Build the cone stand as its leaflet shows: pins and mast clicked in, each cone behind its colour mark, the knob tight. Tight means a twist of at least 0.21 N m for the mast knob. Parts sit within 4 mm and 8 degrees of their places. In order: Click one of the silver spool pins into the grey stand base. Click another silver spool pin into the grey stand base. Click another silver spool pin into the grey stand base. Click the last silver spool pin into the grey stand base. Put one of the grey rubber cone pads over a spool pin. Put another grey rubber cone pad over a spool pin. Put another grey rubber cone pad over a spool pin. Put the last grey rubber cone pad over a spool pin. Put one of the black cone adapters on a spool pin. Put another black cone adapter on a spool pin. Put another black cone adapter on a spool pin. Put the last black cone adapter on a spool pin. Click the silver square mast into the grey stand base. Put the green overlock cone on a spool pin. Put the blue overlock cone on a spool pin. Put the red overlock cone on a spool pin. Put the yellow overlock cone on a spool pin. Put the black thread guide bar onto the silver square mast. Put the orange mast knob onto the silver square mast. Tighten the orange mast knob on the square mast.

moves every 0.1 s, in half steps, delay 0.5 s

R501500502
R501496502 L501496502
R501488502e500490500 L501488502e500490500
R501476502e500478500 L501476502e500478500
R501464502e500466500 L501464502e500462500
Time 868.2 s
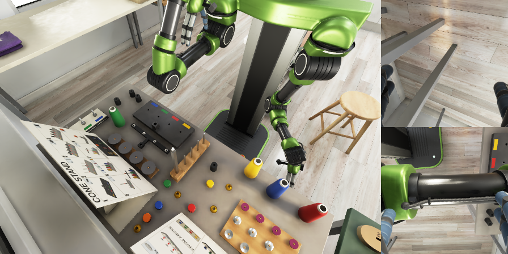C555 R504598438500600500441500419126t500425646i512574647m488574647e472620397 L633748333508588453561533572126t500575645i512426647m488426647e622702432

R501454502e500456500 L501454502e500452500
R501442502e500444500 L500442500e502446499
R501430502e500432500 L500430500e500444497
R502432503e500434500 L500432500e500444497
R502438503e500440500 L501438502e500444500
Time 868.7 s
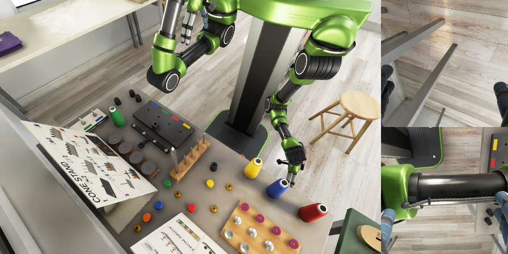C555 R504595438500600500441500419126t500425646i512574647m488574647e472617397 L633745333508588453561533572126t500575645i512426647m488426647e622699432

R502444503e500446500 L501444502e500444500
R501444502e500446500 L501444502e500444500
R501444502e500446500 L500444500e500444500
R501442502e500444500 L500442500e500444500
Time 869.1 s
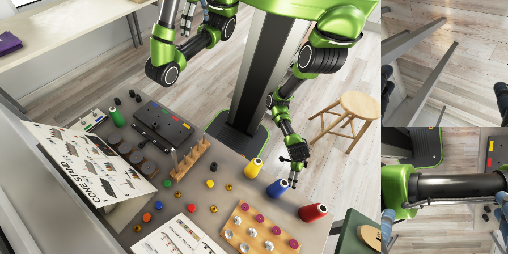C555 R504586438500600500441500419126t500425646i512574647m488574647e472607397 L633735333508588453561533572126t500575645i512426647m488426647e622690432

R501442502e500444500 L500442500e502444499
R501444502e500446500 L501444502e500444500
R501444502e500446500 L501444502e500444500
R501444502e500446500 L501444502e500444500
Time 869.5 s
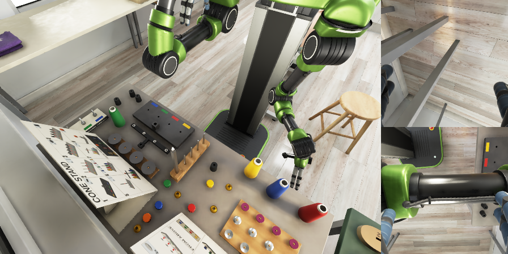C555 R504576438500600500441500419126t500425646i512574647m488574647e472597397 L633726333508588453561533572126t500575645i512426647m488426647e622681432

R501444502e500446500 L501444502e500444500
R502444503e500446500 L501442502e500444500
R502444503e500444500 L501442502e500444500
R502444503e500446500 L500444500e500444500
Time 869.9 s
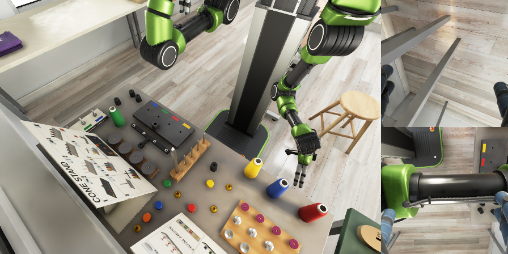C555 R504567438500600500441500419126t500425646i512574647m488574647e472588397 L633716333508588453561533572126t500575645i512426647m488426647e622671432

R501442502e500444500 L500444500e502444499
R501444502e500446500 L500444500e502444499
R501448502e500450500 L501448502e500444500
R501456502e501458502 L501454502e500444500
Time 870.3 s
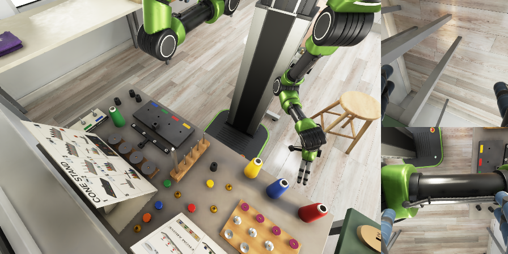C555 R504557438500600500441500419126t500425646i512574647m488574647e472579397 L633707333508588453561533572126t500575645i512426647m488426647e622662432

R501466502e501468502 L501466502e500456500
Le500472500
R501490502
L501496502
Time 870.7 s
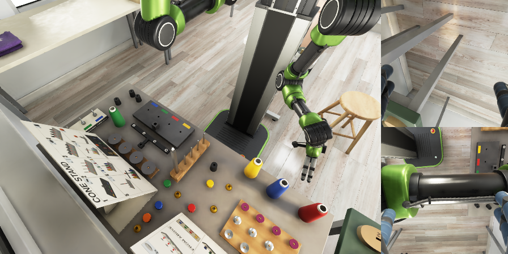C555 R504548438500600500441500419126t500425646i512574647m488574647e472570397 L633698333508588453561533572126t500575645i512426647m488426647e622653432

hold
hold
R502498503
hold
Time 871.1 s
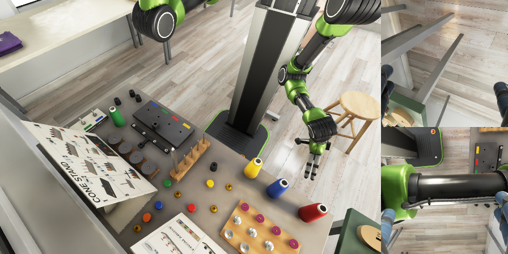C555 R504543438500600500441500419126t500425646i512574647m488574647e472566397 L633693333508588453561533572126t500575645i512426647m488426647e622647432

hold
R502498503502498499500
R502498503505496496500
R502498503511492494500
R502500503515490490500
R504500505523486487500
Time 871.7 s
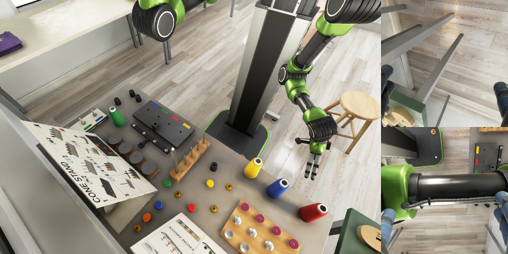C555 R504543438500600500441500419126t500425646i512574647m488574647e472565397 L633693333508588453561533572126t500575645i512426647m488426647e622647432

R504498505528482483500
R502498503534478481500
R501498502540478479500
R501500502544480478500
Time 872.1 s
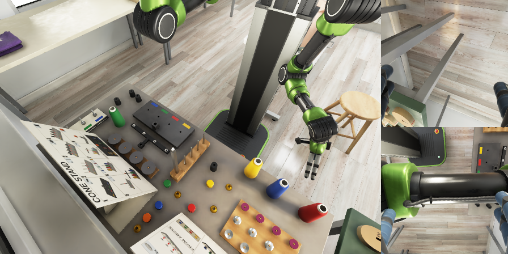C555 R504543438503600505444506417126t500425646i512574647m488574647e473568396 L633693333508588453561533572126t500575645i512426647m488426647e622647432

R498502501547486479500
R497506502548490480500
R497510502551494480500
R497512502554498481500
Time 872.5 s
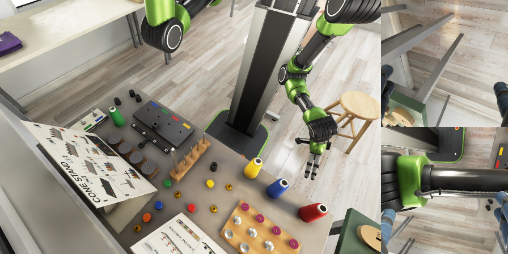C555 R505543439512597523455526414126t500425646i512574647m488574647e479577394 L633693333508588453561533572126t500575645i512426647m488426647e622647432

R497514502556500481500
R496514501559500482500
R495512497562498479500
R492512493565496479500
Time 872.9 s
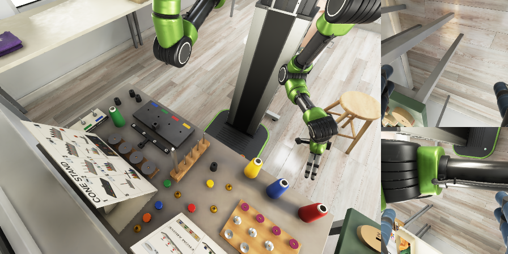C555 R505543439520584550466554423126t500425646i512574647m488574647e485591395 L633693333508588453561533572126t500575645i512426647m488426647e622647432

R490512487568494480500
R486514483570492478500
R486516478571492477500
R482520474573490476500
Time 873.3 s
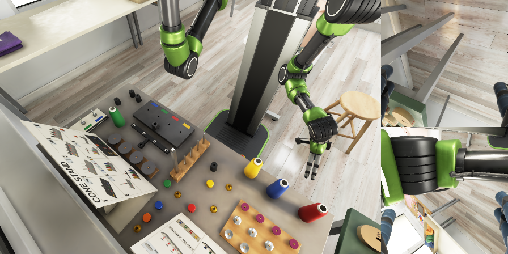C555 R504545440528561574474579445126t500425646i512574647m488574647e492610402 L633693333508588453561533572126t500575645i512426647m488426647e622647432

R480524468574488478500
R473526463576482474500
R456526453578474464500
R426526438585462449500
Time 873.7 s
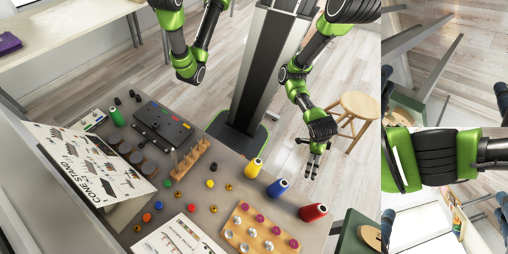C555 R502546437530523593486597480126t500425646i512574647m488574647e501628415 L633693333508588453561533572126t500575645i512426647m488426647e622647432

R392536412591450431500
R371558380598440421500
R370592353600432417500
R388630338599428419500
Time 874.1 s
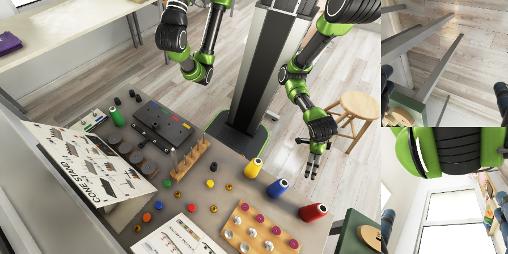C555 R497549431521477595501597523126t500425646i512574647m488574647e513642434 L633693333508588453561533572126t500575645i512426647m488426647e622647432

R420666334594424426500
R458694340588420431500
R498712354582420436500
R534718374576418441500
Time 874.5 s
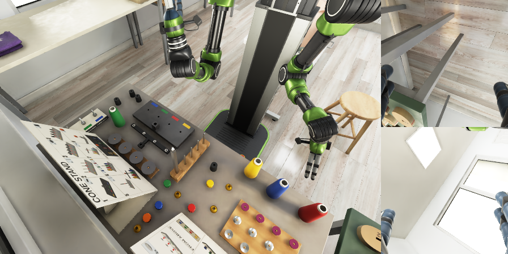C555 R477556413475432569520566572126t500425646i512574647m488574647e525650455 L633693333508588453561533572126t500575645i512426647m488426647e622647432

R566716400566420445500
R589704425557422450500
R607688449547424453500
R616666470539428456500
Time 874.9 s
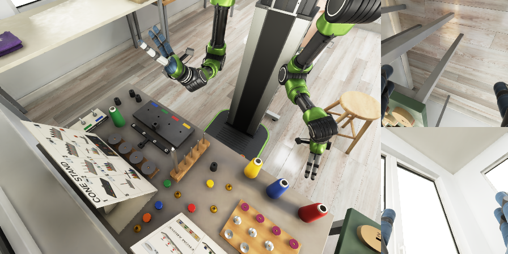C555 R466586385428431509499515599126t500425646i512574647m488574647e534651475 L633693333508588453561533572126t500575645i512426647m488426647e622647432

R620642487531434458500
R617616500524440463500
R611594509517446466500
R599574516512454470500
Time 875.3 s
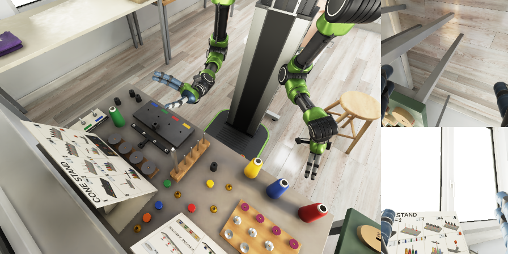C555 R478621369420460455456487589126t500425646i512574647m488574647e539648492 L633693333508588453561533572126t500575645i512426647m488426647e622647432

R586556519507460474500
R573540519506468478500
R558528518504474482500
R542518515503482488500
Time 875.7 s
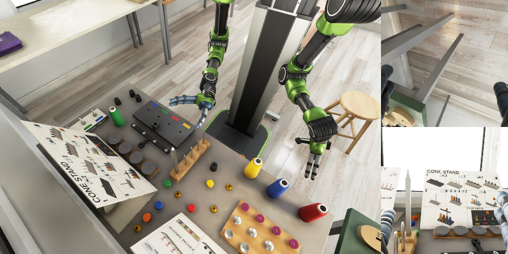C555 R497643367436487424425488565126t500425646i512574647m488574647e540644504 L633693333508588453561533572126t500575645i512426647m488426647e622647432

R526510510501488492500
R514504505
hold
hold
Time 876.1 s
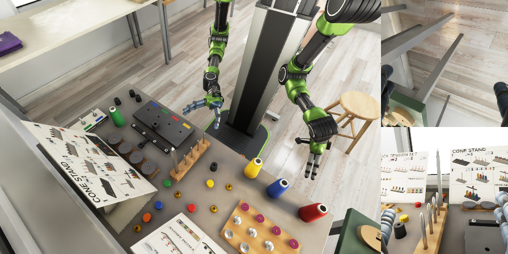C555 R511652370451498413413497549126t500425646i512574647m488574647e541641510 L633693333508588453561533572126t500575645i512426647m488426647e622647432

R500500500
hold
hold
R502504496t500508500i500492500m500492500
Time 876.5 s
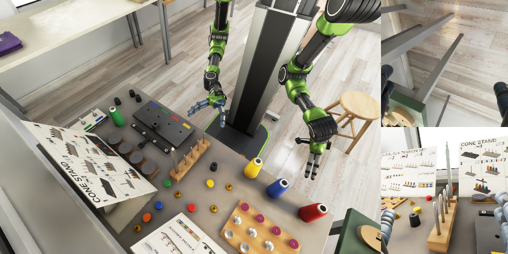C555 R514653371456500410410500544126t500425646i512574647m488574647e541640512 L633693333508588453561533572126t500575645i512426647m488426647e622647432

R503512490t500512500i500488500m500488500
R503518485t500511500i500489500m500489500
R504524479t500511499i500490499m500490499
R506530475t500511500i500489500m500489500
R505534471t500511500i500489500m500489500
R502534463t500512500i500488500m500488500
R498532458501500502500t500511500i500489500m500489500
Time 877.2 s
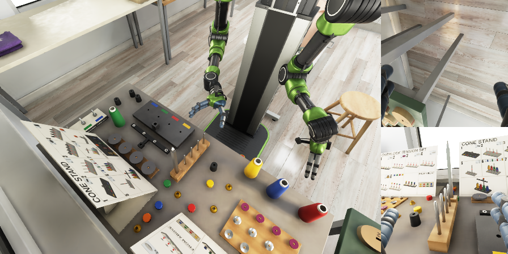C555 R515654370456500410410500544113t500434646i512564647m488564647e540641511 L633693333508588453561533572126t500575645i512426647m488426647e622647432

R494524457t500511500i500489500m500489500
R491516459t500512500i500488500m500488500
R487508464t500512500i500488500m500488500
R488502471t500512500i500488500m500488500
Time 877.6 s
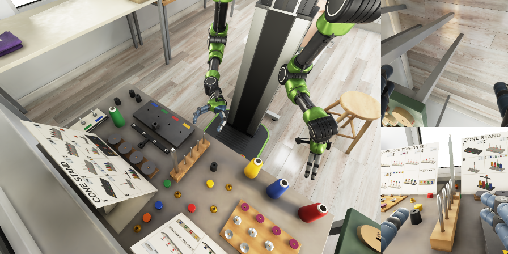C555 R515659366456500410410500544088t500447646i512552647m488552647e538643506 L633693333508588453561533572126t500575645i512426647m488426647e622647432

R488500479t500511500i500488500m500488500
R490500485t500509498i500493499m500493499
Rt500503500i500497500m500497500
Rt500508498i500494499m500494499
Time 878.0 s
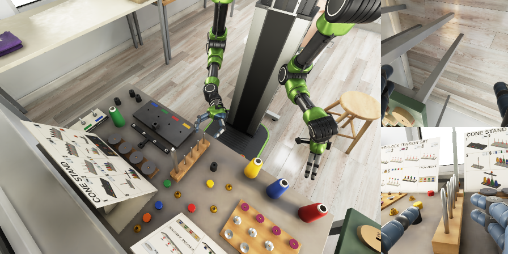C555 R514663358456500410410499544061t500461646i512539647m488539647e537646499 L633693333508588453561533572126t500575645i512426647m488426647e622647432

Rt500516495i500487497m500487497
Rt500503499i500497499m500497499
Rt500495502i500503501m500503501
hold
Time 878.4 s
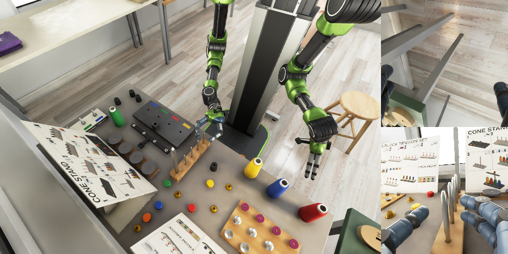C555 R512664355456500410410499544036t500473645i512527646m488527646e537647496 L633693333508588453561533572126t500575645i512426647m488426647e622647432

Rt500494502
hold
R501498502
hold
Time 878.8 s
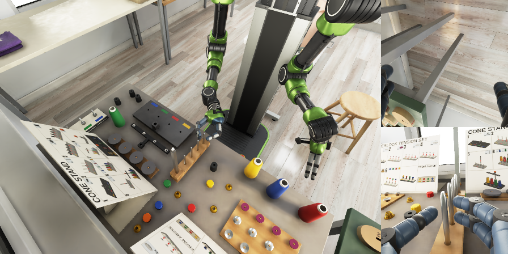C555 R512664354456500410410499544020t500482643i512519645m488519645e537647495 L633693333508588453561533572126t500575645i512426647m488426647e622647432

hold
R501498504t500505500i500495500m500495500
R502498506
R503498508t500505500i500495500m500495500
R503498508i500498500m500498500
Rt500507497i500494498m500494498
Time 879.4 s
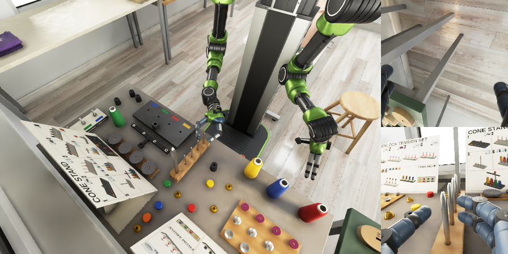C555 R512664354456500410410499544034t500474646i512525647m488525647e537647495 L633693333508588453561533572126t500575645i512426647m488426647e622647432

Rt500503500i500497500m500497500
Rt500506498i500495499m500495499
Rt500512496i500491497m500491497
Rt500501500i500499500m500499500
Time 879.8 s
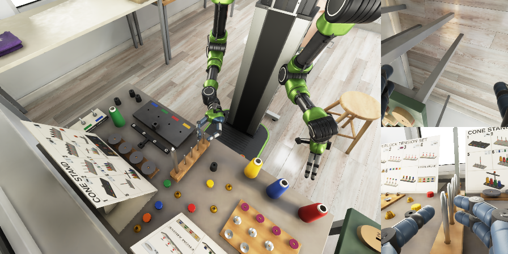C555 R512663355456500410410499544024t500479646i512520647m488520647e537647496 L633693333508588453561533572126t500575645i512426647m488426647e622647432

Rt500495502i500503501m500503501
Rt500498503i500500502m500500502
Rt500501502
hold
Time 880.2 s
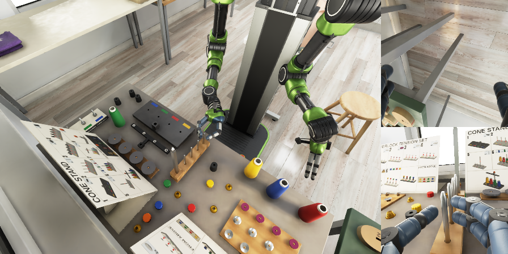C555 R513663356456500410410499544011t500486643i512514645m488514645e537647497 L633693333508588453561533572126t500575645i512426647m488426647e622647432

Rt500504500i500495500m500495500
Rt500505500i500495500m500495500
Rt500505500i500495500m500495500
Rt500505497i500496498m500496498
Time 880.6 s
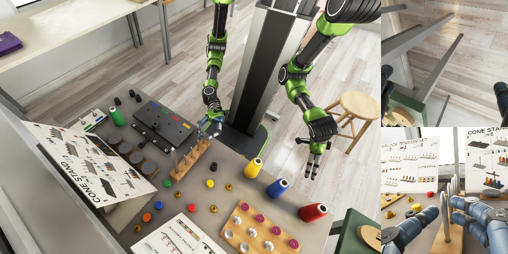C555 R512663356456500410410499544011t500486645i512514646m488514646e537647497 L633693333508588453561533572126t500575645i512426647m488426647e622647432

Rt500518490i500487493m500486493
Rt500528482i500478488m500478488
Rt500530480i500475486m500475486
Rt500521486i500483491m500482490
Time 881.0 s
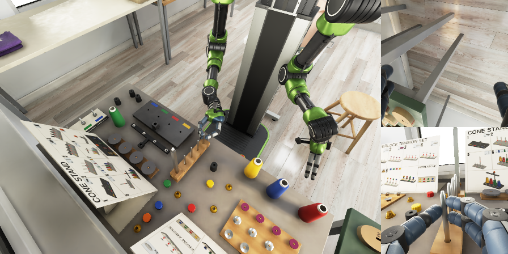C555 R512663356456500410410499544004t500489646i512510647m488510647e537647497 L633693333508588453561533572126t500575645i512426647m488426647e622647432

Rt500518489i500486493m500485492
Rt500514492i500489495m500488494
Rt500510495i500492497m500491496
Rt500507497i500495498m500494497
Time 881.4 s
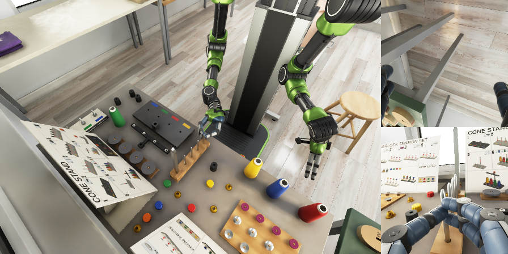C555 R513663356456500410410499544000t500496642i512505644m488506645e537647497 L633693333508588453561533572126t500575645i512426647m488426647e622647432

Rt500503499i500498499m500497499
Rt500499501i500501501m500501500
Rt500498501i500502501
hold
Rt500495501i500505501m500504501
Rt500489502i500510501m500510502
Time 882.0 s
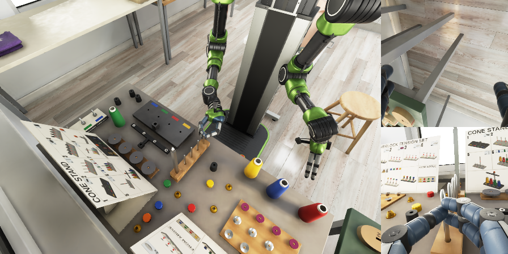C555 R513663356456500410410499544000t500496642i512505644m488506645e537647497 L633693333508588453561533572126t500575645i512426647m488426647e622647432

Rt500485502i500514501m500513502
Rt500486502m500511501
Rt500492501
Rt500497500
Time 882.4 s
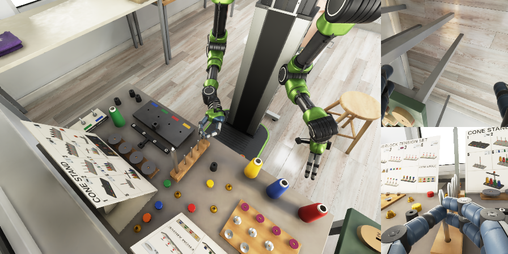C555 R513663356456500410410499544000t500493643i512507645m488507645e537647497 L633693333508588453561533572126t500575645i512426647m488426647e622647432

hold
Rm500501500
hold
hold
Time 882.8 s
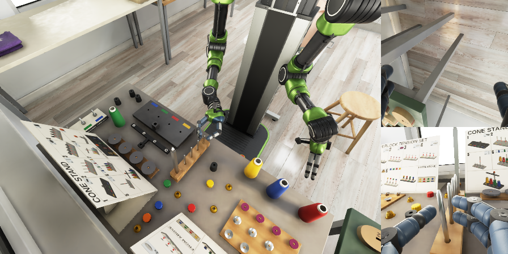C555 R512663356456500410410499544024t500478646i512520646m488519646e537647497 L633693333508588453561533572126t500575645i512426647m488426647e622647432

hold
R500500497503498500500t500502500i500499500m500499500
R501498492508498501500t500509497i500493498m500493498
R501498489513500500500t500502500i500498500m500498500
R501498489514500502500t500509497i500492498m500492498
R500498490513500500500t500497501i500502501m500502501
R500498490511500501500t500504499i500496499m500496499
Rt500496502i500503501m500503501
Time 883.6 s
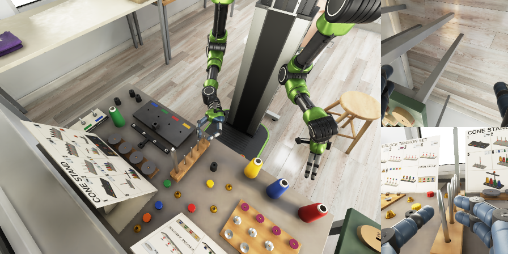C555 R513663355456501410410499544025t500479645i512520646m488521646e537647496 L633693333508588453561533572126t500575645i512426647m488426647e622647432

Ri500502501
hold
hold
hold
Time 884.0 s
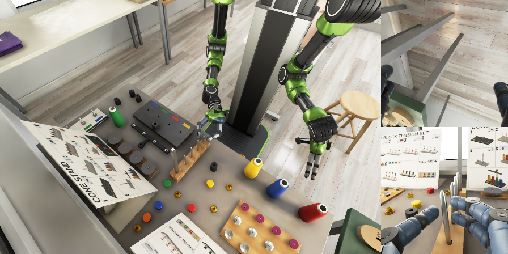C555 R513663353456507410410495543015t500484644i512516646m488516646e537647495 L633693333508588453561533572126t500575645i512426647m488426647e622647432

Rt500504500i500495500m500496500
hold
Rt500505500i500495500m500496500
Rt500505500i500495500m500496500
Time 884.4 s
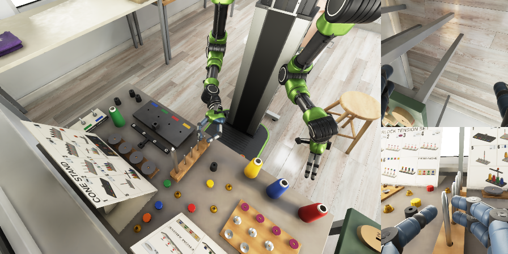C555 R513663353456509411410494543019t500481645i512518647m488518646e536648495 L633693333508588453561533572126t500575645i512426647m488426647e622647432

Rt500505500i500495500m500496500
Rt500505500i500495500m500496500
Rt500505500i500500499m500495500
Rt500501500i500497499m500499500
Rt500505497i500494497m500496498
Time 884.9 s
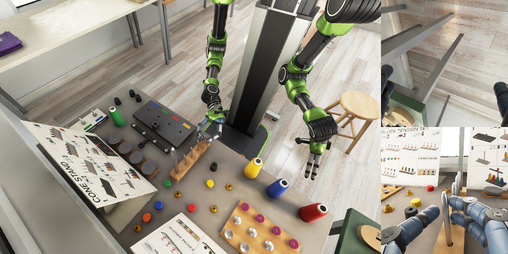C555 R513663353456509411410494543010t500486645i512513647m488514646e536648495 L633693333508588453561533572126t500575645i512426647m488426647e622647432

Rt500509495i500490496m500493496
Rt500510495m500492496
Ri500491497
hold
hold
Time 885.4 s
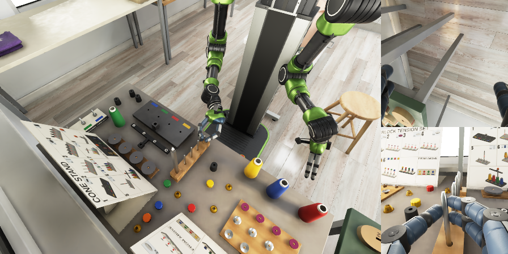C555 R513663353456509411410494543005t500490646i512511647m488512647e536648495 L633693333508588453561533572126t500575645i512426647m488426647e622647432

R501492502
R500482500
R502470499
R500462497
R498454497
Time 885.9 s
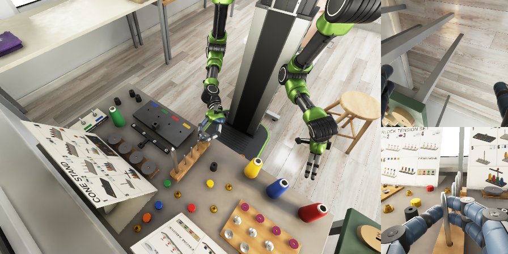C555 R513663353456509411410494543002t500491645i512510646m488511646e536648495 L633693333508588453561533572126t500575645i512426647m488426647e622647432

R493448501
R476454514
R458466531497500500500
R439482548
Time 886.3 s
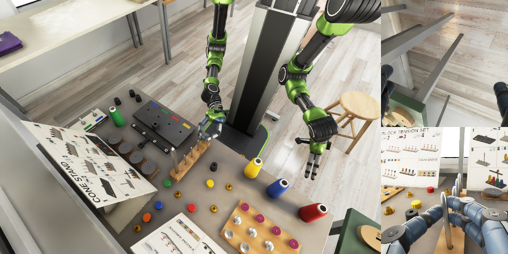C555 R513661352456509411410494543002t500491645i512510646m488511646e536648495 L633693333508588453561533572126t500575645i512426647m488426647e622647432

R427492560
R419498566494502499500
R415500569
R413500571494502499500
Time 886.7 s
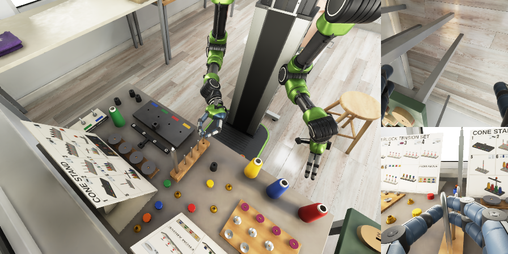C555 R510653353456509411410494543002t500491645i512510646m488510646e538647495 L633693333508588453561533572126t500575645i512426647m488426647e622647432

R412500572
R412500572496502501500
R427498560
R456498537
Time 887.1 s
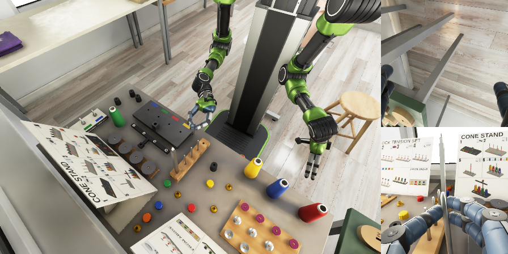C555 R498652363456508410410495543002t500491645i512510646m488510646e547646497 L633693333508588453561533572126t500575645i512426647m488426647e622647432

hold
R494500505499500498500
hold
hold
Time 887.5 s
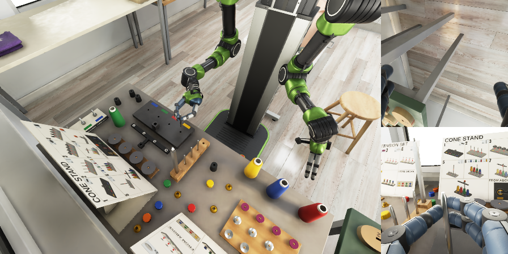C555 R484652374456506410410496544002t500491645i512510647m488510646e556646490 L633693333508588453561533572126t500575645i512426647m488426647e622647432

hold
L500498500
R501500502 L500494500
R501502502e500486500 L500486500e500486500
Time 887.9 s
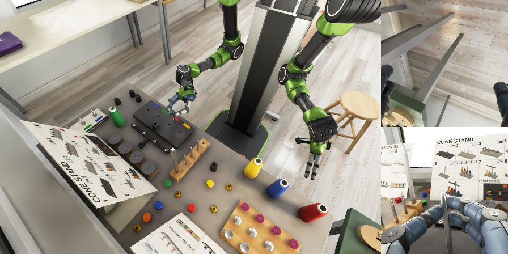C555 R480652377456505410410497544002t500491645i512510647m488510646e556646488 L633693333508588453561533572126t500575645i512426647m488426647e622647432

Re500476500 L501478502e500476500
Re497466500 L501468502e500466500
Re497462500 L501464502e500462500
Re496458498 L500456500e500456500
Re496454498 L500452500e500452500
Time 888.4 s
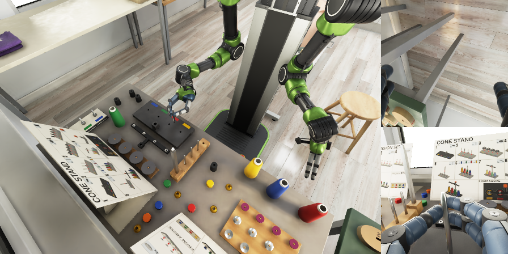C555 R480652377456505410410497544002t500491645i512510647m488510646e557646488 L633692333508588453561533572126t500575645i512426647m488426647e622647432

Re495450497 L500448500e500448500
Re493448495 L501446502e501446502
Re492448493 L500446503e501444502
Re491450495 L500446503e501446502
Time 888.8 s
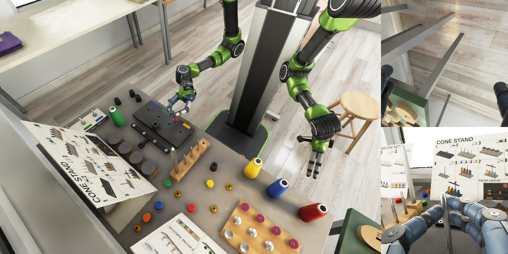C555 R480652377456505410410497544002t500491645i512510647m488510646e556640488 L633687333508588453561533572126t500575645i512426647m488426647e622641432

Re491452495 L500448500e500448500
Re491456495 L500452500e500452500
R500498500e491460495 L500458500e500456500
Re493466495 L501464502e500464500
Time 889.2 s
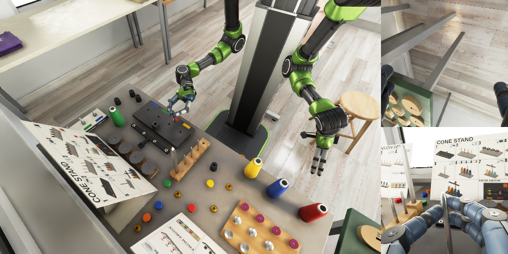C555 R480652377456505410410497544002t500491645i512510647m488510646e555631487 L633678333508588453561533572126t500575645i512426647m488426647e622632432

Re495474497 L501470502e500472500
R501498502 L501478502e500480500
hold
hold
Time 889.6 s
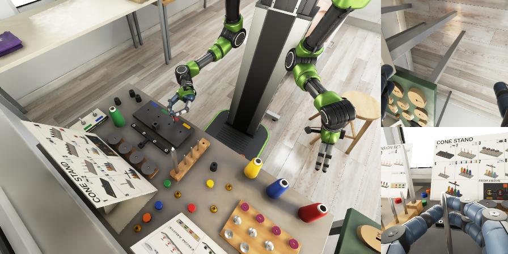C555 R480652377456505410410497544002t500491645i512510647m488510646e554624486 L633670333508588453561533572126t500575645i512426647m488426647e622624432

hold
hold
R493498508500502500500
R485498514
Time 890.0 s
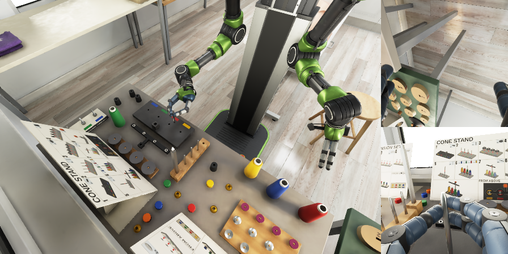C555 R480652377456505410410497544002t500491645i512510647m488510646e553620485 L633665333508588453561533572126t500575645i512426647m488426647e622620432

R474500523498504501500
R465500527497506500500
R454500536496508501500
R447502542496508501500
R437504549494510499500
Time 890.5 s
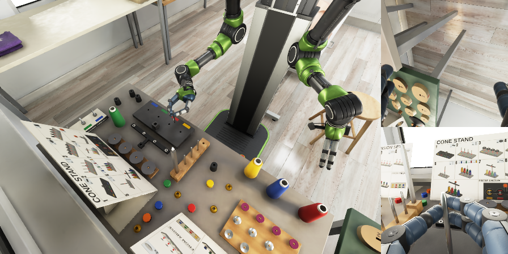C555 R479652378455505411410497544002t500491645i512510647m488510646e553620485 L633665333508588453561533572126t500575645i512426647m488426647e622620432

R431504554494512499500
R423504560494512499500
R421504565494512499500
R424504562494512499500
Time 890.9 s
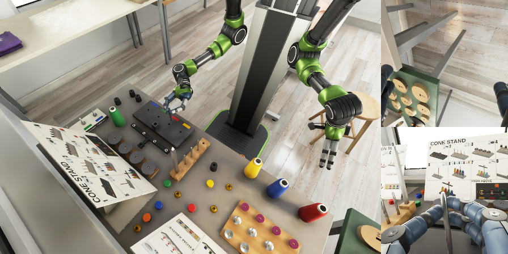C555 R473652383453503412412498547002t500491645i512510647m488510646e554620481 L633665333508588453561533572126t500575645i512426647m488426647e622620432

R429504558494512499500
R438506551494510499500
R448510544496510501500
R459514532
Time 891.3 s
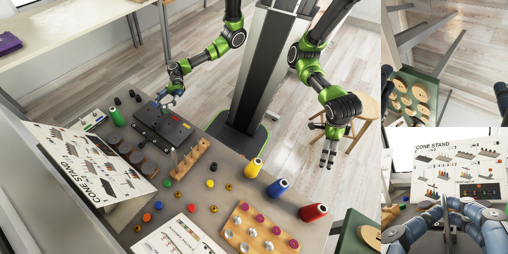C555 R462653392448501415415499552002t500491645i512510647m488510646e551622475 L633665333508588453561533572126t500575645i512426647m488426647e622620432

R470518523
R481518515
R489514509
hold
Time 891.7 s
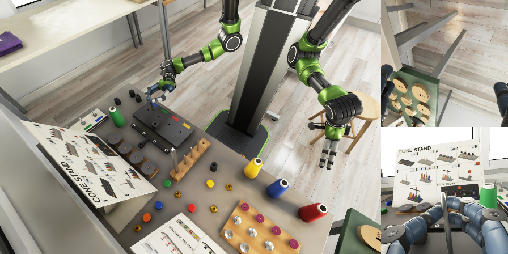C555 R450654401443498418418502557002t500491645i512510647m488510646e545623471 L633665333508588453561533572126t500575645i512426647m488426647e622620432

hold
R501500502
hold
hold
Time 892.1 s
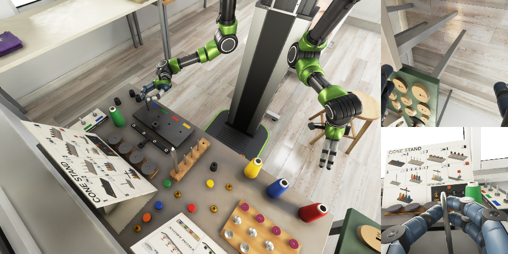C555 R445657405441497419419502559002t500491645i512510647m488510646e541623470 L633665333508588453561533572126t500575645i512426647m488426647e622620432

R501500502
R503504500
R504506499
R504506499
R503508500
R501510502
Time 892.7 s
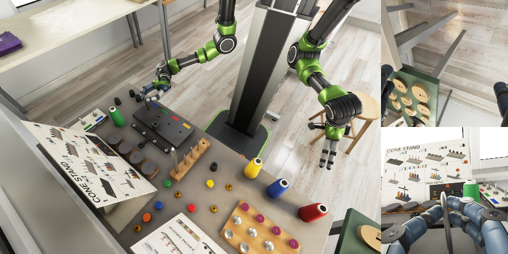C555 R444657405441497419419502559002t500491645i512510647m488510646e541623470 L633665333508588453561533572126t500575645i512426647m488426647e622620432

R501510502
R501510502
R501510502
R501512502
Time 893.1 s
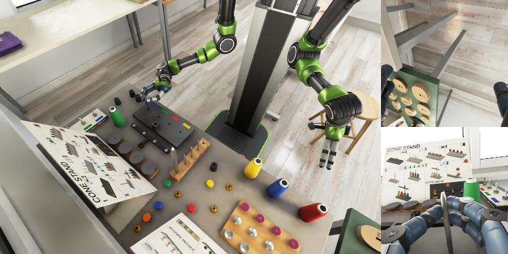C555 R445659405441497419419502559002t500491645i512510647m488510646e541623470 L633665333508588453561533572126t500575645i512426647m488426647e622620432

R503512500
R503514500
R500512500t500508497i500491496
R501512502
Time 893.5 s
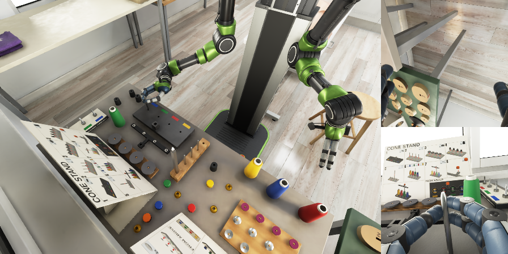C555 R445660405441497419419502559002t500491645i512510647m488510646e540624470 L633665333508588453561533572126t500575645i512426647m488426647e622620432

R501498502
hold
hold
R500496500
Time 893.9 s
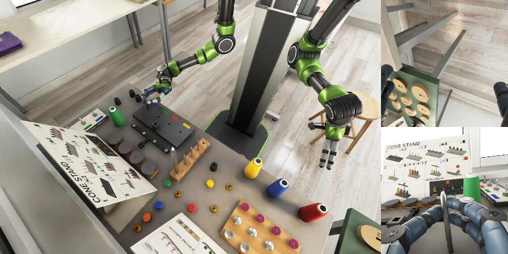C555 R445662405441497419419501559002t500491645i512510647m488510646e539624470 L633665333508588453561533572126t500575645i512426647m488426647e622620432

hold
hold
Rt500514493i500487494m500488495
Rt500519490i500483492m500484493
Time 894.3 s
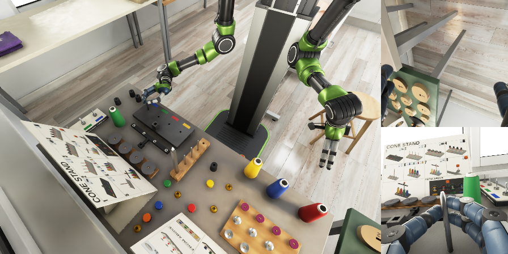C555 R445662405441498419419502559002t500491645i512509646m488510646e539624470 L633665333508588453561533572126t500575645i512426647m488426647e622620432

Ri500482492
Rt500519490m500484493
Rt500513493m500487494
R504500505499500498500t500515492
hold
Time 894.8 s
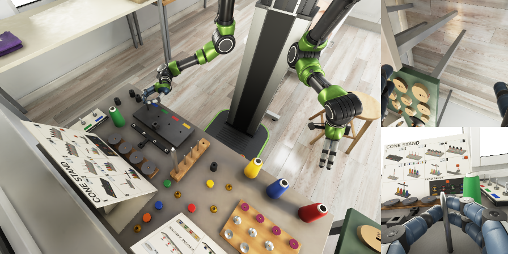C555 R445662405441498419419502559001t500492644i512509646m488510646e540624470 L633665333508588453561533572126t500575645i512426647m488426647e622620432

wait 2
R505502503
R504504505
R504506505
R504508505i500487494
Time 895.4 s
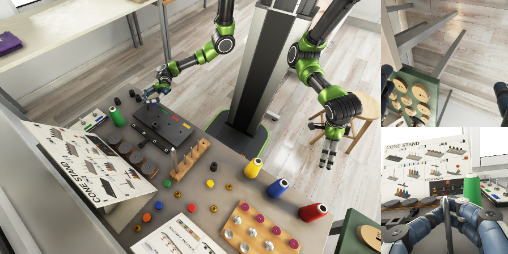C555 R444662404441497419419502559000t500498642i512503644m488505644e539624470 L633665333508588453561533572126t500575645i512426647m488426647e622620432

R504510505
hold
R505512506
hold
R505512506
Rm500488494
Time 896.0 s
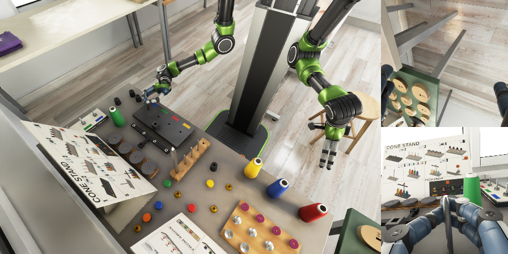C555 R444662404441497419419502559000t500498642i512503644m488505644e539624470 L633665333508588453561533572126t500575645i512426647m488426647e622620432

hold
hold
Rt500511494i500490495m500491496
R508504507t500504498i500497499m500497499
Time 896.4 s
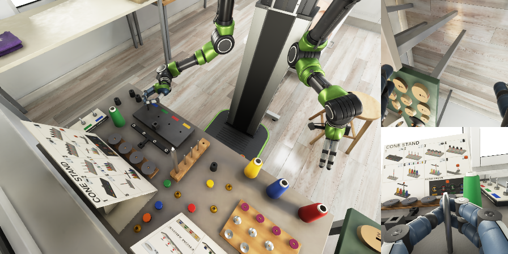C555 R444663404441497419419502559000t500498642i512503644m488505644e538624470 L633665333508588453561533572126t500575645i512426647m488426647e622620432

R509500508t500499500i500501500m500501500
Rt500493501i500508501m500507501
Rt500485502i500514501m500516501
R505498506t500485502i500514501m500517501
Rt500487502i500513501m500514501
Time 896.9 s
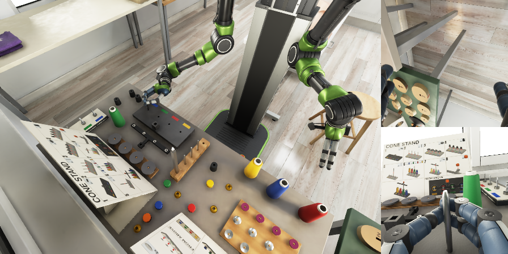C555 R444663404441497419419502559000t500498642i512503645m488505645e538624470 L633665333508588453561533572126t500575645i512426647m488426647e622620432

Rt500494501i500506500m500503500
Ri500502500m500498500
hold
R501494502
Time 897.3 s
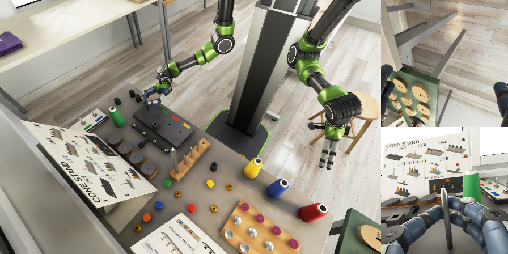C555 R445663405441497419419502559014t500485644i512515646m488518646e539624470 L633665333508588453561533572126t500575645i512426647m488426647e622620432

R501486502501500502500
R501472502
R501462502503500500500
R503448500503500500500
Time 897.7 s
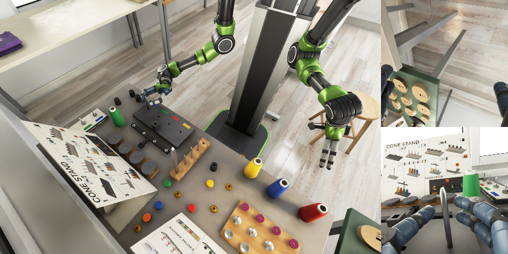C555 R445663405441497419419502559024t500479645i512520646m488521646e539624470 L633665333508588453561533572126t500575645i512426647m488426647e622620432

R503440500504500502500
R508440497504500502500
R517450489
R524466486
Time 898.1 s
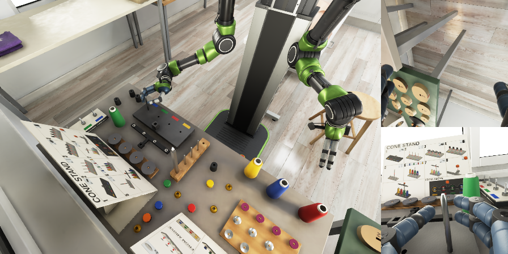C555 R445660406441498419419502559024t500479645i512520646m488520646e541623470 L633665333508588453561533572126t500575645i512426647m488426647e622620432

R529484482
R526496485500500500500
R518502491
R510504497
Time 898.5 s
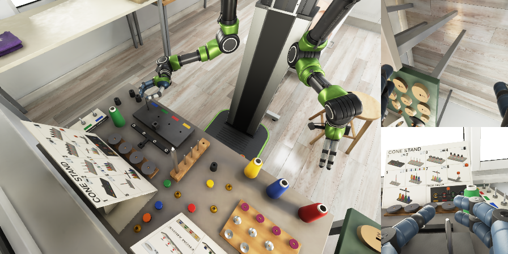C555 R446651405441500419419500559024t500479645i512520646m488520646e546623471 L633665333508588453561533572126t500575645i512426647m488426647e622620432

R504502499
hold
hold
hold
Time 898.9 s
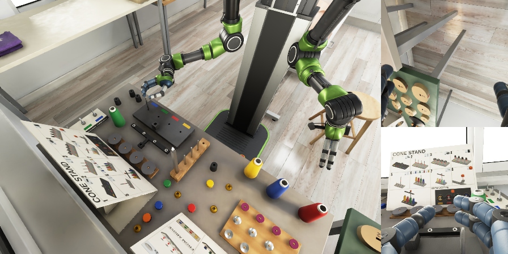C555 R450649402441500419419500559024t500479645i512520646m488520646e550622472 L633665333508588453561533572126t500575645i512426647m488426647e622620432

R501502502
R500504500
R500508500
R500508500
R501508502
R501506502
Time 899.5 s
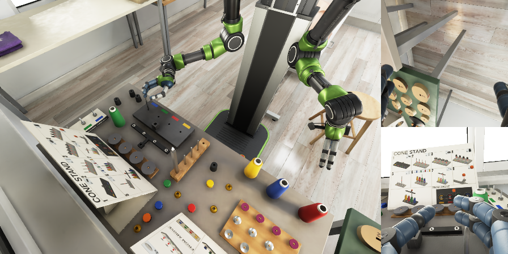C555 R451649402441500419419500559024t500479645i512520646m488520646e550622472 L633665333508588453561533572126t500575645i512426647m488426647e622620432

R501508502
R501508502
R501510502
R501512502
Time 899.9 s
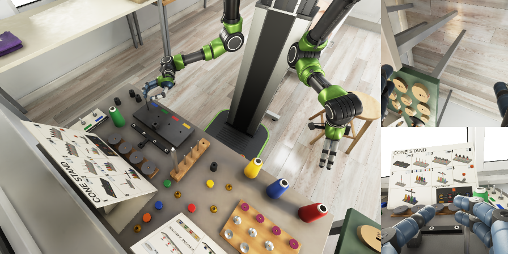C555 R450651402441500419419499559024t500479645i512520646m488520646e549622472 L633665333508588453561533572126t500575645i512426647m488426647e622620432

R500512500
R500514500m500500501
hold
R503514500
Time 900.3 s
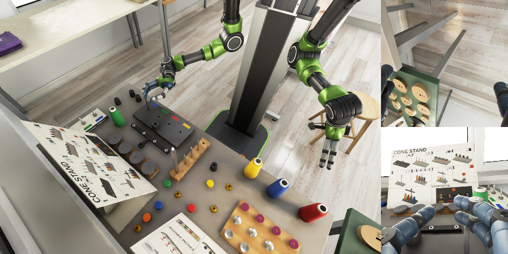C555 R450651402441499419419499559024t500479645i512520646m488520646e549622472 L633665333508588453561533572126t500575645i512426647m488426647e622620432

R501512502
R501514502m500499500
hold
hold
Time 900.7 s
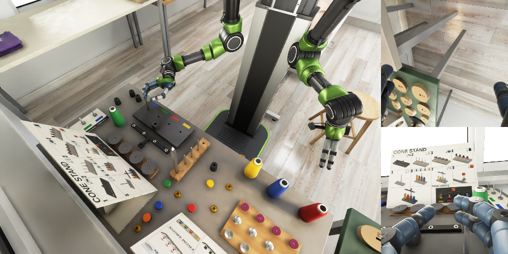C555 R450652402441499419419498559024t500479645i512520646m488520647e549622472 L633665333508588453561533572126t500575645i512426647m488426647e622620432

hold
R503504500m500500499
R501496502
R492490506
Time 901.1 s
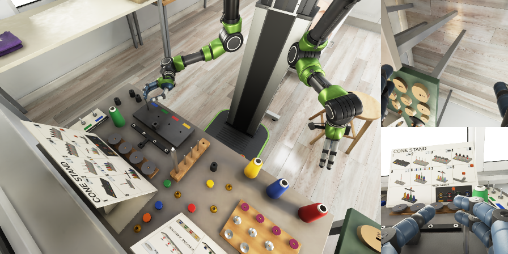C555 R450652402441499419419498559024t500479645i512520646m488520647e548622472 L633665333508588453561533572126t500575645i512426647m488426647e622620432

R481488515
R472498519
R472516522
R480536516
R490548510
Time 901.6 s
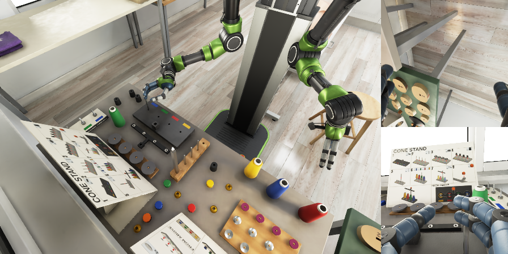C555 R450652402441500419419499559024t500479645i512520646m488520646e549622472 L633665333508588453561533572126t500575645i512426647m488426647e622620432

R497548505
R501542502
R501532502
R500522500
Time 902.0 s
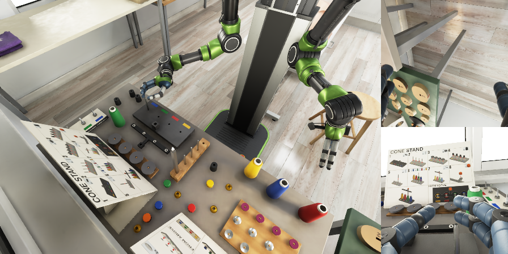C555 R446653405441500419419499559024t500479645i512520646m488520646e545623470 L633665333508588453561533572126t500575645i512426647m488426647e622620432

R500512500
hold
hold
hold
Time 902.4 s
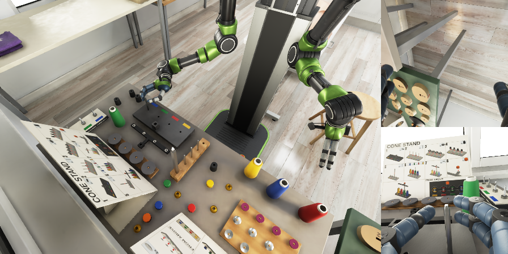C555 R445660406441500419419500559024t500479645i512520646m488520646e541623470 L633665333508588453561533572126t500575645i512426647m488426647e622620432

Rt500504500i500497500m500497500
Ri500496500m500496500
Rt500504500i500496500
Rt500504500i500496500m500496500
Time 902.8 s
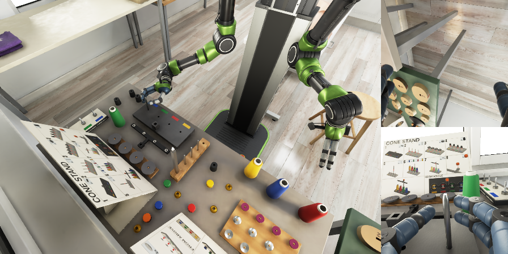C555 R445663406441500419419500559024t500479645i512520646m488520646e540623470 L633665333508588453561533572126t500575645i512426647m488426647e622620432

Rt500504500i500496500m500496500
Rt500504500i500496500m500496500
Rt500505500i500496500m500496500
Rt500504500i500496500m500496500
Rt500505500i500495500m500495500
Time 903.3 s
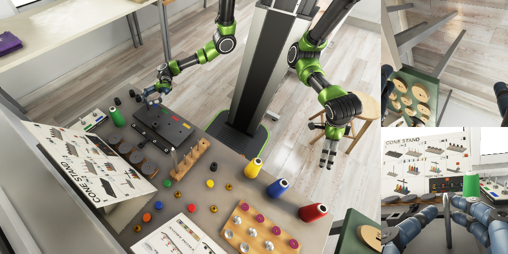C555 R445663406441500419419500559015t500484645i512516646m488516646e541623470 L633665333508588453561533572126t500575645i512426647m488426647e622620432

Rt500505500i500495500m500500501
Rt500502499i500499499m500499499
Rt500505497i500496498m500495498
Rt500509495i500493496m500491496
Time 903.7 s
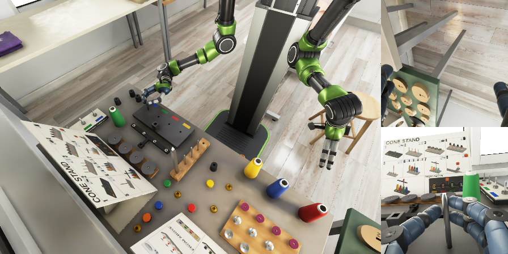C555 R445663406441500419419500559006t500489645i512512646m488512647e541623470 L633665333508588453561533572126t500575645i512426647m488426647e622620432

Rt500510495i500492496
Ri500492497m500491497
hold
Rm500492497
hold
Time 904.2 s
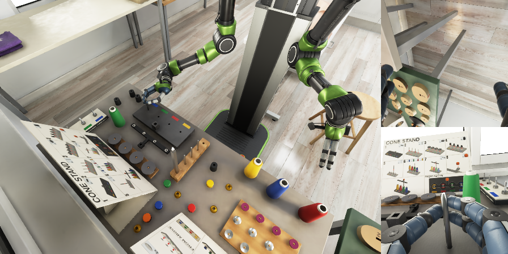C555 R445663405441500419419500559003t500491645i512511647m488511647e540623470 L633665333508588453561533572126t500575645i512426647m488426647e622620432

R501498502
R501496502
hold
R501494502
hold
R501498502
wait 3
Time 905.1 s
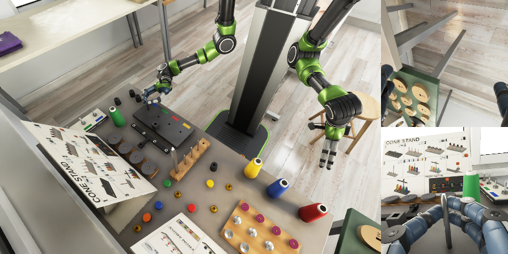C555 R445663406441500419419500559002t500491645i512510646m488510647e541623470 L633665333508588453561533572126t500575645i512426647m488426647e622620432

hold
hold
Rt500507497i500494498m500493497
Rt500503499i500497499m500497499
Rt500499500i500501500m500501500
Rt500498500i500502500m500502500
Rt500497500i500503500m500503500
Rt500496500i500504500m500504500
Rt500490500i500509500m500509500
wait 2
Rt500497500
hold
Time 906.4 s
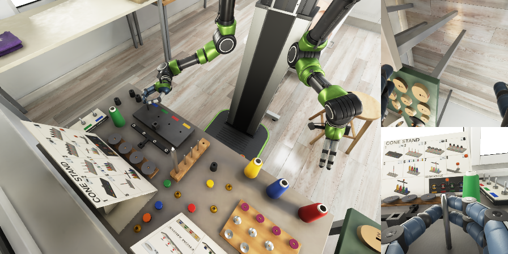C555 R445662406441500419419500559008t500488645i512513646m488513647e541623470 L633665333508588453561533572126t500575645i512426647m488426647e622620432

hold
R501488502
R502476503
R502460503
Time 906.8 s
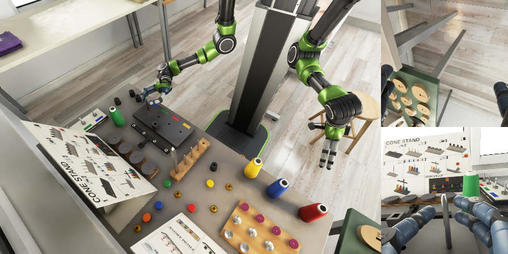C555 R445662406441500419419500559025t500479645i512521646m488521647e541623470 L633665333508588453561533572126t500575645i512426647m488426647e622620432

R504450502
R513440495
R527442486500498500500
R548458467498496501500
R567480453498492501500
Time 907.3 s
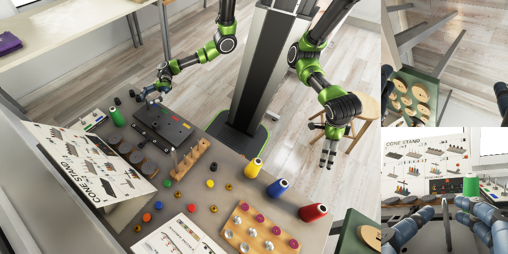C555 R445659406441500419419500559025t500478645i512521646m488521647e542623470 L633665333508588453561533572126t500575645i512426647m488426647e622620432

R585498436498490501500
R594506429500490500500
R598508423500490500500
R599510422500488500500
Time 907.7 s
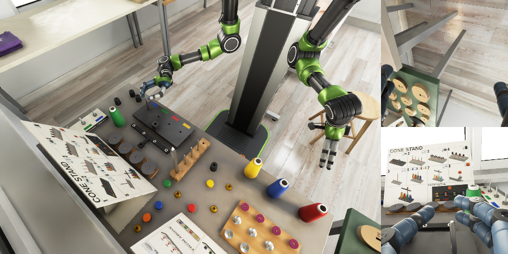C555 R449651404441500419419499559025t500478645i512521646m488521647e548622471 L633665333508588453561533572126t500575645i512426647m488426647e622620432

R599512422498488501500
R600512424498488501500
R600512424500488500500
R600512424500488500500
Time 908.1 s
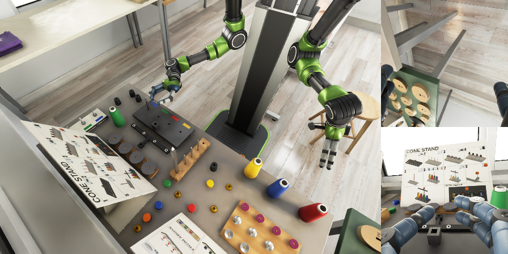C555 R463651392445500416416500555026t500478645i512521646m488521647e554621478 L633665333508588453561533572126t500575645i512426647m488426647e622620432

R602512423500488500500
R602514423500488500500
R599518425500488500500
R592524430500490500500
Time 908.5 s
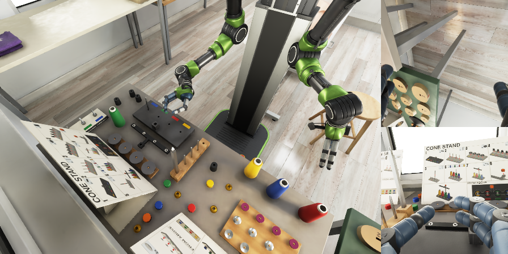C555 R480653379451500413413499549026t500478645i512521646m488521647e554620487 L633665333508588453561533572126t500575645i512426647m488426647e622620432

R580536437
R562544443
R536540446
R514528446
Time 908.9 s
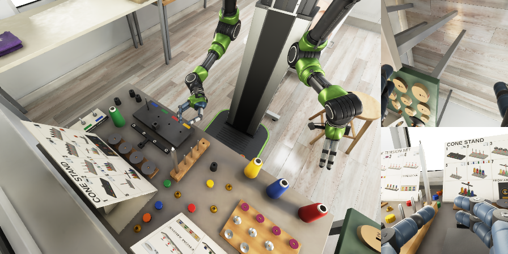C555 R496655366456499410410499544026t500478645i512521646m488521647e545620492 L633665333508588453561533572126t500575645i512426647m488426647e622620432

R496514450
R489506457
R488502469
R490500480
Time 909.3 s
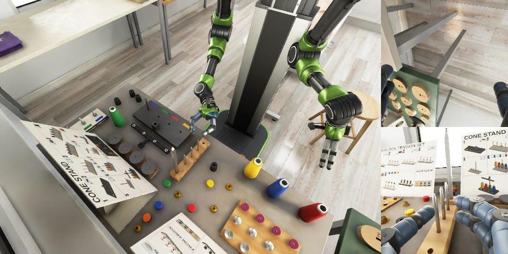C555 R507661356458499409409499542026t500478645i512521646m488521647e538622487 L633665333508588453561533572126t500575645i512426647m488426647e622620432

hold
hold
hold
hold
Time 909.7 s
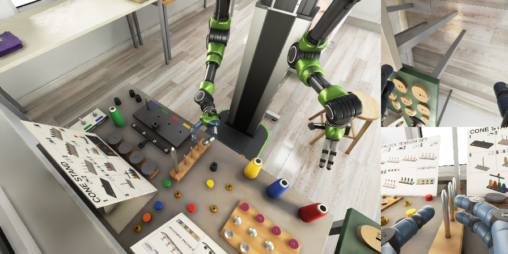C555 R506663348458499409409499542026t500478645i512521646m488521647e535623480 L633665333508588453561533572126t500575645i512426647m488426647e622620432

R502498499m500499500
R503498498t500503499i500497499m500496499
Rt500502500i500497500m500496500
R502500499i500499500m500498500
Rt500505499i500496499m500496499
Rt500499500i500500501m500499500
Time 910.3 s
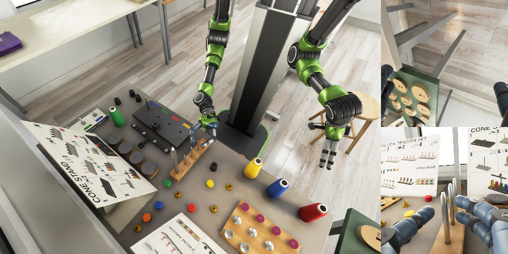C555 R506663347459500409409499541025t500478645i512521646m488521647e535623479 L633665333508588453561533572126t500575645i512426647m488426647e622620432

Rt500503499i500497499m500496499
Rt500500501i500499501m500500501
Rt500502501i500496500m500496500
Rt500502501
Rt500504500i500496500m500495500
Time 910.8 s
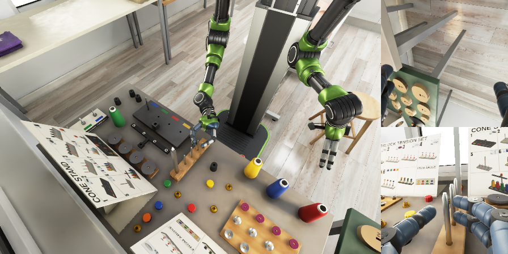C555 R506663346459500409409499541018t500482644i512518646m488516646e534623478 L633665333508588453561533572126t500575645i512426647m488426647e622620432

Rt500504500i500496500m500496500
Rt500504500i500496500m500496500
Rt500504500i500496500m500495500
Rt500504500i500496500m500498500
Rt500499500i500496500m500501500
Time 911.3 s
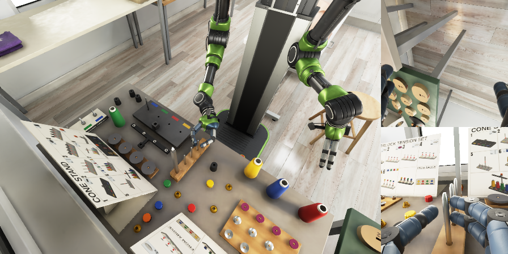C555 R506663346459500409409499541012t500484645i512514646m488513646e534623478 L633665333508588453561533572126t500575645i512426647m488426647e622620432

Rt500501500i500499500m500498500
Rt500505498i500497499m500495498
Rt500510496i500495498m500492497
Rt500512495i500493497m500491496
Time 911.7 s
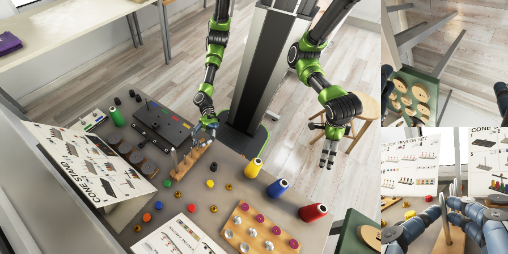C555 R506663346459500409409499541005t500488646i512510647m488510647e534623478 L633665333508588453561533572126t500575645i512426647m488426647e622620432

Ri500493496
Ri500492496m500491496
R501498502
R501492502
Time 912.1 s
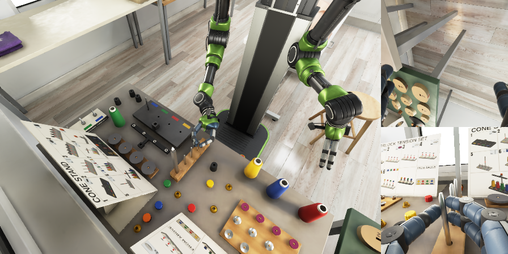C555 R506663346459500409409499541004t500488645i512509647m488510647e534623478 L633665333508588453561533572126t500575645i512426647m488426647e622620432

R501482502
R500470500
R500460500
R498452504
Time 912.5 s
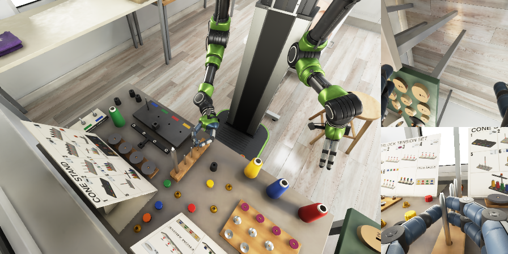C555 R506663346459500409409499541002t500489645i512509646m488509646e534623478 L633665333508588453561533572126t500575645i512426647m488426647e622620432

R493448511
R481456530
R467470549499504498500
R452486568499506498500
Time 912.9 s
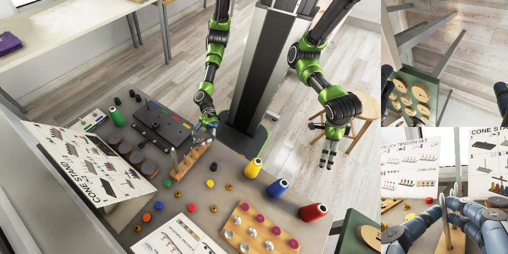C555 R506659346459500409409499541002t500489645i512509646m488509646e535623480 L633665333508588453561533572126t500575645i512426647m488426647e622620432

R442494576500508500500
R432500582500508500500
R425502582498508501500
R417502583498508501500
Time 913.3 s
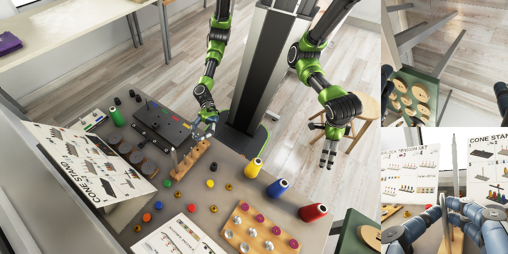C555 R503652350458500409409500542002t500489645i512509646m488509646e537622485 L633665333508588453561533572126t500575645i512426647m488426647e622620432

R416502581500508500500
R415502579500510500500
R415504579500510500500
R420504576500510500500
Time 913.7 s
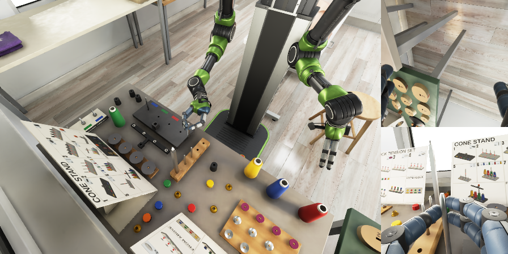C555 R493652363455500411411500545002t500489645i512509646m488509646e544621489 L633665333508588453561533572126t500575645i512426647m488426647e622620432

R425504569500508500500
R433502563500508500500
R438502557
R445504550499506498500
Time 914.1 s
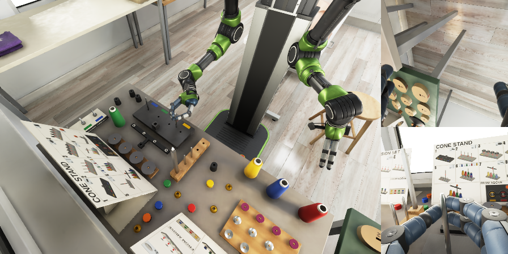C555 R478652376451500413413500549002t500489645i512509646m488509646e551620486 L633665333508588453561533572126t500575645i512426647m488426647e622620432

R452508543
R466516532500504500500
R476520521
R485522514
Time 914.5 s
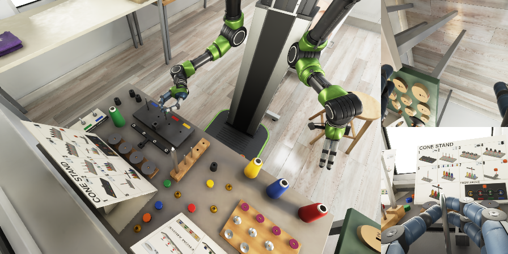C555 R467653387448500415415500552002t500489645i512509646m488509646e553621479 L633665333508588453561533572126t500575645i512426647m488426647e622620432

R491518507
hold
hold
hold
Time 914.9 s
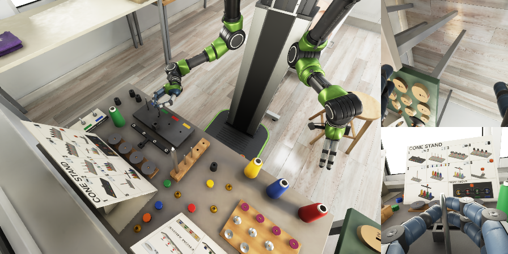C555 R460655393446500416416500554002t500489645i512509646m488509646e550622475 L633665333508588453561533572126t500575645i512426647m488426647e622620432

hold
R501500502
R500502503
R500504503
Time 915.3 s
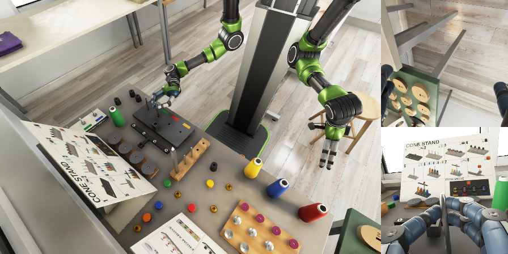C555 R459658394446500416416500554002t500489645i512509646m488509646e549622474 L633665333508588453561533572126t500575645i512426647m488426647e622620432

R498506501
R500508500
R501510502
R501512502
R501512502
R500510500
R501510502
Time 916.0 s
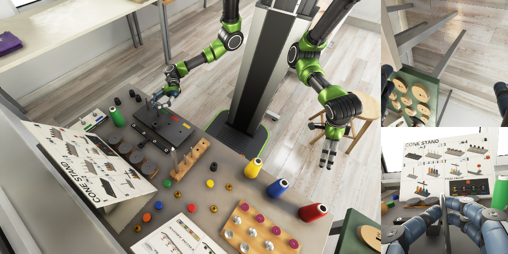C555 R458659394446500416416500554002t500489645i512509646m488509646e548622474 L633665333508588453561533572126t500575645i512426647m488426647e622620432

R501510502
R500498500
R500494500
hold
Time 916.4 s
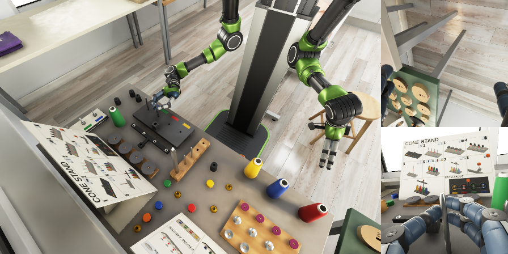C555 R458660394446500416416500554002t500489645i512509646m488509646e547622474 L633665333508588453561533572126t500575645i512426647m488426647e622620432

hold
hold
hold
Rt500508497i500494498m500494498
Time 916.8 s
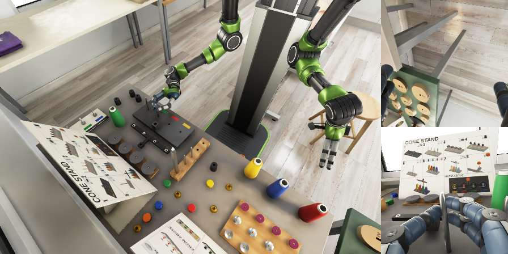C555 R458661394446500416416500554002t500489645i512509646m488509646e547622474 L633665333508588453561533572126t500575645i512426647m488426647e622620432

R501498502t500503499i500498499m500498499
Rt500499500i500501500m500501500
Rt500498500i500502500m500502500
Rt500497500i500503500m500503500
Rt500496500i500504500m500504500
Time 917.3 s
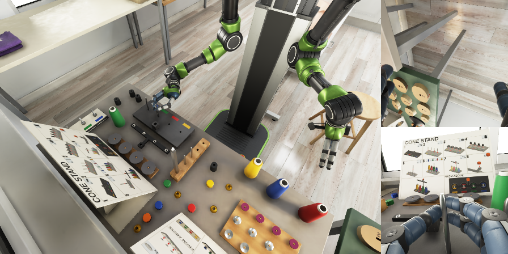C555 R458661394446500416416500554003t500489645i512509646m488509646e547622474 L633665333508588453561533572126t500575645i512426647m488426647e622620432

Rt500492500i500508500m500508500
Rm500508500
Ri500506500
hold
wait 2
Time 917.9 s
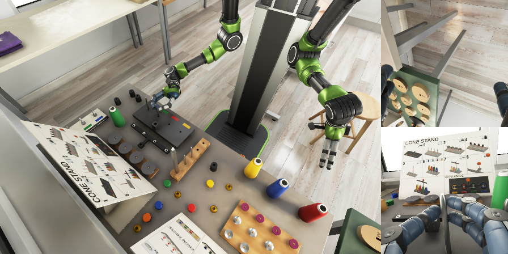C555 R458661394446500416416500554011t500485645i512513646m488513646e547622474 L633665333508588453561533572126t500575645i512426647m488426647e622620432

R501490502
R501480502
R500468500
R500458500
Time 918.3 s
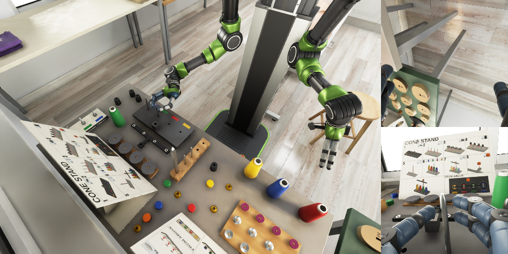C555 R458661394446500416416500554023t500479645i512520646m488520646e547622474 L633665333508588453561533572126t500575645i512426647m488426647e622620432

R503446500
R504440499
R515450493
R524466486498502501500
R531484481
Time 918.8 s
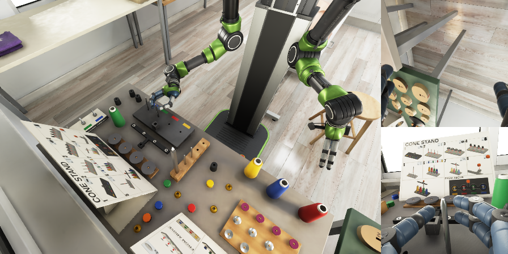C555 R458657394446500416416500554024t500479645i512520646m488520646e549622475 L633665333508588453561533572126t500575645i512426647m488426647e622620432

R529496482
R521504488
R511506494
hold
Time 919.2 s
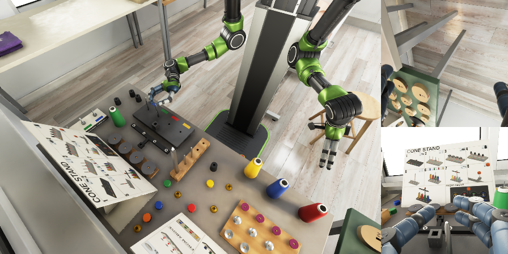C555 R459649393446500416416500554024t500479645i512520646m488520646e553621476 L633665333508588453561533572126t500575645i512426647m488426647e622620432

hold
hold
hold
R501502502
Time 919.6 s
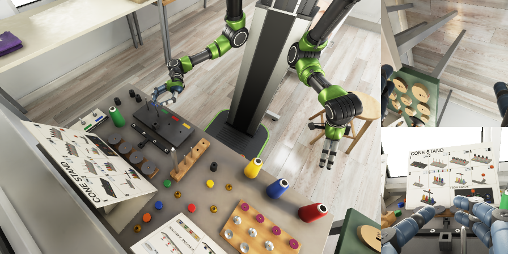C555 R464648390445500417417500555024t500479645i512520646m488520646e555620479 L633665333508588453561533572126t500575645i512426647m488426647e622620432

R501504502
R501506502
R500508500
R500508500
R500508500
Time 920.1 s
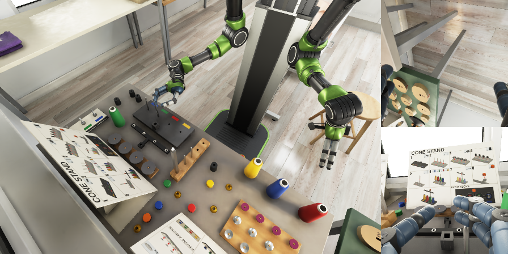C555 R464649390445499417417500555024t500479645i512520646m488520646e555621479 L633665333508588453561533572126t500575645i512426647m488426647e622620432

R501508502
R501510502
R501510502
R500512500
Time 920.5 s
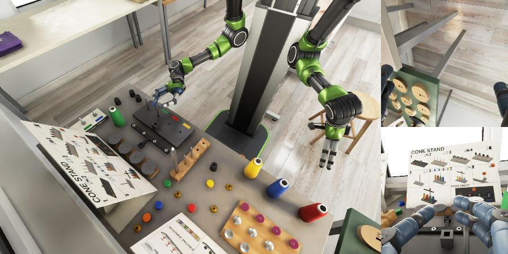C555 R464650390445499417417500555024t500479645i512520646m488520646e554621479 L633665333508588453561533572126t500575645i512426647m488426647e622620432

R500514500
R500514500
R501516502
R501516502
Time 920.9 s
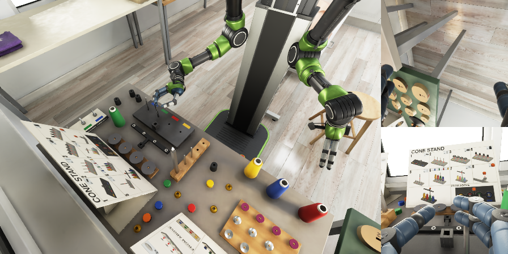C555 R464651390445499417417500555024t500479645i512520646m488520646e554621479 L633665333508588453561533572126t500575645i512426647m488426647e622620432

hold
hold
R501512502
hold
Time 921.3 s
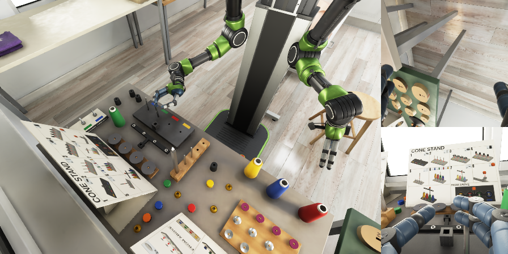C555 R464652390445499417417499555024t500479645i512520646m488520646e553621478 L633665333508588453561533572126t500575645i512426647m488426647e622620432

hold
R501502502
R500494503
R492488509
R482486516
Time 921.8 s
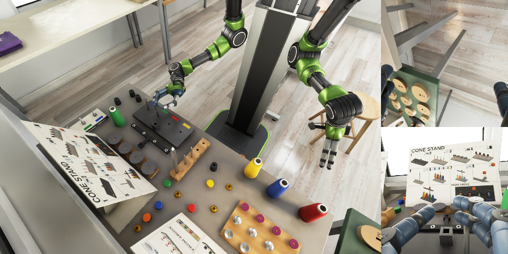C555 R464652390445498417417498555024t500479645i512520646m488520646e553621478 L633665333508588453561533572126t500575645i512426647m488426647e622620432

R474498523m500500501
R474516523
R481534518m500499500
R489546509m500500499
R497546502
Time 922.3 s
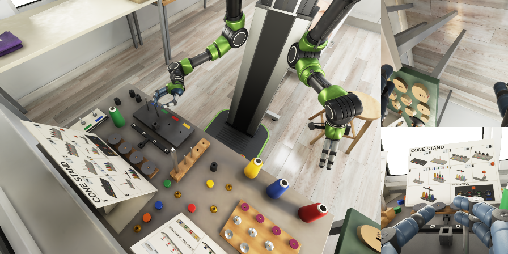C555 R463651391445500417417500555024t500479645i512520646m488520646e554621478 L633665333508588453561533572126t500575645i512426647m488426647e622620432

R501542502
R501532502
R501522502
R501514502
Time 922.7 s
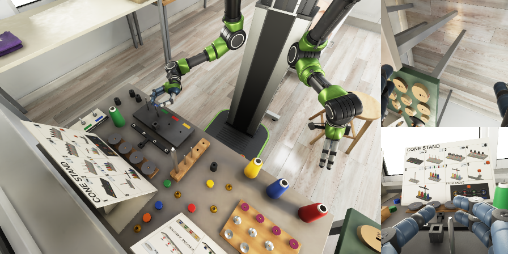C555 R459655394445499416416500555023t500479645i512520646m488520647e551622475 L633665333508588453561533572126t500575645i512426647m488426647e622620432

hold
hold
hold
Rt500504500i500497500m500497500
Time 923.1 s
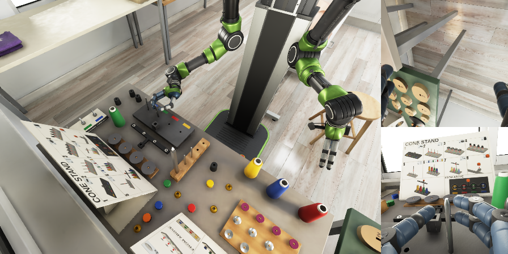C555 R459661394445499417417500555024t500479645i512520646m488520646e548622474 L633665333508588453561533572126t500575645i512426647m488426647e622620432

Rt500505500i500496500m500496500
hold
Rt500505500i500496500m500496500
Rt500505500i500496500m500496500
Rt500505500i500496500m500496500
Rt500505500i500496500m500496500
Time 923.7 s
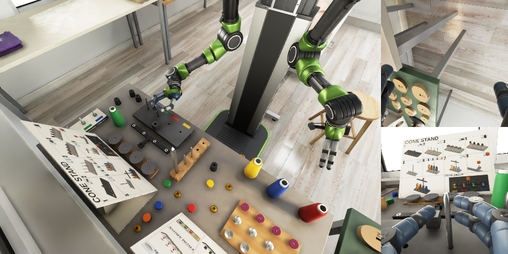C555 R459662394445499417417500555021t500481645i512519646m488519646e548622474 L633665333508588453561533572126t500575645i512426647m488426647e622620432

Rt500505500i500496500m500496500
Rt500505500i500495500m500496500
Rt500502499i500499499m500499499
Rt500505497i500496498m500496498
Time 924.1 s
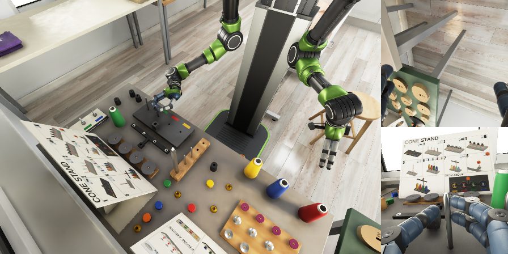C555 R459662394445499417417500555011t500487645i512514646m488515646e548622474 L633665333508588453561533572126t500575645i512426647m488426647e622620432

Rt500509495i500493497m500493497
Rt500510495i500492497m500492497
Ri500492497m500492497
Rm500492497
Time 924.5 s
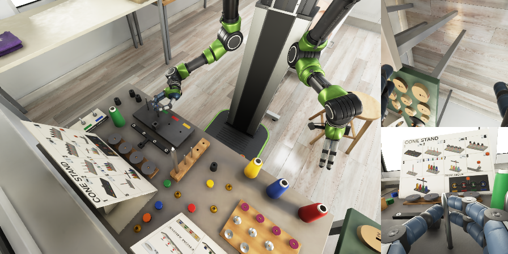C555 R459662394445499417417500555005t500490646i512512647m488513647e548622474 L633665333508588453561533572126t500575645i512426647m488426647e622620432

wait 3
R501498502
hold
R500496500
hold
R500494500
hold
R501500502
hold
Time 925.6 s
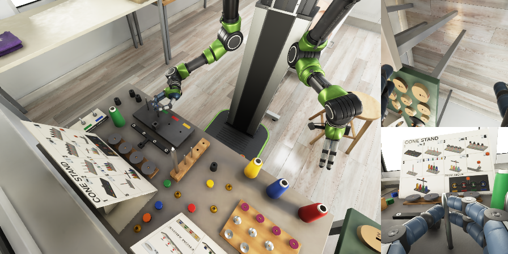C555 R459662394445500417417500555003t500492645i512512646m488512646e548622474 L633665333508588453561533572126t500575645i512426647m488426647e622620432

hold
hold
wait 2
Rt500504498i500496498m500496498
Rt500501500i500499500m500499500
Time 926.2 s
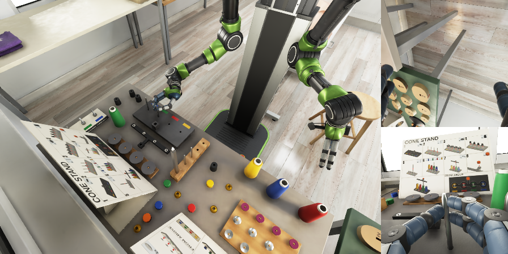C555 R459662394445499417417500555004t500491645i512512646m488512646e548622474 L633665333508588453561533572126t500575645i512426647m488426647e622620432

Rt500499500i500502500m500502500
Rt500497500i500503500m500503500
Rt500496500i500504500m500504500
Rt500490500i500508500m500508500
Rt500490500i500506500m500506500
Ri500505500
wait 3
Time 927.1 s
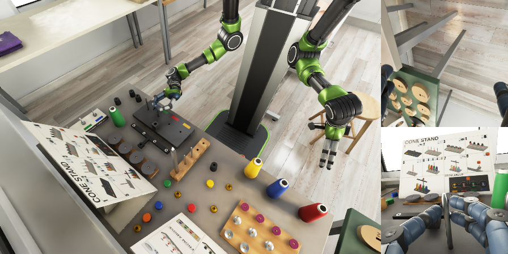C555 R459662394445499417417500555013t500486645i512516646m488517646e548622474 L633665333508588453561533572126t500575645i512426647m488426647e622620432

hold
R500486503
R501474504
R502458503
R506448501
R512440493500498500500
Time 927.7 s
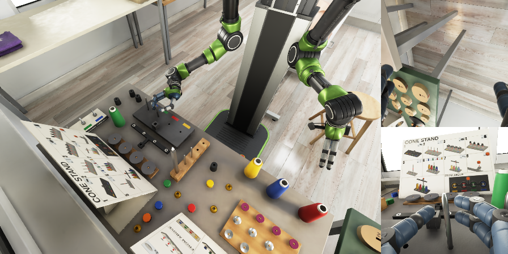C555 R459662394445499417417500555025t500478645i512521647m488521646e548622474 L633665333508588453561533572126t500575645i512426647m488426647e622620432

R525442480500496500500
R542464457500492500500
R561488435500488500500
R574506416500486500500
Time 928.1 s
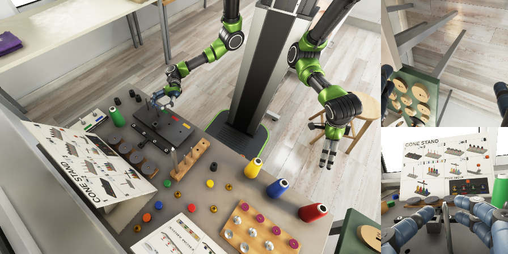C555 R460657394445500417417500555025t500478645i512521647m488521646e551622475 L633665333508588453561533572126t500575645i512426647m488426647e622620432

R582514407500484500500
R584516403500484500500
R584518403500484500500
R584516403500484500500
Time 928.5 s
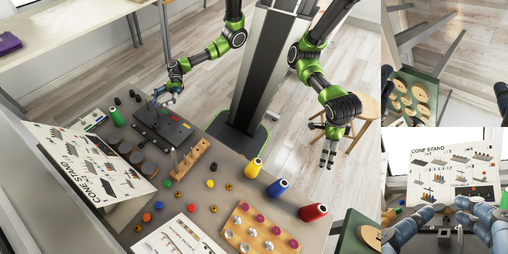C555 R465650388448500415415500552025t500478645i512521647m488521646e553621479 L633665333508588453561533572126t500575645i512426647m488426647e622620432

R584518403500484500500
R584520406500484500500
R580526411500484500500
R572536423
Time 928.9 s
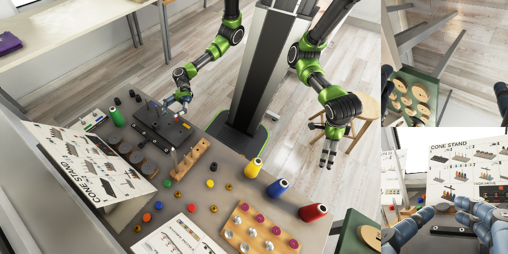C555 R479652373455500411411500545025t500478645i512521647m488521646e548621484 L633665333508588453561533572126t500575645i512426647m488426647e622620432

R559546436
R538542442
R516530442
R499516447501498502500
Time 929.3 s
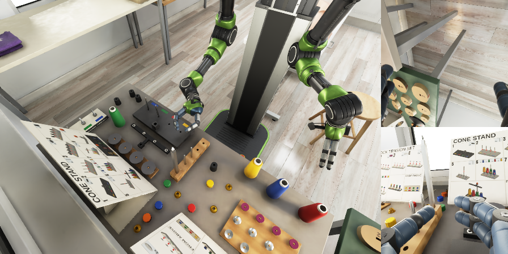C555 R493656357463500407407500537025t500478645i512521647m488521646e540623482 L633665333508588453561533572126t500575645i512426647m488426647e622620432

R493508455
R490502467
R493500478
hold
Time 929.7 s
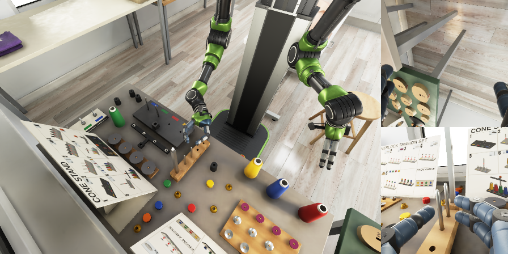C555 R500662346465500406406500535025t500478645i512521647m488521646e535624475 L633665333508588453561533572126t500575645i512426647m488426647e622620432

hold
hold
hold
R502498499t500504500i500495500m500496500
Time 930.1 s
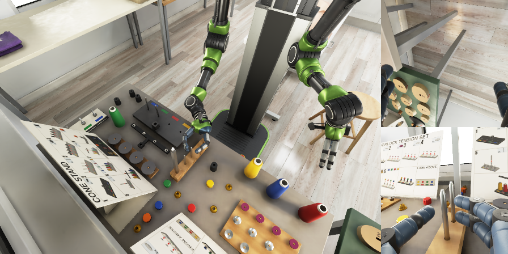C555 R499663339465500406406499535025t500478645i512521647m488521646e532624469 L633665333508588453561533572126t500575645i512426647m488426647e622620432

hold
R503498498t500500501i500499500m500499500
Rt500504499i500497499m500497499
Rt500501500i500499500m500499500
Rt500505498i500495499m500496499
Rt500508497i500493498m500494498
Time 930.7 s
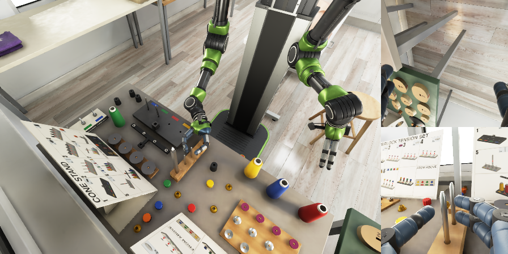C555 R499664339465500406406499535022t500480645i512519647m488519646e531624468 L633665333508588453561533572126t500575645i512426647m488426647e622620432

Rt500501500i500499500m500499500
Rt500499502i500499501m500500501
Rt500500503i500498502m500499502
Rt500502501i500497501m500497501
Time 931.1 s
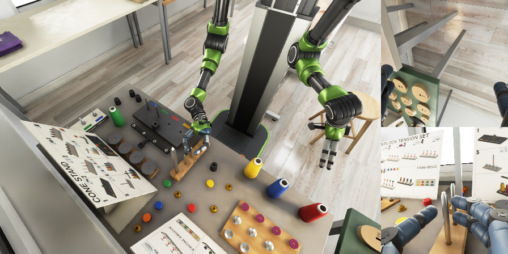C555 R499663338465500406406499535017t500483645i512517646m488517646e531624468 L633665333508588453561533572126t500575645i512426647m488426647e622620432

Rt500504500i500495500m500496500
Rt500505500i500494500m500495500
Rt500505500i500494500m500495500
Rt500499500i500499500m500495500
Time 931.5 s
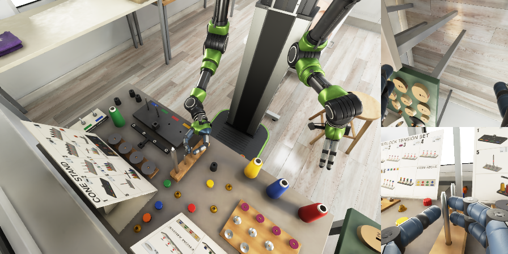C555 R499663338465500406406499535012t500485645i512513646m488515646e531624468 L633665333508588453561533572126t500575645i512426647m488426647e622620432

Rt500503498i500497498m500498499
Rt500508496i500494497m500496498
Rt500513494i500491496m500494496
Rm500493497
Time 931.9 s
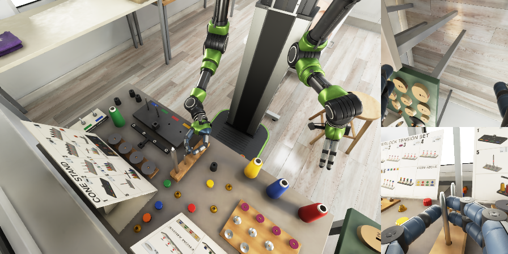C555 R499663338465500406406499535004t500489646i512509647m488511647e531624468 L633665333508588453561533572126t500575645i512426647m488426647e622620432

Rt500510496m500493497
Rt500505498m500493497
Ri500494497
hold
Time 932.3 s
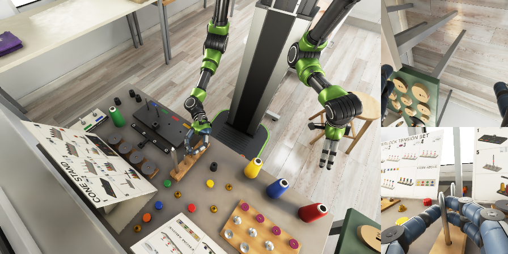C555 R499663338465500406406499535002t500489645i512508647m488509647e531624468 L633665333508588453561533572126t500575645i512426647m488426647e622620432

hold
R502498506t500502499i500497499m500497499
R503498508t500501500i500500501m500501500
R503498510t500498500i500502500m500502500
R504498512t500497500i500503500m500503500
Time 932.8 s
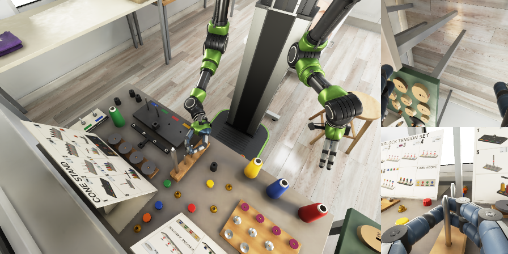C555 R499663338465500406406499535000t500495643i512504645m488507645e531624467 L633665333508588453561533572126t500575645i512426647m488426647e622620432

Rt500496499i500504499m500503499
Rt500491501i500510500m500508500
Rt500487501i500513499m500511500
Rt500489502i500513500
R501498502t500494501i500506500m500504500
Ri500501501
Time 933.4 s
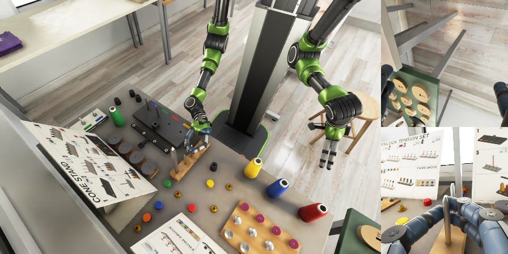C555 R499663339465500406406499535000t500492644i512508646m488510646e532624468 L633665333508588453561533572126t500575645i512426647m488426647e622620432

R502498503497500500500t500502501i500497501m500496501
R501500504493500501500i500496501
R502500506487500503500t500502500i500499500m500499500
R501500507484500502500t500506498i500495499m500496499
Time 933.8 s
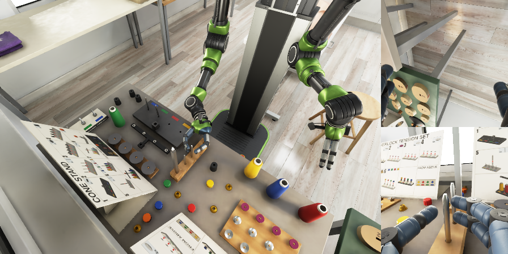C555 R499663339465500406406499535023t500480645i512521646m488520646e532624469 L633665333508588453561533572126t500575645i512426647m488426647e622620432

R501500507484500502500t500501500i500498500m500499500
R499500506486500501500i500499500
R499500506
hold
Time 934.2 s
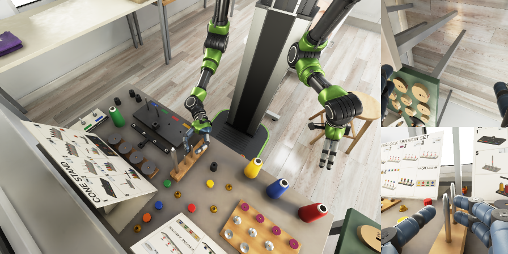C555 R499663340466498406406500534020t500481646i512519647m488518647e532624468 L633665333508588453561533572126t500575645i512426647m488426647e622620432

hold
hold
R501498502t500505500i500496500m500495500
Ri500495500
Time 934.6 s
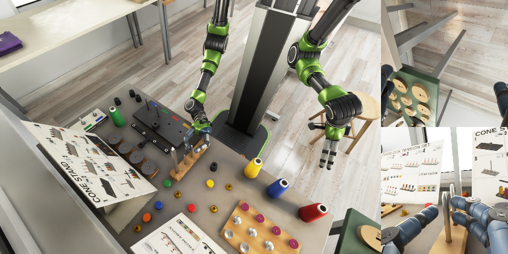C555 R499663340466490407406502534017t500483645i512517647m488517647e531624466 L633665333508588453561533572126t500575645i512426647m488426647e622620432

Rt500506500i500495500m500494500
Rt500506500i500495500m500494500
Rt500506500i500495500m500494500
Rt500501500i500495500m500499500
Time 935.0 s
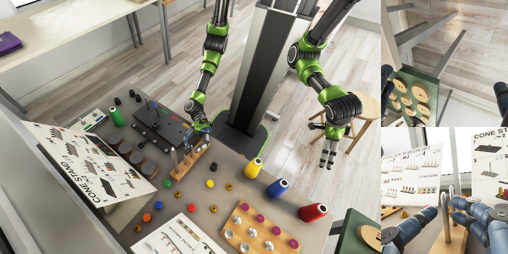C555 R499663341466489407406502534016t500483646i512517647m488516647e531624466 L633665333508588453561533572126t500575645i512426647m488426647e622620432

Rt500503498i500498499m500497498
Rt500507497i500496498m500494497
Rt500511495i500494497m500491496
Rt500511495i500493497
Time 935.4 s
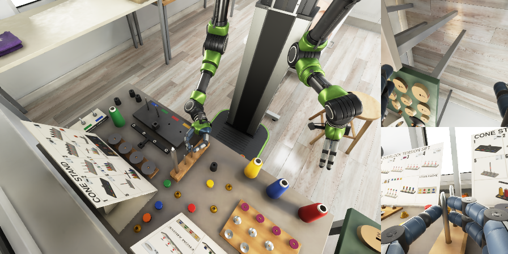C555 R499663341466489407406502534005t500489646i512511647m488511648e531624466 L633665333508588453561533572126t500575645i512426647m488426647e622620432

hold
Rm500491497
hold
R500496503i500492497
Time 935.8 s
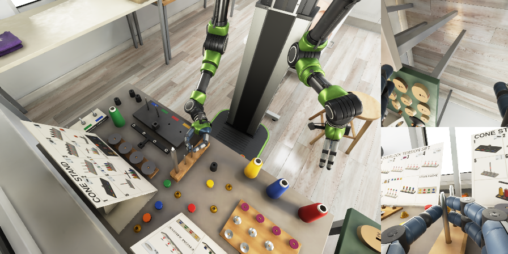C555 R499663341466489407406502534004t500490646i512510647m488511647e531624466 L633665333508588453561533572126t500575645i512426647m488426647e622620432

R500488503
R501480504
R502470506
R502460506
R502452509
R495452519500502500500
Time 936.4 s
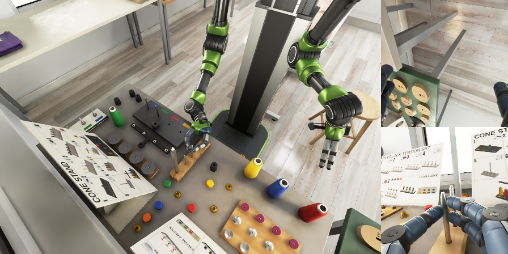C555 R499663341466489407406502534003t500490645i512510647m488510647e531624466 L633665333508588453561533572126t500575645i512426647m488426647e622620432

R486458534503504500500
R475470553504508499500
R463482567504510499500
R456494577506512498500
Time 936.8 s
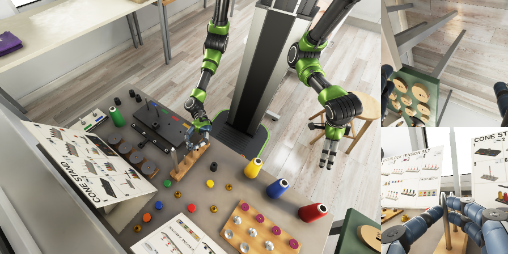C555 R499658341466489407406502534003t500490645i512510647m488510647e532624470 L633665333508588453561533572126t500575645i512426647m488426647e622620432

R451498584506514498500
R450502588507514499500
R447502588507512499500
R447502585504510499500
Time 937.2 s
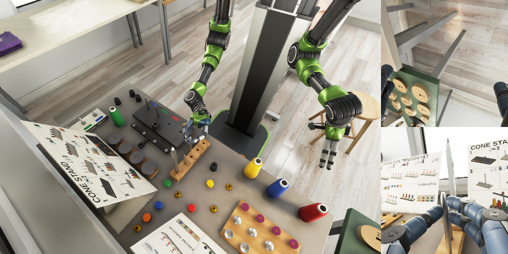C555 R497652347463491407407502537003t500490645i512510647m488510647e536623478 L633665333508588453561533572126t500575645i512426647m488426647e622620432

R449504581504510499500
R454504574504508499500
R458502566504508499500
R463504557
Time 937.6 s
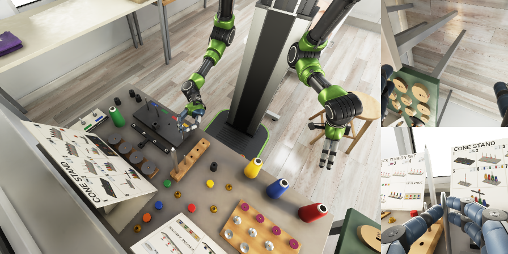C555 R488652361457495410410501543003t500490645i512510647m488510647e543622485 L633665333508588453561533572126t500575645i512426647m488426647e622620432

R467508549502506499500
R473514537
R480520526
R487520515
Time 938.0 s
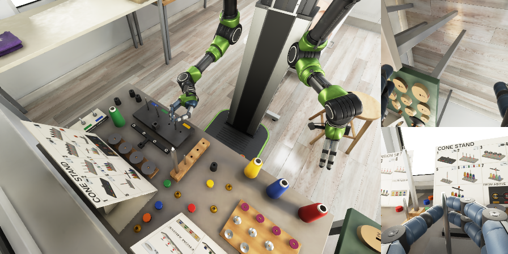C555 R480653374453498412412500547003t500490645i512510647m488510647e550621485 L633665333508588453561533572126t500575645i512426647m488426647e622620432

R492518509
R494512505501502502500
hold
Rt500509497i500492496m500490496
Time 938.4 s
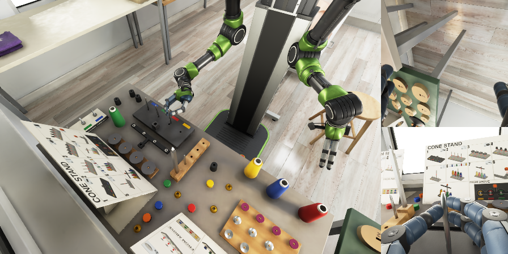C555 R475654382450499413413500550003t500490645i512510647m488510647e552621483 L633665333508588453561533572126t500575645i512426647m488426647e622620432

hold
hold
R501500502
R501502502
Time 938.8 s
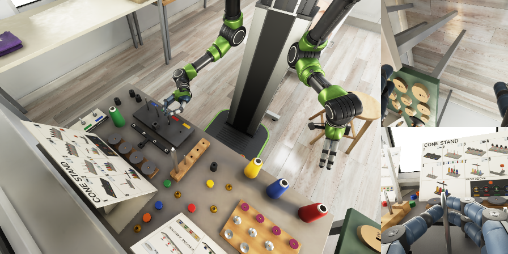C555 R473657383450499414414500550003t500490645i512510647m488510647e552621481 L633665333508588453561533572126t500575645i512426647m488426647e622620432

R501504502
R501506502
R500508500
R500510500
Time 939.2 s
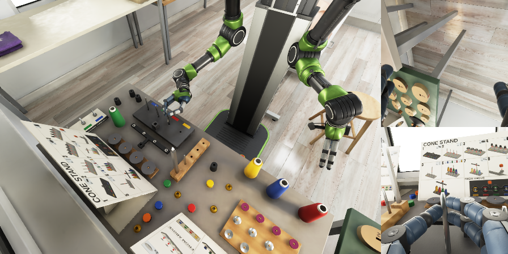C555 R473658383450499414414499550003t500490646i512510646m488510647e552621481 L633665333508588453561533572126t500575645i512426647m488426647e622620432

R500510500
R503510500
R501500502
R501498502
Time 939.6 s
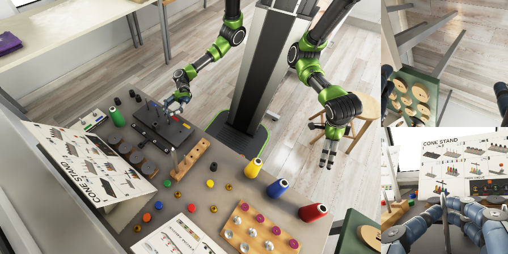C555 R473658383449499414414499551003t500490646i512510646m488510647e552621481 L633665333508588453561533572126t500575645i512426647m488426647e622620432

hold
hold
hold
hold
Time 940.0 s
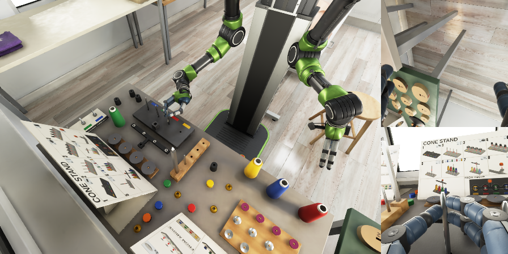C555 R473659383450499414414499551003t500490646i512510646m488510647e551621481 L633665333508588453561533572126t500575645i512426647m488426647e622620432

hold
R501498502
R501496502
hold
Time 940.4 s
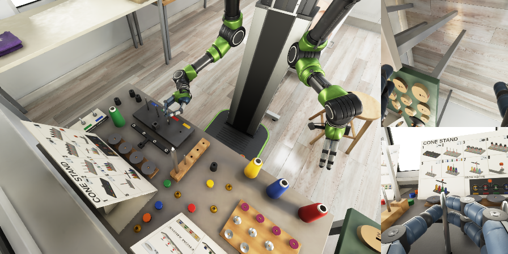C555 R473659383449499414414499551003t500490646i512510646m488510647e551621481 L633665333508588453561533572126t500575645i512426647m488426647e622620432

R501496504
Rt500510496i500494498m500492497
hold
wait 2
R498498501
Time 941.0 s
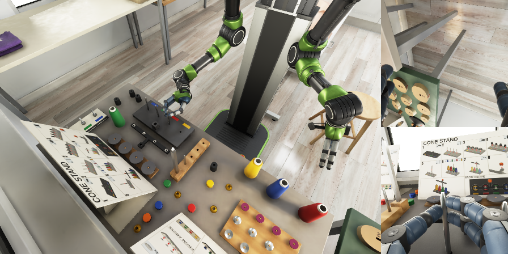C555 R473659383449499414414499551003t500490646i512510646m488509647e552621481 L633665333508588453561533572126t500575645i512426647m488426647e622620432

R497498502
R497500502
hold
R500502503
R500504503
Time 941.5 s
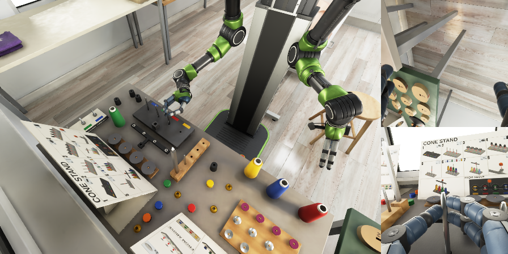C555 R473659384449499414414499551003t500490646i512510646m488510647e552621481 L633665333508588453561533572126t500575645i512426647m488426647e622620432

hold
R500506500
R500506500
R501506502
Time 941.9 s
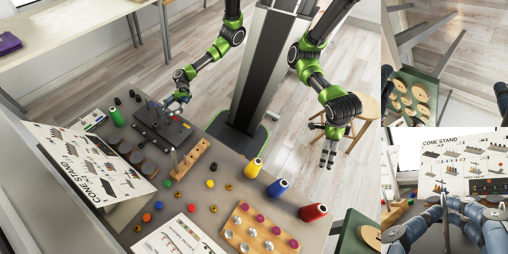C555 R472659384450499414414499550003t500490646i512510646m488510647e552621481 L633665333508588453561533572126t500575645i512426647m488426647e622620432

R501506502
R501506502
R501506502
R501506502
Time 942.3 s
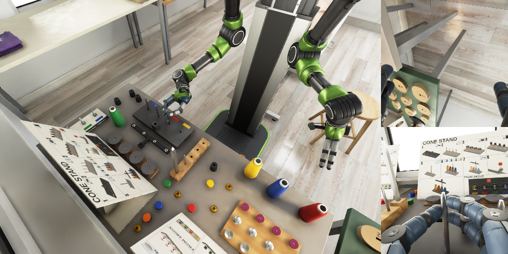C555 R472660384450499414414499551003t500490646i512510646m488510647e551621481 L633665333508588453561533572126t500575645i512426647m488426647e622620432

R500498500
R500498500
hold
hold
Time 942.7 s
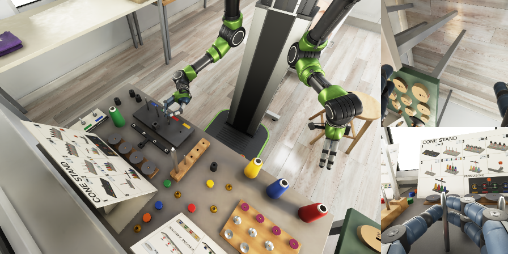C555 R473660384449499414414499551003t500490646i512510646m488510647e551621480 L633665333508588453561533572126t500575645i512426647m488426647e622620432

hold
hold
Rt500508496i500494498m500493497
Rt500503499i500498499m500497499
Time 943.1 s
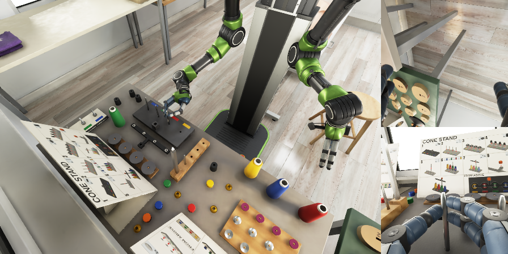C555 R472661384449499414414499551003t500490646i512510646m488510647e551621481 L633665333508588453561533572126t500575645i512426647m488426647e622620432

Rt500499500i500501500m500501500
Rt500498500i500502500m500502500
Rt500497500i500503500m500503500
Rt500496500i500504500m500504500
Rt500491500i500509500m500509500
Ri500506500
hold
Ri500502500
Ri500501500
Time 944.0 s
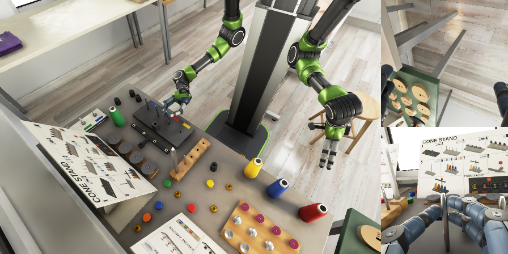C555 R472660384449499414414499551010t500486646i512513647m488513647e551621481 L633665333508588453561533572126t500575645i512426647m488426647e622620432

Rm500500499
hold
hold
R501490502500498500500
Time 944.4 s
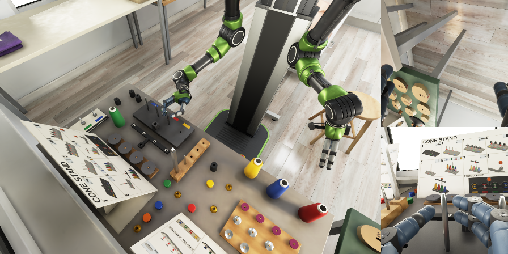C555 R472661384449499414414499551024t500478646i512520647m488520647e551621481 L633665333508588453561533572126t500575645i512426647m488426647e622620432

R500480503500496500500
R498468501502494499500
R498460501500492497500
R500448500499490498500
R503444500500488500500
R512452493500490500500
R523468487
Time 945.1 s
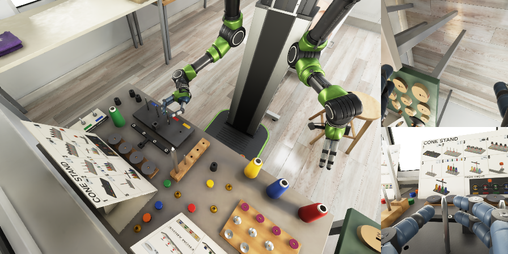C555 R472658384451500413413499549024t500478646i512520647m488520646e552621481 L633665333508588453561533572126t500575645i512426647m488426647e622620432

R529484482
R528496483
R520502490
R511506494
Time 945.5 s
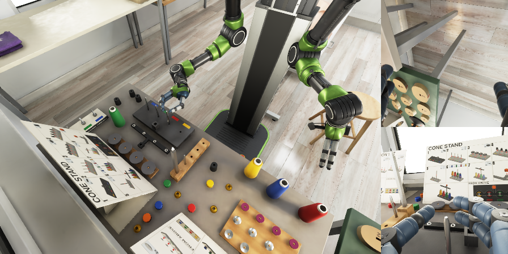C555 R473650384456500410410500544024t500478646i512520647m488520646e553621480 L633665333508588453561533572126t500575645i512426647m488426647e622620432

hold
hold
hold
hold
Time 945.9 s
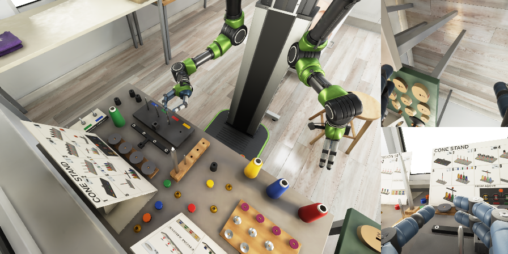C555 R477648381457500410410500543024t500478646i512520647m488520646e554620483 L633665333508588453561533572126t500575645i512426647m488426647e622620432

R501502502
R501504502
R501506502
R501506502
R501508502
R500508500
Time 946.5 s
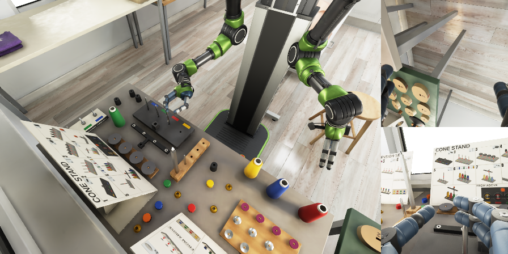C555 R478649380457500410410500543024t500478646i512520647m488520646e553620483 L633665333508588453561533572126t500575645i512426647m488426647e622620432

R500508500
R500510500
R500510500
R501512502m500500501
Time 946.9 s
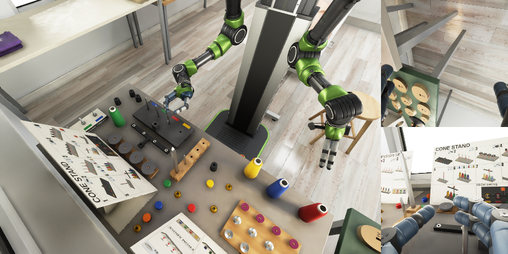C555 R478650380457500410410500543024t500478646i512520647m488520646e553620483 L633665333508588453561533572126t500575645i512426647m488426647e622620432

R501514502
R501514502
R501516502
R500514500
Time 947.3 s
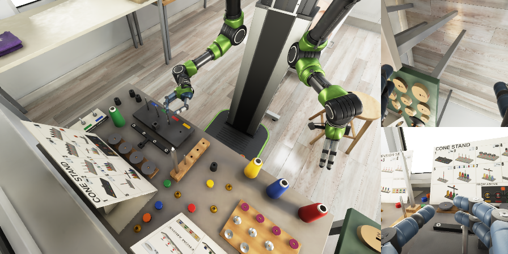C555 R478651380457500410410500543024t500478646i512520647m488520646e553620483 L633665333508588453561533572126t500575645i512426647m488426647e622620432

R500512500
Rm500500499
R501512502
hold
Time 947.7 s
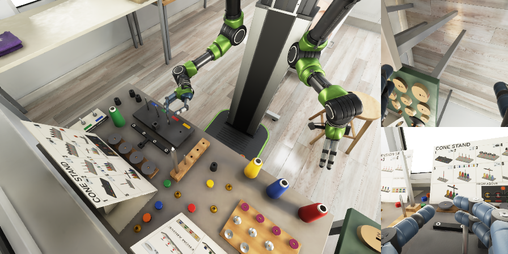C555 R478652380457499410410499543024t500478646i512520647m488520647e552621483 L633665333508588453561533572126t500575645i512426647m488426647e622620432

hold
R501504502
R497496502
R489490509
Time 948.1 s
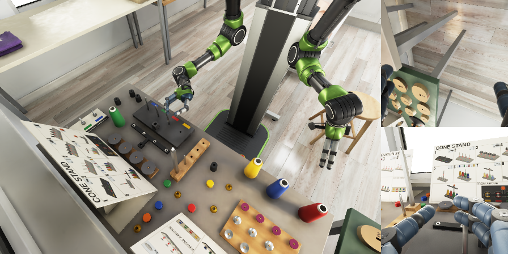C555 R478652380457499410410499543024t500478646i512520647m488520646e552621482 L633665333508588453561533572126t500575645i512426647m488426647e622620432

R480488513
R472500517m500501501
R474518515
R481538512
R491548507
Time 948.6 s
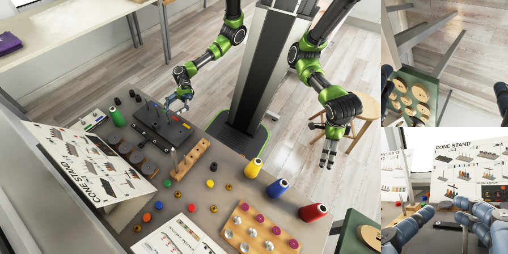C555 R477652381457500410410499543024t500478646i512520647m488519646e553621483 L633665333508588453561533572126t500575645i512426647m488426647e622620432

R497548505
R500540503
R501532502
R501522502
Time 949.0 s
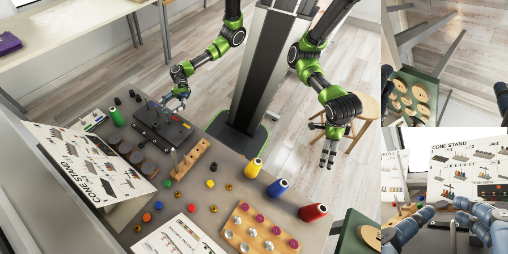C555 R473654383457500410410500543025t500478646i512520647m488521647e551621480 L633665333508588453561533572126t500575645i512426647m488426647e622620432

hold
R500506500
R500502500
hold
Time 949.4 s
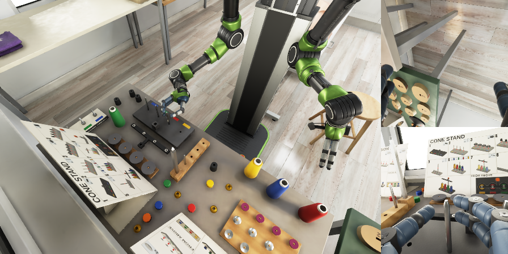C555 R473661383457500410410500543025t500478646i512520647m488521647e549622478 L633665333508588453561533572126t500575645i512426647m488426647e622620432

hold
Rt500506500i500496500m500495500
Ri500495500m500494500
Rt500507499i500495500m500494499
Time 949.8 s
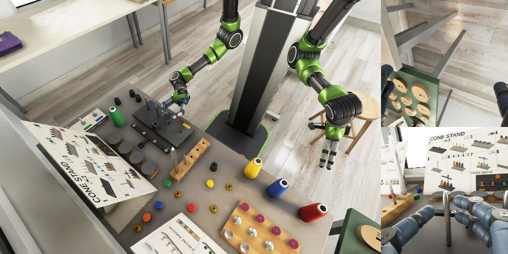C555 R473663383457500410410500543025t500478646i512520647m488521647e548622478 L633665333508588453561533572126t500575645i512426647m488426647e622620432

Rt500507499i500495500m500494499
Rt500506500i500495500m500494500
Rt500505500i500495500
Rt500505500i500495500m500495500
Rt500501500i500494500m500500499
Rt500504498i500497498m500497498
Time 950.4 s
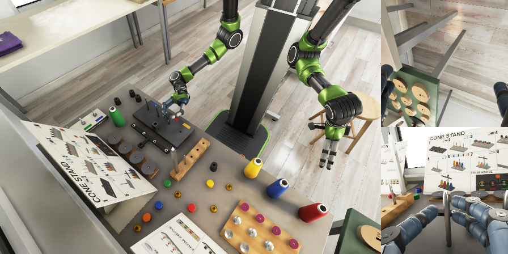C555 R473663383457500410410500543013t500485646i512515647m488515647e548622478 L633665333508588453561533572126t500575645i512426647m488426647e622620432

Rt500508496i500495497m500494497
Rt500512494i500493496m500491497
Ri500492497m500491497
Ri500492497
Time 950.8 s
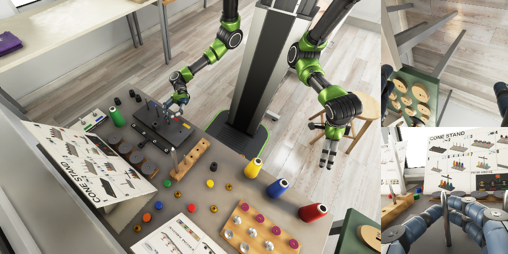C555 R473663383457500410410500543005t500489646i512511648m488511647e548622478 L633665333508588453561533572126t500575645i512426647m488426647e622620432

Rt500510496
hold
hold
R501498502
hold
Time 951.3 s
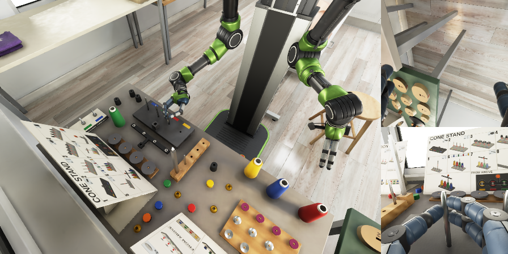C555 R473663383457500410410500543003t500491645i512511647m488511646e548622478 L633665333508588453561533572126t500575645i512426647m488426647e622620432

R501496502
hold
R500496500
R501498502
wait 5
R500498500t500509496
Rt500504498i500496498m500496498
Rt500499500i500501500m500501500
Rt500498500i500502500m500502500
Rt500498500i500503500m500503500
Rt500497500i500504500m500504500
Rt500491500i500508500m500508500
Ri500506500m500506500
hold
Rt500497500
hold
hold
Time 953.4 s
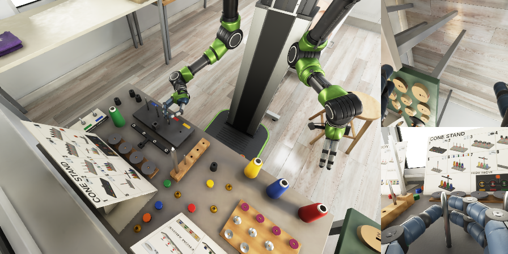C555 R473663383457500410410500543010t500487645i512515647m488515647e548622478 L633665333508588453561533572126t500575645i512426647m488426647e622620432

R501488502
R500474500
R500458500
R502446499
R507438489500498500500
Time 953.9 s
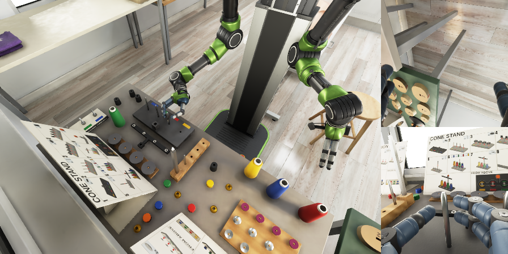C555 R473663383457500410410500543023t500479645i512520647m488520647e548622478 L633665333508588453561533572126t500575645i512426647m488426647e622620432

R516436475
R528452448498498501500
R541476422498496501500
R552496401
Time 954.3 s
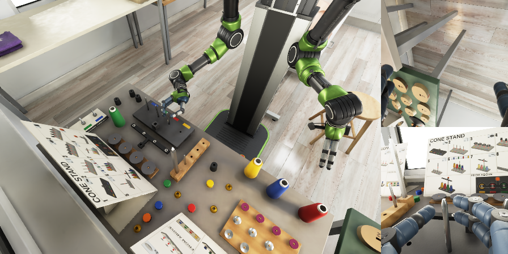C555 R473658383457500410410500543023t500479645i512520647m488520647e550622479 L633665333508588453561533572126t500575645i512426647m488426647e622620432

R559504390500494500500
R564506387500494500500
R565510385
R562522391500494500500
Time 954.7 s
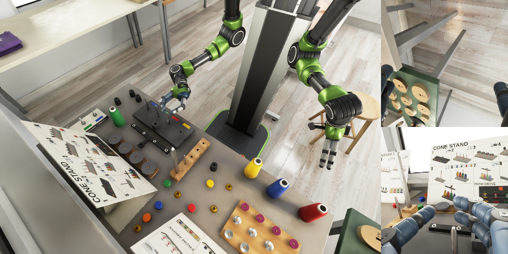C555 R476649378458500409409500542023t500479645i512520647m488520647e550621482 L633665333508588453561533572126t500575645i512426647m488426647e622620432

R558538399
R547556417
R533566436
R515558445
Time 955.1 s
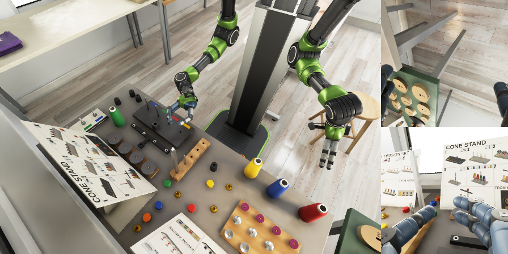C555 R485650360460500408408500540023t500479645i512520647m488520647e541623481 L633665333508588453561533572126t500575645i512426647m488426647e622620432

R501540446
R490520449
R488508456
R490502467
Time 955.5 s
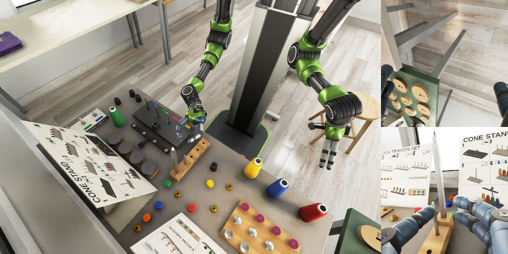C555 R494656344462500408408500538023t500479645i512520647m488520647e533624472 L633665333508588453561533572126t500575645i512426647m488426647e622620432

R493500478
hold
hold
hold
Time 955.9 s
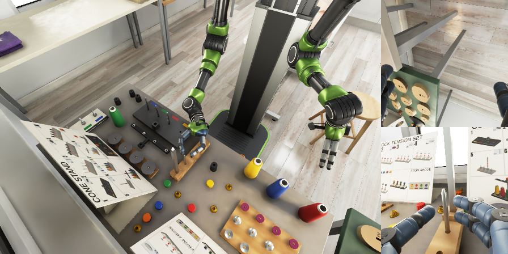C555 R494663335462500407407500538023t500479645i512520647m488520647e529624463 L633665333508588453561533572126t500575645i512426647m488426647e622620432

hold
Rt500505500i500495500m500495500
hold
Rt500505500i500495500m500495500
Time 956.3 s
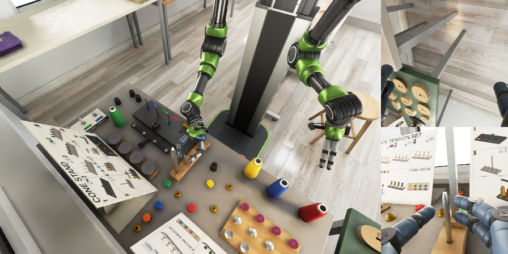C555 R493663331462500407407500538023t500479645i512520647m488520647e528623460 L633665333508588453561533572126t500575645i512426647m488426647e622620432

Rt500505500i500495500m500495500
Rt500505500i500495500m500495500
Rt500505500i500495500m500495500
Rt500505500i500495500m500495500
Rt500503500i500495500m500499500
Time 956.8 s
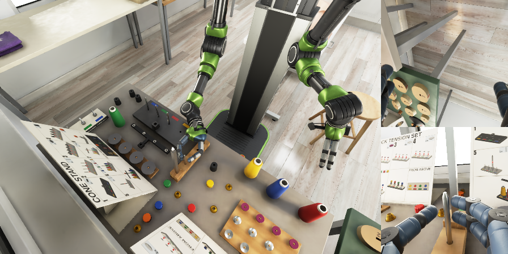C555 R493663331462500407407500538015t500484645i512515647m488515647e528623459 L633665333508588453561533572126t500575645i512426647m488426647e622620432

Rt500502499i500499499m500498499
Rt500505497i500496498m500495498
Rt500509496i500494497m500492497
Rt500510496i500492497m500492497
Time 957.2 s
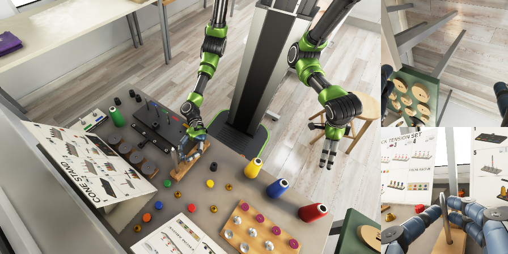C555 R493663331462500407407500538005t500488646i512511647m488511647e528623459 L633665333508588453561533572126t500575645i512426647m488426647e622620432

hold
Rm500492497
hold
R500490503
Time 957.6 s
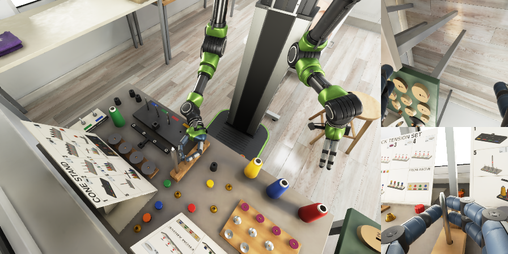C555 R493663331462500407407500538004t500489645i512510647m488511647e528623459 L633665333508588453561533572126t500575645i512426647m488426647e622620432

R498482501
R498472501
R501464502
R501454504498500501500
R501448512
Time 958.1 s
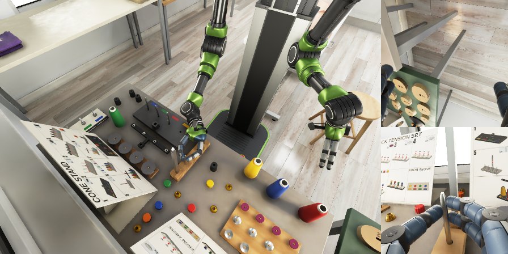C555 R493663331462500407407500538003t500490645i512510647m488510647e528623460 L633665333508588453561533572126t500575645i512426647m488426647e622620432

R501456530
R498470552500502500500
R495484575
R492492590
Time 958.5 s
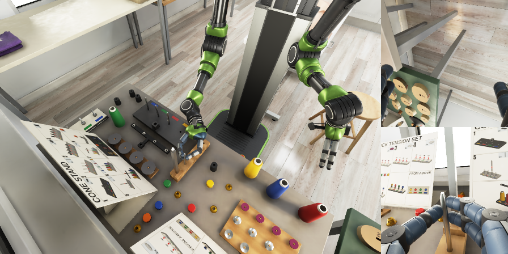C555 R493658331462500407407500538003t500490645i512510647m488510647e529624462 L633665333508588453561533572126t500575645i512426647m488426647e622620432

R489498600498502501500
R487502604498504501500
R487502600
R487502594
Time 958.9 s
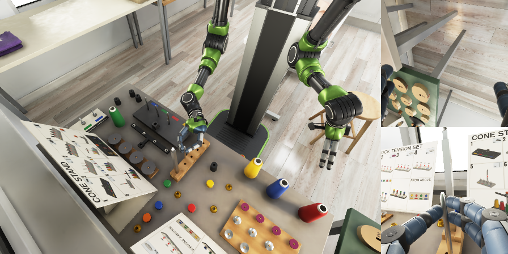C555 R492652337462500408408500538003t500490645i512510647m488510647e532624470 L633665333508588453561533572126t500575645i512426647m488426647e622620432

R487502584
R490506574498502501500
R491510563
R491516550500502500500
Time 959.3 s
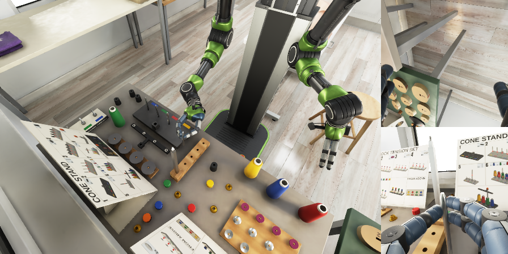C555 R490652354461500408408500539003t500490645i512510647m488510647e539623481 L633665333508588453561533572126t500575645i512426647m488426647e622620432

R492522535
R493526521500502500500
R495522509
R498516504
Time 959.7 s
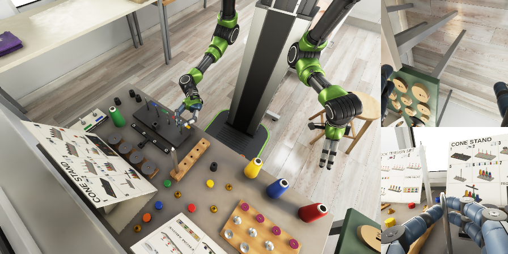C555 R488653367460499408408499540003t500490645i512510647m488510647e546621486 L633665333508588453561533572126t500575645i512426647m488426647e622620432

hold
hold
hold
hold
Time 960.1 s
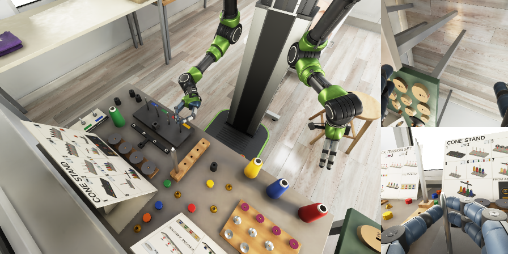C555 R487657371459499409409499541003t500490645i512510647m488510647e548621486 L633665333508588453561533572126t500575645i512426647m488426647e622620432

hold
R501502502
R501504502
R501504502
R500504500
R500504500
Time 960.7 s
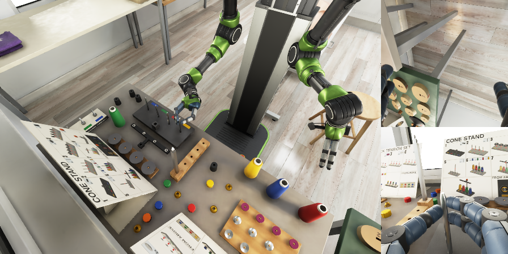C555 R487658371459499409409499541003t500490645i512510647m488510647e548621485 L633665333508588453561533572126t500575645i512426647m488426647e622620432

R500504500
R501506502
R501506502t500507497i500492496m500491496
R501506502
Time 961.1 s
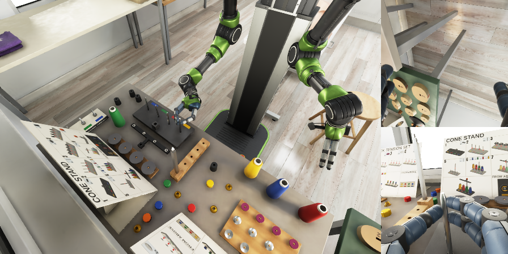C555 R487659372459499409409499541003t500490645i512510647m488510647e548621485 L633665333508588453561533572126t500575645i512426647m488426647e622620432

hold
R500506500
R500506500
R500508500
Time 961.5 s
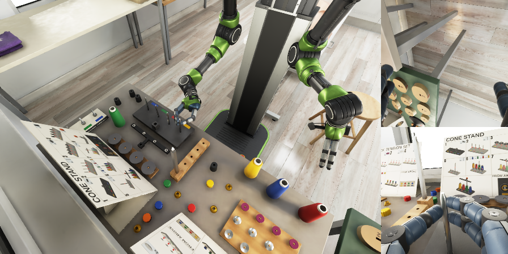C555 R487660371459499409409499541003t500490645i512510647m488510647e547621485 L633665333508588453561533572126t500575645i512426647m488426647e622620432

R500498500
hold
R501496502
hold
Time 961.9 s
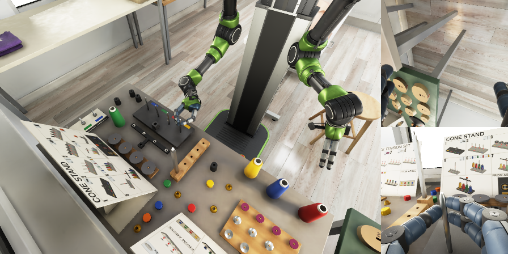C555 R487661371459499409409499541003t500489645i512509646m488510646e547621484 L633665333508588453561533572126t500575645i512426647m488426647e622620432

hold
hold
Rt500507498i500494498m500494498
Rt500503499i500498499m500498499
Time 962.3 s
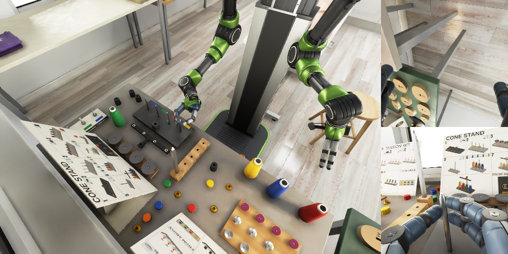C555 R487661371459500409409499541003t500489645i512509646m488510646e547621485 L633665333508588453561533572126t500575645i512426647m488426647e622620432

Rt500499500i500501500m500501500
Rt500498500i500502500m500502500
Rt500497500i500503500m500503500
Rt500496500i500504500m500504500
Rt500492500i500508500m500508500
hold
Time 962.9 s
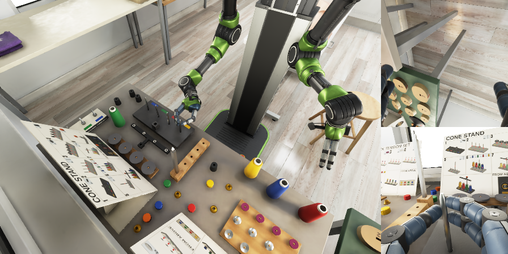C555 R487661371459499409409499541005t500488645i512511646m488511647e547621485 L633665333508588453561533572126t500575645i512426647m488426647e622620432

hold
Ri500503500
hold
hold
R498490501
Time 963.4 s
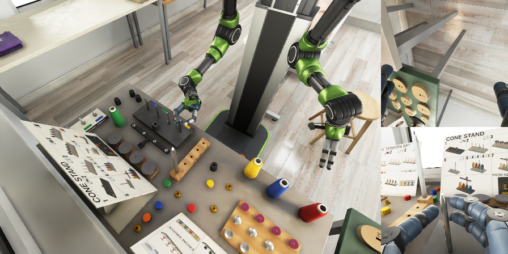C555 R487660371459499409409499541019t500481645i512517646m488518647e547621485 L633665333508588453561533572126t500575645i512426647m488426647e622620432

R498480501
R498466501
R501458502
R501446502
R506442501
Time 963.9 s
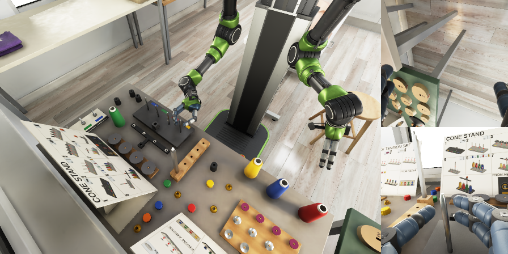C555 R487660371459499409409499541024t500479646i512520646m488520647e547621485 L633665333508588453561533572126t500575645i512426647m488426647e622620432

R515450493
R527468486
R535484483
R532496485
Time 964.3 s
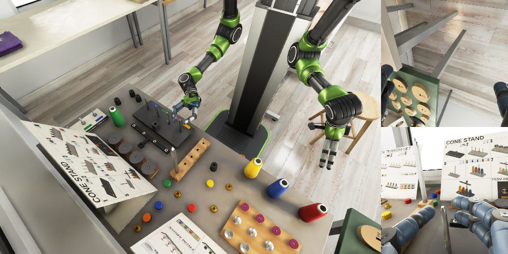C555 R487654371459500409409499541024t500479646i512520646m488520647e549621486 L633665333508588453561533572126t500575645i512426647m488426647e622620432

R521504491
R511508494
hold
hold
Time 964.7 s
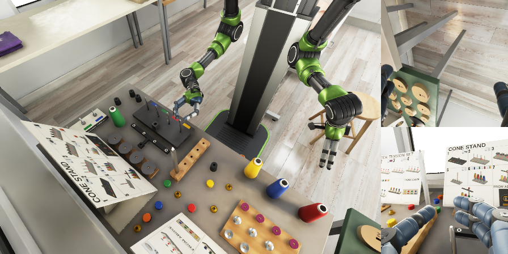C555 R490648370459500409409499541024t500479646i512520646m488520647e550620490 L633665333508588453561533572126t500575645i512426647m488426647e622620432

hold
hold
R500500503
R500504503
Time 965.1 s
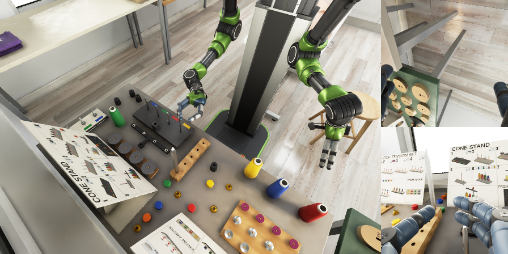C555 R493649368459499409409499541024t500479646i512520646m488520647e549620491 L633665333508588453561533572126t500575645i512426647m488426647e622620432

R501506502
R501508502
R500508500
R498508501
R497508502
R498510504
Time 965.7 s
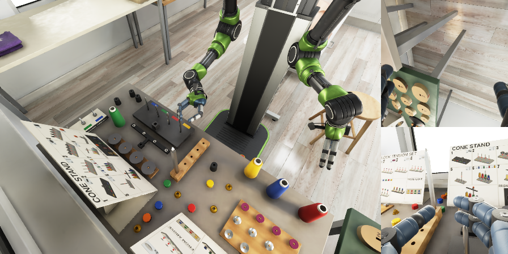C555 R493649368459499409409499541024t500479646i512520646m488520647e549620491 L633665333508588453561533572126t500575645i512426647m488426647e622620432

R498510504
R500512503500500497500
R498512501
R500514500
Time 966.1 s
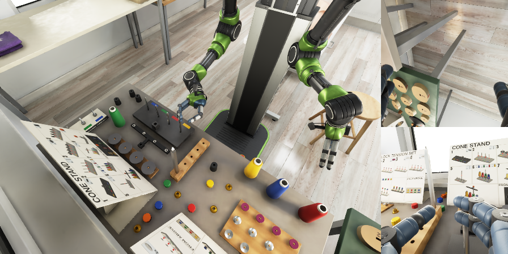C555 R493650368459499409409499541024t500479646i512520646m488520647e548620490 L633665333508588453561533572126t500575645i512426647m488426647e622620432

R501516502
R501516502
R501514502
hold
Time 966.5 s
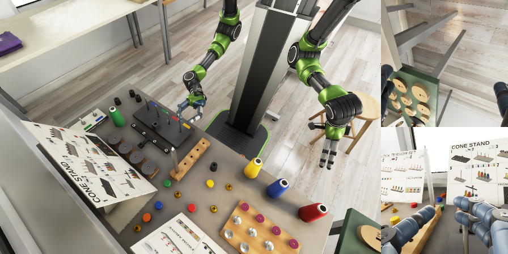C555 R492651369459499409409499541024t500479646i512520646m488520647e548620490 L633665333508588453561533572126t500575645i512426647m488426647e622620432

hold
hold
R501502502
R498494504
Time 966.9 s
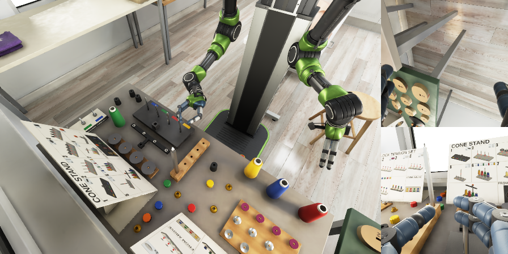C555 R492652368459499409409499541024t500479646i512520646m488520647e548620489 L633665333508588453561533572126t500575645i512426647m488426647e622620432

R489488509
R478488514
R472500517
R470518516
R479536512
R488548507
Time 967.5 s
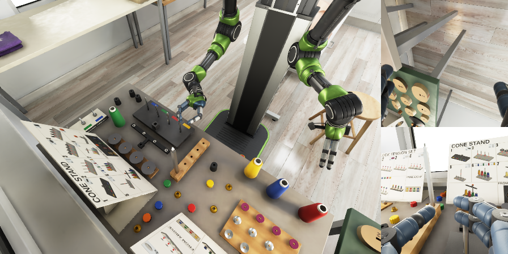C555 R492652369459500409409499541024t500479646i512520646m488520647e548620490 L633665333508588453561533572126t500575645i512426647m488426647e622620432

R495548504
R498542501
R501532502
R501524502
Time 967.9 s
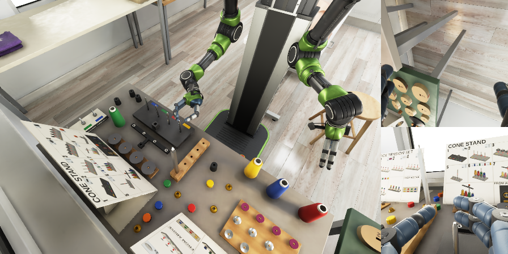C555 R488653371459500409409500541024t500479646i512520646m488520647e549621487 L633665333508588453561533572126t500575645i512426647m488426647e622620432

hold
hold
hold
hold
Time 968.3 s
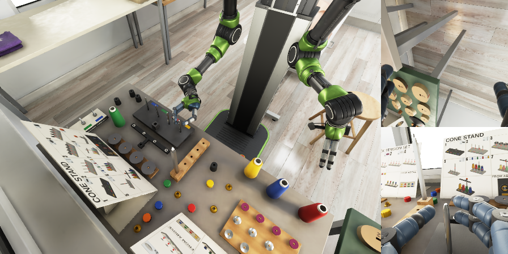C555 R487660372459500409409500541024t500479646i512520646m488520647e547621484 L633665333508588453561533572126t500575645i512426647m488426647e622620432

Rt500505500i500496500m500495500
hold
Rt500505500i500496500m500495500
Rt500505500i500495500m500495500
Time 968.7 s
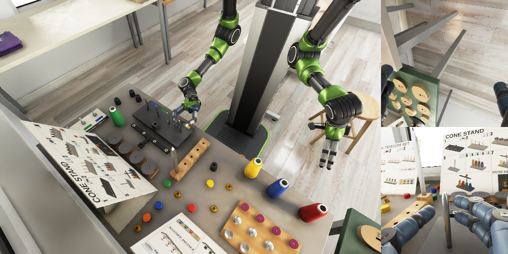C555 R487663372459500409409500541024t500479646i512520646m488520647e546622484 L633665333508588453561533572126t500575645i512426647m488426647e622620432

Rt500505500m500495500
Rt500505500i500495500m500495500
Rt500505500i500495500m500495500
Rt500505500i500495500m500499500
Rt500500499i500498500
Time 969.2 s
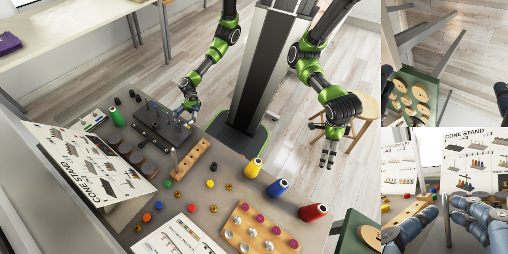C555 R487663372459500409409500541013t500485646i512516646m488515647e546622484 L633665333508588453561533572126t500575645i512426647m488426647e622620432

Rt500504498i500497499m500495498
Rt500508496i500494497m500492497
Rt500512495i500492496m500490496
Rt500511495
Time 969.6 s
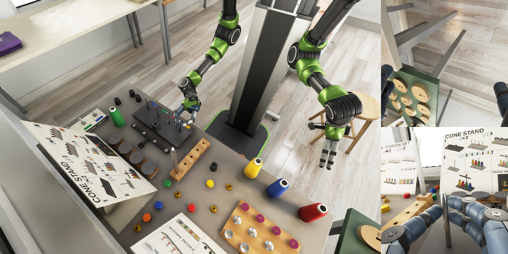C555 R487663372459500409409500541005t500489646i512511647m488512647e546622484 L633665333508588453561533572126t500575645i512426647m488426647e622620432

hold
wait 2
R500498500
hold
R500496500
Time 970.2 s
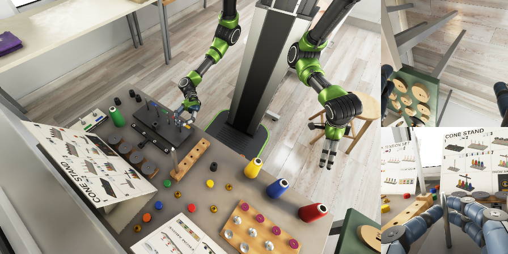C555 R487663372459500409409500541003t500491645i512510646m488511647e546622484 L633665333508588453561533572126t500575645i512426647m488426647e622620432

R501494502
hold
R501500502
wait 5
Rt500508497i500494498m500492497
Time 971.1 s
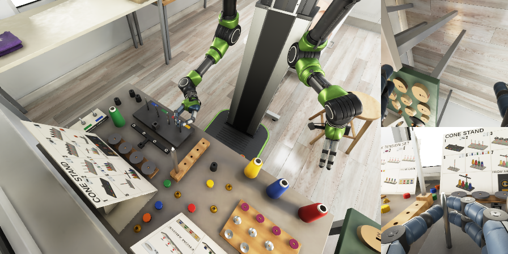C555 R487663372459500409409500541003t500491645i512510646m488511647e546622484 L633665333508588453561533572126t500575645i512426647m488426647e622620432

Rt500503499i500498499m500497499
Rt500499500i500501500m500501500
Rt500498500i500502500m500502500
Rt500497500i500503500m500503500
Rt500496500i500504500m500504500
Rt500491500i500508500m500508500
Ri500506500
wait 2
Rm500500499
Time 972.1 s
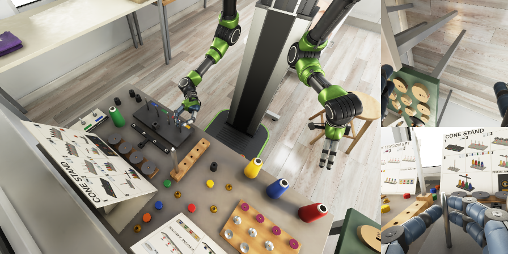C555 R487663372459500409409500541008t500488645i512513646m488513647e546622484 L633665333508588453561533572126t500575645i512426647m488426647e622620432

hold
hold
R500488500t500492500i500508500m500508500
R499474498t500487500i500513500m500513500
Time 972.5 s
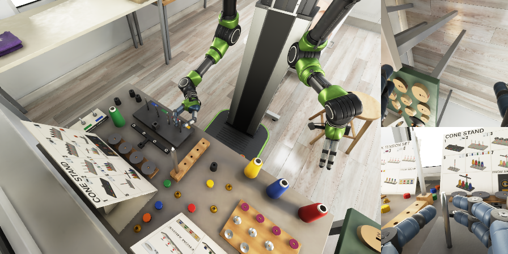C555 R487663372459500409409500541023t500479645i512520646m488520647e546622484 L633665333508588453561533572126t500575645i512426647m488426647e622620432

R499458498t500488500i500512500
R499448498
R496434498m500503500
R493426498503502498500
R482428496508506491500
R472438497514512482500
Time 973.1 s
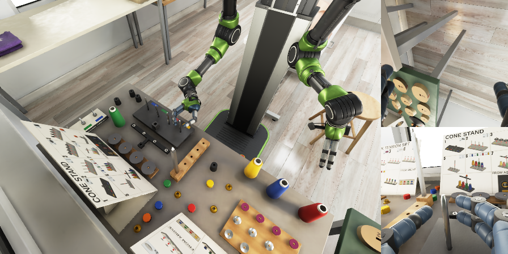C555 R486660371459500409409500541040t500471645i512528647m488528646e547621485 L633665333508588453561533572126t500575645i512426647m488426647e622620432

R463454496519516475500
R458468498522518470500
R455474497524520469500
R452476497524520469500
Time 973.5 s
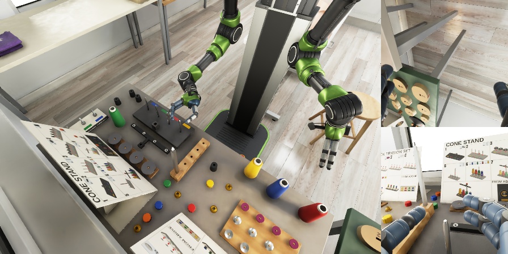C555 R486650371459501409409500541049t500466645i512533647m488532646e550620487 L633665333508588453561533572126t500575645i512426647m488426647e622620432

R452478497524520469500
R452478497524520469500
R452478497525520467500
R453480499525520467500
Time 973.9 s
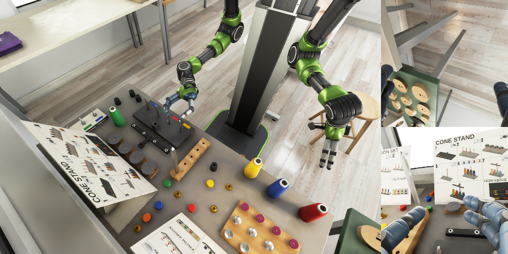C555 R479643370453517414413508549049t500466645i512533647m488532646e550620487 L633665333508588453561533572126t500575645i512426647m488426647e622620432

R452480497524520466500
R452480497524520466500
R452480497524522469500
R452480497524522469500
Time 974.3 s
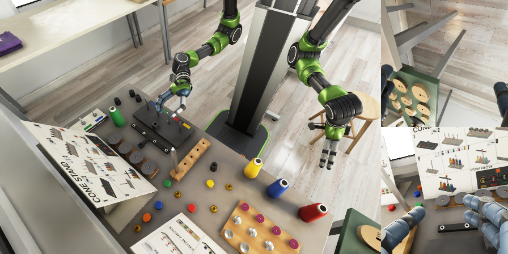C555 R471640370448538423421515560049t500466645i512533647m488532646e546622484 L633665333508588453561533572126t500575645i512426647m488426647e622620432

R452480497525520467500
R449480497525520467500
R446486496525520467500
R444492496525520467500
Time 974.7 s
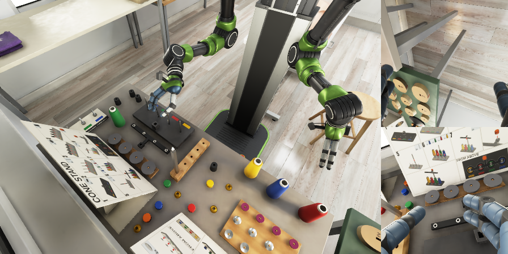C555 R463637369450557435432520571049t500466645i512533647m488532646e539623476 L633665333508588453561533572126t500575645i512426647m488426647e622620432

R438500495525520467500
R434508493525520467500
R427516491524520469500
R423524489524520469500
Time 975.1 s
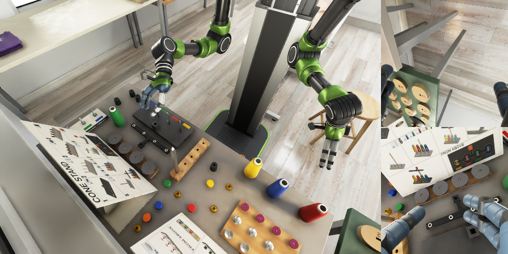C555 R455635369455574450444520581049t500466645i512533647m488532646e528624466 L633665333508588453561533572126t500575645i512426647m488426647e622620432

R420530489524520469500
R419534490525520467500
R416534490525520467500
R416536490524518469500
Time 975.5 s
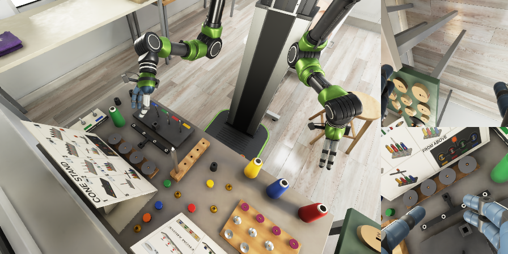C555 R445636368466588466458517589049t500466645i512533647m488532646e515621454 L633665333508588453561533572126t500575645i512426647m488426647e622620432

R417544489523518471500
R423556489520516474500
R437568488515512480500
R453576489509508488500
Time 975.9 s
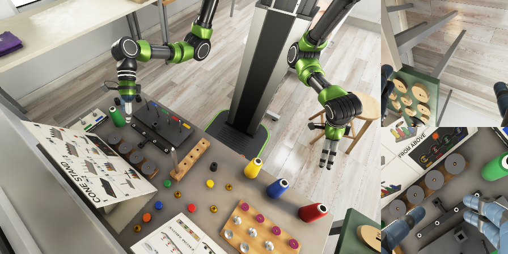C555 R432641366480596483471511595049t500466645i512533647m488532646e500614443 L633665333508588453561533572126t500575645i512426647m488426647e622620432

R467576490
R478570492502502499500
R485558494
R489546496
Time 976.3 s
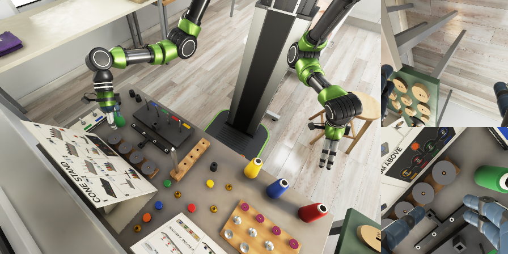C555 R418650364496600497482502598049t500466645i512533647m488532646e485603434 L633665333508588453561533572126t500575645i512426647m488426647e622620432

R493534498
R496522498
R500512500
hold
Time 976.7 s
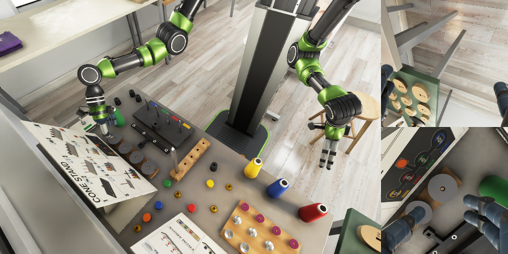C555 R413662362500600500484500599049t500466645i512533647m488532646e479597430 L633665333508588453561533572126t500575645i512426647m488426647e622620432

hold
hold
hold
hold
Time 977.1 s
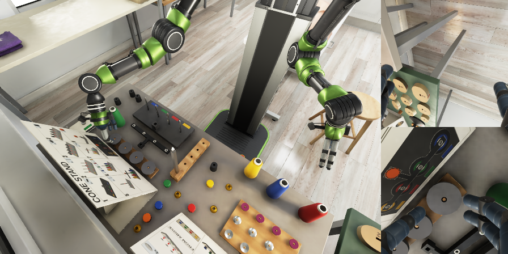C555 R411668362500600500484500599049t500466645i512533647m488532646e477595429 L633665333508588453561533572126t500575645i512426647m488426647e622620432

R502502499t500496500i500504500m500505500
R502508499t500489500i500511500m500512500
R502516499
R503520500i500508500
R503524500m500503500
R503526500
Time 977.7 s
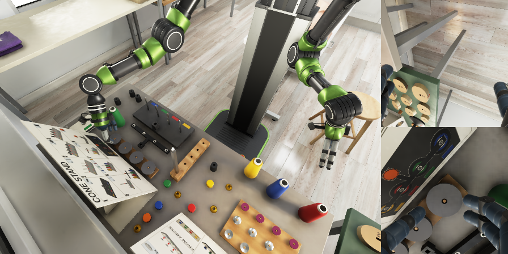C555 R411669362500600500484500599050t500465645i512533647m488533646e477595429 L633665333508588453561533572126t500575645i512426647m488426647e622620432

R503524500
R503520500
R504514502
R502510503
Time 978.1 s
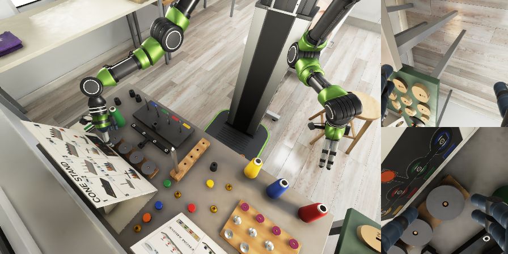C555 R411672361500600500484500599071t500456645i512543647m488544646e476593428 L633665333508588453561533572126t500575645i512426647m488426647e622620432

R502506503
hold
hold
hold
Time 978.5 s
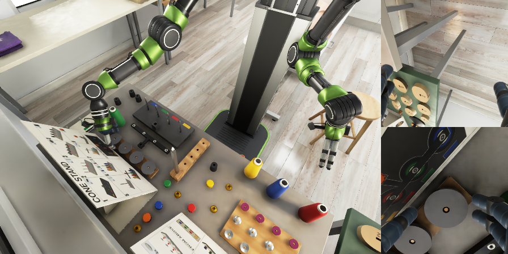C555 R411676361500600500484500599071t500455645i512544647m488544646e474591427 L633665333508588453561533572126t500575645i512426647m488426647e622620432

hold
hold
R503496500
hold
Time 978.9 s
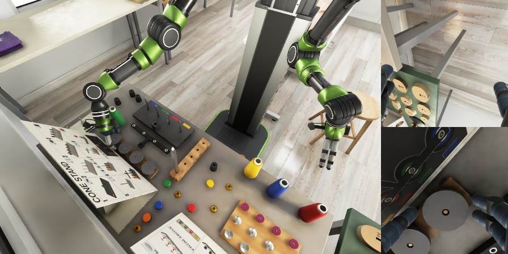C555 R411677361500600500484500599071t500455645i512544647m488544646e474591427 L633665333508588453561533572126t500575645i512426647m488426647e622620432

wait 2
Rt500504500i500496500m500496500
Rt500505500i500495500m500495500
Rt500505500i500495500m500495500
Rt500505500i500495500m500495500
Rt500505500i500495500m500495500
Rt500505500i500495500m500495500
Rt500505500i500495500m500495500
Rt500505500i500495500m500495500
Rt500501500i500499500m500499500
Rt500504499i500497499m500497499
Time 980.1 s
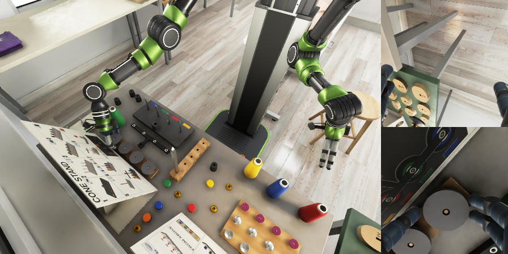C555 R411677361500600500484500599060t500461645i512538647m488538646e474591426 L633665333508588453561533572126t500575645i512426647m488426647e622620432

Rt500509498i500494499m500494499
Rt500512498i500491499m500491499
Rt500511498
Rt500511498i500490499m500491499
Ri500490498
R502494503
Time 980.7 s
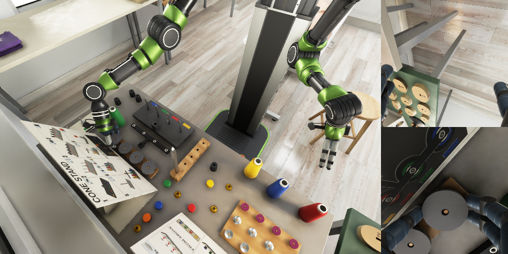C555 R411677361500600500484500599052t500465645i512534647m488534646e474591427 L633665333508588453561533572126t500575645i512426647m488426647e622620432

R502488503
R502476503
R504466502
R504452502
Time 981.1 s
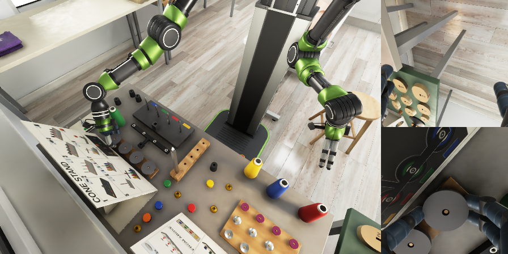C555 R411677361500600500484500599050t500467645i512534647m488534647e474591426 L633665333508588453561533572126t500575645i512426647m488426647e622620432

R501440502
R504426505
R508414507
R525412519500496500500
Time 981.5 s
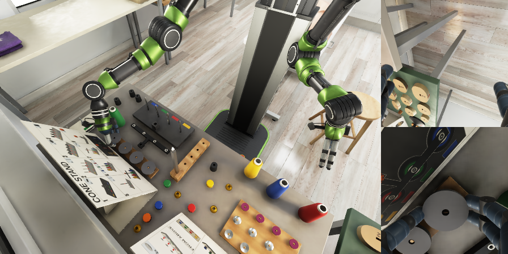C555 R411674361500600500484500599050t500467645i512534647m488534647e475593428 L633665333508588453561533572126t500575645i512426647m488426647e622620432

R550418535500492500500
R575432550500488500500
R593448564502486499500
R604464571502484499500
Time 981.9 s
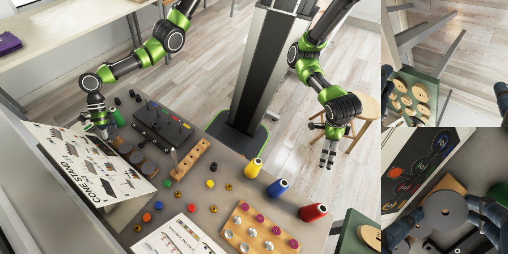C555 R412663362500600500484500599050t500467645i512534647m488534647e478597430 L633665333508588453561533572126t500575645i512426647m488426647e622620432

R611478573502482499500
R611488573502482499500
R608496570502482499500
R600502566500484497500
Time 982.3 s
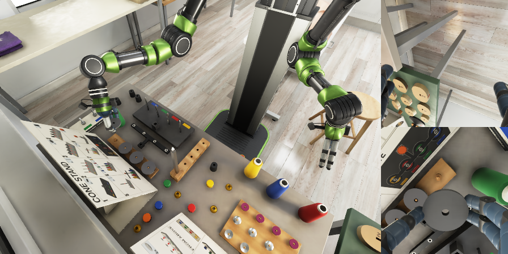C555 R421651369499600499479500598050t500467645i512534647m488534647e487606437 L633665333508588453561533572126t500575645i512426647m488426647e622620432

R591504561500484497500
R580504554500486497500
R569506545502488499500
R554510536502492499500
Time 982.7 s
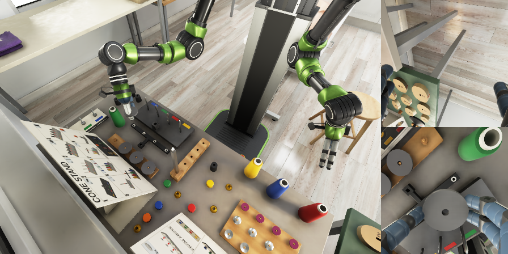C555 R439648380499600500470500595050t500467645i512534647m488534647e501616446 L633665333508588453561533572126t500575645i512426647m488426647e622620432

R538516526502494499500
R524520517
R512518509
R505512503
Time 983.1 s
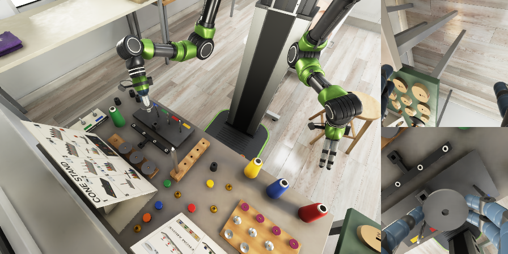C555 R453649390499600500462500592050t500467645i512534647m488534647e512621454 L633665333508588453561533572126t500575645i512426647m488426647e622620432

hold
hold
hold
hold
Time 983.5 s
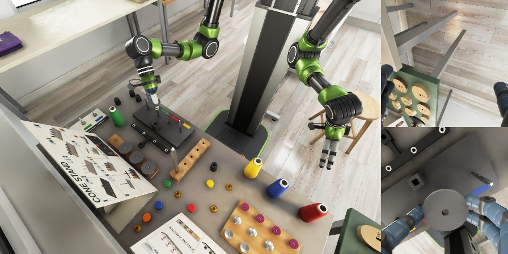C555 R458652393500600500460500591050t500467645i512534647m488534647e517622458 L633665333508588453561533572126t500575645i512426647m488426647e622620432

R503500500
R504502499
R506504498
R504508499
R503510500
R501512502
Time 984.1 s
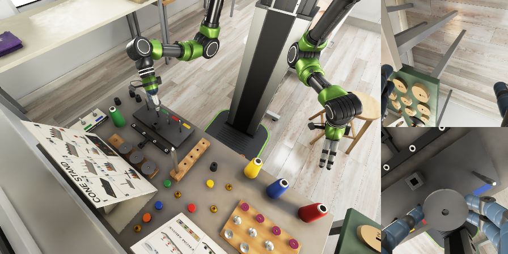C555 R458653393500600500460500591050t500467645i512534647m488534647e517622458 L633665333508588453561533572126t500575645i512426647m488426647e622620432

R501514502
R501514502
R501514502
R501514502
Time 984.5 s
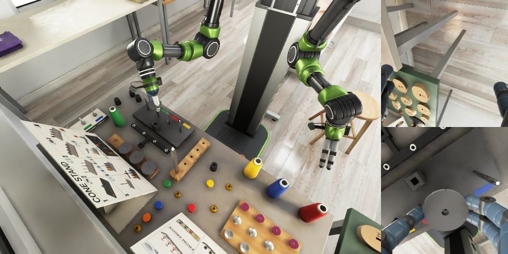C555 R458654393500600500460500591050t500467645i512534647m488534647e517622458 L633665333508588453561533572126t500575645i512426647m488426647e622620432

R501514502
R501514502498502501500
R501514502
R501514502
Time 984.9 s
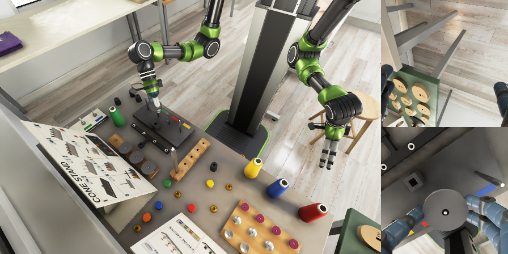C555 R458657393500600500460500591050t500467645i512534647m488534647e518622459 L633665333508588453561533572126t500575645i512426647m488426647e622620432

R501512502500502500500
R501512502
R501514502
R501514502500502500500
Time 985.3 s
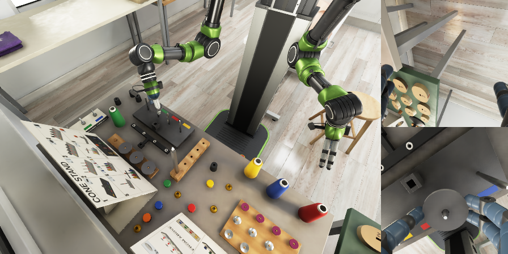C555 R458659393500600500460500592050t500467645i512534647m488534647e519622459 L633665333508588453561533572126t500575645i512426647m488426647e622620432

R501514502
R501514502
R501514502500502500500
R501514502
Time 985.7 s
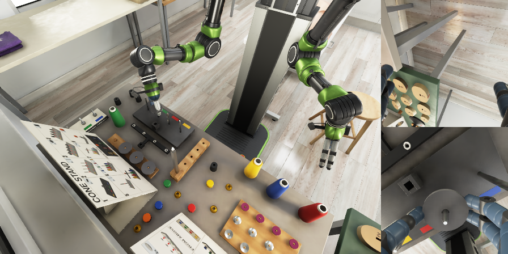C555 R458662393500600500461500592050t500467645i512534647m488534647e519623459 L633665333508588453561533572126t500575645i512426647m488426647e622620432

R501514502500502500500
R502514503
R501514502500502500500
R501514502
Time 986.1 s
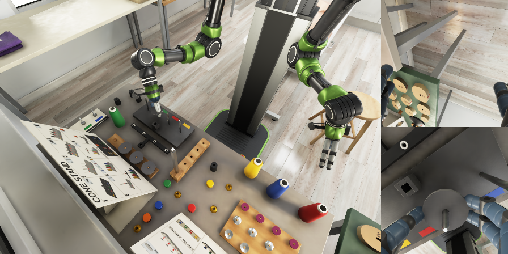C555 R458664393500600500462500592050t500467645i512534647m488534647e520623460 L633665333508588453561533572126t500575645i512426647m488426647e622620432

R501512502498502501500
R501512502
R501514502500502500500
R501514502500502500500
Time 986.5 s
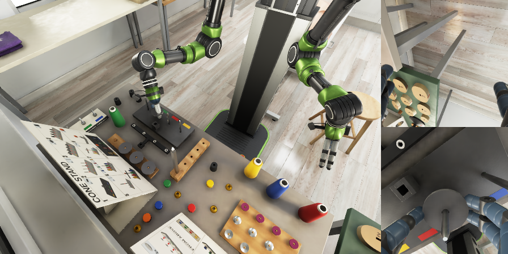C555 R458667393500600500463500593050t500467645i512534647m488534647e520623460 L633665333508588453561533572126t500575645i512426647m488426647e622620432

R501514502
R501514502500502500500
R501514502
R500514503
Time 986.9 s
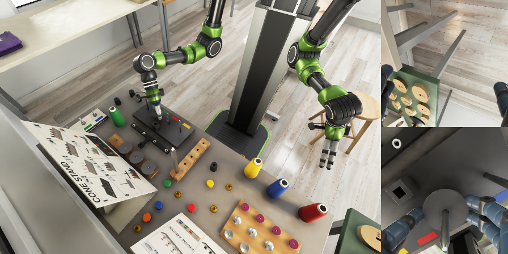C555 R458669393500600500464500593050t500467645i512534647m488534647e521623461 L633665333508588453561533572126t500575645i512426647m488426647e622620432

R500514503498502501500
R501512502
hold
R501498502
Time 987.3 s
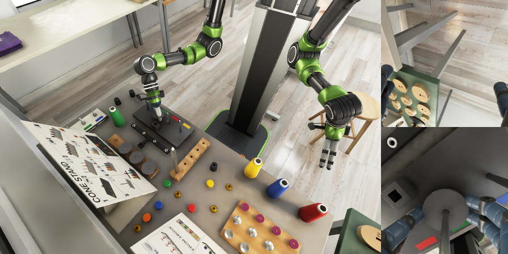C555 R458672393500600500465500594050t500467645i512534647m488534647e521623461 L633665333508588453561533572126t500575645i512426647m488426647e622620432

hold
hold
hold
hold
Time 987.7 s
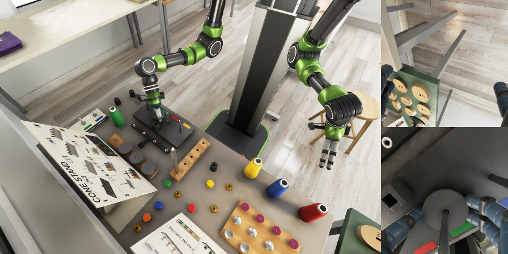C555 R458674393499600500465500594050t500467645i512534647m488534647e521623461 L633665333508588453561533572126t500575645i512426647m488426647e622620432

hold
Rt500510498m500491498
Rt500505499i500496499m500496499
Rt500499500i500501500m500501500
Rt500498500i500502500m500502500
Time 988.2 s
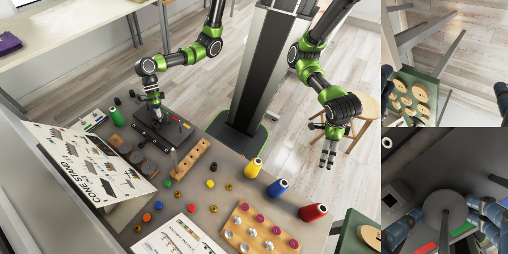C555 R458673393500600500465500594050t500467645i512534647m488534647e521623461 L633665333508588453561533572126t500575645i512426647m488426647e622620432

Rt500497500i500503500m500503500
Rt500497500i500504500m500504500
Rt500495500i500505500m500505500
Ri500503500
Ri500502500m500502500
hold
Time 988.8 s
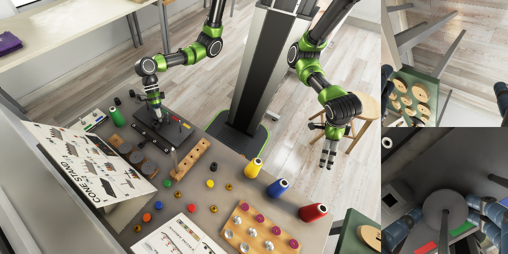C555 R458673393500600500465500594053t500465645i512535647m488535646e521623461 L633665333508588453561533572126t500575645i512426647m488426647e622620432

hold
hold
R501488502
R501474502
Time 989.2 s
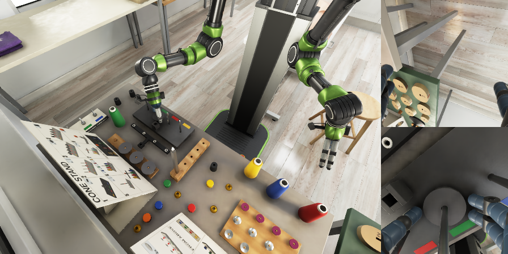C555 R458673393500600500465500594063t500460645i512540646m488540646e521623461 L633665333508588453561533572126t500575645i512426647m488426647e622620432

R501456502
R501444502
R500428500
R502414499
R495400494
R488396484502502499500
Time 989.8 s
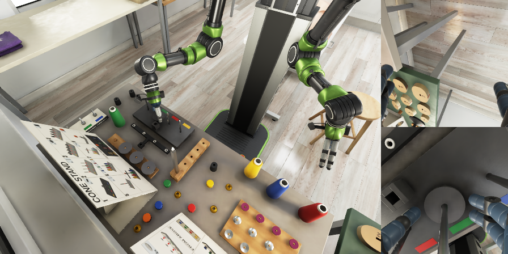C555 R458670393500600500465500594063t500460645i512540646m488540646e521623461 L633665333508588453561533572126t500575645i512426647m488426647e622620432

R467426458502506499500
R446462428502510499500
R430494408502514499500
R423508398500514500500
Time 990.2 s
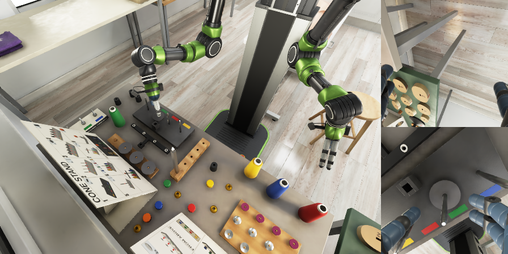C555 R458657393499600499465500594063t500460645i512540646m488540646e519623460 L633665333508588453561533572126t500575645i512426647m488426647e622620432

R420512395500516500500
R422516394498514501500
R422518394498516501500
R425526398498514501500
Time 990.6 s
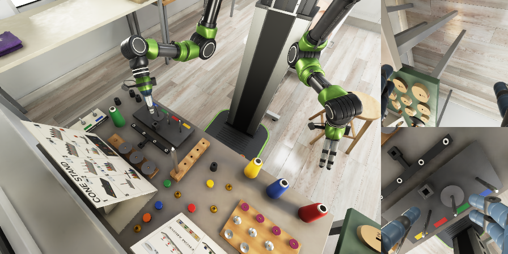C555 R451648383500600500470500595063t500460645i512540646m488540646e509619451 L633665333508588453561533572126t500575645i512426647m488426647e622620432

R435540411498512501500
R449558428498510504500
R466570453498506504500
R479574473
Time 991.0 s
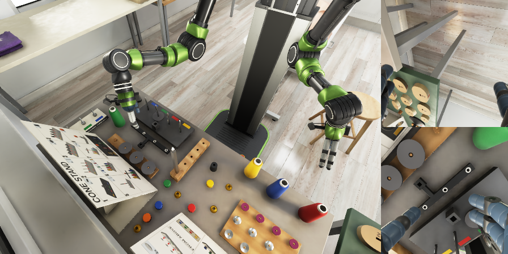C555 R437651365501600501478499598063t500460645i512540646m488540646e496611438 L633665333508588453561533572126t500575645i512426647m488426647e622620432

R490566487
R495556494
R498540497
R499528498
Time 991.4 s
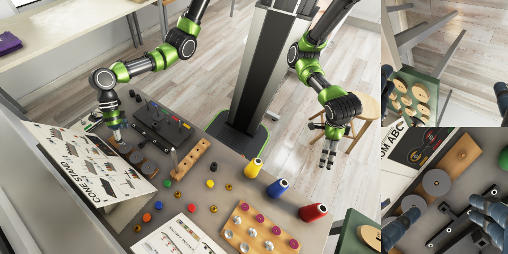C555 R428659352501600501484499599063t500460645i512540646m488540646e488602428 L633665333508588453561533572126t500575645i512426647m488426647e622620432

hold
hold
hold
hold
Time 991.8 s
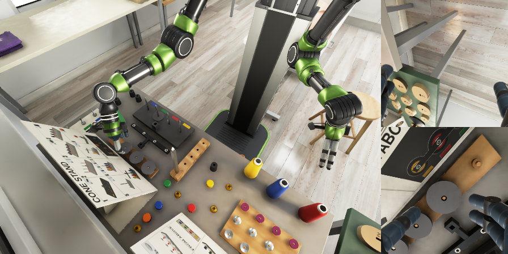C555 R426669350500600501484499599063t500460645i512540646m488540646e485599425 L633665333508588453561533572126t500575645i512426647m488426647e622620432

R501502502t500495500i500504500m500504500
R501504502
R501508502
R501510502
R501514502
R501514502
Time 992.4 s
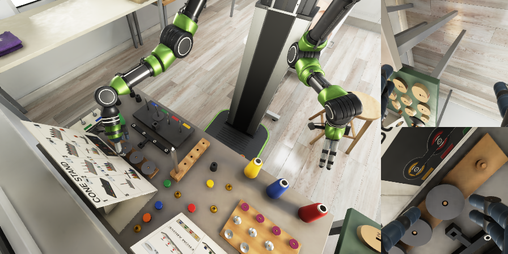C555 R426671350500600500484500599063t500460645i512540646m488540646e485599425 L633665333508588453561533572126t500575645i512426647m488426647e622620432

R501514502
R501512502
R501510502
R501506502
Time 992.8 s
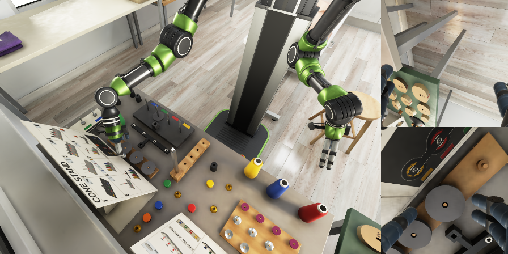C555 R426673350500600500484500599071t500455645i512543646m488543646e485598425 L633665333508588453561533572126t500575645i512426647m488426647e622620432

hold
R501500502
hold
hold
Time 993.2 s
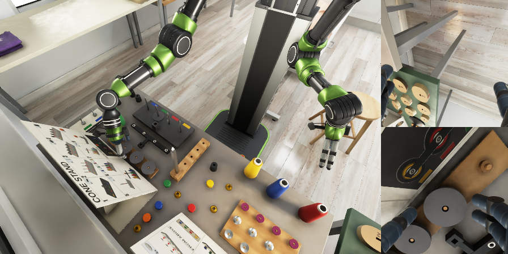C555 R426676350500600500484500599071t500455645i512543646m488543646e484597424 L633665333508588453561533572126t500575645i512426647m488426647e622620432

Rt500505500i500496500m500496500
R501498502i500495500m500495500
Rt500505500i500495500m500495500
Rt500505500i500495500m500495500
Rt500505500i500495500m500495500
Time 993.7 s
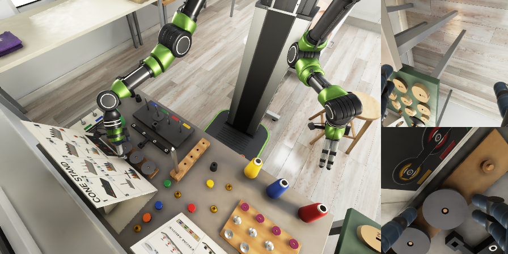C555 R426677350500600500484500599071t500455645i512543646m488543646e484597424 L633665333508588453561533572126t500575645i512426647m488426647e622620432

Rt500505500i500495500m500495500
Rt500505500i500495500m500495500
Rt500505500i500495500m500495500
Rt500499500i500499500m500499500
Rt500504500i500497500m500497500
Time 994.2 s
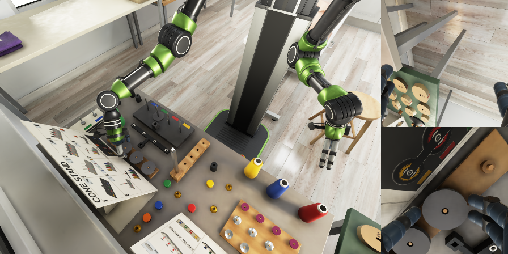C555 R426677350500600500484500599058t500462645i512537647m488537646e484597424 L633665333508588453561533572126t500575645i512426647m488426647e622620432

Rt500508499i500494499m500494499
Rt500512498i500492499m500492499
hold
Rt500512497i500490498m500490498
Rt500511498
R501494502
R501488502
R501480502
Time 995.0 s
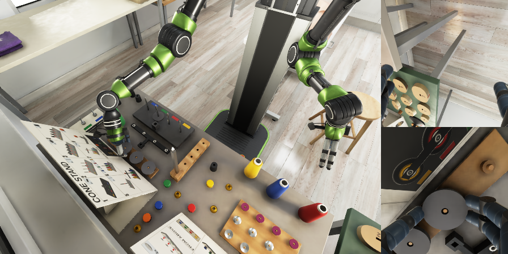C555 R426677350500600500484500599050t500466645i512534647m488533647e484597424 L633665333508588453561533572126t500575645i512426647m488426647e622620432

R501470502
R501458502
R504446502
R502434503
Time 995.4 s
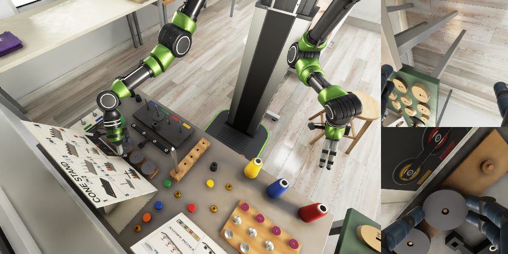C555 R426676350500600500484500599050t500467645i512534647m488533646e484597424 L633665333508588453561533572126t500575645i512426647m488426647e622620432

R504422505
R506416518500502500500
R515418542500504500500
R523428568502506499500
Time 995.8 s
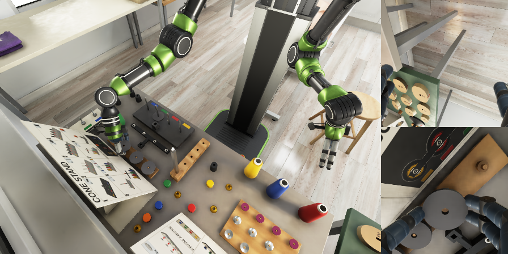C555 R426670350500600500484500599050t500467645i512534647m488533646e485599425 L633665333508588453561533572126t500575645i512426647m488426647e622620432

R532446592502508499500
R537462606500510497500
R541474610500510497500
R542482612502510499500
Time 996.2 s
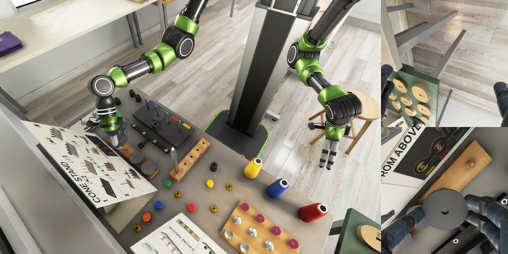C555 R426657352499600500485500599050t500467645i512534647m488533646e488602428 L633665333508588453561533572126t500575645i512426647m488426647e622620432

R540490613502510499500
R538496613502510499500
R538500610500510500500
R536502601500510500500
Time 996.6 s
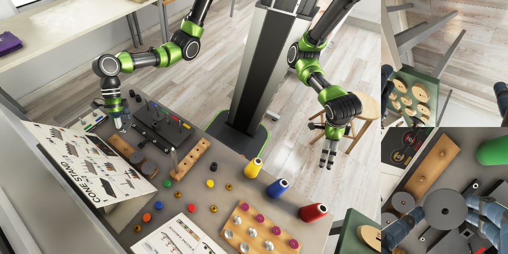C555 R432650368500600500490500600050t500467645i512534647m488533646e495611439 L633665333508588453561533572126t500575645i512426647m488426647e622620432

R534502592502508499500
R530502581502506499500
R526504569502506499500
R519508554
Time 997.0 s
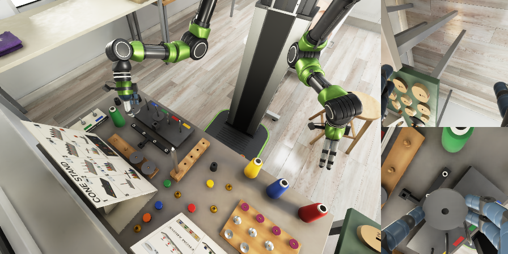C555 R438648386500600500496500600050t500467645i512534647m488533646e505618451 L633665333508588453561533572126t500575645i512426647m488426647e622620432

R514516534
R509518521500502500500
R506518511
R502512506
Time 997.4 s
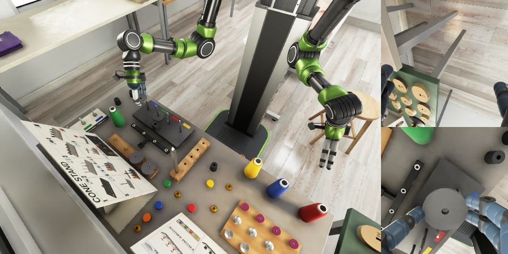C555 R443649400500600500500500600050t500467645i512534647m488533646e513621458 L633665333508588453561533572126t500575645i512426647m488426647e622620432

hold
hold
hold
hold
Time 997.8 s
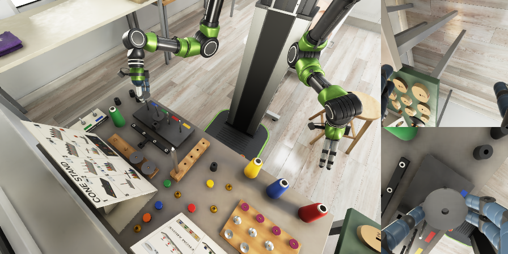C555 R445652405500600500502500600050t500467645i512534647m488533646e517622461 L633665333508588453561533572126t500575645i512426647m488426647e622620432

hold
R503500500
R504502499
R506504501
R504508502
R503510500
R501512502
R503512500
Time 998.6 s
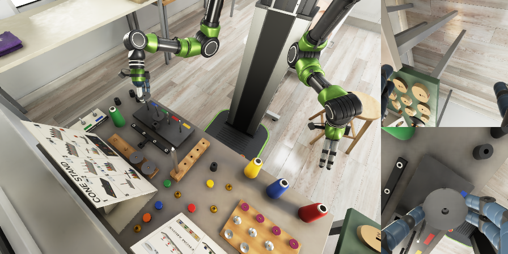C555 R445653405500600500502500600050t500467645i512534647m488533646e517622461 L633665333508588453561533572126t500575645i512426647m488426647e622620432

R501514502
R501514502
R501514502
R501514502
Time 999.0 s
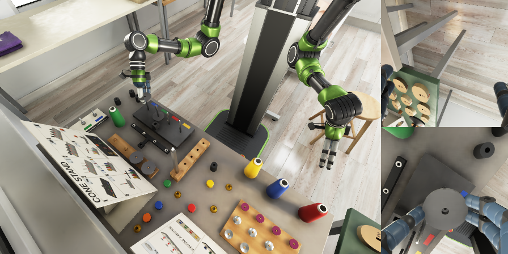C555 R445654405500600500502500600050t500467645i512534647m488533646e518623462 L633665333508588453561533572126t500575645i512426647m488426647e622620432

R500514500
R500514500
R500514500
R501512502
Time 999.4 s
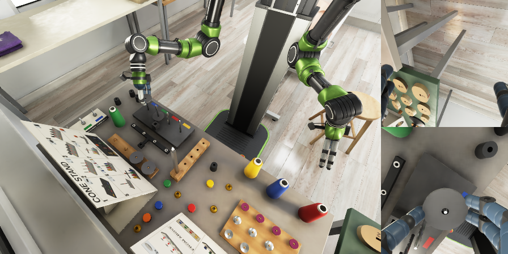C555 R445657405500600500502500600050t500467645i512534647m488533646e519623462 L633665333508588453561533572126t500575645i512426647m488426647e622620432

R501512502
R501514502
R500514500
R500514500
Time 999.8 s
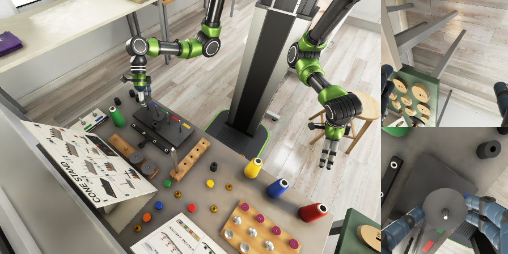C555 R445659405500600500502500600050t500467645i512534647m488533646e519623462 L633665333508588453561533572126t500575645i512426647m488426647e622620432

R500514500
R501514502
R501514502
R501514502
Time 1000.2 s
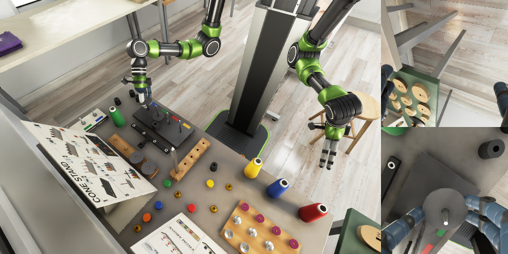C555 R445662405500600500502500600050t500467645i512534647m488533646e519623462 L633665333508588453561533572126t500575645i512426647m488426647e622620432

R500514500
R500514500
R500514500
R501514502
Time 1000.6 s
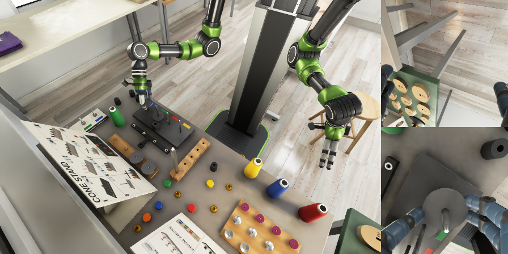C555 R445664405500600500502500600050t500467645i512534647m488533646e520623462 L633665333508588453561533572126t500575645i512426647m488426647e622620432

R501514502
R501512502
R500512500
R500514500
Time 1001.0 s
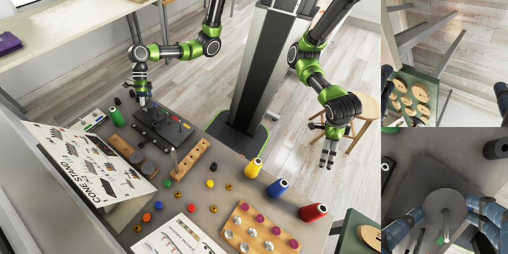C555 R444667405500600500502500600050t500467645i512534647m488533646e520623463 L633665333508588453561533572126t500575645i512426647m488426647e622620432

R500514500
R501514502
R501512502
R501514502
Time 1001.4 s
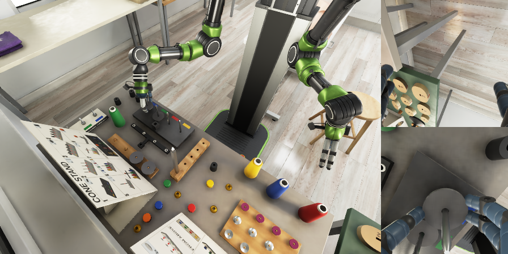C555 R444669405500600500502500600050t500467645i512534647m488533646e520623463 L633665333508588453561533572126t500575645i512426647m488426647e622620432

hold
hold
hold
hold
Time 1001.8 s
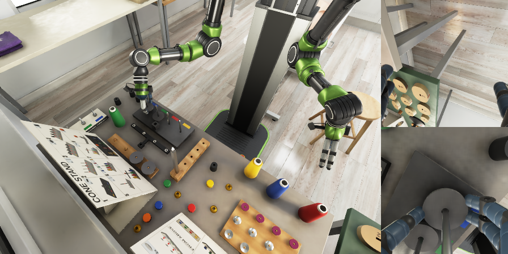C555 R444672404500600500502500600050t500467645i512534647m488533646e520623463 L633665333508588453561533572126t500575645i512426647m488426647e622620432

hold
hold
R500500500
hold
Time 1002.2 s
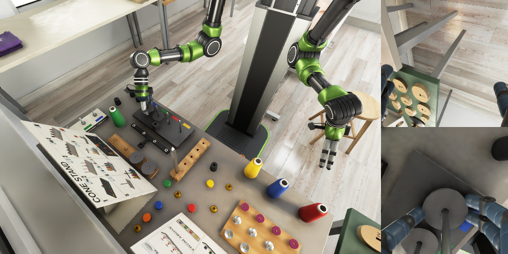C555 R444674404500600500502500600050t500467645i512534646m488533646e520623463 L633665333508588453561533572126t500575645i512426647m488426647e622620432

hold
Rt500509499i500492499m500493499
Rt500503500i500497500m500497500
Rt500499500i500501500m500501500
R500500503500500500500t500498500i500502500m500502500
Rt500497500i500503500m500503500
Rt500496500i500504500m500504500
R501500502t500495500i500506500m500506500
Ri500506500m500506500
Ri500506500m500505500
Rm500504500
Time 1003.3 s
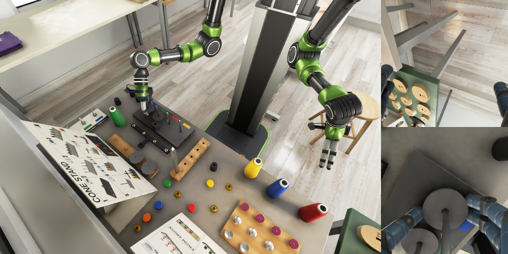C555 R444674404500600500502500600053t500464645i512535647m488535647e520623463 L633665333508588453561533572126t500575645i512426647m488426647e622620432

hold
hold
Rm500501500
hold
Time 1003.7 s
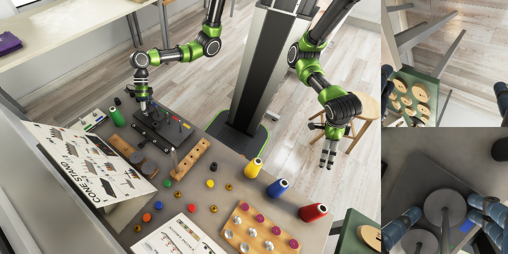C555 R444674404500600500502500600063t500460645i512540646m488540646e520623463 L633665333508588453561533572126t500575645i512426647m488426647e622620432

Rm500499500
Ri500500501
hold
R501494502m500498500
R503484500i500499500
R503470500
R501456502i500498499
R501442502
R500430500i500499500
R500416500
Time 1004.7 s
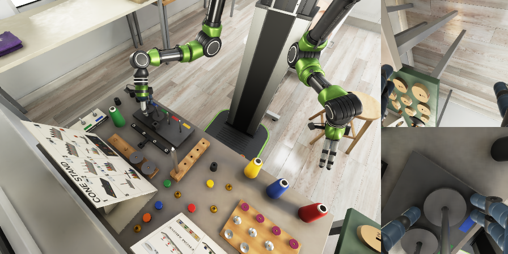C555 R444673404500600500502500600065t500459645i512542647m488541646e520623463 L633665333508588453561533572126t500575645i512426647m488426647e622620432

R500402497
R501406482500498500500
R500428449500496500500
R499458417500494500500
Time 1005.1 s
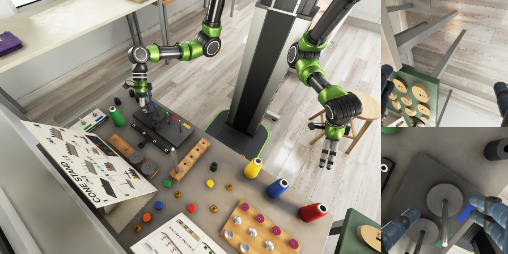C555 R444665404500600500502500600064t500459645i512540646m488540646e519623462 L633665333508588453561533572126t500575645i512426647m488426647e622620432

R497486393500492500500
R497500383500490500500
R497508380500490500500
R496508378500490500500
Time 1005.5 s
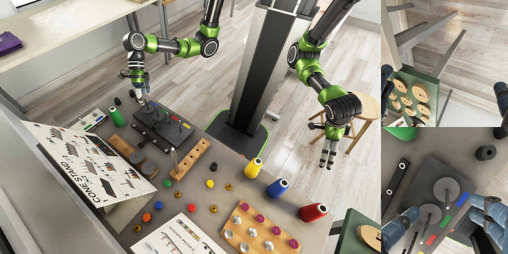C555 R444650401500600500501500600064t500459645i512540647m488540646e515622459 L633665333508588453561533572126t500575645i512426647m488426647e622620432

R496510378498490501500
R496510378498490501500
R499510379498490501500
R497512380498490501500
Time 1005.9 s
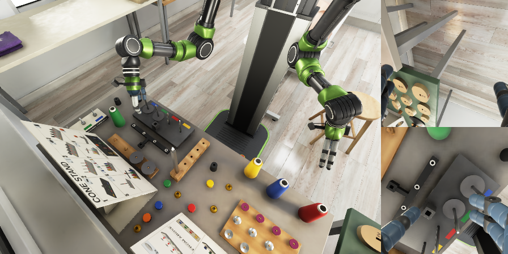C555 R443649383500600501496499600064t500459645i512540647m488540646e508619450 L633665333508588453561533572126t500575645i512426647m488426647e622620432

R496516381497490500500
R494530392497492500500
R494548411498494501500
R495562435498496501500
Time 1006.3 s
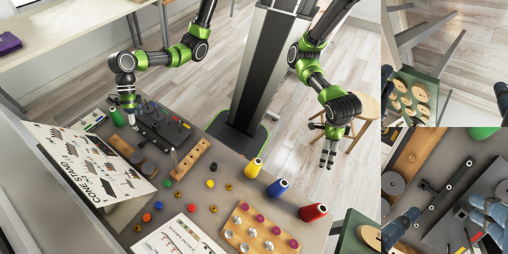C555 R442651363500600501490499600064t500459645i512540647m488540646e501613439 L633665333508588453561533572126t500575645i512426647m488426647e622620432

R495568461
R495566481
R495558491
R496546495
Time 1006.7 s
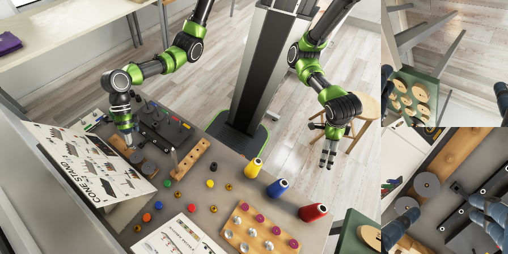C555 R441656344500600501485499599064t500459645i512540647m488540646e495605426 L633665333508588453561533572126t500575645i512426647m488426647e622620432

R498530497
R500518500
R500510503
hold
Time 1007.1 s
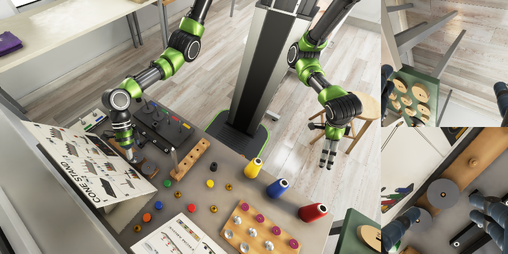C555 R440667339500600501484499599064t500459645i512540647m488540646e492601422 L633665333508588453561533572126t500575645i512426647m488426647e622620432

hold
R501498502
hold
Rt500496500i500503500m500503500
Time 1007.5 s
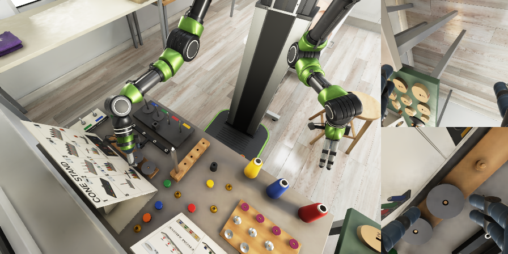C555 R440671338500600500484500599064t500459645i512540647m488540646e492600421 L633665333508588453561533572126t500575645i512426647m488426647e622620432

R501500502i500504500m500504500
R501504502
R501508502t500498500
R501512502
R502514503
R502516503
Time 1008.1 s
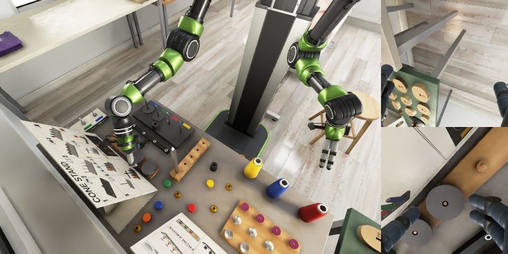C555 R440671338500600500484500599068t500457645i512542647m488542646e492600421 L633665333508588453561533572126t500575645i512426647m488426647e622620432

R502516503
R501514502
R501510502
R501508502
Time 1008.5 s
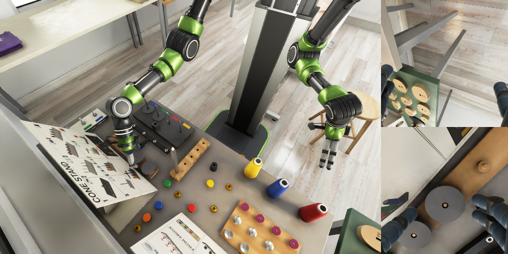C555 R440673338500600500484500599071t500455645i512544647m488544646e491599420 L633665333508588453561533572126t500575645i512426647m488426647e622620432

hold
hold
hold
Rt500504500i500497500m500496500
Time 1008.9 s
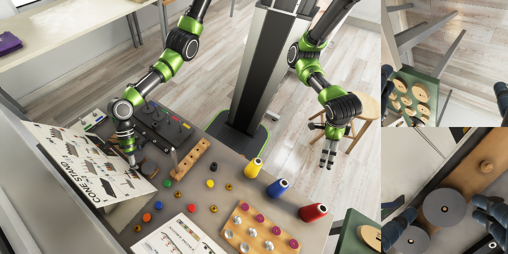C555 R440676338500600500484500599072t500455645i512544647m488544646e491599420 L633665333508588453561533572126t500575645i512426647m488426647e622620432

Rt500505500i500495500m500495500
Rt500505500m500495500
Rt500505500i500495500m500495500
Rt500505500i500495500m500495500
Rt500505500i500495500m500495500
Rt500505500i500495500m500495500
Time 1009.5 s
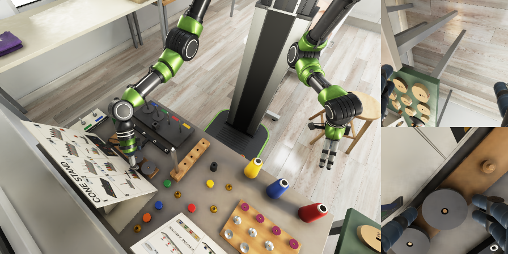C555 R440677338500600500484500599067t500458645i512542647m488542646e491599420 L633665333508588453561533572126t500575645i512426647m488426647e622620432

Rt500505500i500495500m500495500
Rt500500501i500499500m500495500
Rt500502500i500498500m500499500
Rt500507498i500495499m500497499
Rt500512497i500492499m500494499
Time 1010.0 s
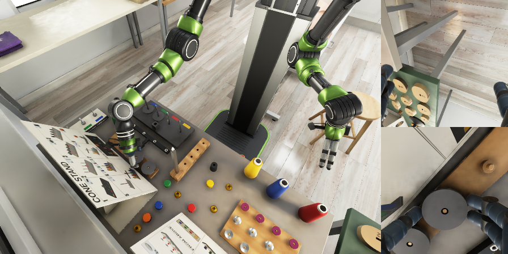C555 R440677338500600500484500599053t500465645i512535647m488534646e491599420 L633665333508588453561533572126t500575645i512426647m488426647e622620432

Rt500512497i500491498m500492498
Ri500490498m500491499
hold
R501494502
R501488502
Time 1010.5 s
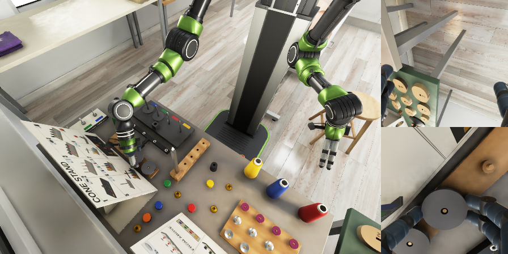C555 R440677338500600500484500599051t500466645i512534647m488534646e491599420 L633665333508588453561533572126t500575645i512426647m488426647e622620432

R501480502
R501468502
R501456502
R502444503
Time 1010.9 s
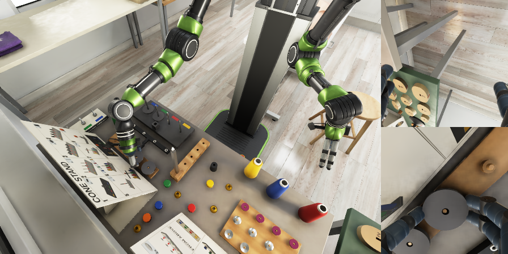C555 R440677338500600500484500599050t500467645i512534647m488533646e491599420 L633665333508588453561533572126t500575645i512426647m488426647e622620432

R504432505
R506418508
R516412520500502500500
R532418544500506500500
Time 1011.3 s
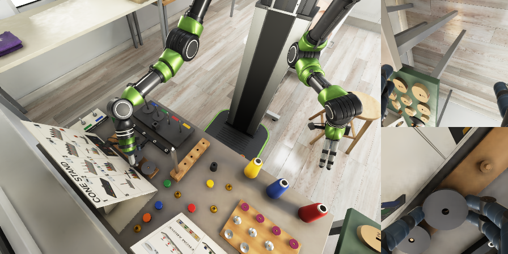C555 R440673338500600500484500599050t500467645i512534647m488533647e492600421 L633665333508588453561533572126t500575645i512426647m488426647e622620432

R549432569500510500500
R564446587502514499500
R572462598502514499500
R577476605502516499500
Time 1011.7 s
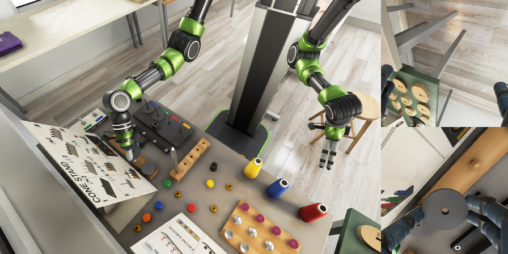C555 R440662339500600500484500599050t500467645i512534647m488533647e494602423 L633665333508588453561533572126t500575645i512426647m488426647e622620432

R577488605502516499500
R575496599502516499500
R570502592502514499500
R564502585502512499500
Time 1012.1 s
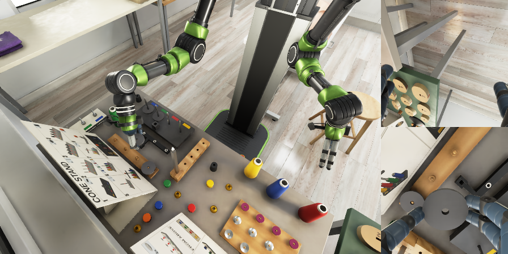C555 R448651349499600500490500600050t500467645i512534647m488533647e503612434 L633665333508588453561533572126t500575645i512426647m488426647e622620432

R556502575500510500500
R549502563500510500500
R540508550
R528514536502506499500
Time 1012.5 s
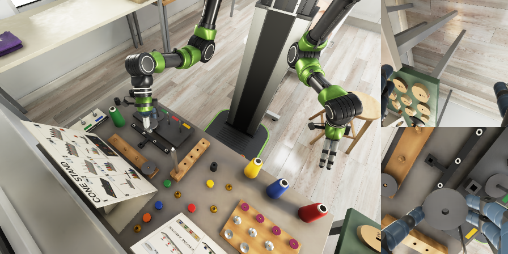C555 R460649366499600500499500600050t500467645i512534647m488533647e515620448 L633665333508588453561533572126t500575645i512426647m488426647e622620432

R516520523
R507518512
R502514506
hold
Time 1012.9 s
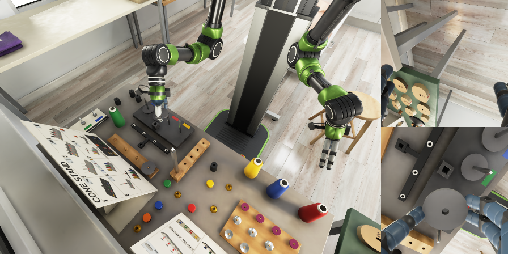C555 R469649378499600499505501600050t500467645i512534647m488533647e523623459 L633665333508588453561533572126t500575645i512426647m488426647e622620432

hold
hold
hold
R503500500
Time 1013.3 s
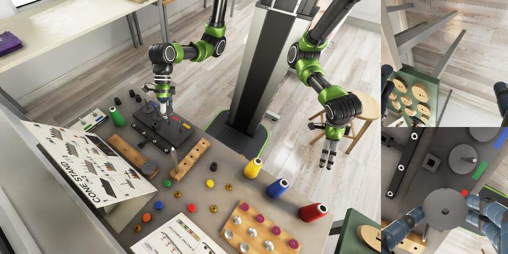C555 R472652381500600500507500600050t500467645i512534647m488533647e526623462 L633665333508588453561533572126t500575645i512426647m488426647e622620432

hold
R504504499
R504506502
R504510502
R502512503
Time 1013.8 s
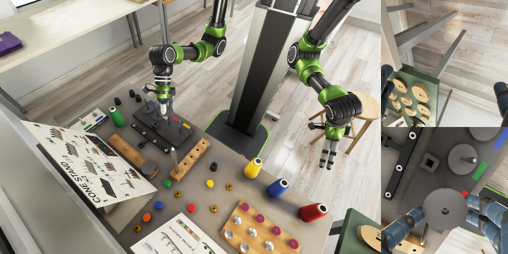C555 R472653382500600500507500600050t500467645i512534647m488533647e526623462 L633665333508588453561533572126t500575645i512426647m488426647e622620432

R501512502
R501514502
R500514500
R501514502
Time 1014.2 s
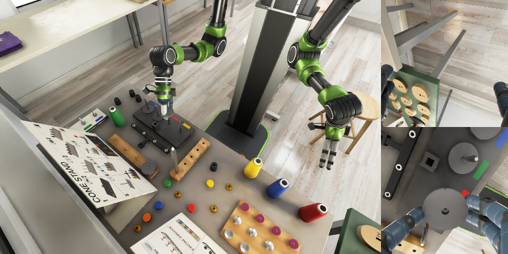C555 R473654381500600500507500600050t500467645i512534647m488533647e526624462 L633665333508588453561533572126t500575645i512426647m488426647e622620432

R501514502
R501514502
R500514503
R500514503
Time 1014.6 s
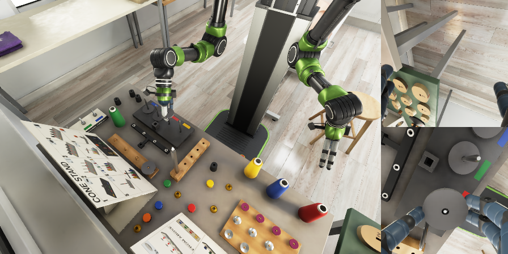C555 R473657381500600500507500600050t500467645i512534646m488533647e527624463 L633665333508588453561533572126t500575645i512426647m488426647e622620432

R501514502
R501514502
R501512502
R501512502
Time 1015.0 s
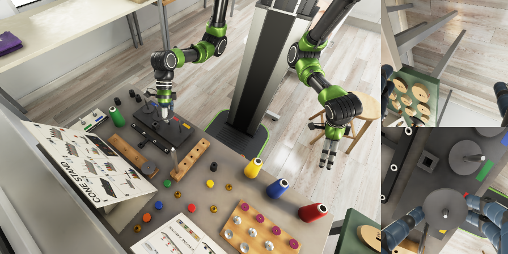C555 R473659381500600500507500600050t500467645i512534646m488533647e527624463 L633665333508588453561533572126t500575645i512426647m488426647e622620432

R501512502
R502514503
R501514502
R500514503
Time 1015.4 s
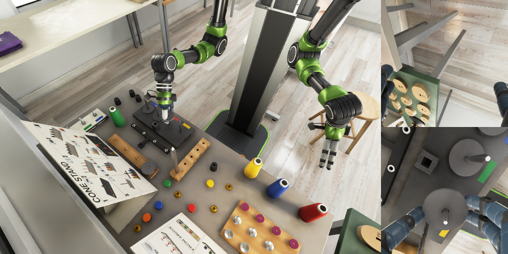C555 R472662381500600500507500600050t500467645i512534646m488533647e528624464 L633665333508588453561533572126t500575645i512426647m488426647e622620432

R500514503
R500514503
R501514502
R501514502
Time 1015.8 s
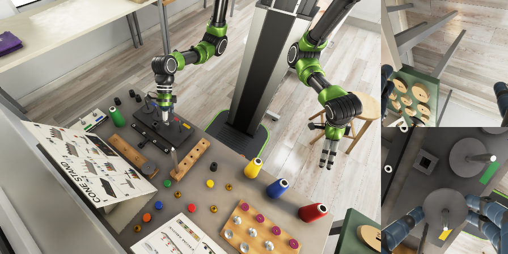C555 R473664382500600500507500600050t500467645i512534646m488533647e528624464 L633665333508588453561533572126t500575645i512426647m488426647e622620432

R501514502
R501514502t500510499m500491498
R501512502
R501514502
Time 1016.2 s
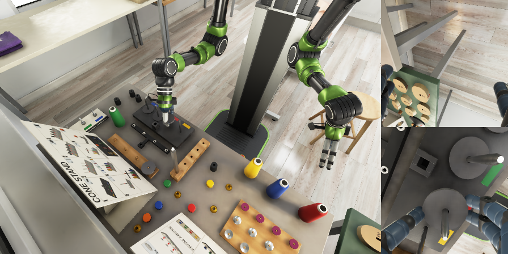C555 R472667382500600500507500600050t500467645i512534646m488533647e528624464 L633665333508588453561533572126t500575645i512426647m488426647e622620432

R501514502
R501514502
R501514502
R501514502
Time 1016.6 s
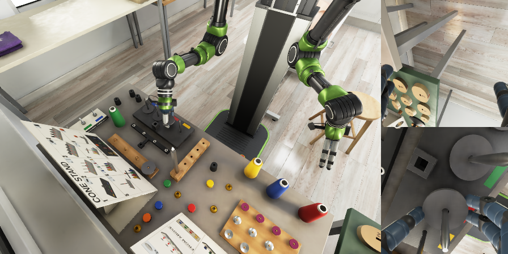C555 R472669382500600500507500600050t500466645i512534646m488533646e528624465 L633665333508588453561533572126t500575645i512426647m488426647e622620432

R501512502
R501510502
hold
hold
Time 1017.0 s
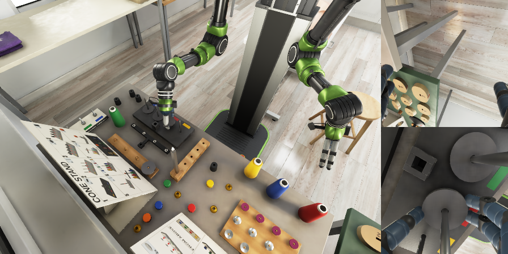C555 R472672382500600500507500600050t500466645i512534646m488532646e529624465 L633665333508588453561533572126t500575645i512426647m488426647e622620432

R500500503
hold
hold
Rt500507499i500495499m500495499
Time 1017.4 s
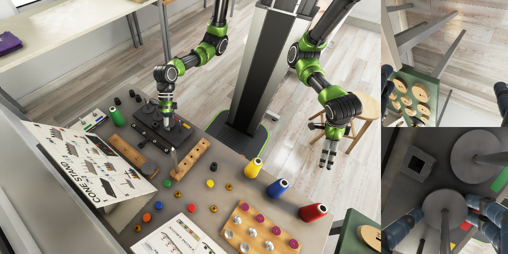C555 R472674382500600500507500600050t500466645i512534646m488532646e529624465 L633665333508588453561533572126t500575645i512426647m488426647e622620432

Rt500501500i500499500m500499500
Rt500499500i500501500m500501500
Rt500497500i500502500m500502500
Rt500496500i500504500m500504500
Rt500494500i500506500m500506500
Rt500494500i500506500m500506500
Rt500495500i500506500m500506500
Rt500496500
Rm500504500
Rt500499500
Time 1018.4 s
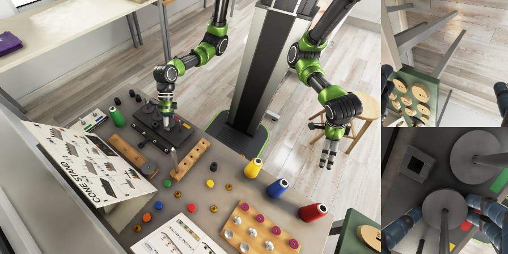C555 R472674382500600500507500600056t500463645i512536646m488535646e529624465 L633665333508588453561533572126t500575645i512426647m488426647e622620432

Rt500501500i500500501m500499500
Rt500506499i500495500m500495500
Rt500511499i500492500m500491500
Rt500512499i500490500m500490500
Rt500497500i500501500m500502500
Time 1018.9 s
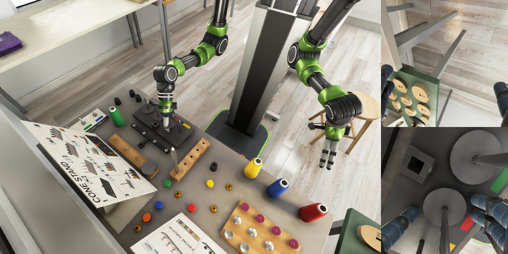C555 R472674382500600500507500600068t500457645i512542646m488542646e529624465 L633665333508588453561533572126t500575645i512426647m488426647e622620432

Rt500493501
Rt500491501i500506500
Rt500496500
R501494502t500499500
R501482502i500502500
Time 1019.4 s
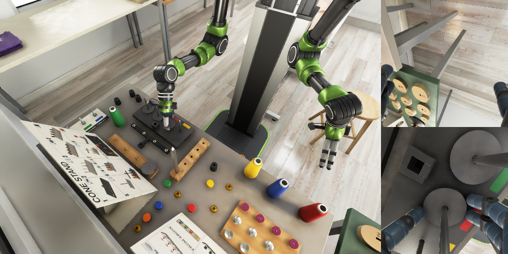C555 R472674382500600500507500600052t500466645i512536646m488534646e529624465 L633665333508588453561533572126t500575645i512426647m488426647e622620432

R501466502
R501452502i500499500
R501438502
R500424500
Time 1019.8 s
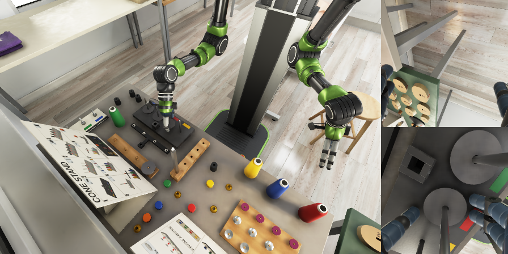C555 R472674382500600500507500600065t500458645i512541646m488540646e529624465 L633665333508588453561533572126t500575645i512426647m488426647e622620432

R500410500
R498398497
R493410475500496500500
R482436441500492500500
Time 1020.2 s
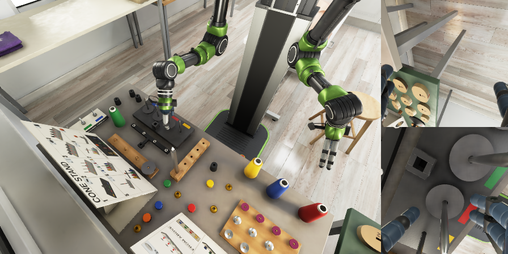C555 R472667382500600500507500600065t500459645i512541646m488540646e528624465 L633665333508588453561533572126t500575645i512426647m488426647e622620432

R474470409500488500500
R466494389500486500500
R466506382500486500500
R465510380500486500500
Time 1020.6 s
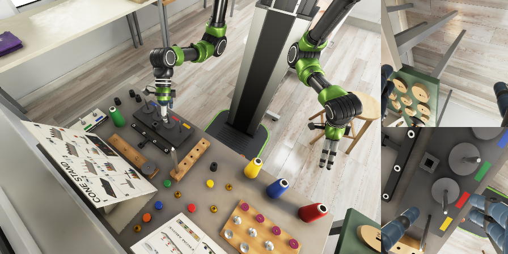C555 R472652380500600500507500600064t500459645i512541646m488540646e525623461 L633665333508588453561533572126t500575645i512426647m488426647e622620432

R464510383498486501500
R464510383498484501500
R464514386497486500500
R464520386497486500500
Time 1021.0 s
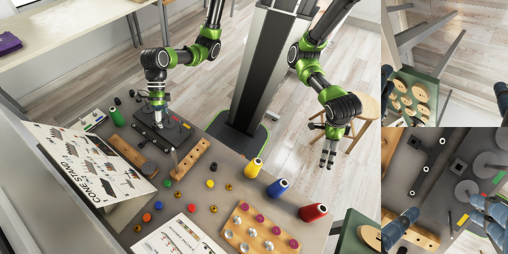C555 R467649364500600500499500600064t500459645i512540646m488540646e516620447 L633665333508588453561533572126t500575645i512426647m488426647e622620432

R467534399498488501500
R473552420498490501500
R481566446
R488572469
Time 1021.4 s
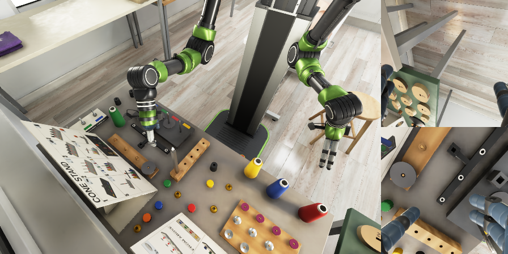C555 R461651344500600501491499600064t500459645i512540646m488540646e506612431 L633665333508588453561533572126t500575645i512426647m488426647e622620432

R492568483
R494558492
R496544495
R499532498
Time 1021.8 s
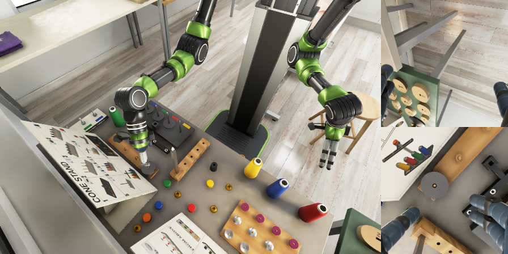C555 R456658329500600501485499599064t500459645i512540646m488540646e500603419 L633665333508588453561533572126t500575645i512426647m488426647e622620432

R500518500
R500508500
hold
hold
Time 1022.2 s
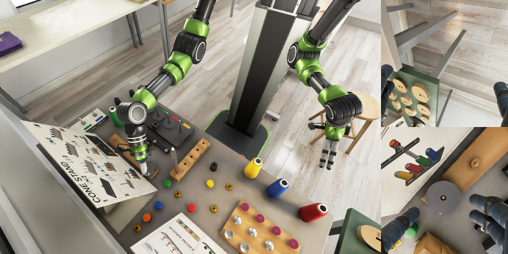C555 R454669327500600501485499599064t500459645i512540646m488540646e498600416 L633665333508588453561533572126t500575645i512426647m488426647e622620432

hold
R501500502t500496500i500504500m500504500
R501504502
R501508502i500503500
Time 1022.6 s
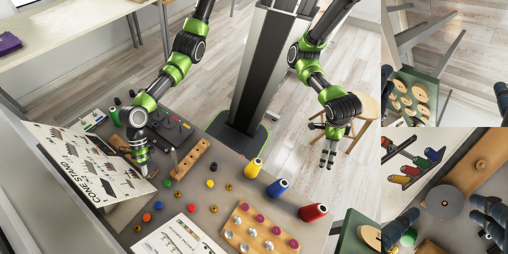C555 R454671326500600500485500599064t500459645i512540646m488540646e497599415 L633665333508588453561533572126t500575645i512426647m488426647e622620432

R500512503
R500514503500498500500
R500516503
R501516502
R501514502
R501510502
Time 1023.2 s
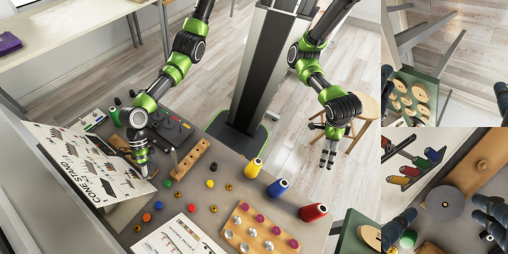C555 R454673326500600500485500599071t500455645i512544646m488544646e497599415 L633665333508588453561533572126t500575645i512426647m488426647e622620432

R501506502
hold
hold
hold
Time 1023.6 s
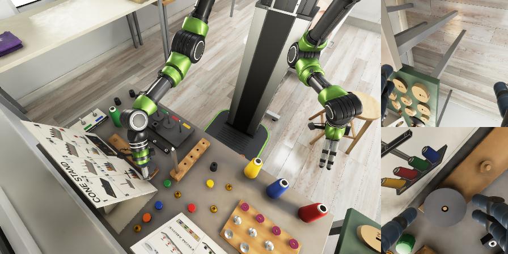C555 R454676326500600500484500599072t500455645i512544646m488544646e496597414 L633665333508588453561533572126t500575645i512426647m488426647e622620432

Rt500504500i500496500m500495500
Rt500505500i500495500
Rt500505500i500495500m500495500
Rt500505500i500495500m500495500
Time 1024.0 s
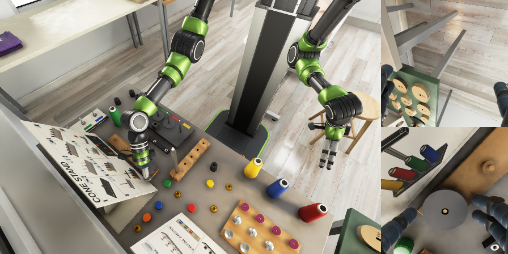C555 R454677326500600500484500599071t500455645i512543646m488543646e496597414 L633665333508588453561533572126t500575645i512426647m488426647e622620432

Rt500505500i500495500m500495500
Rt500505500i500495500m500495500
Rt500505500i500495500m500495500
Rt500505500i500495500m500495500
Rt500500501i500499500m500499500
Rt500504500i500498500m500498500
Rt500509498i500494499m500495499
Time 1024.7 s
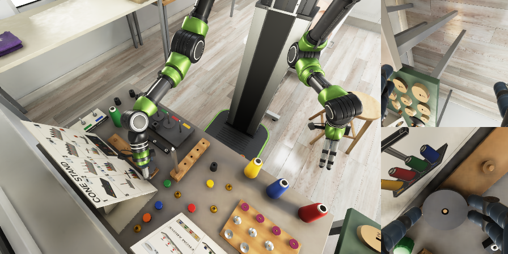C555 R454677326500600500484500599057t500462645i512536646m488536646e496597414 L633665333508588453561533572126t500575645i512426647m488426647e622620432

Rt500512497i500492499m500492499
hold
Rt500511498i500490499m500490499
Rt500510498i500489498
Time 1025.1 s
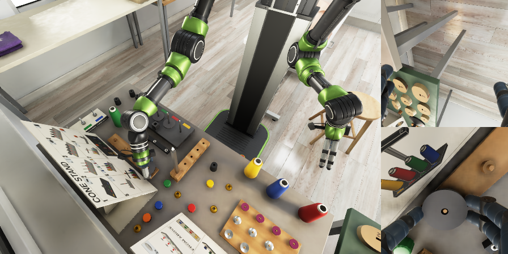C555 R454677326500600500484500599053t500464646i512534647m488534646e496597414 L633665333508588453561533572126t500575645i512426647m488426647e622620432

R501496502
R500490503m500490498
R502478503
R502466503
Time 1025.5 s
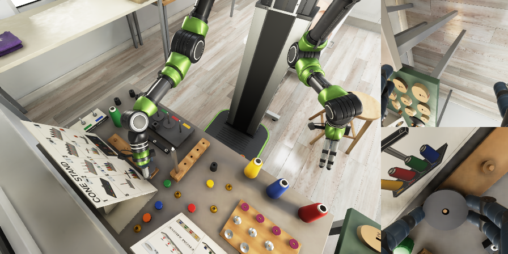C555 R454677326500600500484500599050t500467645i512534647m488534646e496597414 L633665333508588453561533572126t500575645i512426647m488426647e622620432

R502452503
R500442503
R501428504
R503416508
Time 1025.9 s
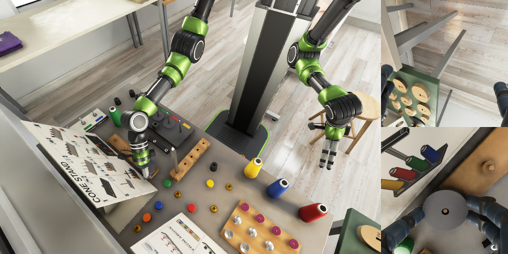C555 R454676326500600500484500599050t500467645i512534647m488533647e497598414 L633665333508588453561533572126t500575645i512426647m488426647e622620432

R516414523500502500500
R534420547500506500500
R553432570500508500500
R565448589500510500500
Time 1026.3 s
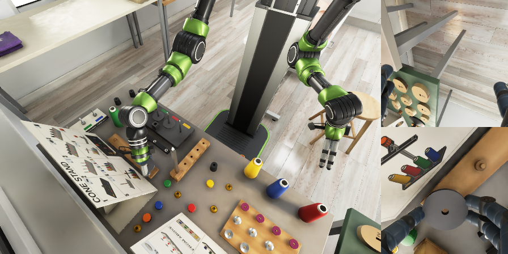C555 R454668326500600500484500599050t500466645i512533646m488533646e498600416 L633665333508588453561533572126t500575645i512426647m488426647e622620432

R572464598502512499500
R577478605502512499500
R577488605502512499500
R575498602502512499500
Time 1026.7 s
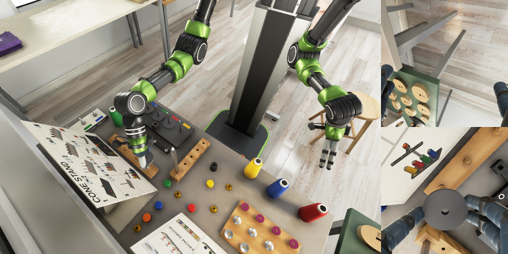C555 R457655331499600500486500599050t500466645i512533646m488533646e502606423 L633665333508588453561533572126t500575645i512426647m488426647e622620432

R568502594502510499500
R562506586502510499500
R554504575502508499500
R548504564502508499500
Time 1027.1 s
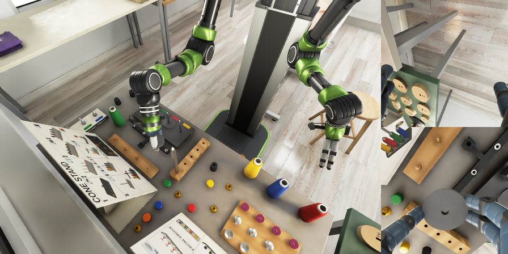C555 R469649346499600499492501600050t500466645i512533646m488533646e513616437 L633665333508588453561533572126t500575645i512426647m488426647e622620432

R538508552
R527516537500504500500
R517520522
R509518511
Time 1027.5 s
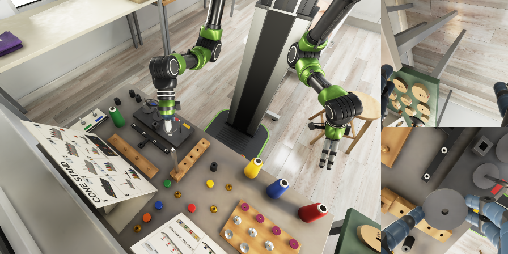C555 R480649362499600499498501600050t500466645i512533646m488533646e522622451 L633665333508588453561533572126t500575645i512426647m488426647e622620432

R504512505
hold
hold
hold
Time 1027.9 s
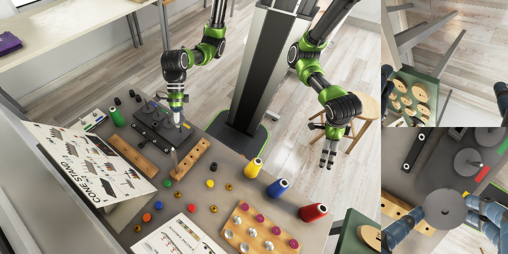C555 R486651370500600500501500600050t500466645i512533646m488533646e526623459 L633665333508588453561533572126t500575645i512426647m488426647e622620432

hold
R501500502
R501502502
R501504502
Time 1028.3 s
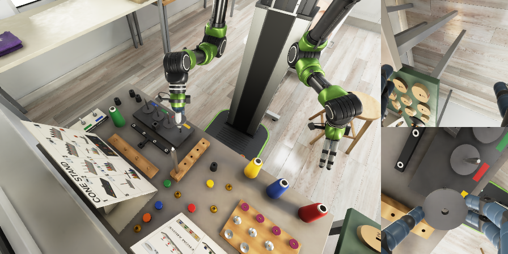C555 R486653370500600500502500600050t500466645i512533646m488533646e527623460 L633665333508588453561533572126t500575645i512426647m488426647e622620432

R501508502
R501510502
R501512502
R501514502
R501514502
R500514503
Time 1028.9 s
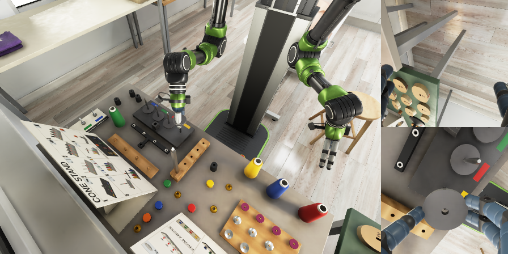C555 R486654370500600500502500600050t500466645i512533646m488533646e527623460 L633665333508588453561533572126t500575645i512426647m488426647e622620432

R500514503
R500514503
R501514502
R501514502
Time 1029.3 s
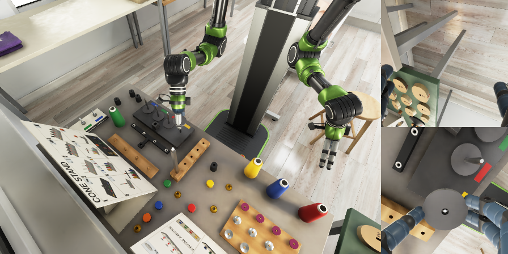C555 R486656370500600500501500600050t500466645i512533646m488533646e527623461 L633665333508588453561533572126t500575645i512426647m488426647e622620432

R501514502
R500514503
R500512503
R500514503
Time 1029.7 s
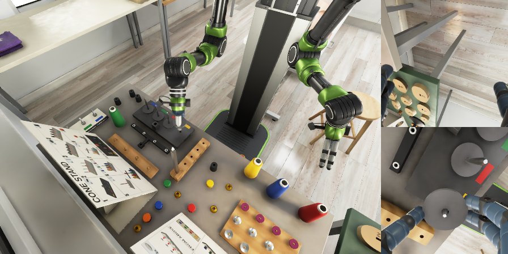C555 R486658370500600500501500600050t500466645i512533646m488533646e527623461 L633665333508588453561533572126t500575645i512426647m488426647e622620432

R498514501
R498514501
R500514500
R501514502
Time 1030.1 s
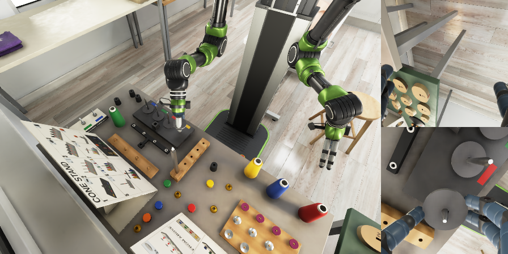C555 R486661370500600500501500600050t500466645i512533646m488533646e528624462 L633665333508588453561533572126t500575645i512426647m488426647e622620432

R501514502
R500512503
R500512503
R500512503
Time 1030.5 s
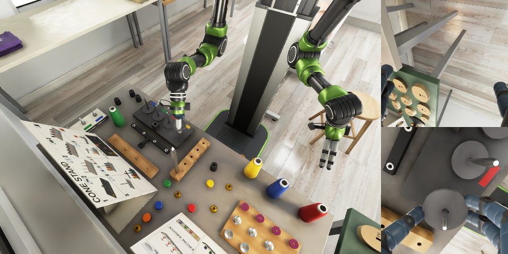C555 R486663370500600500502500600050t500466645i512533646m488533646e528624462 L633665333508588453561533572126t500575645i512426647m488426647e622620432

R500514503
R500514503
R500514503
R500514503
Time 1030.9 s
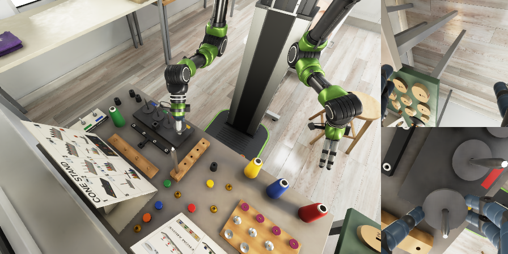C555 R486666370500600500501500600050t500466645i512533646m488533646e528624462 L633665333508588453561533572126t500575645i512426647m488426647e622620432

R500514503
R500514503
R500514503
R500516503
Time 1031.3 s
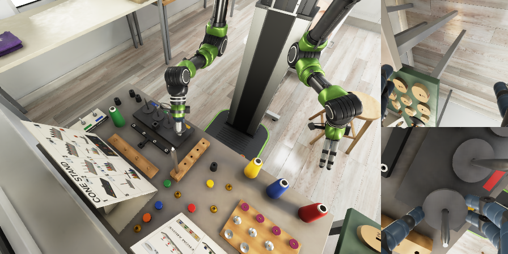C555 R486668370500600500501500600050t500466645i512533646m488533646e528624463 L633665333508588453561533572126t500575645i512426647m488426647e622620432

R500516503
R500512503
hold
hold
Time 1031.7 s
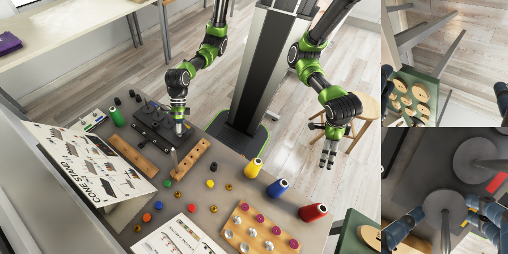C555 R486671370500600500501500600050t500466645i512533646m488533646e528624463 L633665333508588453561533572126t500575645i512426647m488426647e622620432

hold
Rt500508499i500494499m500494499
Rt500502500i500498500m500498500
Rt500499500i500501500m500501500
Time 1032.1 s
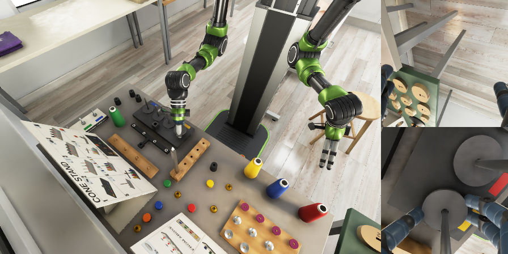C555 R486673370500600500501500600049t500466645i512533646m488533646e528624463 L633665333508588453561533572126t500575645i512426647m488426647e622620432

Rt500498500i500502500m500502500
Rt500497500i500504500m500504500
Rt500496500i500505500m500505500
Rt500495500i500505500m500505500
Rt500497500
hold
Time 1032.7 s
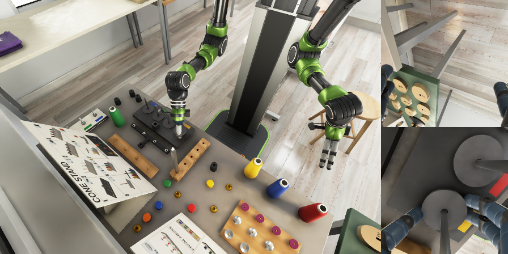C555 R486673371500600500501500600053t500464645i512534647m488534646e528624463 L633665333508588453561533572126t500575645i512426647m488426647e622620432

hold
hold
hold
R501488502
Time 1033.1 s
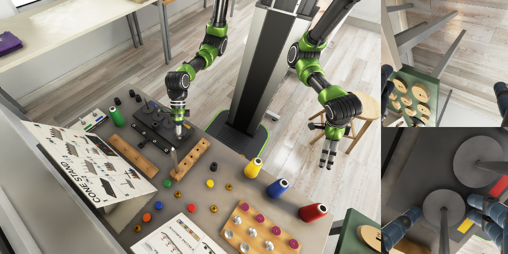C555 R486673371500600500501500600063t500459645i512539646m488539646e528624463 L633665333508588453561533572126t500575645i512426647m488426647e622620432

R501474502
R501458502
R501444502
R501428502
R502414499
R506402495500498500500
R515400486500494500500
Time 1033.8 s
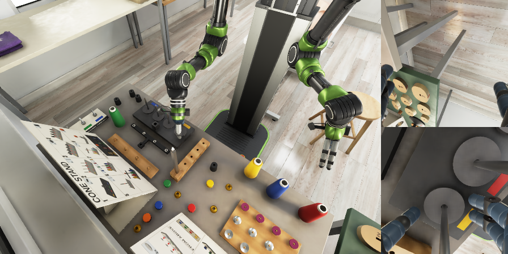C555 R486670371500600500502500600063t500459645i512539646m488540646e528624463 L633665333508588453561533572126t500575645i512426647m488426647e622620432

R540428464502486499500
R565462437502478499500
R584494419502470499500
R592508410500468500500
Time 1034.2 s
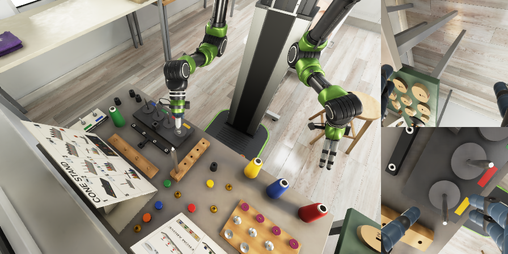C555 R486657370499600499501501600063t500459645i512539646m488540646e527623461 L633665333508588453561533572126t500575645i512426647m488426647e622620432

R595514410500466500500
R593516412500466500500
R589520410499468498500
R585524408499472498500
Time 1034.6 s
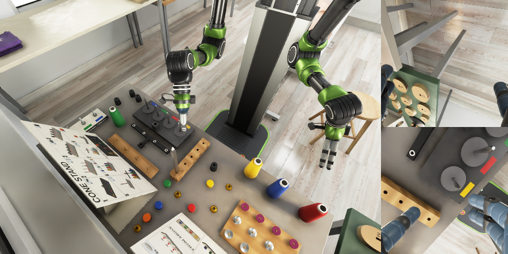C555 R494649362500600500491500600063t500459645i512539646m488540646e525622453 L633665333508588453561533572126t500575645i512426647m488426647e622620432

R572532410499480498500
R557540414497488500500
R538548429497494500500
R525552445
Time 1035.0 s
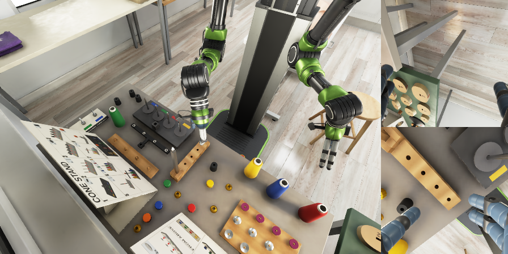C555 R509651346499600501472499596063t500459645i512540646m488540646e525620443 L633665333508588453561533572126t500575645i512426647m488426647e622620432

R514552466
R508548484
R503538495
R500526500
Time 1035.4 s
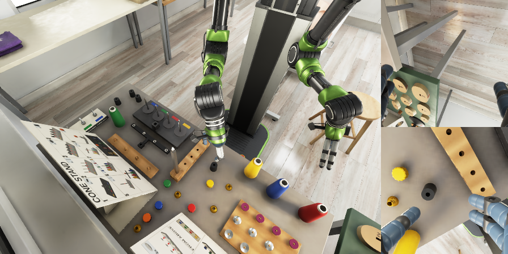C555 R520658332499600501463499593063t500459645i512540646m488540646e526616432 L633665333508588453561533572126t500575645i512426647m488426647e622620432

R500514503
R500506503
hold
hold
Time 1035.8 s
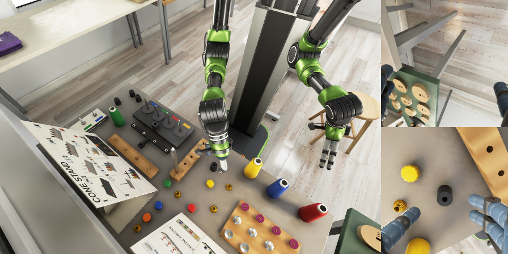C555 R522666327500600500463500593063t500459645i512540646m488540646e527615429 L633665333508588453561533572126t500575645i512426647m488426647e622620432

hold
R500502503t500508500i500492500m500492500
R500508503t500502500i500498500m500498500
R500514503t500506500i500495500m500495500
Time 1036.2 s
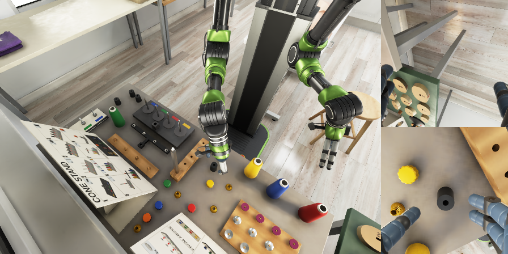C555 R522668327500600500463500593063t500459645i512540646m488540646e527615429 L633665333508588453561533572126t500575645i512426647m488426647e622620432

R500518503t500505500i500495500m500495500
R501520502
R501522502t500505500i500495500m500495500
R501520502t500502500i500498500m500498500
R500518503t500507499i500495499m500495499
R500514503t500502500i500498500m500499500
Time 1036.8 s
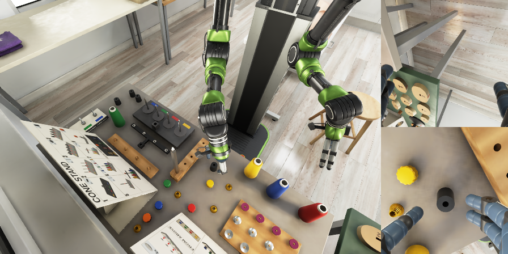C555 R522670327500600500463500593054t500464645i512535647m488535646e527615429 L633665333508588453561533572126t500575645i512426647m488426647e622620432

R500510503t500506499i500495499m500496499
Rt500498501i500501501m500500501
R501502502i500501500
hold
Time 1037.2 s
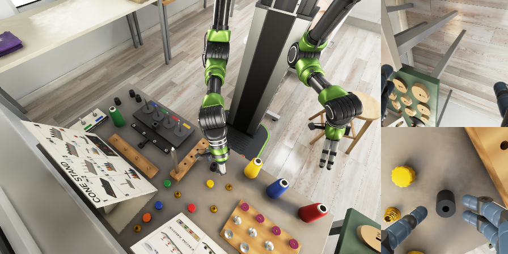C555 R522673327500600500463500593044t500469645i512530647m488530646e527615429 L633665333508588453561533572126t500575645i512426647m488426647e622620432

Rt500498500i500501500
hold
R500498503
hold
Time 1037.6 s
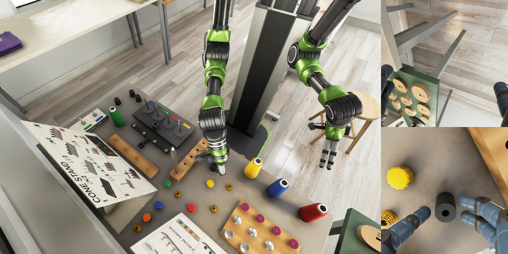C555 R522675327500600500463500593038t500473645i512528646m488528646e527615429 L633665333508588453561533572126t500575645i512426647m488426647e622620432

hold
R498498504
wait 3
Rt500504500i500496500m500495500
Rt500505500i500495500m500494500
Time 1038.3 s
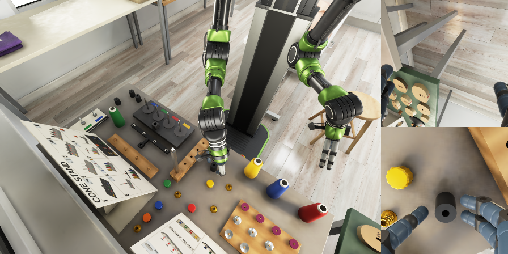C555 R522675327500600500463500593042t500470646i512529647m488529647e527615429 L633665333508588453561533572126t500575645i512426647m488426647e622620432

Rt500505500m500494500
Rt500505500i500495500m500494500
Rt500505500i500495500m500494500
Rt500505500i500495500m500494500
Rt500505500i500495500m500494500
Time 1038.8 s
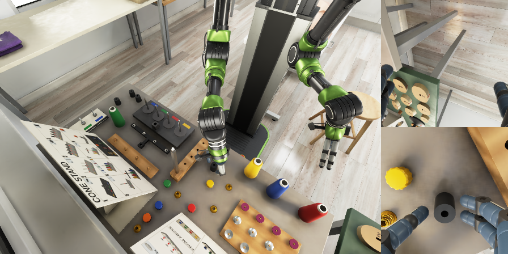C555 R522675327500600500463500593036t500473646i512526647m488525647e527615429 L633665333508588453561533572126t500575645i512426647m488426647e622620432

Rt500505500i500495500m500494500
Rt500501500i500495500m500494500
Rt500503499i500498500m500497499
Rt500506497i500497498m500496497
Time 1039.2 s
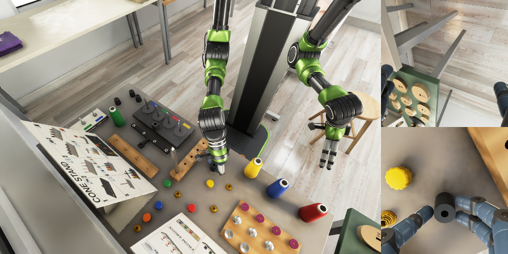C555 R522675327500600500463500593024t500478646i512521646m488519647e527615429 L633665333508588453561533572126t500575645i512426647m488426647e622620432

Rt500510496i500495498m500495497
hold
Ri500493498m500493498
hold
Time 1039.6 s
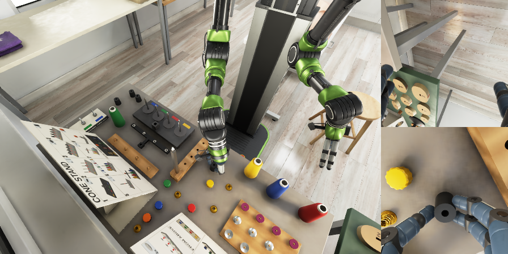C555 R522675327500600500463500593020t500480646i512518647m488515648e527615429 L633665333508588453561533572126t500575645i512426647m488426647e622620432

R501494502
R501490502
R501480502
R500470503
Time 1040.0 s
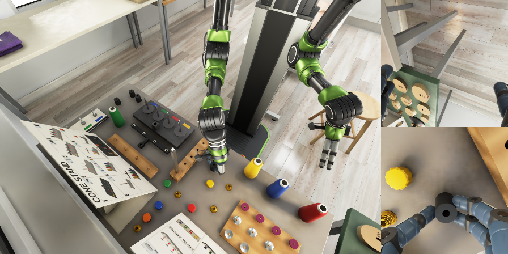C555 R522675327500600500463500593018t500482645i512519647m488515646e527615429 L633665333508588453561533572126t500575645i512426647m488426647e622620432

R500458503
R498446501
R498434501
R498420501
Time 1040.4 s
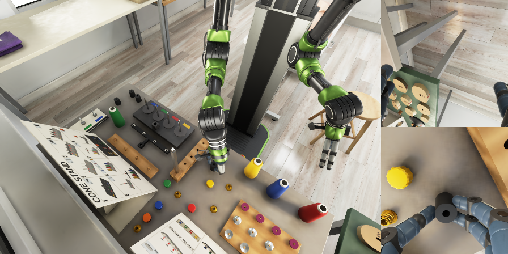C555 R522674327500600500463500593018t500482645i512518647m488515647e527615429 L633665333508588453561533572126t500575645i512426647m488426647e622620432

R495410509
R483404521
R466414542502504499500
R449430565502506499500
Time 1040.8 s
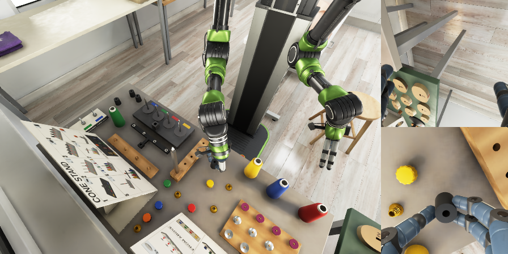C555 R522666327500600500463500593018t500482645i512518647m488515647e527615429 L633665333508588453561533572126t500575645i512426647m488426647e622620432

R436450581502508499500
R430464588500508500500
R425476592501508502500
R423486596501508502500
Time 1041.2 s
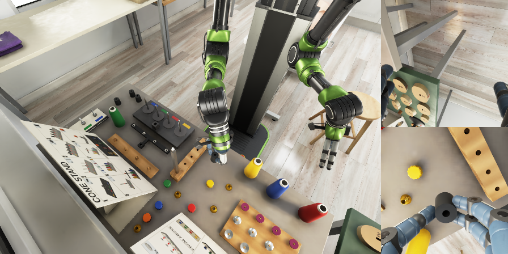C555 R519651330500600499463500593018t500482645i512518647m488515647e526615430 L633665333508588453561533572126t500575645i512426647m488426647e622620432

R424494595503508500500
R429498591502508499500
R434502585500508500500
R440502575500508500500
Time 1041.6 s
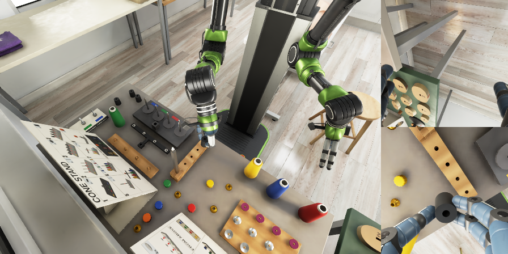C555 R508644343500600499467501595018t500482645i512518647m488515647e524618438 L633665333508588453561533572126t500575645i512426647m488426647e622620432

R446504568501506502500
R455504556501506502500
R465508546
R476516531
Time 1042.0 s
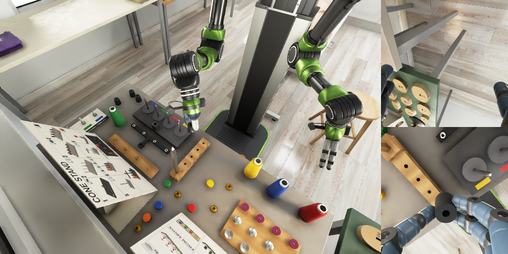C555 R496644358500600500472501596018t500482645i512518647m488515647e523621448 L633665333508588453561533572126t500575645i512426647m488426647e622620432

R486520518
R495518509t500507498i500492497m500494498
R498512504
hold
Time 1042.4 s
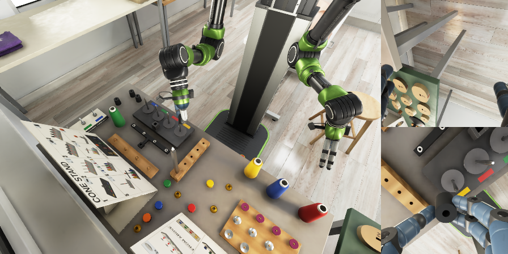C555 R488645368500600500475500597018t500482645i512518647m488515647e523622454 L633665333508588453561533572126t500575645i512426647m488426647e622620432

hold
hold
hold
hold
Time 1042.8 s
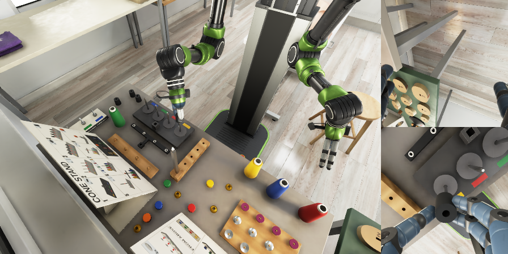C555 R486648370500600500475500597018t500482645i512518646m488515647e524623456 L633665333508588453561533572126t500575645i512426647m488426647e622620432

hold
R503500500
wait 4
R501500504
R501502507
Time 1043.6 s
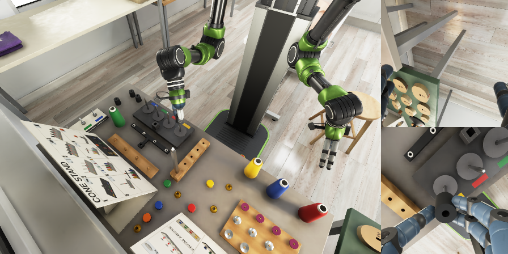C555 R486648370500600500475500597018t500482645i512518646m488515647e524623456 L633665333508588453561533572126t500575645i512426647m488426647e622620432

R501506507
R501508504
R501510502
R501512502
R501514502
R500514503
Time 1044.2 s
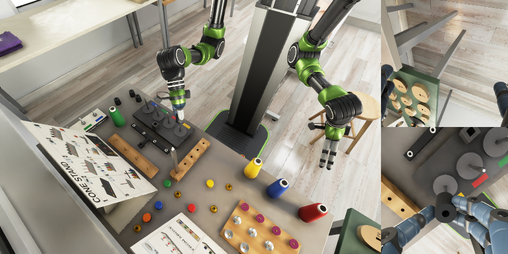C555 R486649370500600500475500597018t500482645i512518646m488515647e524623457 L633665333508588453561533572126t500575645i512426647m488426647e622620432

R500514503
R500514503
R501514502
R500512500
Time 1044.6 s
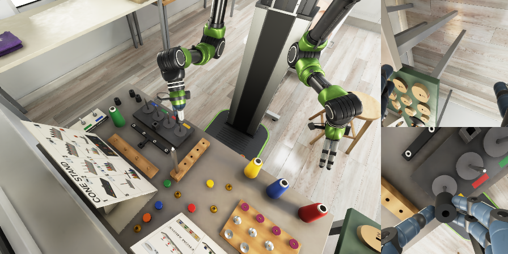C555 R486650371500600500475500597018t500482645i512518646m488515647e525623457 L633665333508588453561533572126t500575645i512426647m488426647e622620432

R501512502
R501514502
R501514502
R501514502
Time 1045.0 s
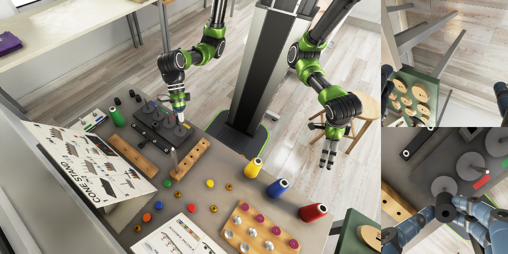C555 R486653371500600500475500597018t500482645i512518646m488515647e525623458 L633665333508588453561533572126t500575645i512426647m488426647e622620432

R500514503
R500514503
R500514503
R500514503
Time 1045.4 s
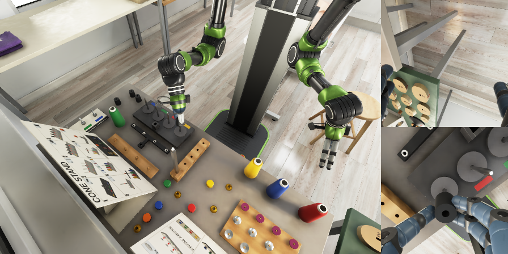C555 R486655371500600500475500597018t500482645i512518646m488515647e525623458 L633665333508588453561533572126t500575645i512426647m488426647e622620432

R500514503
R500514503
R500514503
R500514503
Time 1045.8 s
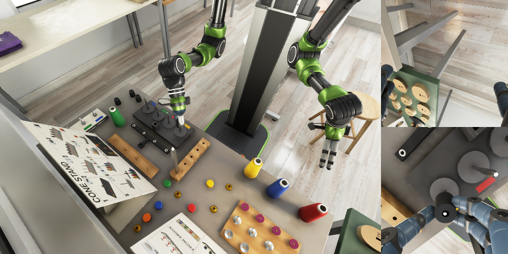C555 R486658371500600500475500597018t500482645i512518646m488515647e526623459 L633665333508588453561533572126t500575645i512426647m488426647e622620432

R500514500
R501514502
R501514502
R501514502
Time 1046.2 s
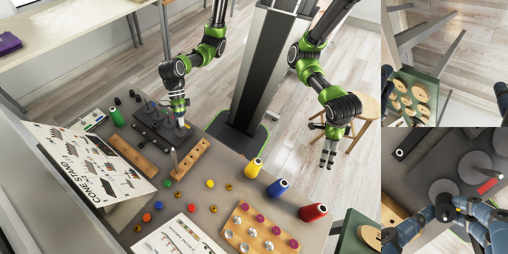C555 R486660371500600500475500597018t500481645i512518646m488515647e526623459 L633665333508588453561533572126t500575645i512426647m488426647e622620432

R501514502
R501514502
R501514502
R501514502
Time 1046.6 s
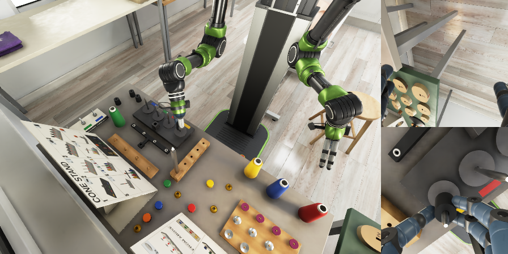C555 R486663371500600500476500597018t500481645i512518646m488515647e526623460 L633665333508588453561533572126t500575645i512426647m488426647e622620432

R500514503
R500514503
R500514503
R500514503
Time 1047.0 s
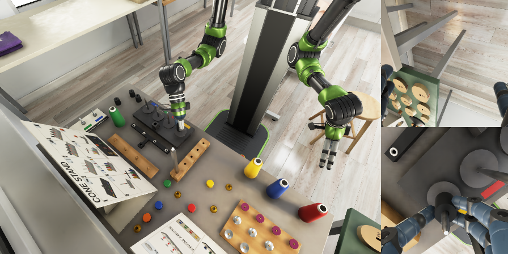C555 R486666371500600500475500597018t500481645i512518646m488515647e526623460 L633665333508588453561533572126t500575645i512426647m488426647e622620432

hold
R500498503
hold
hold
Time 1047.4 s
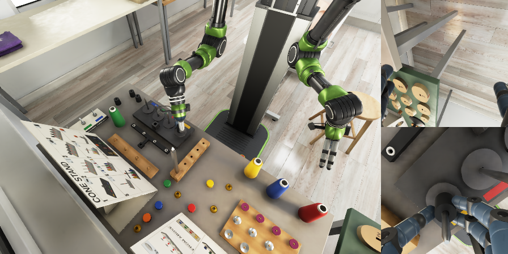C555 R486668371500600500475500597018t500481645i512518646m488515646e527623461 L633665333508588453561533572126t500575645i512426647m488426647e622620432

hold
hold
hold
Rt500505499i500495499m500497499
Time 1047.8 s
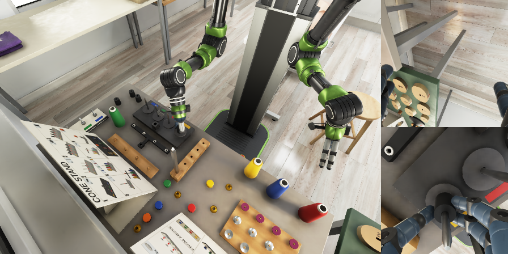C555 R486669371500600500475500597017t500481645i512517646m488514646e527623461 L633665333508588453561533572126t500575645i512426647m488426647e622620432

Rt500501500i500499500m500499500
Rt500499500i500501500m500501500
Rt500498500i500502500m500503500
Rt500497500i500504500m500504500
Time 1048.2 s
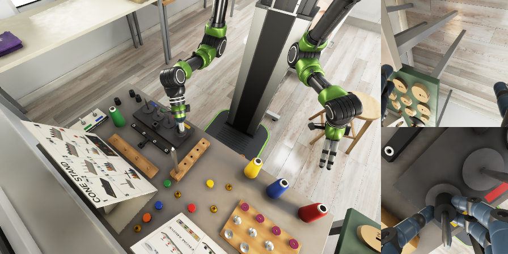C555 R486668371500600500475500597017t500481645i512517646m488514646e527623461 L633665333508588453561533572126t500575645i512426647m488426647e622620432

Rt500496500i500505500m500506500
Rt500489500i500510500m500514500
Rt500492500m500512500
hold
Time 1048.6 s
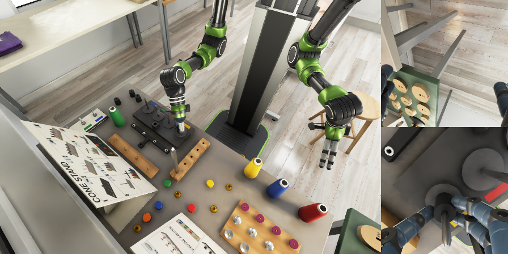C555 R486668371500600500475500597020t500479645i512518646m488515646e527623461 L633665333508588453561533572126t500575645i512426647m488426647e622620432

Ri500503500
hold
hold
R501488502
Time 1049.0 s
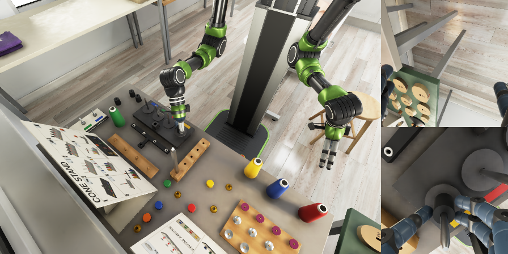C555 R486669371500600500476500597035t500472646i512525646m488524646e527623461 L633665333508588453561533572126t500575645i512426647m488426647e622620432

R501474502
R501458502
R501444502
R500428500
R497416502500502500500
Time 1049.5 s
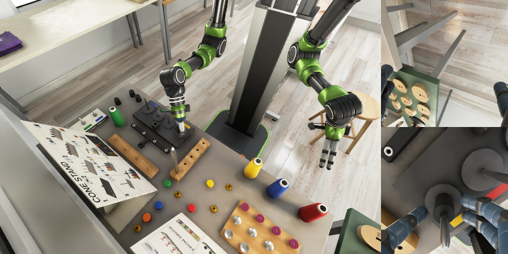C555 R486668371500600500475500597043t500469646i512529646m488530646e527623461 L633665333508588453561533572126t500575645i512426647m488426647e622620432

R482416516502506499500
R463426537502512499500
R440452563502518499500
R421474580500524500500
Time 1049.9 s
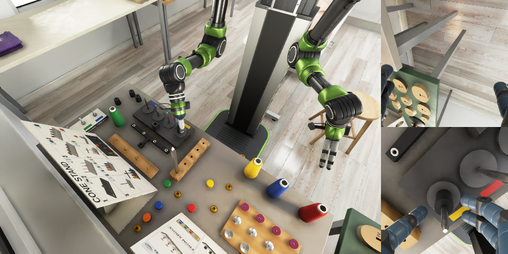C555 R486662371500600500475500597043t500469646i512529646m488530646e526623460 L633665333508588453561533572126t500575645i512426647m488426647e622620432

R411492590500526500500
R406500594500528500500
R406502594500528500500
R406502594501528502500
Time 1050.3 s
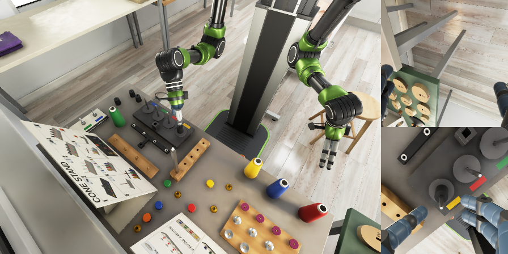C555 R482649374500600500479500598043t500469646i512529646m488530646e524623458 L633665333508588453561533572126t500575645i512426647m488426647e622620432

R405500592501528502500
R405500592501528502500
R403502594501528502500
R403504594501526502500
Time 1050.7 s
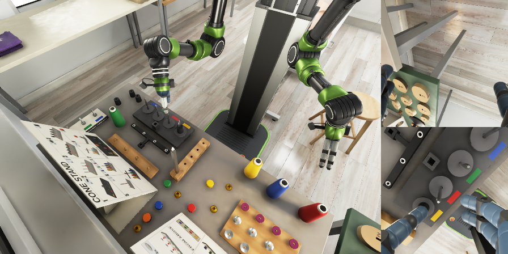C555 R468647388501600499494501600043t500469646i512529646m488530646e524623462 L633665333508588453561533572126t500575645i512426647m488426647e622620432

R405512592503526500500
R410520589501524502500
R424540578501518502500
R440558563
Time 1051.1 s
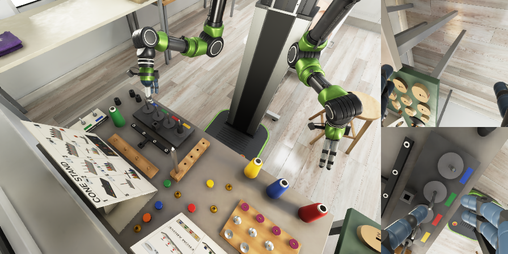C555 R452647403501600499510501599043t500469646i512529646m488530646e521623463 L633665333508588453561533572126t500575645i512426647m488426647e622620432

R456570545
R471570531501502502500
R485564517
R495554509
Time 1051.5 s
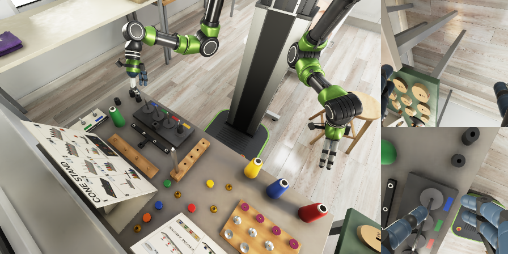C555 R436650418501600500525500597043t500469646i512529646m488530646e516622463 L633665333508588453561533572126t500575645i512426647m488426647e622620432

R501540504
R502528503
hold
hold
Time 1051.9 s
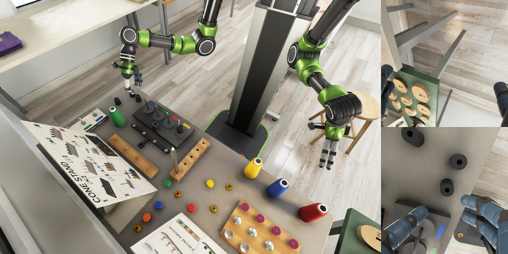C555 R428661425501600500528500596043t500469646i512529646m488530646e514622464 L633665333508588453561533572126t500575645i512426647m488426647e622620432

hold
hold
R501502502
R501506502
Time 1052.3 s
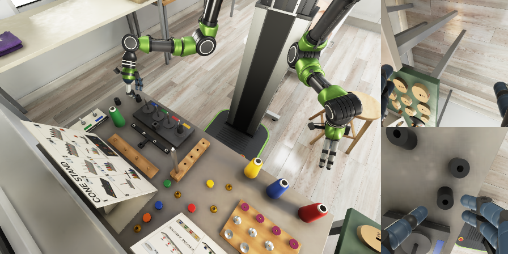C555 R428668426500600500528500596043t500469646i512529646m488530646e515622465 L633665333508588453561533572126t500575645i512426647m488426647e622620432

R501512502
R501516502
R501520502
R501520502
R501520502
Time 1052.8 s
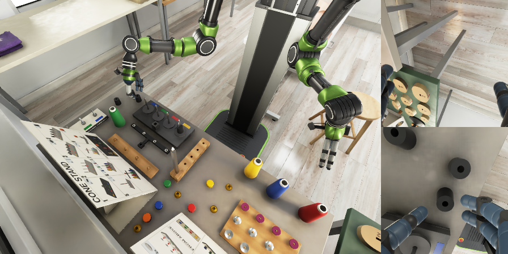C555 R428669426500600500528500596043t500469646i512529646m488530646e515622465 L633665333508588453561533572126t500575645i512426647m488426647e622620432

R500518500
R500514500
R501510502
hold
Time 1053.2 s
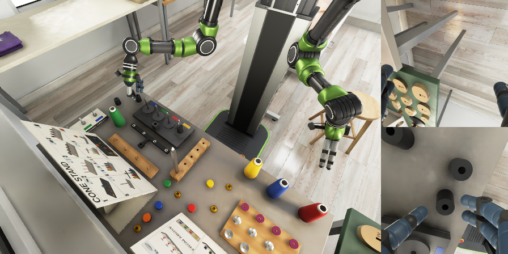C555 R428672426500600500528500596043t500469646i512529646m488530646e515622465 L633665333508588453561533572126t500575645i512426647m488426647e622620432

hold
hold
Rt500504500i500497500m500496500
Rt500505500i500496500m500495500
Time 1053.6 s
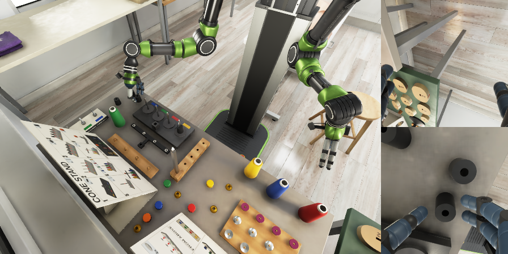C555 R427675426500600500528500596043t500469646i512529646m488530646e515622465 L633665333508588453561533572126t500575645i512426647m488426647e622620432

Rt500505500
Rt500505500i500496500m500495500
Rt500505500i500496500m500495500
Rt500505500i500496500
Rt500505500i500496500m500495500
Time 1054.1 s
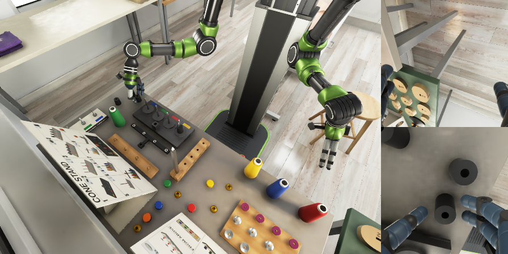C555 R427675426500600500528500596041t500471646i512528646m488528646e515622465 L633665333508588453561533572126t500575645i512426647m488426647e622620432

Rt500505500i500496500m500495500
Rt500505500i500496500
Rt500505500i500496500m500495500
Rt500500499i500496501m500501500
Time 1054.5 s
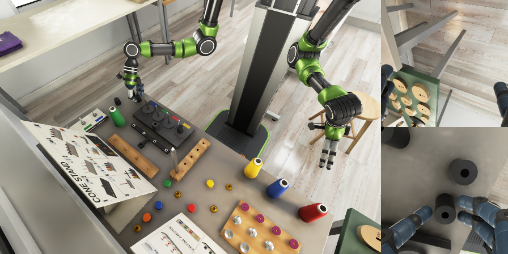C555 R427675426500600500528500596029t500477646i512524646m488523646e515622465 L633665333508588453561533572126t500575645i512426647m488426647e622620432

Rt500503499i500499500m500498499
Rt500506498i500497499m500496499
Rt500509497i500496498m500494498
Rt500506498i500497498
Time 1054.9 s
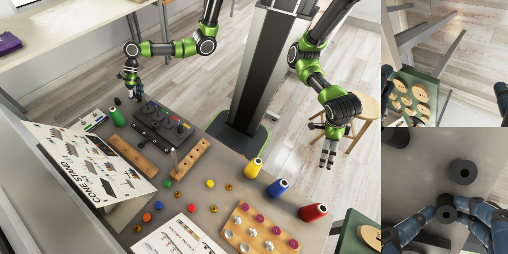C555 R427675426500600500528500596020t500482646i512520646m488519647e515622465 L633665333508588453561533572126t500575645i512426647m488426647e622620432

Rt500506498i500496498
Rm500494498
R503494500i500495499
R503488500
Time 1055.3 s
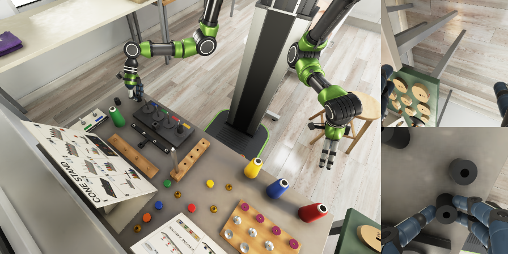C555 R427675426500600500528500596019t500483645i512519647m488519647e515622465 L633665333508588453561533572126t500575645i512426647m488426647e622620432

R503478500t500506498
R501468502m500493498
R501454502
R501442502t500507498i500495498
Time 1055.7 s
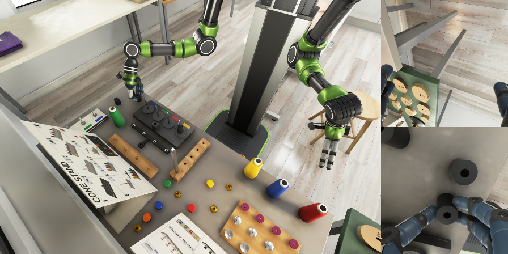C555 R427675426500600500528500596018t500483645i512519646m488518647e516622465 L633665333508588453561533572126t500575645i512426647m488426647e622620432

R503428500
R502414499i500494498
R511406489500498500500
R529406472500494500500
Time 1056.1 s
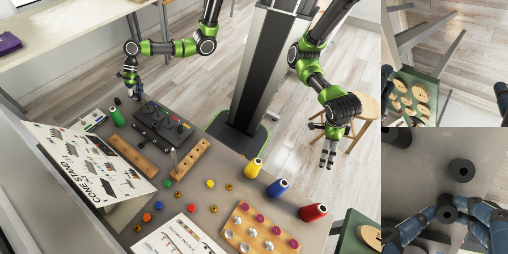C555 R427672426500600500528500596018t500483645i512519646m488518647e515622465 L633665333508588453561533572126t500575645i512426647m488426647e622620432

R553418451500492500500t500508497m500492498
R571436432500488500500
R584454419500486500500
R592468413500484497500
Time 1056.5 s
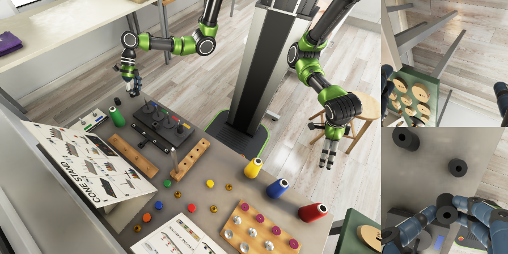C555 R427660426500600500528500596018t500483645i512518646m488518646e514622464 L633665333508588453561533572126t500575645i512426647m488426647e622620432

R595480410499484498500
R595490410499484498500
R593496412499486498500
R589498412499486498500
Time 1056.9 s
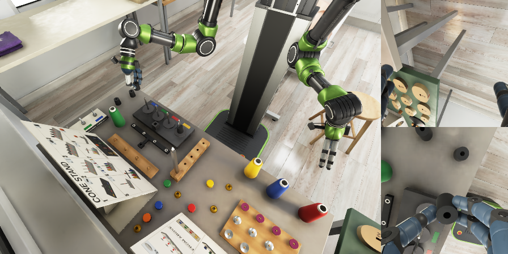C555 R436647417499600500523500597018t500483645i512518646m488518647e516622463 L633665333508588453561533572126t500575645i512426647m488426647e622620432

R584500419499486498500
R577504427500486500500
R569504436498488501500
R559504446497490500500
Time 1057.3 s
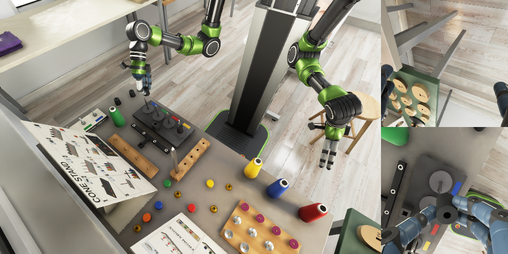C555 R451644402500600501514499599017t500484645i512518646m488518647e521623461 L633665333508588453561533572126t500575645i512426647m488426647e622620432

R546506459
R533514471499496498500
R519518485
R511518494500498500500
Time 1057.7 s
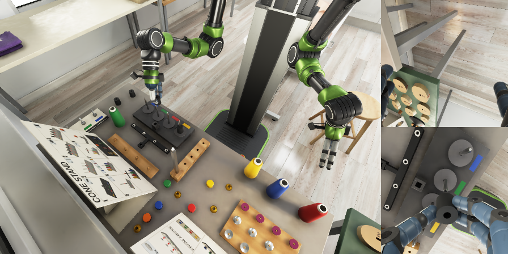C555 R464644389500600501506499600017t500484645i512518646m488518647e523623460 L633665333508588453561533572126t500575645i512426647m488426647e622620432

R504512499
hold
hold
hold
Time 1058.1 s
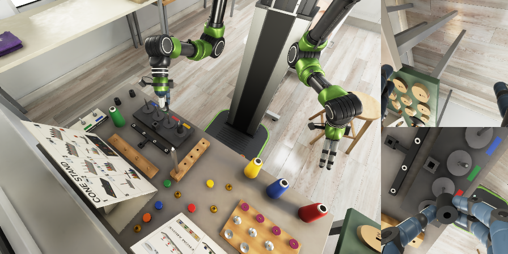C555 R472646382500600500502500600017t500484645i512518646m488518647e524623460 L633665333508588453561533572126t500575645i512426647m488426647e622620432

hold
R498500501
R497502500
R497506500
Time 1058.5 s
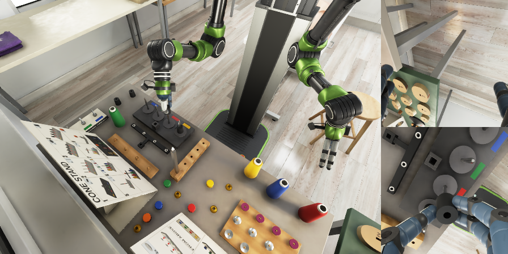C555 R472648381500600500502500600017t500484645i512518646m488518647e525623460 L633665333508588453561533572126t500575645i512426647m488426647e622620432

R497508500
R498510501
R500512503
R501514502
R501514502
R501514502
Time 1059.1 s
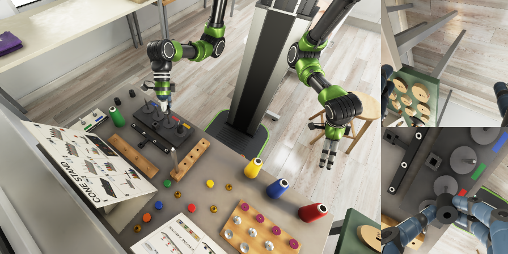C555 R472649381500600500502500600017t500484645i512518646m488518647e524623460 L633665333508588453561533572126t500575645i512426647m488426647e622620432

R501514502
R501514502
R501514502
R501514502
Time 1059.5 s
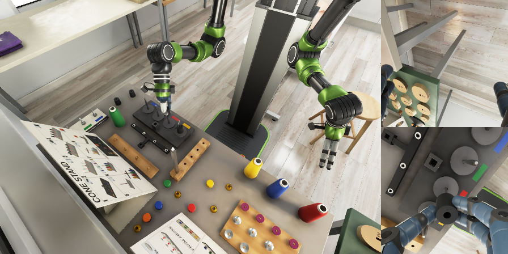C555 R472651381500600500502500600017t500484645i512518646m488518647e525623461 L633665333508588453561533572126t500575645i512426647m488426647e622620432

R501514502
R500514503
R500514503
R500514503
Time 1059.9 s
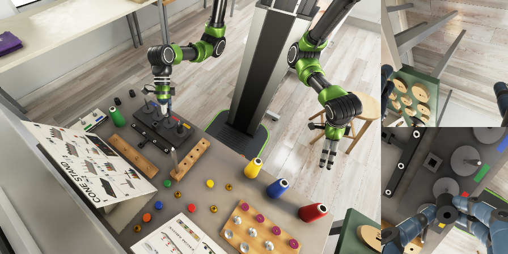C555 R472654381500600500502500600017t500484645i512518646m488518647e525623461 L633665333508588453561533572126t500575645i512426647m488426647e622620432

R501514502
R501514502
R501514502
R501514502
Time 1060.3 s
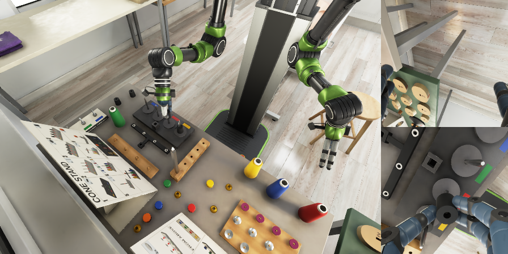C555 R472656381500600500502500600017t500484645i512518646m488518647e526623462 L633665333508588453561533572126t500575645i512426647m488426647e622620432

R501514502t500507498i500494498m500492497
R501514502
R501514502
R500514503
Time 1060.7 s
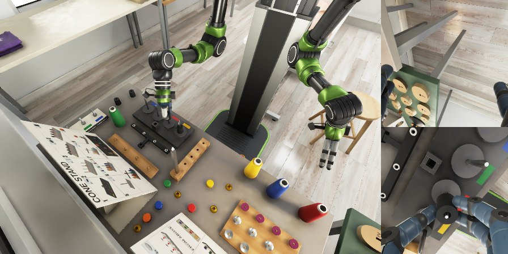C555 R472659381500600500502500600017t500484645i512518646m488518647e526623462 L633665333508588453561533572126t500575645i512426647m488426647e622620432

R500514503
R500512503
R501512502
R501512502
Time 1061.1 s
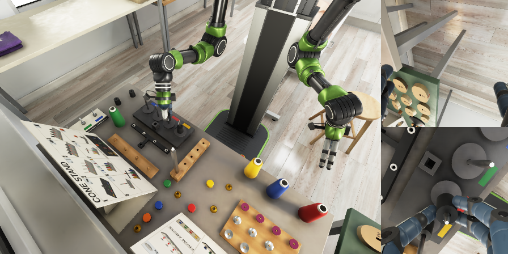C555 R472661381500600500502500600017t500483645i512518646m488517646e527624463 L633665333508588453561533572126t500575645i512426647m488426647e622620432

R501514502
R501514502
R501514502
R501514502
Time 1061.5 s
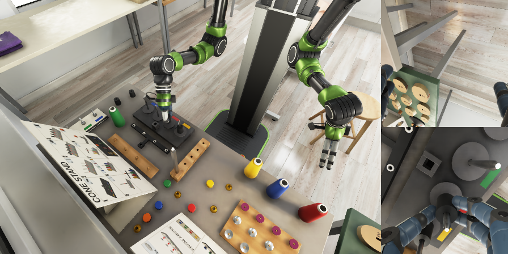C555 R472664381500600500502500600017t500483645i512518646m488517646e527624463 L633665333508588453561533572126t500575645i512426647m488426647e622620432

R501514502
R501514502
R501512502
R501508502
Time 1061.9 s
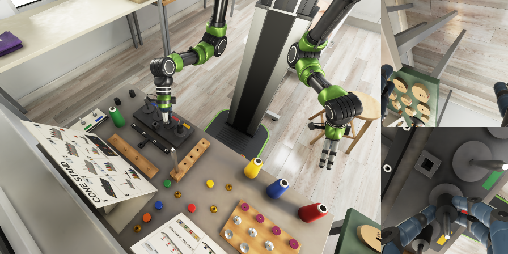C555 R472666381500600500502500600017t500483645i512518646m488517646e527624463 L633665333508588453561533572126t500575645i512426647m488426647e622620432

R501498502
hold
hold
hold
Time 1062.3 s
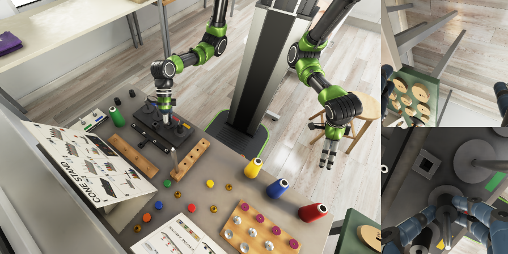C555 R472669381500600500502500600017t500483645i512518646m488517646e527624464 L633665333508588453561533572126t500575645i512426647m488426647e622620432

hold
hold
Rt500505498i500496499m500495498
Rt500501500i500499500m500499500
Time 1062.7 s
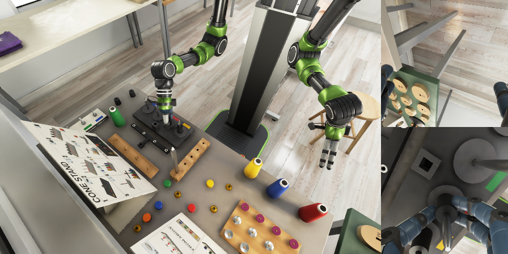C555 R472668381500600500502500600017t500483645i512518646m488517646e527624464 L633665333508588453561533572126t500575645i512426647m488426647e622620432

Rt500499500i500501500m500501500
Rt500498500i500502500m500502500
Rt500496500i500504500m500503500
Rt500493500i500506500m500506500
Rt500488500i500512500m500513500
Ri500509500m500509500
Ri500505500
Rt500498500
hold
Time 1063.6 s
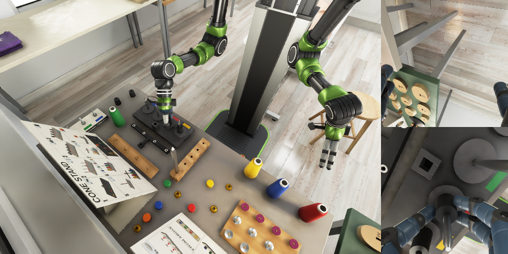C555 R472668381500600500502500600026t500478646i512522646m488521646e527624464 L633665333508588453561533572126t500575645i512426647m488426647e622620432

hold
R501488502
R501476502
R501458502
R500446503
R500430503
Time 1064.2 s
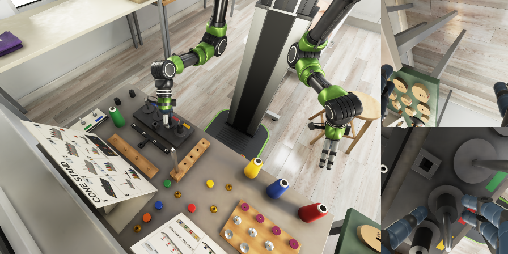C555 R472668381500600500502500600044t500469646i512530646m488530646e527624464 L633665333508588453561533572126t500575645i512426647m488426647e622620432

R497420505
R485416520500502500500
R467422536500506500500
R446446558500510500500
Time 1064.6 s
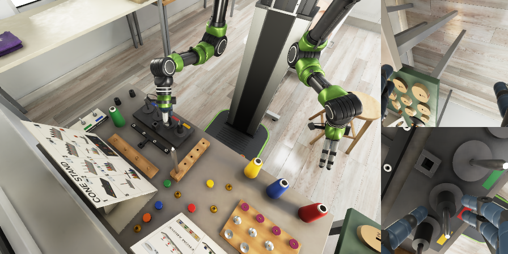C555 R472663381500600500502500600044t500469646i512530646m488530646e527624463 L633665333508588453561533572126t500575645i512426647m488426647e622620432

R428472574500512500500
R417490585500512500500
R411498590500514500500
R410502593500514500500
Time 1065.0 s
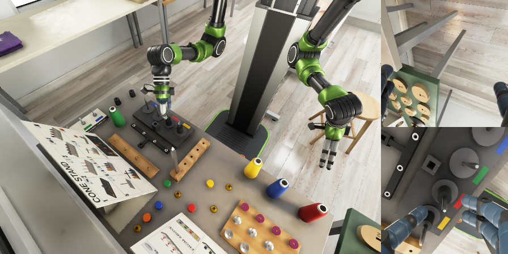C555 R469650384500600500503500600044t500469646i512530646m488530646e525623461 L633665333508588453561533572126t500575645i512426647m488426647e622620432

R410502593501514502500
R412502595503514500500
R410502593503514500500
R410502593501514502500
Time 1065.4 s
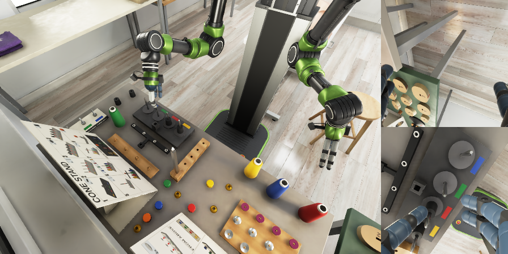C555 R457647396500600499510501600044t500469646i512530646m488530646e522623462 L633665333508588453561533572126t500575645i512426647m488426647e622620432

R410504593500514500500
R412512592500514500500
R417522588501512502500
R431542574501508502500
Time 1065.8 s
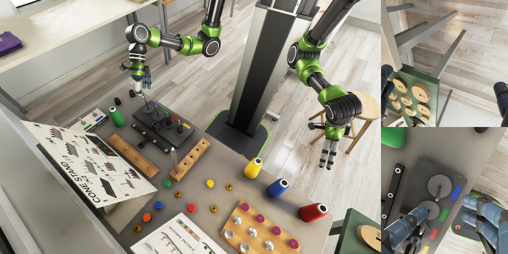C555 R441647411500600500518500598044t500469646i512530646m488530646e517623462 L633665333508588453561533572126t500575645i512426647m488426647e622620432

R444558559
R462570542
R475570530
R487560515
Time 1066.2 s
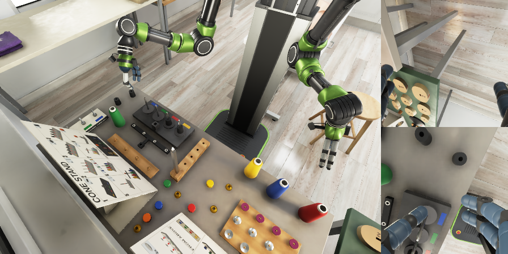C555 R426649426501600499526500597044t500469646i512530646m488530646e510621463 L633665333508588453561533572126t500575645i512426647m488426647e622620432

R496550508
R501536502
R503526500
hold
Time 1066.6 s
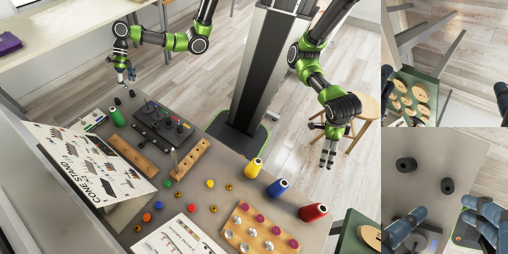C555 R418660434501600500527500596044t500469646i512530646m488530646e507620465 L633665333508588453561533572126t500575645i512426647m488426647e622620432

R503506500
hold
hold
hold
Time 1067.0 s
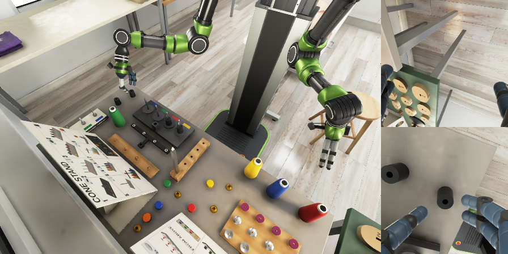C555 R418667435500600500527500596044t500469646i512530646m488530646e507621465 L633665333508588453561533572126t500575645i512426647m488426647e622620432

hold
hold
R501502502
R503506500
R503512500
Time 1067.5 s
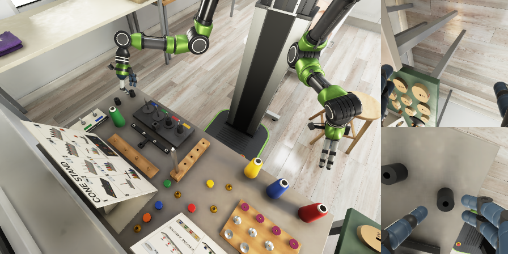C555 R418668435500600500527500596044t500469646i512530646m488530646e507621465 L633665333508588453561533572126t500575645i512426647m488426647e622620432

R503516500
R503520500
R501522502
R503520500
R501516502
R503512500
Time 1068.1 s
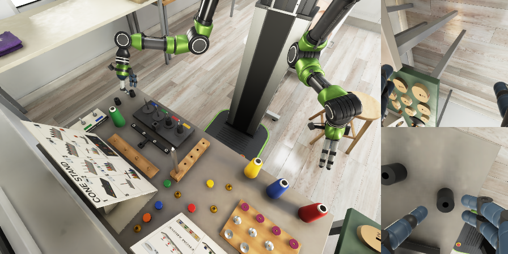C555 R418670435500600500527500596044t500469646i512530646m488530646e508621465 L633665333508588453561533572126t500575645i512426647m488426647e622620432

R503510500
hold
hold
R501500502
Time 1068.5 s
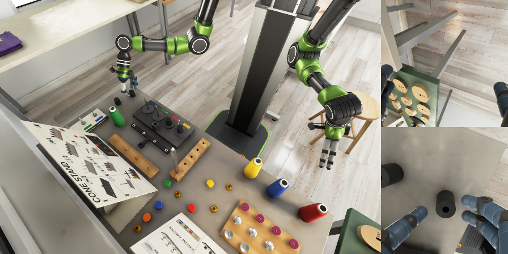C555 R418673435500600500527500596044t500469646i512530646m488530646e508621465 L633665333508588453561533572126t500575645i512426647m488426647e622620432

hold
hold
Rt500505500i500497500m500496500
Ri500496500m500495500
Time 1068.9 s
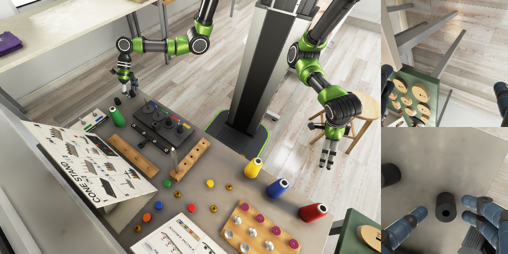C555 R418675435500600500527500596044t500469646i512530646m488530646e508621465 L633665333508588453561533572126t500575645i512426647m488426647e622620432

Rt500505500i500496500
Rt500505500i500496500m500495500
Rt500505500i500496500m500495500
Rt500505500i500496500
Rt500505500i500496500m500496500
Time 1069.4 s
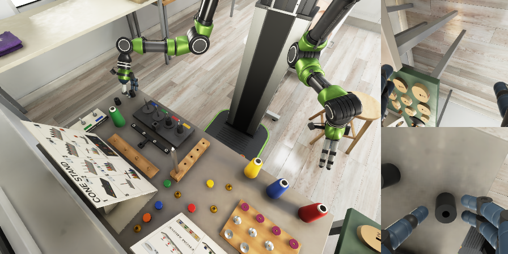C555 R418675435500600500527500596038t500472646i512528646m488527646e508621465 L633665333508588453561533572126t500575645i512426647m488426647e622620432

Rt500505500i500496500m500496500
Rt500505500i500496501m500496501
Rt500505500i500496501m500496501
Rt500501500i500499500m500495500
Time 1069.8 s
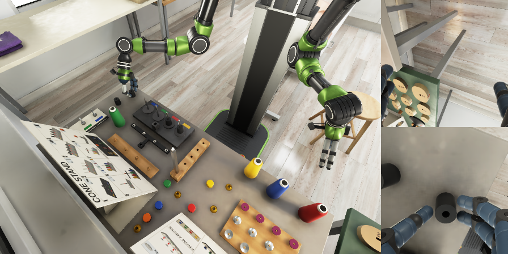C555 R418675435500600500527500596028t500478646i512524646m488522646e508621465 L633665333508588453561533572126t500575645i512426647m488426647e622620432

Rt500503499i500498499m500498499
Rt500507497i500496498m500496498
Rt500510496i500494498m500494497
Ri500494498
Ri500493498m500493498
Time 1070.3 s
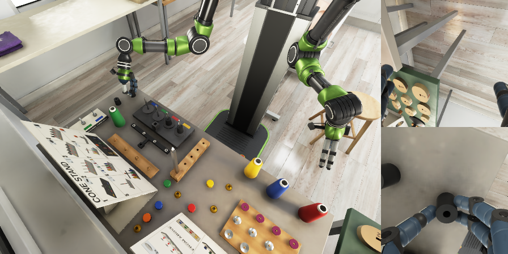C555 R418675435500600500527500596020t500482646i512520647m488518648e508621465 L633665333508588453561533572126t500575645i512426647m488426647e622620432

hold
R503494500
R503488500
R503478500
R503468500
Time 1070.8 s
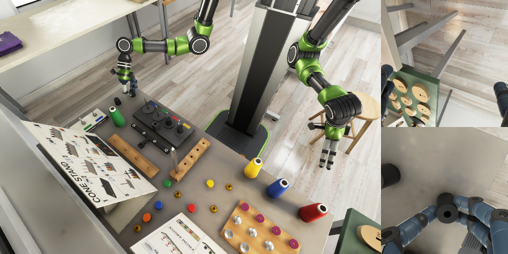C555 R418675435500600500527500596018t500484645i512520646m488518647e508621465 L633665333508588453561533572126t500575645i512426647m488426647e622620432

R503456500
R503442500
R501430502
R501416502
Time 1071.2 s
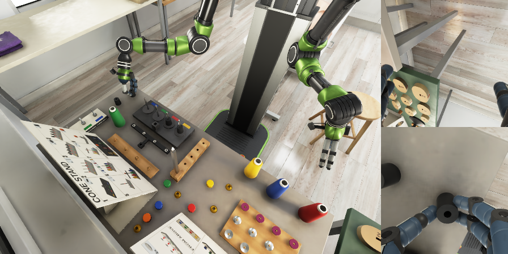C555 R418674435500600500527500596018t500484645i512520646m488518647e508621465 L633665333508588453561533572126t500575645i512426647m488426647e622620432

R509408493
R524402479500498500500
R544412458500496500500
R560432437500492500500
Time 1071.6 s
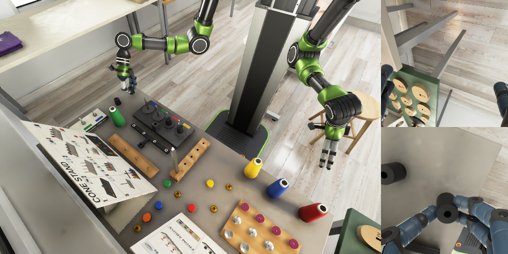C555 R418667435500600500527500596018t500484645i512520646m488518647e507621465 L633665333508588453561533572126t500575645i512426647m488426647e622620432

R575454421500490500500
R582468413499490498500
R588478411499490498500
R588486411499490498500
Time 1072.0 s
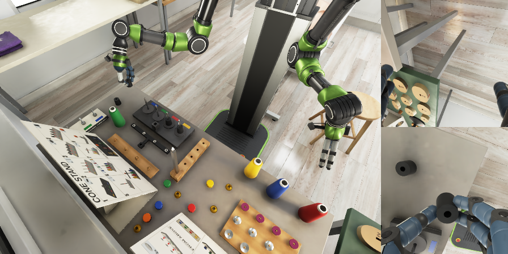C555 R420652433499600500527500596018t500484645i512520646m488518647e507620464 L633665333508588453561533572126t500575645i512426647m488426647e622620432

R586494412500490500500
R583498415500490500500
R578502421500490500500
R570502427499492498500
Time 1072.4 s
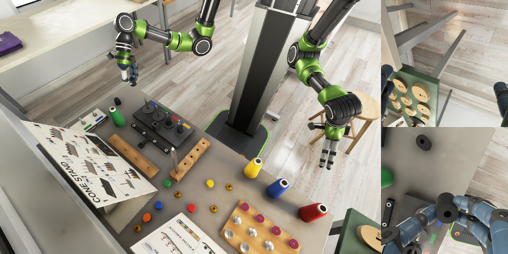C555 R432645420499600500522500598017t500484645i512520646m488518647e512622462 L633665333508588453561533572126t500575645i512426647m488426647e622620432

R560504437499492498500
R552504446
R542508459499496498500
R529514472
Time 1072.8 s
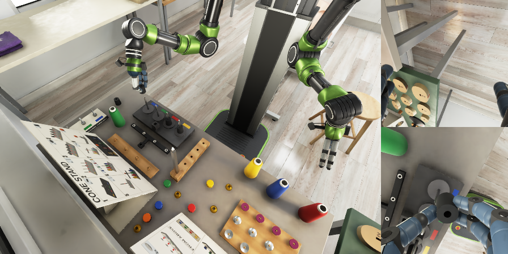C555 R446644406499600501516500599017t500484645i512520646m488518647e518623461 L633665333508588453561533572126t500575645i512426647m488426647e622620432

R518518484500498500500
R508518494
R503512498498498501500
Rt500507498m500492497
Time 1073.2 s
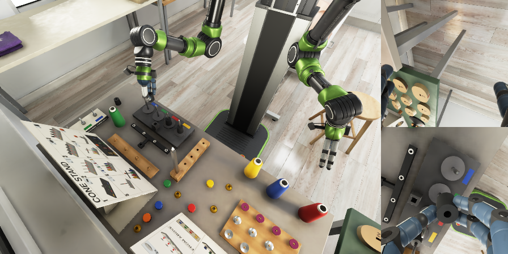C555 R455644395500600501512499599017t500484645i512520646m488518647e521623460 L633665333508588453561533572126t500575645i512426647m488426647e622620432

hold
hold
hold
R501500502
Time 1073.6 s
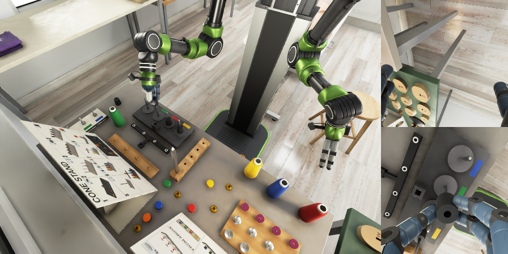C555 R458647392500600501511499599017t500484645i512520646m488518647e522623461 L633665333508588453561533572126t500575645i512426647m488426647e622620432

R504504502
R504506502
R504508502
R501510502
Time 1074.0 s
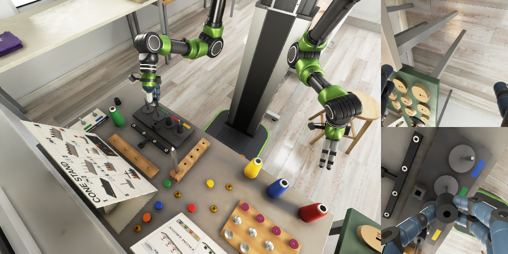C555 R458648392500600500511500599017t500483645i512519646m488517646e522623461 L633665333508588453561533572126t500575645i512426647m488426647e622620432

R501512502
R501514502
R501514502
R501514502
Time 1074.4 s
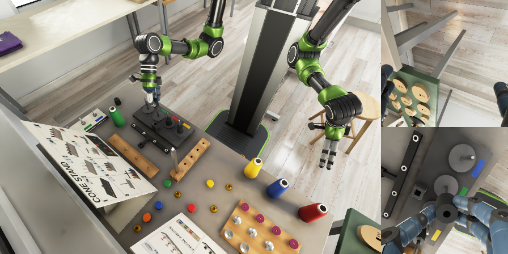C555 R458649392500600500511500599017t500483645i512519646m488517646e523623461 L633665333508588453561533572126t500575645i512426647m488426647e622620432

R501514502
R501514502
R501514502
R501514502
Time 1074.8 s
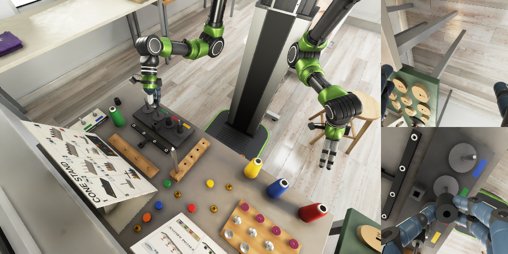C555 R458651392500600500511500599017t500483645i512519646m488517646e523623462 L633665333508588453561533572126t500575645i512426647m488426647e622620432

R501514502
R501514502
R501514502
R501512502
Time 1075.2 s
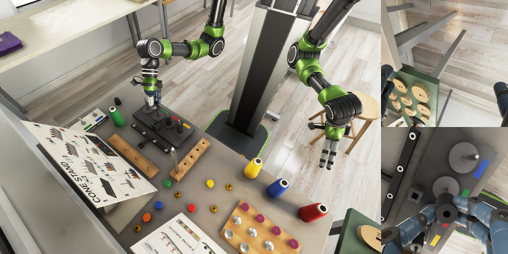C555 R458654392500600500510500599017t500483645i512519646m488517646e524623462 L633665333508588453561533572126t500575645i512426647m488426647e622620432

R501512502
R501514502
R501514502
R502514503
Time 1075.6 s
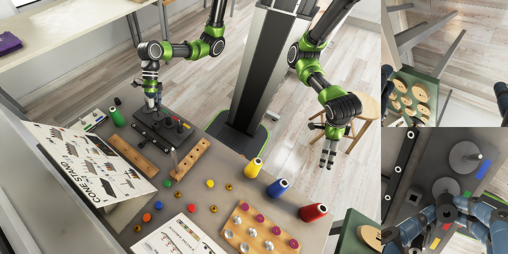C555 R458656392500600500511500599017t500483645i512519646m488517646e524623463 L633665333508588453561533572126t500575645i512426647m488426647e622620432

R501512504
R501512504
R500514503
R501514502
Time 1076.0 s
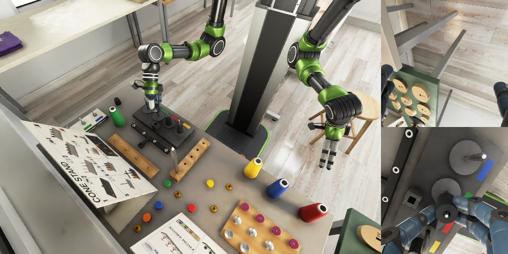C555 R458659392500600500511500599017t500483645i512519646m488517646e525623463 L633665333508588453561533572126t500575645i512426647m488426647e622620432

R501514502
R501514502
R501512502
R501512502
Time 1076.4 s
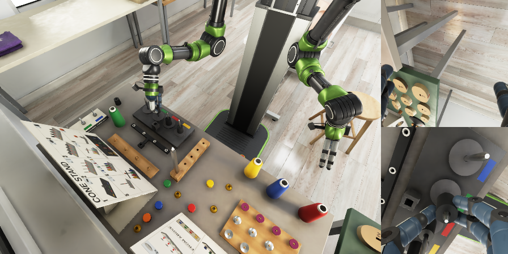C555 R458661393500600500511500599017t500483645i512519646m488517646e525624464 L633665333508588453561533572126t500575645i512426647m488426647e622620432

R501512502
R501514502
R501514502
R501514502
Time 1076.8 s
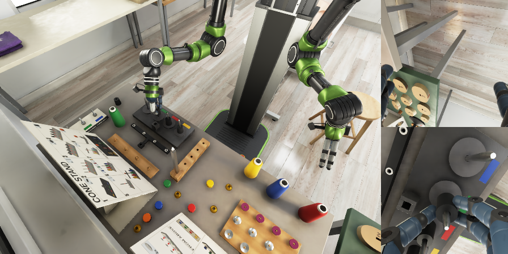C555 R458664393500600500510500599017t500483645i512519646m488517646e526624464 L633665333508588453561533572126t500575645i512426647m488426647e622620432

R500514503
R500514503i500493497m500494498
R501512504
R502508503
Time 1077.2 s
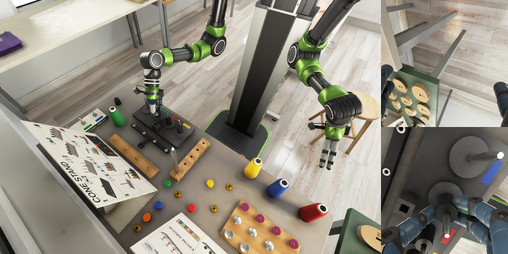C555 R458666393500600500511500599017t500483645i512519646m488517646e526624464 L633665333508588453561533572126t500575645i512426647m488426647e622620432

hold
R501504502
R501498502
hold
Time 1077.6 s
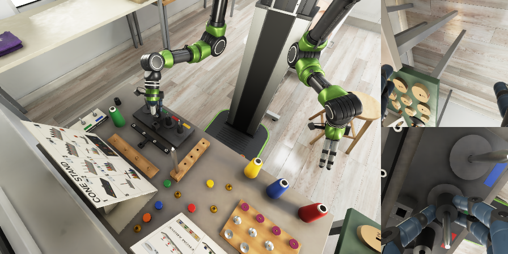C555 R458668393500600500511500599017t500483645i512519646m488517646e526624464 L633665333508588453561533572126t500575645i512426647m488426647e622620432

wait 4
Rt500505498i500496499m500496499
Rt500501500i500499500m500499500
Rt500499500i500501500m500501500
Rt500497500i500503500m500503500
R501500502t500496500i500504500m500504500
Rt500492500i500507500m500507500
Rt500488500i500511500m500511500
Rt500491500i500507501m500509500
hold
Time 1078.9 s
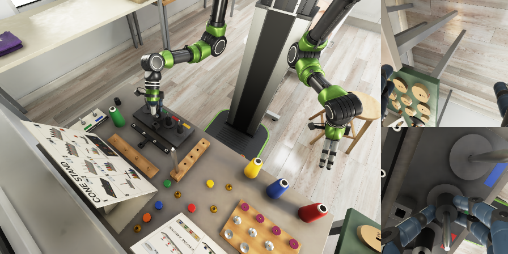C555 R458668393500600500511500599021t500481646i512520646m488518646e526624464 L633665333508588453561533572126t500575645i512426647m488426647e622620432

hold
hold
hold
R501488502
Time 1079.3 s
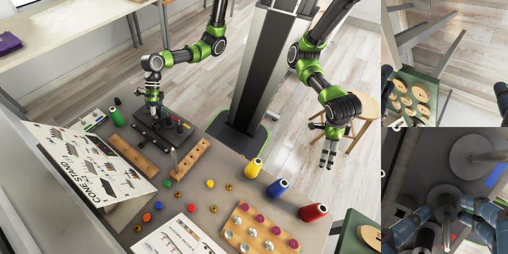C555 R458669393500600500511500599041t500471646i512529646m488528647e526624464 L633665333508588453561533572126t500575645i512426647m488426647e622620432

R501476502
R501458502
R501446502
R501430502
R497420502
R482416509
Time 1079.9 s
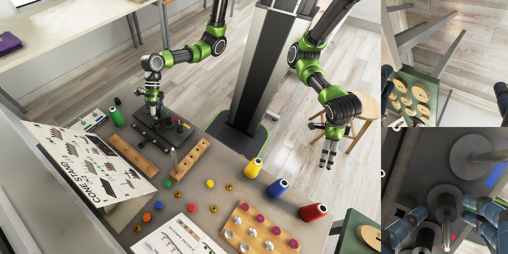C555 R458668393500600500511500599044t500469646i512530647m488530647e526624464 L633665333508588453561533572126t500575645i512426647m488426647e622620432

R460422521502502499500
R432446536502504499500
R407470547502506499500
R395490554500506500500
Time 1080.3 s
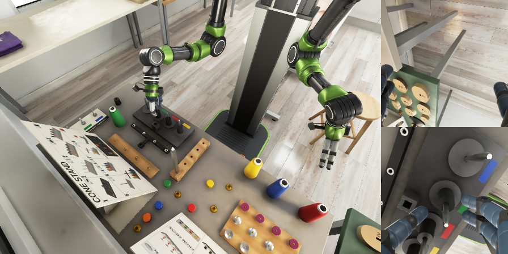C555 R458659393499600500511500599044t500469646i512530647m488530647e525623463 L633665333508588453561533572126t500575645i512426647m488426647e622620432

R389498556500506500500
R388500558
R388502558501506502500
R388502558501506502500
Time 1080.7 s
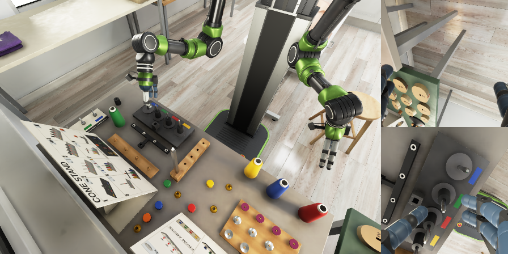C555 R451647396500600500512500599044t500469646i512530647m488530647e518622459 L633665333508588453561533572126t500575645i512426647m488426647e622620432

R389504556501506502500
R388510555
R394520553500504500500
R411540545
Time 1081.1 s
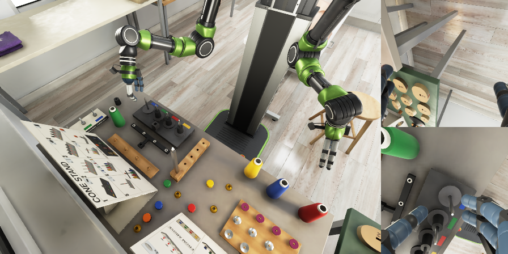C555 R432647405500600500515500599044t500469646i512530647m488530647e506620457 L633665333508588453561533572126t500575645i512426647m488426647e622620432

R432558536
R454570526501502502500
R472570519
R486560511
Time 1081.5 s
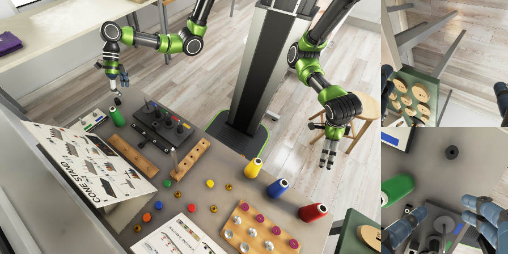C555 R413649414500600501518499598044t500469646i512530647m488530647e494615457 L633665333508588453561533572126t500575645i512426647m488426647e622620432

R494552505500500503500
R498538501
R503524500
R503512500
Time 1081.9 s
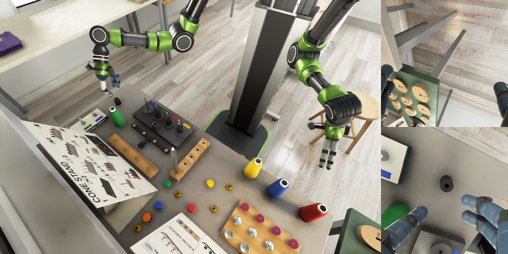C555 R402658420501600501519499598044t500469646i512530647m488530647e487612458 L633665333508588453561533572126t500575645i512426647m488426647e622620432

hold
hold
hold
hold
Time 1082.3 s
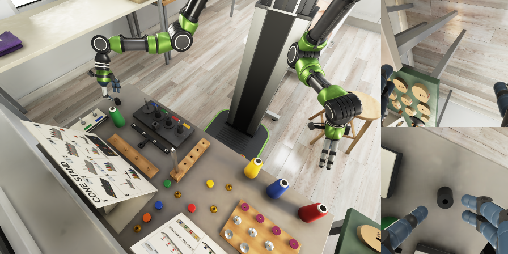C555 R400667421500600501519499598044t500469646i512530647m488530647e487612458 L633665333508588453561533572126t500575645i512426647m488426647e622620432

hold
R503498500
hold
hold
R504502499
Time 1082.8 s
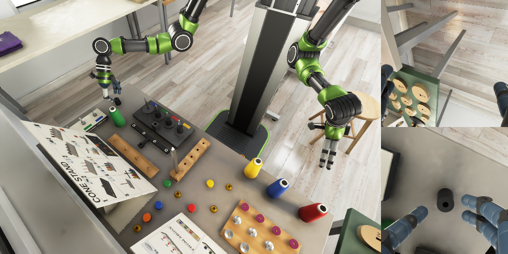C555 R400668421500600501519499598044t500469646i512530647m488530647e487612458 L633665333508588453561533572126t500575645i512426647m488426647e622620432

R504506499
R504512499
R504518499
R504520499
R504522499
R503520500
R503518500
R503512500
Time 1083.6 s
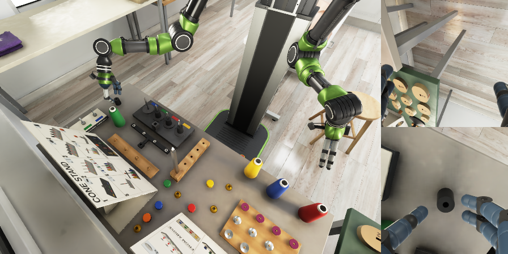C555 R401670421500600501519499598044t500469646i512530647m488530647e488612458 L633665333508588453561533572126t500575645i512426647m488426647e622620432

R503508500
R503506500
hold
hold
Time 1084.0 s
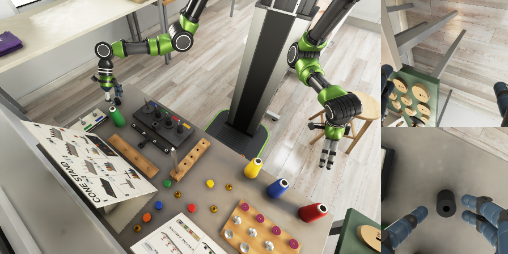C555 R401673420500600501519499598044t500469646i512530647m488530647e488612458 L633665333508588453561533572126t500575645i512426647m488426647e622620432

hold
Rt500505500i500495500m500496500
Rt500506500i500494500m500495500
Rm500495500
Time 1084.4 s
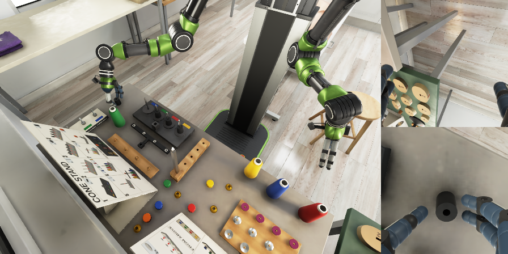C555 R401675420500600501519499598044t500469646i512530647m488530647e488612458 L633665333508588453561533572126t500575645i512426647m488426647e622620432

Rt500506500i500494500m500495500
Rt500506500i500494500m500495500
Rt500506500i500494500m500495500
Rt500506500i500494500m500495500
Rt500506500i500494500m500495500
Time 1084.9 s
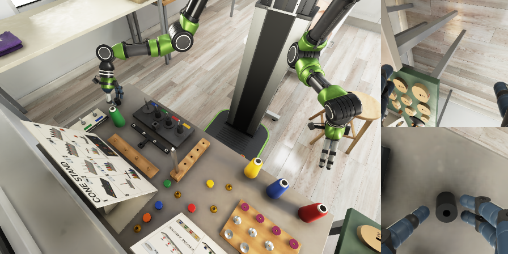C555 R401675420500600501519499598035t500474646i512526647m488527647e488612458 L633665333508588453561533572126t500575645i512426647m488426647e622620432

Rt500500499i500499499m500495500
R501498502t500500499m500495500
Rt500504499i500496499m500499500
Rt500509498i500494499m500499499
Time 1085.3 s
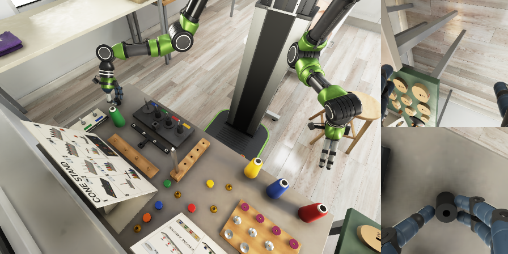C555 R401675420500600501519499598023t500480646i512520647m488521647e488612458 L633665333508588453561533572126t500575645i512426647m488426647e622620432

Rt500510497i500493498m500498498
Ri500492498m500496498
hold
R503494500t500507498
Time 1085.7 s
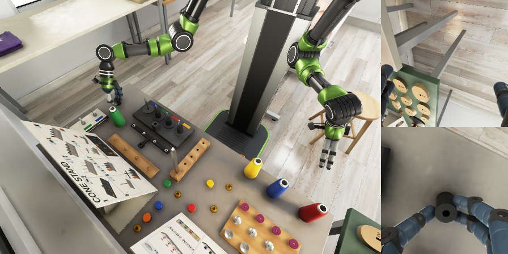C555 R401675420500600501519499598021t500480646i512520647m488517647e488612458 L633665333508588453561533572126t500575645i512426647m488426647e622620432

R503488500
R502480499
R500468500
R501456502
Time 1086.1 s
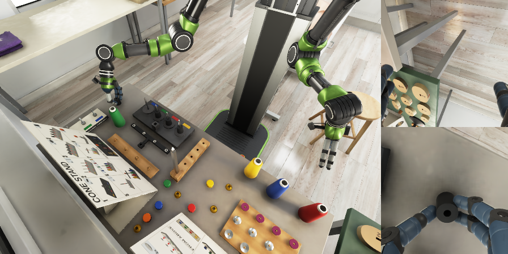C555 R401675420500600501519499598019t500483645i512520647m488518646e488612458 L633665333508588453561533572126t500575645i512426647m488426647e622620432

R501444502
R503432500
R503418500
R512408496
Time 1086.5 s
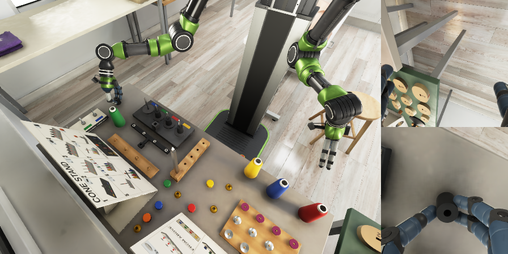C555 R401674420500600501519499598019t500483646i512520647m488518646e488612458 L633665333508588453561533572126t500575645i512426647m488426647e622620432

R528404491
R552412482500498500500
R577426472500496500500t500508498i500490497m500495499
R598446466500494500500t500509497i500489496m500494498
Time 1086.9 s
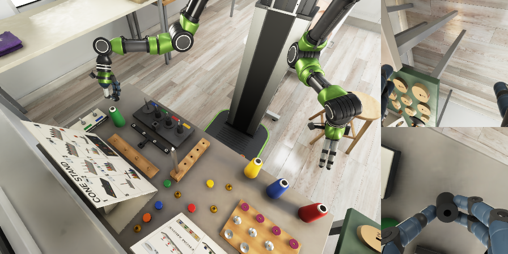C555 R401664420500600501519499598019t500483646i512520647m488518646e488612458 L633665333508588453561533572126t500575645i512426647m488426647e622620432

R612464461500492497500
R613478460500492497500
R612490461
R604498464500494500500
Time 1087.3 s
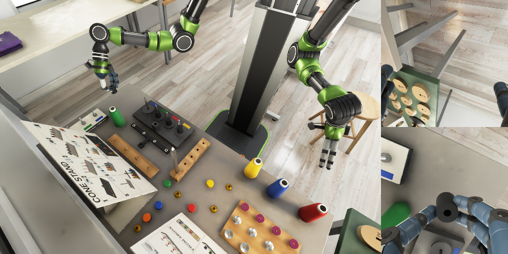C555 R406650418499600500519500598019t500483646i512520647m488518646e491614458 L633665333508588453561533572126t500575645i512426647m488426647e622620432

R595502469
R583504473499494498500
R571504477499496498500
R556508481499496498500
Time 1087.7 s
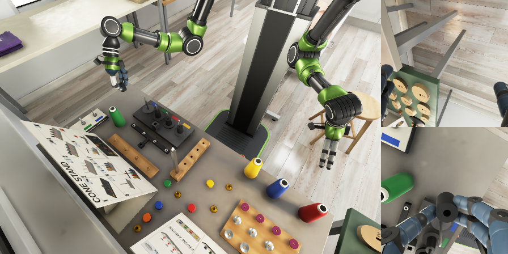C555 R423644412500600501515499599018t500483646i512519647m488517646e503619458 L633665333508588453561533572126t500575645i512426647m488426647e622620432

R539516488
R523520494
R512518499
R506512501
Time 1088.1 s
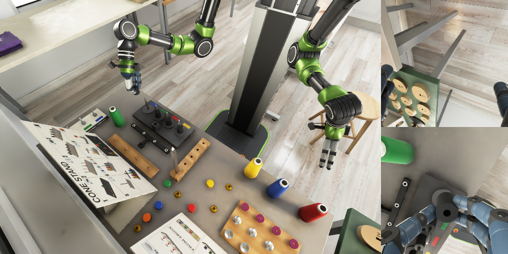C555 R438644407500600501512499599018t500483646i512519647m488517646e513621459 L633665333508588453561533572126t500575645i512426647m488426647e622620432

hold
hold
hold
hold
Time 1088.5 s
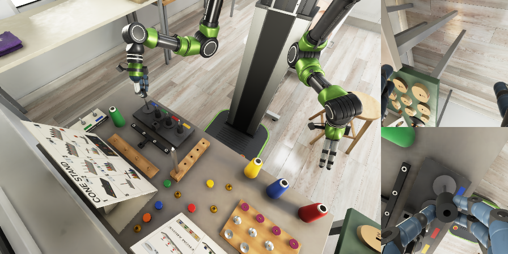C555 R445647404500600500511500599018t500483646i512519647m488517646e517622461 L633665333508588453561533572126t500575645i512426647m488426647e622620432

R500500500
R500502497
R500504497
R502506499
R502510499
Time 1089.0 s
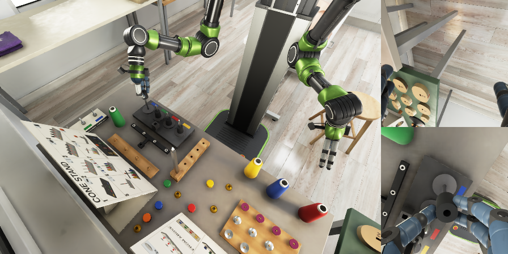C555 R445648404500600500511500599018t500483646i512519647m488517646e517622461 L633665333508588453561533572126t500575645i512426647m488426647e622620432

R503512500
R501512502
R501512502
R501514502
R501514502
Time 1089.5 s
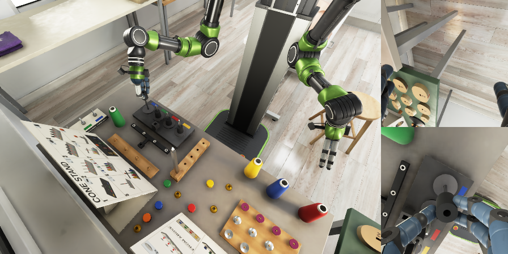C555 R445649404500600500511500599018t500483646i512519647m488517646e517622461 L633665333508588453561533572126t500575645i512426647m488426647e622620432

R501514502
R501514502
R501514502
R501514502
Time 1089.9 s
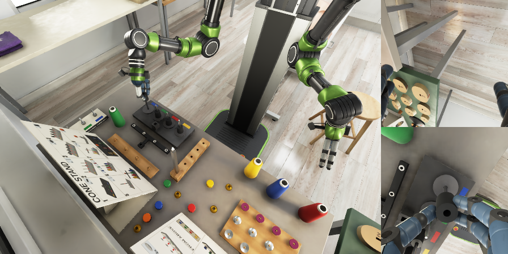C555 R445651404500600500511500599018t500483646i512519647m488517646e518623461 L633665333508588453561533572126t500575645i512426647m488426647e622620432

R501514502
R501514502
R501514502
R501512502
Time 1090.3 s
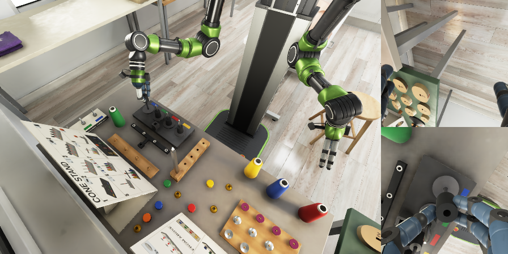C555 R445654404500600500511500599018t500483646i512519647m488517646e519623462 L633665333508588453561533572126t500575645i512426647m488426647e622620432

R501512502
R501512502
R501514502
R501514502
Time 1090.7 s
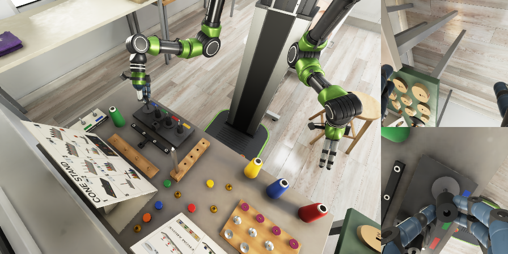C555 R445656404500600500511500599018t500483646i512519647m488517646e519623462 L633665333508588453561533572126t500575645i512426647m488426647e622620432

R501514502
R503514500
R503514500
R501514502
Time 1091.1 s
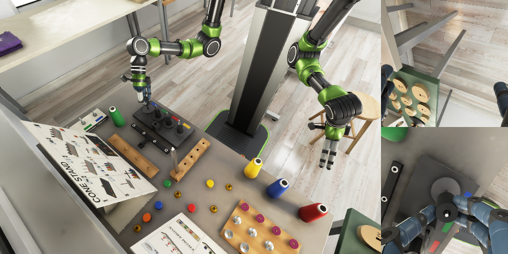C555 R445659404500600500511500599018t500483646i512519647m488517646e520623462 L633665333508588453561533572126t500575645i512426647m488426647e622620432

R500514500
R500514500
R500512500
R501512502
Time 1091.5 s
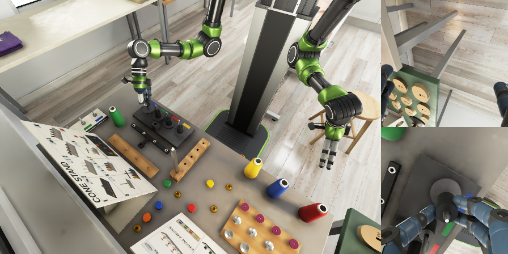C555 R445661404500600500511500599018t500483646i512519647m488517646e520623462 L633665333508588453561533572126t500575645i512426647m488426647e622620432

R501514502
R501514502
R501514502
R501512502
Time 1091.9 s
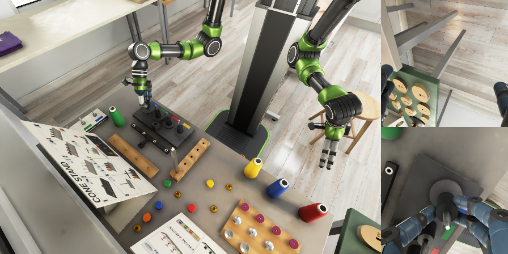C555 R445664404500600500511500599018t500483646i512519647m488517646e520623463 L633665333508588453561533572126t500575645i512426647m488426647e622620432

R501514502
R503514500
R503512500
hold
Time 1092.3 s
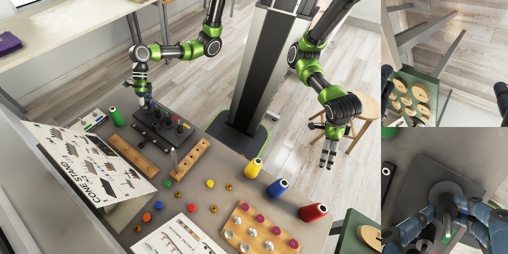C555 R445666404500600500511500599018t500483646i512519647m488517646e521623463 L633665333508588453561533572126t500575645i512426647m488426647e622620432

R501498502
hold
hold
hold
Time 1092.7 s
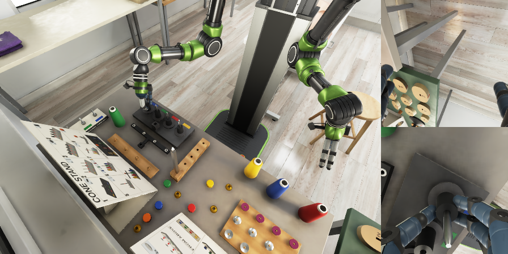C555 R445669404500600500511500599018t500483646i512519647m488517646e521623463 L633665333508588453561533572126t500575645i512426647m488426647e622620432

hold
hold
Rt500507498i500493498m500497499
Rt500502500i500498500m500499500
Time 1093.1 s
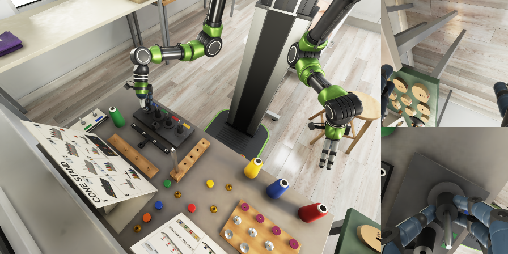C555 R445669404500600500511500599018t500483646i512519647m488517646e521623463 L633665333508588453561533572126t500575645i512426647m488426647e622620432

Rt500499500i500501500m500501500
Rt500498500i500502500m500502500
Rt500497500i500503500m500504500
Rt500495500i500504500m500505500
Rt500488499i500511499m500514500
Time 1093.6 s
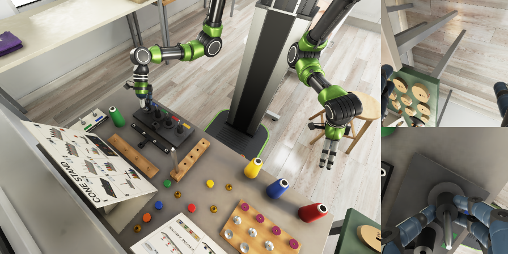C555 R445668404500600500511500599019t500483646i512520647m488517646e521623463 L633665333508588453561533572126t500575645i512426647m488426647e622620432

Ri500508499m500510500
Rm500506500
Rt500497500i500501500
hold
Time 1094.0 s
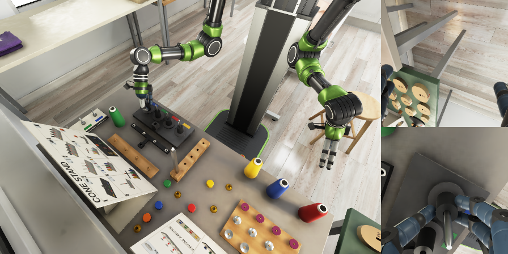C555 R445669404500600500511500599025t500479646i512523647m488521646e521623463 L633665333508588453561533572126t500575645i512426647m488426647e622620432

hold
R501488502
R501474502
R501458502
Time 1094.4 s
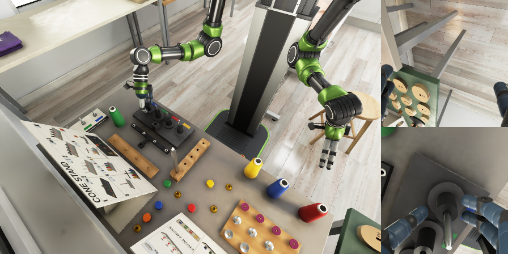C555 R445669404500600500511500599044t500469645i512530646m488530646e521623463 L633665333508588453561533572126t500575645i512426647m488426647e622620432

R503444500
R503428500
R503416500
R505406493497496505500
R510404484494492512500
R521422471490486520500
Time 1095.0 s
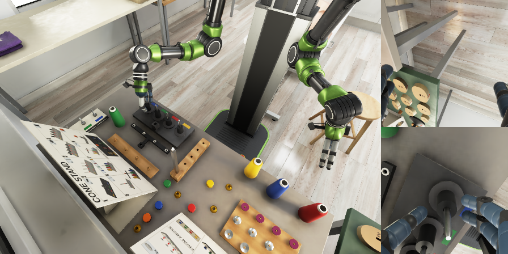C555 R445664404500600500511500599044t500469645i512530647m488530646e520623463 L633665333508588453561533572126t500575645i512426647m488426647e622620432

R528446461485482527500
R531466453483480531500
R532474450480478533500
R532476450480478533500
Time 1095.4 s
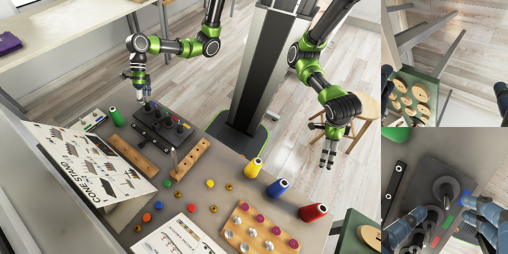C555 R445651403498600499510501600044t500469645i512530647m488530646e518623461 L633665333508588453561533572126t500575645i512426647m488426647e622620432

R530476448479478534500
R530474448480478536500
R532474450482476535500
R532474450482476535500
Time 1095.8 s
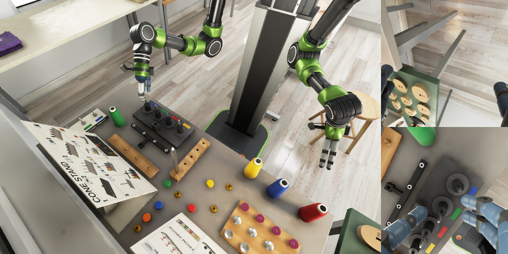C555 R449642396484598491499509600044t500469645i512530647m488530646e524623463 L633665333508588453561533572126t500575645i512426647m488426647e622620432

R532476450480476533500
R532480450479478534500
R532484450479478534500
R537490450479478534500
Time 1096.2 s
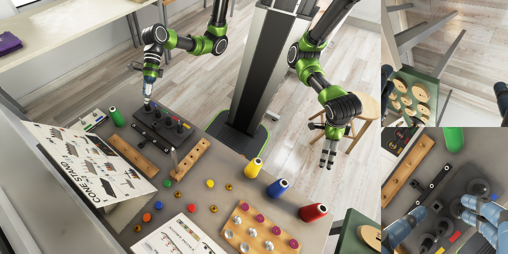C555 R453638387467591477484518597044t500469645i512530647m488530646e530624468 L633665333508588453561533572126t500575645i512426647m488426647e622620432

R542494449480476533500
R546502449482476535500
R547506450480476536500
R550510450479476534500
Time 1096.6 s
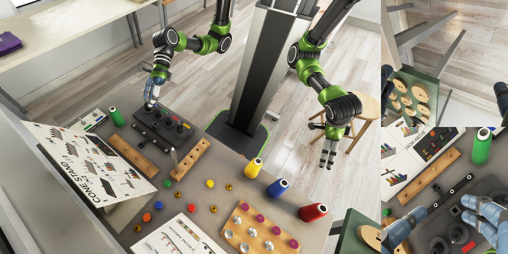C555 R458634378454580462467524591044t500469645i512530647m488530646e535624472 L633665333508588453561533572126t500575645i512426647m488426647e622620432

R550512450479478534500
R550512450480478533500
R550512450482478535500
R549512449482476535500
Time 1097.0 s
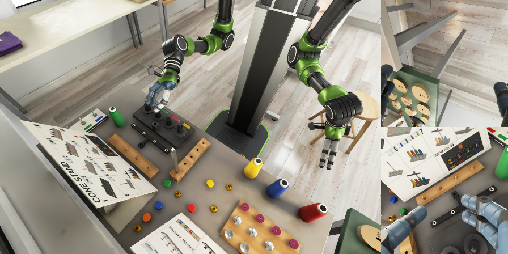C555 R464633369445566448450525583044t500469645i512530647m488530646e539623478 L633665333508588453561533572126t500575645i512426647m488426647e622620432

R549512449479476534500
R547512450479476534500
R546512451480476533500
R549512452482478535500
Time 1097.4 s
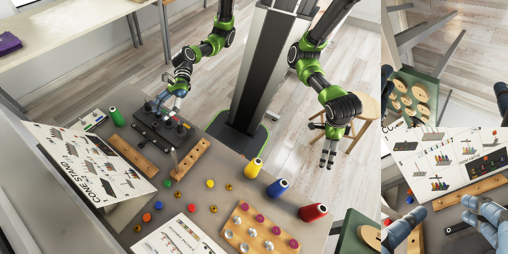C555 R472634360442548434435522573044t500469645i512530647m488530646e540623481 L633665333508588453561533572126t500575645i512426647m488426647e622620432

R547514450482478535500
R547520440480480536500
R544528433482486535500
R530540425485500527500
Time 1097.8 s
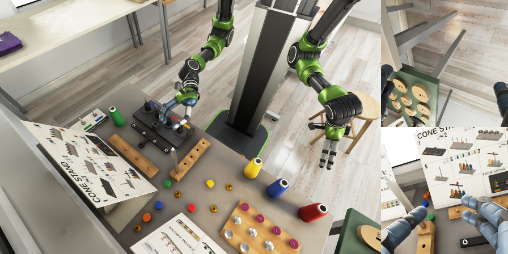C555 R480636351444528422423516561044t500469645i512530647m488530646e538623481 L633665333508588453561533572126t500575645i512426647m488426647e622620432

R515548425492512516500
R496544430498520507500
R481532436500522503500
R475516449501520502500
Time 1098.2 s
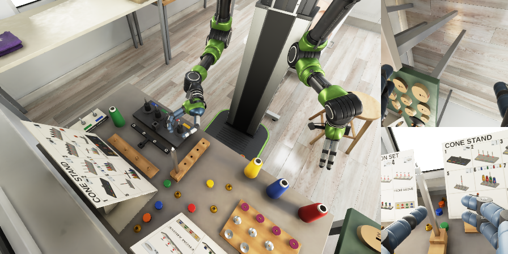C555 R488639342450509414414506551044t500469645i512530647m488530646e535624476 L633665333508588453561533572126t500575645i512426647m488426647e622620432

R475506459501516502500
R481502472502510499500
R486500483502506499500
hold
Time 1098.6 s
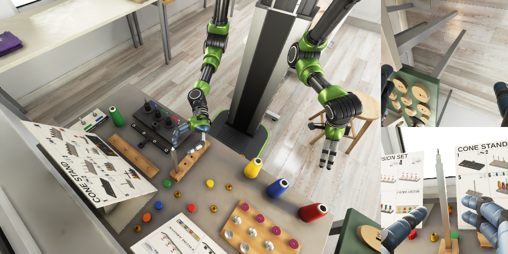C555 R490646329444499417417500556044t500469645i512530647m488530646e530624464 L633665333508588453561533572126t500575645i512426647m488426647e622620432

hold
hold
hold
hold
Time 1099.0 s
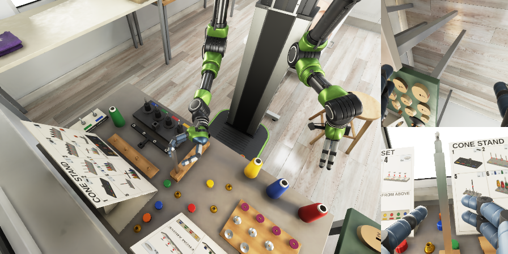C555 R486647322437500422422500563044t500469645i512530647m488530646e528623457 L633665333508588453561533572126t500575645i512426647m488426647e622620432

R498498501
hold
hold
R500498503
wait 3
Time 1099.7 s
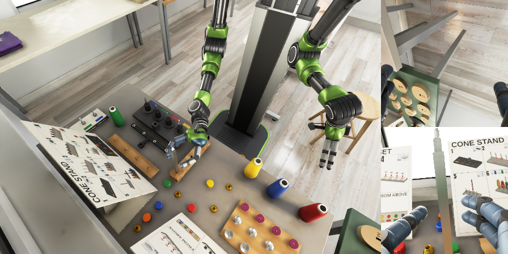C555 R485647321437500423423500563044t500469645i512530647m488530646e528623456 L633665333508588453561533572126t500575645i512426647m488426647e622620432

Rt500505500i500495500m500496500
hold
Rt500505500i500495500m500496500
Rt500505500i500495500m500496500
Rt500505500i500495500m500496500
Rt500505500i500495500m500496500
Rt500505500i500495500m500496500
Rt500505500i500495500m500496500
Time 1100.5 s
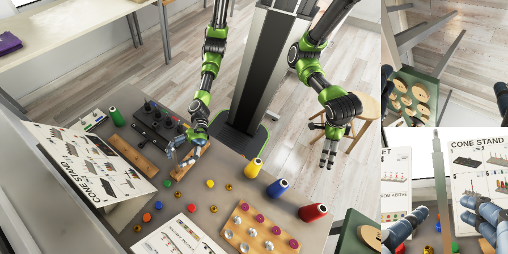C555 R485647322437500423423500563037t500473645i512526647m488527646e528623456 L633665333508588453561533572126t500575645i512426647m488426647e622620432

Rt500505500i500495500m500496500
Rt500505500i500495500m500496500
Rt500505500i500495500m500496500
Rt500505500i500495500m500496501
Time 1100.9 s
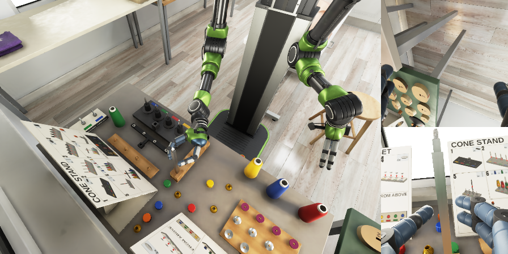C555 R485647322437500423423500563026t500478645i512521647m488522646e528623456 L633665333508588453561533572126t500575645i512426647m488426647e622620432

Rt500505500i500495500m500496501
Rt500500499i500499500m500496500
Rt500499500m500494500
Rm500494500
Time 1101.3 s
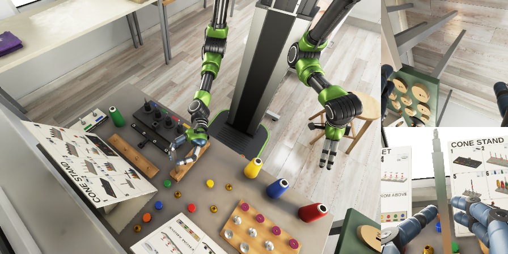C555 R485647322437500423423500563015t500484645i512515647m488518646e528623456 L633665333508588453561533572126t500575645i512426647m488426647e622620432

hold
Rt500508497i500494498m500496498
Rt500515493i500489495m500491495
Rt500520490i500485494m500487493
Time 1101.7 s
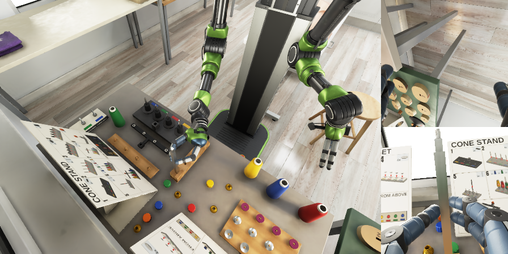C555 R485647322437500423423500563010t500486646i512513647m488514647e528623456 L633665333508588453561533572126t500575645i512426647m488426647e622620432

Rm500486493
R500496503t500517492
R500494503i500485494
R500490503
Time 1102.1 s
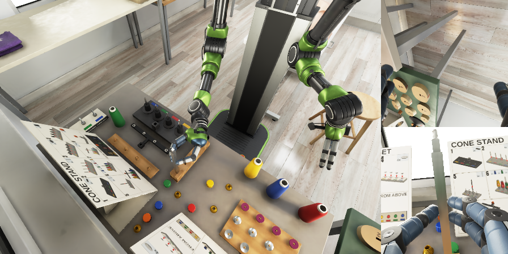C555 R485647322437500423423500563008t500486645i512512646m488511647e528623456 L633665333508588453561533572126t500575645i512426647m488426647e622620432

R501486502
R501482502
R501480502
R500478503
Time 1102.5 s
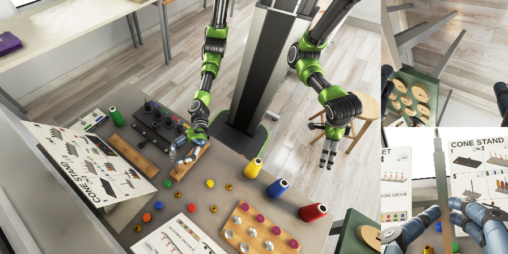C555 R485647322437500423423500563006t500488644i512511646m488511646e528623456 L633665333508588453561533572126t500575645i512426647m488426647e622620432

R500480503
hold
R501490502
hold
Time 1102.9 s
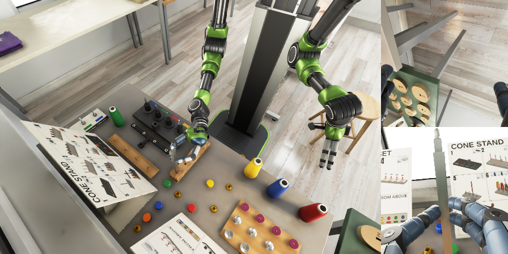C555 R485645322437500423423500563006t500488644i512511646m488511646e528623457 L633665333508588453561533572126t500575645i512426647m488426647e622620432

hold
hold
R501490504
R501480504
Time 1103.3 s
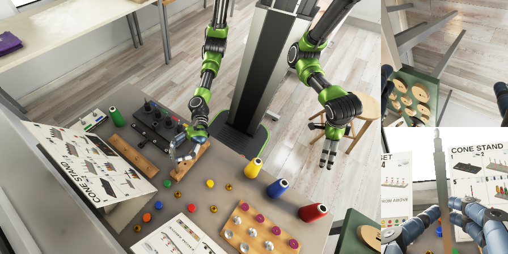C555 R484642322437500423423500563006t500488644i512511646m488511646e529623457 L633665333508588453561533572126t500575645i512426647m488426647e622620432

R500468503
R500460503
R497456510
R493456521
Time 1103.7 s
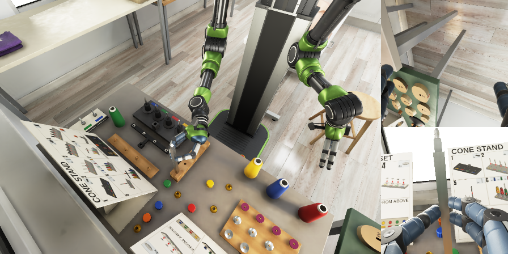C555 R485642322437500423423500563006t500488644i512511646m488511646e529623457 L633665333508588453561533572126t500575645i512426647m488426647e622620432

R485466540
R478478556
R473490572
R469494580
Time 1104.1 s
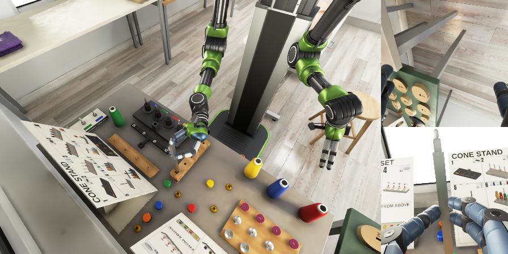C555 R485636322437500423423500563006t500488644i512511646m488511646e529623459 L633665333508588453561533572126t500575645i512426647m488426647e622620432

R467496584
R465494588
R465494588
R466496590
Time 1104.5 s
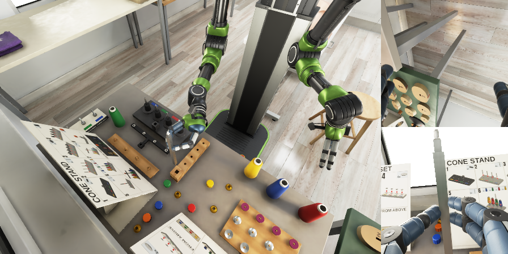C555 R481632330437500423423500563006t500488644i512511646m488511646e531624465 L633665333508588453561533572126t500575645i512426647m488426647e622620432

R465496588
R464498590498502501500
R462498588
R463498585
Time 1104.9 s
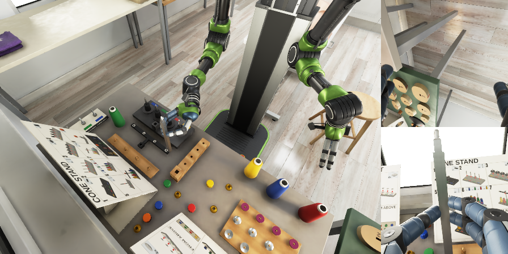C555 R475632344437501422422500563006t500488644i512511646m488511646e535624475 L633665333508588453561533572126t500575645i512426647m488426647e622620432

R463496580
R466498573
R467498564t500516493i500485493m500485493
R468500556
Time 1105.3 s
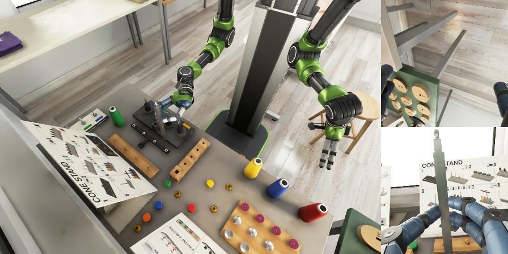C555 R469632358437500423423500563006t500488644i512511646m488511646e541622482 L633665333508588453561533572126t500575645i512426647m488426647e622620432

R471502548
R475506540
R483512531
R489516521
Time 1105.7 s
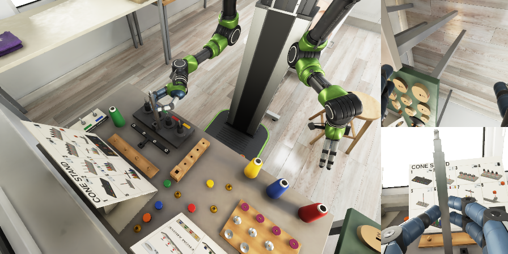C555 R463631371437500423423500563006t500488644i512511646m488511646e548621484 L633665333508588453561533572126t500575645i512426647m488426647e622620432

R495516514
R499512508
R499508506
hold
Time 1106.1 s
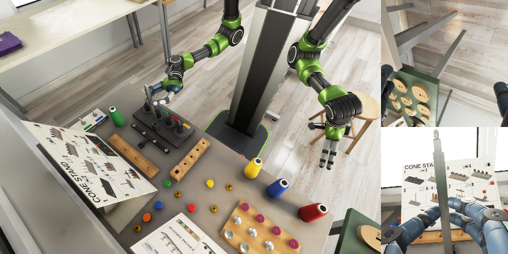C555 R459632378437500423423500563006t500488644i512511646m488511646e550621482 L633665333508588453561533572126t500575645i512426647m488426647e622620432

hold
hold
hold
R500500500500502500500
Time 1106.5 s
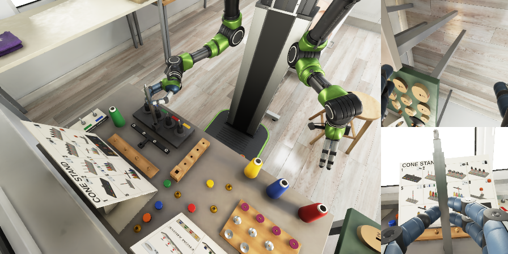C555 R458635379436500423423500564006t500488644i512511646m488511646e550621482 L633665333508588453561533572126t500575645i512426647m488426647e622620432

R500502500498504501500
R500504500498508501500
R502504499498508501500
R500504497498508501500
R502504499498506501500
R500502500498506501500
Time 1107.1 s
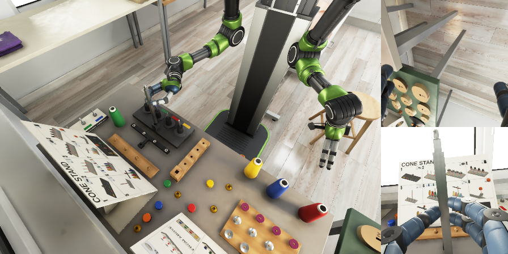C555 R458635379436499423423500564006t500488644i512511646m488511646e550621482 L633665333508588453561533572126t500575645i512426647m488426647e622620432

hold
hold
hold
hold
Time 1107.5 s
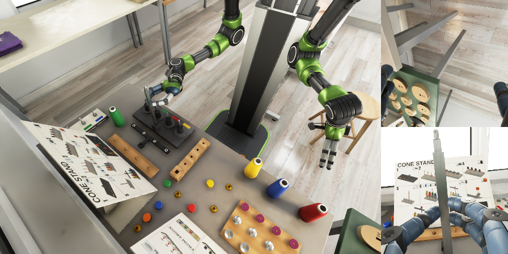C555 R458636379432498426426500568006t500488644i512511646m488511646e550621483 L633665333508588453561533572126t500575645i512426647m488426647e622620432

R500500500
hold
R500502500
R501502502
R501504502
R501504502
hold
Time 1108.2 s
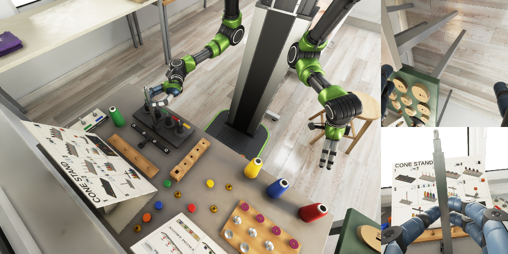C555 R458636379431498428428500569006t500488644i512511646m488511646e550621483 L633665333508588453561533572126t500575645i512426647m488426647e622620432

R500502500
R500502500
R500506500
R501508502
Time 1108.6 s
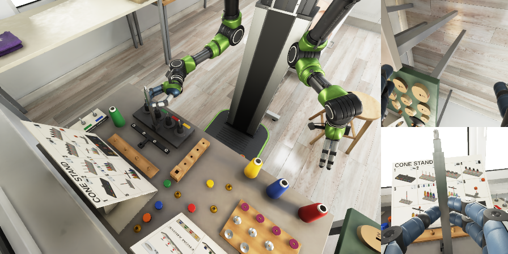C555 R458637379431498428428500569006t500488644i512511646m488511646e550621483 L633665333508588453561533572126t500575645i512426647m488426647e622620432

R501510502
R501510502t500515494i500484493
R501510502
R501510502
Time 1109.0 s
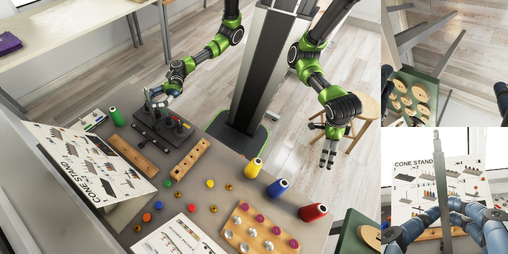C555 R458638379431498428428500569006t500488644i512511646m488511646e550621483 L633665333508588453561533572126t500575645i512426647m488426647e622620432

R501510502
R500510500
R500510500
R501508502
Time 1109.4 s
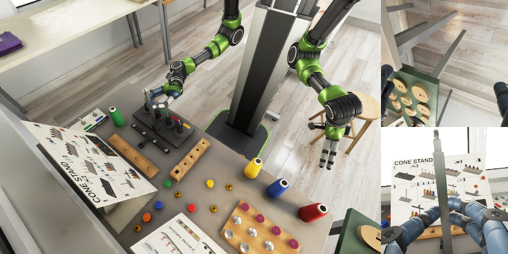C555 R458640379431498428428500569006t500487645i512511646m488511646e550621483 L633665333508588453561533572126t500575645i512426647m488426647e622620432

R501508502
R501508502
R501508502
R501508502
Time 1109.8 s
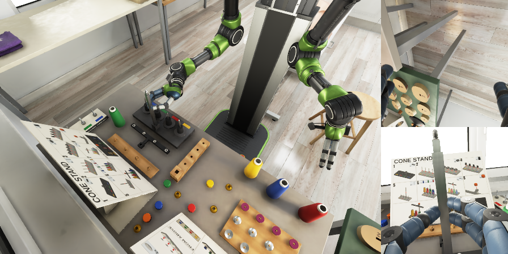C555 R458642379431498428428500569006t500487645i512510646m488511646e549621483 L633665333508588453561533572126t500575645i512426647m488426647e622620432

R501510502
R500498500
hold
hold
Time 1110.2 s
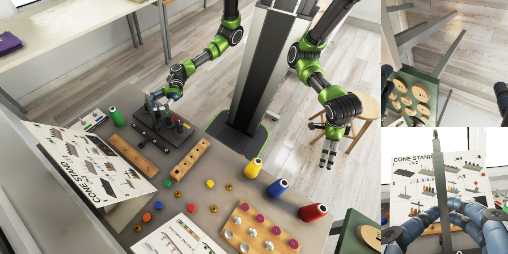C555 R458643379431498428428500569006t500487645i512510646m488511646e549621482 L633665333508588453561533572126t500575645i512426647m488426647e622620432

hold
hold
hold
hold
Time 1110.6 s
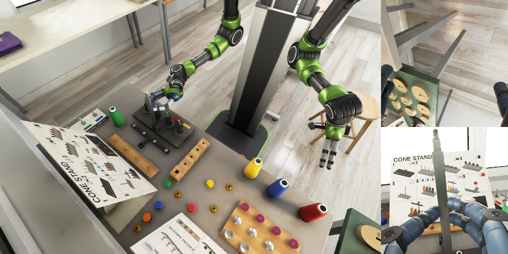C555 R458643379431498428428500569006t500487645i512511646m488511646e549621482 L633665333508588453561533572126t500575645i512426647m488426647e622620432

R500500500
R500502500
R500504500
R502506499
R502508499
R502510499
R500512500
R500500500500500500500
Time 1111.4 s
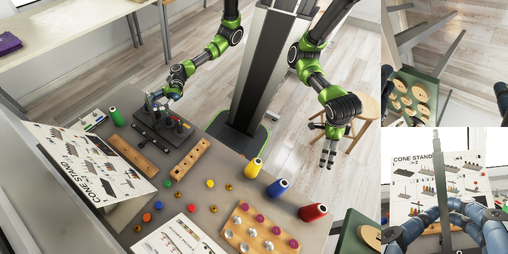C555 R458643379431498428428500569006t500487645i512511646m488511646e549621482 L633665333508588453561533572126t500575645i512426647m488426647e622620432

hold
hold
hold
hold
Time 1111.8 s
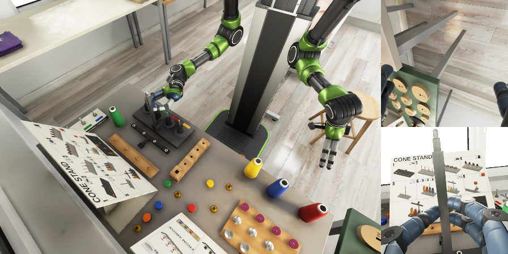C555 R458643379431497428428500569006t500487645i512511646m488511646e549621482 L633665333508588453561533572126t500575645i512426647m488426647e622620432

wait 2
R502500499502500499500
R502498499
R502496499
R500494500
R502492499
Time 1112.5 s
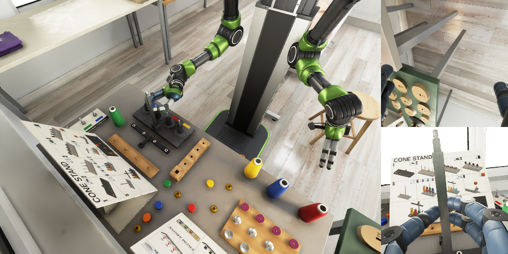C555 R458643379431497428428500569006t500487645i512511646m488511646e549621482 L633665333508588453561533572126t500575645i512426647m488426647e622620432

Rt500516493i500484492m500486494
R502490499
R500498500
hold
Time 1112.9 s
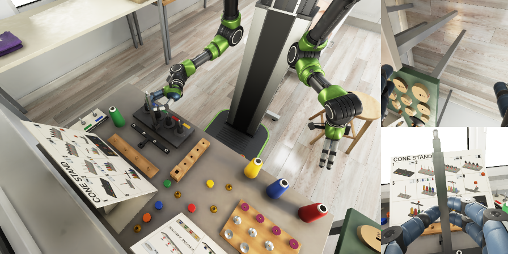C555 R458643379431498428428500569006t500487645i512511646m488511646e549621483 L633665333508588453561533572126t500575645i512426647m488426647e622620432

hold
hold
hold
hold
Rt500510496i500490496m500492497
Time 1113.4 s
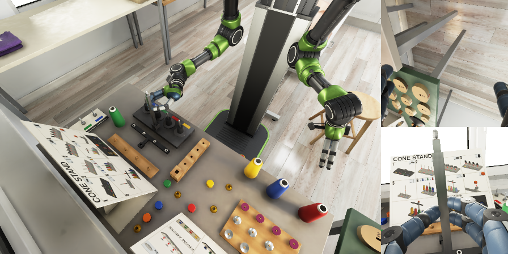C555 R458643379431498428428500569006t500487645i512511646m488511646e549621483 L633665333508588453561533572126t500575645i512426647m488426647e622620432

Rt500502499i500498499m500499499
Rt500499500i500501500m500501500
Rt500497500i500502500m500502500
Rt500496500i500503500m500503500
Rt500494500i500507500m500507500
Rt500486500i500515500m500515500
Rt500479500i500522500m500522500
Rt500481500i500520500m500520500
hold
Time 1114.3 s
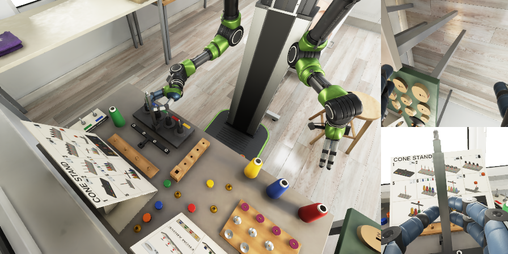C555 R458643379431498428428500569011t500485645i512513646m488513646e549621482 L633665333508588453561533572126t500575645i512426647m488426647e622620432

hold
hold
hold
hold
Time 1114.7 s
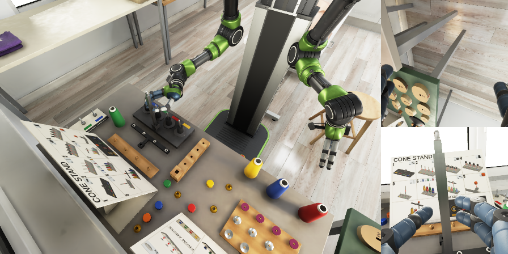C555 R458643379431498428428500569044t500468645i512529647m488529647e549621482 L633665333508588453561533572126t500575645i512426647m488426647e622620432

hold
R501498502502498499500
R502496503505498496500
R505494506508496494500
R506490508513496490500
R506490511516494488500
R505486513519494485500
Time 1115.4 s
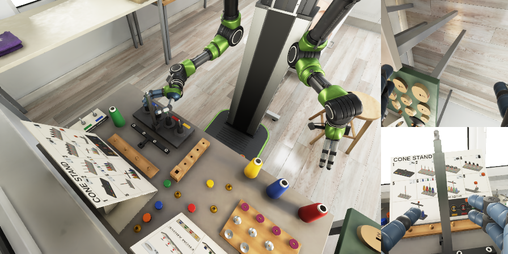C555 R458643379431498428428500569061t500460645i512538646m488538646e549621482 L633665333508588453561533572126t500575645i512426647m488426647e622620432

R507484515522492483500
R508482517525492480500
R509480518528490478500
R509480521530490477500
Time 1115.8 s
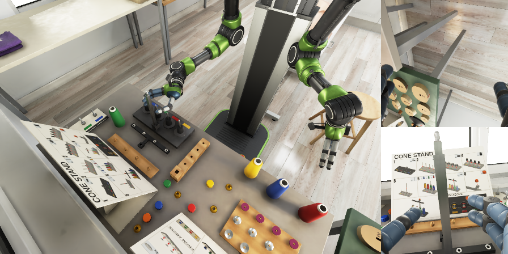C555 R458642379433504426426499567061t500460645i512538646m488538646e551621483 L633665333508588453561533572126t500575645i512426647m488426647e622620432

R510478523533488474500
R510478523535488473500
R507478522535490473500
R496480524535494473500
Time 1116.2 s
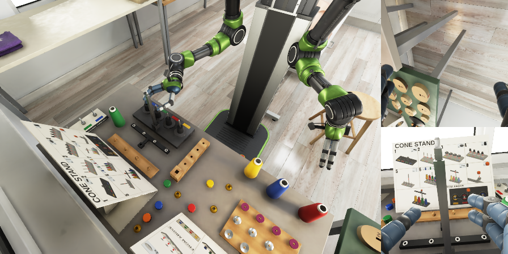C555 R460640382437520425423498564061t500460645i512538646m488539646e552621483 L633665333508588453561533572126t500575645i512426647m488426647e622620432

R480480526535500473500
R461484531533508471500
R443486534532514473500
R433488535531518475500
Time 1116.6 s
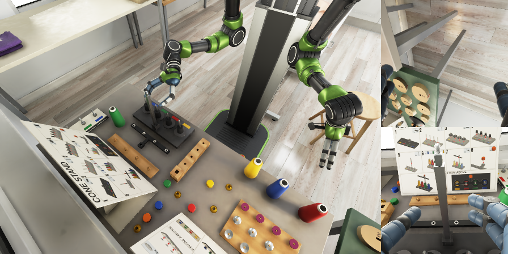C555 R462637385447543427418499558061t500460645i512538646m488539646e550622480 L633665333508588453561533572126t500575645i512426647m488426647e622620432

R429488533531520475500
R427492527530522474500
R424496516529522472500
R422504505528522471500
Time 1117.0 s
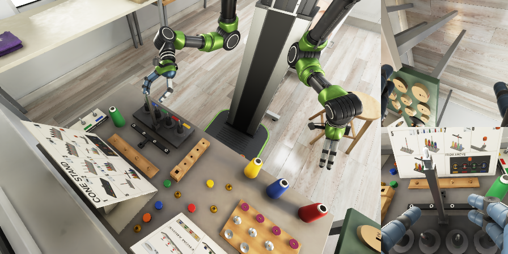C555 R458635390455564437419500558061t500460645i512538646m488539646e540623473 L633665333508588453561533572126t500575645i512426647m488426647e622620432

R419508495528520471500
R419512485525520470500
R418516480525520470500
R419518477524522469500
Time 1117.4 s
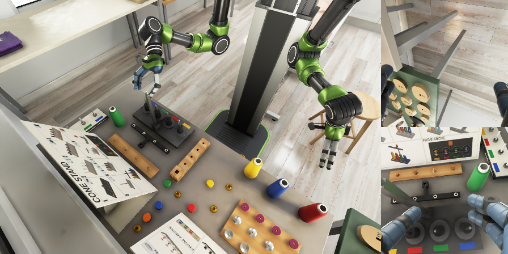C555 R446634395460579454426501567061t500460645i512538646m488539646e525624466 L633665333508588453561533572126t500575645i512426647m488426647e622620432

R421518478522522470500
R424518478522520473500
R431518480520518474500
R442520482518514478500
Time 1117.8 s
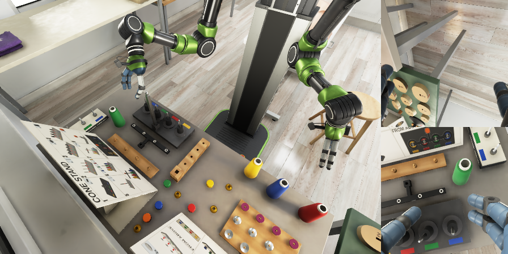C555 R433636394470591472435502576061t500460645i512538646m488539646e507620457 L633665333508588453561533572126t500575645i512426647m488426647e622620432

R452524484515512480500
R465530487513508485500
R474534490510506487500
R484532492508504491500
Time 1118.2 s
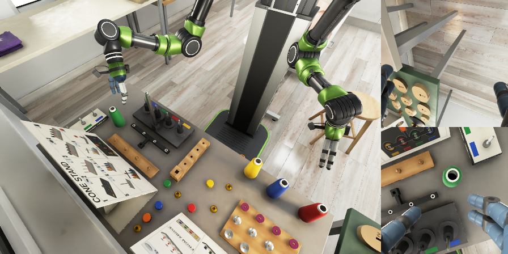C555 R420640391485598487445502583061t500460645i512538646m488539646e490612448 L633665333508588453561533572126t500575645i512426647m488426647e622620432

R489526496505502493500
R496516498
hold
hold
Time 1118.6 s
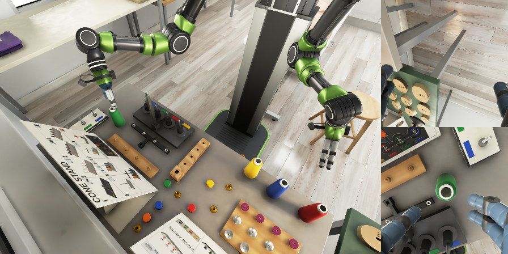C555 R412644388496600497450501587061t500460645i512538646m488539646e481604443 L633665333508588453561533572126t500575645i512426647m488426647e622620432

hold
hold
hold
hold
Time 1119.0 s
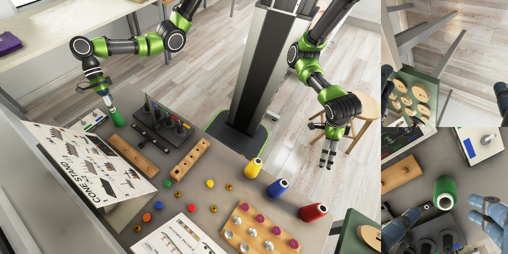C555 R410649387500600500451500587061t500460645i512538646m488539646e478602442 L633665333508588453561533572126t500575645i512426647m488426647e622620432

R503498500
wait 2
R503510500t500505500i500495500m500495500
R503522500
R503538500m500495500
R503546500t500504500i500497500m500497500
R503546500t500501500
R503542500t500506499i500496499m500496499
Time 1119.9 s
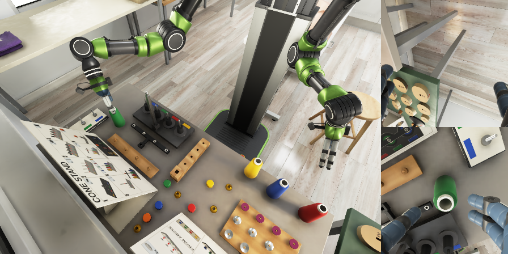C555 R410649387500600500451500587060t500461645i512538646m488538646e478602442 L633665333508588453561533572126t500575645i512426647m488426647e622620432

R503530500t500500501i500499500m500499500
R503520500t500499500
R501510502i500502501m500502501
hold
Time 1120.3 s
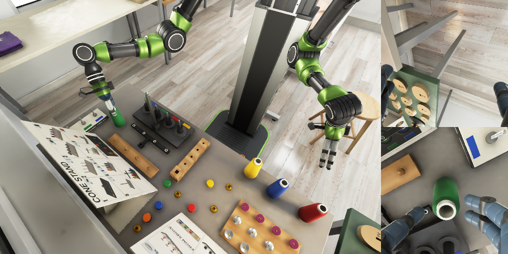C555 R410656387500600500451500587050t500466645i512533646m488533646e479603442 L633665333508588453561533572126t500575645i512426647m488426647e622620432

R501500502
hold
hold
Rt500504501i500495500m500495500
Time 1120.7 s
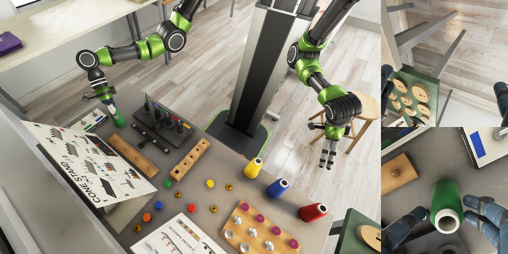C555 R410661387500600500451500587049t500466645i512532646m488532646e479603442 L633665333508588453561533572126t500575645i512426647m488426647e622620432

hold
Rt500505500i500495500m500495500
Rt500506500i500494500m500494500
Rt500506500i500494500m500494500
Rt500505500i500494500m500494500
Rt500501500i500499500m500499500
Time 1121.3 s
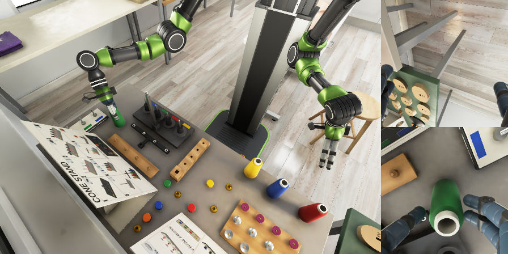C555 R410661387500600500451500587045t500468646i512530647m488530647e479603442 L633665333508588453561533572126t500575645i512426647m488426647e622620432

Rt500504499i500496499m500497499
Rt500508497i500494498m500495498
Rt500510497i500492498m500493498
hold
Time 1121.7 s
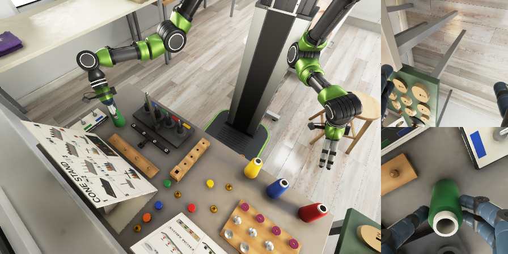C555 R410661387500600500451500587036t500473646i512526647m488525647e479603442 L633665333508588453561533572126t500575645i512426647m488426647e622620432

Ri500492498m500492498
hold
hold
hold
hold
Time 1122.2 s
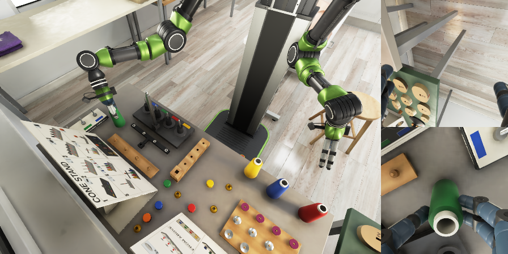C555 R410661387500600500451500587034t500474645i512526647m488525647e479603442 L633665333508588453561533572126t500575645i512426647m488426647e622620432

R503492500
R501484502
R501472502
R501462502
R504448502
R510436503
R523428507
R543426512500502500500
R566430522500504500500
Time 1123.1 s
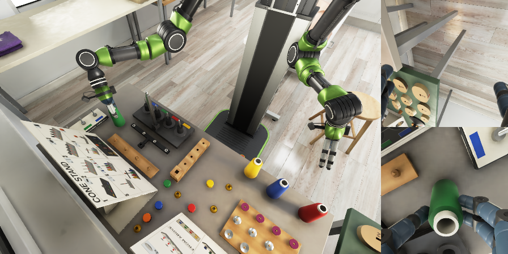C555 R410659387500600500451500587034t500474645i512526647m488525647e479603442 L633665333508588453561533572126t500575645i512426647m488426647e622620432

R586438529
R599442532502504499500
R604448533502504499500
R608454527502506499500
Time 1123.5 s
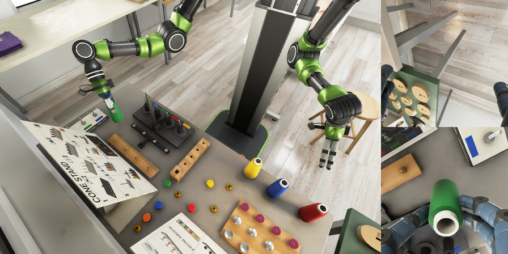C555 R412649388499600500451500587034t500474645i512526647m488525647e481604443 L633665333508588453561533572126t500575645i512426647m488426647e622620432

R610464520
R607476510500504497500
R600486501500504497500
R589494494
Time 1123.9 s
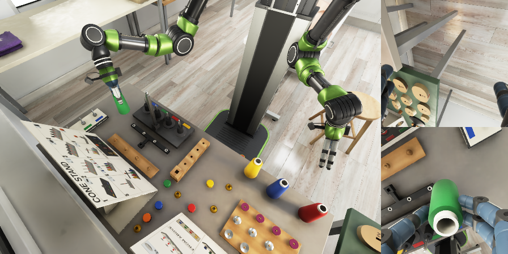C555 R425638392499600500453500588034t500474645i512526647m488525647e491612447 L633665333508588453561533572126t500575645i512426647m488426647e622620432

R576498494
R561500493500502500500
R549500495
R533502497
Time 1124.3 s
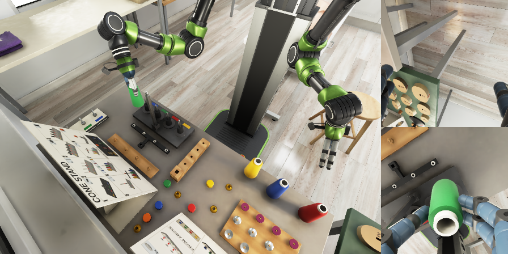C555 R443633395499600500456500590034t500474645i512526647m488525647e502617451 L633665333508588453561533572126t500575645i512426647m488426647e622620432

R519504498
hold
hold
hold
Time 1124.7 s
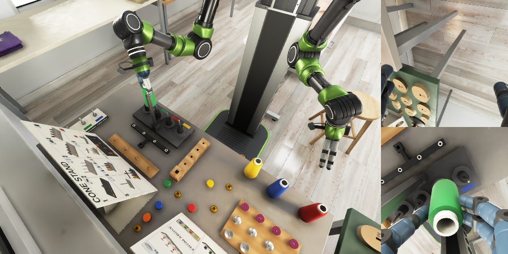C555 R455632394499600500457499590034t500474645i512526647m488525647e509620453 L633665333508588453561533572126t500575645i512426647m488426647e622620432

hold
hold
R502502503
R502506503500498500500
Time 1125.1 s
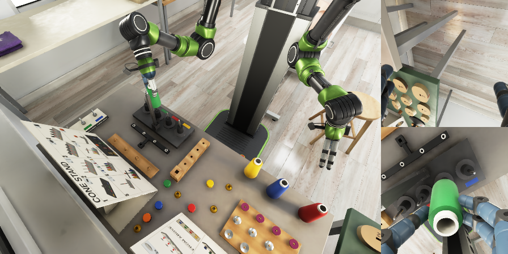C555 R458633393499600500457499590034t500474645i512526647m488525647e511620453 L633665333508588453561533572126t500575645i512426647m488426647e622620432

R503510500500496500500
R503510500500494500500
R503512500500492500500
R501512502500492500500
R501514502500492500500
R501514502500494500500
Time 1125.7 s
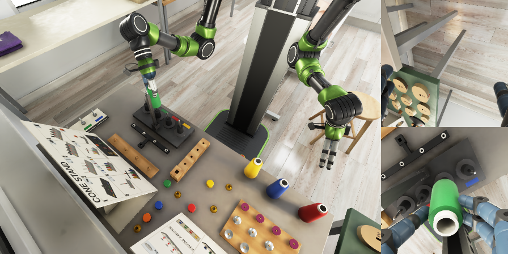C555 R458634393499600500457499590034t500474645i512526647m488525647e511620454 L633665333508588453561533572126t500575645i512426647m488426647e622620432

R501514502500494500500
R501512502499494498500
R503512500500494500500
R503512500500494500500
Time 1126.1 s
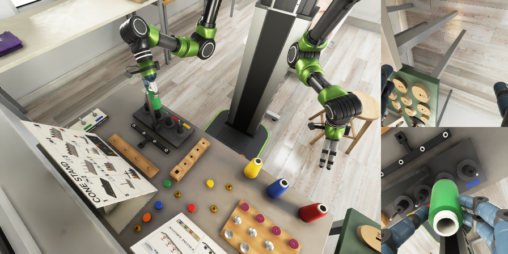C555 R458636393499600500453499588034t500474645i512526647m488525647e512620454 L633665333508588453561533572126t500575645i512426647m488426647e622620432

R503514500500494500500
R501514502
R501514502
R501512502
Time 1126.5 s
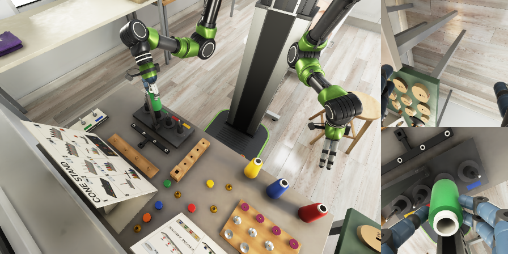C555 R458639393500600500450500587034t500474645i512526647m488525647e512621454 L633665333508588453561533572126t500575645i512426647m488426647e622620432

R501512502
R501514502
R501514502
R501514502
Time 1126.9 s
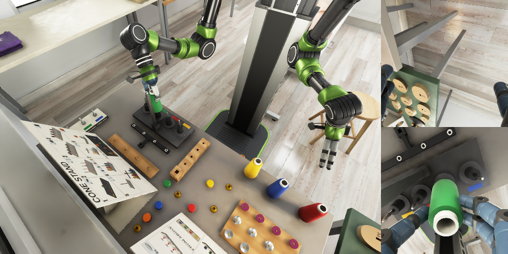C555 R458641393500600500447500585034t500474645i512526647m488525647e512621455 L633665333508588453561533572126t500575645i512426647m488426647e622620432

R501512502
R501512502
R501512502i500491497m500493498
R501514502
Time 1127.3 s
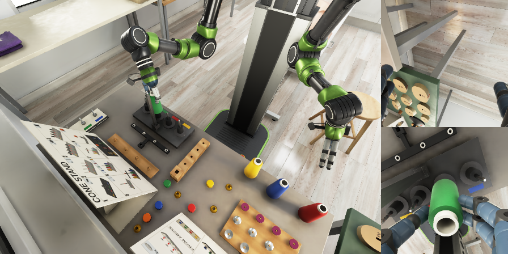C555 R458644393500600500447500585034t500474645i512526647m488525647e513621455 L633665333508588453561533572126t500575645i512426647m488426647e622620432

R501514502
R501514502
R503514500
R503514500
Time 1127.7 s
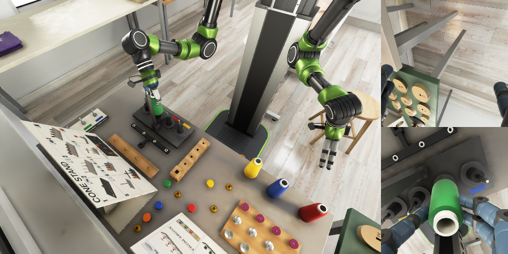C555 R458646393500600500447500585034t500474645i512526647m488525647e514621456 L633665333508588453561533572126t500575645i512426647m488426647e622620432

R503512500
R501512502
R502514503
R502514503
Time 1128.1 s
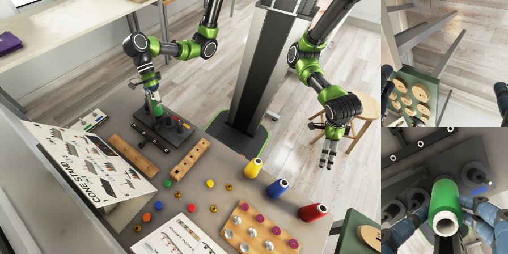C555 R458649393500600500447500585034t500474645i512525646m488525647e515621456 L633665333508588453561533572126t500575645i512426647m488426647e622620432

R501514502
R500512500
R500512500
R501510502
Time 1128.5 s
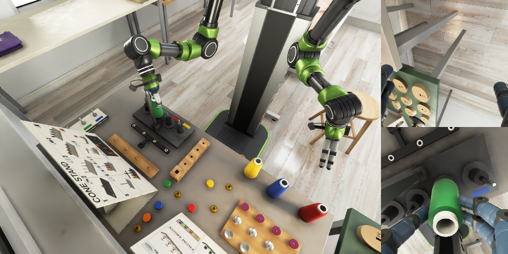C555 R458651393500600500447500585034t500474645i512525646m488525647e515622457 L633665333508588453561533572126t500575645i512426647m488426647e622620432

R501508502
R501498502
hold
hold
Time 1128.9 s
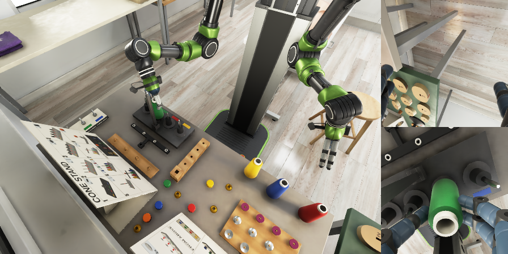C555 R458654393500600500447500585034t500474645i512525646m488525647e516622457 L633665333508588453561533572126t500575645i512426647m488426647e622620432

hold
hold
hold
Rt500507499i500493499m500494499
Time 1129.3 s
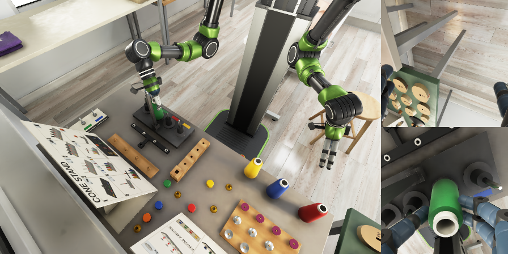C555 R458654393500600500447500585033t500474645i512525646m488524646e516622457 L633665333508588453561533572126t500575645i512426647m488426647e622620432

Rt500503499i500497499m500498499
Rt500499500i500501500m500501500
Rt500498500i500502500m500502500
Rt500497500i500503500m500503500
Rt500496500i500504500m500504500
Rt500492500i500507500m500508500
Rm500507500
hold
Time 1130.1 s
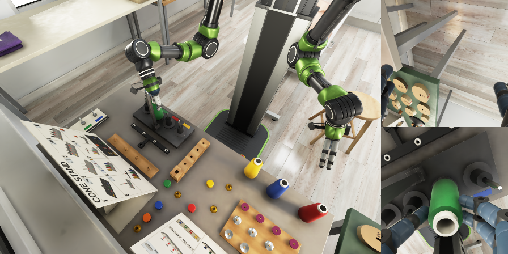C555 R458654393500600500447500585037t500472645i512527647m488526647e516622457 L633665333508588453561533572126t500575645i512426647m488426647e622620432

hold
hold
hold
R501492502
R501482502500502500500
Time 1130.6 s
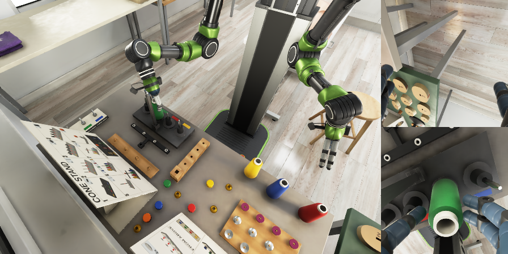C555 R458654393500600500447500585051t500465645i512533647m488533647e516622457 L633665333508588453561533572126t500575645i512426647m488426647e622620432

R502466503498504501500
R505450503498508501500
R511434501500512500500
R522426496500516500500
R551438480500518500500
R582458466500520500500
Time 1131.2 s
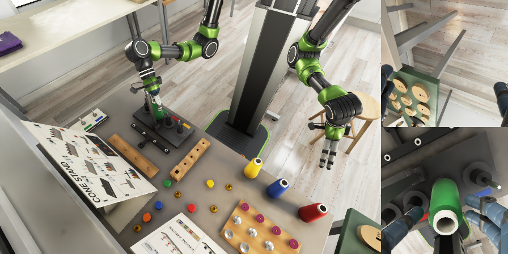C555 R458653393500600500448500585053t500464645i512534647m488534647e516622457 L633665333508588453561533572126t500575645i512426647m488426647e622620432

R607476449500518500500
R620484436
R622488425
R618492417499496498500
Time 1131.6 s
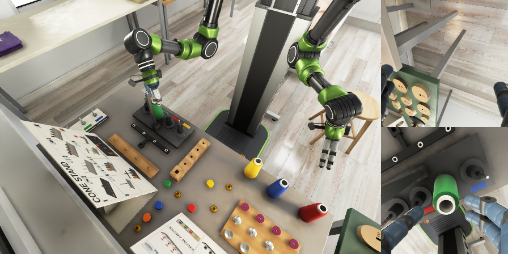C555 R460642393499600500454500589053t500464645i512534647m488534647e516622456 L633665333508588453561533572126t500575645i512426647m488426647e622620432

R613494414499492498500
R610494411499488498500
R609494412499486498500
R610494414497486500500
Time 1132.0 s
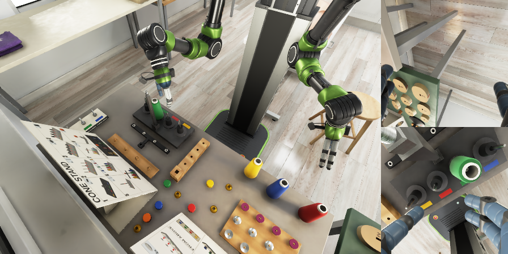C555 R477638384499600500462499593053t500464645i512534647m488534647e522623457 L633665333508588453561533572126t500575645i512426647m488426647e622620432

R611496415497486500500
R612494412499486498500
R612496412499486498500
R610496411499486498500
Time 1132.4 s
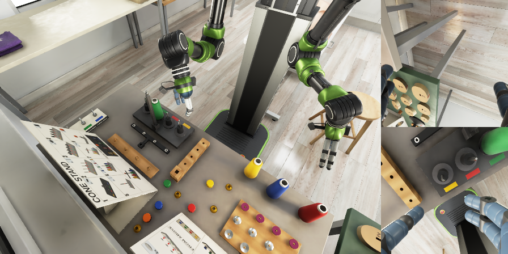C555 R496637369499600501458499591053t500464645i512534647m488534647e524622452 L633665333508588453561533572126t500575645i512426647m488426647e622620432

R610498411497486500500
R610498411497486500500
R612500412499486498500
R612502412499484498500
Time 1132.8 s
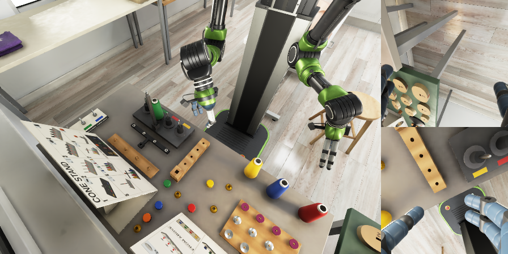C555 R514637355499600500451499587053t500464645i512534647m488534647e526620443 L633665333508588453561533572126t500575645i512426647m488426647e622620432

R612504412500484500500
R609504412498484501500
R608504410497484500500
R608504410497484500500
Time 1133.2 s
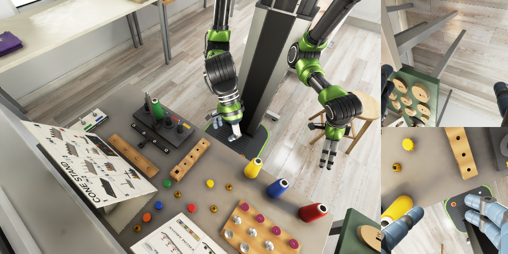C555 R532637340499600500444499583053t500464645i512534647m488534647e530616431 L633665333508588453561533572126t500575645i512426647m488426647e622620432

R606502414499486498500
R599504419499486498500
R587514429499488498500
R571528442497490500500
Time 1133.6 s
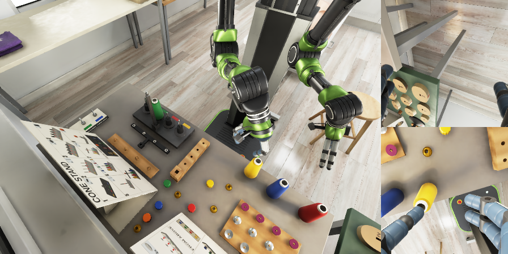C555 R551638325499600501437499577053t500464645i512534647m488534647e536609418 L633665333508588453561533572126t500575645i512426647m488426647e622620432

R550540460
R531548478
R513544490
R505534496
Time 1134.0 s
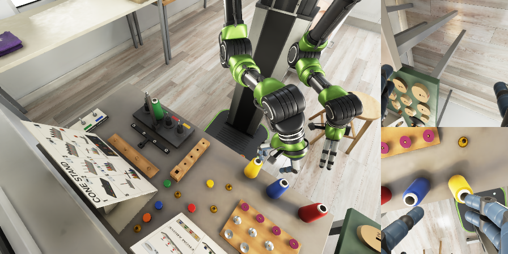C555 R568639310499600501430499572053t500464645i512534647m488534647e543597405 L633665332508588453561533572126t500575645i512426647m488426647e622620432

hold
R501508502499500498500
hold
hold
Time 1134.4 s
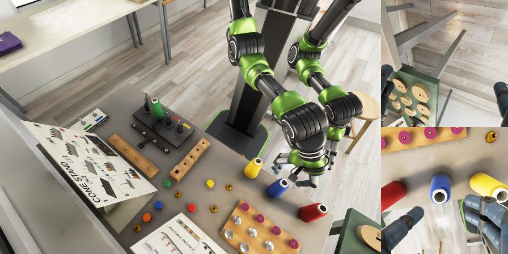C555 R577645303499600501428499569053t500464645i512534647m488534647e547592400 L633665332508588453561533572126t500575645i512426647m488426647e623620432

hold
hold
hold
R498498504
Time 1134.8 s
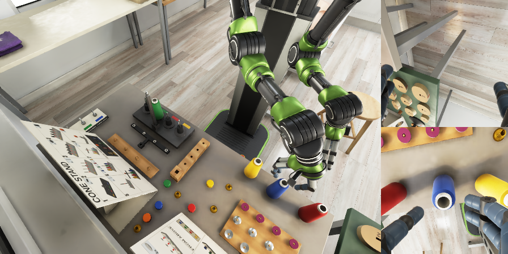C555 R577649303499600500428499569053t500464645i512534647m488534647e547592399 L633665333508588453561533572126t500575645i512426647m488426647e622620432

hold
R498498504
R498498504
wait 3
R501508502
R502520499
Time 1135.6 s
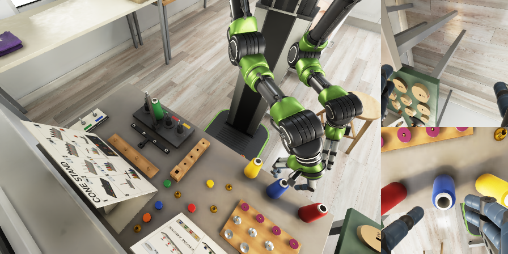C555 R577649303500600500428500569053t500464645i512534647m488534647e547592400 L633665333508588453561533572126t500575645i512426647m488426647e622620432

R502536499
R502546499
R501548502
R501542502
R500530503
R500520503
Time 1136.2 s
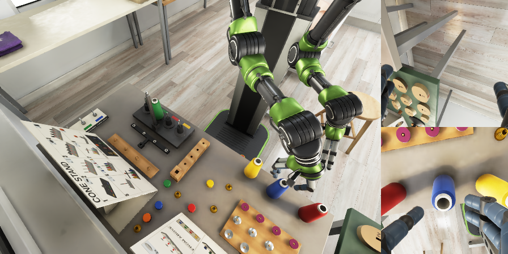C555 R577651303500600500428500570053t500464645i512534647m488534647e547591399 L633665333508588453561533572126t500575645i512426647m488426647e622620432

hold
R500504503
R500500503
hold
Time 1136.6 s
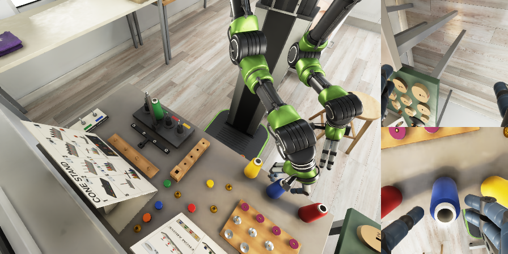C555 R578659302499600500428500569053t500464645i512534647m488534647e547590398 L633665332508588453561533572126t500575645i512426647m488426647e622620432

hold
Rt500505500i500495500m500495500
hold
Rt500505500i500495500m500495500
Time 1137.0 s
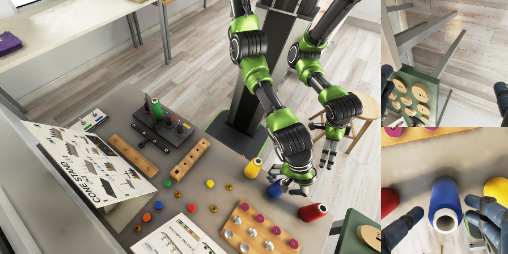C555 R578661302500600500428500570053t500464645i512534647m488534647e547589398 L633665333508588453561533572126t500575645i512426647m488426647e622620432

Rt500505500i500495500m500495500
Rt500505500i500495500m500495500
Rt500505500i500495500m500495500
Rt500505500i500495500m500495500
Rt500501500i500500499m500495500
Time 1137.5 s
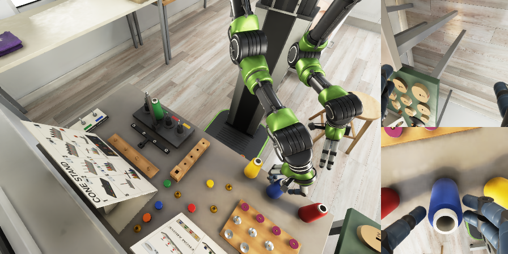C555 R578661302500600500428500569045t500468645i512530647m488530647e547590398 L633665333508588453561533572126t500575645i512426647m488426647e622620432

Rt500499500m500495500
Rt500502500i500498500m500499500
Rt500506498i500495499m500498499
Rt500508498m500498499
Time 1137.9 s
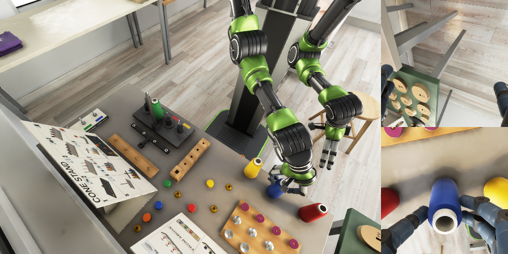C555 R578661302500600500428500570036t500473646i512527647m488525647e547590398 L633665333508588453561533572126t500575645i512426647m488426647e622620432

Rt500506498
Ri500495499m500496499
Rt500506499i500494499m500495499
hold
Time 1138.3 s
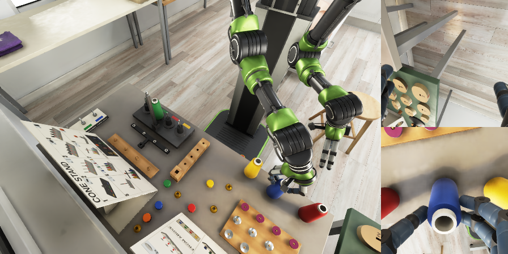C555 R578661302500600500428500569035t500473646i512527647m488524647e547590398 L633665333508588453561533572126t500575645i512426647m488426647e622620432

hold
R500490503m500496499
R500480503
R500464503
R500450503
R500432503
R500416503t500507498i500493499m500495499
R498398504t500508498
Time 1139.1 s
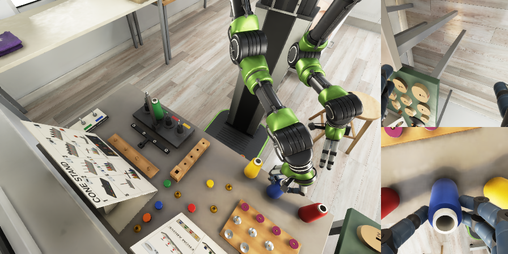C555 R578660302499600500428500569034t500474645i512526647m488523647e547590398 L633665332508588453561533572126t500575645i512426647m488426647e622620432

R493386508t500509497i500492498m500494498
R474386525500506500500t500509498
R452398545500512500500
R426430571500518500500t500508498
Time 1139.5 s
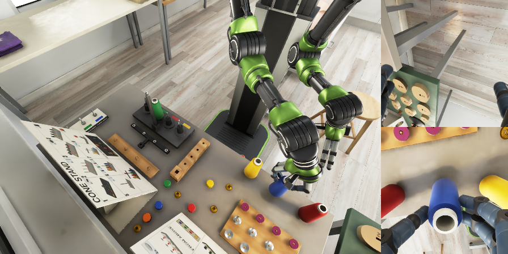C555 R578650302500600500428500570033t500474645i512526647m488523647e547591399 L633665333508588453561533572126t500575645i512426647m488426647e622620432

R409458584502522499500
R398480593503524500500
R393490597503526500500
R393494597503526500500
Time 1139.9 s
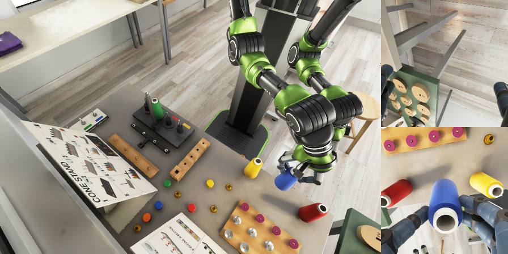C555 R574632305500600499430500571033t500475645i512526647m488523646e545594401 L633665332508588453561533572126t500575645i512426647m488426647e622620432

R393496597501526502500
R394496596501526502500
R394498596501526502500
R393498594503526500500
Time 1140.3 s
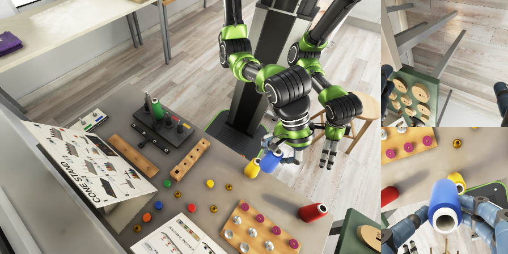C555 R559627319500600499440501580033t500475645i512526647m488523646e539605412 L633665333508588453561533572126t500575645i512426647m488426647e622620432

R390496594503526500500
R389496592501528502500
R389496592501528502500
R388494590500528500500
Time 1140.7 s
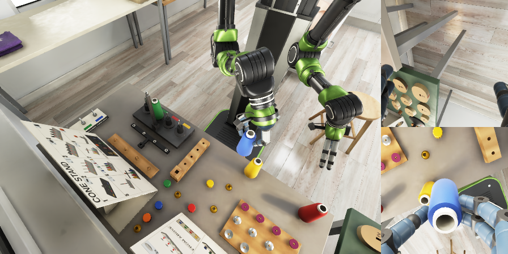C555 R542626334500600499452501588033t500475645i512526647m488523646e532613425 L633665333508588453561533572126t500575645i512426647m488426647e622620432

R387494589500528500500
R387494589501528502500
R388494588501528502500
R388494588501528502500
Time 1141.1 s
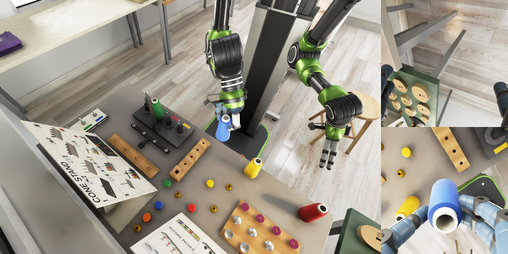C555 R524626349500600499466500594033t500475645i512526647m488523646e527618437 L633665333508588453561533572126t500575645i512426647m488426647e622620432

R390494586501528502500
R388496588503528500500
R388494588501528502500
R387494586501524502500
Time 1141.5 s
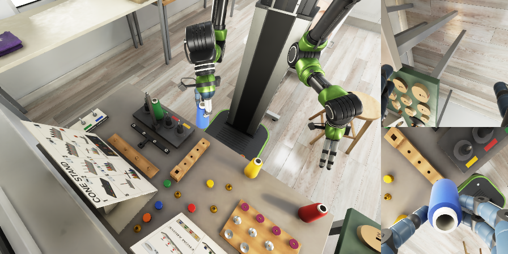C555 R505625363500600499482501598033t500475645i512526647m488523646e524621446 L633665333508588453561533572126t500575645i512426647m488426647e622620432

R387494583501518502500
R385496580500512500500
R385496577
R384498576501504502500
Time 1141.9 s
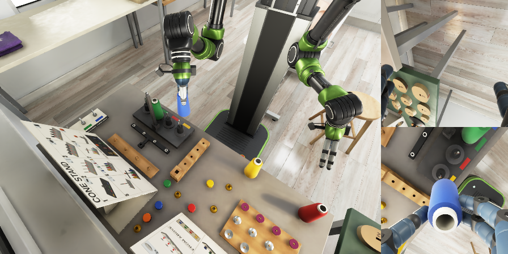C555 R487624377500600500498500600033t500475645i512526647m488523646e521622452 L633665333508588453561533572126t500575645i512426647m488426647e622620432

R387500576
R393504571501498502500
R405512564501494502500i500491497m500495499
R434526542501486502500
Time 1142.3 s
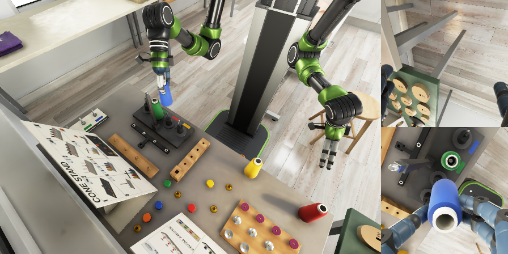C555 R467623390500600499506501600033t500475645i512526647m488523646e517622455 L633665333508588453561533572126t500575645i512426647m488426647e622620432

R464538523501478502500
R488540507500476500500
R500536500500480500500
R502524499500486500500
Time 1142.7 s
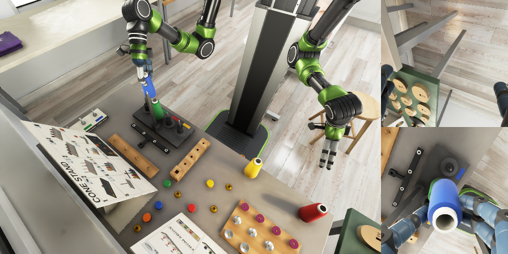C555 R449624402500600500505500600033t500475645i512526647m488523646e509620455 L633665333508588453561533572126t500575645i512426647m488426647e622620432

R503516500
R503506500498494501500
hold
hold
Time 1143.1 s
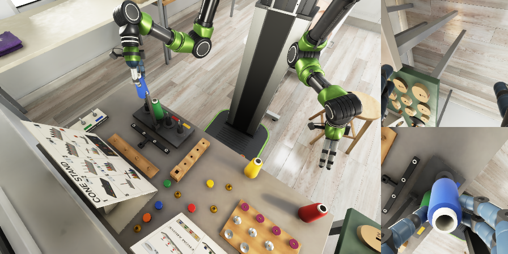C555 R444630405500600500494500600033t500475645i512526646m488523646e508620456 L633665333508588453561533572126t500575645i512426647m488426647e622620432

hold
hold
hold
R503500500
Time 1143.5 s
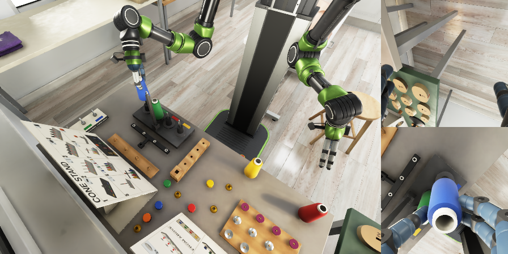C555 R445633404500600500489500599033t500475645i512526646m488523646e509620457 L633665333508588453561533572126t500575645i512426647m488426647e622620432

hold
hold
R503498500
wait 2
R501500502
R501504502
R501510502
R501512502
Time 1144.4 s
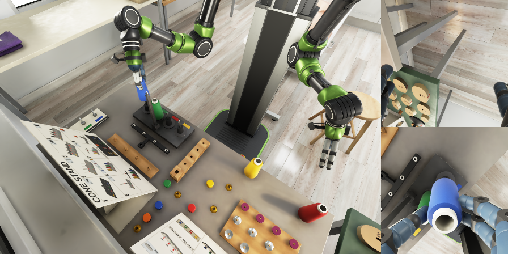C555 R445633404500600500489500599033t500475645i512526646m488523646e509620457 L633665333508588453561533572126t500575645i512426647m488426647e622620432

R501514502
R501512502
R501512502
R501512502
R501514502
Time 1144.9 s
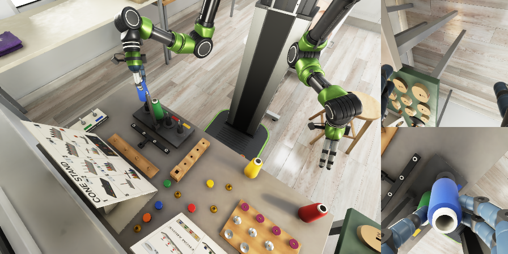C555 R445634404500600500489500599033t500475645i512526646m488523646e509620457 L633665333508588453561533572126t500575645i512426647m488426647e622620432

R501514502
R501514502
R501512502
R501512502
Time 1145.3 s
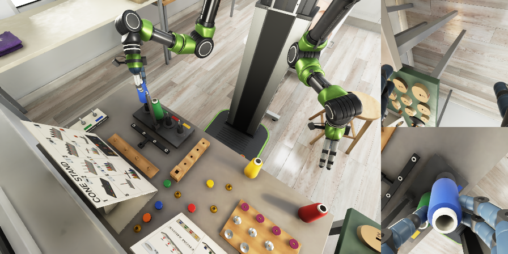C555 R445637404500600500489500599033t500475645i512526646m488523646e510621458 L633665333508588453561533572126t500575645i512426647m488426647e622620432

R501512502
R501512502
R501514502
R501514502
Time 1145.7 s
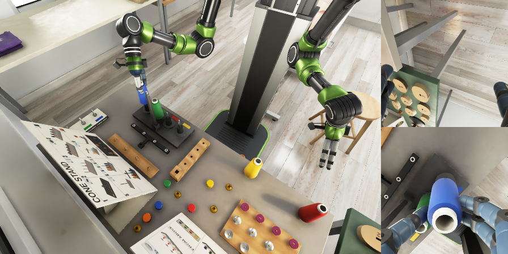C555 R445639404500600500489500599033t500475645i512526646m488523646e511621458 L633665333508588453561533572126t500575645i512426647m488426647e622620432

R501514502
R501512502
R501512502
R501512502
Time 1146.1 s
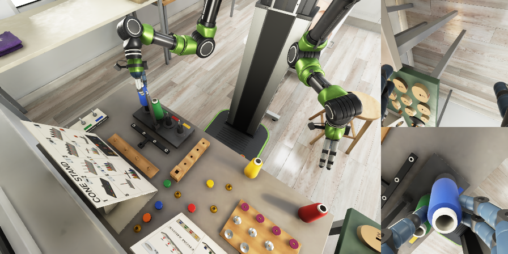C555 R445642404500600500489500599033t500475645i512526646m488523646e512621459 L633665333508588453561533572126t500575645i512426647m488426647e622620432

R501512502
R501512502
R501514502
R501514502
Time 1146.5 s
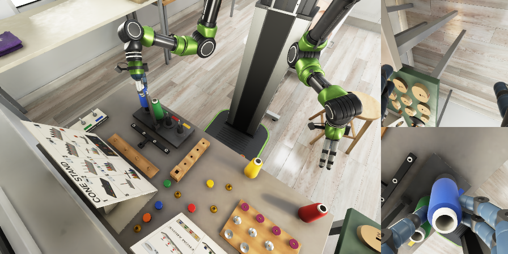C555 R444644404500600500489500599033t500475645i512526646m488523646e513621459 L633665333508588453561533572126t500575645i512426647m488426647e622620432

R501514502
R501512502
R501512502
R501512502
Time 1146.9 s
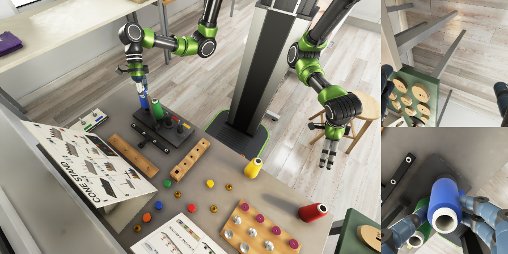C555 R444646404500600500489500599033t500475645i512526646m488523646e514622459 L633665333508588453561533572126t500575645i512426647m488426647e622620432

R501514502
R501514502
R501514502
R501514502
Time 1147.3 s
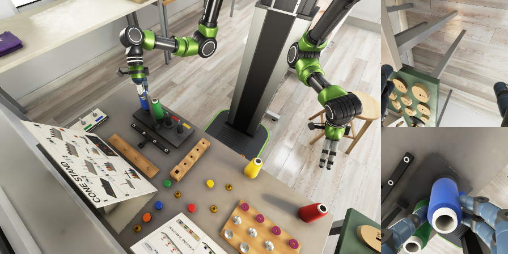C555 R444649404500600500489500599033t500475645i512526646m488523646e515622460 L633665333508588453561533572126t500575645i512426647m488426647e622620432

R501512502
R503512500
R503512500
R503512500
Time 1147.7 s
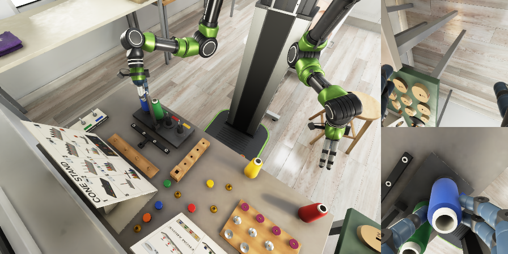C555 R444652404500600500489500599033t500475645i512526646m488523646e515622460 L633665333508588453561533572126t500575645i512426647m488426647e622620432

R501510502
R501498502
hold
hold
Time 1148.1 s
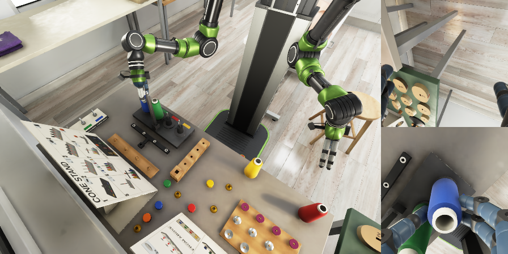C555 R444654404500600500489500599033t500475645i512526646m488523646e516622461 L633665333508588453561533572126t500575645i512426647m488426647e622620432

hold
R501498502
hold
Rt500505499i500494499m500497499
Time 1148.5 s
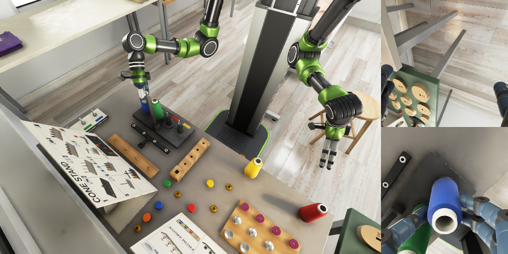C555 R445654404499600500489500599032t500475645i512526646m488523646e516622461 L633665333508588453561533572126t500575645i512426647m488426647e622620432

Rt500501500i500499500m500499500
Rt500499500i500501500m500501500
Rt500498500i500502500m500503500
Rt500497500i500503500m500504500
Rt500495500i500506500m500507500
Rt500492500i500508500m500509500
Ri500505500m500508500
hold
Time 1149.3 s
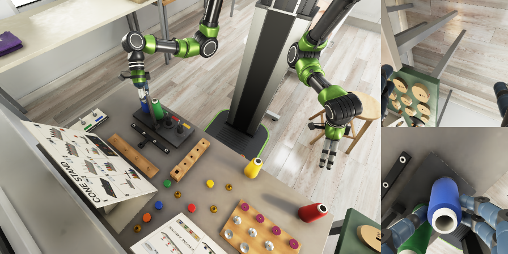C555 R444654404500600500489500599037t500472645i512528646m488525646e516622461 L633665333508588453561533572126t500575645i512426647m488426647e622620432

hold
hold
hold
R501492502 L500498497498498501500t500494500i500506500m500506500
R501484502 L497496492495494504500t500488500i500512500m500512500
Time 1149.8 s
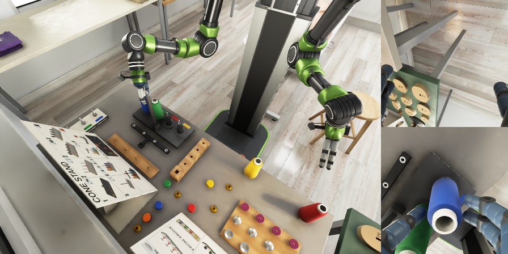C555 R444654404500600500489500599051t500465645i512534646m488533646e516622461 L633665333508588453561533572126t500575645i512426647m488426647e622620432

R501472502 L495494487492488506500t500488500i500512500m500512500
R503462500 L492492483489484509500t500489500i500511500m500511500
R503450500 L487488477486480511500t500489500i500511500m500511500
R500442503 L483486472483476514500t500489500i500511500m500511500
R493444521501500504500 L481484466480472516500t500489500i500511500m500511500
R485454540501502507500 L482482464476468519500t500489500i500511500m500511500
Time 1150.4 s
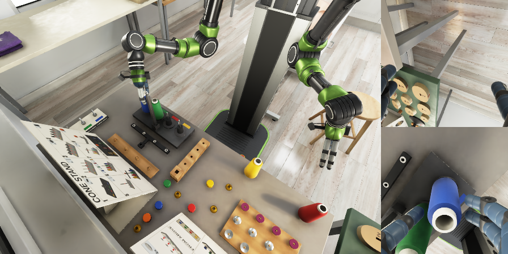C555 R444653404500600500489500599053t500464645i512534646m488535646e515622460 L633665332508587452559535573115t500567646i512435647m488435647e622620431

R477470559500502513500 L480480462474466518500t500489500i500511500m500511500
R475482568500502516500 L480480462474466518500t500500499i500500499m500500499
R472490575500502516500 L479480460475466520500t500491499i500507499m500507499
R471492576500502516500 L478482462475466520500t500497500i500503500m500503500
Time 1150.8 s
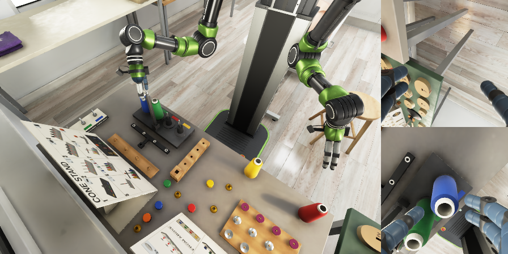C555 R444645405499600499489500599053t500464645i512534646m488535646e513622459 L630663328509584446548544576089t500554646i512448647m488448647e623620430

R471494576500502516500 L478482459478466520500t500495500i500505500m500505500
R470494575499502518500 L478482462480466520500t500491499i500507500m500507500
R470494575499502518500 L480482462483464524500t500479496i500516498m500516498
R470494575499502518500 L483484465486464524500t500495500i500504500m500504500
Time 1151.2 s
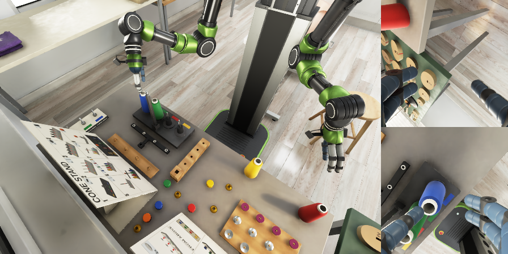C555 R440640414492600499490500600053t500464645i512534646m488535646e515622462 L627660321513576436528559576072t500545646i512456647m488456647e623621428

R471494576501502517500 L484484467490462526500t500507501i500496500m500496500
R470494575501502517500 L484484467490462526500i500492501m500492501
R473494569500502516500 L483482465491462527500
R475494563500502513500 L483484465491464527500
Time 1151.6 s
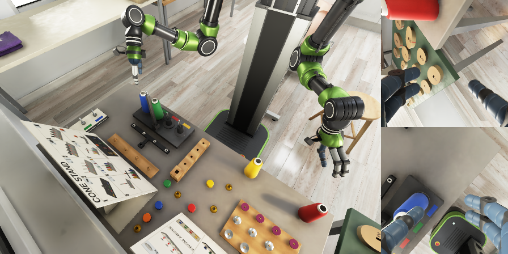C555 R435639426483599498491500600053t500464645i512534646m488535646e517623465 L623657314518569430506570571056t500536645i512463646m488463646e624622424

R480496552499502511500 L483482465491464527500
R485496542500502510500 L482484468493464526500
R489498531 L482484468494462525500
R494498522501500504500 L482484468497462525500
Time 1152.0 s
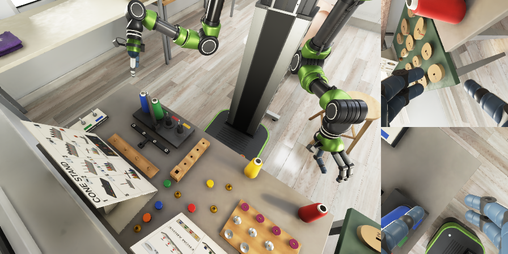C555 R429638438473596498492500600053t500464645i512534646m488535646e519623467 L620654308524568430480574565057t500538645i512463646m488463646e623623418

R497498512501500504500 L482482468501464527500
L481482469504464528500
L481484472507464528500
R501498502 L482484474508464529500
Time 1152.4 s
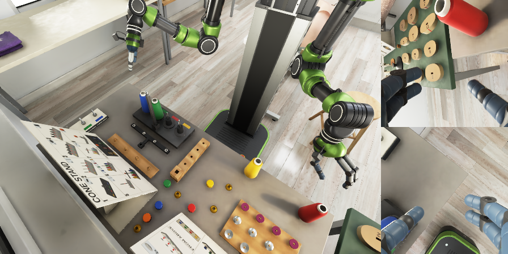C555 R426638446467595498493500600053t500464645i512534646m488535646e520623469 L617651303528568432456572554060t500539645i512462646m488462646e622624412

L482484474509466528500
L482484474511466530500
L482482474511466530500
L483484472511466530500
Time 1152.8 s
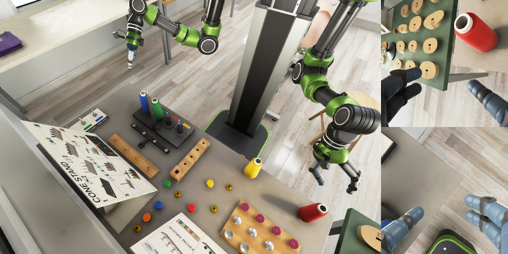C555 R425637448465594498493499600053t500464645i512534646m488535646e520623469 L614649297531573439436563543060t500539645i512462646m488462646e621624403

L483484472512466529500
L485486474514466527500
L484488477518468526500
L484492477521470527500
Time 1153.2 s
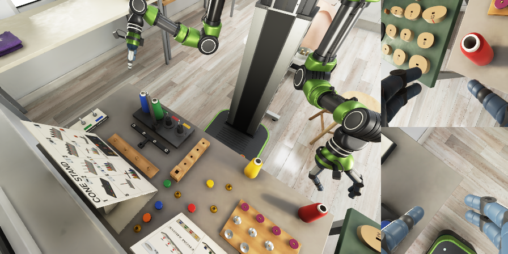C555 R425637449465594498493499600053t500464645i512534646m488535646e520623469 L611647293530581450419549531060t500539645i512462646m488462646e620623394

L486492478524470527500
L484494480525472526500
L484494480525472526500
L484494480525472526500
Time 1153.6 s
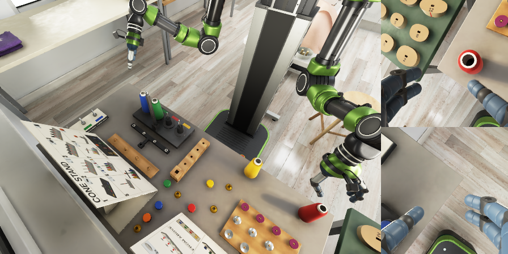C555 R425637448465594498493499600053t500464645i512534646m488535646e520623469 L608645289525589462407533517060t500539645i512462646m488462646e619622385

L488496481523474523500
L489502486522478521500
L493512491518482516500
L495522494515486513500
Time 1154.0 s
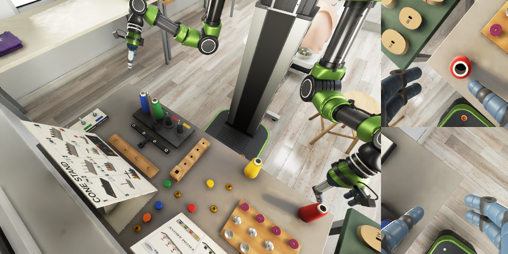C555 R425637448465594498493499600053t500464645i512534646m488535646e520623469 L605644285517596478402518504060t500539645i512462646m488462646e619619375

L499526498510490510500
L500524500508494507500
L501516502504496505500
hold
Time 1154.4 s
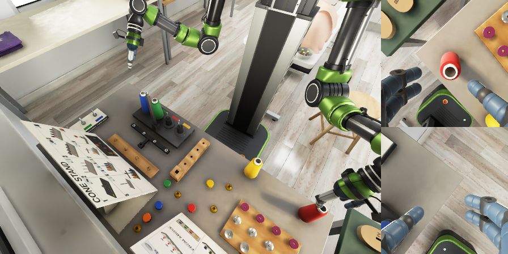C555 R425637448465594498493499600053t500464645i512534646m488535646e520623469 L602644282506600493401505491060t500539645i512462646m488462646e620617369

hold
hold
hold
hold
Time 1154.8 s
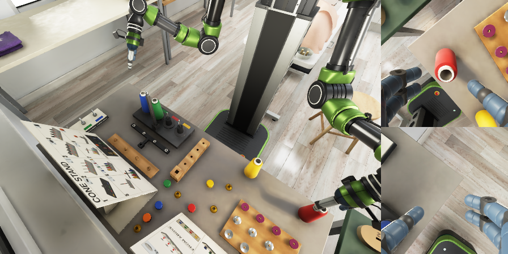C555 R425637448465594498493499600053t500464645i512534646m488535646e520623469 L602648282501600500401501485060t500539645i512462646m488462646e620617367

hold
L501496502
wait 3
L500510500t500496500i500504500m500504500
L500522500t500495500i500503500m500503500
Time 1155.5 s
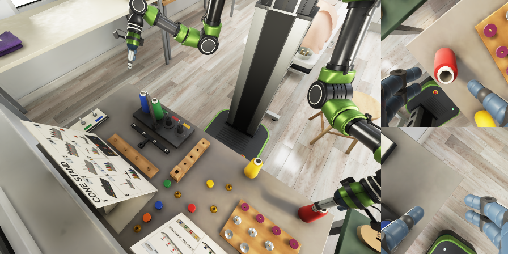C555 R425637448465594498493499600053t500464645i512534646m488535646e520623469 L602649282500600500401500485060t500539645i512462646m488462646e620617368

L497536500t500484497i500512498m500512498
L497544500t500496500i500503500m500503500
L498544501t500487497i500511498m500511498
L500538503t500506501i500497501m500497501
L500528503
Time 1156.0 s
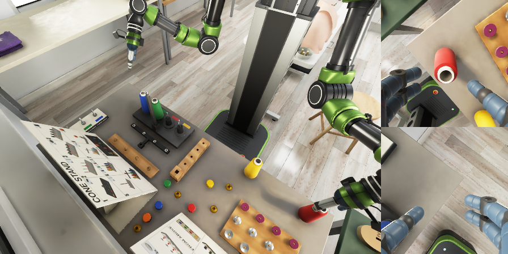C555 R425637448465594498493499600053t500464645i512534646m488535646e520623469 L602649282500600500401500485057t500538645i512464647m488464647e620617368

L501520502t500509502
Lt500504501
L501504502
hold
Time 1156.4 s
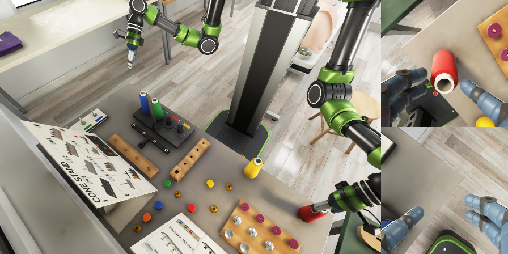C555 R425637448465594498493499600053t500464645i512534646m488535646e520623469 L601656281500600500401500485037t500526644i512472645m488472645e620617369

hold
hold
Lt500496500i500504500m500504500
Lt500495500i500505500m500505500
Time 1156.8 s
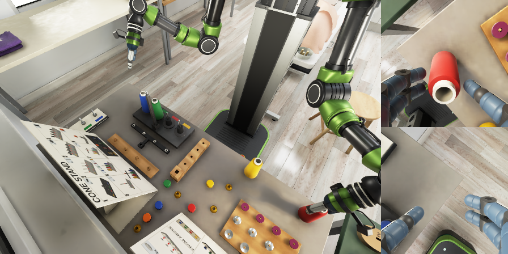C555 R425637448465594498493499600053t500464645i512534646m488535646e520623469 L601660282500600500401500485050t500534645i512468647m488468647e620617370

Lt500495500i500505500m500505500
Lt500495500i500505500m500505500
Lt500495500i500505500m500505500
Lt500495500i500505500m500505500
Lt500498500i500501500m500505500
Lt500500499m500505500
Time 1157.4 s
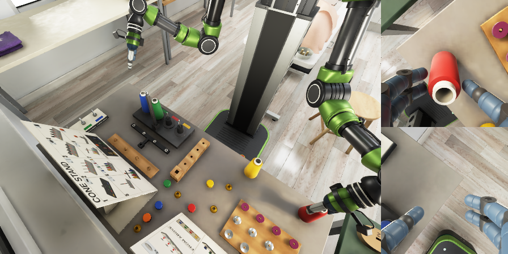C555 R425637448465594498493499600053t500464645i512534646m488535646e520623469 L601660282500600500401500485042t500530646i512471647m488471647e620617370

Lt500496499i500503499m500502499
Lt500492498i500506499m500503499
hold
Li500505499m500504499
hold
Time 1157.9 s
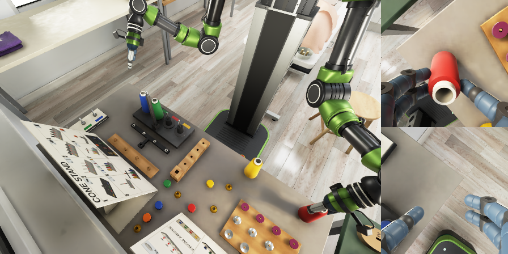C555 R425637448465594498493499600053t500464645i512534646m488535646e520623469 L601660282500600500401500485035t500527646i512474647m488476647e620617370

hold
Li500506499
hold
Li500506498
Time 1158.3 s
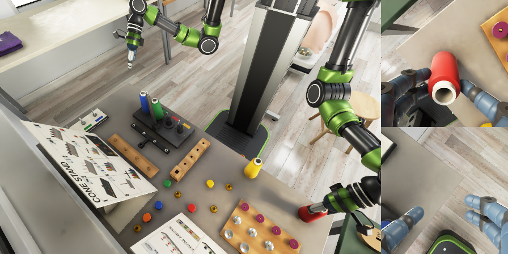C555 R425637448465594498493499600053t500464645i512534646m488535646e520623469 L601660282500600500401500485033t500526645i512475646m488477646e620617370

Lt500493498m500505498
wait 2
L501490502i500507499m500505499
L501480502t500492498
L500464503500498500500
L500450503500496500500i500507498m500506499
L500432503500496500500
L498416504500494500500i500508498
L493396508500494500500
L482386516500494500500m500506498
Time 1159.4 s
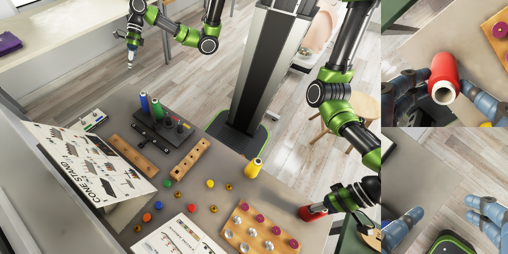C555 R425637448465594498493499600053t500464645i512534646m488535646e520623469 L601658282500600500401500485033t500526645i512475647m488476646e620617369

L460392536
L437410559
L418440580503502500500
L406466591503506500500
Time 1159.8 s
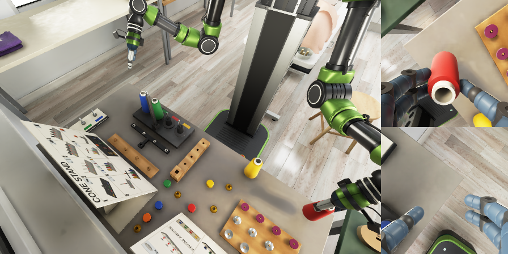C555 R425637448465594498493499600053t500464645i512534646m488535646e520623469 L601647282500600500402500482033t500526645i512475647m488477647e620617367

L398484597503508500500
L397492599500508500500
L395496600500508500500
L395496600501510502500
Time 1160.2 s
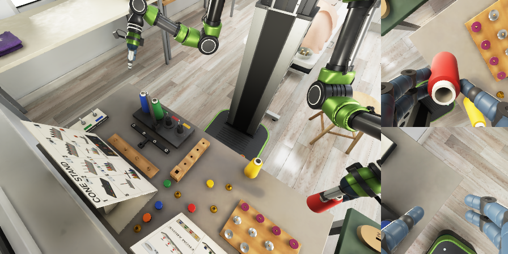C555 R425637448465594498493499600053t500464645i512534646m488535646e520623469 L594630288500600499402500480033t500526645i512475647m488477646e617617368

L396496597501510502500
L394498596501512502500
L395498593501512502500
L394498591501514502500
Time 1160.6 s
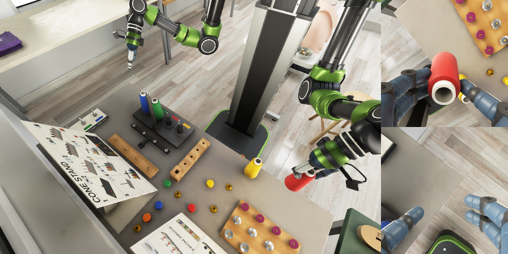C555 R425637448465594498493499600053t500464645i512534646m488535646e520623469 L577627303501600500401501484033t500526645i512475647m488477646e613620377

L392498590501516502500
L388500588500518503500
L387500586500520503500
L384500586501520502500
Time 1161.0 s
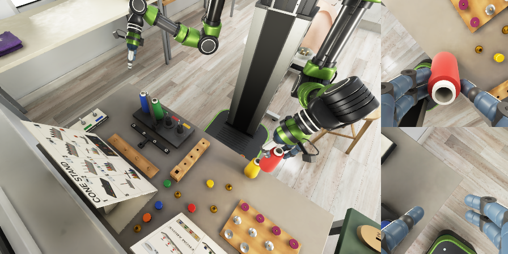C555 R425637449465594498493499600053t500464645i512534646m488535646e520623469 L559627319501600500401501490033t500526645i512475647m488477646e609621384

L386500585501520502500
L385502587501520502500
L387502586500522503500
L390502586501522502500
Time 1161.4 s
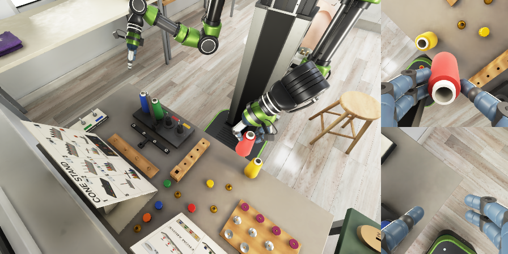C555 R425637449465594498493499600053t500464645i512534646m488535646e520623469 L540627334501600500400501499033t500526645i512475647m488477646e604621387

L389502585501520502500
L389502585501518502500
L387502583500514503500
L388500580500512503500
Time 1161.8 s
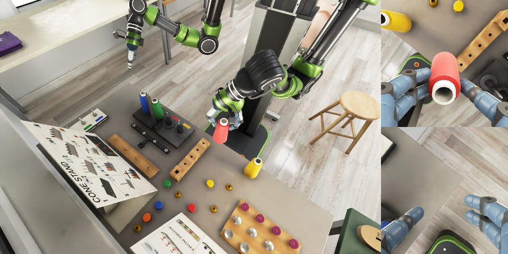C555 R425638449465594498493499600053t500464645i512534646m488535646e520623469 L521628348501600500401501511033t500526645i512475647m488477646e596619387

L390500576
L395500570501506502500
L406500561
L421500552
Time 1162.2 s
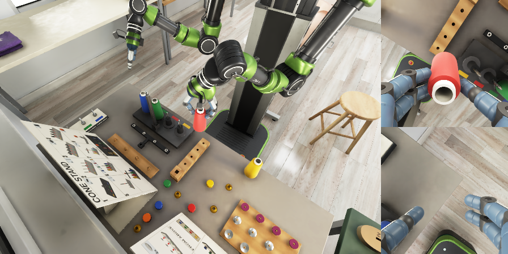C555 R425638449465594498493499600053t500464645i512534646m488535646e520623469 L502628362501600501402501522033t500526645i512475647m488477646e585616389

L441504541498502501500
L458508531
L476512519
L491512507
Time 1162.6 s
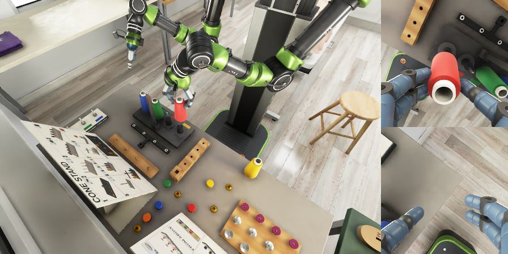C555 R424638449465594498493499600053t500464645i512534646m488535646e520623469 L483629374501600500404501527033t500526645i512475647m488477646e573610391

L500508503
L503504500501500502500
L503500500
hold
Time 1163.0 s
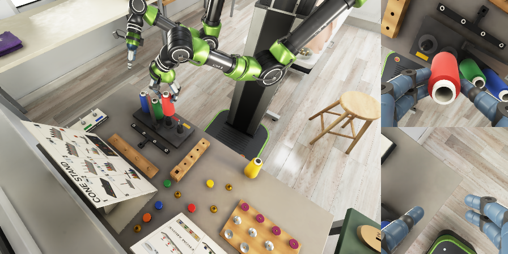C555 R424638449465594498493499600053t500464645i512534646m488535646e520623469 L473630381501600500404501528033t500526645i512475647m488477646e568607393

hold
hold
hold
L504498499
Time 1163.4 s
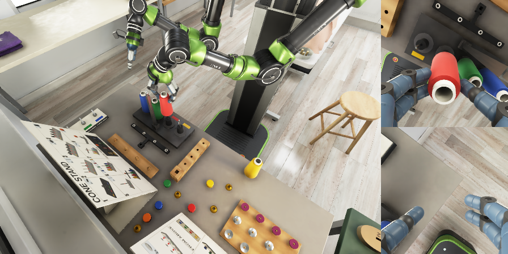C555 R425638449465594498493499600053t500464645i512534646m488535646e520623469 L472632382500600500404500528033t500526645i512475647m488477646e568607393

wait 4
L503502500
L504506502
L504512502
L503512500
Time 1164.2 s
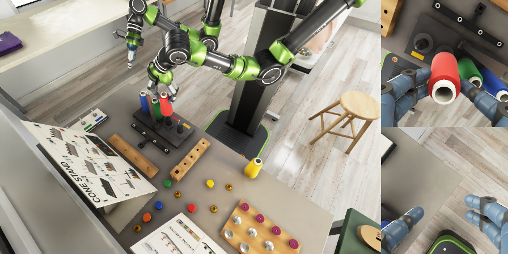C555 R424638449465594498493499600053t500464645i512534646m488535646e520623469 L472632381500600500404500528033t500526645i512475647m488477646e568607393

L503514500
L503512500
L503514500
L503512500
L503512500
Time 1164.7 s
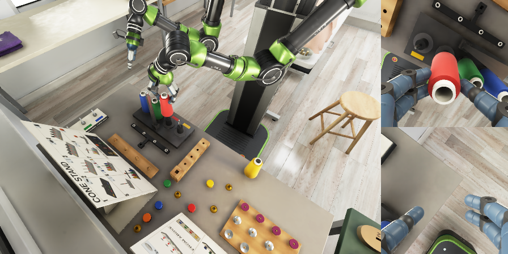C555 R425638449465594498493499600053t500464645i512534646m488535646e520623469 L472633381500600500404500528033t500526645i512475647m488477646e569607393

L503512500
L503512500
L503512500
L503514500
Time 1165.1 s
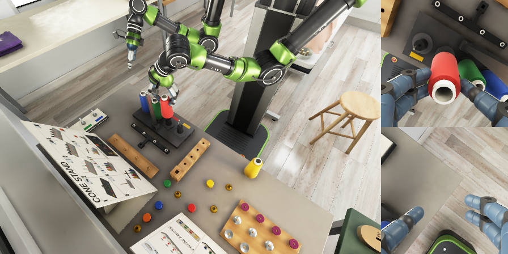C555 R425638449465594498493499600053t500464645i512534646m488535646e520623469 L472636381500600500404500528033t500526645i512475647m488477646e569608393

L503514500
L503514500
L503512500
L503512500
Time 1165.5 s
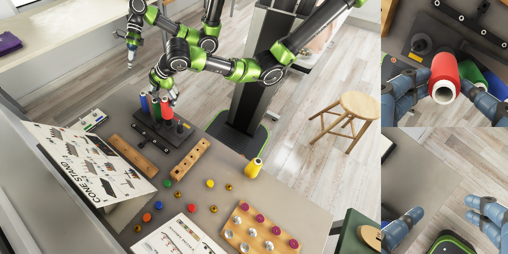C555 R425638449465594498493499600053t500464645i512534646m488535646e520623469 L472638381500600500404500528033t500526645i512475647m488477646e570608393

L503512500
L503514500
L501514502
L501514502
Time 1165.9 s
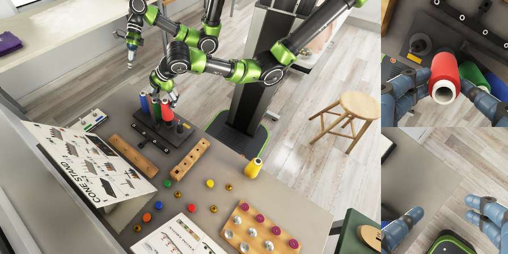C555 R425638449465594498493499600053t500464645i512534646m488535646e520623469 L472641381500600500404500528033t500526645i512475647m488477646e570609393

L504512502
L504512502
L503512500
L503512500
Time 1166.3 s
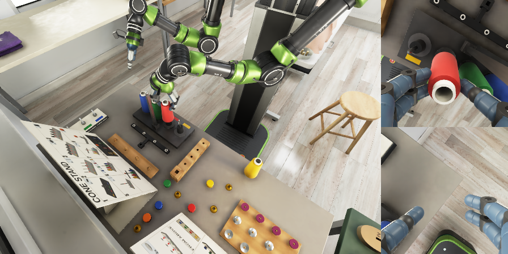C555 R425638449465594498493499600053t500464645i512534646m488535646e520623469 L472643381500600500404500528033t500526645i512475647m488477646e571609393

L503512500
L503514500
L503514500
L503512500i500509497
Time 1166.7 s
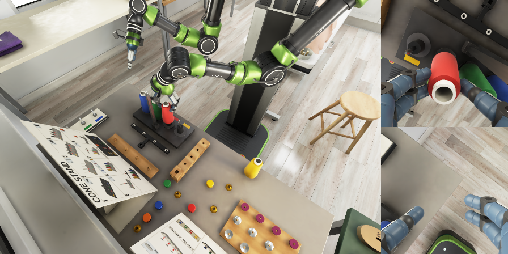C555 R425638449465594498493499600053t500464645i512534646m488535646e520623469 L472646381500600500404500528033t500526645i512475647m488477646e572609394

L503512500
L503512500
L503514500
L503514500
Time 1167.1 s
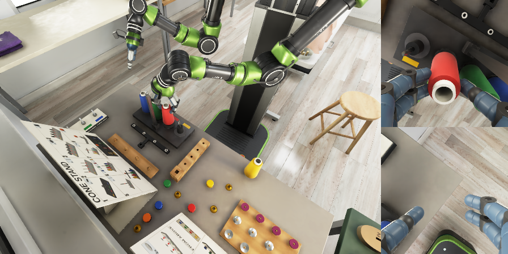C555 R425638449465594498493499600053t500464645i512534646m488535646e520623469 L472648381500600500404500528033t500526645i512475647m488477646e572610394

L503514500
L503512500
L503510500
L503508500
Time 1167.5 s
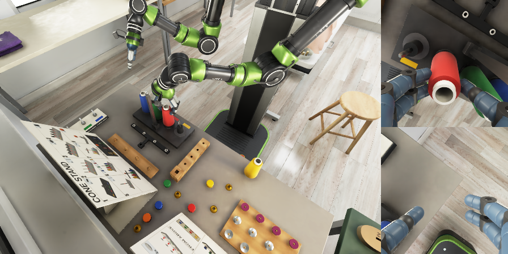C555 R425638449465594498493499600053t500464645i512534646m488535646e520623469 L472651381500600500404500528032t500526645i512475646m488477646e572610394

L503498500
hold
hold
hold
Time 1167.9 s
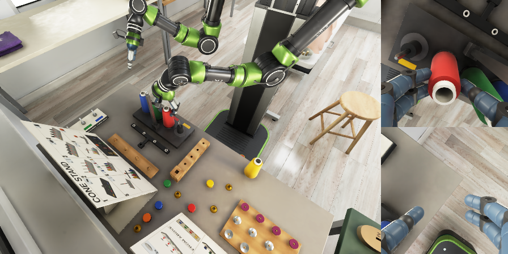C555 R425637449465594498493499600053t500464645i512534646m488535646e520623469 L472653381500600500404500528032t500526645i512475646m488477646e573610394

hold
hold
Lt500493498i500507498m500505499
Lt500497500i500503500m500502500
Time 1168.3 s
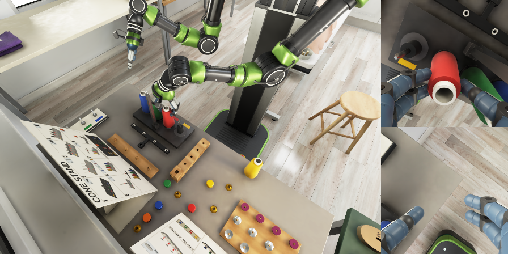C555 R424638449465594498493499600053t500464645i512534646m488535646e520623469 L472653381500600500404500528032t500526645i512475646m488477646e573610394

Lt500501500i500499500m500499500
Lt500502500i500498500m500498500
Lt500503500i500497500m500497500
Lt500504500i500496500m500496500
Lt500505500i500494500m500493500
Li500496500
Lt500503500i500497500
Lm500498500
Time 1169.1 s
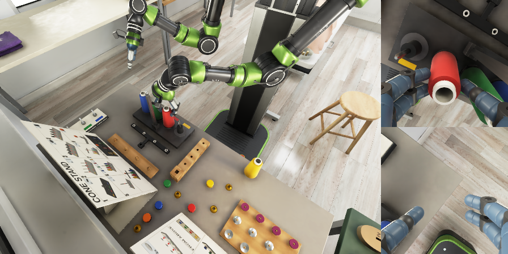C555 R425638449465594498493499600053t500464645i512534646m488535646e520623469 L472653381500600500404500528037t500528645i512473646m488475646e573610394

hold
hold
L503490500
L503482500
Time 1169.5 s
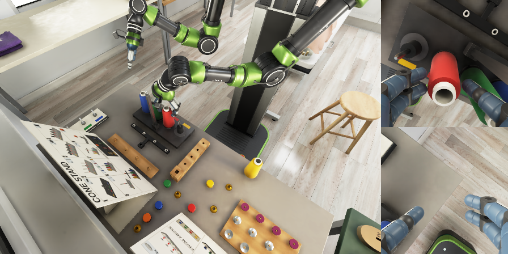C555 R425638449465594498493499600053t500464645i512534646m488535646e520623469 L472653381500600500404500528048t500533645i512468646m488468646e573610394

L503466500
L506452498
L515438493
L529434485500498500500
L555448467500496500500
L583470447500492500500
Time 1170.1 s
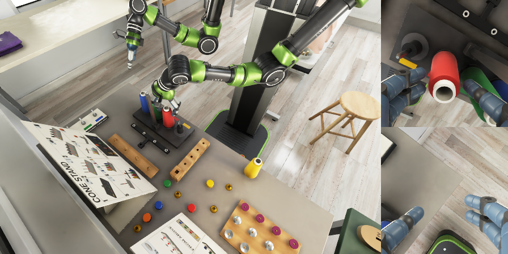C555 R425638449465594498493499600053t500464645i512534646m488535646e520623469 L472651381500600500404500528048t500533645i512468646m488468646e572610394

L605486433500490500500
L614494425500490500500
L620496423499490498500
L623498424499490498500
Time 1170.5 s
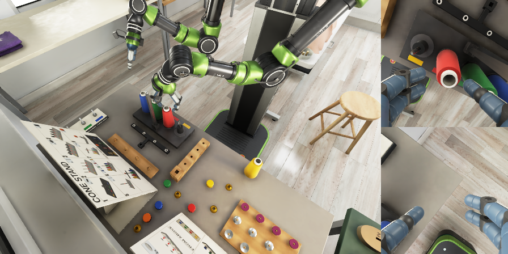C555 R424638449465594498493499600053t500464645i512534646m488535646e520623469 L476641379500600500404500527048t500533645i512468646m488468646e574610393

L623498424499488498500
L622498422499488498500
L619498422499488498500
L619500422499486498500
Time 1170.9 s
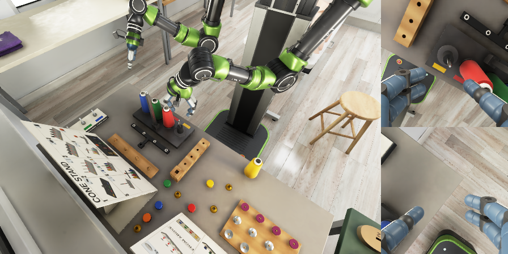C555 R425637449465594498493499600053t500464645i512534646m488535646e520623469 L493639367499600500402499522048t500533645i512468646m488468646e586616391

L618502420500486500500
L619504419502486499500
L619504419500486500500
L619502419499488498500
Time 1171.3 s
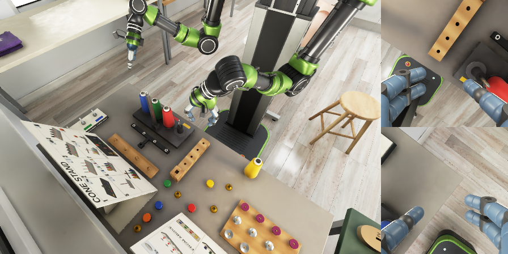C555 R425638449465594498493499600053t500464645i512534646m488535646e520623469 L513639355499600500401499515048t500533645i512468646m488468646e599620391

L616502421499488498500
L610502424499488498500
L598510433499488498500
L582520443499490498500
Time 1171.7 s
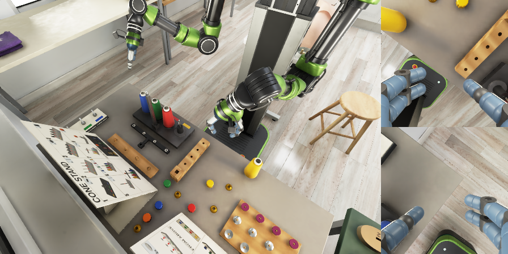C555 R425637449465594498493499600053t500464645i512534646m488535646e520623469 L532639341499600500400499507048t500533645i512468646m488468646e608622392

L560534460
L540544474
L524542486
L514532492
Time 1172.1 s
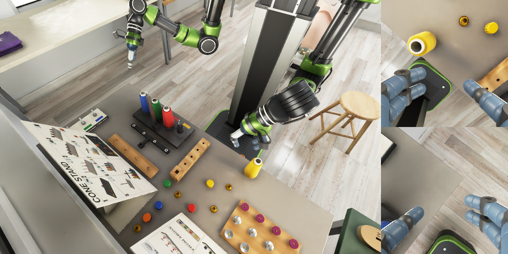C555 R425637449465594498493499600053t500464645i512534646m488535646e520623469 L551640328499600500400499500048t500533645i512468646m488468646e613623392

L508518497
hold
hold
hold
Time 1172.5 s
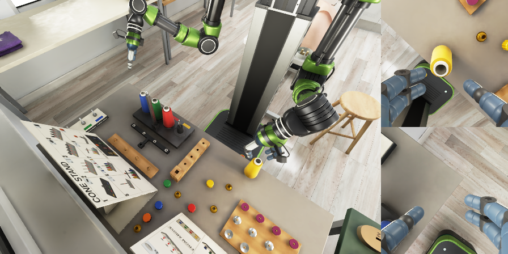C555 R425637449465594498493499600053t500464645i512534646m488535646e520623469 L559646323500600500400500497048t500533645i512468646m488468646e615623393

hold
hold
hold
L500500503
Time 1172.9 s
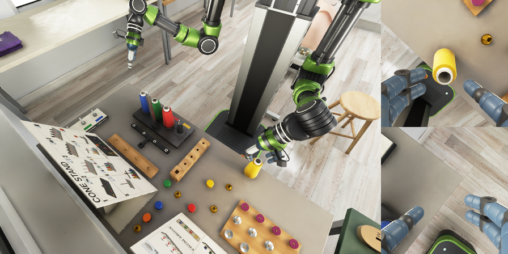C555 R425637449465594498493499600053t500464645i512534646m488535646e520623469 L559649322500600499400500497048t500533645i512468646m488468646e616623394

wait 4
L502508499
L502520499
L500534500
L500542500
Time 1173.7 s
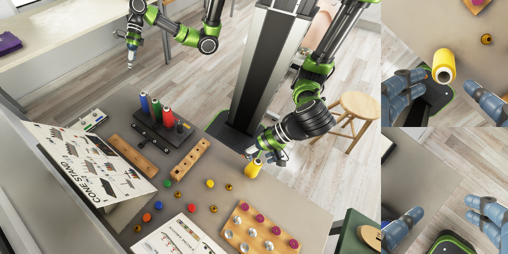C555 R425637449465594498493499600053t500464645i512534646m488535646e520623469 L559649322500600499400500497048t500533645i512468646m488468646e616623394

L500542500
L501536502
L503528500
L503518500500500500500
L503510500
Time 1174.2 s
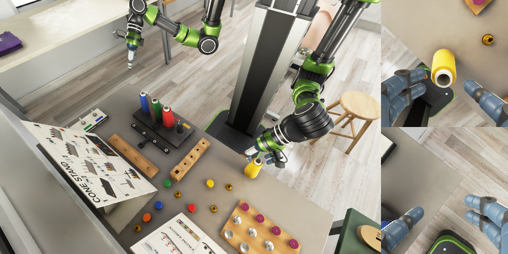C555 R425637449465594498493499600053t500464645i512534646m488535646e520623469 L559653322500600499400500497048t500533645i512468646m488468646e616623395

hold
hold
L501500502
hold
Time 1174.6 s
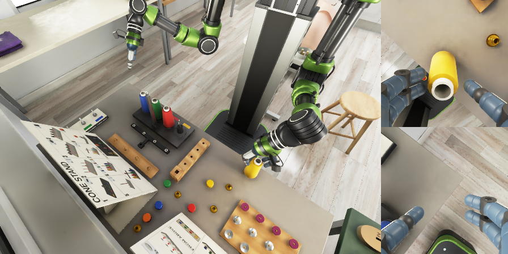C555 R425637449465594498493499600053t500464645i512534646m488535646e520623469 L559659322500600499400500497048t500533645i512468646m488468646e617624396

hold
Lt500495500i500505500m500505500
hold
Lt500495500
Lt500495500i500504500m500504500
Lt500495500i500504500m500504500
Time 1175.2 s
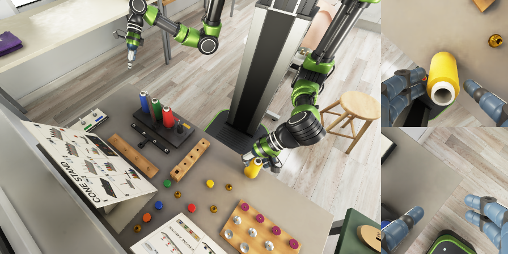C555 R425637449465594498493499600053t500464645i512534646m488535646e520623469 L559660322500600500400500497048t500533645i512468646m488468646e617624397

Lt500495500i500504500m500504500
Lt500501500i500504500m500499500
Lt500498500i500501500m500502500
Lt500494498i500503499m500504499
Lt500492498m500505499
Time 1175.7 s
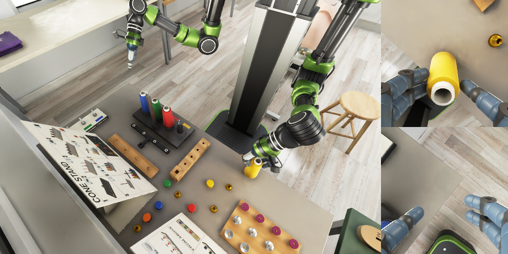C555 R425637449465594498493499600053t500464645i512534646m488535646e520623469 L559660322500600500400500497037t500527645i512473646m488473646e617624397

Lt500494498
Li500504499m500505499
hold
hold
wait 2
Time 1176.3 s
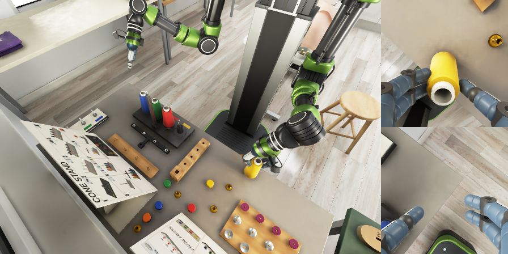C555 R425637449465594498493499600053t500464645i512534646m488535646e520623469 L559660322500600500400500497034t500525645i512475646m488474647e617624396

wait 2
L501492502
L501486502
L500472503
L500458503
L498438504
L492422506t500494499i500505499m500506499
L476412519t500493498m500507498
L456410532t500492498i500506498m500508498
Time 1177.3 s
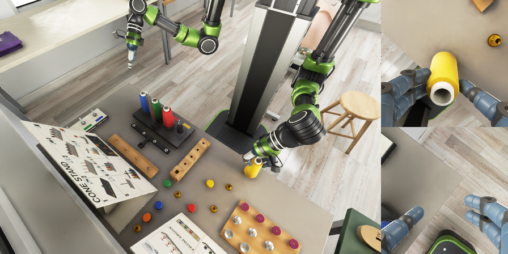C555 R425637449465594498493499600053t500464645i512534646m488535646e520623469 L559658322500600500400500497034t500525645i512475646m488474647e617624396

L430422550501504502500
L409438566i500507498
L396454574501506502500i500506499
L389464579502506499500
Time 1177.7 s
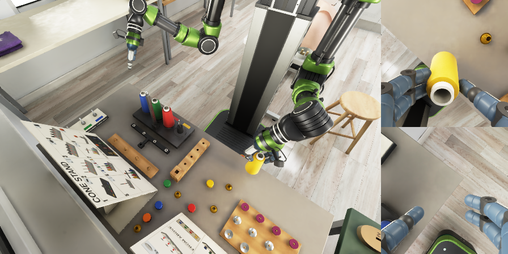C555 R425637449465594498493499600053t500464645i512534646m488535646e520623469 L557647323500600499400500497033t500525645i512475646m488474647e615623393

L386470582500506500500
L385474583501506502500
L383478581501506502500
L382482580501506502500
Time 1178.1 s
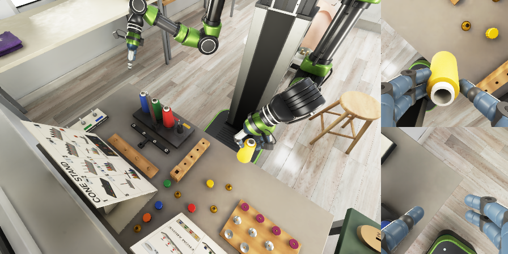C555 R425637449465594498493499600053t500464645i512534646m488535646e520623469 L544635332500600500400500499033t500525645i512475646m488474647e610622390

L382486580501508502500
L382488580
L387492576500508503500
L395494570500506503500
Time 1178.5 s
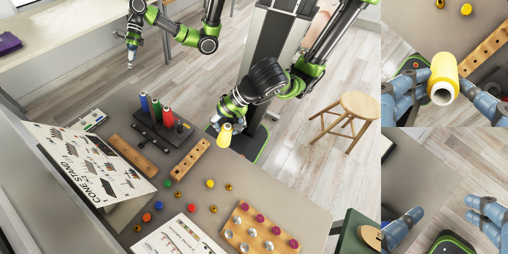C555 R425637449465594498493499600053t500464645i512534646m488535646e520623469 L524631346500600500400500503033t500525645i512475646m488474647e601621389

L407496563501506502500
L421498555501504502500
L438500544501504502500
L453504531498504501500
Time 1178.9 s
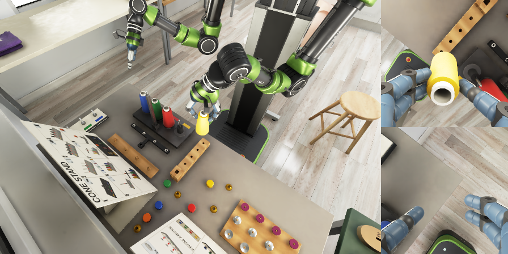C555 R424638449465594498493499600053t500464645i512534646m488535646e520623469 L504629358500600500400500507033t500525645i512475646m488474647e589617389

L472508519
L487510510
hold
L503502500501500502500
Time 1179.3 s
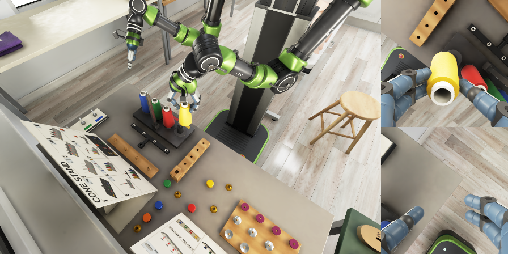C555 R424638449465594498493499600053t500464645i512534646m488535646e520623469 L490629368500600501400500510033t500525645i512475646m488474647e580613390

L503500500
hold
hold
L503500500
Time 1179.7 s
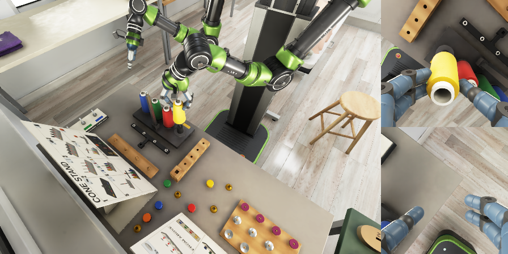C555 R425638449465594498493499600053t500464645i512534646m488535646e520623469 L486631370500600500401500511033t500525645i512475646m488474647e578612391

L503504500
L503510500
L503512500
L504514502
L504514502
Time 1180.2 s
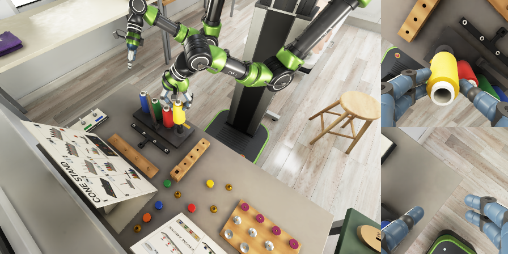C555 R424638449465594498493499600053t500464645i512534646m488535646e520623469 L486631370500600500401500511033t500525645i512475646m488474647e578613391

L503514500
L503514500
L504514499
L504514499
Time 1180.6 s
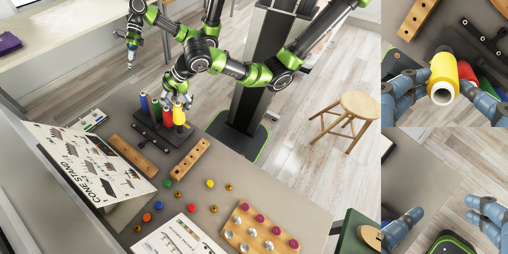C555 R425638449465594498493499600053t500464645i512534646m488535646e520623469 L486633370500600500401500511033t500525645i512475646m488474647e579613391

L503512500
L503512500
L503512500
L504512502
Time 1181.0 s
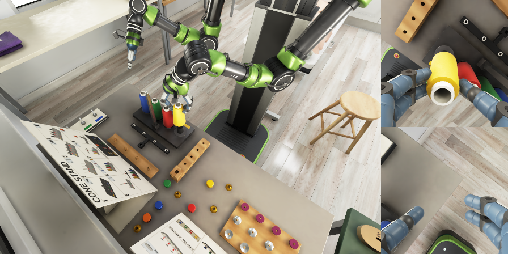C555 R424638449465594498493499600053t500464645i512534646m488535646e520623469 L486636370500600500401500511033t500525645i512475646m488474647e580613391

L504512502
L503514500
L503514500
L503514500
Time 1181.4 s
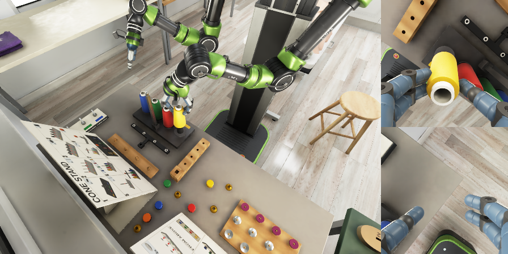C555 R425638449465594498493499600053t500464645i512534646m488535646e520623469 L486638370500600500401500511033t500525645i512475646m488474647e581614392

L503512500
L503512500
L503514500
L503514500
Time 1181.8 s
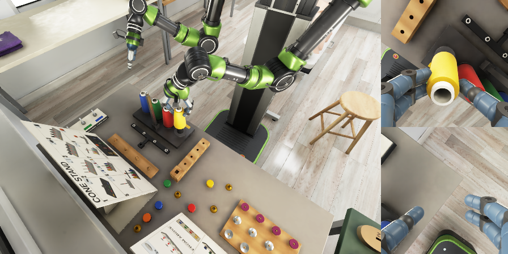C555 R425638449465594498493499600053t500464645i512534646m488535646e520623469 L486641370500600500401500511033t500525645i512475646m488474647e581614392

L503514500
L503512500
L503512500
L503512500
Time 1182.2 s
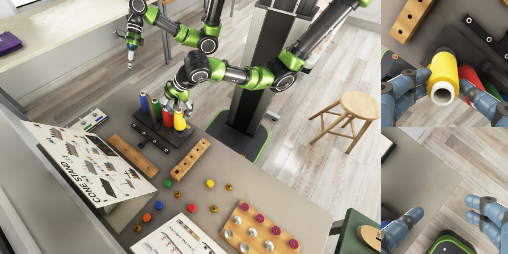C555 R425638449465594498493499600053t500464645i512534646m488535646e520623469 L486643370500600500401500511033t500525645i512475646m488474647e582615392

L501512502
L501512502
L503512500
L503514500
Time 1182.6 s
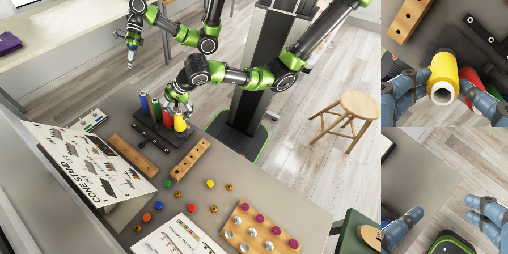C555 R425638449465594498493499600053t500464645i512534646m488535646e520623469 L486646370500600500401500511033t500525645i512475646m488474647e583615392

L503514500
L503512500
L503512500
L503512500
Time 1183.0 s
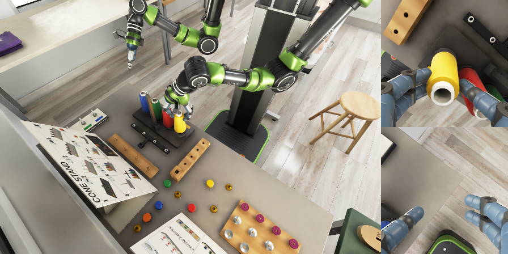C555 R425638449465594498493499600053t500464645i512534646m488535646e520623469 L486648370500600500401500511033t500525645i512475646m488474647e583615392

L503514500
L503512500
L503512500
L503508500
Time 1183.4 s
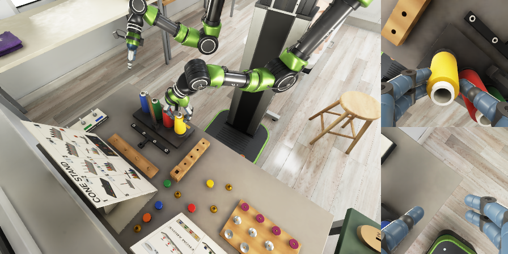C555 R425638449465594498493499600053t500464645i512534646m488535646e520623469 L486651370500600500401500511033t500525645i512475646m488474647e584616393

L503498500
hold
hold
hold
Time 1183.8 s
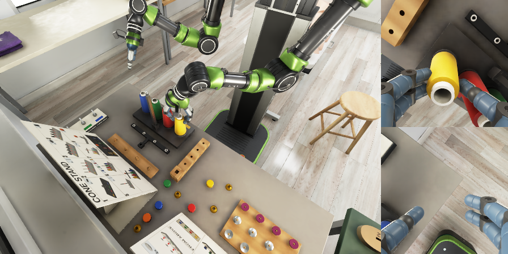C555 R425637449465594498493499600053t500464645i512534646m488535646e520623469 L486653370500600500401500511033t500525645i512475646m488474646e584616393

hold
hold
Lt500493498
Lt500497499i500503499m500503499
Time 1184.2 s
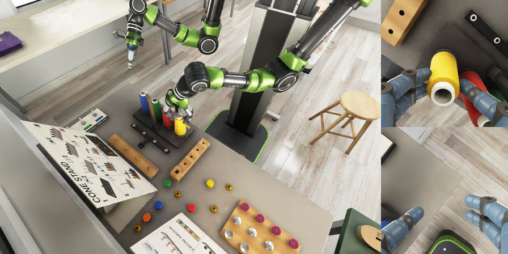C555 R424638449465594498493499600053t500464645i512534646m488535646e520623469 L486653370500600500401500511033t500525645i512476646m488474646e584616393

Lt500501500i500499500m500499500
Lt500502500i500498500m500498500
Lt500503500i500497500m500497500
Lt500504500i500496500m500496500
Lt500506500i500494500m500495500
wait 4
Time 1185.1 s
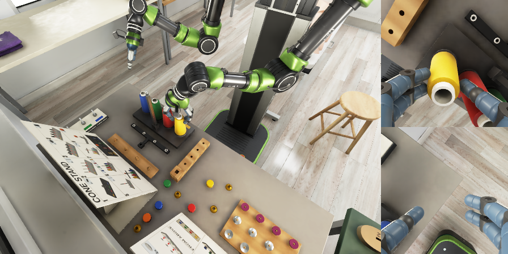C555 R425638449465594498493499600053t500464645i512534646m488535646e520623469 L486653370500600500401500511039t500528645i512473646m488471646e584616393

hold
L503492500
L504482499
L504468499
L503458498500502500500
L501450494500508500500
L500448490500514500500
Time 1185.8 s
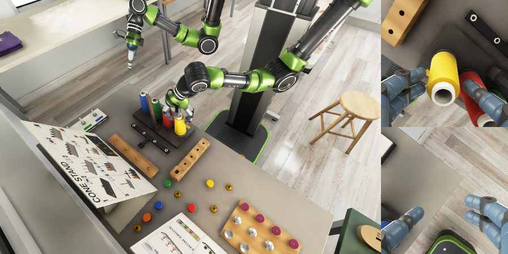C555 R425638449465594498493499600053t500464645i512534646m488535646e520623469 L486653370500600500401500511048t500533645i512468646m488468646e584616393

L499454488500518500500
L499462488500518500500
L500472490500516500500
L499478493500512500500
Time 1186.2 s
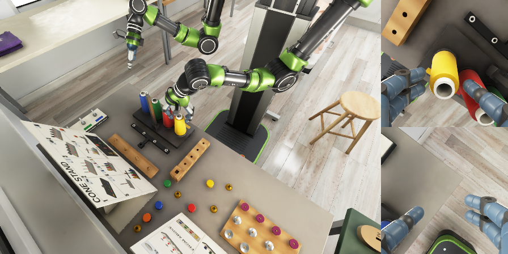C555 R425638449465594498493499600053t500464645i512534646m488535646e520623469 L486648370500600500401500511048t500533645i512468646m488468646e583615392

L502488496
hold
hold
hold
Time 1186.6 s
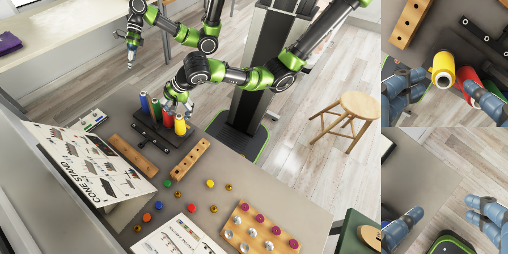C555 R424638449465594498493499600053t500464645i512534646m488535646e520623469 L485641368500600500402500521048t500533645i512468646m488468646e580613390

hold
hold
B506500500
B517500500
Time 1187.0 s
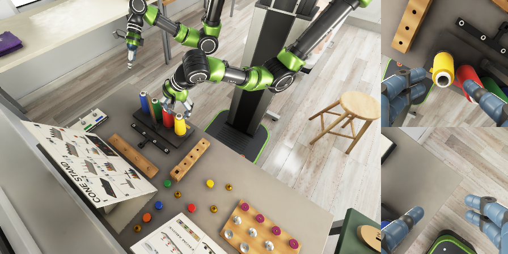C555 R425638449465594498493499600053t500464645i512534646m488535646e520623469 L485639367500600500403500525048t500533645i512468646m488468646e579613389

B529500500
B539500500
B547500500
B552500500
B553500500
B551500500
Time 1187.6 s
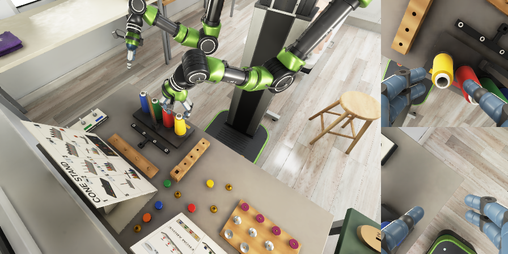C555 R423637446465594498493500600053t500464645i512534646m488535646e516623463 L483638365500600500403500525048t500533645i512468646m488468646e575613384

B547500500
B540500500
B530500500
B519500500
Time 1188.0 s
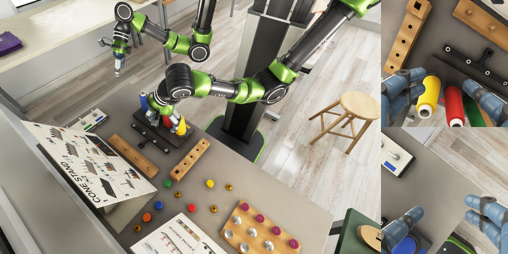C555 R409638428465594498493499600053t500464645i512534646m488535646e503623446 L470639347500600500403500525048t500533645i512468646m488468646e562613367

hold
hold
B500500500
L498504507500504500500t500495500i500505500m500505500
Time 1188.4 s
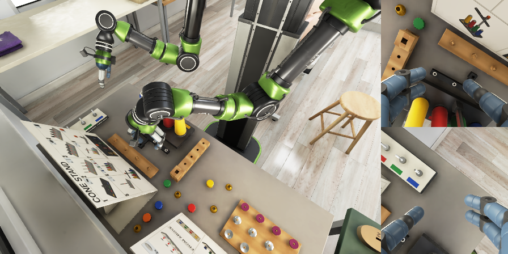C555 R398638413466594499493499600053t500464645i512534646m488535646e493623432 L459639331500600500403500525048t500533645i512468646m488468646e552613353

L489516509500508500500
L483528521500514500500
L482534535500518500500t500499500i500501500m500501500
L477544549500526500500t500497500i500502500m500502500
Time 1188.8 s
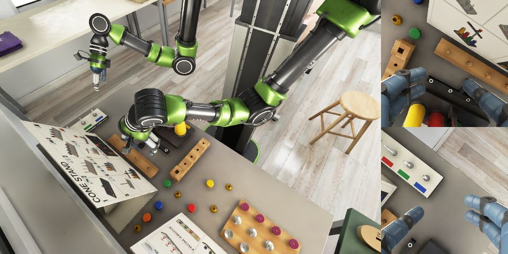C555 R397637411465594498493499600053t500464645i512534646m488535646e492623431 L457639330500600500403500525048t500533645i512468646m488468646e551613351

L473552557500530500500i500503500m500503500
L467560562500534503500i500502500m500502500
L462566565501536502500m500502500
L461570566501536502500t500497500i500502500m500502500
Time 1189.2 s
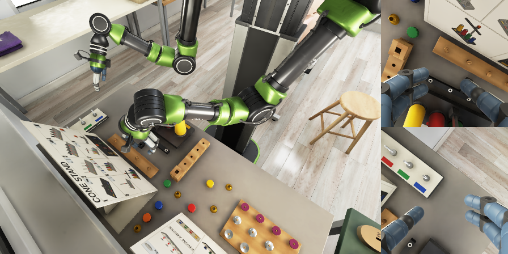C555 R396638410466594499493499600053t500464645i512534646m488535646e492623430 L455642331500600500404500530039t500529645i512472646m488472646e550613352

L463572567501536502500t500501500i500499500m500499500
L470570562500528503500t500501500i500500501m500500501
L478568553500520503500
L487560538
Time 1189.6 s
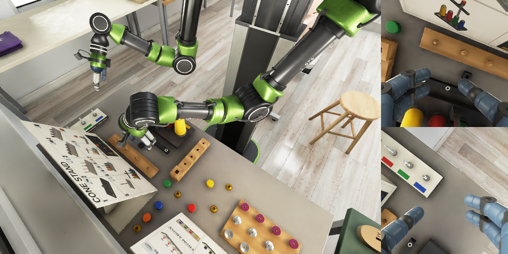C555 R397637410465594498493499600053t500464645i512534646m488535646e492623430 L450651340500600500411501545035t500526645i512474646m488474646e547611354

L493554523i500501500m500501500
L499540511
L501528504500500500500
L501516502
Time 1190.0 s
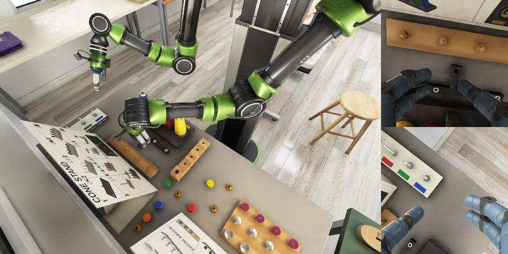C555 R396638410465594498493499600053t500464645i512534646m488535646e492623430 L444663351500600500421500561035t500526645i512474647m488474647e542609356

hold
hold
L503498500
hold
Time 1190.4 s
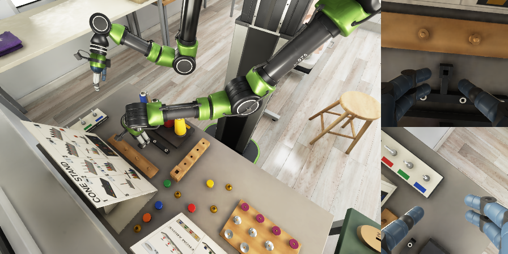C555 R396638410465594498493499600053t500464645i512534646m488535646e492623430 L442672355500600500423500564034t500526645i512475647m488475647e541608357

hold
hold
hold
L502502499
L500504497
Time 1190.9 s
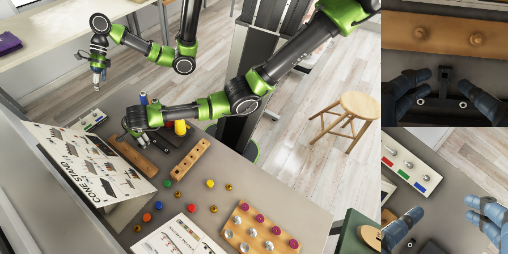C555 R396638410465594498493499600053t500464645i512534646m488535646e492623430 L442673355500600500423500564034t500526645i512475647m488475647e541608357

L500508497
L499510498
L502512499
L502512499
L502512499
L502512499
L501512502
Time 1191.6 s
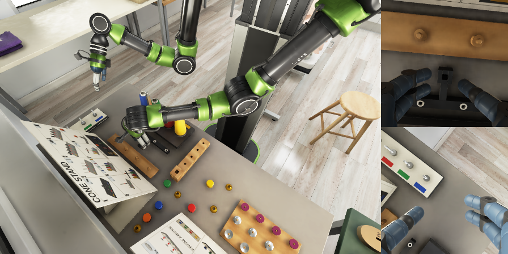C555 R396638410465594498493499600053t500464645i512534646m488535646e492623430 L442674355500600500423500564034t500526645i512475647m488475647e540607357

L503510500
L503508500
L503504500
hold
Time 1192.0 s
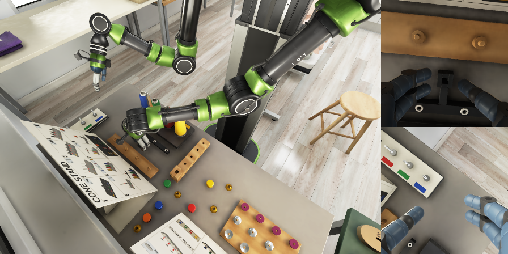C555 R396638410465594498493499600053t500464645i512534646m488535646e492623430 L441676354500600500423500564034t500526645i512475647m488475647e539607357

L501500502
hold
hold
hold
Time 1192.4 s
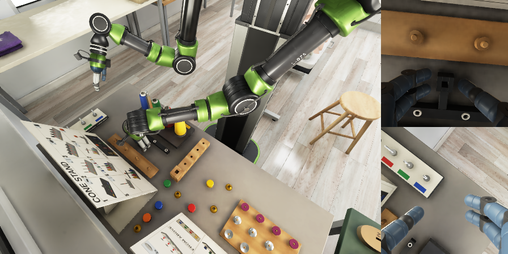C555 R396638410465594498493499600053t500464645i512534646m488535646e492623430 L441678354500600500423500564034t500526645i512475647m488475647e539606357

Lt500496500i500505499m500505499
Li500506499m500506499
Lt500496501i500506500m500506500
Lt500496500i500505500m500505500
Lt500495500i500504500m500505500
Lt500494500i500505500m500505500
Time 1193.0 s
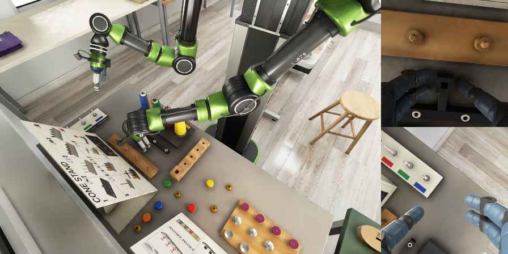C555 R396638410465594498493499600053t500464645i512534646m488535646e492623430 L441679354500600500423500564034t500526645i512475647m488475647e539606357

Lt500495500i500505500m500505500
Lt500499500i500501500m500501500
L504500502t500494497i500504498m500505498
Lt500489495i500507496m500508496
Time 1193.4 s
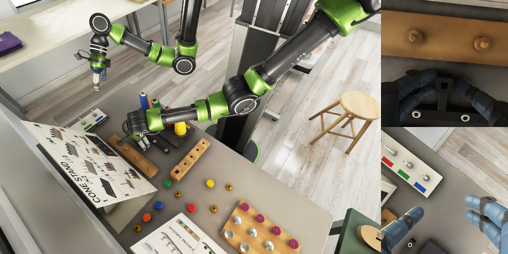C555 R396638410465594498493499600053t500464645i512534646m488535646e492623430 L441679354500600500423500564023t500521646i512482647m488482647e539606357

Lt500486494i500510496m500511496
L503498500t500488495i500509497m500510496
hold
Li500510497
hold
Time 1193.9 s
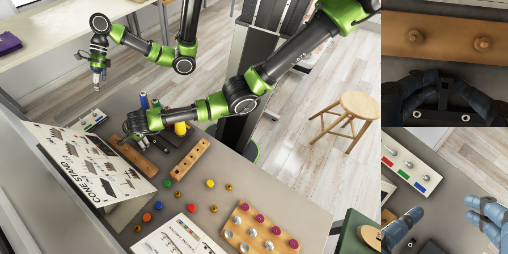C555 R396638410465594498493499600053t500464645i512534646m488535646e492623430 L441679355500600500423500564018t500519646i512484647m488484647e539606357

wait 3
L503496500
L503492500
L503486500
L503480500
L503474500
L503470500
L503466500
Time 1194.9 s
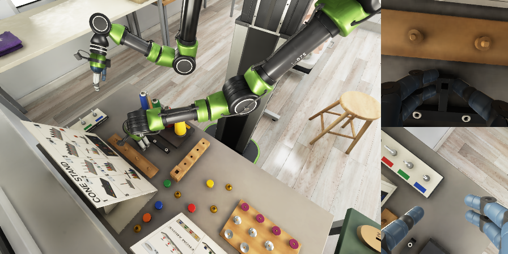C555 R396638410465594498493499600053t500464645i512534646m488535646e492623430 L441679355500600500423500564017t500518645i512484646m488484646e539607357

L503466500
L503468500
L503472500
L503480500
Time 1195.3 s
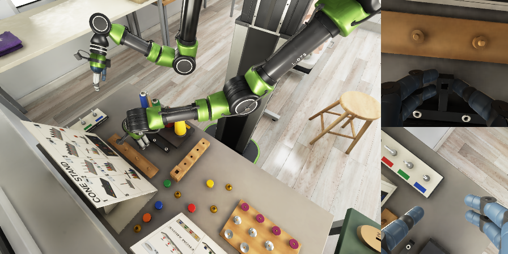C555 R396638410465594498493499600053t500464645i512534646m488535646e492623430 L441675355500600500423500564017t500518645i512484646m488484646e540607357

hold
hold
hold
L503490500
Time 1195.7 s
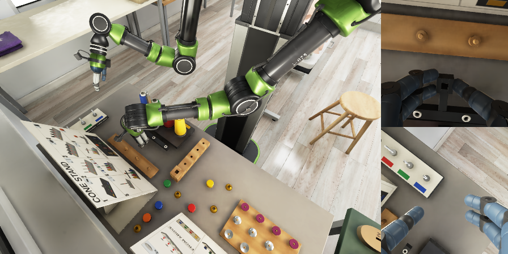C555 R396638410465594498493499600053t500464645i512534646m488535646e492623430 L441670355500600500423500564017t500518645i512484646m488484646e540607357

L503482500
L503470500
L504460502
L502448503
L504438505
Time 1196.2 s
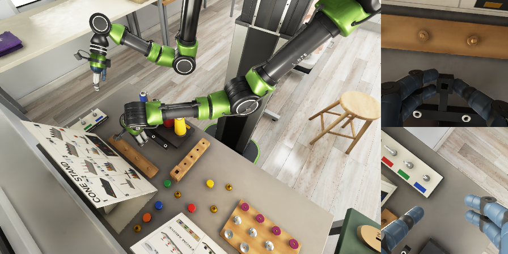C555 R396638410465594498493499600053t500464645i512534646m488535646e492623430 L441669355500600500423500564017t500518645i512484646m488484646e540608357

L504426505502500499500
L504416505
L504402505500502497500
L505392503
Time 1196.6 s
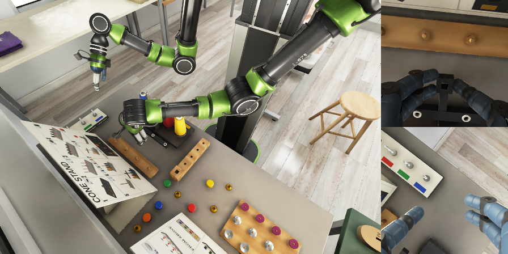C555 R396638410465594498493499600053t500464645i512534646m488535646e492623430 L442664355500600500423500564017t500518645i512484646m488484646e541608357

L507386505
L507384505
L505384506500500497500
L506386508
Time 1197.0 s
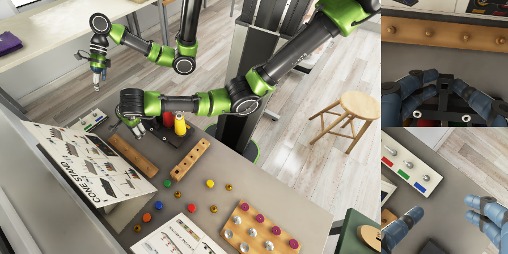C555 R396638410465594498493499600053t500464645i512534646m488535646e492623430 L442652355500600500423500564017t500518645i512484646m488484646e540607357

L512388516
L521398527
L536422546
L548454561
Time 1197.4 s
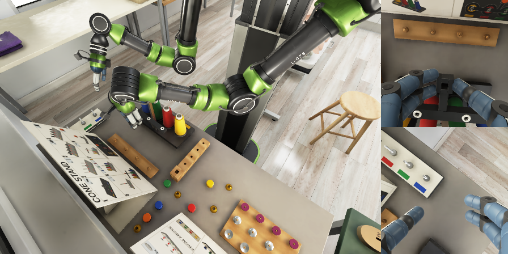C555 R396638410465594498493499600053t500464645i512534646m488535646e492623430 L442634356501600500424501564017t500518645i512484646m488484646e536604357

L553478570
L553492570
L548496561
L541500552
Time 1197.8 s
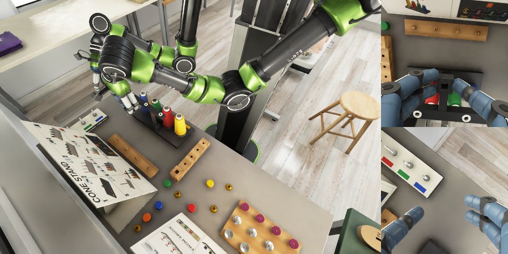C555 R396638410465594498493499600053t500464645i512534646m488535646e492623430 L444616359502600500423501564017t500518645i512484646m488484646e532601358

L532506538
L524514527
L514516514
L508514507
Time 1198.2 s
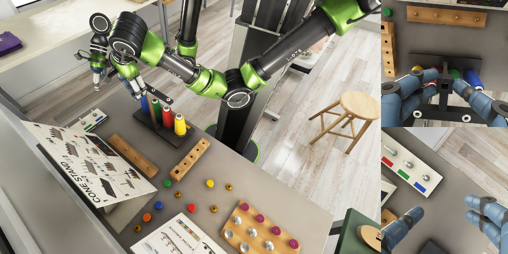C555 R397637410465594498493499600053t500464645i512534646m488535646e492623430 L452612370502600500424501564017t500518645i512484646m488484646e537605363

hold
hold
hold
hold
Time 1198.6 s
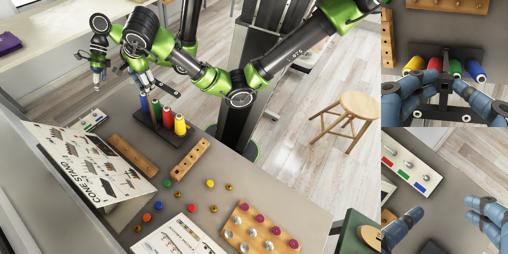C555 R396638410465594498493499600053t500464645i512534646m488535646e492623430 L457613376502600500423502564017t500518645i512484646m488484646e540608365

hold
hold
Lt500489497i500510496m500511496
L504498499
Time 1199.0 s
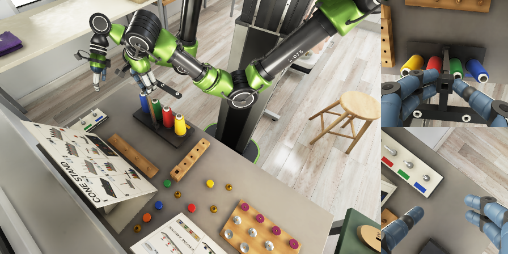C555 R396638410465594498493499600053t500464645i512534646m488535646e492623430 L457615377502600500424502564017t500518645i512484646m488484646e541608365

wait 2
L504498502502502499500
L502500503
L501500502503504500500
L501500502
L501502502503502500500
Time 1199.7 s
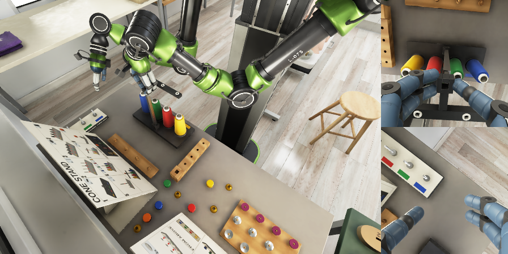C555 R396638410465594498493499600053t500464645i512534646m488535646e492623430 L457615377502600500424502564017t500518645i512484646m488484646e541608365

hold
L503504500
L503506500
L503508500
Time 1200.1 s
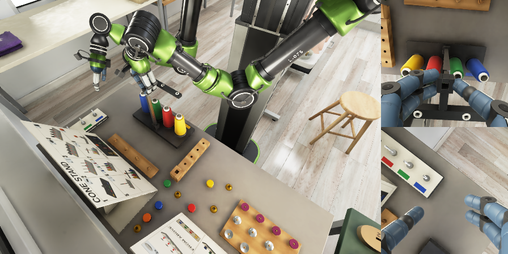C555 R396638410465594498493499600053t500464645i512534646m488535646e492623430 L457615377502600501425501566017t500518645i512484646m488484646e541608365

L503508500
L503506500
L503504500
L503502500
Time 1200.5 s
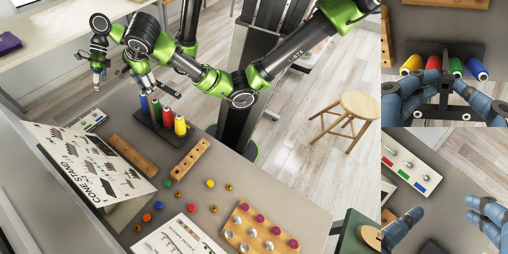C555 R396638410465594498493499600053t500464645i512534646m488535646e492623430 L457616377503600502425501566017t500518645i512484646m488484646e541608365

hold
hold
hold
hold
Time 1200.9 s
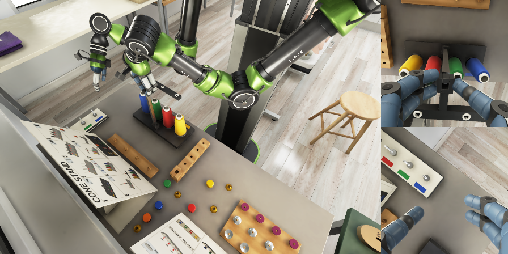C555 R396638410465594498493499600053t500464645i512534646m488535646e492623430 L457617377503600502425501566017t500518645i512484646m488484646e541608365

L503500500502500503500
L503502500
L503502500504500502500
L503502500
L503502500
L503504500
L503504500
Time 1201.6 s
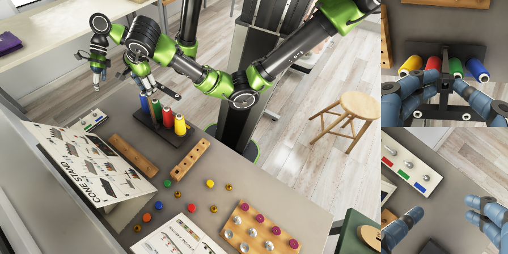C555 R396638410465594498493499600053t500464645i512534646m488535646e492623430 L457618377502600502425500566017t500518645i512484646m488484646e542609365

L503504500
L504506499
L504506499
L504506499
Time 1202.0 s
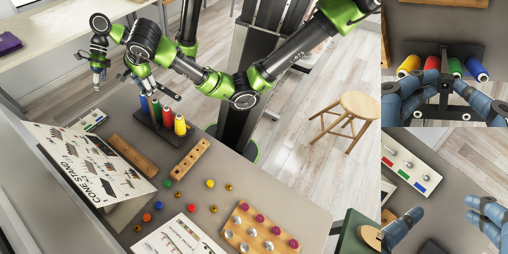C555 R396638410465594498493499600053t500464645i512534646m488535646e492623430 L457618377502600504425499566017t500518645i512484646m488484646e542609365

L503506500
L503506500
L504506502
L504504502
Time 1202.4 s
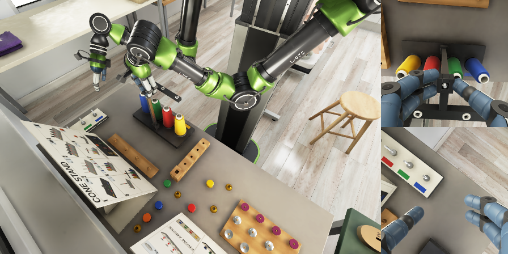C555 R396638410465594498493499600053t500464645i512534646m488535646e492623430 L457620377502600504425499566017t500518645i512484646m488484646e543610364

L504504502
L503506500
L503508500
L503498500
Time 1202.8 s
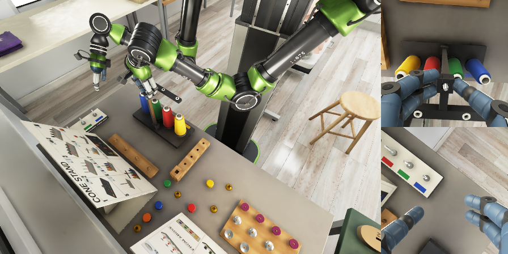C555 R396638410465594498493499600053t500464645i512534646m488535646e492623430 L457621377502600504425499566017t500518645i512484646m488484646e543610365

Lt500488496i500508498
hold
hold
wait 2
Lt500489496i500508498m500509497
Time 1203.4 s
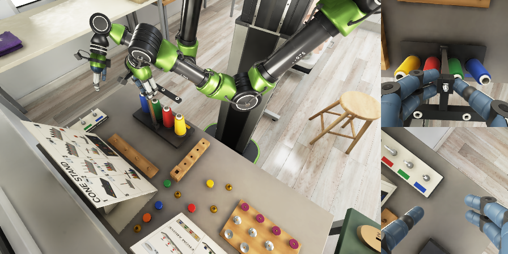C555 R397638410465594498493499600053t500464645i512534646m488535646e492623430 L457621377501600504425498566017t500518645i512485646m488485646e543610364

Lt500501501i500496502m500497502
Lt500521505i500480505m500474506
Lt500542504i500453503m500457504
Lt500551499i500454501m500457501
Lt500538496i500462496m500470497
Lt500520495i500479495m500478494
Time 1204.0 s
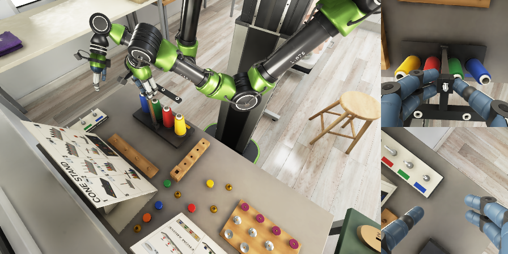C555 R396637410465594498493499600053t500464645i512534646m488535646e492623430 L457621377501600504425499566018t500518645i512484646m488484647e543610365

Lt500508498m500486496
Lt500503499
L503496500t500495499i500504499m500504499
L503490500t500488500i500511500m500511500
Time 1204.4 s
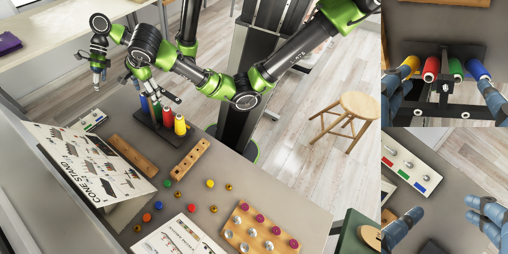C555 R396638410465594498493499600053t500464645i512534646m488535646e492623430 L457621377502600504425499566111t500567648i512437650m488440651e543610365

L503480498i500511500m500511500
L502464496t500490499i500511499m500510499
L506456488498498501500t500490499i500511499m500510499
L511460466498494501500t500489500i500511500m500510500
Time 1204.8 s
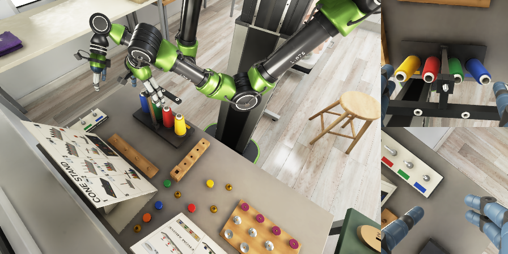C555 R396638410465594498493499600053t500464645i512534646m488535646e492623430 L457621377502600504425499566126t500573646i512428647m488428647e543610365

L521474440498490501500t500488500i500512500m500512500
L530492413497484500500t500488500i500513500m500512500
L536508393496480501500t500489500i500512500m500511500
L540520382496478501500t500488500i500512500m500512500
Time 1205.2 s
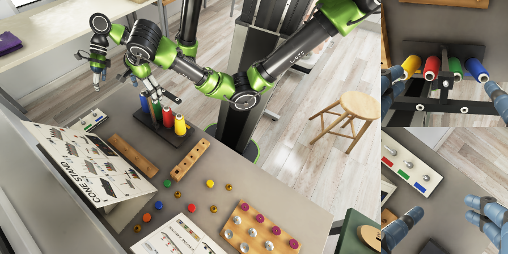C555 R396638410465594498493499600053t500464645i512534646m488535646e492623430 L457616376501600504425498566099t500559646i512443647m488443647e542609364

L540528379496478501500t500488500i500512500m500512500
L541538384496480501500t500488500i500511500m500512500
L541548387496480501500t500497500i500503500m500503500
L541560394498482501500t500499500i500501500m500501500
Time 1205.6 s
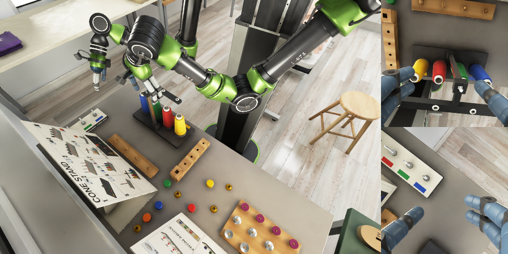C555 R396638410465594498493499600053t500464645i512534646m488535646e492623430 L461614364501600503420499560071t500545646i512457646m488456647e544610360

L541570399498484501500t500497500i500502500m500502500
L540578405498486501500t500491498i500506499m500507499
L541584409498488501500t500499500i500501500m500501500
L540588412500488500500t500499500i500501500m500501500
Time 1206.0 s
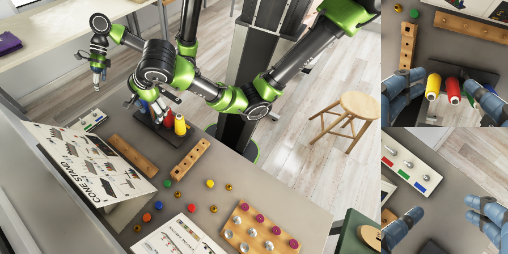C555 R396638410465594498493499600053t500464645i512534646m488535646e492623430 L467620344500600501413499550047t500533646i512469647m488468647e551613354

L542592414500488500500t500502500
L542594414500488500500
L539592414500488503500
L535592414500490503500
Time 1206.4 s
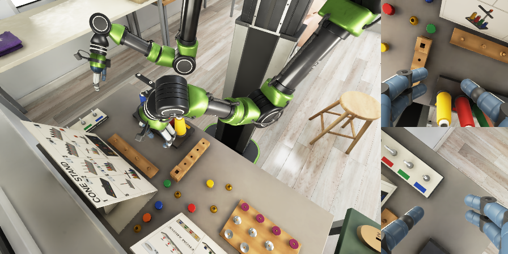C555 R396637410465594498493499600053t500464645i512534646m488535646e492623430 L473632328499600500409499542039t500528645i512472646m488472646e560617351

L525588419500490503500t500500501
L510584429
L496576442498494501500
L485564456498496501500
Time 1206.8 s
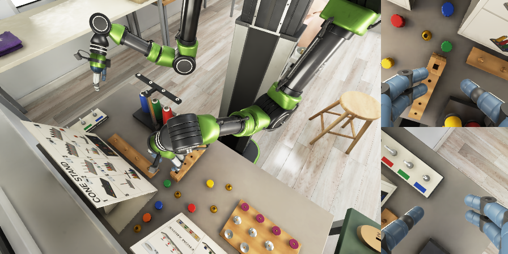C555 R396638410465594498493499600053t500464645i512534646m488535646e492623430 L479648313499600501407499536042t500530645i512471646m488471647e566619349

L482550468
L486536478
L492524486501498502500
L497512492
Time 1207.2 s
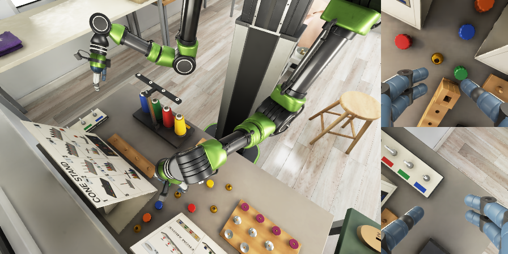C555 R397637410465594498493499600053t500464645i512534646m488535646e492623430 L481662301498600502405498531042t500530646i512471646m488471647e567618346

L500506497
hold
hold
hold
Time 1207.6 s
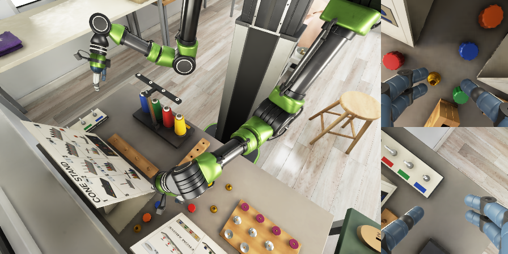C555 R396638410465594498493499600053t500464645i512534646m488535646e492623430 L478670296498600501405498530042t500530646i512471646m488471647e565617343

Lt500493500i500506500m500506500
L499498498t500488500i500512500m500512500
L496500495500502500500t500494500i500505500m500505500
L494500492t500495498i500504499m500504499
L494500489498504501500t500497500i500504500m500504500
L493500488t500495499i500503500m500504500
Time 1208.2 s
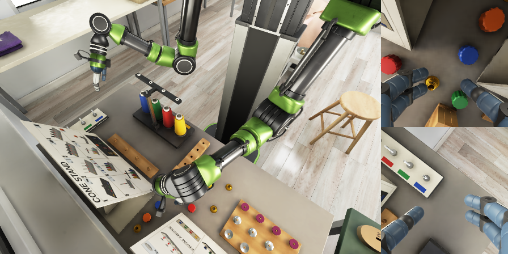C555 R396638410465594498493499600053t500464645i512534646m488535646e492623430 L478671296498600502405497530042t500530646i512471646m488471647e564617343

L493502488t500492498i500506499m500506499
L494502489500502500500t500499500i500501500m500501500
L494500489t500496499i500504499m500504499
L493500488500502500500t500503502i500500501m500500501
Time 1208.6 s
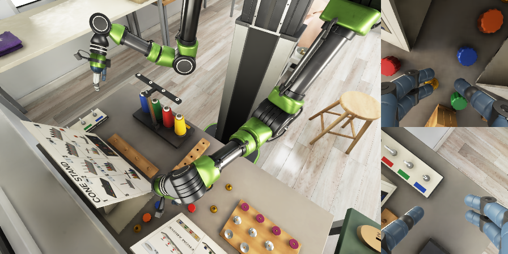C555 R396638410465594498493499600053t500464645i512534646m488535646e492623430 L477671295498600502405497530025t500521645i512479646m488478646e563616342

L493500488t500503501
L493500488
L494500489
L493498491500498500500
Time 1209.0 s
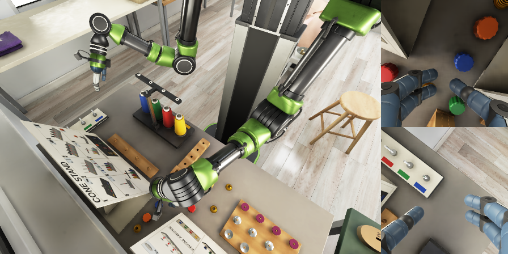C555 R396637410465594498493499600053t500464645i512534646m488535646e492623430 L476671293498600501405497532015t500515644i512483646m488483646e561615340

L493498491
L493498491500496500500
L493498491500496500500
L494498492500494500500
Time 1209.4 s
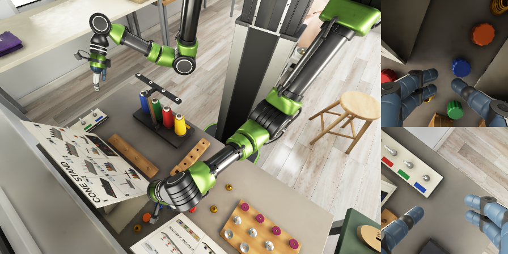C555 R396638410465594498493499600053t500464645i512534646m488535646e492623430 L474672291498600501406497533018t500518645i512483647m488483647e559614338

L494498492500494500500
L495498494500492500500
L496498495500492500500
L499500496500492500500
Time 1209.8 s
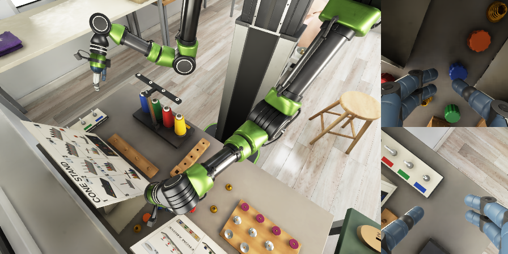C555 R396638410465594498493499600053t500464645i512534646m488535646e492623430 L473671289498600502405498531018t500518645i512483647m488483647e558612337

L496500495498494501500
L496498495498494501500
L496498495500494500500
L495498497500492500500
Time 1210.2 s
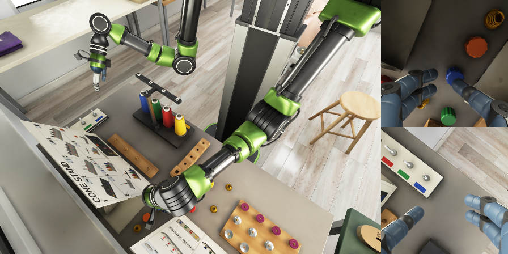C555 R396638410465594498493499600053t500464645i512534646m488535646e492623430 L471671288498600502404498528018t500518645i512483647m488483647e557612336

L495498497500492500500
L492498496500492500500
L492498496500492500500
L492498496500494500500
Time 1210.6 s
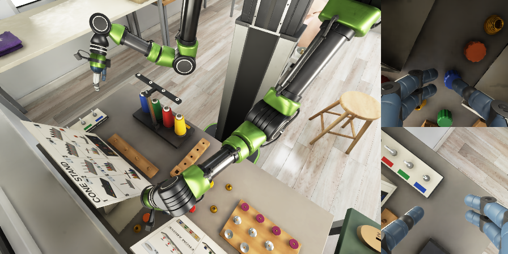C555 R396638410465594498493499600053t500464645i512534646m488535646e492623430 L470672287498600501403498524018t500518645i512483647m488483647e556611336

L493498498500494500500
L495498497501492502500
L495498497501492502500
L493500495501492502500
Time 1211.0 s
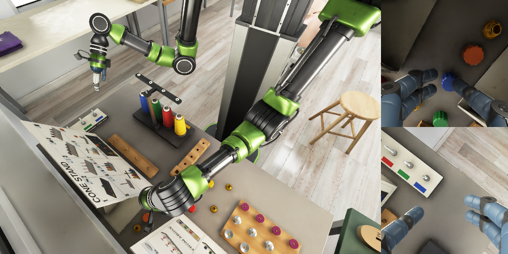C555 R396638410465594498493499600053t500464645i512534646m488535646e492623430 L469672286498600501402498519018t500518645i512483647m488483647e555611336

L493500495500494500500
L492500496500494500500
L493498495498494501500
L492498493500492503500
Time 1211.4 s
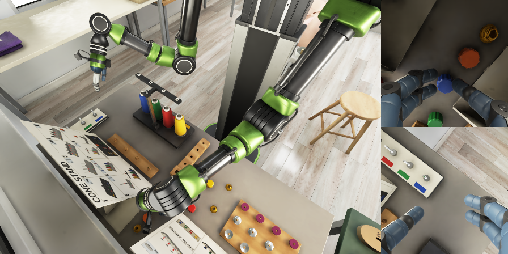C555 R396638410465594498493499600053t500464645i512534646m488535646e492623430 L468671286498600502401498515018t500518645i512483647m488483647e554610335

L492498493501492502500
L491500492
L491500492500496500500
L491500492
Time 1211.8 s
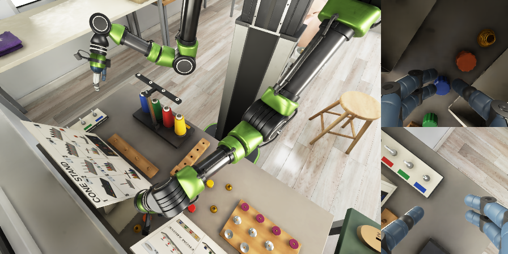C555 R396638410465594498493499600053t500464645i512534646m488535646e492623430 L466672285498600502401498512018t500518645i512483647m488483647e553609334

L490500490
L490500490501498502500
L491500492
L491500492501498502500
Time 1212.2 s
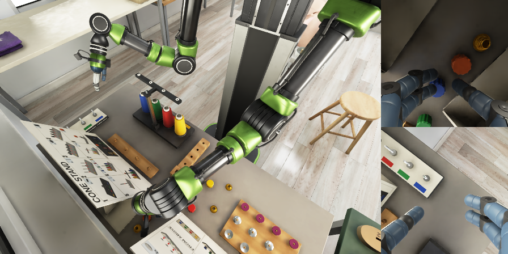C555 R396637410465594498493499600053t500464645i512534646m488535646e492623430 L464672284497600502400497508018t500518645i512483647m488483647e551608333

L491500492
L491502492
L491502492
L491500495501500502500
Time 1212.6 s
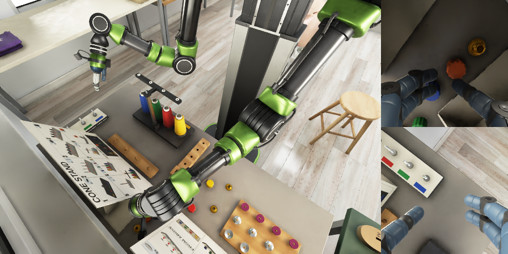C555 R396638410465594498493499600053t500464645i512534646m488535646e492623430 L462672282497600502400497507018t500518645i512483647m488483647e549606332

L492500496
L496500498
hold
hold
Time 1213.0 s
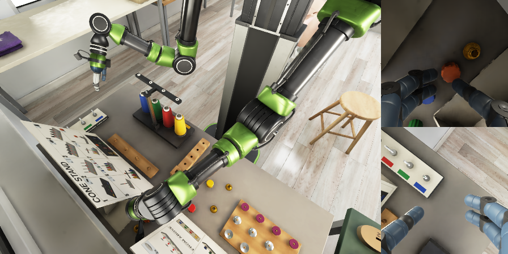C555 R396638410465594498493499600053t500464645i512534646m488535646e492623430 L460673281497600503400496506018t500518645i512483647m488483647e547604330

hold
Lt500505500i500495500m500495500
L500500500t500512500i500488500m500488500
L498500501499500498500
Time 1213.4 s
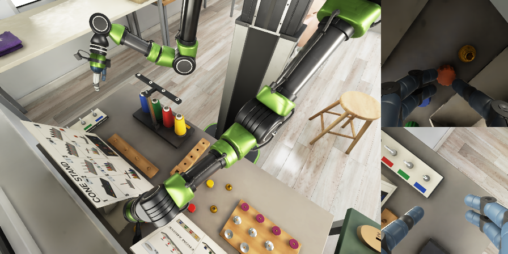C555 R396638410465594498493499600053t500464645i512534646m488535646e492623430 L459673280496600503400496506018t500518645i512483647m488483647e546603329

L498502501
L500502503
L501506502
L503506500
L503508500
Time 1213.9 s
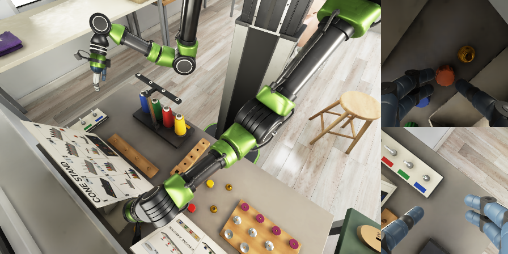C555 R396638410465594498493499600053t500464645i512534646m488535646e492623430 L458673280496600503400496506036t500527646i512475647m488474647e546603329

L503508500
L503512500
L503512500
L504512502
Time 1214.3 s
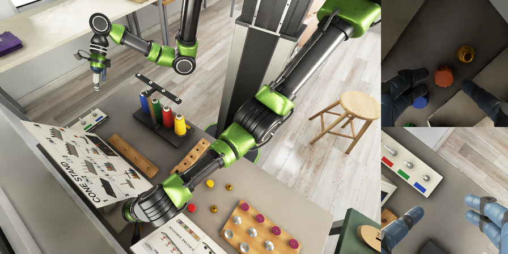C555 R396638410465594498493499600053t500464645i512534646m488535646e492623430 L458674280497600503400497506042t500530646i512471647m488471647e545602329

L503510500
L503510500
hold
L503504500
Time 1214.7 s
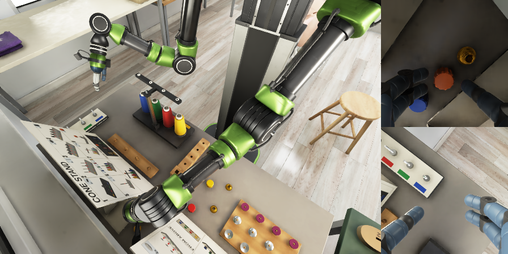C555 R396638410465594498493499600053t500464645i512534646m488535646e492623430 L458676280497600503400497506042t500530645i512471647m488471647e545602329

hold
hold
hold
L502498503t500495500i500505500m500506500
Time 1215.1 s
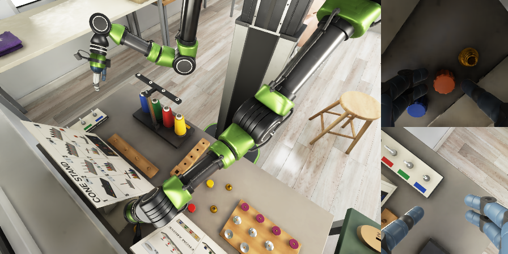C555 R396638410465594498493499600053t500464645i512534646m488535646e492623430 L458678280497600503400497506042t500530645i512471647m488471647e544601328

L501498504
Lt500495500i500505500m500506500
L501498504t500495500i500505500m500506500
Lt500495500i500505500m500506500
Lt500495500i500505500m500506500
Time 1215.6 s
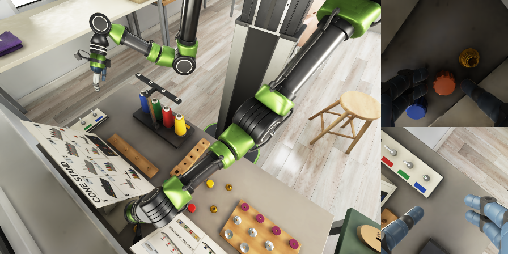C555 R396638410465594498493499600053t500464645i512534646m488535646e492623430 L458678280497600503400497506041t500530646i512472647m488472647e544601328

Lt500495500i500505500m500506500
Lt500500499i500501500m500506500
Lt500498499i500502499m500502499
L503498500t500494498i500505498m500504498
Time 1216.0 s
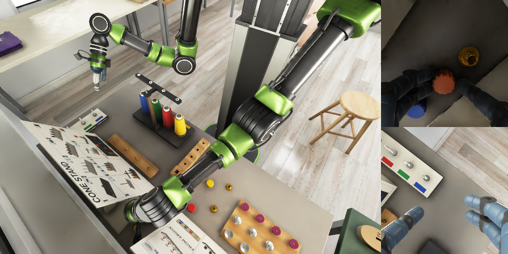C555 R396638410465594498493499600053t500464645i512534646m488535646e492623430 L458678280497600503400497506027t500523645i512478647m488480647e544601328

Lt500489497i500507497m500505497
Lt500492498i500506498
hold
hold
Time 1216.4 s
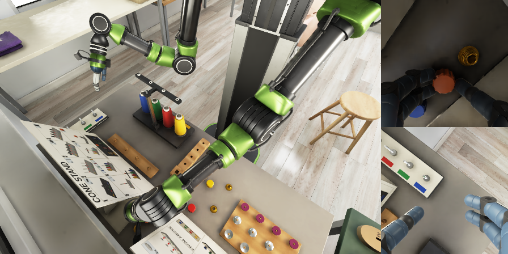C555 R396638410465594498493499600053t500464645i512534646m488535646e492623430 L458678280497600503400497506024t500522645i512480647m488483648e544601328

L503496500
L503494500
L503490500
L504488499
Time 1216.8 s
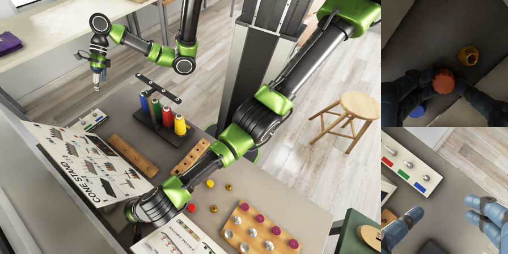C555 R396638410465594498493499600053t500464645i512534646m488535646e492623430 L458678280497600503400497506021t500520645i512480646m488484646e544601328

L504486499
L506484501
L506482501
L507482499
L507484499
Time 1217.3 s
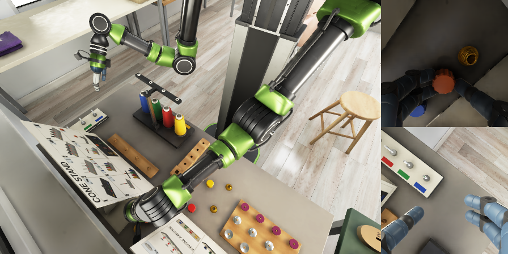C555 R396638410465594498493499600053t500464645i512534646m488535646e492623430 L458678280497600503400497506021t500520645i512480647m488484646e544602329

L508484501
L510486503501500502500
L511486504
L514490505
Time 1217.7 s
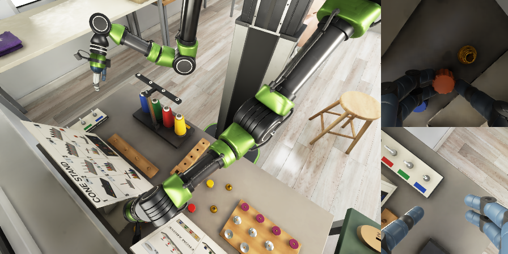C555 R396638410465594498493499600053t500464645i512534646m488535646e492623430 L458675280497600503400497506021t500520645i512480646m488484646e545603329

L513492507
L513494507
L515494509
L515496509499500498500
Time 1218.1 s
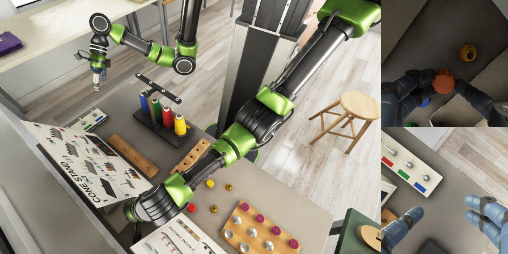C555 R396638410465594498493499600053t500464645i512534646m488535646e492623430 L459673280496600503400496506021t500520645i512480646m488484646e547604330

L516498510
L513496510499502498500
L516498510
L516498510500504500500
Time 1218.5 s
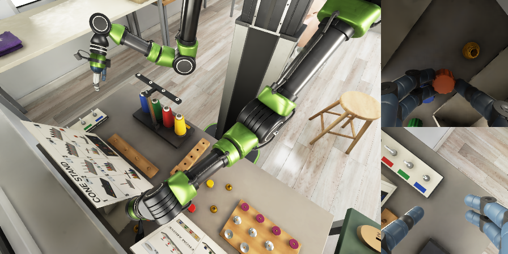C555 R396638410465594498493499600053t500464645i512534646m488535646e492623430 L461672281496600503400496506021t500520645i512480646m488484646e549606331

L516498510500504500500
L513498510500504500500
L515498509499506498500
L515498509499508498500
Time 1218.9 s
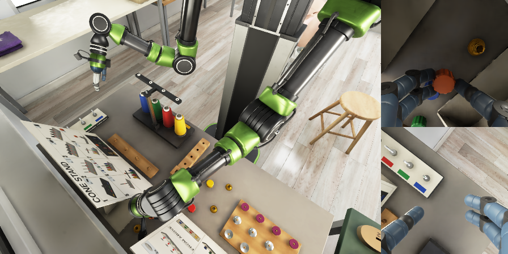C555 R396638410465594498493499600053t500464645i512534646m488535646e492623430 L463672283497600503400497506021t500520645i512480646m488484646e551608333

L515498509497510500500
L513498507498510501500
L515500506500510500500
L515498506500510500500m500504499
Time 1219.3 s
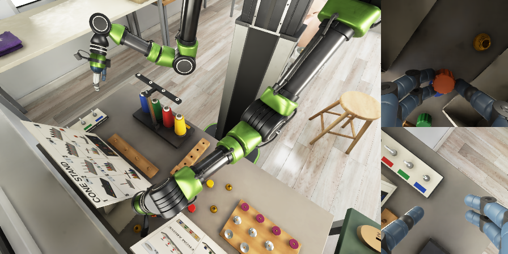C555 R396638410465594498493499600053t500464645i512534646m488535646e492623430 L465671284497600502400497508021t500520645i512480647m488484646e553609334

L515498506500508500500
L515498506500508500500
L514498505500508500500
L512498506500510500500
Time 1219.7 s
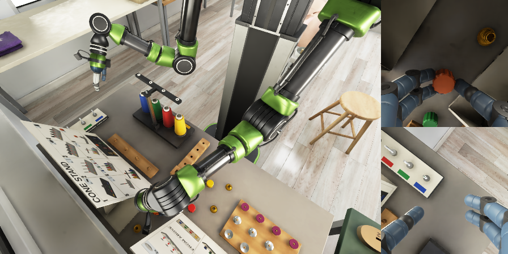C555 R396638410465594498493499600053t500464645i512534646m488535646e492623430 L467671286498600501401497514021t500520645i512480646m488484646e554610335

L512498506500510500500
L512498506500510500500
L512498506500510500500
L511500507500510500500
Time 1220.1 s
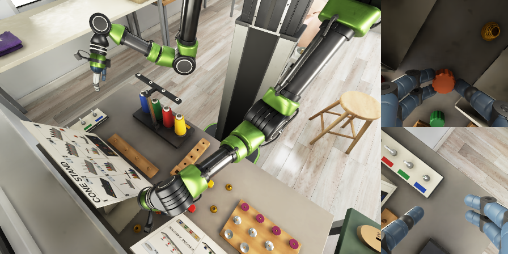C555 R396638410465594498493499600053t500464645i512534646m488535646e492623430 L469672287498600502402498519021t500520645i512480647m488483646e556611336

L511500507500508500500
L509498508500508500500
L510498510500508500500
L511498511
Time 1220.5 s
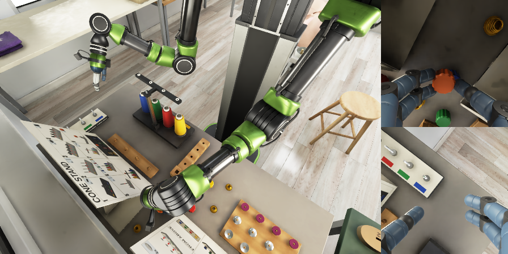C555 R396638410465594498493499600053t500464645i512534646m488535646e492623430 L471671287498600501403498524021t500520645i512480647m488483646e557612336

L511498511500506500500
L511496511
L513496513
L513496513
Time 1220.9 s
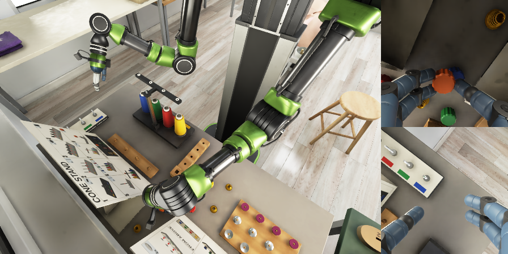C555 R396638410465594498493499600053t500464645i512534646m488535646e492623430 L472671289498600502404498529021t500520645i512480647m488483646e558612337

L513496513
L511496511
L511496511500502503500
L511496511
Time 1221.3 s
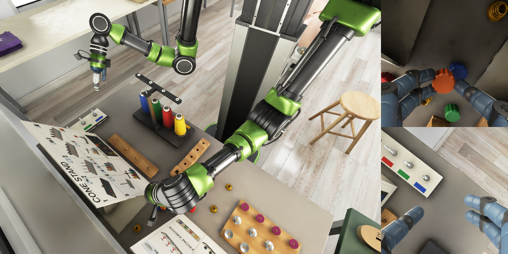C555 R396638410465594498493499600053t500464645i512534646m488535646e492623430 L474671290498600502405498532021t500520645i512480647m488483646e559613338

L511496511
L511494511500500500500
L511494511
L511494511
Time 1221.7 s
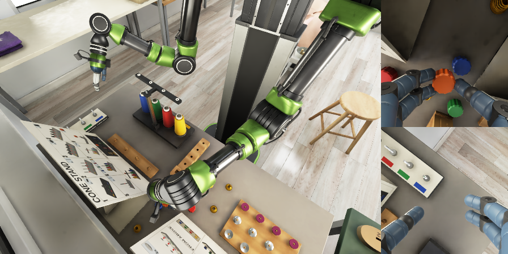C555 R396638410465594498493499600053t500464645i512534646m488535646e492623430 L475671292498600502405498532021t500520645i512480647m488483646e561615340

L513496513
L510496513
hold
hold
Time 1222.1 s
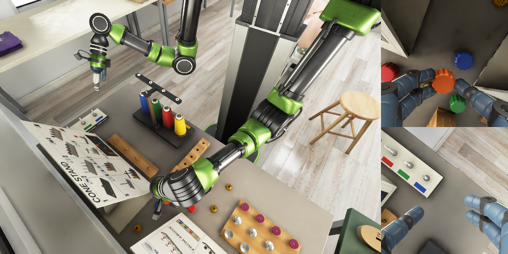C555 R396638410465594498493499600053t500464645i512534646m488535646e492623430 L477670294497600501406497533021t500520645i512480647m488483646e563616342

L503498500
hold
hold
R503496500 L503496500
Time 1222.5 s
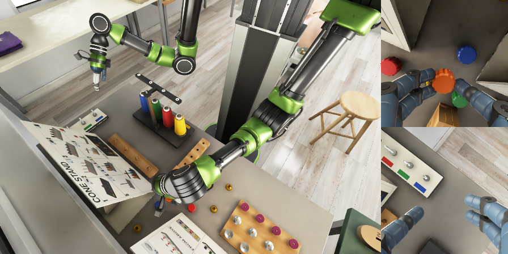C555 R396638410465594498493499600053t500464645i512534646m488535646e492623430 L478670296498600502406497533021t500520645i512480647m488483646e564617343

R503488500e500490500 L503488500e499490498
R503478500e500478500 L503478500e499478498
R503462500e500464500 L503462500e499462498
R503450500e497454500 L503450500e499452498
R503436500e494448499 L503436500e499446498
R503432500e493444501 L501432502e498444497
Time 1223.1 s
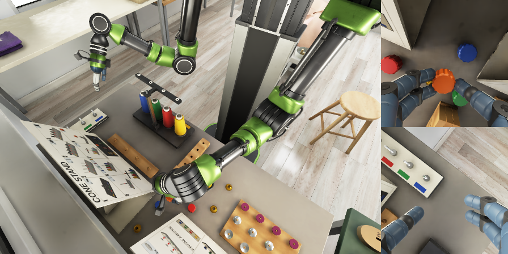C555 R396637410465594498493499600053t500464645i512534646m488535646e492623430 L478669296498600502406497533021t500520645i512480647m488483646e564616343

R503436500e494444499 L501436502e498444497
R503440500e497446500 L501442502e499444498
R503446500e500446500 L503448500e499446498
R503446500e500446500 L503446500e499446498
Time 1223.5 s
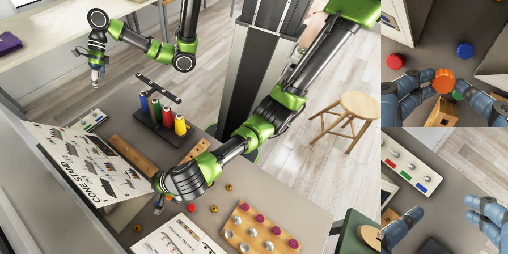C555 R396631410465594498493499600053t500464645i512534646m488535646e492616430 L478663296498600502406497533021t500520645i512480647m488483646e564610343

R504444502e500446500 L503444500e499446498
R504446502e500446500 L503446500e499446498
R503446500e500446500 L503446500e499446498
R503446500e500446500 L503446500e499446498
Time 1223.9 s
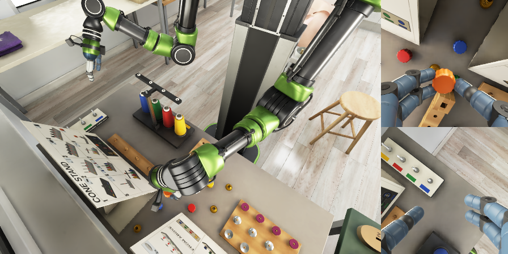C555 R396621410465594498493499600053t500464645i512534646m488535646e491607430 L478653296498600502406497533021t500520645i512480647m488483646e564601343

R503446500e500446500 L503446500e499446498
R503444500e497446500 L503446500e499446498
R503444500e499446498 L503446500e499446498
R503444500e500446500 L503446500e499446498
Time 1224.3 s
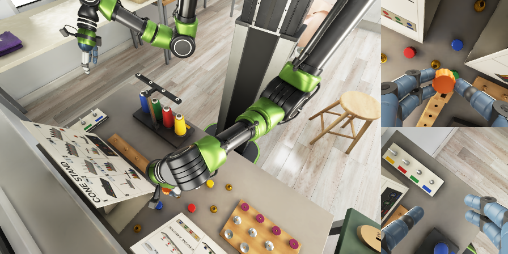C555 R397612410465594498493499600053t500464645i512534646m488535646e491598430 L478644296498600502406497533021t500520645i512480647m488483646e564592343

R503444500e500446500 L503446500e499444498
R503450500e503446500 L503450500e499444498
R504460502e506448501 L503458500e499446498
R504474502e504464499 L503472500e499462498
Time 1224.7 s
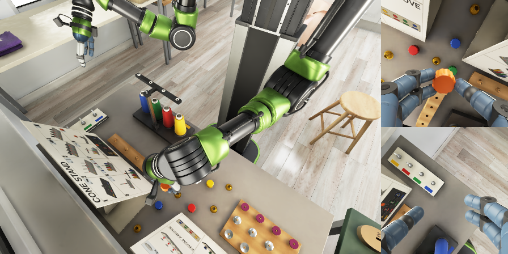C555 R396603410465594498493499600053t500464645i512534646m488535646e491589430 L478635296498600502406497533021t500520645i512480647m488483646e564583343

hold
hold
hold
L500494510
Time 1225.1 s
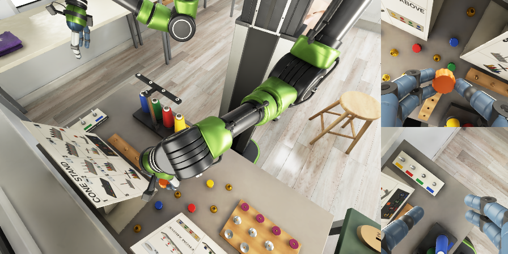C555 R396595410465594498493499600053t500464645i512534646m488535646e492580430 L478627296498600502406497533021t500520645i512480647m488483646e564574343

L499490521
L494484538t500492498i500507498
L491480550500502500500t500492497
L487474564m500505499
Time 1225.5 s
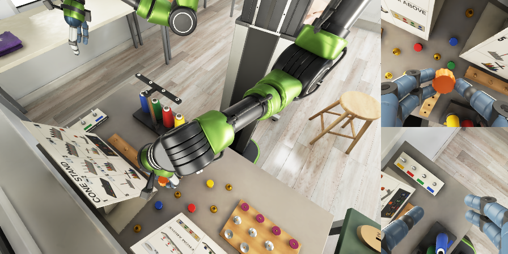C555 R397593410465594498493499600053t500464645i512534646m488535646e492578430 L478625296498600502406497533021t500520645i512480647m488483646e564572343

L482470578i500508498
L479464593
L477462607503502500500m500506498
L473462615i500509497
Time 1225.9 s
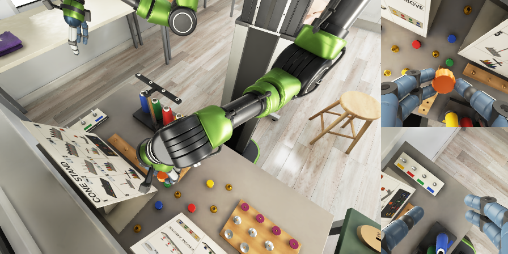C555 R397593410465594498493499600053t500464645i512534646m488535646e492578430 L477623301498600501406497533021t500520645i512480647m488483647e565572345

L473464618
L474470619500502500500
L474474619500504500500
L474478619
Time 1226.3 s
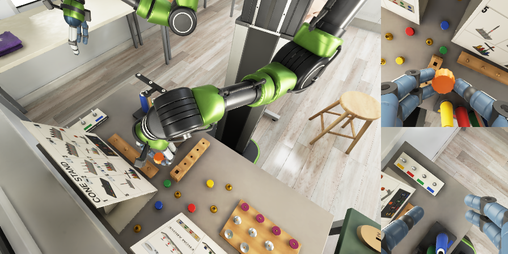C555 R397593410465594498493499600053t500464645i512534646m488535646e492578430 L473618315498600502406497534021t500519645i512480647m488483647e566574350

L473482621
L472488623503502500500
L472490623
L474494619503502500500
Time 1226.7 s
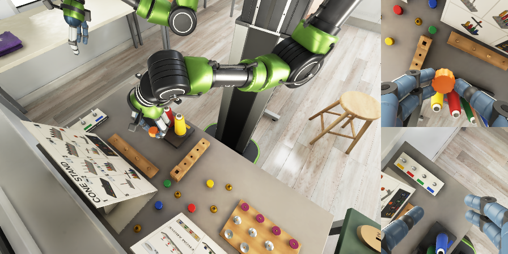C555 R397593410465594498493499600053t500464645i512534646m488535646e492578430 L468613335498600502406497535021t500520645i512480647m488483647e566574356

L476496613501502502500t500492497m500506498
L479498600501502502500i500509497
L481500586501502502500t500491497m500507498
L487510564
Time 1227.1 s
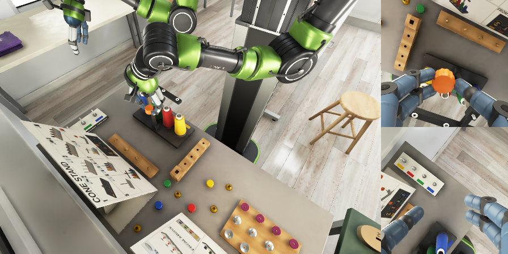C555 R396593410465594498493499600053t500464645i512534646m488535646e492578430 L463610355498600502407497536021t500520645i512480647m488483647e564574361

L491520543
L496522524
L500516513
L502508506
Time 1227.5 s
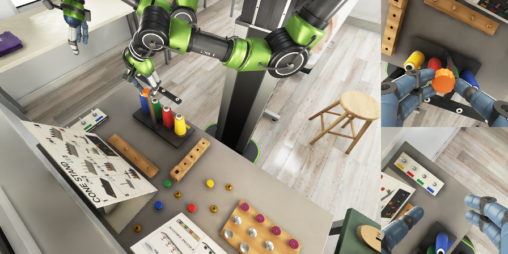C555 R396593410465594498493499600053t500464645i512534646m488535646e492578430 L459610372498600503407497537021t500520644i512480647m488483647e561573365

hold
hold
hold
hold
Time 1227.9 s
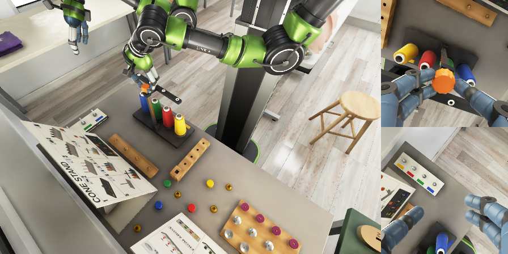C555 R396593410465594498493499600053t500464645i512534646m488535646e492578430 L457613378498600503407497538021t500520644i512480647m488484647e560573367

L503500500
L500500500
L500502500
L500502500
hold
L503502500
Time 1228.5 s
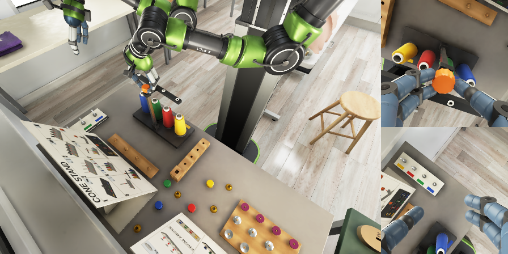C555 R397593410465594498493499600053t500464645i512534646m488535646e492578430 L457614378498600503407497538021t500520644i512480647m488484647e560573367

L503502500
hold
L503502500
hold
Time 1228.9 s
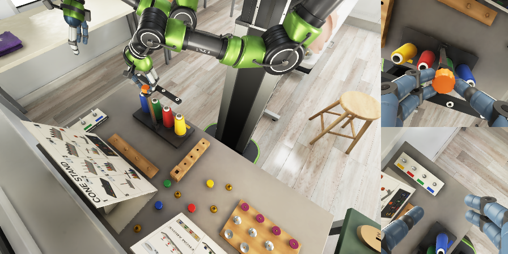C555 R396593410465594498493499600053t500464645i512534646m488535646e492578430 L457615378498600503407497538021t500520644i512480647m488484647e560573367

L503502500
R503498500 Lt500492498i500510497
hold
L503502500
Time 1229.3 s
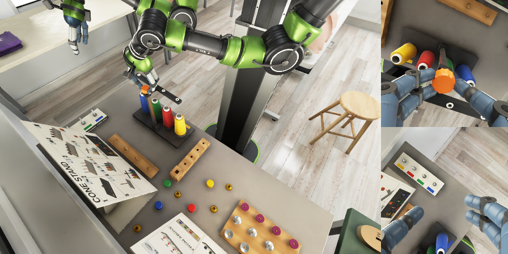C555 R397593410465594498493499600053t500464645i512534646m488535646e492578430 L457615378498600503407497538021t500520644i512480647m488484647e560573367

hold
L503502500
L503502500
hold
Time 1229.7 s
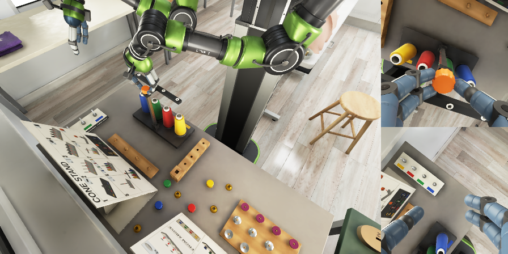C555 R396593410465594498493499600053t500464645i512534646m488535646e492578430 L457616378498600503407497538021t500520645i512480647m488484647e560573367

L503502500
hold
L503504500
L503498500
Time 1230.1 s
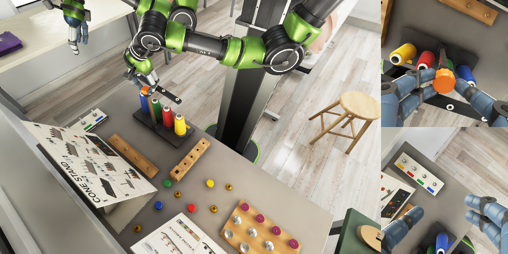C555 R397593410465594498493499600053t500464645i512534646m488535646e492578430 L457616378498600503407497538021t500520645i512481646m488484647e560573367

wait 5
L503500500500506500500
L503500500500514500500
L503502500500522500500
L503502500501528502500
L503502500501532502500
L503500500500536500500
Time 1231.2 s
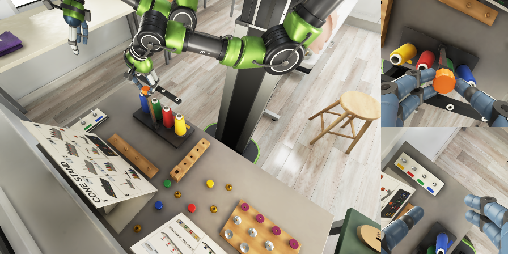C555 R396593410465594498493499600053t500464645i512534646m488535646e492578430 L457616378498600503408497538021t500520645i512481646m488484647e560573367

L503500500500538500500
L500500500500540500500
L503500500501542502500
L503500500501544502500
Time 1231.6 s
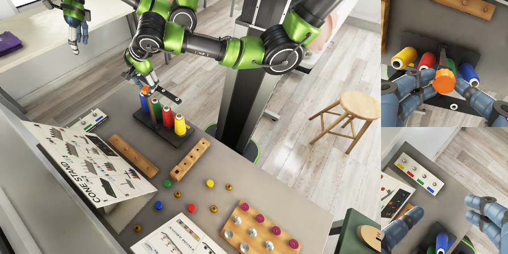C555 R397593410465594498493499600053t500464645i512534646m488535646e492578430 L457616378498600504414497551021t500520645i512481646m488484646e559573366

L503500500500544500500
L500500500500546500500
L501500502500546500500
L501500502500548500500
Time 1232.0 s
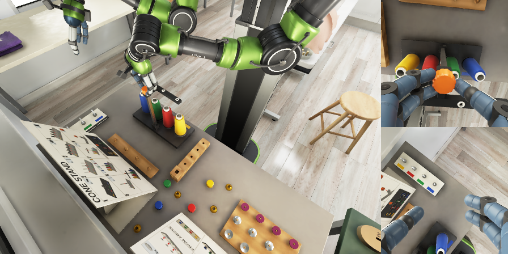C555 R397593410465594498493499600053t500464645i512534646m488535646e492578430 L457616378499600504427497569021t500520645i512481646m488484646e556571365

L501500502500548500500
L500500500500548500500
L500500500501548502500
L501500502501548502500
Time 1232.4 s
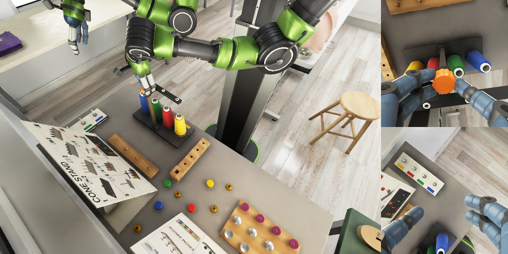C555 R397592410465594498493499600053t500464645i512534646m488535646e492578430 L457616378500600504447497585021t500520645i512481646m488484646e553570364

L501500502500548500500
L501500502500546500500
L500498500502544499500
L501500502502544499500
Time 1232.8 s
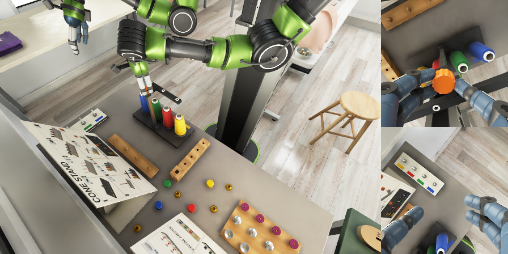C555 R397592410465594498493499600053t500464645i512534646m488535646e492578430 L457616378501600503472497596021t500520645i512480646m488484646e548567363

L501500502500542500500
L501500502500540500500
L501498502500538500500
L501500502500536500500
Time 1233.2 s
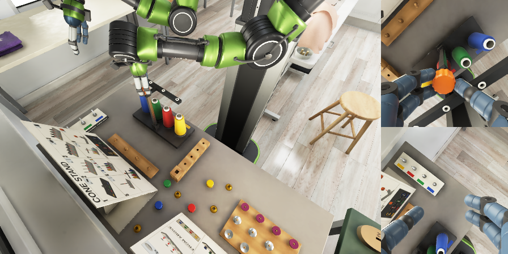C555 R397593410465594498493499600053t500464645i512534646m488535646e492578430 L457616377502600503498497600021t500520645i512480646m488484647e543565363

L501500502500534500500
L501500502500532500500
L501500502500526500500
hold
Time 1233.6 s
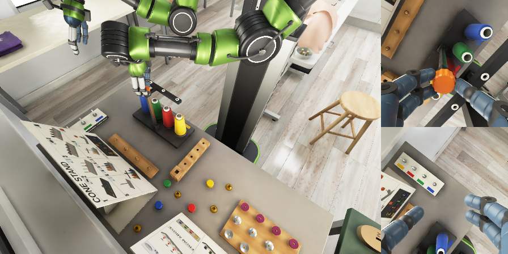C555 R397592410465594498493499600053t500464645i512534646m488535646e492578430 L457616377502600503520497598021t500520645i512480646m488484647e539562363

L500498503500508500500
hold
hold
hold
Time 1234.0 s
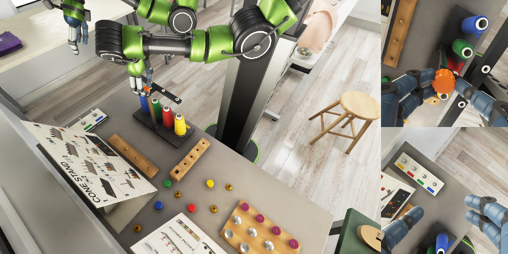C555 R397592410465594498493499600053t500464645i512534646m488535646e492578430 L457616377503600502538497593021t500520645i512481646m488484646e536559363

L503498500
hold
hold
hold
hold
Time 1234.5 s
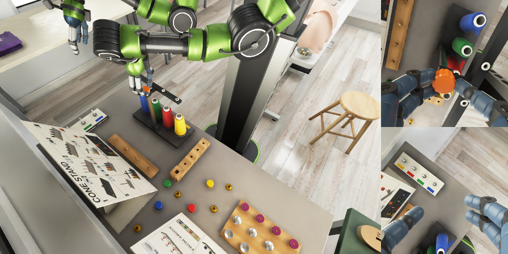C555 R397592410465594498493499600053t500464645i512534646m488535646e492578430 L457616377503600502541497591021t500520645i512481646m488484647e535559363

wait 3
Lt500494498i500506498m500504498
Lt500498500i500502500m500501500
Lt500501500i500499500m500499500
Lt500502500i500498500m500498500
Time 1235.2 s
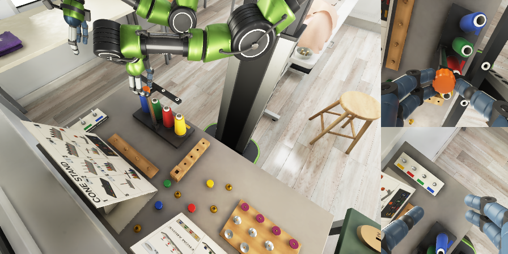C555 R396593410465594498493499600053t500464645i512534646m488535646e492578430 L457616377503600502541497591023t500522646i512479647m488483647e535559363

Lt500503500i500497500m500496500
Lt500504500i500495500m500494500
Lt500504500i500496500m500491500
Lt500502500i500498500m500494500
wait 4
L503498500500496500500
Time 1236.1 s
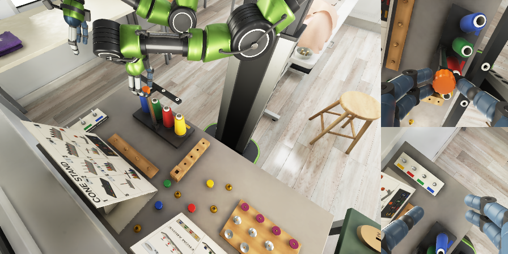C555 R396593410465594498493499600053t500464645i512534646m488535646e492578430 L457616377503600502541497591033t500526645i512475647m488477647e535559363

L502500503500482500500
L502500503500468500500
L502500503498458501500
L501498502498452501500
L503498500498450501500
L501498502498450501500
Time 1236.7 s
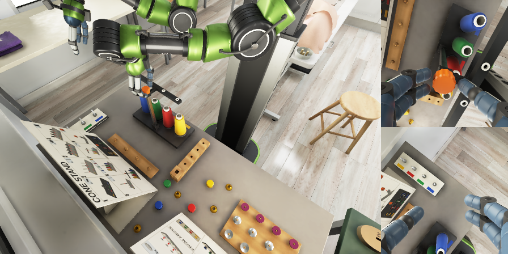C555 R396593410465594498493499600053t500464645i512534646m488535646e492578430 L457616377503600502538497592034t500526645i512475647m488475647e535559363

L503500500498450501500
L501500502500450503500
L503500500500450503500
L503498500498452501500
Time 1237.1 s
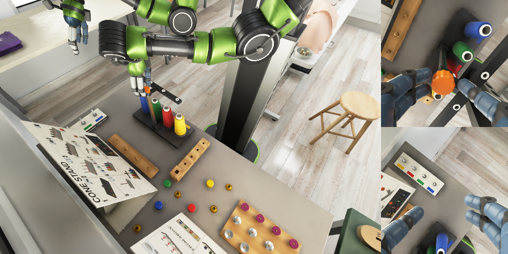C555 R396593410465594498493499600053t500464645i512534646m488535646e492578430 L457616378503600502514498599034t500526645i512475647m488475647e540562363

L504498502500452500500
L502498503500452500500
L502498503498450501500
L501498502498450501500
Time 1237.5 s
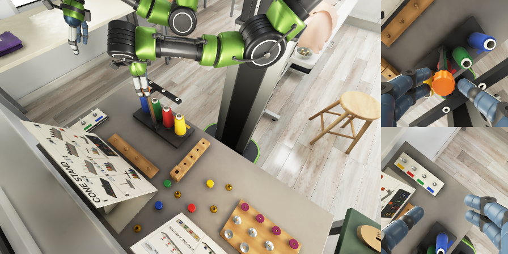C555 R396593410465594498493499600053t500464645i512534646m488535646e492578430 L457616378501600502485498599034t500526645i512475647m488475647e545566363

L503498500498450501500
L503498500498450501500
L503498500498450501500
L501498502498452501500
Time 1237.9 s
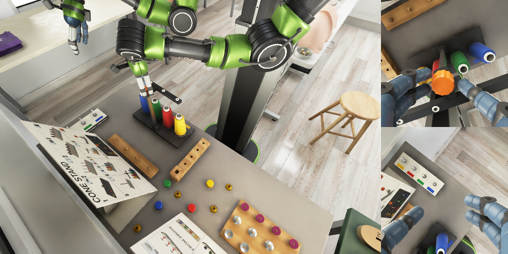C555 R396593410465594498493499600053t500464645i512534646m488535646e492578430 L457616378501600502458499591034t500526645i512475647m488475647e550568364

L501498502498452501500
L502498503498452501500
L502500503498450501500
L501498502498454501500
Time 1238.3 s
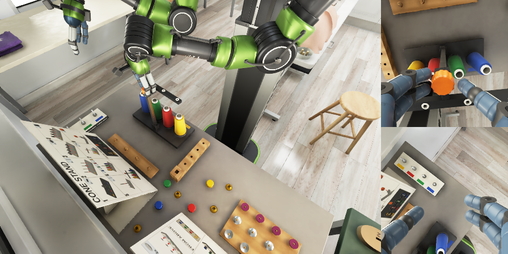C555 R396593410465594498493499600053t500464645i512534646m488535646e492578430 L457616378501600501434499575034t500526645i512475647m488475647e554570365

L501498502498468501500
hold
hold
hold
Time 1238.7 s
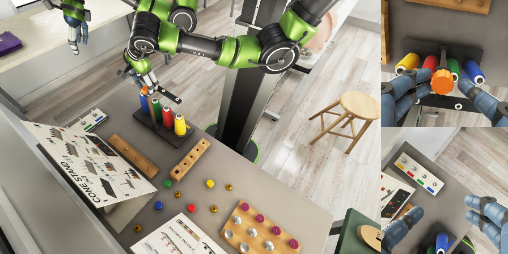C555 R396593410465594498493499600053t500464645i512534646m488535646e492578430 L456616378500600501416500554034t500526645i512475647m488475647e557572366

hold
L504500499
L506500498
L508500497
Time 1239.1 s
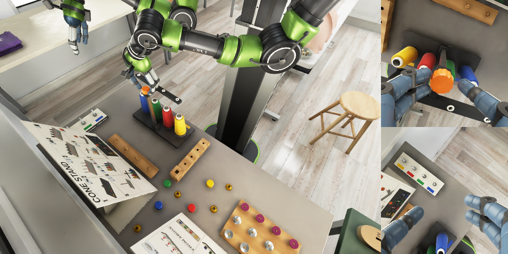C555 R396593410465594498493499600053t500464645i512534646m488535646e492578430 L456616378500600500409500541034t500526645i512475647m488475647e558572367

hold
hold
hold
hold
Lt500495500i500505500m500505500
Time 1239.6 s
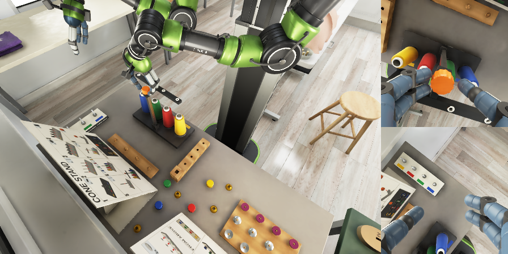C555 R396593410465594498493499600053t500464645i512534646m488535646e492578430 L456616378500600500409500542034t500526645i512475647m488475647e559572367

hold
Lt500495500i500505500m500505500
Lt500495500i500505500m500505500
Lt500500499i500505500m500505500
L504498499t500501500i500501500m500505500
Lt500497499i500502499m500502499
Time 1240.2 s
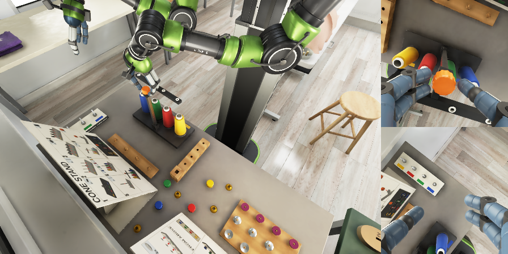C555 R396593410465594498493499600053t500464645i512534646m488535646e492578430 L457617378500600500409500542030t500524645i512477647m488476647e559572367

Lt500493498i500504498m500503498
Lt500491498i500506498m500504498
Lt500493498i500505499m500503499
hold
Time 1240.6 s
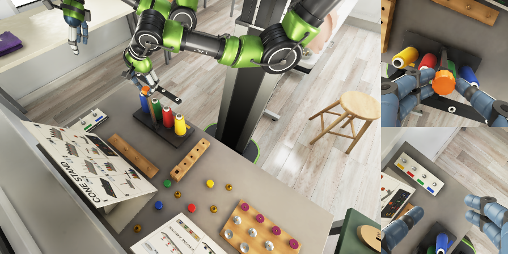C555 R396593410465594498493499600053t500464645i512534646m488535646e492578430 L457616378500600500409500542024t500522646i512480647m488481647e559572367

hold
hold
hold
hold
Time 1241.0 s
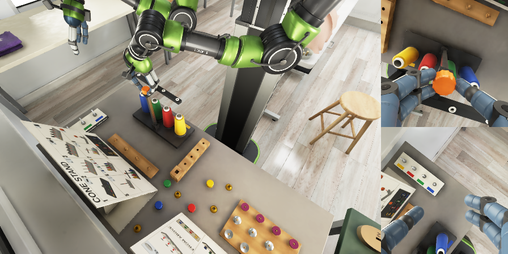C555 R396593410465594498493499600053t500464645i512534646m488535646e492578430 L457617378500600500409500542022t500521645i512481647m488482646e559572367

L503498500
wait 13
L503498500500506500500
L503498500500518500500
L503498500500530500500
L503498500500538500500
L503498500501540502500
L503498500501540502500
L503498500500540500500
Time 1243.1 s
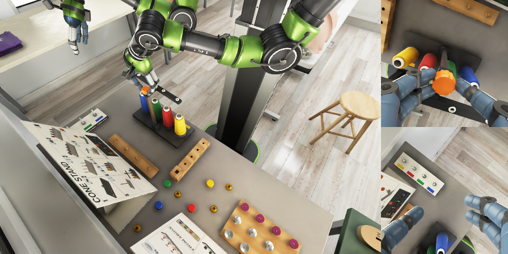C555 R396593410465594498493499600053t500464645i512534646m488535646e492578430 L457617378500600500410500543022t500521645i512481647m488482646e558572367

L503498500500542500500
L503498500500542500500
L503498500500540500500
L503498500500540500500
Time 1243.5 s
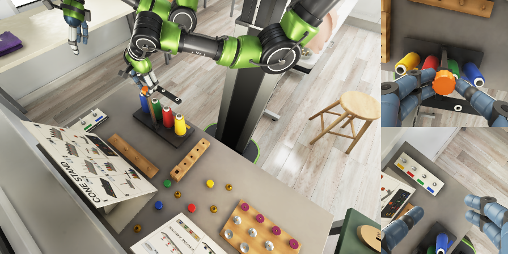C555 R396593410465594498493499600053t500464645i512534646m488535646e492578430 L457617378500600500420500561022t500521645i512481647m488482646e557572366

L503498500500540500500
L502498499500540500500
L502498499500540500500
L503498500500540500500
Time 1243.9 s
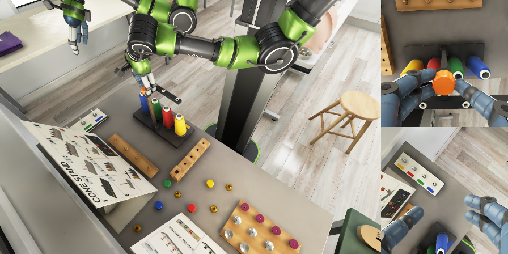C555 R396593410465594498493499600053t500464645i512534646m488535646e492578430 L457617378500600500437500578022t500521645i512481647m488482646e554570365

L503498500500540500500t500493498i500506498m500505499
L503498500500540500500t500492498
L503498500500542500500m500505498
L503498500500534500500i500507498m500505498
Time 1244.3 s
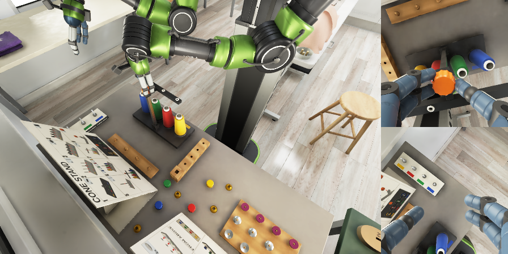C555 R396593410465594498493499600053t500464645i512534646m488535646e492578430 L457617378500600500456500590022t500521645i512481647m488482646e551569364

L503498500500522500500t500493498i500506498
Lt500492498
Lt500495498i500505498m500503499
hold
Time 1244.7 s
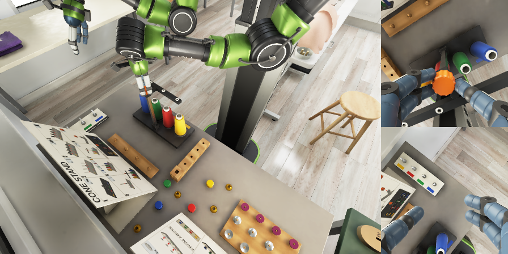C555 R396593410465594498493499600053t500464645i512534646m488535646e492578430 L457617378500600500478500598022t500520645i512481647m488482647e547567364

hold
L503498500t500497499i500502499m500502499
Lt500500501i500500501m500501500
Lt500501500i500499500m500499500
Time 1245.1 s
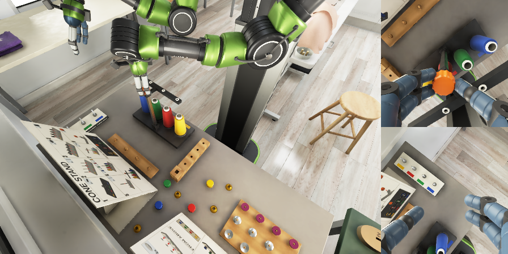C555 R396593410465594498493499600053t500464645i512534646m488535646e492578430 L457617377500600500490500600022t500520645i512481647m488482646e545566364

Lt500503500i500497500m500497500
Lt500504500i500496500m500496500
Lt500503500
Li500498500m500497500
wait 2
Lm500499500
hold
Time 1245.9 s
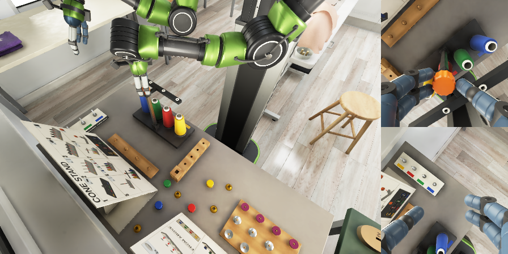C555 R396593410465594498493499600053t500464645i512534646m488535646e492578430 L457616377500600500490500600031t500525646i512476647m488478647e545566364

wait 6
L503498500500488500500
L503498500500468500500
L503500500500450500500
L503498500500438500500
L504500499500434500500
L503498500501432502500
L504500499500432503500
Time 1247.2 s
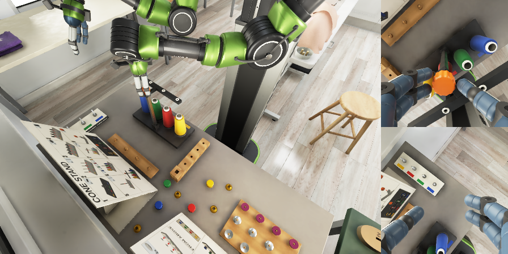C555 R396593410465594498493499600053t500464645i512534646m488535646e492578430 L457616377500600500484500599032t500525646i512476647m488476647e546566364

L503498500500432503500
L503498500500432500500
L504498502500444500500
hold
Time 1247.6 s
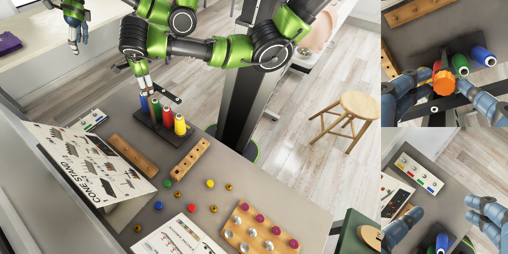C555 R397593410465594498493499600053t500464645i512534646m488535646e492578430 L457617377501600500450500587032t500525646i512476647m488476647e552569364

L503498500
hold
hold
hold
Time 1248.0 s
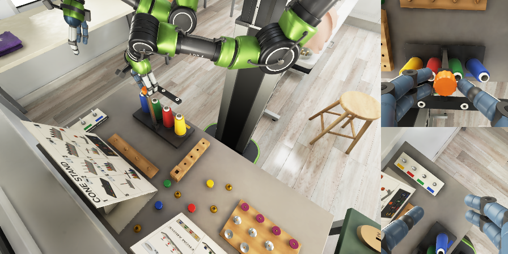C555 R396593410465594498493499600053t500464645i512534646m488535646e492578430 L457617377501600500422500562032t500525646i512476647m488476647e556572366

hold
hold
Lt500495500i500506500m500505500
hold
Lt500495500i500506500m500505500
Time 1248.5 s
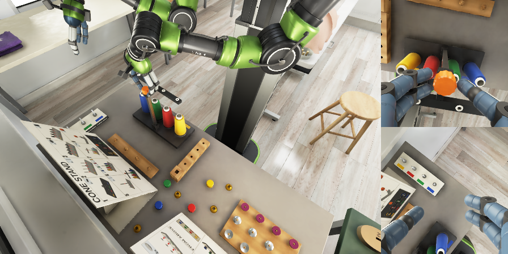C555 R396593410465594498493499600053t500464645i512534646m488535646e492578430 L457617377500600500418500557032t500525646i512476647m488476647e557572366

Lt500500499i500506500m500505500
L503498500t500501500i500506500m500505500
Li500501499m500505500
Lt500498500i500503499m500501500
Lt500494498i500505498m500503499
Lt500492498i500507498m500504498
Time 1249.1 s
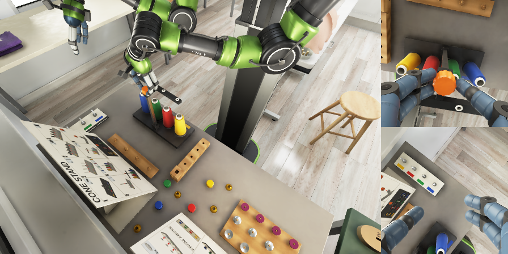C555 R396593410465594498493499600053t500464645i512534646m488535646e492578430 L457616377500600500418500557024t500522646i512481647m488481647e557572366

Lt500494498i500506498m500503498
Lt500494498m500504498
hold
Lm500504499
hold
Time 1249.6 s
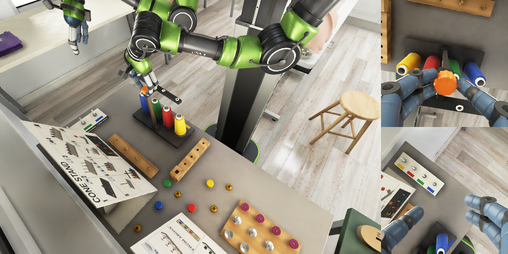C555 R397593410465594498493499600053t500464645i512534646m488535646e492578430 L457616377500600500418500557022t500523646i512483647m488483647e557572366

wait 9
L503498500500516500500
L503498500500544500500
L503498500500570500500
L503498500501586502500
L503498500501594502500
L503498500501596502500
L503498500500596500500
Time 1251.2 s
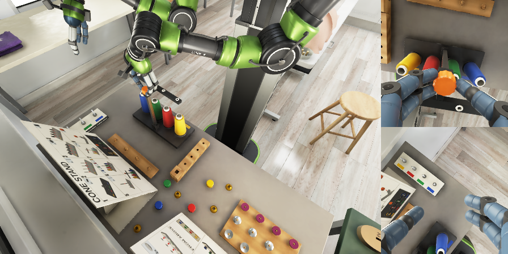C555 R396593410465594498493499600053t500464645i512534646m488535646e492578430 L457617377501600500420501560022t500522645i512483647m488483646e556571366

L501498502500594500500
L501498502500594500500
L501498502500578500500
L501498502502550499500
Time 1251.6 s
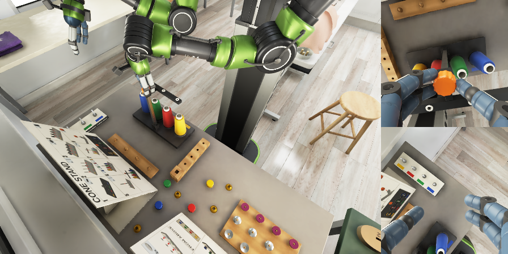C555 R396593410465594498493499600053t500464645i512534646m488535646e492578430 L457617377500600499457501590022t500522645i512483647m488483646e550568364

Lt500493498i500507498m500505499
Li500508498m500505498
L503498500t500492498
Lt500493498i500507498
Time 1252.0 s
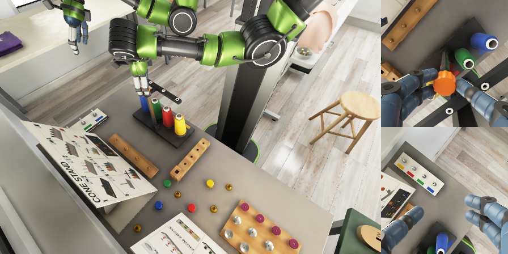C555 R396593410465594498493499600053t500464645i512534646m488535646e492578430 L457617377499600499510501600021t500522645i512483647m488483646e541563364

Lt500496499i500504498m500503499
Lt500499500i500501500m500501500
Lt500501500i500499500m500499500
Lt500502500i500498500m500498500
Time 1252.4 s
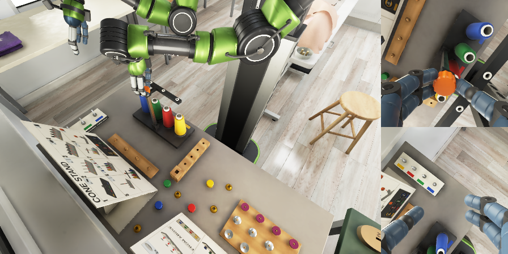C555 R397593410465594498493499600053t500464645i512534646m488535646e492578430 L457617377500600500525500597021t500522645i512483647m488484646e539562363

Lt500503500i500497500m500497500
Lt500504500i500497500m500496500
Lt500502500i500497500m500497500
Lt500499500i500495500m500496500
hold
Lt500499500i500498499
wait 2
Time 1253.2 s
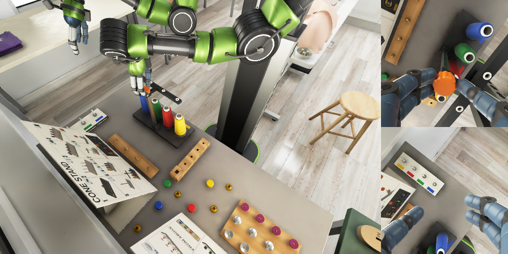C555 R396593410465594498493499600053t500464645i512534646m488535646e492578430 L457617377500600500525500597029t500526645i512480647m488480647e539562363

hold
hold
hold
hold
hold
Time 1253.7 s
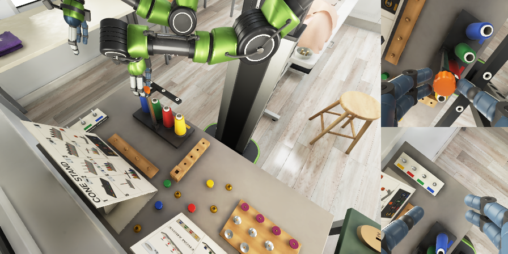C555 R396593410465594498493499600053t500464645i512534646m488535646e492578430 L457617377500600500525500597031t500525645i512476646m488476647e539562363

L503498500500488500500
L503498500500466500500
L504500502500446500500
L504498502500434500500
L504498502500430500500
L503498500501430502500
L503498500501430502500
L503498500500430503500
L503498500500430500500
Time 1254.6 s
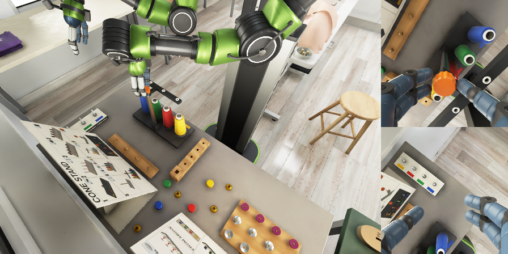C555 R396593410465594498493499600053t500464645i512534646m488535646e492578430 L457617377500600500506500600031t500525645i512476646m488476647e543565363

L504500502500430500500
L503498500500430500500
L506500501498430501500
L503498500500442503500
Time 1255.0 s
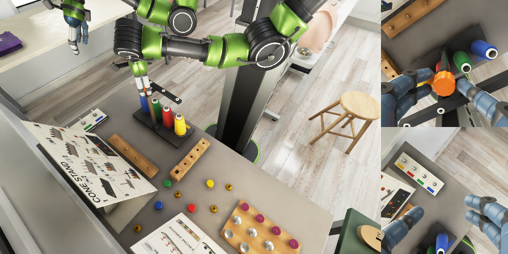C555 R397593410465594498493499600053t500464645i512534646m488535646e492578430 L457617377501600500466500594031t500525645i512476646m488476647e550568364

L504498502500462503500
hold
hold
hold
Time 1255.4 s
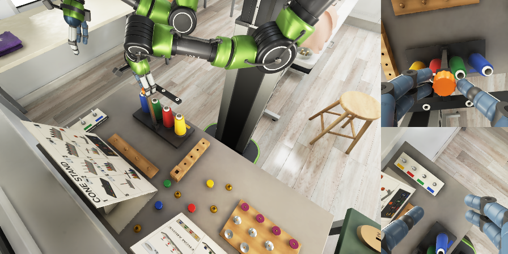C555 R396593410465594498493499600053t500464645i512534646m488535646e492578430 L457617377501600500432501573031t500525645i512476646m488476647e555571365

L503500500
hold
hold
L503498500t500495500i500504500m500505500
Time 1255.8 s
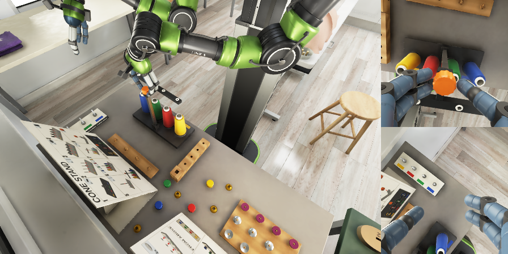C555 R397593410465594498493499600053t500464645i512534646m488535646e492578430 L457616377500600500418500557031t500525645i512476646m488476647e557572366

hold
Lt500495500i500504500m500505500
Lt500501500i500504500m500505500
Lt500501500i500504500m500501500
Li500505500
Lt500496499i500501500m500502499
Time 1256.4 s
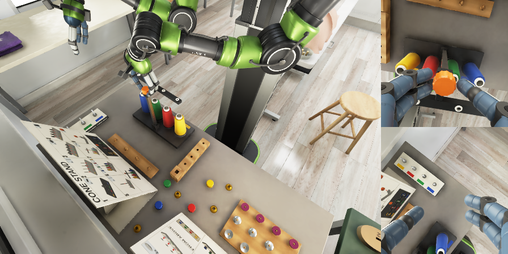C555 R396593410465594498493499600053t500464645i512534646m488535646e492578430 L457617377500600500417500556028t500523645i512478646m488478647e557572366

Lt500493498i500503499m500505499
Lt500494498i500501499m500504499
hold
Li500502499
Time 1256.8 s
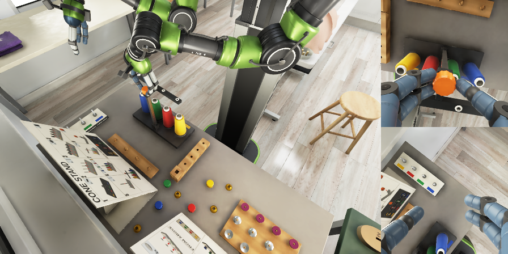C555 R396593410465594498493499600053t500464645i512534646m488535646e492578430 L457617377500600500417500557025t500523646i512482647m488481647e557572366

Lt500494499i500503499m500504499
hold
Lm500505498
Lt500494498
hold
Li500504499
hold
Lt500494498
hold
Lt500493498
hold
Lm500506499
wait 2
L503498500500516500500i500505499m500506498
L503498500500546500500
L503500500500572500500
L502498499500588500500
L503498500500592500500
L503498500500594500500
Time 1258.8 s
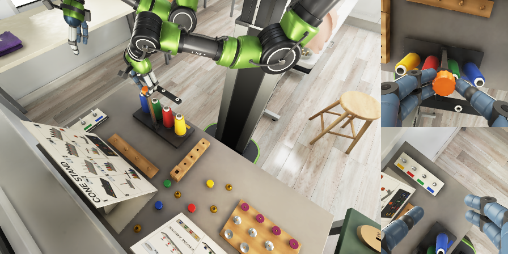C555 R396593410465594498493499600053t500464645i512534646m488535646e492578430 L457617377500600500418500557022t500521645i512481646m488482647e557572366

L503498500500594500500
L503498500500596500500
L502498499502596499500
L503498500502580499500
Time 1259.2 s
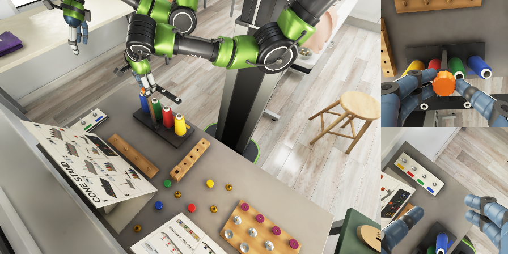C555 R396593410465594498493499600053t500464645i512534646m488535646e492578430 L457617377500600499446501584022t500521645i512482647m488482647e551569364

L503498500502550499500
hold
hold
hold
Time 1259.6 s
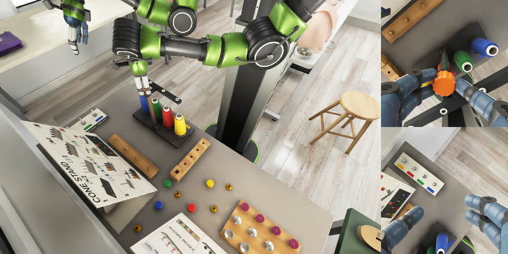C555 R396593410465594498493499600053t500464645i512534646m488535646e492578430 L457617377500600499497501600022t500521645i512482647m488482647e543565364

hold
Lt500494498i500503499m500504499
Lt500498500i500501500m500501500
Lt500501500i500499500m500499500
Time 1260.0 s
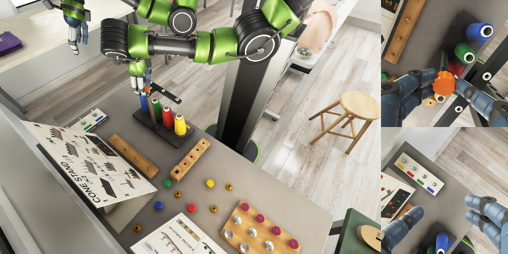C555 R396593410465594498493499600053t500464645i512534646m488535646e492578430 L457617377500600500525500597022t500521645i512482647m488482647e539562363

Lt500502500i500498500m500498500
Lt500503500i500496500m500497500
Lt500503500i500496500m500496500
Lt500503500
Lt500501500i500497500m500497500
hold
Li500499500
hold
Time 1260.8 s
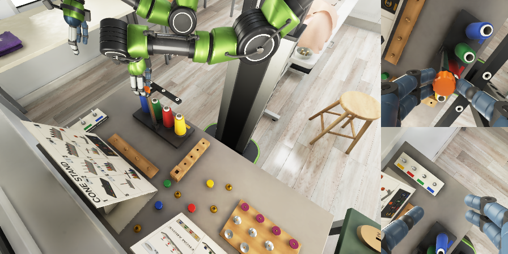C555 R396593410465594498493499600053t500464645i512534646m488535646e492578430 L457617377500600500525500597027t500524646i512479647m488480647e539562363

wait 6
L503498500500486500500
L503498500500462500500
L504498499500438500500
L504498499501426502500
L504498502501420502500
L504498502501420502500
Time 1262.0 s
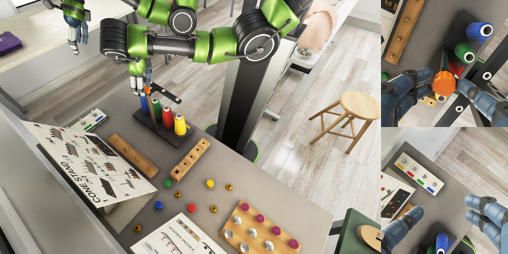C555 R396593410465594498493499600053t500464645i512534646m488535646e492578430 L457617377500600500525500597032t500525646i512476647m488476647e539562363

L504498502500420500500
L503500500500420500500
L503500500500418500500
L503498500501432502500
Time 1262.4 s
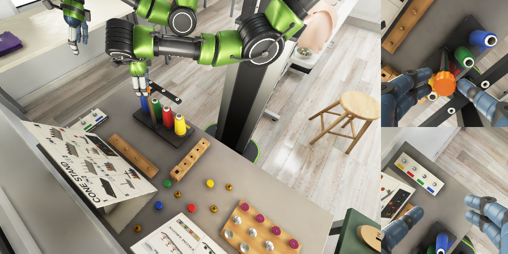C555 R396593410465594498493499600053t500464645i512534646m488535646e492578430 L457617377500600500492500600032t500525646i512476647m488476647e546566363

L503498500500458503500
hold
hold
hold
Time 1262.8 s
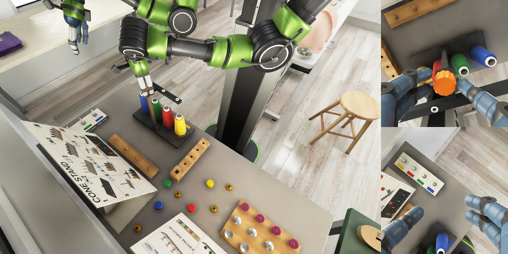C555 R396593410465594498493499600053t500464645i512534646m488535646e492578430 L457617377501600500448500585032t500525646i512476647m488476647e553570365

L503498500500500500500
hold
L503498500
hold
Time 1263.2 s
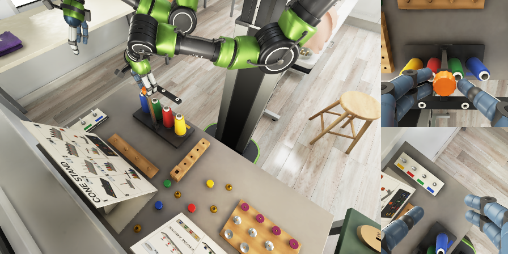C555 R397593410465594498493499600053t500464645i512534646m488535646e492578430 L457617377500600500429500570032t500525646i512476647m488476647e555571365

hold
Lt500495500i500506500m500506500
hold
Lt500495500m500506500
Lt500499500i500506500m500506500
Li500506500m500501500
Lt500497499i500502499m500503499
Lt500493498i500503498m500505498
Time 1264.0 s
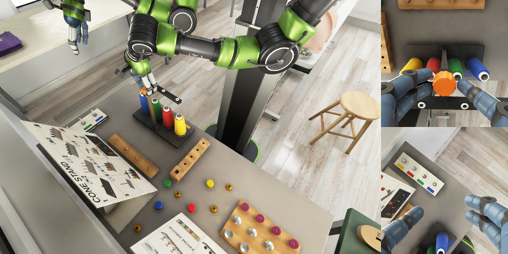C555 R396593410465594498493499600053t500464645i512534646m488535646e492578430 L457617377500600500429500570028t500523646i512478647m488478647e555571365

Lt500492498i500504498
hold
Li500504499
hold
hold
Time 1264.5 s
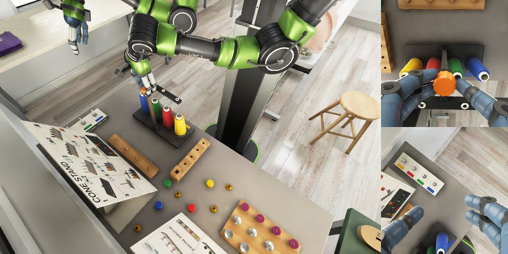C555 R396593410465594498493499600053t500464645i512534646m488535646e492578430 L457617377500600500429500570022t500522646i512483647m488482647e555571365

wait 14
L503500500500514500500
L503500500500538500500
L503498500500560500500
L503498500500574500500
L503498500500580500500
L503500500500582500500
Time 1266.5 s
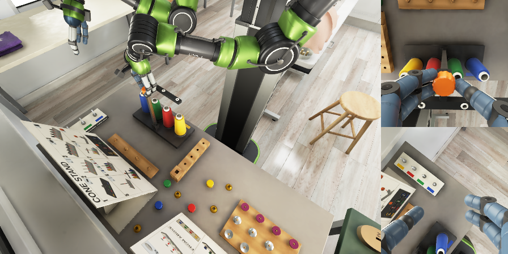C555 R396593410465594498493499600053t500464645i512534646m488535646e492578430 L457617377500600500430500571022t500521646i512482647m488482647e555571365

L503498500500582500500
L503498500500582500500t500493497i500505498m500506498
L503498500500580500500t500492497
L503498500500566500500i500506498
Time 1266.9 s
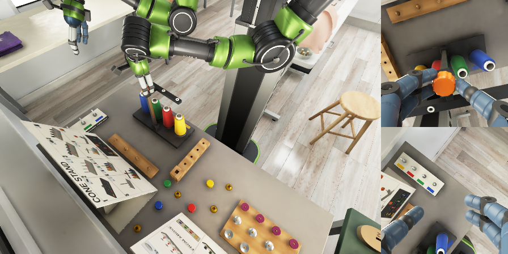C555 R396593410465594498493499600053t500464645i512534646m488535646e492578430 L457617377500600500461500592022t500521646i512482647m488482647e550568364

L503498500502542499500m500506498
hold
hold
hold
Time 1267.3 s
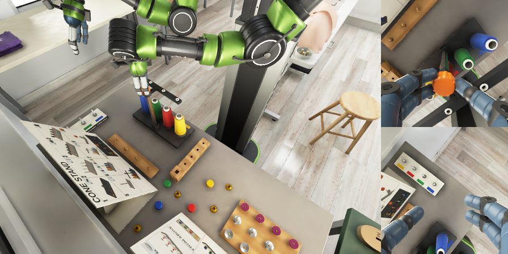C555 R396593410465594498493499600053t500464645i512534646m488535646e492578430 L457617377500600499507501600021t500521645i512483646m488482647e542564363

hold
Lt500494499i500504499m500505499
Lt500498500i500501500m500502500
Lt500501500i500499500m500499500
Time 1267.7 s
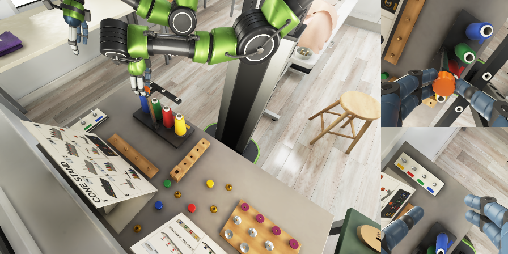C555 R396593410465594498493499600053t500464645i512534646m488535646e492578430 L457617377500600500525500597021t500521645i512483646m488482647e539562363

Lt500502500i500498500m500498500
Lt500503500i500497500m500496500
Lt500503500i500496500m500496500
hold
Lt500501500i500497500m500497500
Li500498500
hold
Li500499500
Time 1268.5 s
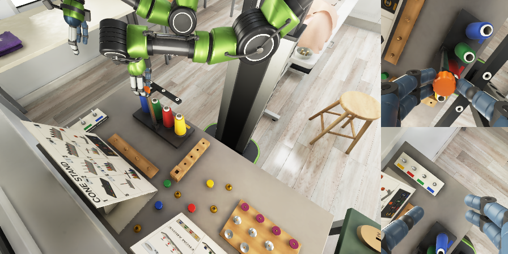C555 R396593410465594498493499600053t500464645i512534646m488535646e492578430 L457617377500600500525500597028t500524646i512480647m488479647e539562363

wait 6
L503498500500486500500
L503498500500462500500
L504500499500438500500
L506500501500426500500
L506498501501420502500
L504498502501420502500
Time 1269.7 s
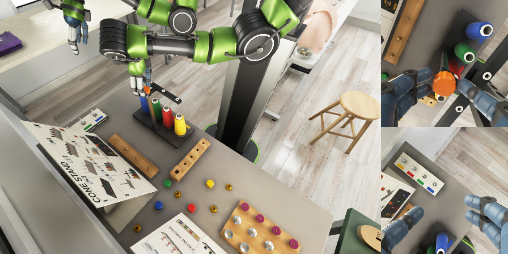C555 R396593410465594498493499600053t500464645i512534646m488535646e492578430 L457617377500600500525500597032t500525646i512476647m488476647e539562363

L504498502501420502500
L503498500500420500500
L503498500500418500500
L503498500500432500500
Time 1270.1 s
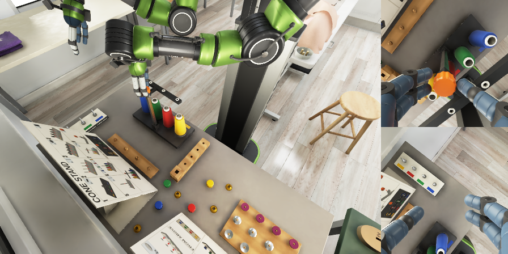C555 R396593410465594498493499600053t500464645i512534646m488535646e492578430 L457617377501600500492500600032t500525646i512476647m488476647e545566363

L503498500500458503500
hold
hold
hold
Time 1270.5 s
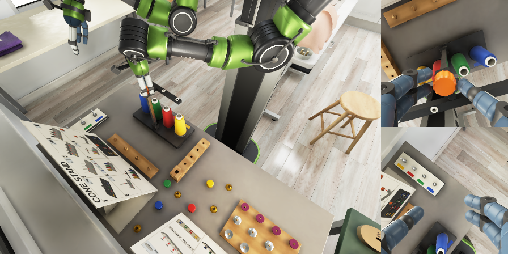C555 R396593410465594498493499600053t500464645i512534646m488535646e492578430 L457617377501600501448500585032t500525646i512476647m488476647e553570364

L503500500500500500500
hold
hold
hold
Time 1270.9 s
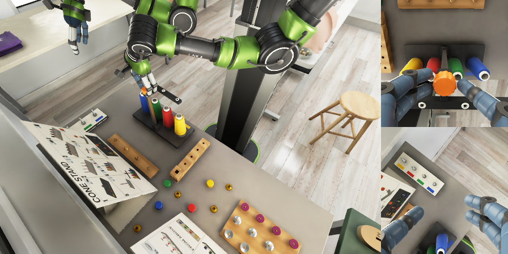C555 R396593410465594498493499600053t500464645i512534646m488535646e492578430 L457617377500600501429499570032t500525646i512476647m488476647e555571365

Lt500494500i500506500m500506500
hold
Lt500494500m500506500
Lt500500499i500506500m500507500
Li500506499m500502499
Lt500495499i500502499m500503499
Lt500491498i500504498m500505498
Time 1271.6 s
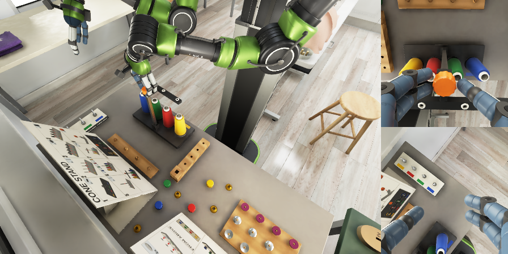C555 R396593410465594498493499600053t500464645i512534646m488535646e492578430 L457617377500600501429500570028t500523646i512478647m488478647e555571365

Lt500489497i500505498m500507498
hold
hold
hold
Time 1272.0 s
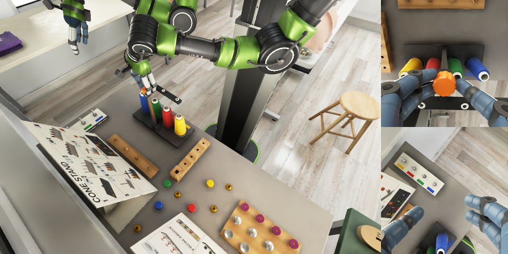C555 R396593410465594498493499600053t500464645i512534646m488535646e492578430 L457617377500600501429500570023t500523646i512483647m488482647e555571365

hold
hold
hold
hold
hold
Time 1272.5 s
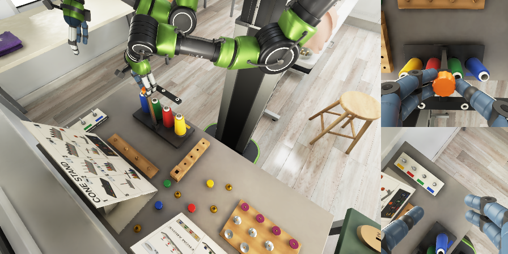C555 R396593410465594498493499600053t500464645i512534646m488535646e492578430 L457617377500600501429500570021t500521645i512483647m488482647e555571365

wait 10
L503498500500514500500
L503498500500538500500
L503498500500562500500
L503498500500574500500
L503498500500580500500
L503498500500580500500
L503498500500582500500
L503498500500582500500
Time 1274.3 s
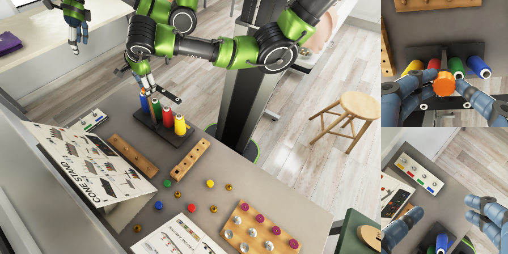C555 R396593410465594498493499600053t500464645i512534646m488535646e492578430 L457617377500600500442500581021t500521645i512483647m488482647e553570365

L503498500500582500500
L503498500500566500500
L503498500502542499500
hold
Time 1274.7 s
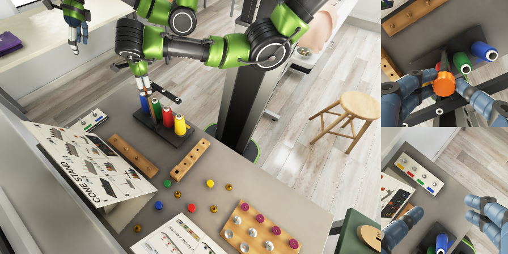C555 R396593410465594498493499600053t500464645i512534646m488535646e492578430 L457617377500600500483500599021t500521645i512483647m488483647e546566364

hold
hold
hold
Lt500493498i500504498m500505498
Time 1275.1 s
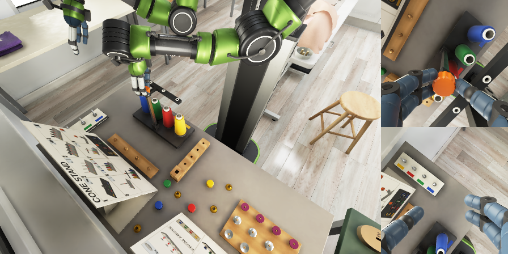C555 R396593410465594498493499600053t500464645i512534646m488535646e492578430 L457617377500600500522500597021t500521645i512483647m488483647e539562363

Lt500498499i500501499m500502499
Lt500501500i500499500m500499500
Lt500502500i500498500m500498500
Lt500503500i500497500m500497500
Lt500504500i500496500m500495500
Li500496500m500496500
Lt500501500i500496500m500496500
Li500498500
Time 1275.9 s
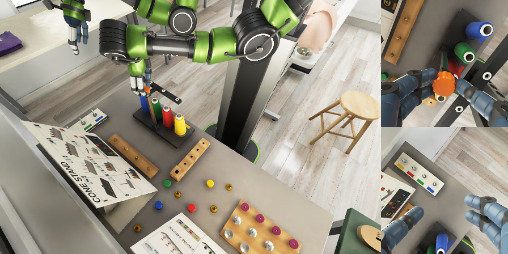C555 R396593410465594498493499600053t500464645i512534646m488535646e492578430 L457617377501600500525500597025t500523646i512481647m488481647e539562363

Lm500499500
hold
hold
hold
hold
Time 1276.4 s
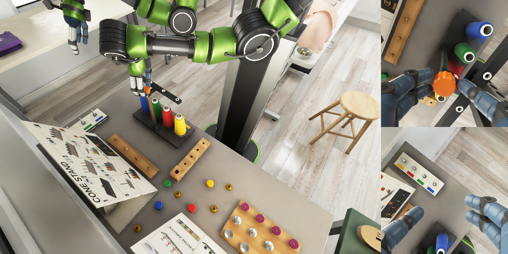C555 R396593410465594498493499600053t500464645i512534646m488535646e492578430 L457617377501600500525500597033t500526646i512476647m488476647e539562363

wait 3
L503498500500486500500
L503498500500462500500
L504500499500438500500
L506500501500426500500
L506498501501420502500
L506498501501420502500
L504498502501418502500
L503498500500420500500
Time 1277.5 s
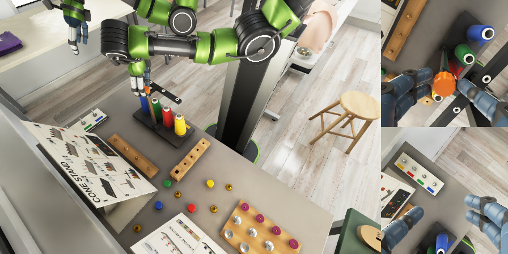C555 R396593410465594498493499600053t500464645i512534646m488535646e492578430 L457617377501600500508500600033t500526646i512476647m488476647e541563363

L501498502500420500500
L501498502500434500500
L504500502500458503500
L503498500500480503500
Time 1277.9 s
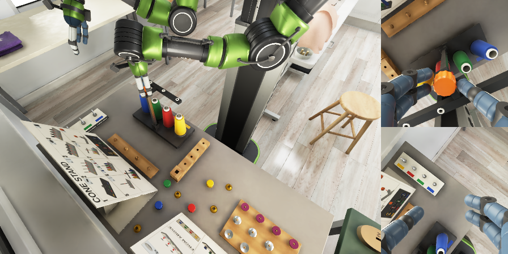C555 R397593410465594498493499600053t500464645i512534646m488535646e492578430 L457617377501600501463500593033t500526646i512476647m488476647e549568364

hold
hold
hold
hold
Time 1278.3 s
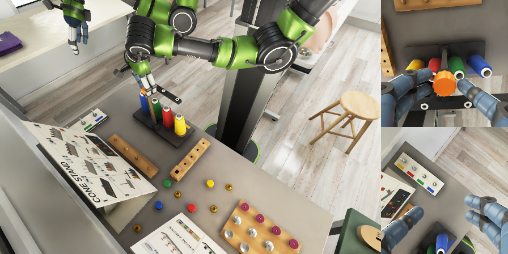C555 R396593410465594498493499600053t500464645i512534646m488535646e492578430 L457617377501600501431500572033t500526646i512476647m488476647e555571365

hold
Lt500495500i500505500m500506500
hold
Lt500495500i500505500m500506500
Lt500499500i500505500m500506500
Li500505500m500506500
Lt500498499i500501500m500502499
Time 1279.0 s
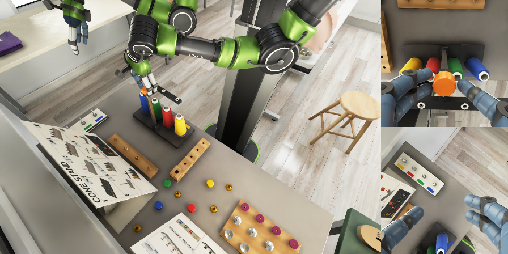C555 R396593410465594498493499600053t500464645i512534646m488535646e492578430 L457617377500600501429499570032t500525646i512476647m488476647e555571365

Lt500494498i500502499m500504498
Lt500491497i500504498m500506497
Lt500490497i500505498
hold
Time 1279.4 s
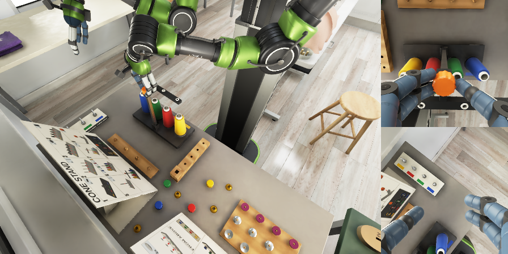C555 R396593410465594498493499600053t500464645i512534646m488535646e492578430 L457617377500600501429499570023t500523646i512482647m488483648e555571365

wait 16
L503498500500514500500
L503498500500538500500
L504498499500562500500
L504498499500574500500
L503498500500580500500
L503498500500582500500
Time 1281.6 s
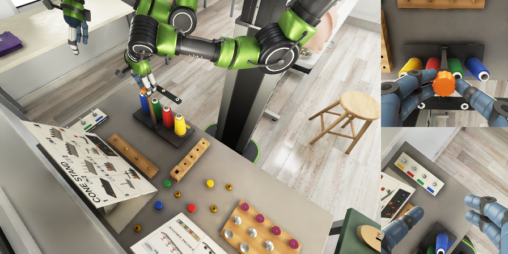C555 R396593410465594498493499600053t500464645i512534646m488535646e492578430 L457617377500600501429499570021t500521645i512482646m488483647e555571365

L503498500500568500500
L503498500500542500500
hold
L503498500502506499500
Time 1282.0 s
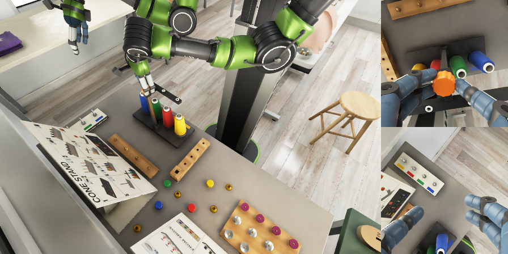C555 R396593410465594498493499600053t500464645i512534646m488535646e492578430 L457617377500600500456500590021t500521645i512482646m488483647e550568364

hold
hold
Lt500494499i500504499m500505499
Lt500498500i500501500m500502500
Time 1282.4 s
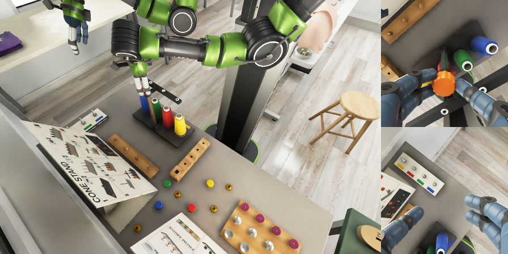C555 R396593410465594498493499600053t500464645i512534646m488535646e492578430 L457617377500600500489500599021t500521645i512482646m488483647e545566363

Lt500501500i500499500m500499500
Lt500502500i500498500m500498500
Lt500503500i500497500m500497500
Lt500503500i500496500m500496500
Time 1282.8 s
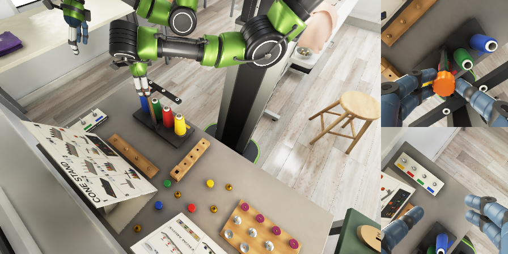C555 R396593410465594498493499600053t500464645i512534646m488535646e492578430 L457617377501600501490499600022t500521646i512482647m488482647e545565363

hold
Li500497500m500496500
hold
hold
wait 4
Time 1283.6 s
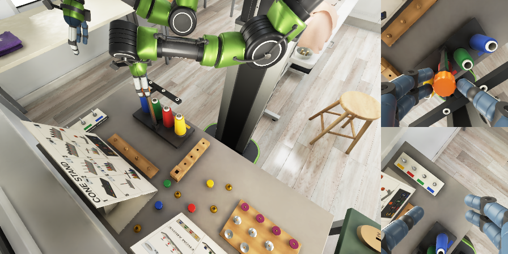C555 R396593410465594498493499600053t500464645i512534646m488535646e492578430 L457617377501600501490499600032t500525646i512476647m488476647e544565363

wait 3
L504498499498474501500
L504498499498446501500
L506498501500416500500
L504498502500398500500
L504498502500388500500
L502498503500384503500
L501498502500392503500
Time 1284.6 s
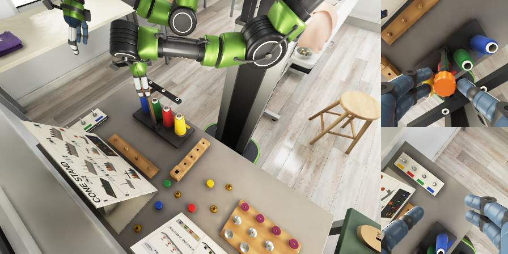C555 R396593410465594498493499600053t500464645i512534646m488535646e492578430 L457617377501600500479500598032t500525646i512476647m488476647e547567363

L501498502500408503500
L501496502500440503500
L504496502498468501500
L503496500
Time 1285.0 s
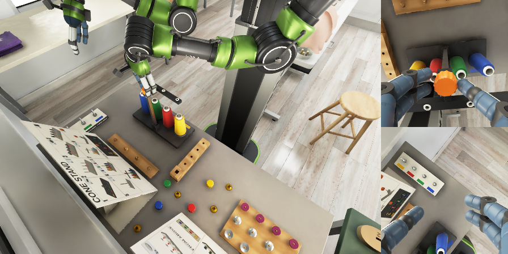C555 R397593410465594498493499600053t500464645i512534646m488535646e492578430 L457617377502600500427501568032t500525646i512476647m488476647e555571365

hold
L503498500500500500500
hold
hold
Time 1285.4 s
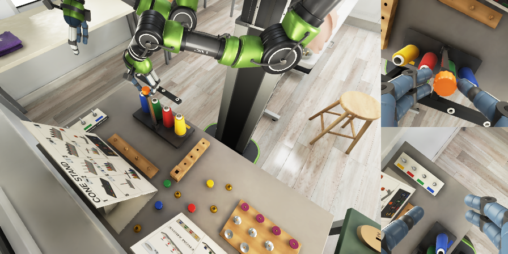C555 R396593410465594498493499600053t500464645i512534646m488535646e492578430 L457617377500600501406500533032t500525646i512476647m488476647e559573367

Lt500495500i500505500m500506500
Lt500494500
Li500505500m500506500
Lt500500499i500505500m500507500
Li500505500m500507499
Li500506500m500502499
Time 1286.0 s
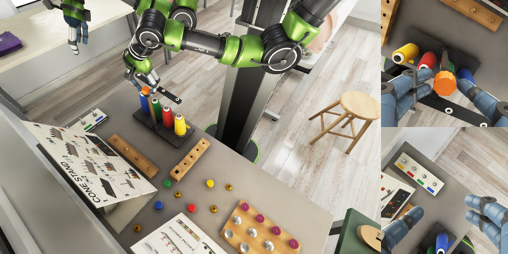C555 R396593410465594498493499600053t500464645i512534646m488535646e492578430 L457617377500600500405500532031t500525646i512477647m488476647e559573367

Lt500495499i500501499m500503498
Lt500490498i500503498m500505498
Lt500487496i500505497m500508497
Lt500491497i500505498m500507498
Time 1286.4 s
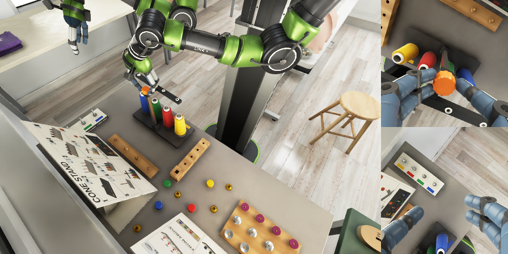C555 R396593410465594498493499600053t500464645i512534646m488535646e492578430 L457617377501600500405500532024t500523646i512482647m488483648e559573367

L503498500500502500500
L504498502501512502500
L504498502501524502500t500492498
L503498500500542500500
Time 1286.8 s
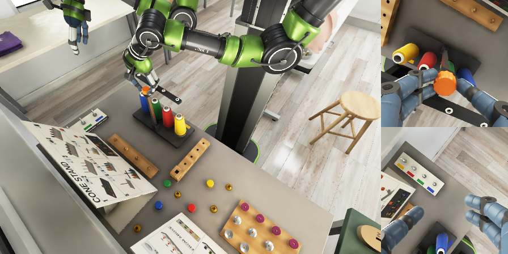C555 R396593410465594498493499600053t500464645i512534646m488535646e492578430 L457617377501600500405500532021t500521645i512483646m488483647e559573367

L503498500500558500500
L503498500500572500500
L503498500501580502500
L503498500501588502500
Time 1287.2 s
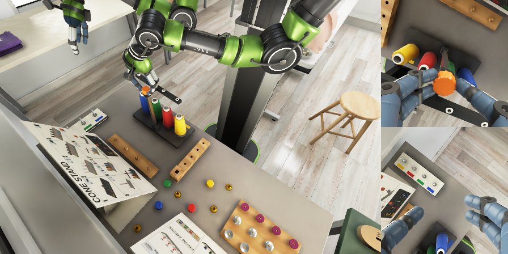C555 R396593410465594498493499600053t500464645i512534646m488535646e492578430 L457617377500600501407500537021t500521645i512483646m488483647e559572367

L503498500501592502500
L503498500501596502500
L503498500502596499500
L503498500502594499500
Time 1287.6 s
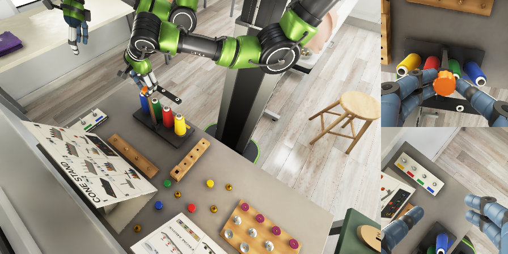C555 R396593410465594498493499600053t500464645i512534646m488535646e492578430 L457617377501600500427501568021t500521645i512483646m488483647e556571365

L503498500502590499500
L503498500503584500500
L503498500501576502500
L503498500500566500500
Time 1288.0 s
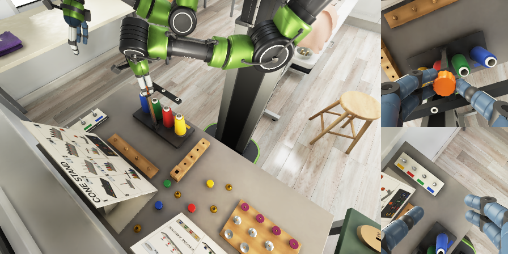C555 R396593410465594498493499600053t500464645i512534646m488535646e492578430 L457617377500600500471500596021t500521645i512483646m488483647e548568364

L503498500500554500500
L503498500500536500500
hold
hold
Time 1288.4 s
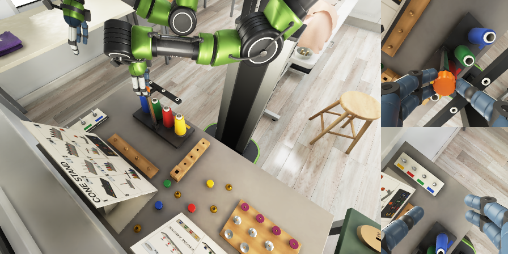C555 R396593410465594498493499600053t500464645i512534646m488535646e492578430 L457617377500600501520499598021t500521645i512483646m488483647e540562363

L503498500500502500500
hold
hold
Lt500496499i500503499m500503499
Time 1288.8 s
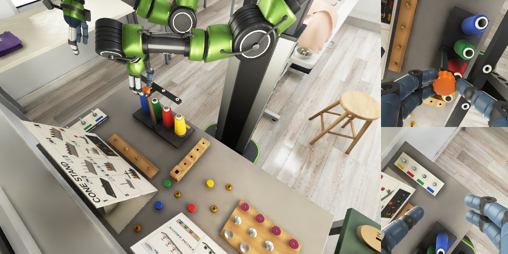C555 R396593410465594498493499600053t500464645i512534646m488535646e492578430 L457617377500600500544500590021t500521645i512483646m488483647e536560364

Lt500501500i500501500m500501500
Lt500502500i500498500m500498500
Lt500503500i500497500m500497500
Lt500503500i500496500m500496500
Lt500503500i500496500m500496500
Lt500501500i500496500m500495500
Li500497500
L504498499500488500500
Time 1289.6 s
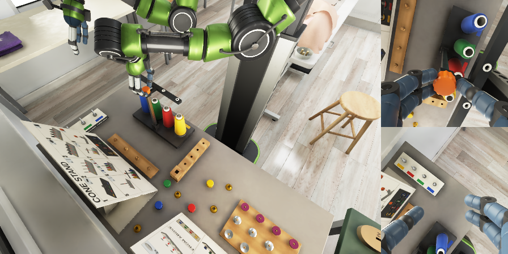C555 R396593410465594498493499600053t500464645i512534646m488535646e492578430 L457617377500600500544499590025t500524646i512481646m488481647e535559364

L504498499500468500500
L504498499500442500500i500499500
L504498502500418500500
L504500502500402500500
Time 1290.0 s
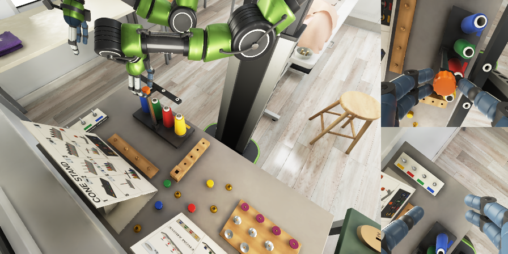C555 R396593410465594498493499600053t500464645i512534646m488535646e492578430 L457617377500600500544499590032t500526646i512477646m488476647e535559364

L504500502500388500500
L506498501500382500500
L504498502500378500500
L504498502501380502500
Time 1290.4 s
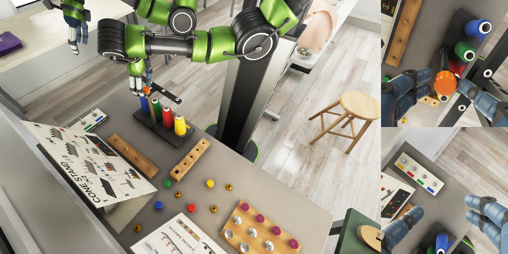C555 R396593410465594498493499600053t500464645i512534646m488535646e492578430 L457617377501600500519500598033t500526646i512476647m488475647e540562363

L502498503500386503500
L504498502500396503500
L502498503500412503500
L501498502500434503500
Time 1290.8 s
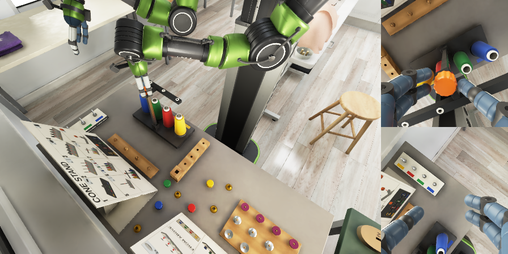C555 R397593410465594498493499600053t500464645i512534646m488535646e492578430 L457617377502600500455501589033t500526646i512476647m488475647e550569364

L502498503500462500500
L503498500500482500500
L503498500
hold
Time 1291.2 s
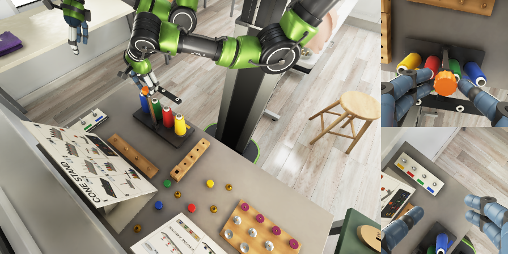C555 R396593410465594498493499600053t500464645i512534646m488535646e492578430 L457617377501600501412500547033t500526646i512476647m488475647e558572366

hold
Lt500496500i500504500m500505500
Lt500495500i500505500m500506500
Lt500495500i500505500m500506500
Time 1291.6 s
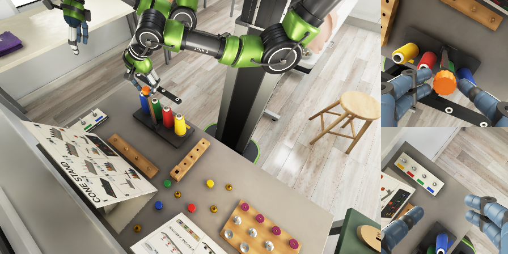C555 R396593410465594498493499600053t500464645i512534646m488535646e492578430 L457617377501600501405500531033t500526646i512476647m488475647e559573367

Lt500499500i500505500m500506500
Lt500501500i500505500m500506500
Li500505500m500501500
Lt500495499i500501500m500503499
Lt500490497i500503498m500505497
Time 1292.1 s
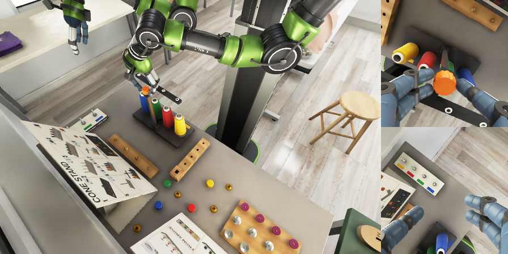C555 R396593410465594498493499600053t500464645i512534646m488535646e492578430 L457617377501600501405500531025t500523646i512480647m488480647e559573367

Lt500488496i500505498m500508497
Lt500491497i500505498m500506498
L503498500500502500500m500507498
L504498499500512500500
L504498499500524500500i500506498
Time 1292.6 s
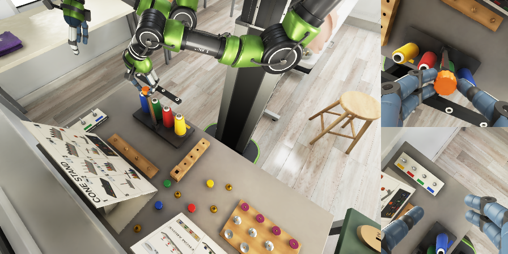C555 R397592410465594498493499600053t500464645i512534646m488535646e492578430 L457617377501600501405500531024t500523646i512482647m488482647e559573367

L504498499500542503500
L503498500501558502500t500491497m500508497
L503498500501572502500t500490497i500507498
L503498500500580500500t500489497m500509497
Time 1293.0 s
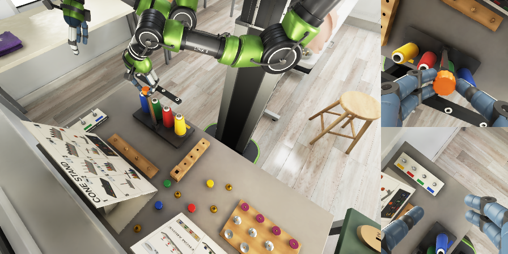C555 R396593410465594498493499600053t500464645i512534646m488535646e492578430 L457617377501600501405501532022t500521645i512482646m488482647e559572367

L503498500501588502500
L503498500501592502500
L503498500501596502500
L503498500500596500500
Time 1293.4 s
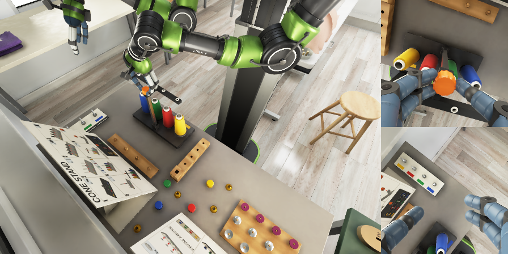C555 R396593410465594498493499600053t500464645i512534646m488535646e492578430 L457617377501600500416500554021t500521645i512482646m488483647e557572366

L503498500500594500500
L503498500502590499500
L503498500502584499500
L503498500502576499500
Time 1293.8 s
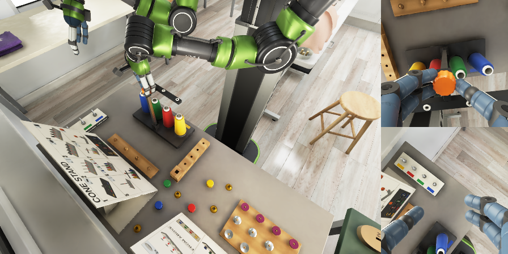C555 R396593410465594498493499600053t500464645i512534646m488535646e492578430 L457617377500600500452500588021t500521645i512483646m488483647e550569364

L503498500500566500500
L503498500500556500500
L503498500500538500500
hold
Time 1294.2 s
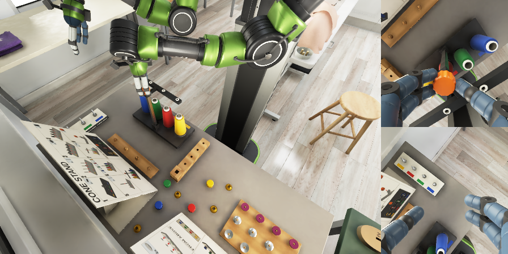C555 R396593410465594498493499600053t500464645i512534646m488535646e492578430 L457617377500600500503500600021t500521645i512483646m488483647e542564363

hold
hold
hold
Lt500492497i500506498m500506498
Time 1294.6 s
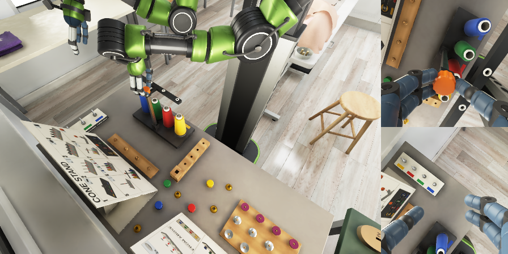C555 R396593410465594498493499600053t500464645i512534646m488535646e492578430 L457617377500600500540500592021t500521645i512483646m488483647e536560364

Lt500497499i500502499m500502499
Lt500501500i500499500m500499500
Lt500502500i500498500m500498500
Lt500503500i500497500m500497500
Lt500504500i500496500m500496500
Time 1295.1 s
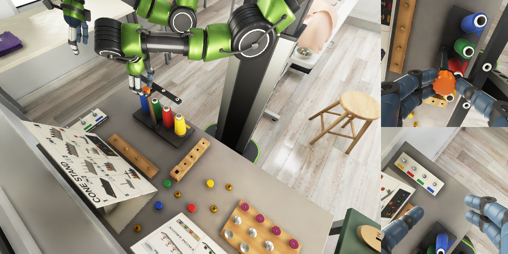C555 R396593410465594498493499600053t500464645i512534646m488535646e492578430 L457617377501600500545500590024t500522645i512481646m488482647e535559364

hold
Lt500501500i500496500m500496500
L504498502500496500500
L504498502500478500500
L503498500500454500500
L504498499500428500500
L504498499500410500500
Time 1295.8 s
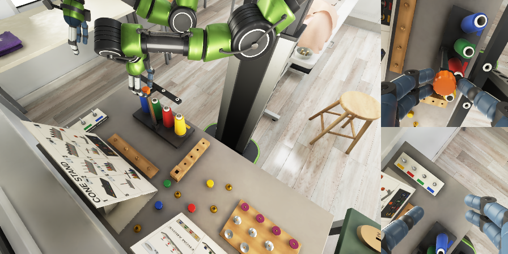C555 R396593410465594498493499600053t500464645i512534646m488535646e492578430 L457617377501600500545500590031t500526645i512478646m488478647e535559364

L506498501501394502500
L504500502501386502500
L504500502500380500500
L502498503500378500500
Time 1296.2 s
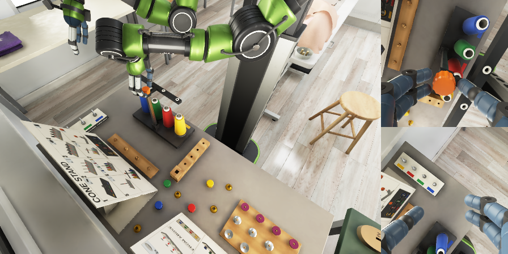C555 R396593410465594498493499600053t500464645i512534646m488535646e492578430 L457617377501600500530500595033t500526645i512476646m488476647e539562363

L502498503498382501500
L502498503500390503500
L502498503500404503500
L504498502500420503500
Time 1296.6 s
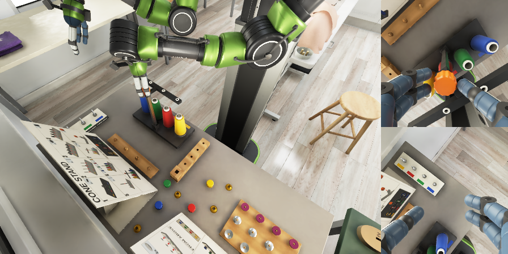C555 R397593410465594498493499600053t500464645i512534646m488535646e492578430 L457617377501600500471500596033t500526645i512475646m488476647e549568364

L501496502500448503500
L503498500
hold
hold
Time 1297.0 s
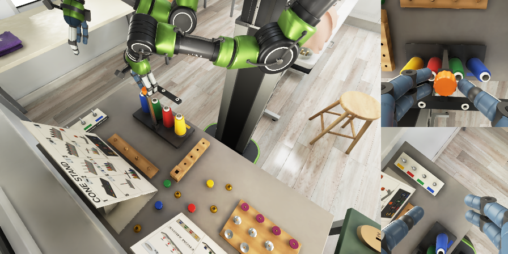C555 R396593410465594498493499600053t500464645i512534646m488535646e492578430 L457617377501600500418501558033t500526645i512475646m488476647e557572366

hold
L504498502500500500500t500496500i500504500m500505500
Lt500495500i500505500
Lt500495500m500505500
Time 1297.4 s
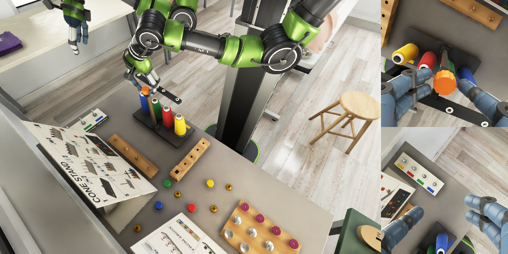C555 R396593410465594498493499600053t500464645i512534646m488535646e492578430 L457617377500600501405500532033t500526645i512475646m488476647e559573367

Lt500501500i500505500m500505500
Lt500501500i500505500m500505500
Li500505500m500506500
Lt500496499i500501499m500502499
Lt500491497i500503498m500503498
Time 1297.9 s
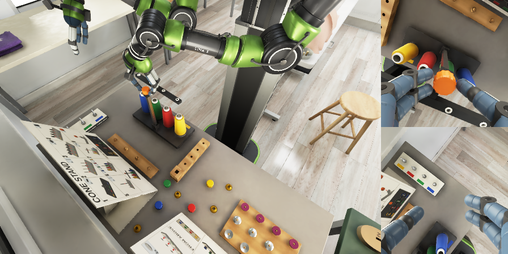C555 R396593410465594498493499600053t500464645i512534646m488535646e492578430 L457617377500600501405500531027t500523646i512479646m488479647e559573367

Lt500487496i500506497m500506497
Lt500491497i500504498m500505498
L503498500500502500500t500493498i500505499
L504498499500512500500
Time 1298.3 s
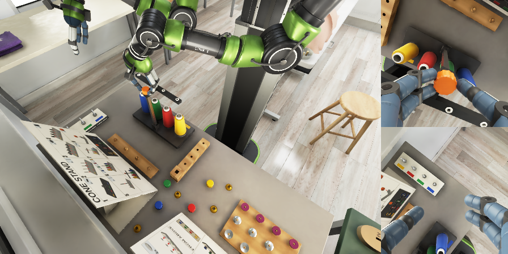C555 R397592410465594498493499600053t500464645i512534646m488535646e492578430 L457616377500600501405500532024t500524646i512482647m488483647e559573367

L504498499500524500500
L504498499500542500500
L503498500500558500500
L503498500501572502500t500491498i500506498m500506498
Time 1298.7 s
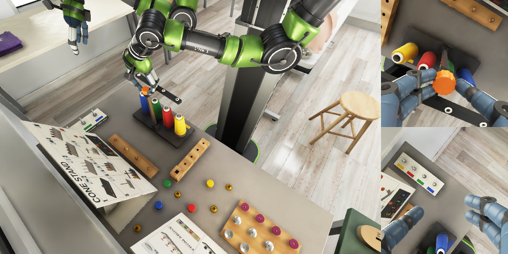C555 R396593410465594498493499600053t500464645i512534646m488535646e492578430 L457617378500600501405500532022t500521645i512481646m488483646e559573367

L503498500501580502500t500490497i500507498m500507498
L503498500501588502500t500492498m500506498
L503498500501592502500t500493498i500506498m500505498
L503498500501596502500t500492497m500506498
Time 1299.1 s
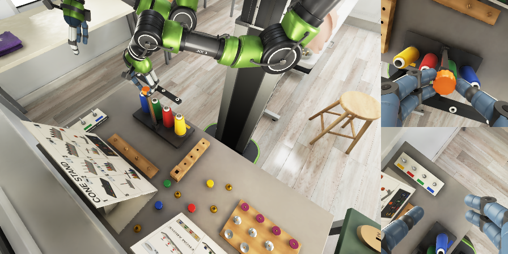C555 R396593410465594498493499600053t500464645i512534646m488535646e492578430 L457617377501600500413501550022t500521645i512482646m488483646e558572366

L502498499502596499500t500493498m500505498
L503498500502594499500i500505498m500504499
L503498500502590499500t500492498i500506498m500505499
L503498500501584502500t500491497i500507498m500506498
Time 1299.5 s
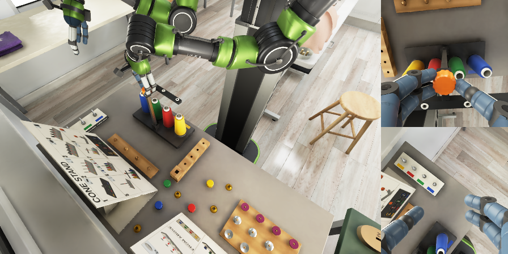C555 R396593410465594498493499600053t500464645i512534646m488535646e492578430 L457617377500600500446500584022t500521645i512482646m488483646e552570365

L503498500501576502500t500490497i500508498m500507498
L503498500500566500500
L501498502500556500500
L501498502502536499500t500494498i500505498m500504498
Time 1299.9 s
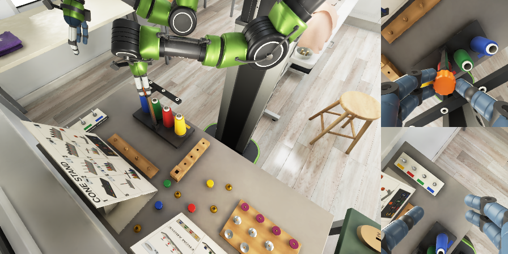C555 R396593410465594498493499600053t500464645i512534646m488535646e492578430 L457617377501600500497500600022t500521645i512482646m488483646e544565363

hold
L503498500500506500500t500493498i500506498m500505498
Lt500494498i500506498m500505499
hold
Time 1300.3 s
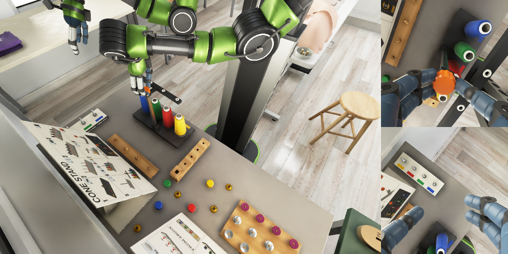C555 R396593410465594498493499600053t500464645i512534646m488535646e492578430 L457617377500600500537500593021t500521645i512482646m488483646e537561364

hold
Lt500497499i500503499m500502499
Lt500499500i500501500m500500499
Lt500501500i500498500m500498500
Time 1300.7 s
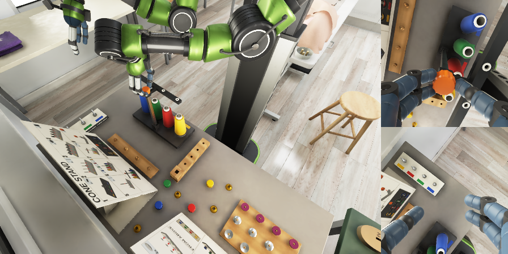C555 R396593410465594498493499600053t500464645i512534646m488535646e492578430 L457617377500600501544499590022t500521645i512482646m488483646e536559364

Lt500503500i500497500m500497500
Lt500503500i500497500m500497500
hold
Lt500501500
Li500498500m500497500
L503498500500488500500i500498500m500497500
L503498500500468500500
L503498500500442500500
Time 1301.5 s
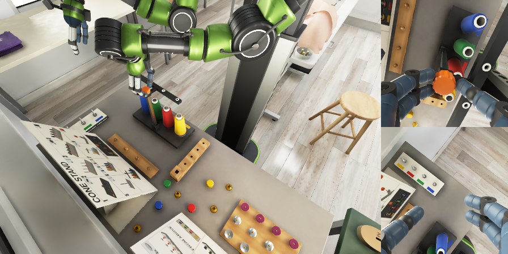C555 R396593410465594498493499600053t500464645i512534646m488535646e492578430 L457617377500600501544499590029t500525645i512478646m488479646e536559364

L504500499500420500500t500501500i500499500
L506500501500402500500m500499500
L506500501500388500500
L504498502500382500500
L504498502500378500500
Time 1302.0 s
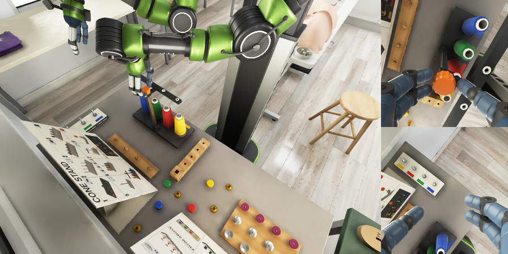C555 R396593410465594498493499600053t500464645i512534646m488535646e492578430 L457617377500600500530500595031t500525645i512476646m488476646e538561363

L504498502500380500500
L504498502500384503500
L501498502500396503500
L502498503500410503500
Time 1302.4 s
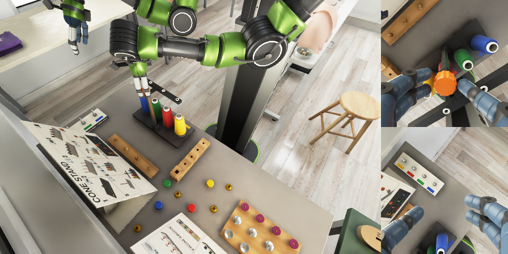C555 R397593410465594498493499600053t500464645i512534646m488535646e492578430 L457617377501600500471500596033t500526645i512476646m488476646e548567364

L501496502500434503500
hold
hold
L503498500500494500500
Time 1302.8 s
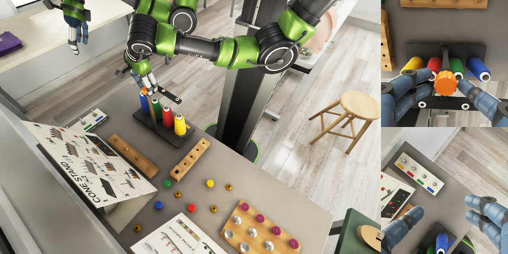C555 R396593410465594498493499600053t500464645i512534646m488535646e492578430 L457617377501600500418501558033t500526645i512476646m488476646e557572366

L504500502500498500500
hold
Lt500496500i500504500m500503500
L503498500i500505500m500504500
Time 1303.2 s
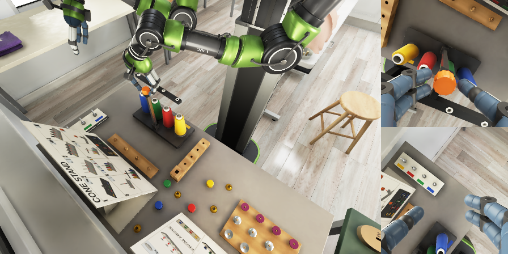C555 R396593410465594498493499600053t500464645i512534646m488535646e492578430 L457616377500600501405500532033t500526645i512476646m488476646e559573367

Lt500496500
Lt500499500i500505500m500504500
Lt500501500i500505500m500504500
Li500505500m500504500
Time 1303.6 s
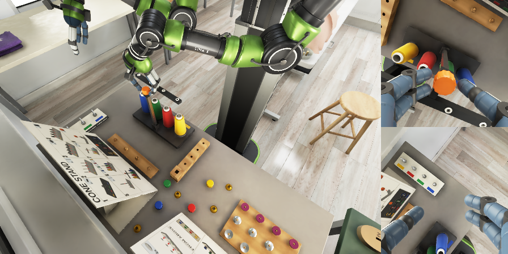C555 R396593410465594498493499600053t500464645i512534646m488535646e492578430 L457617377500600501405500531032t500525645i512476646m488476646e559573367

L503498500500502500500i500499500m500504500
L503498500500512500500m500504500
L503500500500524500500t500497499i500503499m500501499
L503500500500542500500t500493498i500507498m500503498
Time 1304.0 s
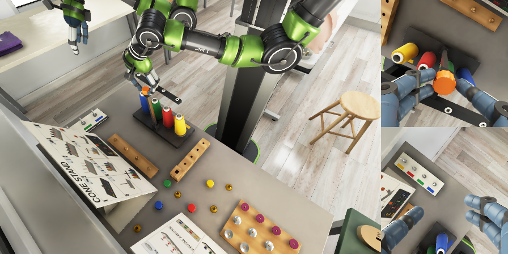C555 R396593410465594498493499600053t500464645i512534646m488535646e492578430 L457617377500600501405500531025t500523645i512481647m488481646e559573367

L503498500500558500500
L502498499501572502500t500495499i500505499
L503498500501580502500t500495499i500506499m500503500
L503498500501588502500t500494498i500507498m500504499
L501498502500592500500t500492498i500508498m500505499
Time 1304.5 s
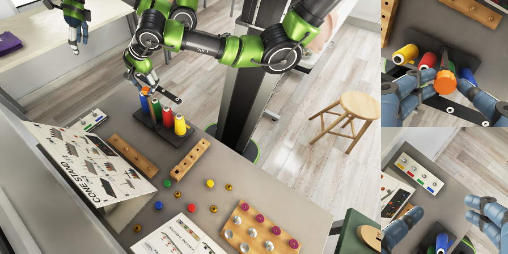C555 R397593410465594498493499600053t500464645i512534646m488535646e492578430 L457617377501600500408500539024t500524645i512482647m488483646e558572367

L501498502500596500500t500491497i500508497m500506498
L500498500503596500500t500494498i500507498m500504499
L502498499503594500500t500494498
L503498500503590500500t500493498i500508498m500505499
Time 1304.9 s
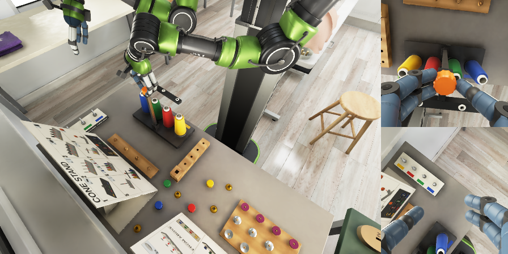C555 R396593410465594498493499600053t500464645i512534646m488535646e492578430 L457617377500600500430500572023t500523645i512482647m488483646e554571365

L503498500500584500500t500491497i500509497m500506498
L501498502500576500500
L501498502500566500500
L502496503502556499500
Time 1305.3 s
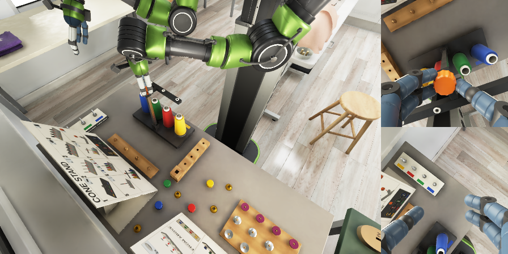C555 R396593410465594498493499600053t500464645i512534646m488535646e492578430 L457617377500600500478500597022t500522645i512483647m488484646e546566363

L504496502502538499500
hold
hold
Lt500493498i500508497m500504499
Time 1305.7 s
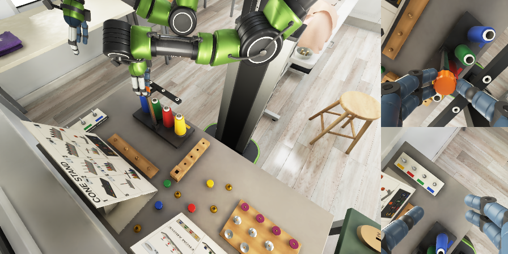C555 R396593410465594498493499600053t500464645i512534646m488535646e492578430 L457617377500600500524500597021t500522645i512483647m488484646e538561363

Lt500494499i500507498m500503499
Lm500504499
L501498502t500497499i500504499m500502499
Lt500500499i500501500m500501500
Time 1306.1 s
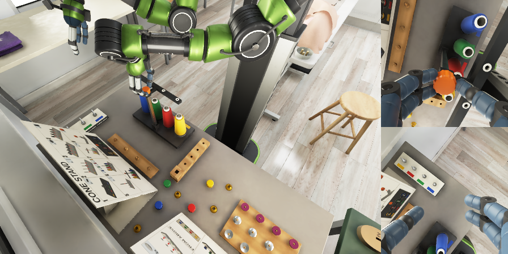C555 R396593410465594498493499600053t500464645i512534646m488535646e492578430 L457617377501600501544499590021t500522645i512483647m488484646e536559364

Lt500502500i500499500m500499500
Lt500503500i500497500m500497500
Lt500503500i500497500m500497500
hold
Lt500499500m500499500
Lt500498500
L504498499498488501500
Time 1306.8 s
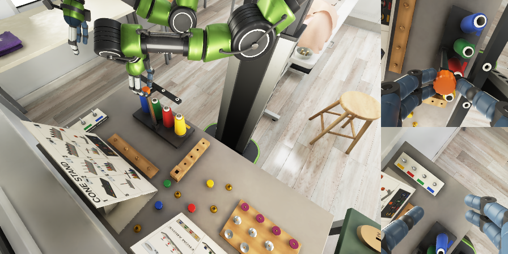C555 R397593410465594498493499600053t500464645i512534646m488535646e492578430 L457617377501600501544499590025t500524645i512481647m488482646e535559364

L504498499498466501500
L504498499498442501500i500497499m500497500
L504500499500418500500t500501500
L506500501500402500500m500497500
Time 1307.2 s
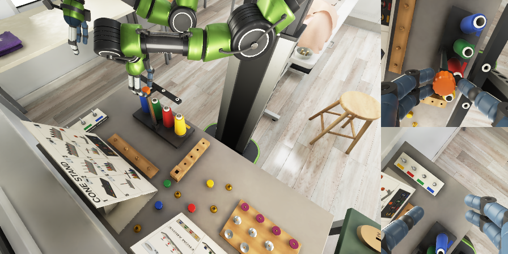C555 R396593410465594498493499600053t500464645i512534646m488535646e492578430 L456617377501600501544499590029t500525645i512479647m488480646e535559364

L504498502500388500500
L504498502500382500500
L504498502501378502500m500499500
L504498502501380502500
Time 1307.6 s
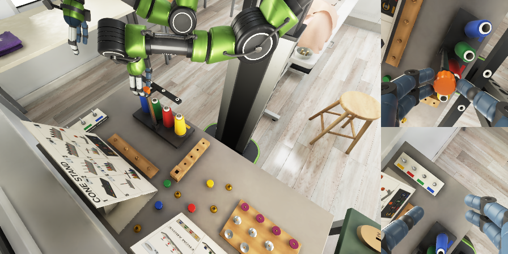C555 R396593410465594498493499600053t500464645i512534646m488535646e492578430 L457617377500600500518500598030t500524645i512477646m488478646e540562363

L504498502501386502500
L502498503500396503500
L502498503500410503500
L501498502500434503500
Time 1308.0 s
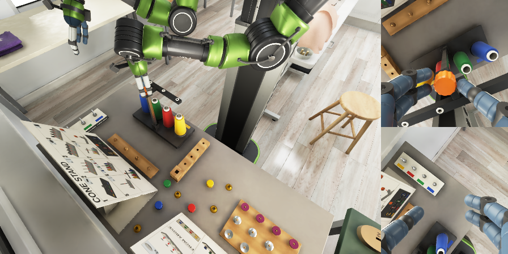C555 R396593410465594498493499600053t500464645i512534646m488535646e492578430 L457617377501600500455501589032t500525645i512476646m488476646e550569364

L503498500500462500500
L503498500
hold
hold
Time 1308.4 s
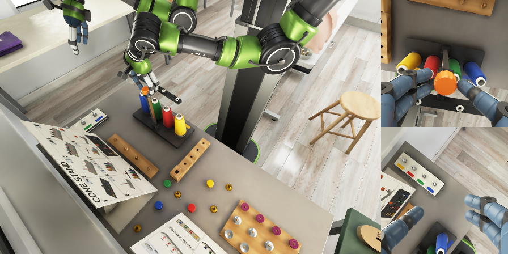C555 R396593410465594498493499600053t500464645i512534646m488535646e492578430 L457617377501600501412500547032t500525645i512476646m488476647e558572366

hold
Lt500497500i500503500m500504500
Li500504500m500505500
Lt500496500i500504500
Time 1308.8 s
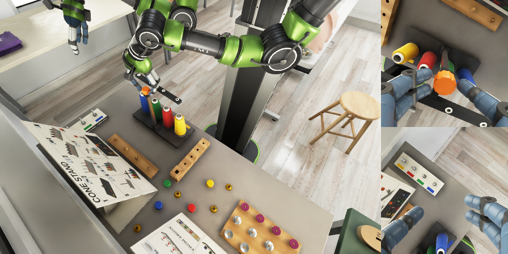C555 R396593410465594498493499600053t500464645i512534646m488535646e492578430 L457617377501600501405500531032t500525645i512476646m488476647e559573367

Lt500501500i500504500m500505500
Li500504500m500505500
Lt500502500i500504500m500505500
L503498500498502501500i500504500m500501500
L503498500498512501500i500504500
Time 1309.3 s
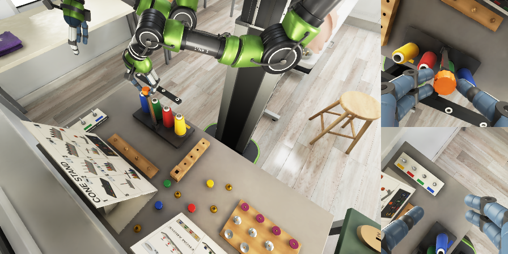C555 R396593410465594498493499600053t500464645i512534646m488535646e492578430 L457617377501600501405500531027t500523645i512479646m488480647e559573367

L501498502500524500500t500497500i500501500m500503499
L501500502501542502500t500494498i500503498m500506498
L501500502501558502500t500495499m500504499
L503500500501572502500i500505498m500505499
L503498500500580500500t500495499i500506498m500505498
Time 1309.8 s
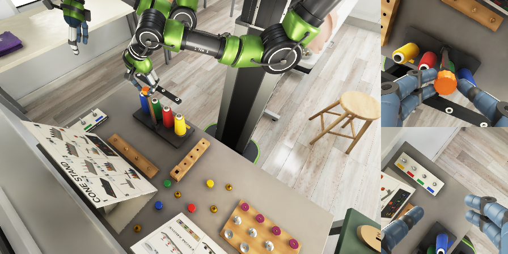C555 R397592410465594498493499600053t500464645i512534646m488535646e492578430 L457617377501600500405500532025t500525645i512483647m488483647e559573367

L502498499500588500500t500494498i500507498m500506498
L500498500501592502500t500493498i500507498m500506498
L501498502503596500500t500492498i500508498m500507498
L501498502503596500500t500491498
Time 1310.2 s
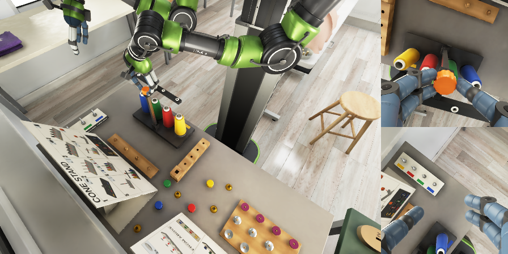C555 R396593410465594498493499600053t500464645i512534646m488535646e492578430 L457617377500600500416500554023t500523645i512482646m488484647e557572366

L501498502502594499500
L501498502500590500500i500508497
L501498502500584500500t500492497m500508497
L501498502500578500500
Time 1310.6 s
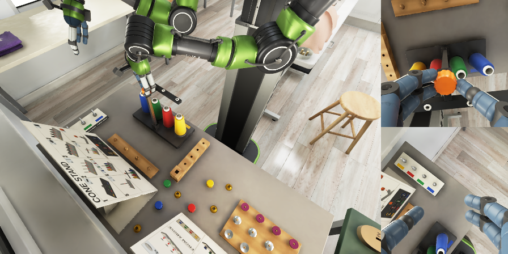C555 R396593410465594498493499600053t500464645i512534646m488535646e492578430 L457617377500600500452500588022t500523645i512483646m488484646e550569364

L503498500502568499500
L502498503502556499500
L502498503500536500500
hold
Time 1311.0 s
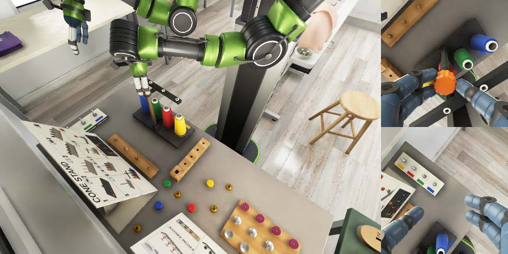C555 R396593410465594498493499600053t500464645i512534646m488535646e492578430 L457617377500600500503500600021t500522645i512483646m488484646e542564363

hold
L502498503500502500500
hold
hold
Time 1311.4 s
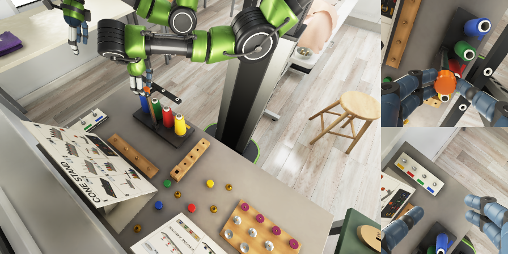C555 R396593410465594498493499600053t500464645i512534646m488535646e492578430 L457617377500600501539499592021t500522644i512483646m488484646e536560364

L503498500
hold
hold
hold
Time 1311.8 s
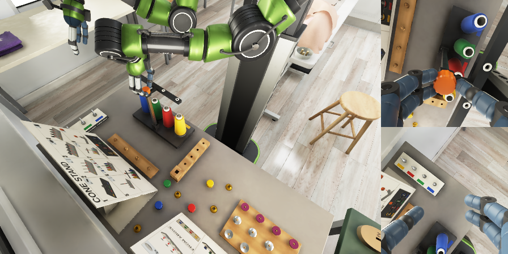C555 R397593410465594498493499600053t500464645i512534646m488535646e492578430 L457617377500600501544499590021t500522644i512483646m488484646e536559364

L503498500500500500500
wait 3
Lt500494498i500506498m500505498
Lt500498500i500502500m500501500
Lt500501500i500499500m500499500
Lt500502500i500498500m500498500
Lt500503500i500497500m500497500
hold
Lt500501500m500498500
Lt500498500
L503498500500494500500i500498500m500498500
L504498502500476500500t500499500i500497500m500496500
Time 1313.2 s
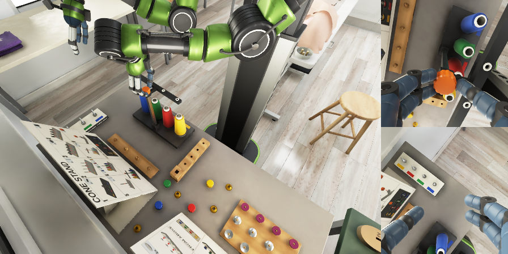C555 R396593410465594498493499600053t500464645i512534646m488535646e492578430 L457617377500600501544499590027t500525645i512480646m488482646e535559364

L504498502500452500500i500497500m500496500
L504498502498426501500
L504500499500408500500t500501500m500498500
L504498499500394500500t500501501
L504498499500384500500
L504498502500380500500
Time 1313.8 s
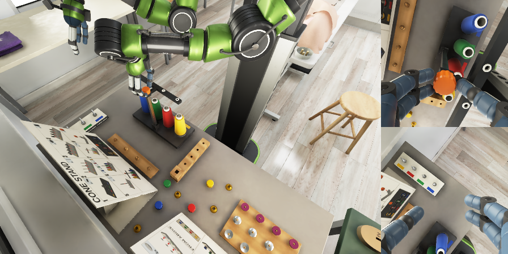C555 R396593410465594498493499600053t500464645i512534646m488535646e492578430 L457617377501600501538499593029t500524645i512477646m488478646e537561363

L502498503500378500500
L502498503500384503500
L502498503500390503500
L504498502500406503500
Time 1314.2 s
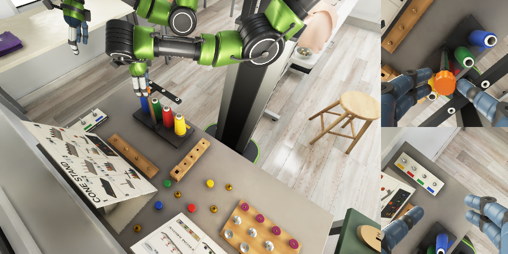C555 R396593410465594498493499600053t500464645i512534646m488535646e492578430 L457617377501600500486500599032t500525645i512476647m488476646e547567363

L504498502501422502500
L503498500501450502500
hold
L501498502498492501500
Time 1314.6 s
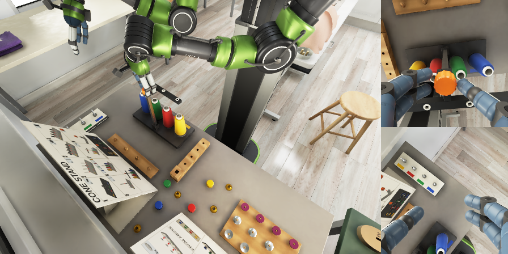C555 R396593410465594498493499600053t500464645i512534646m488535646e492578430 L457617377501600500427501568032t500525646i512476647m488476646e556571366

hold
hold
L503498500t500499500i500501500m500501500
Lt500494500i500505500m500505500
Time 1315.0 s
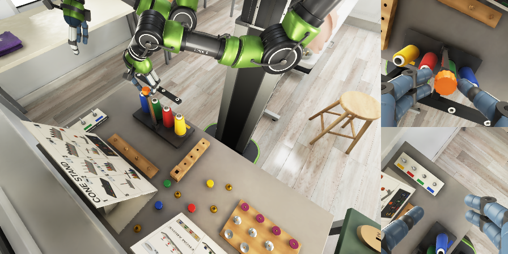C555 R396593410465594498493499600053t500464645i512534646m488535646e492578430 L457617377500600501406500533032t500525646i512476647m488476646e559573367

hold
Lt500494500i500505500m500505500
Lt500500499i500505500m500505500
Li500502500m500505500
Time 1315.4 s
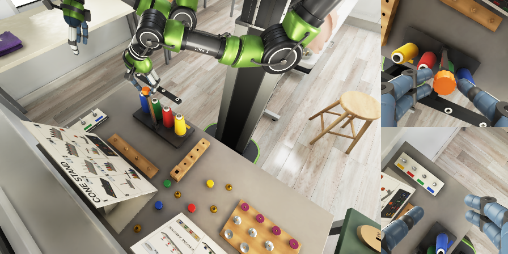C555 R396593410465594498493499600053t500464645i512534646m488535646e492578430 L457617377500600501405500531032t500525646i512476647m488476646e559573367

Lt500495498i500502499m500502499
Lt500489497i500504498m500503498
Lt500487497i500506498m500505498
L503498500500506500500t500490498i500504499m500504499
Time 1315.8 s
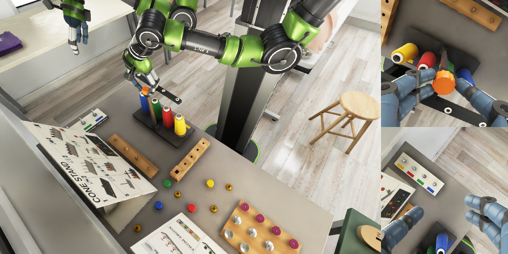C555 R396593410465594498493499600053t500464645i512534646m488535646e492578430 L457617377500600501405500531024t500522646i512481647m488481647e559573367

L506498501500518500500t500490497i500506498m500506498
L506498501500536500500i500507498
L506498501500554500500t500489496m500507497
L506498501500568500500t500488496i500508498m500507498
L506498501500576500500
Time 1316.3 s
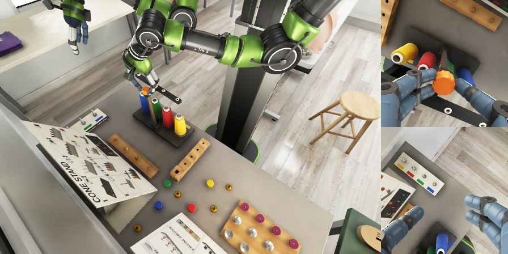C555 R396593410465594498493499600053t500464645i512534646m488535646e492578430 L456617377500600500405500532022t500520645i512481646m488481646e559573367

L506498501500584500500
L504498499503592500500
L504498499503596500500
L504498499503598500500
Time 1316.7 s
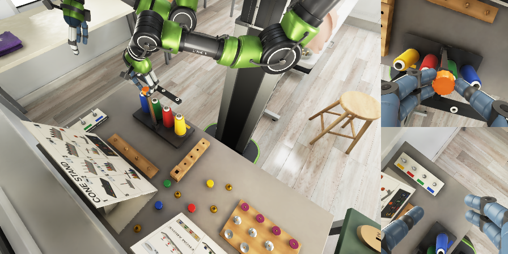C555 R396593410465594498493499600053t500464645i512534646m488535646e492578430 L457617377500600500416500555021t500520646i512482646m488482646e557572366

L504498499501596502500
L504498499500592500500
L504498499500588500500
L504498499502582499500
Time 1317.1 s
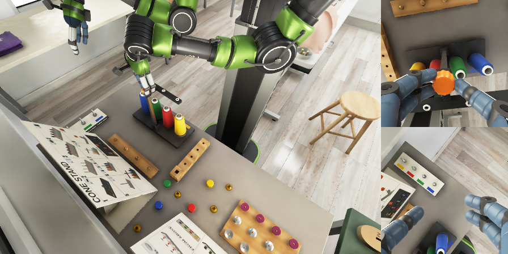C555 R396593410465594498493499600053t500464645i512534646m488535646e492578430 L457617377500600500453500588021t500520646i512482647m488482646e551569364

L504498499502572499500
L504498499502562499500
L504498499500546500500
hold
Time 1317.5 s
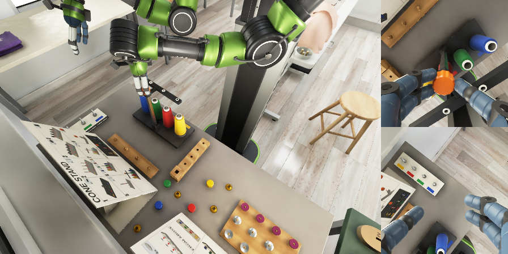C555 R396593410465594498493499600053t500464645i512534646m488535646e492578430 L457617377500600500503500600021t500520646i512482647m488482646e543564363

hold
hold
hold
Lt500489496i500507497
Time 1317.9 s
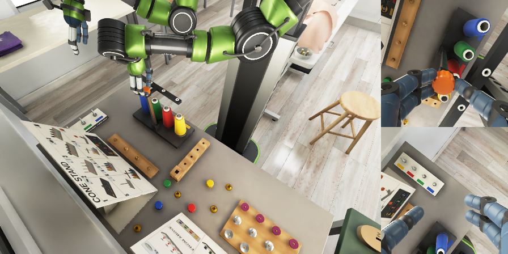C555 R396593410465594498493499600053t500464645i512534646m488535646e492578430 L457617377500600501540499592021t500520646i512482647m488482646e537560364

Lt500495498i500504499m500503499
Lt500501500i500499500m500499500
Lt500502500i500498500m500498500
Lt500503500i500497500m500497500
Lt500503500i500496500m500496500
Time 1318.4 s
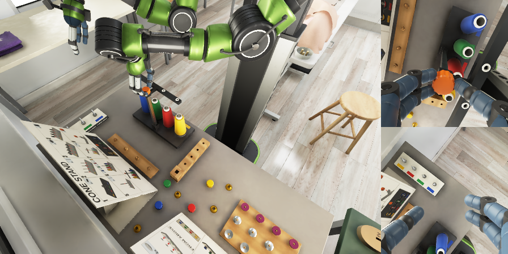C555 R396593410465594498493499600053t500464645i512534646m488535646e492578430 L457617377500600500544500590023t500522646i512481647m488481646e536560364

Lt500503500i500496500
hold
Li500498500m500498500
L501498502500486500500
L503498500500466500500
L503500500500440500500
L504500499500418500500
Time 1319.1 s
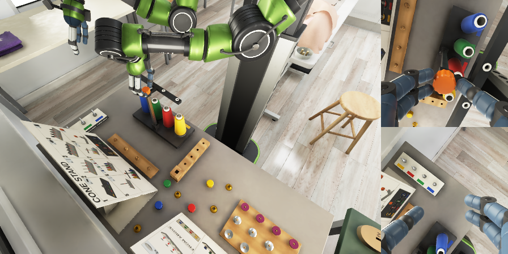C555 R396593410465594498493499600053t500464645i512534646m488535646e492578430 L457617377500600500544500590031t500525646i512477647m488477646e536560364

L506498501500400500500
L506498501500388500500
L504498502500380500500
L504498502500378500500
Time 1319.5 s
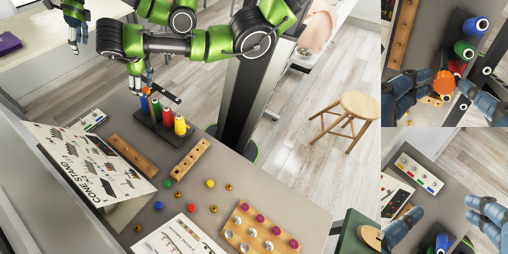C555 R396593410465594498493499600053t500464645i512534646m488535646e492578430 L457617377500600500529500596033t500526646i512476647m488476646e538561363

L502498503501380502500
L502498503500386503500
L501498502500398503500
L502498503500412503500
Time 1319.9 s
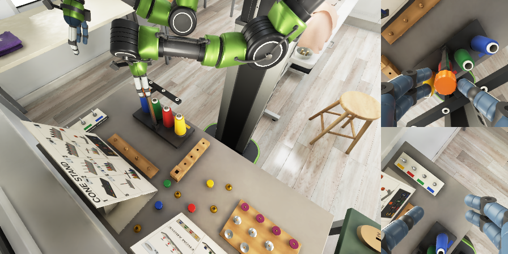C555 R397593410465594498493499600053t500464645i512534646m488535646e492578430 L457617377501600500470500595033t500526646i512476647m488476646e548568364

L501498502500438503500
L504502502500464500500
hold
hold
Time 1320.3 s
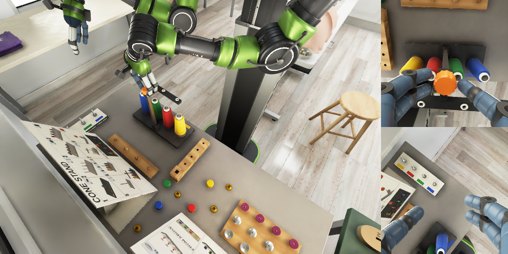C555 R396593410465594498493499600053t500464645i512534646m488535646e492578430 L457617377501600500417501556033t500526646i512476647m488476646e557572366

hold
hold
Lt500494500i500505500m500504500
hold
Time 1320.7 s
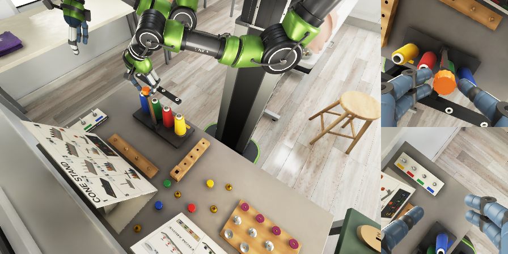C555 R396593410465594498493499600053t500464645i512534646m488535646e492578430 L457617377501600501405500532033t500526646i512476647m488476646e559573367

Lt500494500i500505500m500504500
Lt500500499i500505500m500504500
Li500505500m500504500
Li500505500m500504500
L503498500498502501500i500500499m500504500
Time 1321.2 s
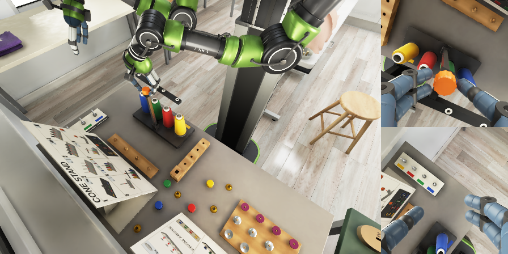C555 R396593410465594498493499600053t500464645i512534646m488535646e492578430 L457617377501600501405501531027t500523646i512479647m488478646e559573367

L503498500500512503500m500505500
L501498502501526502500i500502499m500501500
L503498500501544502500t500495499i500507499m500503499
L503498500500560500500t500492498i500508499m500505498
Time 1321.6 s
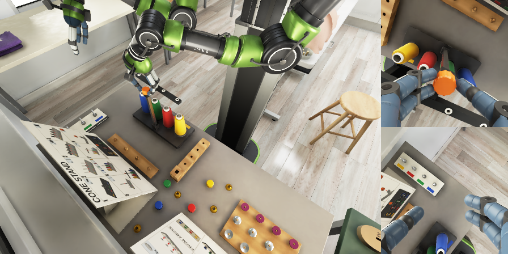C555 R396593410465594498493499600053t500464645i512534646m488535646e492578430 L457617377501600501405501531024t500523645i512483647m488482646e559573367

L502500499500572500500
L503500500500582500500t500492498i500507498
L503498500501588502500m500505498
L503498500501594502500t500491497i500509497m500506498
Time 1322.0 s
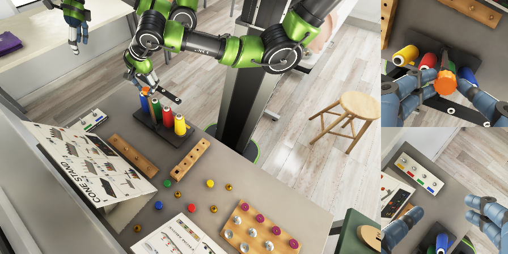C555 R397593410465594498493499600053t500464645i512534646m488535646e492578430 L457617377500600501410500543023t500523645i512482647m488484647e559572367

L501498502503596500500t500490497m500507498
L501498502502596499500i500510497
L501498502502594499500
L501498502501588502500
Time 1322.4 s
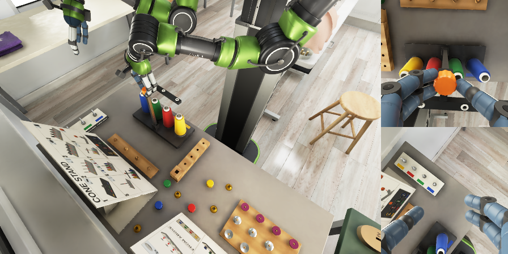C555 R396593410465594498493499600053t500464645i512534646m488535646e492578430 L457617377501600500436501577021t500522645i512483647m488484646e554571365

L501498502503582500500i500510496m500507497
L501498502503576500500
L504498502500566500500
L504498502500554500500
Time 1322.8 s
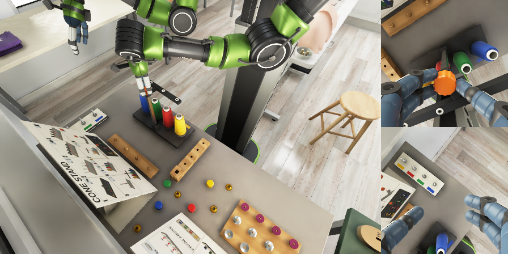C555 R396593410465594498493499600053t500464645i512534646m488535646e492578430 L457617377501600500486500599021t500522645i512483647m488484646e546566363

L502498503500534500500
L504498502500518500500
hold
hold
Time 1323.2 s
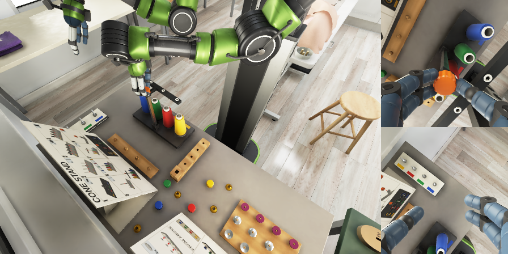C555 R396593410465594498493499600053t500464645i512534646m488535646e492578430 L457617377500600501530499595021t500522645i512484647m488484646e538561363

hold
Lt500493498i500508498m500505499
Lt500498500i500502500m500502500
Lt500501500i500499500m500499500
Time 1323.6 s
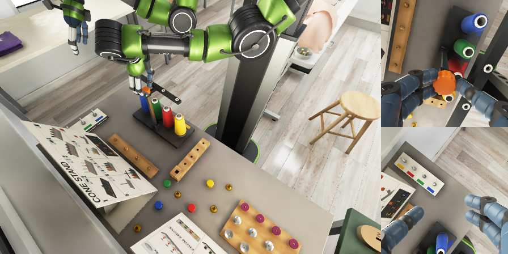C555 R396593410465594498493499600053t500464645i512534646m488535646e492578430 L457617377500600501544499590021t500522645i512483647m488484646e536560364

Lt500502500i500498500m500498500
Lt500504499i500497499m500497499
Lt500504500i500497500m500497500
Lt500502500i500497500m500497500
Lt500499500m500498500
L502498499500494500500t500499500i500497500m500496500
L502498499500476500500
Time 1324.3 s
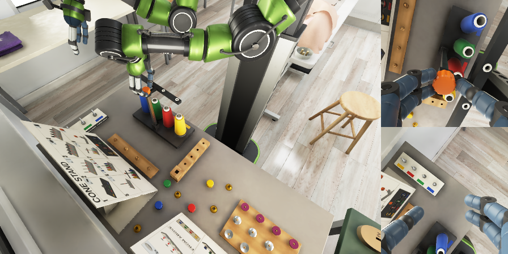C555 R397593410465594498493499600053t500464645i512534646m488535646e492578430 L457617377500600501544499590026t500524645i512480647m488481647e536560364

L503498500500452500500
L504498499500428500500
L506500501500408500500
L504498502500394500500
L504498502500384500500
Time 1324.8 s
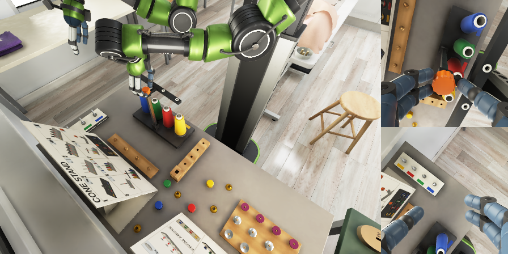C555 R396593410465594498493499600053t500464645i512534646m488535646e492578430 L457617377500600501543499590031t500525645i512477647m488478646e536560364

L504498502500380500500
L504498502500378500500
L502498503498382501500
L501498502500390503500
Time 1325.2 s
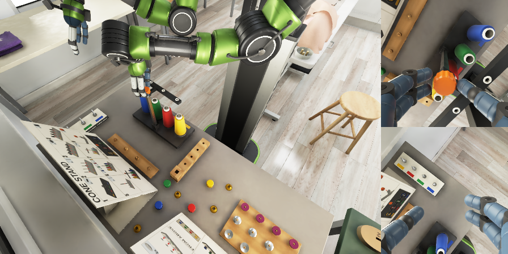C555 R396593410465594498493499600053t500464645i512534646m488535646e492578430 L457617377501600500503500600032t500525645i512476647m488476646e544565363

L501498502500406503500
L502498503500424503500
L502498503500450503500
L504498502
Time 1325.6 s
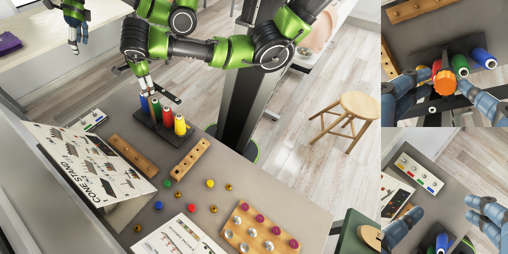C555 R396593410465594498493499600053t500464645i512534646m488535646e492578430 L457617377502600500439501579032t500525645i512476647m488476646e554571365

hold
hold
hold
Li500502500m500501500
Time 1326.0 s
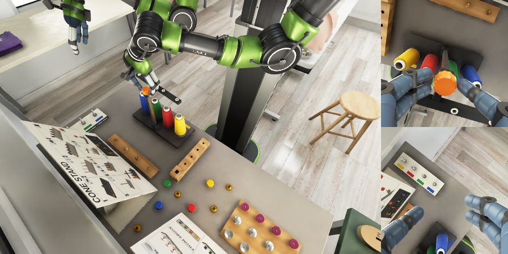C555 R396593410465594498493499600053t500464645i512534646m488535646e492578430 L457617377501600501407501538032t500525645i512476647m488476646e559572367

Lt500496500i500506499m500505500
Li500506500
Li500505500m500505500
Lt500501500i500505500m500505500
Li500505500m500505500
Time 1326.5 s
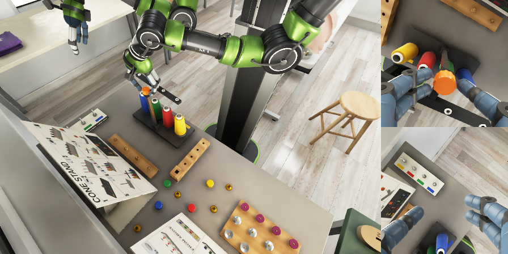C555 R396593410465594498493499600053t500464645i512534646m488535646e492578430 L457617377500600501405500531032t500525645i512476647m488476646e559573367

Li500501500m500505500
L503498500500508500500t500498500i500502499m500501500
L501500502500518500500t500493498i500504498m500503498
L501500502500536500500t500490497i500507497m500505497
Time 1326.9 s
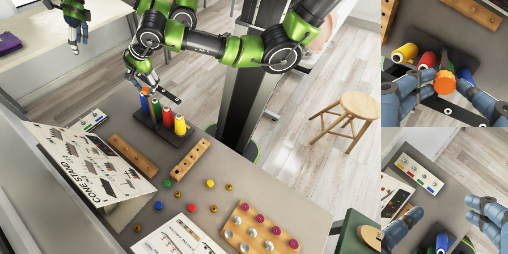C555 R396593410465594498493499600053t500464645i512534646m488535646e492578430 L457617377500600500405500531024t500523645i512482647m488482647e559573367

L503498500500552500500t500493498i500506498m500504498
L503498500500568500500i500507498m500504499
L503498500500576500500
L503498500501584502500
L503498500503590500500
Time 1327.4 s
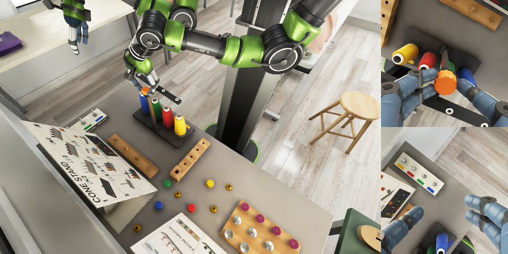C555 R397593410465594498493499600053t500464645i512534646m488535646e492578430 L457617377500600500407500537022t500522645i512483647m488483646e559572367

L503498500503596500500
L503498500502598499500
L503498500501596502500
L501498502501590502500
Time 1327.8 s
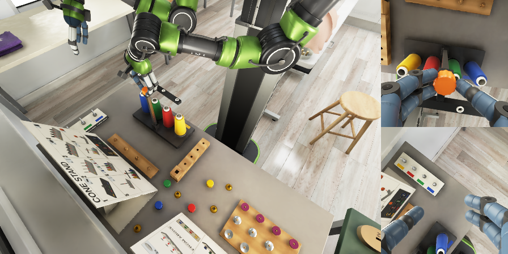C555 R396593410465594498493499600053t500464645i512534646m488535646e492578430 L457617377501600500427501568021t500522645i512483646m488484646e555571365

L501498502501584502500
L501496502502580499500
L503498500502572499500
L503498500500562500500t500492498i500508498m500506498
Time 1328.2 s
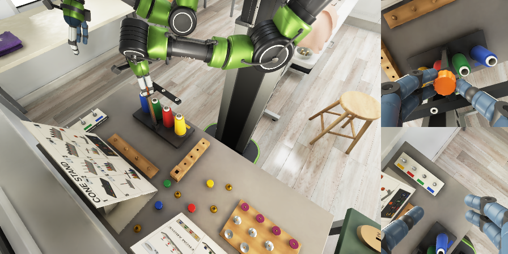C555 R396593410465594498493499600053t500464645i512534646m488535646e492578430 L457617377501600500473500596021t500522645i512483646m488484646e547567364

L504498502500544500500
hold
Lt500491497i500509497m500507498
L504498502500504500500t500494499i500507498m500505499
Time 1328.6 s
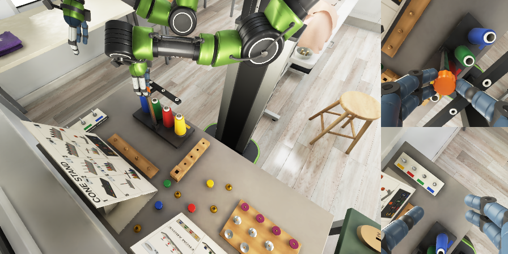C555 R397593410465594498493499600053t500464645i512534646m488535646e492578430 L457617377500600500521500598021t500522645i512483647m488484646e539562363

hold
Lm500505498
Lt500496499i500505499m500504499
Lt500499499i500502499m500501499
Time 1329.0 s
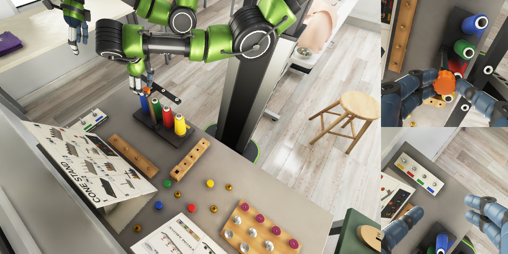C555 R396593410465594498493499600053t500464645i512534646m488535646e492578430 L457617377500600500543499590021t500521645i512483647m488484646e536560364

Lt500501500i500499500m500499500
L503498500t500502500i500498500m500498500
Lt500504500i500497500m500497500
Lt500504500i500497500m500496500
Lt500502500
Lt500499500i500496500m500496500
L503498500500494500500t500499500
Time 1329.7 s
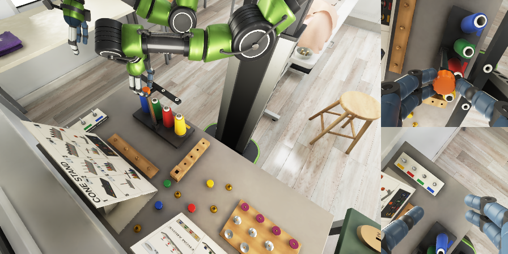C555 R396593410465594498493499600053t500464645i512534646m488535646e492578430 L457617377500600500544499590024t500523645i512481647m488482647e536560364

L503498500500476500500i500498499
L503500500500452500500t500501500
L503500500500426500500
L504500502500408500500
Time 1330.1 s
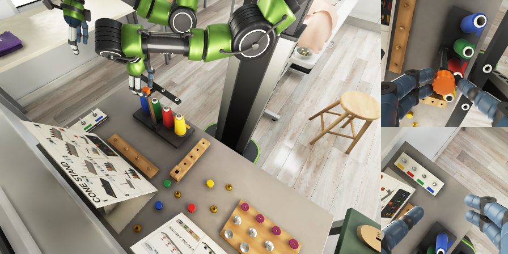C555 R396593410465594498493499600053t500464645i512534646m488535646e492578430 L457617377500600501544499590031t500526645i512478647m488478647e536559364

L504498502500394500500
L506498501500384500500
L504498499500380500500
L504498502500378500500
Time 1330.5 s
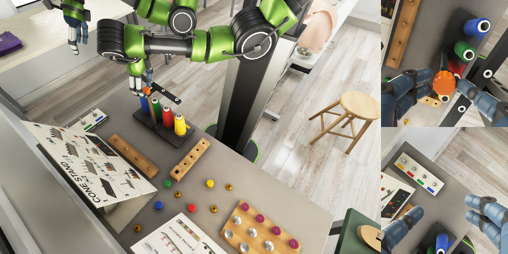C555 R396593410465594498493499600053t500464645i512534646m488535646e492578430 L457617377501600500523500597032t500525645i512476646m488476647e539562363

L504498502500384503500
L502498503500392503500
L501498502500406503500
L501498502500422503500
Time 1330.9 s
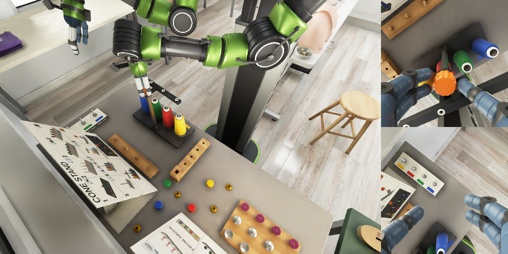C555 R397593410465594498493499600053t500464645i512534646m488535646e492578430 L457617377501600500461500592033t500526645i512476646m488476647e549568364

L501498502500450503500
hold
hold
L503498500500498500500
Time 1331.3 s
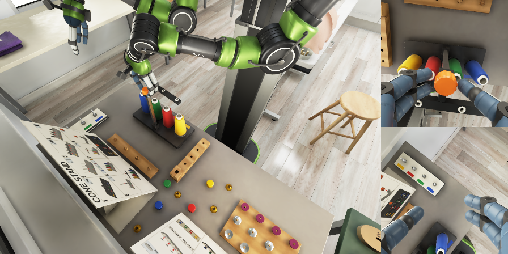C555 R396593410465594498493499600053t500464645i512534646m488535646e492578430 L457617377501600501414501551033t500526645i512476646m488476647e557572366

hold
Lm500501500
Lt500496500i500504500m500505500
hold
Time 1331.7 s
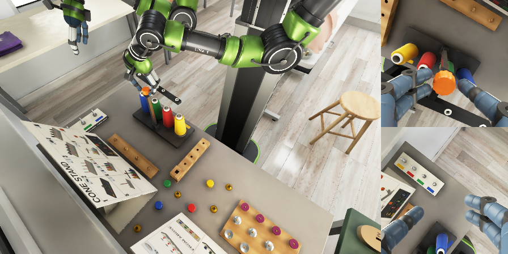C555 R396593410465594498493499600053t500464645i512534646m488535646e492578430 L457617377500600501405500531033t500526645i512476646m488476647e559573367

Lt500496500i500504500m500505500
Lt500496500i500504500m500505500
Lt500501500i500504500m500505500
Lt500501500i500504500m500501500
L504498502500508500500t500499500i500499500m500502499
L504498502500518500500t500494498i500502499m500504498
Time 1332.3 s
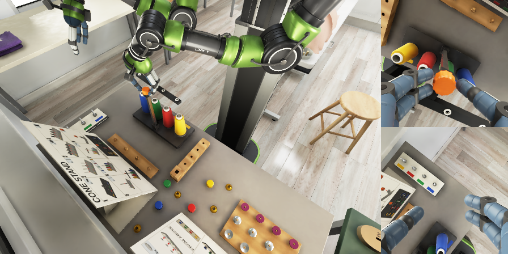C555 R396593410465594498493499600053t500464645i512534646m488535646e492578430 L457617377500600501405500531026t500523645i512479646m488480647e559573367

L503498500500536500500t500490497i500504498m500507497
L503498500500552500500i500505498m500506498
L503498500500566500500t500492498i500505499
L504498499500576500500
L504498499501584502500m500506498
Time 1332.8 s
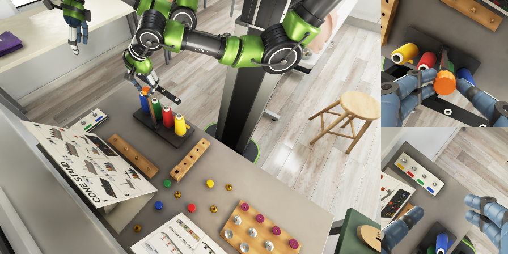C555 R397593410465594498493499600053t500464645i512534646m488535646e492578430 L457617377500600501406500533024t500523646i512481647m488482647e559573367

L503498500501590502500i500506498
L503498500501596502500t500491497m500507498
L502498499500598500500t500490497i500507498
L503498500502596499500
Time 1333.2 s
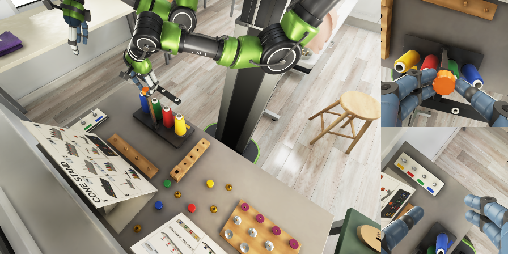C555 R396593410465594498493499600053t500464645i512534646m488535646e492578430 L457617377501600500420501559021t500521645i512482646m488483646e556571366

L503498500502592499500m500508498
L503498500502586499500
L503498500503580500500
L503498500501570502500
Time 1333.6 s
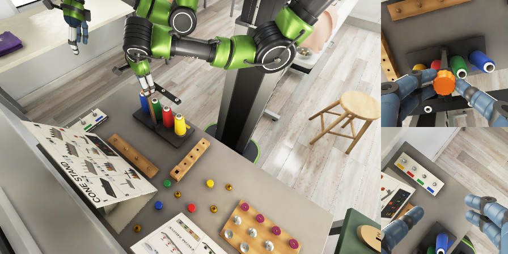C555 R396593410465594498493499600053t500464645i512534646m488535646e492578430 L457617377500600500459500591021t500521645i512482646m488483646e549568364

L503498500500560500500
L503498500500544500500
hold
hold
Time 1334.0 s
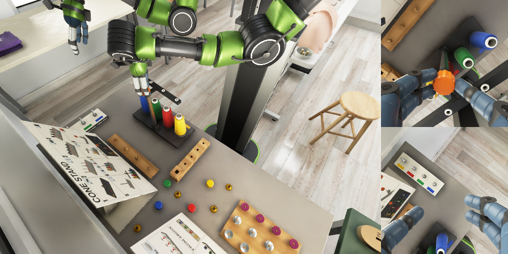C555 R396593410465594498493499600053t500464645i512534646m488535646e492578430 L457617377501600500510500599021t500521645i512482646m488483647e541563363

hold
hold
Lm500507498
Lt500495499i500503499m500503499
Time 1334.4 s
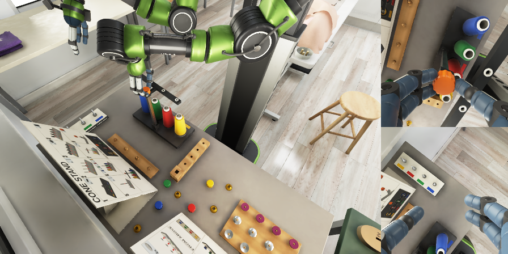C555 R396593410465594498493499600053t500464645i512534646m488535646e492578430 L457617377500600500542500591021t500521645i512482646m488483647e536560364

Lt500501500i500499500m500499500
Lt500502500i500498500m500498500
Lt500503500i500497500m500497500
Lt500503500i500496500m500496500
Lt500503500
Lt500501500i500497500m500495500
Li500498500
L503498500500488500500
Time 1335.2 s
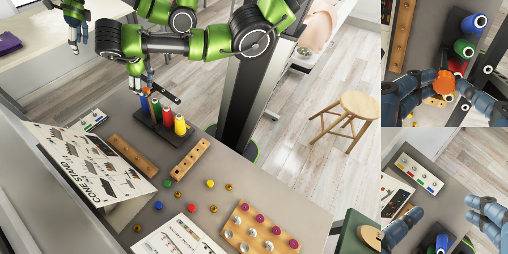C555 R396593410465594498493499600053t500464645i512534646m488535646e492578430 L457617377500600501544499590025t500523645i512481646m488481647e536559364

L503498500500466500500i500499500m500499500
L503500500500440500500
L504500499500416500500
L506500501500400500500
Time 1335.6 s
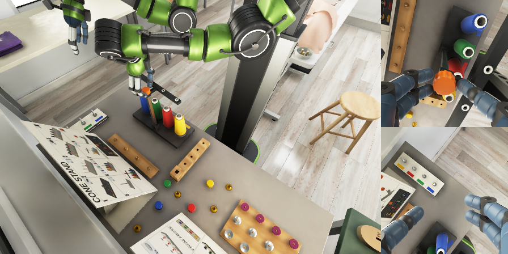C555 R396593410465594498493499600053t500464645i512534646m488535646e492578430 L457617377500600501544499590031t500525645i512477646m488477647e536559364

L506498501500388500500
L504498502500382500500
L504498502500378500500
L504498502500380500500
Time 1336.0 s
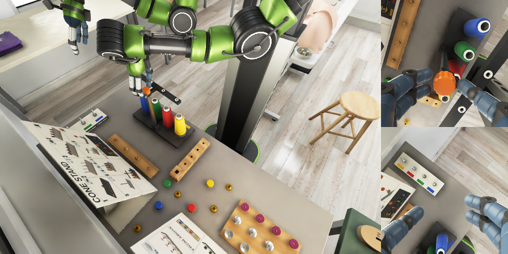C555 R396593410465594498493499600053t500464645i512534646m488535646e492578430 L457617377501600500524500597032t500525645i512476646m488475647e540563363

L504498502500386503500
L502498503500398503500
L502498503500412503500
L502498503500436503500
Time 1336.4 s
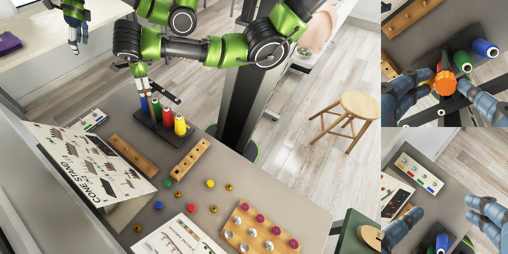C555 R397593410465594498493499600053t500464645i512534646m488535646e492578430 L457617377501600500461500592032t500525645i512476647m488475647e551569364

hold
L503498500
hold
L503498500
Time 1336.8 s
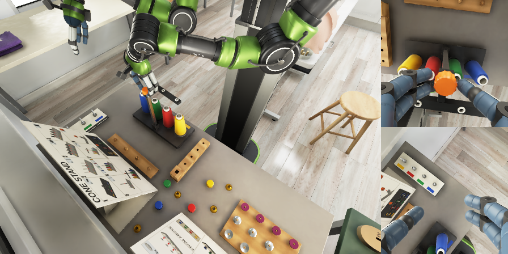C555 R396593410465594498493499600053t500464645i512534646m488535646e492578430 L457617377501600501414501551032t500525645i512476647m488475647e558572366

L503498500500500500500
Lt500495500i500505500m500505500
hold
Lm500505500
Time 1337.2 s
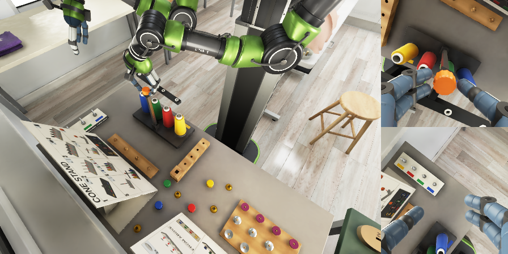C555 R396593410465594498493499600053t500464645i512534646m488535646e492578430 L457617377500600501405500532032t500525645i512476647m488475647e559573367

Lt500501500i500505500m500506500
Li500505500m500505500
Li500505500m500501500
Lt500495499i500501499m500502499
Lt500490497i500503498m500504498
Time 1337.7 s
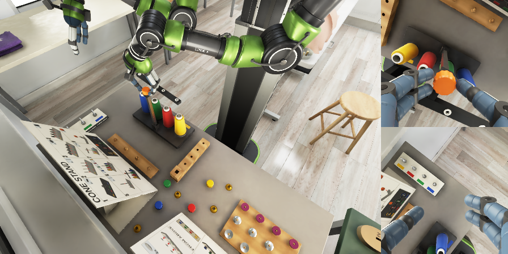C555 R396593410465594498493499600053t500464645i512534646m488535646e492578430 L457617377500600501405500531026t500522646i512480647m488479647e559573367

Lt500488497i500505498m500507498
Lt500490497i500506498
L504498502500502500500m500507498
L506498501500512500500
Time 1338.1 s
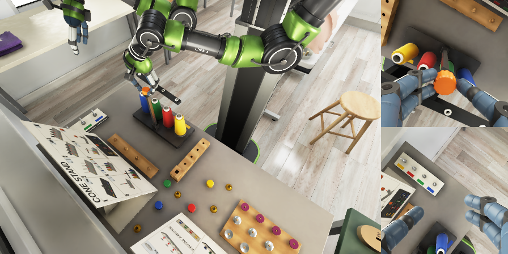C555 R397592410465594498493499600053t500464645i512534646m488535646e492578430 L457617377500600501405500531024t500524646i512483647m488482647e559573367

L506498501500526500500
L504498499500544500500
L503498500500560500500t500490497i500507498m500508498
L503498500500572500500m500508497
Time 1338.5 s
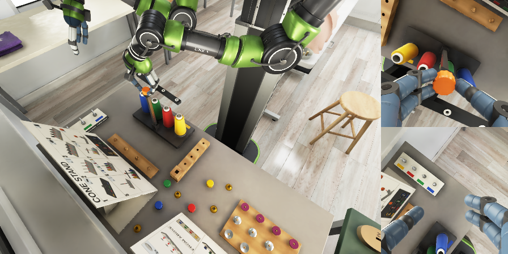C555 R396593410465594498493499600053t500464645i512534646m488535646e492578430 L457617377500600501405500532022t500521645i512482646m488482647e559573367

L503498500501582502500
L504498499501588502500
L503498500501594502500
L503498500501596502500
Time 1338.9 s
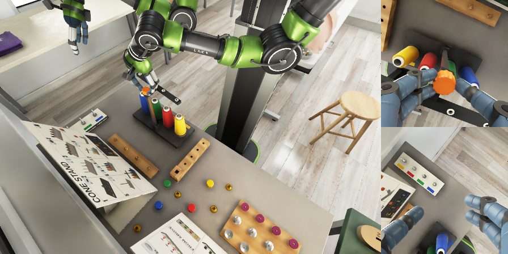C555 R396593410465594498493499600053t500464645i512534646m488535646e492578430 L457617377501600500411500546021t500521645i512482646m488483647e558572366

L503498500502596499500
L503498500502594499500
L503498500502588499500
L503498500503582500500
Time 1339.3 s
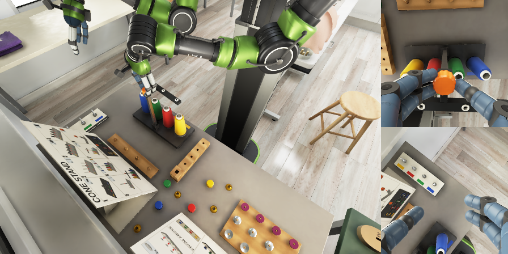C555 R396593410465594498493499600053t500464645i512534646m488535646e492578430 L457617377500600500442500581021t500521645i512483646m488483646e552570364

L503498500501576502500
L503498500500566500500
L503498500500554500500
L503498500500534500500
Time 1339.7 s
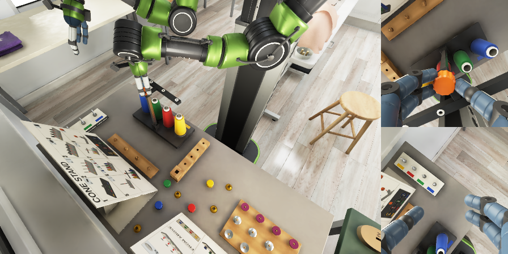C555 R396593410465594498493499600053t500464645i512534646m488535646e492578430 L457617377500600500492500600021t500521645i512483646m488483646e544565363

L503498500500518500500
hold
hold
hold
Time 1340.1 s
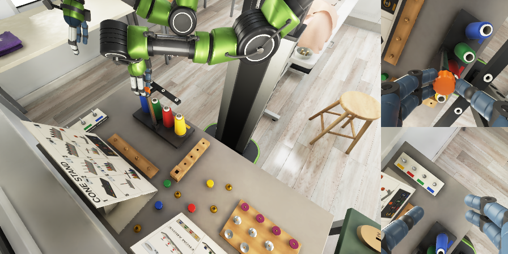C555 R396593410465594498493499600053t500464645i512534646m488535646e492578430 L457617377500600500534500594021t500521645i512483646m488483646e537560364

Lt500493497i500505498m500505498
Lt500498500i500502500m500502500
Lt500501500i500499500m500499500
Lt500502500i500498500m500498500
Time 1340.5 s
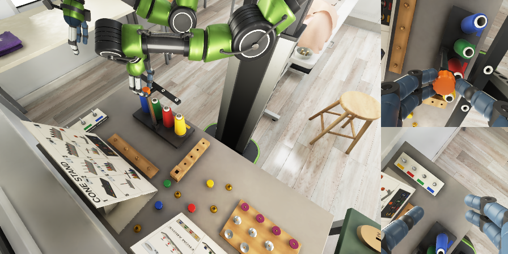C555 R396593410465594498493499600053t500464645i512534646m488535646e492578430 L457617377500600500544499590021t500521645i512483646m488483646e536559364

Lt500503500i500496500m500496500
Lt500503500i500496500m500496500
Lt500503500
Lt500501500i500497500m500497500
L503498500500494500500
L503498500500476500500i500498500m500498500
L504498499500452500500
L506498501500428500500
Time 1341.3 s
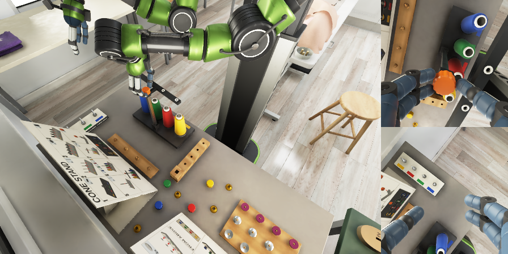C555 R396593410465594498493499600053t500464645i512534646m488535646e492578430 L457617377500600500544499590029t500525645i512478647m488479647e535559364

L506500501500408500500
L504498502500394500500
L504498502500384500500
L504498502500380500500
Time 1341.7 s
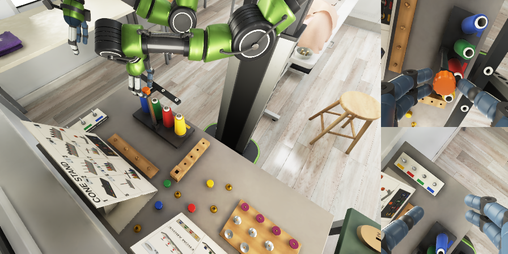C555 R396593410465594498493499600053t500464645i512534646m488535646e492578430 L456617377500600500538499593032t500526645i512476647m488476647e537561363

L504498502500378500500
L504498502500382503500
L504498502500390503500
L502498503500406503500
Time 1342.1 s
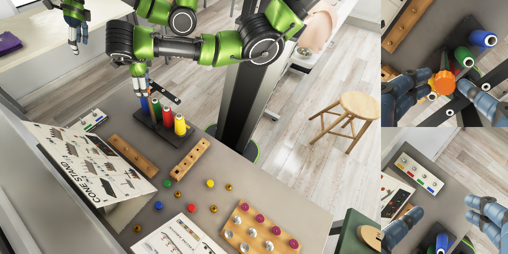C555 R397593410465594498493499600053t500464645i512534646m488535646e492578430 L457617377501600500486500599033t500526645i512476647m488476647e547567364

L501498502500424503500
L501498502500450503500
hold
hold
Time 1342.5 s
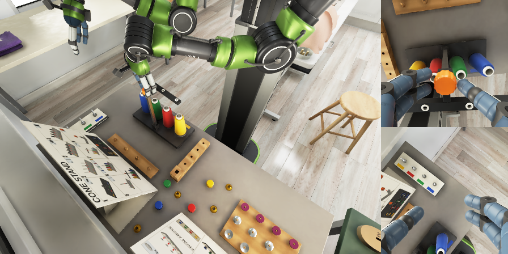C555 R396593410465594498493499600053t500464645i512534646m488535646e492578430 L457617377501600500427501568033t500526645i512476647m488476647e556571366

L503498500500498500500
hold
Li500501500m500501500
Lt500495500i500505500m500505500
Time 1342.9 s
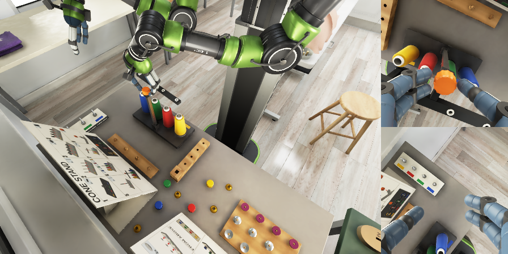C555 R396593410465594498493499600053t500464645i512534646m488535646e492578430 L457617377500600501406500533033t500526645i512476647m488476647e559573367

hold
Lt500495500i500505500m500505500
Lt500501500i500505500m500505500
Lt500501500i500505500m500506500
Lt500497499i500501499m500502499
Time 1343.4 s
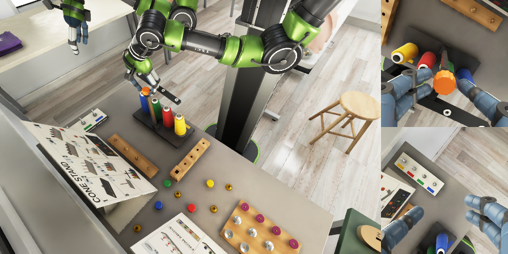C555 R396593410465594498493499600053t500464645i512534646m488535646e492578430 L457617377500600501405500531031t500525645i512477647m488477647e559573367

Lt500491497i500503498m500503498
Lt500487496i500505497m500506497
L503498500500508500500t500487496i500507498m500507497
L506498501500518500500t500489497m500508498
L506498501500536500500
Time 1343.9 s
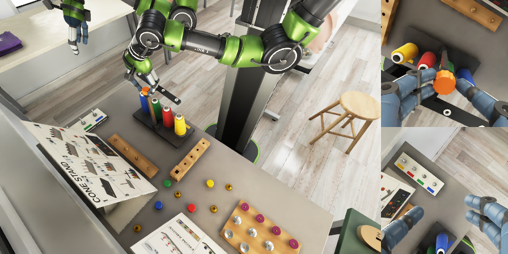C555 R396593410465594498493499600053t500464645i512534646m488535646e492578430 L457617377500600501405500531025t500524646i512482647m488482647e559573367

L504498499500552500500i500508498
L504498499500568500500
L504498499500578500500
L503498500501586502500
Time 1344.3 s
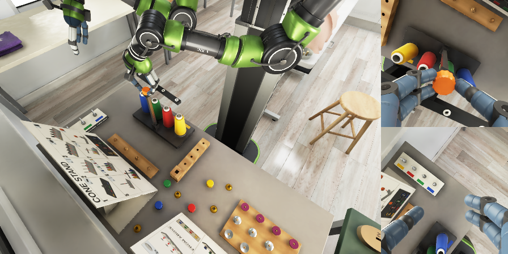C555 R396593410465594498493499600053t500464645i512534646m488535646e492578430 L457617377500600501406500533022t500520645i512482646m488482646e559573367

L503498500501590502500
L503498500503594500500
L503498500502596499500
L503498500502596499500t500493498i500504499m500504499
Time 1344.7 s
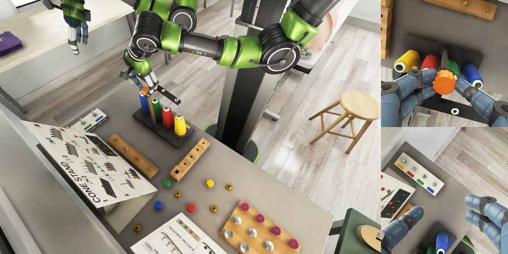C555 R396593410465594498493499600053t500464645i512534646m488535646e492578430 L457617377501600500420501559021t500521645i512482646m488483647e556571366

L503498500501592502500t500492497i500505498m500504498
L503498500501586502500t500491497m500506498
L503498500503580500500t500490497i500507498
L503498500502572499500t500490497m500507498
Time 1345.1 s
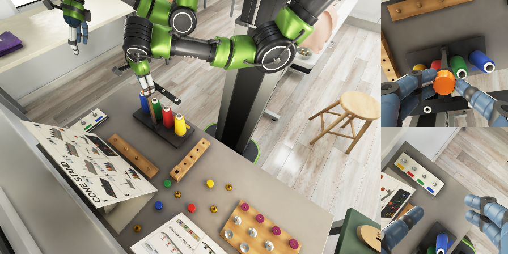C555 R396593410465594498493499600053t500464645i512534646m488535646e492578430 L457617377500600500459500591021t500521645i512482646m488483647e549568364

L503498500500562500500i500507498
L503498500500544500500t500491497i500506498m500506498
hold
L503498500500510500500t500490497i500507498m500507498
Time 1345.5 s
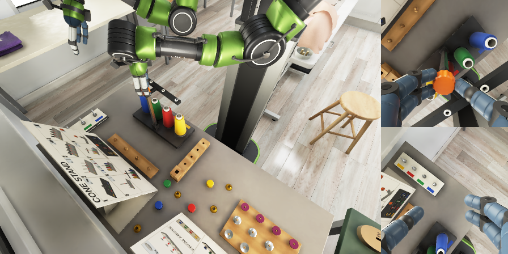C555 R396593410465594498493499600053t500464645i512534646m488535646e492578430 L457617377500600500510500600022t500521645i512482646m488482646e541563363

hold
hold
Rt500501500m500499500
R508500501499502498500t500509500i500491500m500491500 Lt500495499i500503499m500503499
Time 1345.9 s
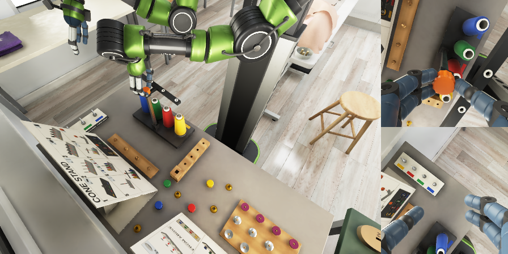C555 R396593410465594498493499600053t500464645i512534646m488535646e492578430 L457617377500600501542499591021t500521645i512482646m488482646e536560364

R513500500499504496500t500502500i500499500m500498500 Lt500501500i500499500m500499500
R520502500497508492500t500506499i500496500m500496500 Lt500502500i500498500m500498500
R524504499497512490500t500505500i500496500m500495500 Lt500503500i500497500m500497500
R533508500495516487500t500505500m500495500 Lt500503500i500496500m500496500
R538510500494518482500t500504500i500496500m500495500 L503498500500498500500i500497500m500497500
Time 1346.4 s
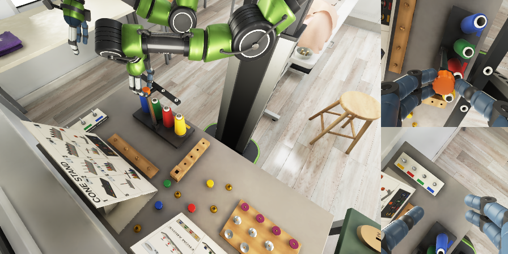C555 R397593410466594498493499600050t500466646i512533646m488533646e492578430 L457617377500600501544499590021t500521645i512482646m488482646e536559364

R546512500492520481500t500501500i500500501m500499500 L504498499500478500500t500501500i500497500m500497500
R547512499491522479500t500504499i500498500m500497499 L504498499500456500500m500498500
R550514499491524479500t500501500m500499500 L504500499500430500500t500501500m500498500
R550514499491524479500t500502500m500498500 L506500501500410500500i500499500
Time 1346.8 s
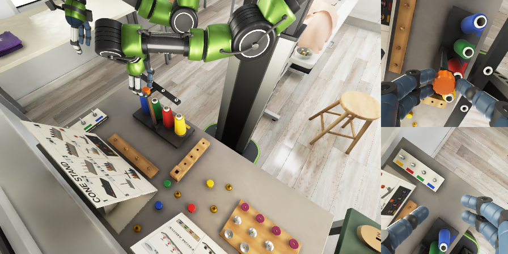C555 R400594410471596499500501600037t500473645i512528646m488527647e494578430 L457617377500600501544499590027t500524645i512479646m488479647e536559364

R550514499491524476500t500499500i500498500m500500501 L504498502500394500500
R548514500491524476500t500502500i500498500m500498500 L504498502500384500500
R548514500491524476500t500499500i500499500m500500501 L504498502500380500500
R548514500493524478500m500501500 L504498502500380500500
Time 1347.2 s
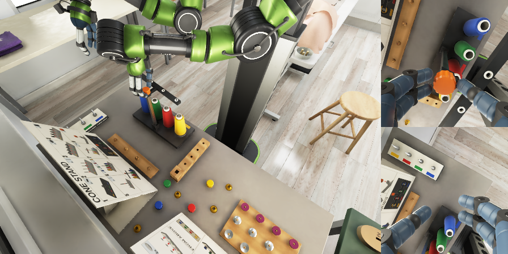C555 R407596410482598497512506599032t500476645i512526646m488524646e498579430 L457617377501600500525500597032t500525645i512476646m488476647e539562363

R548514500491524479500m500501500 L502498503500384503500
R550514499491524479500 L501498502500390503500
R550514499490522477500 L501498502500404503500
R550514499491522476500 L501498502500420503500
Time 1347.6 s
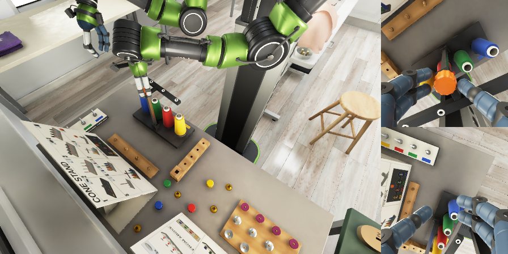C555 R415599410494600494527508596030t500476645i512524646m488523647e502579431 L457617377501600500463500593033t500526645i512476646m488476647e549568364

R550514499491524476500 L501498502500448503500
R550516499491524476500 L504498502500472500500
R550516499493524478500 L503498500
R550516499493524478500
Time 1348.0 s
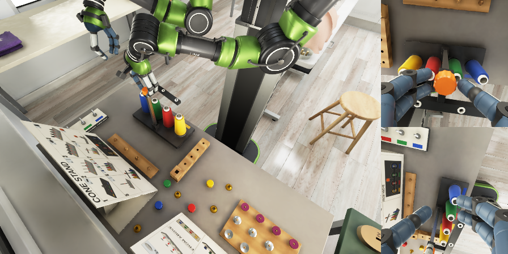C555 R423601409506599489540508591032t500475645i512524646m488524647e508579430 L457617377501600500415501553033t500526645i512476646m488476647e557572366

R551514500491524479500
R550516502490524477500
R548520500491522479500
R546526497492518481500
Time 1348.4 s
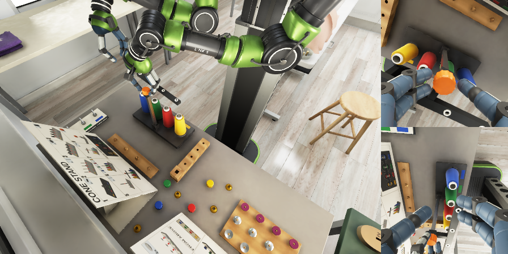C555 R432604409517597482553506584032t500475645i512524646m488524647e513578430 L457617377500600501405500531033t500526645i512476646m488476647e559573367

R538532493495514487500
R530536489
R523534490
R517526492
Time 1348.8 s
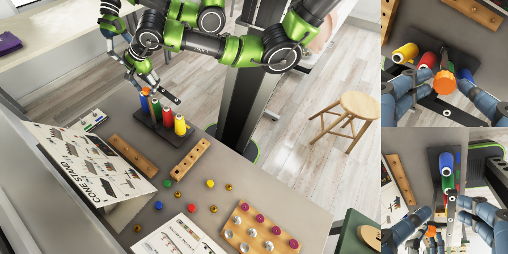C555 R440607409526593474565503576032t500475645i512524646m488524647e519578429 L457617377501600501405500531033t500526645i512476646m488476647e559572367

R511514494
hold
hold
hold
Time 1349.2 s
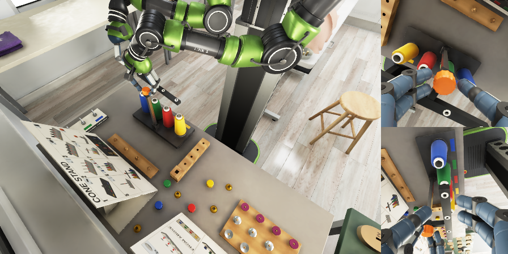C555 R445613407530591470570500572032t500475645i512524646m488524647e525576429 L457617377501600501405500531033t500526645i512476646m488476647e559572367

hold
hold
hold
R506498501
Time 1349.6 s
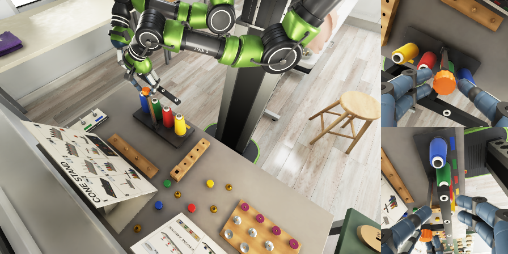C555 R446614406530591470570500572032t500475645i512524646m488524647e526576429 L457617377501600501405500531033t500526645i512476646m488476647e559572367

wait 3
R504502499 Lt500496500i500504500m500504500
R505506496 Lt500495500i500505500m500505500
R506512495 Lt500495500m500505500
R507514492 Lt500498500i500505500m500505500
R508518491 Lt500501500i500505500m500505500
R510518490 Li500502500m500501500
R508518491 Lt500492498i500503499m500504499
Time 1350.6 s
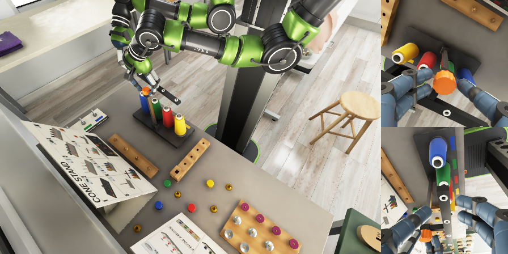C555 R446615406530591470570500572032t500475645i512524646m488524647e527576429 L457617377501600501405500531028t500523645i512478646m488478647e559572367

R507516492 Lt500485495i500507497m500508497
R505512493 Lt500480492i500511495m500512495
R503510495 Lt500482493i500512496m500513495
R503504495
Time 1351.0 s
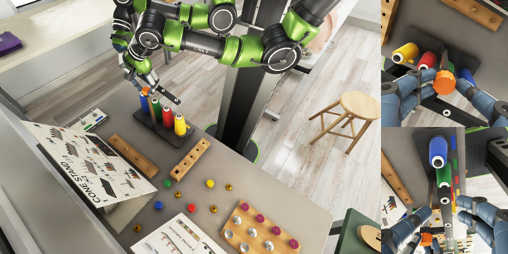C555 R447618405530591470570500572032t500475645i512524646m488524647e528576429 L457617377501600501405500531025t500524646i512482647m488481647e559572367

R501502494 Li500512496
R501498494
R499498496
R498498497500498500500
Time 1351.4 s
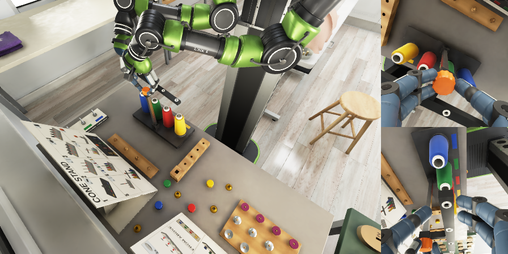C555 R447620403530591470570500572032t500475645i512524646m488524647e529576430 L457617377501600501405501531021t500520645i512482646m488482646e559572367

hold
R499498498500496500500
R499498498500496500500
R499498498500494500500i500499500m500499500
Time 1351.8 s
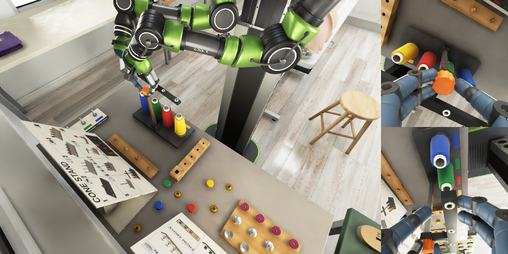C555 R447621403530591471570500572032t500475645i512524646m488524647e528576430 L457617377501600501405501531021t500520645i512482646m488482646e559572367

R498498497
R498498497500496500500i500498500
R498498497501496502500
R499498498501494502500i500497500
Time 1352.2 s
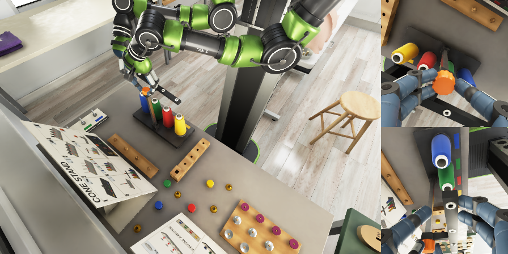C555 R446621402531591471568500573033t500475645i512525647m488525647e527576430 L457617377501600501405501531021t500520645i512482646m488482646e559572367

R499498498m500498499
R498498497500494500500i500496499
hold
R499498498i500495499m500497499
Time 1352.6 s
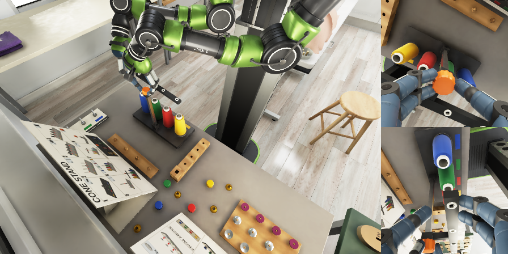C555 R445621402532591472566500575033t500475645i512526647m488525647e525576431 L457617377501600501405501531021t500520645i512482646m488482646e559572367

hold
Ri500495499
hold
hold
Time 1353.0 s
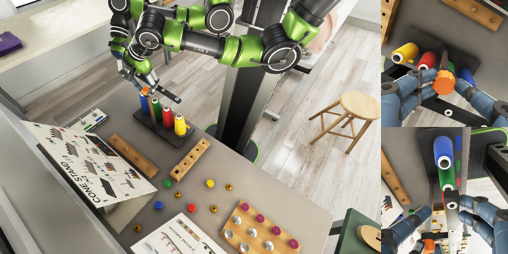C555 R445621402533591474564499577033t500475645i512526647m488525647e524577431 L457617377501600501405500531021t500520645i512482646m488483646e559572367

Ri500495498m500497500 L506498501500504500500
L506498501500508500500
Ri500495498 L506498501500512500500
Ri500495499 L504498499501512502500
Rm500498500 L504498499501512502500
L504498499500512500500
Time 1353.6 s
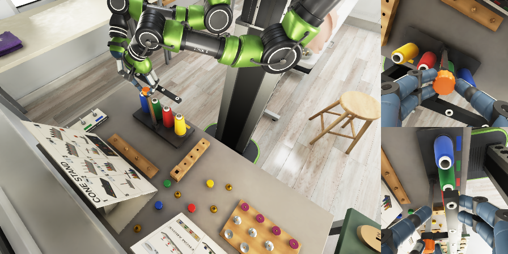C555 R444621401533591474564499577032t500475645i512525647m488524646e523577431 L457617377501600501405501532021t500520645i512482646m488483646e559572367

L506498501500514500500
Ri500495499 L506498501500514500500
L504498499500514500500
Rm500499500 L504498499500512500500
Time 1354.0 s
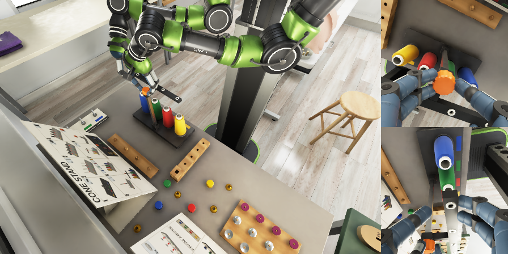C555 R444621402533591474564499577032t500475645i512524646m488524647e523577431 L457617377500600501407500537020t500520645i512482646m488483646e559572367

L504498499500512500500
L504498499500514500500
L506498501500514500500
L506498501501514502500
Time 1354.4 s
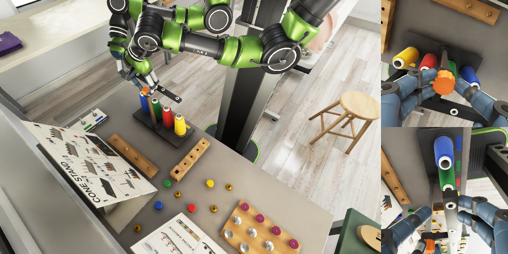C555 R444621402533591474564499577032t500475645i512524647m488524647e523577431 L457617377501600501410500544020t500520645i512483646m488483646e558572367

L506498501501512502500
L506498501500512500500
L504498499500514500500
L503498500500514500500
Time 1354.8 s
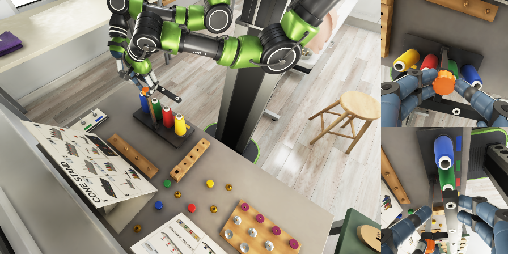C555 R444621402533591474564499577032t500475645i512524647m488524647e523577431 L457617377501600501413500550020t500520645i512483646m488483646e557572366

Rm500499499 L504498499500514500500
L504498499500514500500
L504498499500514500500
Ri500494499 L504498499500512500500
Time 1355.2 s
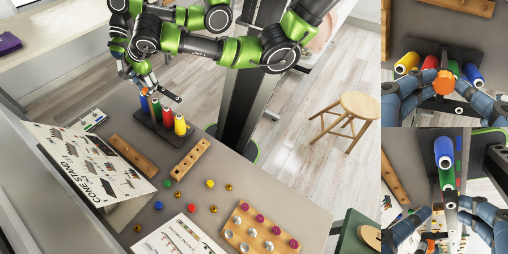C555 R444621402533591474564499577032t500475645i512524647m488524647e523577431 L457617377501600501417500556020t500520645i512483646m488483646e557572366

Rm500499500 L504498499500510500500t500484494i500513495
L504498499500508500500
hold
L504498499501506502500
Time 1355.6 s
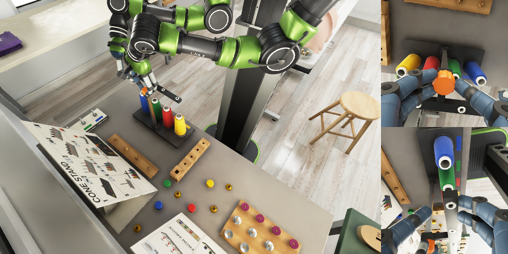C555 R444621402533591474564499577032t500475645i512524647m488524646e523577431 L457617377501600501421500562020t500520645i512483646m488483646e556571366

hold
Ri500495498 L504498499500506500500
L503498500500506500500
L503498500500506500500
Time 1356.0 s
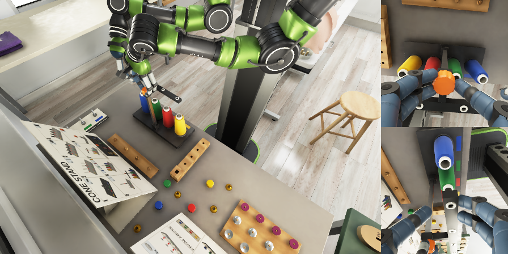C555 R444621402533591474564499577032t500475645i512524647m488524646e523577431 L457617377501600501424500565020t500520645i512483646m488483646e556571365

L504498499500506500500
hold
L504498499500506500500
Rm500499501
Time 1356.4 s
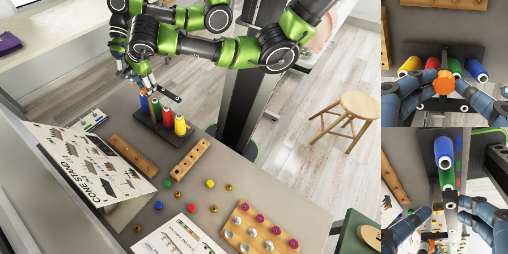C555 R444621402533591474564499577032t500475645i512524647m488524646e523577431 L457617377501600501426500567020t500520645i512483646m488483646e556571365

L503498500500506500500
hold
Ri500494499 L504498499498506501500
hold
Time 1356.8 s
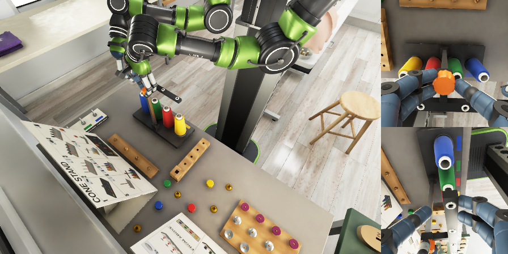C555 R444621402533591474564499577032t500475645i512524646m488524646e523577431 L457617377501600501427500569020t500520645i512483646m488483646e555571365

Rm500499499 L504498499500506500500
L503498500500506500500
hold
L504498499500506500500
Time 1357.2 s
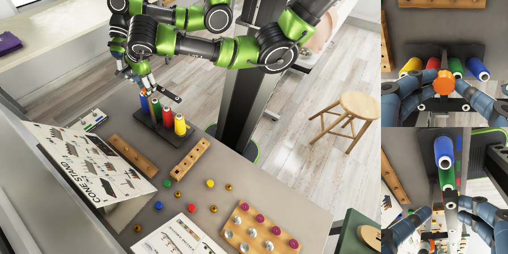C555 R444621402533591474564499577032t500475645i512524646m488524647e523577431 L457617377501600501429500570020t500520645i512483646m488483646e555571365

hold
L504498499500506500500
hold
L504498499501506502500
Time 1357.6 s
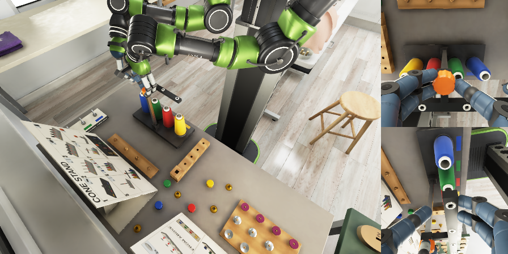C555 R444621402533591474564499577032t500475645i512524647m488524647e523577431 L457617377501600500430500572020t500520645i512483646m488484646e555571365

L504498499501506502500
L504498499500506500500
L503498500500506500500
hold
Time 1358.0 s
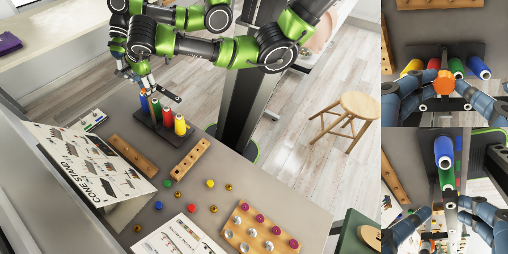C555 R444621402533591474564499577032t500475645i512524647m488524647e523577431 L457617377501600500432500573020t500520645i512483646m488484646e554571365

Ri500495498 L503498500500506500500
L504498499500506500500
L504498499500508500500
L503498500500510500500
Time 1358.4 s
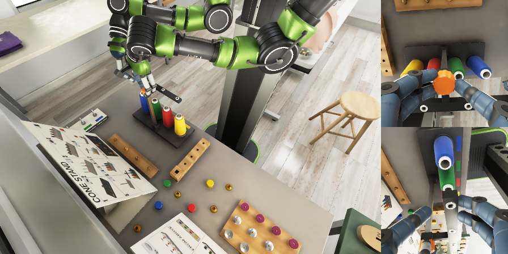C555 R444621402533591474564499577032t500475645i512524647m488524647e523577431 L457617377500600501434500575020t500520645i512483646m488484646e554571365

R502498499 L503498500500512500500
L503498500500514500500
hold
Ri500494499 L503498500500508500500
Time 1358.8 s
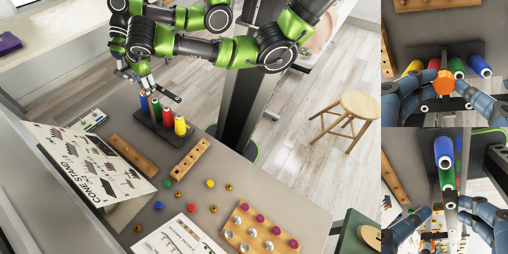C555 R444621402533591474564499577032t500475645i512524646m488524647e523577431 L457617377501600501436500577020t500520645i512483646m488484646e554570365

L503498500500506500500
L503498500501506502500
L504498499501506502500
L504498499500506500500
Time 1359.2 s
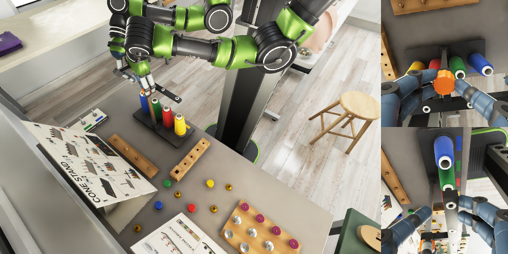C555 R444621401533591474564499577032t500475645i512524646m488524647e523577431 L457617377501600500441500581020t500520645i512483646m488484646e553570365

L503498500500506500500
L503498500500506500500
L503498500500506500500
L503498500500506500500
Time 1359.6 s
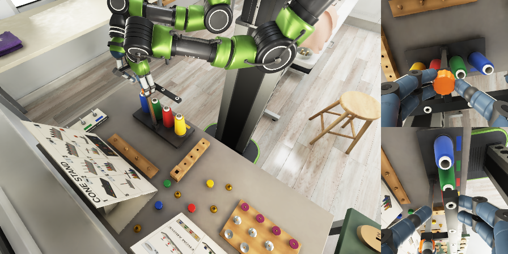C555 R444621401533591474564499577032t500475645i512524647m488524647e523577431 L457617377500600501443500582020t500520645i512482646m488484646e553570364

L503498500500506500500
L503498500500506500500
R503498500 L503498500500500500500
hold
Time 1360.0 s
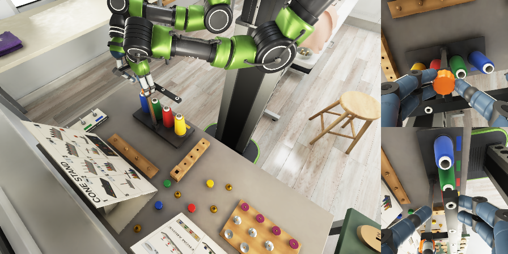C555 R444621401533591474564499577032t500475645i512524647m488524647e523577431 L457617377501600501445500583020t500520645i512482646m488484646e552570364

hold
hold
hold
L503498500500504500500
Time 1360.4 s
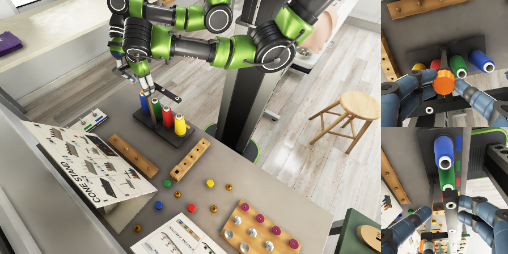C555 R444621402533591474564499577032t500475645i512524647m488524647e523577431 L457617377501600501446500584020t500520645i512482646m488484646e552569364

L503498500500506500500
L503498500500508500500
L503498500500510500500
L503498500501510502500
L503498500501512502500
Lt500485495i500515494
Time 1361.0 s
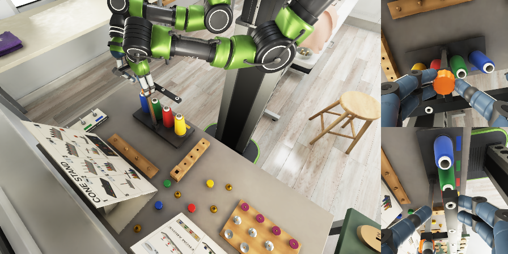C555 R445621402533591474564499577032t500475645i512524647m488524647e524577431 L457617377501600500446500584020t500520645i512482646m488484646e552569364

L503498500500508500500
hold
L503498500500506500500
hold
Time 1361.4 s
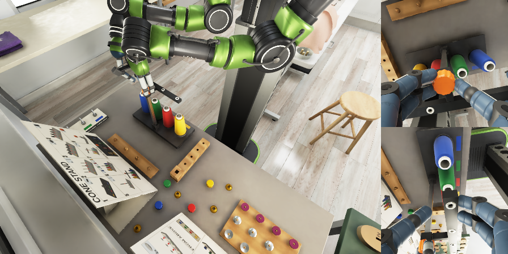C555 R445621402533591474564499577032t500475645i512524647m488524647e524577431 L457617377501600501449500586020t500520645i512482646m488484646e551569364

hold
L503498500500504500500
L503498500500506500500
hold
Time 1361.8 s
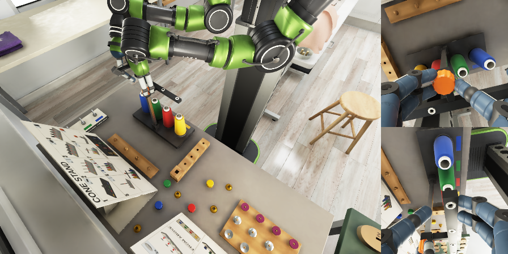C555 R445621402533591474564499577032t500475645i512524647m488524647e523577431 L457617377501600501452500588020t500520645i512482646m488484646e551569364

hold
L503498500500504500500
L503498500500506500500
hold
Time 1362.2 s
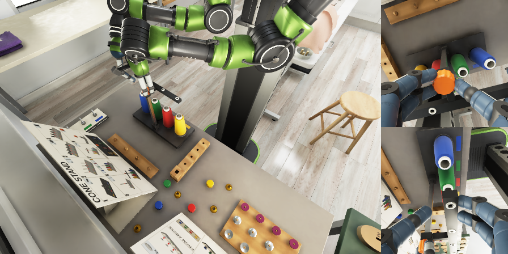C555 R445621402533591474564499577032t500475645i512524647m488524647e523577431 L457617377501600501454500589020t500520645i512482646m488484646e551569364

L503498500500506500500
hold
hold
L503500500501506502500
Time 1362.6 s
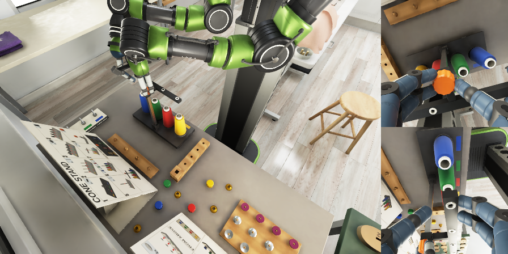C555 R445621402533591474564499577032t500475645i512524647m488524647e523577431 L457617377501600501455500589020t500520645i512482646m488484646e550569364

hold
hold
L503498500498504501500
L503498500498506501500
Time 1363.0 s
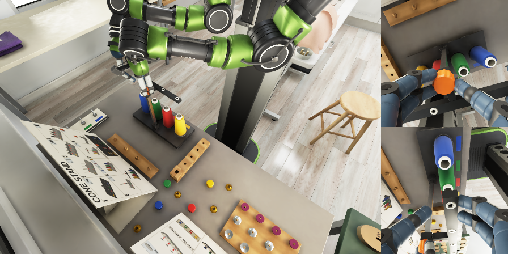C555 R445621402533591474564499577032t500475645i512524647m488524647e523577431 L457617377501600501457500590020t500520645i512482646m488484646e550568364

hold
L502498499500506500500
Rm500499500
L502498499500506500500
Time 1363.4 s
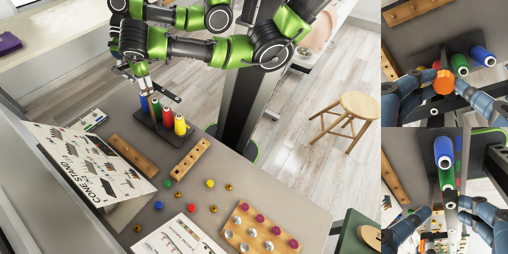C555 R445621402533591474564499577032t500475645i512524647m488524647e523577431 L457617377501600501458499591020t500520645i512482646m488484646e550568364

hold
hold
L503500500500504500500
L503500500500506500500
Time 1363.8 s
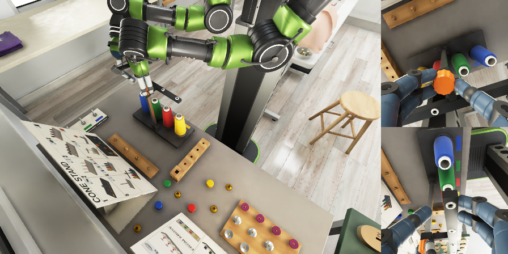C555 R445621402533591474564499577032t500475645i512524647m488524647e523577431 L457617377501600500460500592020t500520645i512482646m488484646e550568364

hold
Ri500495498
hold
hold
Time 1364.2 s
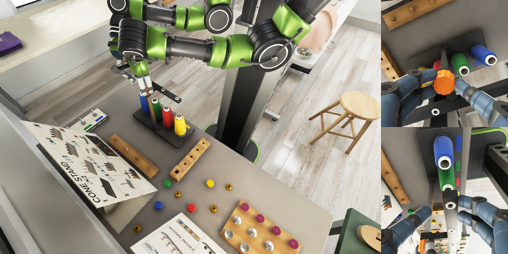C555 R445621402533591474564499577032t500475645i512524647m488524647e523577431 L457617377501600500462500592020t500520645i512482646m488484646e549568364

Ri500495499
hold
hold
Ri500495499
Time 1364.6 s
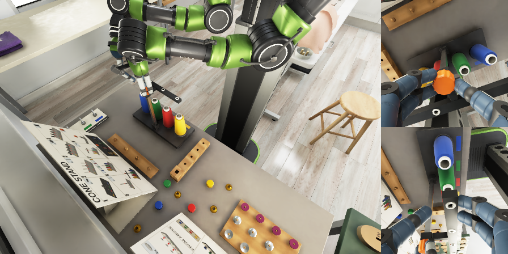C555 R445621402533591474564499577032t500475645i512524646m488524647e523577431 L457617377501600500463500593020t500520645i512482646m488484646e549568364

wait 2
Rt500491500i500505499m500510500 Lt500492498i500508498m500505499
Rt500483501i500516500m500521500 Lt500501500i500501500m500501500
Rt500483500i500521499m500522499 Lt500501500i500499500m500498500
Rt500488500i500516500m500513500 Lt500503500i500497500m500497500
Ri500508500m500504500 Lt500503500i500496500m500496500
Ri500501500m500499500 L503498500t500508500i500491500m500490500
Lt500516500i500484500m500481500
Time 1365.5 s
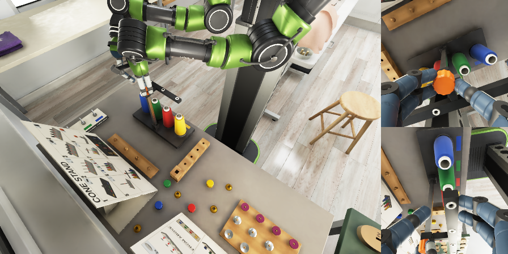C555 R444621401533591474564500577045t500468645i512529646m488532647e523577431 L457617377501600500463500593021t500521645i512482646m488484646e549568364

Ri500499500 Lt500519500i500480500m500478500
Lt500514500
Lm500491500
Li500496500
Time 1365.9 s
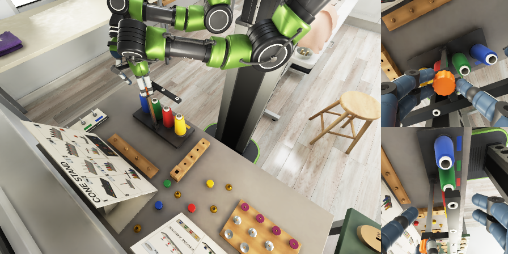C555 R444621401533591474564500577071t500456645i512544646m488544647e523577431 L457617377501600500464500593030t500525645i512477646m488479646e549568364

hold
R501496502
R501492502
R498486504 L503494500
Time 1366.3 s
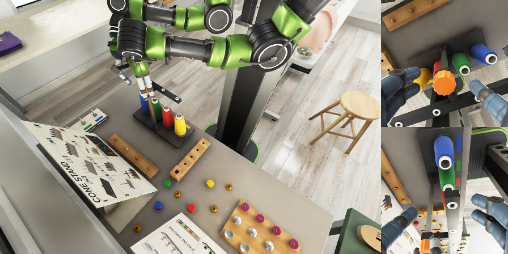C555 R444621401533591474564500577070t500456645i512543646m488543646e524577431 L457617377501600500464500593067t500543645i512459646m488458646e549568364

R497480505 L503488500
R493472508 L503478500
R491466512 L503468500
R488460514 L504456502
R486454518 L506446501
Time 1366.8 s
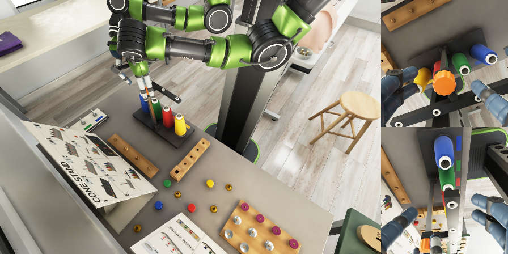C555 R444620402533591474564500577070t500456645i512543646m488543646e523577431 L457617377501600500464500593069t500544645i512458647m488457646e549568364

R482450522 L515440496
R475446527 L534440488500496500500
R465446533 L557448478500494500500
R457448539 L579464471500492500500
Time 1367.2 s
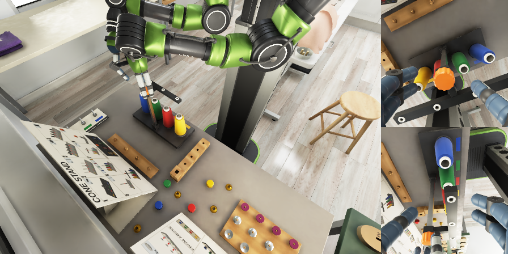C555 R442615403533591474564500577070t500456645i512543646m488543646e521577430 L457613377501600500464500593069t500544645i512458647m488457646e549568364

R451450544 L593478463500490500500
R447450546 L602486461500488500500
R446452545 L605488459499488498500
R448456544 L605488459499488498500
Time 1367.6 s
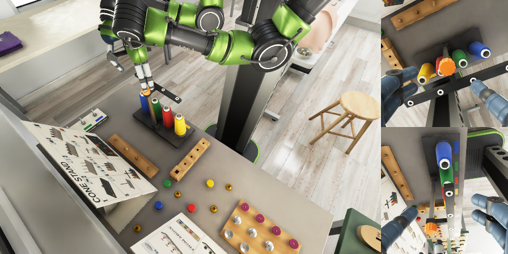C555 R438607407532591473564500577070t500456645i512543646m488543646e514578430 L461603376500600500462500593069t500544645i512458647m488457646e551569363

R452460543 L603488460499490498500
R458464541 L603488460500490500500
R463466537 L603488460500490500500
R466470532 L603488460499488498500
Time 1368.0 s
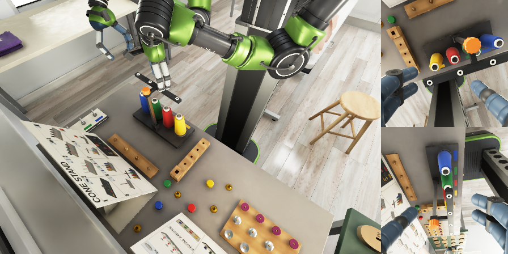C555 R429599414532591473564500577070t500456645i512543646m488543646e502579431 L476600369500600501457499590069t500544645i512457647m488457646e565575362

R471474528 L600490462499488498500
R476478521 L594490464499490498500
R481480518 L585492466500492500500
R486484514 L576492471500492500500
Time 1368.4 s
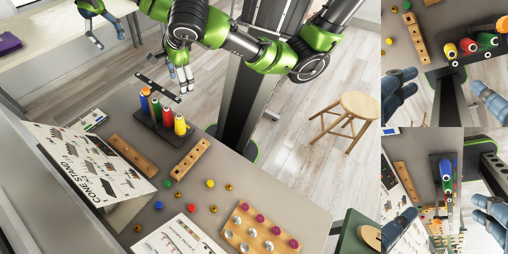C555 R421593421533591473564500577070t500456645i512543646m488543646e491578433 L493598363499600501451499587069t500544645i512457647m488457646e579578363

R489488511 L564494475499492498500
L555494480499494498500
L543496484499496498500
L536496487
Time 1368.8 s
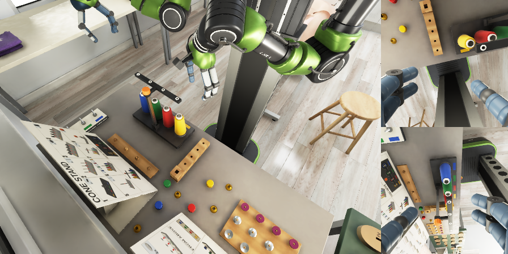C555 R416589425533591473564500577070t500456645i512543646m488543646e484577435 L508597356499600500446499584069t500544645i512457647m488457646e592579365

L524498491500498500500
L515498496500498500500
hold
hold
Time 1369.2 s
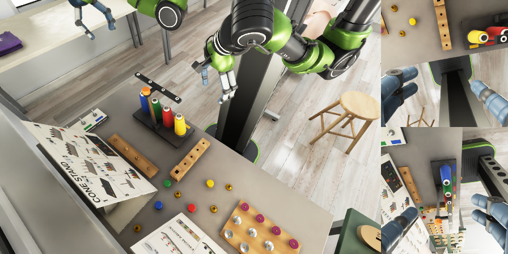C555 R414588426533591473564500577070t500456645i512543646m488543646e482576436 L518596353500600500443500582069t500544645i512457647m488457646e599579368

hold
hold
hold
hold
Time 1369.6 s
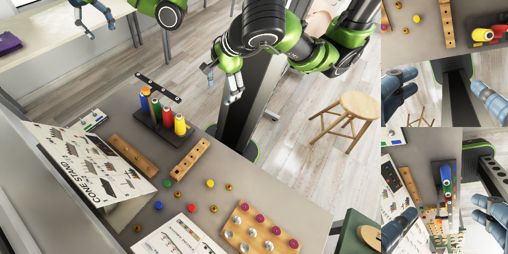C555 R414588426533591474564500577070t500456645i512543646m488543646e482576436 L520595352500600500442500582069t500544645i512457647m488457646e601578369

hold
hold
hold
hold
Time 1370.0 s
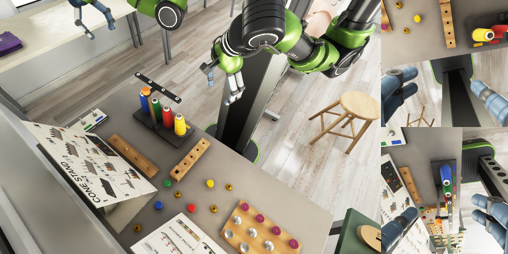C555 R414588426533591474564500577070t500456645i512543646m488543646e482576436 L520595352500600500442500582069t500544645i512457647m488457646e601578369

hold
hold
hold
hold
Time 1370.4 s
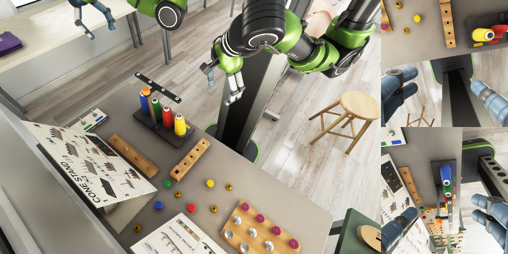C555 R414588426533591474564500577070t500456645i512543646m488543646e482576436 L520595352500600500442500582069t500544645i512457647m488457646e601578369

done
